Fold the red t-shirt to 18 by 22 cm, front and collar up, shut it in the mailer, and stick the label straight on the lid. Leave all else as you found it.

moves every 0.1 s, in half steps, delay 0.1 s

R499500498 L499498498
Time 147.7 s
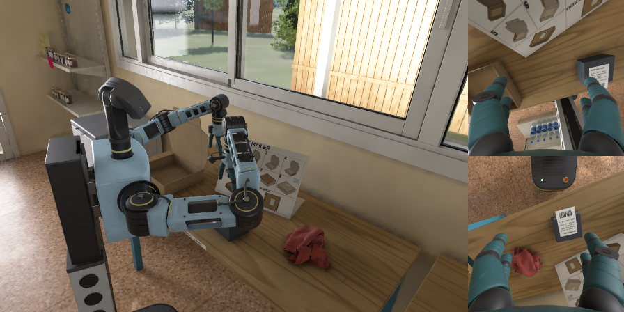C525 R505641493499600501459499591112t519434631i519566631m481566631r481434631e513619424 L491645572500600501541501409112t519566631i519434631m481434631r481566631e425623593

E491499
E469496
E437491
R498498497 E403487
E375483
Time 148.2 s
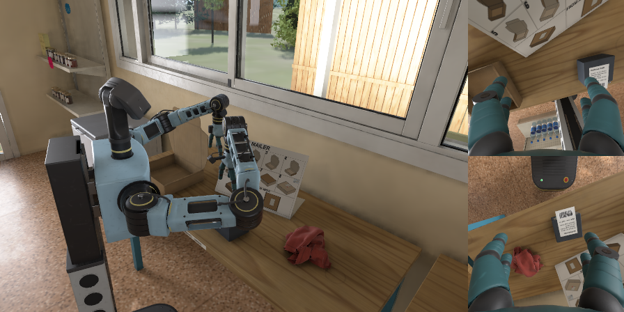C525 R505642493499600501459499591112t519434631i519566631m481566631r481434631e513619424 L491645572499600501541501409112t519566631i519434631m481434631r481566631e425623593

E357481
E352480
E360481
E380483
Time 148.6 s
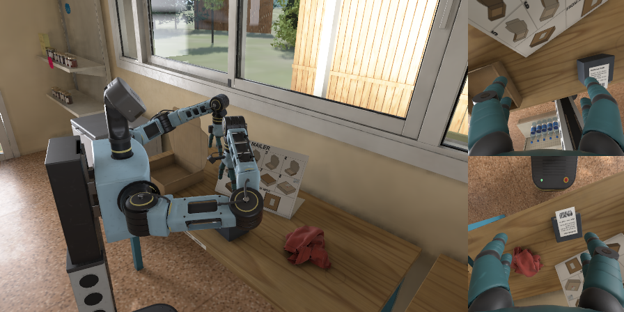C525 R505641493499600501459499591112t519434631i519566631m481566631r481434631e513619424 L491645572499600501541501409112t519566631i519434631m481434631r481566631e425623593

E410487
E446493
hold
hold
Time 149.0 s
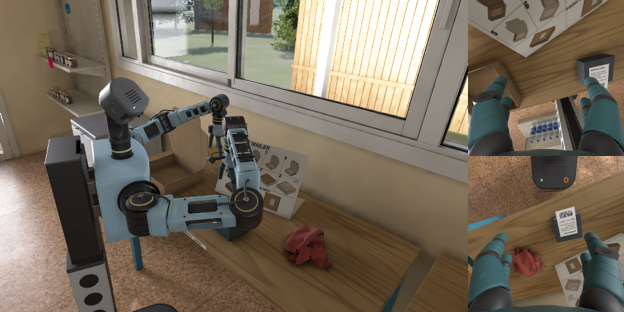C525 R505641493499600501459499591112t519434631i519566631m481566631r481434631e513619424 L491645572499600501541501409112t519566631i519434631m481434631r481566631e425623593

hold
hold
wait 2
E502500
E515500
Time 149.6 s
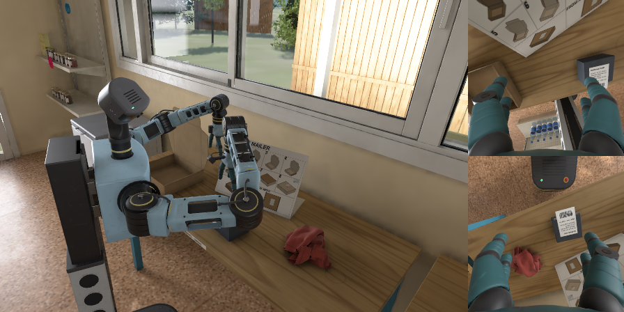C525 R505641493499600501459499591112t519434631i519566631m481566631r481434631e513619424 L491645572499600501541501409112t519566631i519434631m481434631r481566631e425623593

E538500
E567500
E597500
E624500
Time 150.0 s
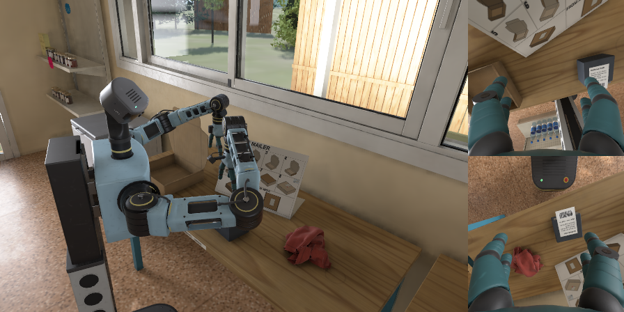C525 R505641493499600501459499591112t519434631i519566631m481566631r481434631e513619424 L491645572499600501541501409112t519566631i519434631m481434631r481566631e425623593

E646500
E662500
E670500
E670500
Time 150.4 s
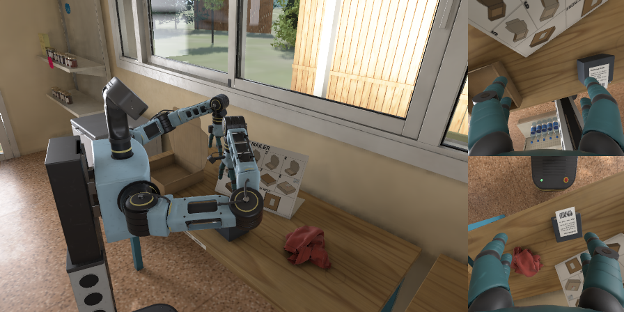C525 R505641493499600501459499591112t519434631i519566631m481566631r481434631e513619424 L491645572499600501541501409112t519566631i519434631m481434631r481566631e425623593

E662500
E647500
E625500
E598500
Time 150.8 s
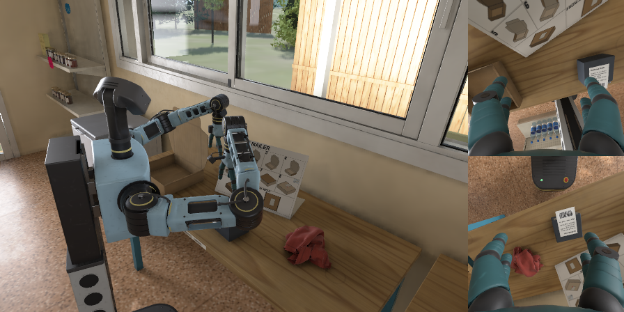C525 R505641493499600501459499591112t519434631i519566631m481566631r481434631e513619424 L491645572499600501541501409112t519566631i519434631m481434631r481566631e425623593

E567500
hold
hold
hold
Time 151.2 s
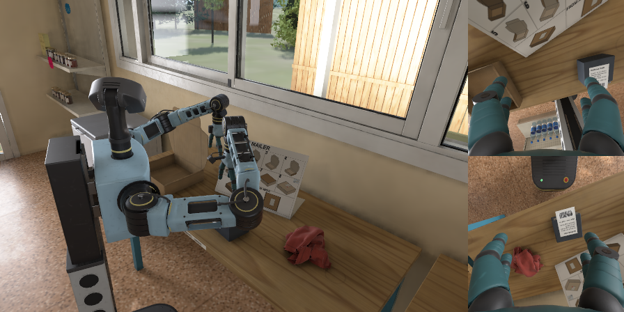C525 R505641493499600501459499591112t519434631i519566631m481566631r481434631e513619424 L491645572499600501541501409112t519566631i519434631m481434631r481566631e425623593

hold
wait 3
B500498501
B502493503
B504484507
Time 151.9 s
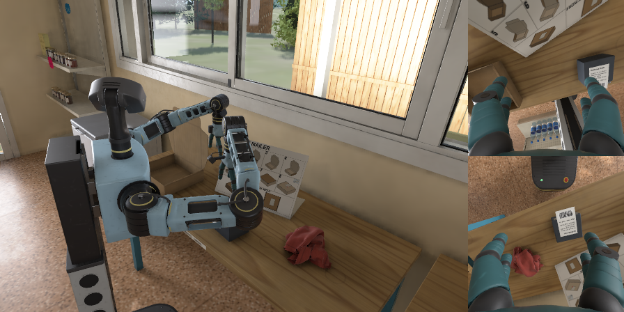C525 R505641493499600501459499591112t519434631i519566631m481566631r481434631e514619424 L491645572499600501541501409112t519566631i519434631m481434631r481566631e425623593

B506475511
B509466515
B511458519
B513450522
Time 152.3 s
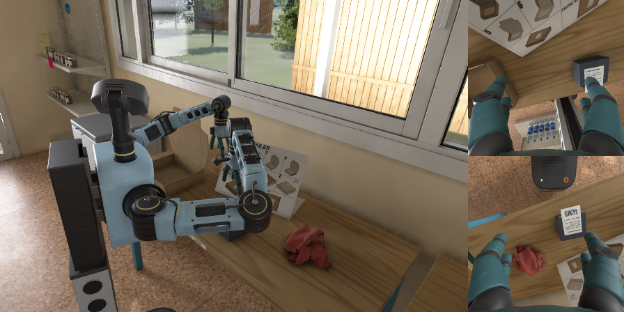C525 R510641488499600501456499590112t519434631i519566631m481566631r481434631e521620419 L494645567500600501544501410112t519566631i519434631m481434631r481566631e427623586

B514444525
B516439527
B518435529
B519432530
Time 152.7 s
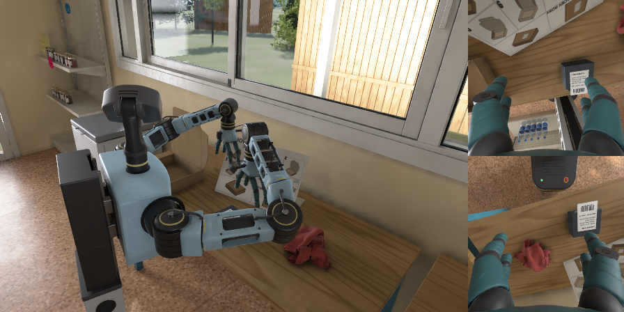C525 R524641477499600500450499587112t519434631i519566631m481566631r481434631e539620409 L501645555499600501550501414112t519566631i519434631m481434631r481566631e434623569

B519431531
B519430532
B518431532
B518433530
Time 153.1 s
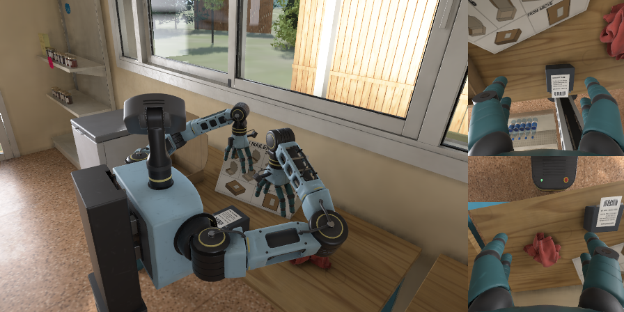C525 R542641465499600500442499582112t519434631i519566631m481566631r481434631e563619399 L513645540499600501558501418112t519566631i519434631m481434631r481566631e444623549

B517436528
B516440527
L498500499 B514445525
B513452521
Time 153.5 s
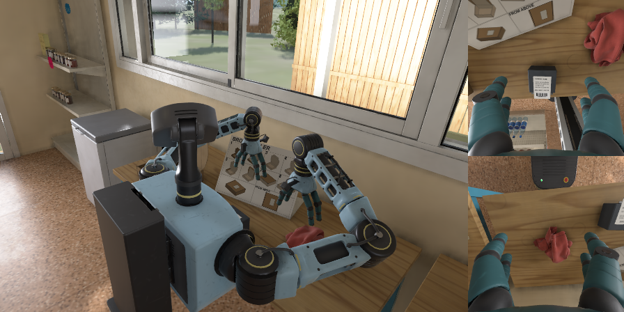C525 R560641455499600500436499577112t519434631i519566631m481566631r481434631e586619392 L525645528499600501565501424112t519566631i519434631m481434631r481566631e455623530

B511459518
B508468515
B506476511
B504486506
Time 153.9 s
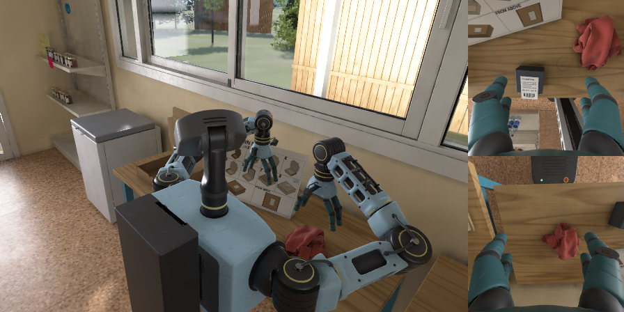C525 R572642450499600501431499573112t519434631i519566631m481566631r481434631e602619387 L533645520499600501569501427112t519566631i519434631m481434631r481566631e463623519

B501494502
hold
hold
hold
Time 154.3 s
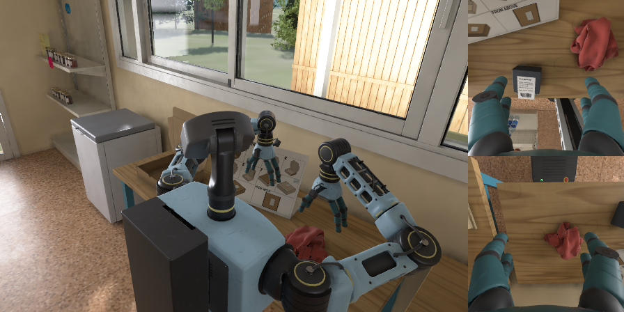C525 R575641449499600500431499572112t519434631i519566631m481566631r481434631e605619387 L535645518499600501569501428112t519566631i519434631m481434631r481566631e465623516

hold
hold
E491500
E469501
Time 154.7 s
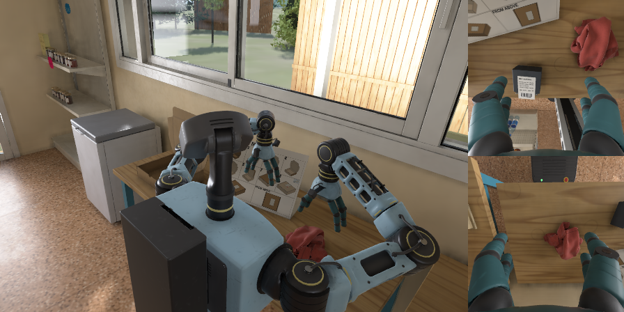C525 R574641449499600500431499572112t519434631i519566631m481566631r481434631e605619387 L534645518499600501569501428112t519566631i519434631m481434631r481566631e465623516

E438502
E404504
E376505
E357506
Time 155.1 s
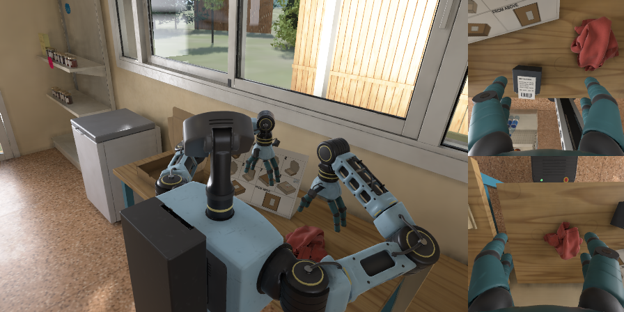C525 R574641449499600500431499572112t519434631i519566631m481566631r481434631e605619387 L534645518499600501569501428112t519566631i519434631m481434631r481566631e465623516

E350507
E357507
E375506
E404504
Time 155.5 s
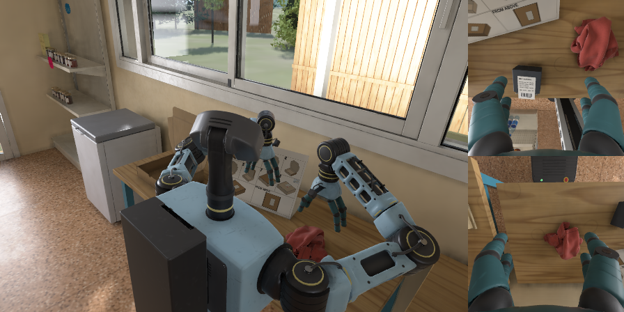C525 R574641449499600500431499572112t519434631i519566631m481566631r481434631e605619387 L534645518499600501569501428112t519566631i519434631m481434631r481566631e465623516

E440502
hold
hold
hold
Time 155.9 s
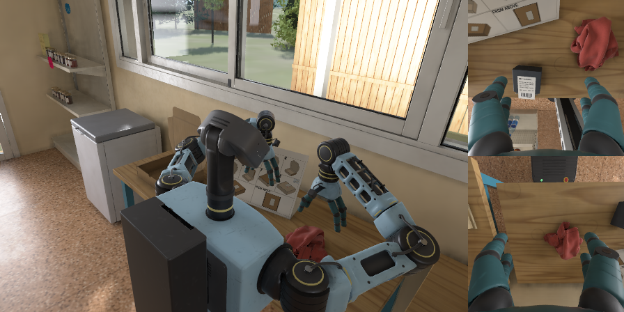C525 R574641449499600500431499572112t519434631i519566631m481566631r481434631e605619387 L534645518499600501569501428112t519566631i519434631m481434631r481566631e465623516

hold
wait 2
R496514504501500499500t500504500i500496500m500496500r500504500e500496500
R492530514504500496500t500512500i500488500m500488500r500512500e500490497
R485550527507500493500t500512500e499482499
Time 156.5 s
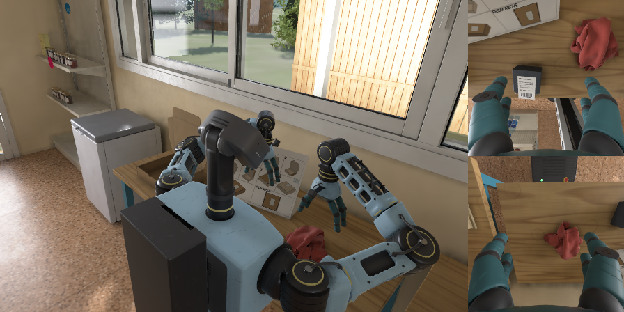C525 R574642449499600500431499572112t519435631i519565631m481565631r481435631e605619387 L534645518499600501569501428112t519566631i519434631m481434631r481566631e465623516

R481564537508500491500t500511500i500489500m500489500r500511500e496478504
R478574540511500491500t500511500i500490500m500490500r500510500e494484509
R478580540513500490500t500511500i500489500m500489500r500511500e492500520
R477582541513500490500t500511500i500489500m500489500r500511500e491518527
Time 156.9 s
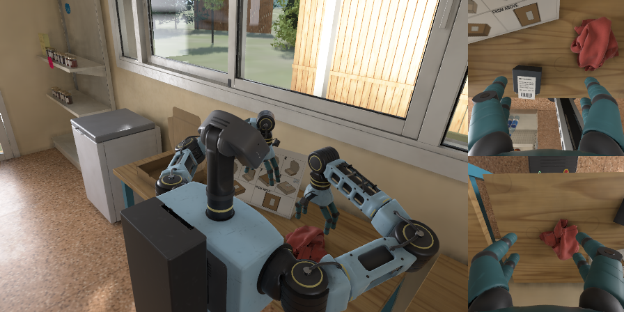C525 R572652455504600504431500572084t519450631i519551632m481551632r481449632e605616387 L534645518499600501569501428112t519566631i519434631m481434631r481566631e465623516

R475580543513500490500t500511500i500490500m500490500r500510500e488526533
R474582544513500490500t500509500i500489500m500489500r500511500
R474580547513500490500t500505500i500496500m500496500r500504500
R475582549513500490500t500503499i500496499m500496499r500504499
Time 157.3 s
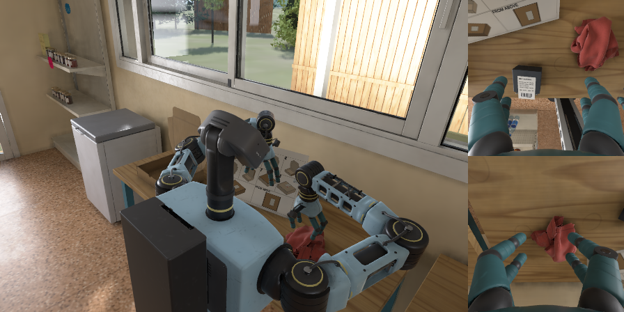C525 R568666463510599510431500572058t519464632i519539632m481539632r481461632e603619392 L534645518499600501569501428112t519566631i519434631m481434631r481566631e465623516

R477580547513500490500t500503499i500496499m500496499r500504499
R481570540511500491500t500509499i500486498m500486498r500514498e479540533
R485554530510500493500t500503500i500495500m500495500r500505500
R490532516t500497500i500501500m500501500r500499500
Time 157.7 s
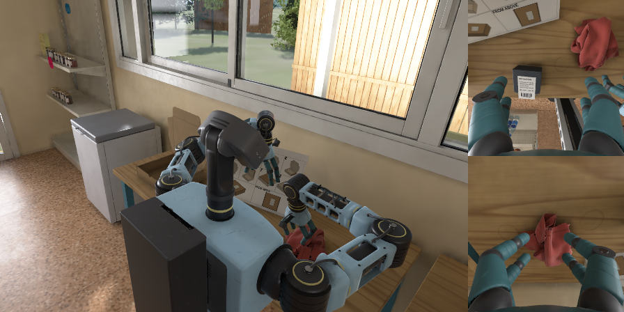C525 R564680471516598516431499572046t519469631i519532631m481532631r481468631e599625399 L534645519499600501569501428112t519566631i519434631m481434631r481566631e465623516

hold
hold
hold
hold
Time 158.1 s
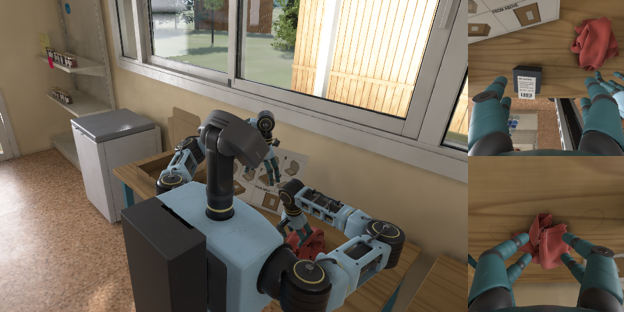C525 R563684474517597518431499572049t519467631i519532631m481532631r481468631e598628401 L534645519499600501569501428112t519566631i519434631m481434631r481566631e465623516

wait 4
R500498494
hold
hold
hold
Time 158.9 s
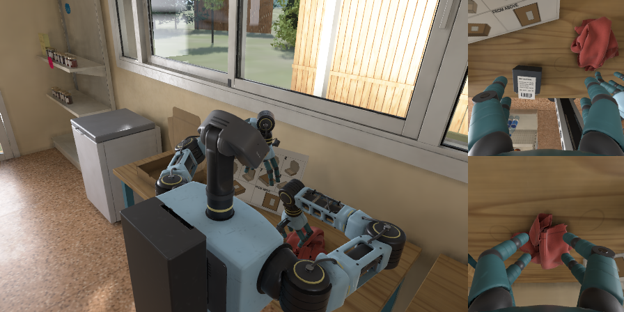C525 R563684473517597518431499572050t519467631i519533631m481533631r481467631e598628401 L534645519499600501569501428112t519566631i519434631m481434631r481566631e465623516

R509502506t500505500i500494500m500494500r500506500
R519504515t500512500i500488500m500488500r500512500
R532508528
R540510536t500502500i500495500m500495500r500505500
R546512542t500509498i500484496m500484496r500516496
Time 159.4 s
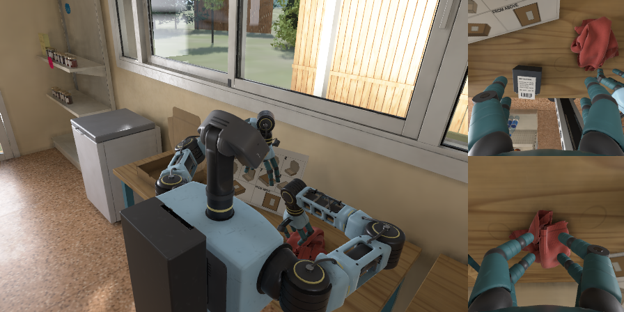C525 R566684476517597518431499572031t519476631i519524631m481524631r481476631e598628401 L534645519499600501569501428112t519566631i519434631m481434631r481566631e465623516

R547512543t500503500i500495499m500495499r500504499
R546516542t500512497i500484495m500484495r500516495
R542522537t500501500i500499500m500499500r500501500
R533536529t500497501i500506502m500506502r500494502
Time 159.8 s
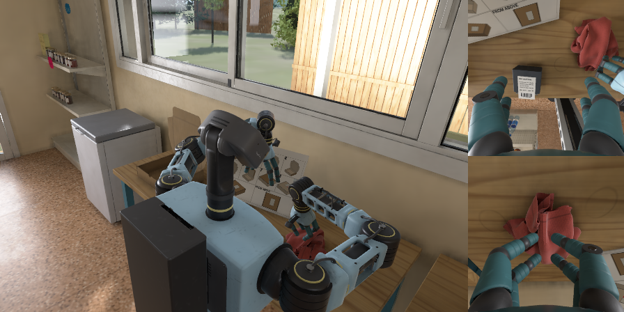C525 R574687483517597518431499572015t519483630i519514629m481514629r481486629e596630404 L534645519499600501569501428112t519566631i519434631m481434631r481566631e465623516

R523548519
R511554505
R500552494t500499501r500497501
R487538485
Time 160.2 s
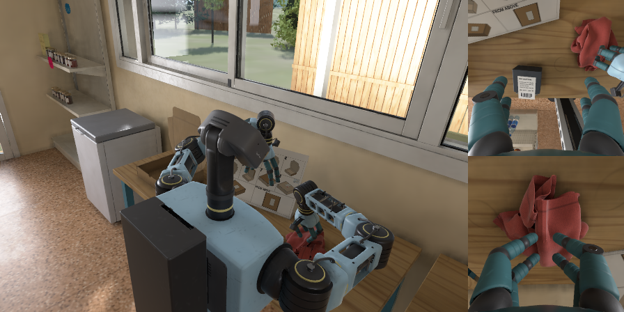C525 R579694488517597518431499572022t519480631i519518630m481518630r481481630e594633405 L534645519499600501569501428112t519566631i519434631m481434631r481566631e465623516

R481522479
R483510483
Re501496499
hold
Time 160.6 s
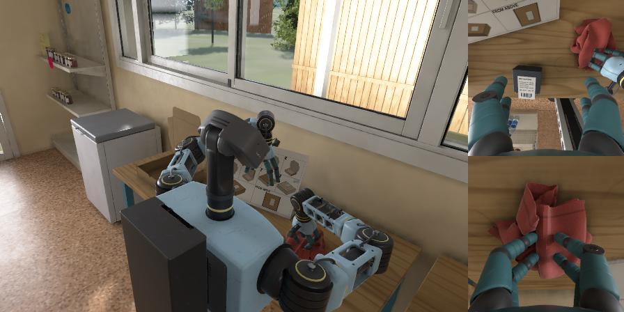C525 R576699485518597519431499572023t519480631i519519631m481519631r481480631e594636404 L534645519499600501569501428112t519566631i519434631m481434631r481566631e465623516

hold
hold
R500506494
R497512492
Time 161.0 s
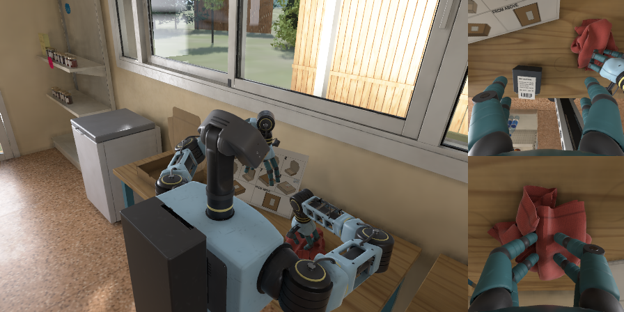C525 R576700485517597518431499572023t519480631i519519631m481519631r481480631e594635404 L534645519499600501569501428112t519566631i519434631m481434631r481566631e465623516

R496518490
R496518490
hold
hold
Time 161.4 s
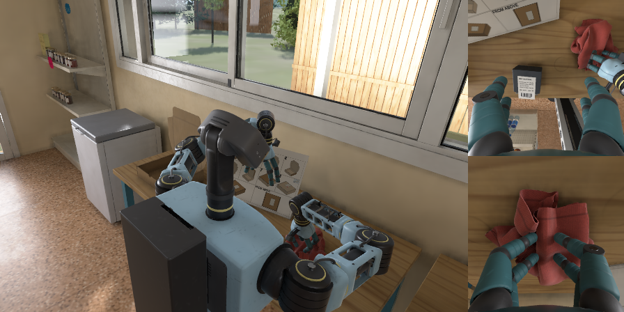C525 R575702484517597518431499572023t519480631i519519631m481519631r481480631e595636404 L534645519499600501569501428112t519566631i519434631m481434631r481566631e465623516

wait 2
Rt500506499i500496500m500496500r500504500
hold
Rt500505500r500504500
Rt500504500i500496500m500496500r500504500
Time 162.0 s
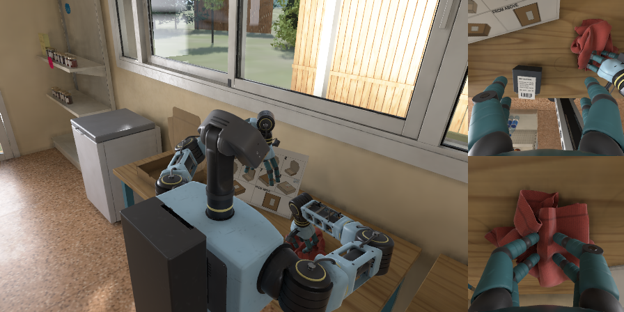C525 R575703484517597518431499572017t519484631i519517631m481517631r481483631e595637404 L534645519499600501569501428112t519566631i519434631m481434631r481566631e465623516

Rt500504500i500496500m500496500r500504500
Rt500505500i500496500m500496500r500504500
Rt500504500i500496500m500496500r500504500
Rt500505500i500496500m500496500r500505500
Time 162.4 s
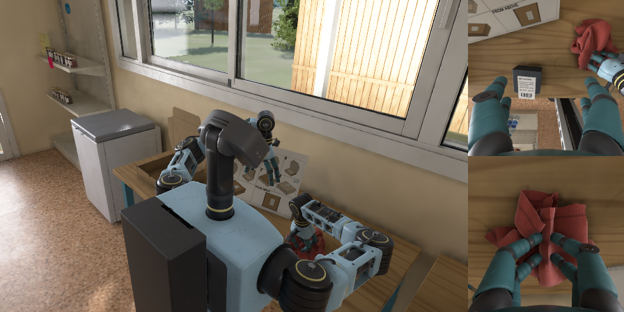C525 R575703484517597518431499572009t519489631i519514631m481513631r481487631e595637404 L534645519499600501569501428112t519566631i519434631m481434631r481566631e465623516

Rt500505500i500495500m500496500r500505500
Rt500505500i500495500m500495500r500505500
Rt500506500i500494500m500495500r500506500
Rt500507499i500493499m500494499r500507499
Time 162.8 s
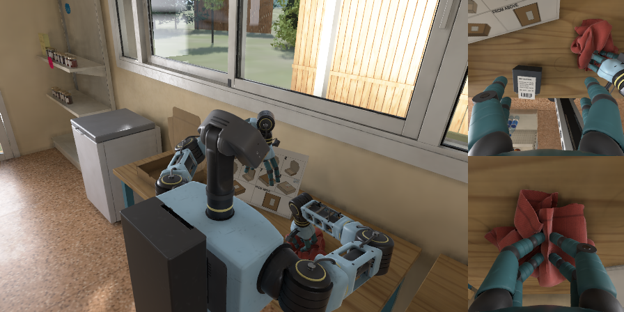C525 R575703484517597518431499572004t519492632i519512632m481511631r481489632e595637404 L534645519499600501569501428112t519566631i519434631m481434631r481566631e465623516

Rt500503499i500497499m500493499r500508499
Rm500497499r500509498
R500498497t500510495i500486494m500489495r500513494
R500486497t500519490i500473486m500476486r500525485
R499472496t500526485i500463477m500465477r500535475
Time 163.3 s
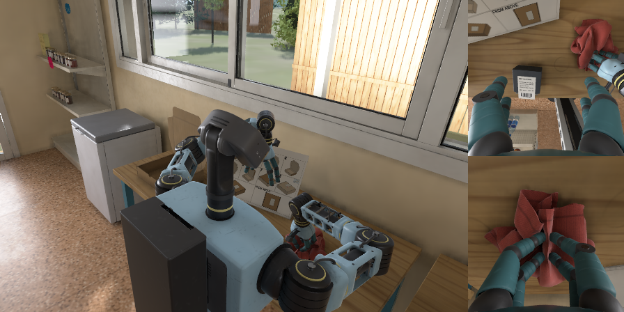C525 R575703484517597518431499572003t519493632i519512633m481511633r481491633e595637404 L534645519499600501569501428112t519566631i519434631m481434631r481566631e465623516

R499452496t500526484i500462475m500464476r500536474
R500438494500502500500
R503430491503506503500
R504432487504514507500
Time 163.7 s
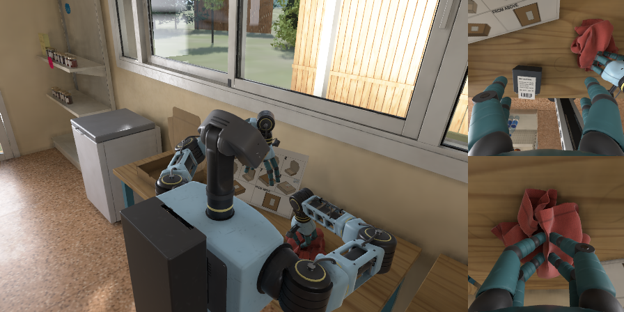C525 R575696484517597519431498572000t519494632i519511632m481509632r481492632e596634403 L534645519499600501569501428112t519566631i519434631m481434631r481566631e465623516

R504438484507522513500
R505444483509528514500
R508448483512532517500
R510450481512532517500e519486471
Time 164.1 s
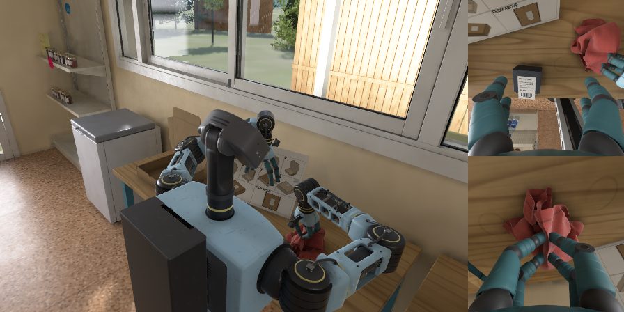C525 R576685482514597521439492579000t518494632i519511632m481509632r481492632e598631400 L534645519499600501569501428112t519566631i519434631m481434631r481566631e465623516

R512452481510532518500e519486469
R512452481510532518500
R511450483512534520500
R508450483513534518500
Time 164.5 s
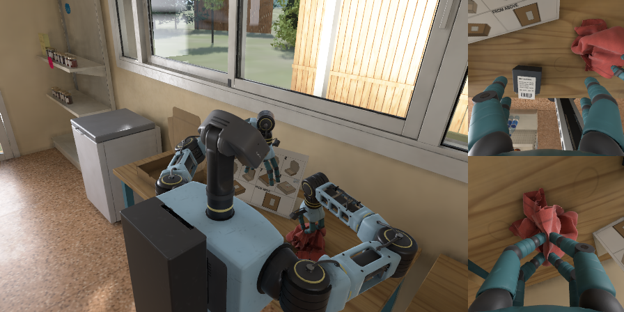C525 R578677479508596525457481588000t518494632i519511632m481509632r481492632e602628394 L534645519499600501569501428112t519566631i519434631m481434631r481566631e465623516

R508450483512534517500
R508450480512532517500
R508450480510532518500
R507450481510532518500
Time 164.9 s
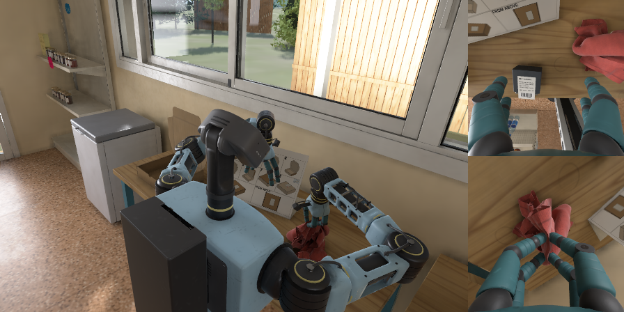C525 R579668477504595531478471593000t518495632i519511632m481509632r481493632e604627389 L534645518499600501569501428112t519566631i519434631m481434631r481566631e465623516

R507458484510528515500
R504468487507520513500
R503480491504512507500m500465476
hold
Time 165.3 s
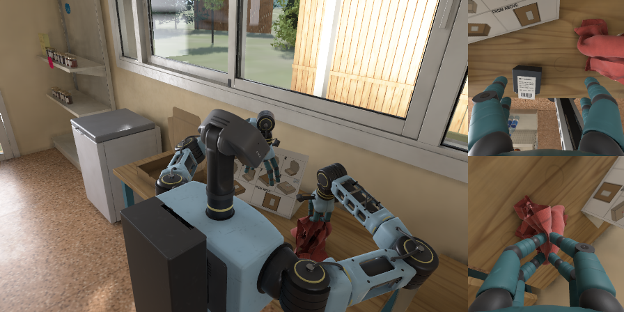C525 R580661474501593536496464593000t518495632i519511632m481509632r481493632e606626384 L534645518499600501569501428112t519566631i519434631m481434631r481566631e465623516

hold
hold
R499496499501502501500
R501480496503504506500
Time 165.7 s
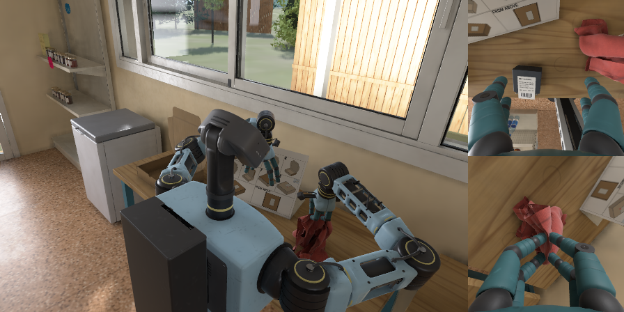C525 R581660474500593537499463593000t518495632i519511632m481509632r481493632e606626384 L534645519499600501569501428112t519566631i519434631m481434631r481566631e465623516

R504460493503506511500
R511432488505510518500
R514410486508512524500e504472482
R517396483509514528500
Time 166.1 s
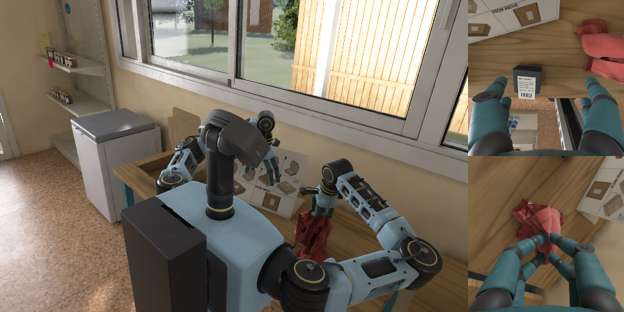C525 R581654473496592538504462592000t518495632i519511632m481509632r481493632e607625383 L534645518499600501569501428112t519566631i519434631m481434631r481566631e465623516

R517390483510516530500
R517388483510516530500
R517390483509516531500
R517392483509516531500
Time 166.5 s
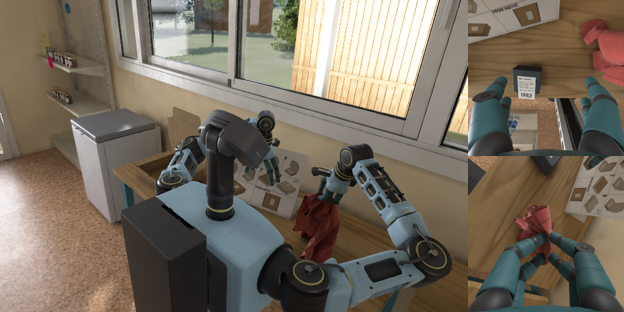C525 R584636471485588544519458589000t518495632i519511632m481509632r481493632e608620379 L534645518499600501569501428112t519566631i519434631m481434631r481566631e465623516

R514394483509514531500
R514392483509516528500
R514390483509516528500
R515388481510516530500e494462497
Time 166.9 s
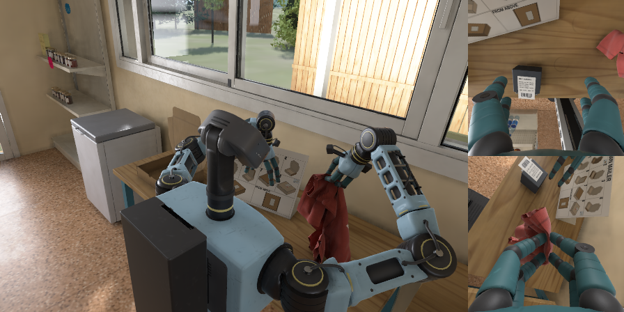C525 R587618468474582551534459584000t518495632i519511632m481510632r481493632e607616378 L534645518499600501569501428112t519566631i519434631m481434631r481566631e465623516

R514386480510516530500
R514386480510516530500
R514386483509516531500
R514390483509516531500
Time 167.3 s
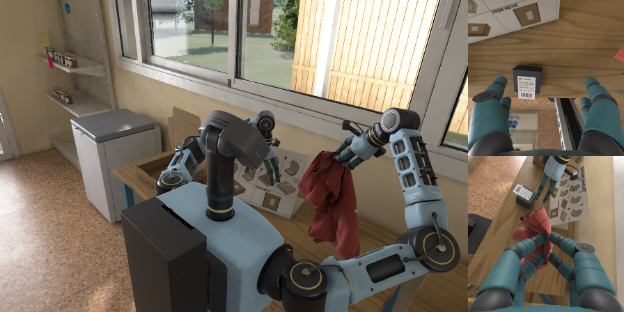C525 R589598465465574558549461578000t518495632i519511632m481510632r481493632e606609377 L534645518499600501569501428112t519566631i519434631m481434631r481566631e465623516

R512392484510516530500
R511392480510516530500
R508394480510514530500
R507408481509512525500
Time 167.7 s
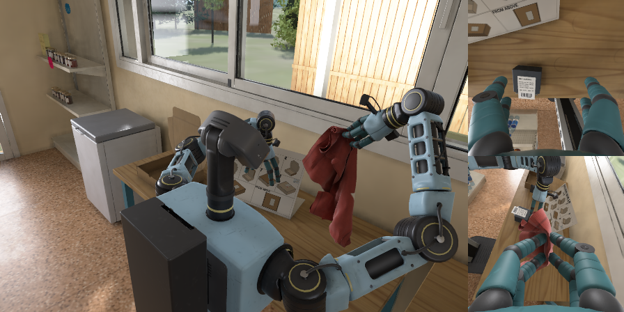C525 R592579463458563565562467571000t518495631i519511632m481510632r481493632e604603379 L534645518499600501569501428112t519566631i519434631m481434631r481566631e465623516

R505428486507510518500
R501456493504508510500
hold
R499494499501502501500
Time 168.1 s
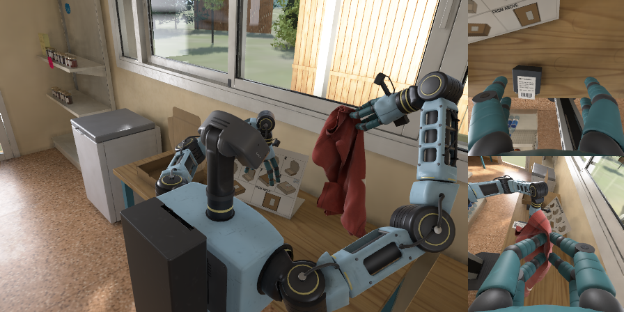C525 R593566461455555570570473566000t518495631i519511632m481510632r481493632e601597380 L534645518499600501569501428112t519566631i519434631m481434631r481566631e465623516

hold
hold
E500496
E497477
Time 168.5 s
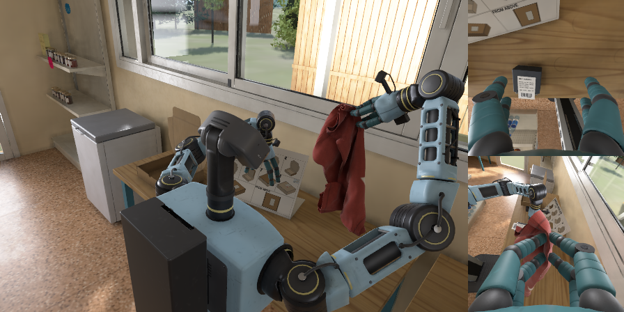C525 R593565461455555571571473565000t518495631i519511632m481510632r481493632e601597380 L534645518499600501569501428112t519566631i519434631m481434631r481566631e465623516

E494448
E490423
E490416
E491432
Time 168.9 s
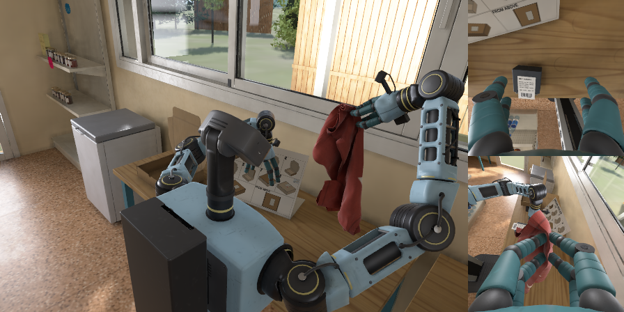C525 R593565461455555571571473565000t518495631i519511632m481510632r481493632e601597380 L534645518499600501569501428112t519566631i519434631m481434631r481566631e465623516

hold
hold
hold
hold
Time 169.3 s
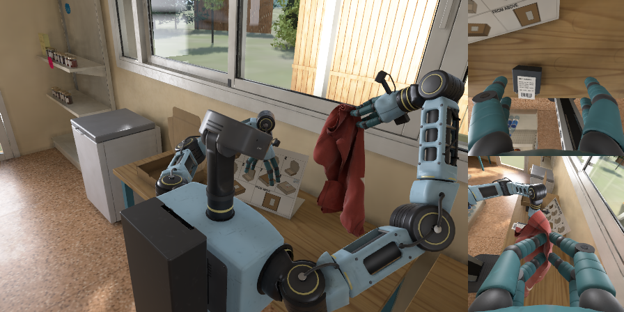C525 R593565461455555571571473565000t518495631i519511632m481510632r481493632e601597380 L534645518499600501569501428112t519566631i519434631m481434631r481566631e465623516

hold
hold
hold
hold
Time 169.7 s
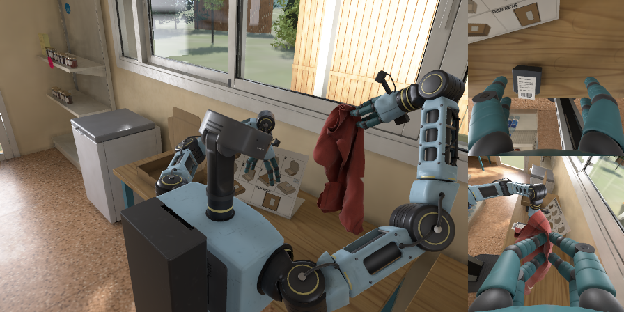C525 R593565461455555571571473565000t518495631i519511632m481510632r481493632e601597380 L534645518499600501569501428112t519566631i519434631m481434631r481566631e465623516

hold
hold
hold
hold
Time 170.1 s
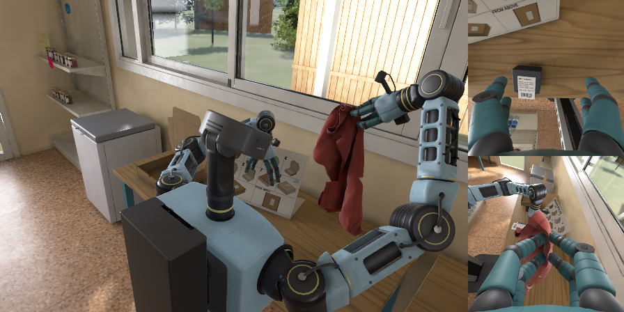C525 R593565461455555571571473565000t518495631i519511632m481510632r481493632e601597380 L534645518499600501569501428112t519566631i519434631m481434631r481566631e465623516

hold
hold
hold
hold
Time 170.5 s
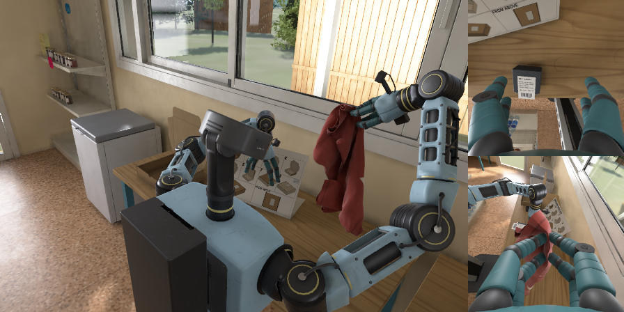C525 R593565461455555571571473565000t518495631i519511632m481510632r481493632e601597380 L534645518499600501569501428112t519566631i519434631m481434631r481566631e465623516

hold
hold
hold
hold
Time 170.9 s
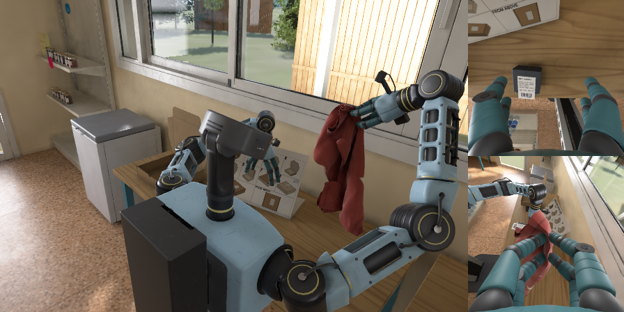C525 R593565461455555571571473565000t518495631i519511632m481510632r481493632e601597380 L534645518499600501569501428112t519566631i519434631m481434631r481566631e465623516

hold
hold
hold
hold
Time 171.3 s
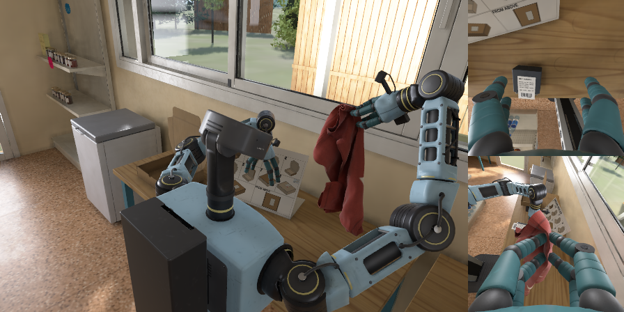C525 R593565461455555571571473565000t518495631i519511632m481510632r481493632e601597380 L534645518499600501569501428112t519566631i519434631m481434631r481566631e465623516

hold
hold
hold
hold
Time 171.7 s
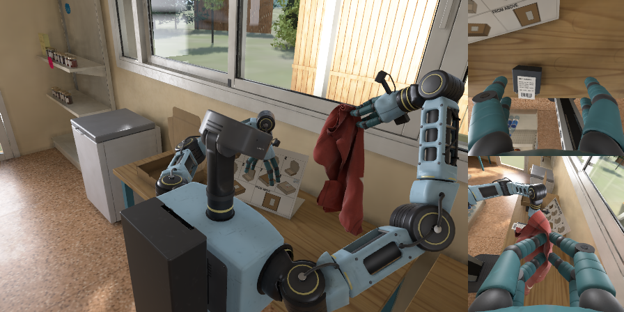C525 R593565461455555571571473565000t518495631i519511632m481510632r481493632e601597380 L534645518499600501569501428112t519566631i519434631m481434631r481566631e465623516

hold
hold
hold
hold
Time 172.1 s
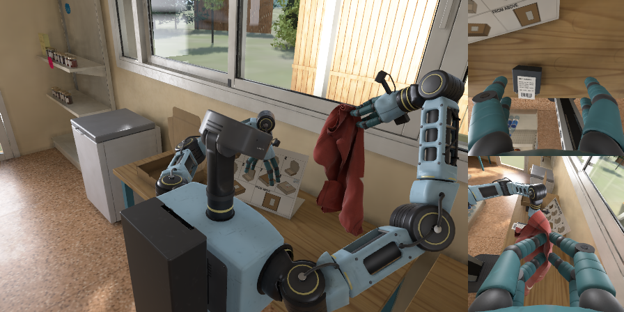C525 R593565461455555571571473565000t518495631i519511632m481510632r481493632e601597380 L534645518499600501569501428112t519566631i519434631m481434631r481566631e465623516

hold
hold
hold
hold
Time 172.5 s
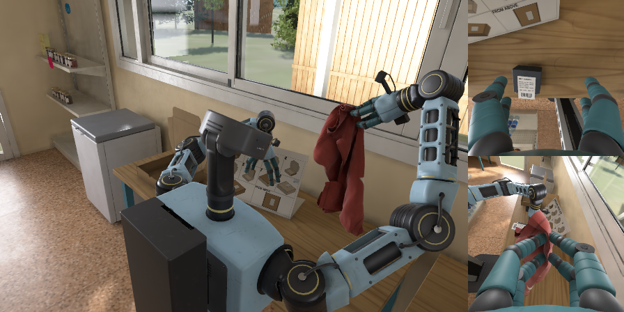C525 R593565461455555571571473565000t518495631i519511632m481510632r481493632e601597380 L534645518499600501569501428112t519566631i519434631m481434631r481566631e465623516

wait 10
L501492496501504493500t500488500i500512500m500512500r500488500
L502484494501510487500e486488501
L504472490501518477500t500489500i500511500m500511500r500489500e467484501
L503466487502522470500t500489499i500510499m500510499r500489499e457476500
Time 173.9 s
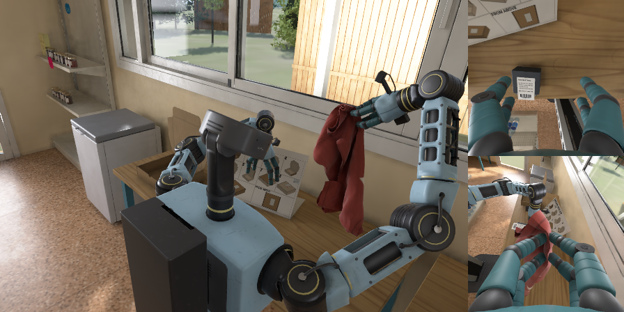C525 R593565461455555571571473565000t518495631i519511632m481510632r481493632e601597380 L535644518502600501568499427098t519557632i519442632m481442632r481558632e464623516

L505462486502526464500t500489500i500511500m500511500r500489500e449480498
L506460487502528462500t500489500i500511500m500511500r500489500
L508460488502528462500t500495500i500511500m500511500r500489500
L509460489500528463500t500495500i500504500m500504500r500496500
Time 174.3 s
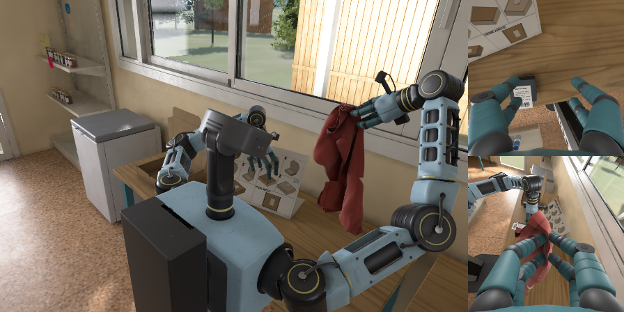C525 R593565461455555571571473565000t518495631i519511632m481510632r481493632e602597380 L536638516521598501555489418074t519544631i519454631m481454631r481546631e456619516

L509460489502528464500t500496500i500504500m500504500r500495500
L509460487502528464500t500496500i500505500m500505500r500495500
L509460487502528462500t500489499i500518498m500518498r500483498
L509460487502528462500t500496500i500505500m500505500r500495500
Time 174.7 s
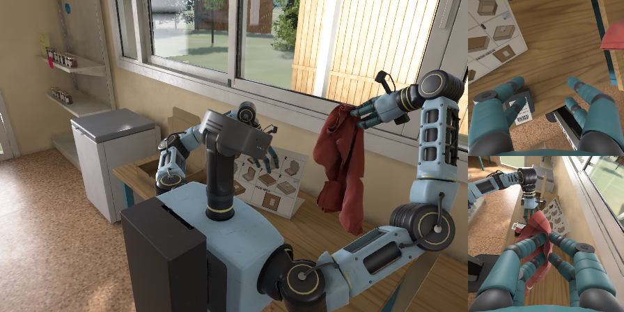C525 R593565461455555571571473565000t518495631i519511632m481510632r481493632e601597380 L539632514541591496537479410062t519538631i519461631m481461631r481539631e449620516

L509460487502528462500t500502500i500497500m500497500r500503500
L509462487502528462500
L511462488500528463500
L509462489500528463500
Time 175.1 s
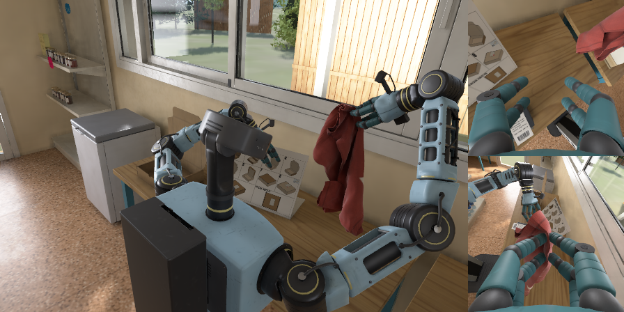C525 R593565461455555571571473565000t518495631i519511632m481510632r481493632e601597380 L541625512559580489516474405056t519536631i519464631m481464631r481535631e443622515

L508462488503528463500
L509462487503528463500
L509460487502528462500
L511460488500528463500
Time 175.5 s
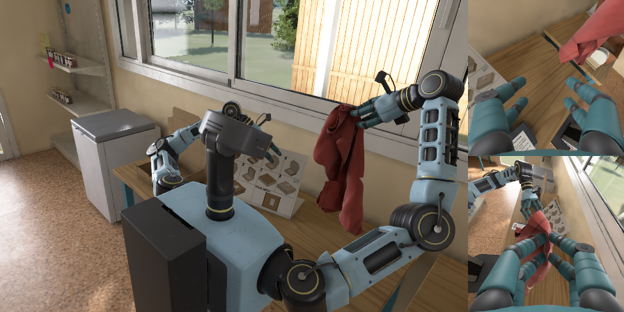C525 R593565461455555571571473565000t518495631i519511632m481510632r481493632e601597380 L543618510572566479495474403059t519538631i519462631m481462631r481537631e439624514

L511462488500528463500
L513462488502528462500
L512462486502528462500
L511464488502528462500
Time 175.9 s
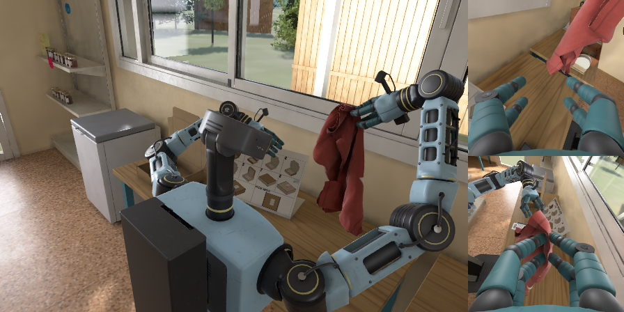C525 R593565461455555571571473565000t518495631i519511632m481510632r481493632e601597380 L545611508580549466473478406059t519538631i519462631m481462631r481537631e438626513

L512464486503526463500
L512462486502526462500
L510460485500528463500
L510462485502528464500
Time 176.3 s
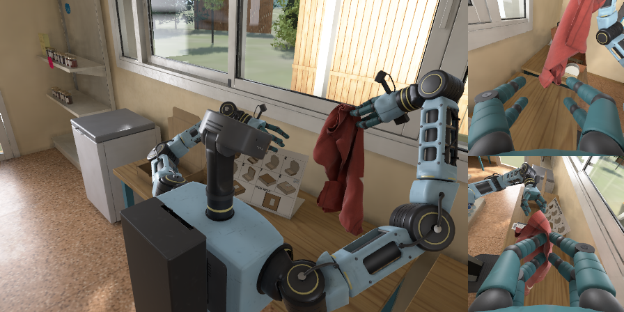C525 R593565461455555571571473565000t518495631i519511632m481510632r481493632e601597380 L547604506583532453455488412059t519538631i519462631m481462631r481537631e440629514

L508468488502524470500
L508476491501518474500
hold
L501492496
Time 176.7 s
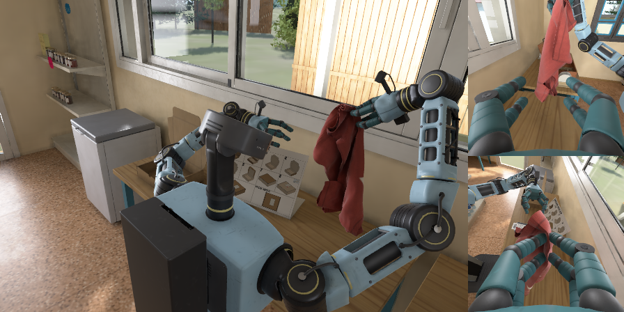C525 R593565461455555571571473565000t518495631i519511632m481510632r481493632e601597380 L549598504579517442441498419059t519538631i519462631m481462631r481537631e446633515

hold
hold
hold
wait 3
L498498493
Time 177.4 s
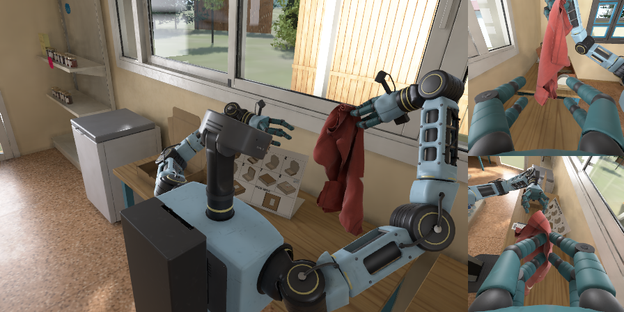C525 R593565461455555571571473565000t518495631i519511632m481510632r481493632e601597380 L549597504579514440440500420059t519538631i519462631m481462631r481537631e447634515

hold
hold
hold
hold
R498500496500496500500 L502498491500506500500t500497500i500504500m500504500r500496500
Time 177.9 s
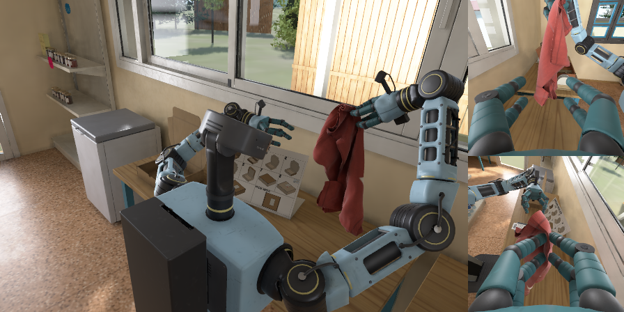C525 R593565461455555571571473565000t518495631i519511632m481510632r481493632e601597380 L549597503579514440440500420059t519538631i519462631m481462631r481537631e447634515

R498500496500492500500 L504496483500510500500t500489499i500516498m500516498r500484498
R497500495500488500500 L507492474498516499500t500496500i500506500m500506500r500494500
R497502495500484500500 L509490465497520497500t500487498i500519496m500519496r500481496
R495502493500482500500 L510488461497524497500t500502501i500496501m500495501r500505501
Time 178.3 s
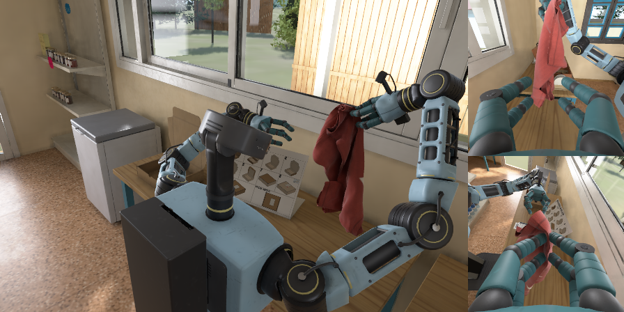C525 R593565461452555569567473569000t518495631i519511632m481510632r481493632e601597381 L550597501575514435435499424043t519531631i519471631m481472631r481528630e449634515

R492502493500480500500 L510488458497524497500i500494501
R492502493500480500500 L510488458497524497500
R492502493500480500500 L510488458497524497500t500503500
R494502492500480500500 L510488458497524497500r500502500
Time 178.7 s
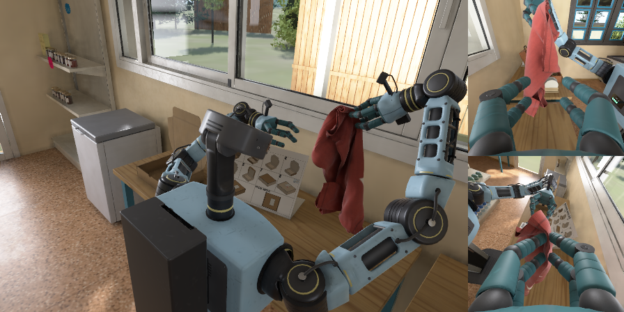C525 R592566460444555562559473576000t518495631i519511632m481510632r481493632e600596384 L552595494565511425425499434047t519532632i519469631m481468631r481532631e457635516

R494502492500478500500 L510488458497526497500
R494502492500478500500 L510488458497526497500i500499500
R492504493500480500500 L510488458497524497500
R494504492500480500500 L511490457497524497500
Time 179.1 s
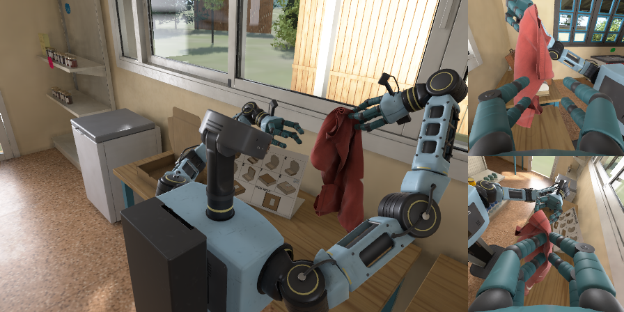C525 R591566459437555555549473583000t518495631i519511632m481510632r481493632e598595387 L553593487553509416415499447050t519533631i519467631m481467631r481533631e465635516

R492504493500480500500 L510490455497524497500
R492504493500480500500e478476516 L508488457495524496500
R492504493500480500500e475470510 L507488458497524497500
R492502493498482499500e476466506 L506490466497520497500
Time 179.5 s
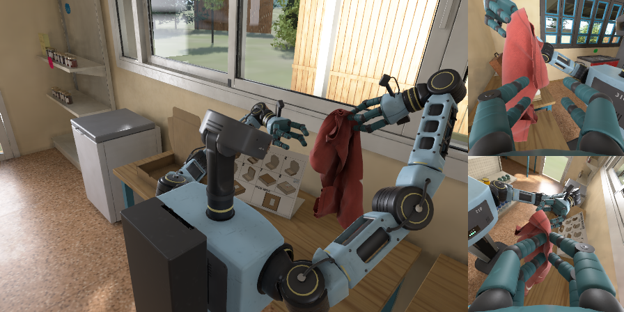C525 R590567458430554547539473588000t518495631i519511632m481509632r481493632e595592390 L555591480541507409409499459050t519533631i519467631m481467631r481533631e473635515

R495500493500488500500e479470503 L504492471498516499500
R495500493500492500500e487480502 L503494481
R497500495e493492502
Re496496505
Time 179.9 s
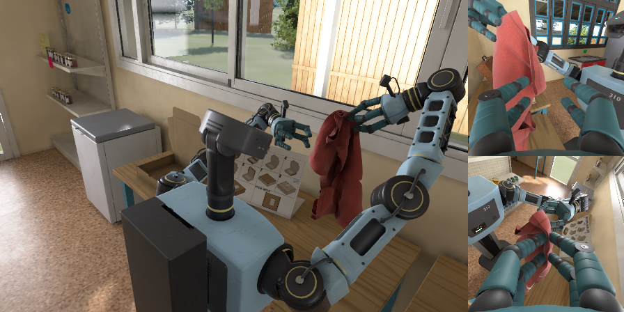C525 R589567458427554542532473591000t518495631i519511632m481509632r481493632e592588390 L556590475533506406405500467050t519533631i519467631m481467631r481533631e479634513

hold
hold
hold
hold
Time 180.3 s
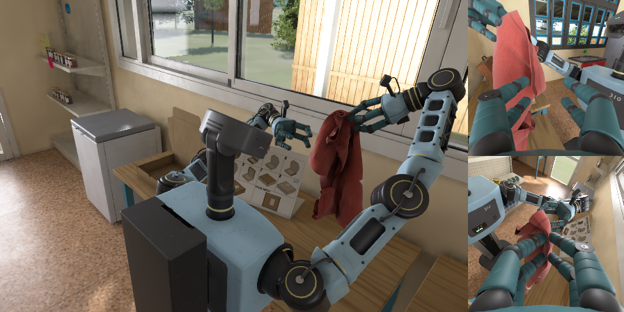C525 R589567458427554541532473591000t518495631i519511632m481509632r481493632e592587390 L556590475533505406405500467050t519533631i519467631m481467631r481533631e479634513

hold
hold
R494502498
R493502496
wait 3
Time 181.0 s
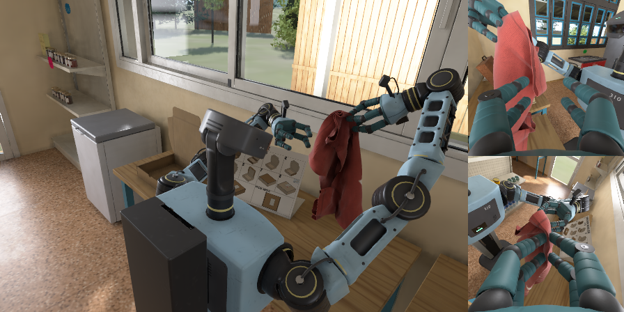C525 R589568458427555541532473591000t518495631i519511632m481509632r481493632e593588390 L556590475533505406406500467050t519533631i519467631m481467631r481533631e479634513

hold
hold
hold
hold
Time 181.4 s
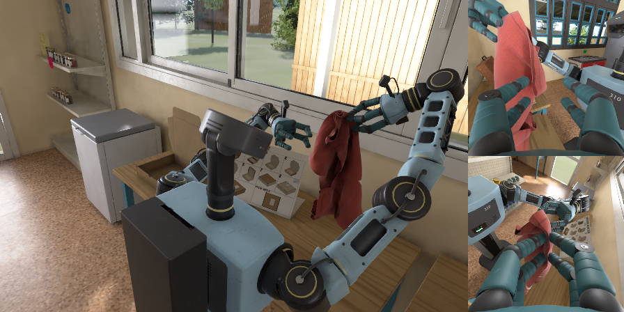C525 R589568457427554541532473591000t518495631i519511632m481509632r481493632e593588390 L556590475533505406406500467050t519533631i519467631m481467631r481533631e479634513

hold
L502500494
L508500488
L517502478
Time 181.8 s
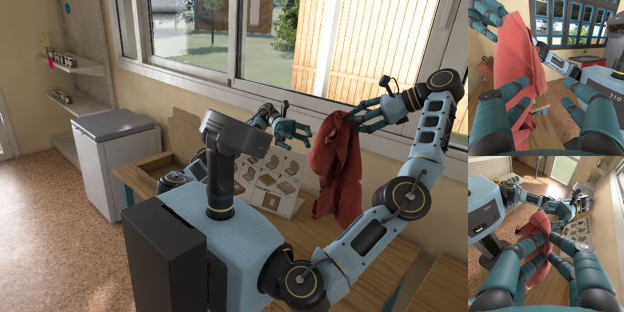C525 R589568457427554541532473591000t518495631i519511632m481509632r481493632e593588390 L556590475533506406406500467050t519533631i519467631m481467631r481533631e479634513

L521502470
L523502464
L520502462
L514502459
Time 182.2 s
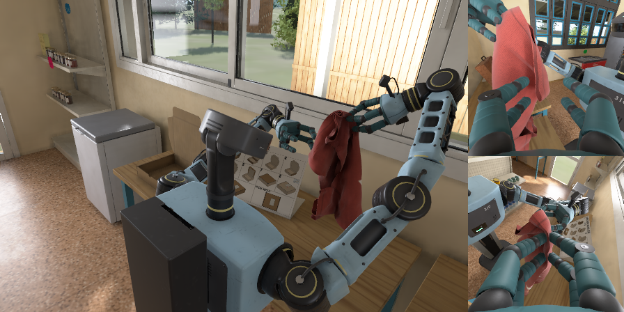C525 R589568457427554541532473591000t518495631i519511632m481509632r481493632e593588390 L560590471532506406405500467050t519533631i519467631m481467631r481533631e482634512

L510500458
L506500463
L504500471
L502500483
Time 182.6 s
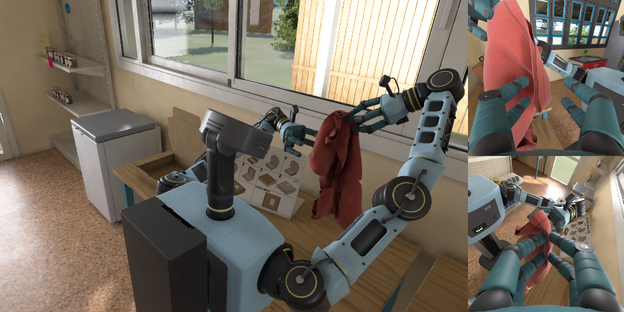C525 R589568457427554541532473591000t518495631i519511632m481509632r481493632e593588390 L562591465532506406405500467050t519533631i519467631m481467631r481533631e484635511

hold
L498500496
hold
hold
Lt500495500i500505500m500505500r500495500
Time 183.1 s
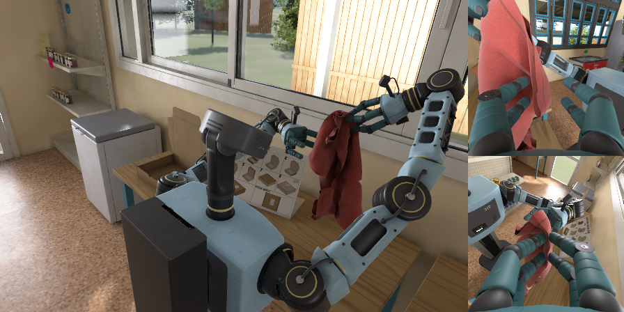C525 R589568457427554541532473591000t518495631i519511632m481509632r481493632e593588390 L563591463533506406406500467050t519533631i519467631m481467631r481533631e484635511

hold
Lt500495500i500505500m500505500r500495500
Lt500495500i500505500m500506500r500495500
Lt500495500i500505500m500506500r500495500
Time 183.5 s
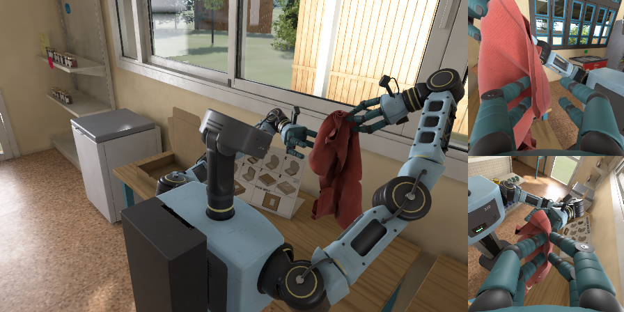C525 R589568457427554541532473591000t518495631i519511632m481509632r481493632e593588390 L563591463533506406406500467040t519528631i519472631m481471632r481529631e484635511

Lt500495500i500505500m500506500r500494500
Lt500495500i500506500m500506500r500494500
Lt500495500i500505500m500506500r500494500
Lt500495500i500505500m500506500r500494500
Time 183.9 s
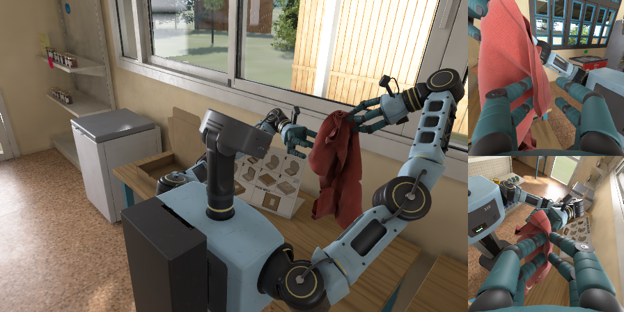C525 R589568457427554541532473591000t518495631i519511632m481509632r481493632e593588390 L563591463533506406406500467028t519522631i519478631m481478632r481522631e484635511

Lt500495500i500505500m500506500r500494500
Lt500495500i500505500m500506500r500494500
Lt500495500i500505500m500506500r500494500
Lt500495500i500505500m500506500r500494500
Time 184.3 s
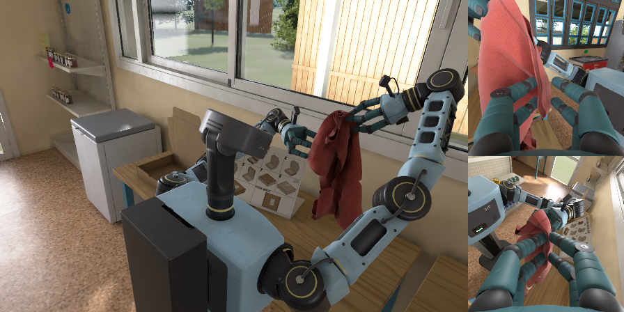C525 R589568457427554541532473591000t518495631i519511632m481509632r481493632e593588390 L563591463533506406406500467016t519515631i519484631m481485632r481515631e484635511

Lt500494500i500505500m500506500r500494500
Lt500495500i500505500m500506500r500494500
Lt500494500i500505500m500506500r500494500
Lt500494500i500505500m500506500r500494500
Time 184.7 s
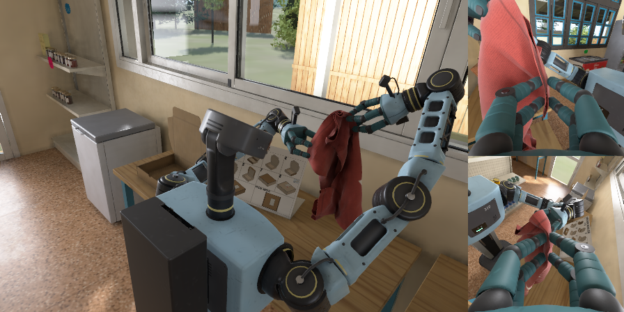C525 R589568457427554541532473591000t518495631i519511632m481509632r481493632e593588390 L563591463533506406406500467004t519509631i519489631m481492632r481509632e484635511

Lt500494500i500506500m500507499r500493499
Lt500493499i500507499m500508498r500491498
Lt500495499i500504499m500505498r500494498
Lt500488494i500518492m500519491r500481491
Lt500479488i500530482m500531481r500469481
Lt500474483i500538474m500539472r500461472
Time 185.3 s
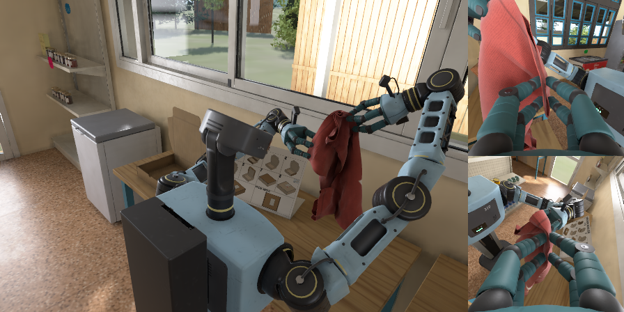C525 R589568457427554541532473591000t518495631i519511632m481509632r481493632e593588390 L563591463533506406406500467000t518506633i519489633m481492633r481508633e484635511

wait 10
L496498499
hold
hold
hold
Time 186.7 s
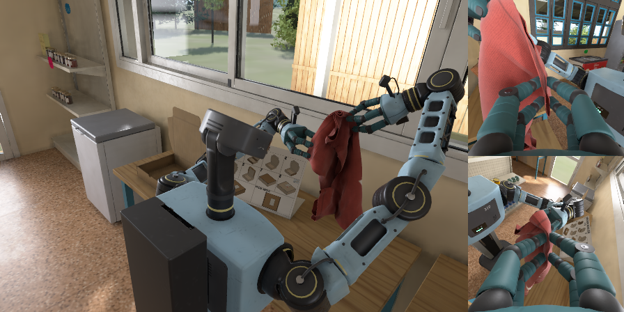C525 R589568457427554541532473591000t518495631i519511632m481509632r481493632e593588390 L562591463533506406406500467000t518506633i519490633m481492633r481508633e484635511

L498500499
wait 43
R493502499502502501500 L495492503504498501500
R490506502502506501500 L491484511510494504500
R483512507503510503500 L486474519517488504500
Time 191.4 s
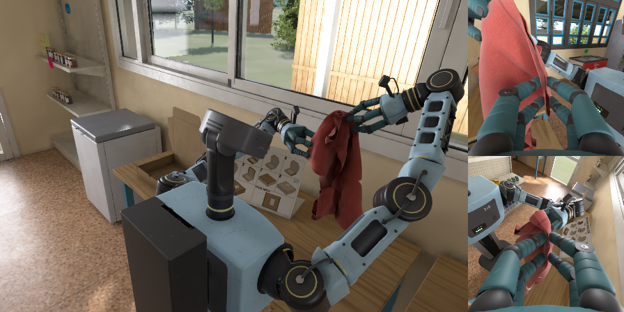C525 R589568458427554542532473591000t518495631i519511632m481509632r481493632e593588389 L562590463533507406406500467000t518506633i519490633m481493633r481508633e484635511

R479514509503512505500 L482468527523484507500
R477516509505514507500 L478464531527482508500
R477516509505514507500 L477462533529482509500
R477516509505514507500 L477462536529482509500
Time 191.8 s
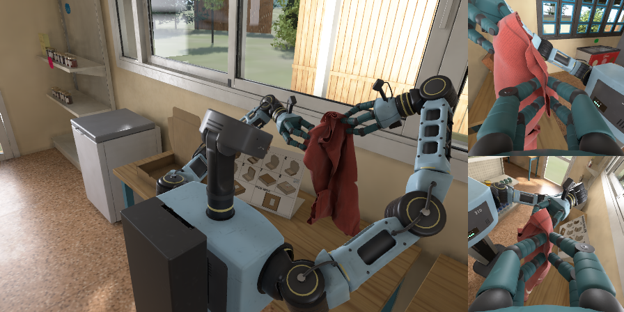C525 R586570460429551548540472588000t518495631i519511632m481509632r481493632e598593384 L560585468541521411409501459000t518506632i519490633m481493633r481508633e481627513

R475516510503514508500 L475464534529482509500
R475518510503514508500 L477464536529482509500
R475518510503516508500 L477464533530480508500
R475518510505516507500 L478462531530480508500
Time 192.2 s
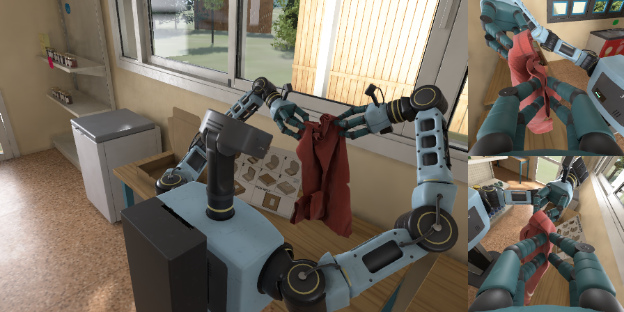C525 R582573462432547555548472583000t518495631i519511632m481510632r481493632e603598379 L556580475548537421414504450000t518506632i519490633m481493633r481508633e478617514

R475514510505514507500 L479462530530480508500
R475514510505514507500 L478462531529482509500
R477514512505514507500 L478464531529482509500
R477516512505514507500 L478464531529482509500
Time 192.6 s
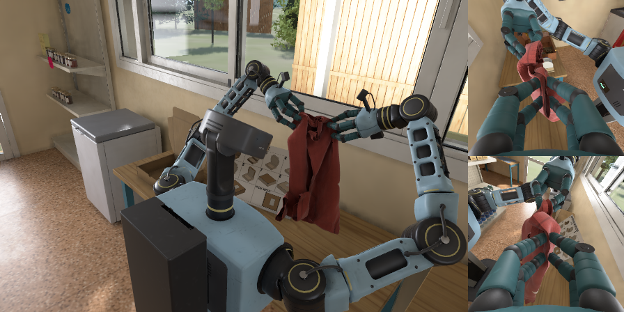C525 R578576464435543563556472578000t518495631i519511632m481510632r481493632e605602374 L553574481554553434419509442000t518505632i519490633m481492633r481508633e476607512

R475516513505514507500 L479464530530480508500
R474514512503514508500e506510478 L479464530530480508500
R475514510503514508500 L479466530530482508500
R479512509505512507500 L483470525525484508500
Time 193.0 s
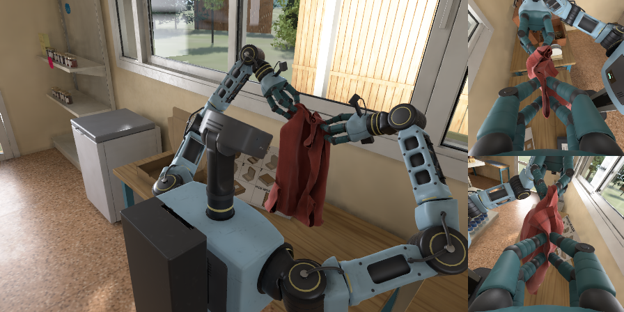C525 R574579467439539569564473572000t518495631i519511632m481510632r481493632e607605371 L550568487557566451426516435000t518505632i519490633m481492633r481508633e476597509

R485510505503510505500 L487476518519488506500
R492506503 L494486510511492502500
hold
L497498500503498500500
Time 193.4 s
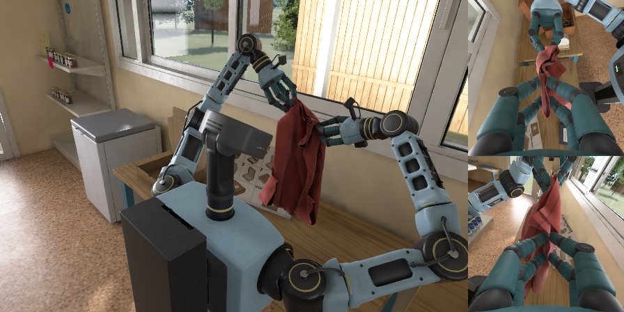C525 R572580468442536573569474568000t518495631i519511632m481510632r481493632e607606368 L548565490558572462429521432000t518505632i519490633m481492633r481508633e476590505

hold
hold
hold
hold
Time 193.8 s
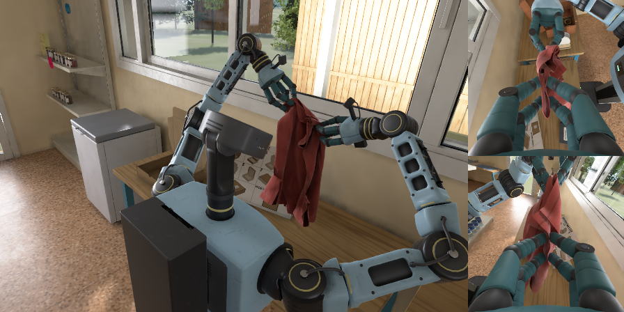C525 R572580469442536573569474568000t518495631i519511632m481510632r481493632e607606368 L548565491558572462430521432000t518505632i519490633m481492633r481508633e475590505

hold
R498498499
hold
R498498499
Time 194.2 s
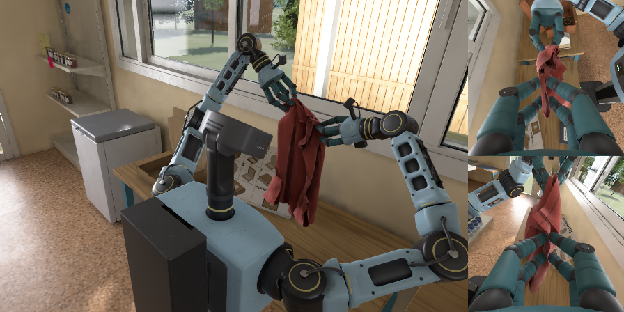C525 R572580469442536573569474568000t518495631i519511632m481510632r481493632e607606368 L548565490558572462430521432000t518505632i519490633m481492633r481508633e475590505

hold
hold
Ri500464476m500466477r500533477
Rt501513492i500475485m500477486r500522486
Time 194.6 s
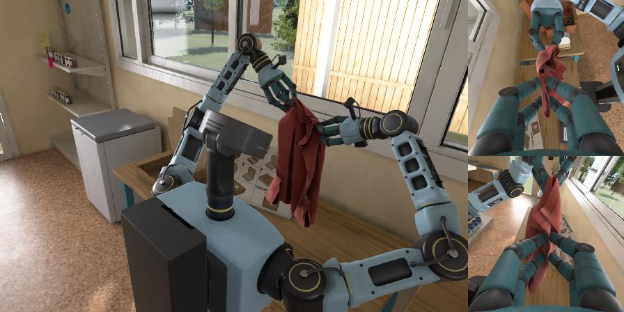C525 R572580469442536573569474568000t518495631i519511632m481510632r481493632e607606368 L548565490558572462430521432000t518505632i519490633m481492633r481508633e475590505

Rt501490499i500501496m500502497r500496497
Rt501478500i500520499m500521499r500476499
Rt501472500i500524500m500525500r500473500
Rt500478500i500522500m500522500r500476500
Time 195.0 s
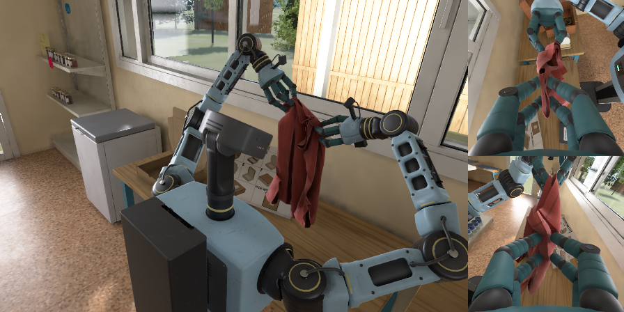C525 R572580469442536573569474568022t519481631i519519631m481519631r481482631e607606368 L548565490558572462430521432000t518505632i519490633m481492633r481508633e475590505

Rt500490500i500510500m500510500r500489500
Rt500498500i500503500m500503500r500497500
Rt500501500r500501500
Ri500499500m500499500
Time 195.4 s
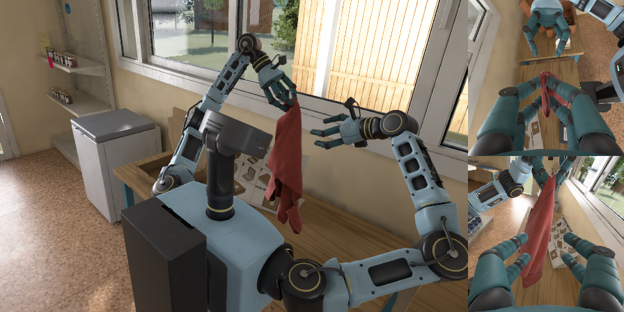C525 R572580469442536573569474568052t519466631i519534631m481534631r481466631e607606368 L548565490558572462430521432000t518505632i519490633m481492633r481508633e475590505

hold
hold
R506498487
R517496475
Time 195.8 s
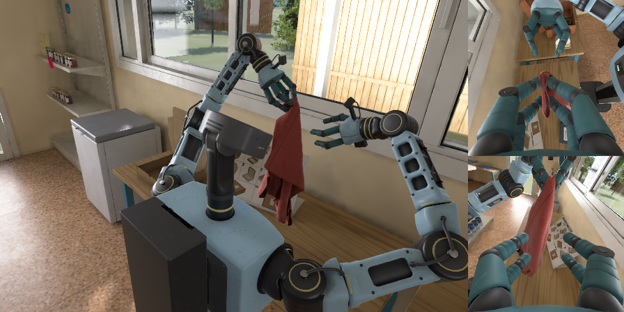C525 R572580469442536573569474568050t519466631i519533631m481533631r481467631e607606368 L548565490558572462430521432000t518505632i519490633m481492633r481508633e475590505

R532492454
R543490439
R546496434
R543508439499502502500
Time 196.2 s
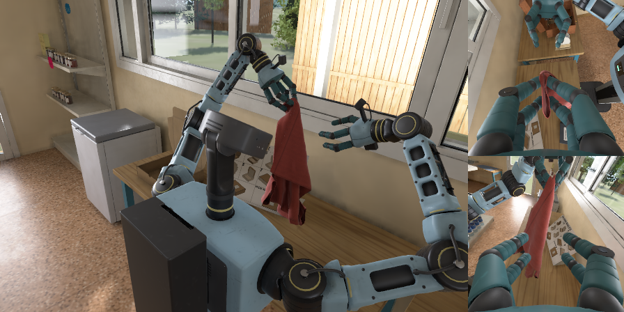C525 R578579461442536573569474568050t519466631i519533631m481533631r481467631e608608363 L548565491558572462430521432000t518505632i519490633m481492633r481508633e475590505

R533528449499504507500e502526443
R525548459497508513500
R520564465497510519500
R517574465496510520500
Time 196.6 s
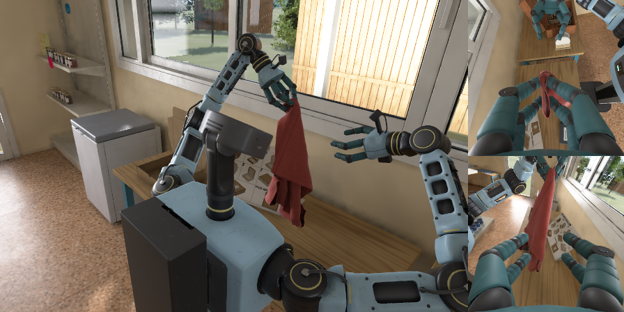C525 R584584453443533575572478565050t519466631i519533631m481533631r481467631e608612354 L548565490558572462430521432000t518505632i519490633m481492633r481508633e475590505

R516580466494510522500
R516582469494510522500
R515582471494510522500
R512578471496510520500
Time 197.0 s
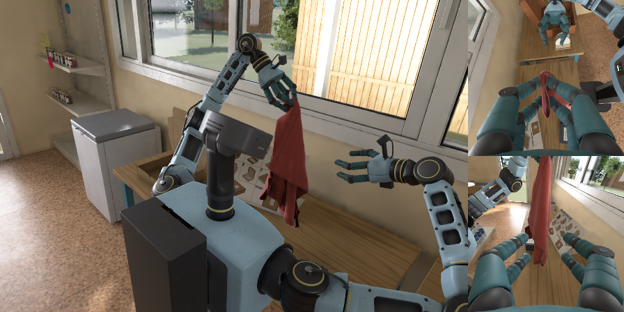C525 R587598447444528578579489561050t519466631i519533631m481533631r481467631e606620341 L548564490558572462430521432000t518505632i519490633m481492633r481508633e475590505

R510568474497510516500
R506552478497508513500
R503530487
R500514494
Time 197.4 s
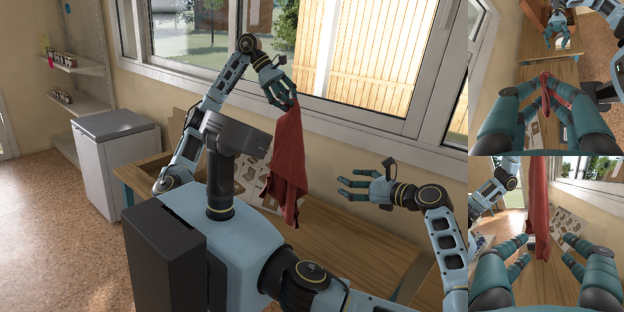C525 R589609443446523581583498556050t519466631i519533631m481533631r481467631e602624331 L548564490558572462430521432000t518505632i519490633m481492633r481508633e475590505

R498504499
hold
hold
hold
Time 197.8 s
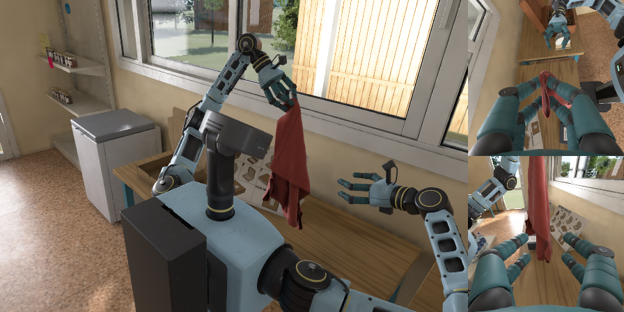C525 R589610443445524580583499556050t519466631i519533631m481533631r481467631e601624329 L548565490558572462430521432000t518505632i519490633m481492633r481508633e475590505

hold
hold
hold
hold
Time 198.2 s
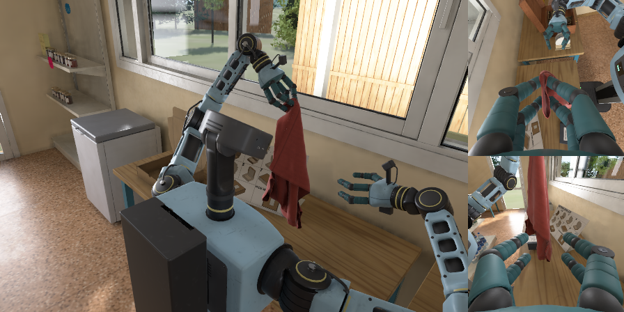C525 R589610443446524580583499556050t519466631i519533631m481533631r481467631e601624329 L548565490558572462430521432000t518505632i519490633m481492633r481508633e475590505

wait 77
R496500502500502500500 L500500500498494499500
R493502505502506501500 L502500501500486497500
R491502508504510501500 L505500504500476497500e478500504
R486504509504512501500 L503498505500468494500
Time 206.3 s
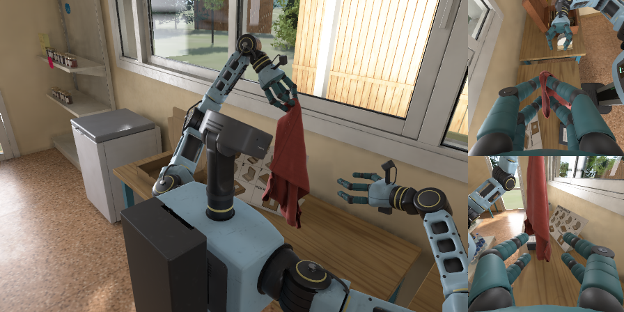C525 R589611444447523582584499555050t519466631i519533631m481533631r481467631e601624329 L549565491560572465433522429000t518505632i519490633m481492633r481508633e475590506

R485502511506514502500 L506498505500464494500
R484504512506516502500 L506500505500462494500
R485504514506516502500 L508502507500462494500
R488504514506516502500 L508500507500460494500
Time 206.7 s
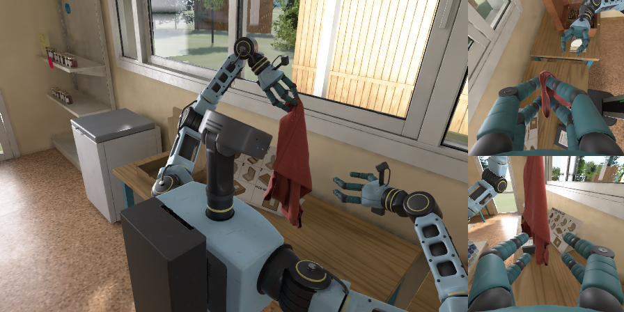C525 R587611446454520587588499547050t519466631i519533631m481533631r481467631e600624327 L550565492568570478450523417000t518505632i519490633m481492633r481508633e470590506

R488504514506516502500 L509500505500460494500
R488504514506516502500 L509500505500460494500
R487504512504516501500 L509500505500462494500
R485502514504514501500 L509500505500462494500
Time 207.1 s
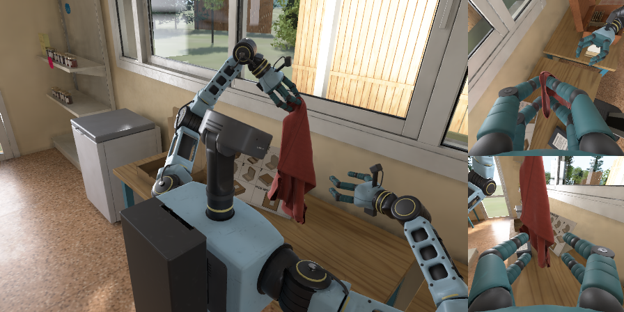C525 R586612448462516591592499539050t519466631i519533631m481533631r481467631e599624326 L553565494573568495471524407000t518505632i519490633m481492633r481508633e468590507

R485504514504514501500 L512500505500462494500
R485504514506516502500 L510500504499462492500
R487504515506516502500 L512500505501462493500
R488502516506516502500 L510500504500460494500
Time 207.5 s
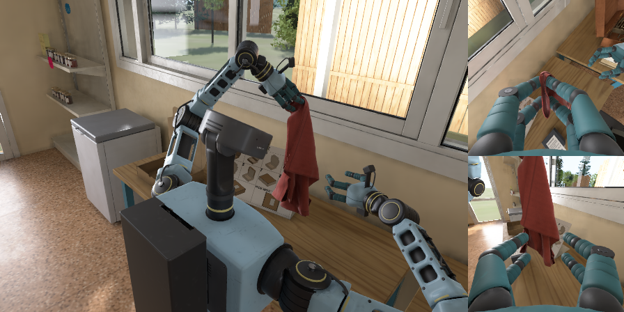C525 R584613451470513595595499530050t519466631i519533631m481533631r481467631e599624325 L555565495575565511494524403000t518505632i519490633m481492633r481508633e467588506

R489502519506516502500 L510500504500460494500
R487502521506516502500 L510500504500460494500
R489502522504516501500 L510500504500462494500
R485500524504516501500 L510500504500462494500
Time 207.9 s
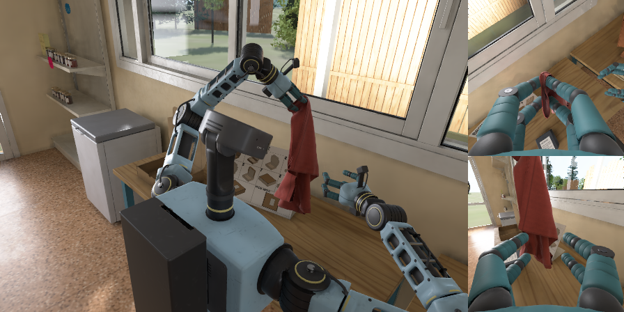C525 R583613455479510597598499521050t519466631i519533631m481533631r481467631e599623326 L557565497572563528517523404000t518505632i519490633m481492633r481508633e467585504

R486500525503516500500e513488525 L510500504500462494500
R485500527504516498500e516490530 L512500505501460493500
R486500528504516498500e518496534 L512502505500460494500
R488500529506516500500 L512502505500460494500
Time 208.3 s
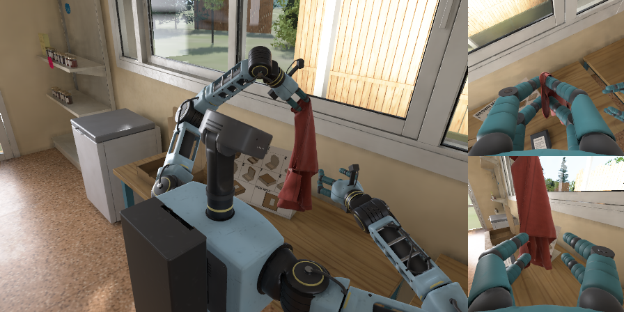C525 R581614459488508599599499512050t519466631i519533631m481533631r481467631e602622330 L559566498566561544539522411000t518505632i519490633m481492633r481508633e470582501

R489500531504516501500 L512500505500462494500
R489498531504516501500 L512498505501462493500
R489498531506518500500 L512500505501462493500
R489496531506518500500 L512502505500462494500
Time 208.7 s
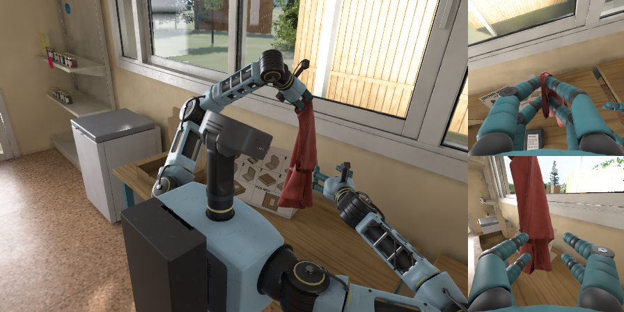C525 R580614465497506600600499503050t519466631i519533631m481533631r481467631e605624338 L561566499556559558559520422000t518505632i519490633m481492633r481508633e474579497

R489498531506518500500 L512502505501460496500
R489498531506516500500 L512502505501460496500e530474460
R489500531506516500500e511528563 L512500505500460494500e525470453
R488500529504516501500e509530566 L512500505501462493500e523470449
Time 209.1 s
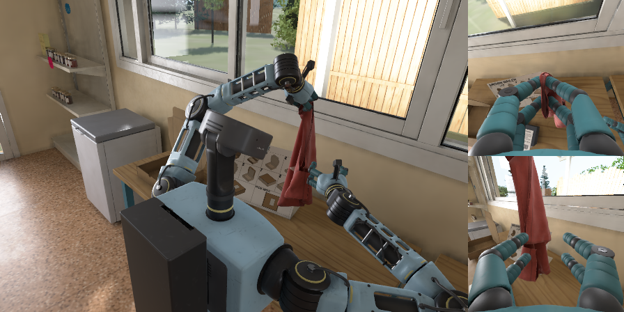C525 R579614470507503600600499493050t519466631i519533631m481533631r481467631e608627348 L564566501543558569576518438000t518505632i519490633m481492633r481507633e480575491

R487498531504516501500e505534571 L512500505501462493500e529476448
R487498531504516501500e502532571 L512500505501462493500e538484451
R488498526503514500500e499532562 L510500506501468496500e537488458
R490500521503512500500e496528547 L507498504501476496500e530492465
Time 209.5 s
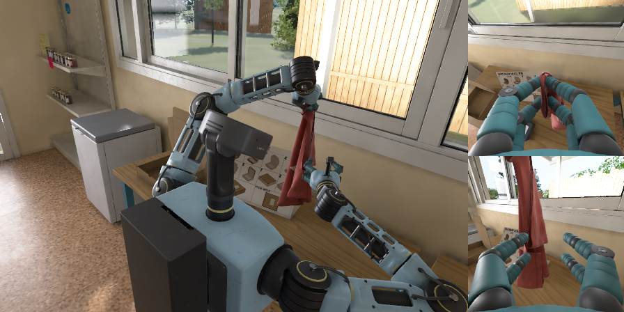C525 R577614476516500599599500484050t519466631i519533631m481533631r481467631e609632359 L566567502528557577589515457000t518505632i519490633m481492633r481507633e485571483

L503498503501486498500
hold
hold
hold
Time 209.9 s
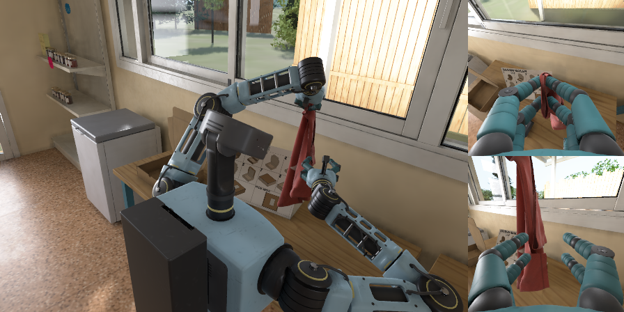C525 R576614478520500598598500480050t519466631i519533631m481533631r481467631e609635365 L567567503522557579592515464000t518505632i519490633m481492633r481507633e488570478

hold
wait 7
L496500502
hold
hold
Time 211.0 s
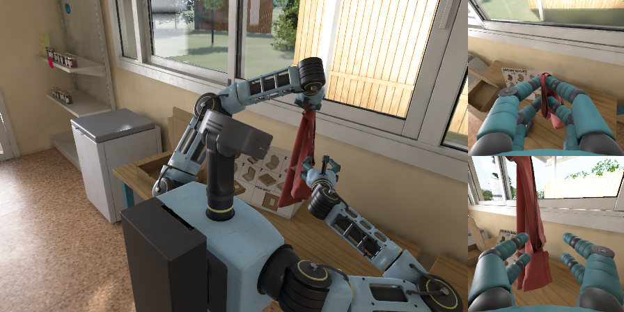C525 R576614478520500598598500480050t519466631i519533631m481533631r481467631e609635365 L567567503522557579592515464000t518505632i519490633m481492633r481507633e488570478

hold
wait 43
R496502510t500505500i500495500m500495500r500505500
R496504520e495520524
R494508534t500505500i500495500m500495500r500505500e490532539
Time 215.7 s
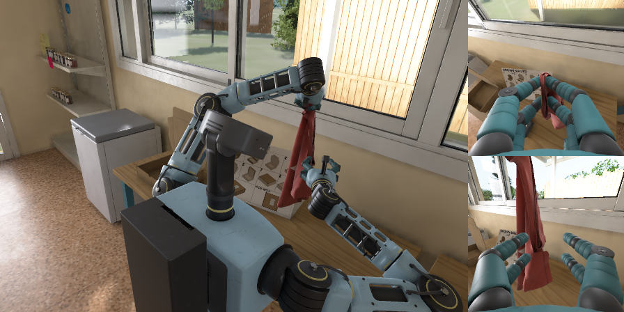C525 R576614478520500598598500480048t519468631i519532631m481532631r481468631e609635365 L567567503522557579592515464000t519505632i519490633m481492633r481507633e488570478

R492508543t500505500i500495500m500495500r500505500e485542551
R492508549t500505500i500495500m500495500r500505500e481544555
R495506551t500506499i500491498m500491498r500509498e478544555
R499504550t500502500i500498500m500498500r500502500e478540550
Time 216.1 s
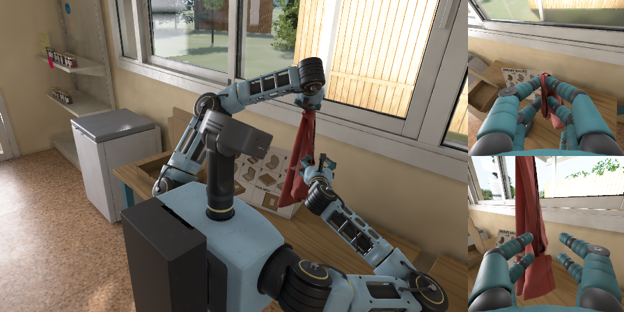C525 R576615485520500598598500480036t519474631i519526631m481526631r481474631e607641373 L567567503522557579592515464000t519505632i519490633m481492633r481507633e488570478

R503500548e482526542 L497498497
R504500538
R503500530
R501500517
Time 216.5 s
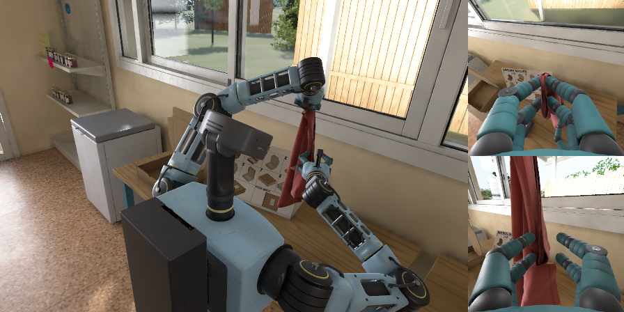C525 R577616493520500598598500480031t519476631i519524631m481524631r481476631e604646381 L567567503522557579592515464000t519505632i519490633m481492633r481507633e488570478

hold
hold
hold
hold
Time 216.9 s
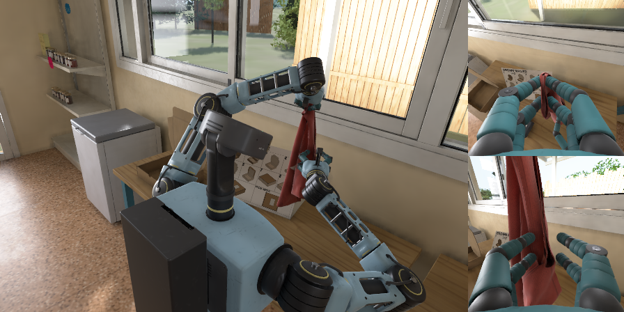C525 R577616496520500598598500480031t519476631i519524631m481524631r481476631e603646383 L566567503522557579592515464000t519505632i519490633m481492633r481507633e488570478

hold
hold
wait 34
R500496500t500505500i500495500m500495500r500505500
R502492501
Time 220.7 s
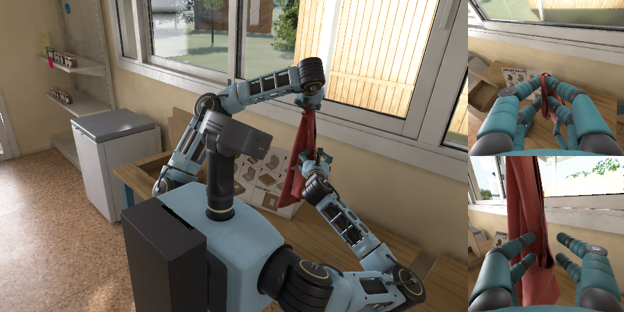C525 R577616496520500598598500480031t519476631i519524631m481524631r481476631e603646383 L567567503522557579592515464000t519505632i519489633m481492633r481507633e488570478

R502492501t500505500i500495500m500495500
Rt500505500i500495500m500495500r500505500
Rt500505500i500495500m500495500r500505500
Rt500505500i500495500m500495500r500505500
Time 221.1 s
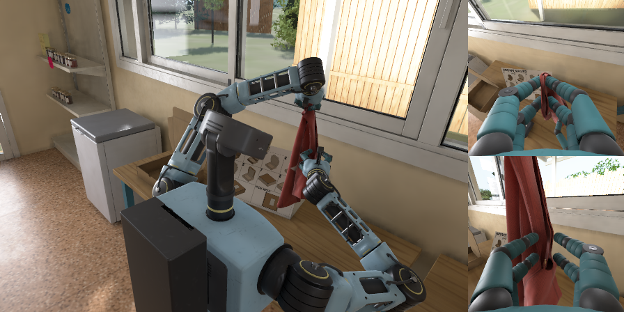C525 R578615496520500598598500480020t519482631i519518631m481518631r481481631e603646383 L567567503522557579592515464000t519505632i519489633m481492633r481507633e488570478

Rt500505500i500495500m500495500r500505500
Rt500505500i500495500m500495500r500505500
Rt500505500i500495500m500495500r500505500
Rt500505500i500495500m500495500r500505500
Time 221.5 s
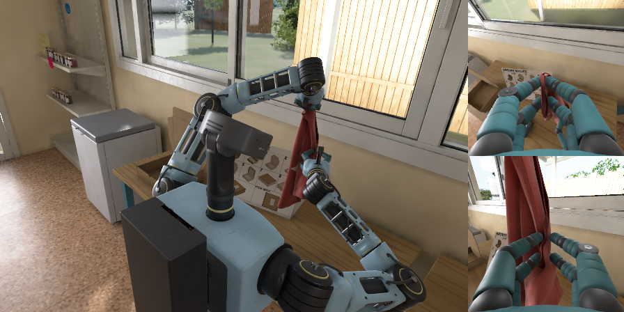C525 R578615496520500598598500480007t519489631i519513631m481513631r481487631e603646383 L567567503522557579592515464000t519505632i519489633m481492633r481507633e488570478

Rt500505500i500495500m500495500r500505500
Rt500505500i500495500m500495500r500505500
Rt500506500i500494500m500495500r500505500
Rt500507499i500493499m500494499r500506499
Rt500503498i500497498m500493499r500507499
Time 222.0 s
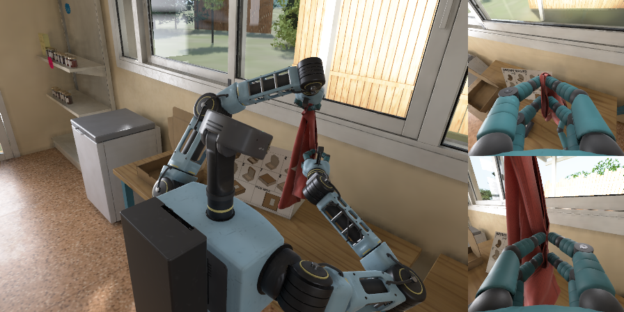C525 R578615496520500598598500480000t519494633i519510633m481508632r481492632e603646383 L567567503522557579592515464000t519505632i519489633m481492633r481507633e488570478

Rt500504498i500494498r500504499
Rt500513494i500481491m500483492r500516492
Rt500521488i500470482m500472482r500528482
Rt500527483i500462473m500464473r500536473
Ri500462474r500536474
Rt500526484m500465474
hold
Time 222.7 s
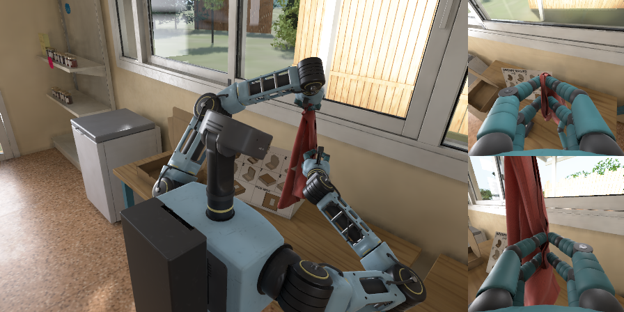C525 R578615496520500598598500480000t519495632i519509632m481507632r481492632e603646383 L566567503522557579592515464000t519505632i519489633m481492633r481507633e488570478

hold
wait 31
R501496493497498497500 L495500496500504503500
R505494486491498495500 L492504491500510506500
R510490474487496491500 L491508486502518510500
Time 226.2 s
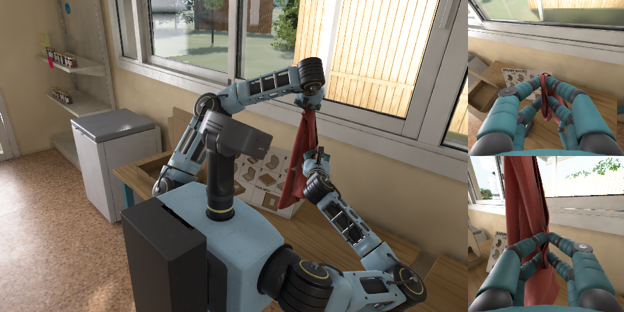C525 R578615496520500598598499480000t519495632i519509632m481507632r481492632e603646383 L566567503522557579592515463000t519505632i519489633m481492633r481507633e488570478

R515488465481494489500 L488510484502526513500
R516488461478492489500 L486512483502530515500
R519486460476492487500 L487512481502532515500
R519488460476492487500e517446456 L486514483502530515500
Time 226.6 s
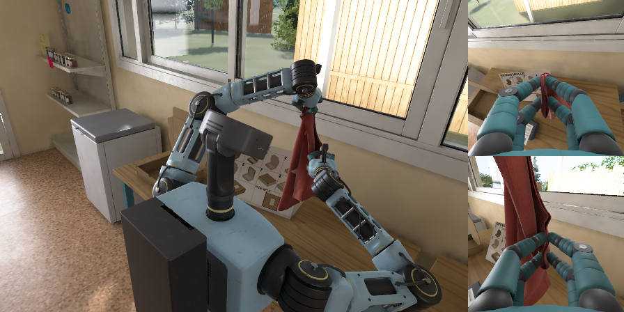C525 R580614490517510598598491484000t519495632i519509632m481507632r481492632e607639377 L565569500530557576584523450000t519505632i519489633m481492633r481507633e484570482

R519488460475492486500 L488514484502530515500
R519488460475492486500 L488514484502532515500
R519488460476492487500 L488512484501532517500
R519488460476492487500 L488512484501532517500
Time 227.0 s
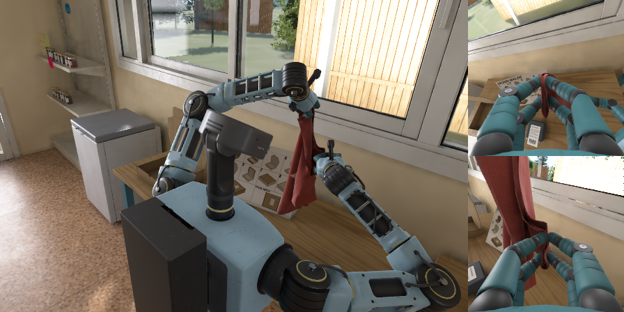C525 R584612483513523596598481491000t519495632i519509632m481507632r481492632e609631370 L564571497538559571571531437000t519505632i519489633m481492633r481507633e479571486

R519488460476492487500 L488512484501530517500
R517488459476492487500 L489512482502530515500
R517488459475494486500 L488512484502530515500
R517488459475492486500 L489512482502532515500
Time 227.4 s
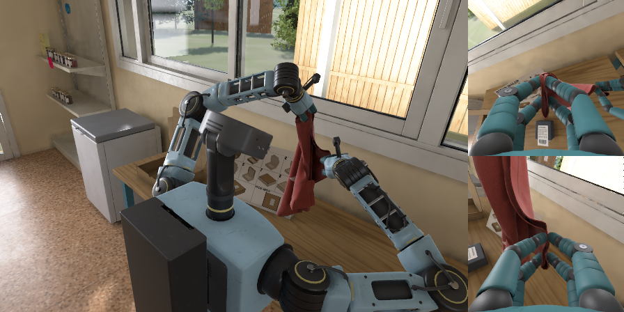C525 R587611476511535593596474498000t519496632i519509632m481507632r481492632e610625364 L562574494544562565555538426000t519505632i519489633m481492633r481507633e476572490

R517488462475492486500 L488512484502532515500
R517488462476492487500 L488512484501532517500
R517486462476492487500 L488514484501532517500
R516484461476492487500 L488514484501532517500
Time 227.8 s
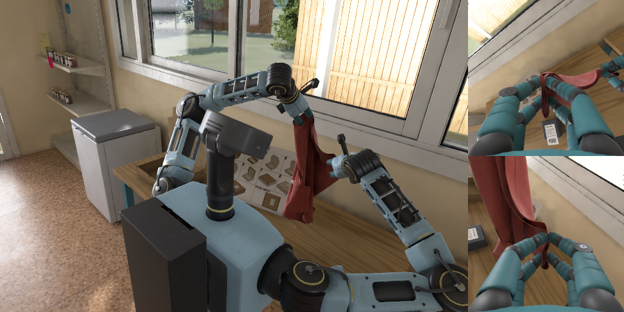C525 R591609470510547588594466507000t519496632i519509633m481507632r481492632e610621361 L561576492550566557536544418000t519505632i519489633m481492633r481507633e473574493

R513484461476492487500 L487512481502532515500
R509482460476492487500 L486512483502530515500
R504480461476492487500 L488512484504530517500
R502478462478490486500 L488512484504530517500
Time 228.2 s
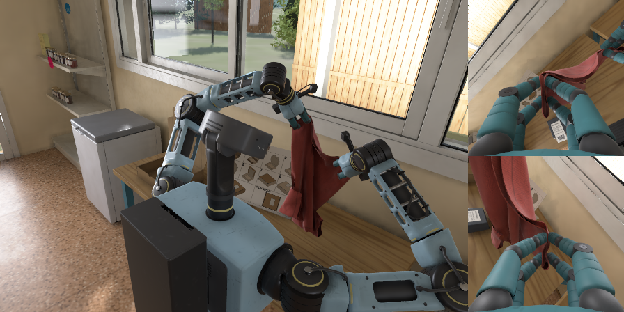C525 R593606463510558581591461516000t519496631i519509633m481507632r481492632e609617359 L560578488553569548516548414000t519504632i519489633m481492633r481507633e471576495

R500476463478488486500e495468503 L488512484502532515500
R497474463478488486500 L488510484502532515500
R496472462478488486500 L488512484501532517500e495508509
R495472464478490486500 L489512482501532517500
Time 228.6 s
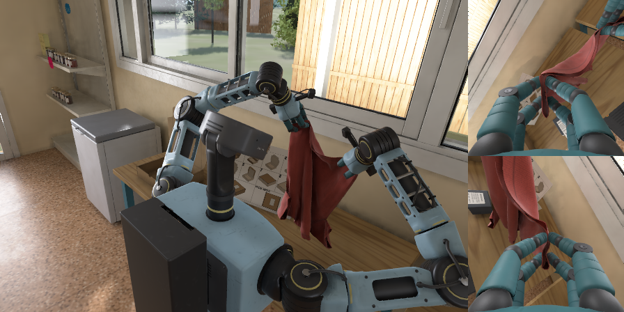C525 R593603456510567574586457528000t519496631i519509633m481507632r481492632e609613359 L558581486555574540495550414000t519505632i519489633m481492633r481507633e470578497

R495472464478490486500 L489512482502532515500
R497472463478490486500 L489514482502530515500
R496474462478488486500 L488514484502530515500
R496474462478488486500 L489514485504530517500
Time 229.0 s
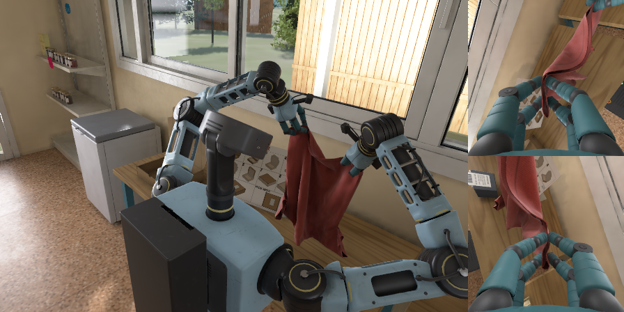C525 R593598450511575565580455539000t519496631i519509633m481507632r481492632e608607361 L557583483554578531475550417000t519504632i519489633m481492633r481507633e469579499

R496476462478488486500 L489514485504532517500
R495476464478488486500 L489512485504532517500
R496476465478488486500e488466505 L488512484501532517500
R496476462478490486500e486460495 L490514484501532517500
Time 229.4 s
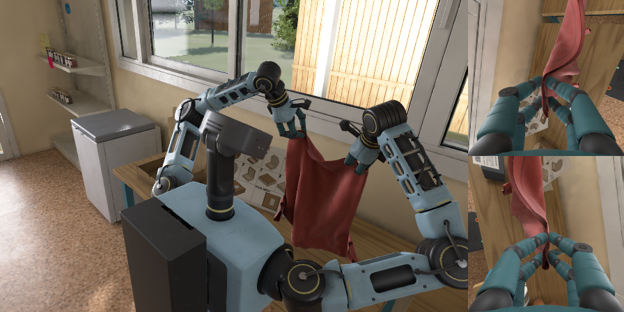C525 R593594444513582556573454550000t519496631i519509633m481507632r481492632e606603362 L555586480551583523455549425000t519504632i519489633m481492633r481507633e470581500

R497476460479490487500e484458488 L490514484502530515500
R496478465482490490500e484464488 L492510485502526513500
R495482472487492491500e487472491 L492508488501520511500
R496488483491496495500
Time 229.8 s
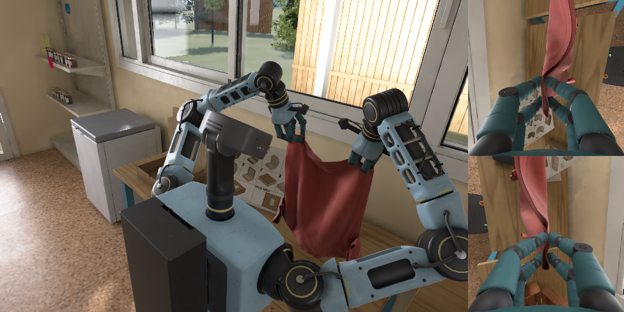C525 R593591437515587547567456560000t519496631i519509633m481507632r481493632e604596361 L554588477547587516439545435000t519504632i519489633m481493633r481507633e472582501

R497494492 L495500496500506503500
hold
hold
hold
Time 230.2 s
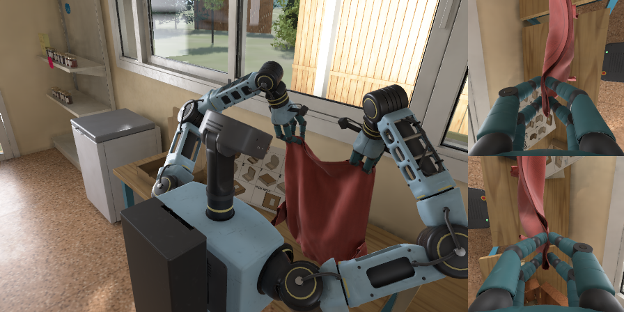C525 R592590436516588545565457562000t519496631i519509633m481507632r481493632e603594360 L554589476546588514435543437000t519504632i519489633m481493633r481507633e472582501

hold
hold
hold
L498500499
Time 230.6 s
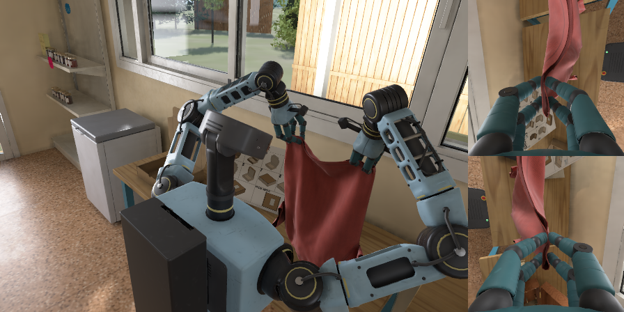C525 R592590436516588545565457562000t519496631i519509633m481507632r481493632e603594360 L553589476546588514436544437000t519504632i519489633m481493633r481507633e472582501

hold
hold
hold
hold
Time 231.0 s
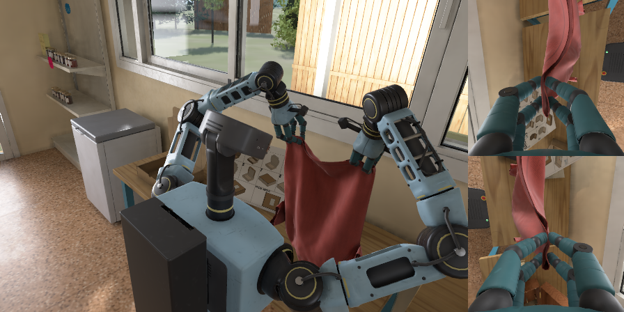C525 R592590436516588545565457562000t519496631i519509633m481507632r481493632e603594360 L554589476546588514436544437000t519504632i519489633m481493633r481507633e472582501

hold
hold
hold
hold
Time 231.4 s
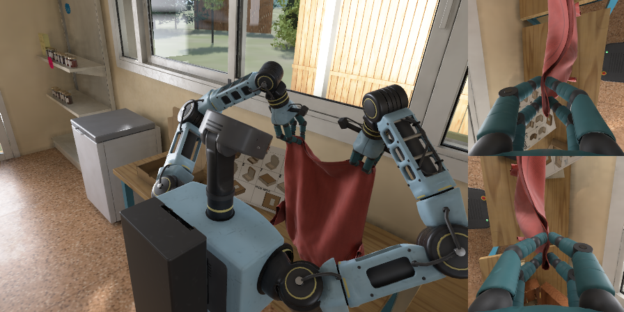C525 R592590436516588545565457562000t519496631i519509633m481507632r481493632e603594360 L554589476546588514436544437000t519504632i519489633m481493633r481507633e472582501

hold
hold
hold
hold
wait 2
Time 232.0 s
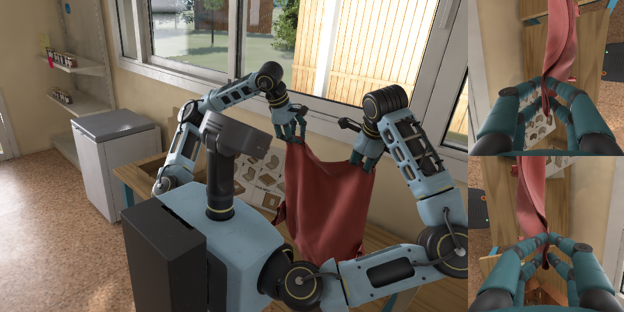C525 R592590436516588545565457562000t519496631i519509633m481507632r481493632e603594360 L554589476546588514436544437000t519504632i519489633m481493633r481507633e472582501

hold
hold
hold
hold
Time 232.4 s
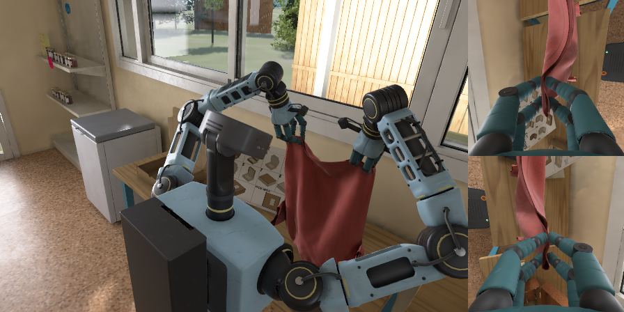C525 R592590436516588545565457562000t519496631i519509633m481507632r481493632e603594360 L554589476546588514436544437000t519504632i519489633m481493633r481507633e472582501

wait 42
R497500497 L496500499
R492504491498500499500 L491504492502500501500
R486510485495502496500e498496485 L483510486503498503500
R475516473495504493500e492490472 L473518476506496505500
R469520462494506492500e490486462 L462526470508496509500
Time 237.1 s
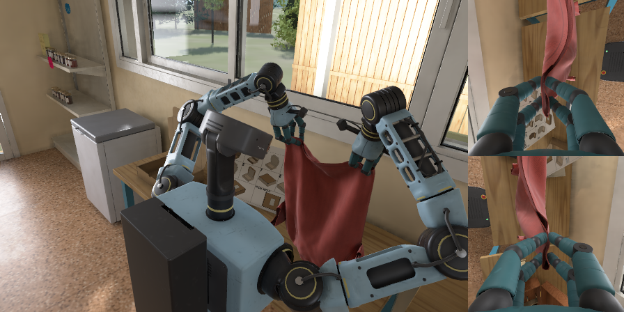C525 R591591435518588543565457562000t519496631i519509633m481507632r481493632e603594360 L552590475545588515436544437000t519504632i519489633m481493633r481507633e472582501

R464524456491506492500e489486458 L457530468508496509500
R466526454491506492500e487486460 L458530466508496509500
R472524462491504495500e488488465 L464526471506496508500
R478518470493502496500e490492475 L473520476506496508500
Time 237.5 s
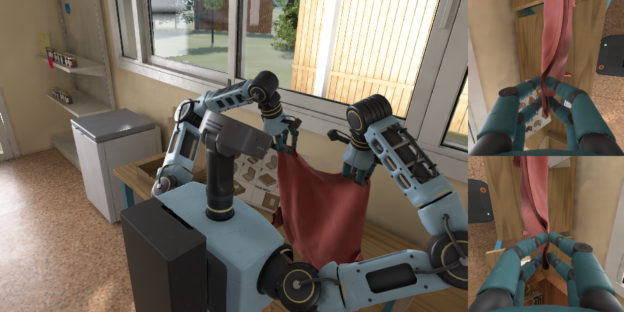C525 R586595428524589539565456561000t519496631i519509633m481507632r481493632e601592353 L546595470540589521435544438000t519504632i519489633m481493633r481507633e470582501

R485510481494502498500 L483512486
hold
hold
hold
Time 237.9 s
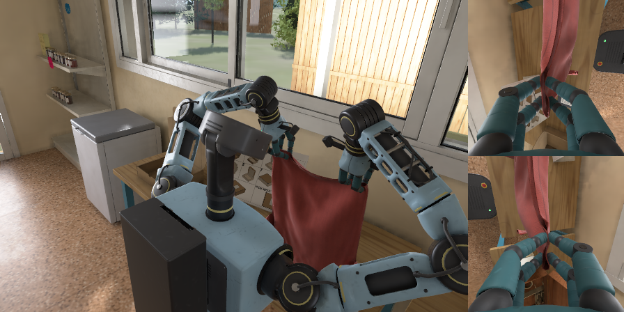C525 R584597424525590536565456562000t519496631i519509633m481507632r481493632e599590349 L543597468537590523435543438000t519504632i519489633m481493633r481507633e470581500

hold
R498498499
L497498497
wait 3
B498500500
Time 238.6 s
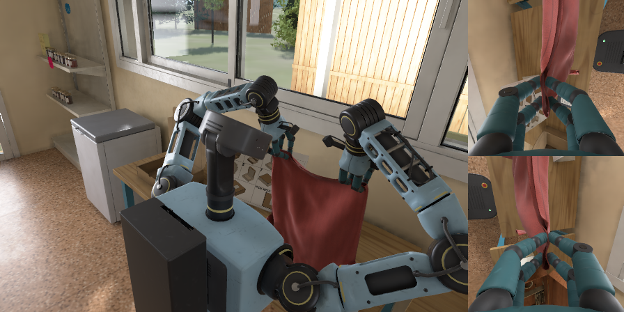C525 R584597425525590536565457562000t519496631i519509633m481507632r481493632e599590349 L543597468537590523435543438000t519504632i519489633m481493633r481507633e470581500

B488500500
B472500499
B457500498
B448501498
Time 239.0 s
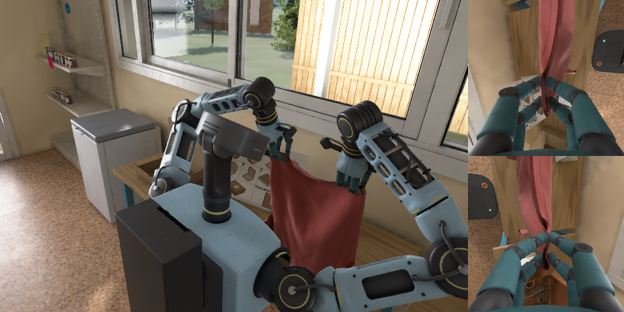C525 R580598421525590535566457562000t519496631i519509633m481507632r481493632e595590345 L539598464537590523434542437000t519504632i519489633m481493633r481507633e466581496

B443501498
B445501498
B453500499
B465500499
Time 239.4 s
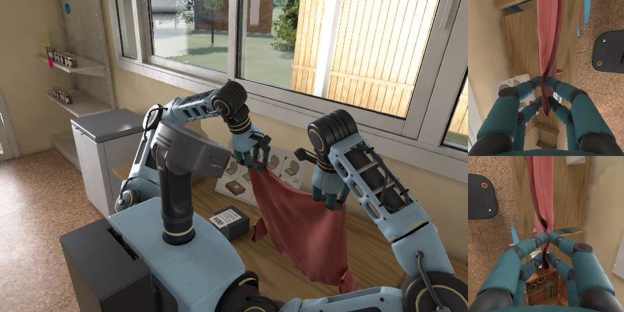C525 R561597402526590536566456561000t519496631i519509633m481507632r481493632e579590330 L520597446538590523434543438000t519504632i519489633m481492633r481507633e450581481

B481500499
hold
hold
hold
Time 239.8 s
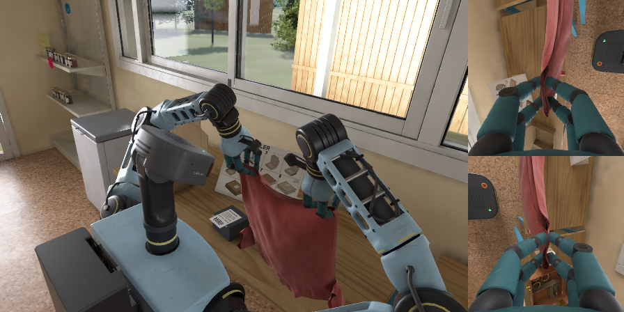C525 R557597398526590536566456561000t519496631i519509633m481507632r481493632e572590323 L516597441537590523434543438000t519504632i519489633m481493633r481507633e443581475

hold
hold
hold
hold
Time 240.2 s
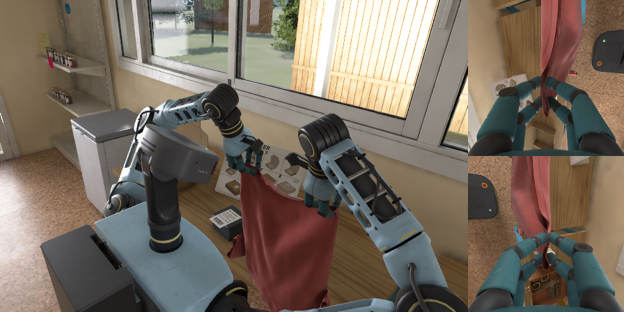C525 R557597398526590536566457561000t519496631i519509633m481507632r481493632e572590323 L517597442537590523434543438000t519504632i519489633m481493633r481507633e444581475

hold
hold
hold
hold
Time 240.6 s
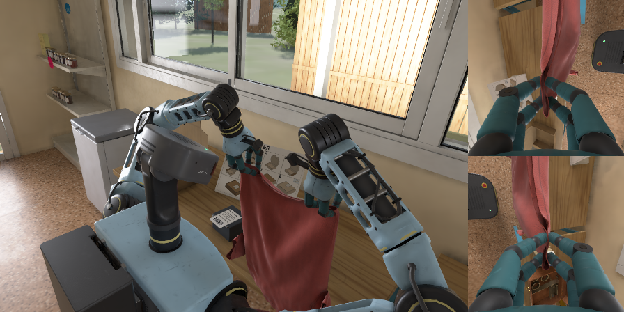C525 R558597399526590536566457561000t519496631i519509633m481507632r481493632e572590323 L517597442537590523434543438000t519504632i519489633m481493633r481507633e444581475

hold
hold
E500512
E500537
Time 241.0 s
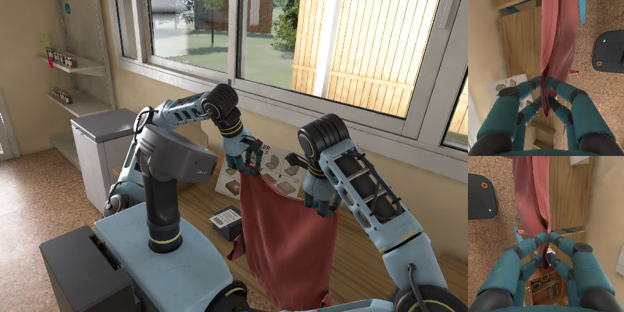C525 R557597398526590536566457561000t519496631i519509633m481507632r481493632e572590323 L517597442537590523434543438000t519504632i519489633m481493633r481507633e444581475

E500564
E500577
E500567
hold
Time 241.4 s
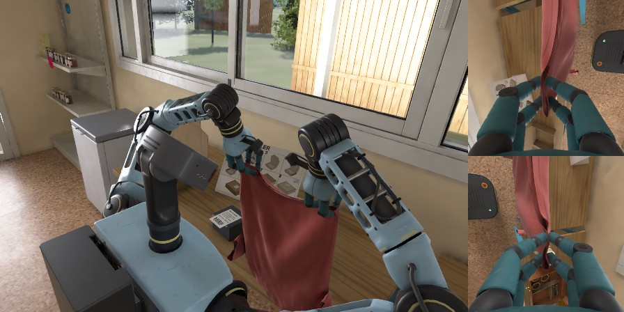C525 R557597398526590536566457561000t519496631i519509633m481507632r481493632e572590323 L517597442537590523434543438000t519504632i519489633m481493633r481507633e444581475

hold
hold
hold
hold
hold
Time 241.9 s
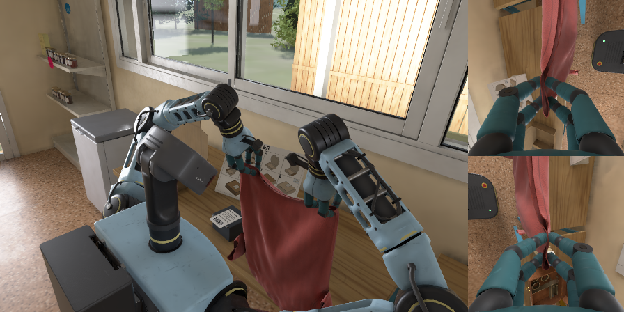C525 R557597398526590536566457561000t519496631i519509633m481507632r481493632e572590323 L517597442537590523434543438000t519505632i519489633m481492633r481507633e444581475

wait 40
R497516500 L497514500
R499536502 L499534502
R502562501497500500500 L499560504500500503500
R503582503496500502500 L500578506499498504500
R505594504496500502500 L501590508
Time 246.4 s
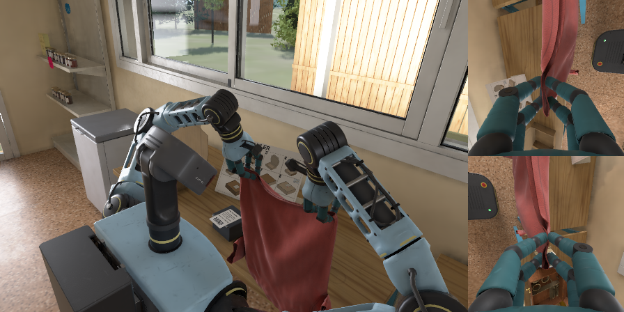C525 R557602399526590536566457561000t519496631i519509633m481507632r481493632e573593322 L517602442537590523434543438000t519505632i519489633m481492633r481507633e443583476

R502598504496500502500 L501596508499498504500
R500598503496500502500 L499598510e493534523
R499596504496500502500 L499598507499500504500e496532520
R502596504496500502500 L499596507
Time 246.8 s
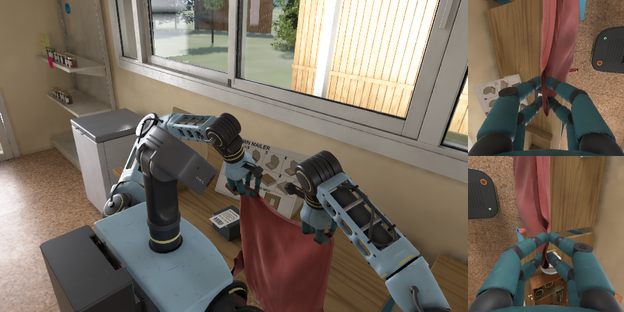C525 R558619400525591533566459562000t519496631i519509633m481507632r481493632e575600319 L518618444535591523434541437000t519505632i519489633m481492633r481507633e443589481

R505594507496500502500e508530491 L503594508499498504500
R511592512496500502500e507528495 L508596512
R515588516496500502500e509526502 L513594516497498503500
R522584521496500502500e509528508 L519590521497500503500
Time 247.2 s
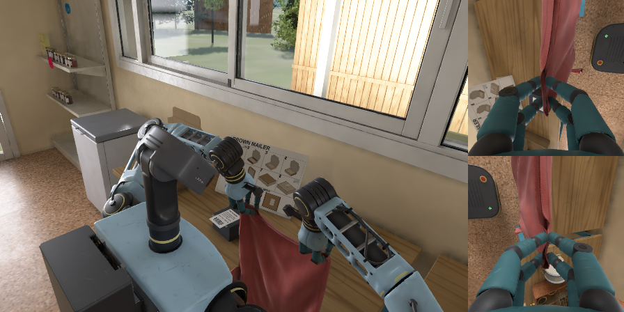C525 R560636401524592531567461563000t519496631i519509633m481507632r481493632e577605318 L518635446532592523434539436000t519505632i519490633m481492633r481507633e444594484

R526582525497498503500e509528511 L523586525496500505500
R529582530496498505500 L529582530496500505500
R534580534 L535578536496500505500
R540578537496500505500 L540578539
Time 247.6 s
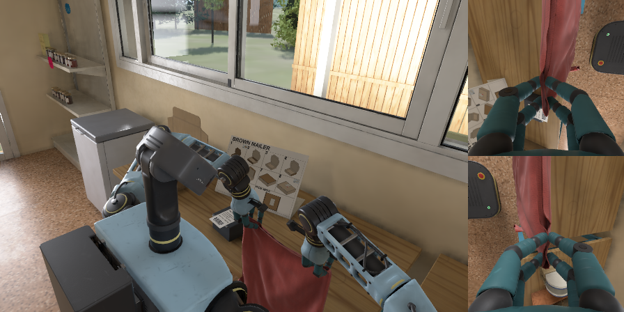C525 R564650405522593529567464565000t519496631i519509633m481507632r481493632e578610319 L523650450530593521433536435000t519505632i519490633m481492633r481507633e446601486

R544576540 L542576544496500502500
R546570545497500503500 L545572546496500502500
R546566547497500503500 L546566547496500502500
R549562550496500505500 L549562550497500503500
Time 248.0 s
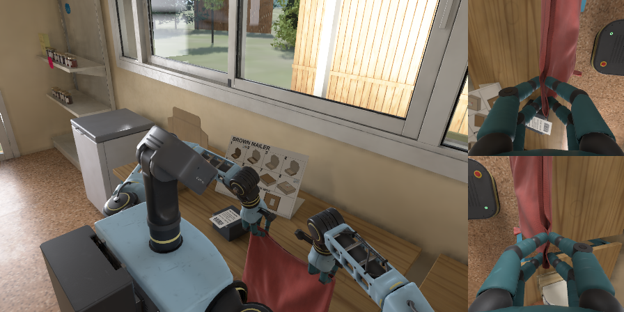C525 R571664412520594526568468565000t519496631i519509633m481507632r481493632e580615324 L530664457527594519432533434000t519505632i519490633m481492633r481507633e450608487

R554560554496500505500e507514553 L551558551496500505500
R558556555496500505500 L557554554496502505500
R561552558497500503500 L560550556495502503500
R560548559497500503500 L561546560495500503500
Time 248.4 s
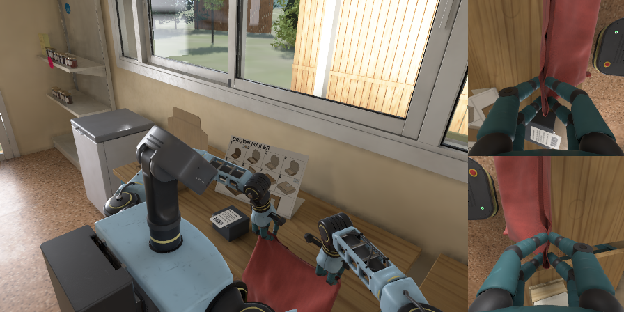C525 R580675421516596523569472566000t519496631i519509633m481507632r481493632e582617333 L539675465524596516431529434000t519505632i519490633m481492633r481507633e455614487

R561546560497500503500 L562544563496500502500
R560546559497500503500 L560544565497500503500
R558544558497500503500 L557544562497500503500
R549538550497500503500 L549536550496500502500
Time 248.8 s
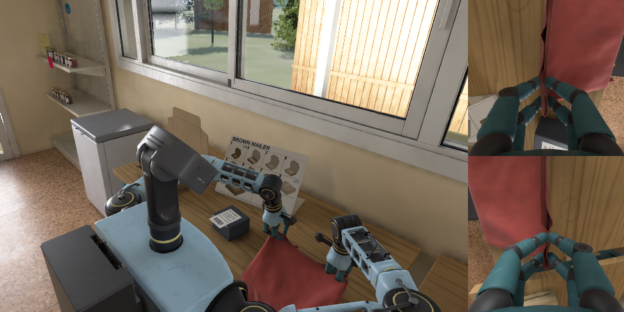C525 R591684431513597521570476567000t519496631i519509633m481507632r481493632e582621344 L550683476521597513430524433000t519505632i519490633m481492633r481507633e463619484

R540528539 L538528538497500500500
R523516522 L523514522
R509504511
hold
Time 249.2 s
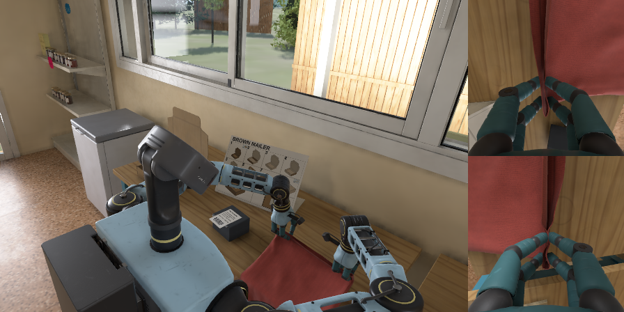C525 R599690438511598519571479567000t519496631i519509633m481507632r481493632e581625353 L557689483519598511430521432000t519505632i519490633m481492633r481507633e470624481

hold
hold
hold
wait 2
R498498499 B502500500
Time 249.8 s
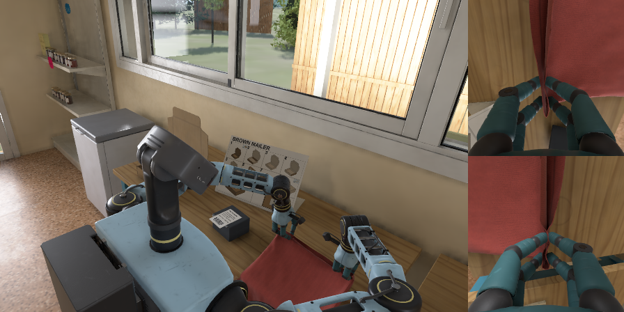C525 R599690439512597519571478567000t519496631i519509633m481507632r481493632e580625353 L558689483520597511430522432000t519505632i519490633m481492633r481507633e470624481

B509500500
B518501500
R503502503497500500500 B527502500
L502504504 B535502500
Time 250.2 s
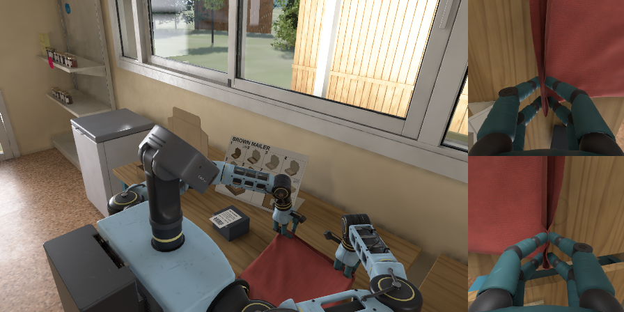C525 R601689440512597520570477567000t519496631i519509633m481507632r481493632e583625356 L560689485520597511430522432000t519505632i519490633m481492633r481507633e473624483

B542502500
R497498500500500500500 B547502500
R497498497 B551502500
B553502500
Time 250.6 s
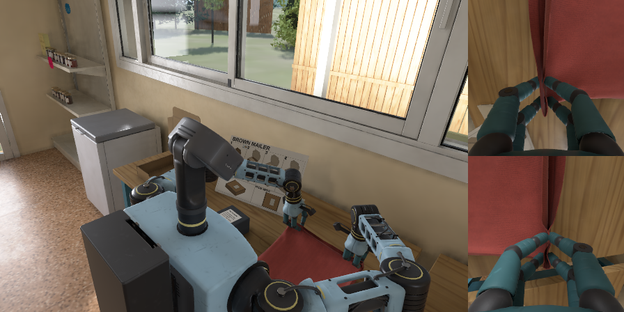C525 R613690453512598519571478567000t519496631i519509633m481507632r481493632e594625368 L572689498520597511430522432000t519505632i519490633m481492633r481507633e484624495

B553503500
B552503500
B549503500
B544502500
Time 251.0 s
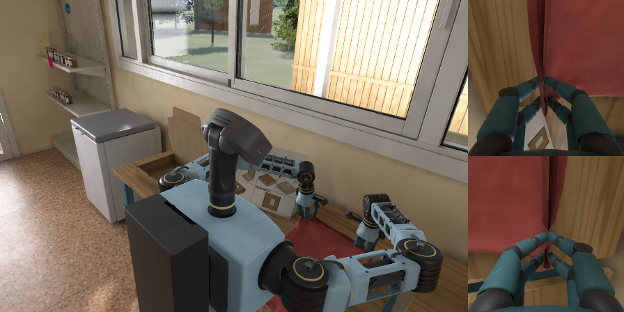C525 R629690469512598519571478567000t519496631i519509633m481507632r481493632e610625384 L587689514520597511430522432000t519505632i519490633m481492633r481507633e500624511

B538502500
B530501500
B522501500
B513501500
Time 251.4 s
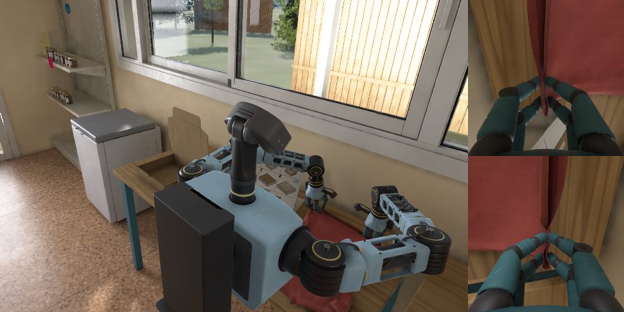C525 R640690481512598519571479567000t519496631i519509633m481507632r481493632e621625395 L599689526520597511430522432000t519505632i519490633m481492633r481507633e511624523

hold
hold
hold
hold
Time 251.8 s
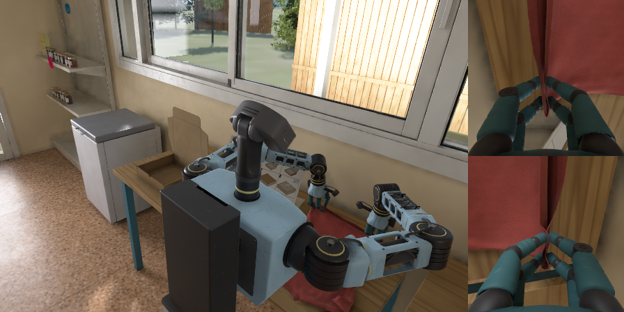C525 R642690483512597519571478567000t519496631i519509633m481507632r481493632e623625398 L600689528520597511430522432000t519505632i519490633m481492633r481507633e513624525

hold
hold
hold
hold
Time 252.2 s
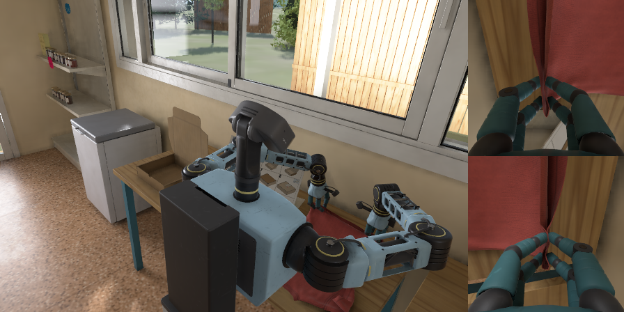C525 R642690483512598519571478567000t519496631i519509633m481507632r481493632e623625398 L601689528520597511430522432000t519505632i519490633m481492633r481507633e513624525

E500502
E500515
E500537
E500556
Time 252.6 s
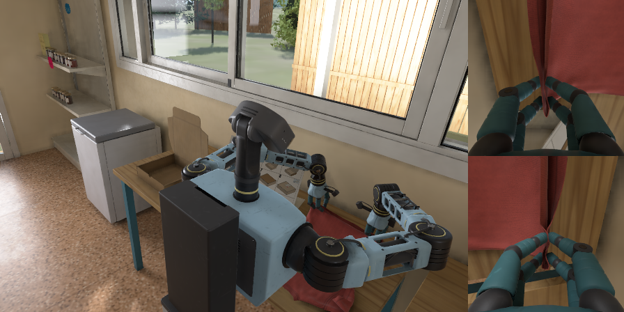C525 R642690483512597519571478567000t519496631i519509633m481507632r481493632e623625398 L600689528520597511430522432000t519505632i519490633m481492633r481507633e513624525

E500557
hold
hold
hold
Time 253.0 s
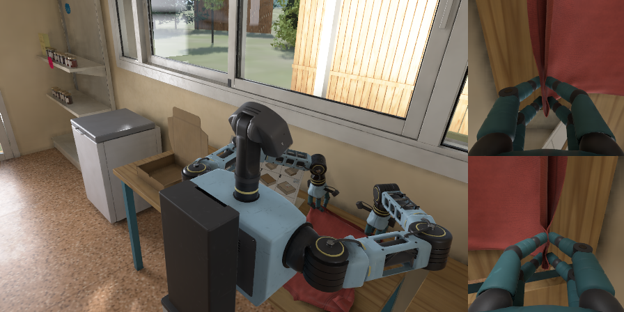C525 R642690483512597519571478567000t519496631i519509633m481507632r481493632e623625398 L600689528520597511430522432000t519505632i519490633m481493633r481507633e513624525

hold
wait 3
R502506501 L500506500
R505514504498500499500 L503514503502500501500
R508526509497500497500 L508524506502500504500
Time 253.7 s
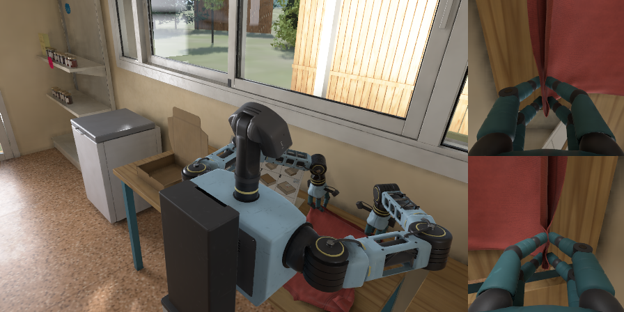C525 R642690483512597519571478567000t519496631i519509633m481507632r481493632e623625398 L601689528520597511430522432000t519505632i519489633m481493633r481507633e513624525

R512534513494500498500 L511532509503498505500
R514538515494500498500 L512538510503498505500
R515538516495502496500 L512542510503498505500
R514540515497502497500 L512542510502500504500
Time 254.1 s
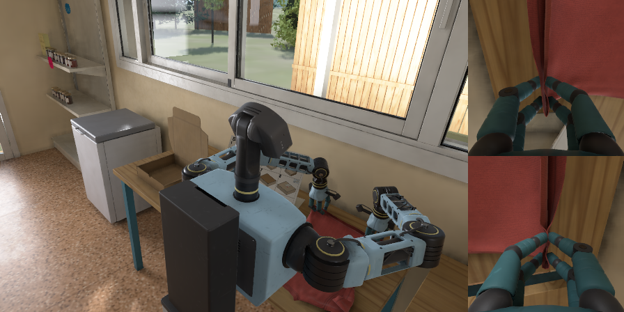C525 R644696485513598516571480568000t519496631i519509633m481507632r481493632e622628403 L602695530517598512430521432000t519505632i519489633m481493633r481507633e517627522

R514540515497500497500 L511542509502500504500
R511540512 L509542511500500503500
R511538512497500500500 L508542509
R509532508 L506536508
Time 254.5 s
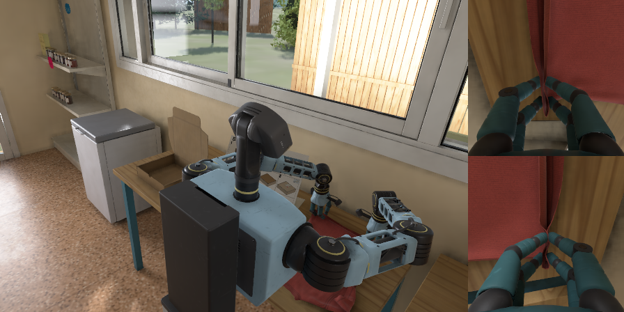C525 R647703488514598514571481568000t519496631i519509633m481507632r481493632e619632408 L605702531514598513429519432000t519505632i519489633m481492633r481507633e522631518

R506524505 L503528505500500500500
hold
hold
L498500499
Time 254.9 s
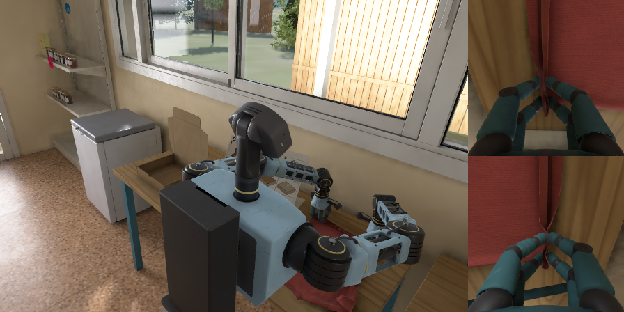C525 R649708489513598513571482568000t519496631i519509633m481507632r481493632e617635411 L606708533513598512429518432000t519505632i519489633m481492633r481507633e524635515

hold
hold
hold
Rt500524485i500463474m500465475r500535475 Lm500538473r500463474
Rt500515490i500471482m500474482r500526483 Lt500484490i500529482m500529481r500472482
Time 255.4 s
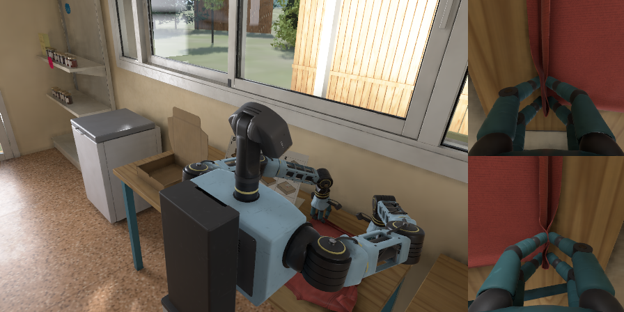C525 R649708489513598513571481568000t519496631i519509633m481507632r481493632e617635411 L606708533514598513429519432000t519505632i519490633m481492633r481507633e525635515

Rt500492499i500497495m500500496r500501496 Lt500507498i500504495m500502495r500498495
Rt500478500i500521498m500524499r500477499 Lt500525500i500480498m500477498r500523498
Rt500473501i500528499m500529499r500471500 Lt500530500i500473499m500471498r500529499
Rt500474500i500527500m500527500r500472500 Lt500525500i500474500m500472499r500528500
Rt500486500i500513500m500513500r500486500 Lt500511499i500487499m500486499r500514499
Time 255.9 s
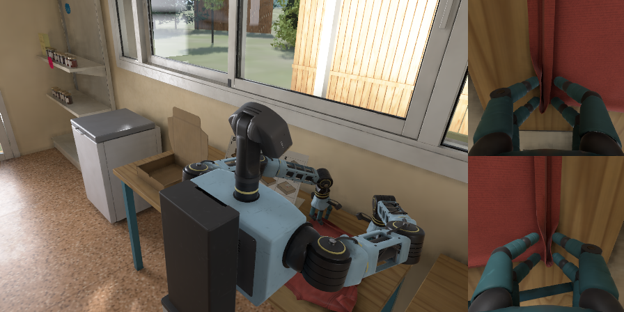C525 R649708489513598513571481568029t519477631i519523631m481523632r481477631e617635411 L606708533514598513429519432032t519525632i519477631m481477632r481522631e525635515

Rt500495500m500504500r500495500 Lt500503500i500496500m500496500r500505500
hold
Rr500501500 Lt500499500
Rr500501500 Lr500499500
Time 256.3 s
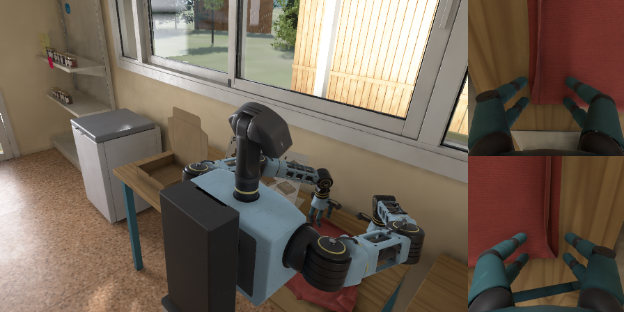C525 R649708489513598513571481568055t519464631i519536631m481536631r481464631e617635411 L606708533514598513429519432056t519536631i519465631m481464631r481536631e525635515

hold
hold
R498488499 L497488500
R497474500 L498478499
R497456500500498500500 L498462499
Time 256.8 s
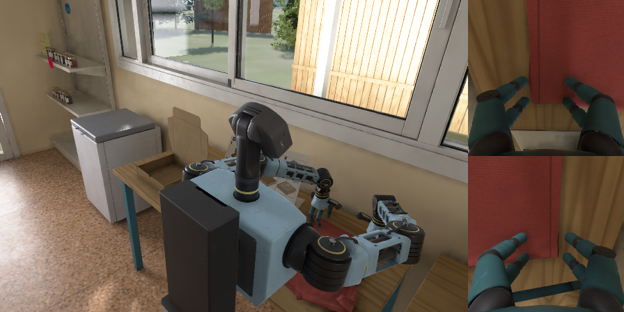C525 R649707489513598513571481568055t519464631i519536631m481536631r481464631e617635411 L606707533514598513429519432055t519535631i519465631m481464631r481536631e525635515

R497446500500494500500 L498450496
R497442495500486497500e508470491 L497442492500494497500
R497442492500478494500e510468485 L495442490500486497500
R497446485498470493500 L492442485500480494500
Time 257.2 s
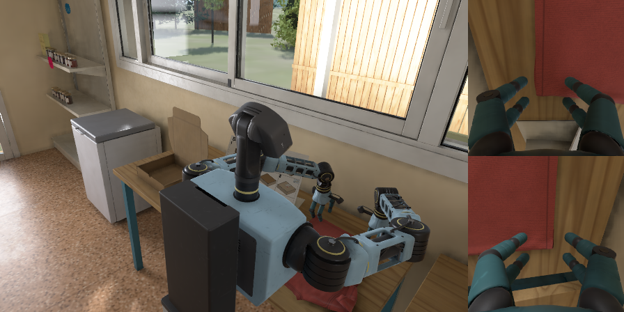C525 R649698489513598514567481571055t519464631i519536631m481536631r481464631e619631410 L606699532514598513431519431055t519535631i519465631m481464631r481536631e523631517

R496450483498468493500 L492444482500478494500
R496458483498474493500 L493448484500480494500
R495468488498480496500 L495460485500484497500
R495480493498488499500 L496476489498490499500
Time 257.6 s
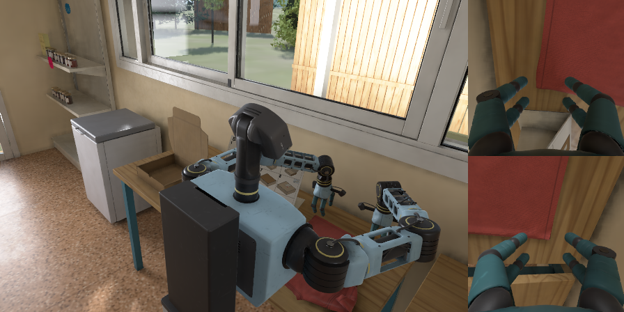C525 R648690487515598515553479582055t519464631i519536631m481536631r481464631e621626405 L606690530516598515440521423055t519535631i519465631m481464631r481536631e520626520

hold
R498496499500498500500
hold
hold
R497500497498494499500t500505500i500495500m500495500r500505500 L495498485498494499500t500495500i500505500m500505500r500495500
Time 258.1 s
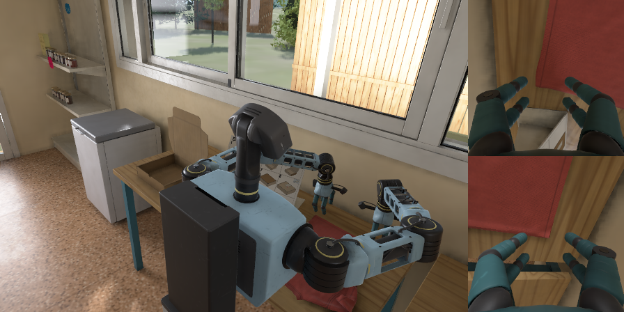C525 R648689486515598516550479584055t519464631i519536631m481536631r481464631e621625404 L606688529516598515443521421055t519535631i519465631m481464631r481536631e520624520

R500502497497488497500 L493498468494488498500
R500506497497478497500t500505500i500495500m500495500r500505500 L491498445487478497500t500495500i500505500m500505500r500495500
R501508496495470496500t500501500i500499500m500499500r500501500 L490496428483470496500t500499500i500502500m500502500r500498500
R502508494495466496500t500507498i500490498m500490498r500510498 L489496417480466496500t500493499i500511498m500511498r500489498
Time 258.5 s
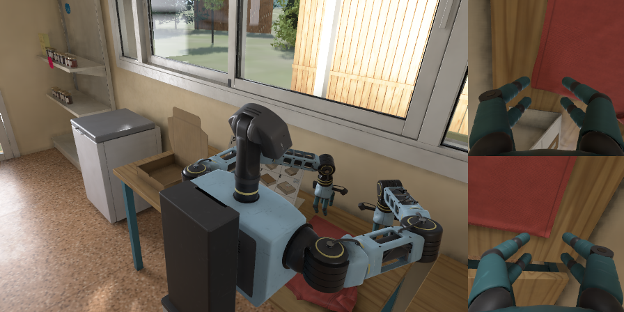C525 R649689486515598515545479587046t519469631i519532631m481531631r481468631e621625404 L605688525516598513448519417046t519531631i519469631m481469631r481531631e519624520

R502508494494464495500t500502500i500497500m500497500r500503500 L487498413480464496500t500498500i500503500m500503500r500497500
R502510494494464495500t500508499i500489498m500489498r500511498 L487500413480464496500t500492499i500512498m500512498r500488498
R501510496494464495500t500499501i500501501m500502501r500498501 L487500413478464495500t500501501i500497501m500498501r500503501
R501510496495464496500e499500507 L488500416478464495500
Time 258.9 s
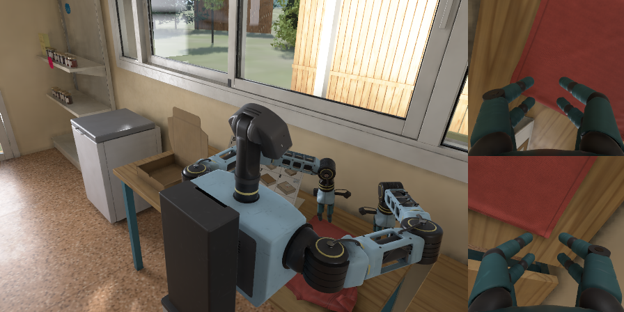C525 R649691485514598515525482595036t519474631i519526630m481525631r481475631e622626404 L603688511516599505467510406035t519526630i519475631m481475631r481525631e519624521

R503508497495464496500 L486498417477464496500
R503508497495464496500m500502500r500498500 L488496416477464496500i500497500m500497500
R501510496494466495500 L489496414477464496500r500501500
R501510496494466495500i500501500 L489498414480464496500e505502497
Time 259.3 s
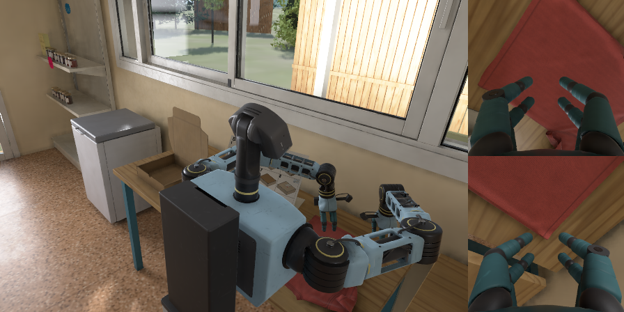C525 R650693485513598515504484599038t519472631i519527631m481528631r481472631e621626404 L601688496519598496488499401039t519527631i519472631m481473631r481528631e518625522

R501510496494464495500 L489502412480464499500e509502492
R502508494494464495500 L491506408482464500500
R502508494494464495500 L494512403482464503500
R502508494495464496500 L494514403482462506500
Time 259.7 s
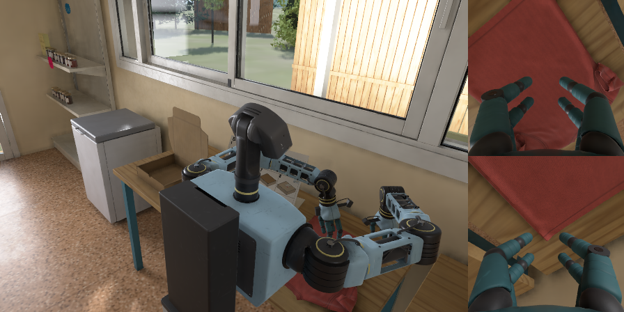C525 R650695485513598514482488598039t519472631i519528631m481528631r481472631e621627404 L600688481522597490509487401040t519528631i519472631m481472631r481528631e519625521

R502510494495464496500 L494516403482462506500
R502510494495464496500 L494514403482462506500
R502510494494466495500 L492514404482464506500
R501510496494466495500 L494514405482464506500
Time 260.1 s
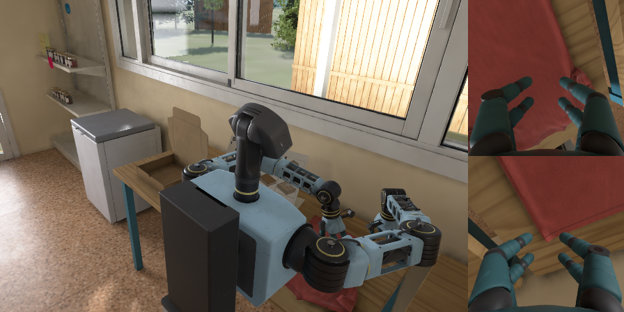C525 R651697484512598514462492592039t519472631i519528631m481528631r481472631e621628404 L599691465522596485532478408040t519528631i519472631m481472631r481528631e524627516

R500508497494464495500 L494516405482464506500
R500508497494464495500 L497516405482462506500
R501508496495466496500 L496516407484464507500
R501508496495470496500 L495514420486468504500
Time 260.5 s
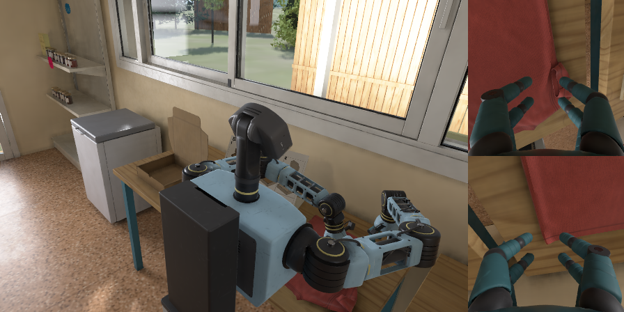C525 R652699483512598513443496582039t519472631i519528631m481528631r481472631e621629404 L598694449522595480552471419040t519528631i519472631m481472631r481528631e530630510

R501506496497478497500 L495510438489476504500
R498504499497486497500 L497506463493486502500
hold
R497500500 L497500497498498499500
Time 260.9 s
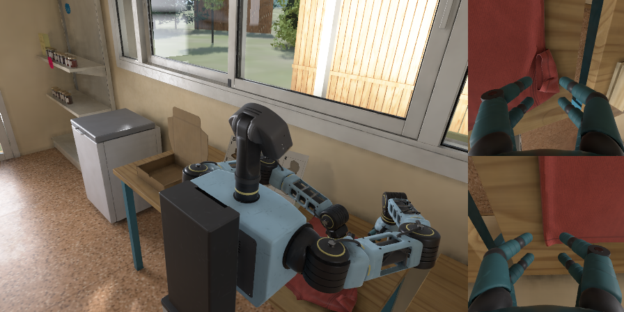C525 R652700482512599513431499573039t519472631i519528631m481528631r481472631e621630404 L598696437522595477565468431040t519528631i519472631m481472631r481528631e533633504

hold
hold
L497498500
hold
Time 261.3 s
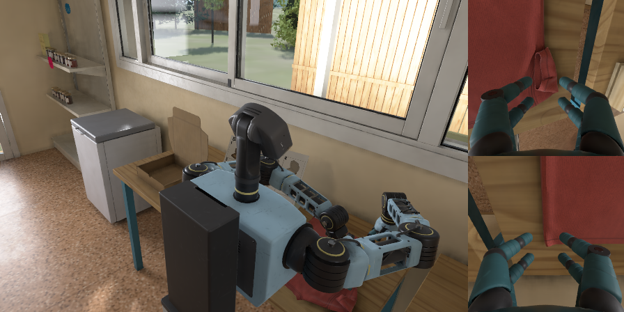C525 R652700482512599512431499572039t519472631i519528631m481528631r481472631e621630404 L598696436523594476565467432040t519528631i519472631m481472631r481528631e533633504

hold
R496496502
L499498502
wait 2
L497498500
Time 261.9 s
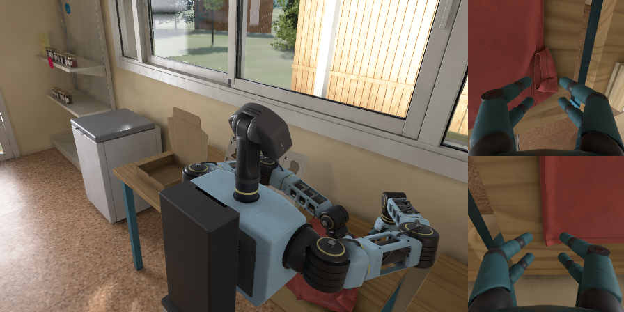C525 R652700483512599512431499572039t519472631i519528631m481528631r481472631e621630404 L598696436523594476565467432040t519528631i519472631m481472631r481528631e533633504

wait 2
R496504499499500502500t500503499i500496499m500496499r500504499 L498506499502500501500t500497499i500504499m500504499r500496499
R494508500496500505500t500511497i500484496m500485496r500515496 L501514498t500493498i500510498m500509498r500490498
R495516503494500508500t500504499i500494499m500495499r500505499 L504526495503500503500t500497499i500504499m500504499r500496499
R495522506491500511500t500511497i500483495m500483495r500517495 L506534492505500504500t500501501i500499501m500499501r500501501
R495528506488500511500t500497502i500505502m500504502r500496502 L508540491506498505500t500503501i500496501m500496501r500504501
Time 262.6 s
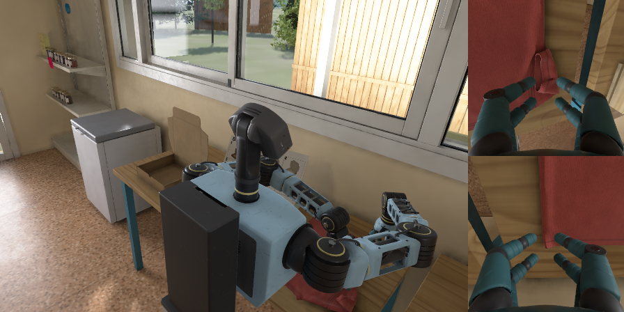C525 R652701483509599511431499572023t519479630i519519629m481519629r481481629e620631406 L599698436522595477565468431029t519523630i519478630m481478630r481522630e534634503

R492530506488500511500i500506502 L508540491506498505500
R493524505489500509500 L505534494
R492518503494500508500t500498500 L502526494503500503500
R494510500496500505500
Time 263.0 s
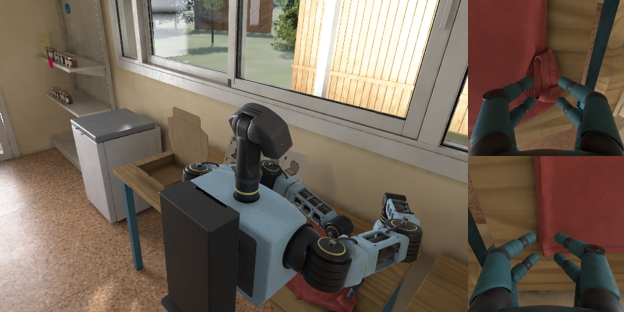C525 R651707484502600504431499572028t519477631i519521631m481521631r481479631e616635414 L600705435519596480567473431035t519526631i519474631m481474631r481526631e536636498

hold
hold
hold
hold
R497500500
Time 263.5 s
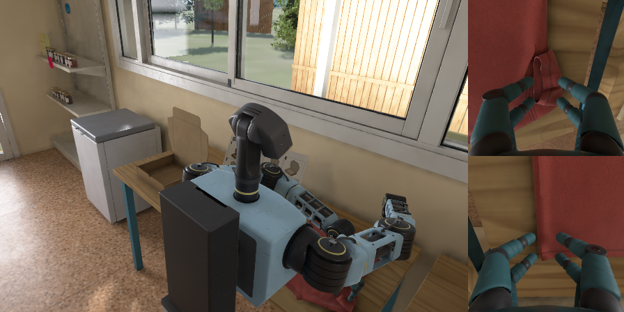C525 R651708484500600502431498572029t519477631i519523631m481523631r481477631e614636417 L601707434518596481567474431036t519526631i519474631m481474631r481526631e537637497

R497504500
R497506500
R498506499
R497506497
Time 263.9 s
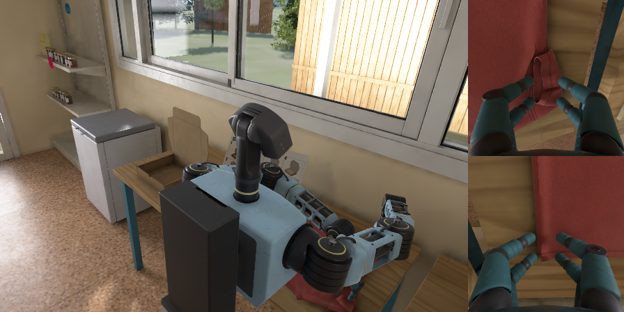C525 R651709484500600502431498572030t519477631i519523631m481523631r481477631e614636417 L601707434518596481567474431036t519526631i519474631m481474631r481526631e537637497

R497506497
R497506497
R497506497
R496506499
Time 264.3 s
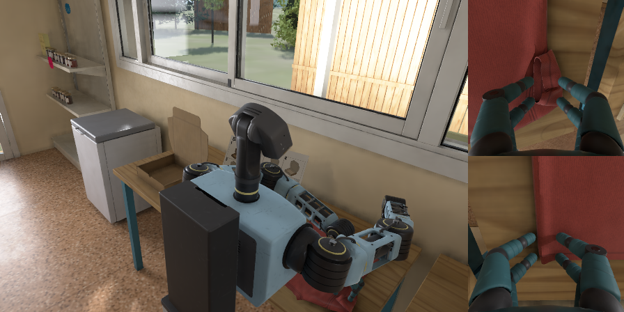C525 R651710484500600502431498572030t519477631i519523631m481523631r481477631e614637417 L601707434518596481567474431036t519526631i519474631m481474631r481526631e537637497

R496506499
R496506499
R497506497
R496498499
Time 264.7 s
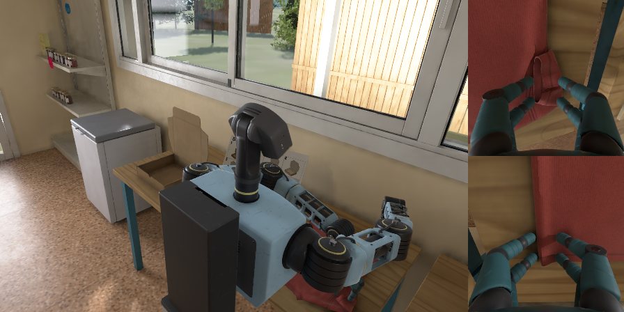C525 R651711484500600502431498572029t519477631i519522631m481523631r481477631e613638418 L600707434518596481567474431036t519526631i519474631m481474631r481526631e537637497

hold
Ri500501501
Rm500501500
R497498497i500502501
hold
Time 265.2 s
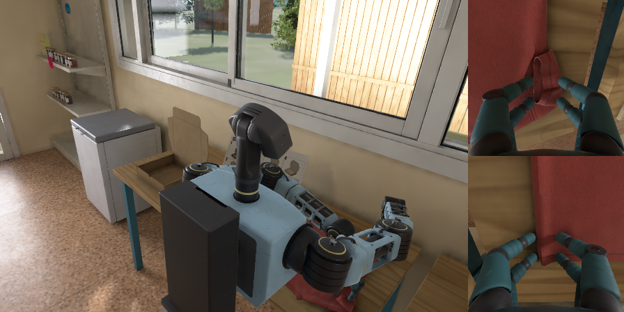C525 R651711484500600502431498572029t519477631i519522631m481523631r481477631e613638418 L601707434518596481567474431036t519526631i519474631m481474631r481526631e537637497

hold
L497500500502500501500
R497500500 L500502500503500503500
Ri500502500 L500504500505500504500
R497502500 L500506500508500506500
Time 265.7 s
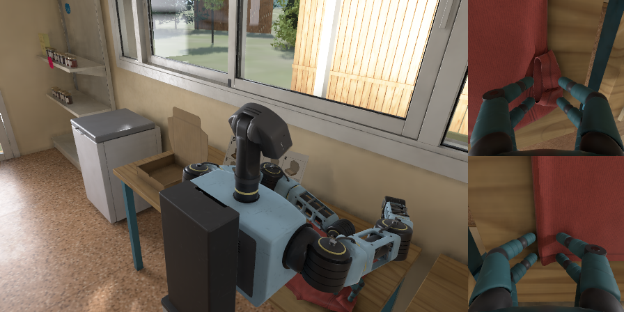C525 R651711484500600502431498572030t519477631i519523631m481523631r481477631e613638418 L601707434517597482567475430036t519526631i519474631m481474631r481526631e537637496

L500508500509500508500
L503510500511500509500
L503510500509500508500
L501508498508500506500
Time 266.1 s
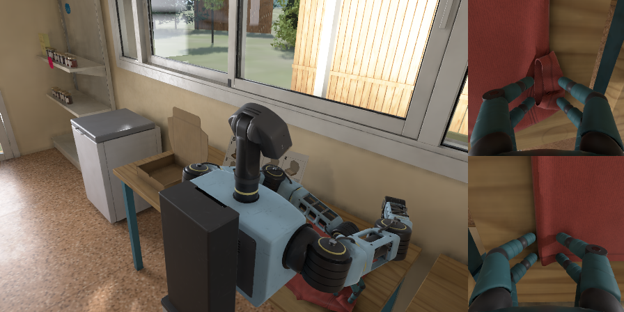C525 R651711484500600502431498572030t519477631i519523631m481523631r481477631e613638418 L601709435513598487568482429036t519526631i519474631m481474631r481526631e539637492

Ri500502501
hold
hold
Rt500501500i500501501m500499500r500501500 L497498500500500500500t500499500i500501500m500501500r500499500
R494502500t500504500i500496500m500495500r500505500 L496500502t500495500i500505500m500504500r500495500
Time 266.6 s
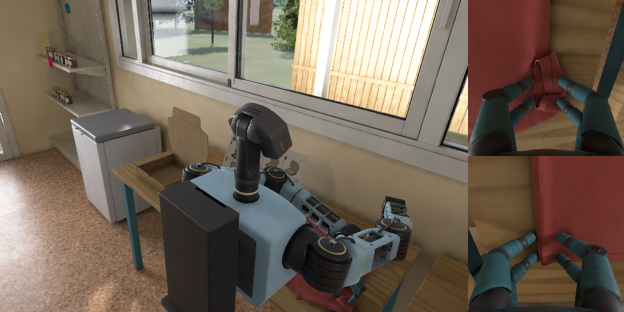C525 R651711484500600502431498572030t519477631i519523631m481523631r481477631e613638418 L601710434510599490569485429036t519526631i519474631m481474631r481526631e540638489

R493502502 L496500505
R493502502t500504500i500495500m500495500r500505500 L494500508t500495500i500505500m500504500r500495500
R495502503t500504500i500496500m500495500r500505500 L494500508t500495500i500505500m500504500r500495500
R495502503t500504500i500496500m500495500r500505500 L492500506t500495500i500504500m500504500r500495500
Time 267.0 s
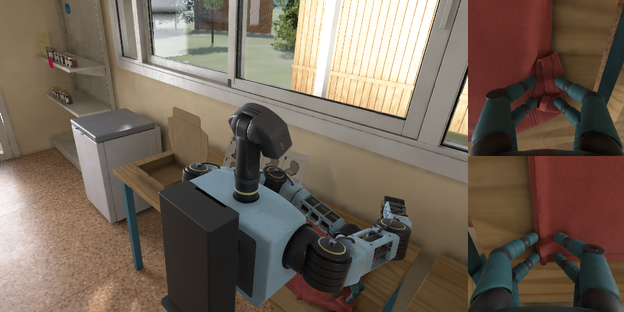C525 R650711485500600502431498572021t519481631i519519631m481519631r481482631e613638418 L601710435510599490569485429025t519520631i519479631m481478631r481521631e540638490

Rt500504500i500496500m500495500r500505500 L492500506t500495500i500504500m500504500r500495500
Rt500504500i500496500m500495500r500505500 Lt500495500i500504500m500504500r500495500
Rt500504500m500495500r500505500 Lt500495500i500504500m500504500r500495500
R497502497t500504500i500501501m500495500r500505500 L497498500t500495500i500504500m500504500r500495500
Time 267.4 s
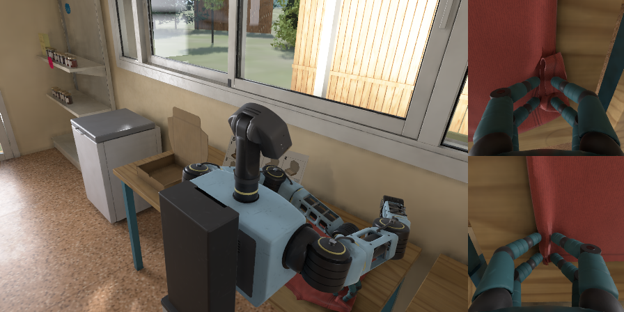C525 R650711485500600502431498572012t519486631i519515630m481514631r481488631e612638419 L600710436510599490569485429014t519514631i519484631m481483631r481515631e539637491

R497502497t500504500m500495500r500505500 Lt500495500i500504500m500504500r500495500
Rt500504500m500495500r500505500 Lt500495500i500504500m500504500r500495500
Rt500505500m500495500r500505500 Lt500495500i500504500m500504500r500495500
Rt500505500m500494499r500506499 Lt500495500i500504500m500504500r500495500
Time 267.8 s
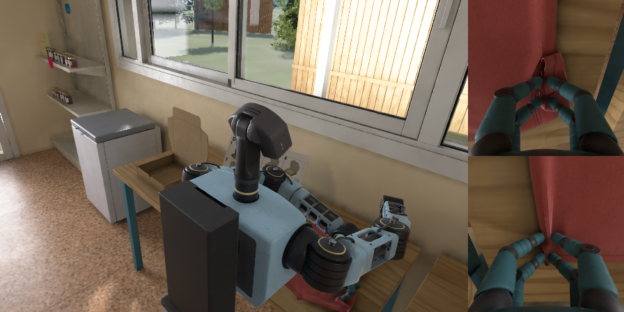C525 R650711486500600503431498572007t519491631i519515631m481510632r481492632e612638419 L600710436510599490569485429003t519508631i519488631m481487631r481510631e539637491

Rt500505500m500498499r500507499 Lt500495500i500504500m500504500r500495500
Rt500505500r500508499 Lt500495500i500505500m500504500r500495500
Rt500505500r500503499 Li500499500m500499500r500494500
Rt500503499i500496499m500492498r500507497 Lt500497499i500503499m500503499r500496499
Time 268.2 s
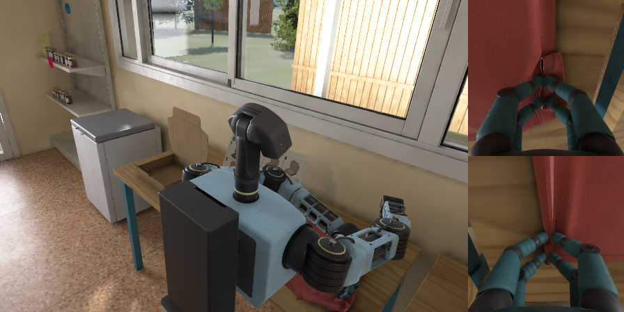C525 R650711485500600503431498572003t519496631i519515631m481511632r481494633e613638419 L600710436510599490569485429000t519504632i519490632m481490631r481506632e539637491

Rt500506497i500489497m500486495r500512494 Lt500494497i500510496m500509497r500491496
Rt500507495i500486495m500483493r500516492 Lt500491495i500515494m500515494r500487493
Rt500507496 Li500515494
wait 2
R497500497t500513493i500480491m500476488r500524487 L500494500t500487492i500522488m500522489r500479487
R497498497t500520488i500470483m500466479r500533477 L500490500t500480487i500532480m500532480r500469478
R496494499t500522486i500468481m500464476r500536474 L503482497t500478486i500534477m500535478r500466475
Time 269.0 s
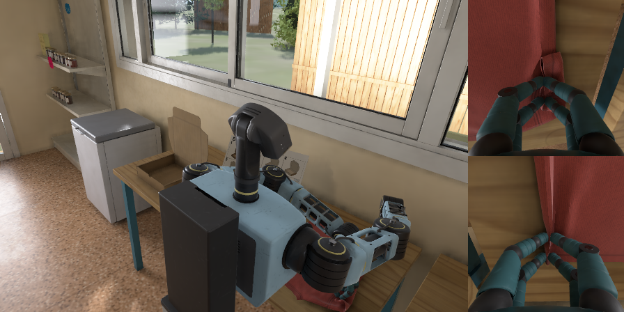C525 R650711485500600503431498572000t519497631i519513630m481510632r481494632e613638419 L600709436510599490569485429000t519502631i519491632m481489631r481505632e539637491

R494492500 L502476494m500534477
R494488500m500464476 L502470494
R494486500 L502470494t500479486
R496486499 L502474494
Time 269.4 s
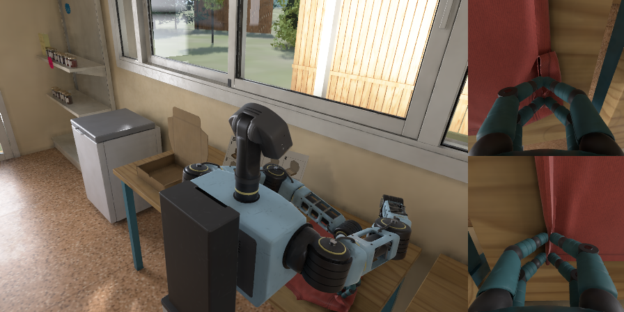C525 R650710486500600502431498572000t519497631i519512630m481510632r481494632e613637419 L601706435510599490569486429000t519501630i519491631m481490631r481505632e540636491

R496488499 L501480496
L500488497
hold
hold
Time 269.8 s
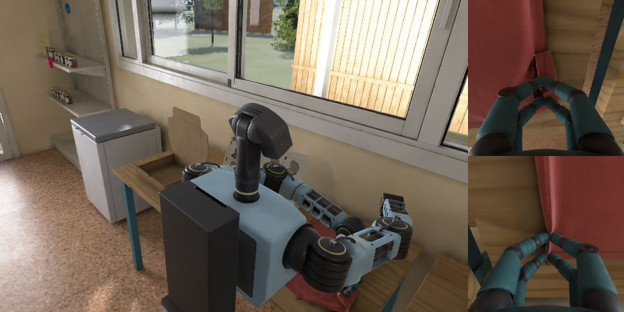C525 R650709486500600502431498572000t519497631i519512630m481510632r481494632e613637418 L602702434510599490569485429000t519501630i519491631m481490631r481505632e540634491

hold
hold
hold
hold
hold
hold
hold
hold
L497498500
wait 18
L497498500
R494494500 L497488503
R492490503 L498474506497500497500
R488484508 L498456512495500496500
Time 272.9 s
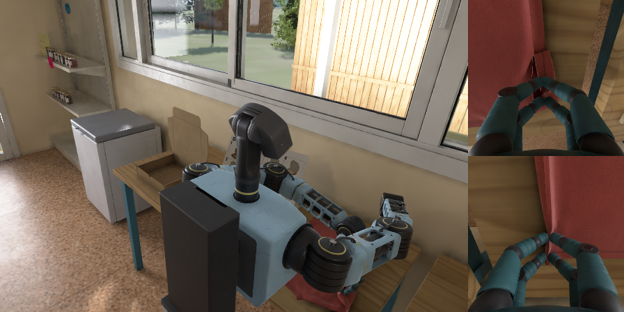C525 R649708486500600502431498572000t519497631i519512630m481510632r481494632e613637418 L602701435510599490569485429000t519501630i519491631m481490631r481505632e540634491

R485480511500500497500 L496444517495500493500
R481478513 L489440525495500493500
R481478513 L482442530494500495500
R479480516500500497500 L473446538494500495500
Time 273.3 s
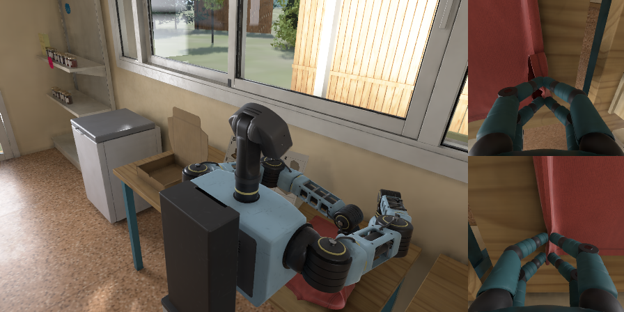C525 R647705488501600502431499572000t519497631i519512630m481510632r481494632e613635418 L601692438514598487568481429000t519501630i519491631m481490631r481505632e538630496

R480482517 L466450542495502496500
R479484519500498494500 L461458546495502496500
R479486519 L458466546495500496500
R476488519498500493500 L457480547494500495500
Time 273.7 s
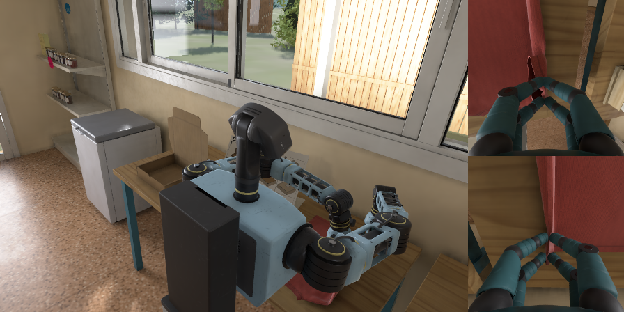C525 R645703491503600502431501572000t519497631i519512630m481510632r481494632e613634420 L596684445517597483567476430000t519501630i519491631m481490631r481505632e533626506

R479490519498500493500 L454492548492500494500
R476492519498500493500 L451506551492500494500
R476496519498500493500 L450514552491500492500
R476498519498500493500 L450518552491500492500
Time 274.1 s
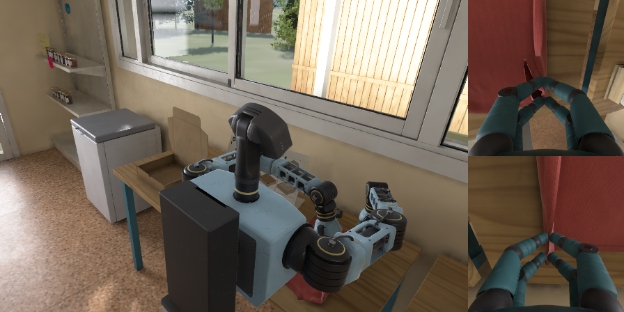C525 R641701495507600501430504572000t519497631i519512630m481510632r481494632e611633422 L589683453521596479566470431000t519501630i519491631m481490631r481505632e524626516

R477500517498500493500 L451520551491500492500
R476502519498500493500 L451524548491500495500
R477504517499500492500 L453530546492502494500
R479508519499500492500 L455538543492500494500
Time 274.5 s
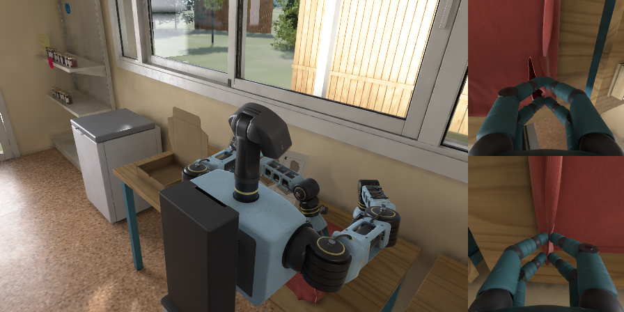C525 R638702498511599499431508572000t519497631i519512630m481510632r481494632e609633425 L581687462526593474565464433000t519501630i519491631m481490631r481505632e512629526

R480510517499500492500 L458542540491500492500i500534477
R480512517499498492500 L460548537491500492500
R480514514498498490500 L462550538491500492500
R481516513498498490500 L467554535492500494500
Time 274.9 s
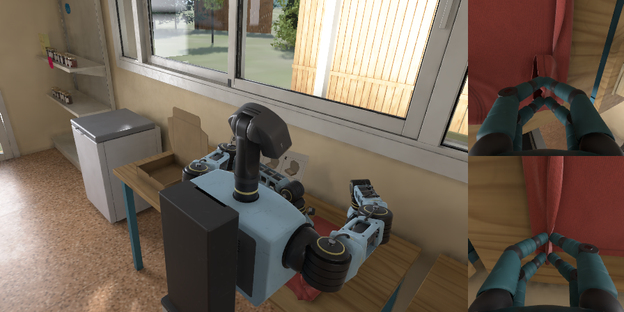C525 R635704502516599499431512571000t519497631i519512630m481510632r481494632e605634429 L574694469530590469562457435000t519501630i519491631m481490631r481505632e499634532

R482518511499500492500 L471556531492500494500
R487516510500500494500 L476550522494500495500
R490512505498500496500 L481540516
R494506500 L488524508
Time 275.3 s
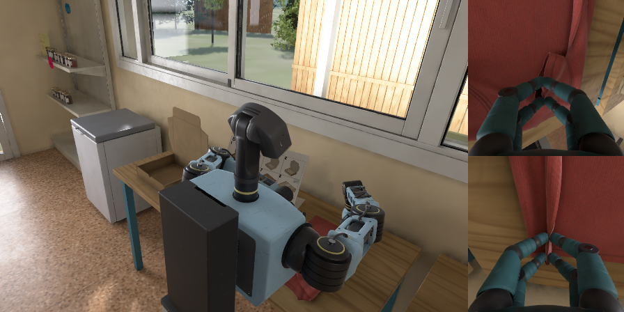C525 R632707504520598498431516571000t519497631i519512630m481510632r481494632e602636432 L569703474533588465561452437000t519501630i519491631m481490631r481505632e489639533

L496512502
hold
hold
hold
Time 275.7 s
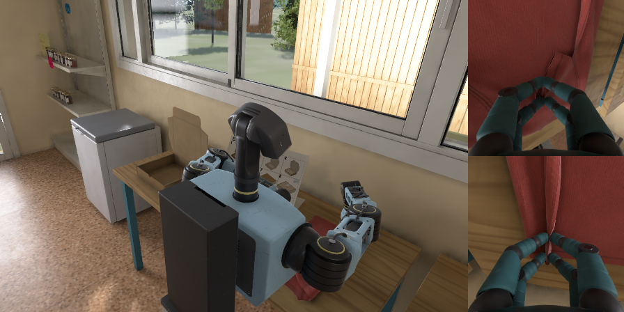C525 R632707504521598497431517571000t519497631i519512630m481510632r481494632e600636433 L568706475534587465561451437000t519501630i519491631m481490631r481505632e487640533

L498498499
hold
hold
R500500494
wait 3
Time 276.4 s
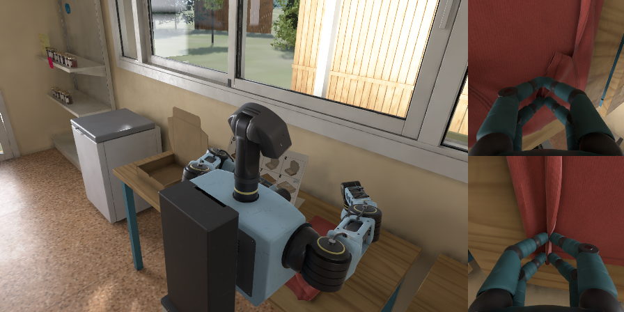C525 R632708504521598497431517571000t519497631i519512630m481510632r481494632e600636433 L568706475534587465561452437000t519501630i519491631m481490631r481505632e487640533

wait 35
R501502496 L500504497
R502504494 L500508497
R502506491 L500512497
R502506491 L501512498
R501506493
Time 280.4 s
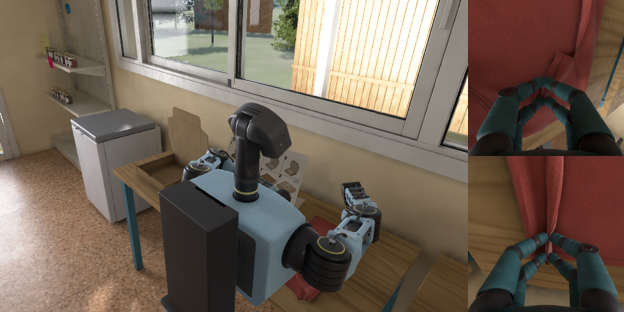C525 R632708504521598497431517571000t519497631i519512630m481510632r481494632e600637433 L568707475534587465561452437000t519501630i519491631m481490631r481505632e487641533

hold
R500500497
hold
hold
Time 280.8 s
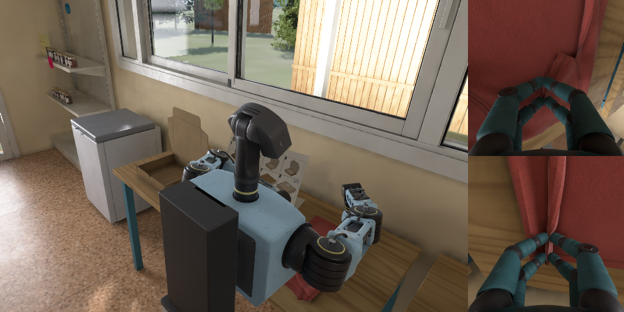C525 R633709503521598497431517571000t519497631i519512630m481510632r481494632e601637432 L569708475534587465561452437000t519501630i519491631m481490631r481505632e487641533

hold
hold
L500500497
L501500496
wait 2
L500500497
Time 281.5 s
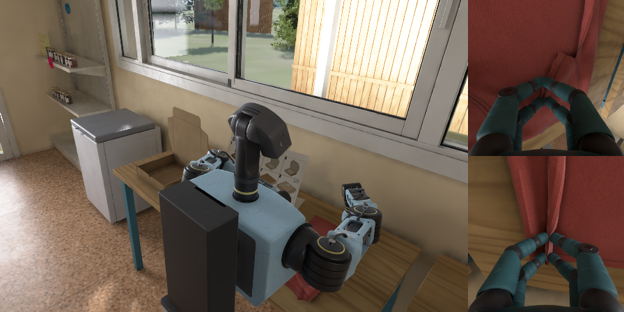C525 R633709503521598497431517571000t519497631i519512630m481510632r481494632e601637433 L569708475534587465561452437000t519501630i519491631m481490631r481505632e488641533

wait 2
Lm500533478r500467475
Rt500513491i500476487m500473484r500526483 Lt500488492i500525485m500524486r500476484
Rt500497498i500493497m500493495r500504495 Lt500505499i500505496m500506496r500497495
Rt500485500i500506500m500508499r500488498 Lt500514501i500490500m500491500r500513499
Rt500484501i500509502m500511500r500485499 Lt500515501i500488500m500488500r500515499
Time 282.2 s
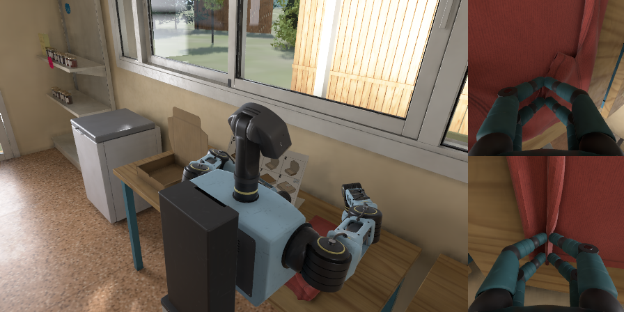C525 R633709503521598497431517571001t519494630i519511630m481510631r481493631e601637433 L569708475534587465561452437000t519505630i519492630m481491630r481507631e488642533

Rt500486501i500511502m500513501r500485500 Lt500513501m500487501r500515500
Rt500495500i500506501m500507500r500493500 Lm500494500r500507500
Rt500499500i500502500m500502500
Rt500501500r500501500
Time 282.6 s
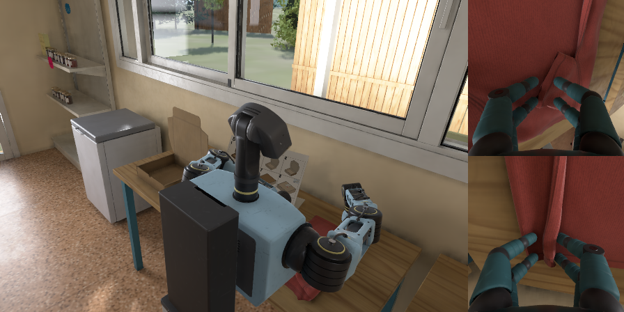C525 R633709503521598497431517571025t519479631i519520631m481521631r481479631e601637433 L569708475534587465561452437023t519520631i519480631m481479631r481521631e488642533

Rt500502500i500495499m500495499r500504499
Rt500505498i500490497m500490497r500509497
Rt500508497i500486495m500487495r500512496
Rt500505499i500492498m500492498r500507498
Rt500501500i500498500m500499500r500501500
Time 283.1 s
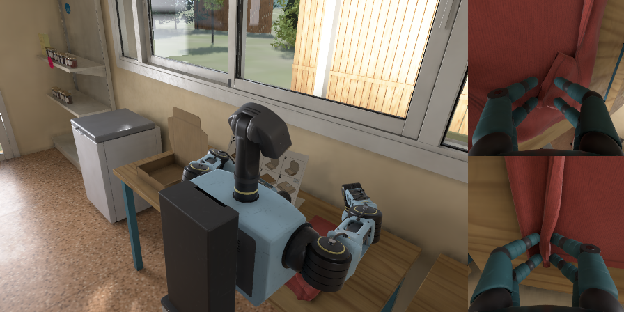C525 R633709503521598497431517571008t519486629i519510628m481511628r481488628e601637433 L569708475534587465561452437024t519520631i519480631m481479631r481521631e488642533

Ri500502502m500502502r500498502
Rt500499501i500503502m500503502r500497502
Rt500499502i500503502m500503502r500497502
Rt500499501
R497492497 L497496500
R494480500 L492488506
R487460502t500496501i500507501m500506501r500495501e506474500 L485476514
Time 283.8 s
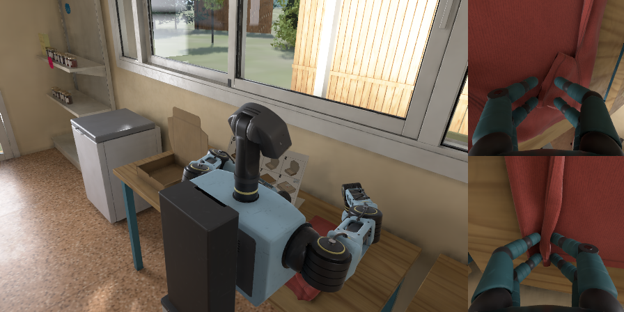C525 R633709503521598497431517571012t519484630i519512630m481513630r481486630e601637433 L569708475534587465561452437024t519520631i519480631m481479631r481521631e488642533

R482440503i500508501m500507501r500494501 L479462524503500503500e475470510
R476428498 L477452533506500505500
R469430490502500501500t500498500i500503500m500503500 L478446539511500509500
R460442476502500504500r500499500 L482446540511502512500
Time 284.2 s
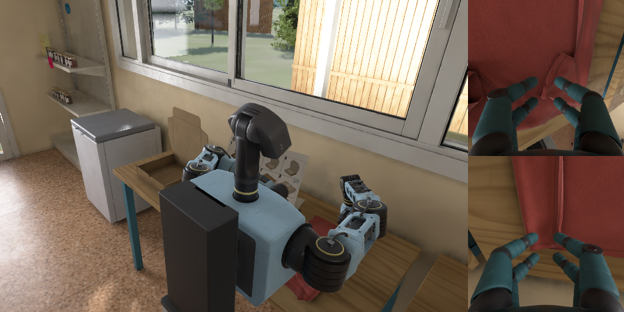C525 R630699504521598497431517571022t519481631i519519631m481519631r481481631e603632431 L565702479532589467562454436024t519520631i519480631m481479631r481521631e484637535

R449460461503502508500 L488450542512502513500
R439476451504502511500 L498458546514500512500
R434484448504502511500 L510470550515498510500
R430488446504500511500 L523482554516498509500
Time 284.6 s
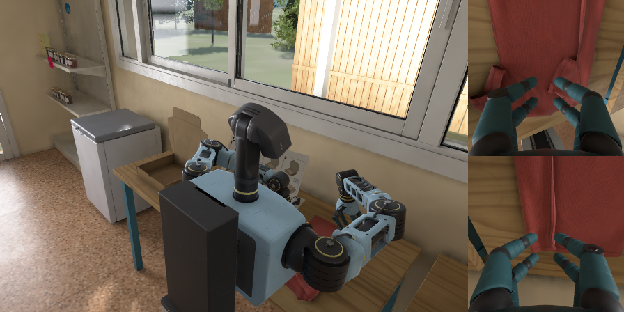C525 R621692499518598500431513571024t519480631i519520631m481520631r481480631e610626424 L564694487526593473564463433024t519520631i519480631m481479631r481521631e481632536

R430490446504500511500e532490454 L529490556516498506500
R432490444504500511500 L532494559516498506500
R432490444504502511500 L533494560516498506500
R432492444504502511500 L535496561516498506500
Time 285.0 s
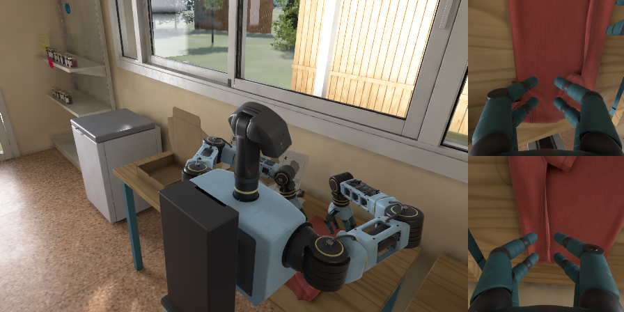C525 R609691490513599503431507572024t519480631i519520631m481520631r481480631e616624415 L568692498523596482566471431024t519520631i519480631m481479631r481521631e485629535

R432492444504502511500 L535494561517498504500
R431494449502500513500e514498468 L535494561517498504500e521496497
R427496459502500513500 L533492560517498504500e535490493
R424500478504500514500 L534492558517498504500e535488493
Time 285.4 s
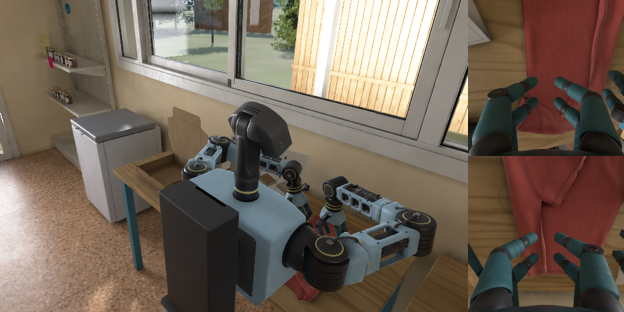C525 R597690481507600505431501572024t519480631i519520631m481520631r481480631e620624408 L575691508520598491568480429024t519520631i519480631m481479631r481521631e490627535

R418506498505500512500 L534494558517498504500e539486491
R417510514505500512500 L536498560515498505500
R415512522505500512500 L537500558515498505500
R418514525505500512500e480512538 L540508555512500505500
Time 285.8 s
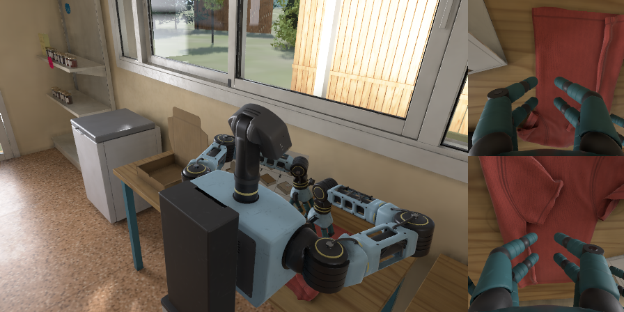C525 R584691481500600508431494572024t519480631i519520631m481520631r481480631e619625409 L581690519517599500569488428024t519520631i519480631m481479631r481521631e496625533

R420514526505500512500 L542516549512500505500e550508482
R421514525507500511500e477514539 L545522543510500503500e554514477
R420516523508498512500e476520537 L547528537507500504500
R420514523508498512500e473516538 L550528537507500504500
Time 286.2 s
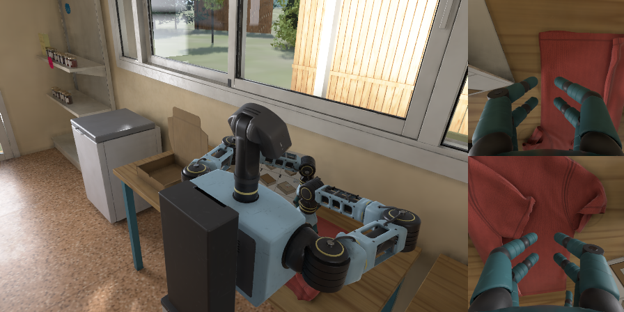C525 R570693486494599511432488572024t519480631i519520631m481520631r481480631e616628416 L588693528513599506569495428024t519520631i519480631m481479631r481521631e504626530

R420516526508498512500e473518538 L548530539507500504500
R427512524507500511500e472520536 L544528538507500504500
R439508519505500510500 L536522531
R454504514 L527514521504500501500
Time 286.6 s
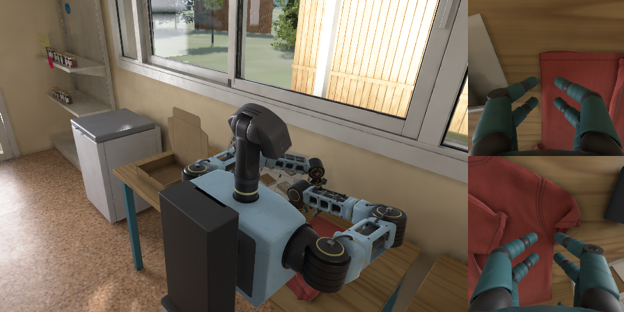C525 R557696491487598515432481571024t519480631i519520631m481520631r481480631e611631423 L596698535510599508569499428024t519520631i519480631m481479631r481521631e514630524

hold
hold
R497500497502500501500
hold
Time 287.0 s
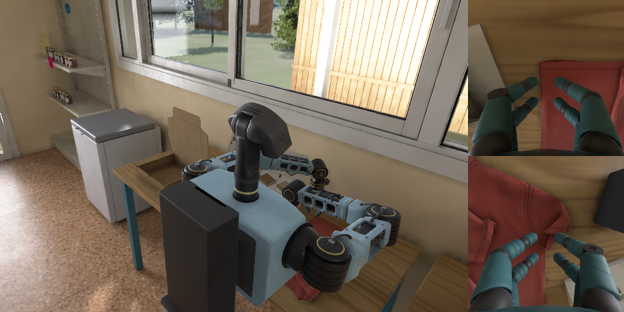C525 R552696492485598516433479571024t519480631i519520631m481520631r481480631e609632425 L599700537510599510569500428024t519520631i519480631m481479631r481521631e519631521

hold
hold
R500498500
R496500502500498500500t500495500i500505500m500505500r500495500 L498500499t500504500i500496500m500497500r500503500
R489504504500492497500 L500504497499500502500
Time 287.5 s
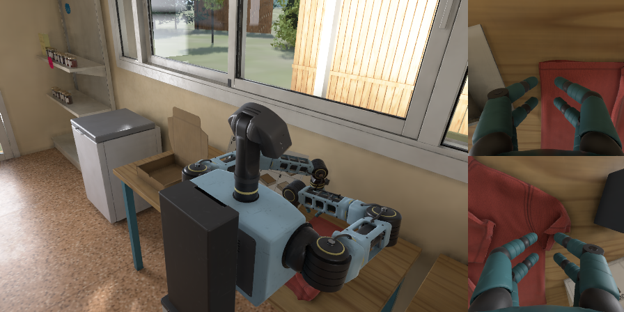C525 R552696492485598516433478571024t519480631i519520631m481520631r481480631e609632425 L599700537510599510569500428024t519520631i519480631m481479631r481521631e518631521

R478508507497484495500 L501510498497500503500t500503500
R466514513495476490500 L501514498496500505500
R456518518495470488500 L503518500495500506500
R453522521493468486500 L503522497495500506500
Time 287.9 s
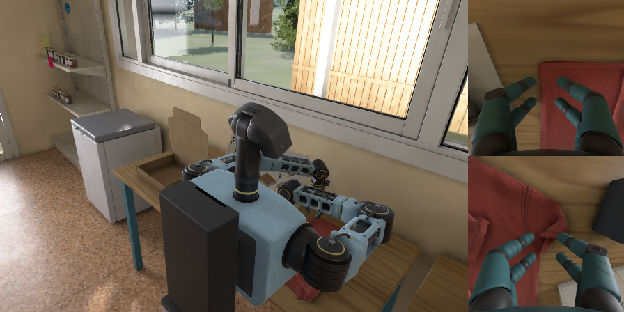C525 R548698494487598512425482564033t519475631i519524631m481525631r481475631e606633429 L600702537508599508569500428031t519524631i519476631m481477631r481523631e520632520

R458526519493466486500 L504522498495500506500
R463534516493466486500 L504522498496500507500
R470538511493468489500 L504520498496498507500
R476536506495474490500 L503516497496498505500
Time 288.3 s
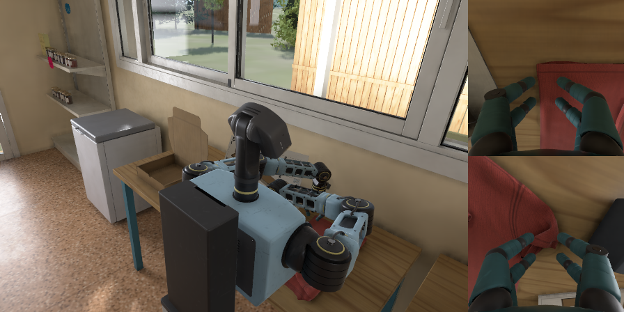C525 R541703497493600506413491548033t519475631i519525631m481525631r481475631e596634437 L600706537504600505569501428031t519524631i519476631m481477631r481523631e525635515

R485526503495482493500 L500510497
R492516501 L498506496
hold
hold
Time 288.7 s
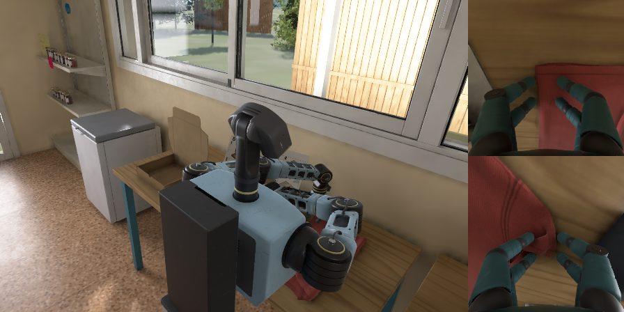C525 R539708498496600502408496539033t519475631i519525631m481525631r481475631e590636440 L601708537502600503570501428031t519524631i519476631m481477631r481523631e528637510

hold
hold
R500498497
L497496497
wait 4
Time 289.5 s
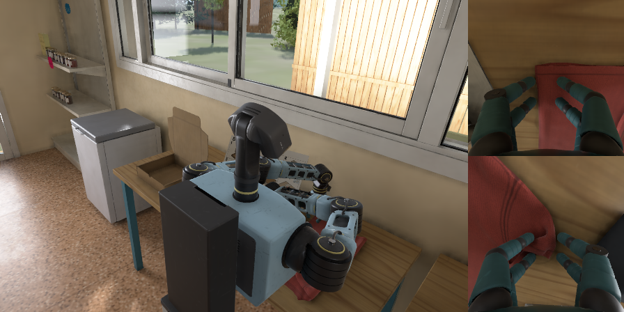C525 R539708498496600502408496539033t519475631i519525631m481525631r481475631e590636440 L601708537502600503570501428031t519524631i519476631m481477631r481523631e528637511

hold
Le508490494
hold
R500502497 L497500497
R501506498 L497502497
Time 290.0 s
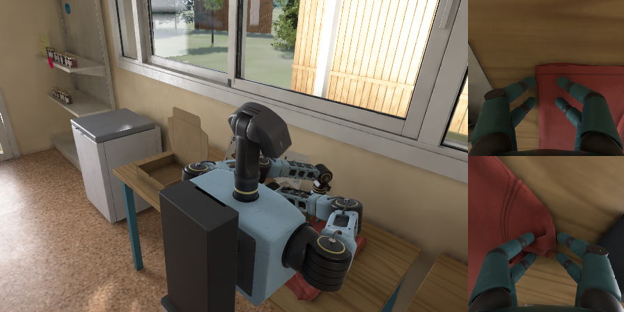C525 R539708498496600502408496539033t519475631i519525631m481525631r481475631e590636440 L601708537502600503570501428031t519524631i519476631m481477631r481523631e528636510

R500506500 L497504497
R500506500 L497506497
R500506500 L498506496
R501508498 L497506495
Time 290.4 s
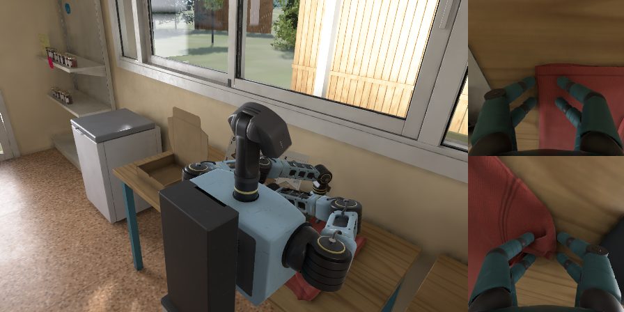C525 R539709498496600502408496539033t519475631i519525631m481525631r481475631e589637440 L601709537502600503570501428031t519524631i519476631m481477631r481523631e529636510

R501508498 L495506496
R501506498
R501506498 L497504497
R500506497 L497504497
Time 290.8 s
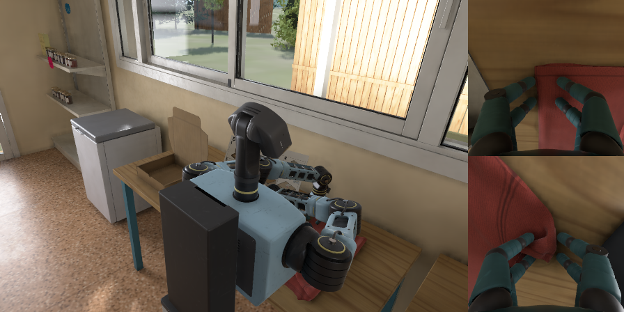C525 R539711498496600502408496539033t519475631i519525631m481525631r481475631e589638440 L601710537502600503570501428031t519524631i519476631m481477631r481523631e529636510

R500506497 L497506497
R500508497r500499500 L497506497
R498500499 L497498497
Lr500500501
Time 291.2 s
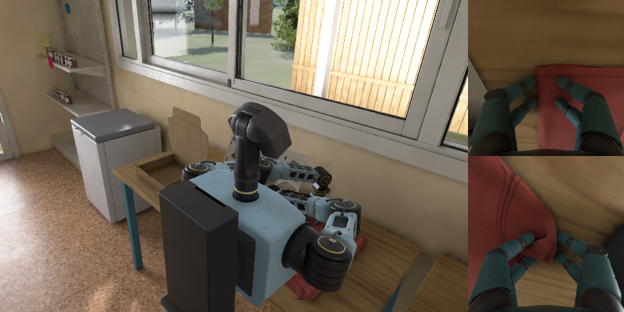C525 R539711498497600502408496539033t519475631i519525631m481525631r481476631e589638440 L601711537502600503570501428031t519524631i519476631m481477631r481523630e529637509

hold
R500500497
Rr500499501
hold
hold
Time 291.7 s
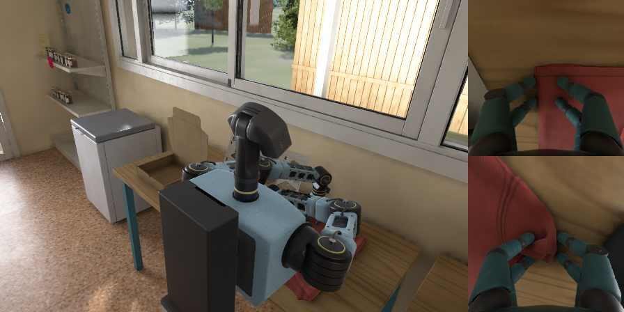C525 R539711498497600502408496539033t519475631i519525631m481525631r481475631e589638440 L601711537502600503570501428031t519524631i519476631m481477631r481523631e529637509

Rr500498501
hold
Rt500505500i500495500m500495500r500504500 Lt500495500i500505500m500504500r500495500e512496489
R503500497r500505500 L501500496e513496485
R505502497t500505500i500495500m500495500r500505500 L502500494t500495500r500494500
R505502497t500505500i500495500m500495500r500505500 L502500494t500495500i500504500m500504500r500494500
R505502497t500505500i500495500m500495500r500505500 L502502494t500495500i500504500m500504500r500495500
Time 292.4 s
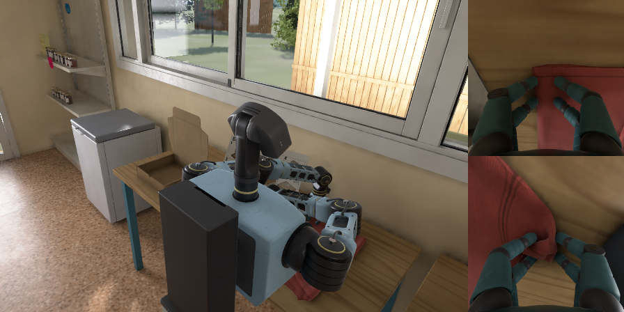C525 R540711498497600502408496539024t519479631i519520631m481520631r481479631e590638440 L601711537502600503570501428023t519519631i519480631m481480631r481519631e530636508

R505502497t500505500i500495500m500495500r500505500 L501502493t500495500i500504500m500504500r500495500
R504502495t500505500i500495500m500495500r500505500 L501502493t500495500i500504500m500504500r500495500
Rt500505500i500495500m500495500r500505500 Lt500495500i500504500m500504500r500495500
Rt500505500i500495500m500495500r500504500 Lt500495500i500504500m500504500r500495500
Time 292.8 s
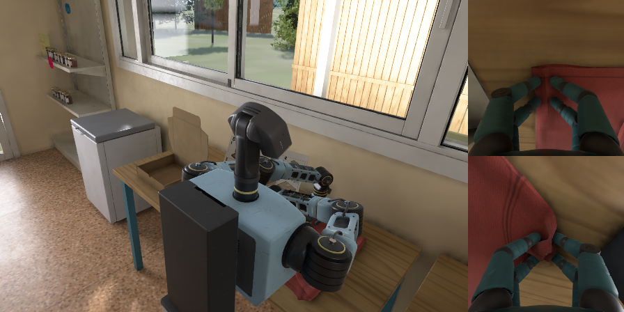C525 R541711498496600502408496539013t519485631i519515631m481515631r481484631e590638440 L602711536502600503570501428012t519513631i519485631m481484631r481514631e531636507

Rt500505500i500495500m500495500r500504500 Lt500495500i500504500m500504500r500496500
Rt500505500i500495500m500495500r500504500 Lt500495500i500504500m500504500r500496500
Rt500505500i500494500m500495500r500504501 Lt500495500i500504500m500504500r500496500
Rt500506500i500494500m500495500r500504501 Lt500494499i500505500m500504500r500496500
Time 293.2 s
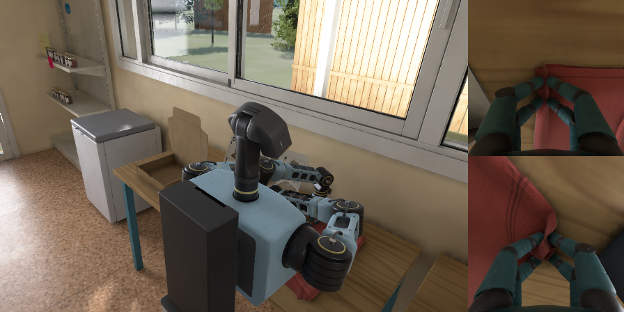C525 R541711498496600502408496539002t519491631i519509631m481509631r481489631e591638439 L602711536502600503570501428002t519507631i519489631m481488631r481509631e531637506

Rt500506499i500493499m500495500r500504500 Lt500494499m500504500r500496500
Rt500501499i500497499m500495500r500505500 Lt500498499i500507499m500505500r500496500
R500504500m500494499r500506499 Li500502499m500501500r500495500
Rr500507499 Lt500494498i500507497m500505498r500496498
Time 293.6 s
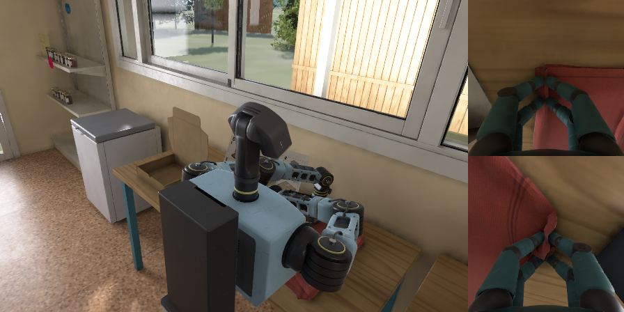C525 R541711497496600502408496539000t519492632i519509633m481505632r481492632e591638439 L602710536502600503570501428001t519507632i519490632m481490632r481507632e531636506

Rm500495499r500507499 Lt500490496i500512495m500510495r500491495
Rt500504498i500493497m500494497r500505497 Lt500489495i500515494m500514494r500488494
Rt500507497i500488495m500488494r500510495 Li500515493
R498504499t500510496i500484493m500484492r500514493
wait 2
R500500500t500511495i500481491m500482491r500517492 L497498497t500487494i500518492m500516493r500485493
Rt500517492i500474485m500475485r500525486 Lt500482490i500526486m500524487r500477487
Rt500517491i500473484m500475484
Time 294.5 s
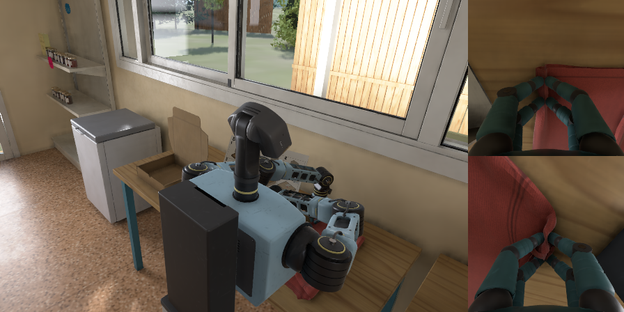C525 R541711497496600502408496539000t519492631i519508632m481504632r481493632e591638439 L602711536502600503570501428000t519505632i519489632m481491631r481507631e531636506

R498500499
hold
Rt500517491m500474484r500525485 Lt500481490i500527485m500525486r500476486
Rt500520489i500468480m500470480r500529481 Lt500478487i500531481m500529482r500472482
Rt500522487i500466477m500468477r500532478 Lt500477486i500534479m500531480r500470480
R500498497502500501500t500523486i500464475m500466475r500533476 L497500497t500475484i500535476m500533477r500468477
R503496497506502505500r500534476
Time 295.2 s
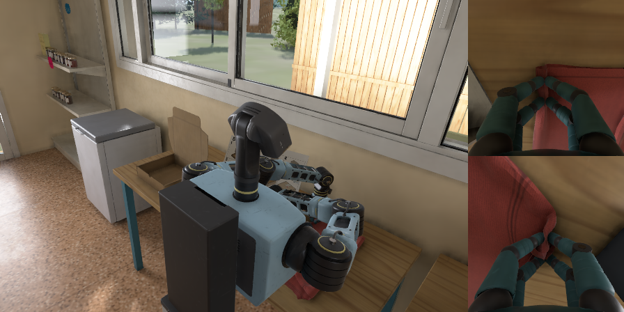C525 R541711498496600502408496539000t519493631i519508632m481504632r481494631e591638439 L602710536502600503570501428000t519505632i519490632m481491631r481507631e531636507

R502488494511504509500i500464474m500466474 L497500497
R505480488517506514500
R507470485517508517500
R511462483515510516500
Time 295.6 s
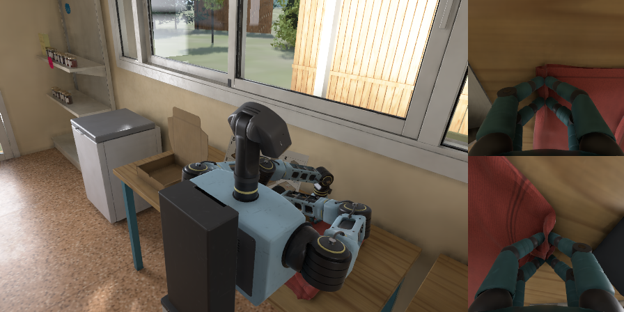C525 R542709497491599509410488541000t519493631i519508632m481504632r481494631e595638437 L602711536502600503570501428000t519505632i519490632m481491631r481507631e531636506

R513460485511510515500
R511466483508508512500
R508476488506506508500
hold
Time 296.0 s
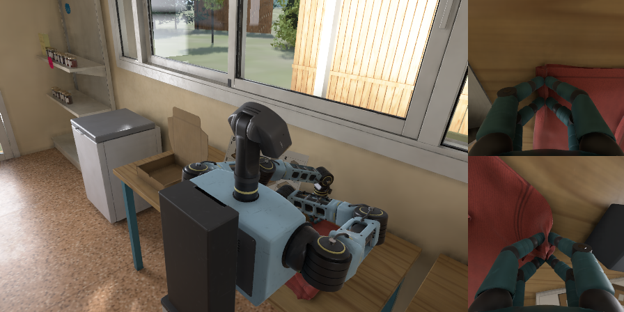C525 R544702494483597517413477545000t519493631i519508632m481504632r481494631e603636430 L602711536502600503570501428000t519505632i519490632m481491631r481507631e531636506

hold
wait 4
R500500500
hold
hold
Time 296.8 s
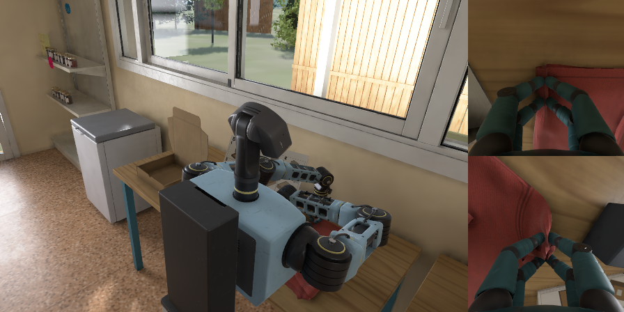C525 R544701494483597518414476545000t519493631i519508632m481504632r481494631e605636429 L602711536502600503570501428000t519505632i519490632m481491631r481507631e531636506

hold
R505494491500502503500 L495496496
R510486485500506506500 L497490495
R521476476502510507500 L501484490501500498500
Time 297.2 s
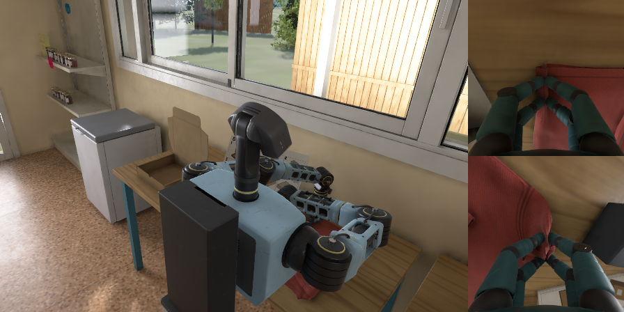C525 R544701494482597518415476546000t519493631i519508632m481504632r481494631e605636429 L602710536502600503570501428000t519505632i519490632m481491631r481507631e531636507

R526468470502514510500 L506480487
R531466464502518510500 L509478484503500497500
R535468462499520510500e540486450 L510478482504500495500
R537472460499522510500 L511480481505500497500
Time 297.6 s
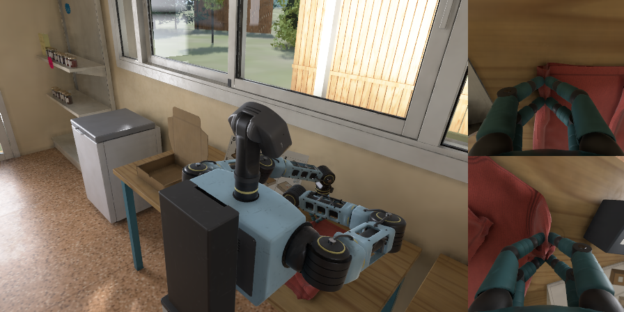C525 R549696489479595521420470553000t519493631i519508632m481504632r481494631e611635422 L604707534503600504570501428000t519505632i519490632m481491631r481507631e530634508

R538476459499524510500 L513484482505502497500
R538480459498524512500 L514484480504502495500
R541486458497524510500 L514486480504500495500
R541492459498524512500 L513488482504500495500
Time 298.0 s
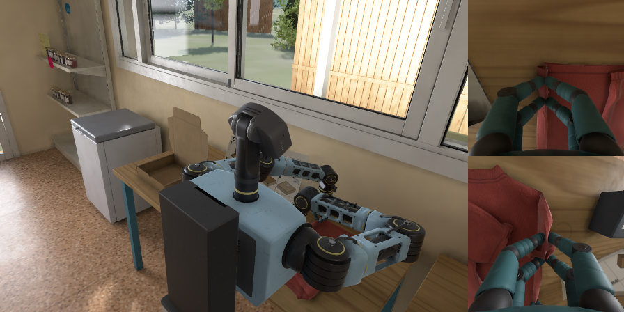C525 R556692482476594525430466563000t518493631i519508632m481504632r481494631e617633412 L606705531506600507569501428000t519505632i519490632m481491631r481507631e530632509

R541498458498524512500 L513492482504500495500
R540504456500524513500 L514494480504500495500
R539510454498524514500 L515496479504500495500
R539516454498524514500 L515498479504500495500
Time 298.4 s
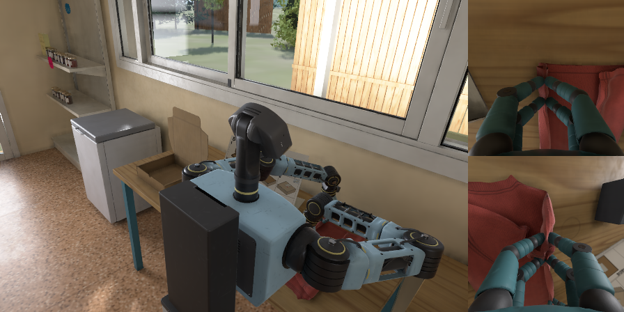C525 R563691475473592528443461572000t518493631i519508632m481504632r481494631e622634400 L609704528508599510570501428000t519505632i519490632m481491631r481507631e531631508

R538520456498524514500 L514502478504500495500
R535526459500522513500e507506427 L513506479504500495500
R532532462500522513500 L513508479504500495500
R529540467501520514500 L513510482504500495500
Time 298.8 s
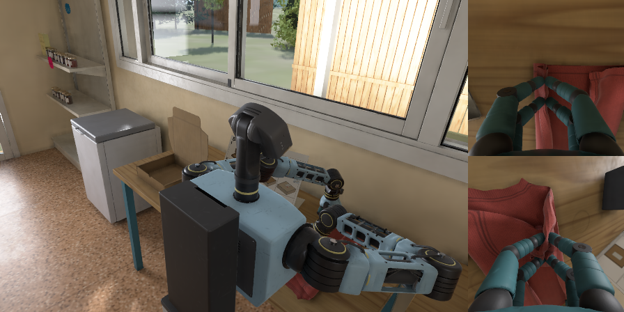C525 R570695468469590532457457579000t518493631i519508632m481504632r481494631e624636386 L612704525510599512570502428000t519505632i519490632m481491631r481507631e532631506

R525544471501518514500 L511512483504500495500
R519540477500514513500 L509512489
R514530483501512508500 L505512491503500497500
R508518488500508506500
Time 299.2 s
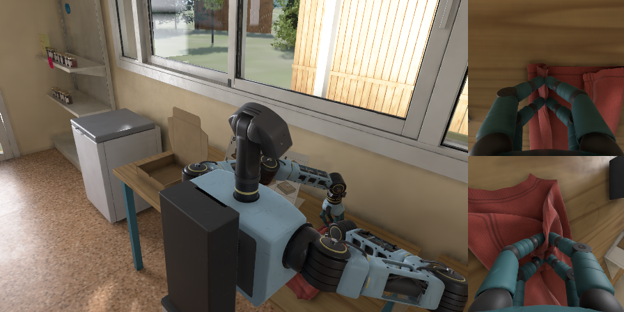C525 R574702463465587535469454583000t518493631i519508632m481504632r481494631e624639376 L615706522512598514570502428000t519505632i519490632m481491631r481507631e534632503

L498502499
hold
hold
hold
hold
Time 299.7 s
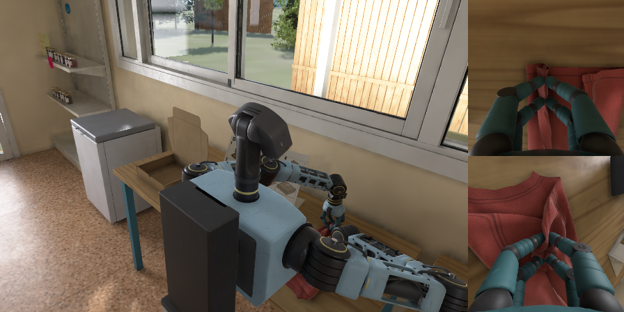C525 R575704462465586537472453584000t518493631i519508632m481504632r481494631e623639373 L615707522513598514570502428000t519505632i519490632m481491631r481507631e534633502

hold
R496498502 L494500500
hold
R497498503
hold
R497498500
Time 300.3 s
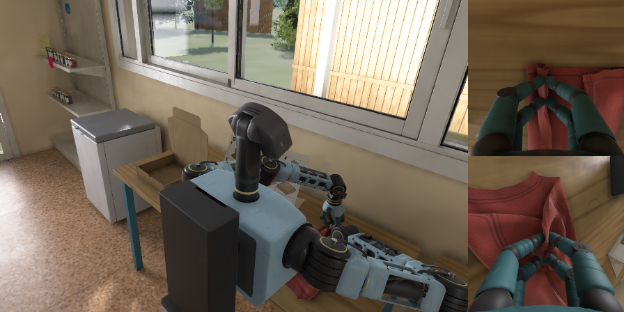C525 R575704462465586537472453584000t518493631i519508632m481504632r481494631e623639373 L615707522513598514570502428000t519505632i519490632m481491631r481507631e534633503

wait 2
R504504495
R511508491 L497500497
R515512486
R516510485 L497502497
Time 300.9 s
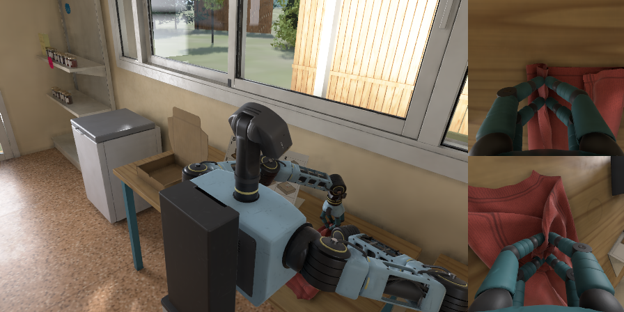C525 R576704462465586537472453584000t518493631i519508632m481504632r481494631e623639373 L615707522513598514570501428000t519505632i519490632m481491631r481507631e534633503

R510508488
hold
hold
hold
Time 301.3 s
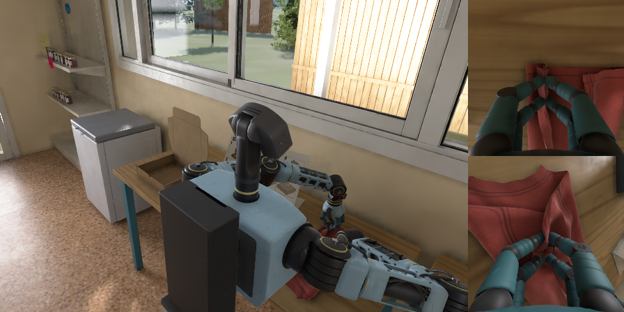C525 R578706460464586537472453584000t518493631i519508632m481504632r481494631e623639370 L615708522513598514570502428000t519505632i519490632m481491631r481507631e534633502

Ri500464475m500467475r500533477 L501500496i500535477m500533478r500468478
Rt501514492i500474484m500477484r500523485 L504500493t500484490i500526485m500524486r500478486
Rt501499498i500495495m500499496r500503496 L506500490t500502497i500505495m500504496r500498496
Rt500487500i500511498m500515499r500487499 L505500491t500515499i500490499m500489500r500513500
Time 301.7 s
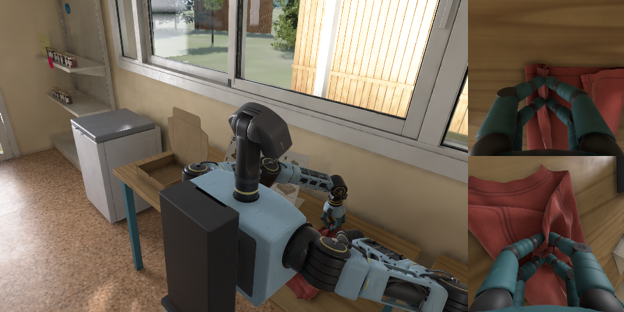C525 R578706460465586537472453584000t518493631i519508632m481504632r481494631e623639370 L616708521513598514570502428000t519506632i519490631m481491631r481507631e535634501

Rt500486501i500514499m500516500r500485500 Lt500517500i500487500m500486500r500516501
Rt500487501i500515500m500514501 L500498497t500515501i500486501m500485501r500516501
R497498500t500495501i500507501 Lt500506500i500493500m500493500r500508500
Rt500499500i500502500 Lt500501500i500498500m500498500r500502500
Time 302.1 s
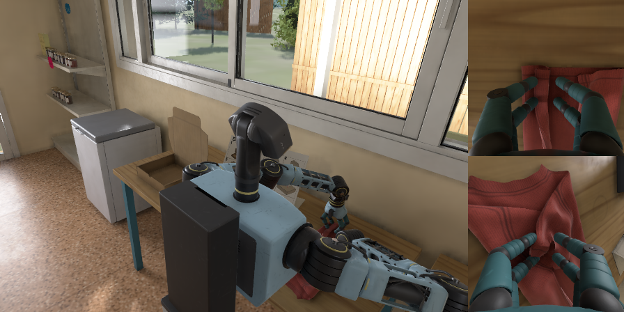C525 R578706460465586537472453584026t518478631i519521631m481519631r481481631e623639370 L617708520513598514570502428028t519523631i519479631m481478631r481522631e536635499

Rt500501500 Lt500499500
hold
R498498499 L496496499t500499500
R504490493 L500488494
R512480486 L502478491
R519466477497502497500 L499462489501504498500
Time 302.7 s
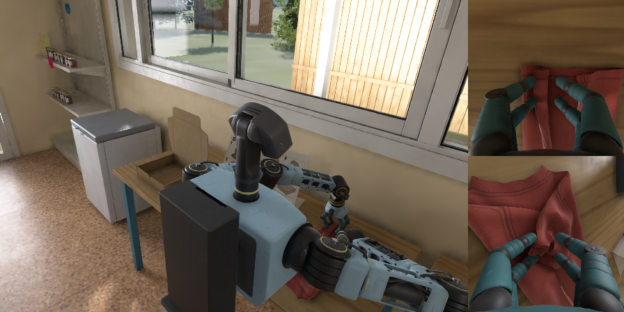C525 R578705459465586537472453584026t518479631i519521631m481521631r481479631e623639369 L617707520513598514570502428028t519522631i519478631m481478631r481522631e536635498

R526456470493504496500 L492450488503510497500
R524450465488508495500 L484442491501514496500
R523446464485512493500 L478440492501518496500
R521446463482514490500 L474440494501518496500
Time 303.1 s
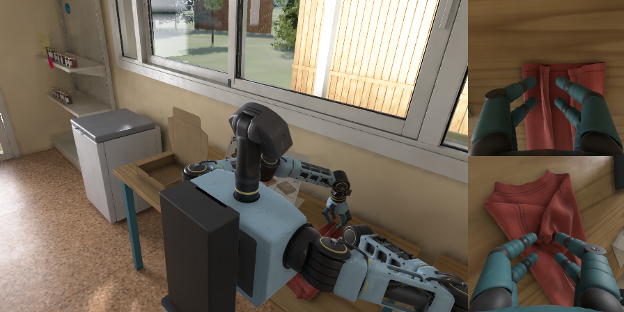C525 R583698454467588534474457586026t518479631i519521631m481521631r481479631e622635364 L617699518515598515566501425028t519522631i519478631m481478631r481522631e534628504

R522446461482514490500 L472442492503518497500
R519454466484512491500 L475450492503516497500
R515464473487508494500 L480460493501512498500
R507480485 L487476497
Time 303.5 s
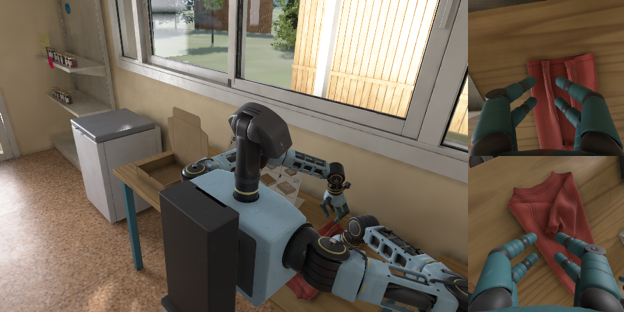C525 R587689447475593528479466592026t518479631i519521631m481521631r481479631e621631359 L613690517519597515558501418028t519522631i519478631m481478631r481522631e528620512

R502490494496502499500
hold
hold
hold
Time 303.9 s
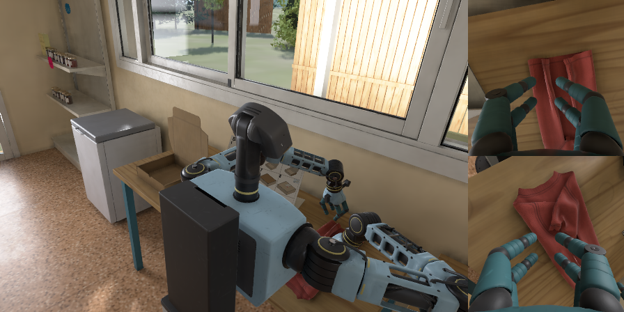C525 R588688446476593526480469593026t518479631i519521631m481521631r481479631e621630358 L612688517519597515556501417028t519522631i519478631m481478631r481522631e526618513

B501500500
B509500501
B520501501
B528501501
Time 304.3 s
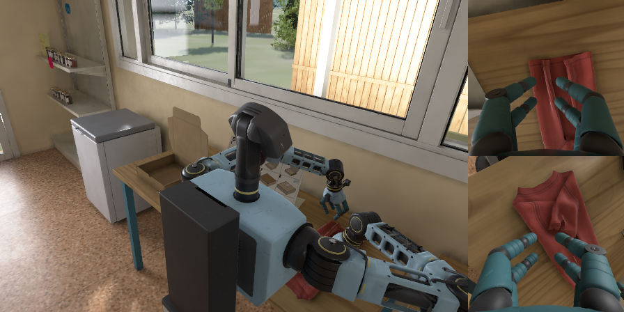C525 R589687447476593526480469593026t518479631i519521631m481521631r481479631e622630359 L613687518520597515556501417028t519522631i519478631m481478631r481522631e527618514

B526501501
B516500501
hold
L488488490
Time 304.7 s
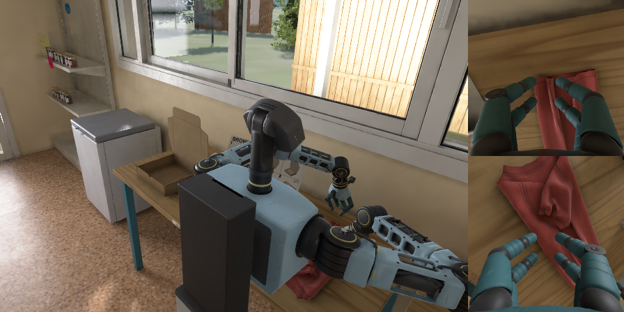C525 R597688455475593525480469593026t518479631i519521631m481521631r481479631e629630367 L621689526519597514557501418028t519522631i519478631m481478631r481522631e534618521

hold
hold
hold
L500502503498500499500
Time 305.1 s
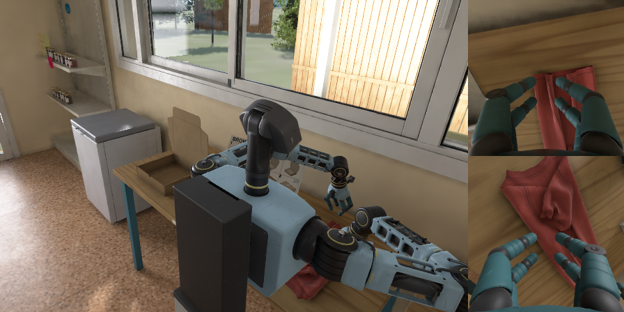C525 R595688454476593526480469593026t518479631i519521631m481521631r481479631e629630366 L620688524519597515556501417028t519522631i519478631m481478631r481522631e534618521

hold
hold
hold
hold
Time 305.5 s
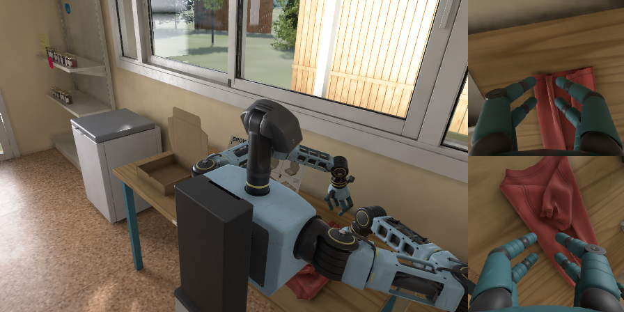C525 R595688454476593526480469593026t518479631i519521631m481521631r481479631e629630366 L620688525520597514556501417028t519522631i519478631m481478631r481522631e533618521

R505500507501494498500t500498500i500502500m500503500r500498500 L497500500497494500500t500503500i500497500m500497500r500503500
R510500513502486494500t500493500i500507500m500507500r500493500 L497502500496488499500t500506500i500494500m500494500r500506500
R520500523503474490500 L497504500493478499500
R526500531506466487500 L496506502493470499500
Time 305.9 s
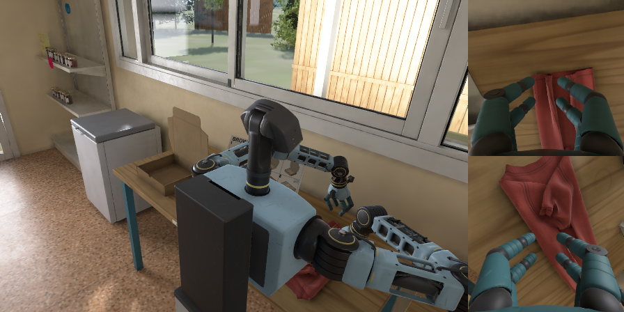C525 R597688455476594525475469591034t518475631i519525631m481525631r481475631e629630367 L620688525519597514560499420036t519526631i519474631m481474631r481526631e534618521

R531500537507460485500 L496508502490466499500
R533502539507460485500 L497508503490464499500
R531502537507458485500 L497508503490464499500
R530502539507460485500 L497508503490466499500
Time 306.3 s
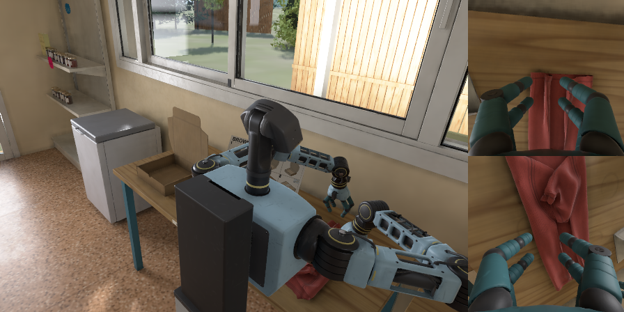C525 R602688461478595524452468582040t518472631i519528631m481528631r481472631e631630373 L620690525517598512575495434040t519528631i519472631m481472631r481528631e534619521

R530500539509460484500 L497508500490466499500
R531500540509460484500 L497508500489466498500
R533500539509458484500 L497508503489464498500
R533500539507458485500 L497508503487464500500
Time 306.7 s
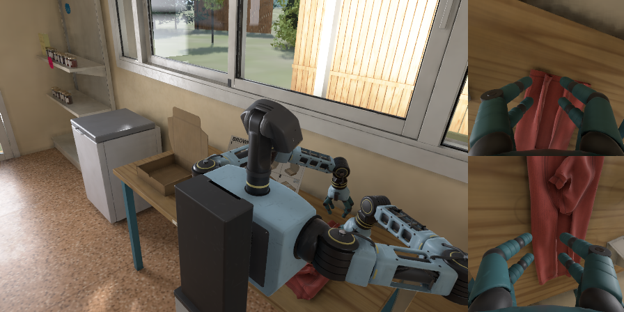C525 R608689468480595523431470566040t518472631i519528631m481528631r481472631e632631379 L619691525515598509586491451040t519528631i519472631m481472631r481528631e535621520

R533500539507458485500 L497508503489464501500
R533500539509460484500e503494537 L496508502490464499500
R533500539509460484500 L496510502490466499500
R534500537509460484500 L494510500490466499500
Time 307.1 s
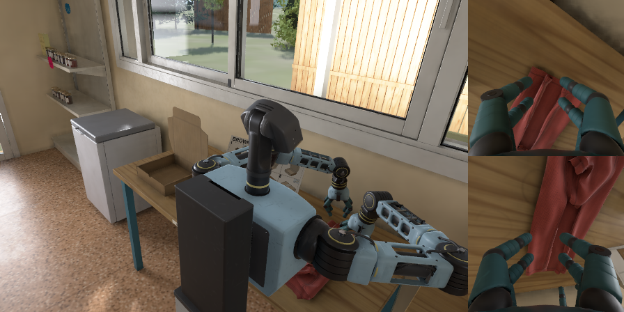C525 R614689474483596522415474545040t518472631i519528631m481528631r481472631e633631385 L619693526514599505595488471040t519528631i519472631m481472631r481528631e536623519

R534500537507460485500 L496508502490466499500
R533500539509460484500 L496508502490464499500
R530502539509460484500 L496508502490464499500
R530502539509460484500 L494510500489464498500
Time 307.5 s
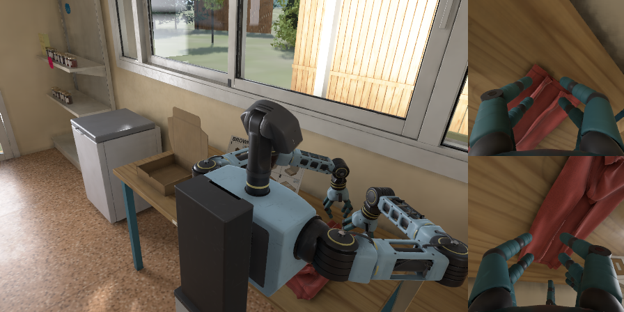C525 R620689481486596523404480522040t518472631i519528631m481528631r481472631e633631391 L619695526513599502599487492040t519528631i519472631m481472631r481528631e536624519

R530502539507460485500 L496510499489464498500
R528502538507458485500 L497510500487464500500
R530506536506458484500 L496508502489466501500
R528512535505458485500 L496508502490466499500
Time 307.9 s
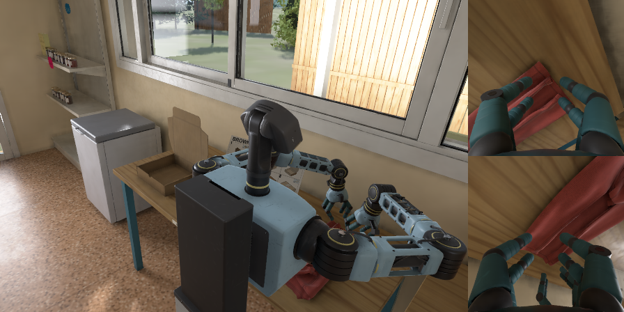C525 R626690488488596523401488497040t518472631i519528631m481528631r481472631e632631397 L619697526514599498598487514040t519528631i519472631m481472631r481528631e536626519

R526518538503458487500 L496508502490466499500
R523522538503458490500 L497510500490464499500
R520526538503458490500e487506549 L497510500490464499500
R521526537502458489500 L497508500490464499500
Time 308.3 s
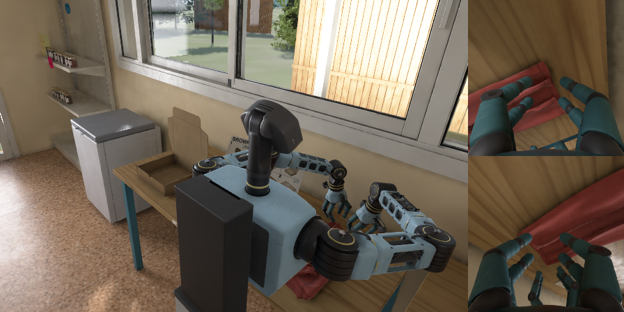C525 R631693494488597522404495472040t518472631i519528631m481528631r481472631e631633404 L618699526515599495593488535040t519528631i519472631m481472631r481528631e536627519

R521526537503458487500 L494508500490466499500
R521526537502458489500 L494508500487466500500
R521526537502458489500 L496508502487466500500
R521524537502458489500 L496508502489464498500
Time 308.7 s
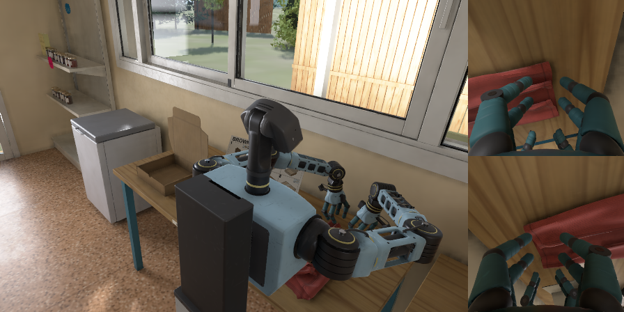C525 R635698500489597520414501449040t518472631i519528631m481528631r481472631e628634412 L618701526516598491584491554040t519528631i519472631m481472631r481528631e536628519

R518520531502464489500 L496506502493470499500
R513514525502472491500 L494504500494476500500
R507508514
L497500497497494500500
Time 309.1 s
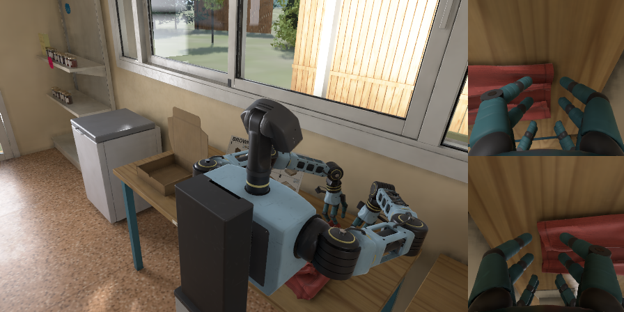C525 R638702506490598519427505432040t518472631i519528631m481528631r481472631e624636421 L618702526518598489573494568040t519528631i519472631m481472631r481528631e535629520

hold
hold
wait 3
R498498496
hold
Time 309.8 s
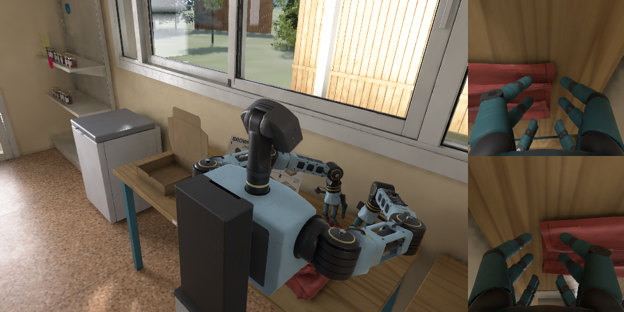C525 R638702506490598519428506431040t518472631i519528631m481528631r481472631e624636422 L618702526518598489572495569040t519528631i519472631m481472631r481528631e535630520

hold
hold
hold
R497502497 L497502500
R497514497e498514506 L497514500e504516495
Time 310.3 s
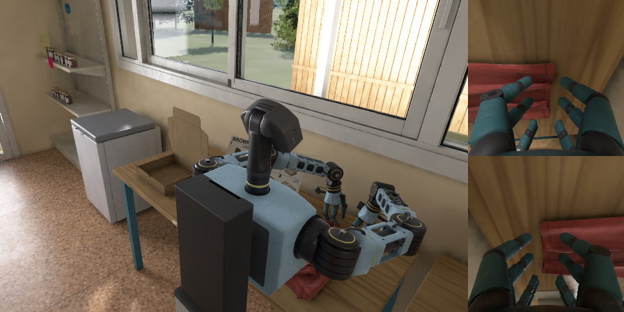C525 R638702506490598519428506431040t518472631i519528631m481528631r481472631e624636421 L618702526518598489572495569040t519528631i519472631m481472631r481528631e535630520

R497526497e498528506 L497526497e504528495
R498530499e498534506 L497530497e503534497
R498520499 L497520500
hold
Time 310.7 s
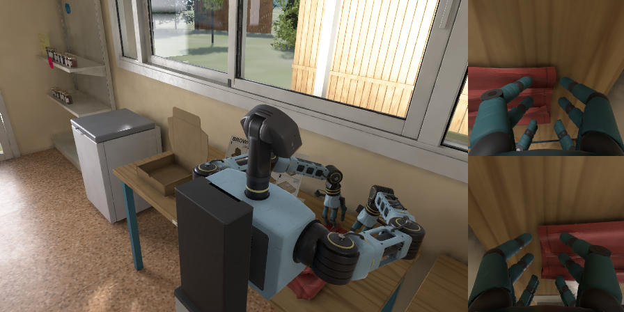C525 R638706506490598519428506431040t518472631i519528631m481528631r481472631e624640421 L618706526518598489572495569040t519528631i519472631m481472631r481528631e535633520

L496500499
hold
hold
hold
R497500500497498500500 L497500497
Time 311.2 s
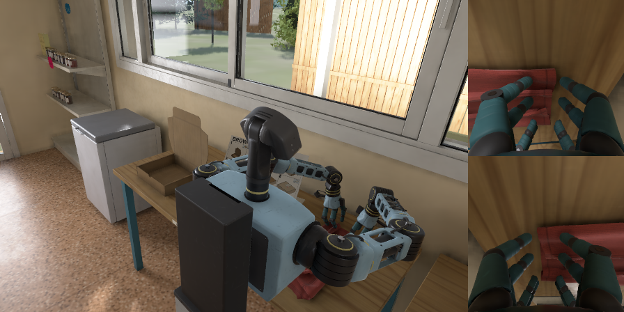C525 R638707505490598519428506431040t518472631i519528631m481528631r481472631e624641421 L618707526518598489572495569040t519528631i519472631m481472631r481528631e535634520

R496500499494498500500 L497502497499500502500
R494502500492500501500 L497504500497500503500
R490506502492500501500 L497504500496500505500
R492508503489500501500 L497504500498500506500
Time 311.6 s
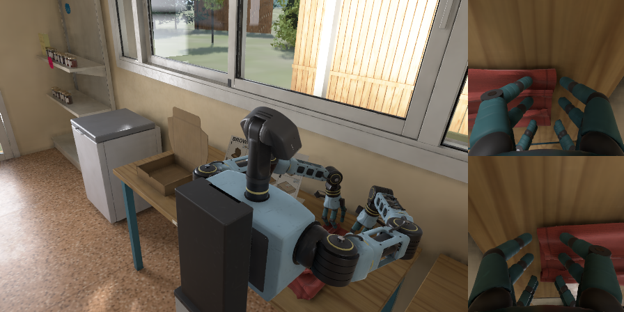C525 R638707506490598516428504431040t518472631i519528631m481528631r481472631e623641423 L618707526517598488572496569040t519528631i519472631m481472631r481528631e536635519

R490508502489498501500 L496504499496500507500
R492504501489500501500 L496504499
R493504499492500501500 L496502499497500503500
L497500497499500502500
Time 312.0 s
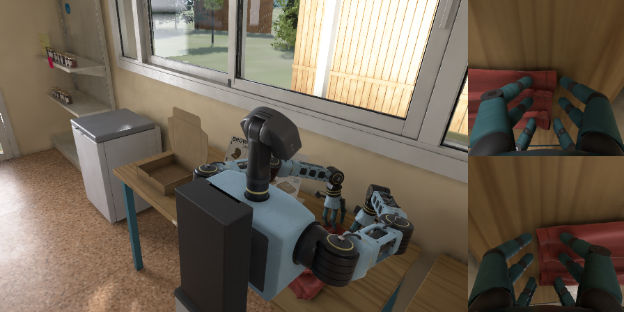C525 R637709506489599510428499430040t518472631i519528631m481528631r481472631e620641428 L618708527513598486572500569040t519528631i519472631m481472631r481528631e538637515

R496500499
hold
hold
hold
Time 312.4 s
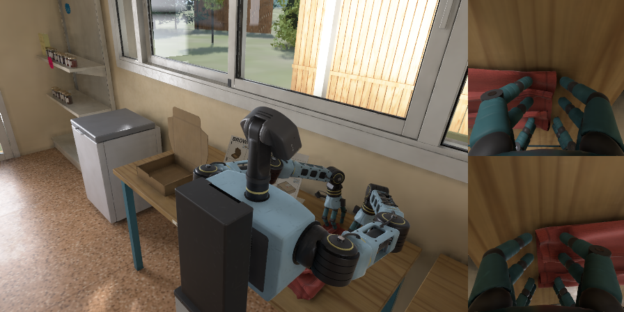C525 R637709506488599508428497430040t518472631i519528631m481528631r481472631e618641430 L618709526513598485572501569040t519528631i519472631m481472631r481528631e539638514

L494500498
R498500499 L496502499
R498504499 L494506500
R498506499 L496506499
R497506497 L494508498
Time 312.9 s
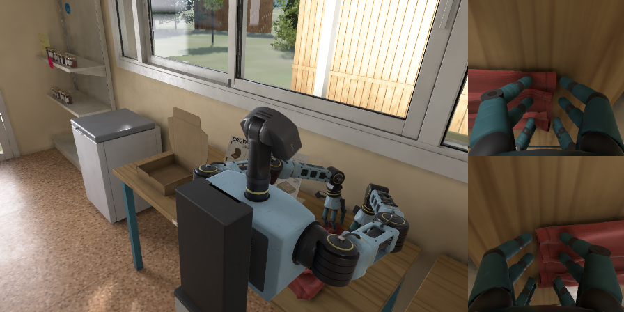C525 R637709506488599508428497430040t518472631i519528631m481528631r481472631e618642430 L618709527513598485572501569040t519528631i519472631m481472631r481528631e539638514

R498506496 L495506496
R498506496 L494508498
R500508497 L494510498i500499501
R498498499 L497498497
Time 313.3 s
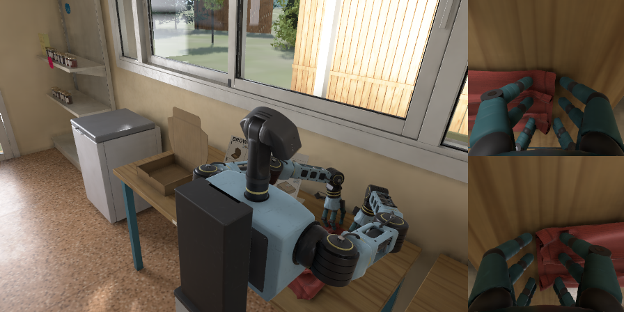C525 R637710506488599508428497430040t518472631i519528631m481528631r481472631e618642430 L618710526512598485572501569039t519528631i519473630m481472631r481528631e540639513

L498498499
Ri500501501 Li500496502
hold
hold
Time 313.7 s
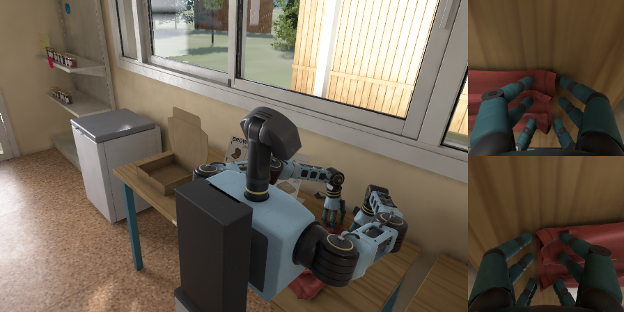C525 R637710506488599508428497430040t518472631i519528631m481528631r481472631e618642430 L618710527512598485572502569039t519528631i519473631m481472631r481528631e540639513

Li500497501
hold
R498504499 L497504497i500496501
R498506499 L497506497
hold
R498506499
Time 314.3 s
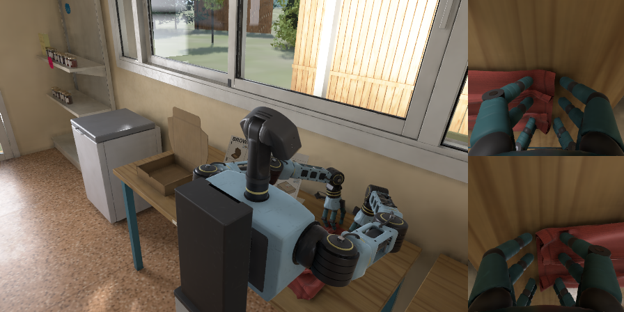C525 R637710506488599508428497430040t518472631i519528631m481528631r481472631e618642431 L618710527512598485572501569039t519528631i519473631m481472631r481528631e540639513

R498506499
Li500495501
hold
hold
R495504496t500505500i500495500m500494499r500505500 L495504496t500495500i500503501m500505500r500495500
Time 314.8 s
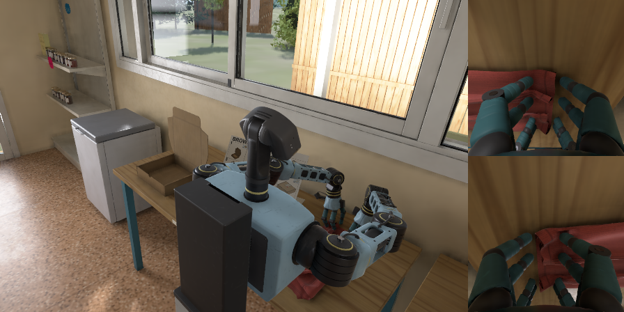C525 R637711506488599507428497430040t518472631i519528631m481528631r481472631e617642431 L618710526512598485572501569039t519528631i519473631m481472631r481528631e540639513

R492504493m500494500 L492504493i500504500
R492504491t500505500r500505500 L491504492t500495500i500505500r500495500
R492506491t500505500i500496500m500495500r500505500 L491504492t500495500i500504500m500504500r500495500
R492506491t500505500i500496501m500495500r500505500 L491504492t500495500i500504500m500504500r500495500
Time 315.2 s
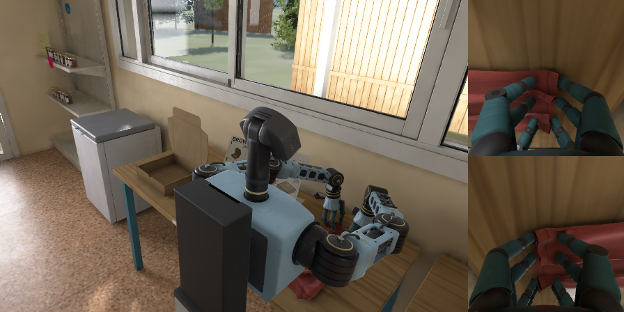C525 R636711505489599507428497430030t518477631i519523630m481523631r481477631e618642429 L617710526512598485572501569029t519523631i519478630m481476631r481524631e539638515

R492504491t500505500i500497501m500495500r500505500 L491504492t500495500i500503501m500504500r500495500
Rt500505500i500497501m500495500r500505500 Lt500495500i500503501m500504500r500495500
Rt500505500i500497501m500495500r500505500 Lt500495500i500502501m500504500r500495500
Rt500505500i500497501m500495500r500505500 Lt500495500i500503501m500504500r500495500
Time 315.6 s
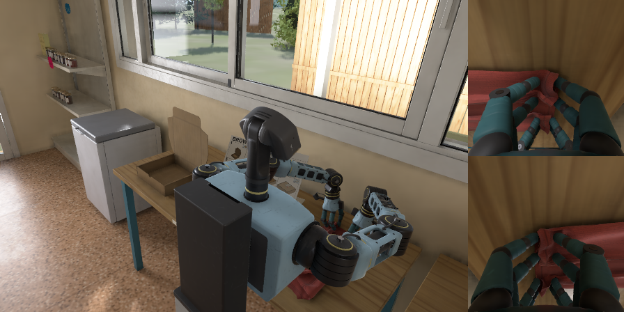C525 R635711504489599508428497430019t518483631i519518630m481517631r481482631e620642427 L616710525512598485572501569017t519517631i519484630m481481631r481518631e537637517

Rt500505500i500497501m500495500r500505500 L497504500t500495500i500503501m500504500r500495500
R498506499t500505500i500496501m500495500r500505500 Lt500495500i500503501m500504500r500495500
Rt500505500i500496500m500494500r500505500 Lt500495500i500504501m500504501r500495500
Rt500505500i500498500m500494500r500505500 Lt500495500i500504500m500501500r500495500
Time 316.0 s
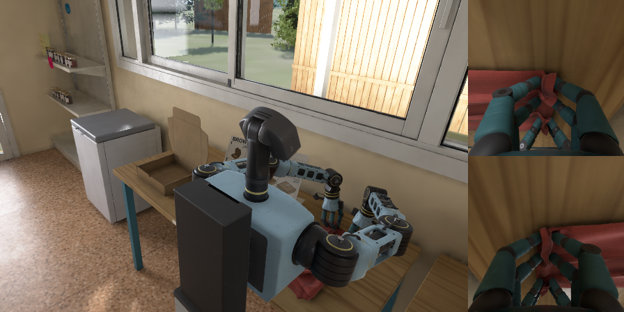C525 R635710504489599508428497430011t518489631i519516631m481512631r481488631e620642427 L616710524512598485572501569009t519511631i519486631m481485631r481512631e537637518

Rt500506500i500501500m500494500r500505500 Lt500494500i500505500m500498500r500495500
Rt500506499m500494499r500505500 Lt500494500i500505500r500495500
Rt500506499m500493499r500506499 Lt500494499i500500501r500495500
Rt500506499m500492498r500507499 Lt500494499i500500499r500495500
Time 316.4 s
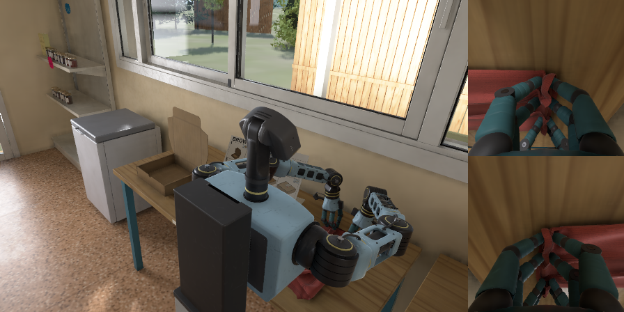C525 R635711504489599508428497430006t518494632i519516631m481509632r481490632e620642427 L616710524512598485572501569002t519506632i519487632m481485631r481507631e537637517

Ri500501501m500497499r500508499 Li500500499r500495500
Rt500504498i500496499m500491496r500507497 Lt500497499i500504499m500502500r500498499
Rt500507496i500490497m500485493r500512494 Lt500494497i500510498m500507498r500494497
Rt500509495i500486496m500481491r500516492 Lt500491495i500515495m500512496r500490494
Ri500487496 Lt500490495i500515494m500512495
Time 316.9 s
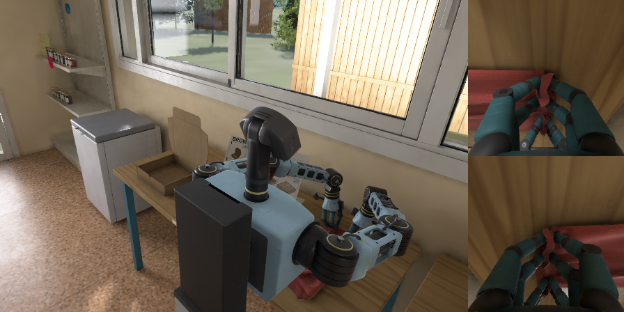C525 R635711504488599508428497430003t518497631i519516630m481509633r481492632e620642427 L616710524512598485572501569001t519504632i519487631m481486631r481502631e537637518

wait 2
Lm500511496
R498502499t500513493i500482492m500476487r500522488 L498502499t500486493i500521491m500517493r500484491
R500494497504500498500t500520488i500471485m500466478r500532479 L497494497t500479487i500531483m500527485r500474482
R498484496506502500500t500522486i500467482m500462474r500535475 L497482495t500476485i500535479m500531482r500470478
R495468493 L494468492t500476484m500531481
R489454491i500468482r500535475 L489454488
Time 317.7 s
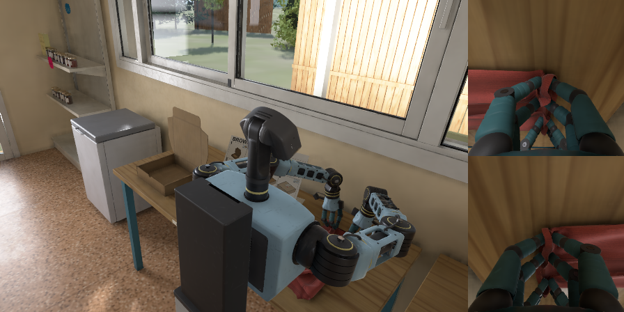C525 R635710504489599509428498431001t518497631i519514630m481508633r481492632e621642425 L616709524512598485572501569000t518504632i519488631m481487630r481501630e536636518

R486446488 L484448488m500532481
R485446487 L483446486r500474480
R483448486 L481448486
R482450482 L480450483
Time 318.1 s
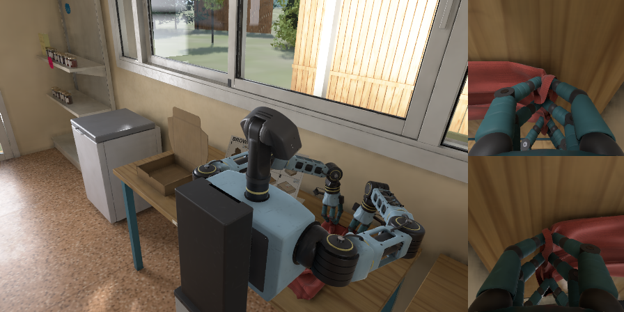C525 R633702503489599510428499431001t518497631i519514630m481508633r481492632e624639421 L614701522513598486572501569000t519504632i519488631m481489629r481499629e533630523

R477452480e513474479 L477452480
R476454479 L476454479
R476452479 L476454479
R477454480 L477456480
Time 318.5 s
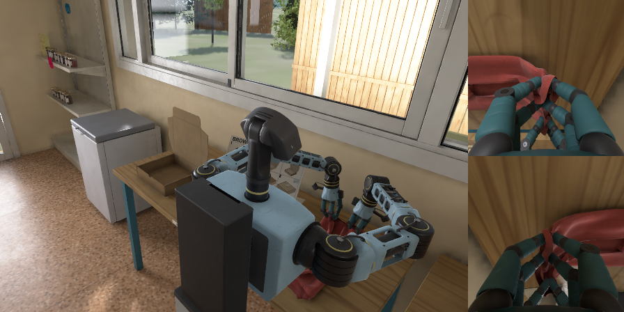C525 R630694500489599511428499431001t518497631i519514630m481508633r481492632e627635417 L611693520513598486572501569000t519504632i519488631m481489629r481499629e529624526

R480462483 L479462485
R486472488 L485472487
hold
R495494496
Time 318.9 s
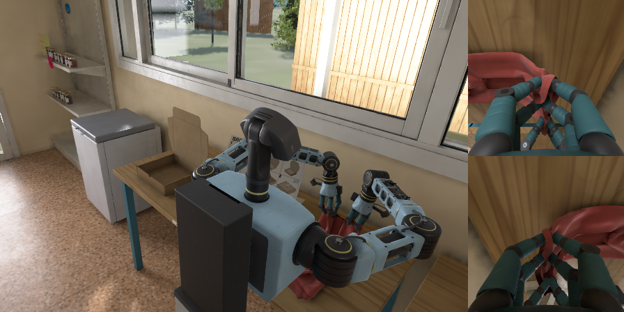C525 R627687497489599510428499431001t518497631i519514630m481508633r481492632e628632414 L608686517513598486572501569000t519504632i519488631m481489629r481499629e525620528

hold
hold
hold
hold
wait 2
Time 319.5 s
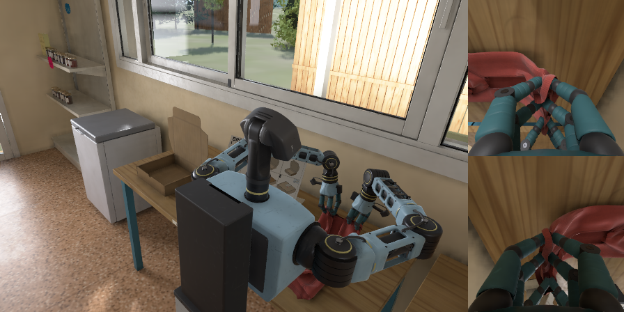C525 R626686497489599510428499431001t518497631i519514630m481508633r481492632e628632414 L607686516513598485572501569000t519504632i519488631m481489629r481499629e525619528

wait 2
R494492495501500498500 L494492495
R489484488 L488484487501500498500
R483472480503498497500 L481474479503500497500
R477464472504498495500 L474466472504500498500
R472460468504500495500 L471464470505500497500
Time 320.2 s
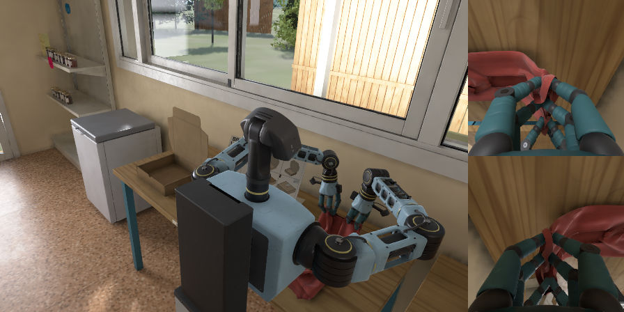C525 R625684495489599511428500431001t518497631i519514630m481508633r481492632e629631412 L606684515513598486572500569000t519504632i519488631m481489629r481499629e524618529

R468460467504500495500 L468466467504500495500
R463466466504500495500 L465468467504500495500e471466509
R462472465505500494500 L462472467504500495500
R465478467 L465478470504502495500
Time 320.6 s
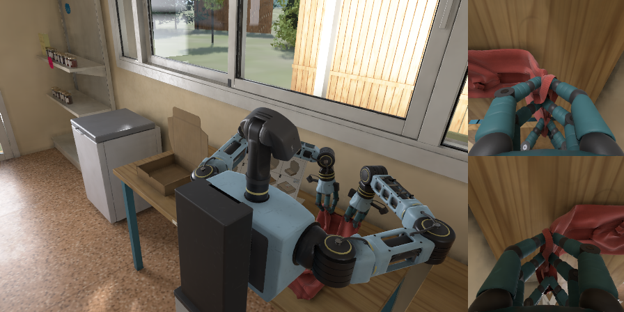C525 R620678490493599514428504431001t518497631i519514630m481508633r481492632e631628406 L601678510516598489572496569000t519504632i519488631m481489629r481499629e519612531

R472484471504500495500 L473484474504502495500
R483492483 L483490483
hold
hold
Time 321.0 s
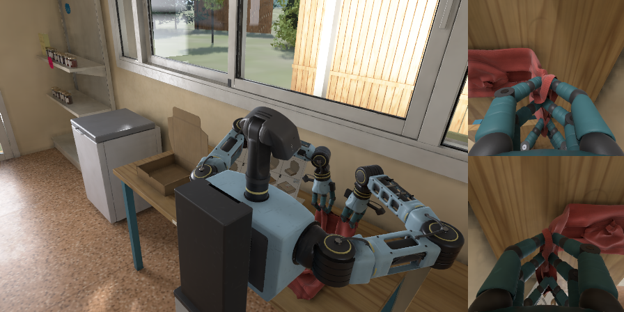C525 R616675485496599516428509431001t518497631i519514630m481508633r481492632e632627401 L596675505519598491572492569000t519504632i519488631m481489629r481499629e515608532

hold
hold
hold
B498500500
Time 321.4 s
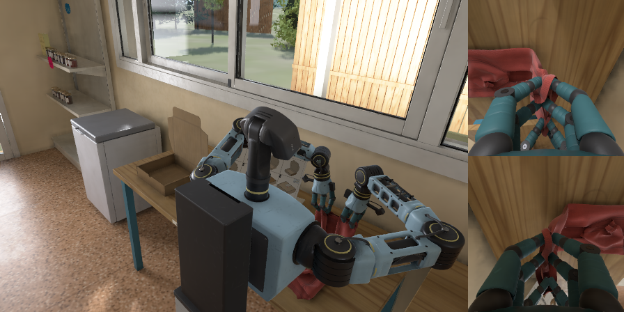C525 R615675485496599516428508431001t518497631i519514630m481508633r481492632e632627401 L596675505519598491572492569000t519504632i519488631m481489629r481499629e514608532

B488500500
B472499500
R492494493 B457499500
L489492491 B447499500
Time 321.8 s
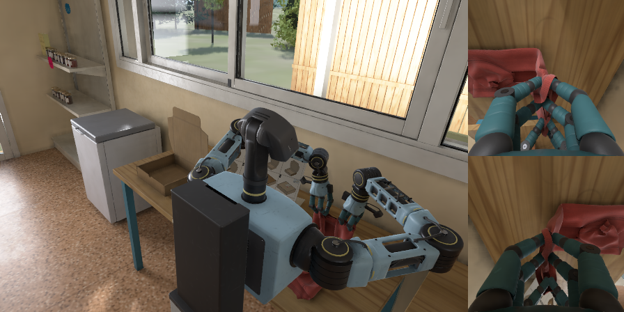C525 R611676481495599516428507431001t518497631i519514630m481508633r481492632e628627397 L592676501518598491572493569000t519504632i519488631m481489629r481499629e511608529

B443499500
B445498501
B452499501
B463499500
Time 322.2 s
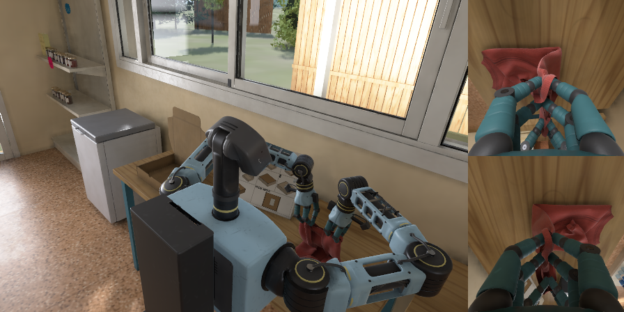C525 R593674463496599516428509431001t518497631i519514630m481508633r481492632e612627381 L574674483519598491572492569000t519504632i519488631m481489629r481499629e495608513

B479500499
hold
hold
hold
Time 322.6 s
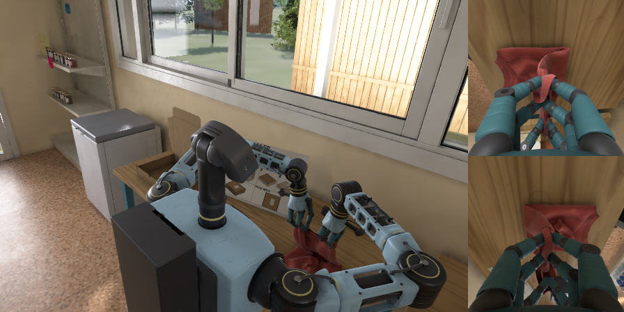C525 R588675458496599516428508431001t518497631i519514630m481508632r481492632e605627374 L569675478519598491572492569000t519504632i519488631m481489629r481499629e488608505

hold
hold
hold
hold
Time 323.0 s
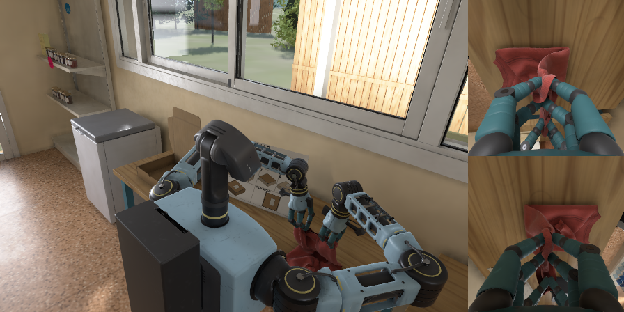C525 R588675458496599516428508431001t518497631i519514630m481508632r481492632e605627374 L569675479519598491572492569000t519504632i519488631m481489629r481499629e487608506

hold
hold
hold
hold
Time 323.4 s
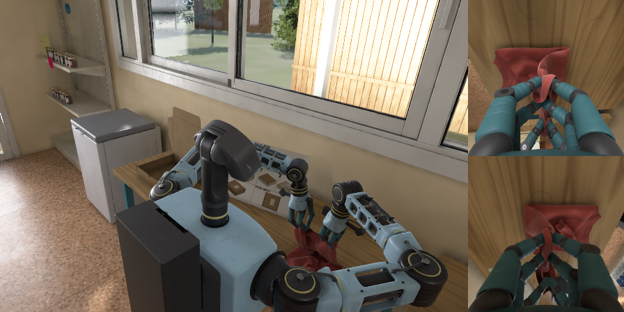C525 R588675459496599516428508431001t518497631i519514630m481508633r481492632e605627374 L569675479518598491572493569000t519504632i519488631m481489629r481499629e488608506

R497500497 L497500497
R492504493501500498500 L491504492501500498500
R485512487503500497500 L483510486503500497500
R474520478505500494500 L473516477505500494500
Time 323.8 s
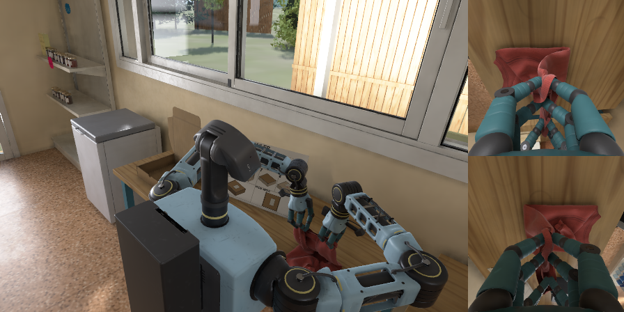C525 R588675458496599517428509431001t518497631i519514630m481508633r481492632e605627374 L569675478519598492572492569000t519504632i519488631m481489629r481499629e487608506

R468526470508500494500 L466524468507500492500
R463528466509500492500 L462528465508500491500
R463530463509500492500 L462530465508500491500
R462532465508500491500 L463532466509500492500
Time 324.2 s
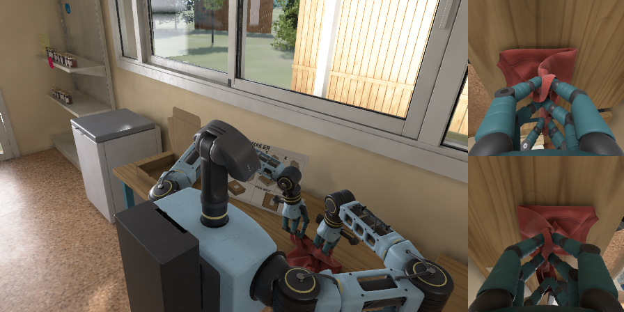C525 R583680453500598521429515431001t518497631i519514630m481508632r481492632e606629369 L564680473524597496572486568000t519504632i519488631m481489629r481499629e485607507

R463534466507500492500 L465532467508500494500
R466536468505500494500 L465536467507500492500
R468538470505500494500 L468538470505500494500
R469540471505500494500 L468540470505500494500
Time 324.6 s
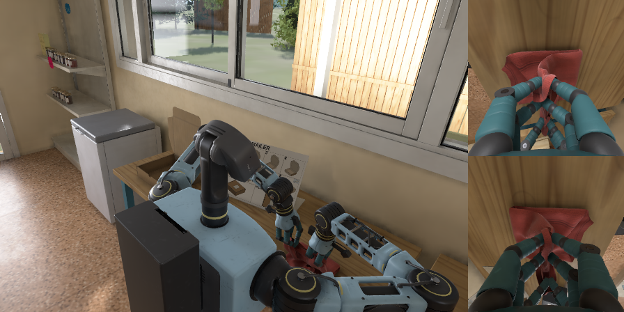C525 R577686448505597525430521432001t518497631i519514630m481508632r481492632e606631364 L558686468528596500571479567000t519505632i519489631m481489629r481499629e483606507

R468542473505500494500 L469542471505500494500
R470542474504500495500 L469544471505500494500e515504495
R473544474504500495500 L471544472504500495500
R476546476505500497500 L473546477505500497500
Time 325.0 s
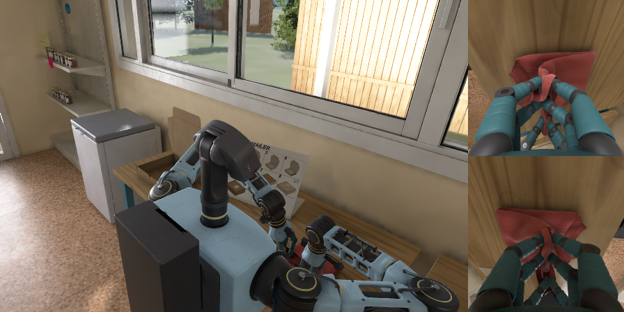C525 R572693444508596528430525433001t518497631i519514630m481508632r481492632e606634362 L553693463532595503570474567000t519505632i519489631m481489629r481499629e485607507

R478548476505500497500 L474548478504500495500
R480542480504500495500 L477542483504500495500
R485532484504500495500 L482534487503500497500
R489518491 L488520492
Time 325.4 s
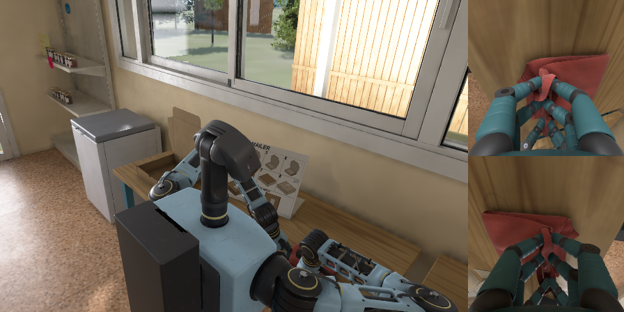C525 R569701440510595531431529434001t518497631i519514630m481508632r481492632e606638360 L549701460534594505569471566000t519505632i519489631m481489629r481499629e488610506

hold
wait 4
L499498502
R500500500
L499500502
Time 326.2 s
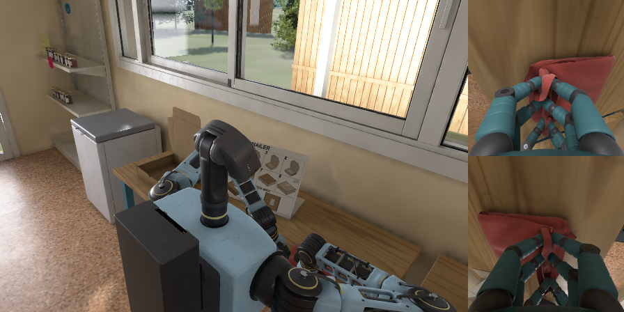C525 R568703439511594531431530434001t518497631i519514630m481508632r481492632e605640359 L549703459534594506569471566000t519505632i519489631m481489629r481499629e489611506

hold
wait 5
R497506500 L498506499501500498500
R494514500e501500508 L500514497
R493520499 L500520497e512510495
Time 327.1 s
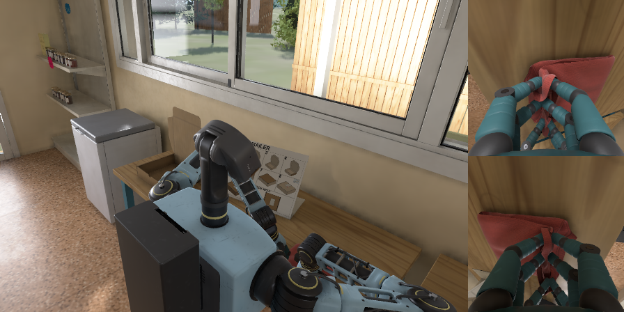C525 R568703439511594532431530434001t518497631i519514630m481508632r481492632e605640359 L549703460534594506569471566000t519505632i519489631m481489629r481499629e489612506

R493520499 L500520497
R496514499 L498514499
hold
L498502499
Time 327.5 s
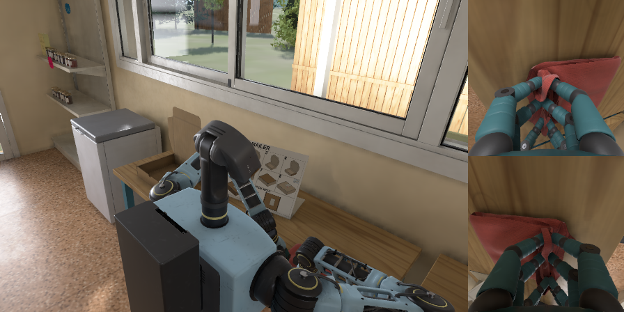C525 R568707439511594531431530434001t518497631i519514630m481508632r481492632e605640361 L549706459534594506569470566000t519505632i519489631m481489629r481499629e491613505

hold
hold
R497498497i500470482m500464475r500535476 L497498497t500476485i500532480m500528483r500475481
R494496495t500511493i500480490m500476485r500522486 L495498496t500487491i500522488m500518490r500487489
R491496495t500491499i500499498m500500496r500499496 L494498495500498500500t500507498i500501498m500499499r500511500
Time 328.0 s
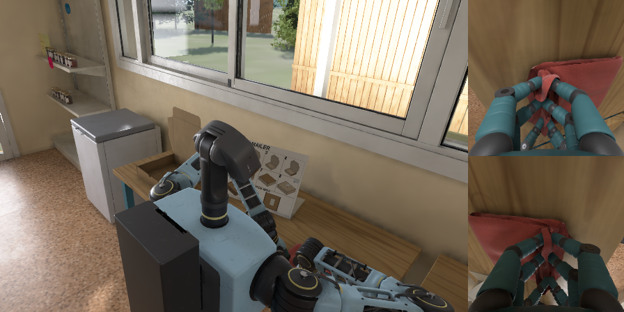C525 R568707439511594531431530434001t518497631i519514630m481508632r481492632e605641360 L549707459534594506569470566000t519505632i519489631m481489629r481499629e491614505

R491498495t500481500i500511501m500517499r500483499 L492498493t500518499i500486500m500486501r500525502
Rt500478500i500514501m500520499r500481499 Lt500521500i500483501m500484502r500525503
Rt500483500i500513502m500518500r500483501 Li500484501m500487502r500518502
Rt500493500i500506501m500508500r500492500 Lt500507500i500493501
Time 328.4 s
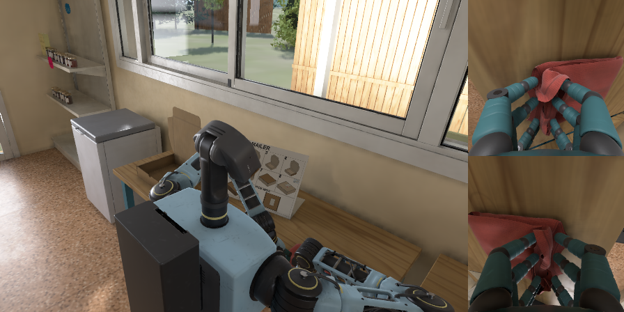C525 R567707438511594532431530434029t518477631i519522630m481522631r481478631e605641360 L548706458534594507569470566030t519523631i519478631m481478630r481521631e491614505

Rt500499500m500502500r500498500 Lt500501500
Ri500499500m500498500r500502500
Rt500505499i500492498m500491498r500509498
R498496499499500502500t500509498i500485496m500485496r500515496 L497496500i500501500
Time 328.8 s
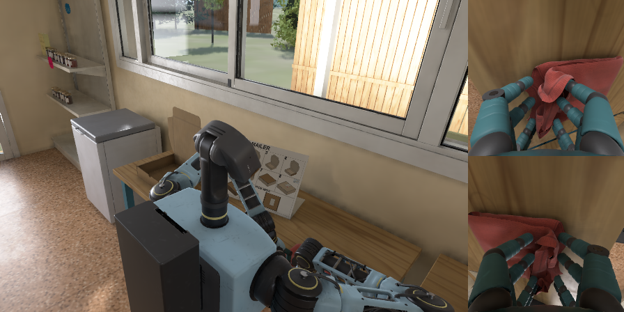C525 R567707438511594531431530434036t518473631i519526631m481526631r481474631e605641360 L548706458534594507569470566037t519526631i519473631m481474631r481526631e491614505

R497484495496500502500t500510498i500484496m500485496r500515496 L494484498502500504500
R498470493493500502500t500505499i500492498m500492498r500508498 L490470497502500507500
R502454494492500503500t500502501i500498501m500498501r500502501 L492452501501498511500
R510442498490500505500i500502502m500502502r500498502 L498442506497498513500e483460496
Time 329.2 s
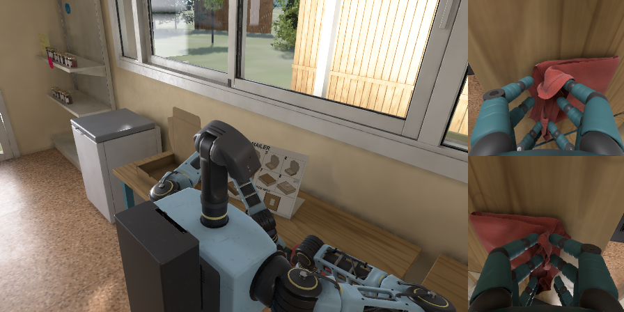C525 R567704438510595529431528433012t518483629i519511628m481512627r481488627e605640360 L547703458532594507569471566036t519526631i519474631m481474631r481526631e491612505

R522440511489500509500t500499501i500503502m500503502r500497502 L513438516494498513500
R532446525488500511500t500500501 L526444525491500513500
R541464538488500511500t500492501i500512502m500511502r500489502 L538462538490500512500
R546480548489500509500t500492501i500512502m500512502r500488502 L547478546491500511500
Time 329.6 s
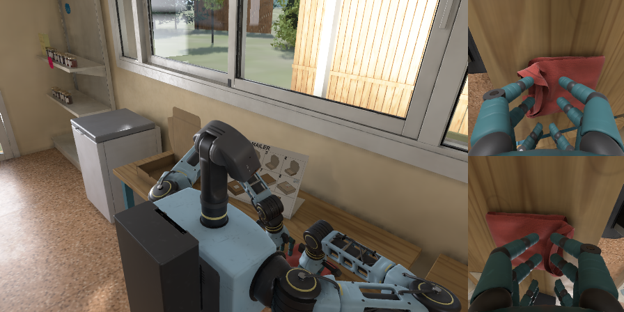C525 R571694440505597523430520432016t518482630i519514630m481515630r481485629e606635360 L550694461524597504571479568036t519526631i519474631m481474631r481526631e488606505

R488508490503500497500i500510501 L487508491503500497500
R471512472t500497500
Rm500502500
L489500488
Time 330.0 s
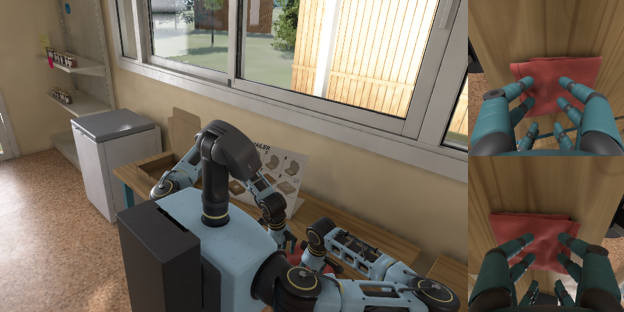C525 R571694440505597523430520432035t518474631i519525631m481526631r481475631e606634361 L550694461524597504571479568036t519526631i519474631m481474631r481526631e487606505

hold
hold
hold
R508498509499500502500t500498500i500502500m500502500r500497500 L506498508499500502500t500502500i500497500m500497500r500503500
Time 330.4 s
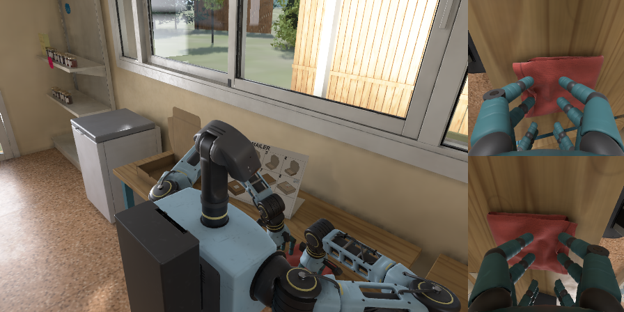C525 R570695440505597523430520432036t518474631i519526631m481526631r481474631e606635361 L550694461525597505571479568036t519526631i519474631m481474631r481526631e487606505

R521498521497500503500t500495500i500505500m500505500r500495500 L519498521497500503500t500504500i500495500m500495500r500505500
R540496540496500505500t500496500 L539498541495500506500i500496500
R554498554495500506500i500503500m500503500 L552500556492500506500
R561498561493500508500 L563502562491500508500
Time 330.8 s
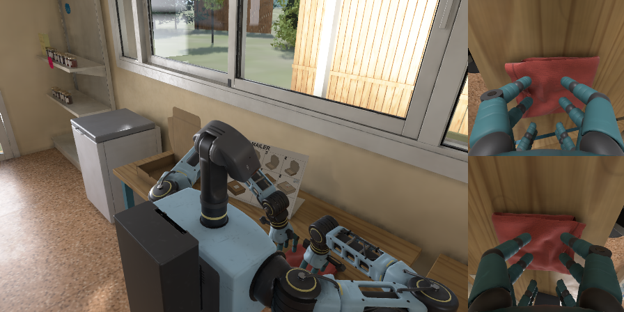C525 R575694444503598522429517431043t518470631i519530631m481530631r481470631e606635362 L554694465522597503571482568043t519530631i519470631m481470631r481530631e487607505

R563502565493500508500 L563506562491500508500
R563504565492500509500 L564508560491500508500
R563508562491500511500e492500562 L564510560489498509500
R563510562490500512500 L563512562489500509500
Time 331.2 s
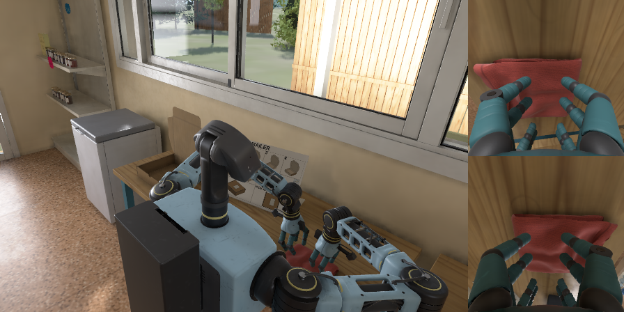C525 R586695455497599516429510431044t518470631i519530631m481530631r481470631e606635370 L565695476516599497572490569044t519530631i519470631m481470631r481530631e490613506

R558512561489500509500 L560512562488500511500
R551512552491500508500 L549512553492500509500
R538508538495502506500 L537508540493500508500
R523504522497502503500 L520504523
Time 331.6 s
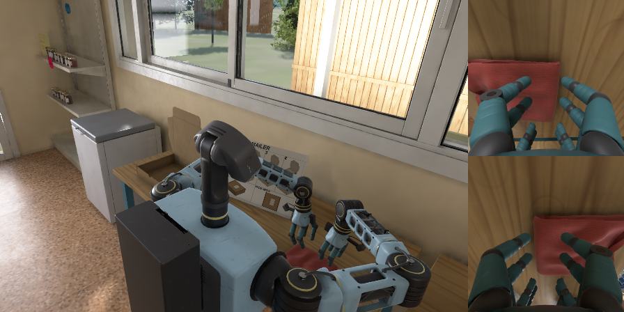C525 R596697464491599509428500430044t518470631i519530631m481530631r481470631e603636381 L575697486509599490572500569044t519530631i519470631m481470631r481530631e496621503

hold
L500500503
hold
hold
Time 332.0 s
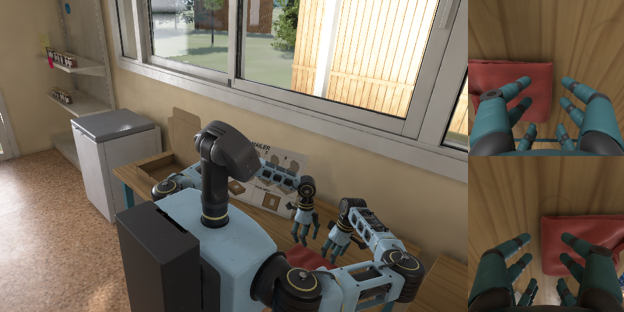C525 R598698466490599509428499431044t518470631i519530631m481530631r481470631e602636385 L577698488508599489572502569044t519530631i519470631m481470631r481530631e499623502

hold
R497506500499500502500t500505500i500495500m500495500r500505500 L500506500499498502500t500495500i500505500m500505500r500495500
R497514500496500502500 L500512500497498503500
R496526502493498505500t500505500i500495500m500495500r500505500 L502524501496500505500t500495500i500505500r500495500
R497534503492500503500t500506499i500491498m500490498r500510498 L503530503496500507500i500505499m500505499r500495499
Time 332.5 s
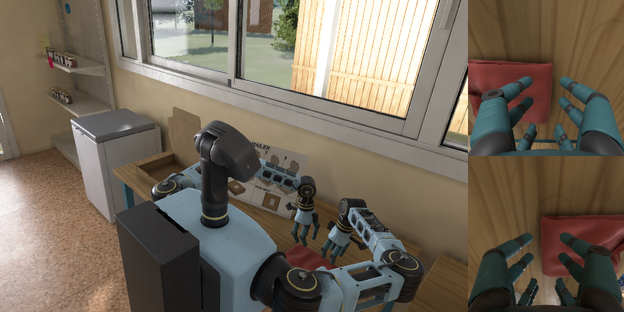C525 R598699466489599508428498431038t518473631i519527631m481527631r481472631e602637385 L577699488508599489572503570038t519527631i519473631m481472631r481528631e500624501

R497534503493500505500t500501500i500499500m500498500r500502500 L505530504496500507500t500491498i500514496m500514496r500486496
R496528502495500503500 L503524503498500506500t499500500i500501500m500501500r500499500
R497516500i500502501 L501512498497500503500t500502501i500497501
Rm500502500 L498504499t500504501
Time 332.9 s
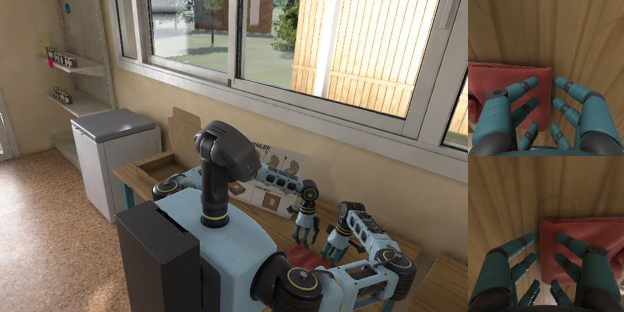C525 R598704467486599504428493431031t518476631i519523631m481523631r481477631e600640388 L578704489503599486572507569023t519521630i519482629m481481629r481519629e503628499

L498500499
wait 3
L498500499
R498502499 L498502499
R498504499 L498506499
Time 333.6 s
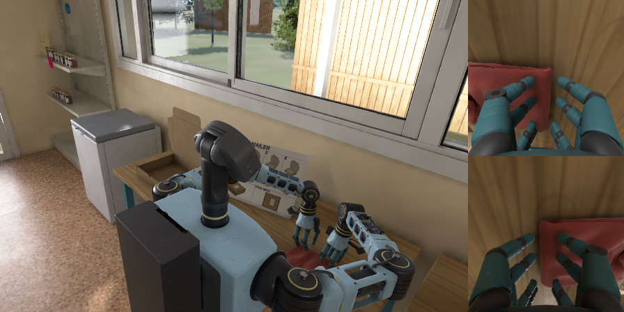C525 R597705467486599503428492431032t518476631i519524631m481524631r481476631e600640389 L578705488503599485571508569032t519524631i519476631m481476631r481524631e503629499

R498506499 L497508497
R498506499 L497508497
R498506499 L497508497
R497506497 L498508499
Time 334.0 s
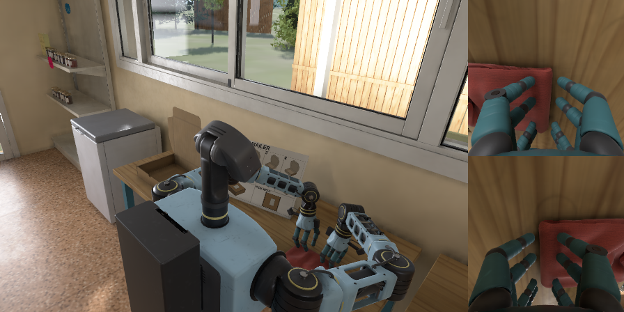C525 R597706467486599503428492431032t518476631i519524631m481524631r481476631e600641389 L578706488503599485572508569032t519524631i519476631m481476631r481524631e503629498

R497508497 L498508499
R497508497 L498508499
R498508499 L498508499
R498508499 L498508499
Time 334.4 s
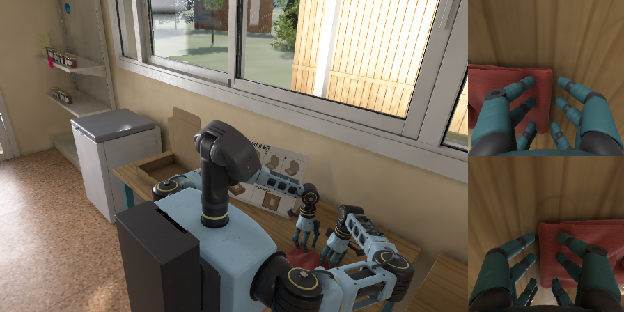C525 R597708467486599503428492431032t518476631i519524631m481524631r481476631e600641389 L578707488503599485571508569033t519524631i519476631m481476631r481524631e504630498

R498508499 L497508497
R498510499 L497508497
R498510499i500501500 L496510499
R498510499 L497510500
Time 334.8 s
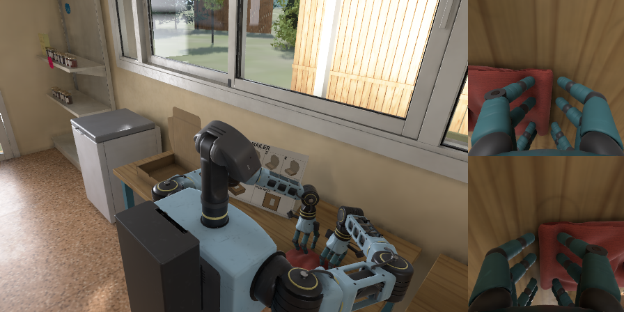C525 R597709467486599503428492431032t518476631i519524631m481524631r481476631e600642389 L578709488503599485571508569032t519524631i519476631m481476631r481524631e504631498

R498510499 L498510499i500499500
R498500499 L498500499
Lm500499501
L499498502i500498501
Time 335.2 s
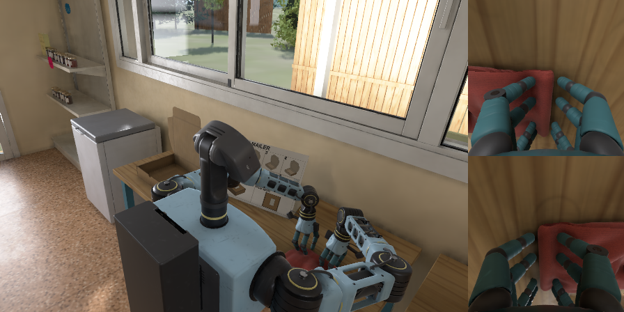C525 R597710467486599503428492431032t518476631i519524631m481524631r481476631e599642390 L578710488503599485571508569032t519524631i519477630m481476631r481524631e504632498

Li500498501
Li500498501
R498500499 Li500498501
Rt500502500i500499501m500499501r500503500 Lt500498500i500501501m500503500r500498500
R497500497t500505500i500496500m500496500r500505500 L497500497t500495500i500504500m500506500r500495500
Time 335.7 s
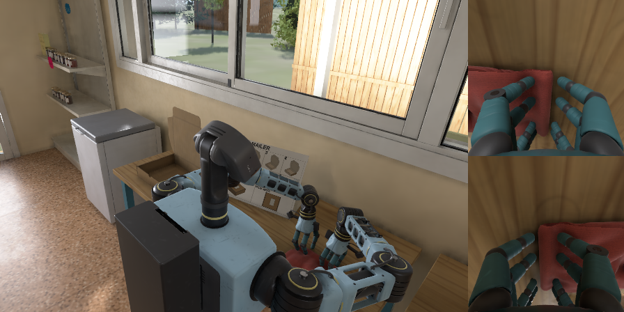C525 R597710467486599503428492431032t518476631i519524631m481524631r481476631e599642389 L578709488503599485571508569033t519524631i519475631m481475632r481524631e504632498

R495502496m500495500r500505500 L495500496i500505500
R494502495t500505500i500495500m500495500r500505500 L494502495t500495500i500505500m500506500r500495500
R495502493t500505500i500495500m500495500r500505500 L494504495t500495500i500505500m500506499r500495500
R494502492t500505500m500495500r500505500 L494504495t500495500i500505500m500506499r500495500
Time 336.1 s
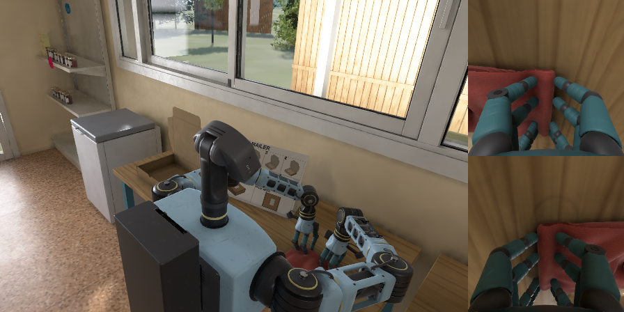C525 R597710466486599503428492431023t518481631i519521631m481520631r481482631e600642389 L578709488503599485572508569023t519519631i519480631m481481632r481519631e504631498

R494504492t500505500i500496500m500495500r500505500 L492504493t500495500i500505500m500506500r500495500
Rt500505500i500496500m500495500r500505500 Lt500495500i500505500m500505500r500495500
Rt500505500i500496500m500495500r500505500 Lt500494500i500505500m500505500r500495500
Rt500505500i500496501m500494500r500506500 Lt500494500i500505500m500506500r500495500
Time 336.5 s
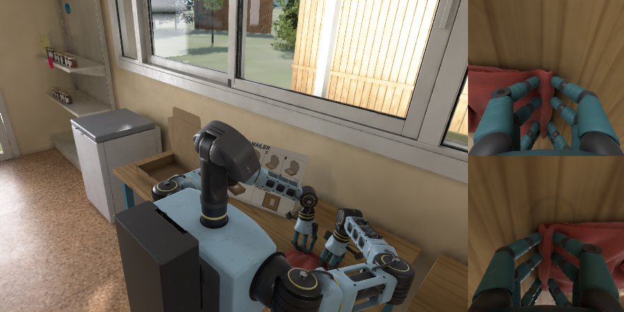C525 R596710466486599503428492431013t518487631i519517631m481515631r481487631e600642388 L577709487503599485571508569014t519514632i519484631m481486631r481514631e503631499

R498504499t500505500m500494500r500506500 Lt500494500i500499500m500506500r500494500
Rt500505499i500495500m500494499r500506499 Lt500493499i500499500m500507499r500494499
Rt500506500i500499500m500493499r500507499 Lt500493499m500508499r500493499
Rt500506500m500492499r500508499 Lt500493499m500508499r500493499
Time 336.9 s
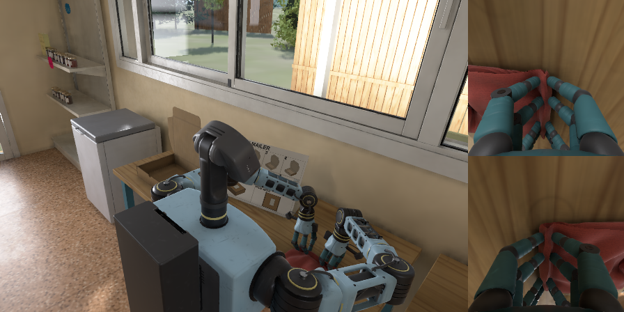C525 R596710465486599503428492431008t518491631i519516632m481512632r481490632e600642388 L577709487503599485571508569008t519508632i519484631m481490632r481511632e503631499

Rt500501499m500497499 Lt500494499m500503499r500493499
Rt500504498i500496499m500494498r500506498 Lt500494499r500492499
Rt500508497i500490497m500489495r500511495 Lt500496498i500505499m500509496r500492497
Rt500511496i500485495m500483493r500516492 Lt500493497i500511497m500515494r500488494
Rt500511495i500484494m500483492 Lt500491495i500515495m500520492r500484492
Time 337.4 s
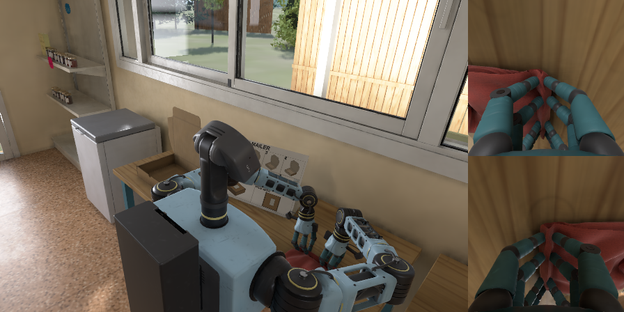C525 R596710466486599503428492431007t518493632i519516631m481512632r481492633e600642388 L577709487503599485572508569005t518503632i519483631m481489633r481508633e503631499

Rr500516492 Lm500519492
hold
hold
hold
R498504499500500500500
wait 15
R498492499503500500500 L496492499501500496500
R498478496506500500500t500515492i500477489m500475487r500524486 L493476496502502494500t501486492i500521490m500526486r500476486
R494456492507500498500t500521487i500467481m500465478r500534477 L489456491504502493500t501479487i500532482m500536476r500466477
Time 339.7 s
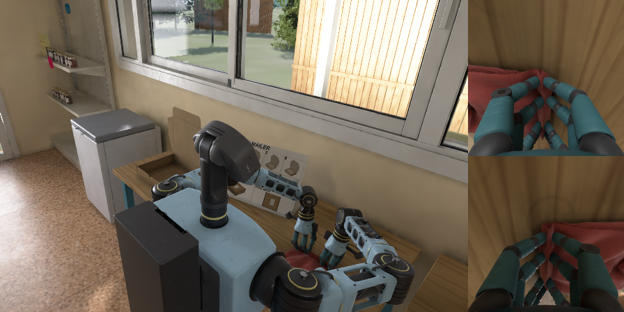C525 R596709465486599503428492431004t518495631i519515631m481511632r481492633e600642388 L577709487503599485572508569002t518503631i519484631m481491633r481509633e503631499

R489438488507502495500t500523486i500465480m500464476r500535475 L485438484505500494500t501478485i500533480m500537474r500464474
R485428487505500494500i500466480m500464476 L482428482505500494500
R482428484505500494500 L479424479505500494500t500478486
R479430482504500495500 L479426479504500495500
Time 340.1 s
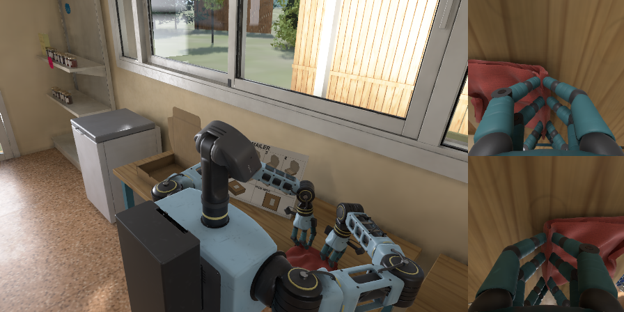C525 R595701464488599507428496431003t518495631i519514631m481510632r481493632e602639383 L575700485507599488572503569001t518503631i519485630m481492632r481508632e499624502

R476432479504500495500e510468477 L477428478504500495500
R473432474504500495500e509468474 L474432475504500495500
R471434472504500495500e508466475 L471434472504500495500
R469434471504500495500e507472474 L468434470504500495500
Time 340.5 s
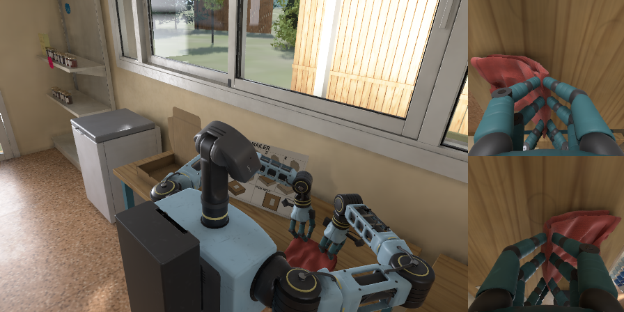C525 R591689461492599510428501431003t518495631i519514631m481510632r481493632e604634379 L571688481510599491572499569001t518503631i519485630m481492632r481508632e493616504

R471436472504500495500 L468434470504500495500
R471436472504500495500 L468434473504500495500
R471436472504500495500 L470436474505500497500
R468436470504500495500 L470436474505500497500
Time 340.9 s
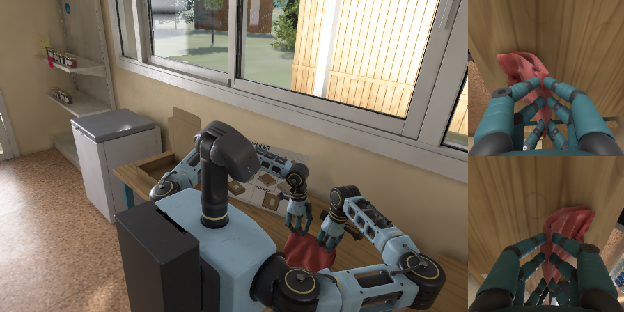C525 R586678456495599513428505431003t518495631i519514631m481510632r481493632e605629374 L566677476514599494572494569001t518503631i519485630m481492632r481508632e488609505

R468436470504500495500 L469438471505500497500
R467436471504500495500 L468436470504500495500
R468434473507500495500 L468434470505500494500e474460493
R468434473507500495500 L469434471505500494500
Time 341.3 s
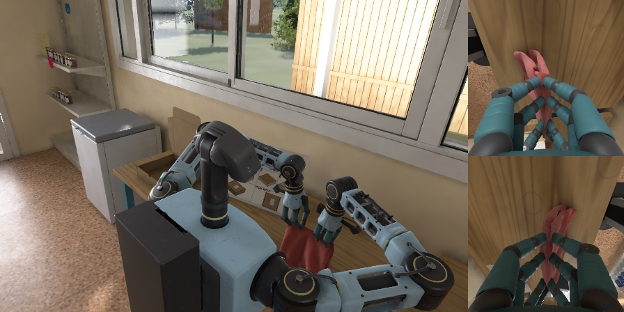C525 R581667451498599516428510431003t518495631i519514631m481510632r481493632e606625370 L561666472517599497572490569001t518503631i519486630m481492632r481508632e484603505

R469434471507498492500r500535474 L473434474508500494500
R474432475505500494500 L477432478505500494500
R480432480504500495500 L483430480504500495500
R488428490503500497500e494466500 L486428488503500497500
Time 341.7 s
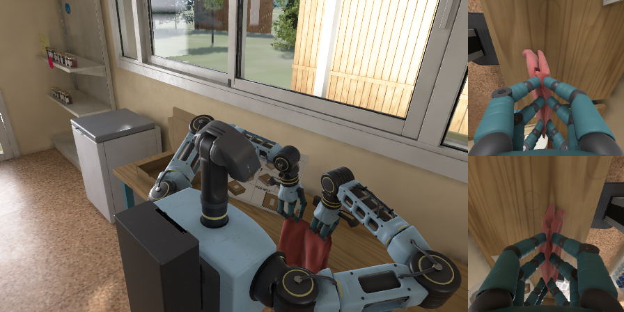C525 R577656447502598520429515431003t518495631i519514631m481510632r481493632e605620367 L557655467521598501571484569001t518503631i519486630m481492632r481508632e479596504

R493426496503500497500e492464506 L492426493503502497500
R496424499503500497500e491464508 L494426498504502498500
R496426499503500497500e491468511 L494428498503500497500
R497436497e492472509 L495438496
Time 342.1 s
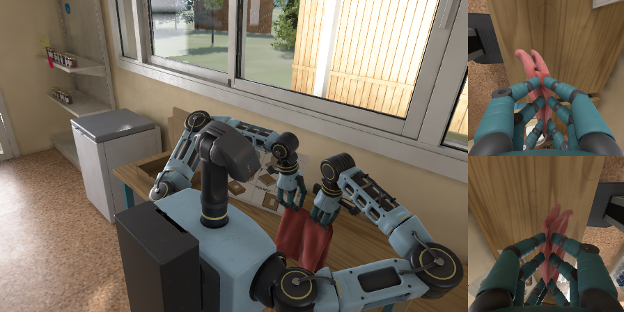C525 R575643446503597522429518432002t518495631i519514631m481510632r481493632e604614368 L555642466523597502571482568001t518503631i519486630m481492632r481508632e477592502

R498450499 L495452496501500498500
R498470499501500498500 L497472497
hold
R498494499 L497496500
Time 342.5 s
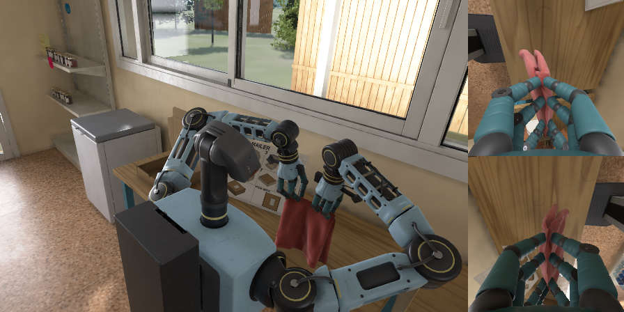C525 R575634446504597523429519432002t518495631i519514631m481510632r481493632e603610369 L555633466524597503571480568001t518503631i519486630m481492632r481508632e476589500

hold
hold
hold
hold
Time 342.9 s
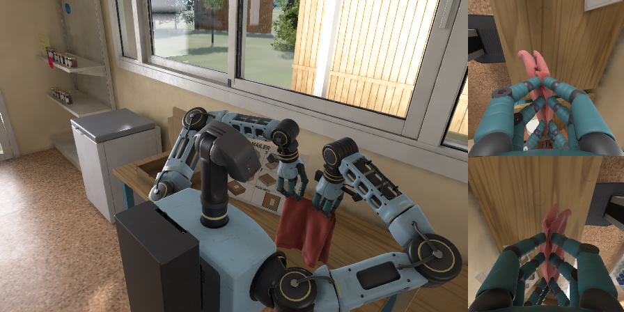C525 R575633446504597523429519432002t518495631i519514631m481510632r481493632e603610369 L555633466524597503571480568001t518503631i519486630m481492632r481508632e476589500

B500501500
B500504500
B500510500
B499516500
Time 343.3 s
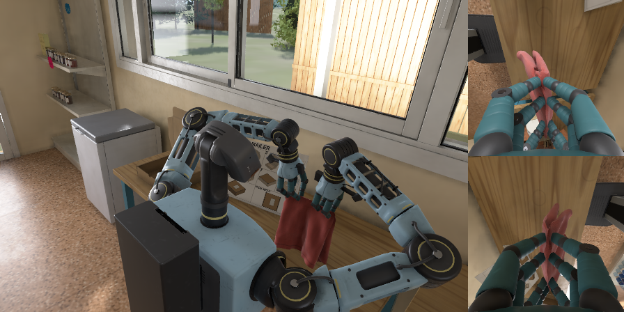C525 R575634446504597523429519432002t518495631i519514631m481510632r481493632e602610370 L555633466523597503571480568001t518503631i519486630m481492632r481508632e475589500

B499521500
B499527500
B499532500
R497500500 B498537500
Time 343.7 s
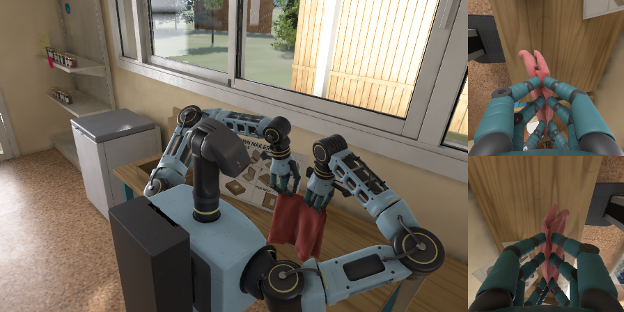C525 R569633452504597523429519432002t518495631i519514631m481510632r481493632e596610376 L548633472524597503571480568001t518503631i519486630m481492632r481508632e469589506

B498542500
B498547500
B498551500
B498555500
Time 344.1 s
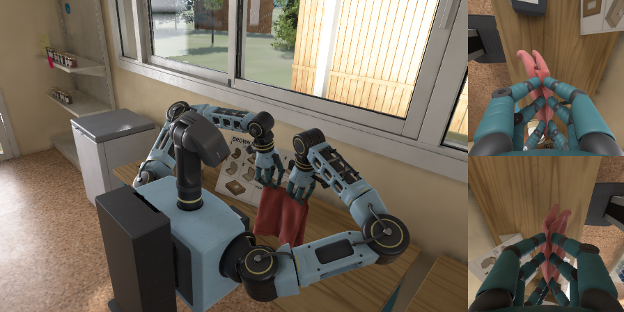C525 R557634464504597523429519432002t518495631i519514631m481510632r481493632e584610387 L536633484523597504571480568001t518503631i519486630m481492632r481508632e457589518

B498559500
B498563500
B498566500
B497569500
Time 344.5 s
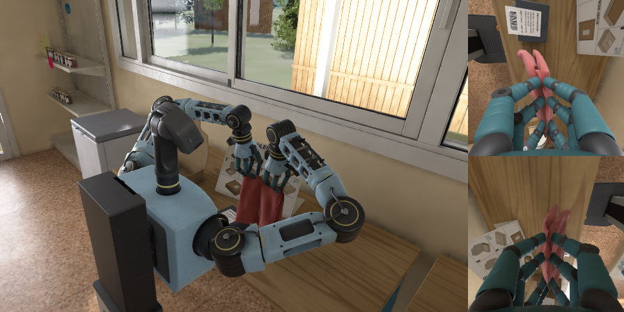C525 R540634481504597523429519432002t518495631i519514631m481510632r481493632e567610404 L519633501523597503571480568001t518503631i519486630m481492632r481508632e440589535

B497571500
B497573499
B497574499
B497575500
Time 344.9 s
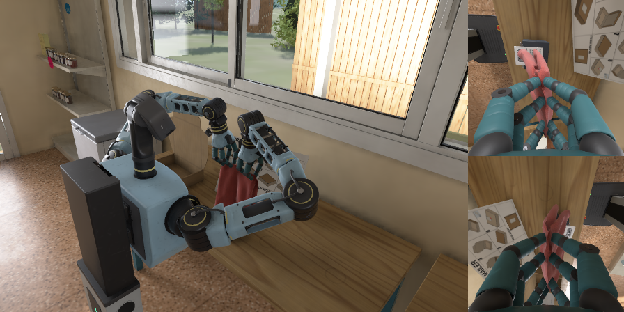C525 R518634501505597523429519432002t518495631i519514631m481510632r481493632e546610425 L498633521524597503571480568001t518503631i519486630m481492632r481508632e419589556

B497576500
B497577500
B497577500
B497576500
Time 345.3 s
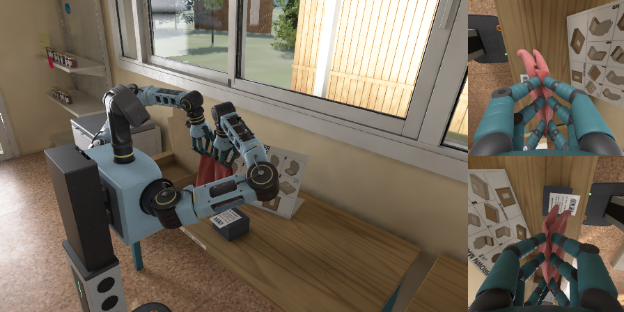C525 R496634524504597523429519432002t518495631i519514631m481510632r481493632e523610447 L475633544524597503571480567001t518503631i519486630m481492632r481508632e396589578

B497575500
B497573500
B498571500
B498569500
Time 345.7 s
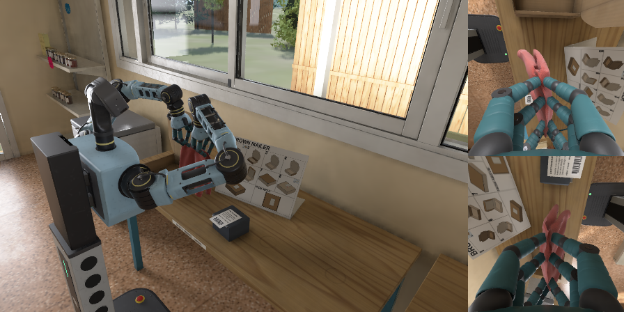C525 R473634546505597523429519432002t518495631i519514631m481510632r481493632e501610469 L452633566524597503571480568001t518503631i519486630m481492632r481508632e374589600

B497567500
B497564500
B498560499
B498556499
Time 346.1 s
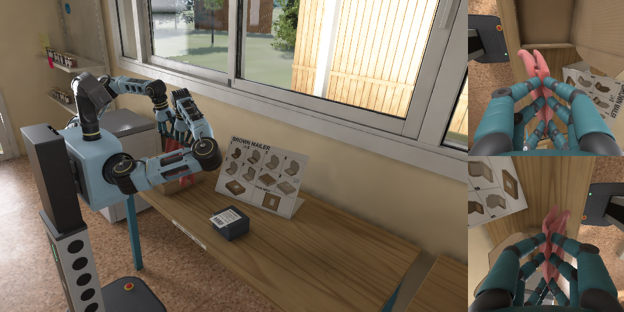C525 R453634566505597523429519432002t518495631i519514631m481510632r481493632e481610489 L432633586524597503571480568001t518503631i519486630m481492632r481508632e354589620

L503500497 B498552500
B498548500
B498544500
B498539500
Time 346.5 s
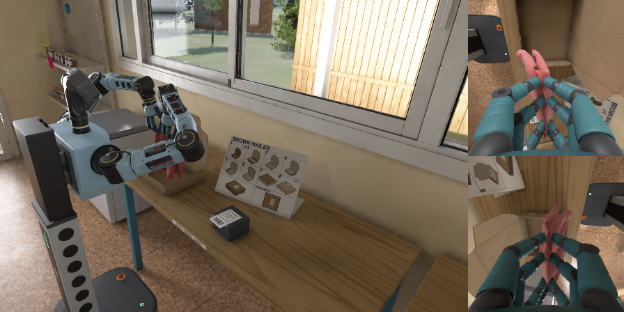C525 R437634581505597523429519432002t518495631i519514631m481510632r481493632e465610504 L417633601524597503571480567001t518503631i519486630m481492632r481508632e338589636

B499534500
B499528500
B499523500
B499517500
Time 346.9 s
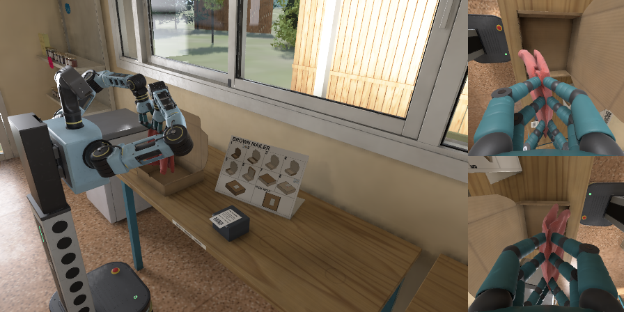C525 R426634592505597523429519432002t518495631i519514631m481510632r481493632e454610515 L406633612524597503571480567001t518503631i519486630m481492632r481508632e328589646

B500512500
B500506500
hold
hold
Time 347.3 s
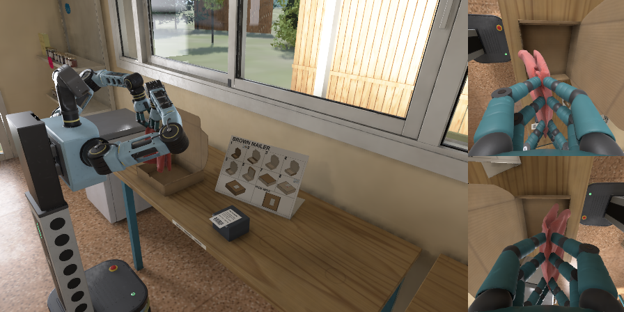C525 R423634596505597523429519432002t518495631i519514631m481510632r481493632e450610518 L402633616524597503571480567001t518503631i519486630m481492632r481508632e324589650

hold
hold
hold
hold
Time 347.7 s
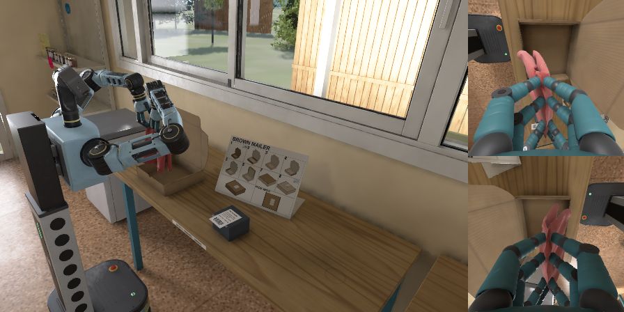C525 R423634595505597523429519432002t518495631i519514631m481510632r481493632e450610518 L403633615524597503571480567001t518503631i519486630m481492632r481508632e324589650

hold
hold
hold
hold
hold
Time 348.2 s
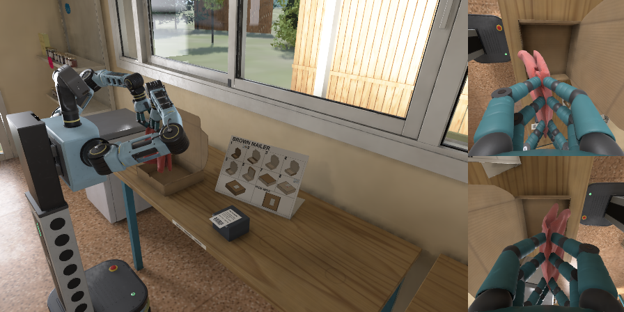C525 R423634595505597523429519432002t518495631i519514631m481510632r481493632e450610518 L403633615524597503571480567001t518503631i519486630m481492632r481508632e324589650

hold
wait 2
R502500510504500495500 L503500508504500495500
R509502521508500491500 L509502521508500491500
R516504537515500486500 L517504538513500485500
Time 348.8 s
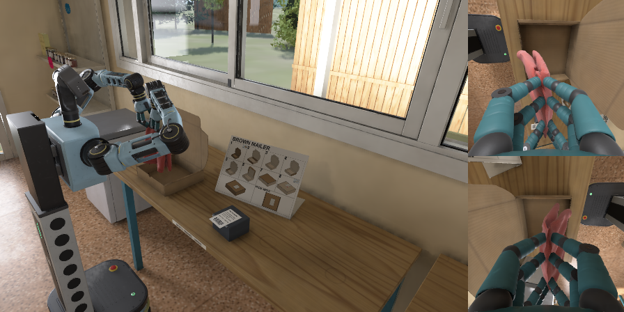C525 R423634596506597524429521432002t518495631i519514631m481510632r481493632e450610518 L403633616525597504571479567001t518503631i519486630m481492632r481508632e324589650

R522508548518500482500 L522506551518500482500
R526508556521500479500 L526506559521500479500
R527508560524500475500 L528506563521498479500
R526506562524498475500 L526506562522498477500
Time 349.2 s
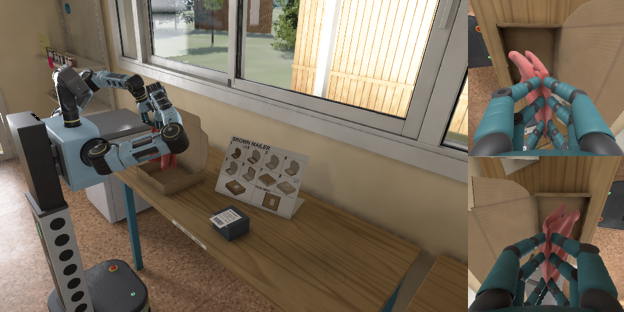C525 R428635604515593533432534435002t518495631i519513631m481510632r481493632e450611521 L408634625535593514568465564001t518503631i519486630m481492632r481508632e322590651

R527506560524498475500 L526506562522498477500i500532481
R530508557524500475500 L527508557522500477500
R531512556524500475500 L531512556522500477500
R535518551525500477500e502512504 L535520551522498477500
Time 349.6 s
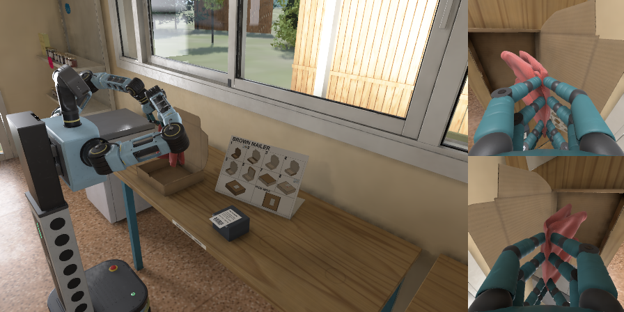C525 R433637615528585544439551440002t519494631i519513630m481510632r481492632e450612524 L413636636546585525562449560001t518503631i519486630m481492632r481508632e319591653

R539526547524500478500 L538526548522498477500e503510505
R541530541524500478500 L540530545521500476500t500477485e509510505
R541532538522500477500 L543532542522500477500
R540536534521500479500 L538536538521500479500
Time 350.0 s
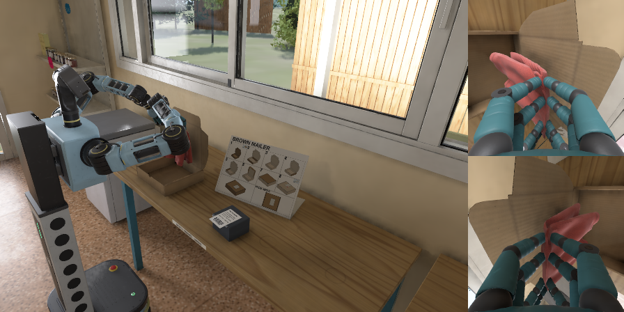C525 R441641624538575555446566447002t519494631i519513630m481510632r481492632e451614525 L420640644556575535554435553001t518503631i519486630m481492632r481508632e319593654

R535542533520500480500 L534542534520500480500
R528550526516500485500 L523552525514500483500
R518554518512500489500r500536474 L515560516510500488500
R511552509 L508554509507500492500
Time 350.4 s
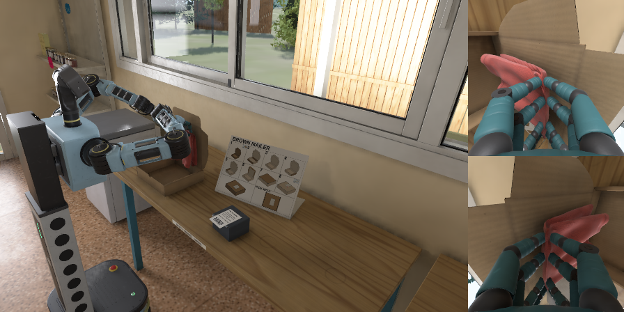C525 R447648630545565562453576454002t519494631i519512630m481510631r481492633e452619525 L426648650564565542547425546001t518503631i519487630m481492632r481508632e322597656

R507542504504500495500 L503544505505500494500
R503526500 L502524501
L500512500
L498502499
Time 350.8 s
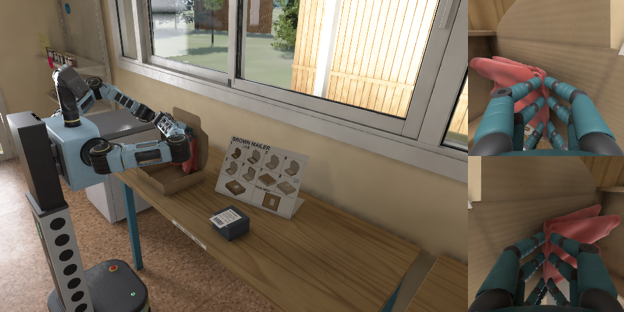C525 R448655631547562563455578456002t519494631i519512630m481510631r481492633e452623525 L428655651565562543545422544001t518503631i519487630m481492632r481508632e324601657

hold
hold
hold
hold
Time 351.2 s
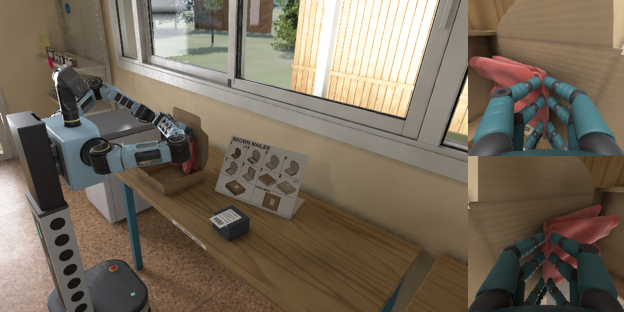C525 R448655631547562563455578456002t519494632i519512630m481510631r481492633e452623525 L428655651566562543545422544001t518503631i519487630m481492632r481508632e325601657

hold
hold
hold
hold
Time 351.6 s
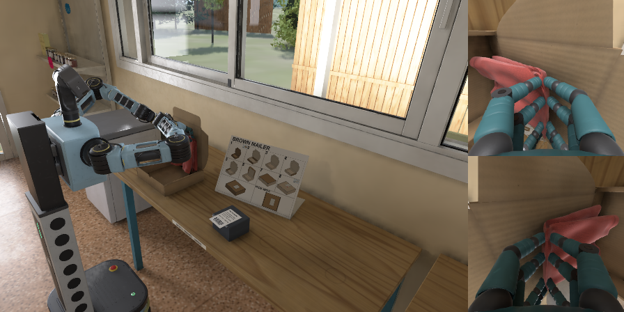C525 R448655631547562563455578456002t519494632i519512630m481510631r481492633e452623525 L428655651566562543545422544001t518503631i519487630m481492632r481508632e325601657

R502506501 L503506503
R503514505503500500500 L507514504e511502496
R502526504502500501500 L506526502499500502500
R496532499499500504500 L501532496497500503500
R486532488496500505500 L492534488496500505500
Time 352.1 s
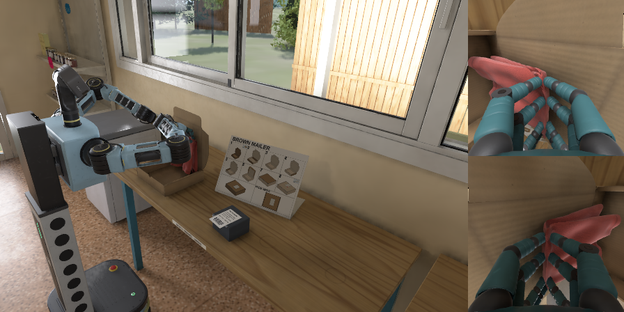C525 R449657631546562563455578457002t519494632i519512630m481510631r481492633e452624525 L429657652565562543545422544001t518503631i519487630m481492632r481508632e326601657

R476528479495500506500 L481532479495500506500
R471522472495500506500 L472526474493500508500
R468518467493500508500 L466520469493500508500
R466518466492500506500 L465518464493500508500
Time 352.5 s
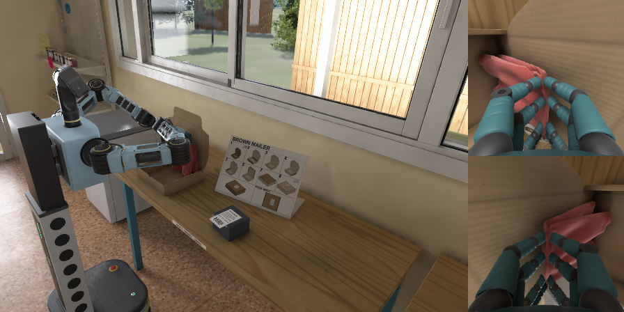C525 R446663629544565562453575455002t519494631i519512630m481510631r481492633e452626524 L427663649563565542547425546001t518503631i519487630m481492632r481508632e327603657

R466518466491500508500 L465518464493500508500
R464518469492500506500 L465518464492500509500e496496499
R464518469493500508500 L466518466493500508500e496494499
R464518469493500508500 L466518466493500508500e497496500
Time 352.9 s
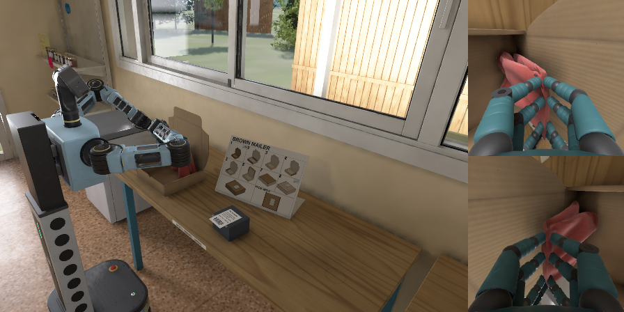C525 R440666623541570559449571451002t519494631i519512630m481510631r481492633e453627523 L421666644560570539551429549001t518503631i519487630m481492632r481508632e325603658

R465520467493500508500 L466520466493500508500e499500502
R468522467492500506500 L466522469493500508500e499502502
R468526467492500506500 L468526470493500508500
R469528471492500506500 L468528470491500508500
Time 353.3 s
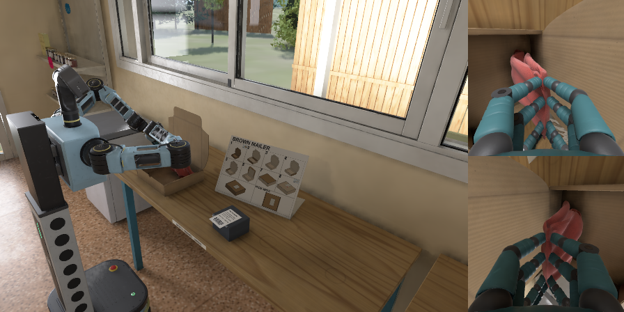C525 R434670618538573556447567449002t519494631i519512630m481510631r481492632e453628521 L415670638557574536554433552001t518503631i519487630m481492632r481508632e325602658

R471530472493500508500 L469528471491500508500
R476526479493500508500 L474524475493500508500
R480520483495500506500 L479518482496500505500
R488510490 L486510488497500503500
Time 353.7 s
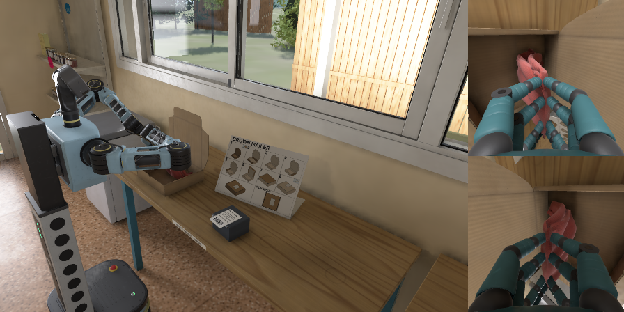C525 R429675613535577553444563446002t519494631i519513630m481510631r481492632e453629521 L410675633554578533556438554001t518503631i519486630m481492632r481508632e325604658

hold
hold
hold
hold
hold
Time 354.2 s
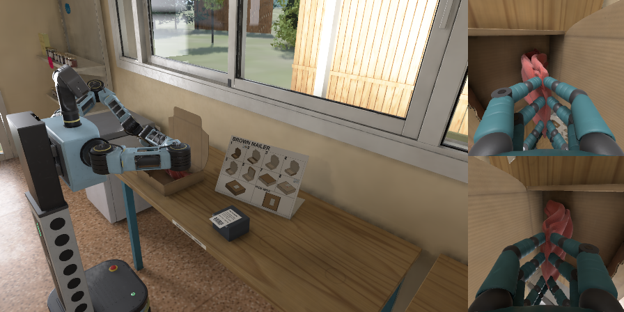C525 R428676612534578552443561445002t519494631i519513630m481510631r481492632e453630521 L408676632553579532557439555001t518503631i519486630m481492632r481508632e325604659

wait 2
R494504495499500502500 L495504496499500502500
R491510489496500505500 L491512492497500503500
R485520484493500505500e501500498 L485520487495500506500
R481528479491500508500 L482526482492500509500
R478532476491500508500 L479532479491500508500
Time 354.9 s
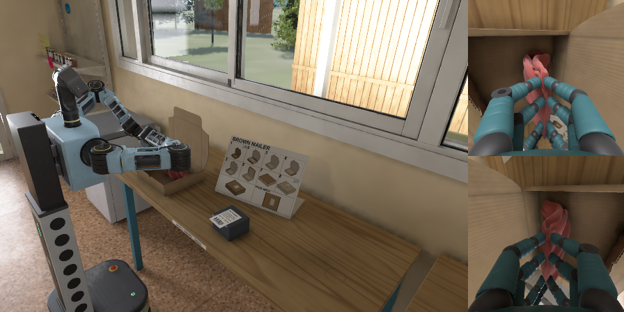C525 R426678610532580550442558444002t519494631i519513630m481510632r481492632e453630520 L407678631551581530559442556001t518503631i519486630m481492632r481508632e325605659

R478534476489500509500 L477534478489500509500
R480534477490500512500 L476536479488500511500
R480534477488500514500 L479534482488500514500
R480536480485500514500 L480536483487500515500e506510500
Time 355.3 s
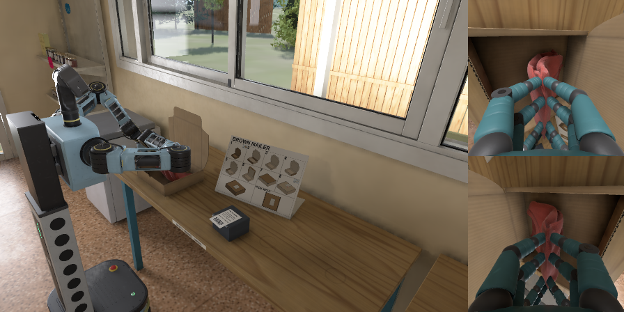C525 R423684606527585545438551440002t519494631i519513630m481510632r481493632e453631520 L403684627546585525562449560001t518503631i519486630m481492632r481508632e326607659

R482536482485500514500 L480536483485500514500
R483536483483500517500 L480536483484500515500
R483536483482500518500 L482534484483500517500
R483532486483500517500 L488530487483500517500
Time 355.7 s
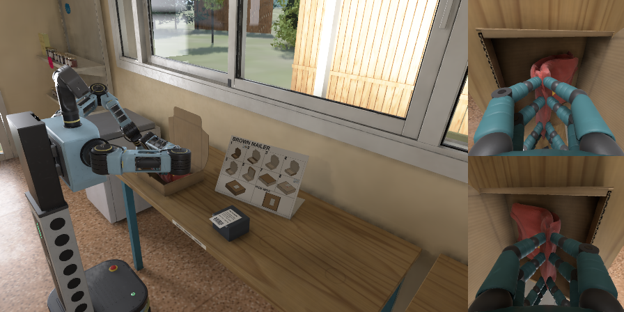C525 R420691603519591537434540436002t519495631i519513630m481510632r481493632e453634520 L400691624538591518566460564001t518503631i519486630m481492632r481508632e327609660

R488526490487500515500 L491524489485500514500
R494514492
R497506495496500505500 L495504496496500505500
L497500497
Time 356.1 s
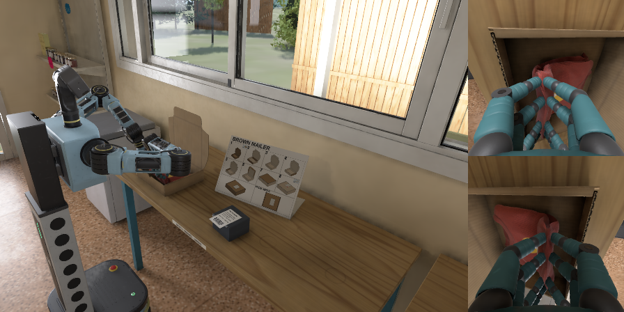C525 R418695601512594531431530434002t518495631i519513631m481510632r481493632e453636520 L398695623531594511569470566001t518503631i519486630m481492632r481508632e327612660

hold
hold
R498500499496500505500 L498500499496500505500
R498500499491500511500e499492507 L497502497492500509500
R498500499484500515500 L497502497484500515500
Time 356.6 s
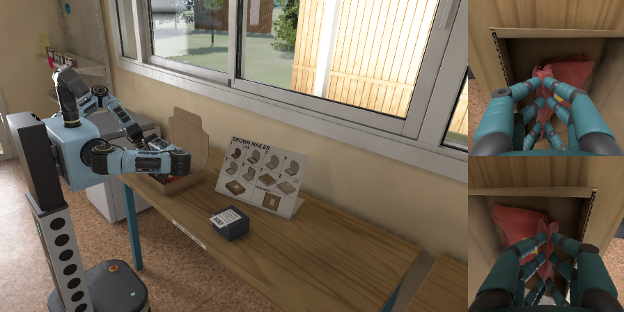C525 R418695601511595530431529434002t518495631i519513631m481510632r481493632e453636520 L398695622530595510569471566001t518503631i519486630m481492632r481508632e328612660

R498500499479500521500r500535475 L495504496479500521500
R497500497476498525500 L495504496476500525500
R497502497475498526500 L495504496475500526500e511514502
R495504496475500526500 L495506496475500526500
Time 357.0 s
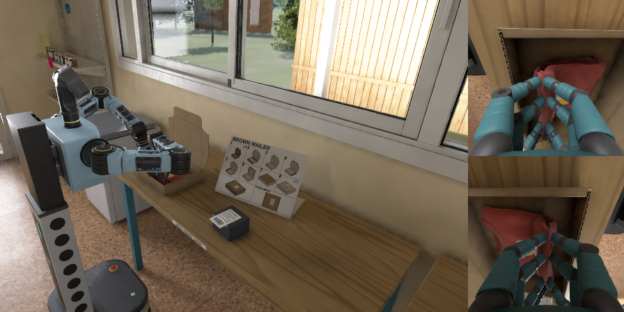C525 R418696601500598519429514431002t518495631i519513631m481511632r481493632e453635522 L398696622519598500571486569001t518503631i519486630m481492632r481508632e328614661

R495504496475500526500 L494506495474500525500
R495506496475500526500 L494510495474500525500
R497508497475500526500 L494508495474500525500
R497512497476500525500i500466479 L495510496475500526500
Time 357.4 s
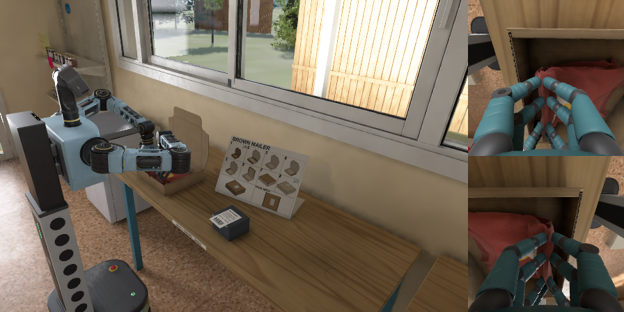C525 R417696600485599504429492430002t518495631i519514631m481511632r481494632e452636526 L397697621504599485572508569001t518502630i519486630m481492632r481508632e330618661

R497514497476500525500 L495512496475500526500
R495514496476500525500 L495516496475500526500
R495514496476500525500 L495516496476500525500r500465475
R495514496479500521500 L497514497480500520500
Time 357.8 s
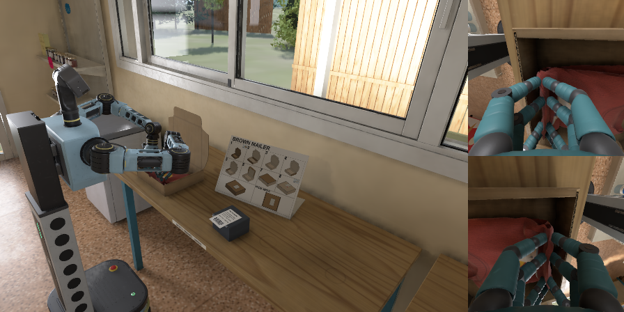C525 R416699600470595490431472433002t518496630i519514631m481511632r481494632e451639530 L396699620489595470569529566000t518502630i519485630m481492632r481508632e334623660

R497510497483500517500 L497510497484500515500
Rm500463475
L496502499496500505500
hold
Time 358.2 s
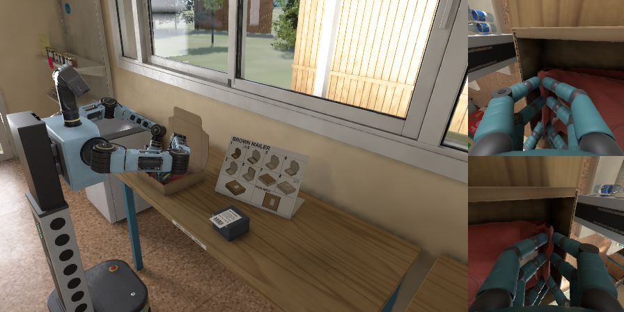C525 R416700599460589480435457437002t518496630i519514631m481511632r481494631e449642534 L396701620479590461565543563000t518502630i519485630m481492632r481508632e337628659

hold
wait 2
R500500500t500521487i500466479m500464476r500533476 L500498500t500480487i500532481m500536475r500466476
R502500501t500512492i500475486m500473484r500523485 L500496503500498500500t500488492i500524488m500525484r500476484
R503500503498500499500t500497499i500491496m500492495r500503496 L502494504t500504499i500509497m500505495r500495495
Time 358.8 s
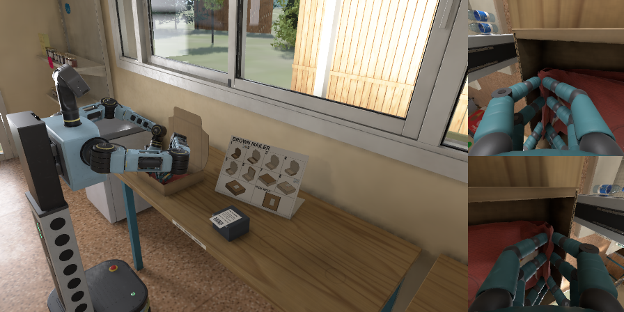C525 R416701599460589480435457437002t518496630i519514631m481511632r481494631e449642534 L396701620479589461565543563000t518502630i519485630m481492632r481508632e337628659

R503500503t500488501i500502500m500505499r500490500 L503494505t500514501i500499501m500492499r500508499
Rt500488501i500504500m500506499r500489500 Lt501515502i500496501m500490500r500509500
Rt500489501m500507500r500489500 Lt501513501m500490500r500510500
Rt500495501m500504500r500494500 Lt500504500m500495500r500505500
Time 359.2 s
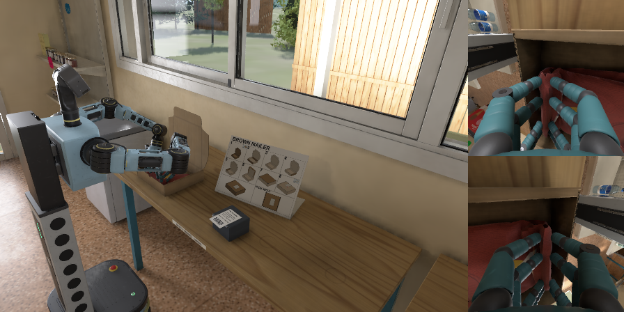C525 R416701600460589479435457437015t518484631i519516631m481515631r481485631e448642535 L396700621479589460565543563015t519516631i519485631m481485631r481515631e337628659

Rt500499500i500501500m500501500r500499500 Li500499500m500499500r500501500
Ri500499500m500498500r500502500 Lt500498500
Rt500505498i500493498m500493498r500507498
Rt500507498i500488496m500488496r500511496
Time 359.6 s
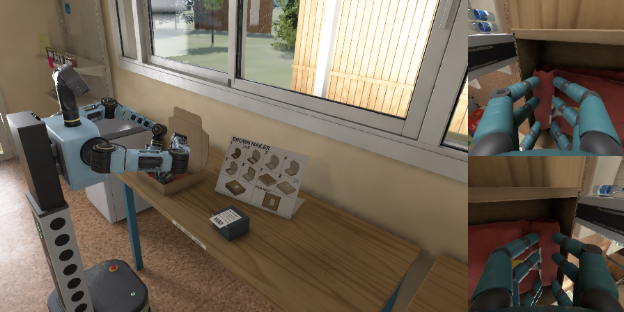C525 R416701600460589479435457437019t518482631i519517631m481517631r481483631e448642535 L396700621479589460565543563019t519518631i519483631m481483631r481517631e337628659

Rt500500501i500501500m500502500r500499500
Rt500498501 L498500496
Rm500507502
hold
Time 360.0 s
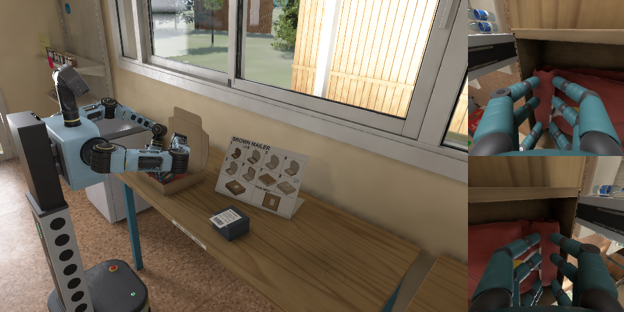C525 R416701600460589479435457437014t518484631i519515630m481515630r481485630e448642535 L396700621479589460565543563018t519517631i519483631m481483631r481517631e337628659

hold
R500488500 L499488502
R504476501 L502476504
R507458504 L503458508
R511448502 L504448514
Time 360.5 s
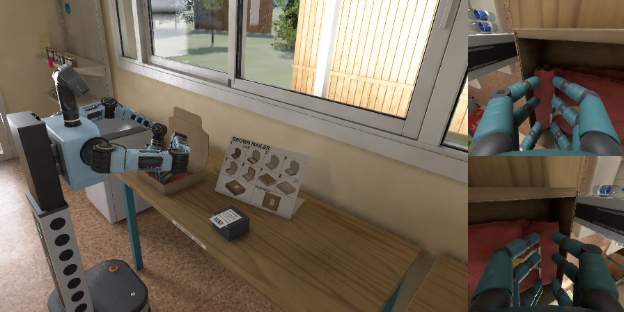C525 R417699600460589480435457437017t518483631i519516631m481517631r481483631e449641535 L396699621479589460565543563018t519517631i519483631m481483631r481517631e337627659

R520444501504502498500 L503442524502500494500
R530444499511502496500 L498444533505500488500
R537448497516502493500 L496450539507498482500
R544450495521502491500 L495454540507498480500
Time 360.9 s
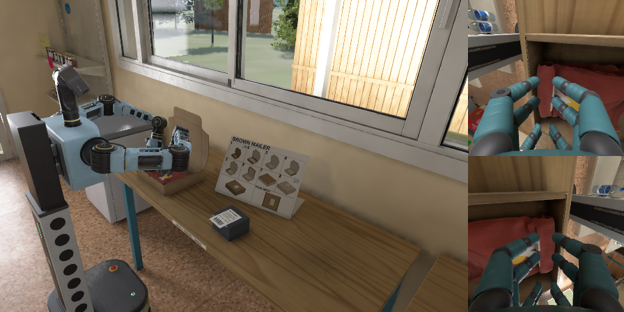C525 R420690600461590482434459437017t518483631i519516631m481517631r481483631e450638534 L397690625482590461566541564018t519517631i519483631m481483631r481517631e334623660

R546454495523502491500e514476456 L495456546508498478500
R548454493523504491500e513474454 L497456547510498477500
R548454493523504491500 L495456549511498478500e453476509
R548456493522504490500 L495456546510498479500
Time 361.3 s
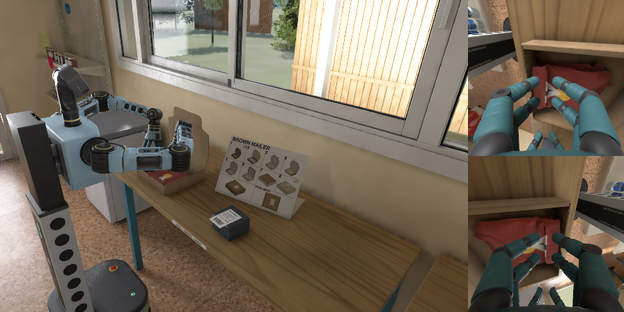C525 R428682600466594495432471433017t518483631i519516631m481517631r481483631e452633526 L397682632494594466569529566018t519517631i519483631m481483631r481517631e326619663

R541460495519502490500 L496460539507498482500
R531470495514502493500 L495470527506498487500
R517482496508500497500 L497482516
R507490498
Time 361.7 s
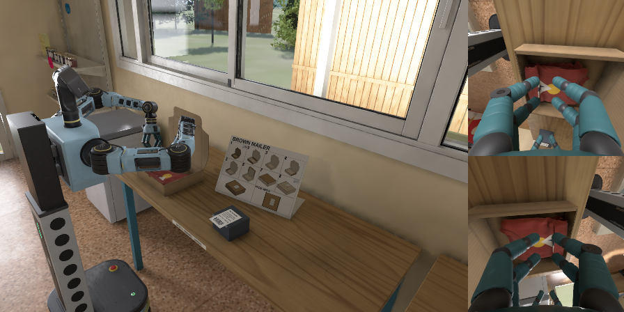C525 R435676600471595506429483432017t518483631i519516631m481517631r481483631e453630519 L397676639505595470571518568018t519517631i519483631m481483631r481517631e318616664

L499498502501500498500
hold
R498500499
hold
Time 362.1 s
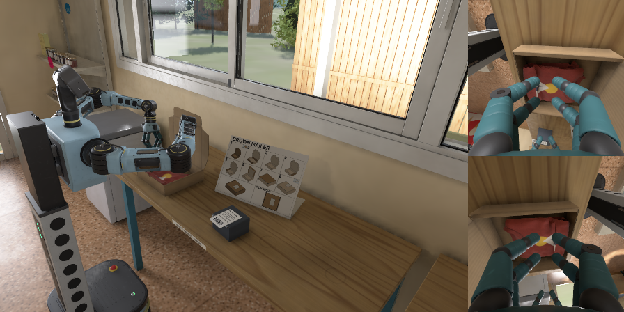C525 R437675600471595508429484431017t518483631i519516631m481517631r481483631e453630518 L397675641507596471571516569018t519517631i519483631m481483631r481517631e317615664

R496504502501500498500t500487500i500513500m500513500r500487500 L502502494t500512500i500488500m500488500r500512500
R489510507500500494500t500475500i500525500m500525500r500475500 L508510488506500500500t500524500i500476500m500476500r500524500
R480520514499500489500t500466500i500534500m500534500r500466500 L514520478510500501500t500533500i500466500m500467500r500534500
R469528521499500483500t500472500i500530500m500530500r500470500 L522530469516502500500t500529500i500470500m500470500r500530500
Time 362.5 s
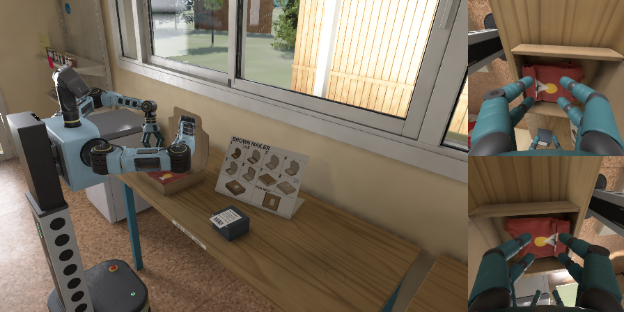C525 R436676600473596508429486431050t518466631i519532631m481532632r481468631e453630519 L398676640507596473571514569049t519534632i519468632m481468632r481532632e318615664

R462536526498500480500 L527536462518502500500t500518499i500480499m500480499r500520499
R458540527498498480500 L531540458520502501500
R459542526498498477500 L529542457521502503500
R464544524498498477500 L525544458523500501500
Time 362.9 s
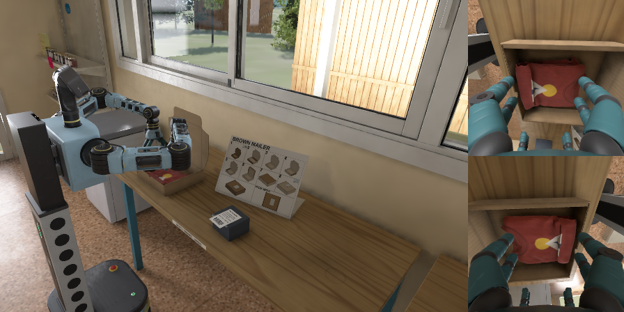C525 R430682605484598506428492431096t518444631i519556631m481556632r481444631e453631524 L402682634506598483572508569097t519557631i519444631m481444631r481556631e325615662

R469548518500500482500i500501500 L519548466518500500500
R477552512501500490500 L511552475
R483556504 L506556484
R492558501 L501560490
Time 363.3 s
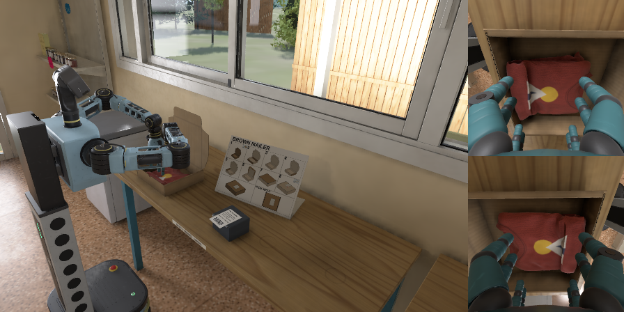C525 R425691608493600506428499431097t518444631i519557631m481557632r481443631e451633531 L406691628505600492572502569098t519557631i519443631m481443631r481557631e334615658

R493556499 L497556495
R496546499e497514503 L497546497
R497532497 L497530500
L497516500
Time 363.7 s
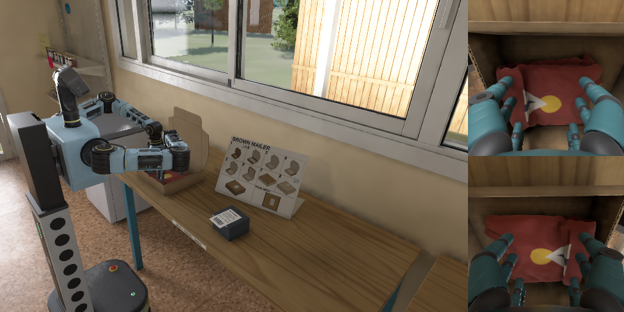C525 R425700608493600505428499431097t518444631i519557631m481557632r481443631e450637532 L406700628505600492572502569098t519557631i519443631m481443631r481557631e336620658

R498506499
L498500499
hold
hold
L498500499
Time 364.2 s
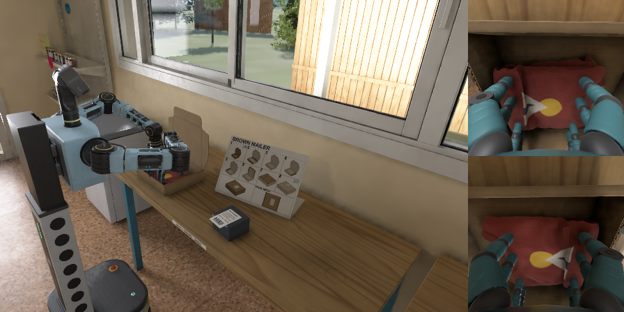C525 R425702608493600506428499431097t518444631i519557631m481557632r481443631e450637532 L406701628505600492572502569098t519557631i519443631m481443631r481557631e336620658

R498502499 L498502499
R498506499 L497506497
R498510499 L498508499
R500510497 L497510500
R500510497 L497510500
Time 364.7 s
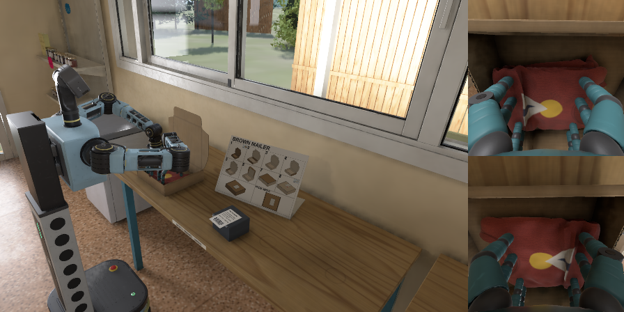C525 R425703608493600506428499431097t518444631i519557631m481557632r481443631e450638532 L406703628505600492572502569098t519557631i519443631m481443631r481557631e337621658

R500510497 L497510500
R500510497 L498508499
R498510499 L498508499
R501508498 L498510499
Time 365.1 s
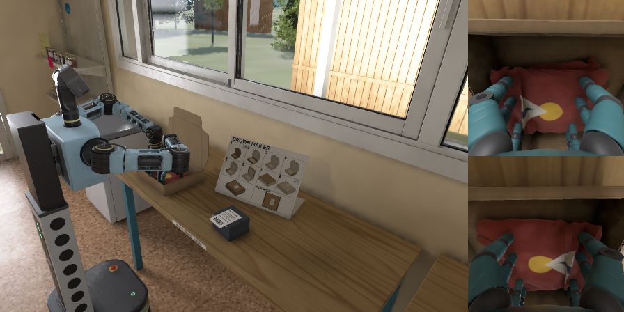C525 R425705608493600506428499431097t518444631i519557631m481557632r481443631e450639531 L405704628505600492572502570098t519557631i519443631m481443631r481557631e337622658

R500508500 L497510500
R501510498 L497510500
R500510497 L497510500
R500510497 L497512497
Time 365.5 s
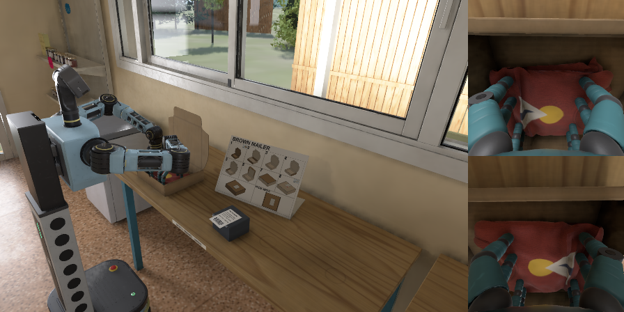C525 R425706608493600506428499431097t518444631i519557631m481557631r481443631e450639532 L405706628505600492572502570098t519557631i519443631m481443631r481557631e337623658

R498510499 L497512497
R498512499 L498512499
R498512499 L500512500
hold
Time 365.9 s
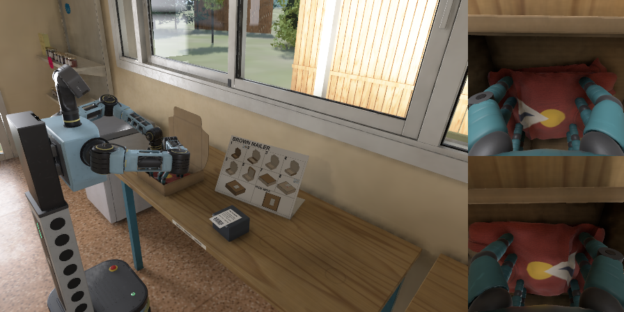C525 R425708608493600506428499431097t518443631i519557631m481557631r481443631e450640532 L405708628505600492572502569099t519558631i519443631m481443631r481557631e337624658

R498498499 L498498499t500499500
Rt501499500
Rm500500499 Li500501501
Lt499499501m500499500
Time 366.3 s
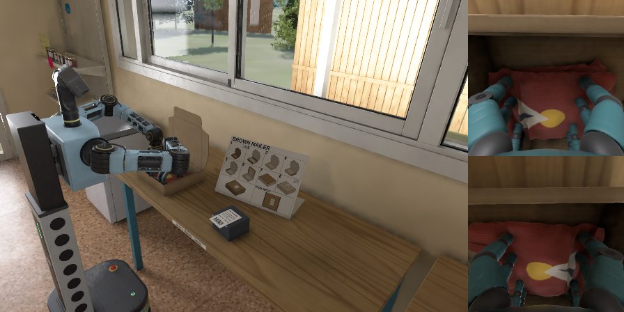C525 R425708608493600506428499431098t519443631i519557631m481557631r481443631e450641532 L405708628505600492572502569099t519557631i519443631m481443631r481557631e337624658

hold
hold
R502498504t500493500i500508500m500508501r500492500 L500500503t500507500i500493500m500492500r500507500
R503498508t500491500i500509500 L505500507t500509500i500491500m500490500r500508500
R505498512t499492499i500509499m500506500r500494500 L507500511t500509499i500491499m500491499
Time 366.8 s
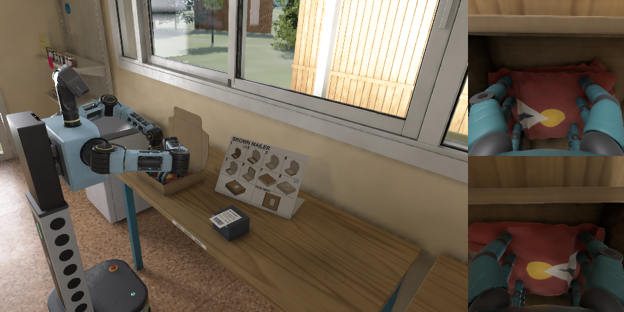C525 R425708608493600506428499431106t519438631i519561631m481561631r481439631e450640532 L405708628505600492572502570105t518561632i519440632m481439631r481560631e337624658

R505500512i500506499 L508502512t501505499i500494499m500494499
R508500512t500501500 L507500511t501503499i500496499
R507502511 L507500511t501501500i500499500m500501501r500498501
Ri500499500 Lt500494502i500509503m500510503r500491502
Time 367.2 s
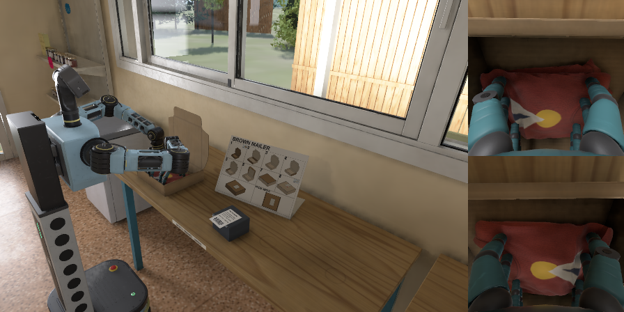C525 R427708610493600506428499431112t519434631i519568630m481565631r481436631e449641533 L407708630505600492572502569112t519567631i519432631m481431630r481565631e338624658

R502500504t500501500 L502500504t500489504i500516505m500517505r500485504
Ri500497501 Lt500488504i500519505m500518505r500483504
Ri500497501 Lt500492502m500513503r500488502
Ri500496501 Li500508501m500507501r500495500
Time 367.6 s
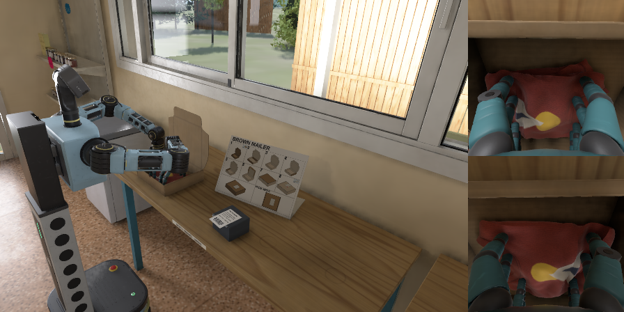C525 R427708611493600506428499431112t519436631i519568630m481565631r481435631e449641534 L408708631505600492572502569098t519558634i519444635m481446635r481551635e338624658

Lt500499500i500503500m500502500r500500499
Ri500497501 Lt500501499i500499499m500497499r500504499
Lt500502499i500497499m500495498r500506499
R498500499i500498501 Lt500502499i500497499m500495498r500506499
R498494499 L498496499t500502499i500496499m500495499r500506499
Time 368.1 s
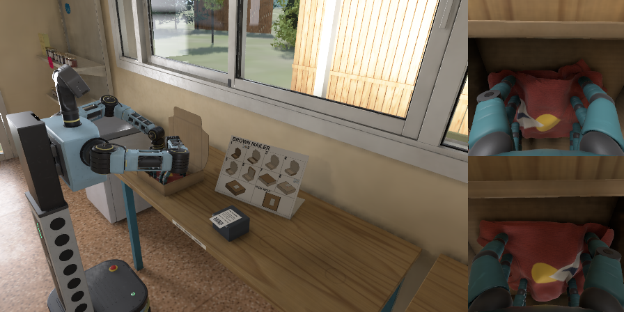C525 R427708611493600506428499431112t519436631i519565631m481565631r481435631e449641534 L408708631505600492572502569096t519558633i519445634m481447635r481550634e338624658

R500484497i500498501 L498484499t500503499i500496499m500496499r500505499
R500468497 L500468500i500496499m500496499r500504499
R498452496i500499500 L500450500t500502499i500496499m500497499r500504499
R495438496i500500499 L497436500i500497499m500497499r500503499
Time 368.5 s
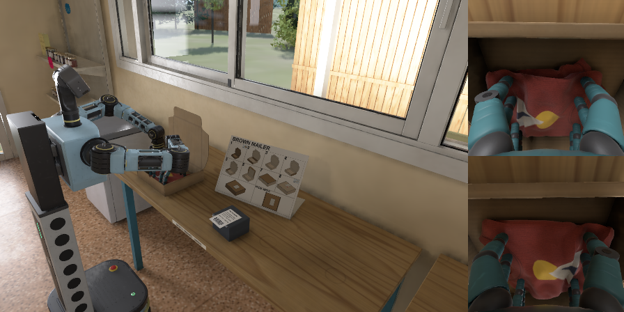C525 R428706611493600506428499431112t519436631i519564632m481565631r481435631e449640534 L408706631505600492572502570103t519561632i519442633m481442633r481556633e338623658

R498432496i500501499 L496432502t500504499i500495498m500495498r500507498
R498498499 L498498499
Ri500501500 Lr500505499
hold
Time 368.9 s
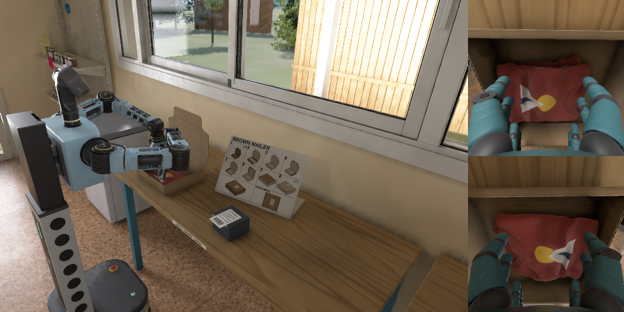C525 R427697610493600506428499431112t519436631i519564631m481565631r481435631e450637533 L408697631506600493572501570111t519564631i519437631m481437631r481562631e336619658

Lm500499500
R497500497
Rt500501500i500499500m500498500r500501500 Lt500499500i500501500m500501500r500498500
R492502493t500512500i500488500m500487500r500512500 L494502495t500488500i500512500m500512500r500488500
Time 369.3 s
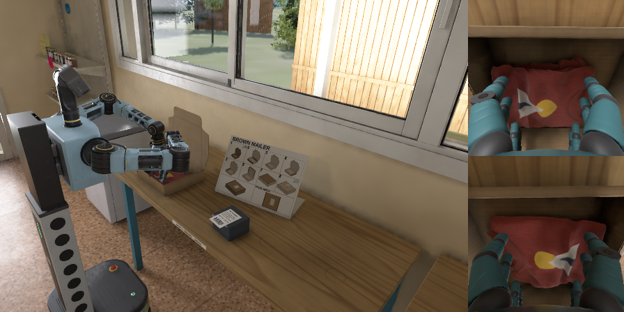C525 R427701611493600506428499431112t519436631i519565631m481565631r481435631e450638533 L408700631505600492572502569112t519565631i519436631m481436631r481565631e337621658

R488508487t500512500 L489510488i500512500m500512500r500488500
R482512482t500511500i500489500m500488500r500511500 L483516480t500489500i500512500m500511500r500488500
R479514479t500511500i500489500m500489500r500510500 L481516476t500489500i500511500m500511500r500489500
R482512482t500505500i500491500m500495500r500509500 L483512480t500497501i500505501m500505501r500495501
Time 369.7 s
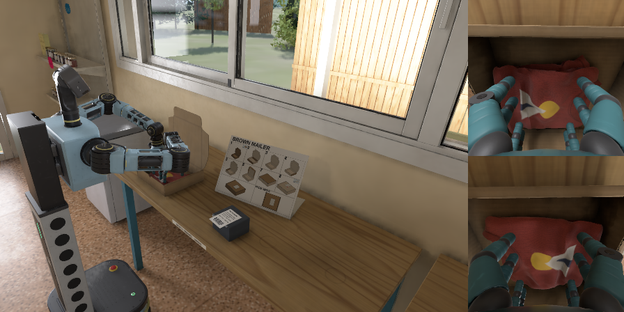C525 R426702609493600506428499431089t519448631i519553631m481553631r481447632e450639532 L407702630505600492572501569090t519553631i519447631m481447631r481553631e336622658

Rt500504500i500496500m500495500r500504500 L489508488t500489500i500518500m500518500r500482500
Rt500503500i500497500m500497500r500503500 Lt500497500i500504500m500504500r500496500
Ri500496500m500495500r500504500 Lt500498499m500501499r500499499
Rt500512499i500482499m500482499r500517499 Lt500494499i500509499m500509499r500491499
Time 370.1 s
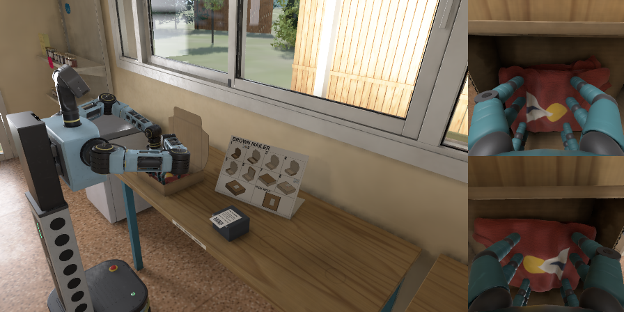C525 R424704607493600506428499431075t519454631i519546631m481546631r481454632e450640531 L405704627505600492572501570067t519543632i519460632m481460632r481540632e336622659

Rt500505500i500493500m500493500r500506500 Lt500486499i500521497m500521497r500479497
Rt500498500i500503500m500503500r500497500 Lt500488499i500519497m500518498r500481498
R498502499 L498500499t500491499i500512498m500512498r500488498
R497504500 L498504499t500493499i500506499m500506499r500494499
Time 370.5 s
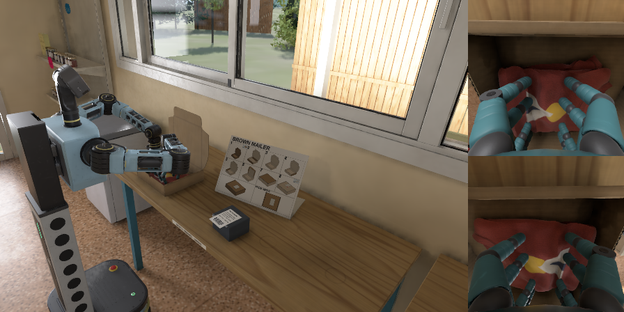C525 R424704607493600506428499431061t519461631i519537631m481537631r481461632e450640531 L405704627505600492572502569043t519533631i519474630m481473630r481526630e336622659

R497508500t500498500 L500506500t500495500i500502500m500502500r500498500
R497508500 L500508500i500500501m500500501r500499501
R498510499 L500508500r500500501
R498510499 L498510499
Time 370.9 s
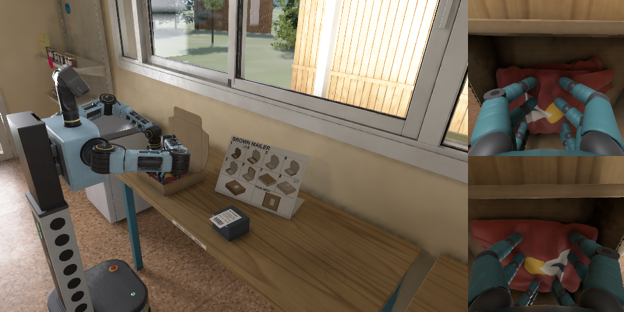C525 R424705607493600506428499431071t519456631i519543631m481543631r481456632e450640531 L405705627505600492572502569032t519526630i519479629m481478629r481522630e336623658

R499510502 L498510499r500501501
R499510502 L498510499
R499510502 L500510500i500499501m500499501
R498510499 L500510500
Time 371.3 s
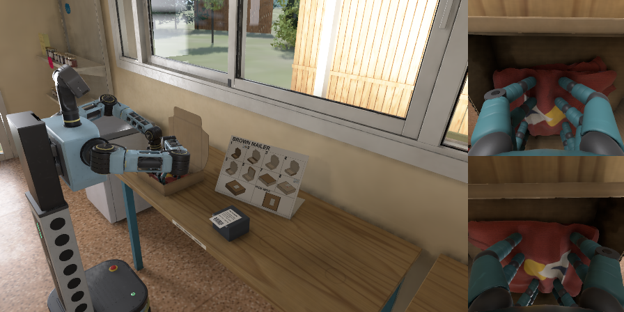C525 R424707607493600506428499431071t519456631i519544631m481543631r481456632e450641531 L405706627505600492572502569032t519526630i519478630m481477630r481522631e337624658

R500510500 L500510497t500500501
R500510500 L500508497
R500508500 L500506497
R498498499 L498498499m500501500
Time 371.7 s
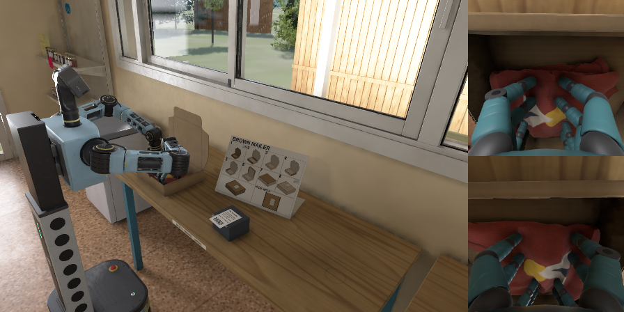C525 R424709607493600506428499431072t519456631i519544631m481544631r481456632e450642532 L405708627505600492572501569032t519526631i519478631m481476631r481523631e337624658

Rr500500499 Lt500499500i500500501
Lr500499500
hold
Ri500499500m500501500 L498500499
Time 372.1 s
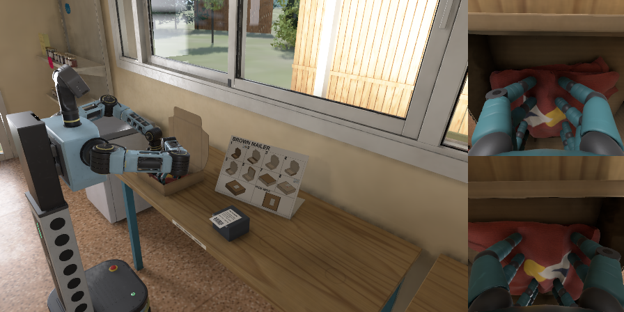C525 R424708607493600506428499431072t519456631i519544631m481544631r481456631e450642531 L405708627505600492572502569031t519525631i519478631m481477631r481522631e337624658

Lt500499500i500501500m500501500
R500500500i500499499
R503500503 L502500501
R506500505t500499500 L505500507r500499500
R509498508 L508502509
R511498509m500499500 L511502512
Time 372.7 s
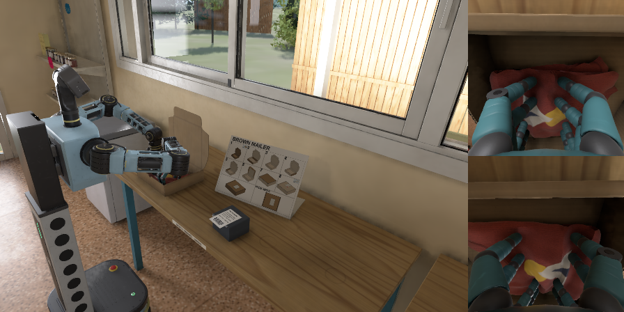C525 R424708608493600506428499431071t519456631i519544630m481545631r481456631e450642532 L405708628505600492572502569030t519525631i519479631m481478631r481522631e337624658

R511498512i500500501r500500501 L511500512m500501500
R511500512 L512500510
R511500512 L511500512
R511502509 L509500511
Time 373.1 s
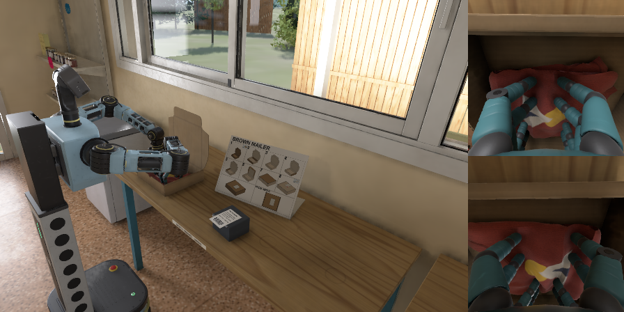C525 R426708610493600506428499431072t519456631i519544631m481544631r481456631e449642533 L407708630505600492572502569030t519524631i519478631m481478631r481521631e338625658

L506500508
Rt499500499i500499500r500499499
hold
R500500500
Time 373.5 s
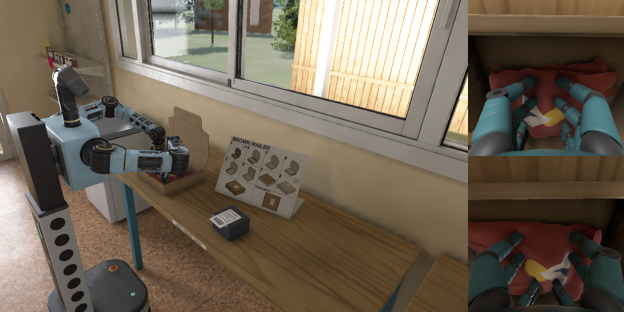C525 R428708611493600506428499431073t519456631i519545631m481544631r481457631e449642534 L409708631505600492572502570030t519524631i519478631m481478631r481521631e339625657

hold
Ri500498500r500499500
Rt501499501
R498492499 L498492499
R498480499 L497482500
R500464497 L497466503
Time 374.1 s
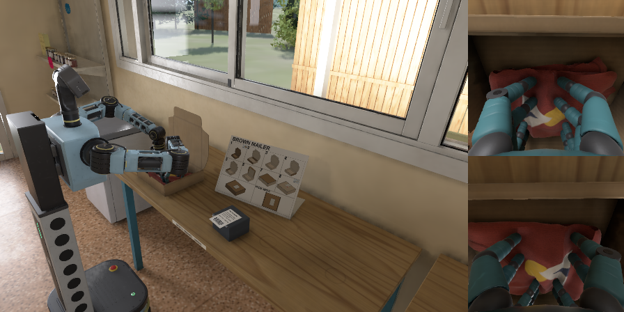C525 R428708611493600506428499431072t519455631i519544631m481544631r481456631e449642534 L409707631505600492572502569030t519524631i519478631m481478631r481521631e339625657

R501450496t500501500i500499500 L498452509501500498500t500499500
R503442490498498499500i500501500 L500444516503500500500
R507442485497498497500i500501500 L502442523503500503500t500507500i500490500m500490500r500510500
R511444478495500496500 L507444529t500519500i500478500m500478500r500522500
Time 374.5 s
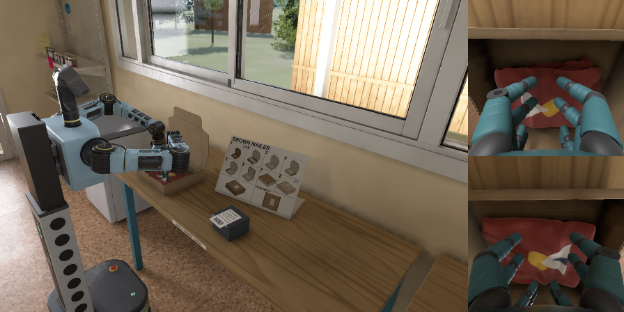C525 R428700610494600506428499431071t519456631i519543631m481544631r481456631e450639533 L409699633506600493572501570029t519524631i519479631m481478631r481521631e337622658

R514446475495500496500 L511448536503500503500t500519500i500479500m500479500r500522500
R511454475 L511456533503500503500r500515500
R508462478497500497500 L508464528503500503500
R503478484 L504476517
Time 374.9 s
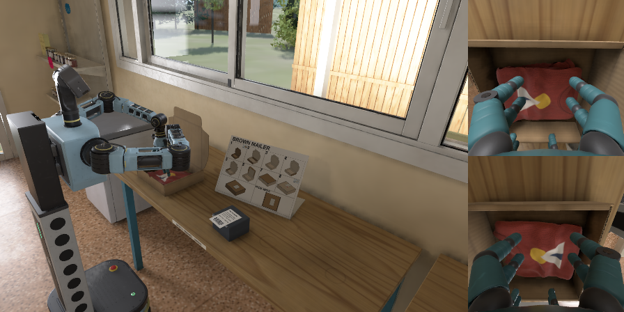C525 R431691606495600504428500430072t519456631i519544631m481544631r481456631e451635530 L411691639504600495572501569069t519543631i519458632m481458631r481542631e336619658

L502488510
hold
hold
hold
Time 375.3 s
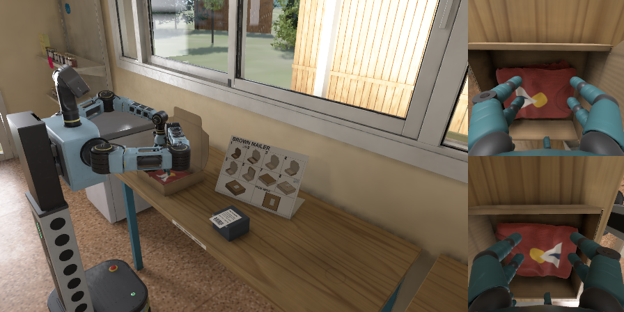C525 R431689605496600503428499431072t519456631i519544631m481544631r481456631e452634528 L411689641503600495572501570071t519544631i519457631m481456631r481544631e336618658

hold
E500486
E500461
E500434
E500423
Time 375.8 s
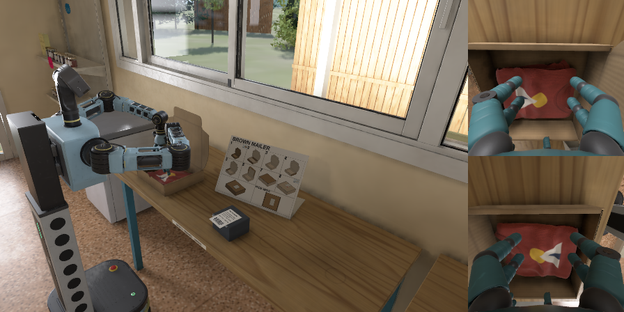C525 R431689605496600503428499431072t519456631i519544631m481544631r481456631e452634528 L411689641503600495572501570071t519544631i519457631m481456631r481544631e336618658

E500435
hold
hold
hold
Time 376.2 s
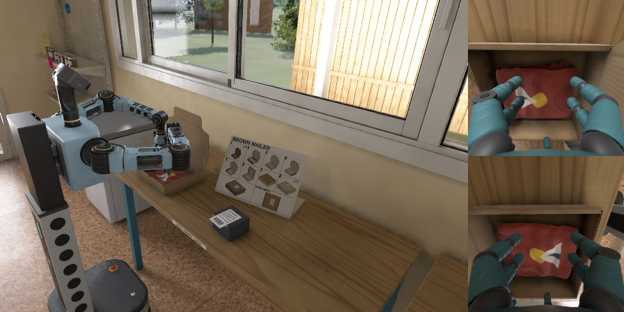C525 R431689605496600503428499431072t519456631i519544631m481544631r481456631e452634528 L411689641503600495572501570071t519544631i519457631m481456631r481544631e336618658

hold
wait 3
R501496496 L498498499500492500500t500512500i500488500m500488500r500512500
R503494490 L501498498500484500500t500520501i500480501m500481501r500519501
R507490482 L503498497499474502500i500480500m500481500r500519500
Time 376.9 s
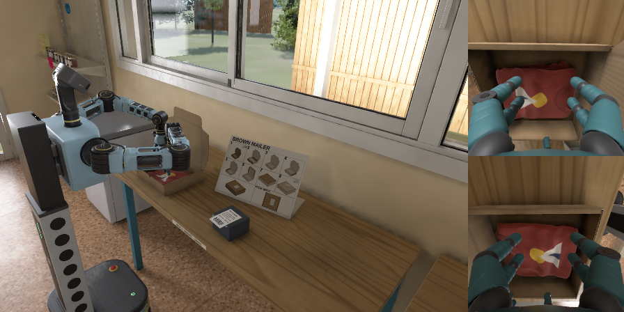C525 R431689605496600503428499431072t519456631i519544631m481544631r481456631e452634528 L411689641503600495571501570076t519546631i519455632m481454631r481546631e336618658

R510490477e505490478 L507498495499464502500t500511499i500487499m500487499r500513499
R512488474 L507498495497458500500
R513490472 L507498495497456500500
R513490472 L507498495496456502500
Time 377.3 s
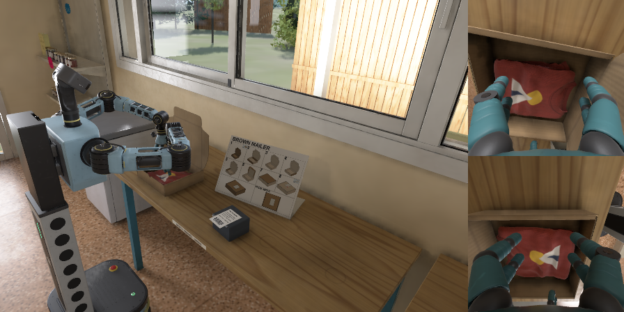C525 R433688602496600503428499431072t519456631i519544631m481544631r481456631e452632525 L412689640503600495557502582112t519565631i519435632m481435631r481565631e337618657

R513488472 L508498497496456502500
R513488472 L508498497496456502500
R513488472 L508498497497458500500
R513488472 L508498497497458500500e509492492
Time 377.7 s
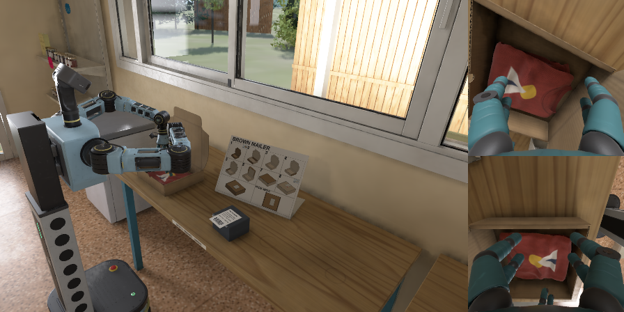C525 R435686597496600503428499431072t519456631i519544631m481544631r481456631e453632520 L414689639504600494533505594112t519566631i519435631m481434631r481566631e339617656

R513488472 L508498497497456500500
R512488474 L507498498497456500500
R513488472 L507498498497456500500
R512490474 L507502498497458500500
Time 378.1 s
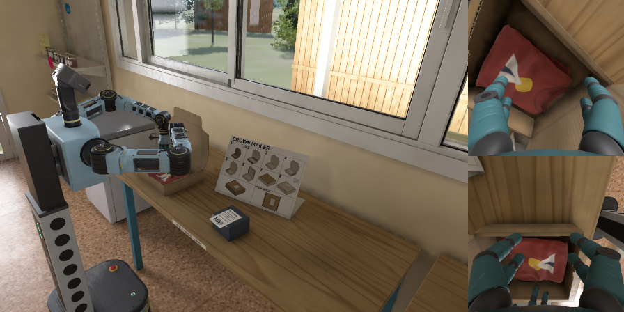C525 R438684592496600503428499431072t519456631i519544631m481544631r481456631e454631515 L416688639505600493508506599112t519566631i519435631m481434631r481566631e340616655

R515490473 L510506498496458502500
R515492473 L508510499497456503500
R516492472 L508514499497456503500
R513492472 L507516498496456502500
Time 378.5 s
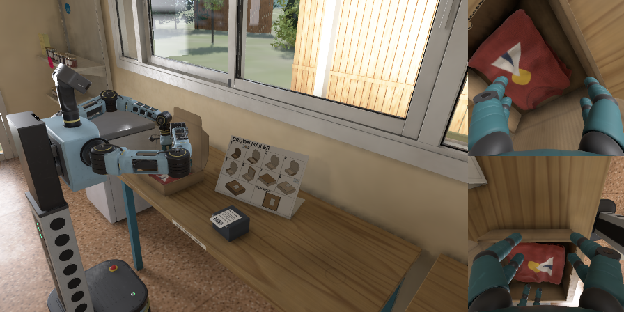C525 R441682588496600503428499431072t519456631i519544631m481544631r481456631e454631510 L418689638506600493482508598112t519566631i519435631m481434631r481566631e342616654

R513492472 L506516500497458500500
R514490475 L506516500497456500500
R515490473 L507516501496456502500
R515490473 L508516499496456502500
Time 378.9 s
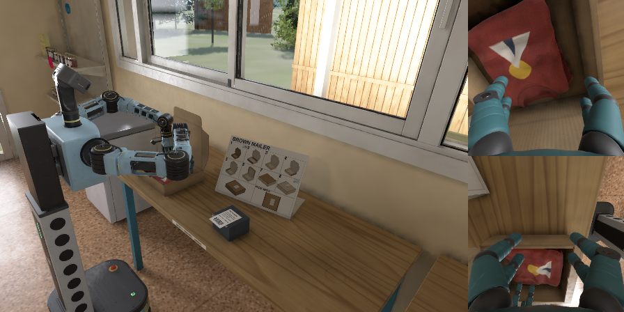C525 R444681583496600503428499431072t519456631i519544631m481544631r481456631e453630505 L420692638507599492457510590112t519566631i519435631m481434631r481566631e343617653

R515492473 L508516499496458502500
R514494478 L507514498497464500500
R510496482 L504510498499472502500
R505496488 L501504498500484500500
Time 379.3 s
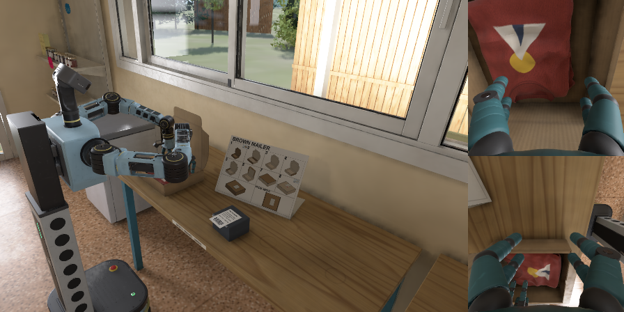C525 R446680579496600503428499431072t519456631i519544631m481544631r481456631e453630500 L422695638507599492436511576112t519566631i519435631m481434631r481566631e345619652

hold
R498498499
hold
hold
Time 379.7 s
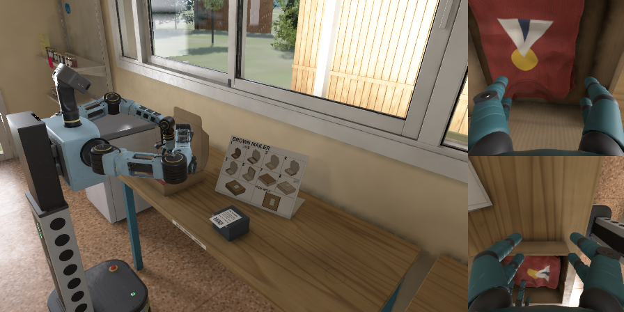C525 R447680577496600503428499431072t519456631i519544631m481544631r481456631e452630499 L422696638508599492431511571112t519566631i519435631m481434631r481566631e346619652

L497500500
hold
hold
L496500502
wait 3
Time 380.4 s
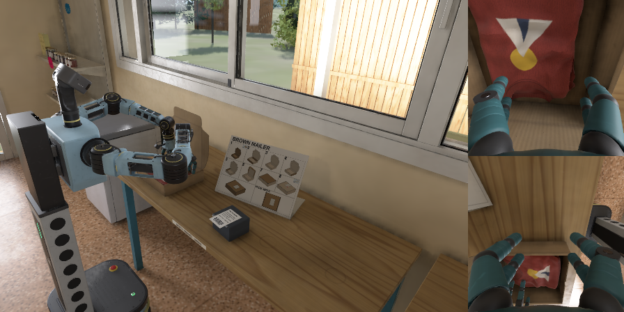C525 R447680577496600503428499431072t519456631i519544631m481544631r481456631e452630499 L422696638508599492431511572112t519566631i519435631m481434631r481566631e346619652

hold
L498504499
L498508499
L497512497
L497512497
L497512497
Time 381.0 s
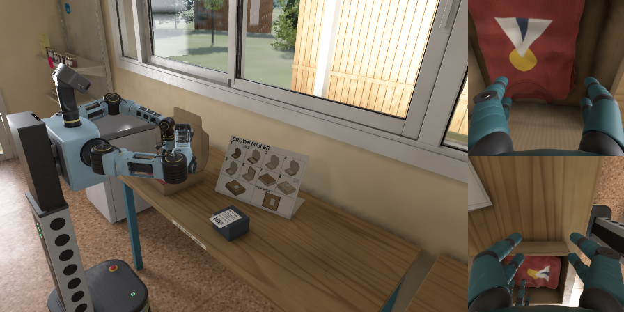C525 R447680577496600503428499431072t519456631i519544631m481544631r481456631e452630499 L422697638508599492431511572112t519566631i519435631m481434631r481566631e346620652

L498512499
L498514499
L498514499
L498514499
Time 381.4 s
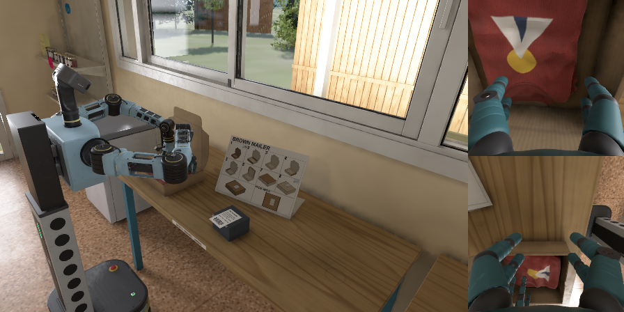C525 R447680577496600503428499431072t519456631i519544631m481544631r481456631e452630499 L422700638508599492431511572112t519566631i519435631m481434631r481566631e346621652

L498512499498500499500
L498512499
L497512500
L497514500
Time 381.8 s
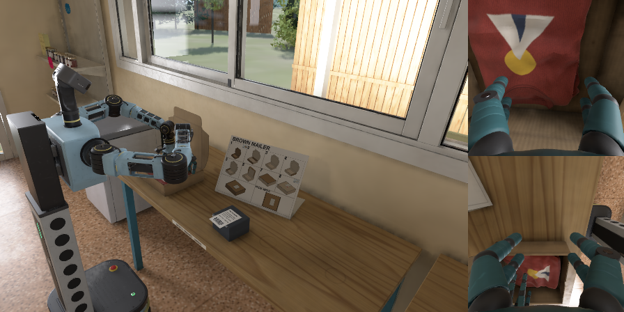C525 R447680577496600503428499431072t519456631i519544631m481544631r481456631e452630499 L423702637508599492431511572112t519566631i519435631m481434631r481566631e347622652

L497514500
L498514499
L498514499
L498514499
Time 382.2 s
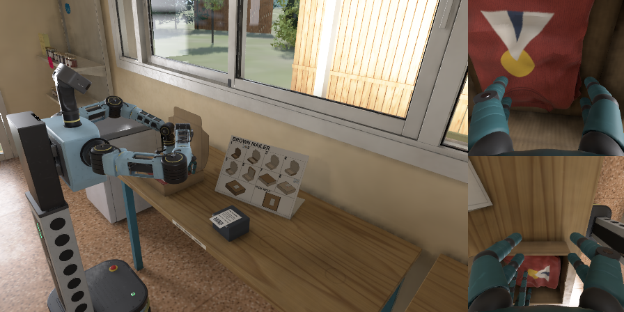C525 R447680577496600503428499431072t519456631i519544631m481544631r481456631e452630499 L423705637508599491431512572112t519566631i519435631m481434631r481566631e347624651

L497514500
L497512500
L498512499
L498510499
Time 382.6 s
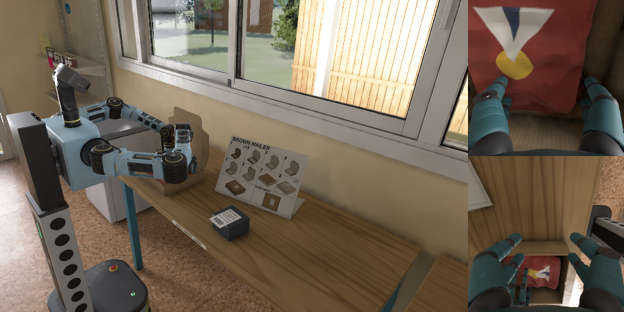C525 R447680577496600503428499431072t519456631i519544631m481544631r481456631e452630499 L423707637508599491431512572112t519566631i519435631m481434631r481566631e348625651

hold
hold
hold
hold
L498502499
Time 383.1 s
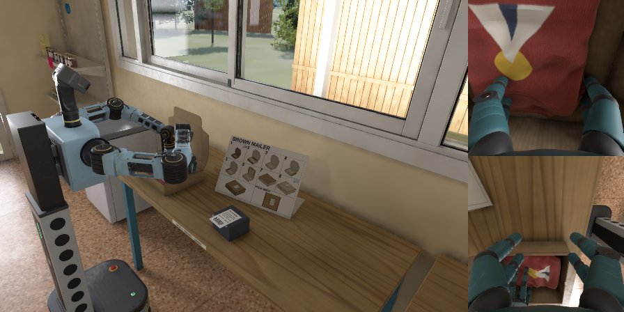C525 R447680577496600503428499431072t519456631i519544631m481544631r481456631e452630499 L423709637508599492431512572112t519566631i519435631m481434631r481566631e348626651

L498504499
L497506500500498500500
L497508500
L497498500500500500500
Lr500500501
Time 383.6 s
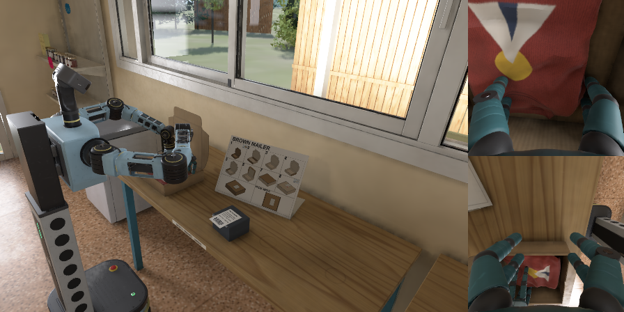C525 R447680577496600503428499431072t519456631i519544631m481544631r481456631e452630499 L423709637508599492431511571112t519566631i519435631m481434631r481566631e348626651

L497498500
hold
hold
hold
Lt500497500r500501499
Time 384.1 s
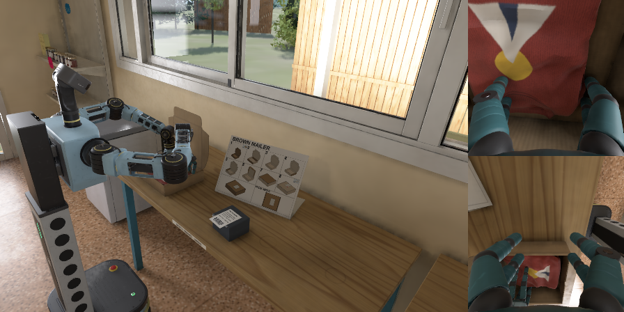C525 R447680577496600503428499431072t519456631i519544631m481544631r481456631e452630499 L423709637508599492431511572112t519566631i519434631m481434631r481566632e348626651

Lt500493501r500502498
Lt500493500
Lt500492500r500499499
Lt500491500r500497500
Lt500490500r500496501
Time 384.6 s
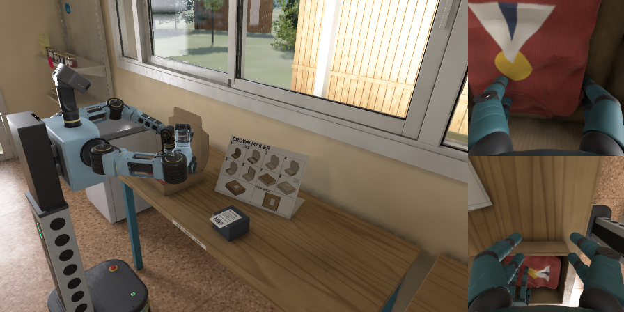C525 R447680577496600503428499431072t519456631i519544631m481544631r481456631e452630499 L423709637508599492431511571107t519557631i519434631m481434631r481567630e348626651

Lr500494501
Lr500494501
hold
Lr500494501
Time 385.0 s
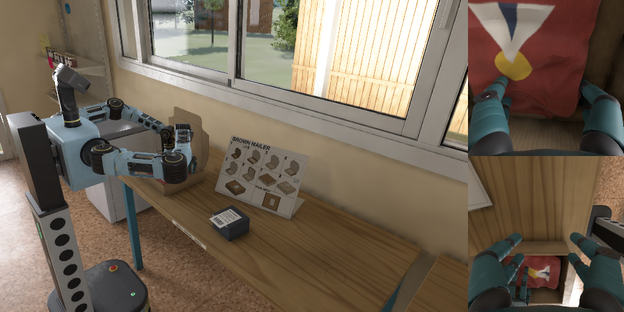C525 R447680577496600503428499431072t519456631i519544631m481544631r481456631e452630499 L423709637508599492431511571098t519548631i519434631m481434631r481562631e348626651

Lr500494501
hold
Lr500495500
Lr500495500
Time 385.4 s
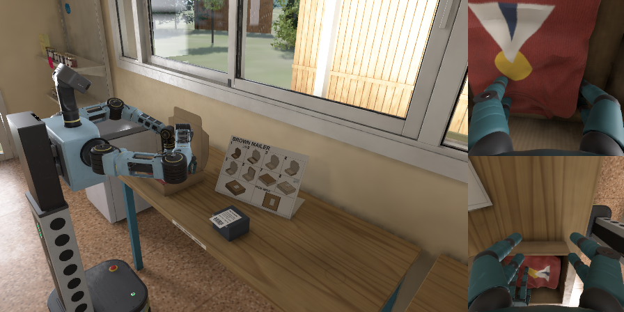C525 R447680577496600503428499431072t519456631i519544631m481544631r481456631e452630499 L423709637508599492431511571097t519548631i519434631m481434631r481557631e348626651

Lr500495500
Lr500495500
Lr500496500
hold
Lr500498500
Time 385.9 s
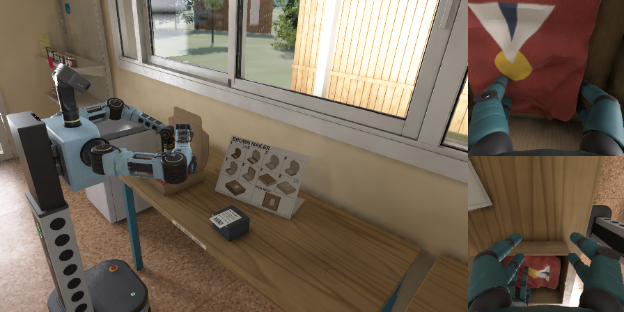C525 R447680577496600503428499431072t519456631i519544631m481544631r481456631e452630499 L423709637508599492431511571097t519548631i519434631m481434631r481550631e348626651

Lr500493500
Lr500492500
Lr500493500
hold
hold
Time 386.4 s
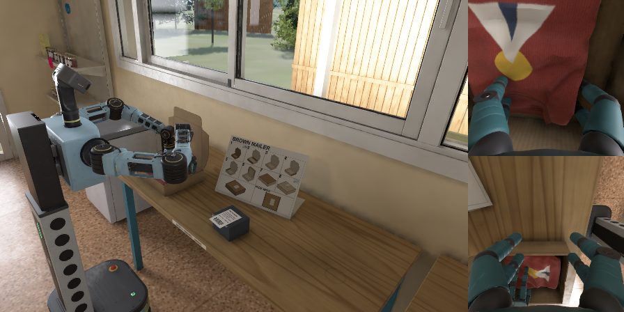C525 R447680577496600503428499431072t519456631i519544631m481544631r481456631e452630499 L423709637508599492431511571097t519548631i519434631m481434631r481544631e348626651

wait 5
L493490502
L489482507498500499500
L482468511
L479458516
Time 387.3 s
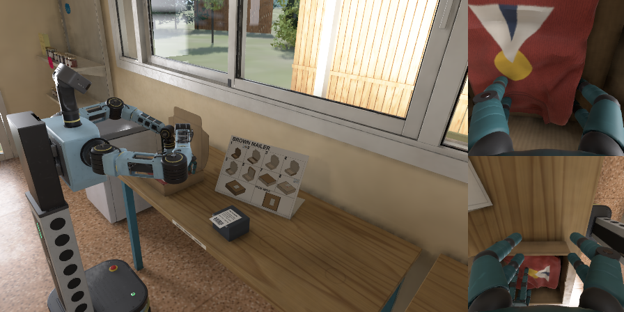C525 R447680577496600503428499431072t519456631i519544631m481544631r481456631e452630499 L422708638508599492431512571097t519548631i519434631m481434631r481542631e347625651

L475450513
L478448507
L480450502500506500500
L503508500500500500500
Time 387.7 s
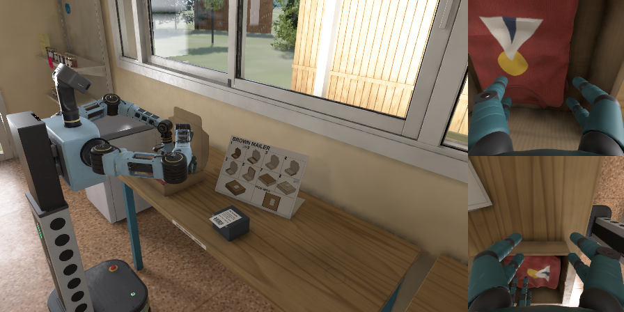C525 R447680577496600503428499431072t519456631i519544631m481544631r481456631e452630499 L419700640509599491431512571097t519548631i519434631m481434631r481542631e343621654

L507526498
hold
hold
hold
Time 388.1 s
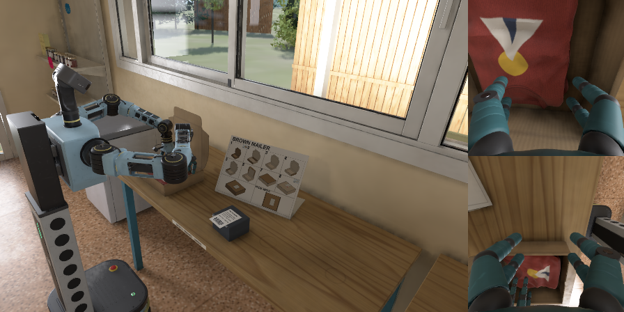C525 R448680577496600503428499431072t519456631i519544631m481544631r481456631e452630499 L420701640508599491431512571097t519548631i519434631m481434631r481542631e343622654

R498496499504502501500 L493486496501506498500t500505500i500513500m500513500r500511500
R502492501509504502500 L491472495504514498500
R507488501513506503500 L485454493508526497500m500510500
R509486502516508506500 L482440490511536496500
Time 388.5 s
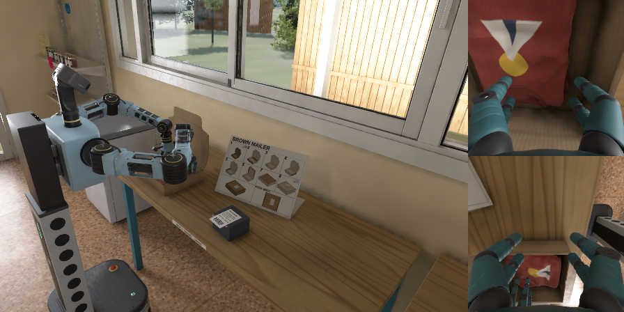C525 R448679577495600505427500431072t519456631i519544631m481544631r481456631e452630498 L419700639509599492433512573092t519551631i519443632m481443632r481549632e343620654

R510484501520510507500 L478430489511540496500
R510482501522510508500 L476428488511542496500
R510482501522510508500 L478432489511542496500
R511482502520510507500 L482434493512542492500
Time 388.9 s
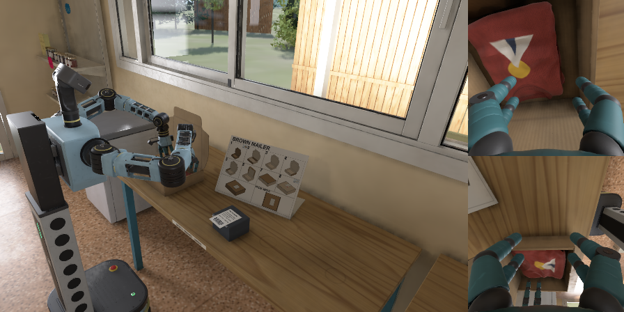C525 R450677578492598516424504435072t519456631i519544631m481544631r481456631e451630493 L416689638510599496451508587089t519552631i519447631m481447631r481553631e338614656

R511482502520510507500 L485438495512540489500
R511482502522510505500 L487440497513540488500
R510482503522510505500 L488442495512540486500
R510482503522510505500 L490444494512540486500
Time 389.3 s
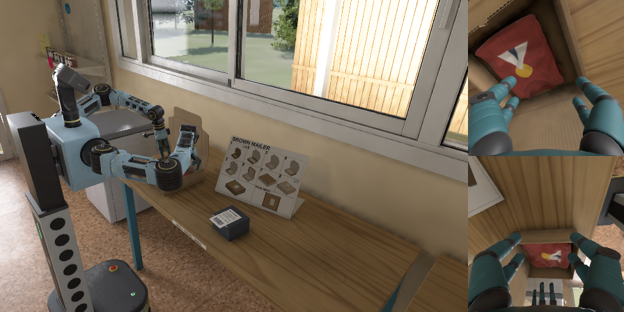C525 R452674579489595528420509441072t519456631i519544631m481544631r481456631e449631487 L413678637516599501474503597089t519552631i519447631m481447631r481553631e333608657

R512482505522510508500 L490444497512540486500
R513482506522510508500 L491444495512540486500
R515482510521508510500 L490442497512540486500
R516478511519508511500 L490442497512540486500
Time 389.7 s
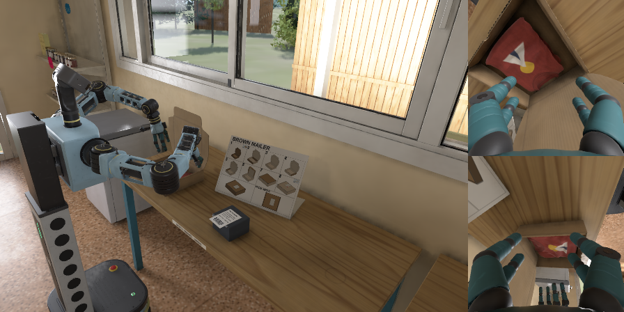C525 R454671580487590541416512447072t519456631i519544631m481544631r481456631e447631482 L412669636524597503498497600089t519552631i519447631m481447631r481553631e327605658

R517476517519508511500 L489442498512540486500
R519472521520508514500 L490442499512538486500e465486504
R520472523520506514500 L490440499510538485500e465488504
R520470525520506514500 L493436502511540484500
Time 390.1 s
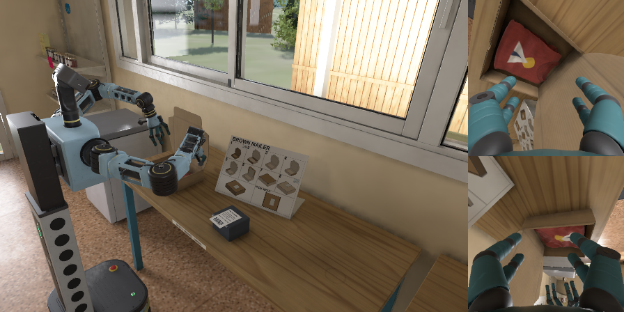C525 R457667583484584552413512452072t519456631i519544631m481544631r481456631e446631481 L411659636533594503521490597089t519552631i519447631m481447631r481553631e321603659

R522470527520506514500 L495430509511540484500
R523470528520506514500 L497424516511538481500
R523472528520506514500 L496418520510536479500
R525472526520508514500 L496414523511536478500
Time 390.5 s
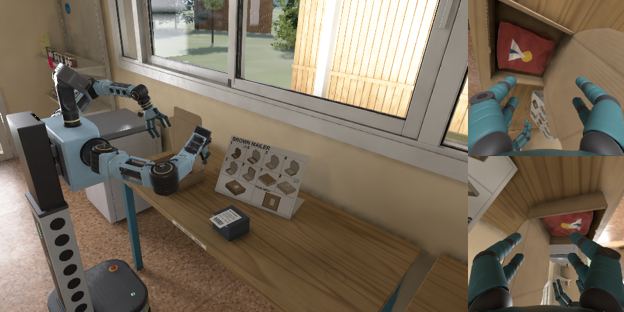C525 R462662587478576561410509456072t519456631i519544631m481544631r481456631e447631482 L410647637543590500542480589089t519552631i519447631m481447631r481553631e314602660

R523472528518508516500 L496412526511536478500
R523472528518506516500 L498412527511538478500
R523472528520506514500 L502416531510538479500
R522470527520506514500 L510422538510536479500
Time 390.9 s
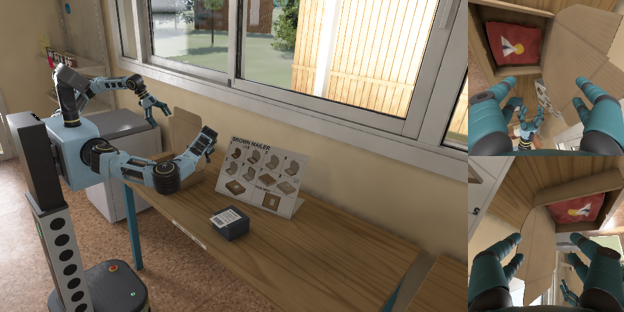C525 R466657592474567570408506461072t519456631i519544631m481544631r481456631e448632485 L410633642553584495556469576089t519552631i519447631m481447631r481553631e309602661

R523470525520508514500 L528436547509526484500
R523472522518508513500 L544452553505516488500
R521476521516506511500 L548470552e546492492
R518480516513504509500 L543486545
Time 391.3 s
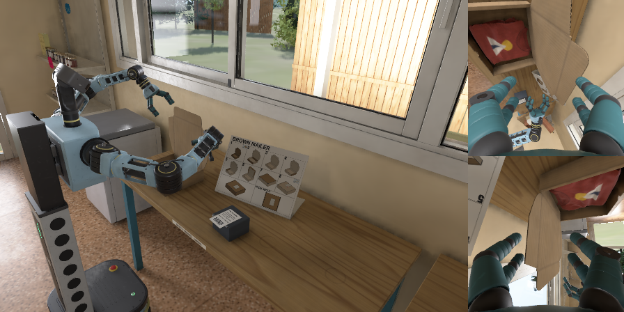C525 R470652597472556578406502465072t519456631i519544631m481544631r481456631e449633488 L415621649560579489565459564089t519552631i519447631m481447631r481553631e310603661

L526494528501500498500
R500492503 L510498513
hold
hold
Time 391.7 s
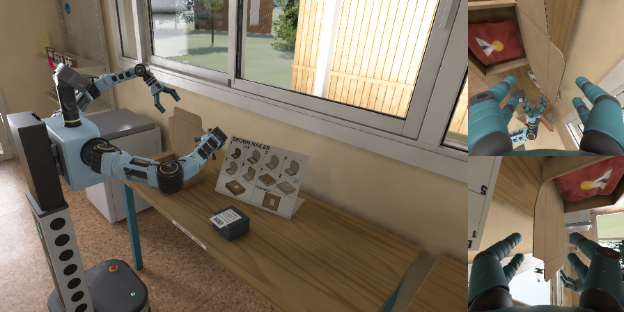C525 R473650599471550581406500466072t519456631i519544631m481544631r481456631e450634489 L421619655560579488566459563089t519552631i519447631m481447631r481553631e316602660

hold
hold
L504506501
L511514502
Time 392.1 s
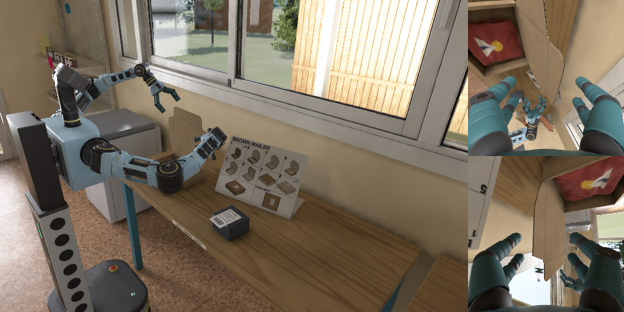C525 R473649599471550581406500466072t519456631i519544631m481544631r481456631e450634489 L421619655561579489566459563089t519552631i519447631m481447631r481553631e316602660

L520528504
L527536505
L532542506
L532540506
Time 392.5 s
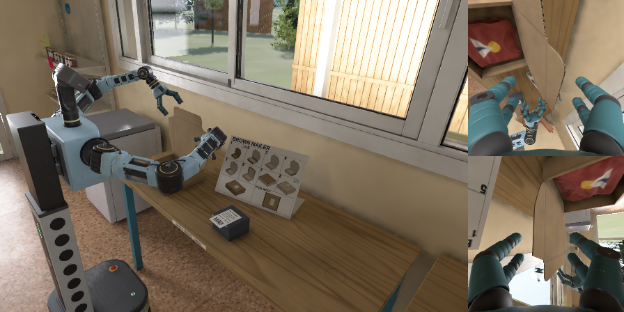C525 R473649599471550581406500466072t519456631i519544631m481544631r481456631e450634489 L425624656560579488566459563089t519552631i519447631m481447631r481553631e318604660

L526536506
L520526504
hold
L503506500
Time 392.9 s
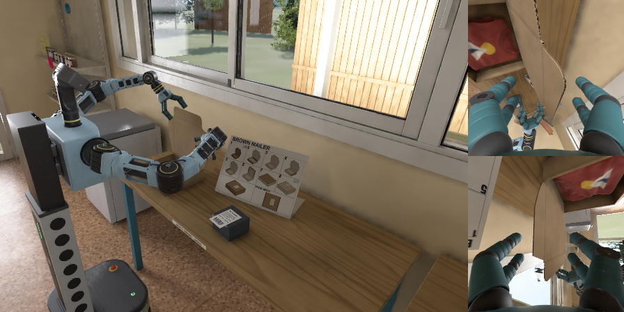C525 R473649599471550581406500466072t519456631i519544631m481544631r481456631e450634489 L430630657560579488566459563089t519552631i519447631m481447631r481553631e322606660

hold
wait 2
Lt500496500i500504500m500504500r500496500
hold
L497498497t500496500i500504500m500504500r500496500
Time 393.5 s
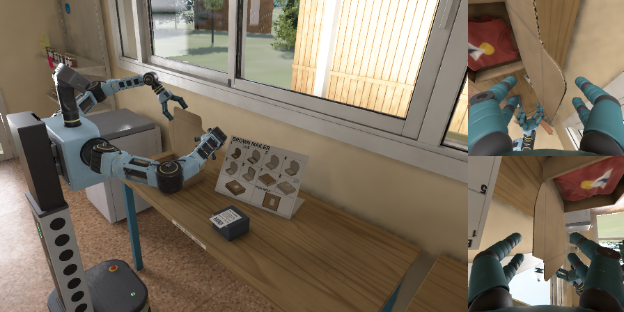C525 R473649599471550581406500466072t519456631i519544631m481544631r481456631e450634489 L430630657561579489566459563086t519551631i519449631m481448631r481551631e323606660

Lt500496500i500504500m500504500r500496500
Lt500496500i500504500m500504500r500496500
Lt500496500i500504500m500504500r500496500
Lt500496500i500504500m500504500r500495500
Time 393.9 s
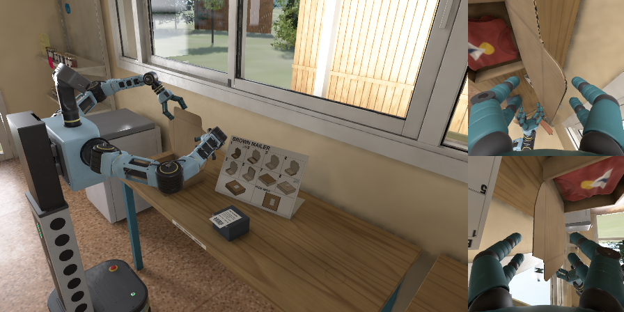C525 R473649599471550581406500466072t519456631i519544631m481544631r481456631e450634489 L430630657561579489566459563075t519545631i519454631m481453631r481546631e323606660

Lt500496500i500504500m500505500r500495500
Lt500496500i500504500r500495500
Lt500496500i500504500m500505500r500495500
Lt500496500i500505500m500505500r500495500
Lt500496500m500505500r500495500
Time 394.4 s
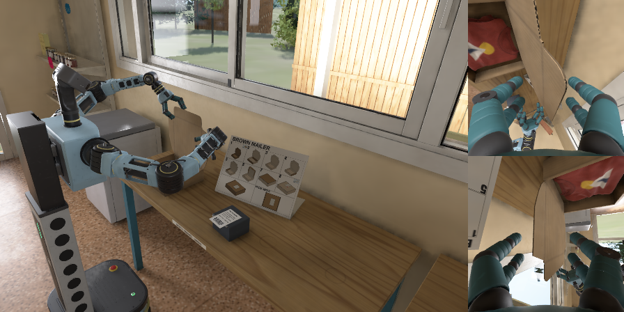C525 R473649599471550581406500466072t519456631i519544631m481544631r481456631e450634489 L430630657561579489566459563066t519540631i519458631m481458631r481541631e323606660

Lt500495500i500505500m500505500r500495500
Lt500495500i500505500m500505500r500495500
Lt500495500i500505500m500505500r500495500
Lt500495500i500505500m500505500r500495500
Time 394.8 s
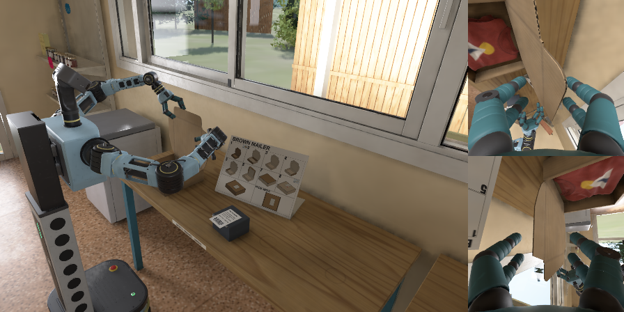C525 R473649599471550581406500466072t519456631i519544631m481544631r481456631e450634489 L430630657561579489566459563055t519535631i519463631m481464631r481535631e323606660

Lt500495500i500505500m500505500r500495500
Lt500494500i500505500m500505500r500495500
Lt500494500i500505500m500505500r500495500
Lt500494500i500505500m500505500r500495500
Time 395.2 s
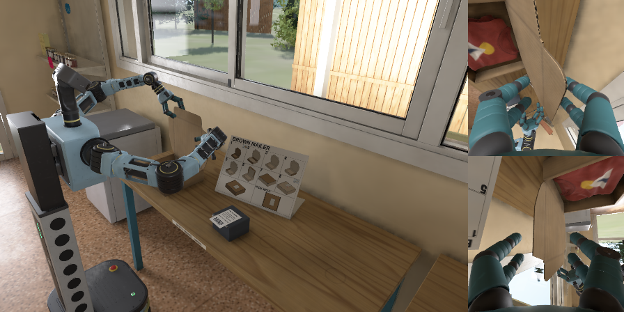C525 R473649599471550581406500466072t519456631i519544631m481544631r481456631e450634489 L430630657561579489566459563044t519529631i519469631m481469631r481530631e323606660

Lt500494500i500506500m500505500r500494500
Lt500494500i500506500m500506500r500494500
Lt500494500i500506500m500506500r500494500
Lt500494500i500506500m500506500r500494500
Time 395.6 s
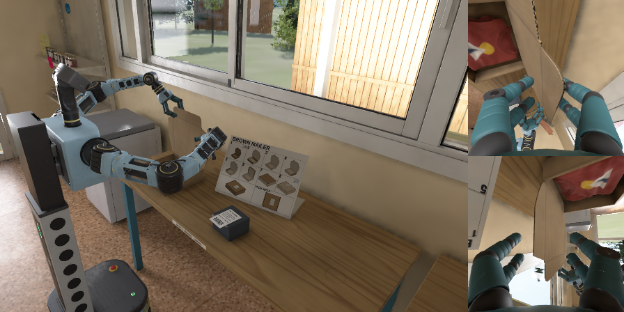C525 R473649599471550581406500466072t519456631i519544631m481544631r481456631e450634489 L430630657561579489566459563030t519521631i519475631m481475631r481524631e323606660

Lt500494500i500506500m500506500r500494500
Lt500494500i500506500m500506500r500494500
Lt500494500i500506500m500506500r500494500
Lt500494500i500506500m500506500r500494500
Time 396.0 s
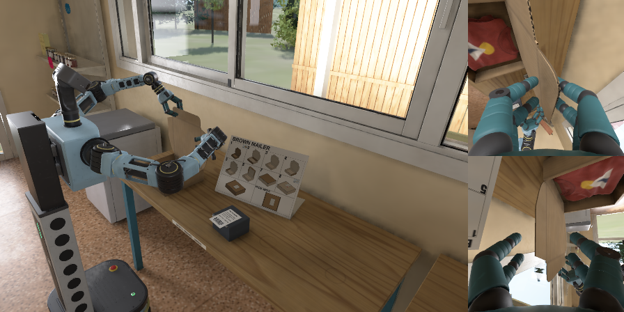C525 R473649599471550581406500466072t519456631i519544631m481544631r481456631e450634489 L430630657561579489566459563016t519513632i519482631m481482631r481517631e323606660

Lt500494500i500506500m500506500r500494500
Lt500494500i500506500m500506500r500494500
Li500501499m500506499r500499499
Lm500506500
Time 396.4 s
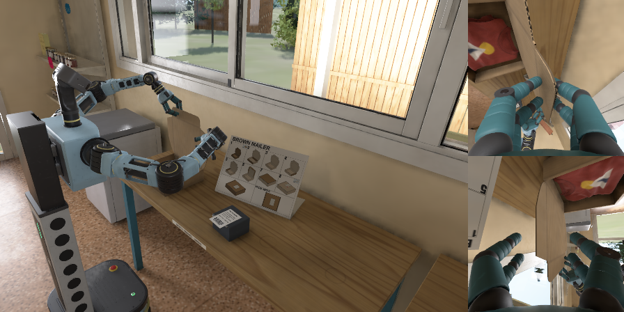C525 R473649599471550581406500466072t519456631i519544631m481544631r481456631e450634489 L430630657561579489566459563003t519506632i519487632m481489631r481513632e323606660

Lm500505500
L497498500502500501500t500494497i500510496m500506497r500490496
L496498499t500486493i500523490m500517490r500477490
Lt500479487i500533481m500527481r500468481
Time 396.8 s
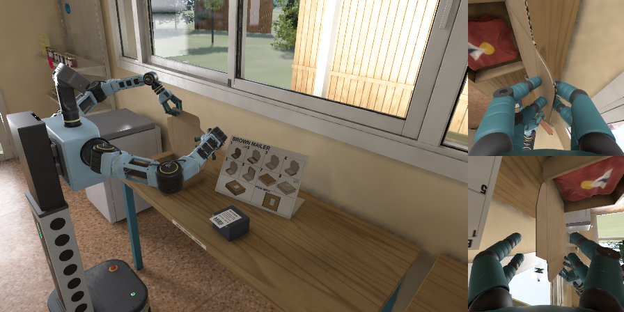C525 R473649599471550581406500466072t519456631i519544631m481544631r481456631e450634489 L430630657560579489566459563001t519504631i519487631m481494631r481512631e323606660

L495498496t500479486i500535478m500529479r500467479
Li500534479m500528480
L497496497i500533479r500469480
hold
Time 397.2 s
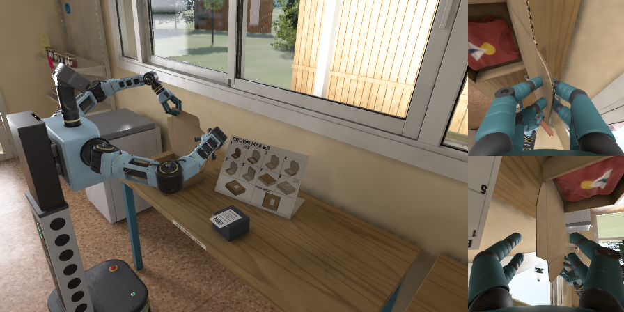C525 R473649599471550581406500466072t519456631i519544631m481544631r481456631e450634489 L430630657560579489566459563000t519502630i519489631m481496630r481509630e323606660

hold
L496498499
hold
L496498499500500500500
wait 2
L496500499505500494500
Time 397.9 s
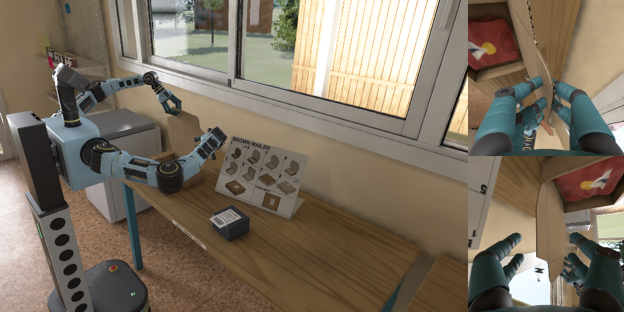C525 R473649599471550581406500466072t519456631i519544631m481544631r481456631e450634489 L430630656560579489566459563000t519502630i519489631m481496630r481509630e323606660

L494500498510500488500
L491500495518500482500
L491502492524500475500
L489504491528500471500
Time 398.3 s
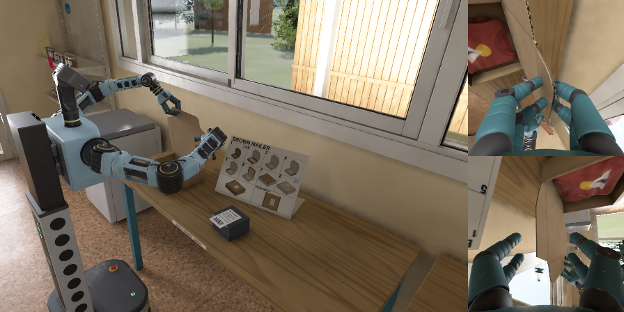C525 R473649599471550581406500466072t519456631i519544631m481544631r481456631e450634489 L430630656565576494563451560000t519502630i519489631m481496629r481509631e320606661

L489506491529500469500
L489506491529500469500m500526481
L489506491529500469500e461504506
L489508491529500469500e465506504
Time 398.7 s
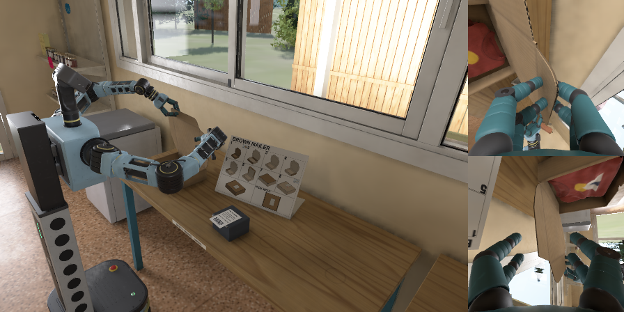C525 R473649599471550581406500466072t519456631i519544631m481544631r481456631e450634489 L429631655577563505552432551000t519503631i519489630m481497629r481510631e312607663

Re500494503 L489510491529502469500m500525484r500467479e468510504
L489512491530502471500
L491512492530502471500
L490512494530500471500t499478486i500532480m500523485r500466477
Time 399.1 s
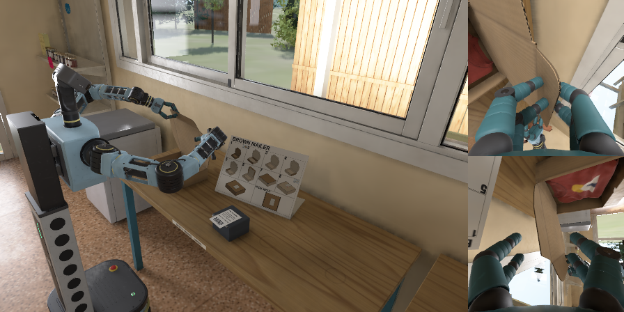C525 R473649599471550581406500466072t519456631i519544631m481544631r481456631e450633489 L428633654587547514539416538000t519503631i519489630m481497628r481511632e306609664

L491514495530500471500
L491514495532500469500
L494514495529500469500
L499514492525502474500e498576511
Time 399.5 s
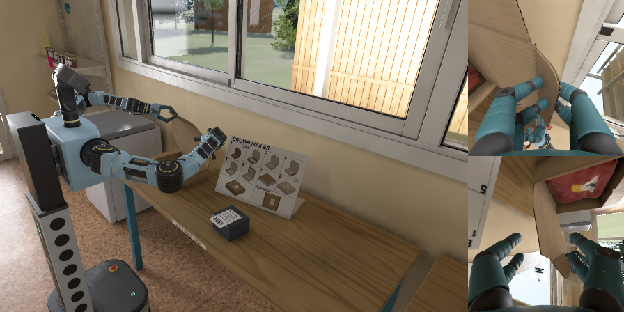C525 R473649599471550581406500466072t519456631i519544631m481544631r481456631e450633489 L426635653594529520524406523000t519503631i519489630m481498628r481511632e303616665

L500510494520500480500t499478485m500522486e502592510
L506506481519504484500e516628500
L507502480517504486500e523674485
L503502490515500486500m500521487e529720454
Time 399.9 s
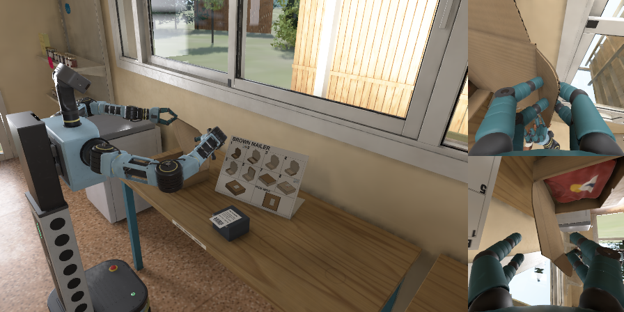C525 R473649599471550581406500466072t519456631i519544631m481544631r481456631e450633489 L427636651597516520514402512000t519503631i519489630m481498628r481511632e303630667

L497502503516498482500e544764396
L489510522517494480500e550764343
L484520531518490479500e549726313
L485526530521488476500e533660326
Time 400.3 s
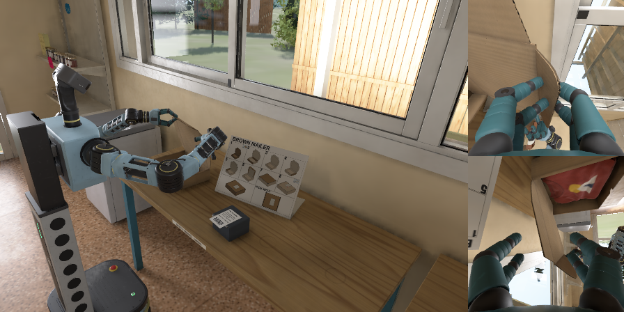C525 R473649599471550581406500466072t519456631i519544631m481544631r481456631e450633489 L428636649598506519505400504000t519503631i519489630m481498628r481511632e310669655

L490526518525490471500m500520488r500465476e513600361
L495522509529494469500e494558405
L497520503532496469500e485536437
L500520503532498469500e481522460
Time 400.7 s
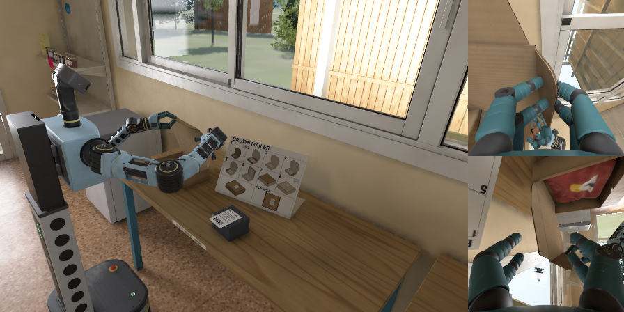C525 R473649599471550581406500466072t519456631i519544631m481544631r481456631e450633489 L426639652597487522489401491000t519503631i519489630m481498628r481511632e313690631

L500520503532498469500e483514477
L500518503530498471500m501519489r500465475e484504494
L500518503529498472500
L502516504526498475500
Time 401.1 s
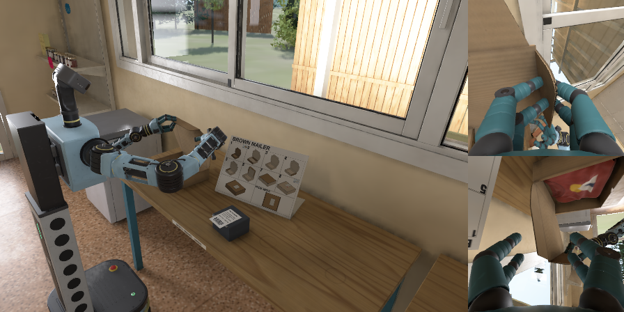C525 R473649599471550581406500466072t519456631i519544631m481544631r481456631e450633489 L427641653592467519472408474000t519503631i519489630m481498628r481511632e309693626

L502514504520498480500
L499510504513498488500
Lt499478485m501518490
hold
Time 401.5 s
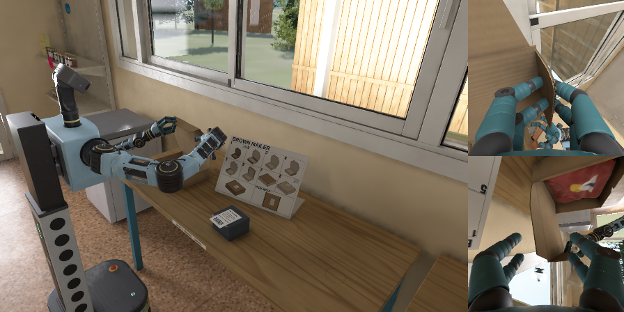C525 R473649599471550581406500466072t519456631i519544631m481544631r481456631e450633489 L427643653588455515462414465000t519503631i519489630m481498628r481511632e308692628

hold
hold
R499502507503500497500t500511500i500489500m500489500r500511500 Lm501518490r501464474
R500506516507498492500t500506500i500491500m500491500r500510500
R500510524512496486500t500503500i500496500m500497500r500504500
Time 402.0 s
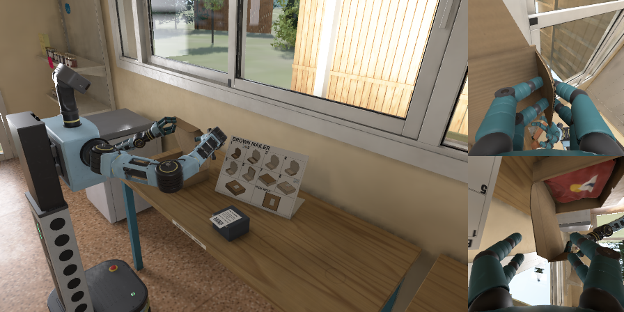C525 R473649599471550582406501466067t519458631i519542631m481542631r481457631e450633489 L427643653588455515462415464000t519503630i519489630m481498628r481510632e308691629

R501512533516494482500t500504500i500496500m500496500r500505500
R499514538514494483500t500510499i500486498m500486498r500514499
R493518542510496485500t500504500i500497500m500496500r500504500
R489520543t500508499i500487498m500487498r500513498
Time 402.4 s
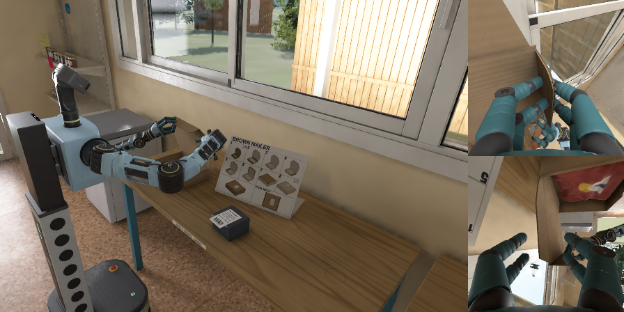C525 R473652604473546584407511464050t519467631i519533631m481533631r481467631e450635492 L427643653588455515462415464000t519503630i519489630m481498628r481510632e308691629

R485522542t500498500i500504500m500504500r500496500 Lm501517491
R486520538
R488514529i500507501m500507501r500493501
R493506518 L499502502
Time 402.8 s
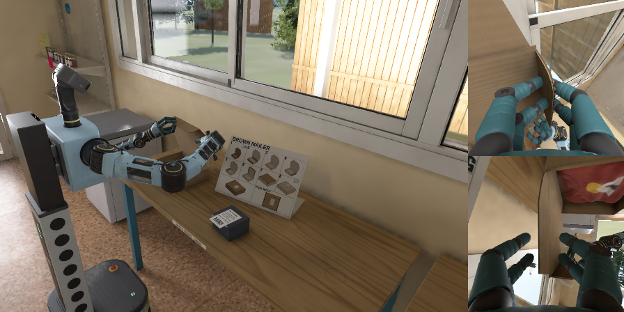C525 R472655612474546585408516463044t519469631i519530630m481530630r481470630e452638497 L427643653588455515462415464000t519503630i519489630m481498628r481510631e308691629

hold
hold
R497498500
hold
Lt499477485i501532481r501464473
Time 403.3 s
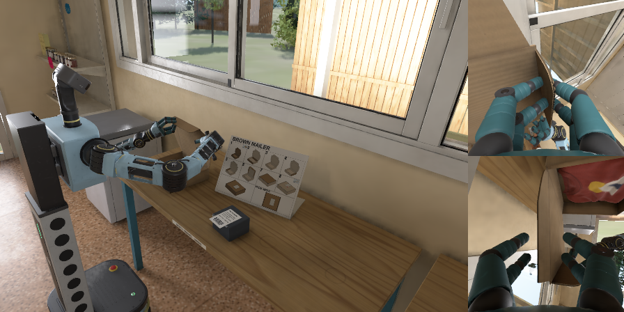C525 R471656614474546585408516464049t519467631i519533631m481533631r481467631e452638498 L427643653588455515462415464000t519503630i519489630m481498628r481510631e308691629

hold
Rt500505500i500495500m500495500r500505500
hold
R497500500503500500500t500505500i500495500m500495500r500505500 Lt499477484i501532480m501517492
Rt500505500i500495500m500495500r500505500
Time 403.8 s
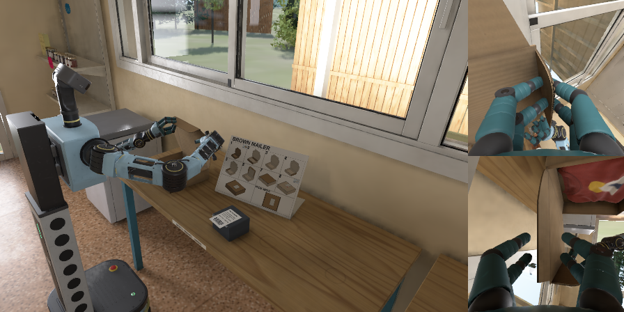C525 R471656614474546585408516464043t519471631i519530631m481530631r481470631e452638498 L427643653588455515462415464000t519503631i519489630m481498628r481510631e308691629

Rt500505500i500495500m500495500r500505500
Rt500504500i500495500m500495500r500505500
Rt500504500i500495500m500494500r500505500
Rt500504500i500495500m500495500r500505500
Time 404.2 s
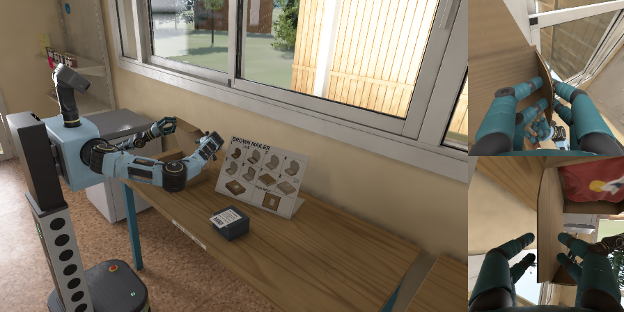C525 R471656614474544586408516464032t519476631i519525631m481525631r481475631e452638498 L427643653588455515462415464000t519503630i519489630m481497629r481510631e308691629

Rt500504500i500495500m500495500r500505500
Rt500504500i500495500m500495500r500505500
Rt500504500i500495500m500495500r500505500
Rt500504500i500495500m500495500r500505500
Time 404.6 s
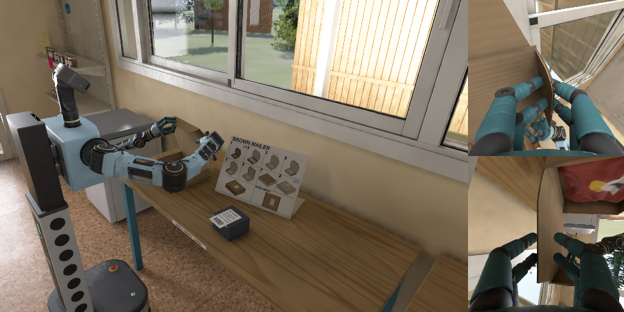C525 R471656614474545586408516464022t519481631i519519631m481519631r481481631e452638498 L427643653588455515462415464000t519503630i519489630m481497629r481510631e308691629

Rt500504500i500495500m500495500r500505500
Rt500499500i500495500m500495500r500505500
Ri500495500m500495500r500505500
Ri500495500m500495500r500505500 Li501532480r501464472
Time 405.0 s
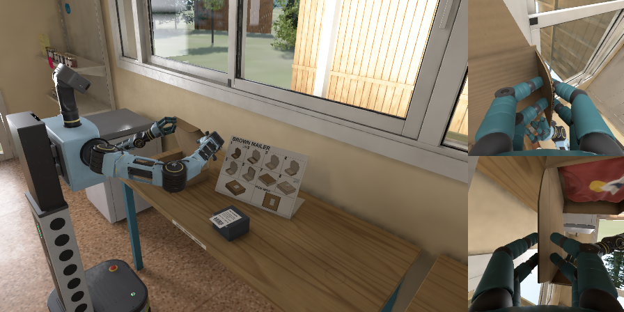C525 R471656614474545586408516464013t519484631i519513631m481513631r481487631e452638498 L427643653588455515462415464000t519503630i519489630m481497629r481510631e308691629

Ri500495500m500495500r500505500
Ri500495500m500495500r500505500
Rm500497500r500501500
Rt500505498i500493496m500492496r500509496
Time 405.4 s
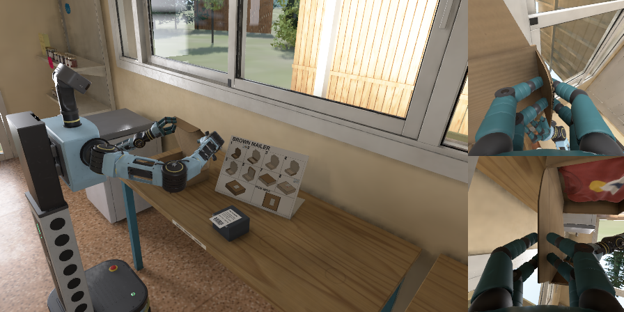C525 R471656614474545586408516464009t519482631i519508631m481508632r481491632e452638498 L427643653588455515462415464000t519503630i519489630m481497629r481510631e308691629

Rt500513495i500483490m500481489r500520489
Rt500520491i500474482m500471480r500530480
Rt500519491i500476483m500468478r500532478
Rm500469478
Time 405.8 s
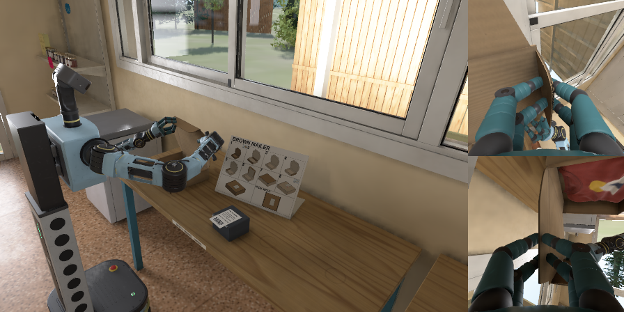C525 R471656614474545586408516464000t519487629i519501628m481506630r481493631e452638498 L427643653588455515462415464000t519503630i519489630m481497629r481510631e308691629

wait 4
Lt500485491i500520490m500511495r500476485
Lt500497499i500504499m500502499r500496498
Lt500502500i500498500m500498500r500502500
Lt500503500i500496500m500496500r500503500
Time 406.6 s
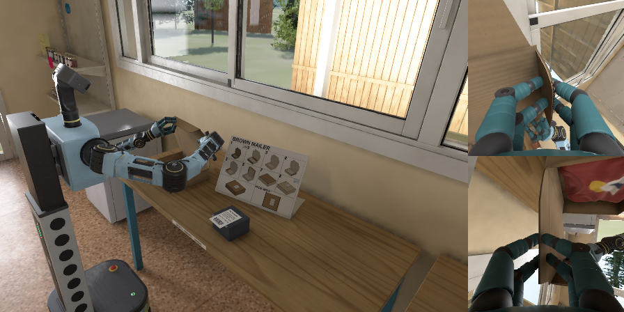C525 R471656614474545586408516464000t519488629i519501628m481506630r481493631e452638498 L427643653588455515462415464000t519504631i519489631m481497629r481512632e308691629

Lt500510499i500492500m500490501r500506499
Lt500519499i500479500m500478502r500518498
Lt500534498i500472500m500470502r500530497
Lt500525500i500480500m500475501r500529496
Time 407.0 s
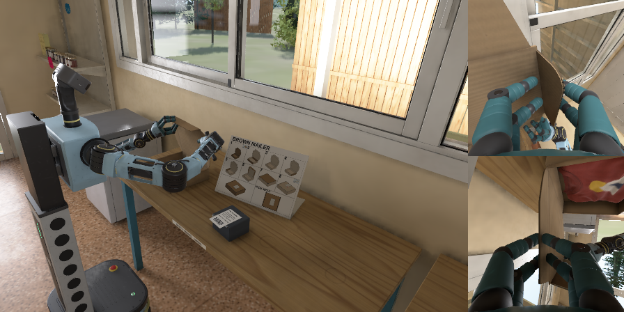C525 R471656614474545586408516464000t519488629i519501628m481506630r481493631e452638498 L427643653588455515462415464028t519519631i519475631m481483630r481527632e308692628

Lt500513500i500491500r500522496
Lr500507499
Lr500492502
Lm500501500r500494502
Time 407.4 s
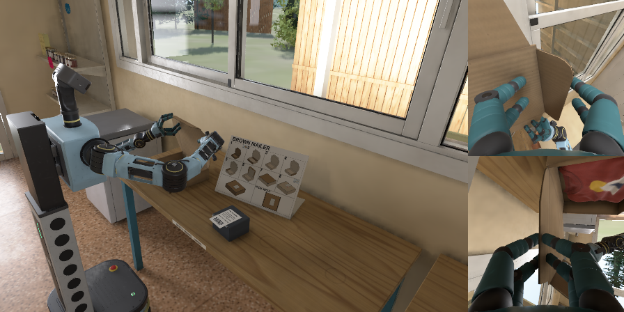C525 R471656614474545586408516464000t519488629i519501628m481506630r481493631e452638498 L427643653588455515463415464061t519539631i519462631m481463631r481550629e308692628

Lt500496500i500506500m500507500r500490502
Lt500492500i500512499m500512499r500488501
Lt500499500i500499500m500497500r500495500
Lr500498500
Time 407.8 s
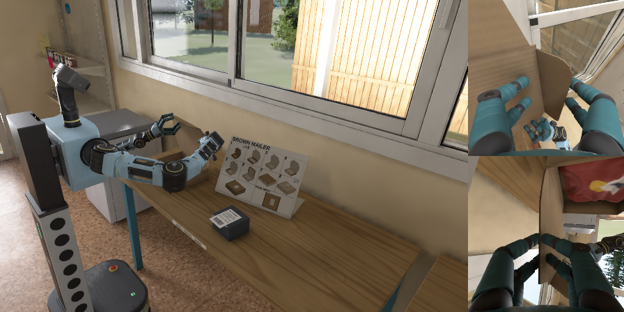C525 R471656614474545586408516464000t519488629i519501628m481506630r481493631e452638498 L427643653588455515462415464051t519536631i519469631m481470631r481538631e308692628

Lt499503500
hold
L490500499
L479504497
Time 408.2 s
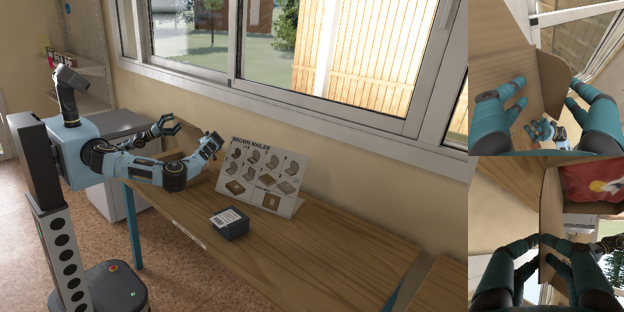C525 R471656614474545586408516464000t519488629i519501628m481506630r481493631e452638498 L427643653588455515462415464060t518539631i519463631m481462631r481538631e308692628

Ri500478484r500532477 L461510496e459496507
R497498500 L446516493
L440520496495502503500t501499500
L445516503485504508500
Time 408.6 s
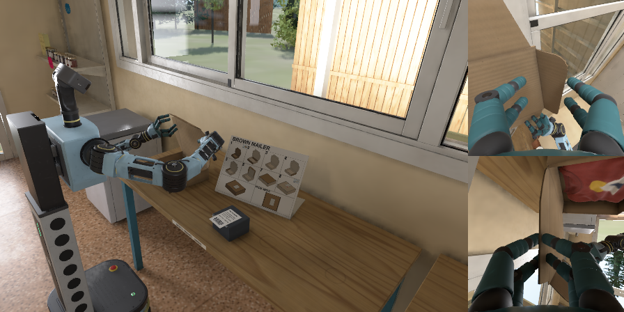C525 R471656614474545586408516464000t519488629i519501628m481506630r481493631e452638498 L421645653588455515463414464061t518539631i519462631m481462631r481538631e302691629

L457510510474508515500
L467504517467510517500t500499500
L475502520465510520500
L477500520465510520500e497506485
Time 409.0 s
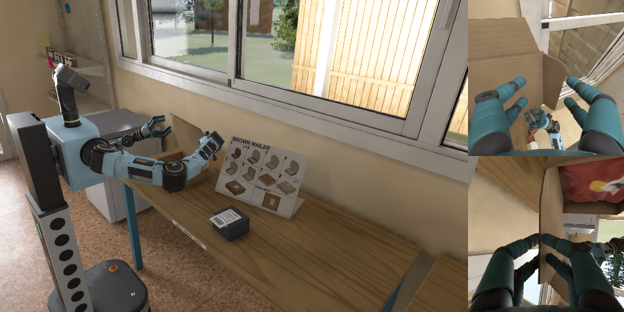C525 R471656614474545586408516464000t519488629i519501628m481506630r481493631e452638498 L414648655592465517469407479060t519538631i519462631m481462631r481538631e293691627

L479500521463510521500
L478500523463510521500
L478498523463510521500
L478500523466510521500
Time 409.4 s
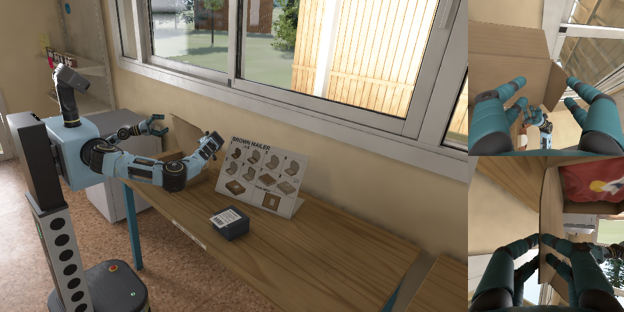C525 R471656614474545586408516464000t519488629i519501628m481506630r481493631e452638498 L411648658597481517481402501060t519538631i519462631m481462631r481538631e293692625

L478500523466510521500
L479502524466510521500e498484533
L479502524463510521500e493478542
L479502524463510521500e492474546
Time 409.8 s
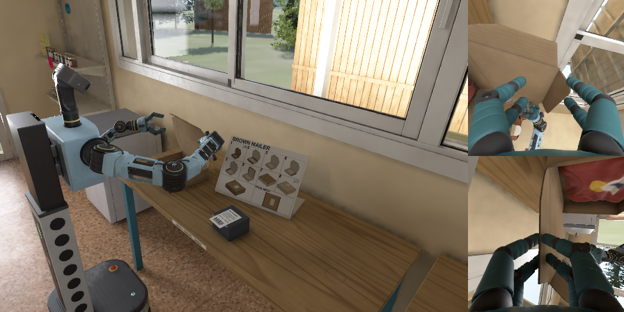C525 R471656614474545586408516464000t519488629i519501628m481506630r481493631e452638498 L407649662599497513494403522060t519538631i519462631m481462631r481538631e293691628

L479500524463510521500
Ri500478485 L479500524465510523500
L482498524465510523500
L486498525465510523500
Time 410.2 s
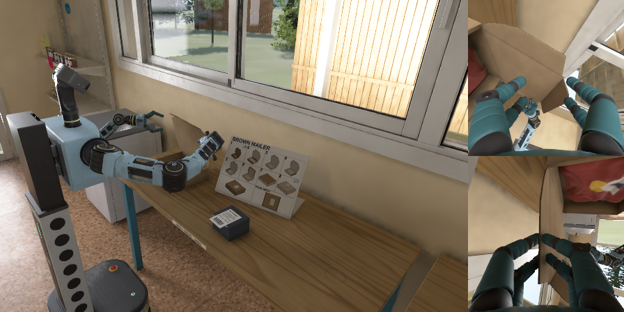C525 R471656614474545586408516464000t519488629i519501628m481506630r481493631e452638498 L404650666599512506508410542060t519538631i519462631m481462631r481538631e292686635

L492498528463510521500
L499498528463510521500
L504496529466510521500
L505496528466510521500
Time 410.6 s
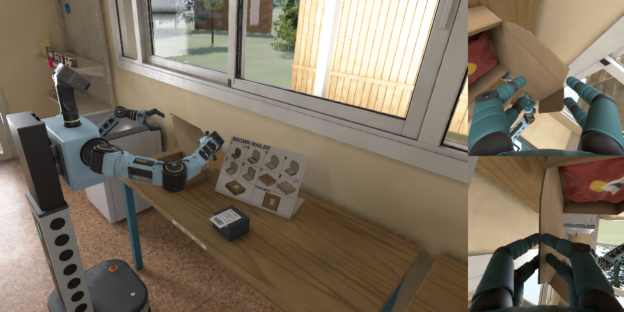C525 R471656614474545586408516464000t519488629i519501628m481506630r481493631e452638498 L403650670597525496522423560060t519538631i519462631m481462631r481538631e294681643

L507496529466510521500
L505498531463510521500
L505498531463510521500
L505498531463508521500
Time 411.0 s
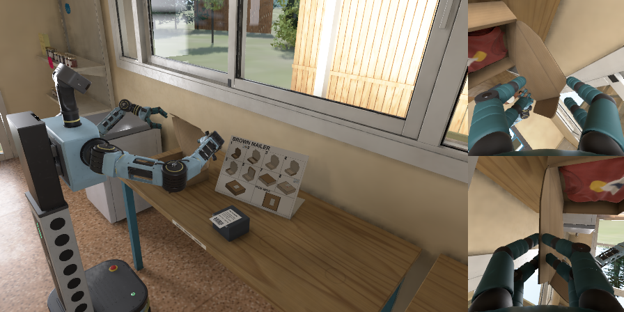C525 R471656614474545586408516464000t519488629i519501628m481505630r481493631e452638498 L405650675592535484535441572060t519538631i519462631m481462631r481538631e300675650

L507498529465508523500
L507498529465510523500
L508498528466510521500
L509500526466510521500
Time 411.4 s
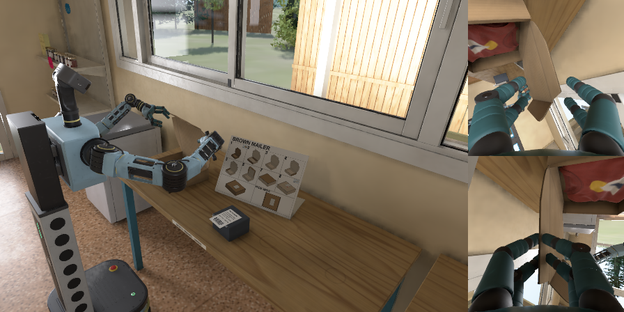C525 R471656614474545586408516464000t519488629i519501628m481505630r481493631e452638498 L406650680586542470546463580060t519538631i519462631m481462631r481538631e307668655

L514502520469508518500
L525508508477506515500
L538518493487504510500
Ri500479486m500470479r500532476 L551526480
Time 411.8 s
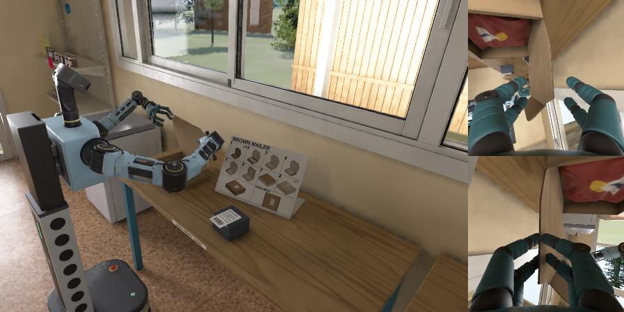C525 R471656614474545586408516464000t519488629i519501628m481505630r481493631e452638498 L409651683579544458553482583060t519538631i519462631m481462631r481538631e316661658

L555530473
L550528472500498500500
L534520479
L519510487
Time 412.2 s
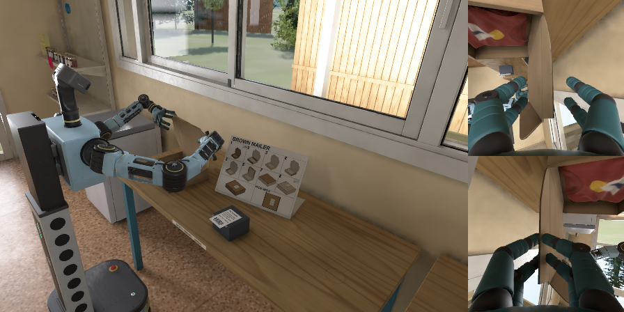C525 R471656614474545586408516464000t519488629i519501628m481505630r481493631e452638498 L418656679579545457554484583060t519538631i519462631m481462631r481538631e321661657

hold
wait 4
L497498497
hold
hold
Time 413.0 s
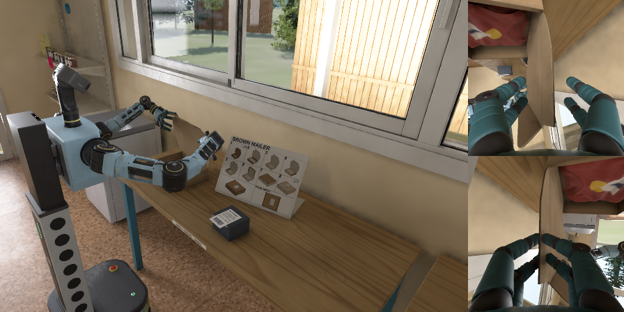C525 R471656614474545586408516464000t519488629i519501628m481505630r481493631e452638498 L420657678579545458554484583060t519538631i519462631m481462631r481538631e322662656

hold
L498498499t500495500i500505500m500505500r500495500
hold
Lt500495500i500505500m500505500r500495500
Lt500495500i500505500m500505500r500495500
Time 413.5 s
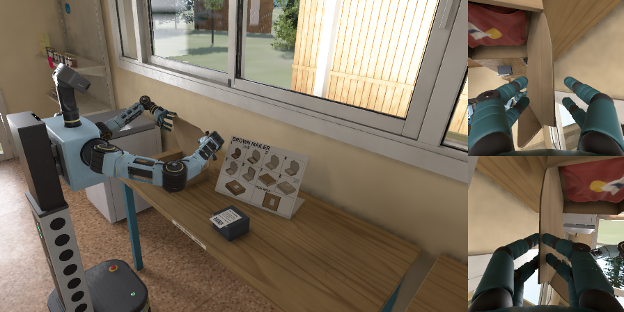C525 R471656614474545586408516464000t519488629i519501628m481505630r481493631e452638498 L420657678579545458554484583052t519534631i519466631m481466631r481534631e322662656

Lt500495500i500505500m500505500r500495500
Lt500495500i500505500m500505500r500495500
Lt500495500i500505500m500505500r500495500
Lt500495500i500505500m500505500r500495500
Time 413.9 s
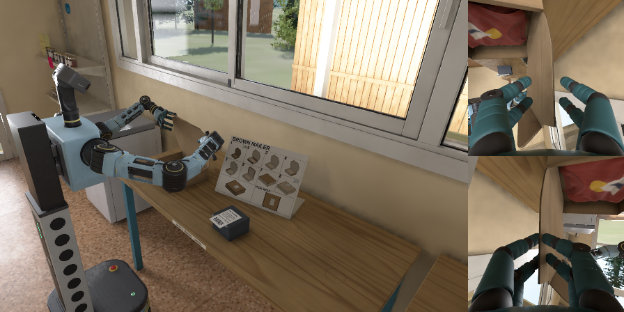C525 R471656614474545586408516464000t519488629i519501628m481505630r481493631e452638498 L420657678579545458554484583041t519528631i519471631m481471631r481529631e323662656

Lt500495500i500505500m500505500r500495500
Lt500495500i500505500m500505500r500495500
Lt500495500i500505500m500505500r500495500
Lt500495500i500505500m500505500r500495500
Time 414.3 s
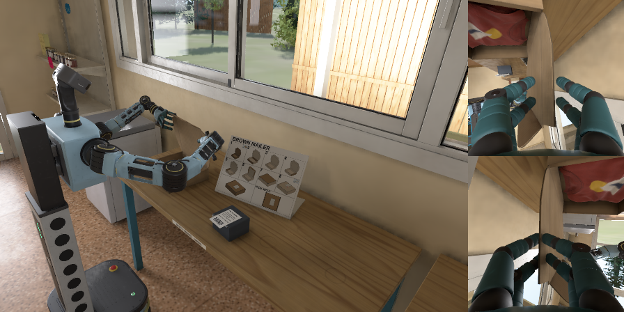C525 R471656614474545586408516464000t519488629i519501628m481505630r481493631e452638498 L420657678579545458554484583029t519522631i519477631m481476631r481524631e323662656

Lt500495500i500505500m500505500r500495500
Lt500495500i500505500m500505500r500495500
Lt500495500i500505500m500505500r500495500
Lt500495500i500505500m500505500r500495500
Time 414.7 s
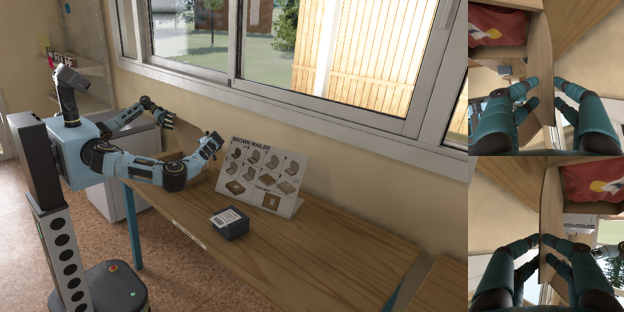C525 R471656614474545586408516464000t519488629i519501628m481505630r481493631e452638498 L420657678579545458554484583017t519516631i519482631m481482631r481518631e323662656

Lt499500500i500505500m500505500r500495500
Ri500480487r500533475 Lt500501500i500505500m500505500r500495500
Li500505500m500505500r500495500
Li500505500m500505500r500495500
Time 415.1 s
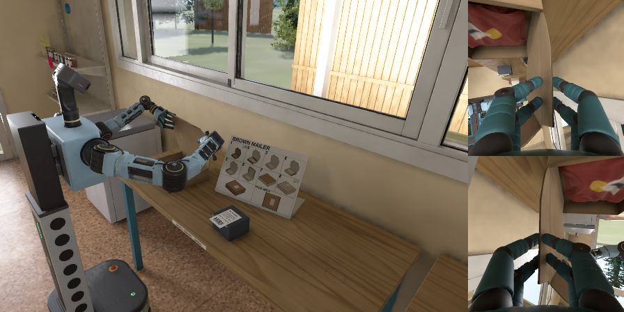C525 R471656614474545586408516464000t519488629i519501628m481506630r481493631e452638498 L420657678579545458554484583010t518515631i519488631m481488631r481512631e323662656

Li500505500m500505500r500495500
Li500505500m500505500r500495500
R498498499500500500500 Lt500497499i500503499m500503499r500497499
Lt500490496i500512493m500513493r500487493
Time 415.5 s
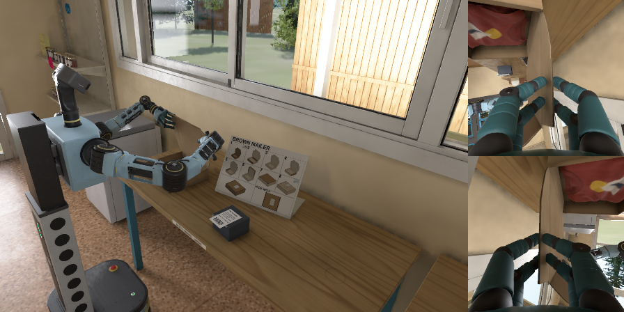C525 R471656614474545586408516464000t519488629i519501628m481505630r481493631e452638498 L420657678579545458554484583005t519515631i519494631m481491632r481509632e322662656

Lt500483492i500522486m500524485r500475485
Lt500479489i500528480m500532478r500468478
Li500526481
Lt500481490
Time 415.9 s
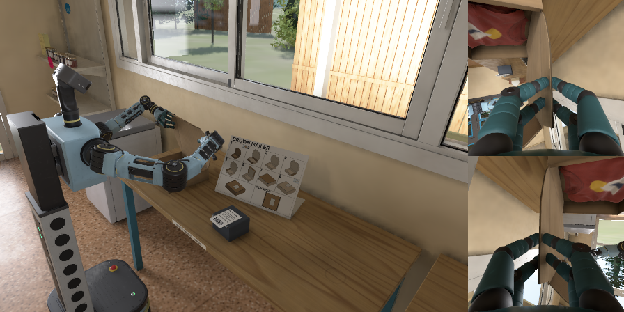C525 R471656614474545585408516464000t519488629i519501628m481505630r481493631e452638498 L420657678579545458554484583000t519511630i519497629m481493630r481506631e323662656

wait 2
R495500496501504498500 L494498498498496499500e500510494
R491500495503508500500 L490498494498490499500e491520492
R488500492503514500500 L486498488498482499500
R487500491504520501500 L482498484497476497500
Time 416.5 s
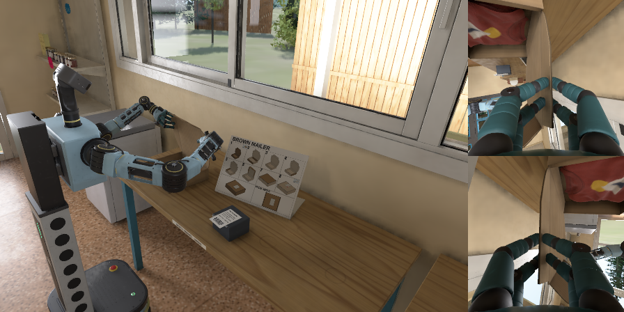C525 R471656614476544586407516466000t519488629i519501628m481506630r481493631e452638497 L419657678580544460551484585000t519511630i519498629m481493630r481506631e322664655

R487502491504522501500 L482500482497472497500
R487502491504524501500 L480502480495472496500
R487502491503524503500 L482500482495472496500
R487502491503524503500e494482476 L484500481495472496500i500525483
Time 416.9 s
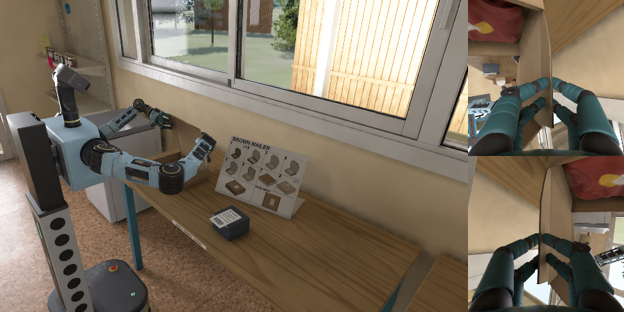C525 R469657613487543590404516479000t519488629i519501628m481506630r481493631e450637492 L417657675586542472537485592000t519511630i519498628m481493630r481506631e315670653

R487504491505524504500t500516492m500471480r500533474 L484500481495472496500
R485504493505524504500 L484500481495472496500
R482504493505524504500 L484500481495472496500
R482504493503524503500 L484500481494472498500
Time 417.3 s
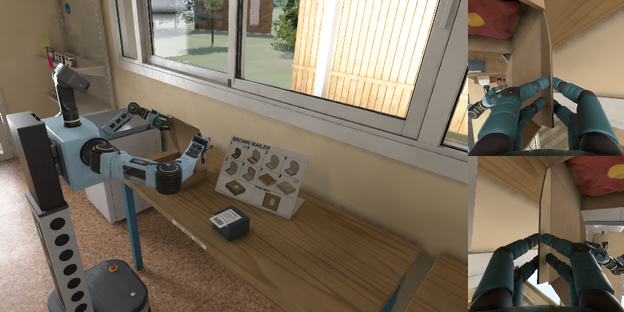C525 R467657612499540592401515493000t518488629i519501628m481506630r481493631e449634488 L414657672591540486521486597000t518511630i519498628m481493630r481506630e308674650

R480504493503524503500 L484500481494472498500
R480504493503526505500 L486502480494472498500
R480504496503526505500 L487502481495470496500i500523484m500530479
R481504497503524505500 L488502480495470496500
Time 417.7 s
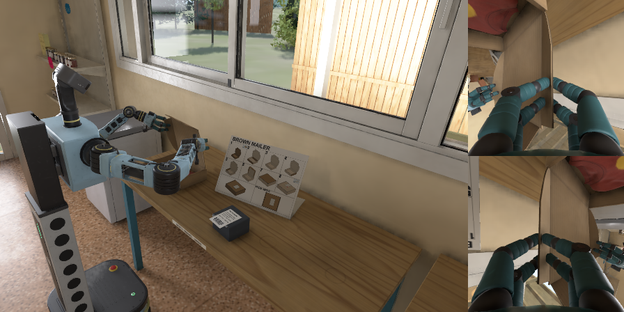C525 R464657611511538592401513507000t518488629i519501628m481506630r481493630e448633485 L412658669592538500505488599000t518511630i519498628m481493630r481506630e303678647

R483504498505524504500i500481489 L488500480495470496500
R483504498505524504500 L488500480494472498500
R483502498505526504500 L490500481494472498500
R483502498502526504500 L490500481494472498500
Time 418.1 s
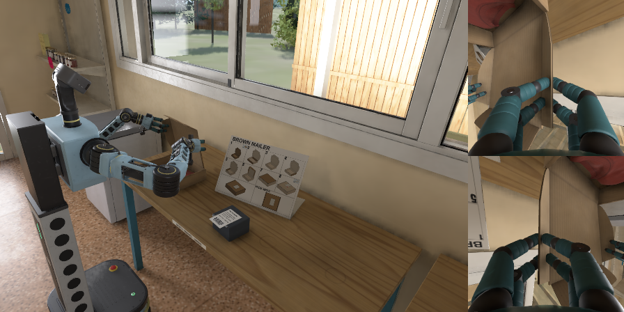C525 R462657611523536590403511521000t518487629i519501628m481506630r481493630e448635484 L410658666592536515487490599000t518511630i519498628m481493630r481506630e301682643

R483500498502526504500 L493500481495472496500
R482500500505524504500 L491500479495472496500
R482500500505524504500 L493500481495470496500
R480500502505524504500 L495496478495472496500e521516479
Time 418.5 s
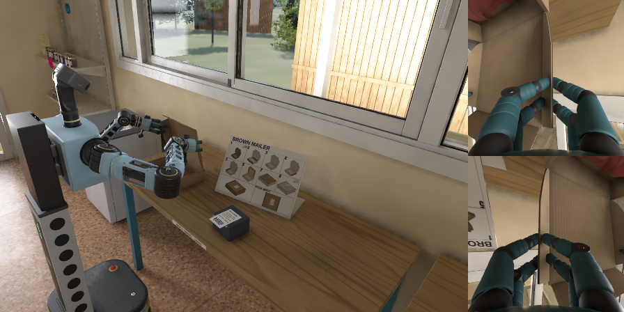C525 R460657611535536587407508534000t518487629i519501628m481506630r481493631e448638486 L409658664589535529471493595000t518511630i519498628m481493630r481506630e302686638

R483500501503522503500 L501490474498478496500e489466543
R486500501503516503500 L499496483497482497500i500522485m500531479r500470478e454412600
R487498502502510501500 L494502495e448408598
L492508501497494500500e468440556
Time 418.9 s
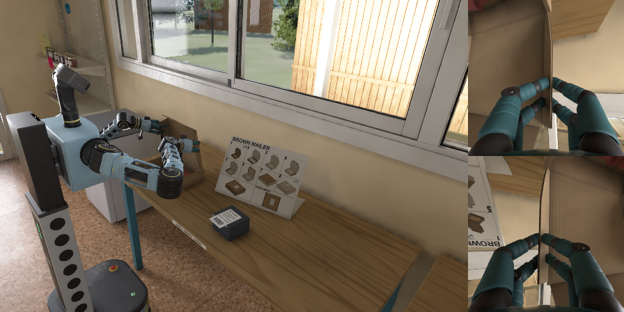C525 R458658610544535583411506545000t518487629i519501628m481505630r481492631e449640490 L409657661585534541458495591000t518511630i519498628m481494630r481507631e301682642

L494504500
hold
hold
hold
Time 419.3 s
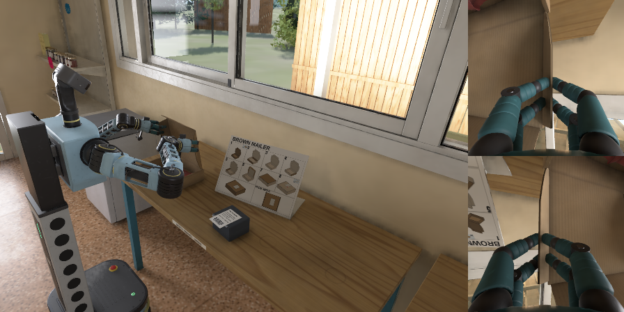C525 R457657611545535582412506546000t518487629i519501628m481505630r481492631e449641491 L408658661584535542457495590000t518511630i519498628m481494630r481507631e296675650

hold
R497500500t500513494i500485491m500478486r500527482 L501500496500502500500t500485493i500517490m500523486r500475484
R494502500501496498500t500505498i500495497m500492496r500510495 L501502493500504500500t500495498i500506497m500508496r500491496
R487502502500494500500t500499500i500501500m500501500r500499500 L503504487500506500500t500501500i500499500m500499500r500501500
R482504503500492500500t500497500i500503500m500503500r500497500 L504504483502508501500t500503500i500497500m500497500r500503500
R479504503500490500500t500496500i500506500m500506500r500496499 L505506478502510501500t500504500i500495500m500494500r500503499
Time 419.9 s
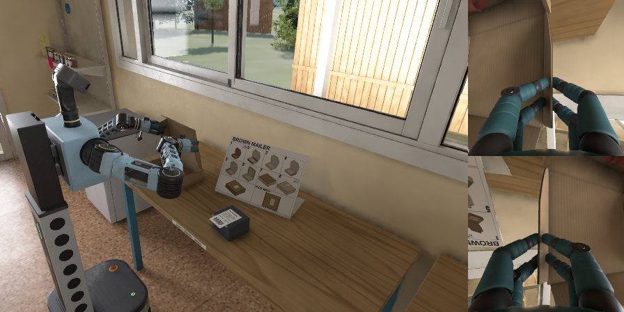C525 R457658611544535583411506545000t518486630i519501628m481505630r481490631e449641491 L408658660584534541458495591000t518513630i519498628m481494630r481509631e296675650

R479506503500488500500t500492501i500517502m500514501r500491499 L505506478502512501500t500509500i500485502m500488501r500510499
R479504500498484499500t500492501r500492499 L504506480503516503500t500508500i500485502m500489501r500509498
R480502499497482497500t500494501i500512503m500509501r500494499 L501504480503520503500t500507500i500488502m500492501r500507498
R480502499497478497500t500497500i500507501 L499504483502522504500
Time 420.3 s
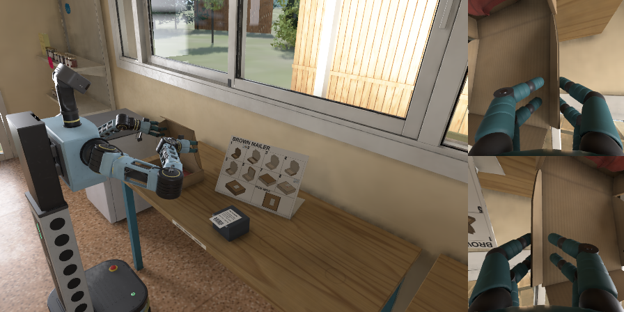C525 R454659611539535585408507539022t518475631i519513629m481516630r481478631e449641490 L409659657587534536464494593022t518524631i519486630m481484631r481522632e295674650

R483502498497478497500t500506498i500493498m500491497r500510497 L499502483502524504500t500495499i500506499m500507498r500492498
R486502498498480499500t500517496i500479492m500478492r500525492 L499502486503522503500t500485496i500519493m500519493r500477493
R489500498498484499500t500525492i500469484m500469484r500538484 L500502487502518501500t500477493i500529486m500529486r500464486
Rt500521493i500474485m500474485r500538482 Lt500478492i500528484m500528484r500460482
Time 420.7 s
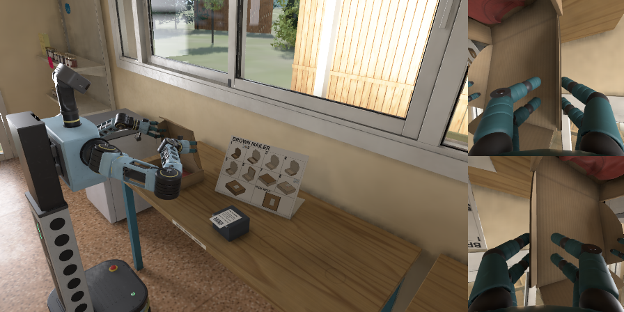C525 R452659610530536588405509529019t518476630i519511628m481511628r481476631e448639486 L408659655590536526475492597020t518524630i519488629m481488629r481526631e291671651

Rt500511496i500487493m500488494r500529487 Lt500490497i500513493m500512494r500471488
Rt500504499i500495498m500501502r500521493 Lt500498500i500505498m500496503r500479493
Rt500501501i500500501m500506504r500516496 Lt500502501i500499501m500492505r500485496
Rt500498502i500502503m500508505r500512498 Lt500504502i500496502m500489505r500489498
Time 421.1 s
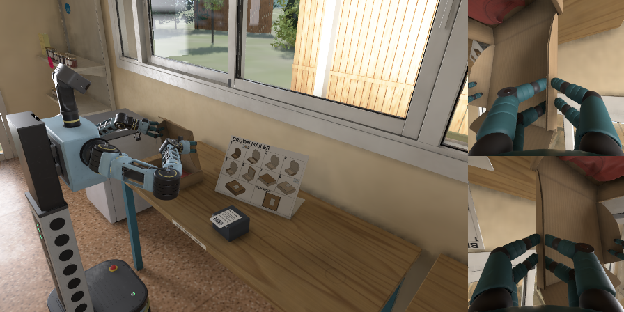C525 R451659610527536589404509526000t518486628i519502625m481498623r481481629e448638485 L408659655591536523478492597000t518514628i519498626m481503623r481521630e289670652

Rt500497501i500504502m500508504r500509498 Lt500506502i500495502m500490504r500491498
Rt500496501i500505502m500507503r500508498 Lt500506502i500493502m500491503r500493499
Rt500496501i500506502m500506502r500507499 Lt500503502i500485504m500485504r500498501
Rt500497501i500506502m500506502r500507499 Lm500488503r500496500
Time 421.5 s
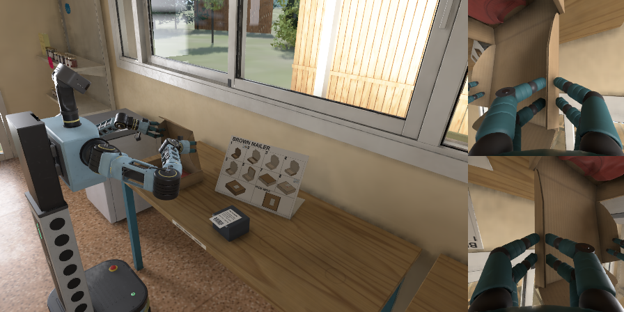C525 R451659610527536589404509525007t518483629i519506628m481506628r481479631e448638485 L408659654591535522479492597011t518520630i519492628m481492628r481524631e290670652

Rt500498502i500513503m500513503r500502500
Rt500499501 Lr500492499
Rr500505499 Lr500490499
Rm500504500r500507499 Lr500489498
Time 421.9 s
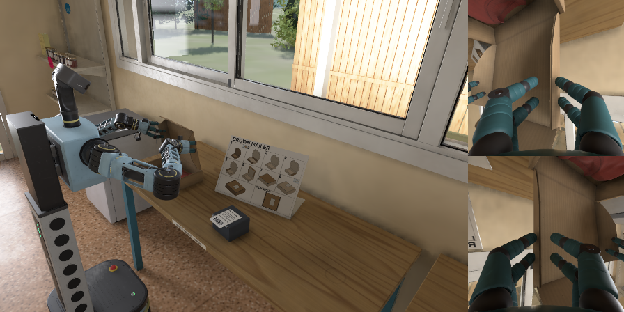C525 R451659610526536589404509525021t518479631i519516631m481517631r481474632e448638485 L408659654591535522479492597025t518521631i519480631m481480631r481527632e290670652

R496502505i500502500r500509499 Lr500488498
R495502506r500510498 L504502495500502503500r500487497
R493502508r500511498 L504502493r500486497
R491502511498496499500t500502500r500512498 L505504491t500499500r500485497
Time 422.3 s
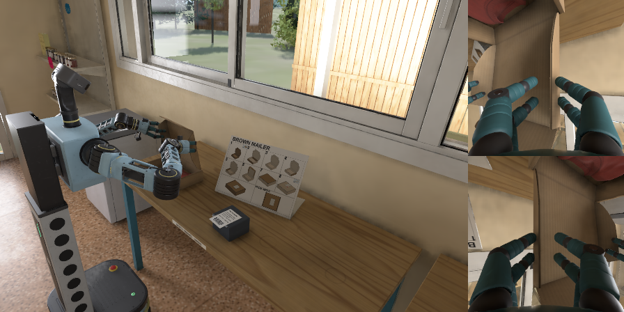C525 R451659610527536589404509525025t518479631i519520631m481520631r481474632e448638486 L408659654591536522479492597025t518521631i519480631m481480631r481526632e290670652

R489502509 L505504491502504501500r500483496
R488502511r500514497 L506504490r500482496
R487500512r500515497 L506504490r500481495
R487500515t500499500r500516496 L506502490r500480495
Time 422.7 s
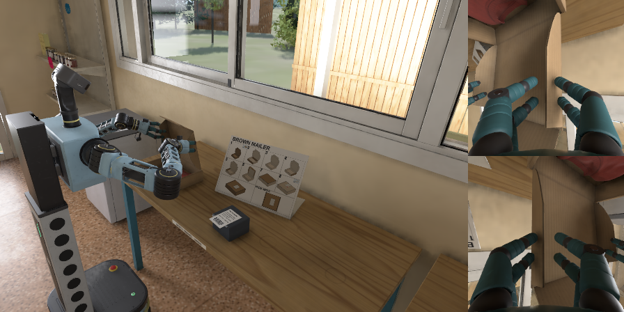C525 R450659611526536590404510525024t518480631i519520631m481520631r481474632e448639486 L409659653591536522480491598024t518520631i519480631m481480631r481527632e291671652

R488500514r500517496 L506502490500502503500r500479494
R490500512r500519495 L505504491r500478494
R489500509498496499500r500520495 L505504491r500477493
Rr500521495 Lr500476493
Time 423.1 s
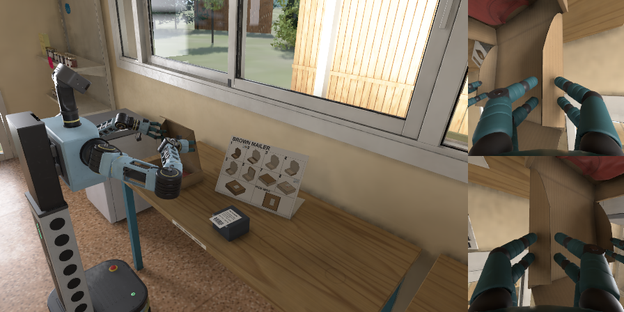C525 R449659612526536589404509525025t518479631i519520631m481520631r481473632e449639488 L409659653590536523479491597024t518520631i519480631m481480631r481527632e292671652

Rr500522494 Lr500475492
Rr500524493 Lr500474491
Rr500525493 Lr500473491
Rr500526492 Lr500472490
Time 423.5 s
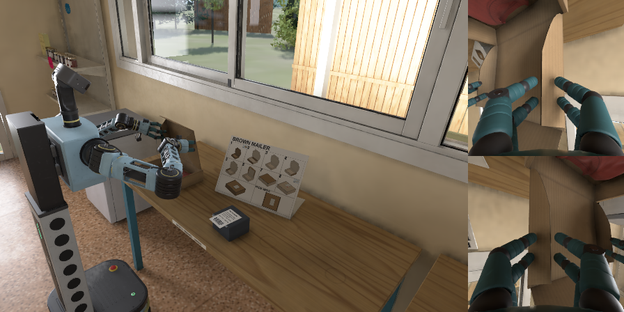C525 R449659612527536589404510525025t518479631i519520631m481520631r481473632e449639488 L410660653590536523479491597024t518520631i519480631m481480631r481526632e292671652

Rr500527492 Lr500472490
Rr500528491 Lr500471490
Rr500529490 Lr500474490
Rr500515494 Lr500498500
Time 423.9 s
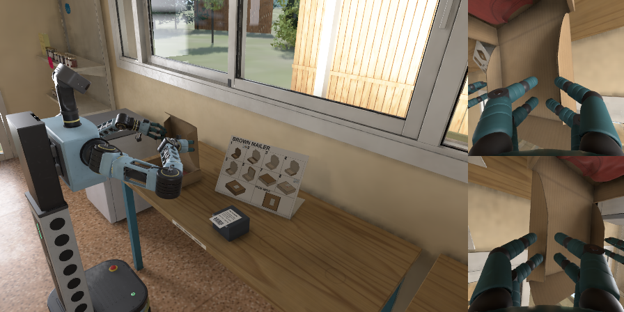C525 R448659613525536590403510524025t518479631i519520631m481520631r481492627e449639488 L410660652590536522480492598024t518520631i519480631m481480631r481503625e292672651

Rr500502499 L498498499502502501500r500516506
Rr500486506 Lr500520508
Rr500481507 L498500499r500516505
Rr500483506
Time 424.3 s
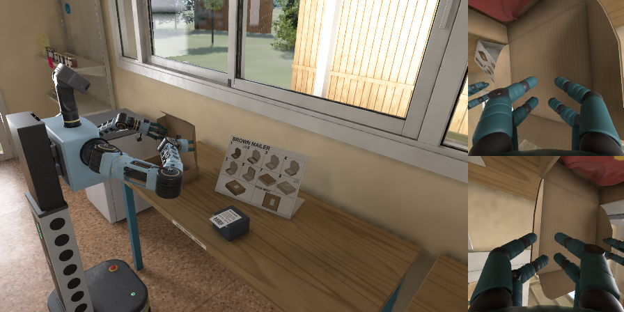C525 R448659613525537590403510523025t518479631i519520631m481520631r481493627e449639489 L410660652590537521481491598024t518520631i519480631m481480631r481514630e293671652

hold
R497498497r500495501
hold
hold
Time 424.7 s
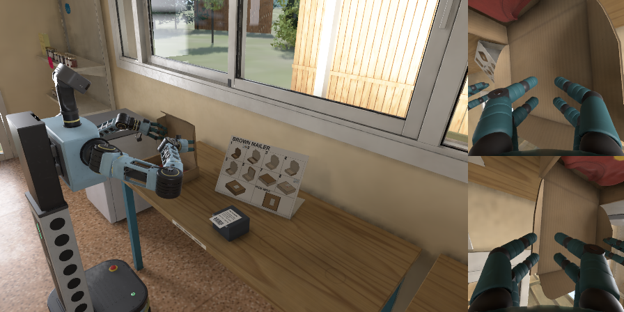C525 R448659613525537590403510523025t518479631i519520631m481520631r481481631e449639489 L410660652590537521481491598024t518520631i519480631m481480631r481520631e293671652

Rr500499500
Rt500493500i500507500m500507500r500492500 L496498499t500495500i500505500m500505500r500496500
R497496492t500490500i500510500m500510500r500490500 L489494498
R495494488r500491500 L477488496t500494500i500506500m500505500r500496500
R493488481 L463482497t500494500i500506500m500505500r500496500e465476507
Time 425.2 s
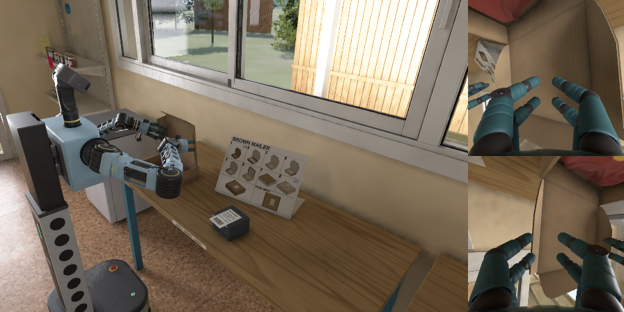C525 R448659613525537590403510523039t518472631i519527631m481527631r481473631e449639488 L409660652590537521481491598016t518516631i519483631m481484631r481517631e292671652

R494484479499500502500 L455480501500502500500t500494500i500505500m500505500r500496500
R497480482495500503500 L451484511500506500500t500494500i500506500m500505500r500496500
R500480487489500504500 L454490523500512503500t500494500i500506500m500505500r500496500
R505478494485498505500 L456496536499516504500t500495500i500506500m500505500r500496500
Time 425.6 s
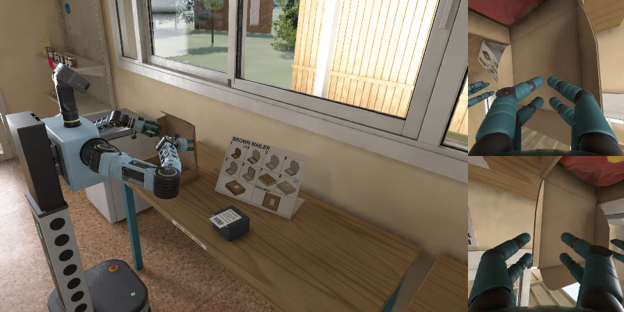C525 R447656609525538589403509523045t518469631i519530631m481530631r481470631e448637485 L402657652591537519483491598003t518509631i519490631m481489631r481513631e285666653

R507476501484498507500 L458500543499518504500i500505500m500505500r500496500
R509474505484498507500 L460502547499520504500m500505500r500496500
R509474505484498507500e510476522 L460504547499520504500r500496500
R509474505484498507500 L460504547500520503500t500498499r500496500
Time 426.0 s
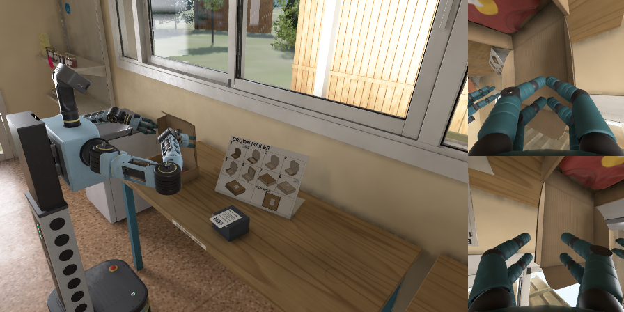C525 R449653610522547585403508521045t518469631i519530631m481530631r481470631e449634487 L395657660591540509494491599000t518506632i519493632m481494631r481509631e272654654

R510474503484498507500 L460504547500518503500t500495498i500507497m500505498r500496498
R512474505484498507500 L458502546500518503500t500489495i500517492m500514493r500487494
R509474505484498507500 L459502544497518503500t500483490i500526484m500524485r500477486e477436493
R510474506484498507500 L465502544497520503500t500479487i500531479m500529480r500472482e491468498
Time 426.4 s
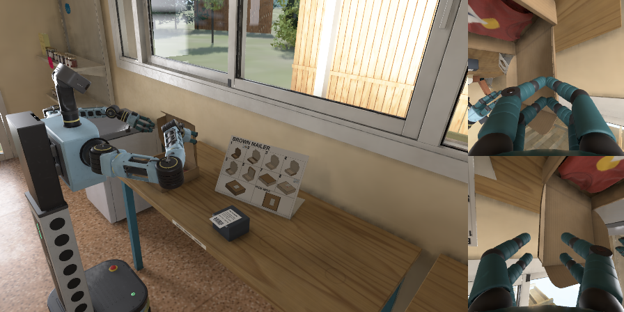C525 R451649611519557580402505519045t518469631i519530631m481530631r481470631e450630491 L388658668591542499505491599000t518505631i519494632m481496631r481507631e264639653

R508474507484498507500 L471500543497520503500t500478486i500533476m500531478r500470479e504512501
R509478508484498507500 L482498540499524504500t500478486i500534475m500531477r500470479e520560507
R508484509484498507500 L493498533499526504500e538584511
R508494512488498505500 L503498527499528504500
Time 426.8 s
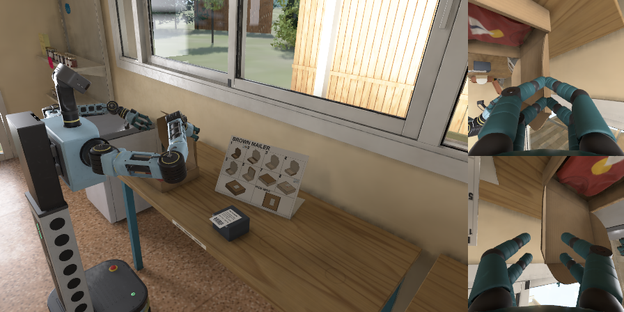C525 R452645612515565574402503517045t518469631i519530631m481530631r481470631e452628496 L384658676589544488517492598000t518504630i519494632m481496631r481506630e264638653

R507500514 L512498523499528504500
R506510518 L516498521499528507500
R504516520 L520496520499528507500
R505522522 L525496516500526506500
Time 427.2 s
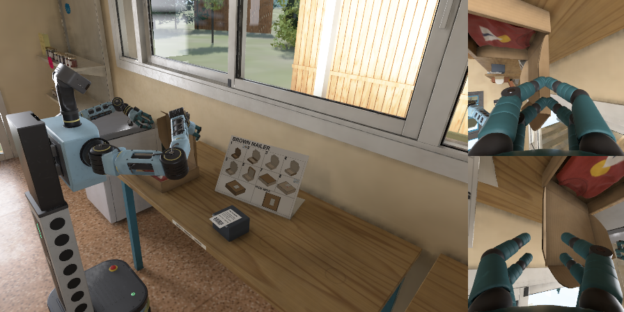C525 R454645615513569572401502516045t518469631i519530631m481530631r481470631e453627501 L386658680584546472534494594000t518504630i519494632m481496631r481506630e274650656

R505524525500500500500 L532496512500526506500
R503524527 L543498505499522504500
R505522525 L549498498499520504500
R504520520 L548500493500516503500
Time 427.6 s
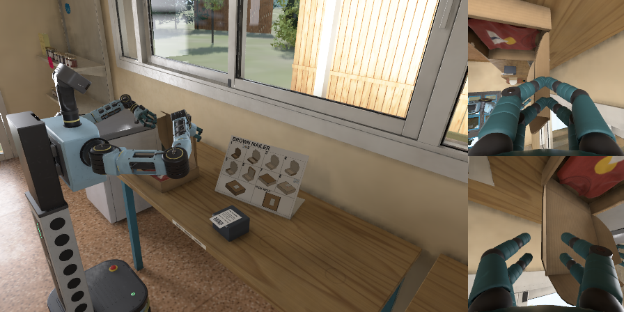C525 R455650620513569571401502516045t518469631i519530631m481530631r481470631e453628505 L391658682578548459548496588000t518504630i519494632m481496631r481506630e288654660

R504516514 L538498493500512503500
L522498495
hold
hold
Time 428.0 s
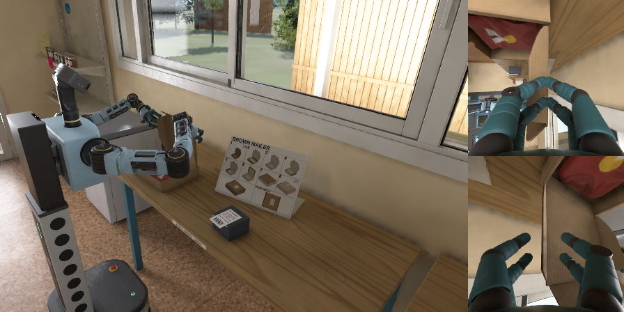C525 R455652622513569571401502516045t518469631i519530631m481530631r481470631e454629507 L398658681574549454554497584000t518504630i519494632m481496631r481506630e299654662

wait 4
L500498497
R500500497
hold
hold
L498500496
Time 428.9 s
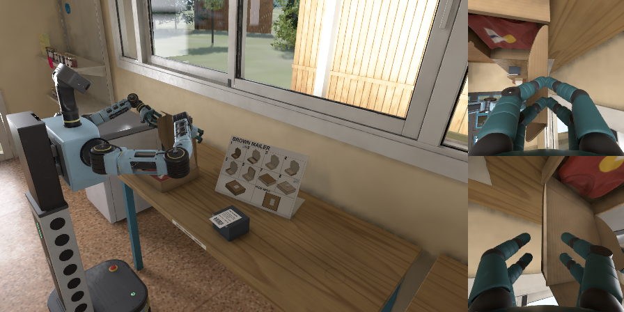C525 R455653622513569572401502517045t518469631i519530631m481530631r481470631e454629507 L398658681574549454554497584000t518504630i519494632m481496631r481506630e299654662

hold
hold
Rt500505500i500495500m500495500r500505500
hold
Rt500505500i500495500m500495500r500505500
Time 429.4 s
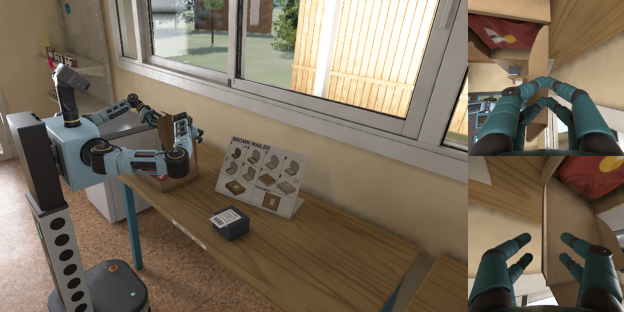C525 R455653622513569572401502517041t518472631i519529631m481528631r481471631e454629507 L398658681574549454554497584000t518504630i519494632m481496631r481506630e299654662

Rt500506500i500495500m500495500r500505500
Rt500506500i500495500m500495500r500506500
Rt500506500i500495500m500495500r500505500
Rt500506500i500495500m500495500r500505500
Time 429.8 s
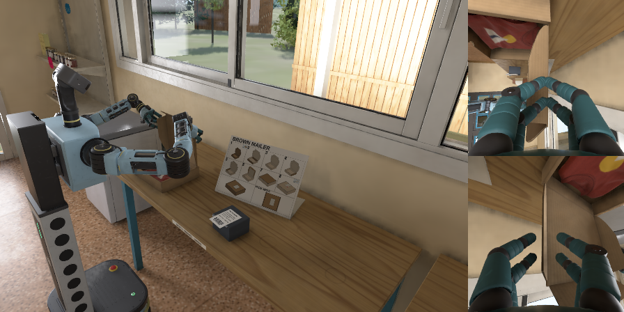C525 R455653622513569572401502517028t518479631i519523631m481523631r481478631e454629507 L398658681574549454554497584000t518504630i519494632m481496631r481506630e299654662

Rt500506500i500495500m500495500r500505500
Rt500506500i500495500m500495500r500505500
Rt500506500i500495500m500495500r500505500
Rt500506500i500495500m500495500r500505500
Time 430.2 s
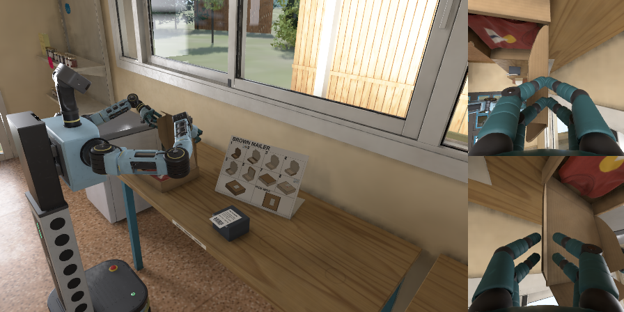C525 R455653622513569572401502517015t518486631i519517631m481517631r481483631e454629507 L398658681574549454554497584000t518504630i519494632m481496631r481506630e299654662

Rt500506500i500495500m500495500r500505500
Rt500501500i500495500m500495500r500505500
Ri500495500m500495500r500505500
R498498499i500495500m500495500r500505500
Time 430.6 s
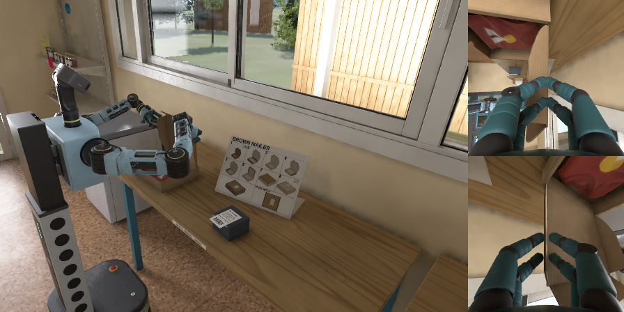C525 R456653622513569572401502517005t518490632i519511631m481511631r481489631e454629507 L398658681574549454554497584000t518504630i519494632m481496631r481506630e299654662

Ri500495500m500495500r500505500
Ri500495500m500495500r500505500
Rt500507497i500492496m500492496r500509496
Rt500515493i500481489m500480489r500521488
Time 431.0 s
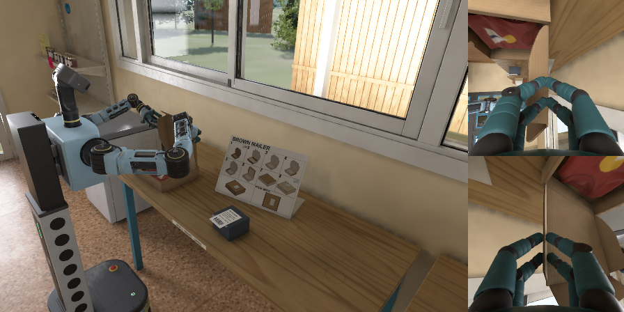C525 R456652622513569572401502517001t518489632i519507631m481508632r481492632e454629507 L398658681574549454554497584000t518504630i519494632m481496631r481506630e299654662

Rt500522488i500471480m500470479r500531478
Rt500522488i500471479m500469478r500532477
Rt500521488i500471479r500531478
hold
R500498497500502500500 L501498496
R498498496500506500500 L504496493
R497498497500508500500 L503496490
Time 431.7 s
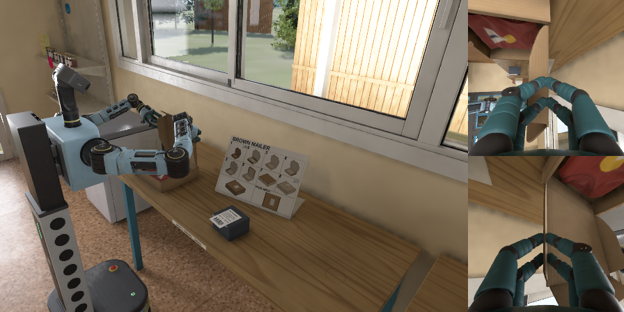C525 R456653622514569571401502517000t518492630i519505630m481506631r481494631e454629507 L398658681574549454554497584000t518504630i519494632m481496631r481506630e299654662

R495496496500510500500 L505496488501498498500
R495496496501510498500 L505498485
R497496495501512498500 L507498482
R500496494503514500500 L508498481500498500500
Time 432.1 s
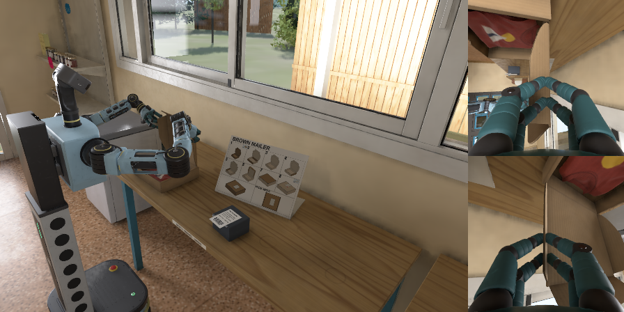C525 R455652622518569571403502523000t518492630i519505630m481506631r481494631e454629508 L399658679575549455553497585000t518504630i519494632m481496631r481506630e299655662

R500494494502516501500 L510496479500496500500
R500496494503520500500 L510496479500494500500
R498496493503522500500 L508498478500494500500
R495498493503526500500e501492511 L508498478500494500500
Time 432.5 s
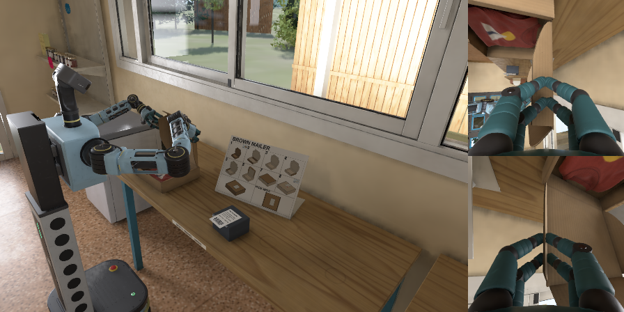C525 R456652621525568569405502532000t518492630i519505630m481506631r481494631e454629508 L401657676576549457551497586000t518504630i519494632m481497630r481506630e298655662

R495500493503526500500 L510500477501494498500
R497500495503528500500 L511500478501494498500
R497502495503530500500 L514500478500492497500
R498500493503532500500 L515500476498492499500
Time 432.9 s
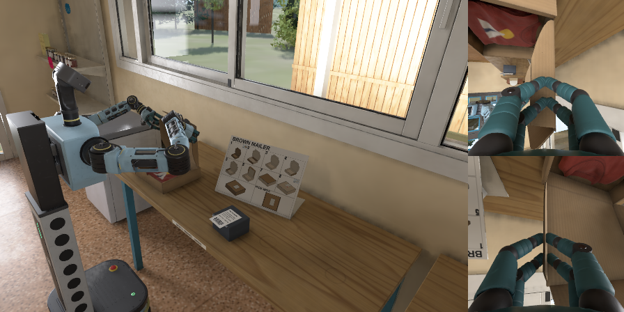C525 R456652620535567565412501547000t518492630i519505630m481506630r481494631e454628510 L403658673577549460548496588000t518504630i519494632m481497630r481506630e296655661

R498500493503532500500 L515500476500492500500
R498500493503532500500 L514500475500492500500e503512500
R497500495503530500500e498494533 L514500475501494498500e504512498
R498500496503528500500 L514500478501494498500
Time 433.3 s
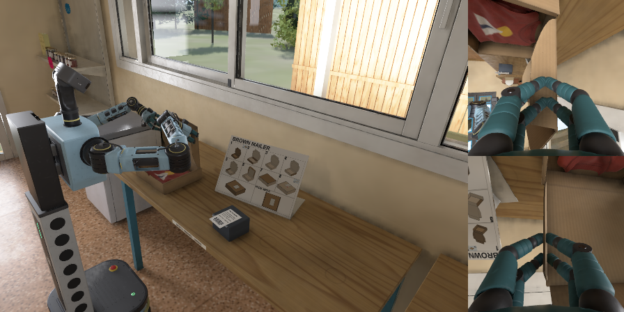C525 R456652619547566558422500563000t518492630i519505630m481506630r481494631e454628514 L405658669579549464543496590000t518504630i519494632m481497630r481506630e296656661

R500498497503526500500 L517498480501494498500
R498500496503526500500 L517500480500494500500
R498500496503524500500 L516500482500494500500
R497500497503520500500 L513500482m500530478
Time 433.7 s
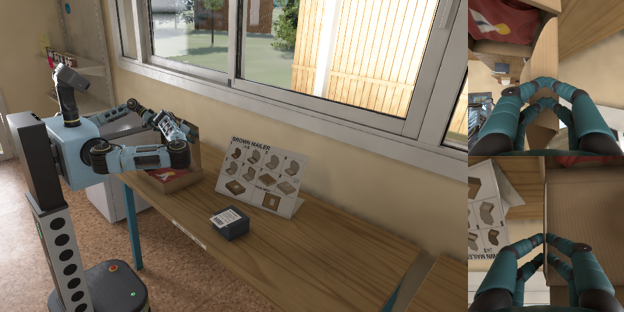C525 R456652619556565551433499574000t518492630i519505630m481506630r481494631e453627519 L408658667581549467540496592000t518504630i519494632m481497630r481506630e296657661

R498498499501518498500 L511498484500496500500
R497498497501512498500
L505498491
hold
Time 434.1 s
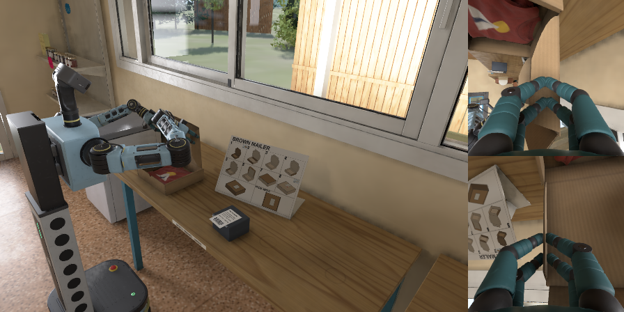C525 R457652618561565546441499580000t518492630i519505630m481506630r481494631e453626523 L410658665582548469537496593000t518504630i519494632m481497630r481506630e296657661

R497500500500500500500
hold
L501500496
hold
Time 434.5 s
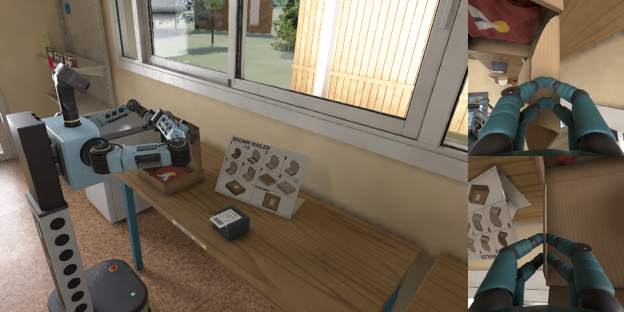C525 R457652618561565546441498581000t518492630i519505630m481506630r481494631e453626523 L410658665582548469537496593000t518504630i519494632m481497630r481506630e296657661

R494500498501500498500 L500500494501500498500
R491502495503500497500 L497502492
R488506490505498494500 L493506489
R485508487507498492500 L489508488501500498500
R483510486509498492500 L489510485503500497500
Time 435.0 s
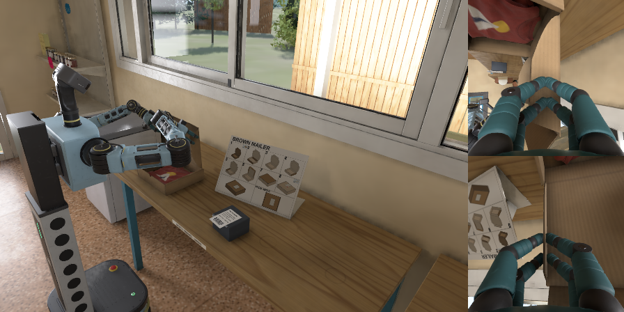C525 R456653618562563546441498581000t518492630i519505630m481506630r481494631e453627523 L409658664582548469537496593000t518504630i519494632m481497630r481506630e295658660

R482510484511498491500 L487508484
R482512484510498488500 L487510484503500497500
R480512483510498488500 L486510483504500495500
R482514482510500488500 L486512483
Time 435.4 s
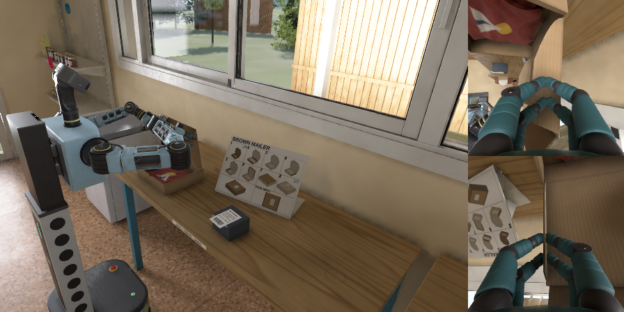C525 R454654615565557550441497580000t518492630i519505630m481506630r481494631e453628520 L407660662583547470537494593000t518504630i519494632m481497630r481506630e292658660

R482516482513500488500 L486512483504500498500
R480518480512500486500 L484512481504500498500
R480520480512498486500i500472480 L483514483504500498500
R480522480512498486500 L483516483
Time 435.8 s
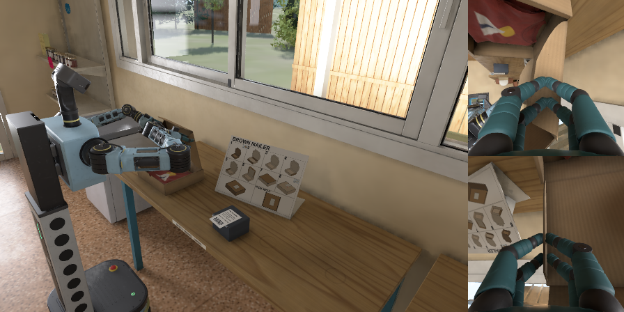C525 R451656612569548554441496580000t518492630i519505630m481506630r481494631e453631518 L404662659584545471536491593000t518504630i519494632m481497630r481506630e287658658

R480524480515498486500 L483516483503500497500
R480524480513498485500 L482518482503500497500
R483526480514496483500e499516492 L483520480
R483528480513494482500 L483520480504502498500
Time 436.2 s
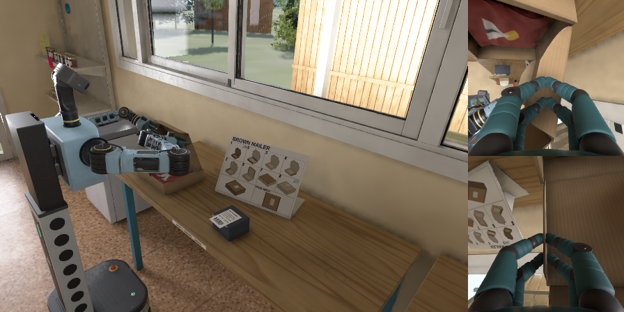C525 R447658609572538558440494579000t518492630i519505630m481506630r481494631e453634517 L401664657585544472536489593000t518504630i519494632m481497630r481506630e282658657

R483530480513494482500 L483520480504502498500
R481528479510492482500 L483518480504500498500
R483530480507488480500 L481520479503500497500
R483530480505484478500 L483522480503500497500
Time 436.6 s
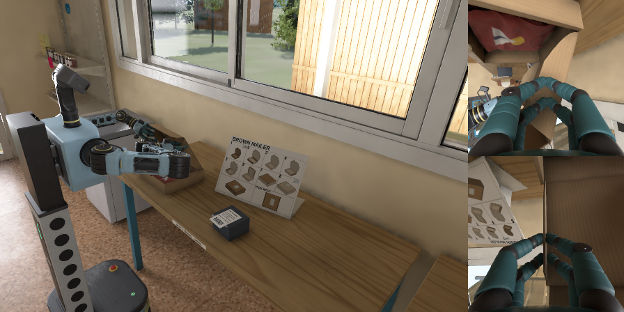C525 R444662606574526563436495577000t518492630i519505630m481506630r481494631e453637515 L398668654586544473536487592000t518504630i519494632m481497630r481506630e277657656

R486532480504480477500 L485522484503502497500
R486530483502480476500 L486522485504500498500
R486530483500478476500 L486522485504500498500
R486528485500480476500 L485522487504500498500
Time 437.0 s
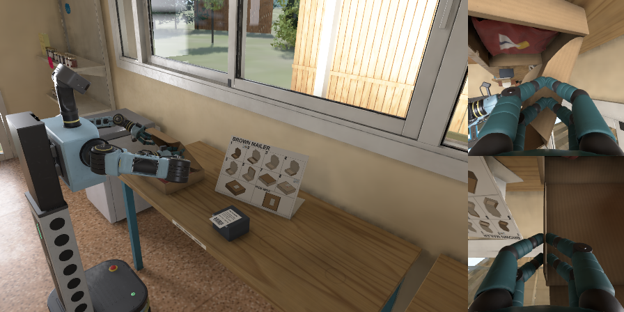C525 R442666603570514570429501570000t518492630i519505630m481506630r481493631e453639510 L395672651587542473536485592000t518504630i519494632m481497630r481506630e273655654

R487528484501482477500 L486522488
R489526485500484479500 L488520490503500497500
R490526487500486479500 L489520491
R491524489500488482500 L491518492503500497500
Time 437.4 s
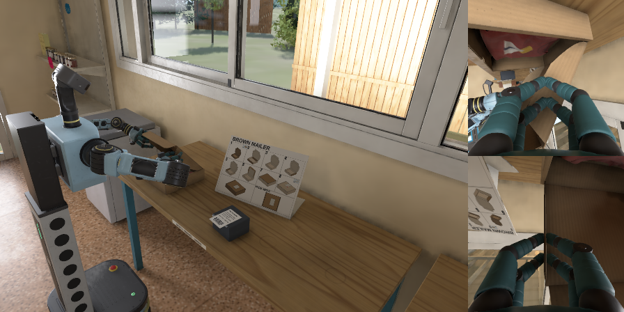C525 R439670600563504577423510563000t518493630i519505630m481505630r481493631e452641505 L393675649587542474535483592000t518504630i519494632m481497630r481506630e270654653

R489528488499490483500 L491518492
R490532487497490485500 L492516493
R490536484496490486500e493518484 L494514495503502500500
R490536484496492489500e493520481 L497512495
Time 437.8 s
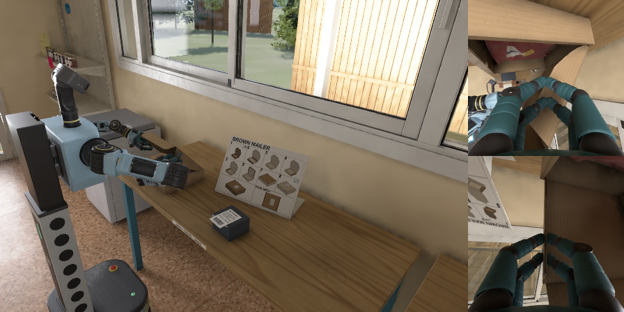C525 R439671600559496581421518558000t518493630i519505630m481503629r481490632e452642503 L391678648588541475535481592000t518504630i519494632m481497630r481506630e268653652

Ri500471479m500474481r500536475
hold
hold
hold
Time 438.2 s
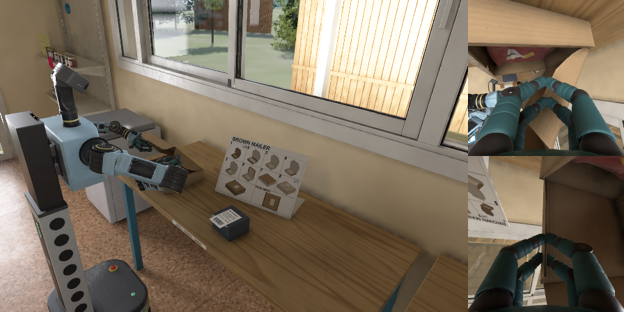C525 R437673598556492583420522556000t518494629i519505630m481502629r481490632e451644501 L391680648588541474536481591000t518504630i519494632m481497630r481506630e268653651

hold
hold
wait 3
R498516496493502505500 L503494500
R503504500493504508500 L506488500
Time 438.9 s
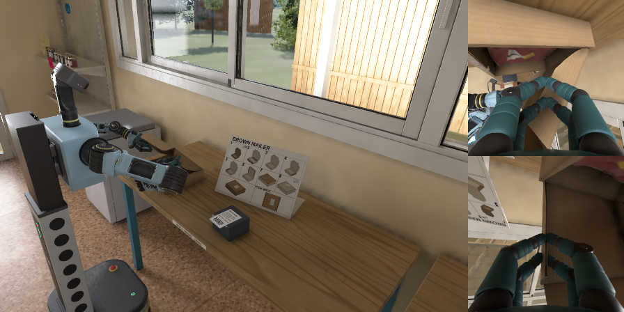C525 R437674598556493583420522556000t518494629i519507630m481502629r481489632e451644501 L391680648588541474536481591000t518504630i519494632m481497630r481506630e268653651

R506500502492506512500 L509484502499498502500
R509496505491508516500 L510480503
R510494506490510521500 L510478506497500503500
R511490509490512523500i500469478m500474481r500534477 L510476506
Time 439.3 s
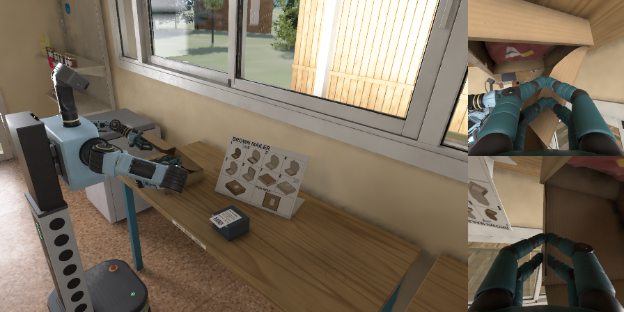C525 R438673599559498581421517559000t518494630i519506630m481503629r481490632e451644501 L392677649587541475535481592000t518504630i519494632m481497630r481506630e269653652

R509490511491514526500 L513476506497500503500
R511488512489516528500 L513476506
R510488513491520529500i500470479m500474482r500533479 L513476509497500503500
R511488515491522532500 L513478509
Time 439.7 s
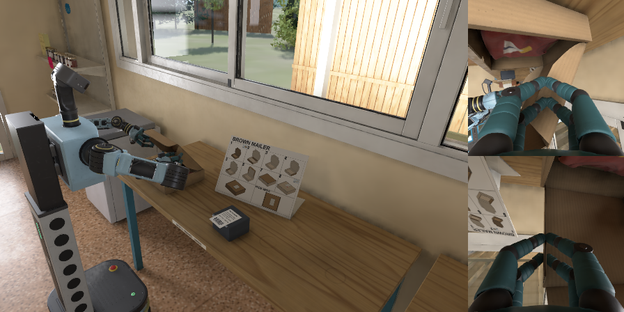C525 R440670600565509575424509565000t518493630i519506630m481504628r481491631e452643504 L394673650587542474536483592000t518504630i519494632m481497630r481506630e271654653

R508490515491522532500 L513480509497500503500
R508490515492522530500 L515482507
R508492512492518528500 L513486506
R507496511493516523500t501521488r500531480e503490534 L510488506
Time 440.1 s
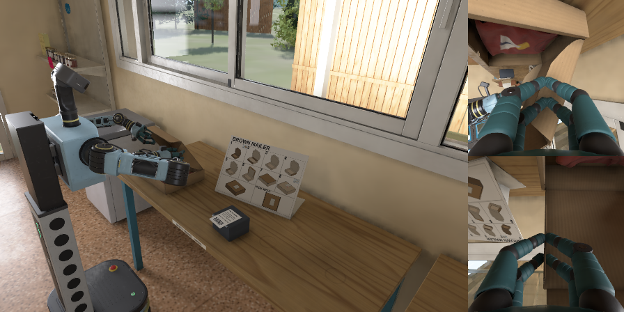C525 R442667603572521566433499574000t518493630i519506630m481504628r481492631e453642510 L396670652586543473536485592000t518504630i519494632m481497630r481506630e274655655

R505500507
hold
hold
hold
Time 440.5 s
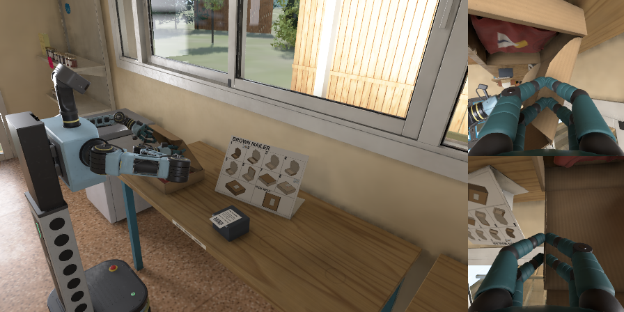C525 R442665604574526562437495578000t518493630i519505630m481504628r481492631e453641515 L397669653586543473536485592000t518504630i519494632m481497630r481506630e275656655

L501500496
R500512497498500506500t500522487r500530481 L501502496
R497514495498502506500 L500504494
R494518492 L498508493
R494518492499502504500 L499508492501500498500
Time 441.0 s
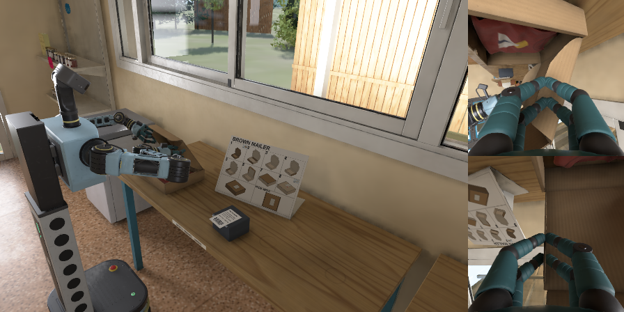C525 R442666604575526561438495578000t518493630i519505630m481504628r481492631e453641515 L396669652586543473536485592000t518504630i519494632m481497630r481506630e275656655

R492520491499502504500 L501508493
R494520492499502504500 L501508493501500498500
R492520493499502504500 L501508493501500498500
R492518493499502504500 L499508492
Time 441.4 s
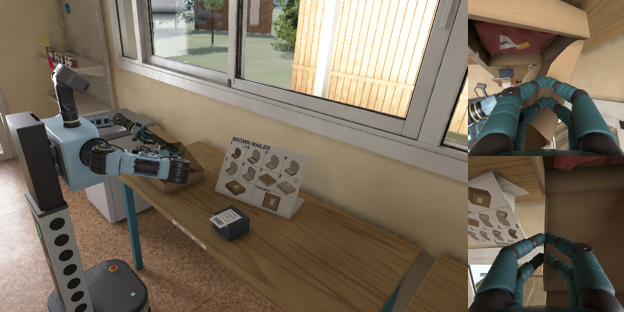C525 R440668603576524561439493579000t518492630i519505630m481504628r481492631e452643516 L396670651587542473536484592000t518504630i519494632m481497630r481506630e274656655

R492520493499502504500t500522486m500474483r500530482 L498508493504500498500
R494520492499502504500 L498508493
R494520492499502504500 L497508492
R492520493499500504500 L498510493501500498500
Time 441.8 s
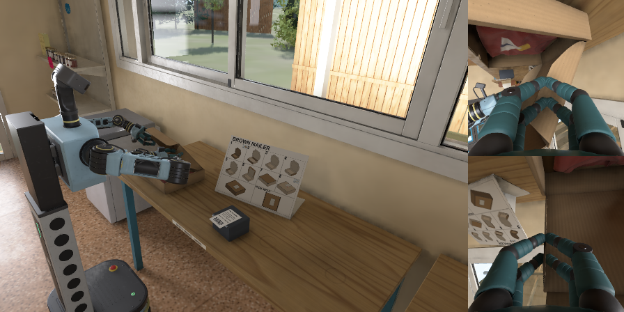C525 R439669602577522560440492580000t518493630i519505630m481504628r481492631e452644517 L396672650587542474536483592000t518504630i519494632m481497630r481506630e273655654

R492520493499500504500 L498510493501500498500
R492520493499500504500 L498510493503500497500
R492520493i500470478r500529482 L497510492
R492520493497500503500 L497512492
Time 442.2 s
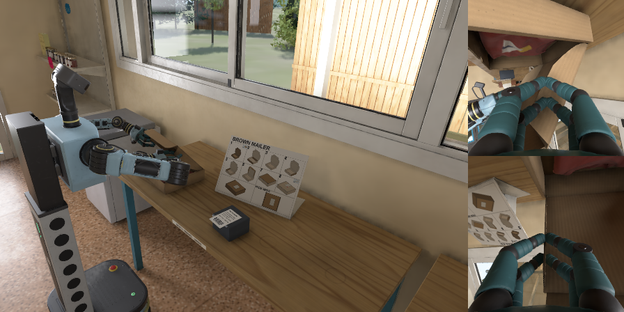C525 R438671601577520560440491580000t518493630i519505630m481504628r481492631e452646518 L395673650588541475535481592000t518504630i519494632m481497630r481506630e272655654

R494520492497498503500 L497512492501500498500
R494520492497498503500 L497512492
R494520492497498503500 L495512490504500498500
R494522492499500502500t501523485r500529483 L495512490
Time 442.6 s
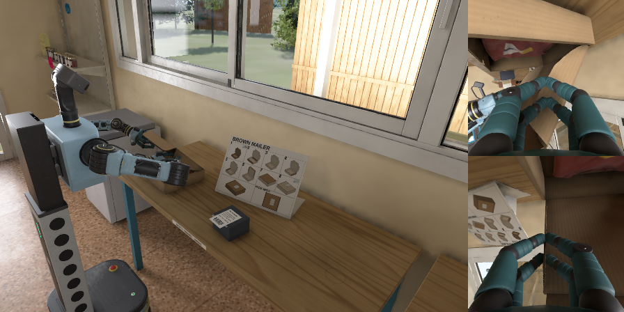C525 R437673600577519561440491579000t518493630i519505630m481504628r481492631e451648518 L394675649588540475535480592000t518504630i519494632m481497630r481506630e271655653

R494520492 L495512493
R495520493499500502500 L495514493501500498500
R494516495501498498500t499516491i500473481m500473482r500533477 L495512493503500497500
R492516493 L494512492
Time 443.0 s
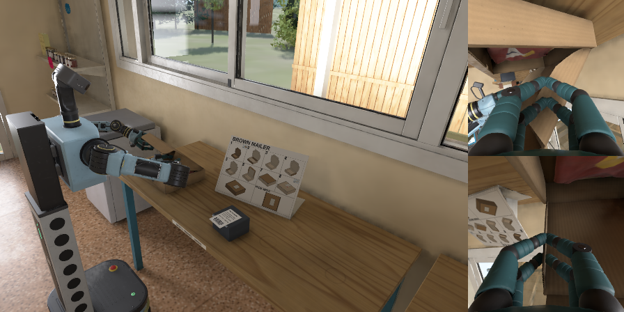C525 R436676599578518560440490580000t519496628i519504629m481504629r481491631e451649518 L393678648588540476535479591000t518504630i519494632m481497630r481506630e269654652

R495518493503500497500 L494512492
R495516493503500497500i500472480 L495510493501500498500
R494514495503500497500 L495508493501500498500
R495512496
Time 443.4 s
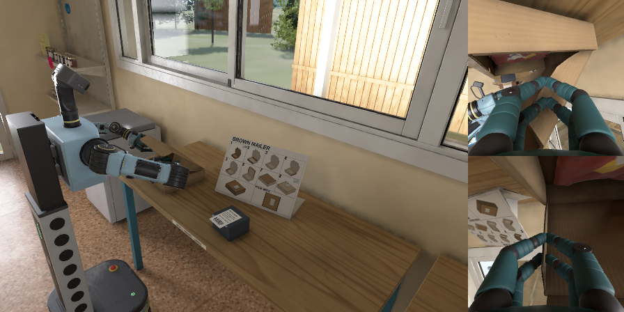C525 R435678598578515561440490579000t519495629i519505630m481504629r481491631e450651519 L392680647589539476534477591000t518504630i519494632m481497630r481506630e268654652

L498502496
hold
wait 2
L498500496
R500506497498498499500 L497502495501500498500
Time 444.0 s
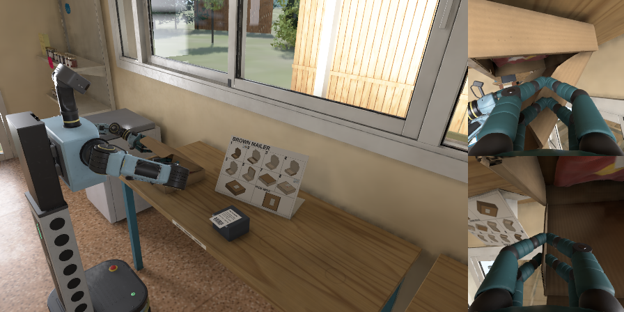C525 R435679598578514561440490579000t519495629i519505630m481504629r481491631e450652519 L392680647589539476534477591000t518504630i519494632m481497630r481506630e268654651

R498510496500498497500 L497506495
R497514495 L495510493
R497516495500498497500 L495512493503500500500
R497516495e495512493 L495512493504500498500
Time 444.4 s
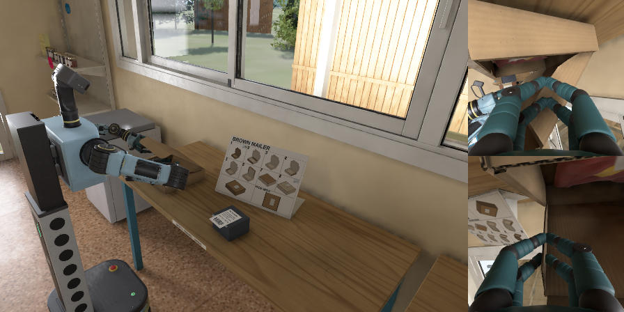C525 R434680597578513562439490579000t519495629i519505630m481504629r481491631e450653519 L391681646589538476534476591000t518504630i519494632m481497630r481506630e267653651

R497514495498498496500e495514490 L495512493
R497514495e495516490 L495512493
R497514495498498496500e495516490 L495514493501500498500
R497516495e495514490 L497514495
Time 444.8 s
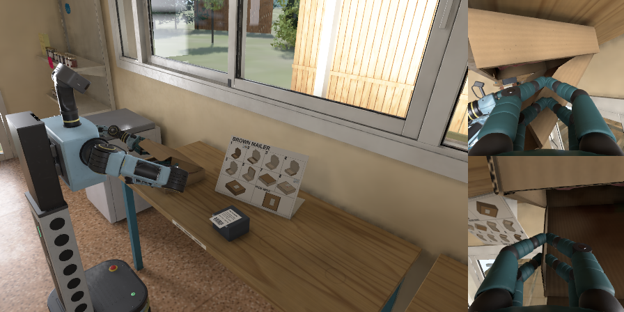C525 R434682597577511562438491578000t519495629i519505630m481504629r481491631e449655518 L390684646590538477534475591000t518504630i519494632m481497630r481506630e266653650

R498516493e495514490 L495514496501500498500
R498516493497498497500e495512490 L494514495501500498500
R498516493498498496500e495514490 L495514493
R500514494498498496500e495512490 L495512493501500498500
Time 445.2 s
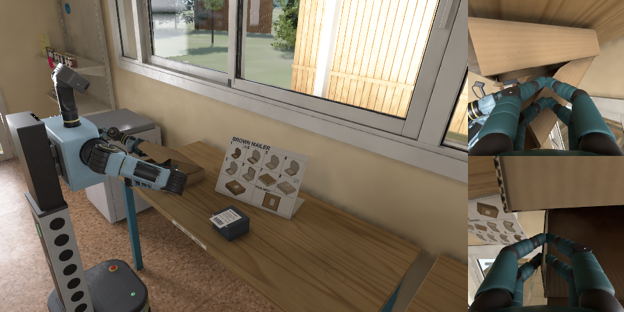C525 R433684596577510563438492578000t519495629i519505630m481504629r481491631e448657516 L390686645590537477534474590000t518504630i519494632m481497630r481506630e265654649

R500514494497498497500e495514488 L497512495501500498500
R498512493497498497500e493514486 L495512496
R498510496e495512488 L495512496503500500500
hold
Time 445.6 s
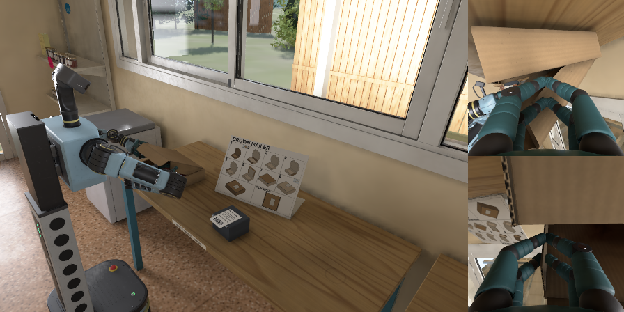C525 R433686595577509563437495577000t519495629i519505630m481504629r481491631e447659515 L389688645591536478533473590000t518504630i519494632m481497630r481506630e265655649

R500504497
hold
hold
hold
L491482508502502501500
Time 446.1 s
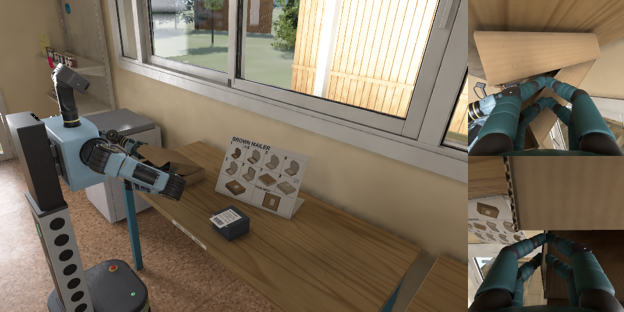C525 R433687595577509564436496577000t518495629i519505630m481504629r481491631e447660514 L388689645591536478533472590000t518504630i519494632m481497630r481506630e264655648

L481466516502502507500
L479450516505506515500
L485444508510508525500
Rm500473481 L492442501512508532500
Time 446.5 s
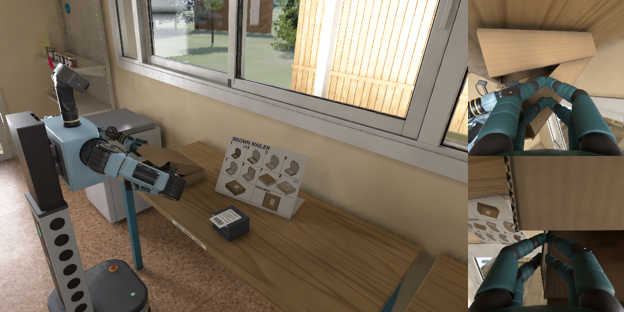C525 R433687595577509564436496577000t518495629i519504630m481504629r481492631e447660514 L386685647589540477535472589000t518504630i519494632m481497630r481506630e263649650

L497446497512506532500
L498462499509504523500
hold
hold
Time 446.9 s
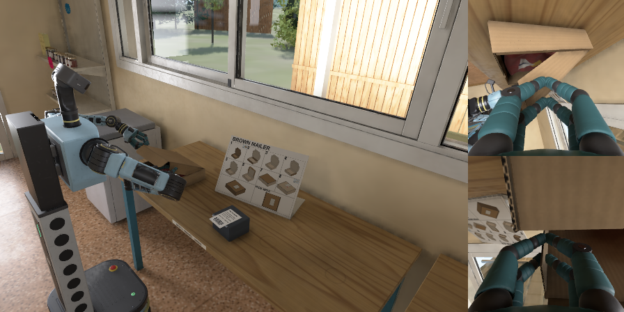C525 R433687595577509564436496577000t518495629i519504630m481504629r481492631e447660514 L385676647580556477544473586000t518504630i519494632m481497630r481506630e265643653

Rr500532478
hold
hold
L502492491502502507500t500483489i500529480m500526482r500474483
L505482485505504515500t500502498i500507493m500504495r500495495
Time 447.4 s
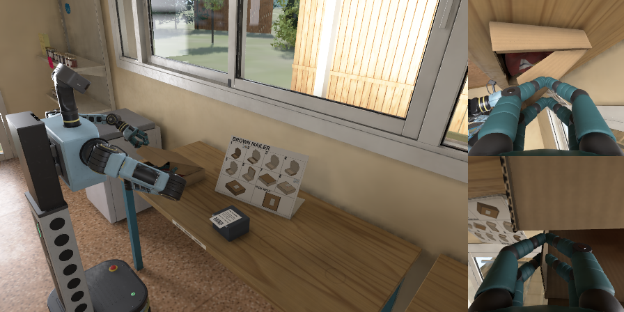C525 R433687595577509564436496577000t518495629i519504630m481504629r481492631e447660514 L385676647579557477545473585000t518504630i519494632m481497630r481506630e266643654

L508468478509506526500t500521501i500478500m500476501r500522501
L509460474513508534500t500531501i500469500m500466501r500529501
L513454469516510540500t500527501i500469501r500529501
L517452467516510543500t500516500m500480500r500517500
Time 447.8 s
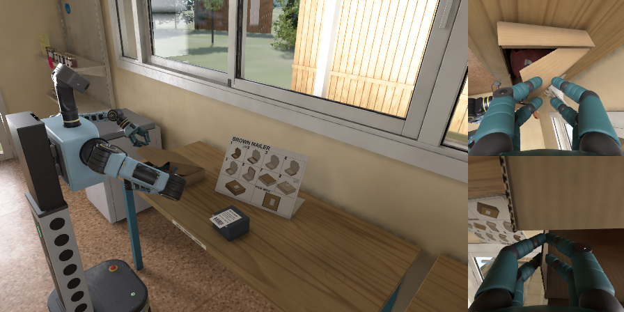C525 R433687595577509564437496577000t518495629i519504630m481504629r481492631e447660514 L385672645570568477550476583025t518522631i519480631m481481631r481521631e273649656

L521456463516510543500m500488500r500508500
L525460456516510543500i500497500m500495500
L530470447516510543500m500499500
L535476441516512543500
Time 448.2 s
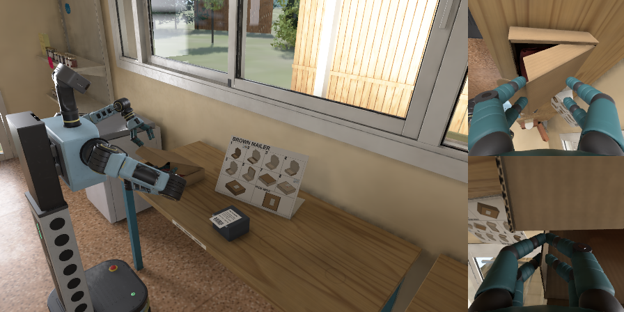C525 R433687595577509564437496577000t518495629i519504630m481504629r481492631e447660514 L388665639550584480560482578059t518537631i519462631m481461631r481537631e295653662

L539482439516512543500e646452501
L542484436516512543500e636430495
L544492433517510541500e625416486
L546502431517510541500e617414474
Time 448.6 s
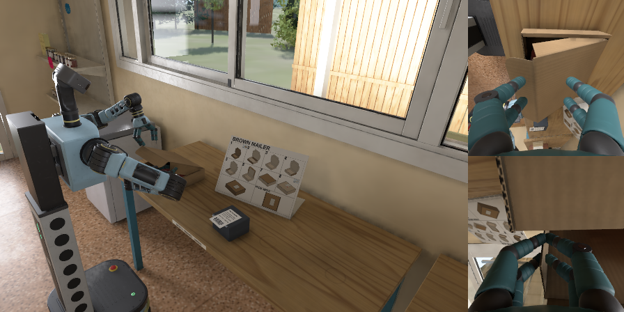C525 R433687595577509564437496577000t518495629i519504630m481504629r481492631e447660514 L394661629526596486569492572060t518538631i519462631m481462631r481538631e320646663

L550518432516508537500e609422462
L550532438512508532500e596432456
L542542454509506521500e567452465
Re500494500 L528542471504504511500e535468477
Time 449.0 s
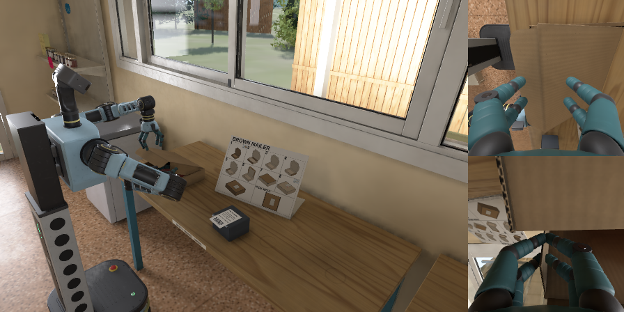C525 R433687595577509564437496577000t518495629i519504630m481504629r481492631e447661514 L402664618502600495573502568060t518538631i519462631m481462631r481538631e339633657

L512530486
L502516494500500500500
R497500500500500500500
Rm500472480
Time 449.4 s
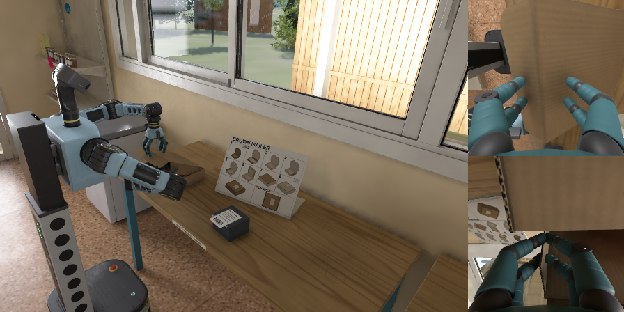C525 R433687595577509564437496577000t518495629i519504630m481504629r481492631e447660514 L406669615496600497574505567060t518538631i519462631m481462631r481538631e344629654

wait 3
L497500500
hold
L496500502
hold
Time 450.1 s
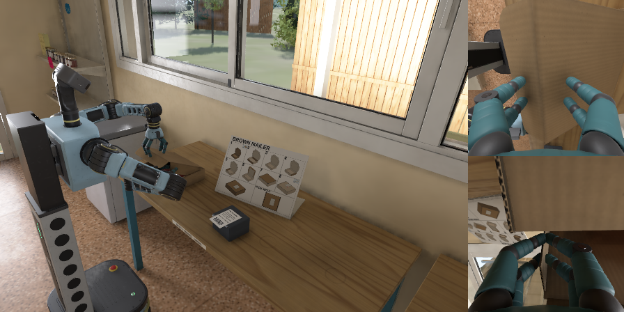C525 R433687595577509564437496577000t518495629i519504630m481504629r481492631e447660514 L406670615496600497574505567060t518538631i519462631m481462631r481538631e344629654

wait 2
Rt500514493i500478486m500478486r500526485
Rt500505498i500492496m500492496r500509496
Rt500499500i500501500m500501500r500499500
Rt500497500i500503500m500503500r500497500
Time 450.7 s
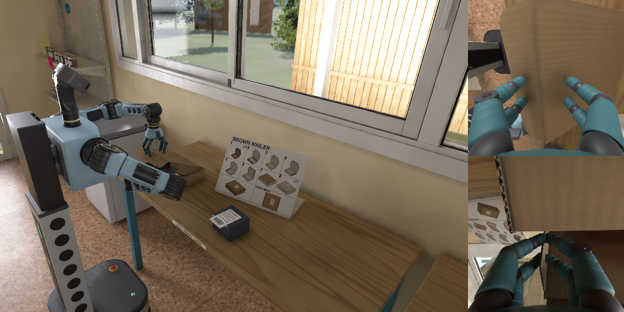C525 R433687595577509564437496577000t518494629i519505630m481504629r481491631e447660514 L406670615496600497574505567060t518538631i519462631m481462631r481538631e344629655

Rt500495500i500504500m500505500r500496500
R498498499t500493501i500509500m500510501r500493499
Rt500493501
Rt500495501m500507501r500496499
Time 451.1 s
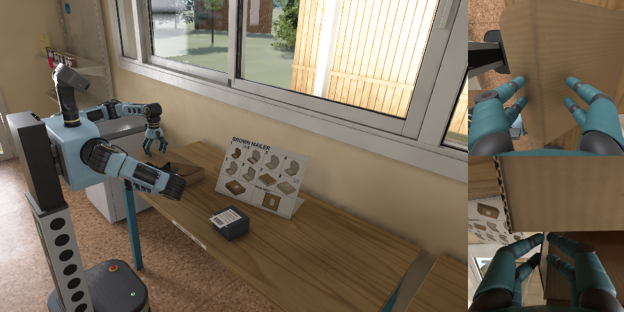C525 R433687595577509564436496577005t518489630i519510630m481510629r481486632e447660514 L406670615496600497574505567060t518538631i519462631m481462631r481538631e344629654

Rt500497501i500503500m500504501r500499500
Rt500498501
Ri500501500
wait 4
R497500500
hold
hold
R491498495500494500500
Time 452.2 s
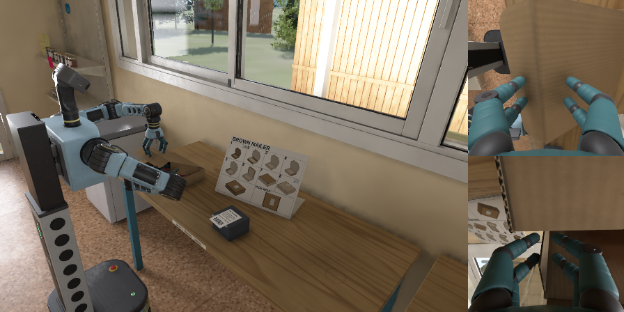C525 R433687595577509564437496577017t518483631i519517631m481517631r481483631e447660514 L406670615496600497574505567060t518538631i519462631m481462631r481538631e344629654

R485498487500488500500
R475496476500480500500
R470496467500476500500
R472496462501472496500e505480433
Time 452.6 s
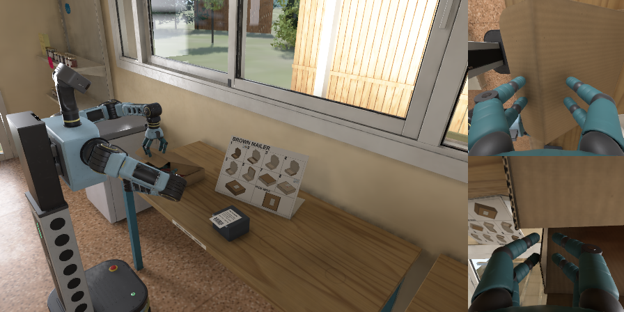C525 R431687593573509568432496573017t518483631i519517631m481517631r481483631e447659511 L406670615496600497574505567060t518538631i519462631m481462631r481538631e344629655

R477496462501472493500e499480421
R484496463502470489500e496474415
R489496464503470490500e491468408
R500496466504470493500e484458399
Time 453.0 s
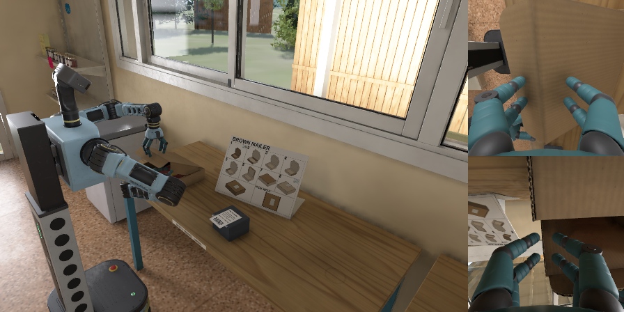C525 R427687587561507579421498561017t518483631i519517631m481517631r481483631e447655499 L406670615496600497574505567060t518538631i519462631m481462631r481538631e344629655

R513494466504470495500e476448390
R524496465504468495500e467438388
R533496465503468497500e459434394
R537496466503468497500e454436406
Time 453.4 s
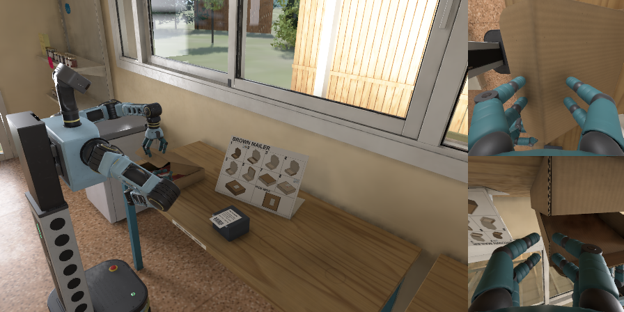C525 R428686582546503589411499546017t518483631i519517631m481517631r481483631e444648481 L406670615496600497574505567060t518538631i519462631m481462631r481538631e344629655

R540496466501468498500e453442420
R539496467501468498500e455452435
R539498470501470498500e460462448
R543494481494480500500
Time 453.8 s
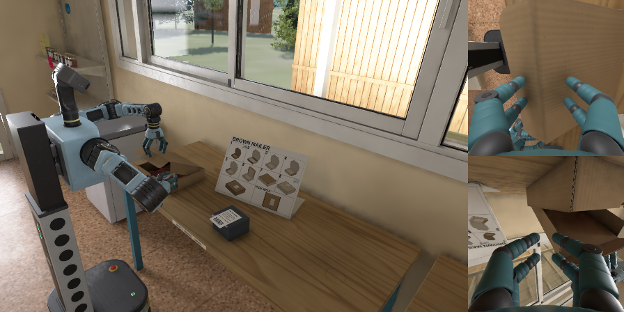C525 R434685576529501596404500529017t518483631i519517631m481517631r481483631e436637466 L406670615496600497574505567060t518538631i519462631m481462631r481538631e344629655

R546492492485490503500
R550486506478500505500
R551484514474504506500
R551482520471506507500
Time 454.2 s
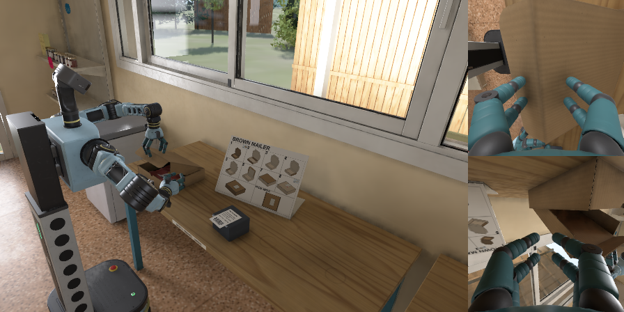C525 R442684574520508598402500520017t518483631i519517631m481517631r481483631e430633461 L406670615496600497574505567060t518538631i519462631m481462631r481538631e344629654

R553482521471508507500
R553482521471508507500
R550482522471506507500
R541482519476506506500
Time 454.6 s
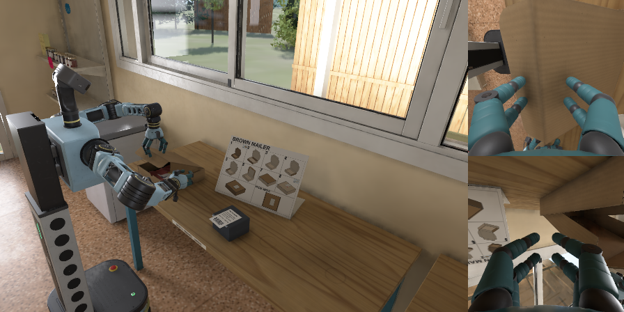C525 R452682577524525594403500525017t518483631i519517631m481517631r481483631e429631460 L406670615496600497574505567060t518538631i519462631m481462631r481538631e344629654

R530486515482504506500
R516492509489502504500
hold
hold
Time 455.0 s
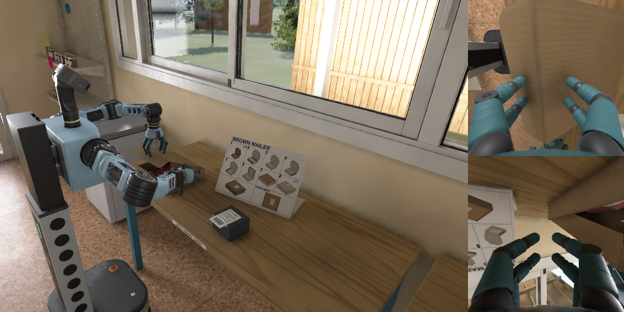C525 R458680580525537590404500527017t518483631i519517631m481517631r481483631e432630462 L406670615496600497574505567060t518538631i519462631m481462631r481538631e344629654

hold
hold
R502494510497504500500t500494500i500506500m500506500r500494500 L498500499
R506490521492508503500t500482500i500518500m500518500r500482500 L498500496498498499500
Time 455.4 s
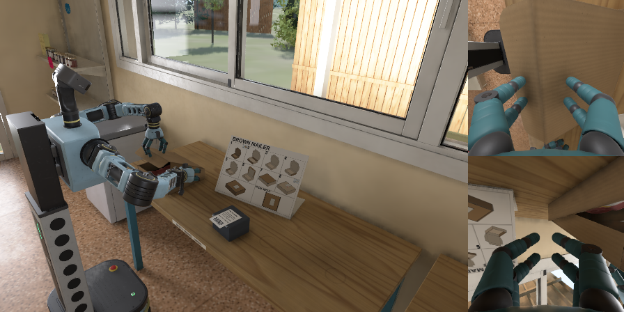C525 R458680580524538589404500526017t518483631i519517631m481517631r481483631e432629462 L406670615496600497574505567060t518538631i519462631m481462631r481538631e344629654

R512486539484512507500t500471500i500529500m500529500r500471500 L497502495
R511482552477516509500t500466500i500536500m500536500r500464500 L495502493500496500500
R510480559474516512500t500469500i500534500m500534500r500467500 L495504493501496498500
R508480562471516512500t500480499i500524499 L497504492501494498500
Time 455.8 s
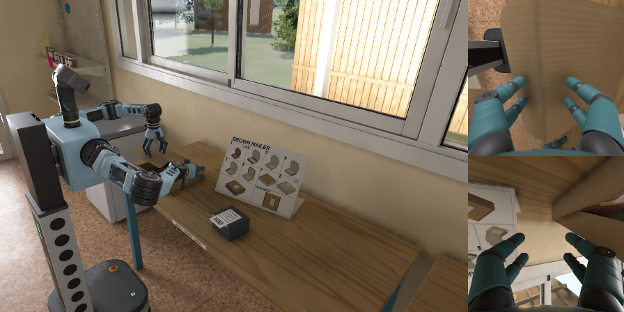C525 R461678586529545585406499533071t518455632i519542632m481543632r481457632e436632466 L406670614497600497573505568060t518538631i519462631m481462631r481538631e344629654

R510480562471516512500t500490499r500488499 L497504495
R511480564471518512500r500495499 L495504496500494500500
R512478563474518512500 L497506497
R511478564474518512500m500501500 L495506496500496497500
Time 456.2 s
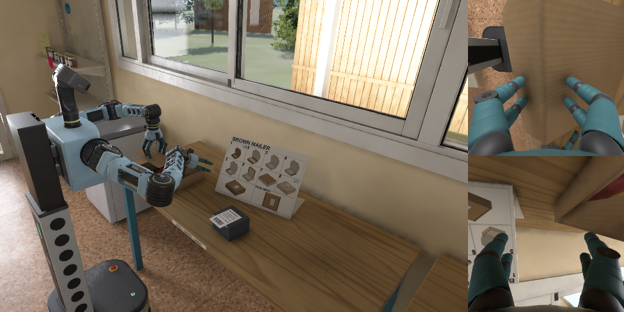C525 R463676596532561573409498542112t518434631i519566631m481565631r481435632e445641479 L406671613497600497571504570060t518538631i519462631m481462631r481538631e344630654

R508484567474518512500 L497506495
R506490573474518512500 L495506496503498497500
R502502581477516512500 L495506496503500497500
R497512587478514513500 L495506496504500495500
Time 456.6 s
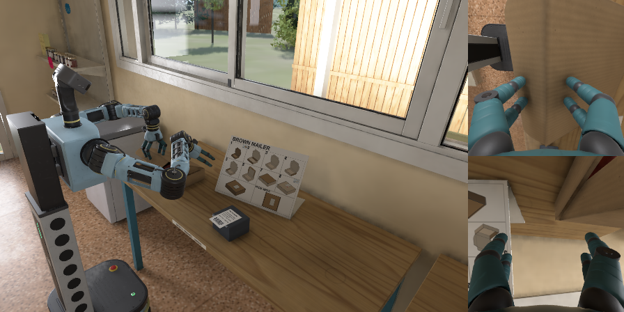C525 R466673607534573559414498551112t518434631i519566631m481566631r481434631e451645499 L405672612498600498570503571060t518538631i519462631m481462631r481538631e344630654

R491520590481514513500 L495506496504500495500
R489522590481514513500 L497506495504500495500
R489526590481514513500 L497506495504500495500
R490526589481514513500 L497506495m500501500
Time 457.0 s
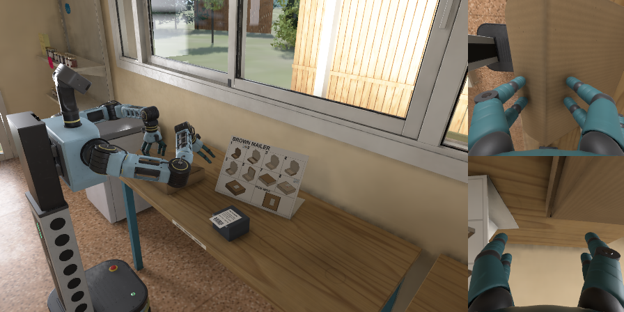C525 R465676622531583546419498558112t518434631i519566631m481566631r481434631e451647522 L405673612501600500570499571060t518538631i519462631m481462631r481538631e343630655

R490528589482514511500 L495508496504500495500
R490532586482514511500 L495508496
R488538579485512511500 L497508497504500495500
R484546571487512510500 L497506497
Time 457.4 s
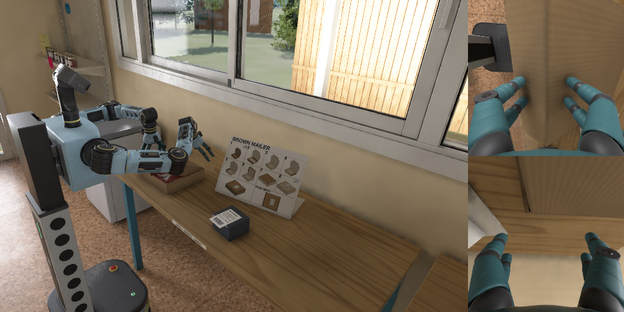C525 R464682637527590534424499564112t518434631i519566631m481566631r481434631e445645543 L405674611503600502570496571060t518538631i519462631m481462631r481538631e343630655

R480560554489510509500 L497508497504500495500
R477568539492510506500 L497508497
R482564521 L497508497503500497500
R489554507 L500504497503500497500
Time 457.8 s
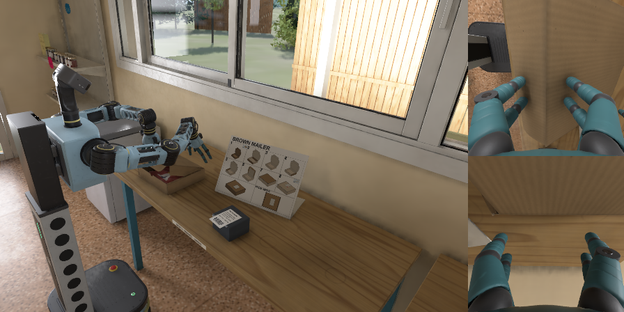C525 R460691648522594525428499569112t518434631i519566631m481566631r481434631e434644559 L405675611505600504570494571060t518538631i519462631m481462631r481538631e343631655

R496534499500502500500 L500504497t500501499
Li500501500
hold
L498500499
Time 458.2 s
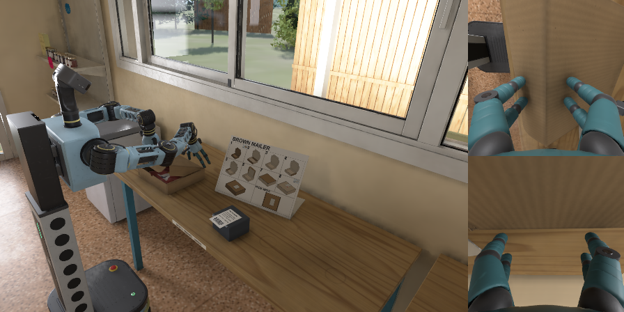C525 R459698649522595523429499570112t518434631i519566631m481566631r481434631e431646561 L405676611506600505570492571061t518538631i519462631m481462631r481538631e343631655

Lt500499501
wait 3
R500498497 Lr500501500
hold
hold
R497500495 L500500500499500502500t500500499
R494500495 L500500503
R491502492 L502502504497498503500
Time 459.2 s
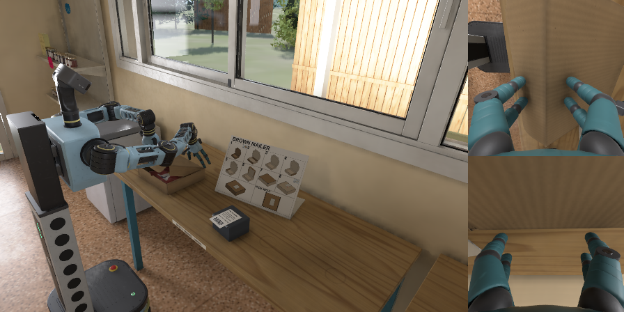C525 R459698649522595523429499570112t518434631i519566631m481566631r481434631e431646561 L405676611506600505570492571060t518538631i519462631m481462631r481538631e343631655

R490502494 L502502504497498503500m500501499
R490502494501498498500 L503502505496498505500
R490502494 L503502505t500500501r500499500
L503504505i500502500
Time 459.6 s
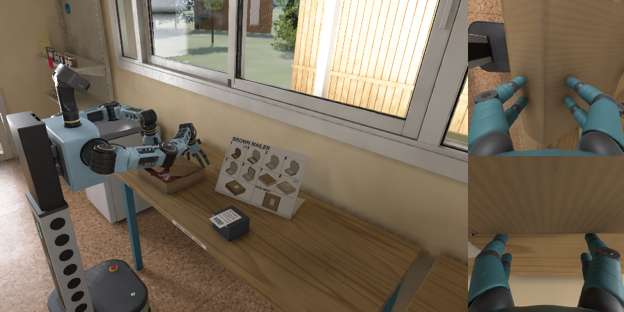C525 R458699648522595524429499570112t518434631i519566631m481566631r481434631e432647559 L405676612504600503569495572060t518538630i519461631m481462631r481538631e343631655

L503506505504500498500
L502506504507500495500m500502501
L503508503508500494500
L505510504507500492500i500503500
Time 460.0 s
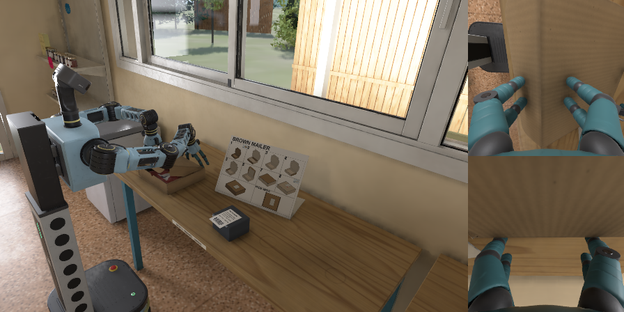C525 R457699648522594524428499570112t518434631i519566631m481566631r481434631e433648558 L406677612504600504569495572061t518538631i519461631m481461630r481538631e343631655

L505512504507500492500
Ri500499501 L503512505507500492500i500504500
Rt500499500 L503510505508500494500m500504500
L503510505508500494500
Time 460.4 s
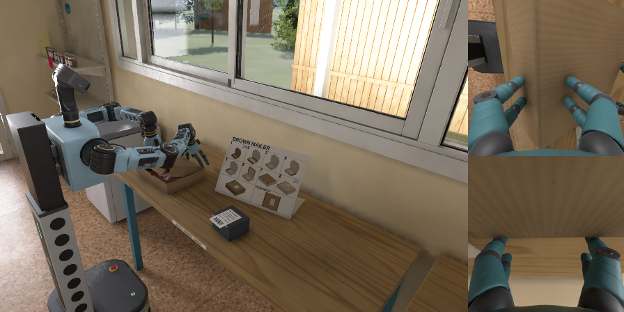C525 R457699648522594524428499570112t518434631i519566631m481566631r481434631e432648559 L406679613508599508569489572061t518538631i519461631m481460631r481538631e343632655

L505510507i500505500
Rt501500500 L505510507505500494500m500505500
L505508507
L505506504504500495500
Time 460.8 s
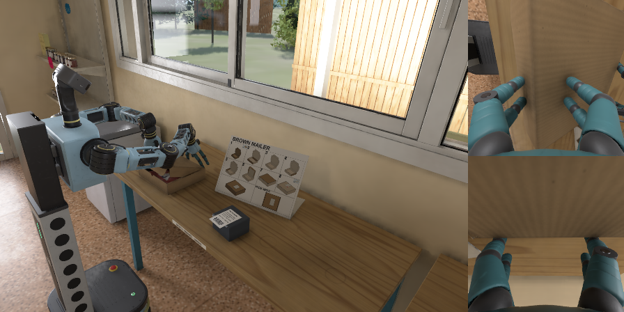C525 R457699648522594524428499570112t518433631i519566631m481566631r481434631e432648559 L407680614510599511569485571061t518538631i519461631m481460631r481538631e342632655

L505506504i500506500m500506500
L503504503503500497500
Ri500500499 L503504503
Rt500501499
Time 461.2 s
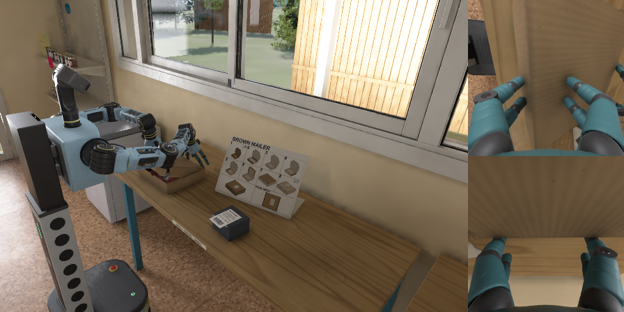C525 R457699648522594524428499570112t519433631i519566632m481566631r481434631e432648559 L408681614512599512569483571061t518538631i519461631m481460631r481538631e342632655

Li500507500m500507500
hold
R497500497
Li500507500m500507500
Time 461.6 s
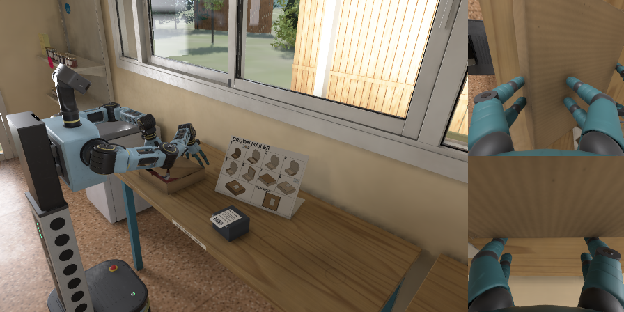C525 R457699648522594524428499570112t518435630i519565631m481566631r481434631e432648559 L408681614512599512569483571061t518538631i519461631m481461631r481538631e342632655

Ri500501500
Rt501500501 L503500503i500507500m500507500
L505502504t500500499
Rt501500501i500501500 L506502505504500498500i500507500m500508499
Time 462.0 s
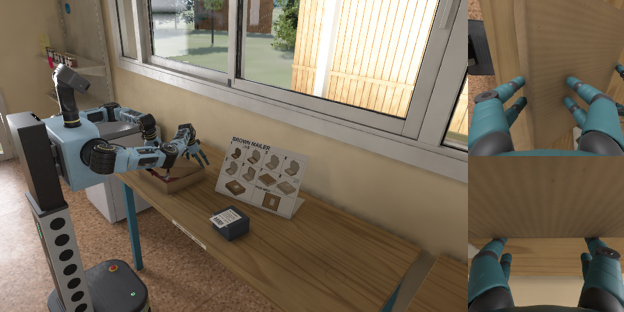C525 R457699648522594524429499570112t519434631i519566631m481566631r481434631e432648559 L408681614512599512569483571060t518538631i519461631m481461631r481538631e342632655

L508504507
L508504507
Ri500501500 L508502507t500500501i500507500m500507500
L508502507
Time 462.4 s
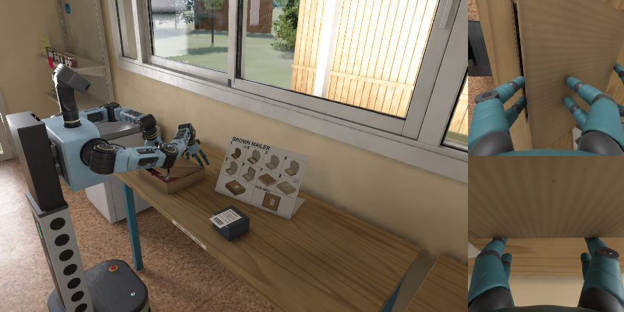C525 R457699648522594524429499570112t519434631i519566631m481566631r481434631e432648559 L408682615512598513569482570060t518538631i519462631m481462631r481538631e343632655

hold
hold
hold
L503502503
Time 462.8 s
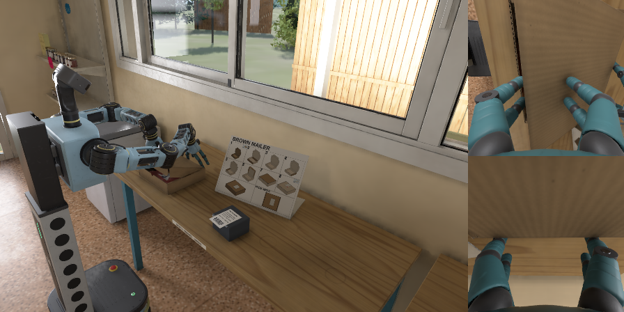C525 R457699648522594524428499570112t519434631i519566631m481566631r481434631e432648559 L409682616512598513569482570060t518538631i519462631m481462631r481538631e343632655

hold
Rt500500499
hold
hold
Ri500500499
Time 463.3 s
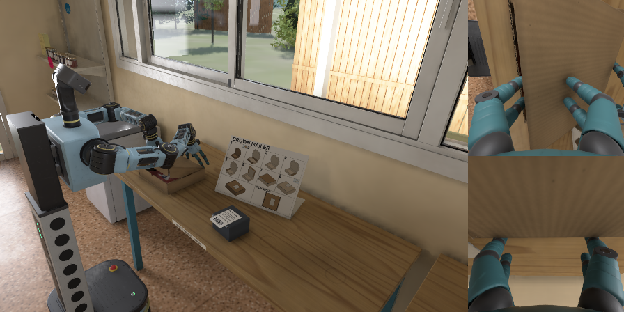C525 R457699648522594524428499570112t519434631i519566631m481566631r481434631e432648559 L409682616512598513569482570060t518538631i519462631m481462631r481538631e343632655

L502504501503498497500
Rt500499501 L500506500504498495500
L498510499505498494500i500506499
L497512500505500494500i500506499
Ri500502500 L496514499507500492500
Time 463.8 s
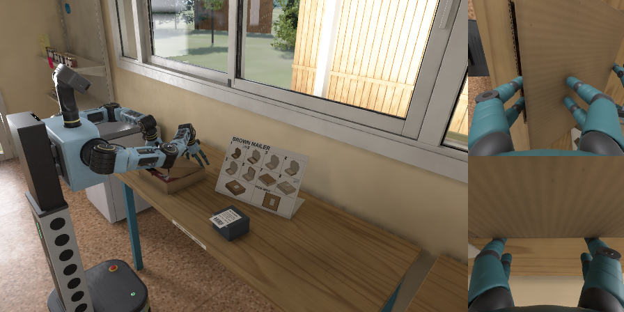C525 R457699648522594524429499570112t518433631i519565631m481566631r481434631e432648559 L409682616514598514568480570059t518538631i519463631m481462631r481538631e343632655

Rt501501500 L496516499507500492500
L496516499507500492500
L496516499507500492500t500500499i500505500
L498516499508500494500i500504500m500505500r500501500
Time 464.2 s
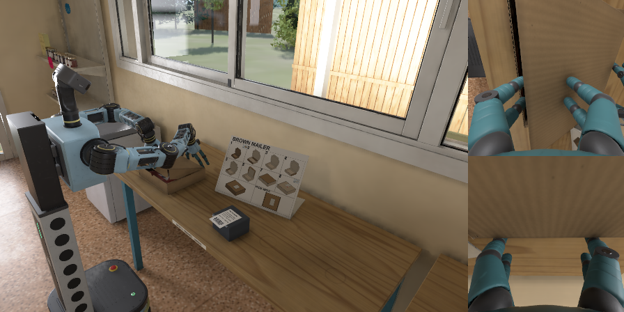C525 R457699648523594524429499570112t519434631i519566631m481566631r481434631e432647559 L408685615517597517567476570059t518538632i519463631m481463631r481538631e342633656

L498516499508500494500
L498514499508500494500
L497514497507500492500
L497514497507500492500
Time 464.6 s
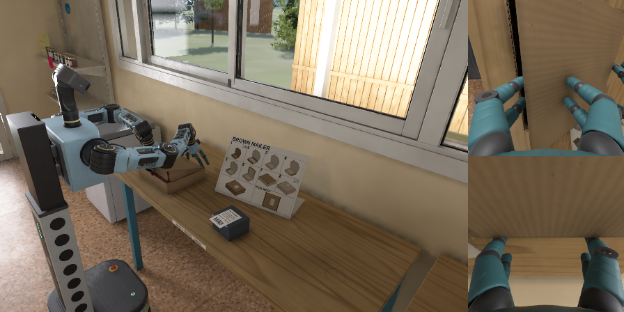C525 R457699648522594524429499570112t519434631i519566631m481566631r481434631e432648559 L408687615521596521567471568059t518538631i519463631m481463631r481538631e342634655

L498514499505498494500i500503501m500504500
L498512499505498497500t500500501r500499500
hold
Rt500501499 L500504500503500497500i500503500
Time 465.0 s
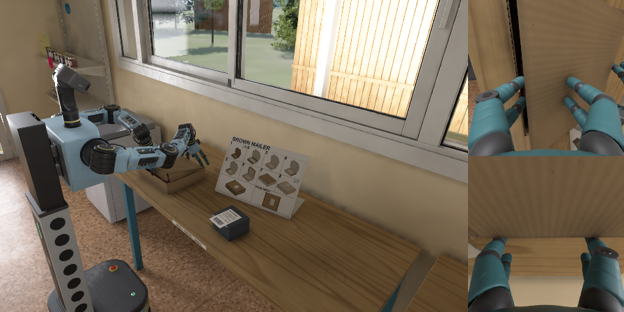C525 R457699648522594524429499570112t519434631i519566631m481566631r481434631e432648559 L407689614523594524565467568059t518538631i519463631m481463631r481539631e342635655

Ri500500499
Lt500499500i500502500
Lm500504500
Rt500499501
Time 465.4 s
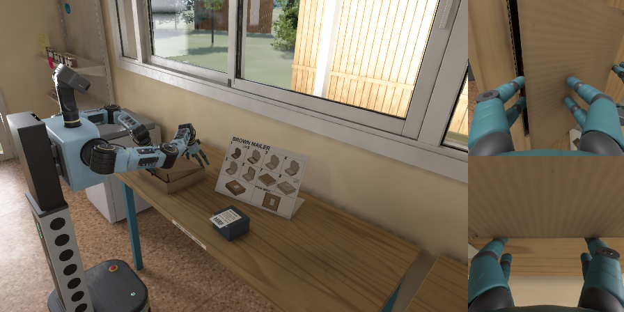C525 R457699648522594524429499570112t518435630i519566631m481566631r481434631e432648559 L407690614524594525565465568060t518538631i519463632m481463631r481539631e342635655

L500500500500500500500i500502499m500503499
L498498499497500503500
Rt501500500 L497496497493500508500t500499499
Ri500502500 L495494496487500512500
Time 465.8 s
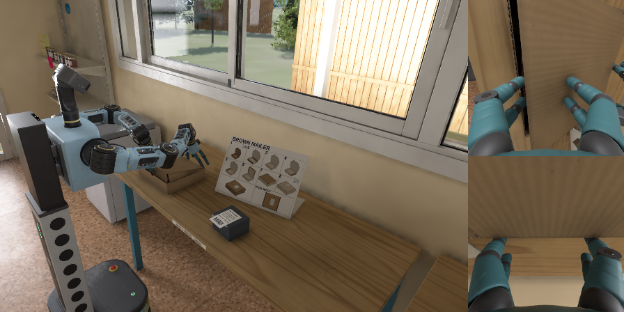C525 R457699648522594524429499570112t518434631i519565631m481566631r481434631e432648559 L407690614523594524566467568061t518538631i519461631m481461631r481539631e342635655

L495492493484500515500m500505500
L494490492480500517500i500504500m500506500
L494490492482500518500m500505500r500498500
L494490492482500518500t500495500i500507500m500507500r500493500
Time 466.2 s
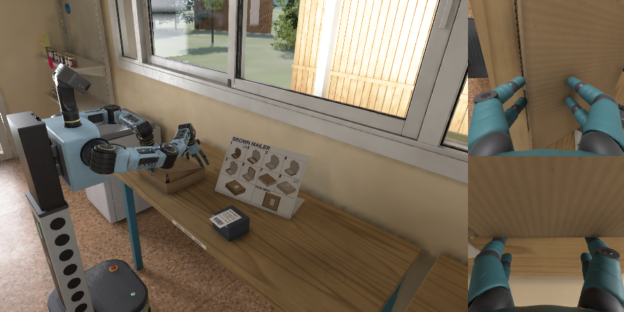C525 R457699648522594524428499570112t519434631i519567631m481566631r481434631e432648559 L406688613515598515568479570061t518539630i519462631m481462631r481540631e342635655

L494490492482502518500t500492500i500510499m500510499r500488499
L492488491480500517500t500495501i500505500m500505500r500492500
L491490492481500516500t500495500i500504500m500504500r500493500
Ri500499501 L492492493485500514500t500501500i500498500m500498500r500498500
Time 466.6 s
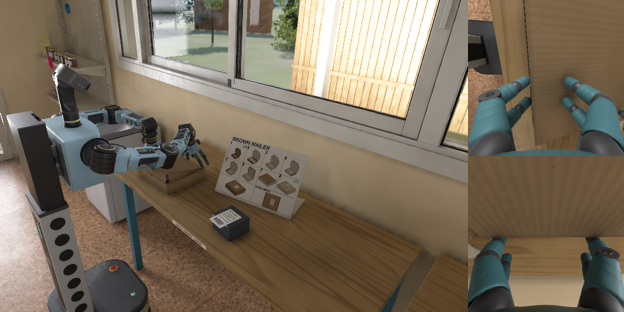C525 R457699648522594524428499570112t519434631i519567631m481566631r481434631e433648558 L405686612504600504570494572049t518535631i519469631m481469631r481534631e342636655

Rt499500500 L494496495491500511500i500496500m500496500r500501500
Ri500499500 L495498496495500506500i500495500
Ri500499500 Lt500503500i500495500m500495500r500503500
Li500495500m500495500r500503500
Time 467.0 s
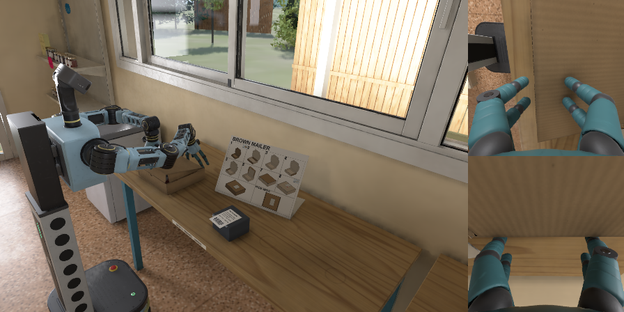C525 R457699648522594524428499570112t518434631i519567631m481566631r481434631e433648558 L404685611499600499570502572054t518536631i519466631m481466631r481536631e343636655

Lr500503500
Lr500503500
Lr500503500
L498504499499500502500r500501500
L498508499
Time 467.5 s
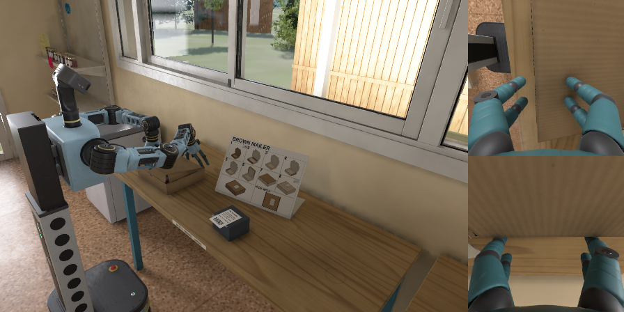C525 R457699648522594524428499570112t518434631i519566631m481566631r481434631e433648558 L404685611498600498570502572059t518537631i519462631m481462631r481539631e343636655

L498512499r500499500
L498516499499500502500t500501500
L498516499t500501501
L498516499
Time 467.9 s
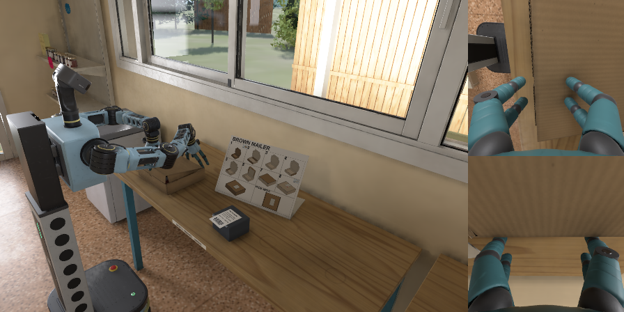C525 R457699648522594524428499570112t518434631i519566631m481566631r481434631e433648558 L404687611498600498570503572059t518537631i519462631m481462631r481539631e343637655

L497516497499500502500
L497516497t500502500
L497516497497500503500
L497516497
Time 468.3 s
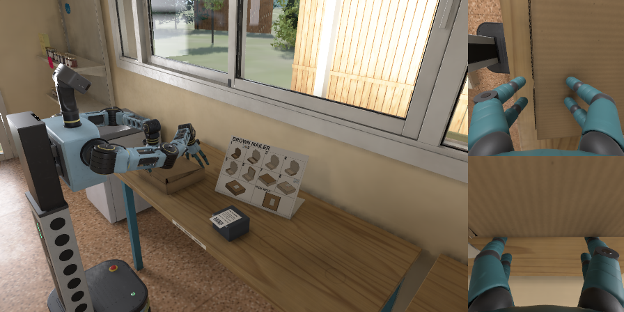C525 R457699648522594524428499570112t518434631i519566631m481566631r481434631e433648558 L404690611497600498570504572060t518538631i519462631m481462631r481538631e343638654

L497516497
L497514497497500500500
L497514497
L498514496
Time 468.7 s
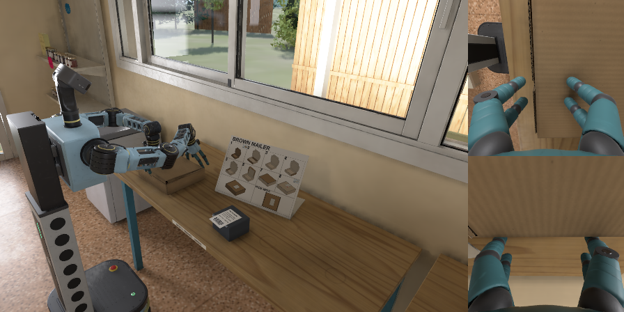C525 R457699648522594524428499570112t518434631i519566631m481566631r481434631e433648558 L404692611496600497570505572060t518538631i519462631m481462631r481538631e343639654

L498516496499502502500
L498516496
L498512499499500502500
L498506499
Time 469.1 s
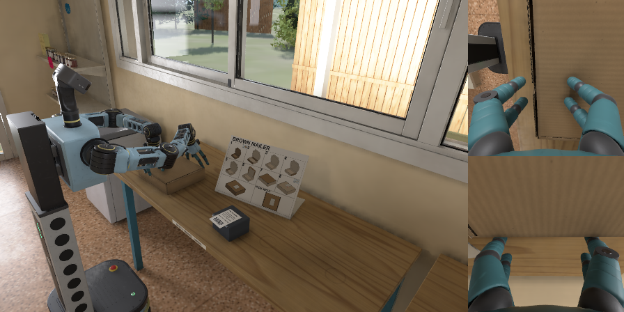C525 R457699648522594524428499570112t518434631i519566631m481566631r481434631e433648558 L404695610496600496570506571061t519539631i519462631m481462631r481538631e343640654

Lt501499500
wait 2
L498502499499500502500t500498501
L500504500
L499506502
L500508500496500502500
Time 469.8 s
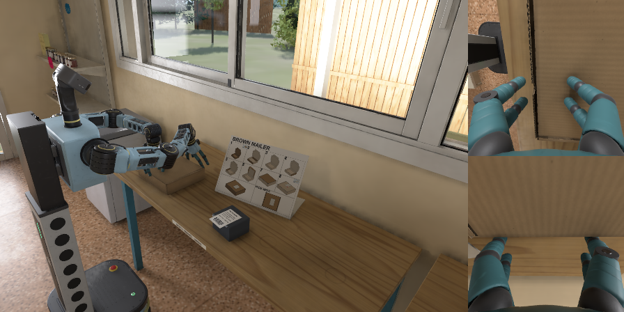C525 R457699648522594524428499570112t518434631i519566631m481566631r481434631e433648558 L404695610495600496570507571061t519539631i519462631m481462631r481538631e343641654

L498510499
L498500499499500502500
Lt499499500
hold
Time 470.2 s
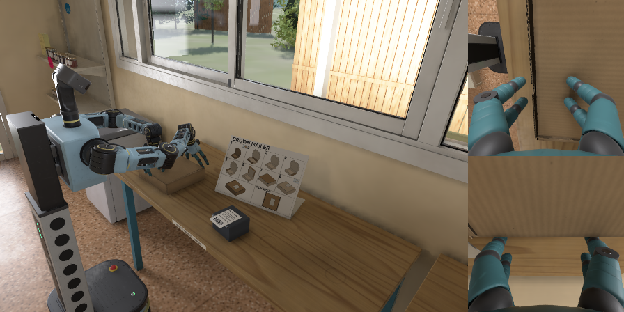C525 R457699648522594524428499570112t518434631i519566631m481566631r481434631e432648559 L404695610495600495570507571060t519538631i519462631m481462631r481538631e343641654

hold
hold
hold
R501478498t500511500i500489500m500489500r500510500 L498494496497500500500
R504456498t500512500i500488500m500488500r500512500 L498488499
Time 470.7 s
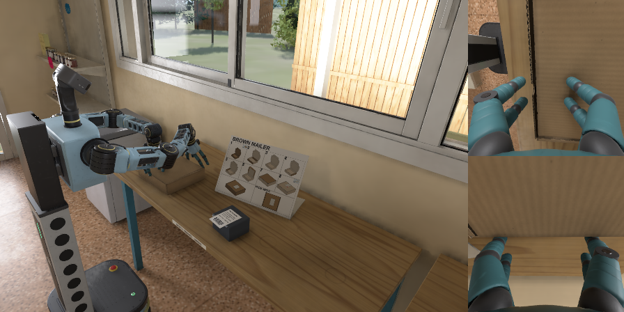C525 R457699648522594524428499570112t518434631i519566631m481566631r481434631e433648558 L404695611495600496570507571060t518538631i519462631m481462631r481538631e343641654

R506428487500502500500t500511500i500489500m500490500 L497480500
R505416467501506498500t500511499i500490499m500490499r500510499 L497474503
R504414440501512498500t500511500i500489500m500490500r500510500 L496474507t500501499
R503424416501518498500t500512500i500489500m500490500r500511500 L492476512
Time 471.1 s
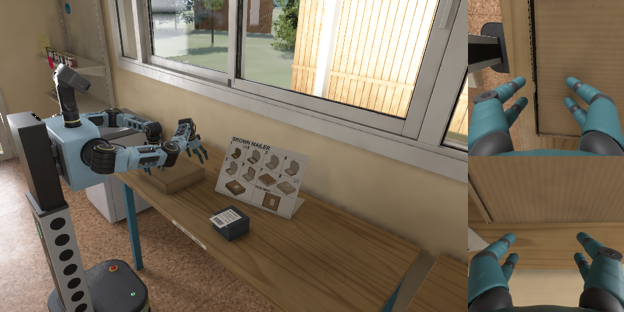C525 R458689646523594524429499571088t518448631i519553631m481553632r481447631e435644557 L404692611495600494570508571059t518537631i519462631m481462631r481538631e343640654

R501432398501520498500t500512500i500488500m500489500r500511500 L490480518500500497500
R498440388501522498500t500512500i500489500m500490500r500511500 L489484519501502496500
R497444384501522498500t500512500i500489500m500489500r500511500 L486484520501502493500
R497446384501522498500t500505500i500489500m500489500r500511500 L486484520501502493500
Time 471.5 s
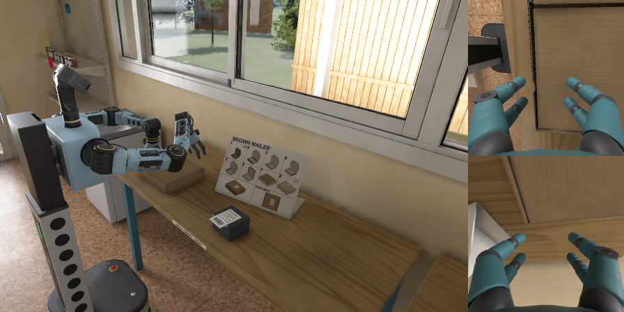C525 R458677631527593523437499578059t518464631i519539631m481541632r481460631e444644543 L402689613496600494570507571060t518538631i519462631m481462631r481538631e340638656

R499448384498522499500t500505500i500495500m500490500r500505500e532488419 L486484520501500493500
R504454385500524500500i500495500m500495500r500505500 L488486524501500493500
R514464385503530503500i500496499m500496499r500504499 L486488525501500493500
R524472386508536507500t500509498i500486497m500488497r500514497 L488488526
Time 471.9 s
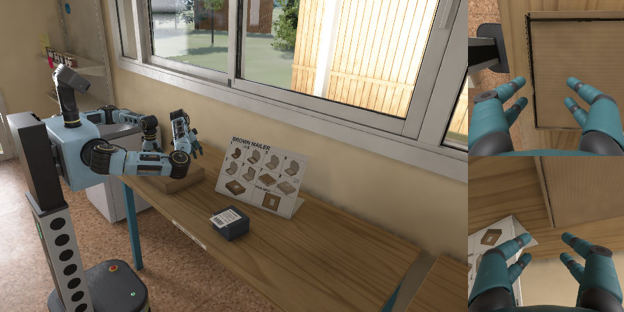C525 R459668611531593521447498585043t518471631i519531631m481530632r481468632e451643528 L400686617500600495571503571060t518538631i519462631m481462631r481538631e335638659

R534482384512540510500t501500500i500499500m500498500r500502500 L487490528502502494500
R538488382515540510500t500498500m500501500 L487490528502502494500
R539494381515542510500i500505501 L485490527501502493500
R539496381515542510500 L487490528501500493500
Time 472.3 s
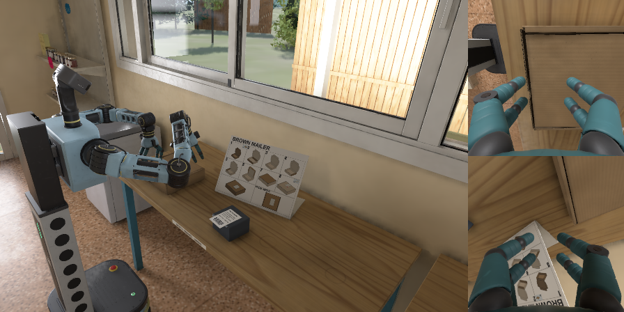C525 R464664592532592521467490594036t519474631i519526631m481526631r481474631e452644510 L399685622504600495571500570060t518538631i519462631m481462631r481538631e330637661

R539496381515542513500r500499500 L485490530501500493500
R539494381516542511500 L485490530501500493500
R540494382516542511500 L485490530501500493500
R541494385515542510500 L485490527501500493500
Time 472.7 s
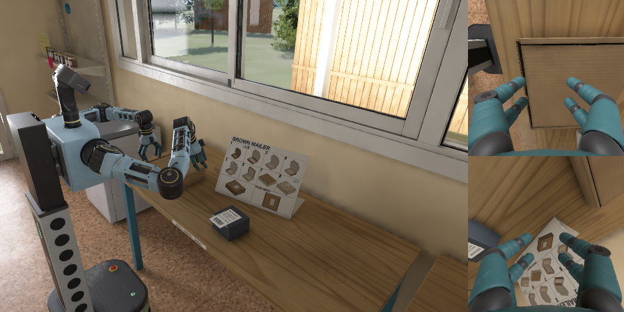C525 R471664572531592523491479597039t518472631i519528631m481528631r481472631e449641488 L397683627509600496571497570060t518538631i519462631m481462631r481538631e325637663

R542498386515542510500 L484490528501502493500
R542500386515540510500 L484490528501502493500
R545506389515540510500 L484490528501502493500
R548508391516540511500 L485490527501500493500
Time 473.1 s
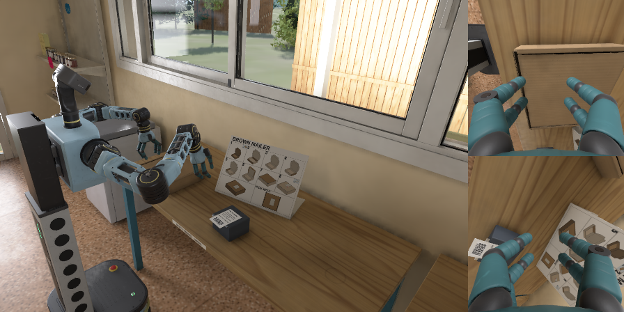C525 R478664552532592524517470594040t518472631i519528631m481528631r481472631e438630468 L395681632513599496572493569060t518538631i519462631m481462631r481538631e319636665

R553510395518542510500e434444448 L485490527501500493500
R556510398518542510500 L485490530502500494500
R555512399516542509500 L485488530502500494500
R553516398516542509500 L484488528501500493500
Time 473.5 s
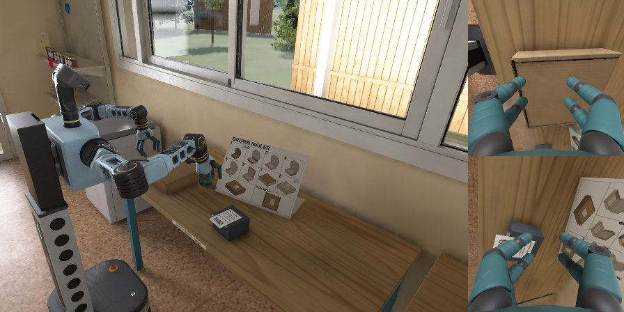C525 R488665534532591526540462583040t518472631i519528631m481528631r481472631e425619458 L392680636517598496572490569060t518538631i519462631m481462631r481538631e313635666

R553518398516542509500 L484488528501500493500
R552518400516540509500 L482488527501502493500
R544516414512534508500 L485492524
R533512434509526505500 L489494519501502496500
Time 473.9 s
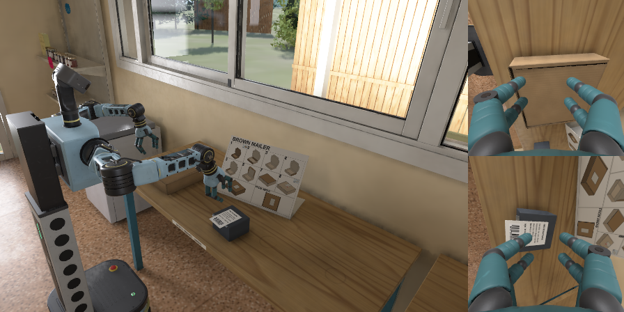C525 R497668517533590528561457567040t518472631i519528631m481528631r481472631e419615454 L390678641521598497571487569060t518538631i519462631m481462631r481538631e307635667

R518506463505516504500 L494498510500500497500
hold
hold
hold
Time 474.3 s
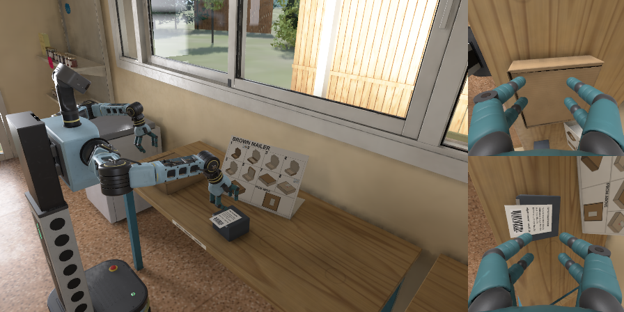C525 R502670508533590528570457557040t518472631i519528631m481528631r481472631e418615454 L389677644523597497571485568060t518538631i519462631m481462631r481538631e304635667

R497498500 L497498500
hold
hold
R496498502
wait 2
L497500500
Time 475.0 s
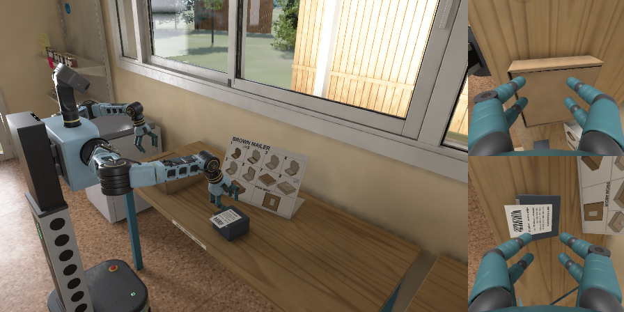C525 R502670508533590527570457557040t518472631i519528631m481528631r481472631e418615454 L389677644523597497571485569060t518538631i519462631m481462631r481538631e304635667

hold
hold
B496500500
B483500501
B467500502
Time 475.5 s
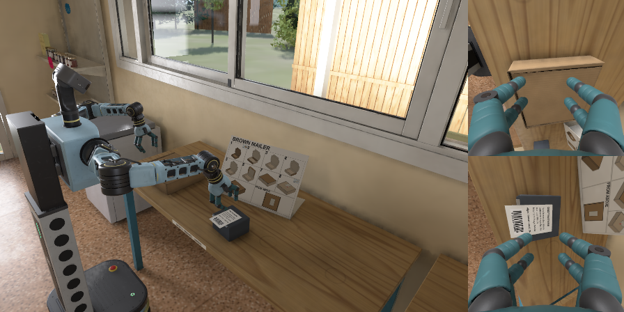C525 R501671508533590527570457557040t518472631i519528631m481528631r481472631e417615453 L389678643523597497571486569060t518538631i519462631m481462631r481538631e304635666

B455500503
B451499503
B455499502
R503502505 B468500501
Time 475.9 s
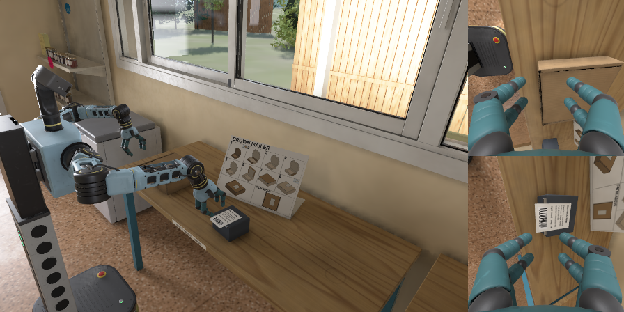C525 R487669495534590528569456557040t518472631i519528631m481528631r481472631e406614442 L373677630523597497571485569060t518538631i519462631m481462631r481538631e291635655

B486500501
hold
hold
hold
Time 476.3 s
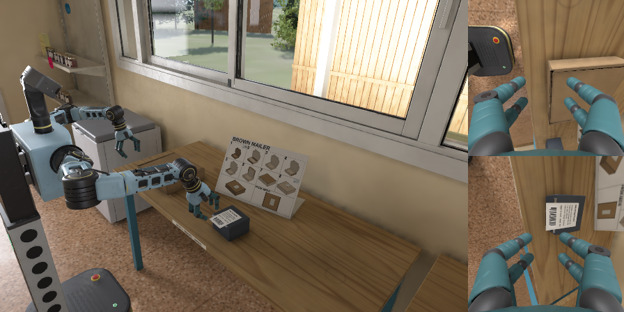C525 R484670493533590528569457558040t518472631i519528631m481528631r481472631e401615437 L370677627523597497571485569060t518538631i519462631m481462631r481538631e285635649

hold
hold
hold
hold
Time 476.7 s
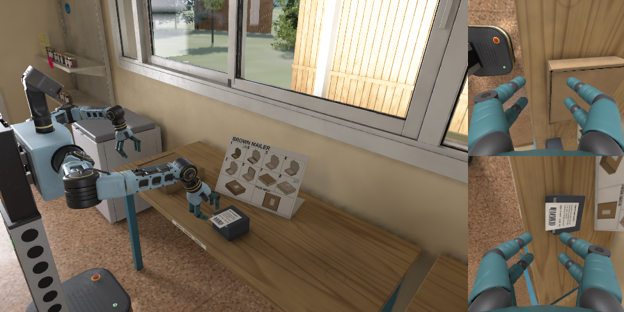C525 R484670492533590528569457557040t518472631i519528631m481528631r481472631e401615437 L370677627523597497571485569060t518538631i519462631m481462631r481538631e285635649

hold
hold
hold
R494504500504500495500t500505500i500495500m500495500r500505500
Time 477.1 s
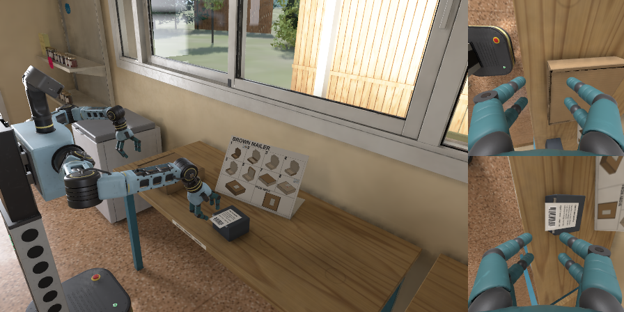C525 R484670493533590528570457558040t518472631i519528631m481528631r481472631e401615437 L370677627523597497571485569060t518538631i519462631m481462631r481538631e285635649

R495510503509500489500
R493520505514500483500t501500500i500499500m500499500r500501500
R493524505518502476500t500506499i500490498m500491498r500510498
R490530505521502473500t500500501i500499500m500499500r500501500
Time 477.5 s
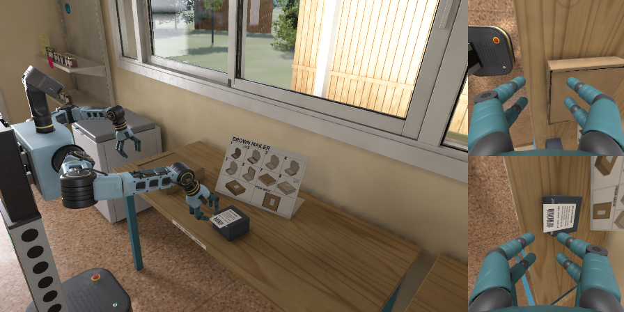C525 R484673493539586532567450555033t519475631i519524631m481524631r481475631e398614436 L370677627523597497571485569060t518538631i519462631m481462631r481538631e285635649

R490532505522500472500t500506499i500491498m500491498r500510498
R488532505524500473500t500499501i500503501m500502501r500497501
R488530505524500473500t500499500m500503501
R488530505524500473500
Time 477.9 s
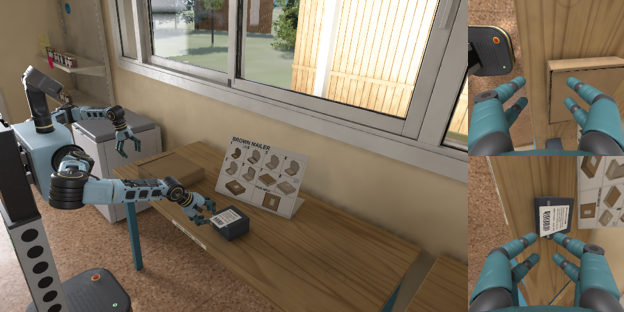C525 R483678494552574542557433547025t519479631i519520630m481520630r481480631e392613433 L370677627523597497571485569060t518538631i519462631m481462631r481538631e285635649

R490530505522500472500r500498500
R493532508525500471500
R495534509525500471500e515496508
R496536507524500473500e525502508
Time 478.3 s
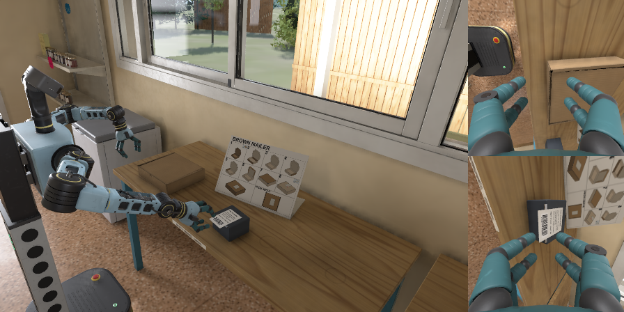C525 R482683496563558552545418536030t519477631i519523631m481523631r481477631e390614432 L370677627523597497571485569060t518538631i519462631m481462631r481538631e285635649

R498538506522502472500
R499538507522500472500
R501538508522500472500
R506536511521500473500
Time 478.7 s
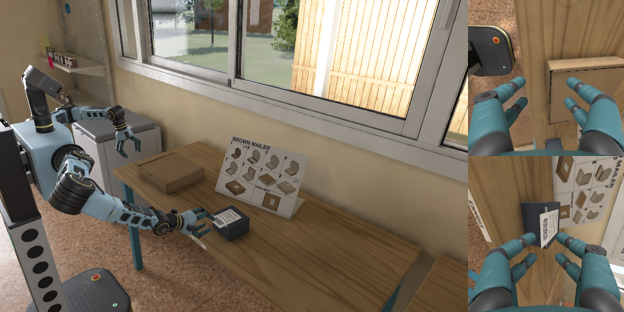C525 R482689497572539558531408525030t519477631i519523631m481523631r481477631e394616433 L370677627523597497571485569060t518538631i519462631m481462631r481538631e285635649

R514534517518500476500
R526526525512500484500
R533518532
R535510530503502497500
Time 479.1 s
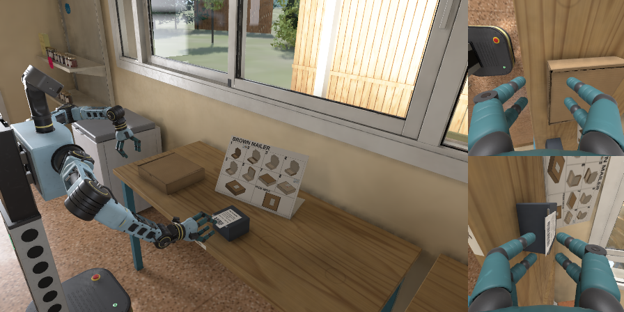C525 R486695500575524561518403515030t519477631i519523631m481523631r481477631e402623436 L370677627523597497571485569060t518538631i519462631m481462631r481538631e285635649

R530504526
R517500517
hold
hold
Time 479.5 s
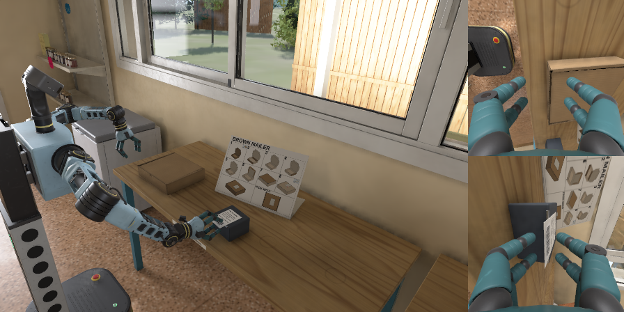C525 R491696505576523561518403514030t519477631i519523631m481523631r481477631e407627439 L370677627523597497571485569060t518538631i519462631m481462631r481538631e285634649

hold
R498498499t500505500i500495500m500495500r500505500
hold
Rt500505500i500495500m500495500r500505500
Rt500505500i500495500m500495500r500505500
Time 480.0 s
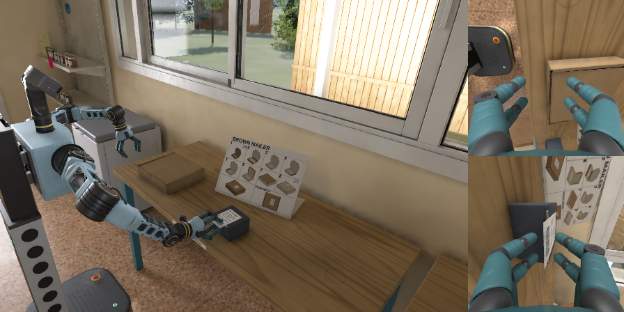C525 R491696505576523561518403514023t519480631i519520631m481520631r481480631e408627440 L370677627523597497571485569060t518538631i519462631m481462631r481538631e285634649

Rt500505500i500495500m500495500r500505500
Rt500505500i500495500m500495500r500505500
Rt500505500i500495500m500495500r500505500
Rt500505500i500495500m500495500r500505500
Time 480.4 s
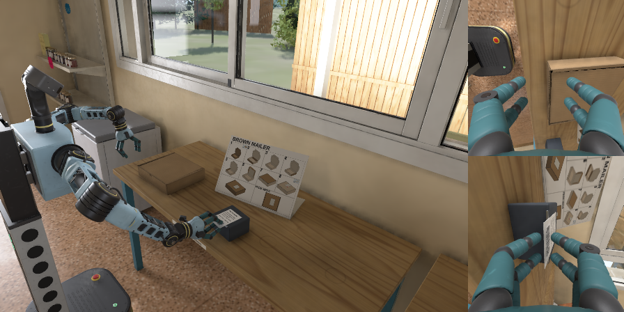C525 R491696505576523561518403514012t519486631i519515631m481515631r481486631e408627440 L370677627523597497571485569060t518538631i519462631m481462631r481538631e285634649

Rt500505500i500495500m500495500r500505500
Rt500505500i500495500m500495500r500505500
Rt500505500i500495500m500495500r500505500
Ri500495500m500495500r500505500
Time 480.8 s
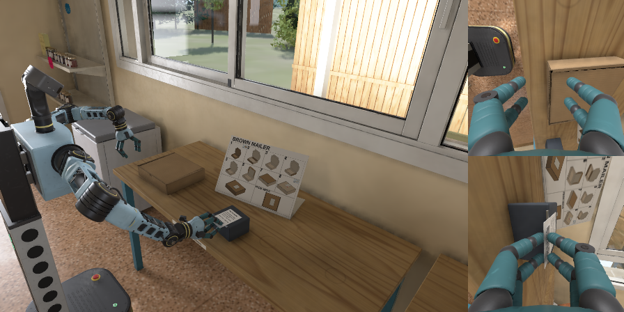C525 R491696505576523561518403514000t519492631i519509631m481509631r481491631e408627440 L370677627523597497571485569060t518538631i519462631m481462631r481538631e285634649

Rt500507496i500487494m500488494r500511494
Rt500515491i500475485m500476485r500523486
Rt500521486i500468476m500468477r500531477
Rt500520487i500469477m500470478
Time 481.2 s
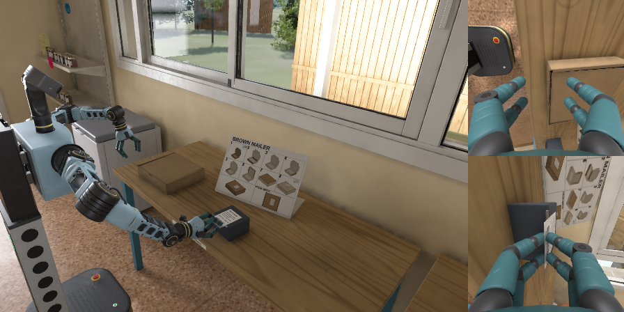C525 R491696505576523561518403514000t519495630i519507631m481507631r481494631e408627440 L370677627523597497571485569060t518538631i519462631m481462631r481538631e285634649

Rt500519488i500470478r500529479
Rm500471479
Rm500471480
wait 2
R496498499
R497494500
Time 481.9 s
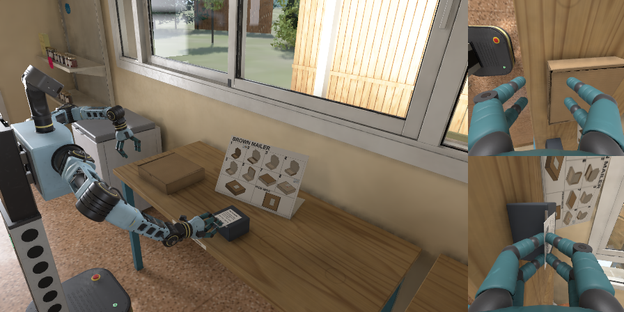C525 R491695505576523561517403514000t519495630i519506630m481505630r481495630e408627440 L370677627523597497571485569060t518538631i519462631m481462631r481538631e285634649

R497490500
R498486499499500502500
R500484500
R500484500
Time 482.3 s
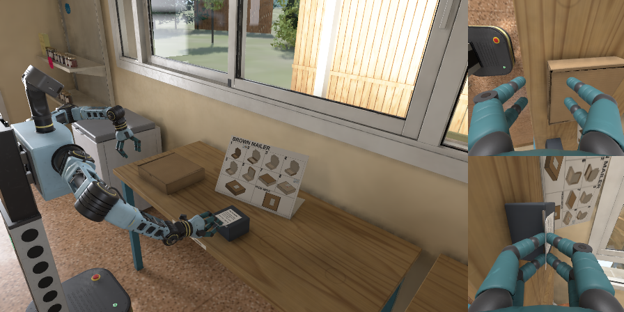C525 R491694505576523561518403515000t519495630i519506630m481505630r481495630e407626439 L370677627523597497571485569060t518538631i519462631m481462631r481538631e285635649

R500482500
R500484500
R500484500
R500484500
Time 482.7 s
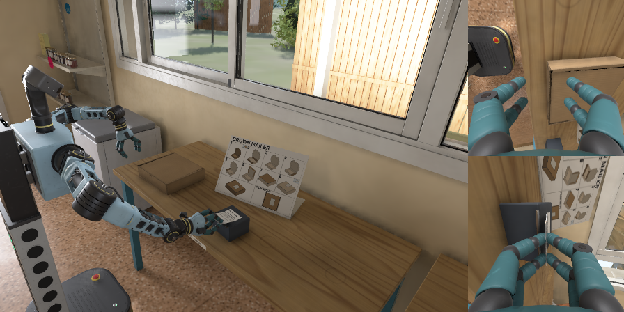C525 R491692505576524561518403515000t519496630i519506630m481505630r481495630e406625438 L370677627523597497571485569060t518538631i519462631m481462631r481538631e285634649

R497484500
R497484500
R499488502
R499492502
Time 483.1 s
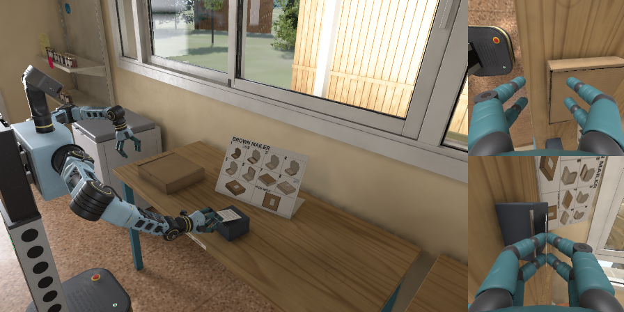C525 R492689505576524561519403515000t519496630i519506630m481505630r481495630e405624438 L370677627523597497571485569060t518538631i519462631m481462631r481538631e285634649

hold
hold
hold
R497492500
R497488500
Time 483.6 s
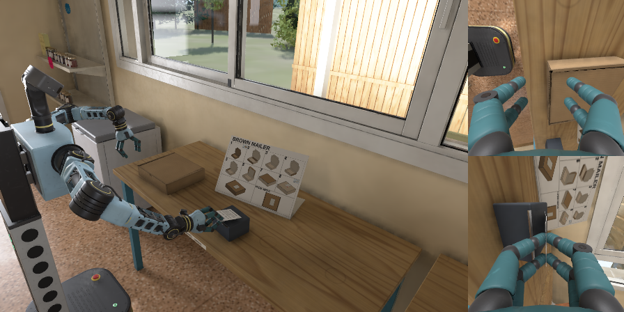C525 R492689505576524561518403515000t519496630i519506630m481505630r481495630e404624438 L370677627523597497571485569060t518538631i519462631m481462631r481538631e285634649

R497484500
R497484500
R497484500
R498484499
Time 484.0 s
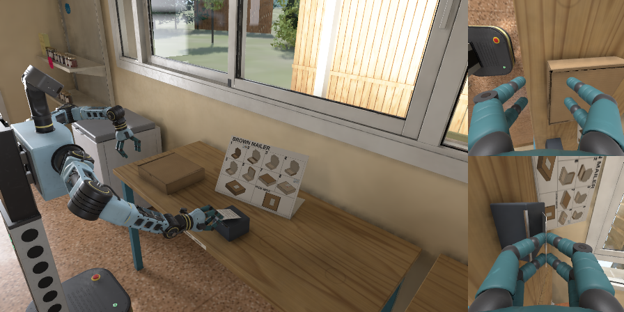C525 R492687505576524561518403515000t519496630i519506630m481505630r481495630e403624437 L370677627523597497571485569060t518538631i519462631m481462631r481538631e285634649

R498484499
R497484500
R496484502
R496482502
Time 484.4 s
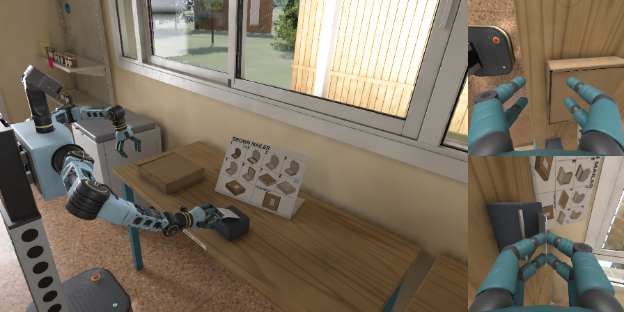C525 R492685505576524561518403515000t519496630i519506630m481505630r481495630e402623436 L370677627523597497571485569060t518538631i519462631m481462631r481538631e285635649

R497482500
R497482500
R497484500
R497484500e491502495
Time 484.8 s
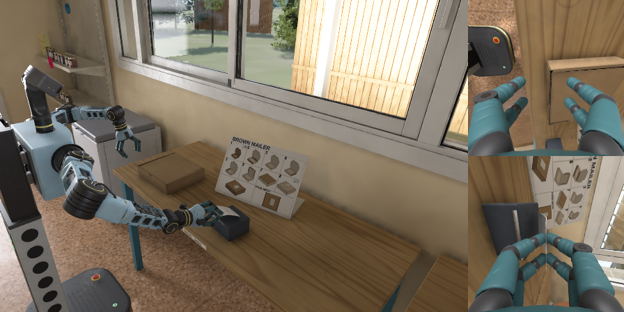C525 R491682505576524561518403515000t519496630i519506630m481505630r481495630e401622436 L370677627523597497571485569060t518538631i519462631m481462631r481538631e285635649

Rt500518489i500470478m500471479r500528481
hold
hold
hold
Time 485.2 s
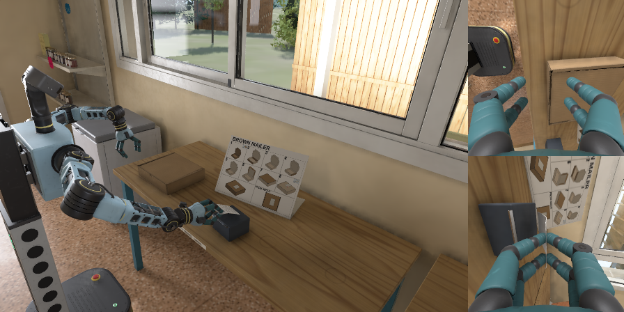C525 R491680505576524561518403515000t519495630i519506630m481505630r481495630e400622435 L370677627523597497571485569060t518538631i519462631m481462631r481538631e285635649

R494492510497494503500 L500500503t500495500i500505500m500505500r500495500
R488486526495488506500 L502500507
R479476545491480508500 L505500512t500495500i500505500m500505500r500495500
R473470559488474511500 L507500517t500495500i500505500m500505500r500495500
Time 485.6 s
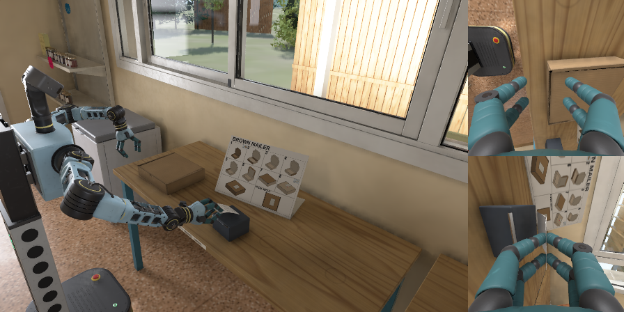C525 R491679507574526563519403517000t519495630i519505630m481505630r481495630e399622435 L370677628523597497571485569054t518535631i519465631m481465631r481535631e285635649

R472464566485470514500 L508502518t500495500i500505500m500505500r500495500
R469464572484470515500 L508502518502500501500t500495500i500505500m500505500r500495500
R466470579485474514500 L508502518t500496500i500505500m500505500r500495500
R456478587488478511500 L508500521t500496500i500505500m500505500r500495500
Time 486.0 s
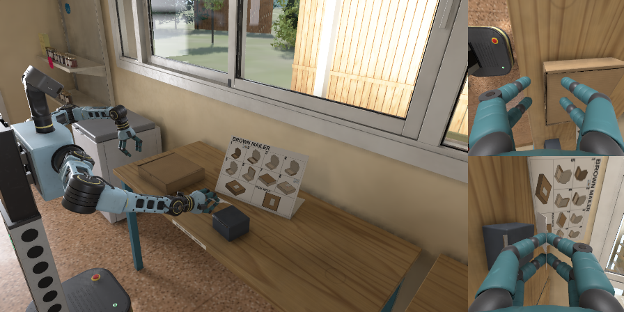C525 R487674517561536571523407527000t519495630i519505630m481505630r481495630e401616437 L372678630523597497571486569043t518529631i519470631m481470631r481530631e286635649

R449484591492484506500 L508502521501500498500t500496500i500505500m500504500r500495500
R445486593493490505500 L508502521t500496500i500504500m500504500r500495500
R443488593495492503500 L508502518t500496500i500504500m500504500r500495500
R443490596495492503500 L508500518503500500500t500496500i500504500m500504500r500495500
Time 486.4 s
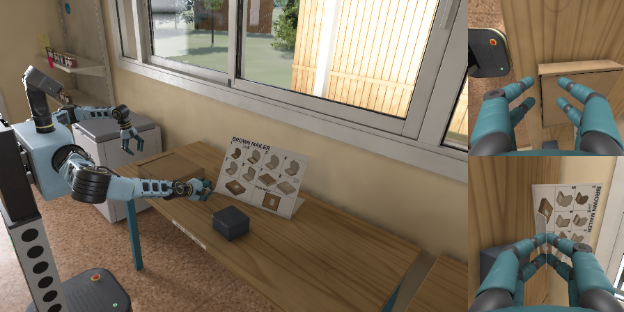C525 R479672533551543574525410536000t519495630i519505630m481505630r481495630e405615440 L374678634522597498571485569033t518524631i519475631m481475631r481525631e288635649

R443492596495492503500 L510502519t500496500i500504500m500504500r500495500
R444492597495494503500 L508502521t500496500i500504500m500504500r500495500
R443492596495494503500 L508502521t500496500i500504500m500504500r500495500
R441492595497494503500 L510502519t500496500i500504500m500504500r500495500
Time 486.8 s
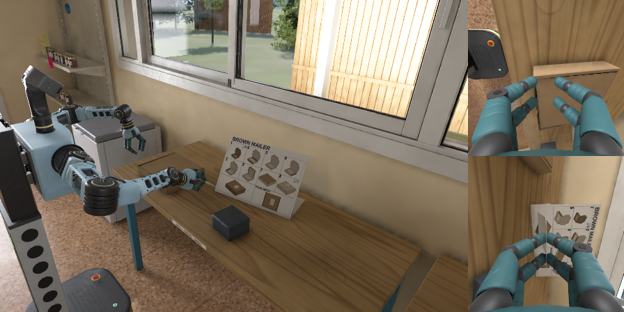C525 R470670549547547574525412540000t519495630i519505630m481505630r481495630e411624442 L376679637522598499571485569024t518519631i519480631m481480631r481519631e289635649

R438492592499498502500 L510500519t500496500i500504500m500504500r500495500
R432492590500504500500 L510500519502500501500t500496500i500504500m500504500r500495500
R430492590500508500500 L508500518t500496500i500504500m500499500r500495500
R425494589500510500500 L508500518t500496500i500504500r500497500
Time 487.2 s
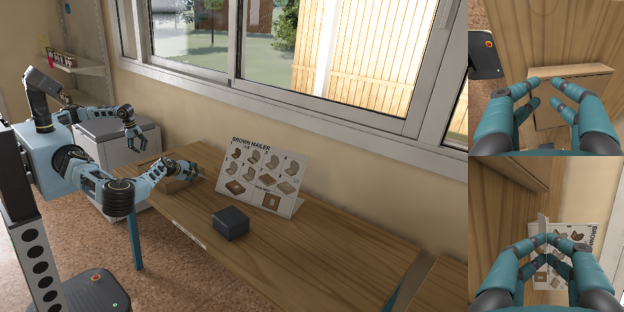C525 R460669565546549574526413542000t519495630i519505630m481505630r481495630e420631451 L378679641522598499571485569014t518514631i519484631m481484631r481513631e291635649

R424496587500510500500 L508500518t500499500i500503499m500503499r500497499
R423498585500508500500 L508500521t500492497i500513495m500516495r500487494
R423500585501508498500e540548612 L508500521503500500500t500499500i500502500m500504500r500500501
R425500583501508498500 L510500519m500502501r500503501
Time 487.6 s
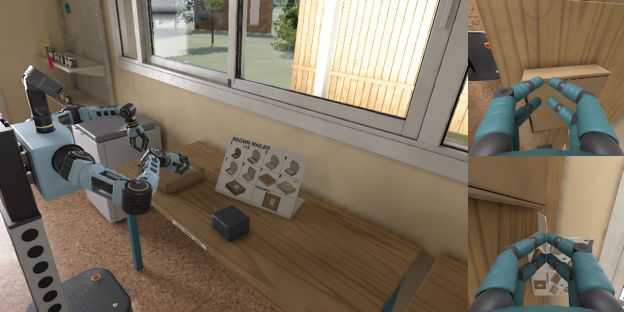C525 R448669581550549571528413541000t519495630i519505630m481505630r481495630e429640466 L380679644521598499571485569004t518510630i519490630m481488630r481507630e293635649

R425500583501510498500 L510500519t500498500i500503499m500503499r500497499
R425500583500510500500 L510500519t500489495i500515492m500516492r500483491
R422502583500510500500 L510500519t500499499i500502499m500502499r500497499
R423504585500512500500e489532637 L510500516t500503502i500496503m500497502r500505502
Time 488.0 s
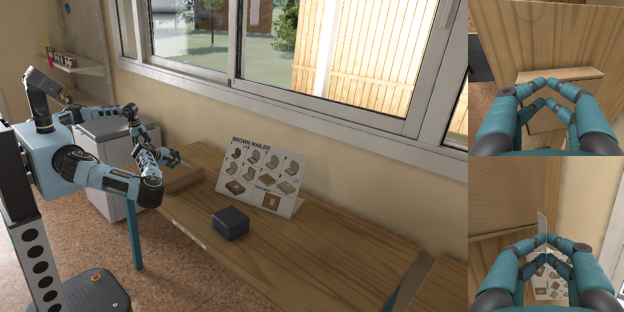C525 R436669595554549569530413539000t519495630i519505630m481505630r481495630e433647487 L382679648521598500571485569000t518507629i519494628m481493629r481505629e295635648

R423504582500512500500e479526636 L510500516
R426504579500512500500e470518628 L510500516503500500500i500497502
R435502565500510500500 L508502515r500502501
R450500552 L506500511
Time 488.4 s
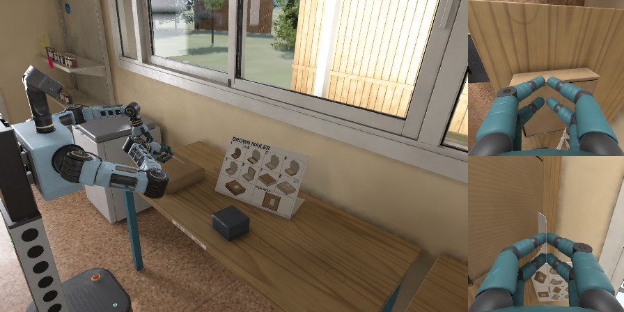C525 R423670610559549564533413537000t519495630i519505630m481505630r481495630e431652510 L384680651521598500571485569003t518510631i519491631m481490631r481509631e297635648

R469500529 L503500505
hold
R496500502
hold
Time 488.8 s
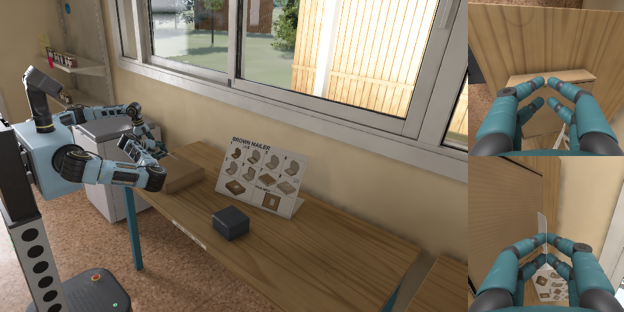C525 R417670617560549563534413536000t519495630i519505630m481505630r481495630e427654520 L385680653521598501571484568003t518510631i519490631m481490631r481510631e298635648

hold
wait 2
R500498497
R501498496
L500498497
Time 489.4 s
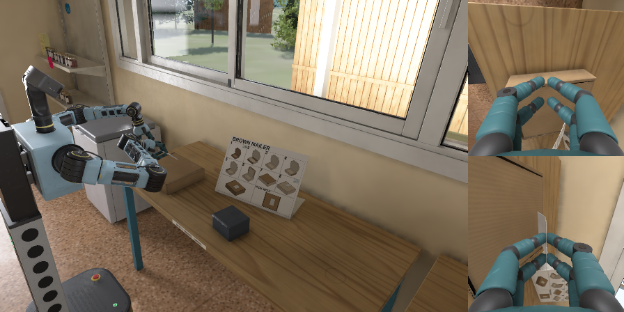C525 R417671617560549563534413536000t519495630i519505630m481505630r481495630e427654520 L385680653521598501571484569003t518510631i519490631m481490631r481510631e298635648

R501500496
hold
hold
R500498497500502500500t500518490i500469477
hold
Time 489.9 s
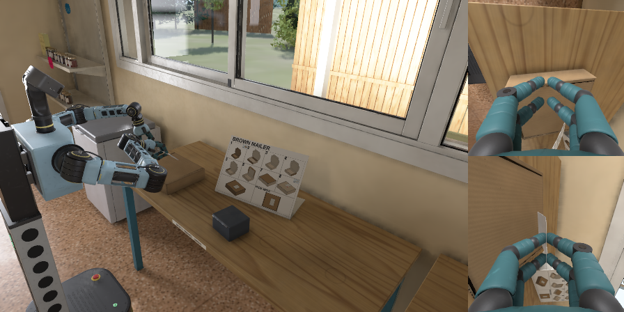C525 R417671617560549563534413536000t519495630i519505630m481505630r481495630e427654520 L385680653521598501571484569003t518510631i519490631m481490631r481510631e298635648

R498498496
R495498493 B502500500
R492498491 B505500500
R489500488 L500500497 B508500500
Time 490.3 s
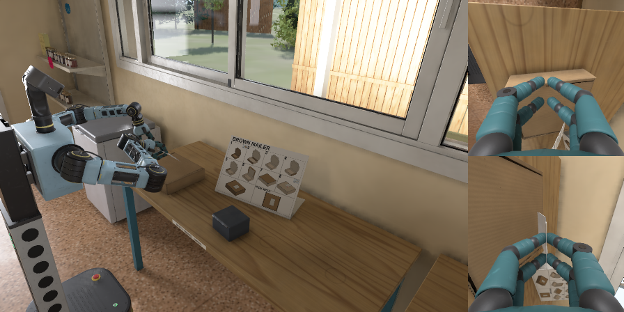C525 R417670616561549562534413536000t519495630i519505630m481505630r481495630e427654520 L385680653521598501571484568003t518510631i519490631m481490631r481510631e298635648

R486502485 B510500500
R482500481 B511500500
R477498477 B513500500
R476498473 B514500500
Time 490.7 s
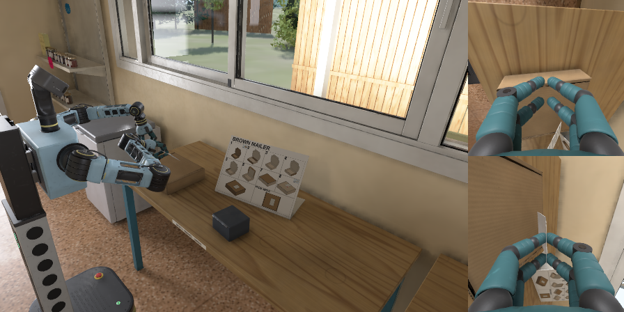C525 R418671617561549562534413536000t519495630i519505630m481505630r481495630e429655522 L388680656521598501571484569003t518510631i519490631m481490631r481510631e301635651

R474500472 B516500500
R474500472e500500497 B516500500
R473500471e501500498 B516500500
R473498471 B515500501
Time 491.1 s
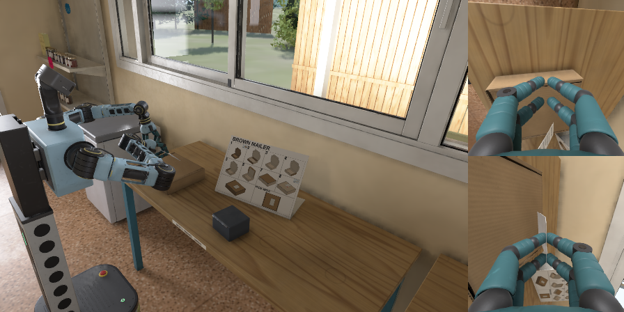C525 R418671617560549563534413536000t519495630i519505630m481505630r481495630e434655526 L393680660521598501571484569003t518510631i519490631m481490631r481510631e305635655

R474498472 B515500501
R476498476 B514500500
R479500479 B512500500
R482500481 B510500500
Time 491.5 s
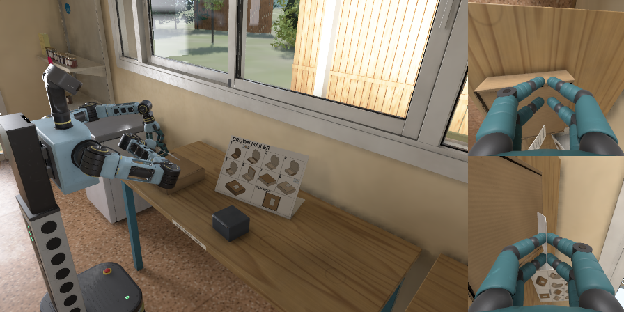C525 R418671617561549563534413535000t519495630i519505630m481505630r481495630e438656530 L397680664521598501571484569003t518510631i519490631m481490631r481510631e310635659

R483498483 B508500500
R488498487 B506500500
hold
R497500495
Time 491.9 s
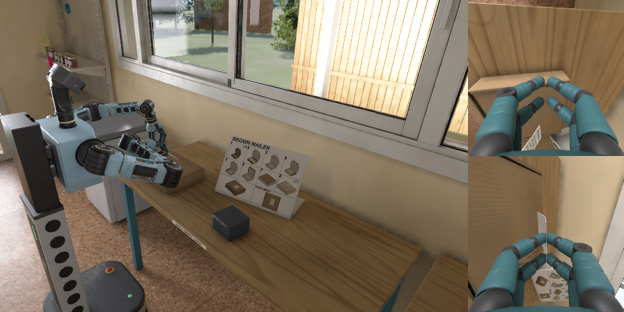C525 R418671617560549563534413536000t519495630i519505630m481505630r481495630e440657533 L399680667521598501571484569003t518510631i519490631m481490631r481510631e312635662

hold
hold
hold
hold
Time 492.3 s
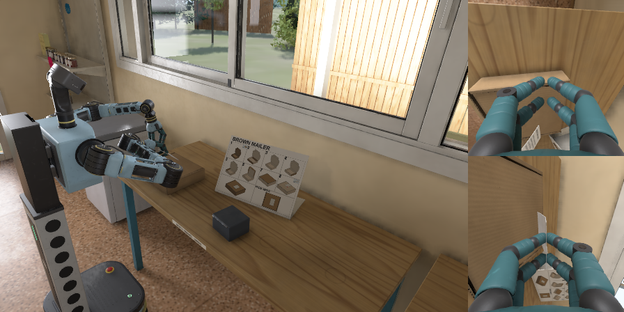C525 R417671616561549563534413536000t519495630i519505630m481505630r481495630e440657533 L399680666521598501571484569003t518510631i519490631m481490631r481510631e312635662

R506504502
R510508506499500502500
R519514514496502505500
R524518518496502505500
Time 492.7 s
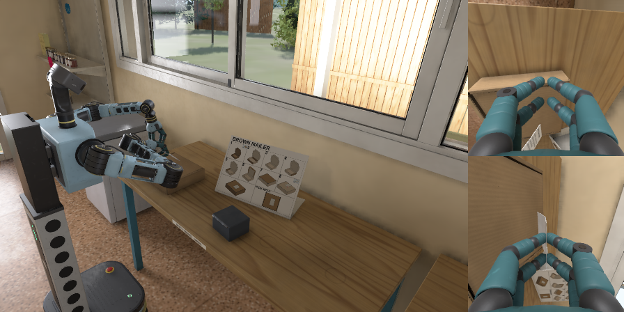C525 R419672617560550562535413536000t519495630i519505630m481505630r481495630e441657533 L399680667521598501571484569003t518510631i519490631m481490631r481510631e312635662

R524518518496502505500
R519514514497500503500
R512506508
R506502502499500502500
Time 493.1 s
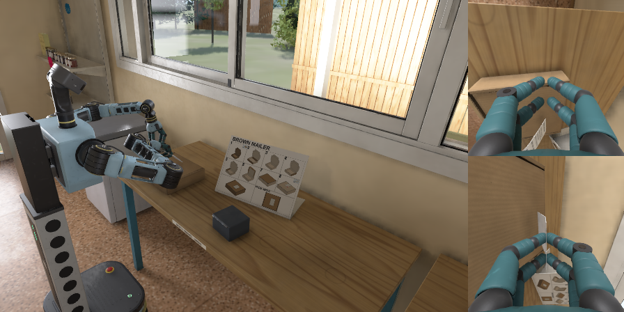C525 R423675621560553560537415538000t519495630i519505630m481505630r481495630e440657533 L399680667521598501571484569003t518510631i519490631m481490631r481510631e312635662

hold
R498500499
hold
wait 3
R498504496
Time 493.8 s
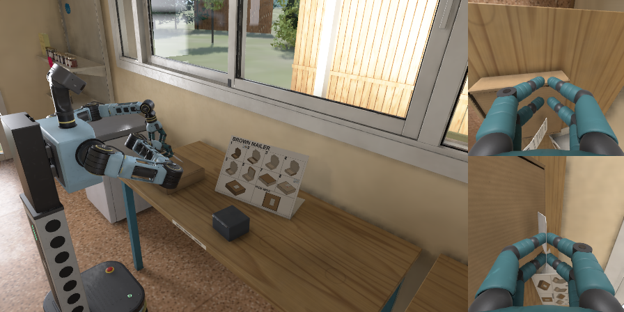C525 R423675621560554560538416538000t519495630i519505630m481505630r481495630e440658533 L399680667521598501571484569003t518510631i519490631m481490631r481510631e312635662

R498508496
R498512496
R498514496
R498514496
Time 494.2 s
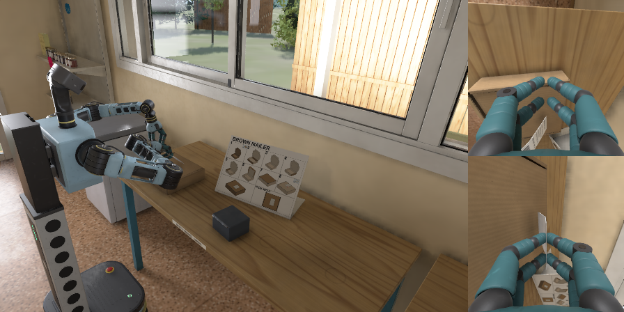C525 R423677621559554560538416538000t519495630i519505630m481505630r481495630e440658532 L399680667521598501571484569003t518510631i519490631m481490631r481510631e312635662

R497512495
R497512495
R494514495
R494514495
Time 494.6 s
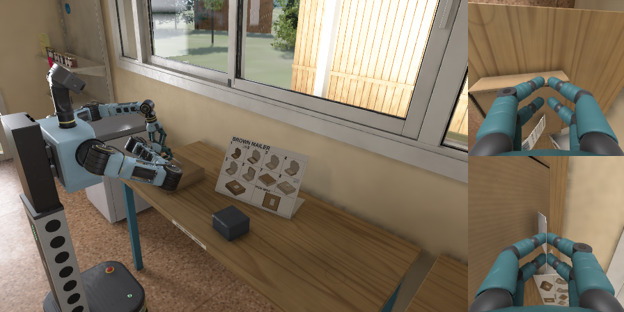C525 R423679620560554560538416538000t519495630i519505630m481505630r481495630e440659531 L399680667521598501571484569003t518510631i519490631m481490631r481510631e312635662

R494514495
R495512493
R494512492
R494512492
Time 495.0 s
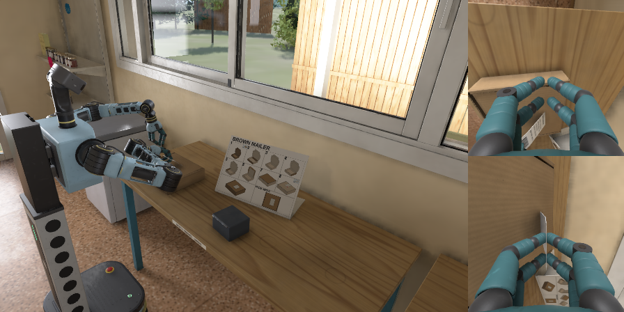C525 R422681620560554560537416538000t519495630i519505630m481505630r481495630e440660531 L399680667521598501571484569003t518510631i519490631m481490631r481510631e312635662

R492512493e500500500
R494512495
R495512493
R497512495
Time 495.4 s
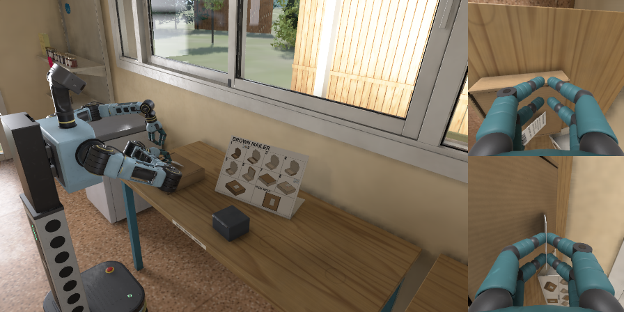C525 R421684619560553560537415538000t519495630i519505630m481505630r481495630e439661531 L399680667521598501571484569003t518510631i519490631m481490631r481510631e312635662

R495512493
R497512495
R495512493
R497512495
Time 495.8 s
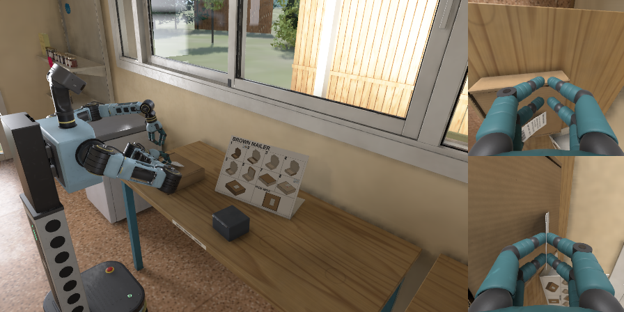C525 R420686618560554560537416538000t519495630i519505630m481505630r481495630e439662530 L399680667521598501571484569003t518510631i519490631m481490631r481510631e312635662

R495512493
R497512495t500517490i500469476m500470478r500527482
R497512495
hold
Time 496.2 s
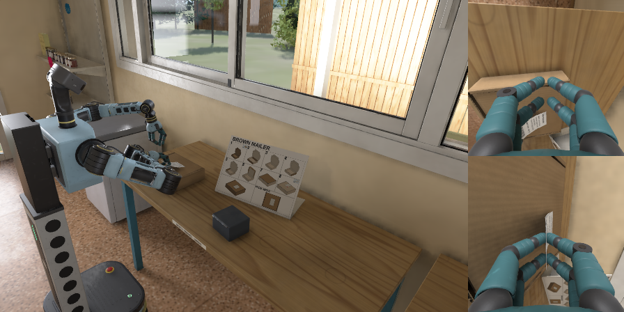C525 R420688617560554560538416538000t519495630i519505630m481505630r481495630e439663529 L399680667521598501571484569003t518510631i519490631m481490631r481510631e312635662

hold
hold
L511502488500500503500
L525504477499498507500
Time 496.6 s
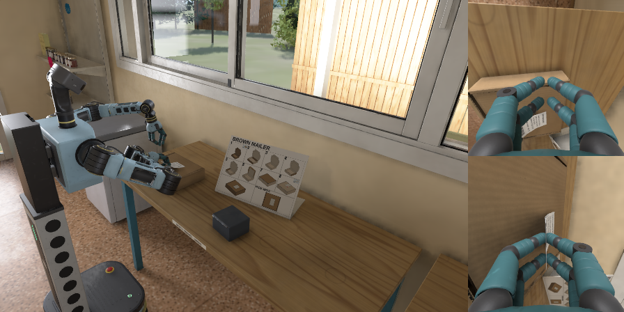C525 R419689617560554560538416538000t519495630i519505630m481505630r481495630e439663529 L399680667521598501571484569003t518510631i519490631m481490631r481510631e312635662

L547510461499498513500
R500500497 L565514450498498517500
L573518441498498520500
L574520440498496520500
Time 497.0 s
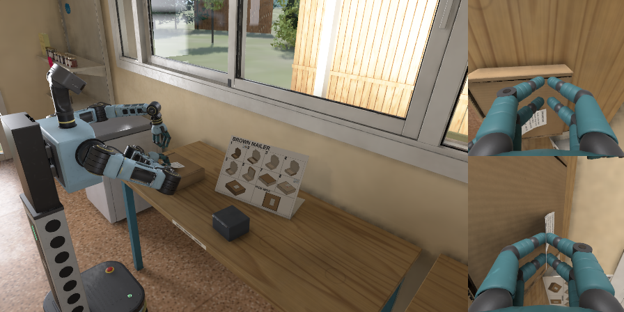C525 R419689617560554560538416538000t519495630i519505630m481505630r481495630e439663529 L407682660513599500571491569003t518510631i519490631m481490631r481510631e322635659

L572520439500496521500
L571520437500498518500
L568518435499498513500
L565518432
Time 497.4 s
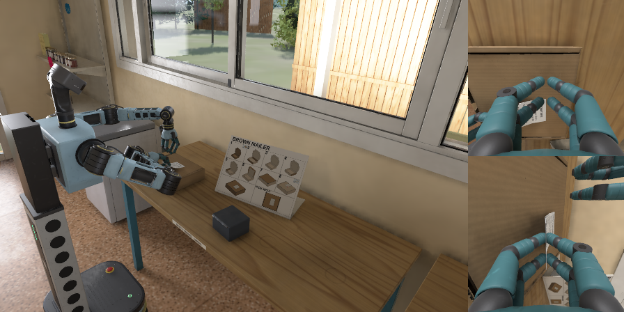C525 R420689617560554560538416538000t519495630i519505630m481505630r481495630e439663529 L420686650500600499571500571003t518510631i519490631m481490631r481510631e341635649

L562518429
L556518430
L547516440
L535512454
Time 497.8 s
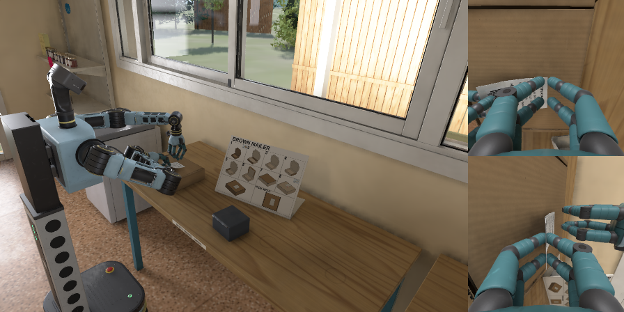C525 R420689617560554560538416538000t519495630i519505630m481505630r481495630e439663529 L430689638499600499570502571003t518510631i519490631m481490631r481510631e354635637

L521506473
L509502487
hold
hold
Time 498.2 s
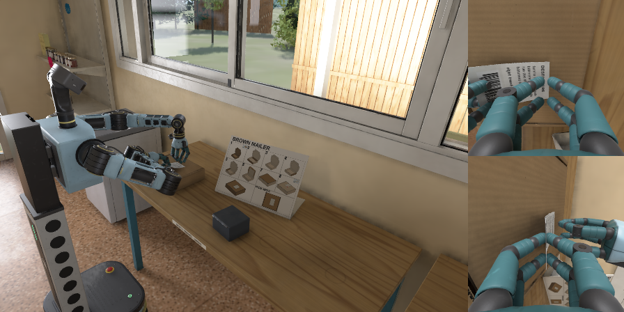C525 R420689617559554560538416538000t519495630i519505630m481505630r481495630e439663529 L434690634499600499570501571003t518510631i519490631m481490631r481510631e359635630

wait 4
L494498500
hold
hold
hold
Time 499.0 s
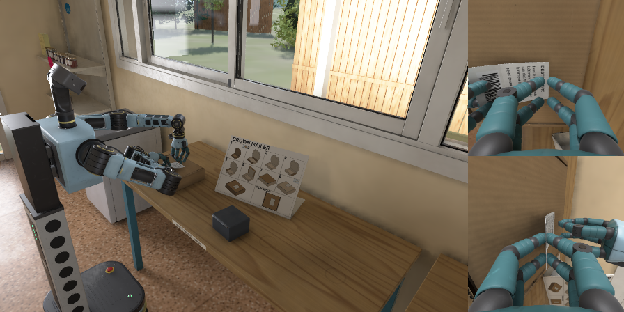C525 R420689617559554560538416538000t519495630i519505630m481505630r481495630e439663529 L434690634499600499570501571003t518510631i519490631m481490631r481510631e358635631

hold
L498502499
L498506499
L497510497
L496512499
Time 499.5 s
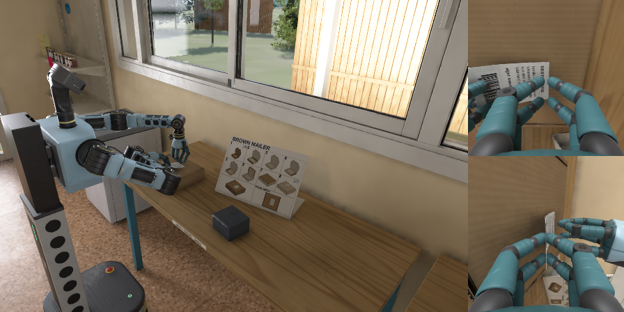C525 R420689617559554560538416538000t519495630i519505630m481505630r481495630e439663529 L434691634499600499570501571003t518510631i519490631m481490631r481510631e358635631

L494512500
L494512500
L496514499
L496514499502502501500
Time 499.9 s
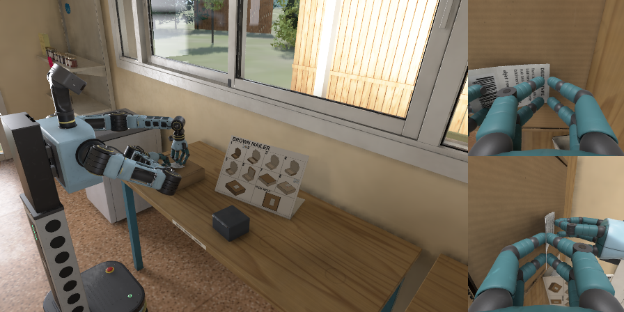C525 R420689617559554560538416538000t519495630i519505630m481505630r481495630e439663529 L434693634499600499570501571003t518510631i519490631m481490631r481510631e358636631

L496514499
L496512499
L496514499
L496518499
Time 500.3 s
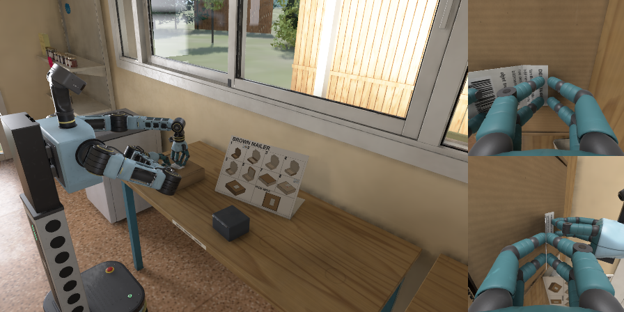C525 R420689617560554560538416538000t519495630i519505630m481505630r481495630e439663529 L434695634499600500571501571003t518509631i519490631m481490631r481510631e358637630

L497498500t501501500
Lr500501500
Lm500500501
hold
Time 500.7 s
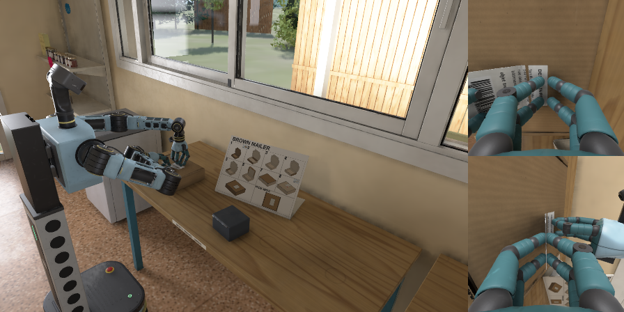C525 R420689617559554560538416538000t519495630i519505630m481505630r481495630e439663529 L434695634499600500571501571004t519510631i519490631m481490631r481510631e359637630

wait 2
L497500497
R499500502
R500500503
R502500507
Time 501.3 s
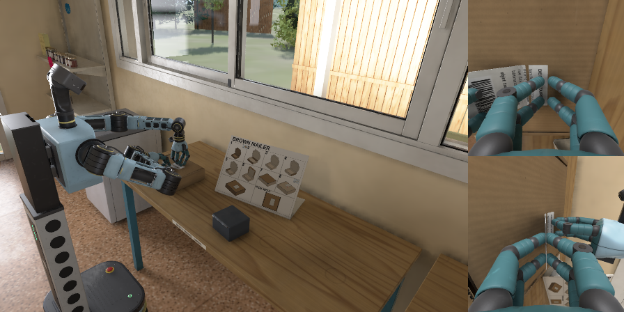C525 R420689617560554560538416538000t519495630i519505630m481505630r481495630e439663529 L434695634499600500571501571004t519510631i519490631m481490631r481510631e359637630

R503500508
R503502508
Lm500499500
R502500504
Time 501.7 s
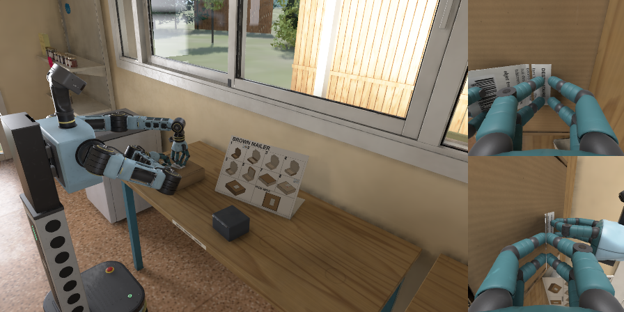C525 R420689618560554560538416538000t519495630i519505630m481505630r481495630e438663530 L434695634499600500571501571004t519510631i519490631m481491631r481510631e359637630

hold
hold
Lr500499500
hold
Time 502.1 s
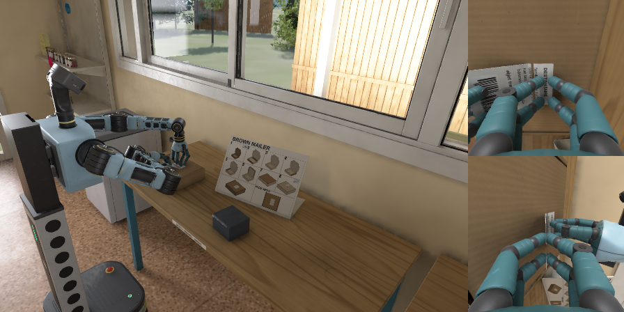C525 R421689619560554560538416538000t519495630i519505630m481505630r481495630e438663530 L434695634499600500571501571004t519510631i519490631m481491631r481511631e359637630

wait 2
L497504500
hold
L496506499
L496508499t499500500
hold
L497506500500500500500
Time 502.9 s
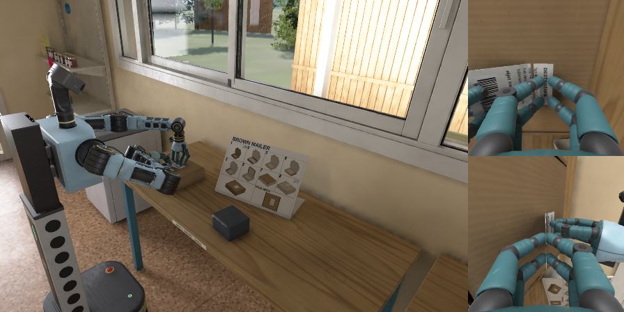C525 R421689619560554560538416538000t519495630i519505630m481505630r481495630e438663530 L434695634499600500571501571004t519510631i519490631m481490631r481510631e359637630

hold
Ri501470477m501470478
Lr500499500
Lt500499500i500499500
hold
Rt499513493i501476484m501477485r501522487
Rt500505498i500491496m500491496r500508496 Lr500499500
Rt500499500i500501500m500501500r500499500
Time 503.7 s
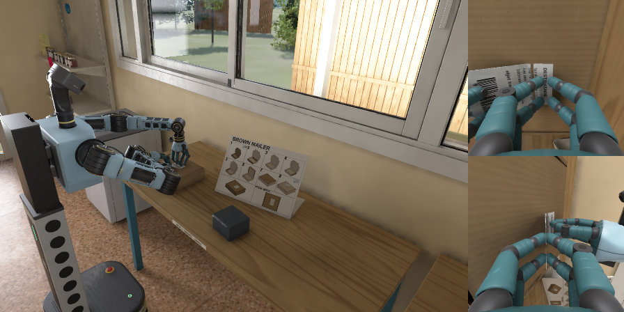C525 R421689619560554560538416538000t519495630i519505630m481505630r481495630e438663530 L434695634499600500571501571004t518510631i519490631m481490631r481510631e359637630

Rt500497500i500503500m500503500r500497500 Li500500501
Rt500495500i500505500m500505500r500495500
Rt500492500i500508500m500508500r500492500 Lt501500500
Rt500491501r500491501
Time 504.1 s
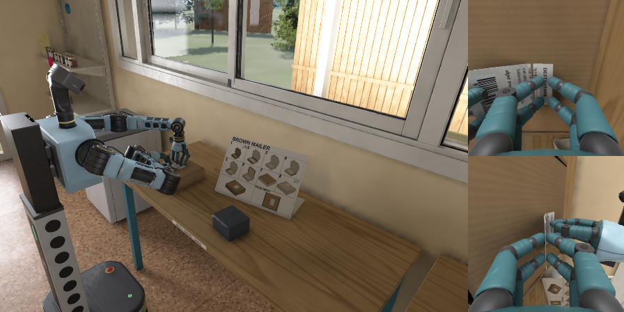C525 R421689619560554560538416538000t519492630i519508630m481508630r481492630e438663530 L434695634499600500571501571004t518510631i519490631m481490631r481510631e359637630

Rt500492501m500504501r500492501 Lm500499501
Ri500502501m500502501r500494501
Ri500499500m500500501r500499500
Rt500506498i500492497m500492497r500509497
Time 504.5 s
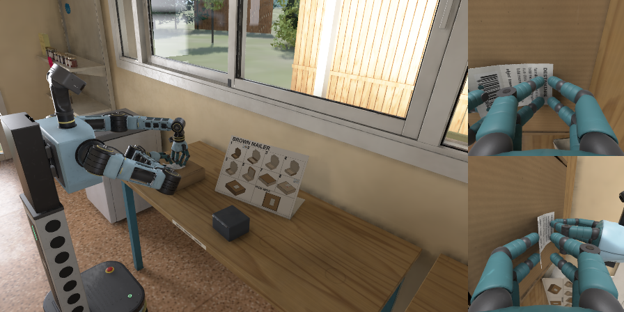C525 R421689619559554560538416538016t519482631i519514631m481514631r481483631e438663530 L434695634499600500571501571004t519510631i519490631m481490631r481510631e359637630

Rt500513496i500483493m500483493r500519493
Rt500517493i500477488m500477488r500525488 Lt499500500r500498500
Rt500510496i500486493m500486493r500516493
Rt500505499i500494498m500492497r500509497 Li500499500
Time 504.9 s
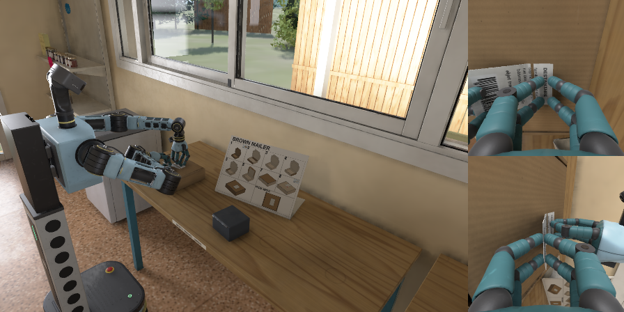C525 R421689619560554560538416538000t519491628i519504627m481505628r481492628e438663530 L434695634499600499571501571004t519510631i519490631m481490631r481510631e359637630

Rt500500501i500500501m500498500r500503500
Rt500498502i500502502m500501501r500500501
Rt500497501i500503501m500502501r500498501
Rt500497501i500504501m500503501r500497501
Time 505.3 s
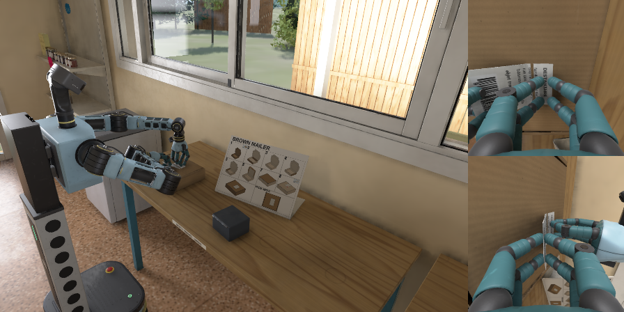C525 R421689619559554560538416538000t519491629i519505628m481506629r481492629e438663530 L434695634499600499571501571004t518510631i519490631m481490631r481510631e358637630

Ri500505502m500504501 Lr500499500
Rt500499500i500501500m500502500r500499500
Rt500501500i500498500m500499500r500501500
Rt500500499i500499499m500500499r500500499
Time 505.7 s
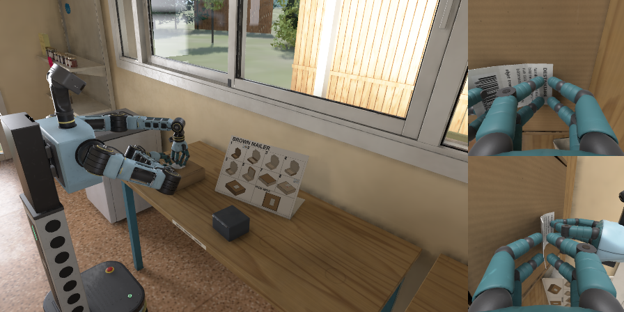C525 R421689619559554560538416538004t519488630i519509629m481509629r481490630e438663530 L434695634499600499571501571004t518510631i519490631m481490631r481510631e358637630

Rt500497500i500502500m500502500r500497500
Rt500491501i500510501m500509501r500490501
Rt500489501i500511501m500511501r500488501
Rt500489501i500510502m500510502r500488501
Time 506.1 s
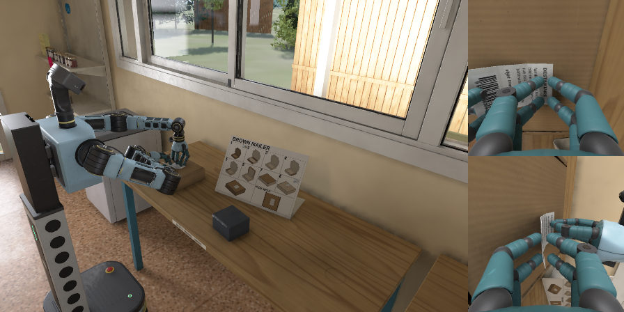C525 R421689619560554560538416538009t519485630i519510629m481511629r481487630e438663530 L434695634499600499571501571004t518510631i519490631m481490631r481510631e358637630

Rt500492500i500507501m500506501r500491500
Rt500495501r500493501 Lr500499499
Rt500497500i500499500m500499500r500497500
Rt500508498i500488496m500488496r500513497
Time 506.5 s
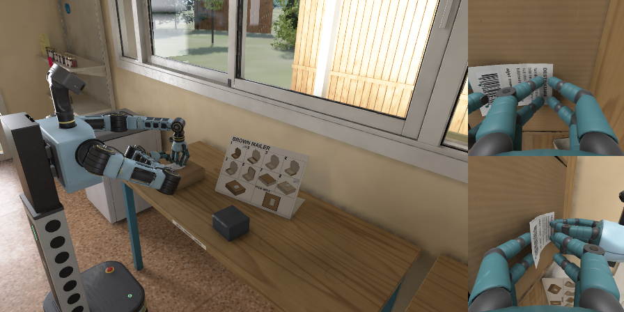C525 R421689619560554560538416538030t519473631i519520631m481520631r481475631e438663530 L434695634499600499571501571004t518510631i519490631m481490631r481510631e358637630

Rt500518495i500476491m500477491r500527491 Lm500499500
Rt500524491i500469483m500469483r500535484
Rt500497502i500512503m500512503r500493502 Lt501500500
Ri500522508m500520507r500485505 Li500500501
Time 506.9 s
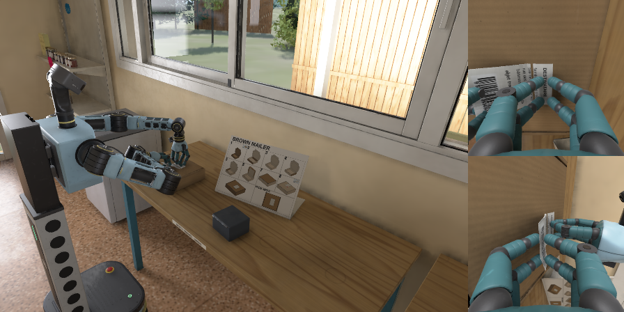C525 R421690619559554560538416538000t519489627i519501624m481504625r481491627e438663530 L434695634499600499571501571004t518510631i519490631m481490631r481510631e358637630

Rt500487505i500525508m500523507r500482505 Lr500500501
Rt500496502i500511503m500510503r500486504
Ri500502500m500502500r500491501
Rr500495501
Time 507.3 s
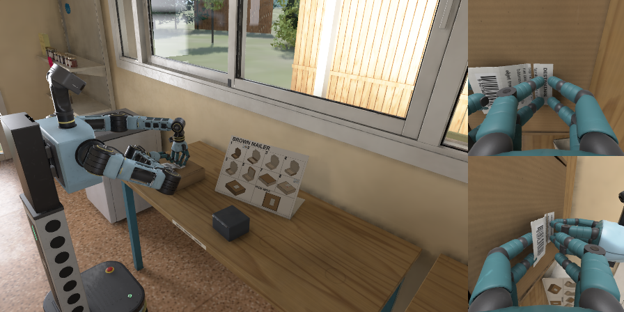C525 R420689619559553560538416538030t519477632i519523632m481523632r481476632e438663530 L434695634499600500571501571004t519510631i519490631m481490631r481510631e359637630

Rt500501499r500498500 Lm500501500
Rt500501499m500499500r500499500 Lt499500500
Rt500502499r500501500
Rr500502499
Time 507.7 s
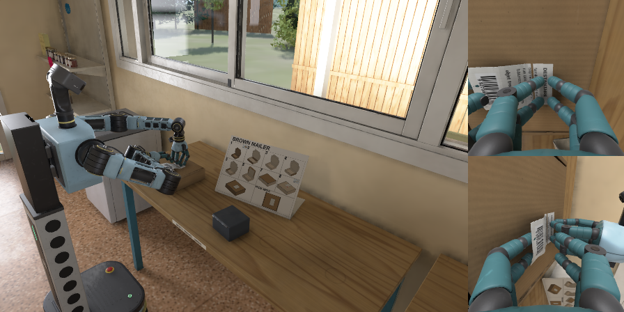C525 R421689619559554560538416538028t519478631i519522631m481522631r481473632e438663530 L434695634499600500571501571004t519510631i519490631m481490631r481510631e359637630

Rr500503499
Rr500504499
Li500499500
Rr500504500 Lr500500499
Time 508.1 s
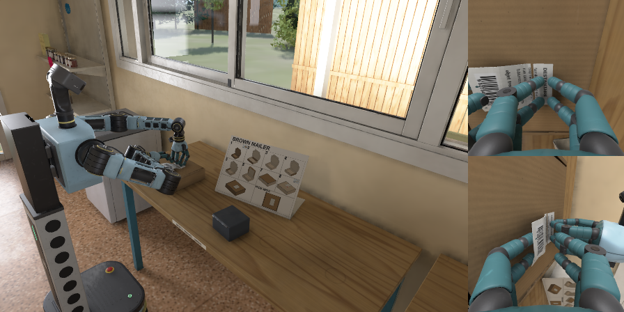C525 R421689619560554560538416538026t519479631i519522631m481522631r481475631e438663530 L434695634499600500571501571004t518510631i519490631m481490631r481510631e359637630

hold
Rt500499500r500503500
Lm500499500
hold
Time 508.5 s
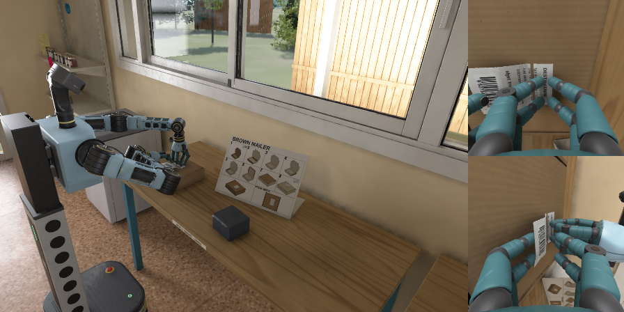C525 R421689619560554560538416538026t519479631i519522631m481522631r481479631e438663530 L434695634499600500571501571004t518510631i519490631m481491631r481510631e359637630

R497498497 Lt501500500r500500501
R494498495 Lm500499501
R489498491499500502500r500499500
R486498488497500503500
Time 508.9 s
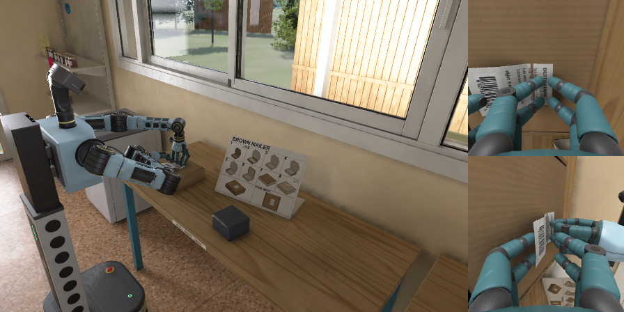C525 R420689618559554560538416538027t519478631i519522631m481522631r481480631e438663530 L434695634499600500571501571004t519510631i519490631m481490631r481510631e359637630

R483496485496500505500
R483496483r500500499
R483496483496502505500
R483496483495502503500 Li500501500r500501500
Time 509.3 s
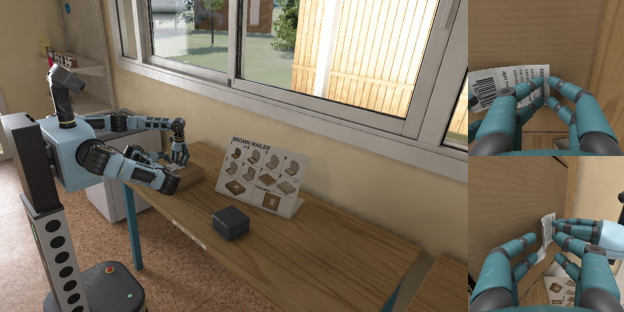C525 R418689617558555559539417539027t519478631i519522631m481522631r481479632e438664529 L434695634499600499571501571005t519510631i519489631m481490631r481509631e358637630

R482494484 Lt499500500
R482494484495500503500r500497499 Lr500502500
R482494484496500505500 Lr500501500
R482496484r500497500
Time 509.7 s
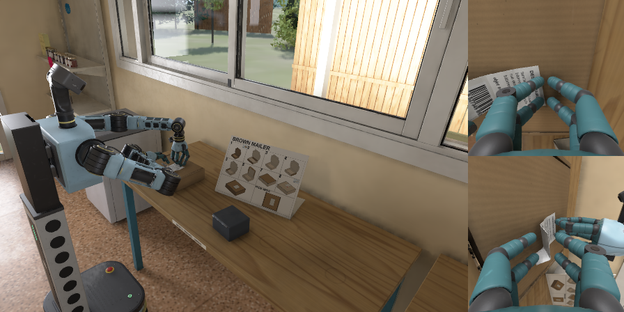C525 R416688614558558558540418541027t519478631i519522631m481522631r481480631e438664530 L434695634499600499571501571004t518510631i519490631m481489631r481510631e358637630

R483496485497502503500r500497500
R486496488497502503500r500499500 Lm500502500
Rr500500501
hold
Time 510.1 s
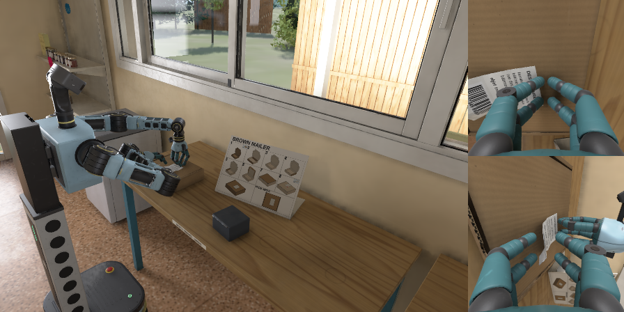C525 R413688612556560557542420542027t519478631i519522631m481522631r481478630e437665530 L434695634499600499571501571004t518510631i519490631m481489631r481510631e358637630

Lm500502500
hold
Lt501500500
Lm500503500
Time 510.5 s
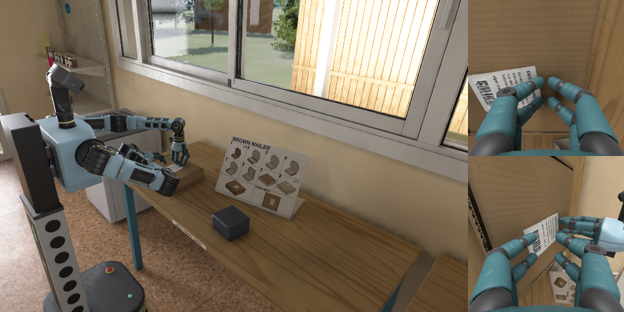C525 R413688611556560556543420542027t519478631i519522631m481522631r481478631e437665530 L434695634499600499571501570004t519510631i519490631m481489631r481510631e358637630

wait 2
R497500503
Lm500503500
Lt499500500
hold
Lm500503500
Lm500504500
hold
R503500500497500500500t500510500i500490500m500489500r500511500
R508498497493500505500t500504499i500493498m500492498r500508498e508490497
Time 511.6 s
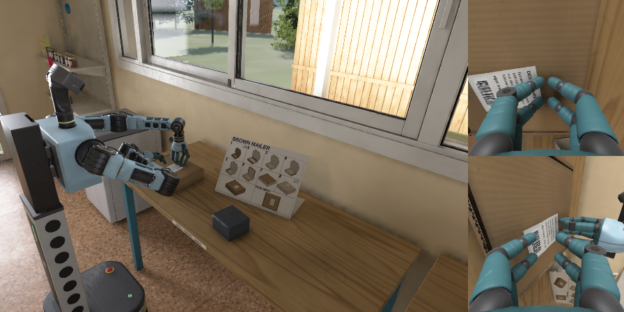C525 R413688612556560556543420542027t519478631i519522631m481522631r481478631e437665530 L434695634499600499571502570004t518510631i519490631m481490632r481510631e359637630

R515496492488498511500t500502500i500497500m500497500r500504500 Lm500503499
R521494489483498517500t500504500i500496500m500495500r500505500
R524492484480498520500t500503501i500497501m500496501
R527492484477498523500t500504500m500496500
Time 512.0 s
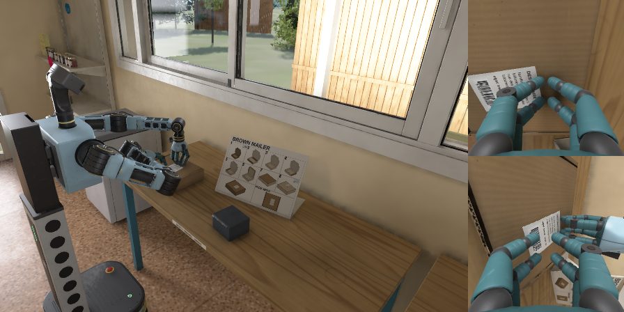C525 R415687611553566553546425547015t519484631i519516631m481515631r481485631e439663529 L434695634499600499571501570003t518510631i519490631m481491631r481510631e358637630

R529492483476498521500t500505498i500493497m500492497r500508497 Lm500501500
R530494484476498521500t500513494i500481491m500480490r500520490 Lt501501501
R529494485476500521500t500502499i500496498m500496498r500505498
R527498484476500521500t500504499i500492497m500490496r500510496 Lm500501500
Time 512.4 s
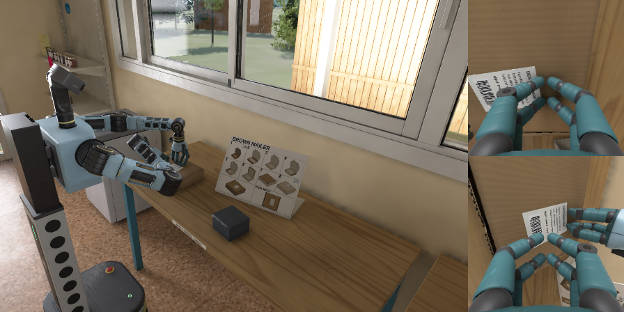C525 R420687608543579544555439557000t519492629i519507628m481506629r481494629e441661525 L434695634499600499571501570003t518509631i519490631m481491631r481510631e358637630

R529502485476500521500t500508497i500487494m500484492r500516492 Lm500499500r500500501
R529506485474500520500t500508497i500488495m500485493r500514493
R529506488473502522500t500496502i500507503m500505502r500494502 Lt500502501
R529506488473502522500
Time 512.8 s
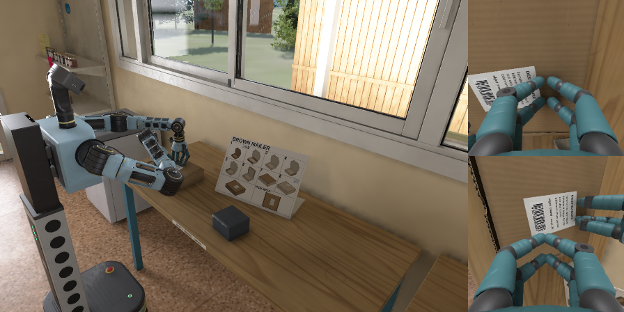C525 R425687605532589532561455565000t519493629i519504628m481505629r481495629e442659524 L434695634499600500571501571003t519509631i519490631m481491631r481510631e359637630

R529506488474502520500e507480504 Lt500503501
R529506488474500520500m500503501e512470505 Lm500499501
R529510488474502520500i500501501e512468508
R526518491474502520500e508474512 Lt500503501r500502501
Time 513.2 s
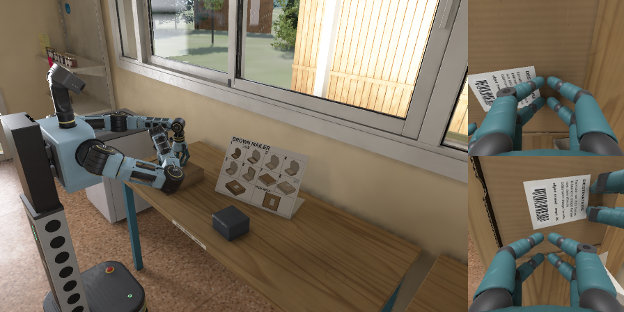C525 R430689602520596517566474570005t519489631i519511630m481510631r481489631e443656524 L434695634499600500571501571003t519509631i519490631m481491631r481509631e358637630

R522524493476502519500e504480514 Lt500503501
R515526498480500514500e502484515 Lm500498501
R510520501486500509500e501488514
R504512501 Lt500503501
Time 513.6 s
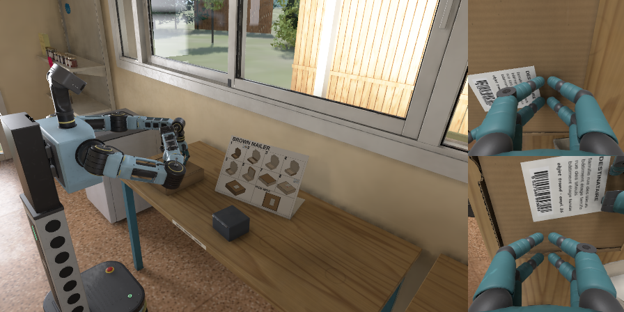C525 R434692601509600503569492572006t519489631i519511631m481511631r481489631e445653526 L434695634499600500571501571003t519510631i519490631m481491631r481509631e358637630

hold
Lm500497501
R498500499500500500500 Lr500502501
hold
Lt499504501r500503501
hold
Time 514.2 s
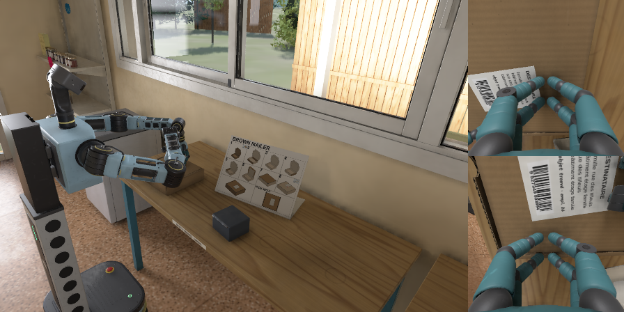C525 R434694600507600500569495572006t519489631i519511631m481511631r481489631e445652527 L434695634499600500571501571004t518510631i519490631m481491631r481509631e358637630

R499500502 Lm500496501
hold
R499502502
Lt500502501
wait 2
R497502500
Lr500504501
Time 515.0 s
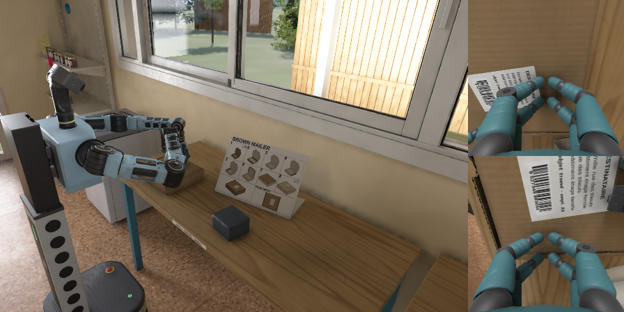C525 R434694601507600500569495572006t519489631i519511631m481511631r481489631e445652527 L434695634499600500571501571004t518511631i519490631m481490631r481509631e358637630

R496502502
R496502505 Lt501502501
R496502505
R495502503
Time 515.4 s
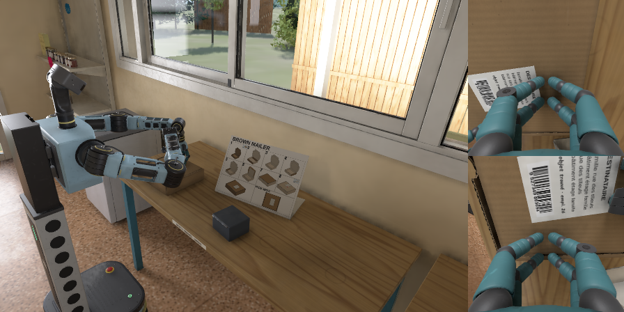C525 R434695601507600500569495572006t519489631i519511631m481511631r481489631e444652527 L434695634499600500571501571004t518511631i519490631m481490631r481510631e358637630

R495500503 Lt500501501m500497502
R493500505
R495502506
R493502505
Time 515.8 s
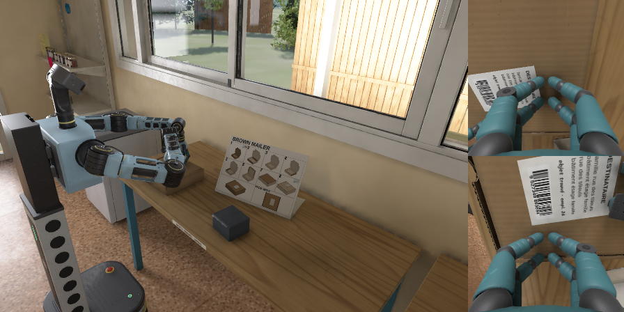C525 R433695602507600500569495572006t519489631i519511631m481511631r481489631e444652528 L434695634499600500571501571004t519511631i519490631m481490631r481511631e358637630

R495502503 Lt500501500
R495500503 Lr500501500
R495500503
R495502506
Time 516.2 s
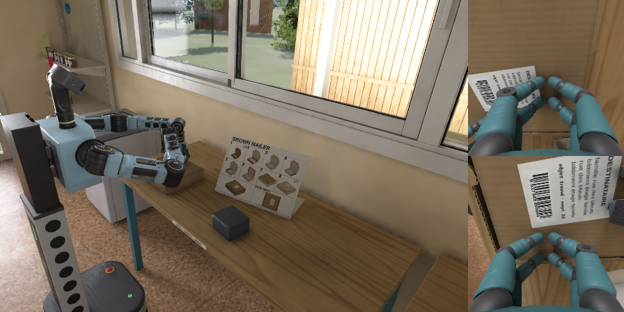C525 R433695602507600500569495572006t519489631i519511631m481511631r481489631e444653529 L434695634499600499571501571004t519511631i519490631m481490631r481512631e358637630

R495502506 Lr500500501
Lr500499501
R495502503 Lt501500500
R495502503t500500501 Lr500499500
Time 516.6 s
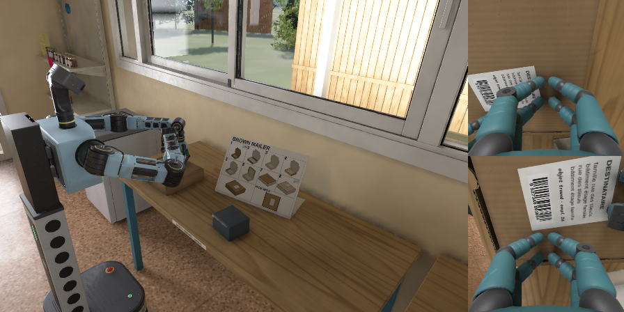C525 R432696603507600500569495572005t519489631i519511631m481511631r481489631e444653530 L434695634499600499571501571005t519511631i519490631m481490631r481511632e358637630

R493502505i500501500 Lt500499500m500497501r500499500
R493500505
Rt500499501
R496502505 Lr500499500
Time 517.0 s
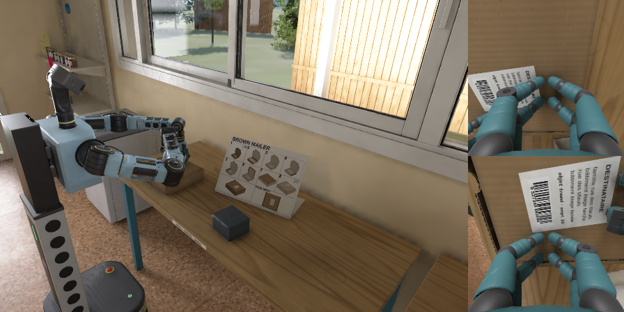C525 R431695604507600500569495572005t518490631i519511631m481511631r481489631e443653530 L434695634499600499571501571004t519510631i519490631m481489631r481511632e358637630

Rt500498500 Lr500498500
hold
R497502500 Lm500498500
Rt501498501 Lr500498499
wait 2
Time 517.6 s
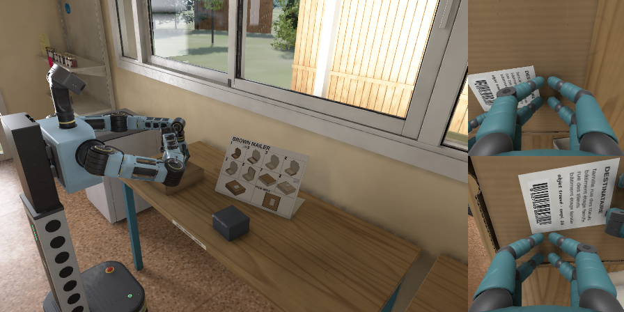C525 R431696604507600500569495572006t518489631i519511631m481511631r481489631e443653531 L434695634500600499571501571004t519510631i519490631m481489631r481510631e358637630

R496502502
R495500503 Lm500499501
Lr500501500
R493500505t501497501
R493502505 Lm500499501
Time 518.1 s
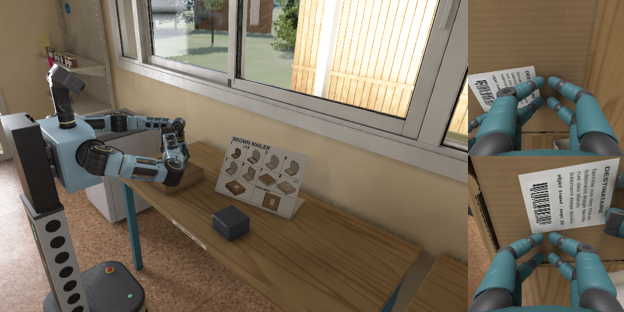C525 R431695604507600500569495572006t518489631i519511631m481511631r481489631e443653531 L434695634499600500571501571004t519510631i519490631m481489631r481509631e358637630

R493502505
R493502505 Lm500499501
R493500505
hold
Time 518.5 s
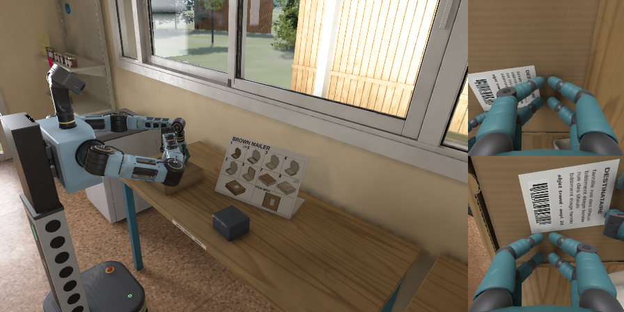C525 R431695604507600500569495572006t518489631i519511631m481511631r481489631e443653531 L434695634499600500571501571004t519510631i519490631m481490631r481510631e358637630

R493502505 Lm500499501
R493502505
hold
hold
Rt502499501 Lm500499501
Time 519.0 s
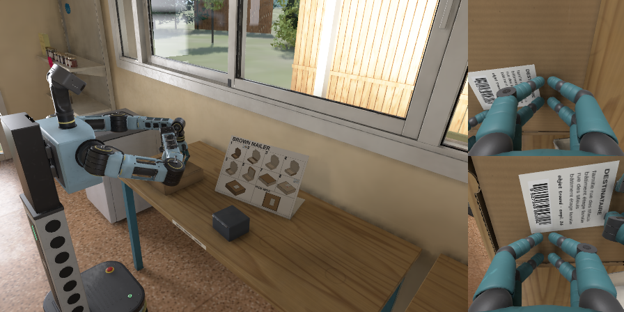C525 R430695605507600500569495572007t518488631i519511631m481511631r481489631e443653532 L434695634499600500571501571003t519510631i519490631m481490631r481510631e358637630

hold
Lt499501500
hold
Rt502499500 L497504500t499506500i500495500m500494501r500505500
Rt501499500 L495498503t500516500i500487500m500483501r500514500
L490488505500498500500t500516500m500481501
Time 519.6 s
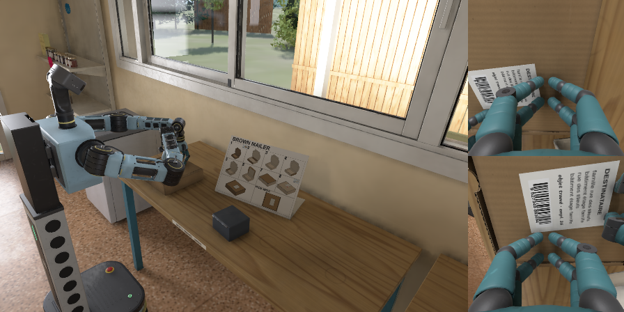C525 R430695605507600500569495572007t519488631i519511631m481511631r481489631e443653532 L434695634499600499571501571008t518512631i519488631m481489631r481512631e358637630

L478484510t501514499i500490500m500482500r500511500
L465482512t501503500m500494500r500504500
R497500500 L453486517t500498500i500498500m500502499r500501500
Rt501500500 L444492518t500496501m500505500r500499500
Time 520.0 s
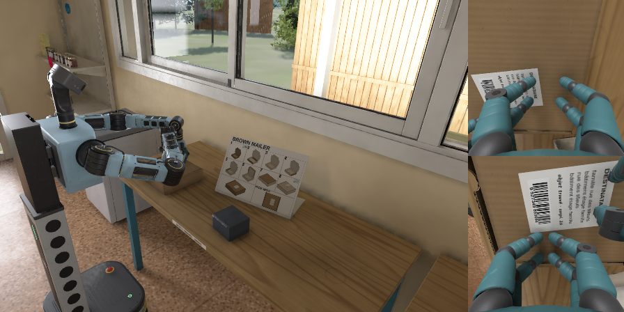C525 R430695605507600500569495572007t519488631i519511631m481511631r481489631e443653532 L431693636499600500570501571034t519527631i519477631m481472631r481524631e356637635

Rt501500500 L442496521
R500500500t499500500 L442498521
Rt499500500 L442498521t500499500m500501500
R500500497 L442498521
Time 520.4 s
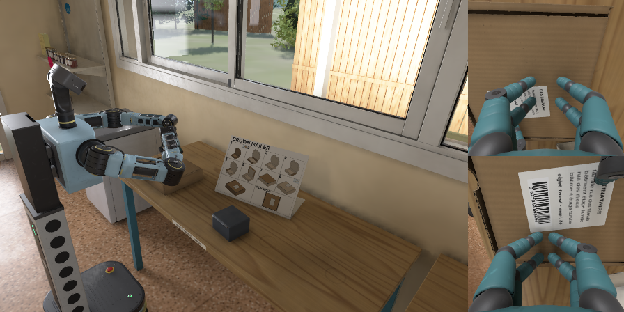C525 R430695605507600500569495572007t519488631i519511631m481511631r481489631e443653532 L422692639499600500570500571031t519524631i519477631m481476631r481523631e347637644

L442500518
L443502514
R500500497500502500500 L444506504
L447510496
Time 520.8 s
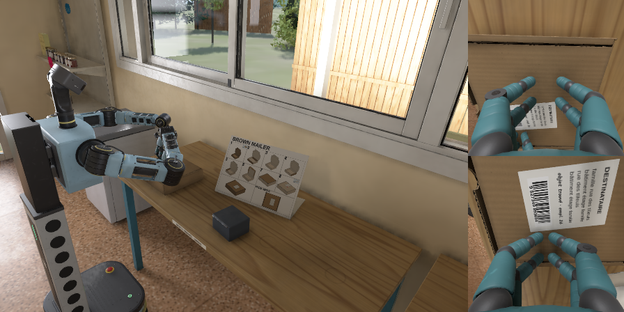C525 R430695605507600500569495572006t519489631i519511631m481511631r481489631e443653532 L412692642499600500570501571030t519523631i519477631m481477631r481523631e338638651

R501500498t499500500 L454512489
R501500498500500500500 L464512487
L477508490
hold
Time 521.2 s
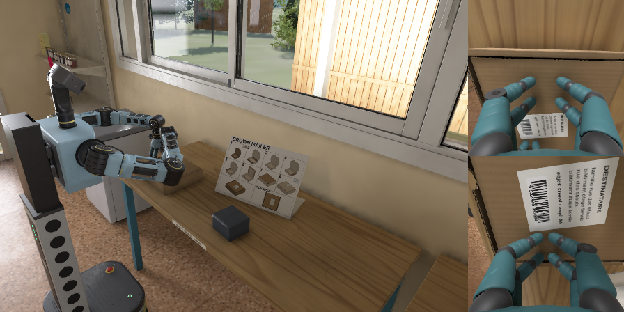C525 R430695605506600500570496572006t518489631i519511631m481511631r481489631e443653532 L405694641499600500570501571030t519523631i519477631m481477631r481523631e331639655

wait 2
Rt501500500
hold
R500500497
R498500496 L501500498
hold
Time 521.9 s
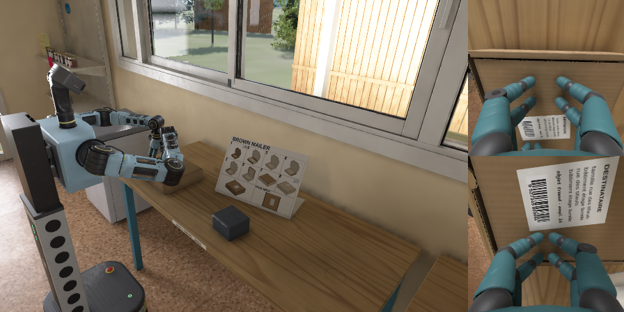C525 R430695605506600500570496572006t519489631i519511631m481511631r481489631e443653532 L404695641499600499570501571030t519523631i519477631m481477631r481523631e330640656

hold
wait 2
Rt499500501 L498504499
L498510499
L498514499
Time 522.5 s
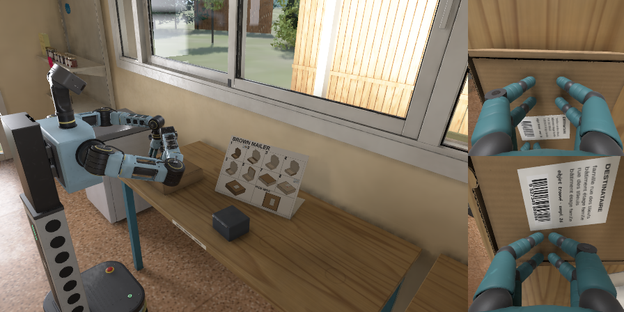C525 R430695605506600500570496572006t519489631i519511631m481511631r481489631e443653531 L404695641499600499570501571030t519523631i519477631m481477631r481523631e330640656

L498516499
Rt500499500 L497518497
hold
Rt500498500 L498516499r500500501
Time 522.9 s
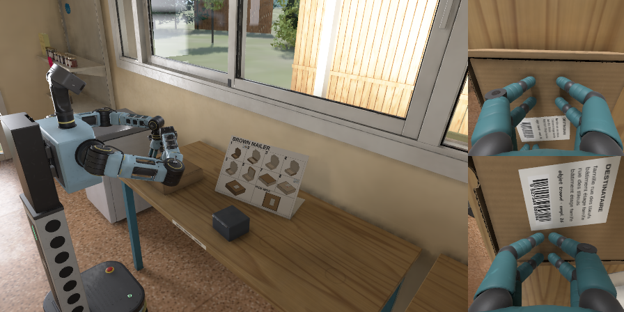C525 R430695604507600500570495572005t518490631i519511631m481511631r481489631e443653531 L404695641500600500570500571030t519523631i519477631m481477631r481523631e330640656

L498514499
hold
hold
Lm500501500
Lt500501501
R500500500 Lr500501501
Li500501500
hold
Rt501499500
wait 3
R499502502t500500501 Li500499500m500502500
R499504502
R499506502
R497506503 Lt500501501r500501501
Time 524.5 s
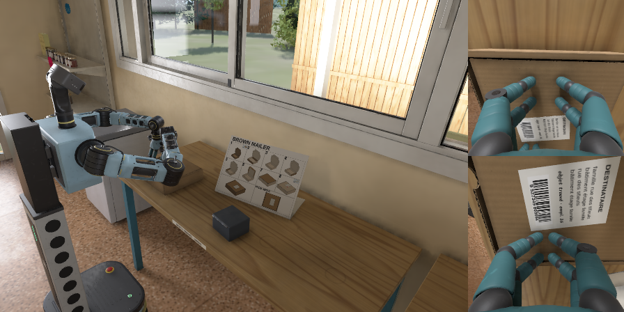C525 R430695605507600500570496572007t519489631i519511631m481511631r481489631e443653532 L404695641500600500570500571030t519523631i519477631m481477631r481523631e330640656

hold
Lt500501501
R497504503t500499500
R496504505
hold
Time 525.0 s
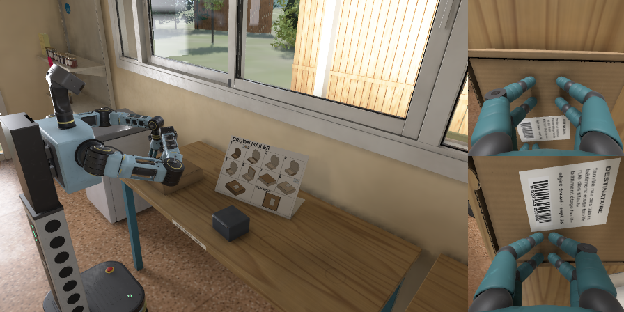C525 R430695605506600500569496572006t519489631i519511631m481511631r481489631e443653532 L404695641500600501570500571030t519523631i519477631m481478631r481523631e330640656

R497504503 Lm500500501
R497504503 Lm500500501r500502501
R496504505 Lm500499500
Lt500502500m500499500
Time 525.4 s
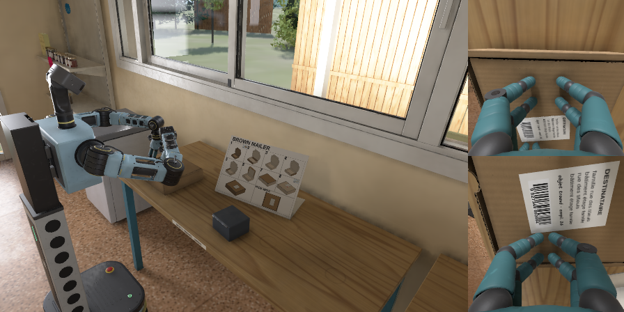C525 R429696605506600500569496572006t518489631i519511631m481511631r481489631e442653532 L404695641500600500570500571030t519523631i519477631m481478631r481523631e330640656

R496506505
hold
R496504505
hold
Rt502498501 Lt499502501m500498500
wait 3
R493506505t502499501
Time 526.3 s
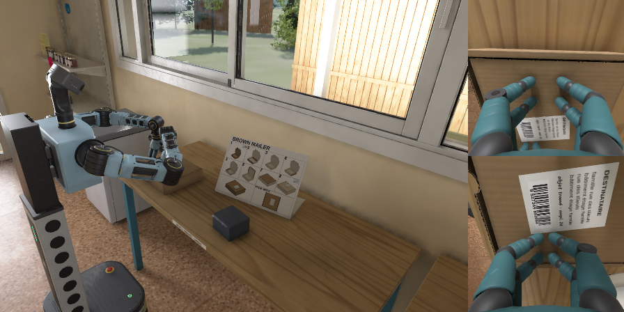C525 R429695606507600500569496572006t518489631i519511631m481511631r481489631e442653533 L404695641500600501570500572030t518523631i519477631m481477631r481523631e330640656

Rt503499501
R492506506 Lt500502501r500502502
Rt503498501
R492506509
hold
Lm500501500
R489506509
Rt504498501
R488506511
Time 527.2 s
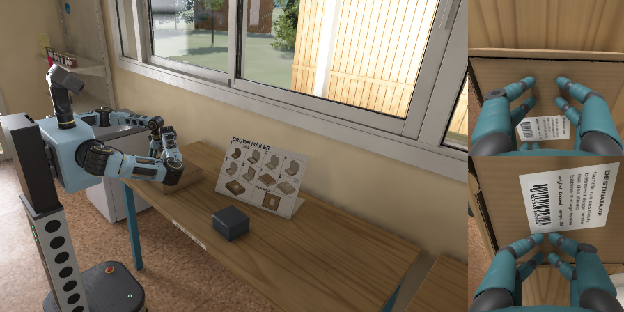C525 R429695606507600500569496572006t518489631i519511631m481511631r481489631e442653533 L404695640500600501570499572031t519523631i519477631m481477631r481523631e330640656

Lt500501500r500503501
hold
Rt503498501
hold
hold
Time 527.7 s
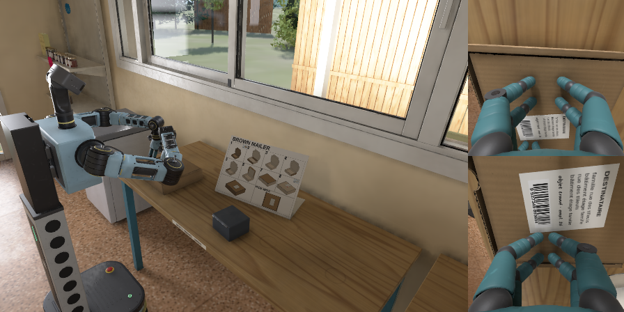C525 R429695606507600500569496572006t519489631i519511631m481511631r481489631e442653534 L404695640500600501570499572031t519524631i519477631m481477631r481523631e330640656

R495502503t502486500i500510500m500511500r500489500 Lt499500500
R496496499t502482500i500512500m500512500r500488500
R491490495507500495500t502481500i500510500 Lt500499500
R488484492514498491500t501486500 Li500501500
R484482494519498487500t499499500
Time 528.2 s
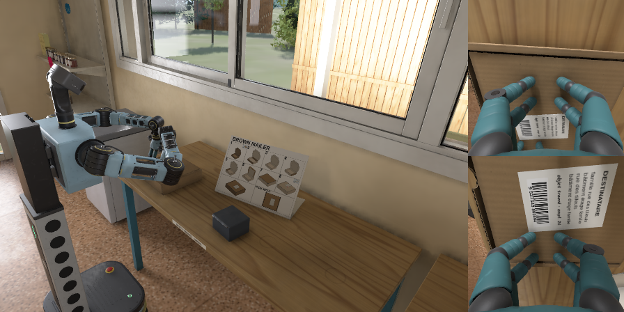C525 R428695606507600501569495572031t520474631i519521631m481521631r481479631e442653533 L404695641500600500570500571031t518523631i519476631m481477631r481522631e330640656

R480484496523496486500t498506500m500501500 Lr500504501
R477484496524496484500t498507500
R476486497524496484500 Lt500499501r500504502
R476488500524496484500 Lm500499501
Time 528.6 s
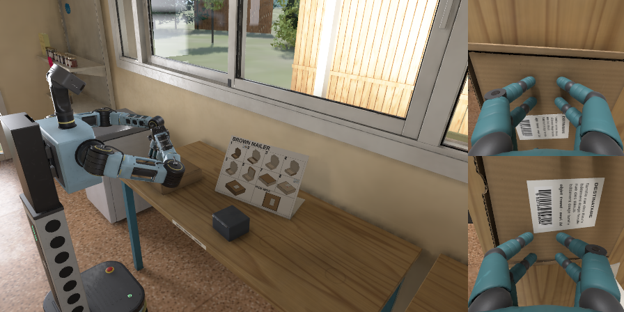C525 R425692605516598513567480572032t519475631i519523631m481523631r481477631e444653529 L404695641500600500570500571031t518523631i519477631m481477631r481522631e330640656

R476492503524496484500t500501500 Lr500505502
R472496510523496483500
R470498516524496481500
R467500522523496480500 Lm500499500
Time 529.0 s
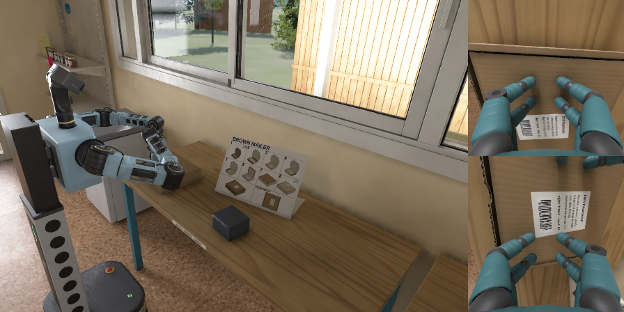C525 R421690606525593528562463569030t519477631i519523631m481523631r481477631e444654526 L404695640500600500570500571030t518523631i519477631m481477631r481522631e330640656

R469502523523496480500
R469506523523496480500 Lt500499500
R469508523521496482500 Lr500506501
R474512520518498486500
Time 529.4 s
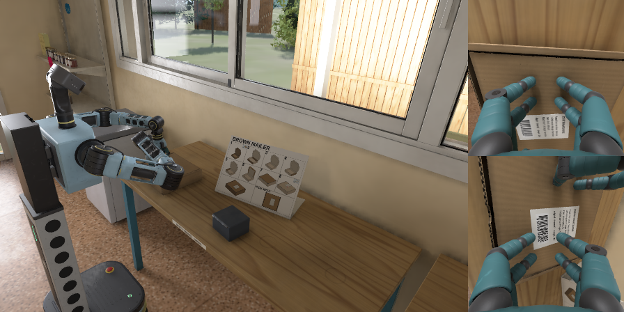C525 R416690610535585540555447564030t519477631i519523631m481523631r481477631e442656529 L404695641500600500570500571030t518523631i519477631m481477631r481522631e330640656

R481512515512498489500
R488510508507500495500 Lm500499500
Re499496504
hold
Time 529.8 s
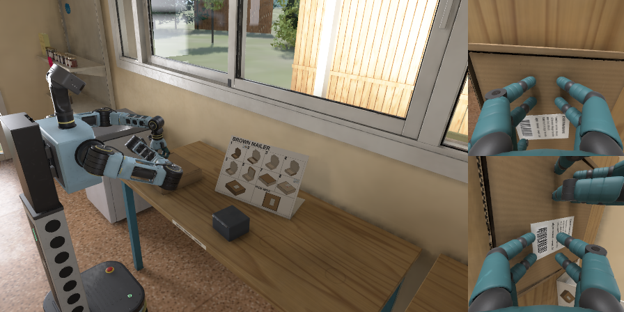C525 R413692613540578548550438560030t519477631i519523631m481523631r481477631e441658531 L404695641500600500570500571030t518523631i519477631m481477631r481522631e330640656

hold
Lr500507501
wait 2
R502500501 Lr500506502
hold
R503500503
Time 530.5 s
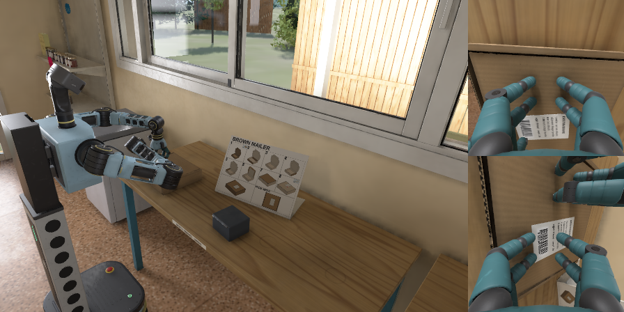C525 R412692613540578548551438560030t519477631i519523631m481523631r481477631e441658531 L404695640500600501570500571030t518523631i519477631m481477631r481524631e330640655

R502500501
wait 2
Lt500498500
hold
R499502502 Lr500505502
hold
R499504502
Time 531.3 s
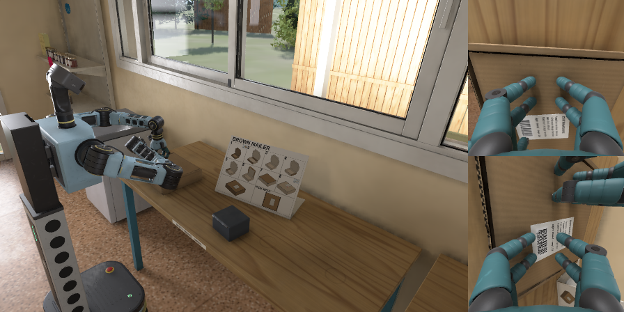C525 R413692614540578548551438560030t519477631i519523631m481523631r481477631e441658531 L404695641500600500570499571030t519523631i519477631m481477631r481523631e330640656

hold
hold
R500502497
R500504497
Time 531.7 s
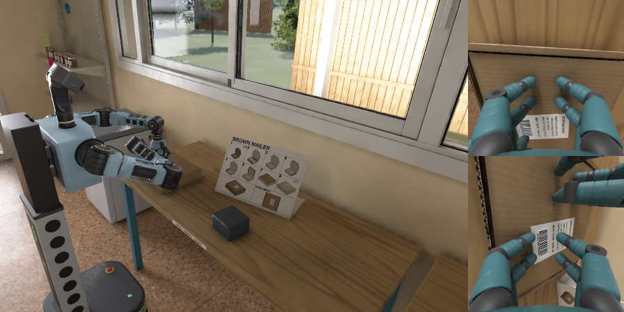C525 R413692614540578548551438560030t519477631i519523631m481523631r481477631e441658531 L404695641500600500570499571030t519523631i519477631m481477631r481523631e330640656

R500504500 Lt501499500
R500504500
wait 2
R502502501 Lt500499500m500501500
Lm500501500
R502502504 Lm500501500
R503502505r500498501 Lm500499500r500504501
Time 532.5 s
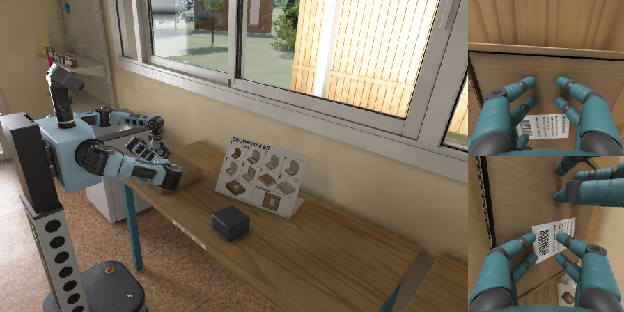C525 R413693614540578548551438560029t519478631i519523631m481523631r481478631e441658531 L404695640501600500570499571030t519523631i519477631m481477631r481524631e330640656

Lm500499500
R505502504
R505502504t500498501
R505502504
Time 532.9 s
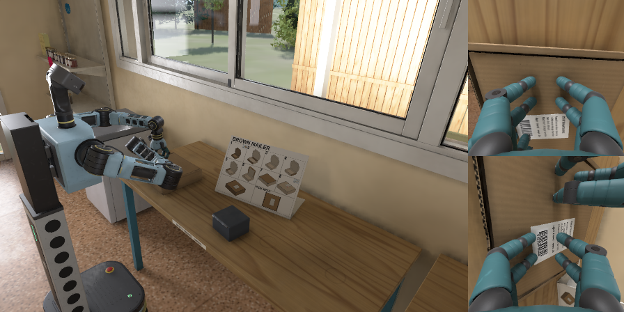C525 R413693614540578548551438560029t519478631i519523631m481523631r481478631e441658532 L404695640500600500570499571030t519523631i519477631m481477631r481524631e330640656

R506502505 Li500499500
Rr500498501 Lt499499501
R506504505 Lr500503502
R508504507 L497516500
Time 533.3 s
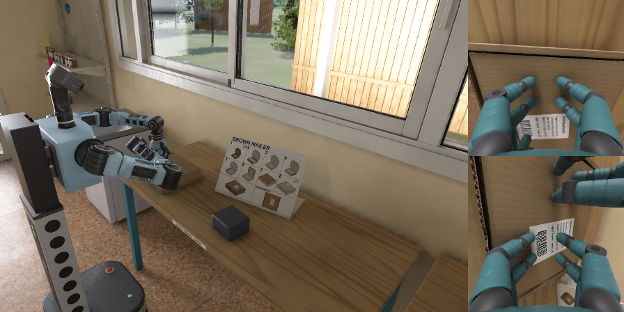C525 R413693615540578548551438560030t519476631i519523631m481523631r481477631e441658532 L404695640500600500570499571030t519523631i519477631m481477631r481524631e330640656

hold
R502502501500500500500r500499500
R500504500t500501500
Lt499499500r500502501
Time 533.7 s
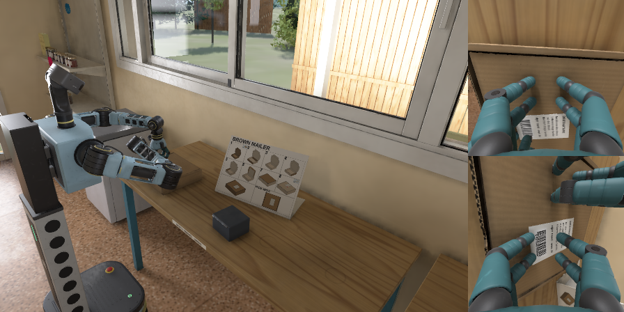C525 R413692615540579547551438560031t519476632i519523631m481523631r481476631e441658532 L404695640501600501570499571031t519523632i519477631m481477631r481524632e330640656

R500504500501500498500r500500501
Rr500499500
R502502501r500499500
R503504503r500499500
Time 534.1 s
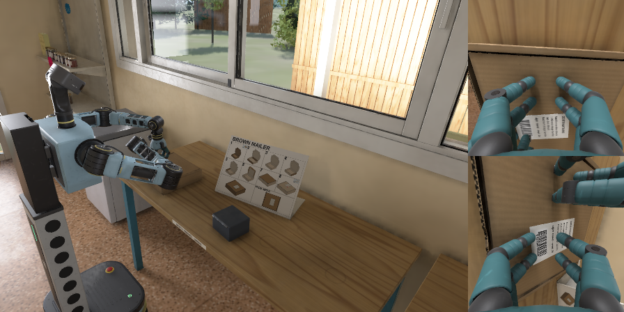C525 R413693615540579548551438560030t519477631i519523631m481523631r481477631e441658532 L404695641501600501570499571030t518522631i519477631m481477631r481523631e330640656

hold
Rt500500499
R505504504
R506504505 Lt500500499
hold
R508502507t500500501r500499501
Lr500502501
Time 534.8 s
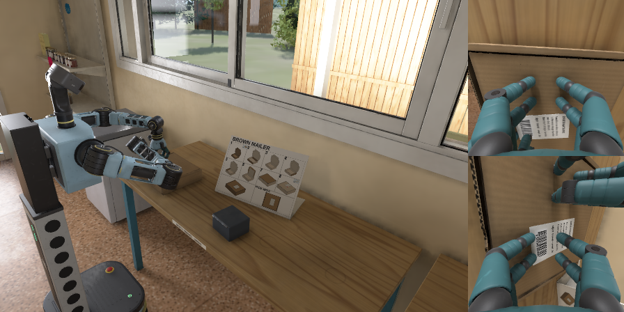C525 R413693615540579547551438560030t519477630i519523631m481523631r481477631e441658532 L404695640501600500570499571030t518523630i519477631m481477631r481524631e330640656

R508504507t500502500i500496499m500496499r500503500 Lt500501501i500500501r500501501
R508504507t500505499i500491498m500491498r500509498
R508504507
R508502507
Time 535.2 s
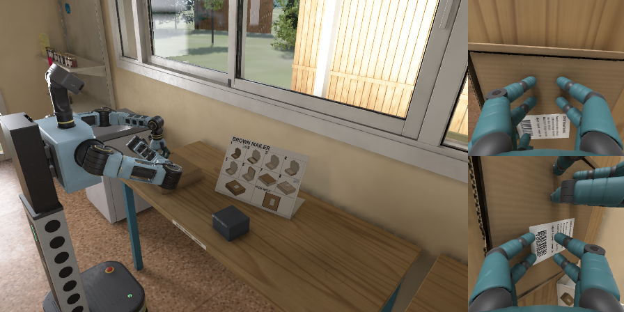C525 R414693615539579547551439560025t519477631i519518630m481518630r481477631e441658532 L404695641501600500570499571029t518523631i519478631m481477631r481525631e330640656

R508500507t500503499i500499500m500499500r500506499 Lr500499500
R508498507t500502499i500502500m500502500r500504499 Lt500499500i500498500r500498500
Rt500500501i500508502m500508502r500496501
Li500497500r500497500
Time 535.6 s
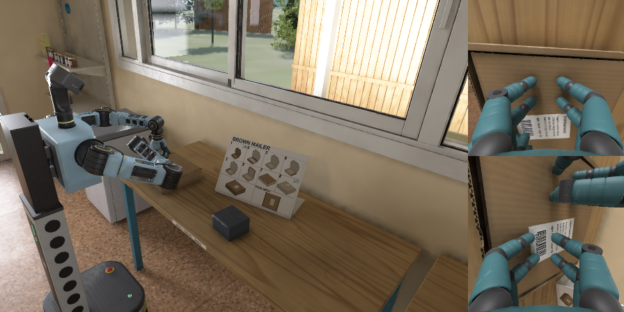C525 R414692615539579547551439560024t519475631i519516630m481516630r481482630e441658532 L405695641500600500570499571029t518524631i519478631m481477631r481525631e330640655

Rm500506501r500496501 Lr500497501
Rt500503500 Lr500496501
Rt500504499
Lt501499500
Rt500505499 Li500499501r500495500
R505502504
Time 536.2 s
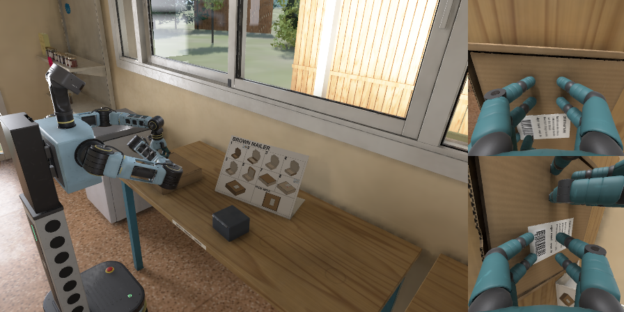C525 R414692615539579548551438560031t519475631i519523631m481523631r481477631e441658532 L405695641501600500570499571031t519523631i519476631m481477631r481525631e330640656

Rt500505499 Lt500499500r500494500
R503500505t500506499
R503498505 Lr500493500
Rt500507499
R505498504
R503498505t500508499 Lr500492499
R505496507
Rt500505499 Lt499500500i500500501
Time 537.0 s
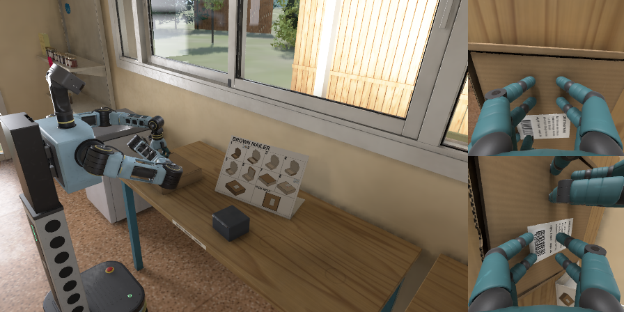C525 R414692616539579547551438560030t519477631i519523631m481523631r481477631e441657532 L405695641501600500570499571030t519522631i519476631m481477631r481525631e330640656

Rt500497500 Lr500492499
Li500501500
Rt500496501 L495514496r500491499
hold
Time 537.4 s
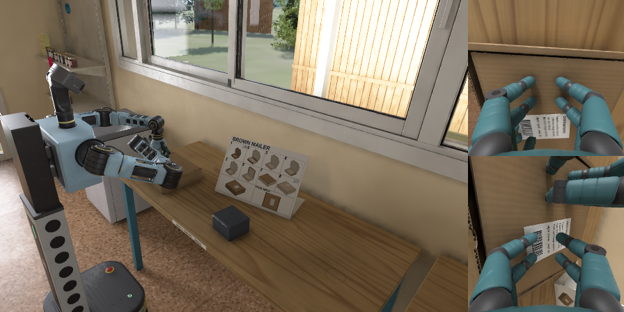C525 R415692616540578548551438560027t519479631i519523631m481523631r481477631e441657532 L405695641500600500570500571030t518522631i519476631m481477631r481524631e330640656

Lt500501500
Li500501500
Lt500501501r500490499
R500500497 Lt500501501
hold
Li500501500
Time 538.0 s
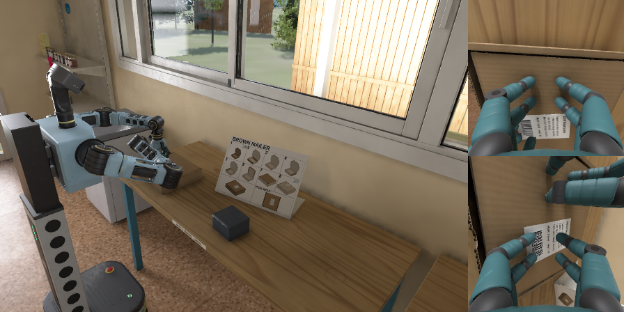C525 R415692616540578548551438560029t519477631i519523631m481523631r481477631e441657532 L405695641500600500570500571030t518523631i519477631m481477631r481520631e330640656

R498500499 L496514499r500501500
Lt501501501r500506501
Lr500507501
Lr500507501
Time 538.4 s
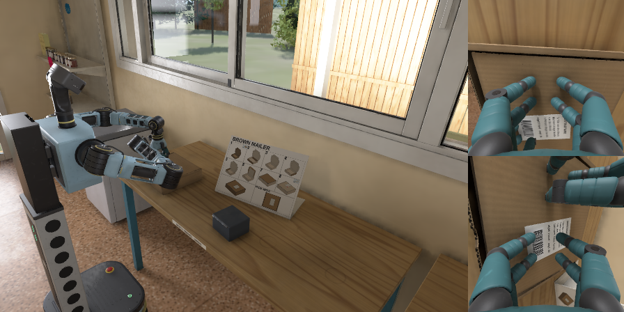C525 R415692616540578548551438560029t519477631i519523631m481523631r481477631e441657532 L404695640500600501570500571030t518523631i519477631m481477631r481517631e330640655

R500498500t500494500i500506500m500506500r500494500 Lt500494500i500506500m500505500r500497500
R501488493t500485500i500515500m500515500r500485500 L497508500496500502500t500488500i500512500m500511500
R503478484 L499500502t500488500m500512500
R514464469497502503500r500490500 L501492498495500503500t500489499i500505500m500505500r500496500
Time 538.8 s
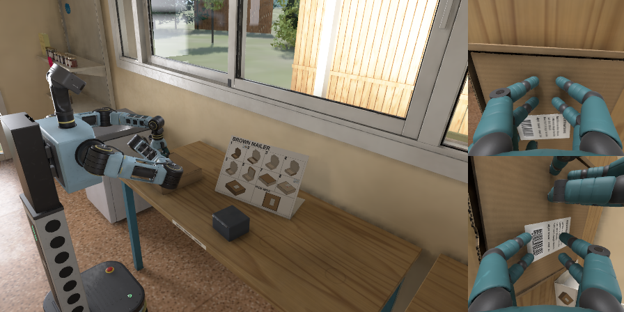C525 R415691616540578548551438560047t519467632i519531631m481531631r481469631e441657532 L405695641500600501570500571020t519520632i519484631m481483631r481517631e330640655

R523456456493504505500 L507484495t500493499i500503500m500505500r500496500
R535456448489504509500 L515478495t500497500r500496500
R543460445485506511500 L522478493497500500500t500497499i500506498m500505498r500496499
R550464443484506512500i500501500e522470448 L527482494t500489495i500518492m500516492r500484493
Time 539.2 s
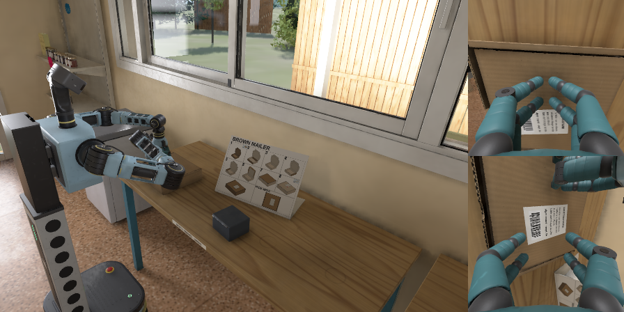C525 R419684608538581544554442561059t519462631i519537631m481537631r481463631e444654527 L406693640499600498570502571006t519511631i519489631m481489631r481512631e332639655

R551468441484506512500e520470443 L532486494t500500501i500499500m500500501r500499500
R553472437484506512500e519470436 L533490492t500503501i500495502m500496502r500502502
R552474434485504514500 L535494488i500495502
R551476433487504512500 L534498485501498498500t500501500
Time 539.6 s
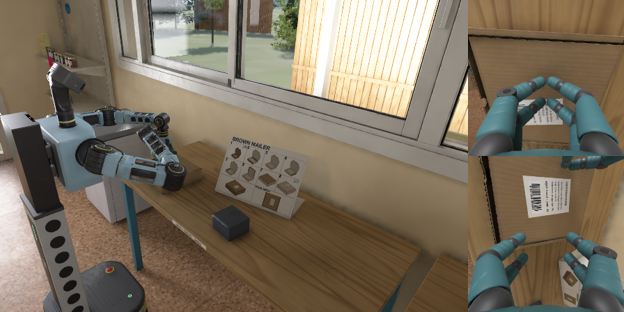C525 R428679598532588535560452564059t519462631i519538631m481538631r481462631e447650517 L412691639498600497570503571003t519510631i519491630m481491630r481509630e337638652

R551478433487504512500 L536500483
R550480434487504512500 L534500482501496498500
R550480437487504512500 L534502482501494498500
R547478437487504512500 L531504480500494500500
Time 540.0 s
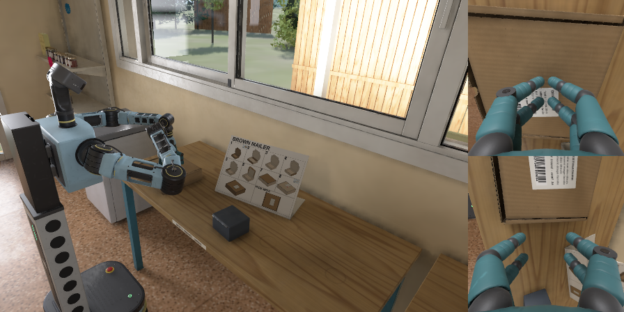C525 R436675587526592528564461566059t519462631i519538631m481538631r481462631e449646505 L418691637498600498569503572004t519510631i519490631m481490631r481511631e343637648

R545478436485504511500 L530504478500494500500
R545480436485504511500 L528506477500494500500
R543482436488504511500 L528506477501494498500
R539484446489504509500 L526506480
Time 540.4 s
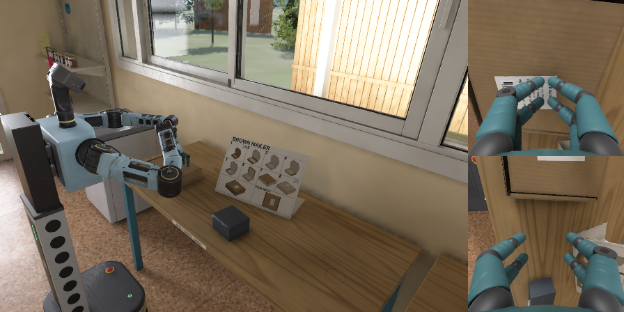C525 R445672576520596520568471568059t519462631i519538631m481538631r481462631e448642494 L424692633498600497567503574004t519510631i519490631m481490631r481511631e348637643

R531486458491502508500 L520504486
R518492476 L509502492500498497500
R506496490 L503500497
hold
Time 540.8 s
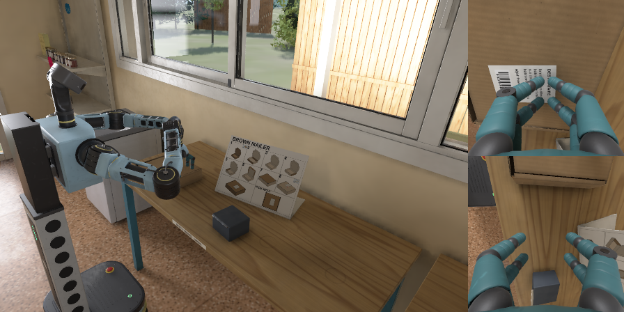C525 R450670569516597516570478568059t519462631i519538631m481538631r481462631e447639488 L428692630498600498565503576004t519510631i519490631m481490631r481511631e352637639

L497498500500500500500
hold
hold
hold
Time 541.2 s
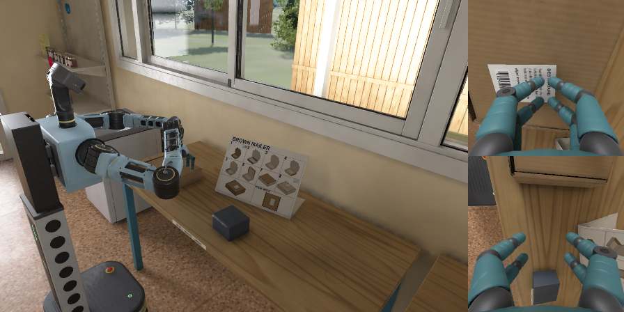C525 R450670569516598516570478568059t519462631i519538631m481538631r481462631e447639488 L428692630499600498565503576004t519510631i519490631m481490631r481511631e352637639

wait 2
R496498502 L494500500
hold
R494498500
hold
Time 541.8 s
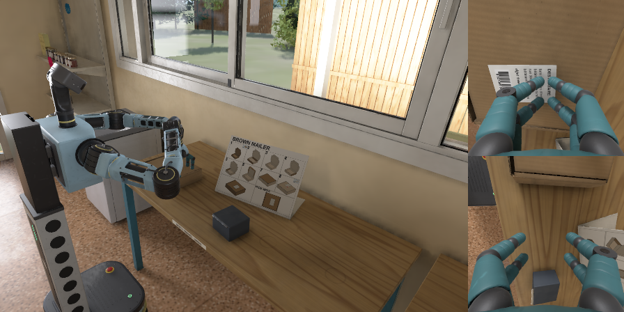C525 R450670569516597516570478568059t519462631i519538631m481538631r481462631e447639488 L427692630499600498565503576004t519510631i519490631m481490631r481511631e352637639

L497498500
R497498500
hold
L497500500
L497504500
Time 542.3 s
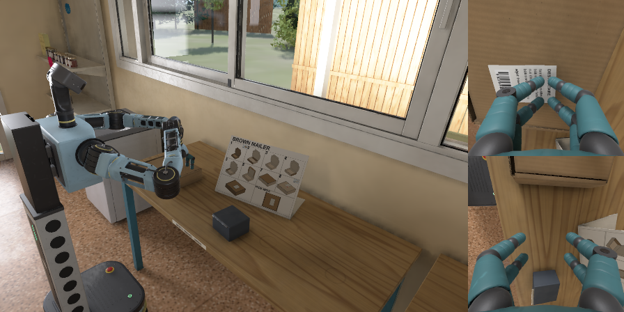C525 R449670569516598516570478568059t519462631i519538631m481538631r481462631e447639488 L427692630499600498565503576004t519510631i519490631m481490631r481511631e352637639

L497508500
L496508499
L496508499
L496508499
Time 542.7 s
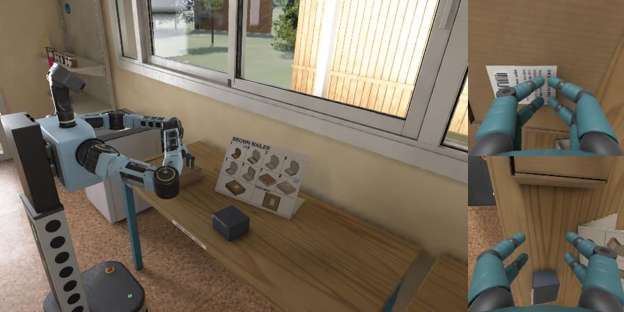C525 R449670569516597516570478568059t519462631i519538631m481538631r481462631e447639488 L427694630499600498565503576004t519510631i519490631m481490631r481511631e352638639

L497508500
L497510500
L497510500
L496510499
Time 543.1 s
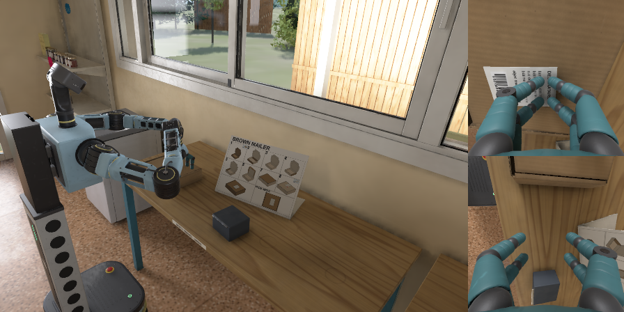C525 R449670569516597516570478568059t519462631i519538631m481538631r481462631e447639488 L427695631499600498565503576004t519510631i519490631m481490631r481510631e352638639

hold
hold
L496508499t500501501
Lr500501501
hold
L496506499
hold
Lt500502501
Lr500502501
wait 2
L496496499500500500500
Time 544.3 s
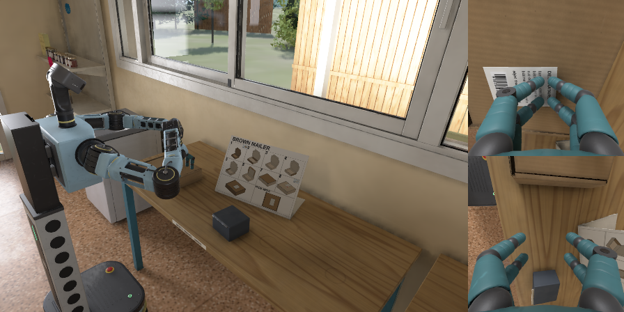C525 R449670569516597516570478568059t519462631i519538631m481538631r481462631e447639488 L427695630499600498565502576004t519510631i519490631m481490631r481510631e352638639

L493492496
L486488488
L479486479t500499500r500499500
L471488469
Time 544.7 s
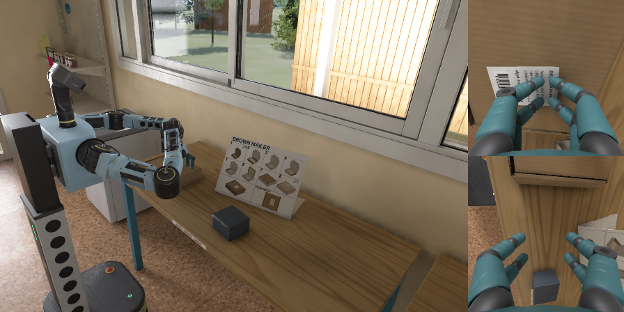C525 R450670569516598516570478568059t519462631i519538631m481538631r481462631e447639488 L426694629499600498565502576006t519512632i519490631m481490631r481512632e351638639

L471494466
L474500472
L480504480
L488504489
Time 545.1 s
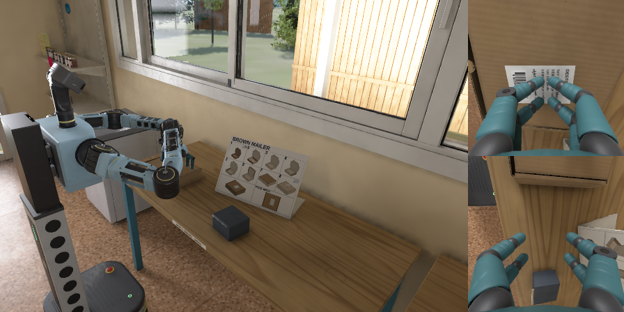C525 R449670569516597516570478568059t519462631i519538631m481538631r481462631e447639488 L422693624499600499565502576005t519510632i519490631m481490631r481510632e349638642

L494502495500500500500
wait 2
L497500500
L497502500
L497506500
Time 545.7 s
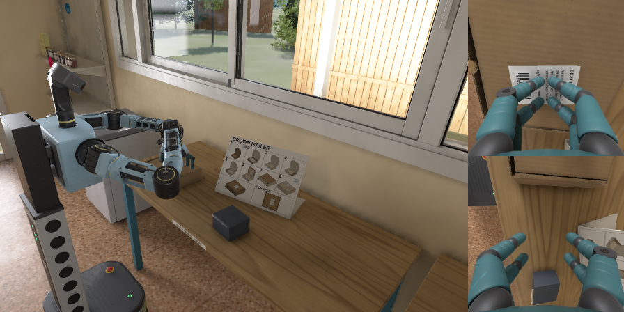C525 R449670569516597516570478568059t519462631i519538631m481538631r481462631e447639488 L421694623499600499565502576005t519510632i519490631m481490631r481510632e348639643

L496508499
L496510499
L497508500
L497508500
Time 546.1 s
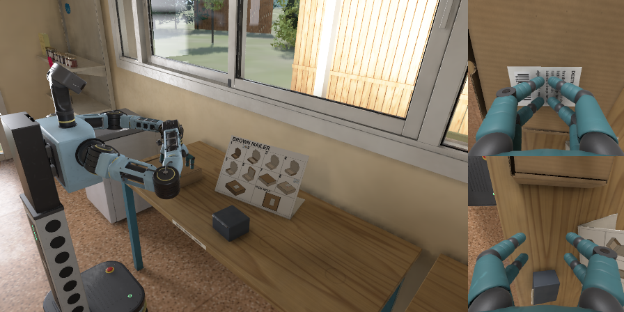C525 R449670569516597516570478568059t519462631i519538631m481538631r481462631e447639488 L421695623499600499565502576004t519510631i519490631m481490631r481510632e348639643

L497510500
Lt500501500r500501500
L497508500
L496506499
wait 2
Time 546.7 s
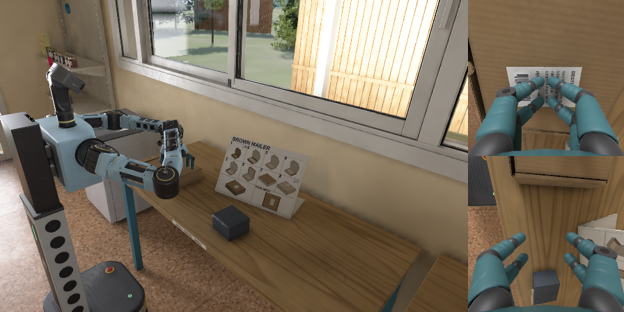C525 R449670569516597516570478568059t519462631i519538631m481538631r481462631e447639488 L421695623499600499565501576004t519510631i519490631m481490631r481510631e348639643

L497506500
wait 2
L496496499r500502500
L492492493t500502501r500502501
L486486485
L477484477t500501500r500500501
L470488471t500499500r500499500
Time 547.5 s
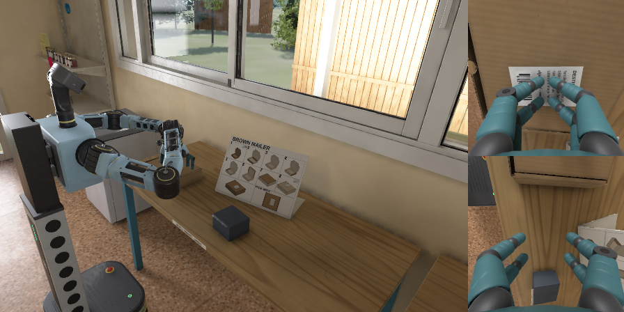C525 R450670569516598516570478568059t519462631i519538631m481538631r481462631e447639488 L421694622499600499565502576006t519512631i519490631m481490631r481512631e348639643

L467494468
L473500471
L479504479
hold
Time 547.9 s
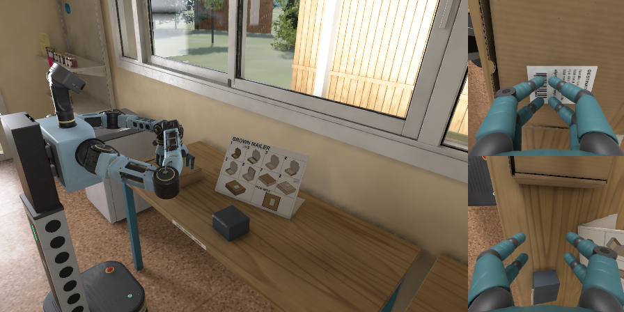C525 R449670569516597516570478568059t519462631i519538631m481538631r481462631e447639488 L416693617500600499565501576005t519511631i519490631m481490631r481511632e345639645

hold
L496500499
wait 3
L497500500
L498504499
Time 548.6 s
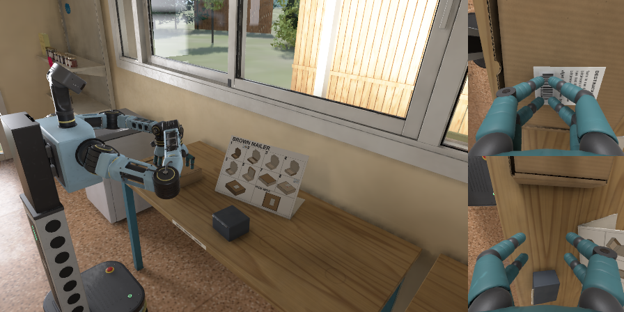C525 R449670569516597516570478568059t519462631i519538631m481538631r481462631e447639488 L415694616499600499565502576005t519511631i519490631m481490631r481511631e345640646

L498508499
L497508500
L497508500
L497508500
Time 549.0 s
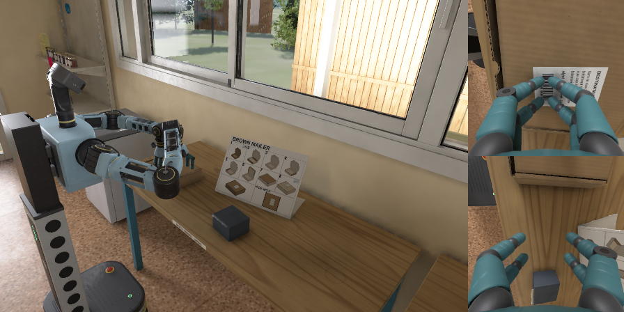C525 R449670569516597516570478568059t519462631i519538631m481538631r481462631e447639488 L415695616499600499565502576005t519511631i519490631m481490631r481511631e345640646

L497510500
L497510500
hold
Lt500501500
L496508499
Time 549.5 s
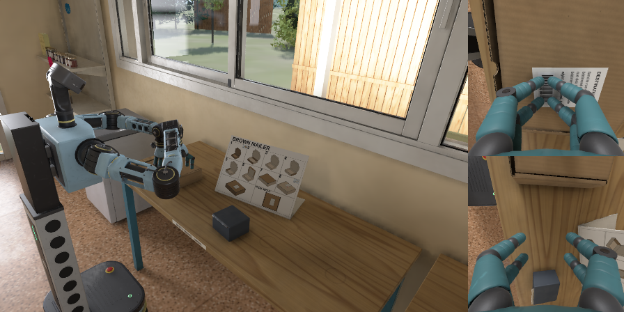C525 R449670569516597516570478568059t519462631i519538631m481538631r481462631e447639488 L415695616500600499565501576004t519510631i519490631m481490631r481510631e345640645

L496506499
hold
L496506499500500503500
Li500499500
hold
Lt500501501
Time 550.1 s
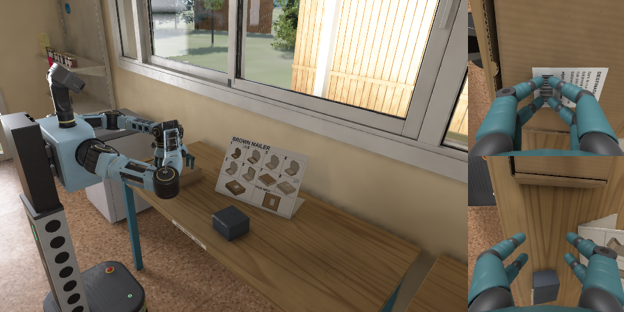C525 R449670569516597516570478568059t519462631i519538631m481538631r481462631e447639488 L415695616499600499565501576005t519510631i519489631m481490631r481511631e345640645

L497508500
hold
Lt500502501
Rt500494500i500506500m500506500r500494500 L496504499t500509501i500494500m500494500r500507501
R498498499t500482500i500518500m500518500r500482500 L496492499t500521500i500482500m500482500r500521500
R500496497t500475500i500524501m500524501r500476501 L493474502t500538498i500471500m500471500r500537499
Ri500521500r500480501 L482454511498502499500t500545496i500464500m500464500r500549496
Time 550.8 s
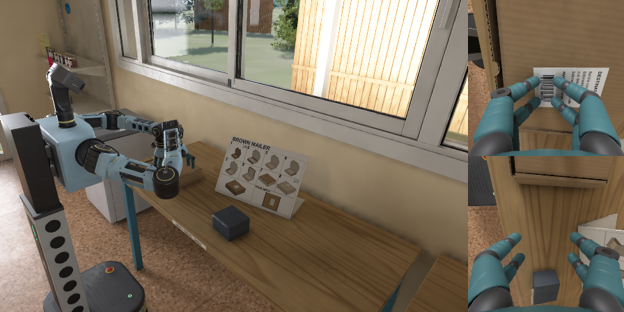C525 R449670569516597516570478568081t519450632i519548632m481548631r481452632e447639488 L415695616498600499565502576028t519524632i519479631m481480631r481521631e345640645

R500494494t500488499i500514499m500514499r500486499 L467440519t500537498i500461500m500461500r500540498
R497492492 L448440529500506500500t500521500i500475500m500474500r500521500
R497492492 L436446537500506500500i500482499m500482499r500510501
R498494493 L426450542499508502500t500501502
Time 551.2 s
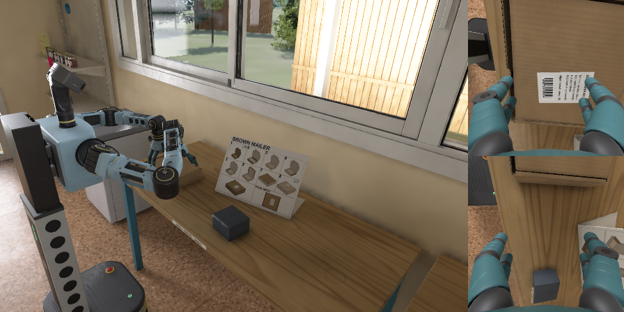C525 R450669568516597516570478568112t519434631i519566631m481565631r481435631e446638487 L409686619499600499567501575110t519566630i519440632m481440632r481564630e341637649

R501494493 L424452545499506502500t500499501
R501494493 L422452546500506503500
R501492490 L421456548500506503500
R499492492 L420462549
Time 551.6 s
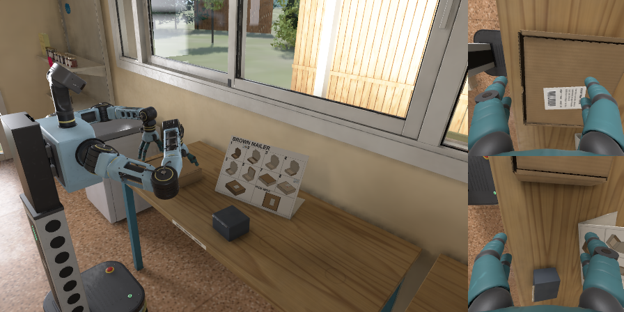C525 R450668567516598516570478568112t519433631i519566631m481566631r481434631e446638486 L397677627500600499569501572112t519566631i519434631m481434631r481566631e329634656

R499492492 L417468549
R499494492 L417470549
R499494492 L417470549
R499494492 L417468549
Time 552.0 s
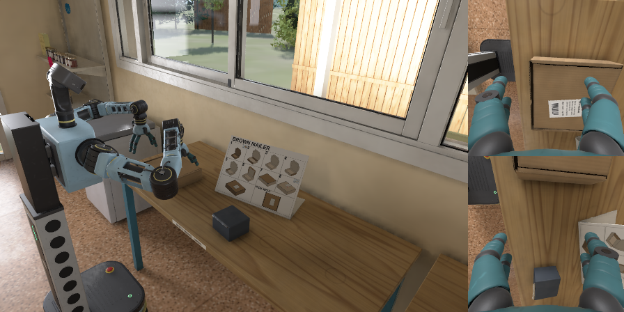C525 R451667565516597516570478568112t519433631i519566631m481566631r481434631e446637485 L384672635499600499570501571112t519566631i519434631m481434631r481566631e316632661

R499494492 L420468549
R501494493 L431472543
R500496494 L445478532
L466488518
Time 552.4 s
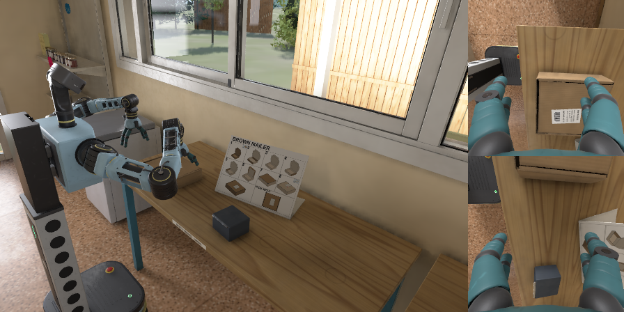C525 R451666564516597516570478568112t519433631i519566631m481566631r481434631e445637483 L371667643499600499570501571112t519566631i519434631m481434631r481566631e301630663

hold
hold
hold
hold
hold
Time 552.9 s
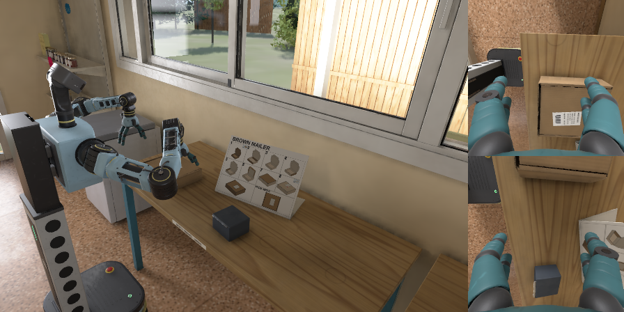C525 R451666564516598516570478568112t519433631i519566631m481566631r481434631e445636483 L368666645499600499570502571112t519566631i519434631m481434631r481566631e297630663

R498498499
R500498497
L500500497
hold
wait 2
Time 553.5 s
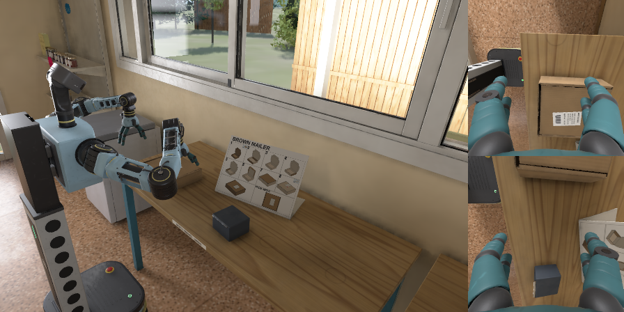C525 R451666564516597516570478568112t519433631i519566631m481566631r481434631e445636483 L368666645498600499570502571112t519566631i519434631m481434631r481566631e297630663

hold
hold
hold
hold
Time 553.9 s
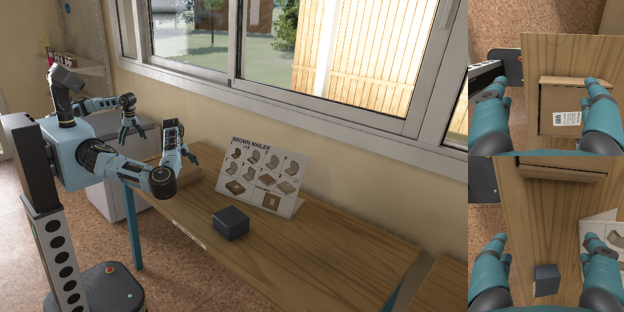C525 R451666564516597516570478568112t519433631i519566631m481566631r481434631e445636483 L368666645498600499570502571112t519566631i519434631m481434631r481566631e298630663

hold
hold
hold
hold
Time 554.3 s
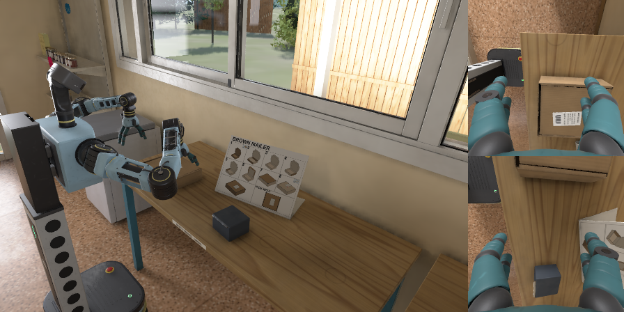C525 R451666564516597516570478568112t519433631i519566631m481566631r481434631e445636483 L368666645498600499570502571112t519566631i519434631m481434631r481566631e298630663

done
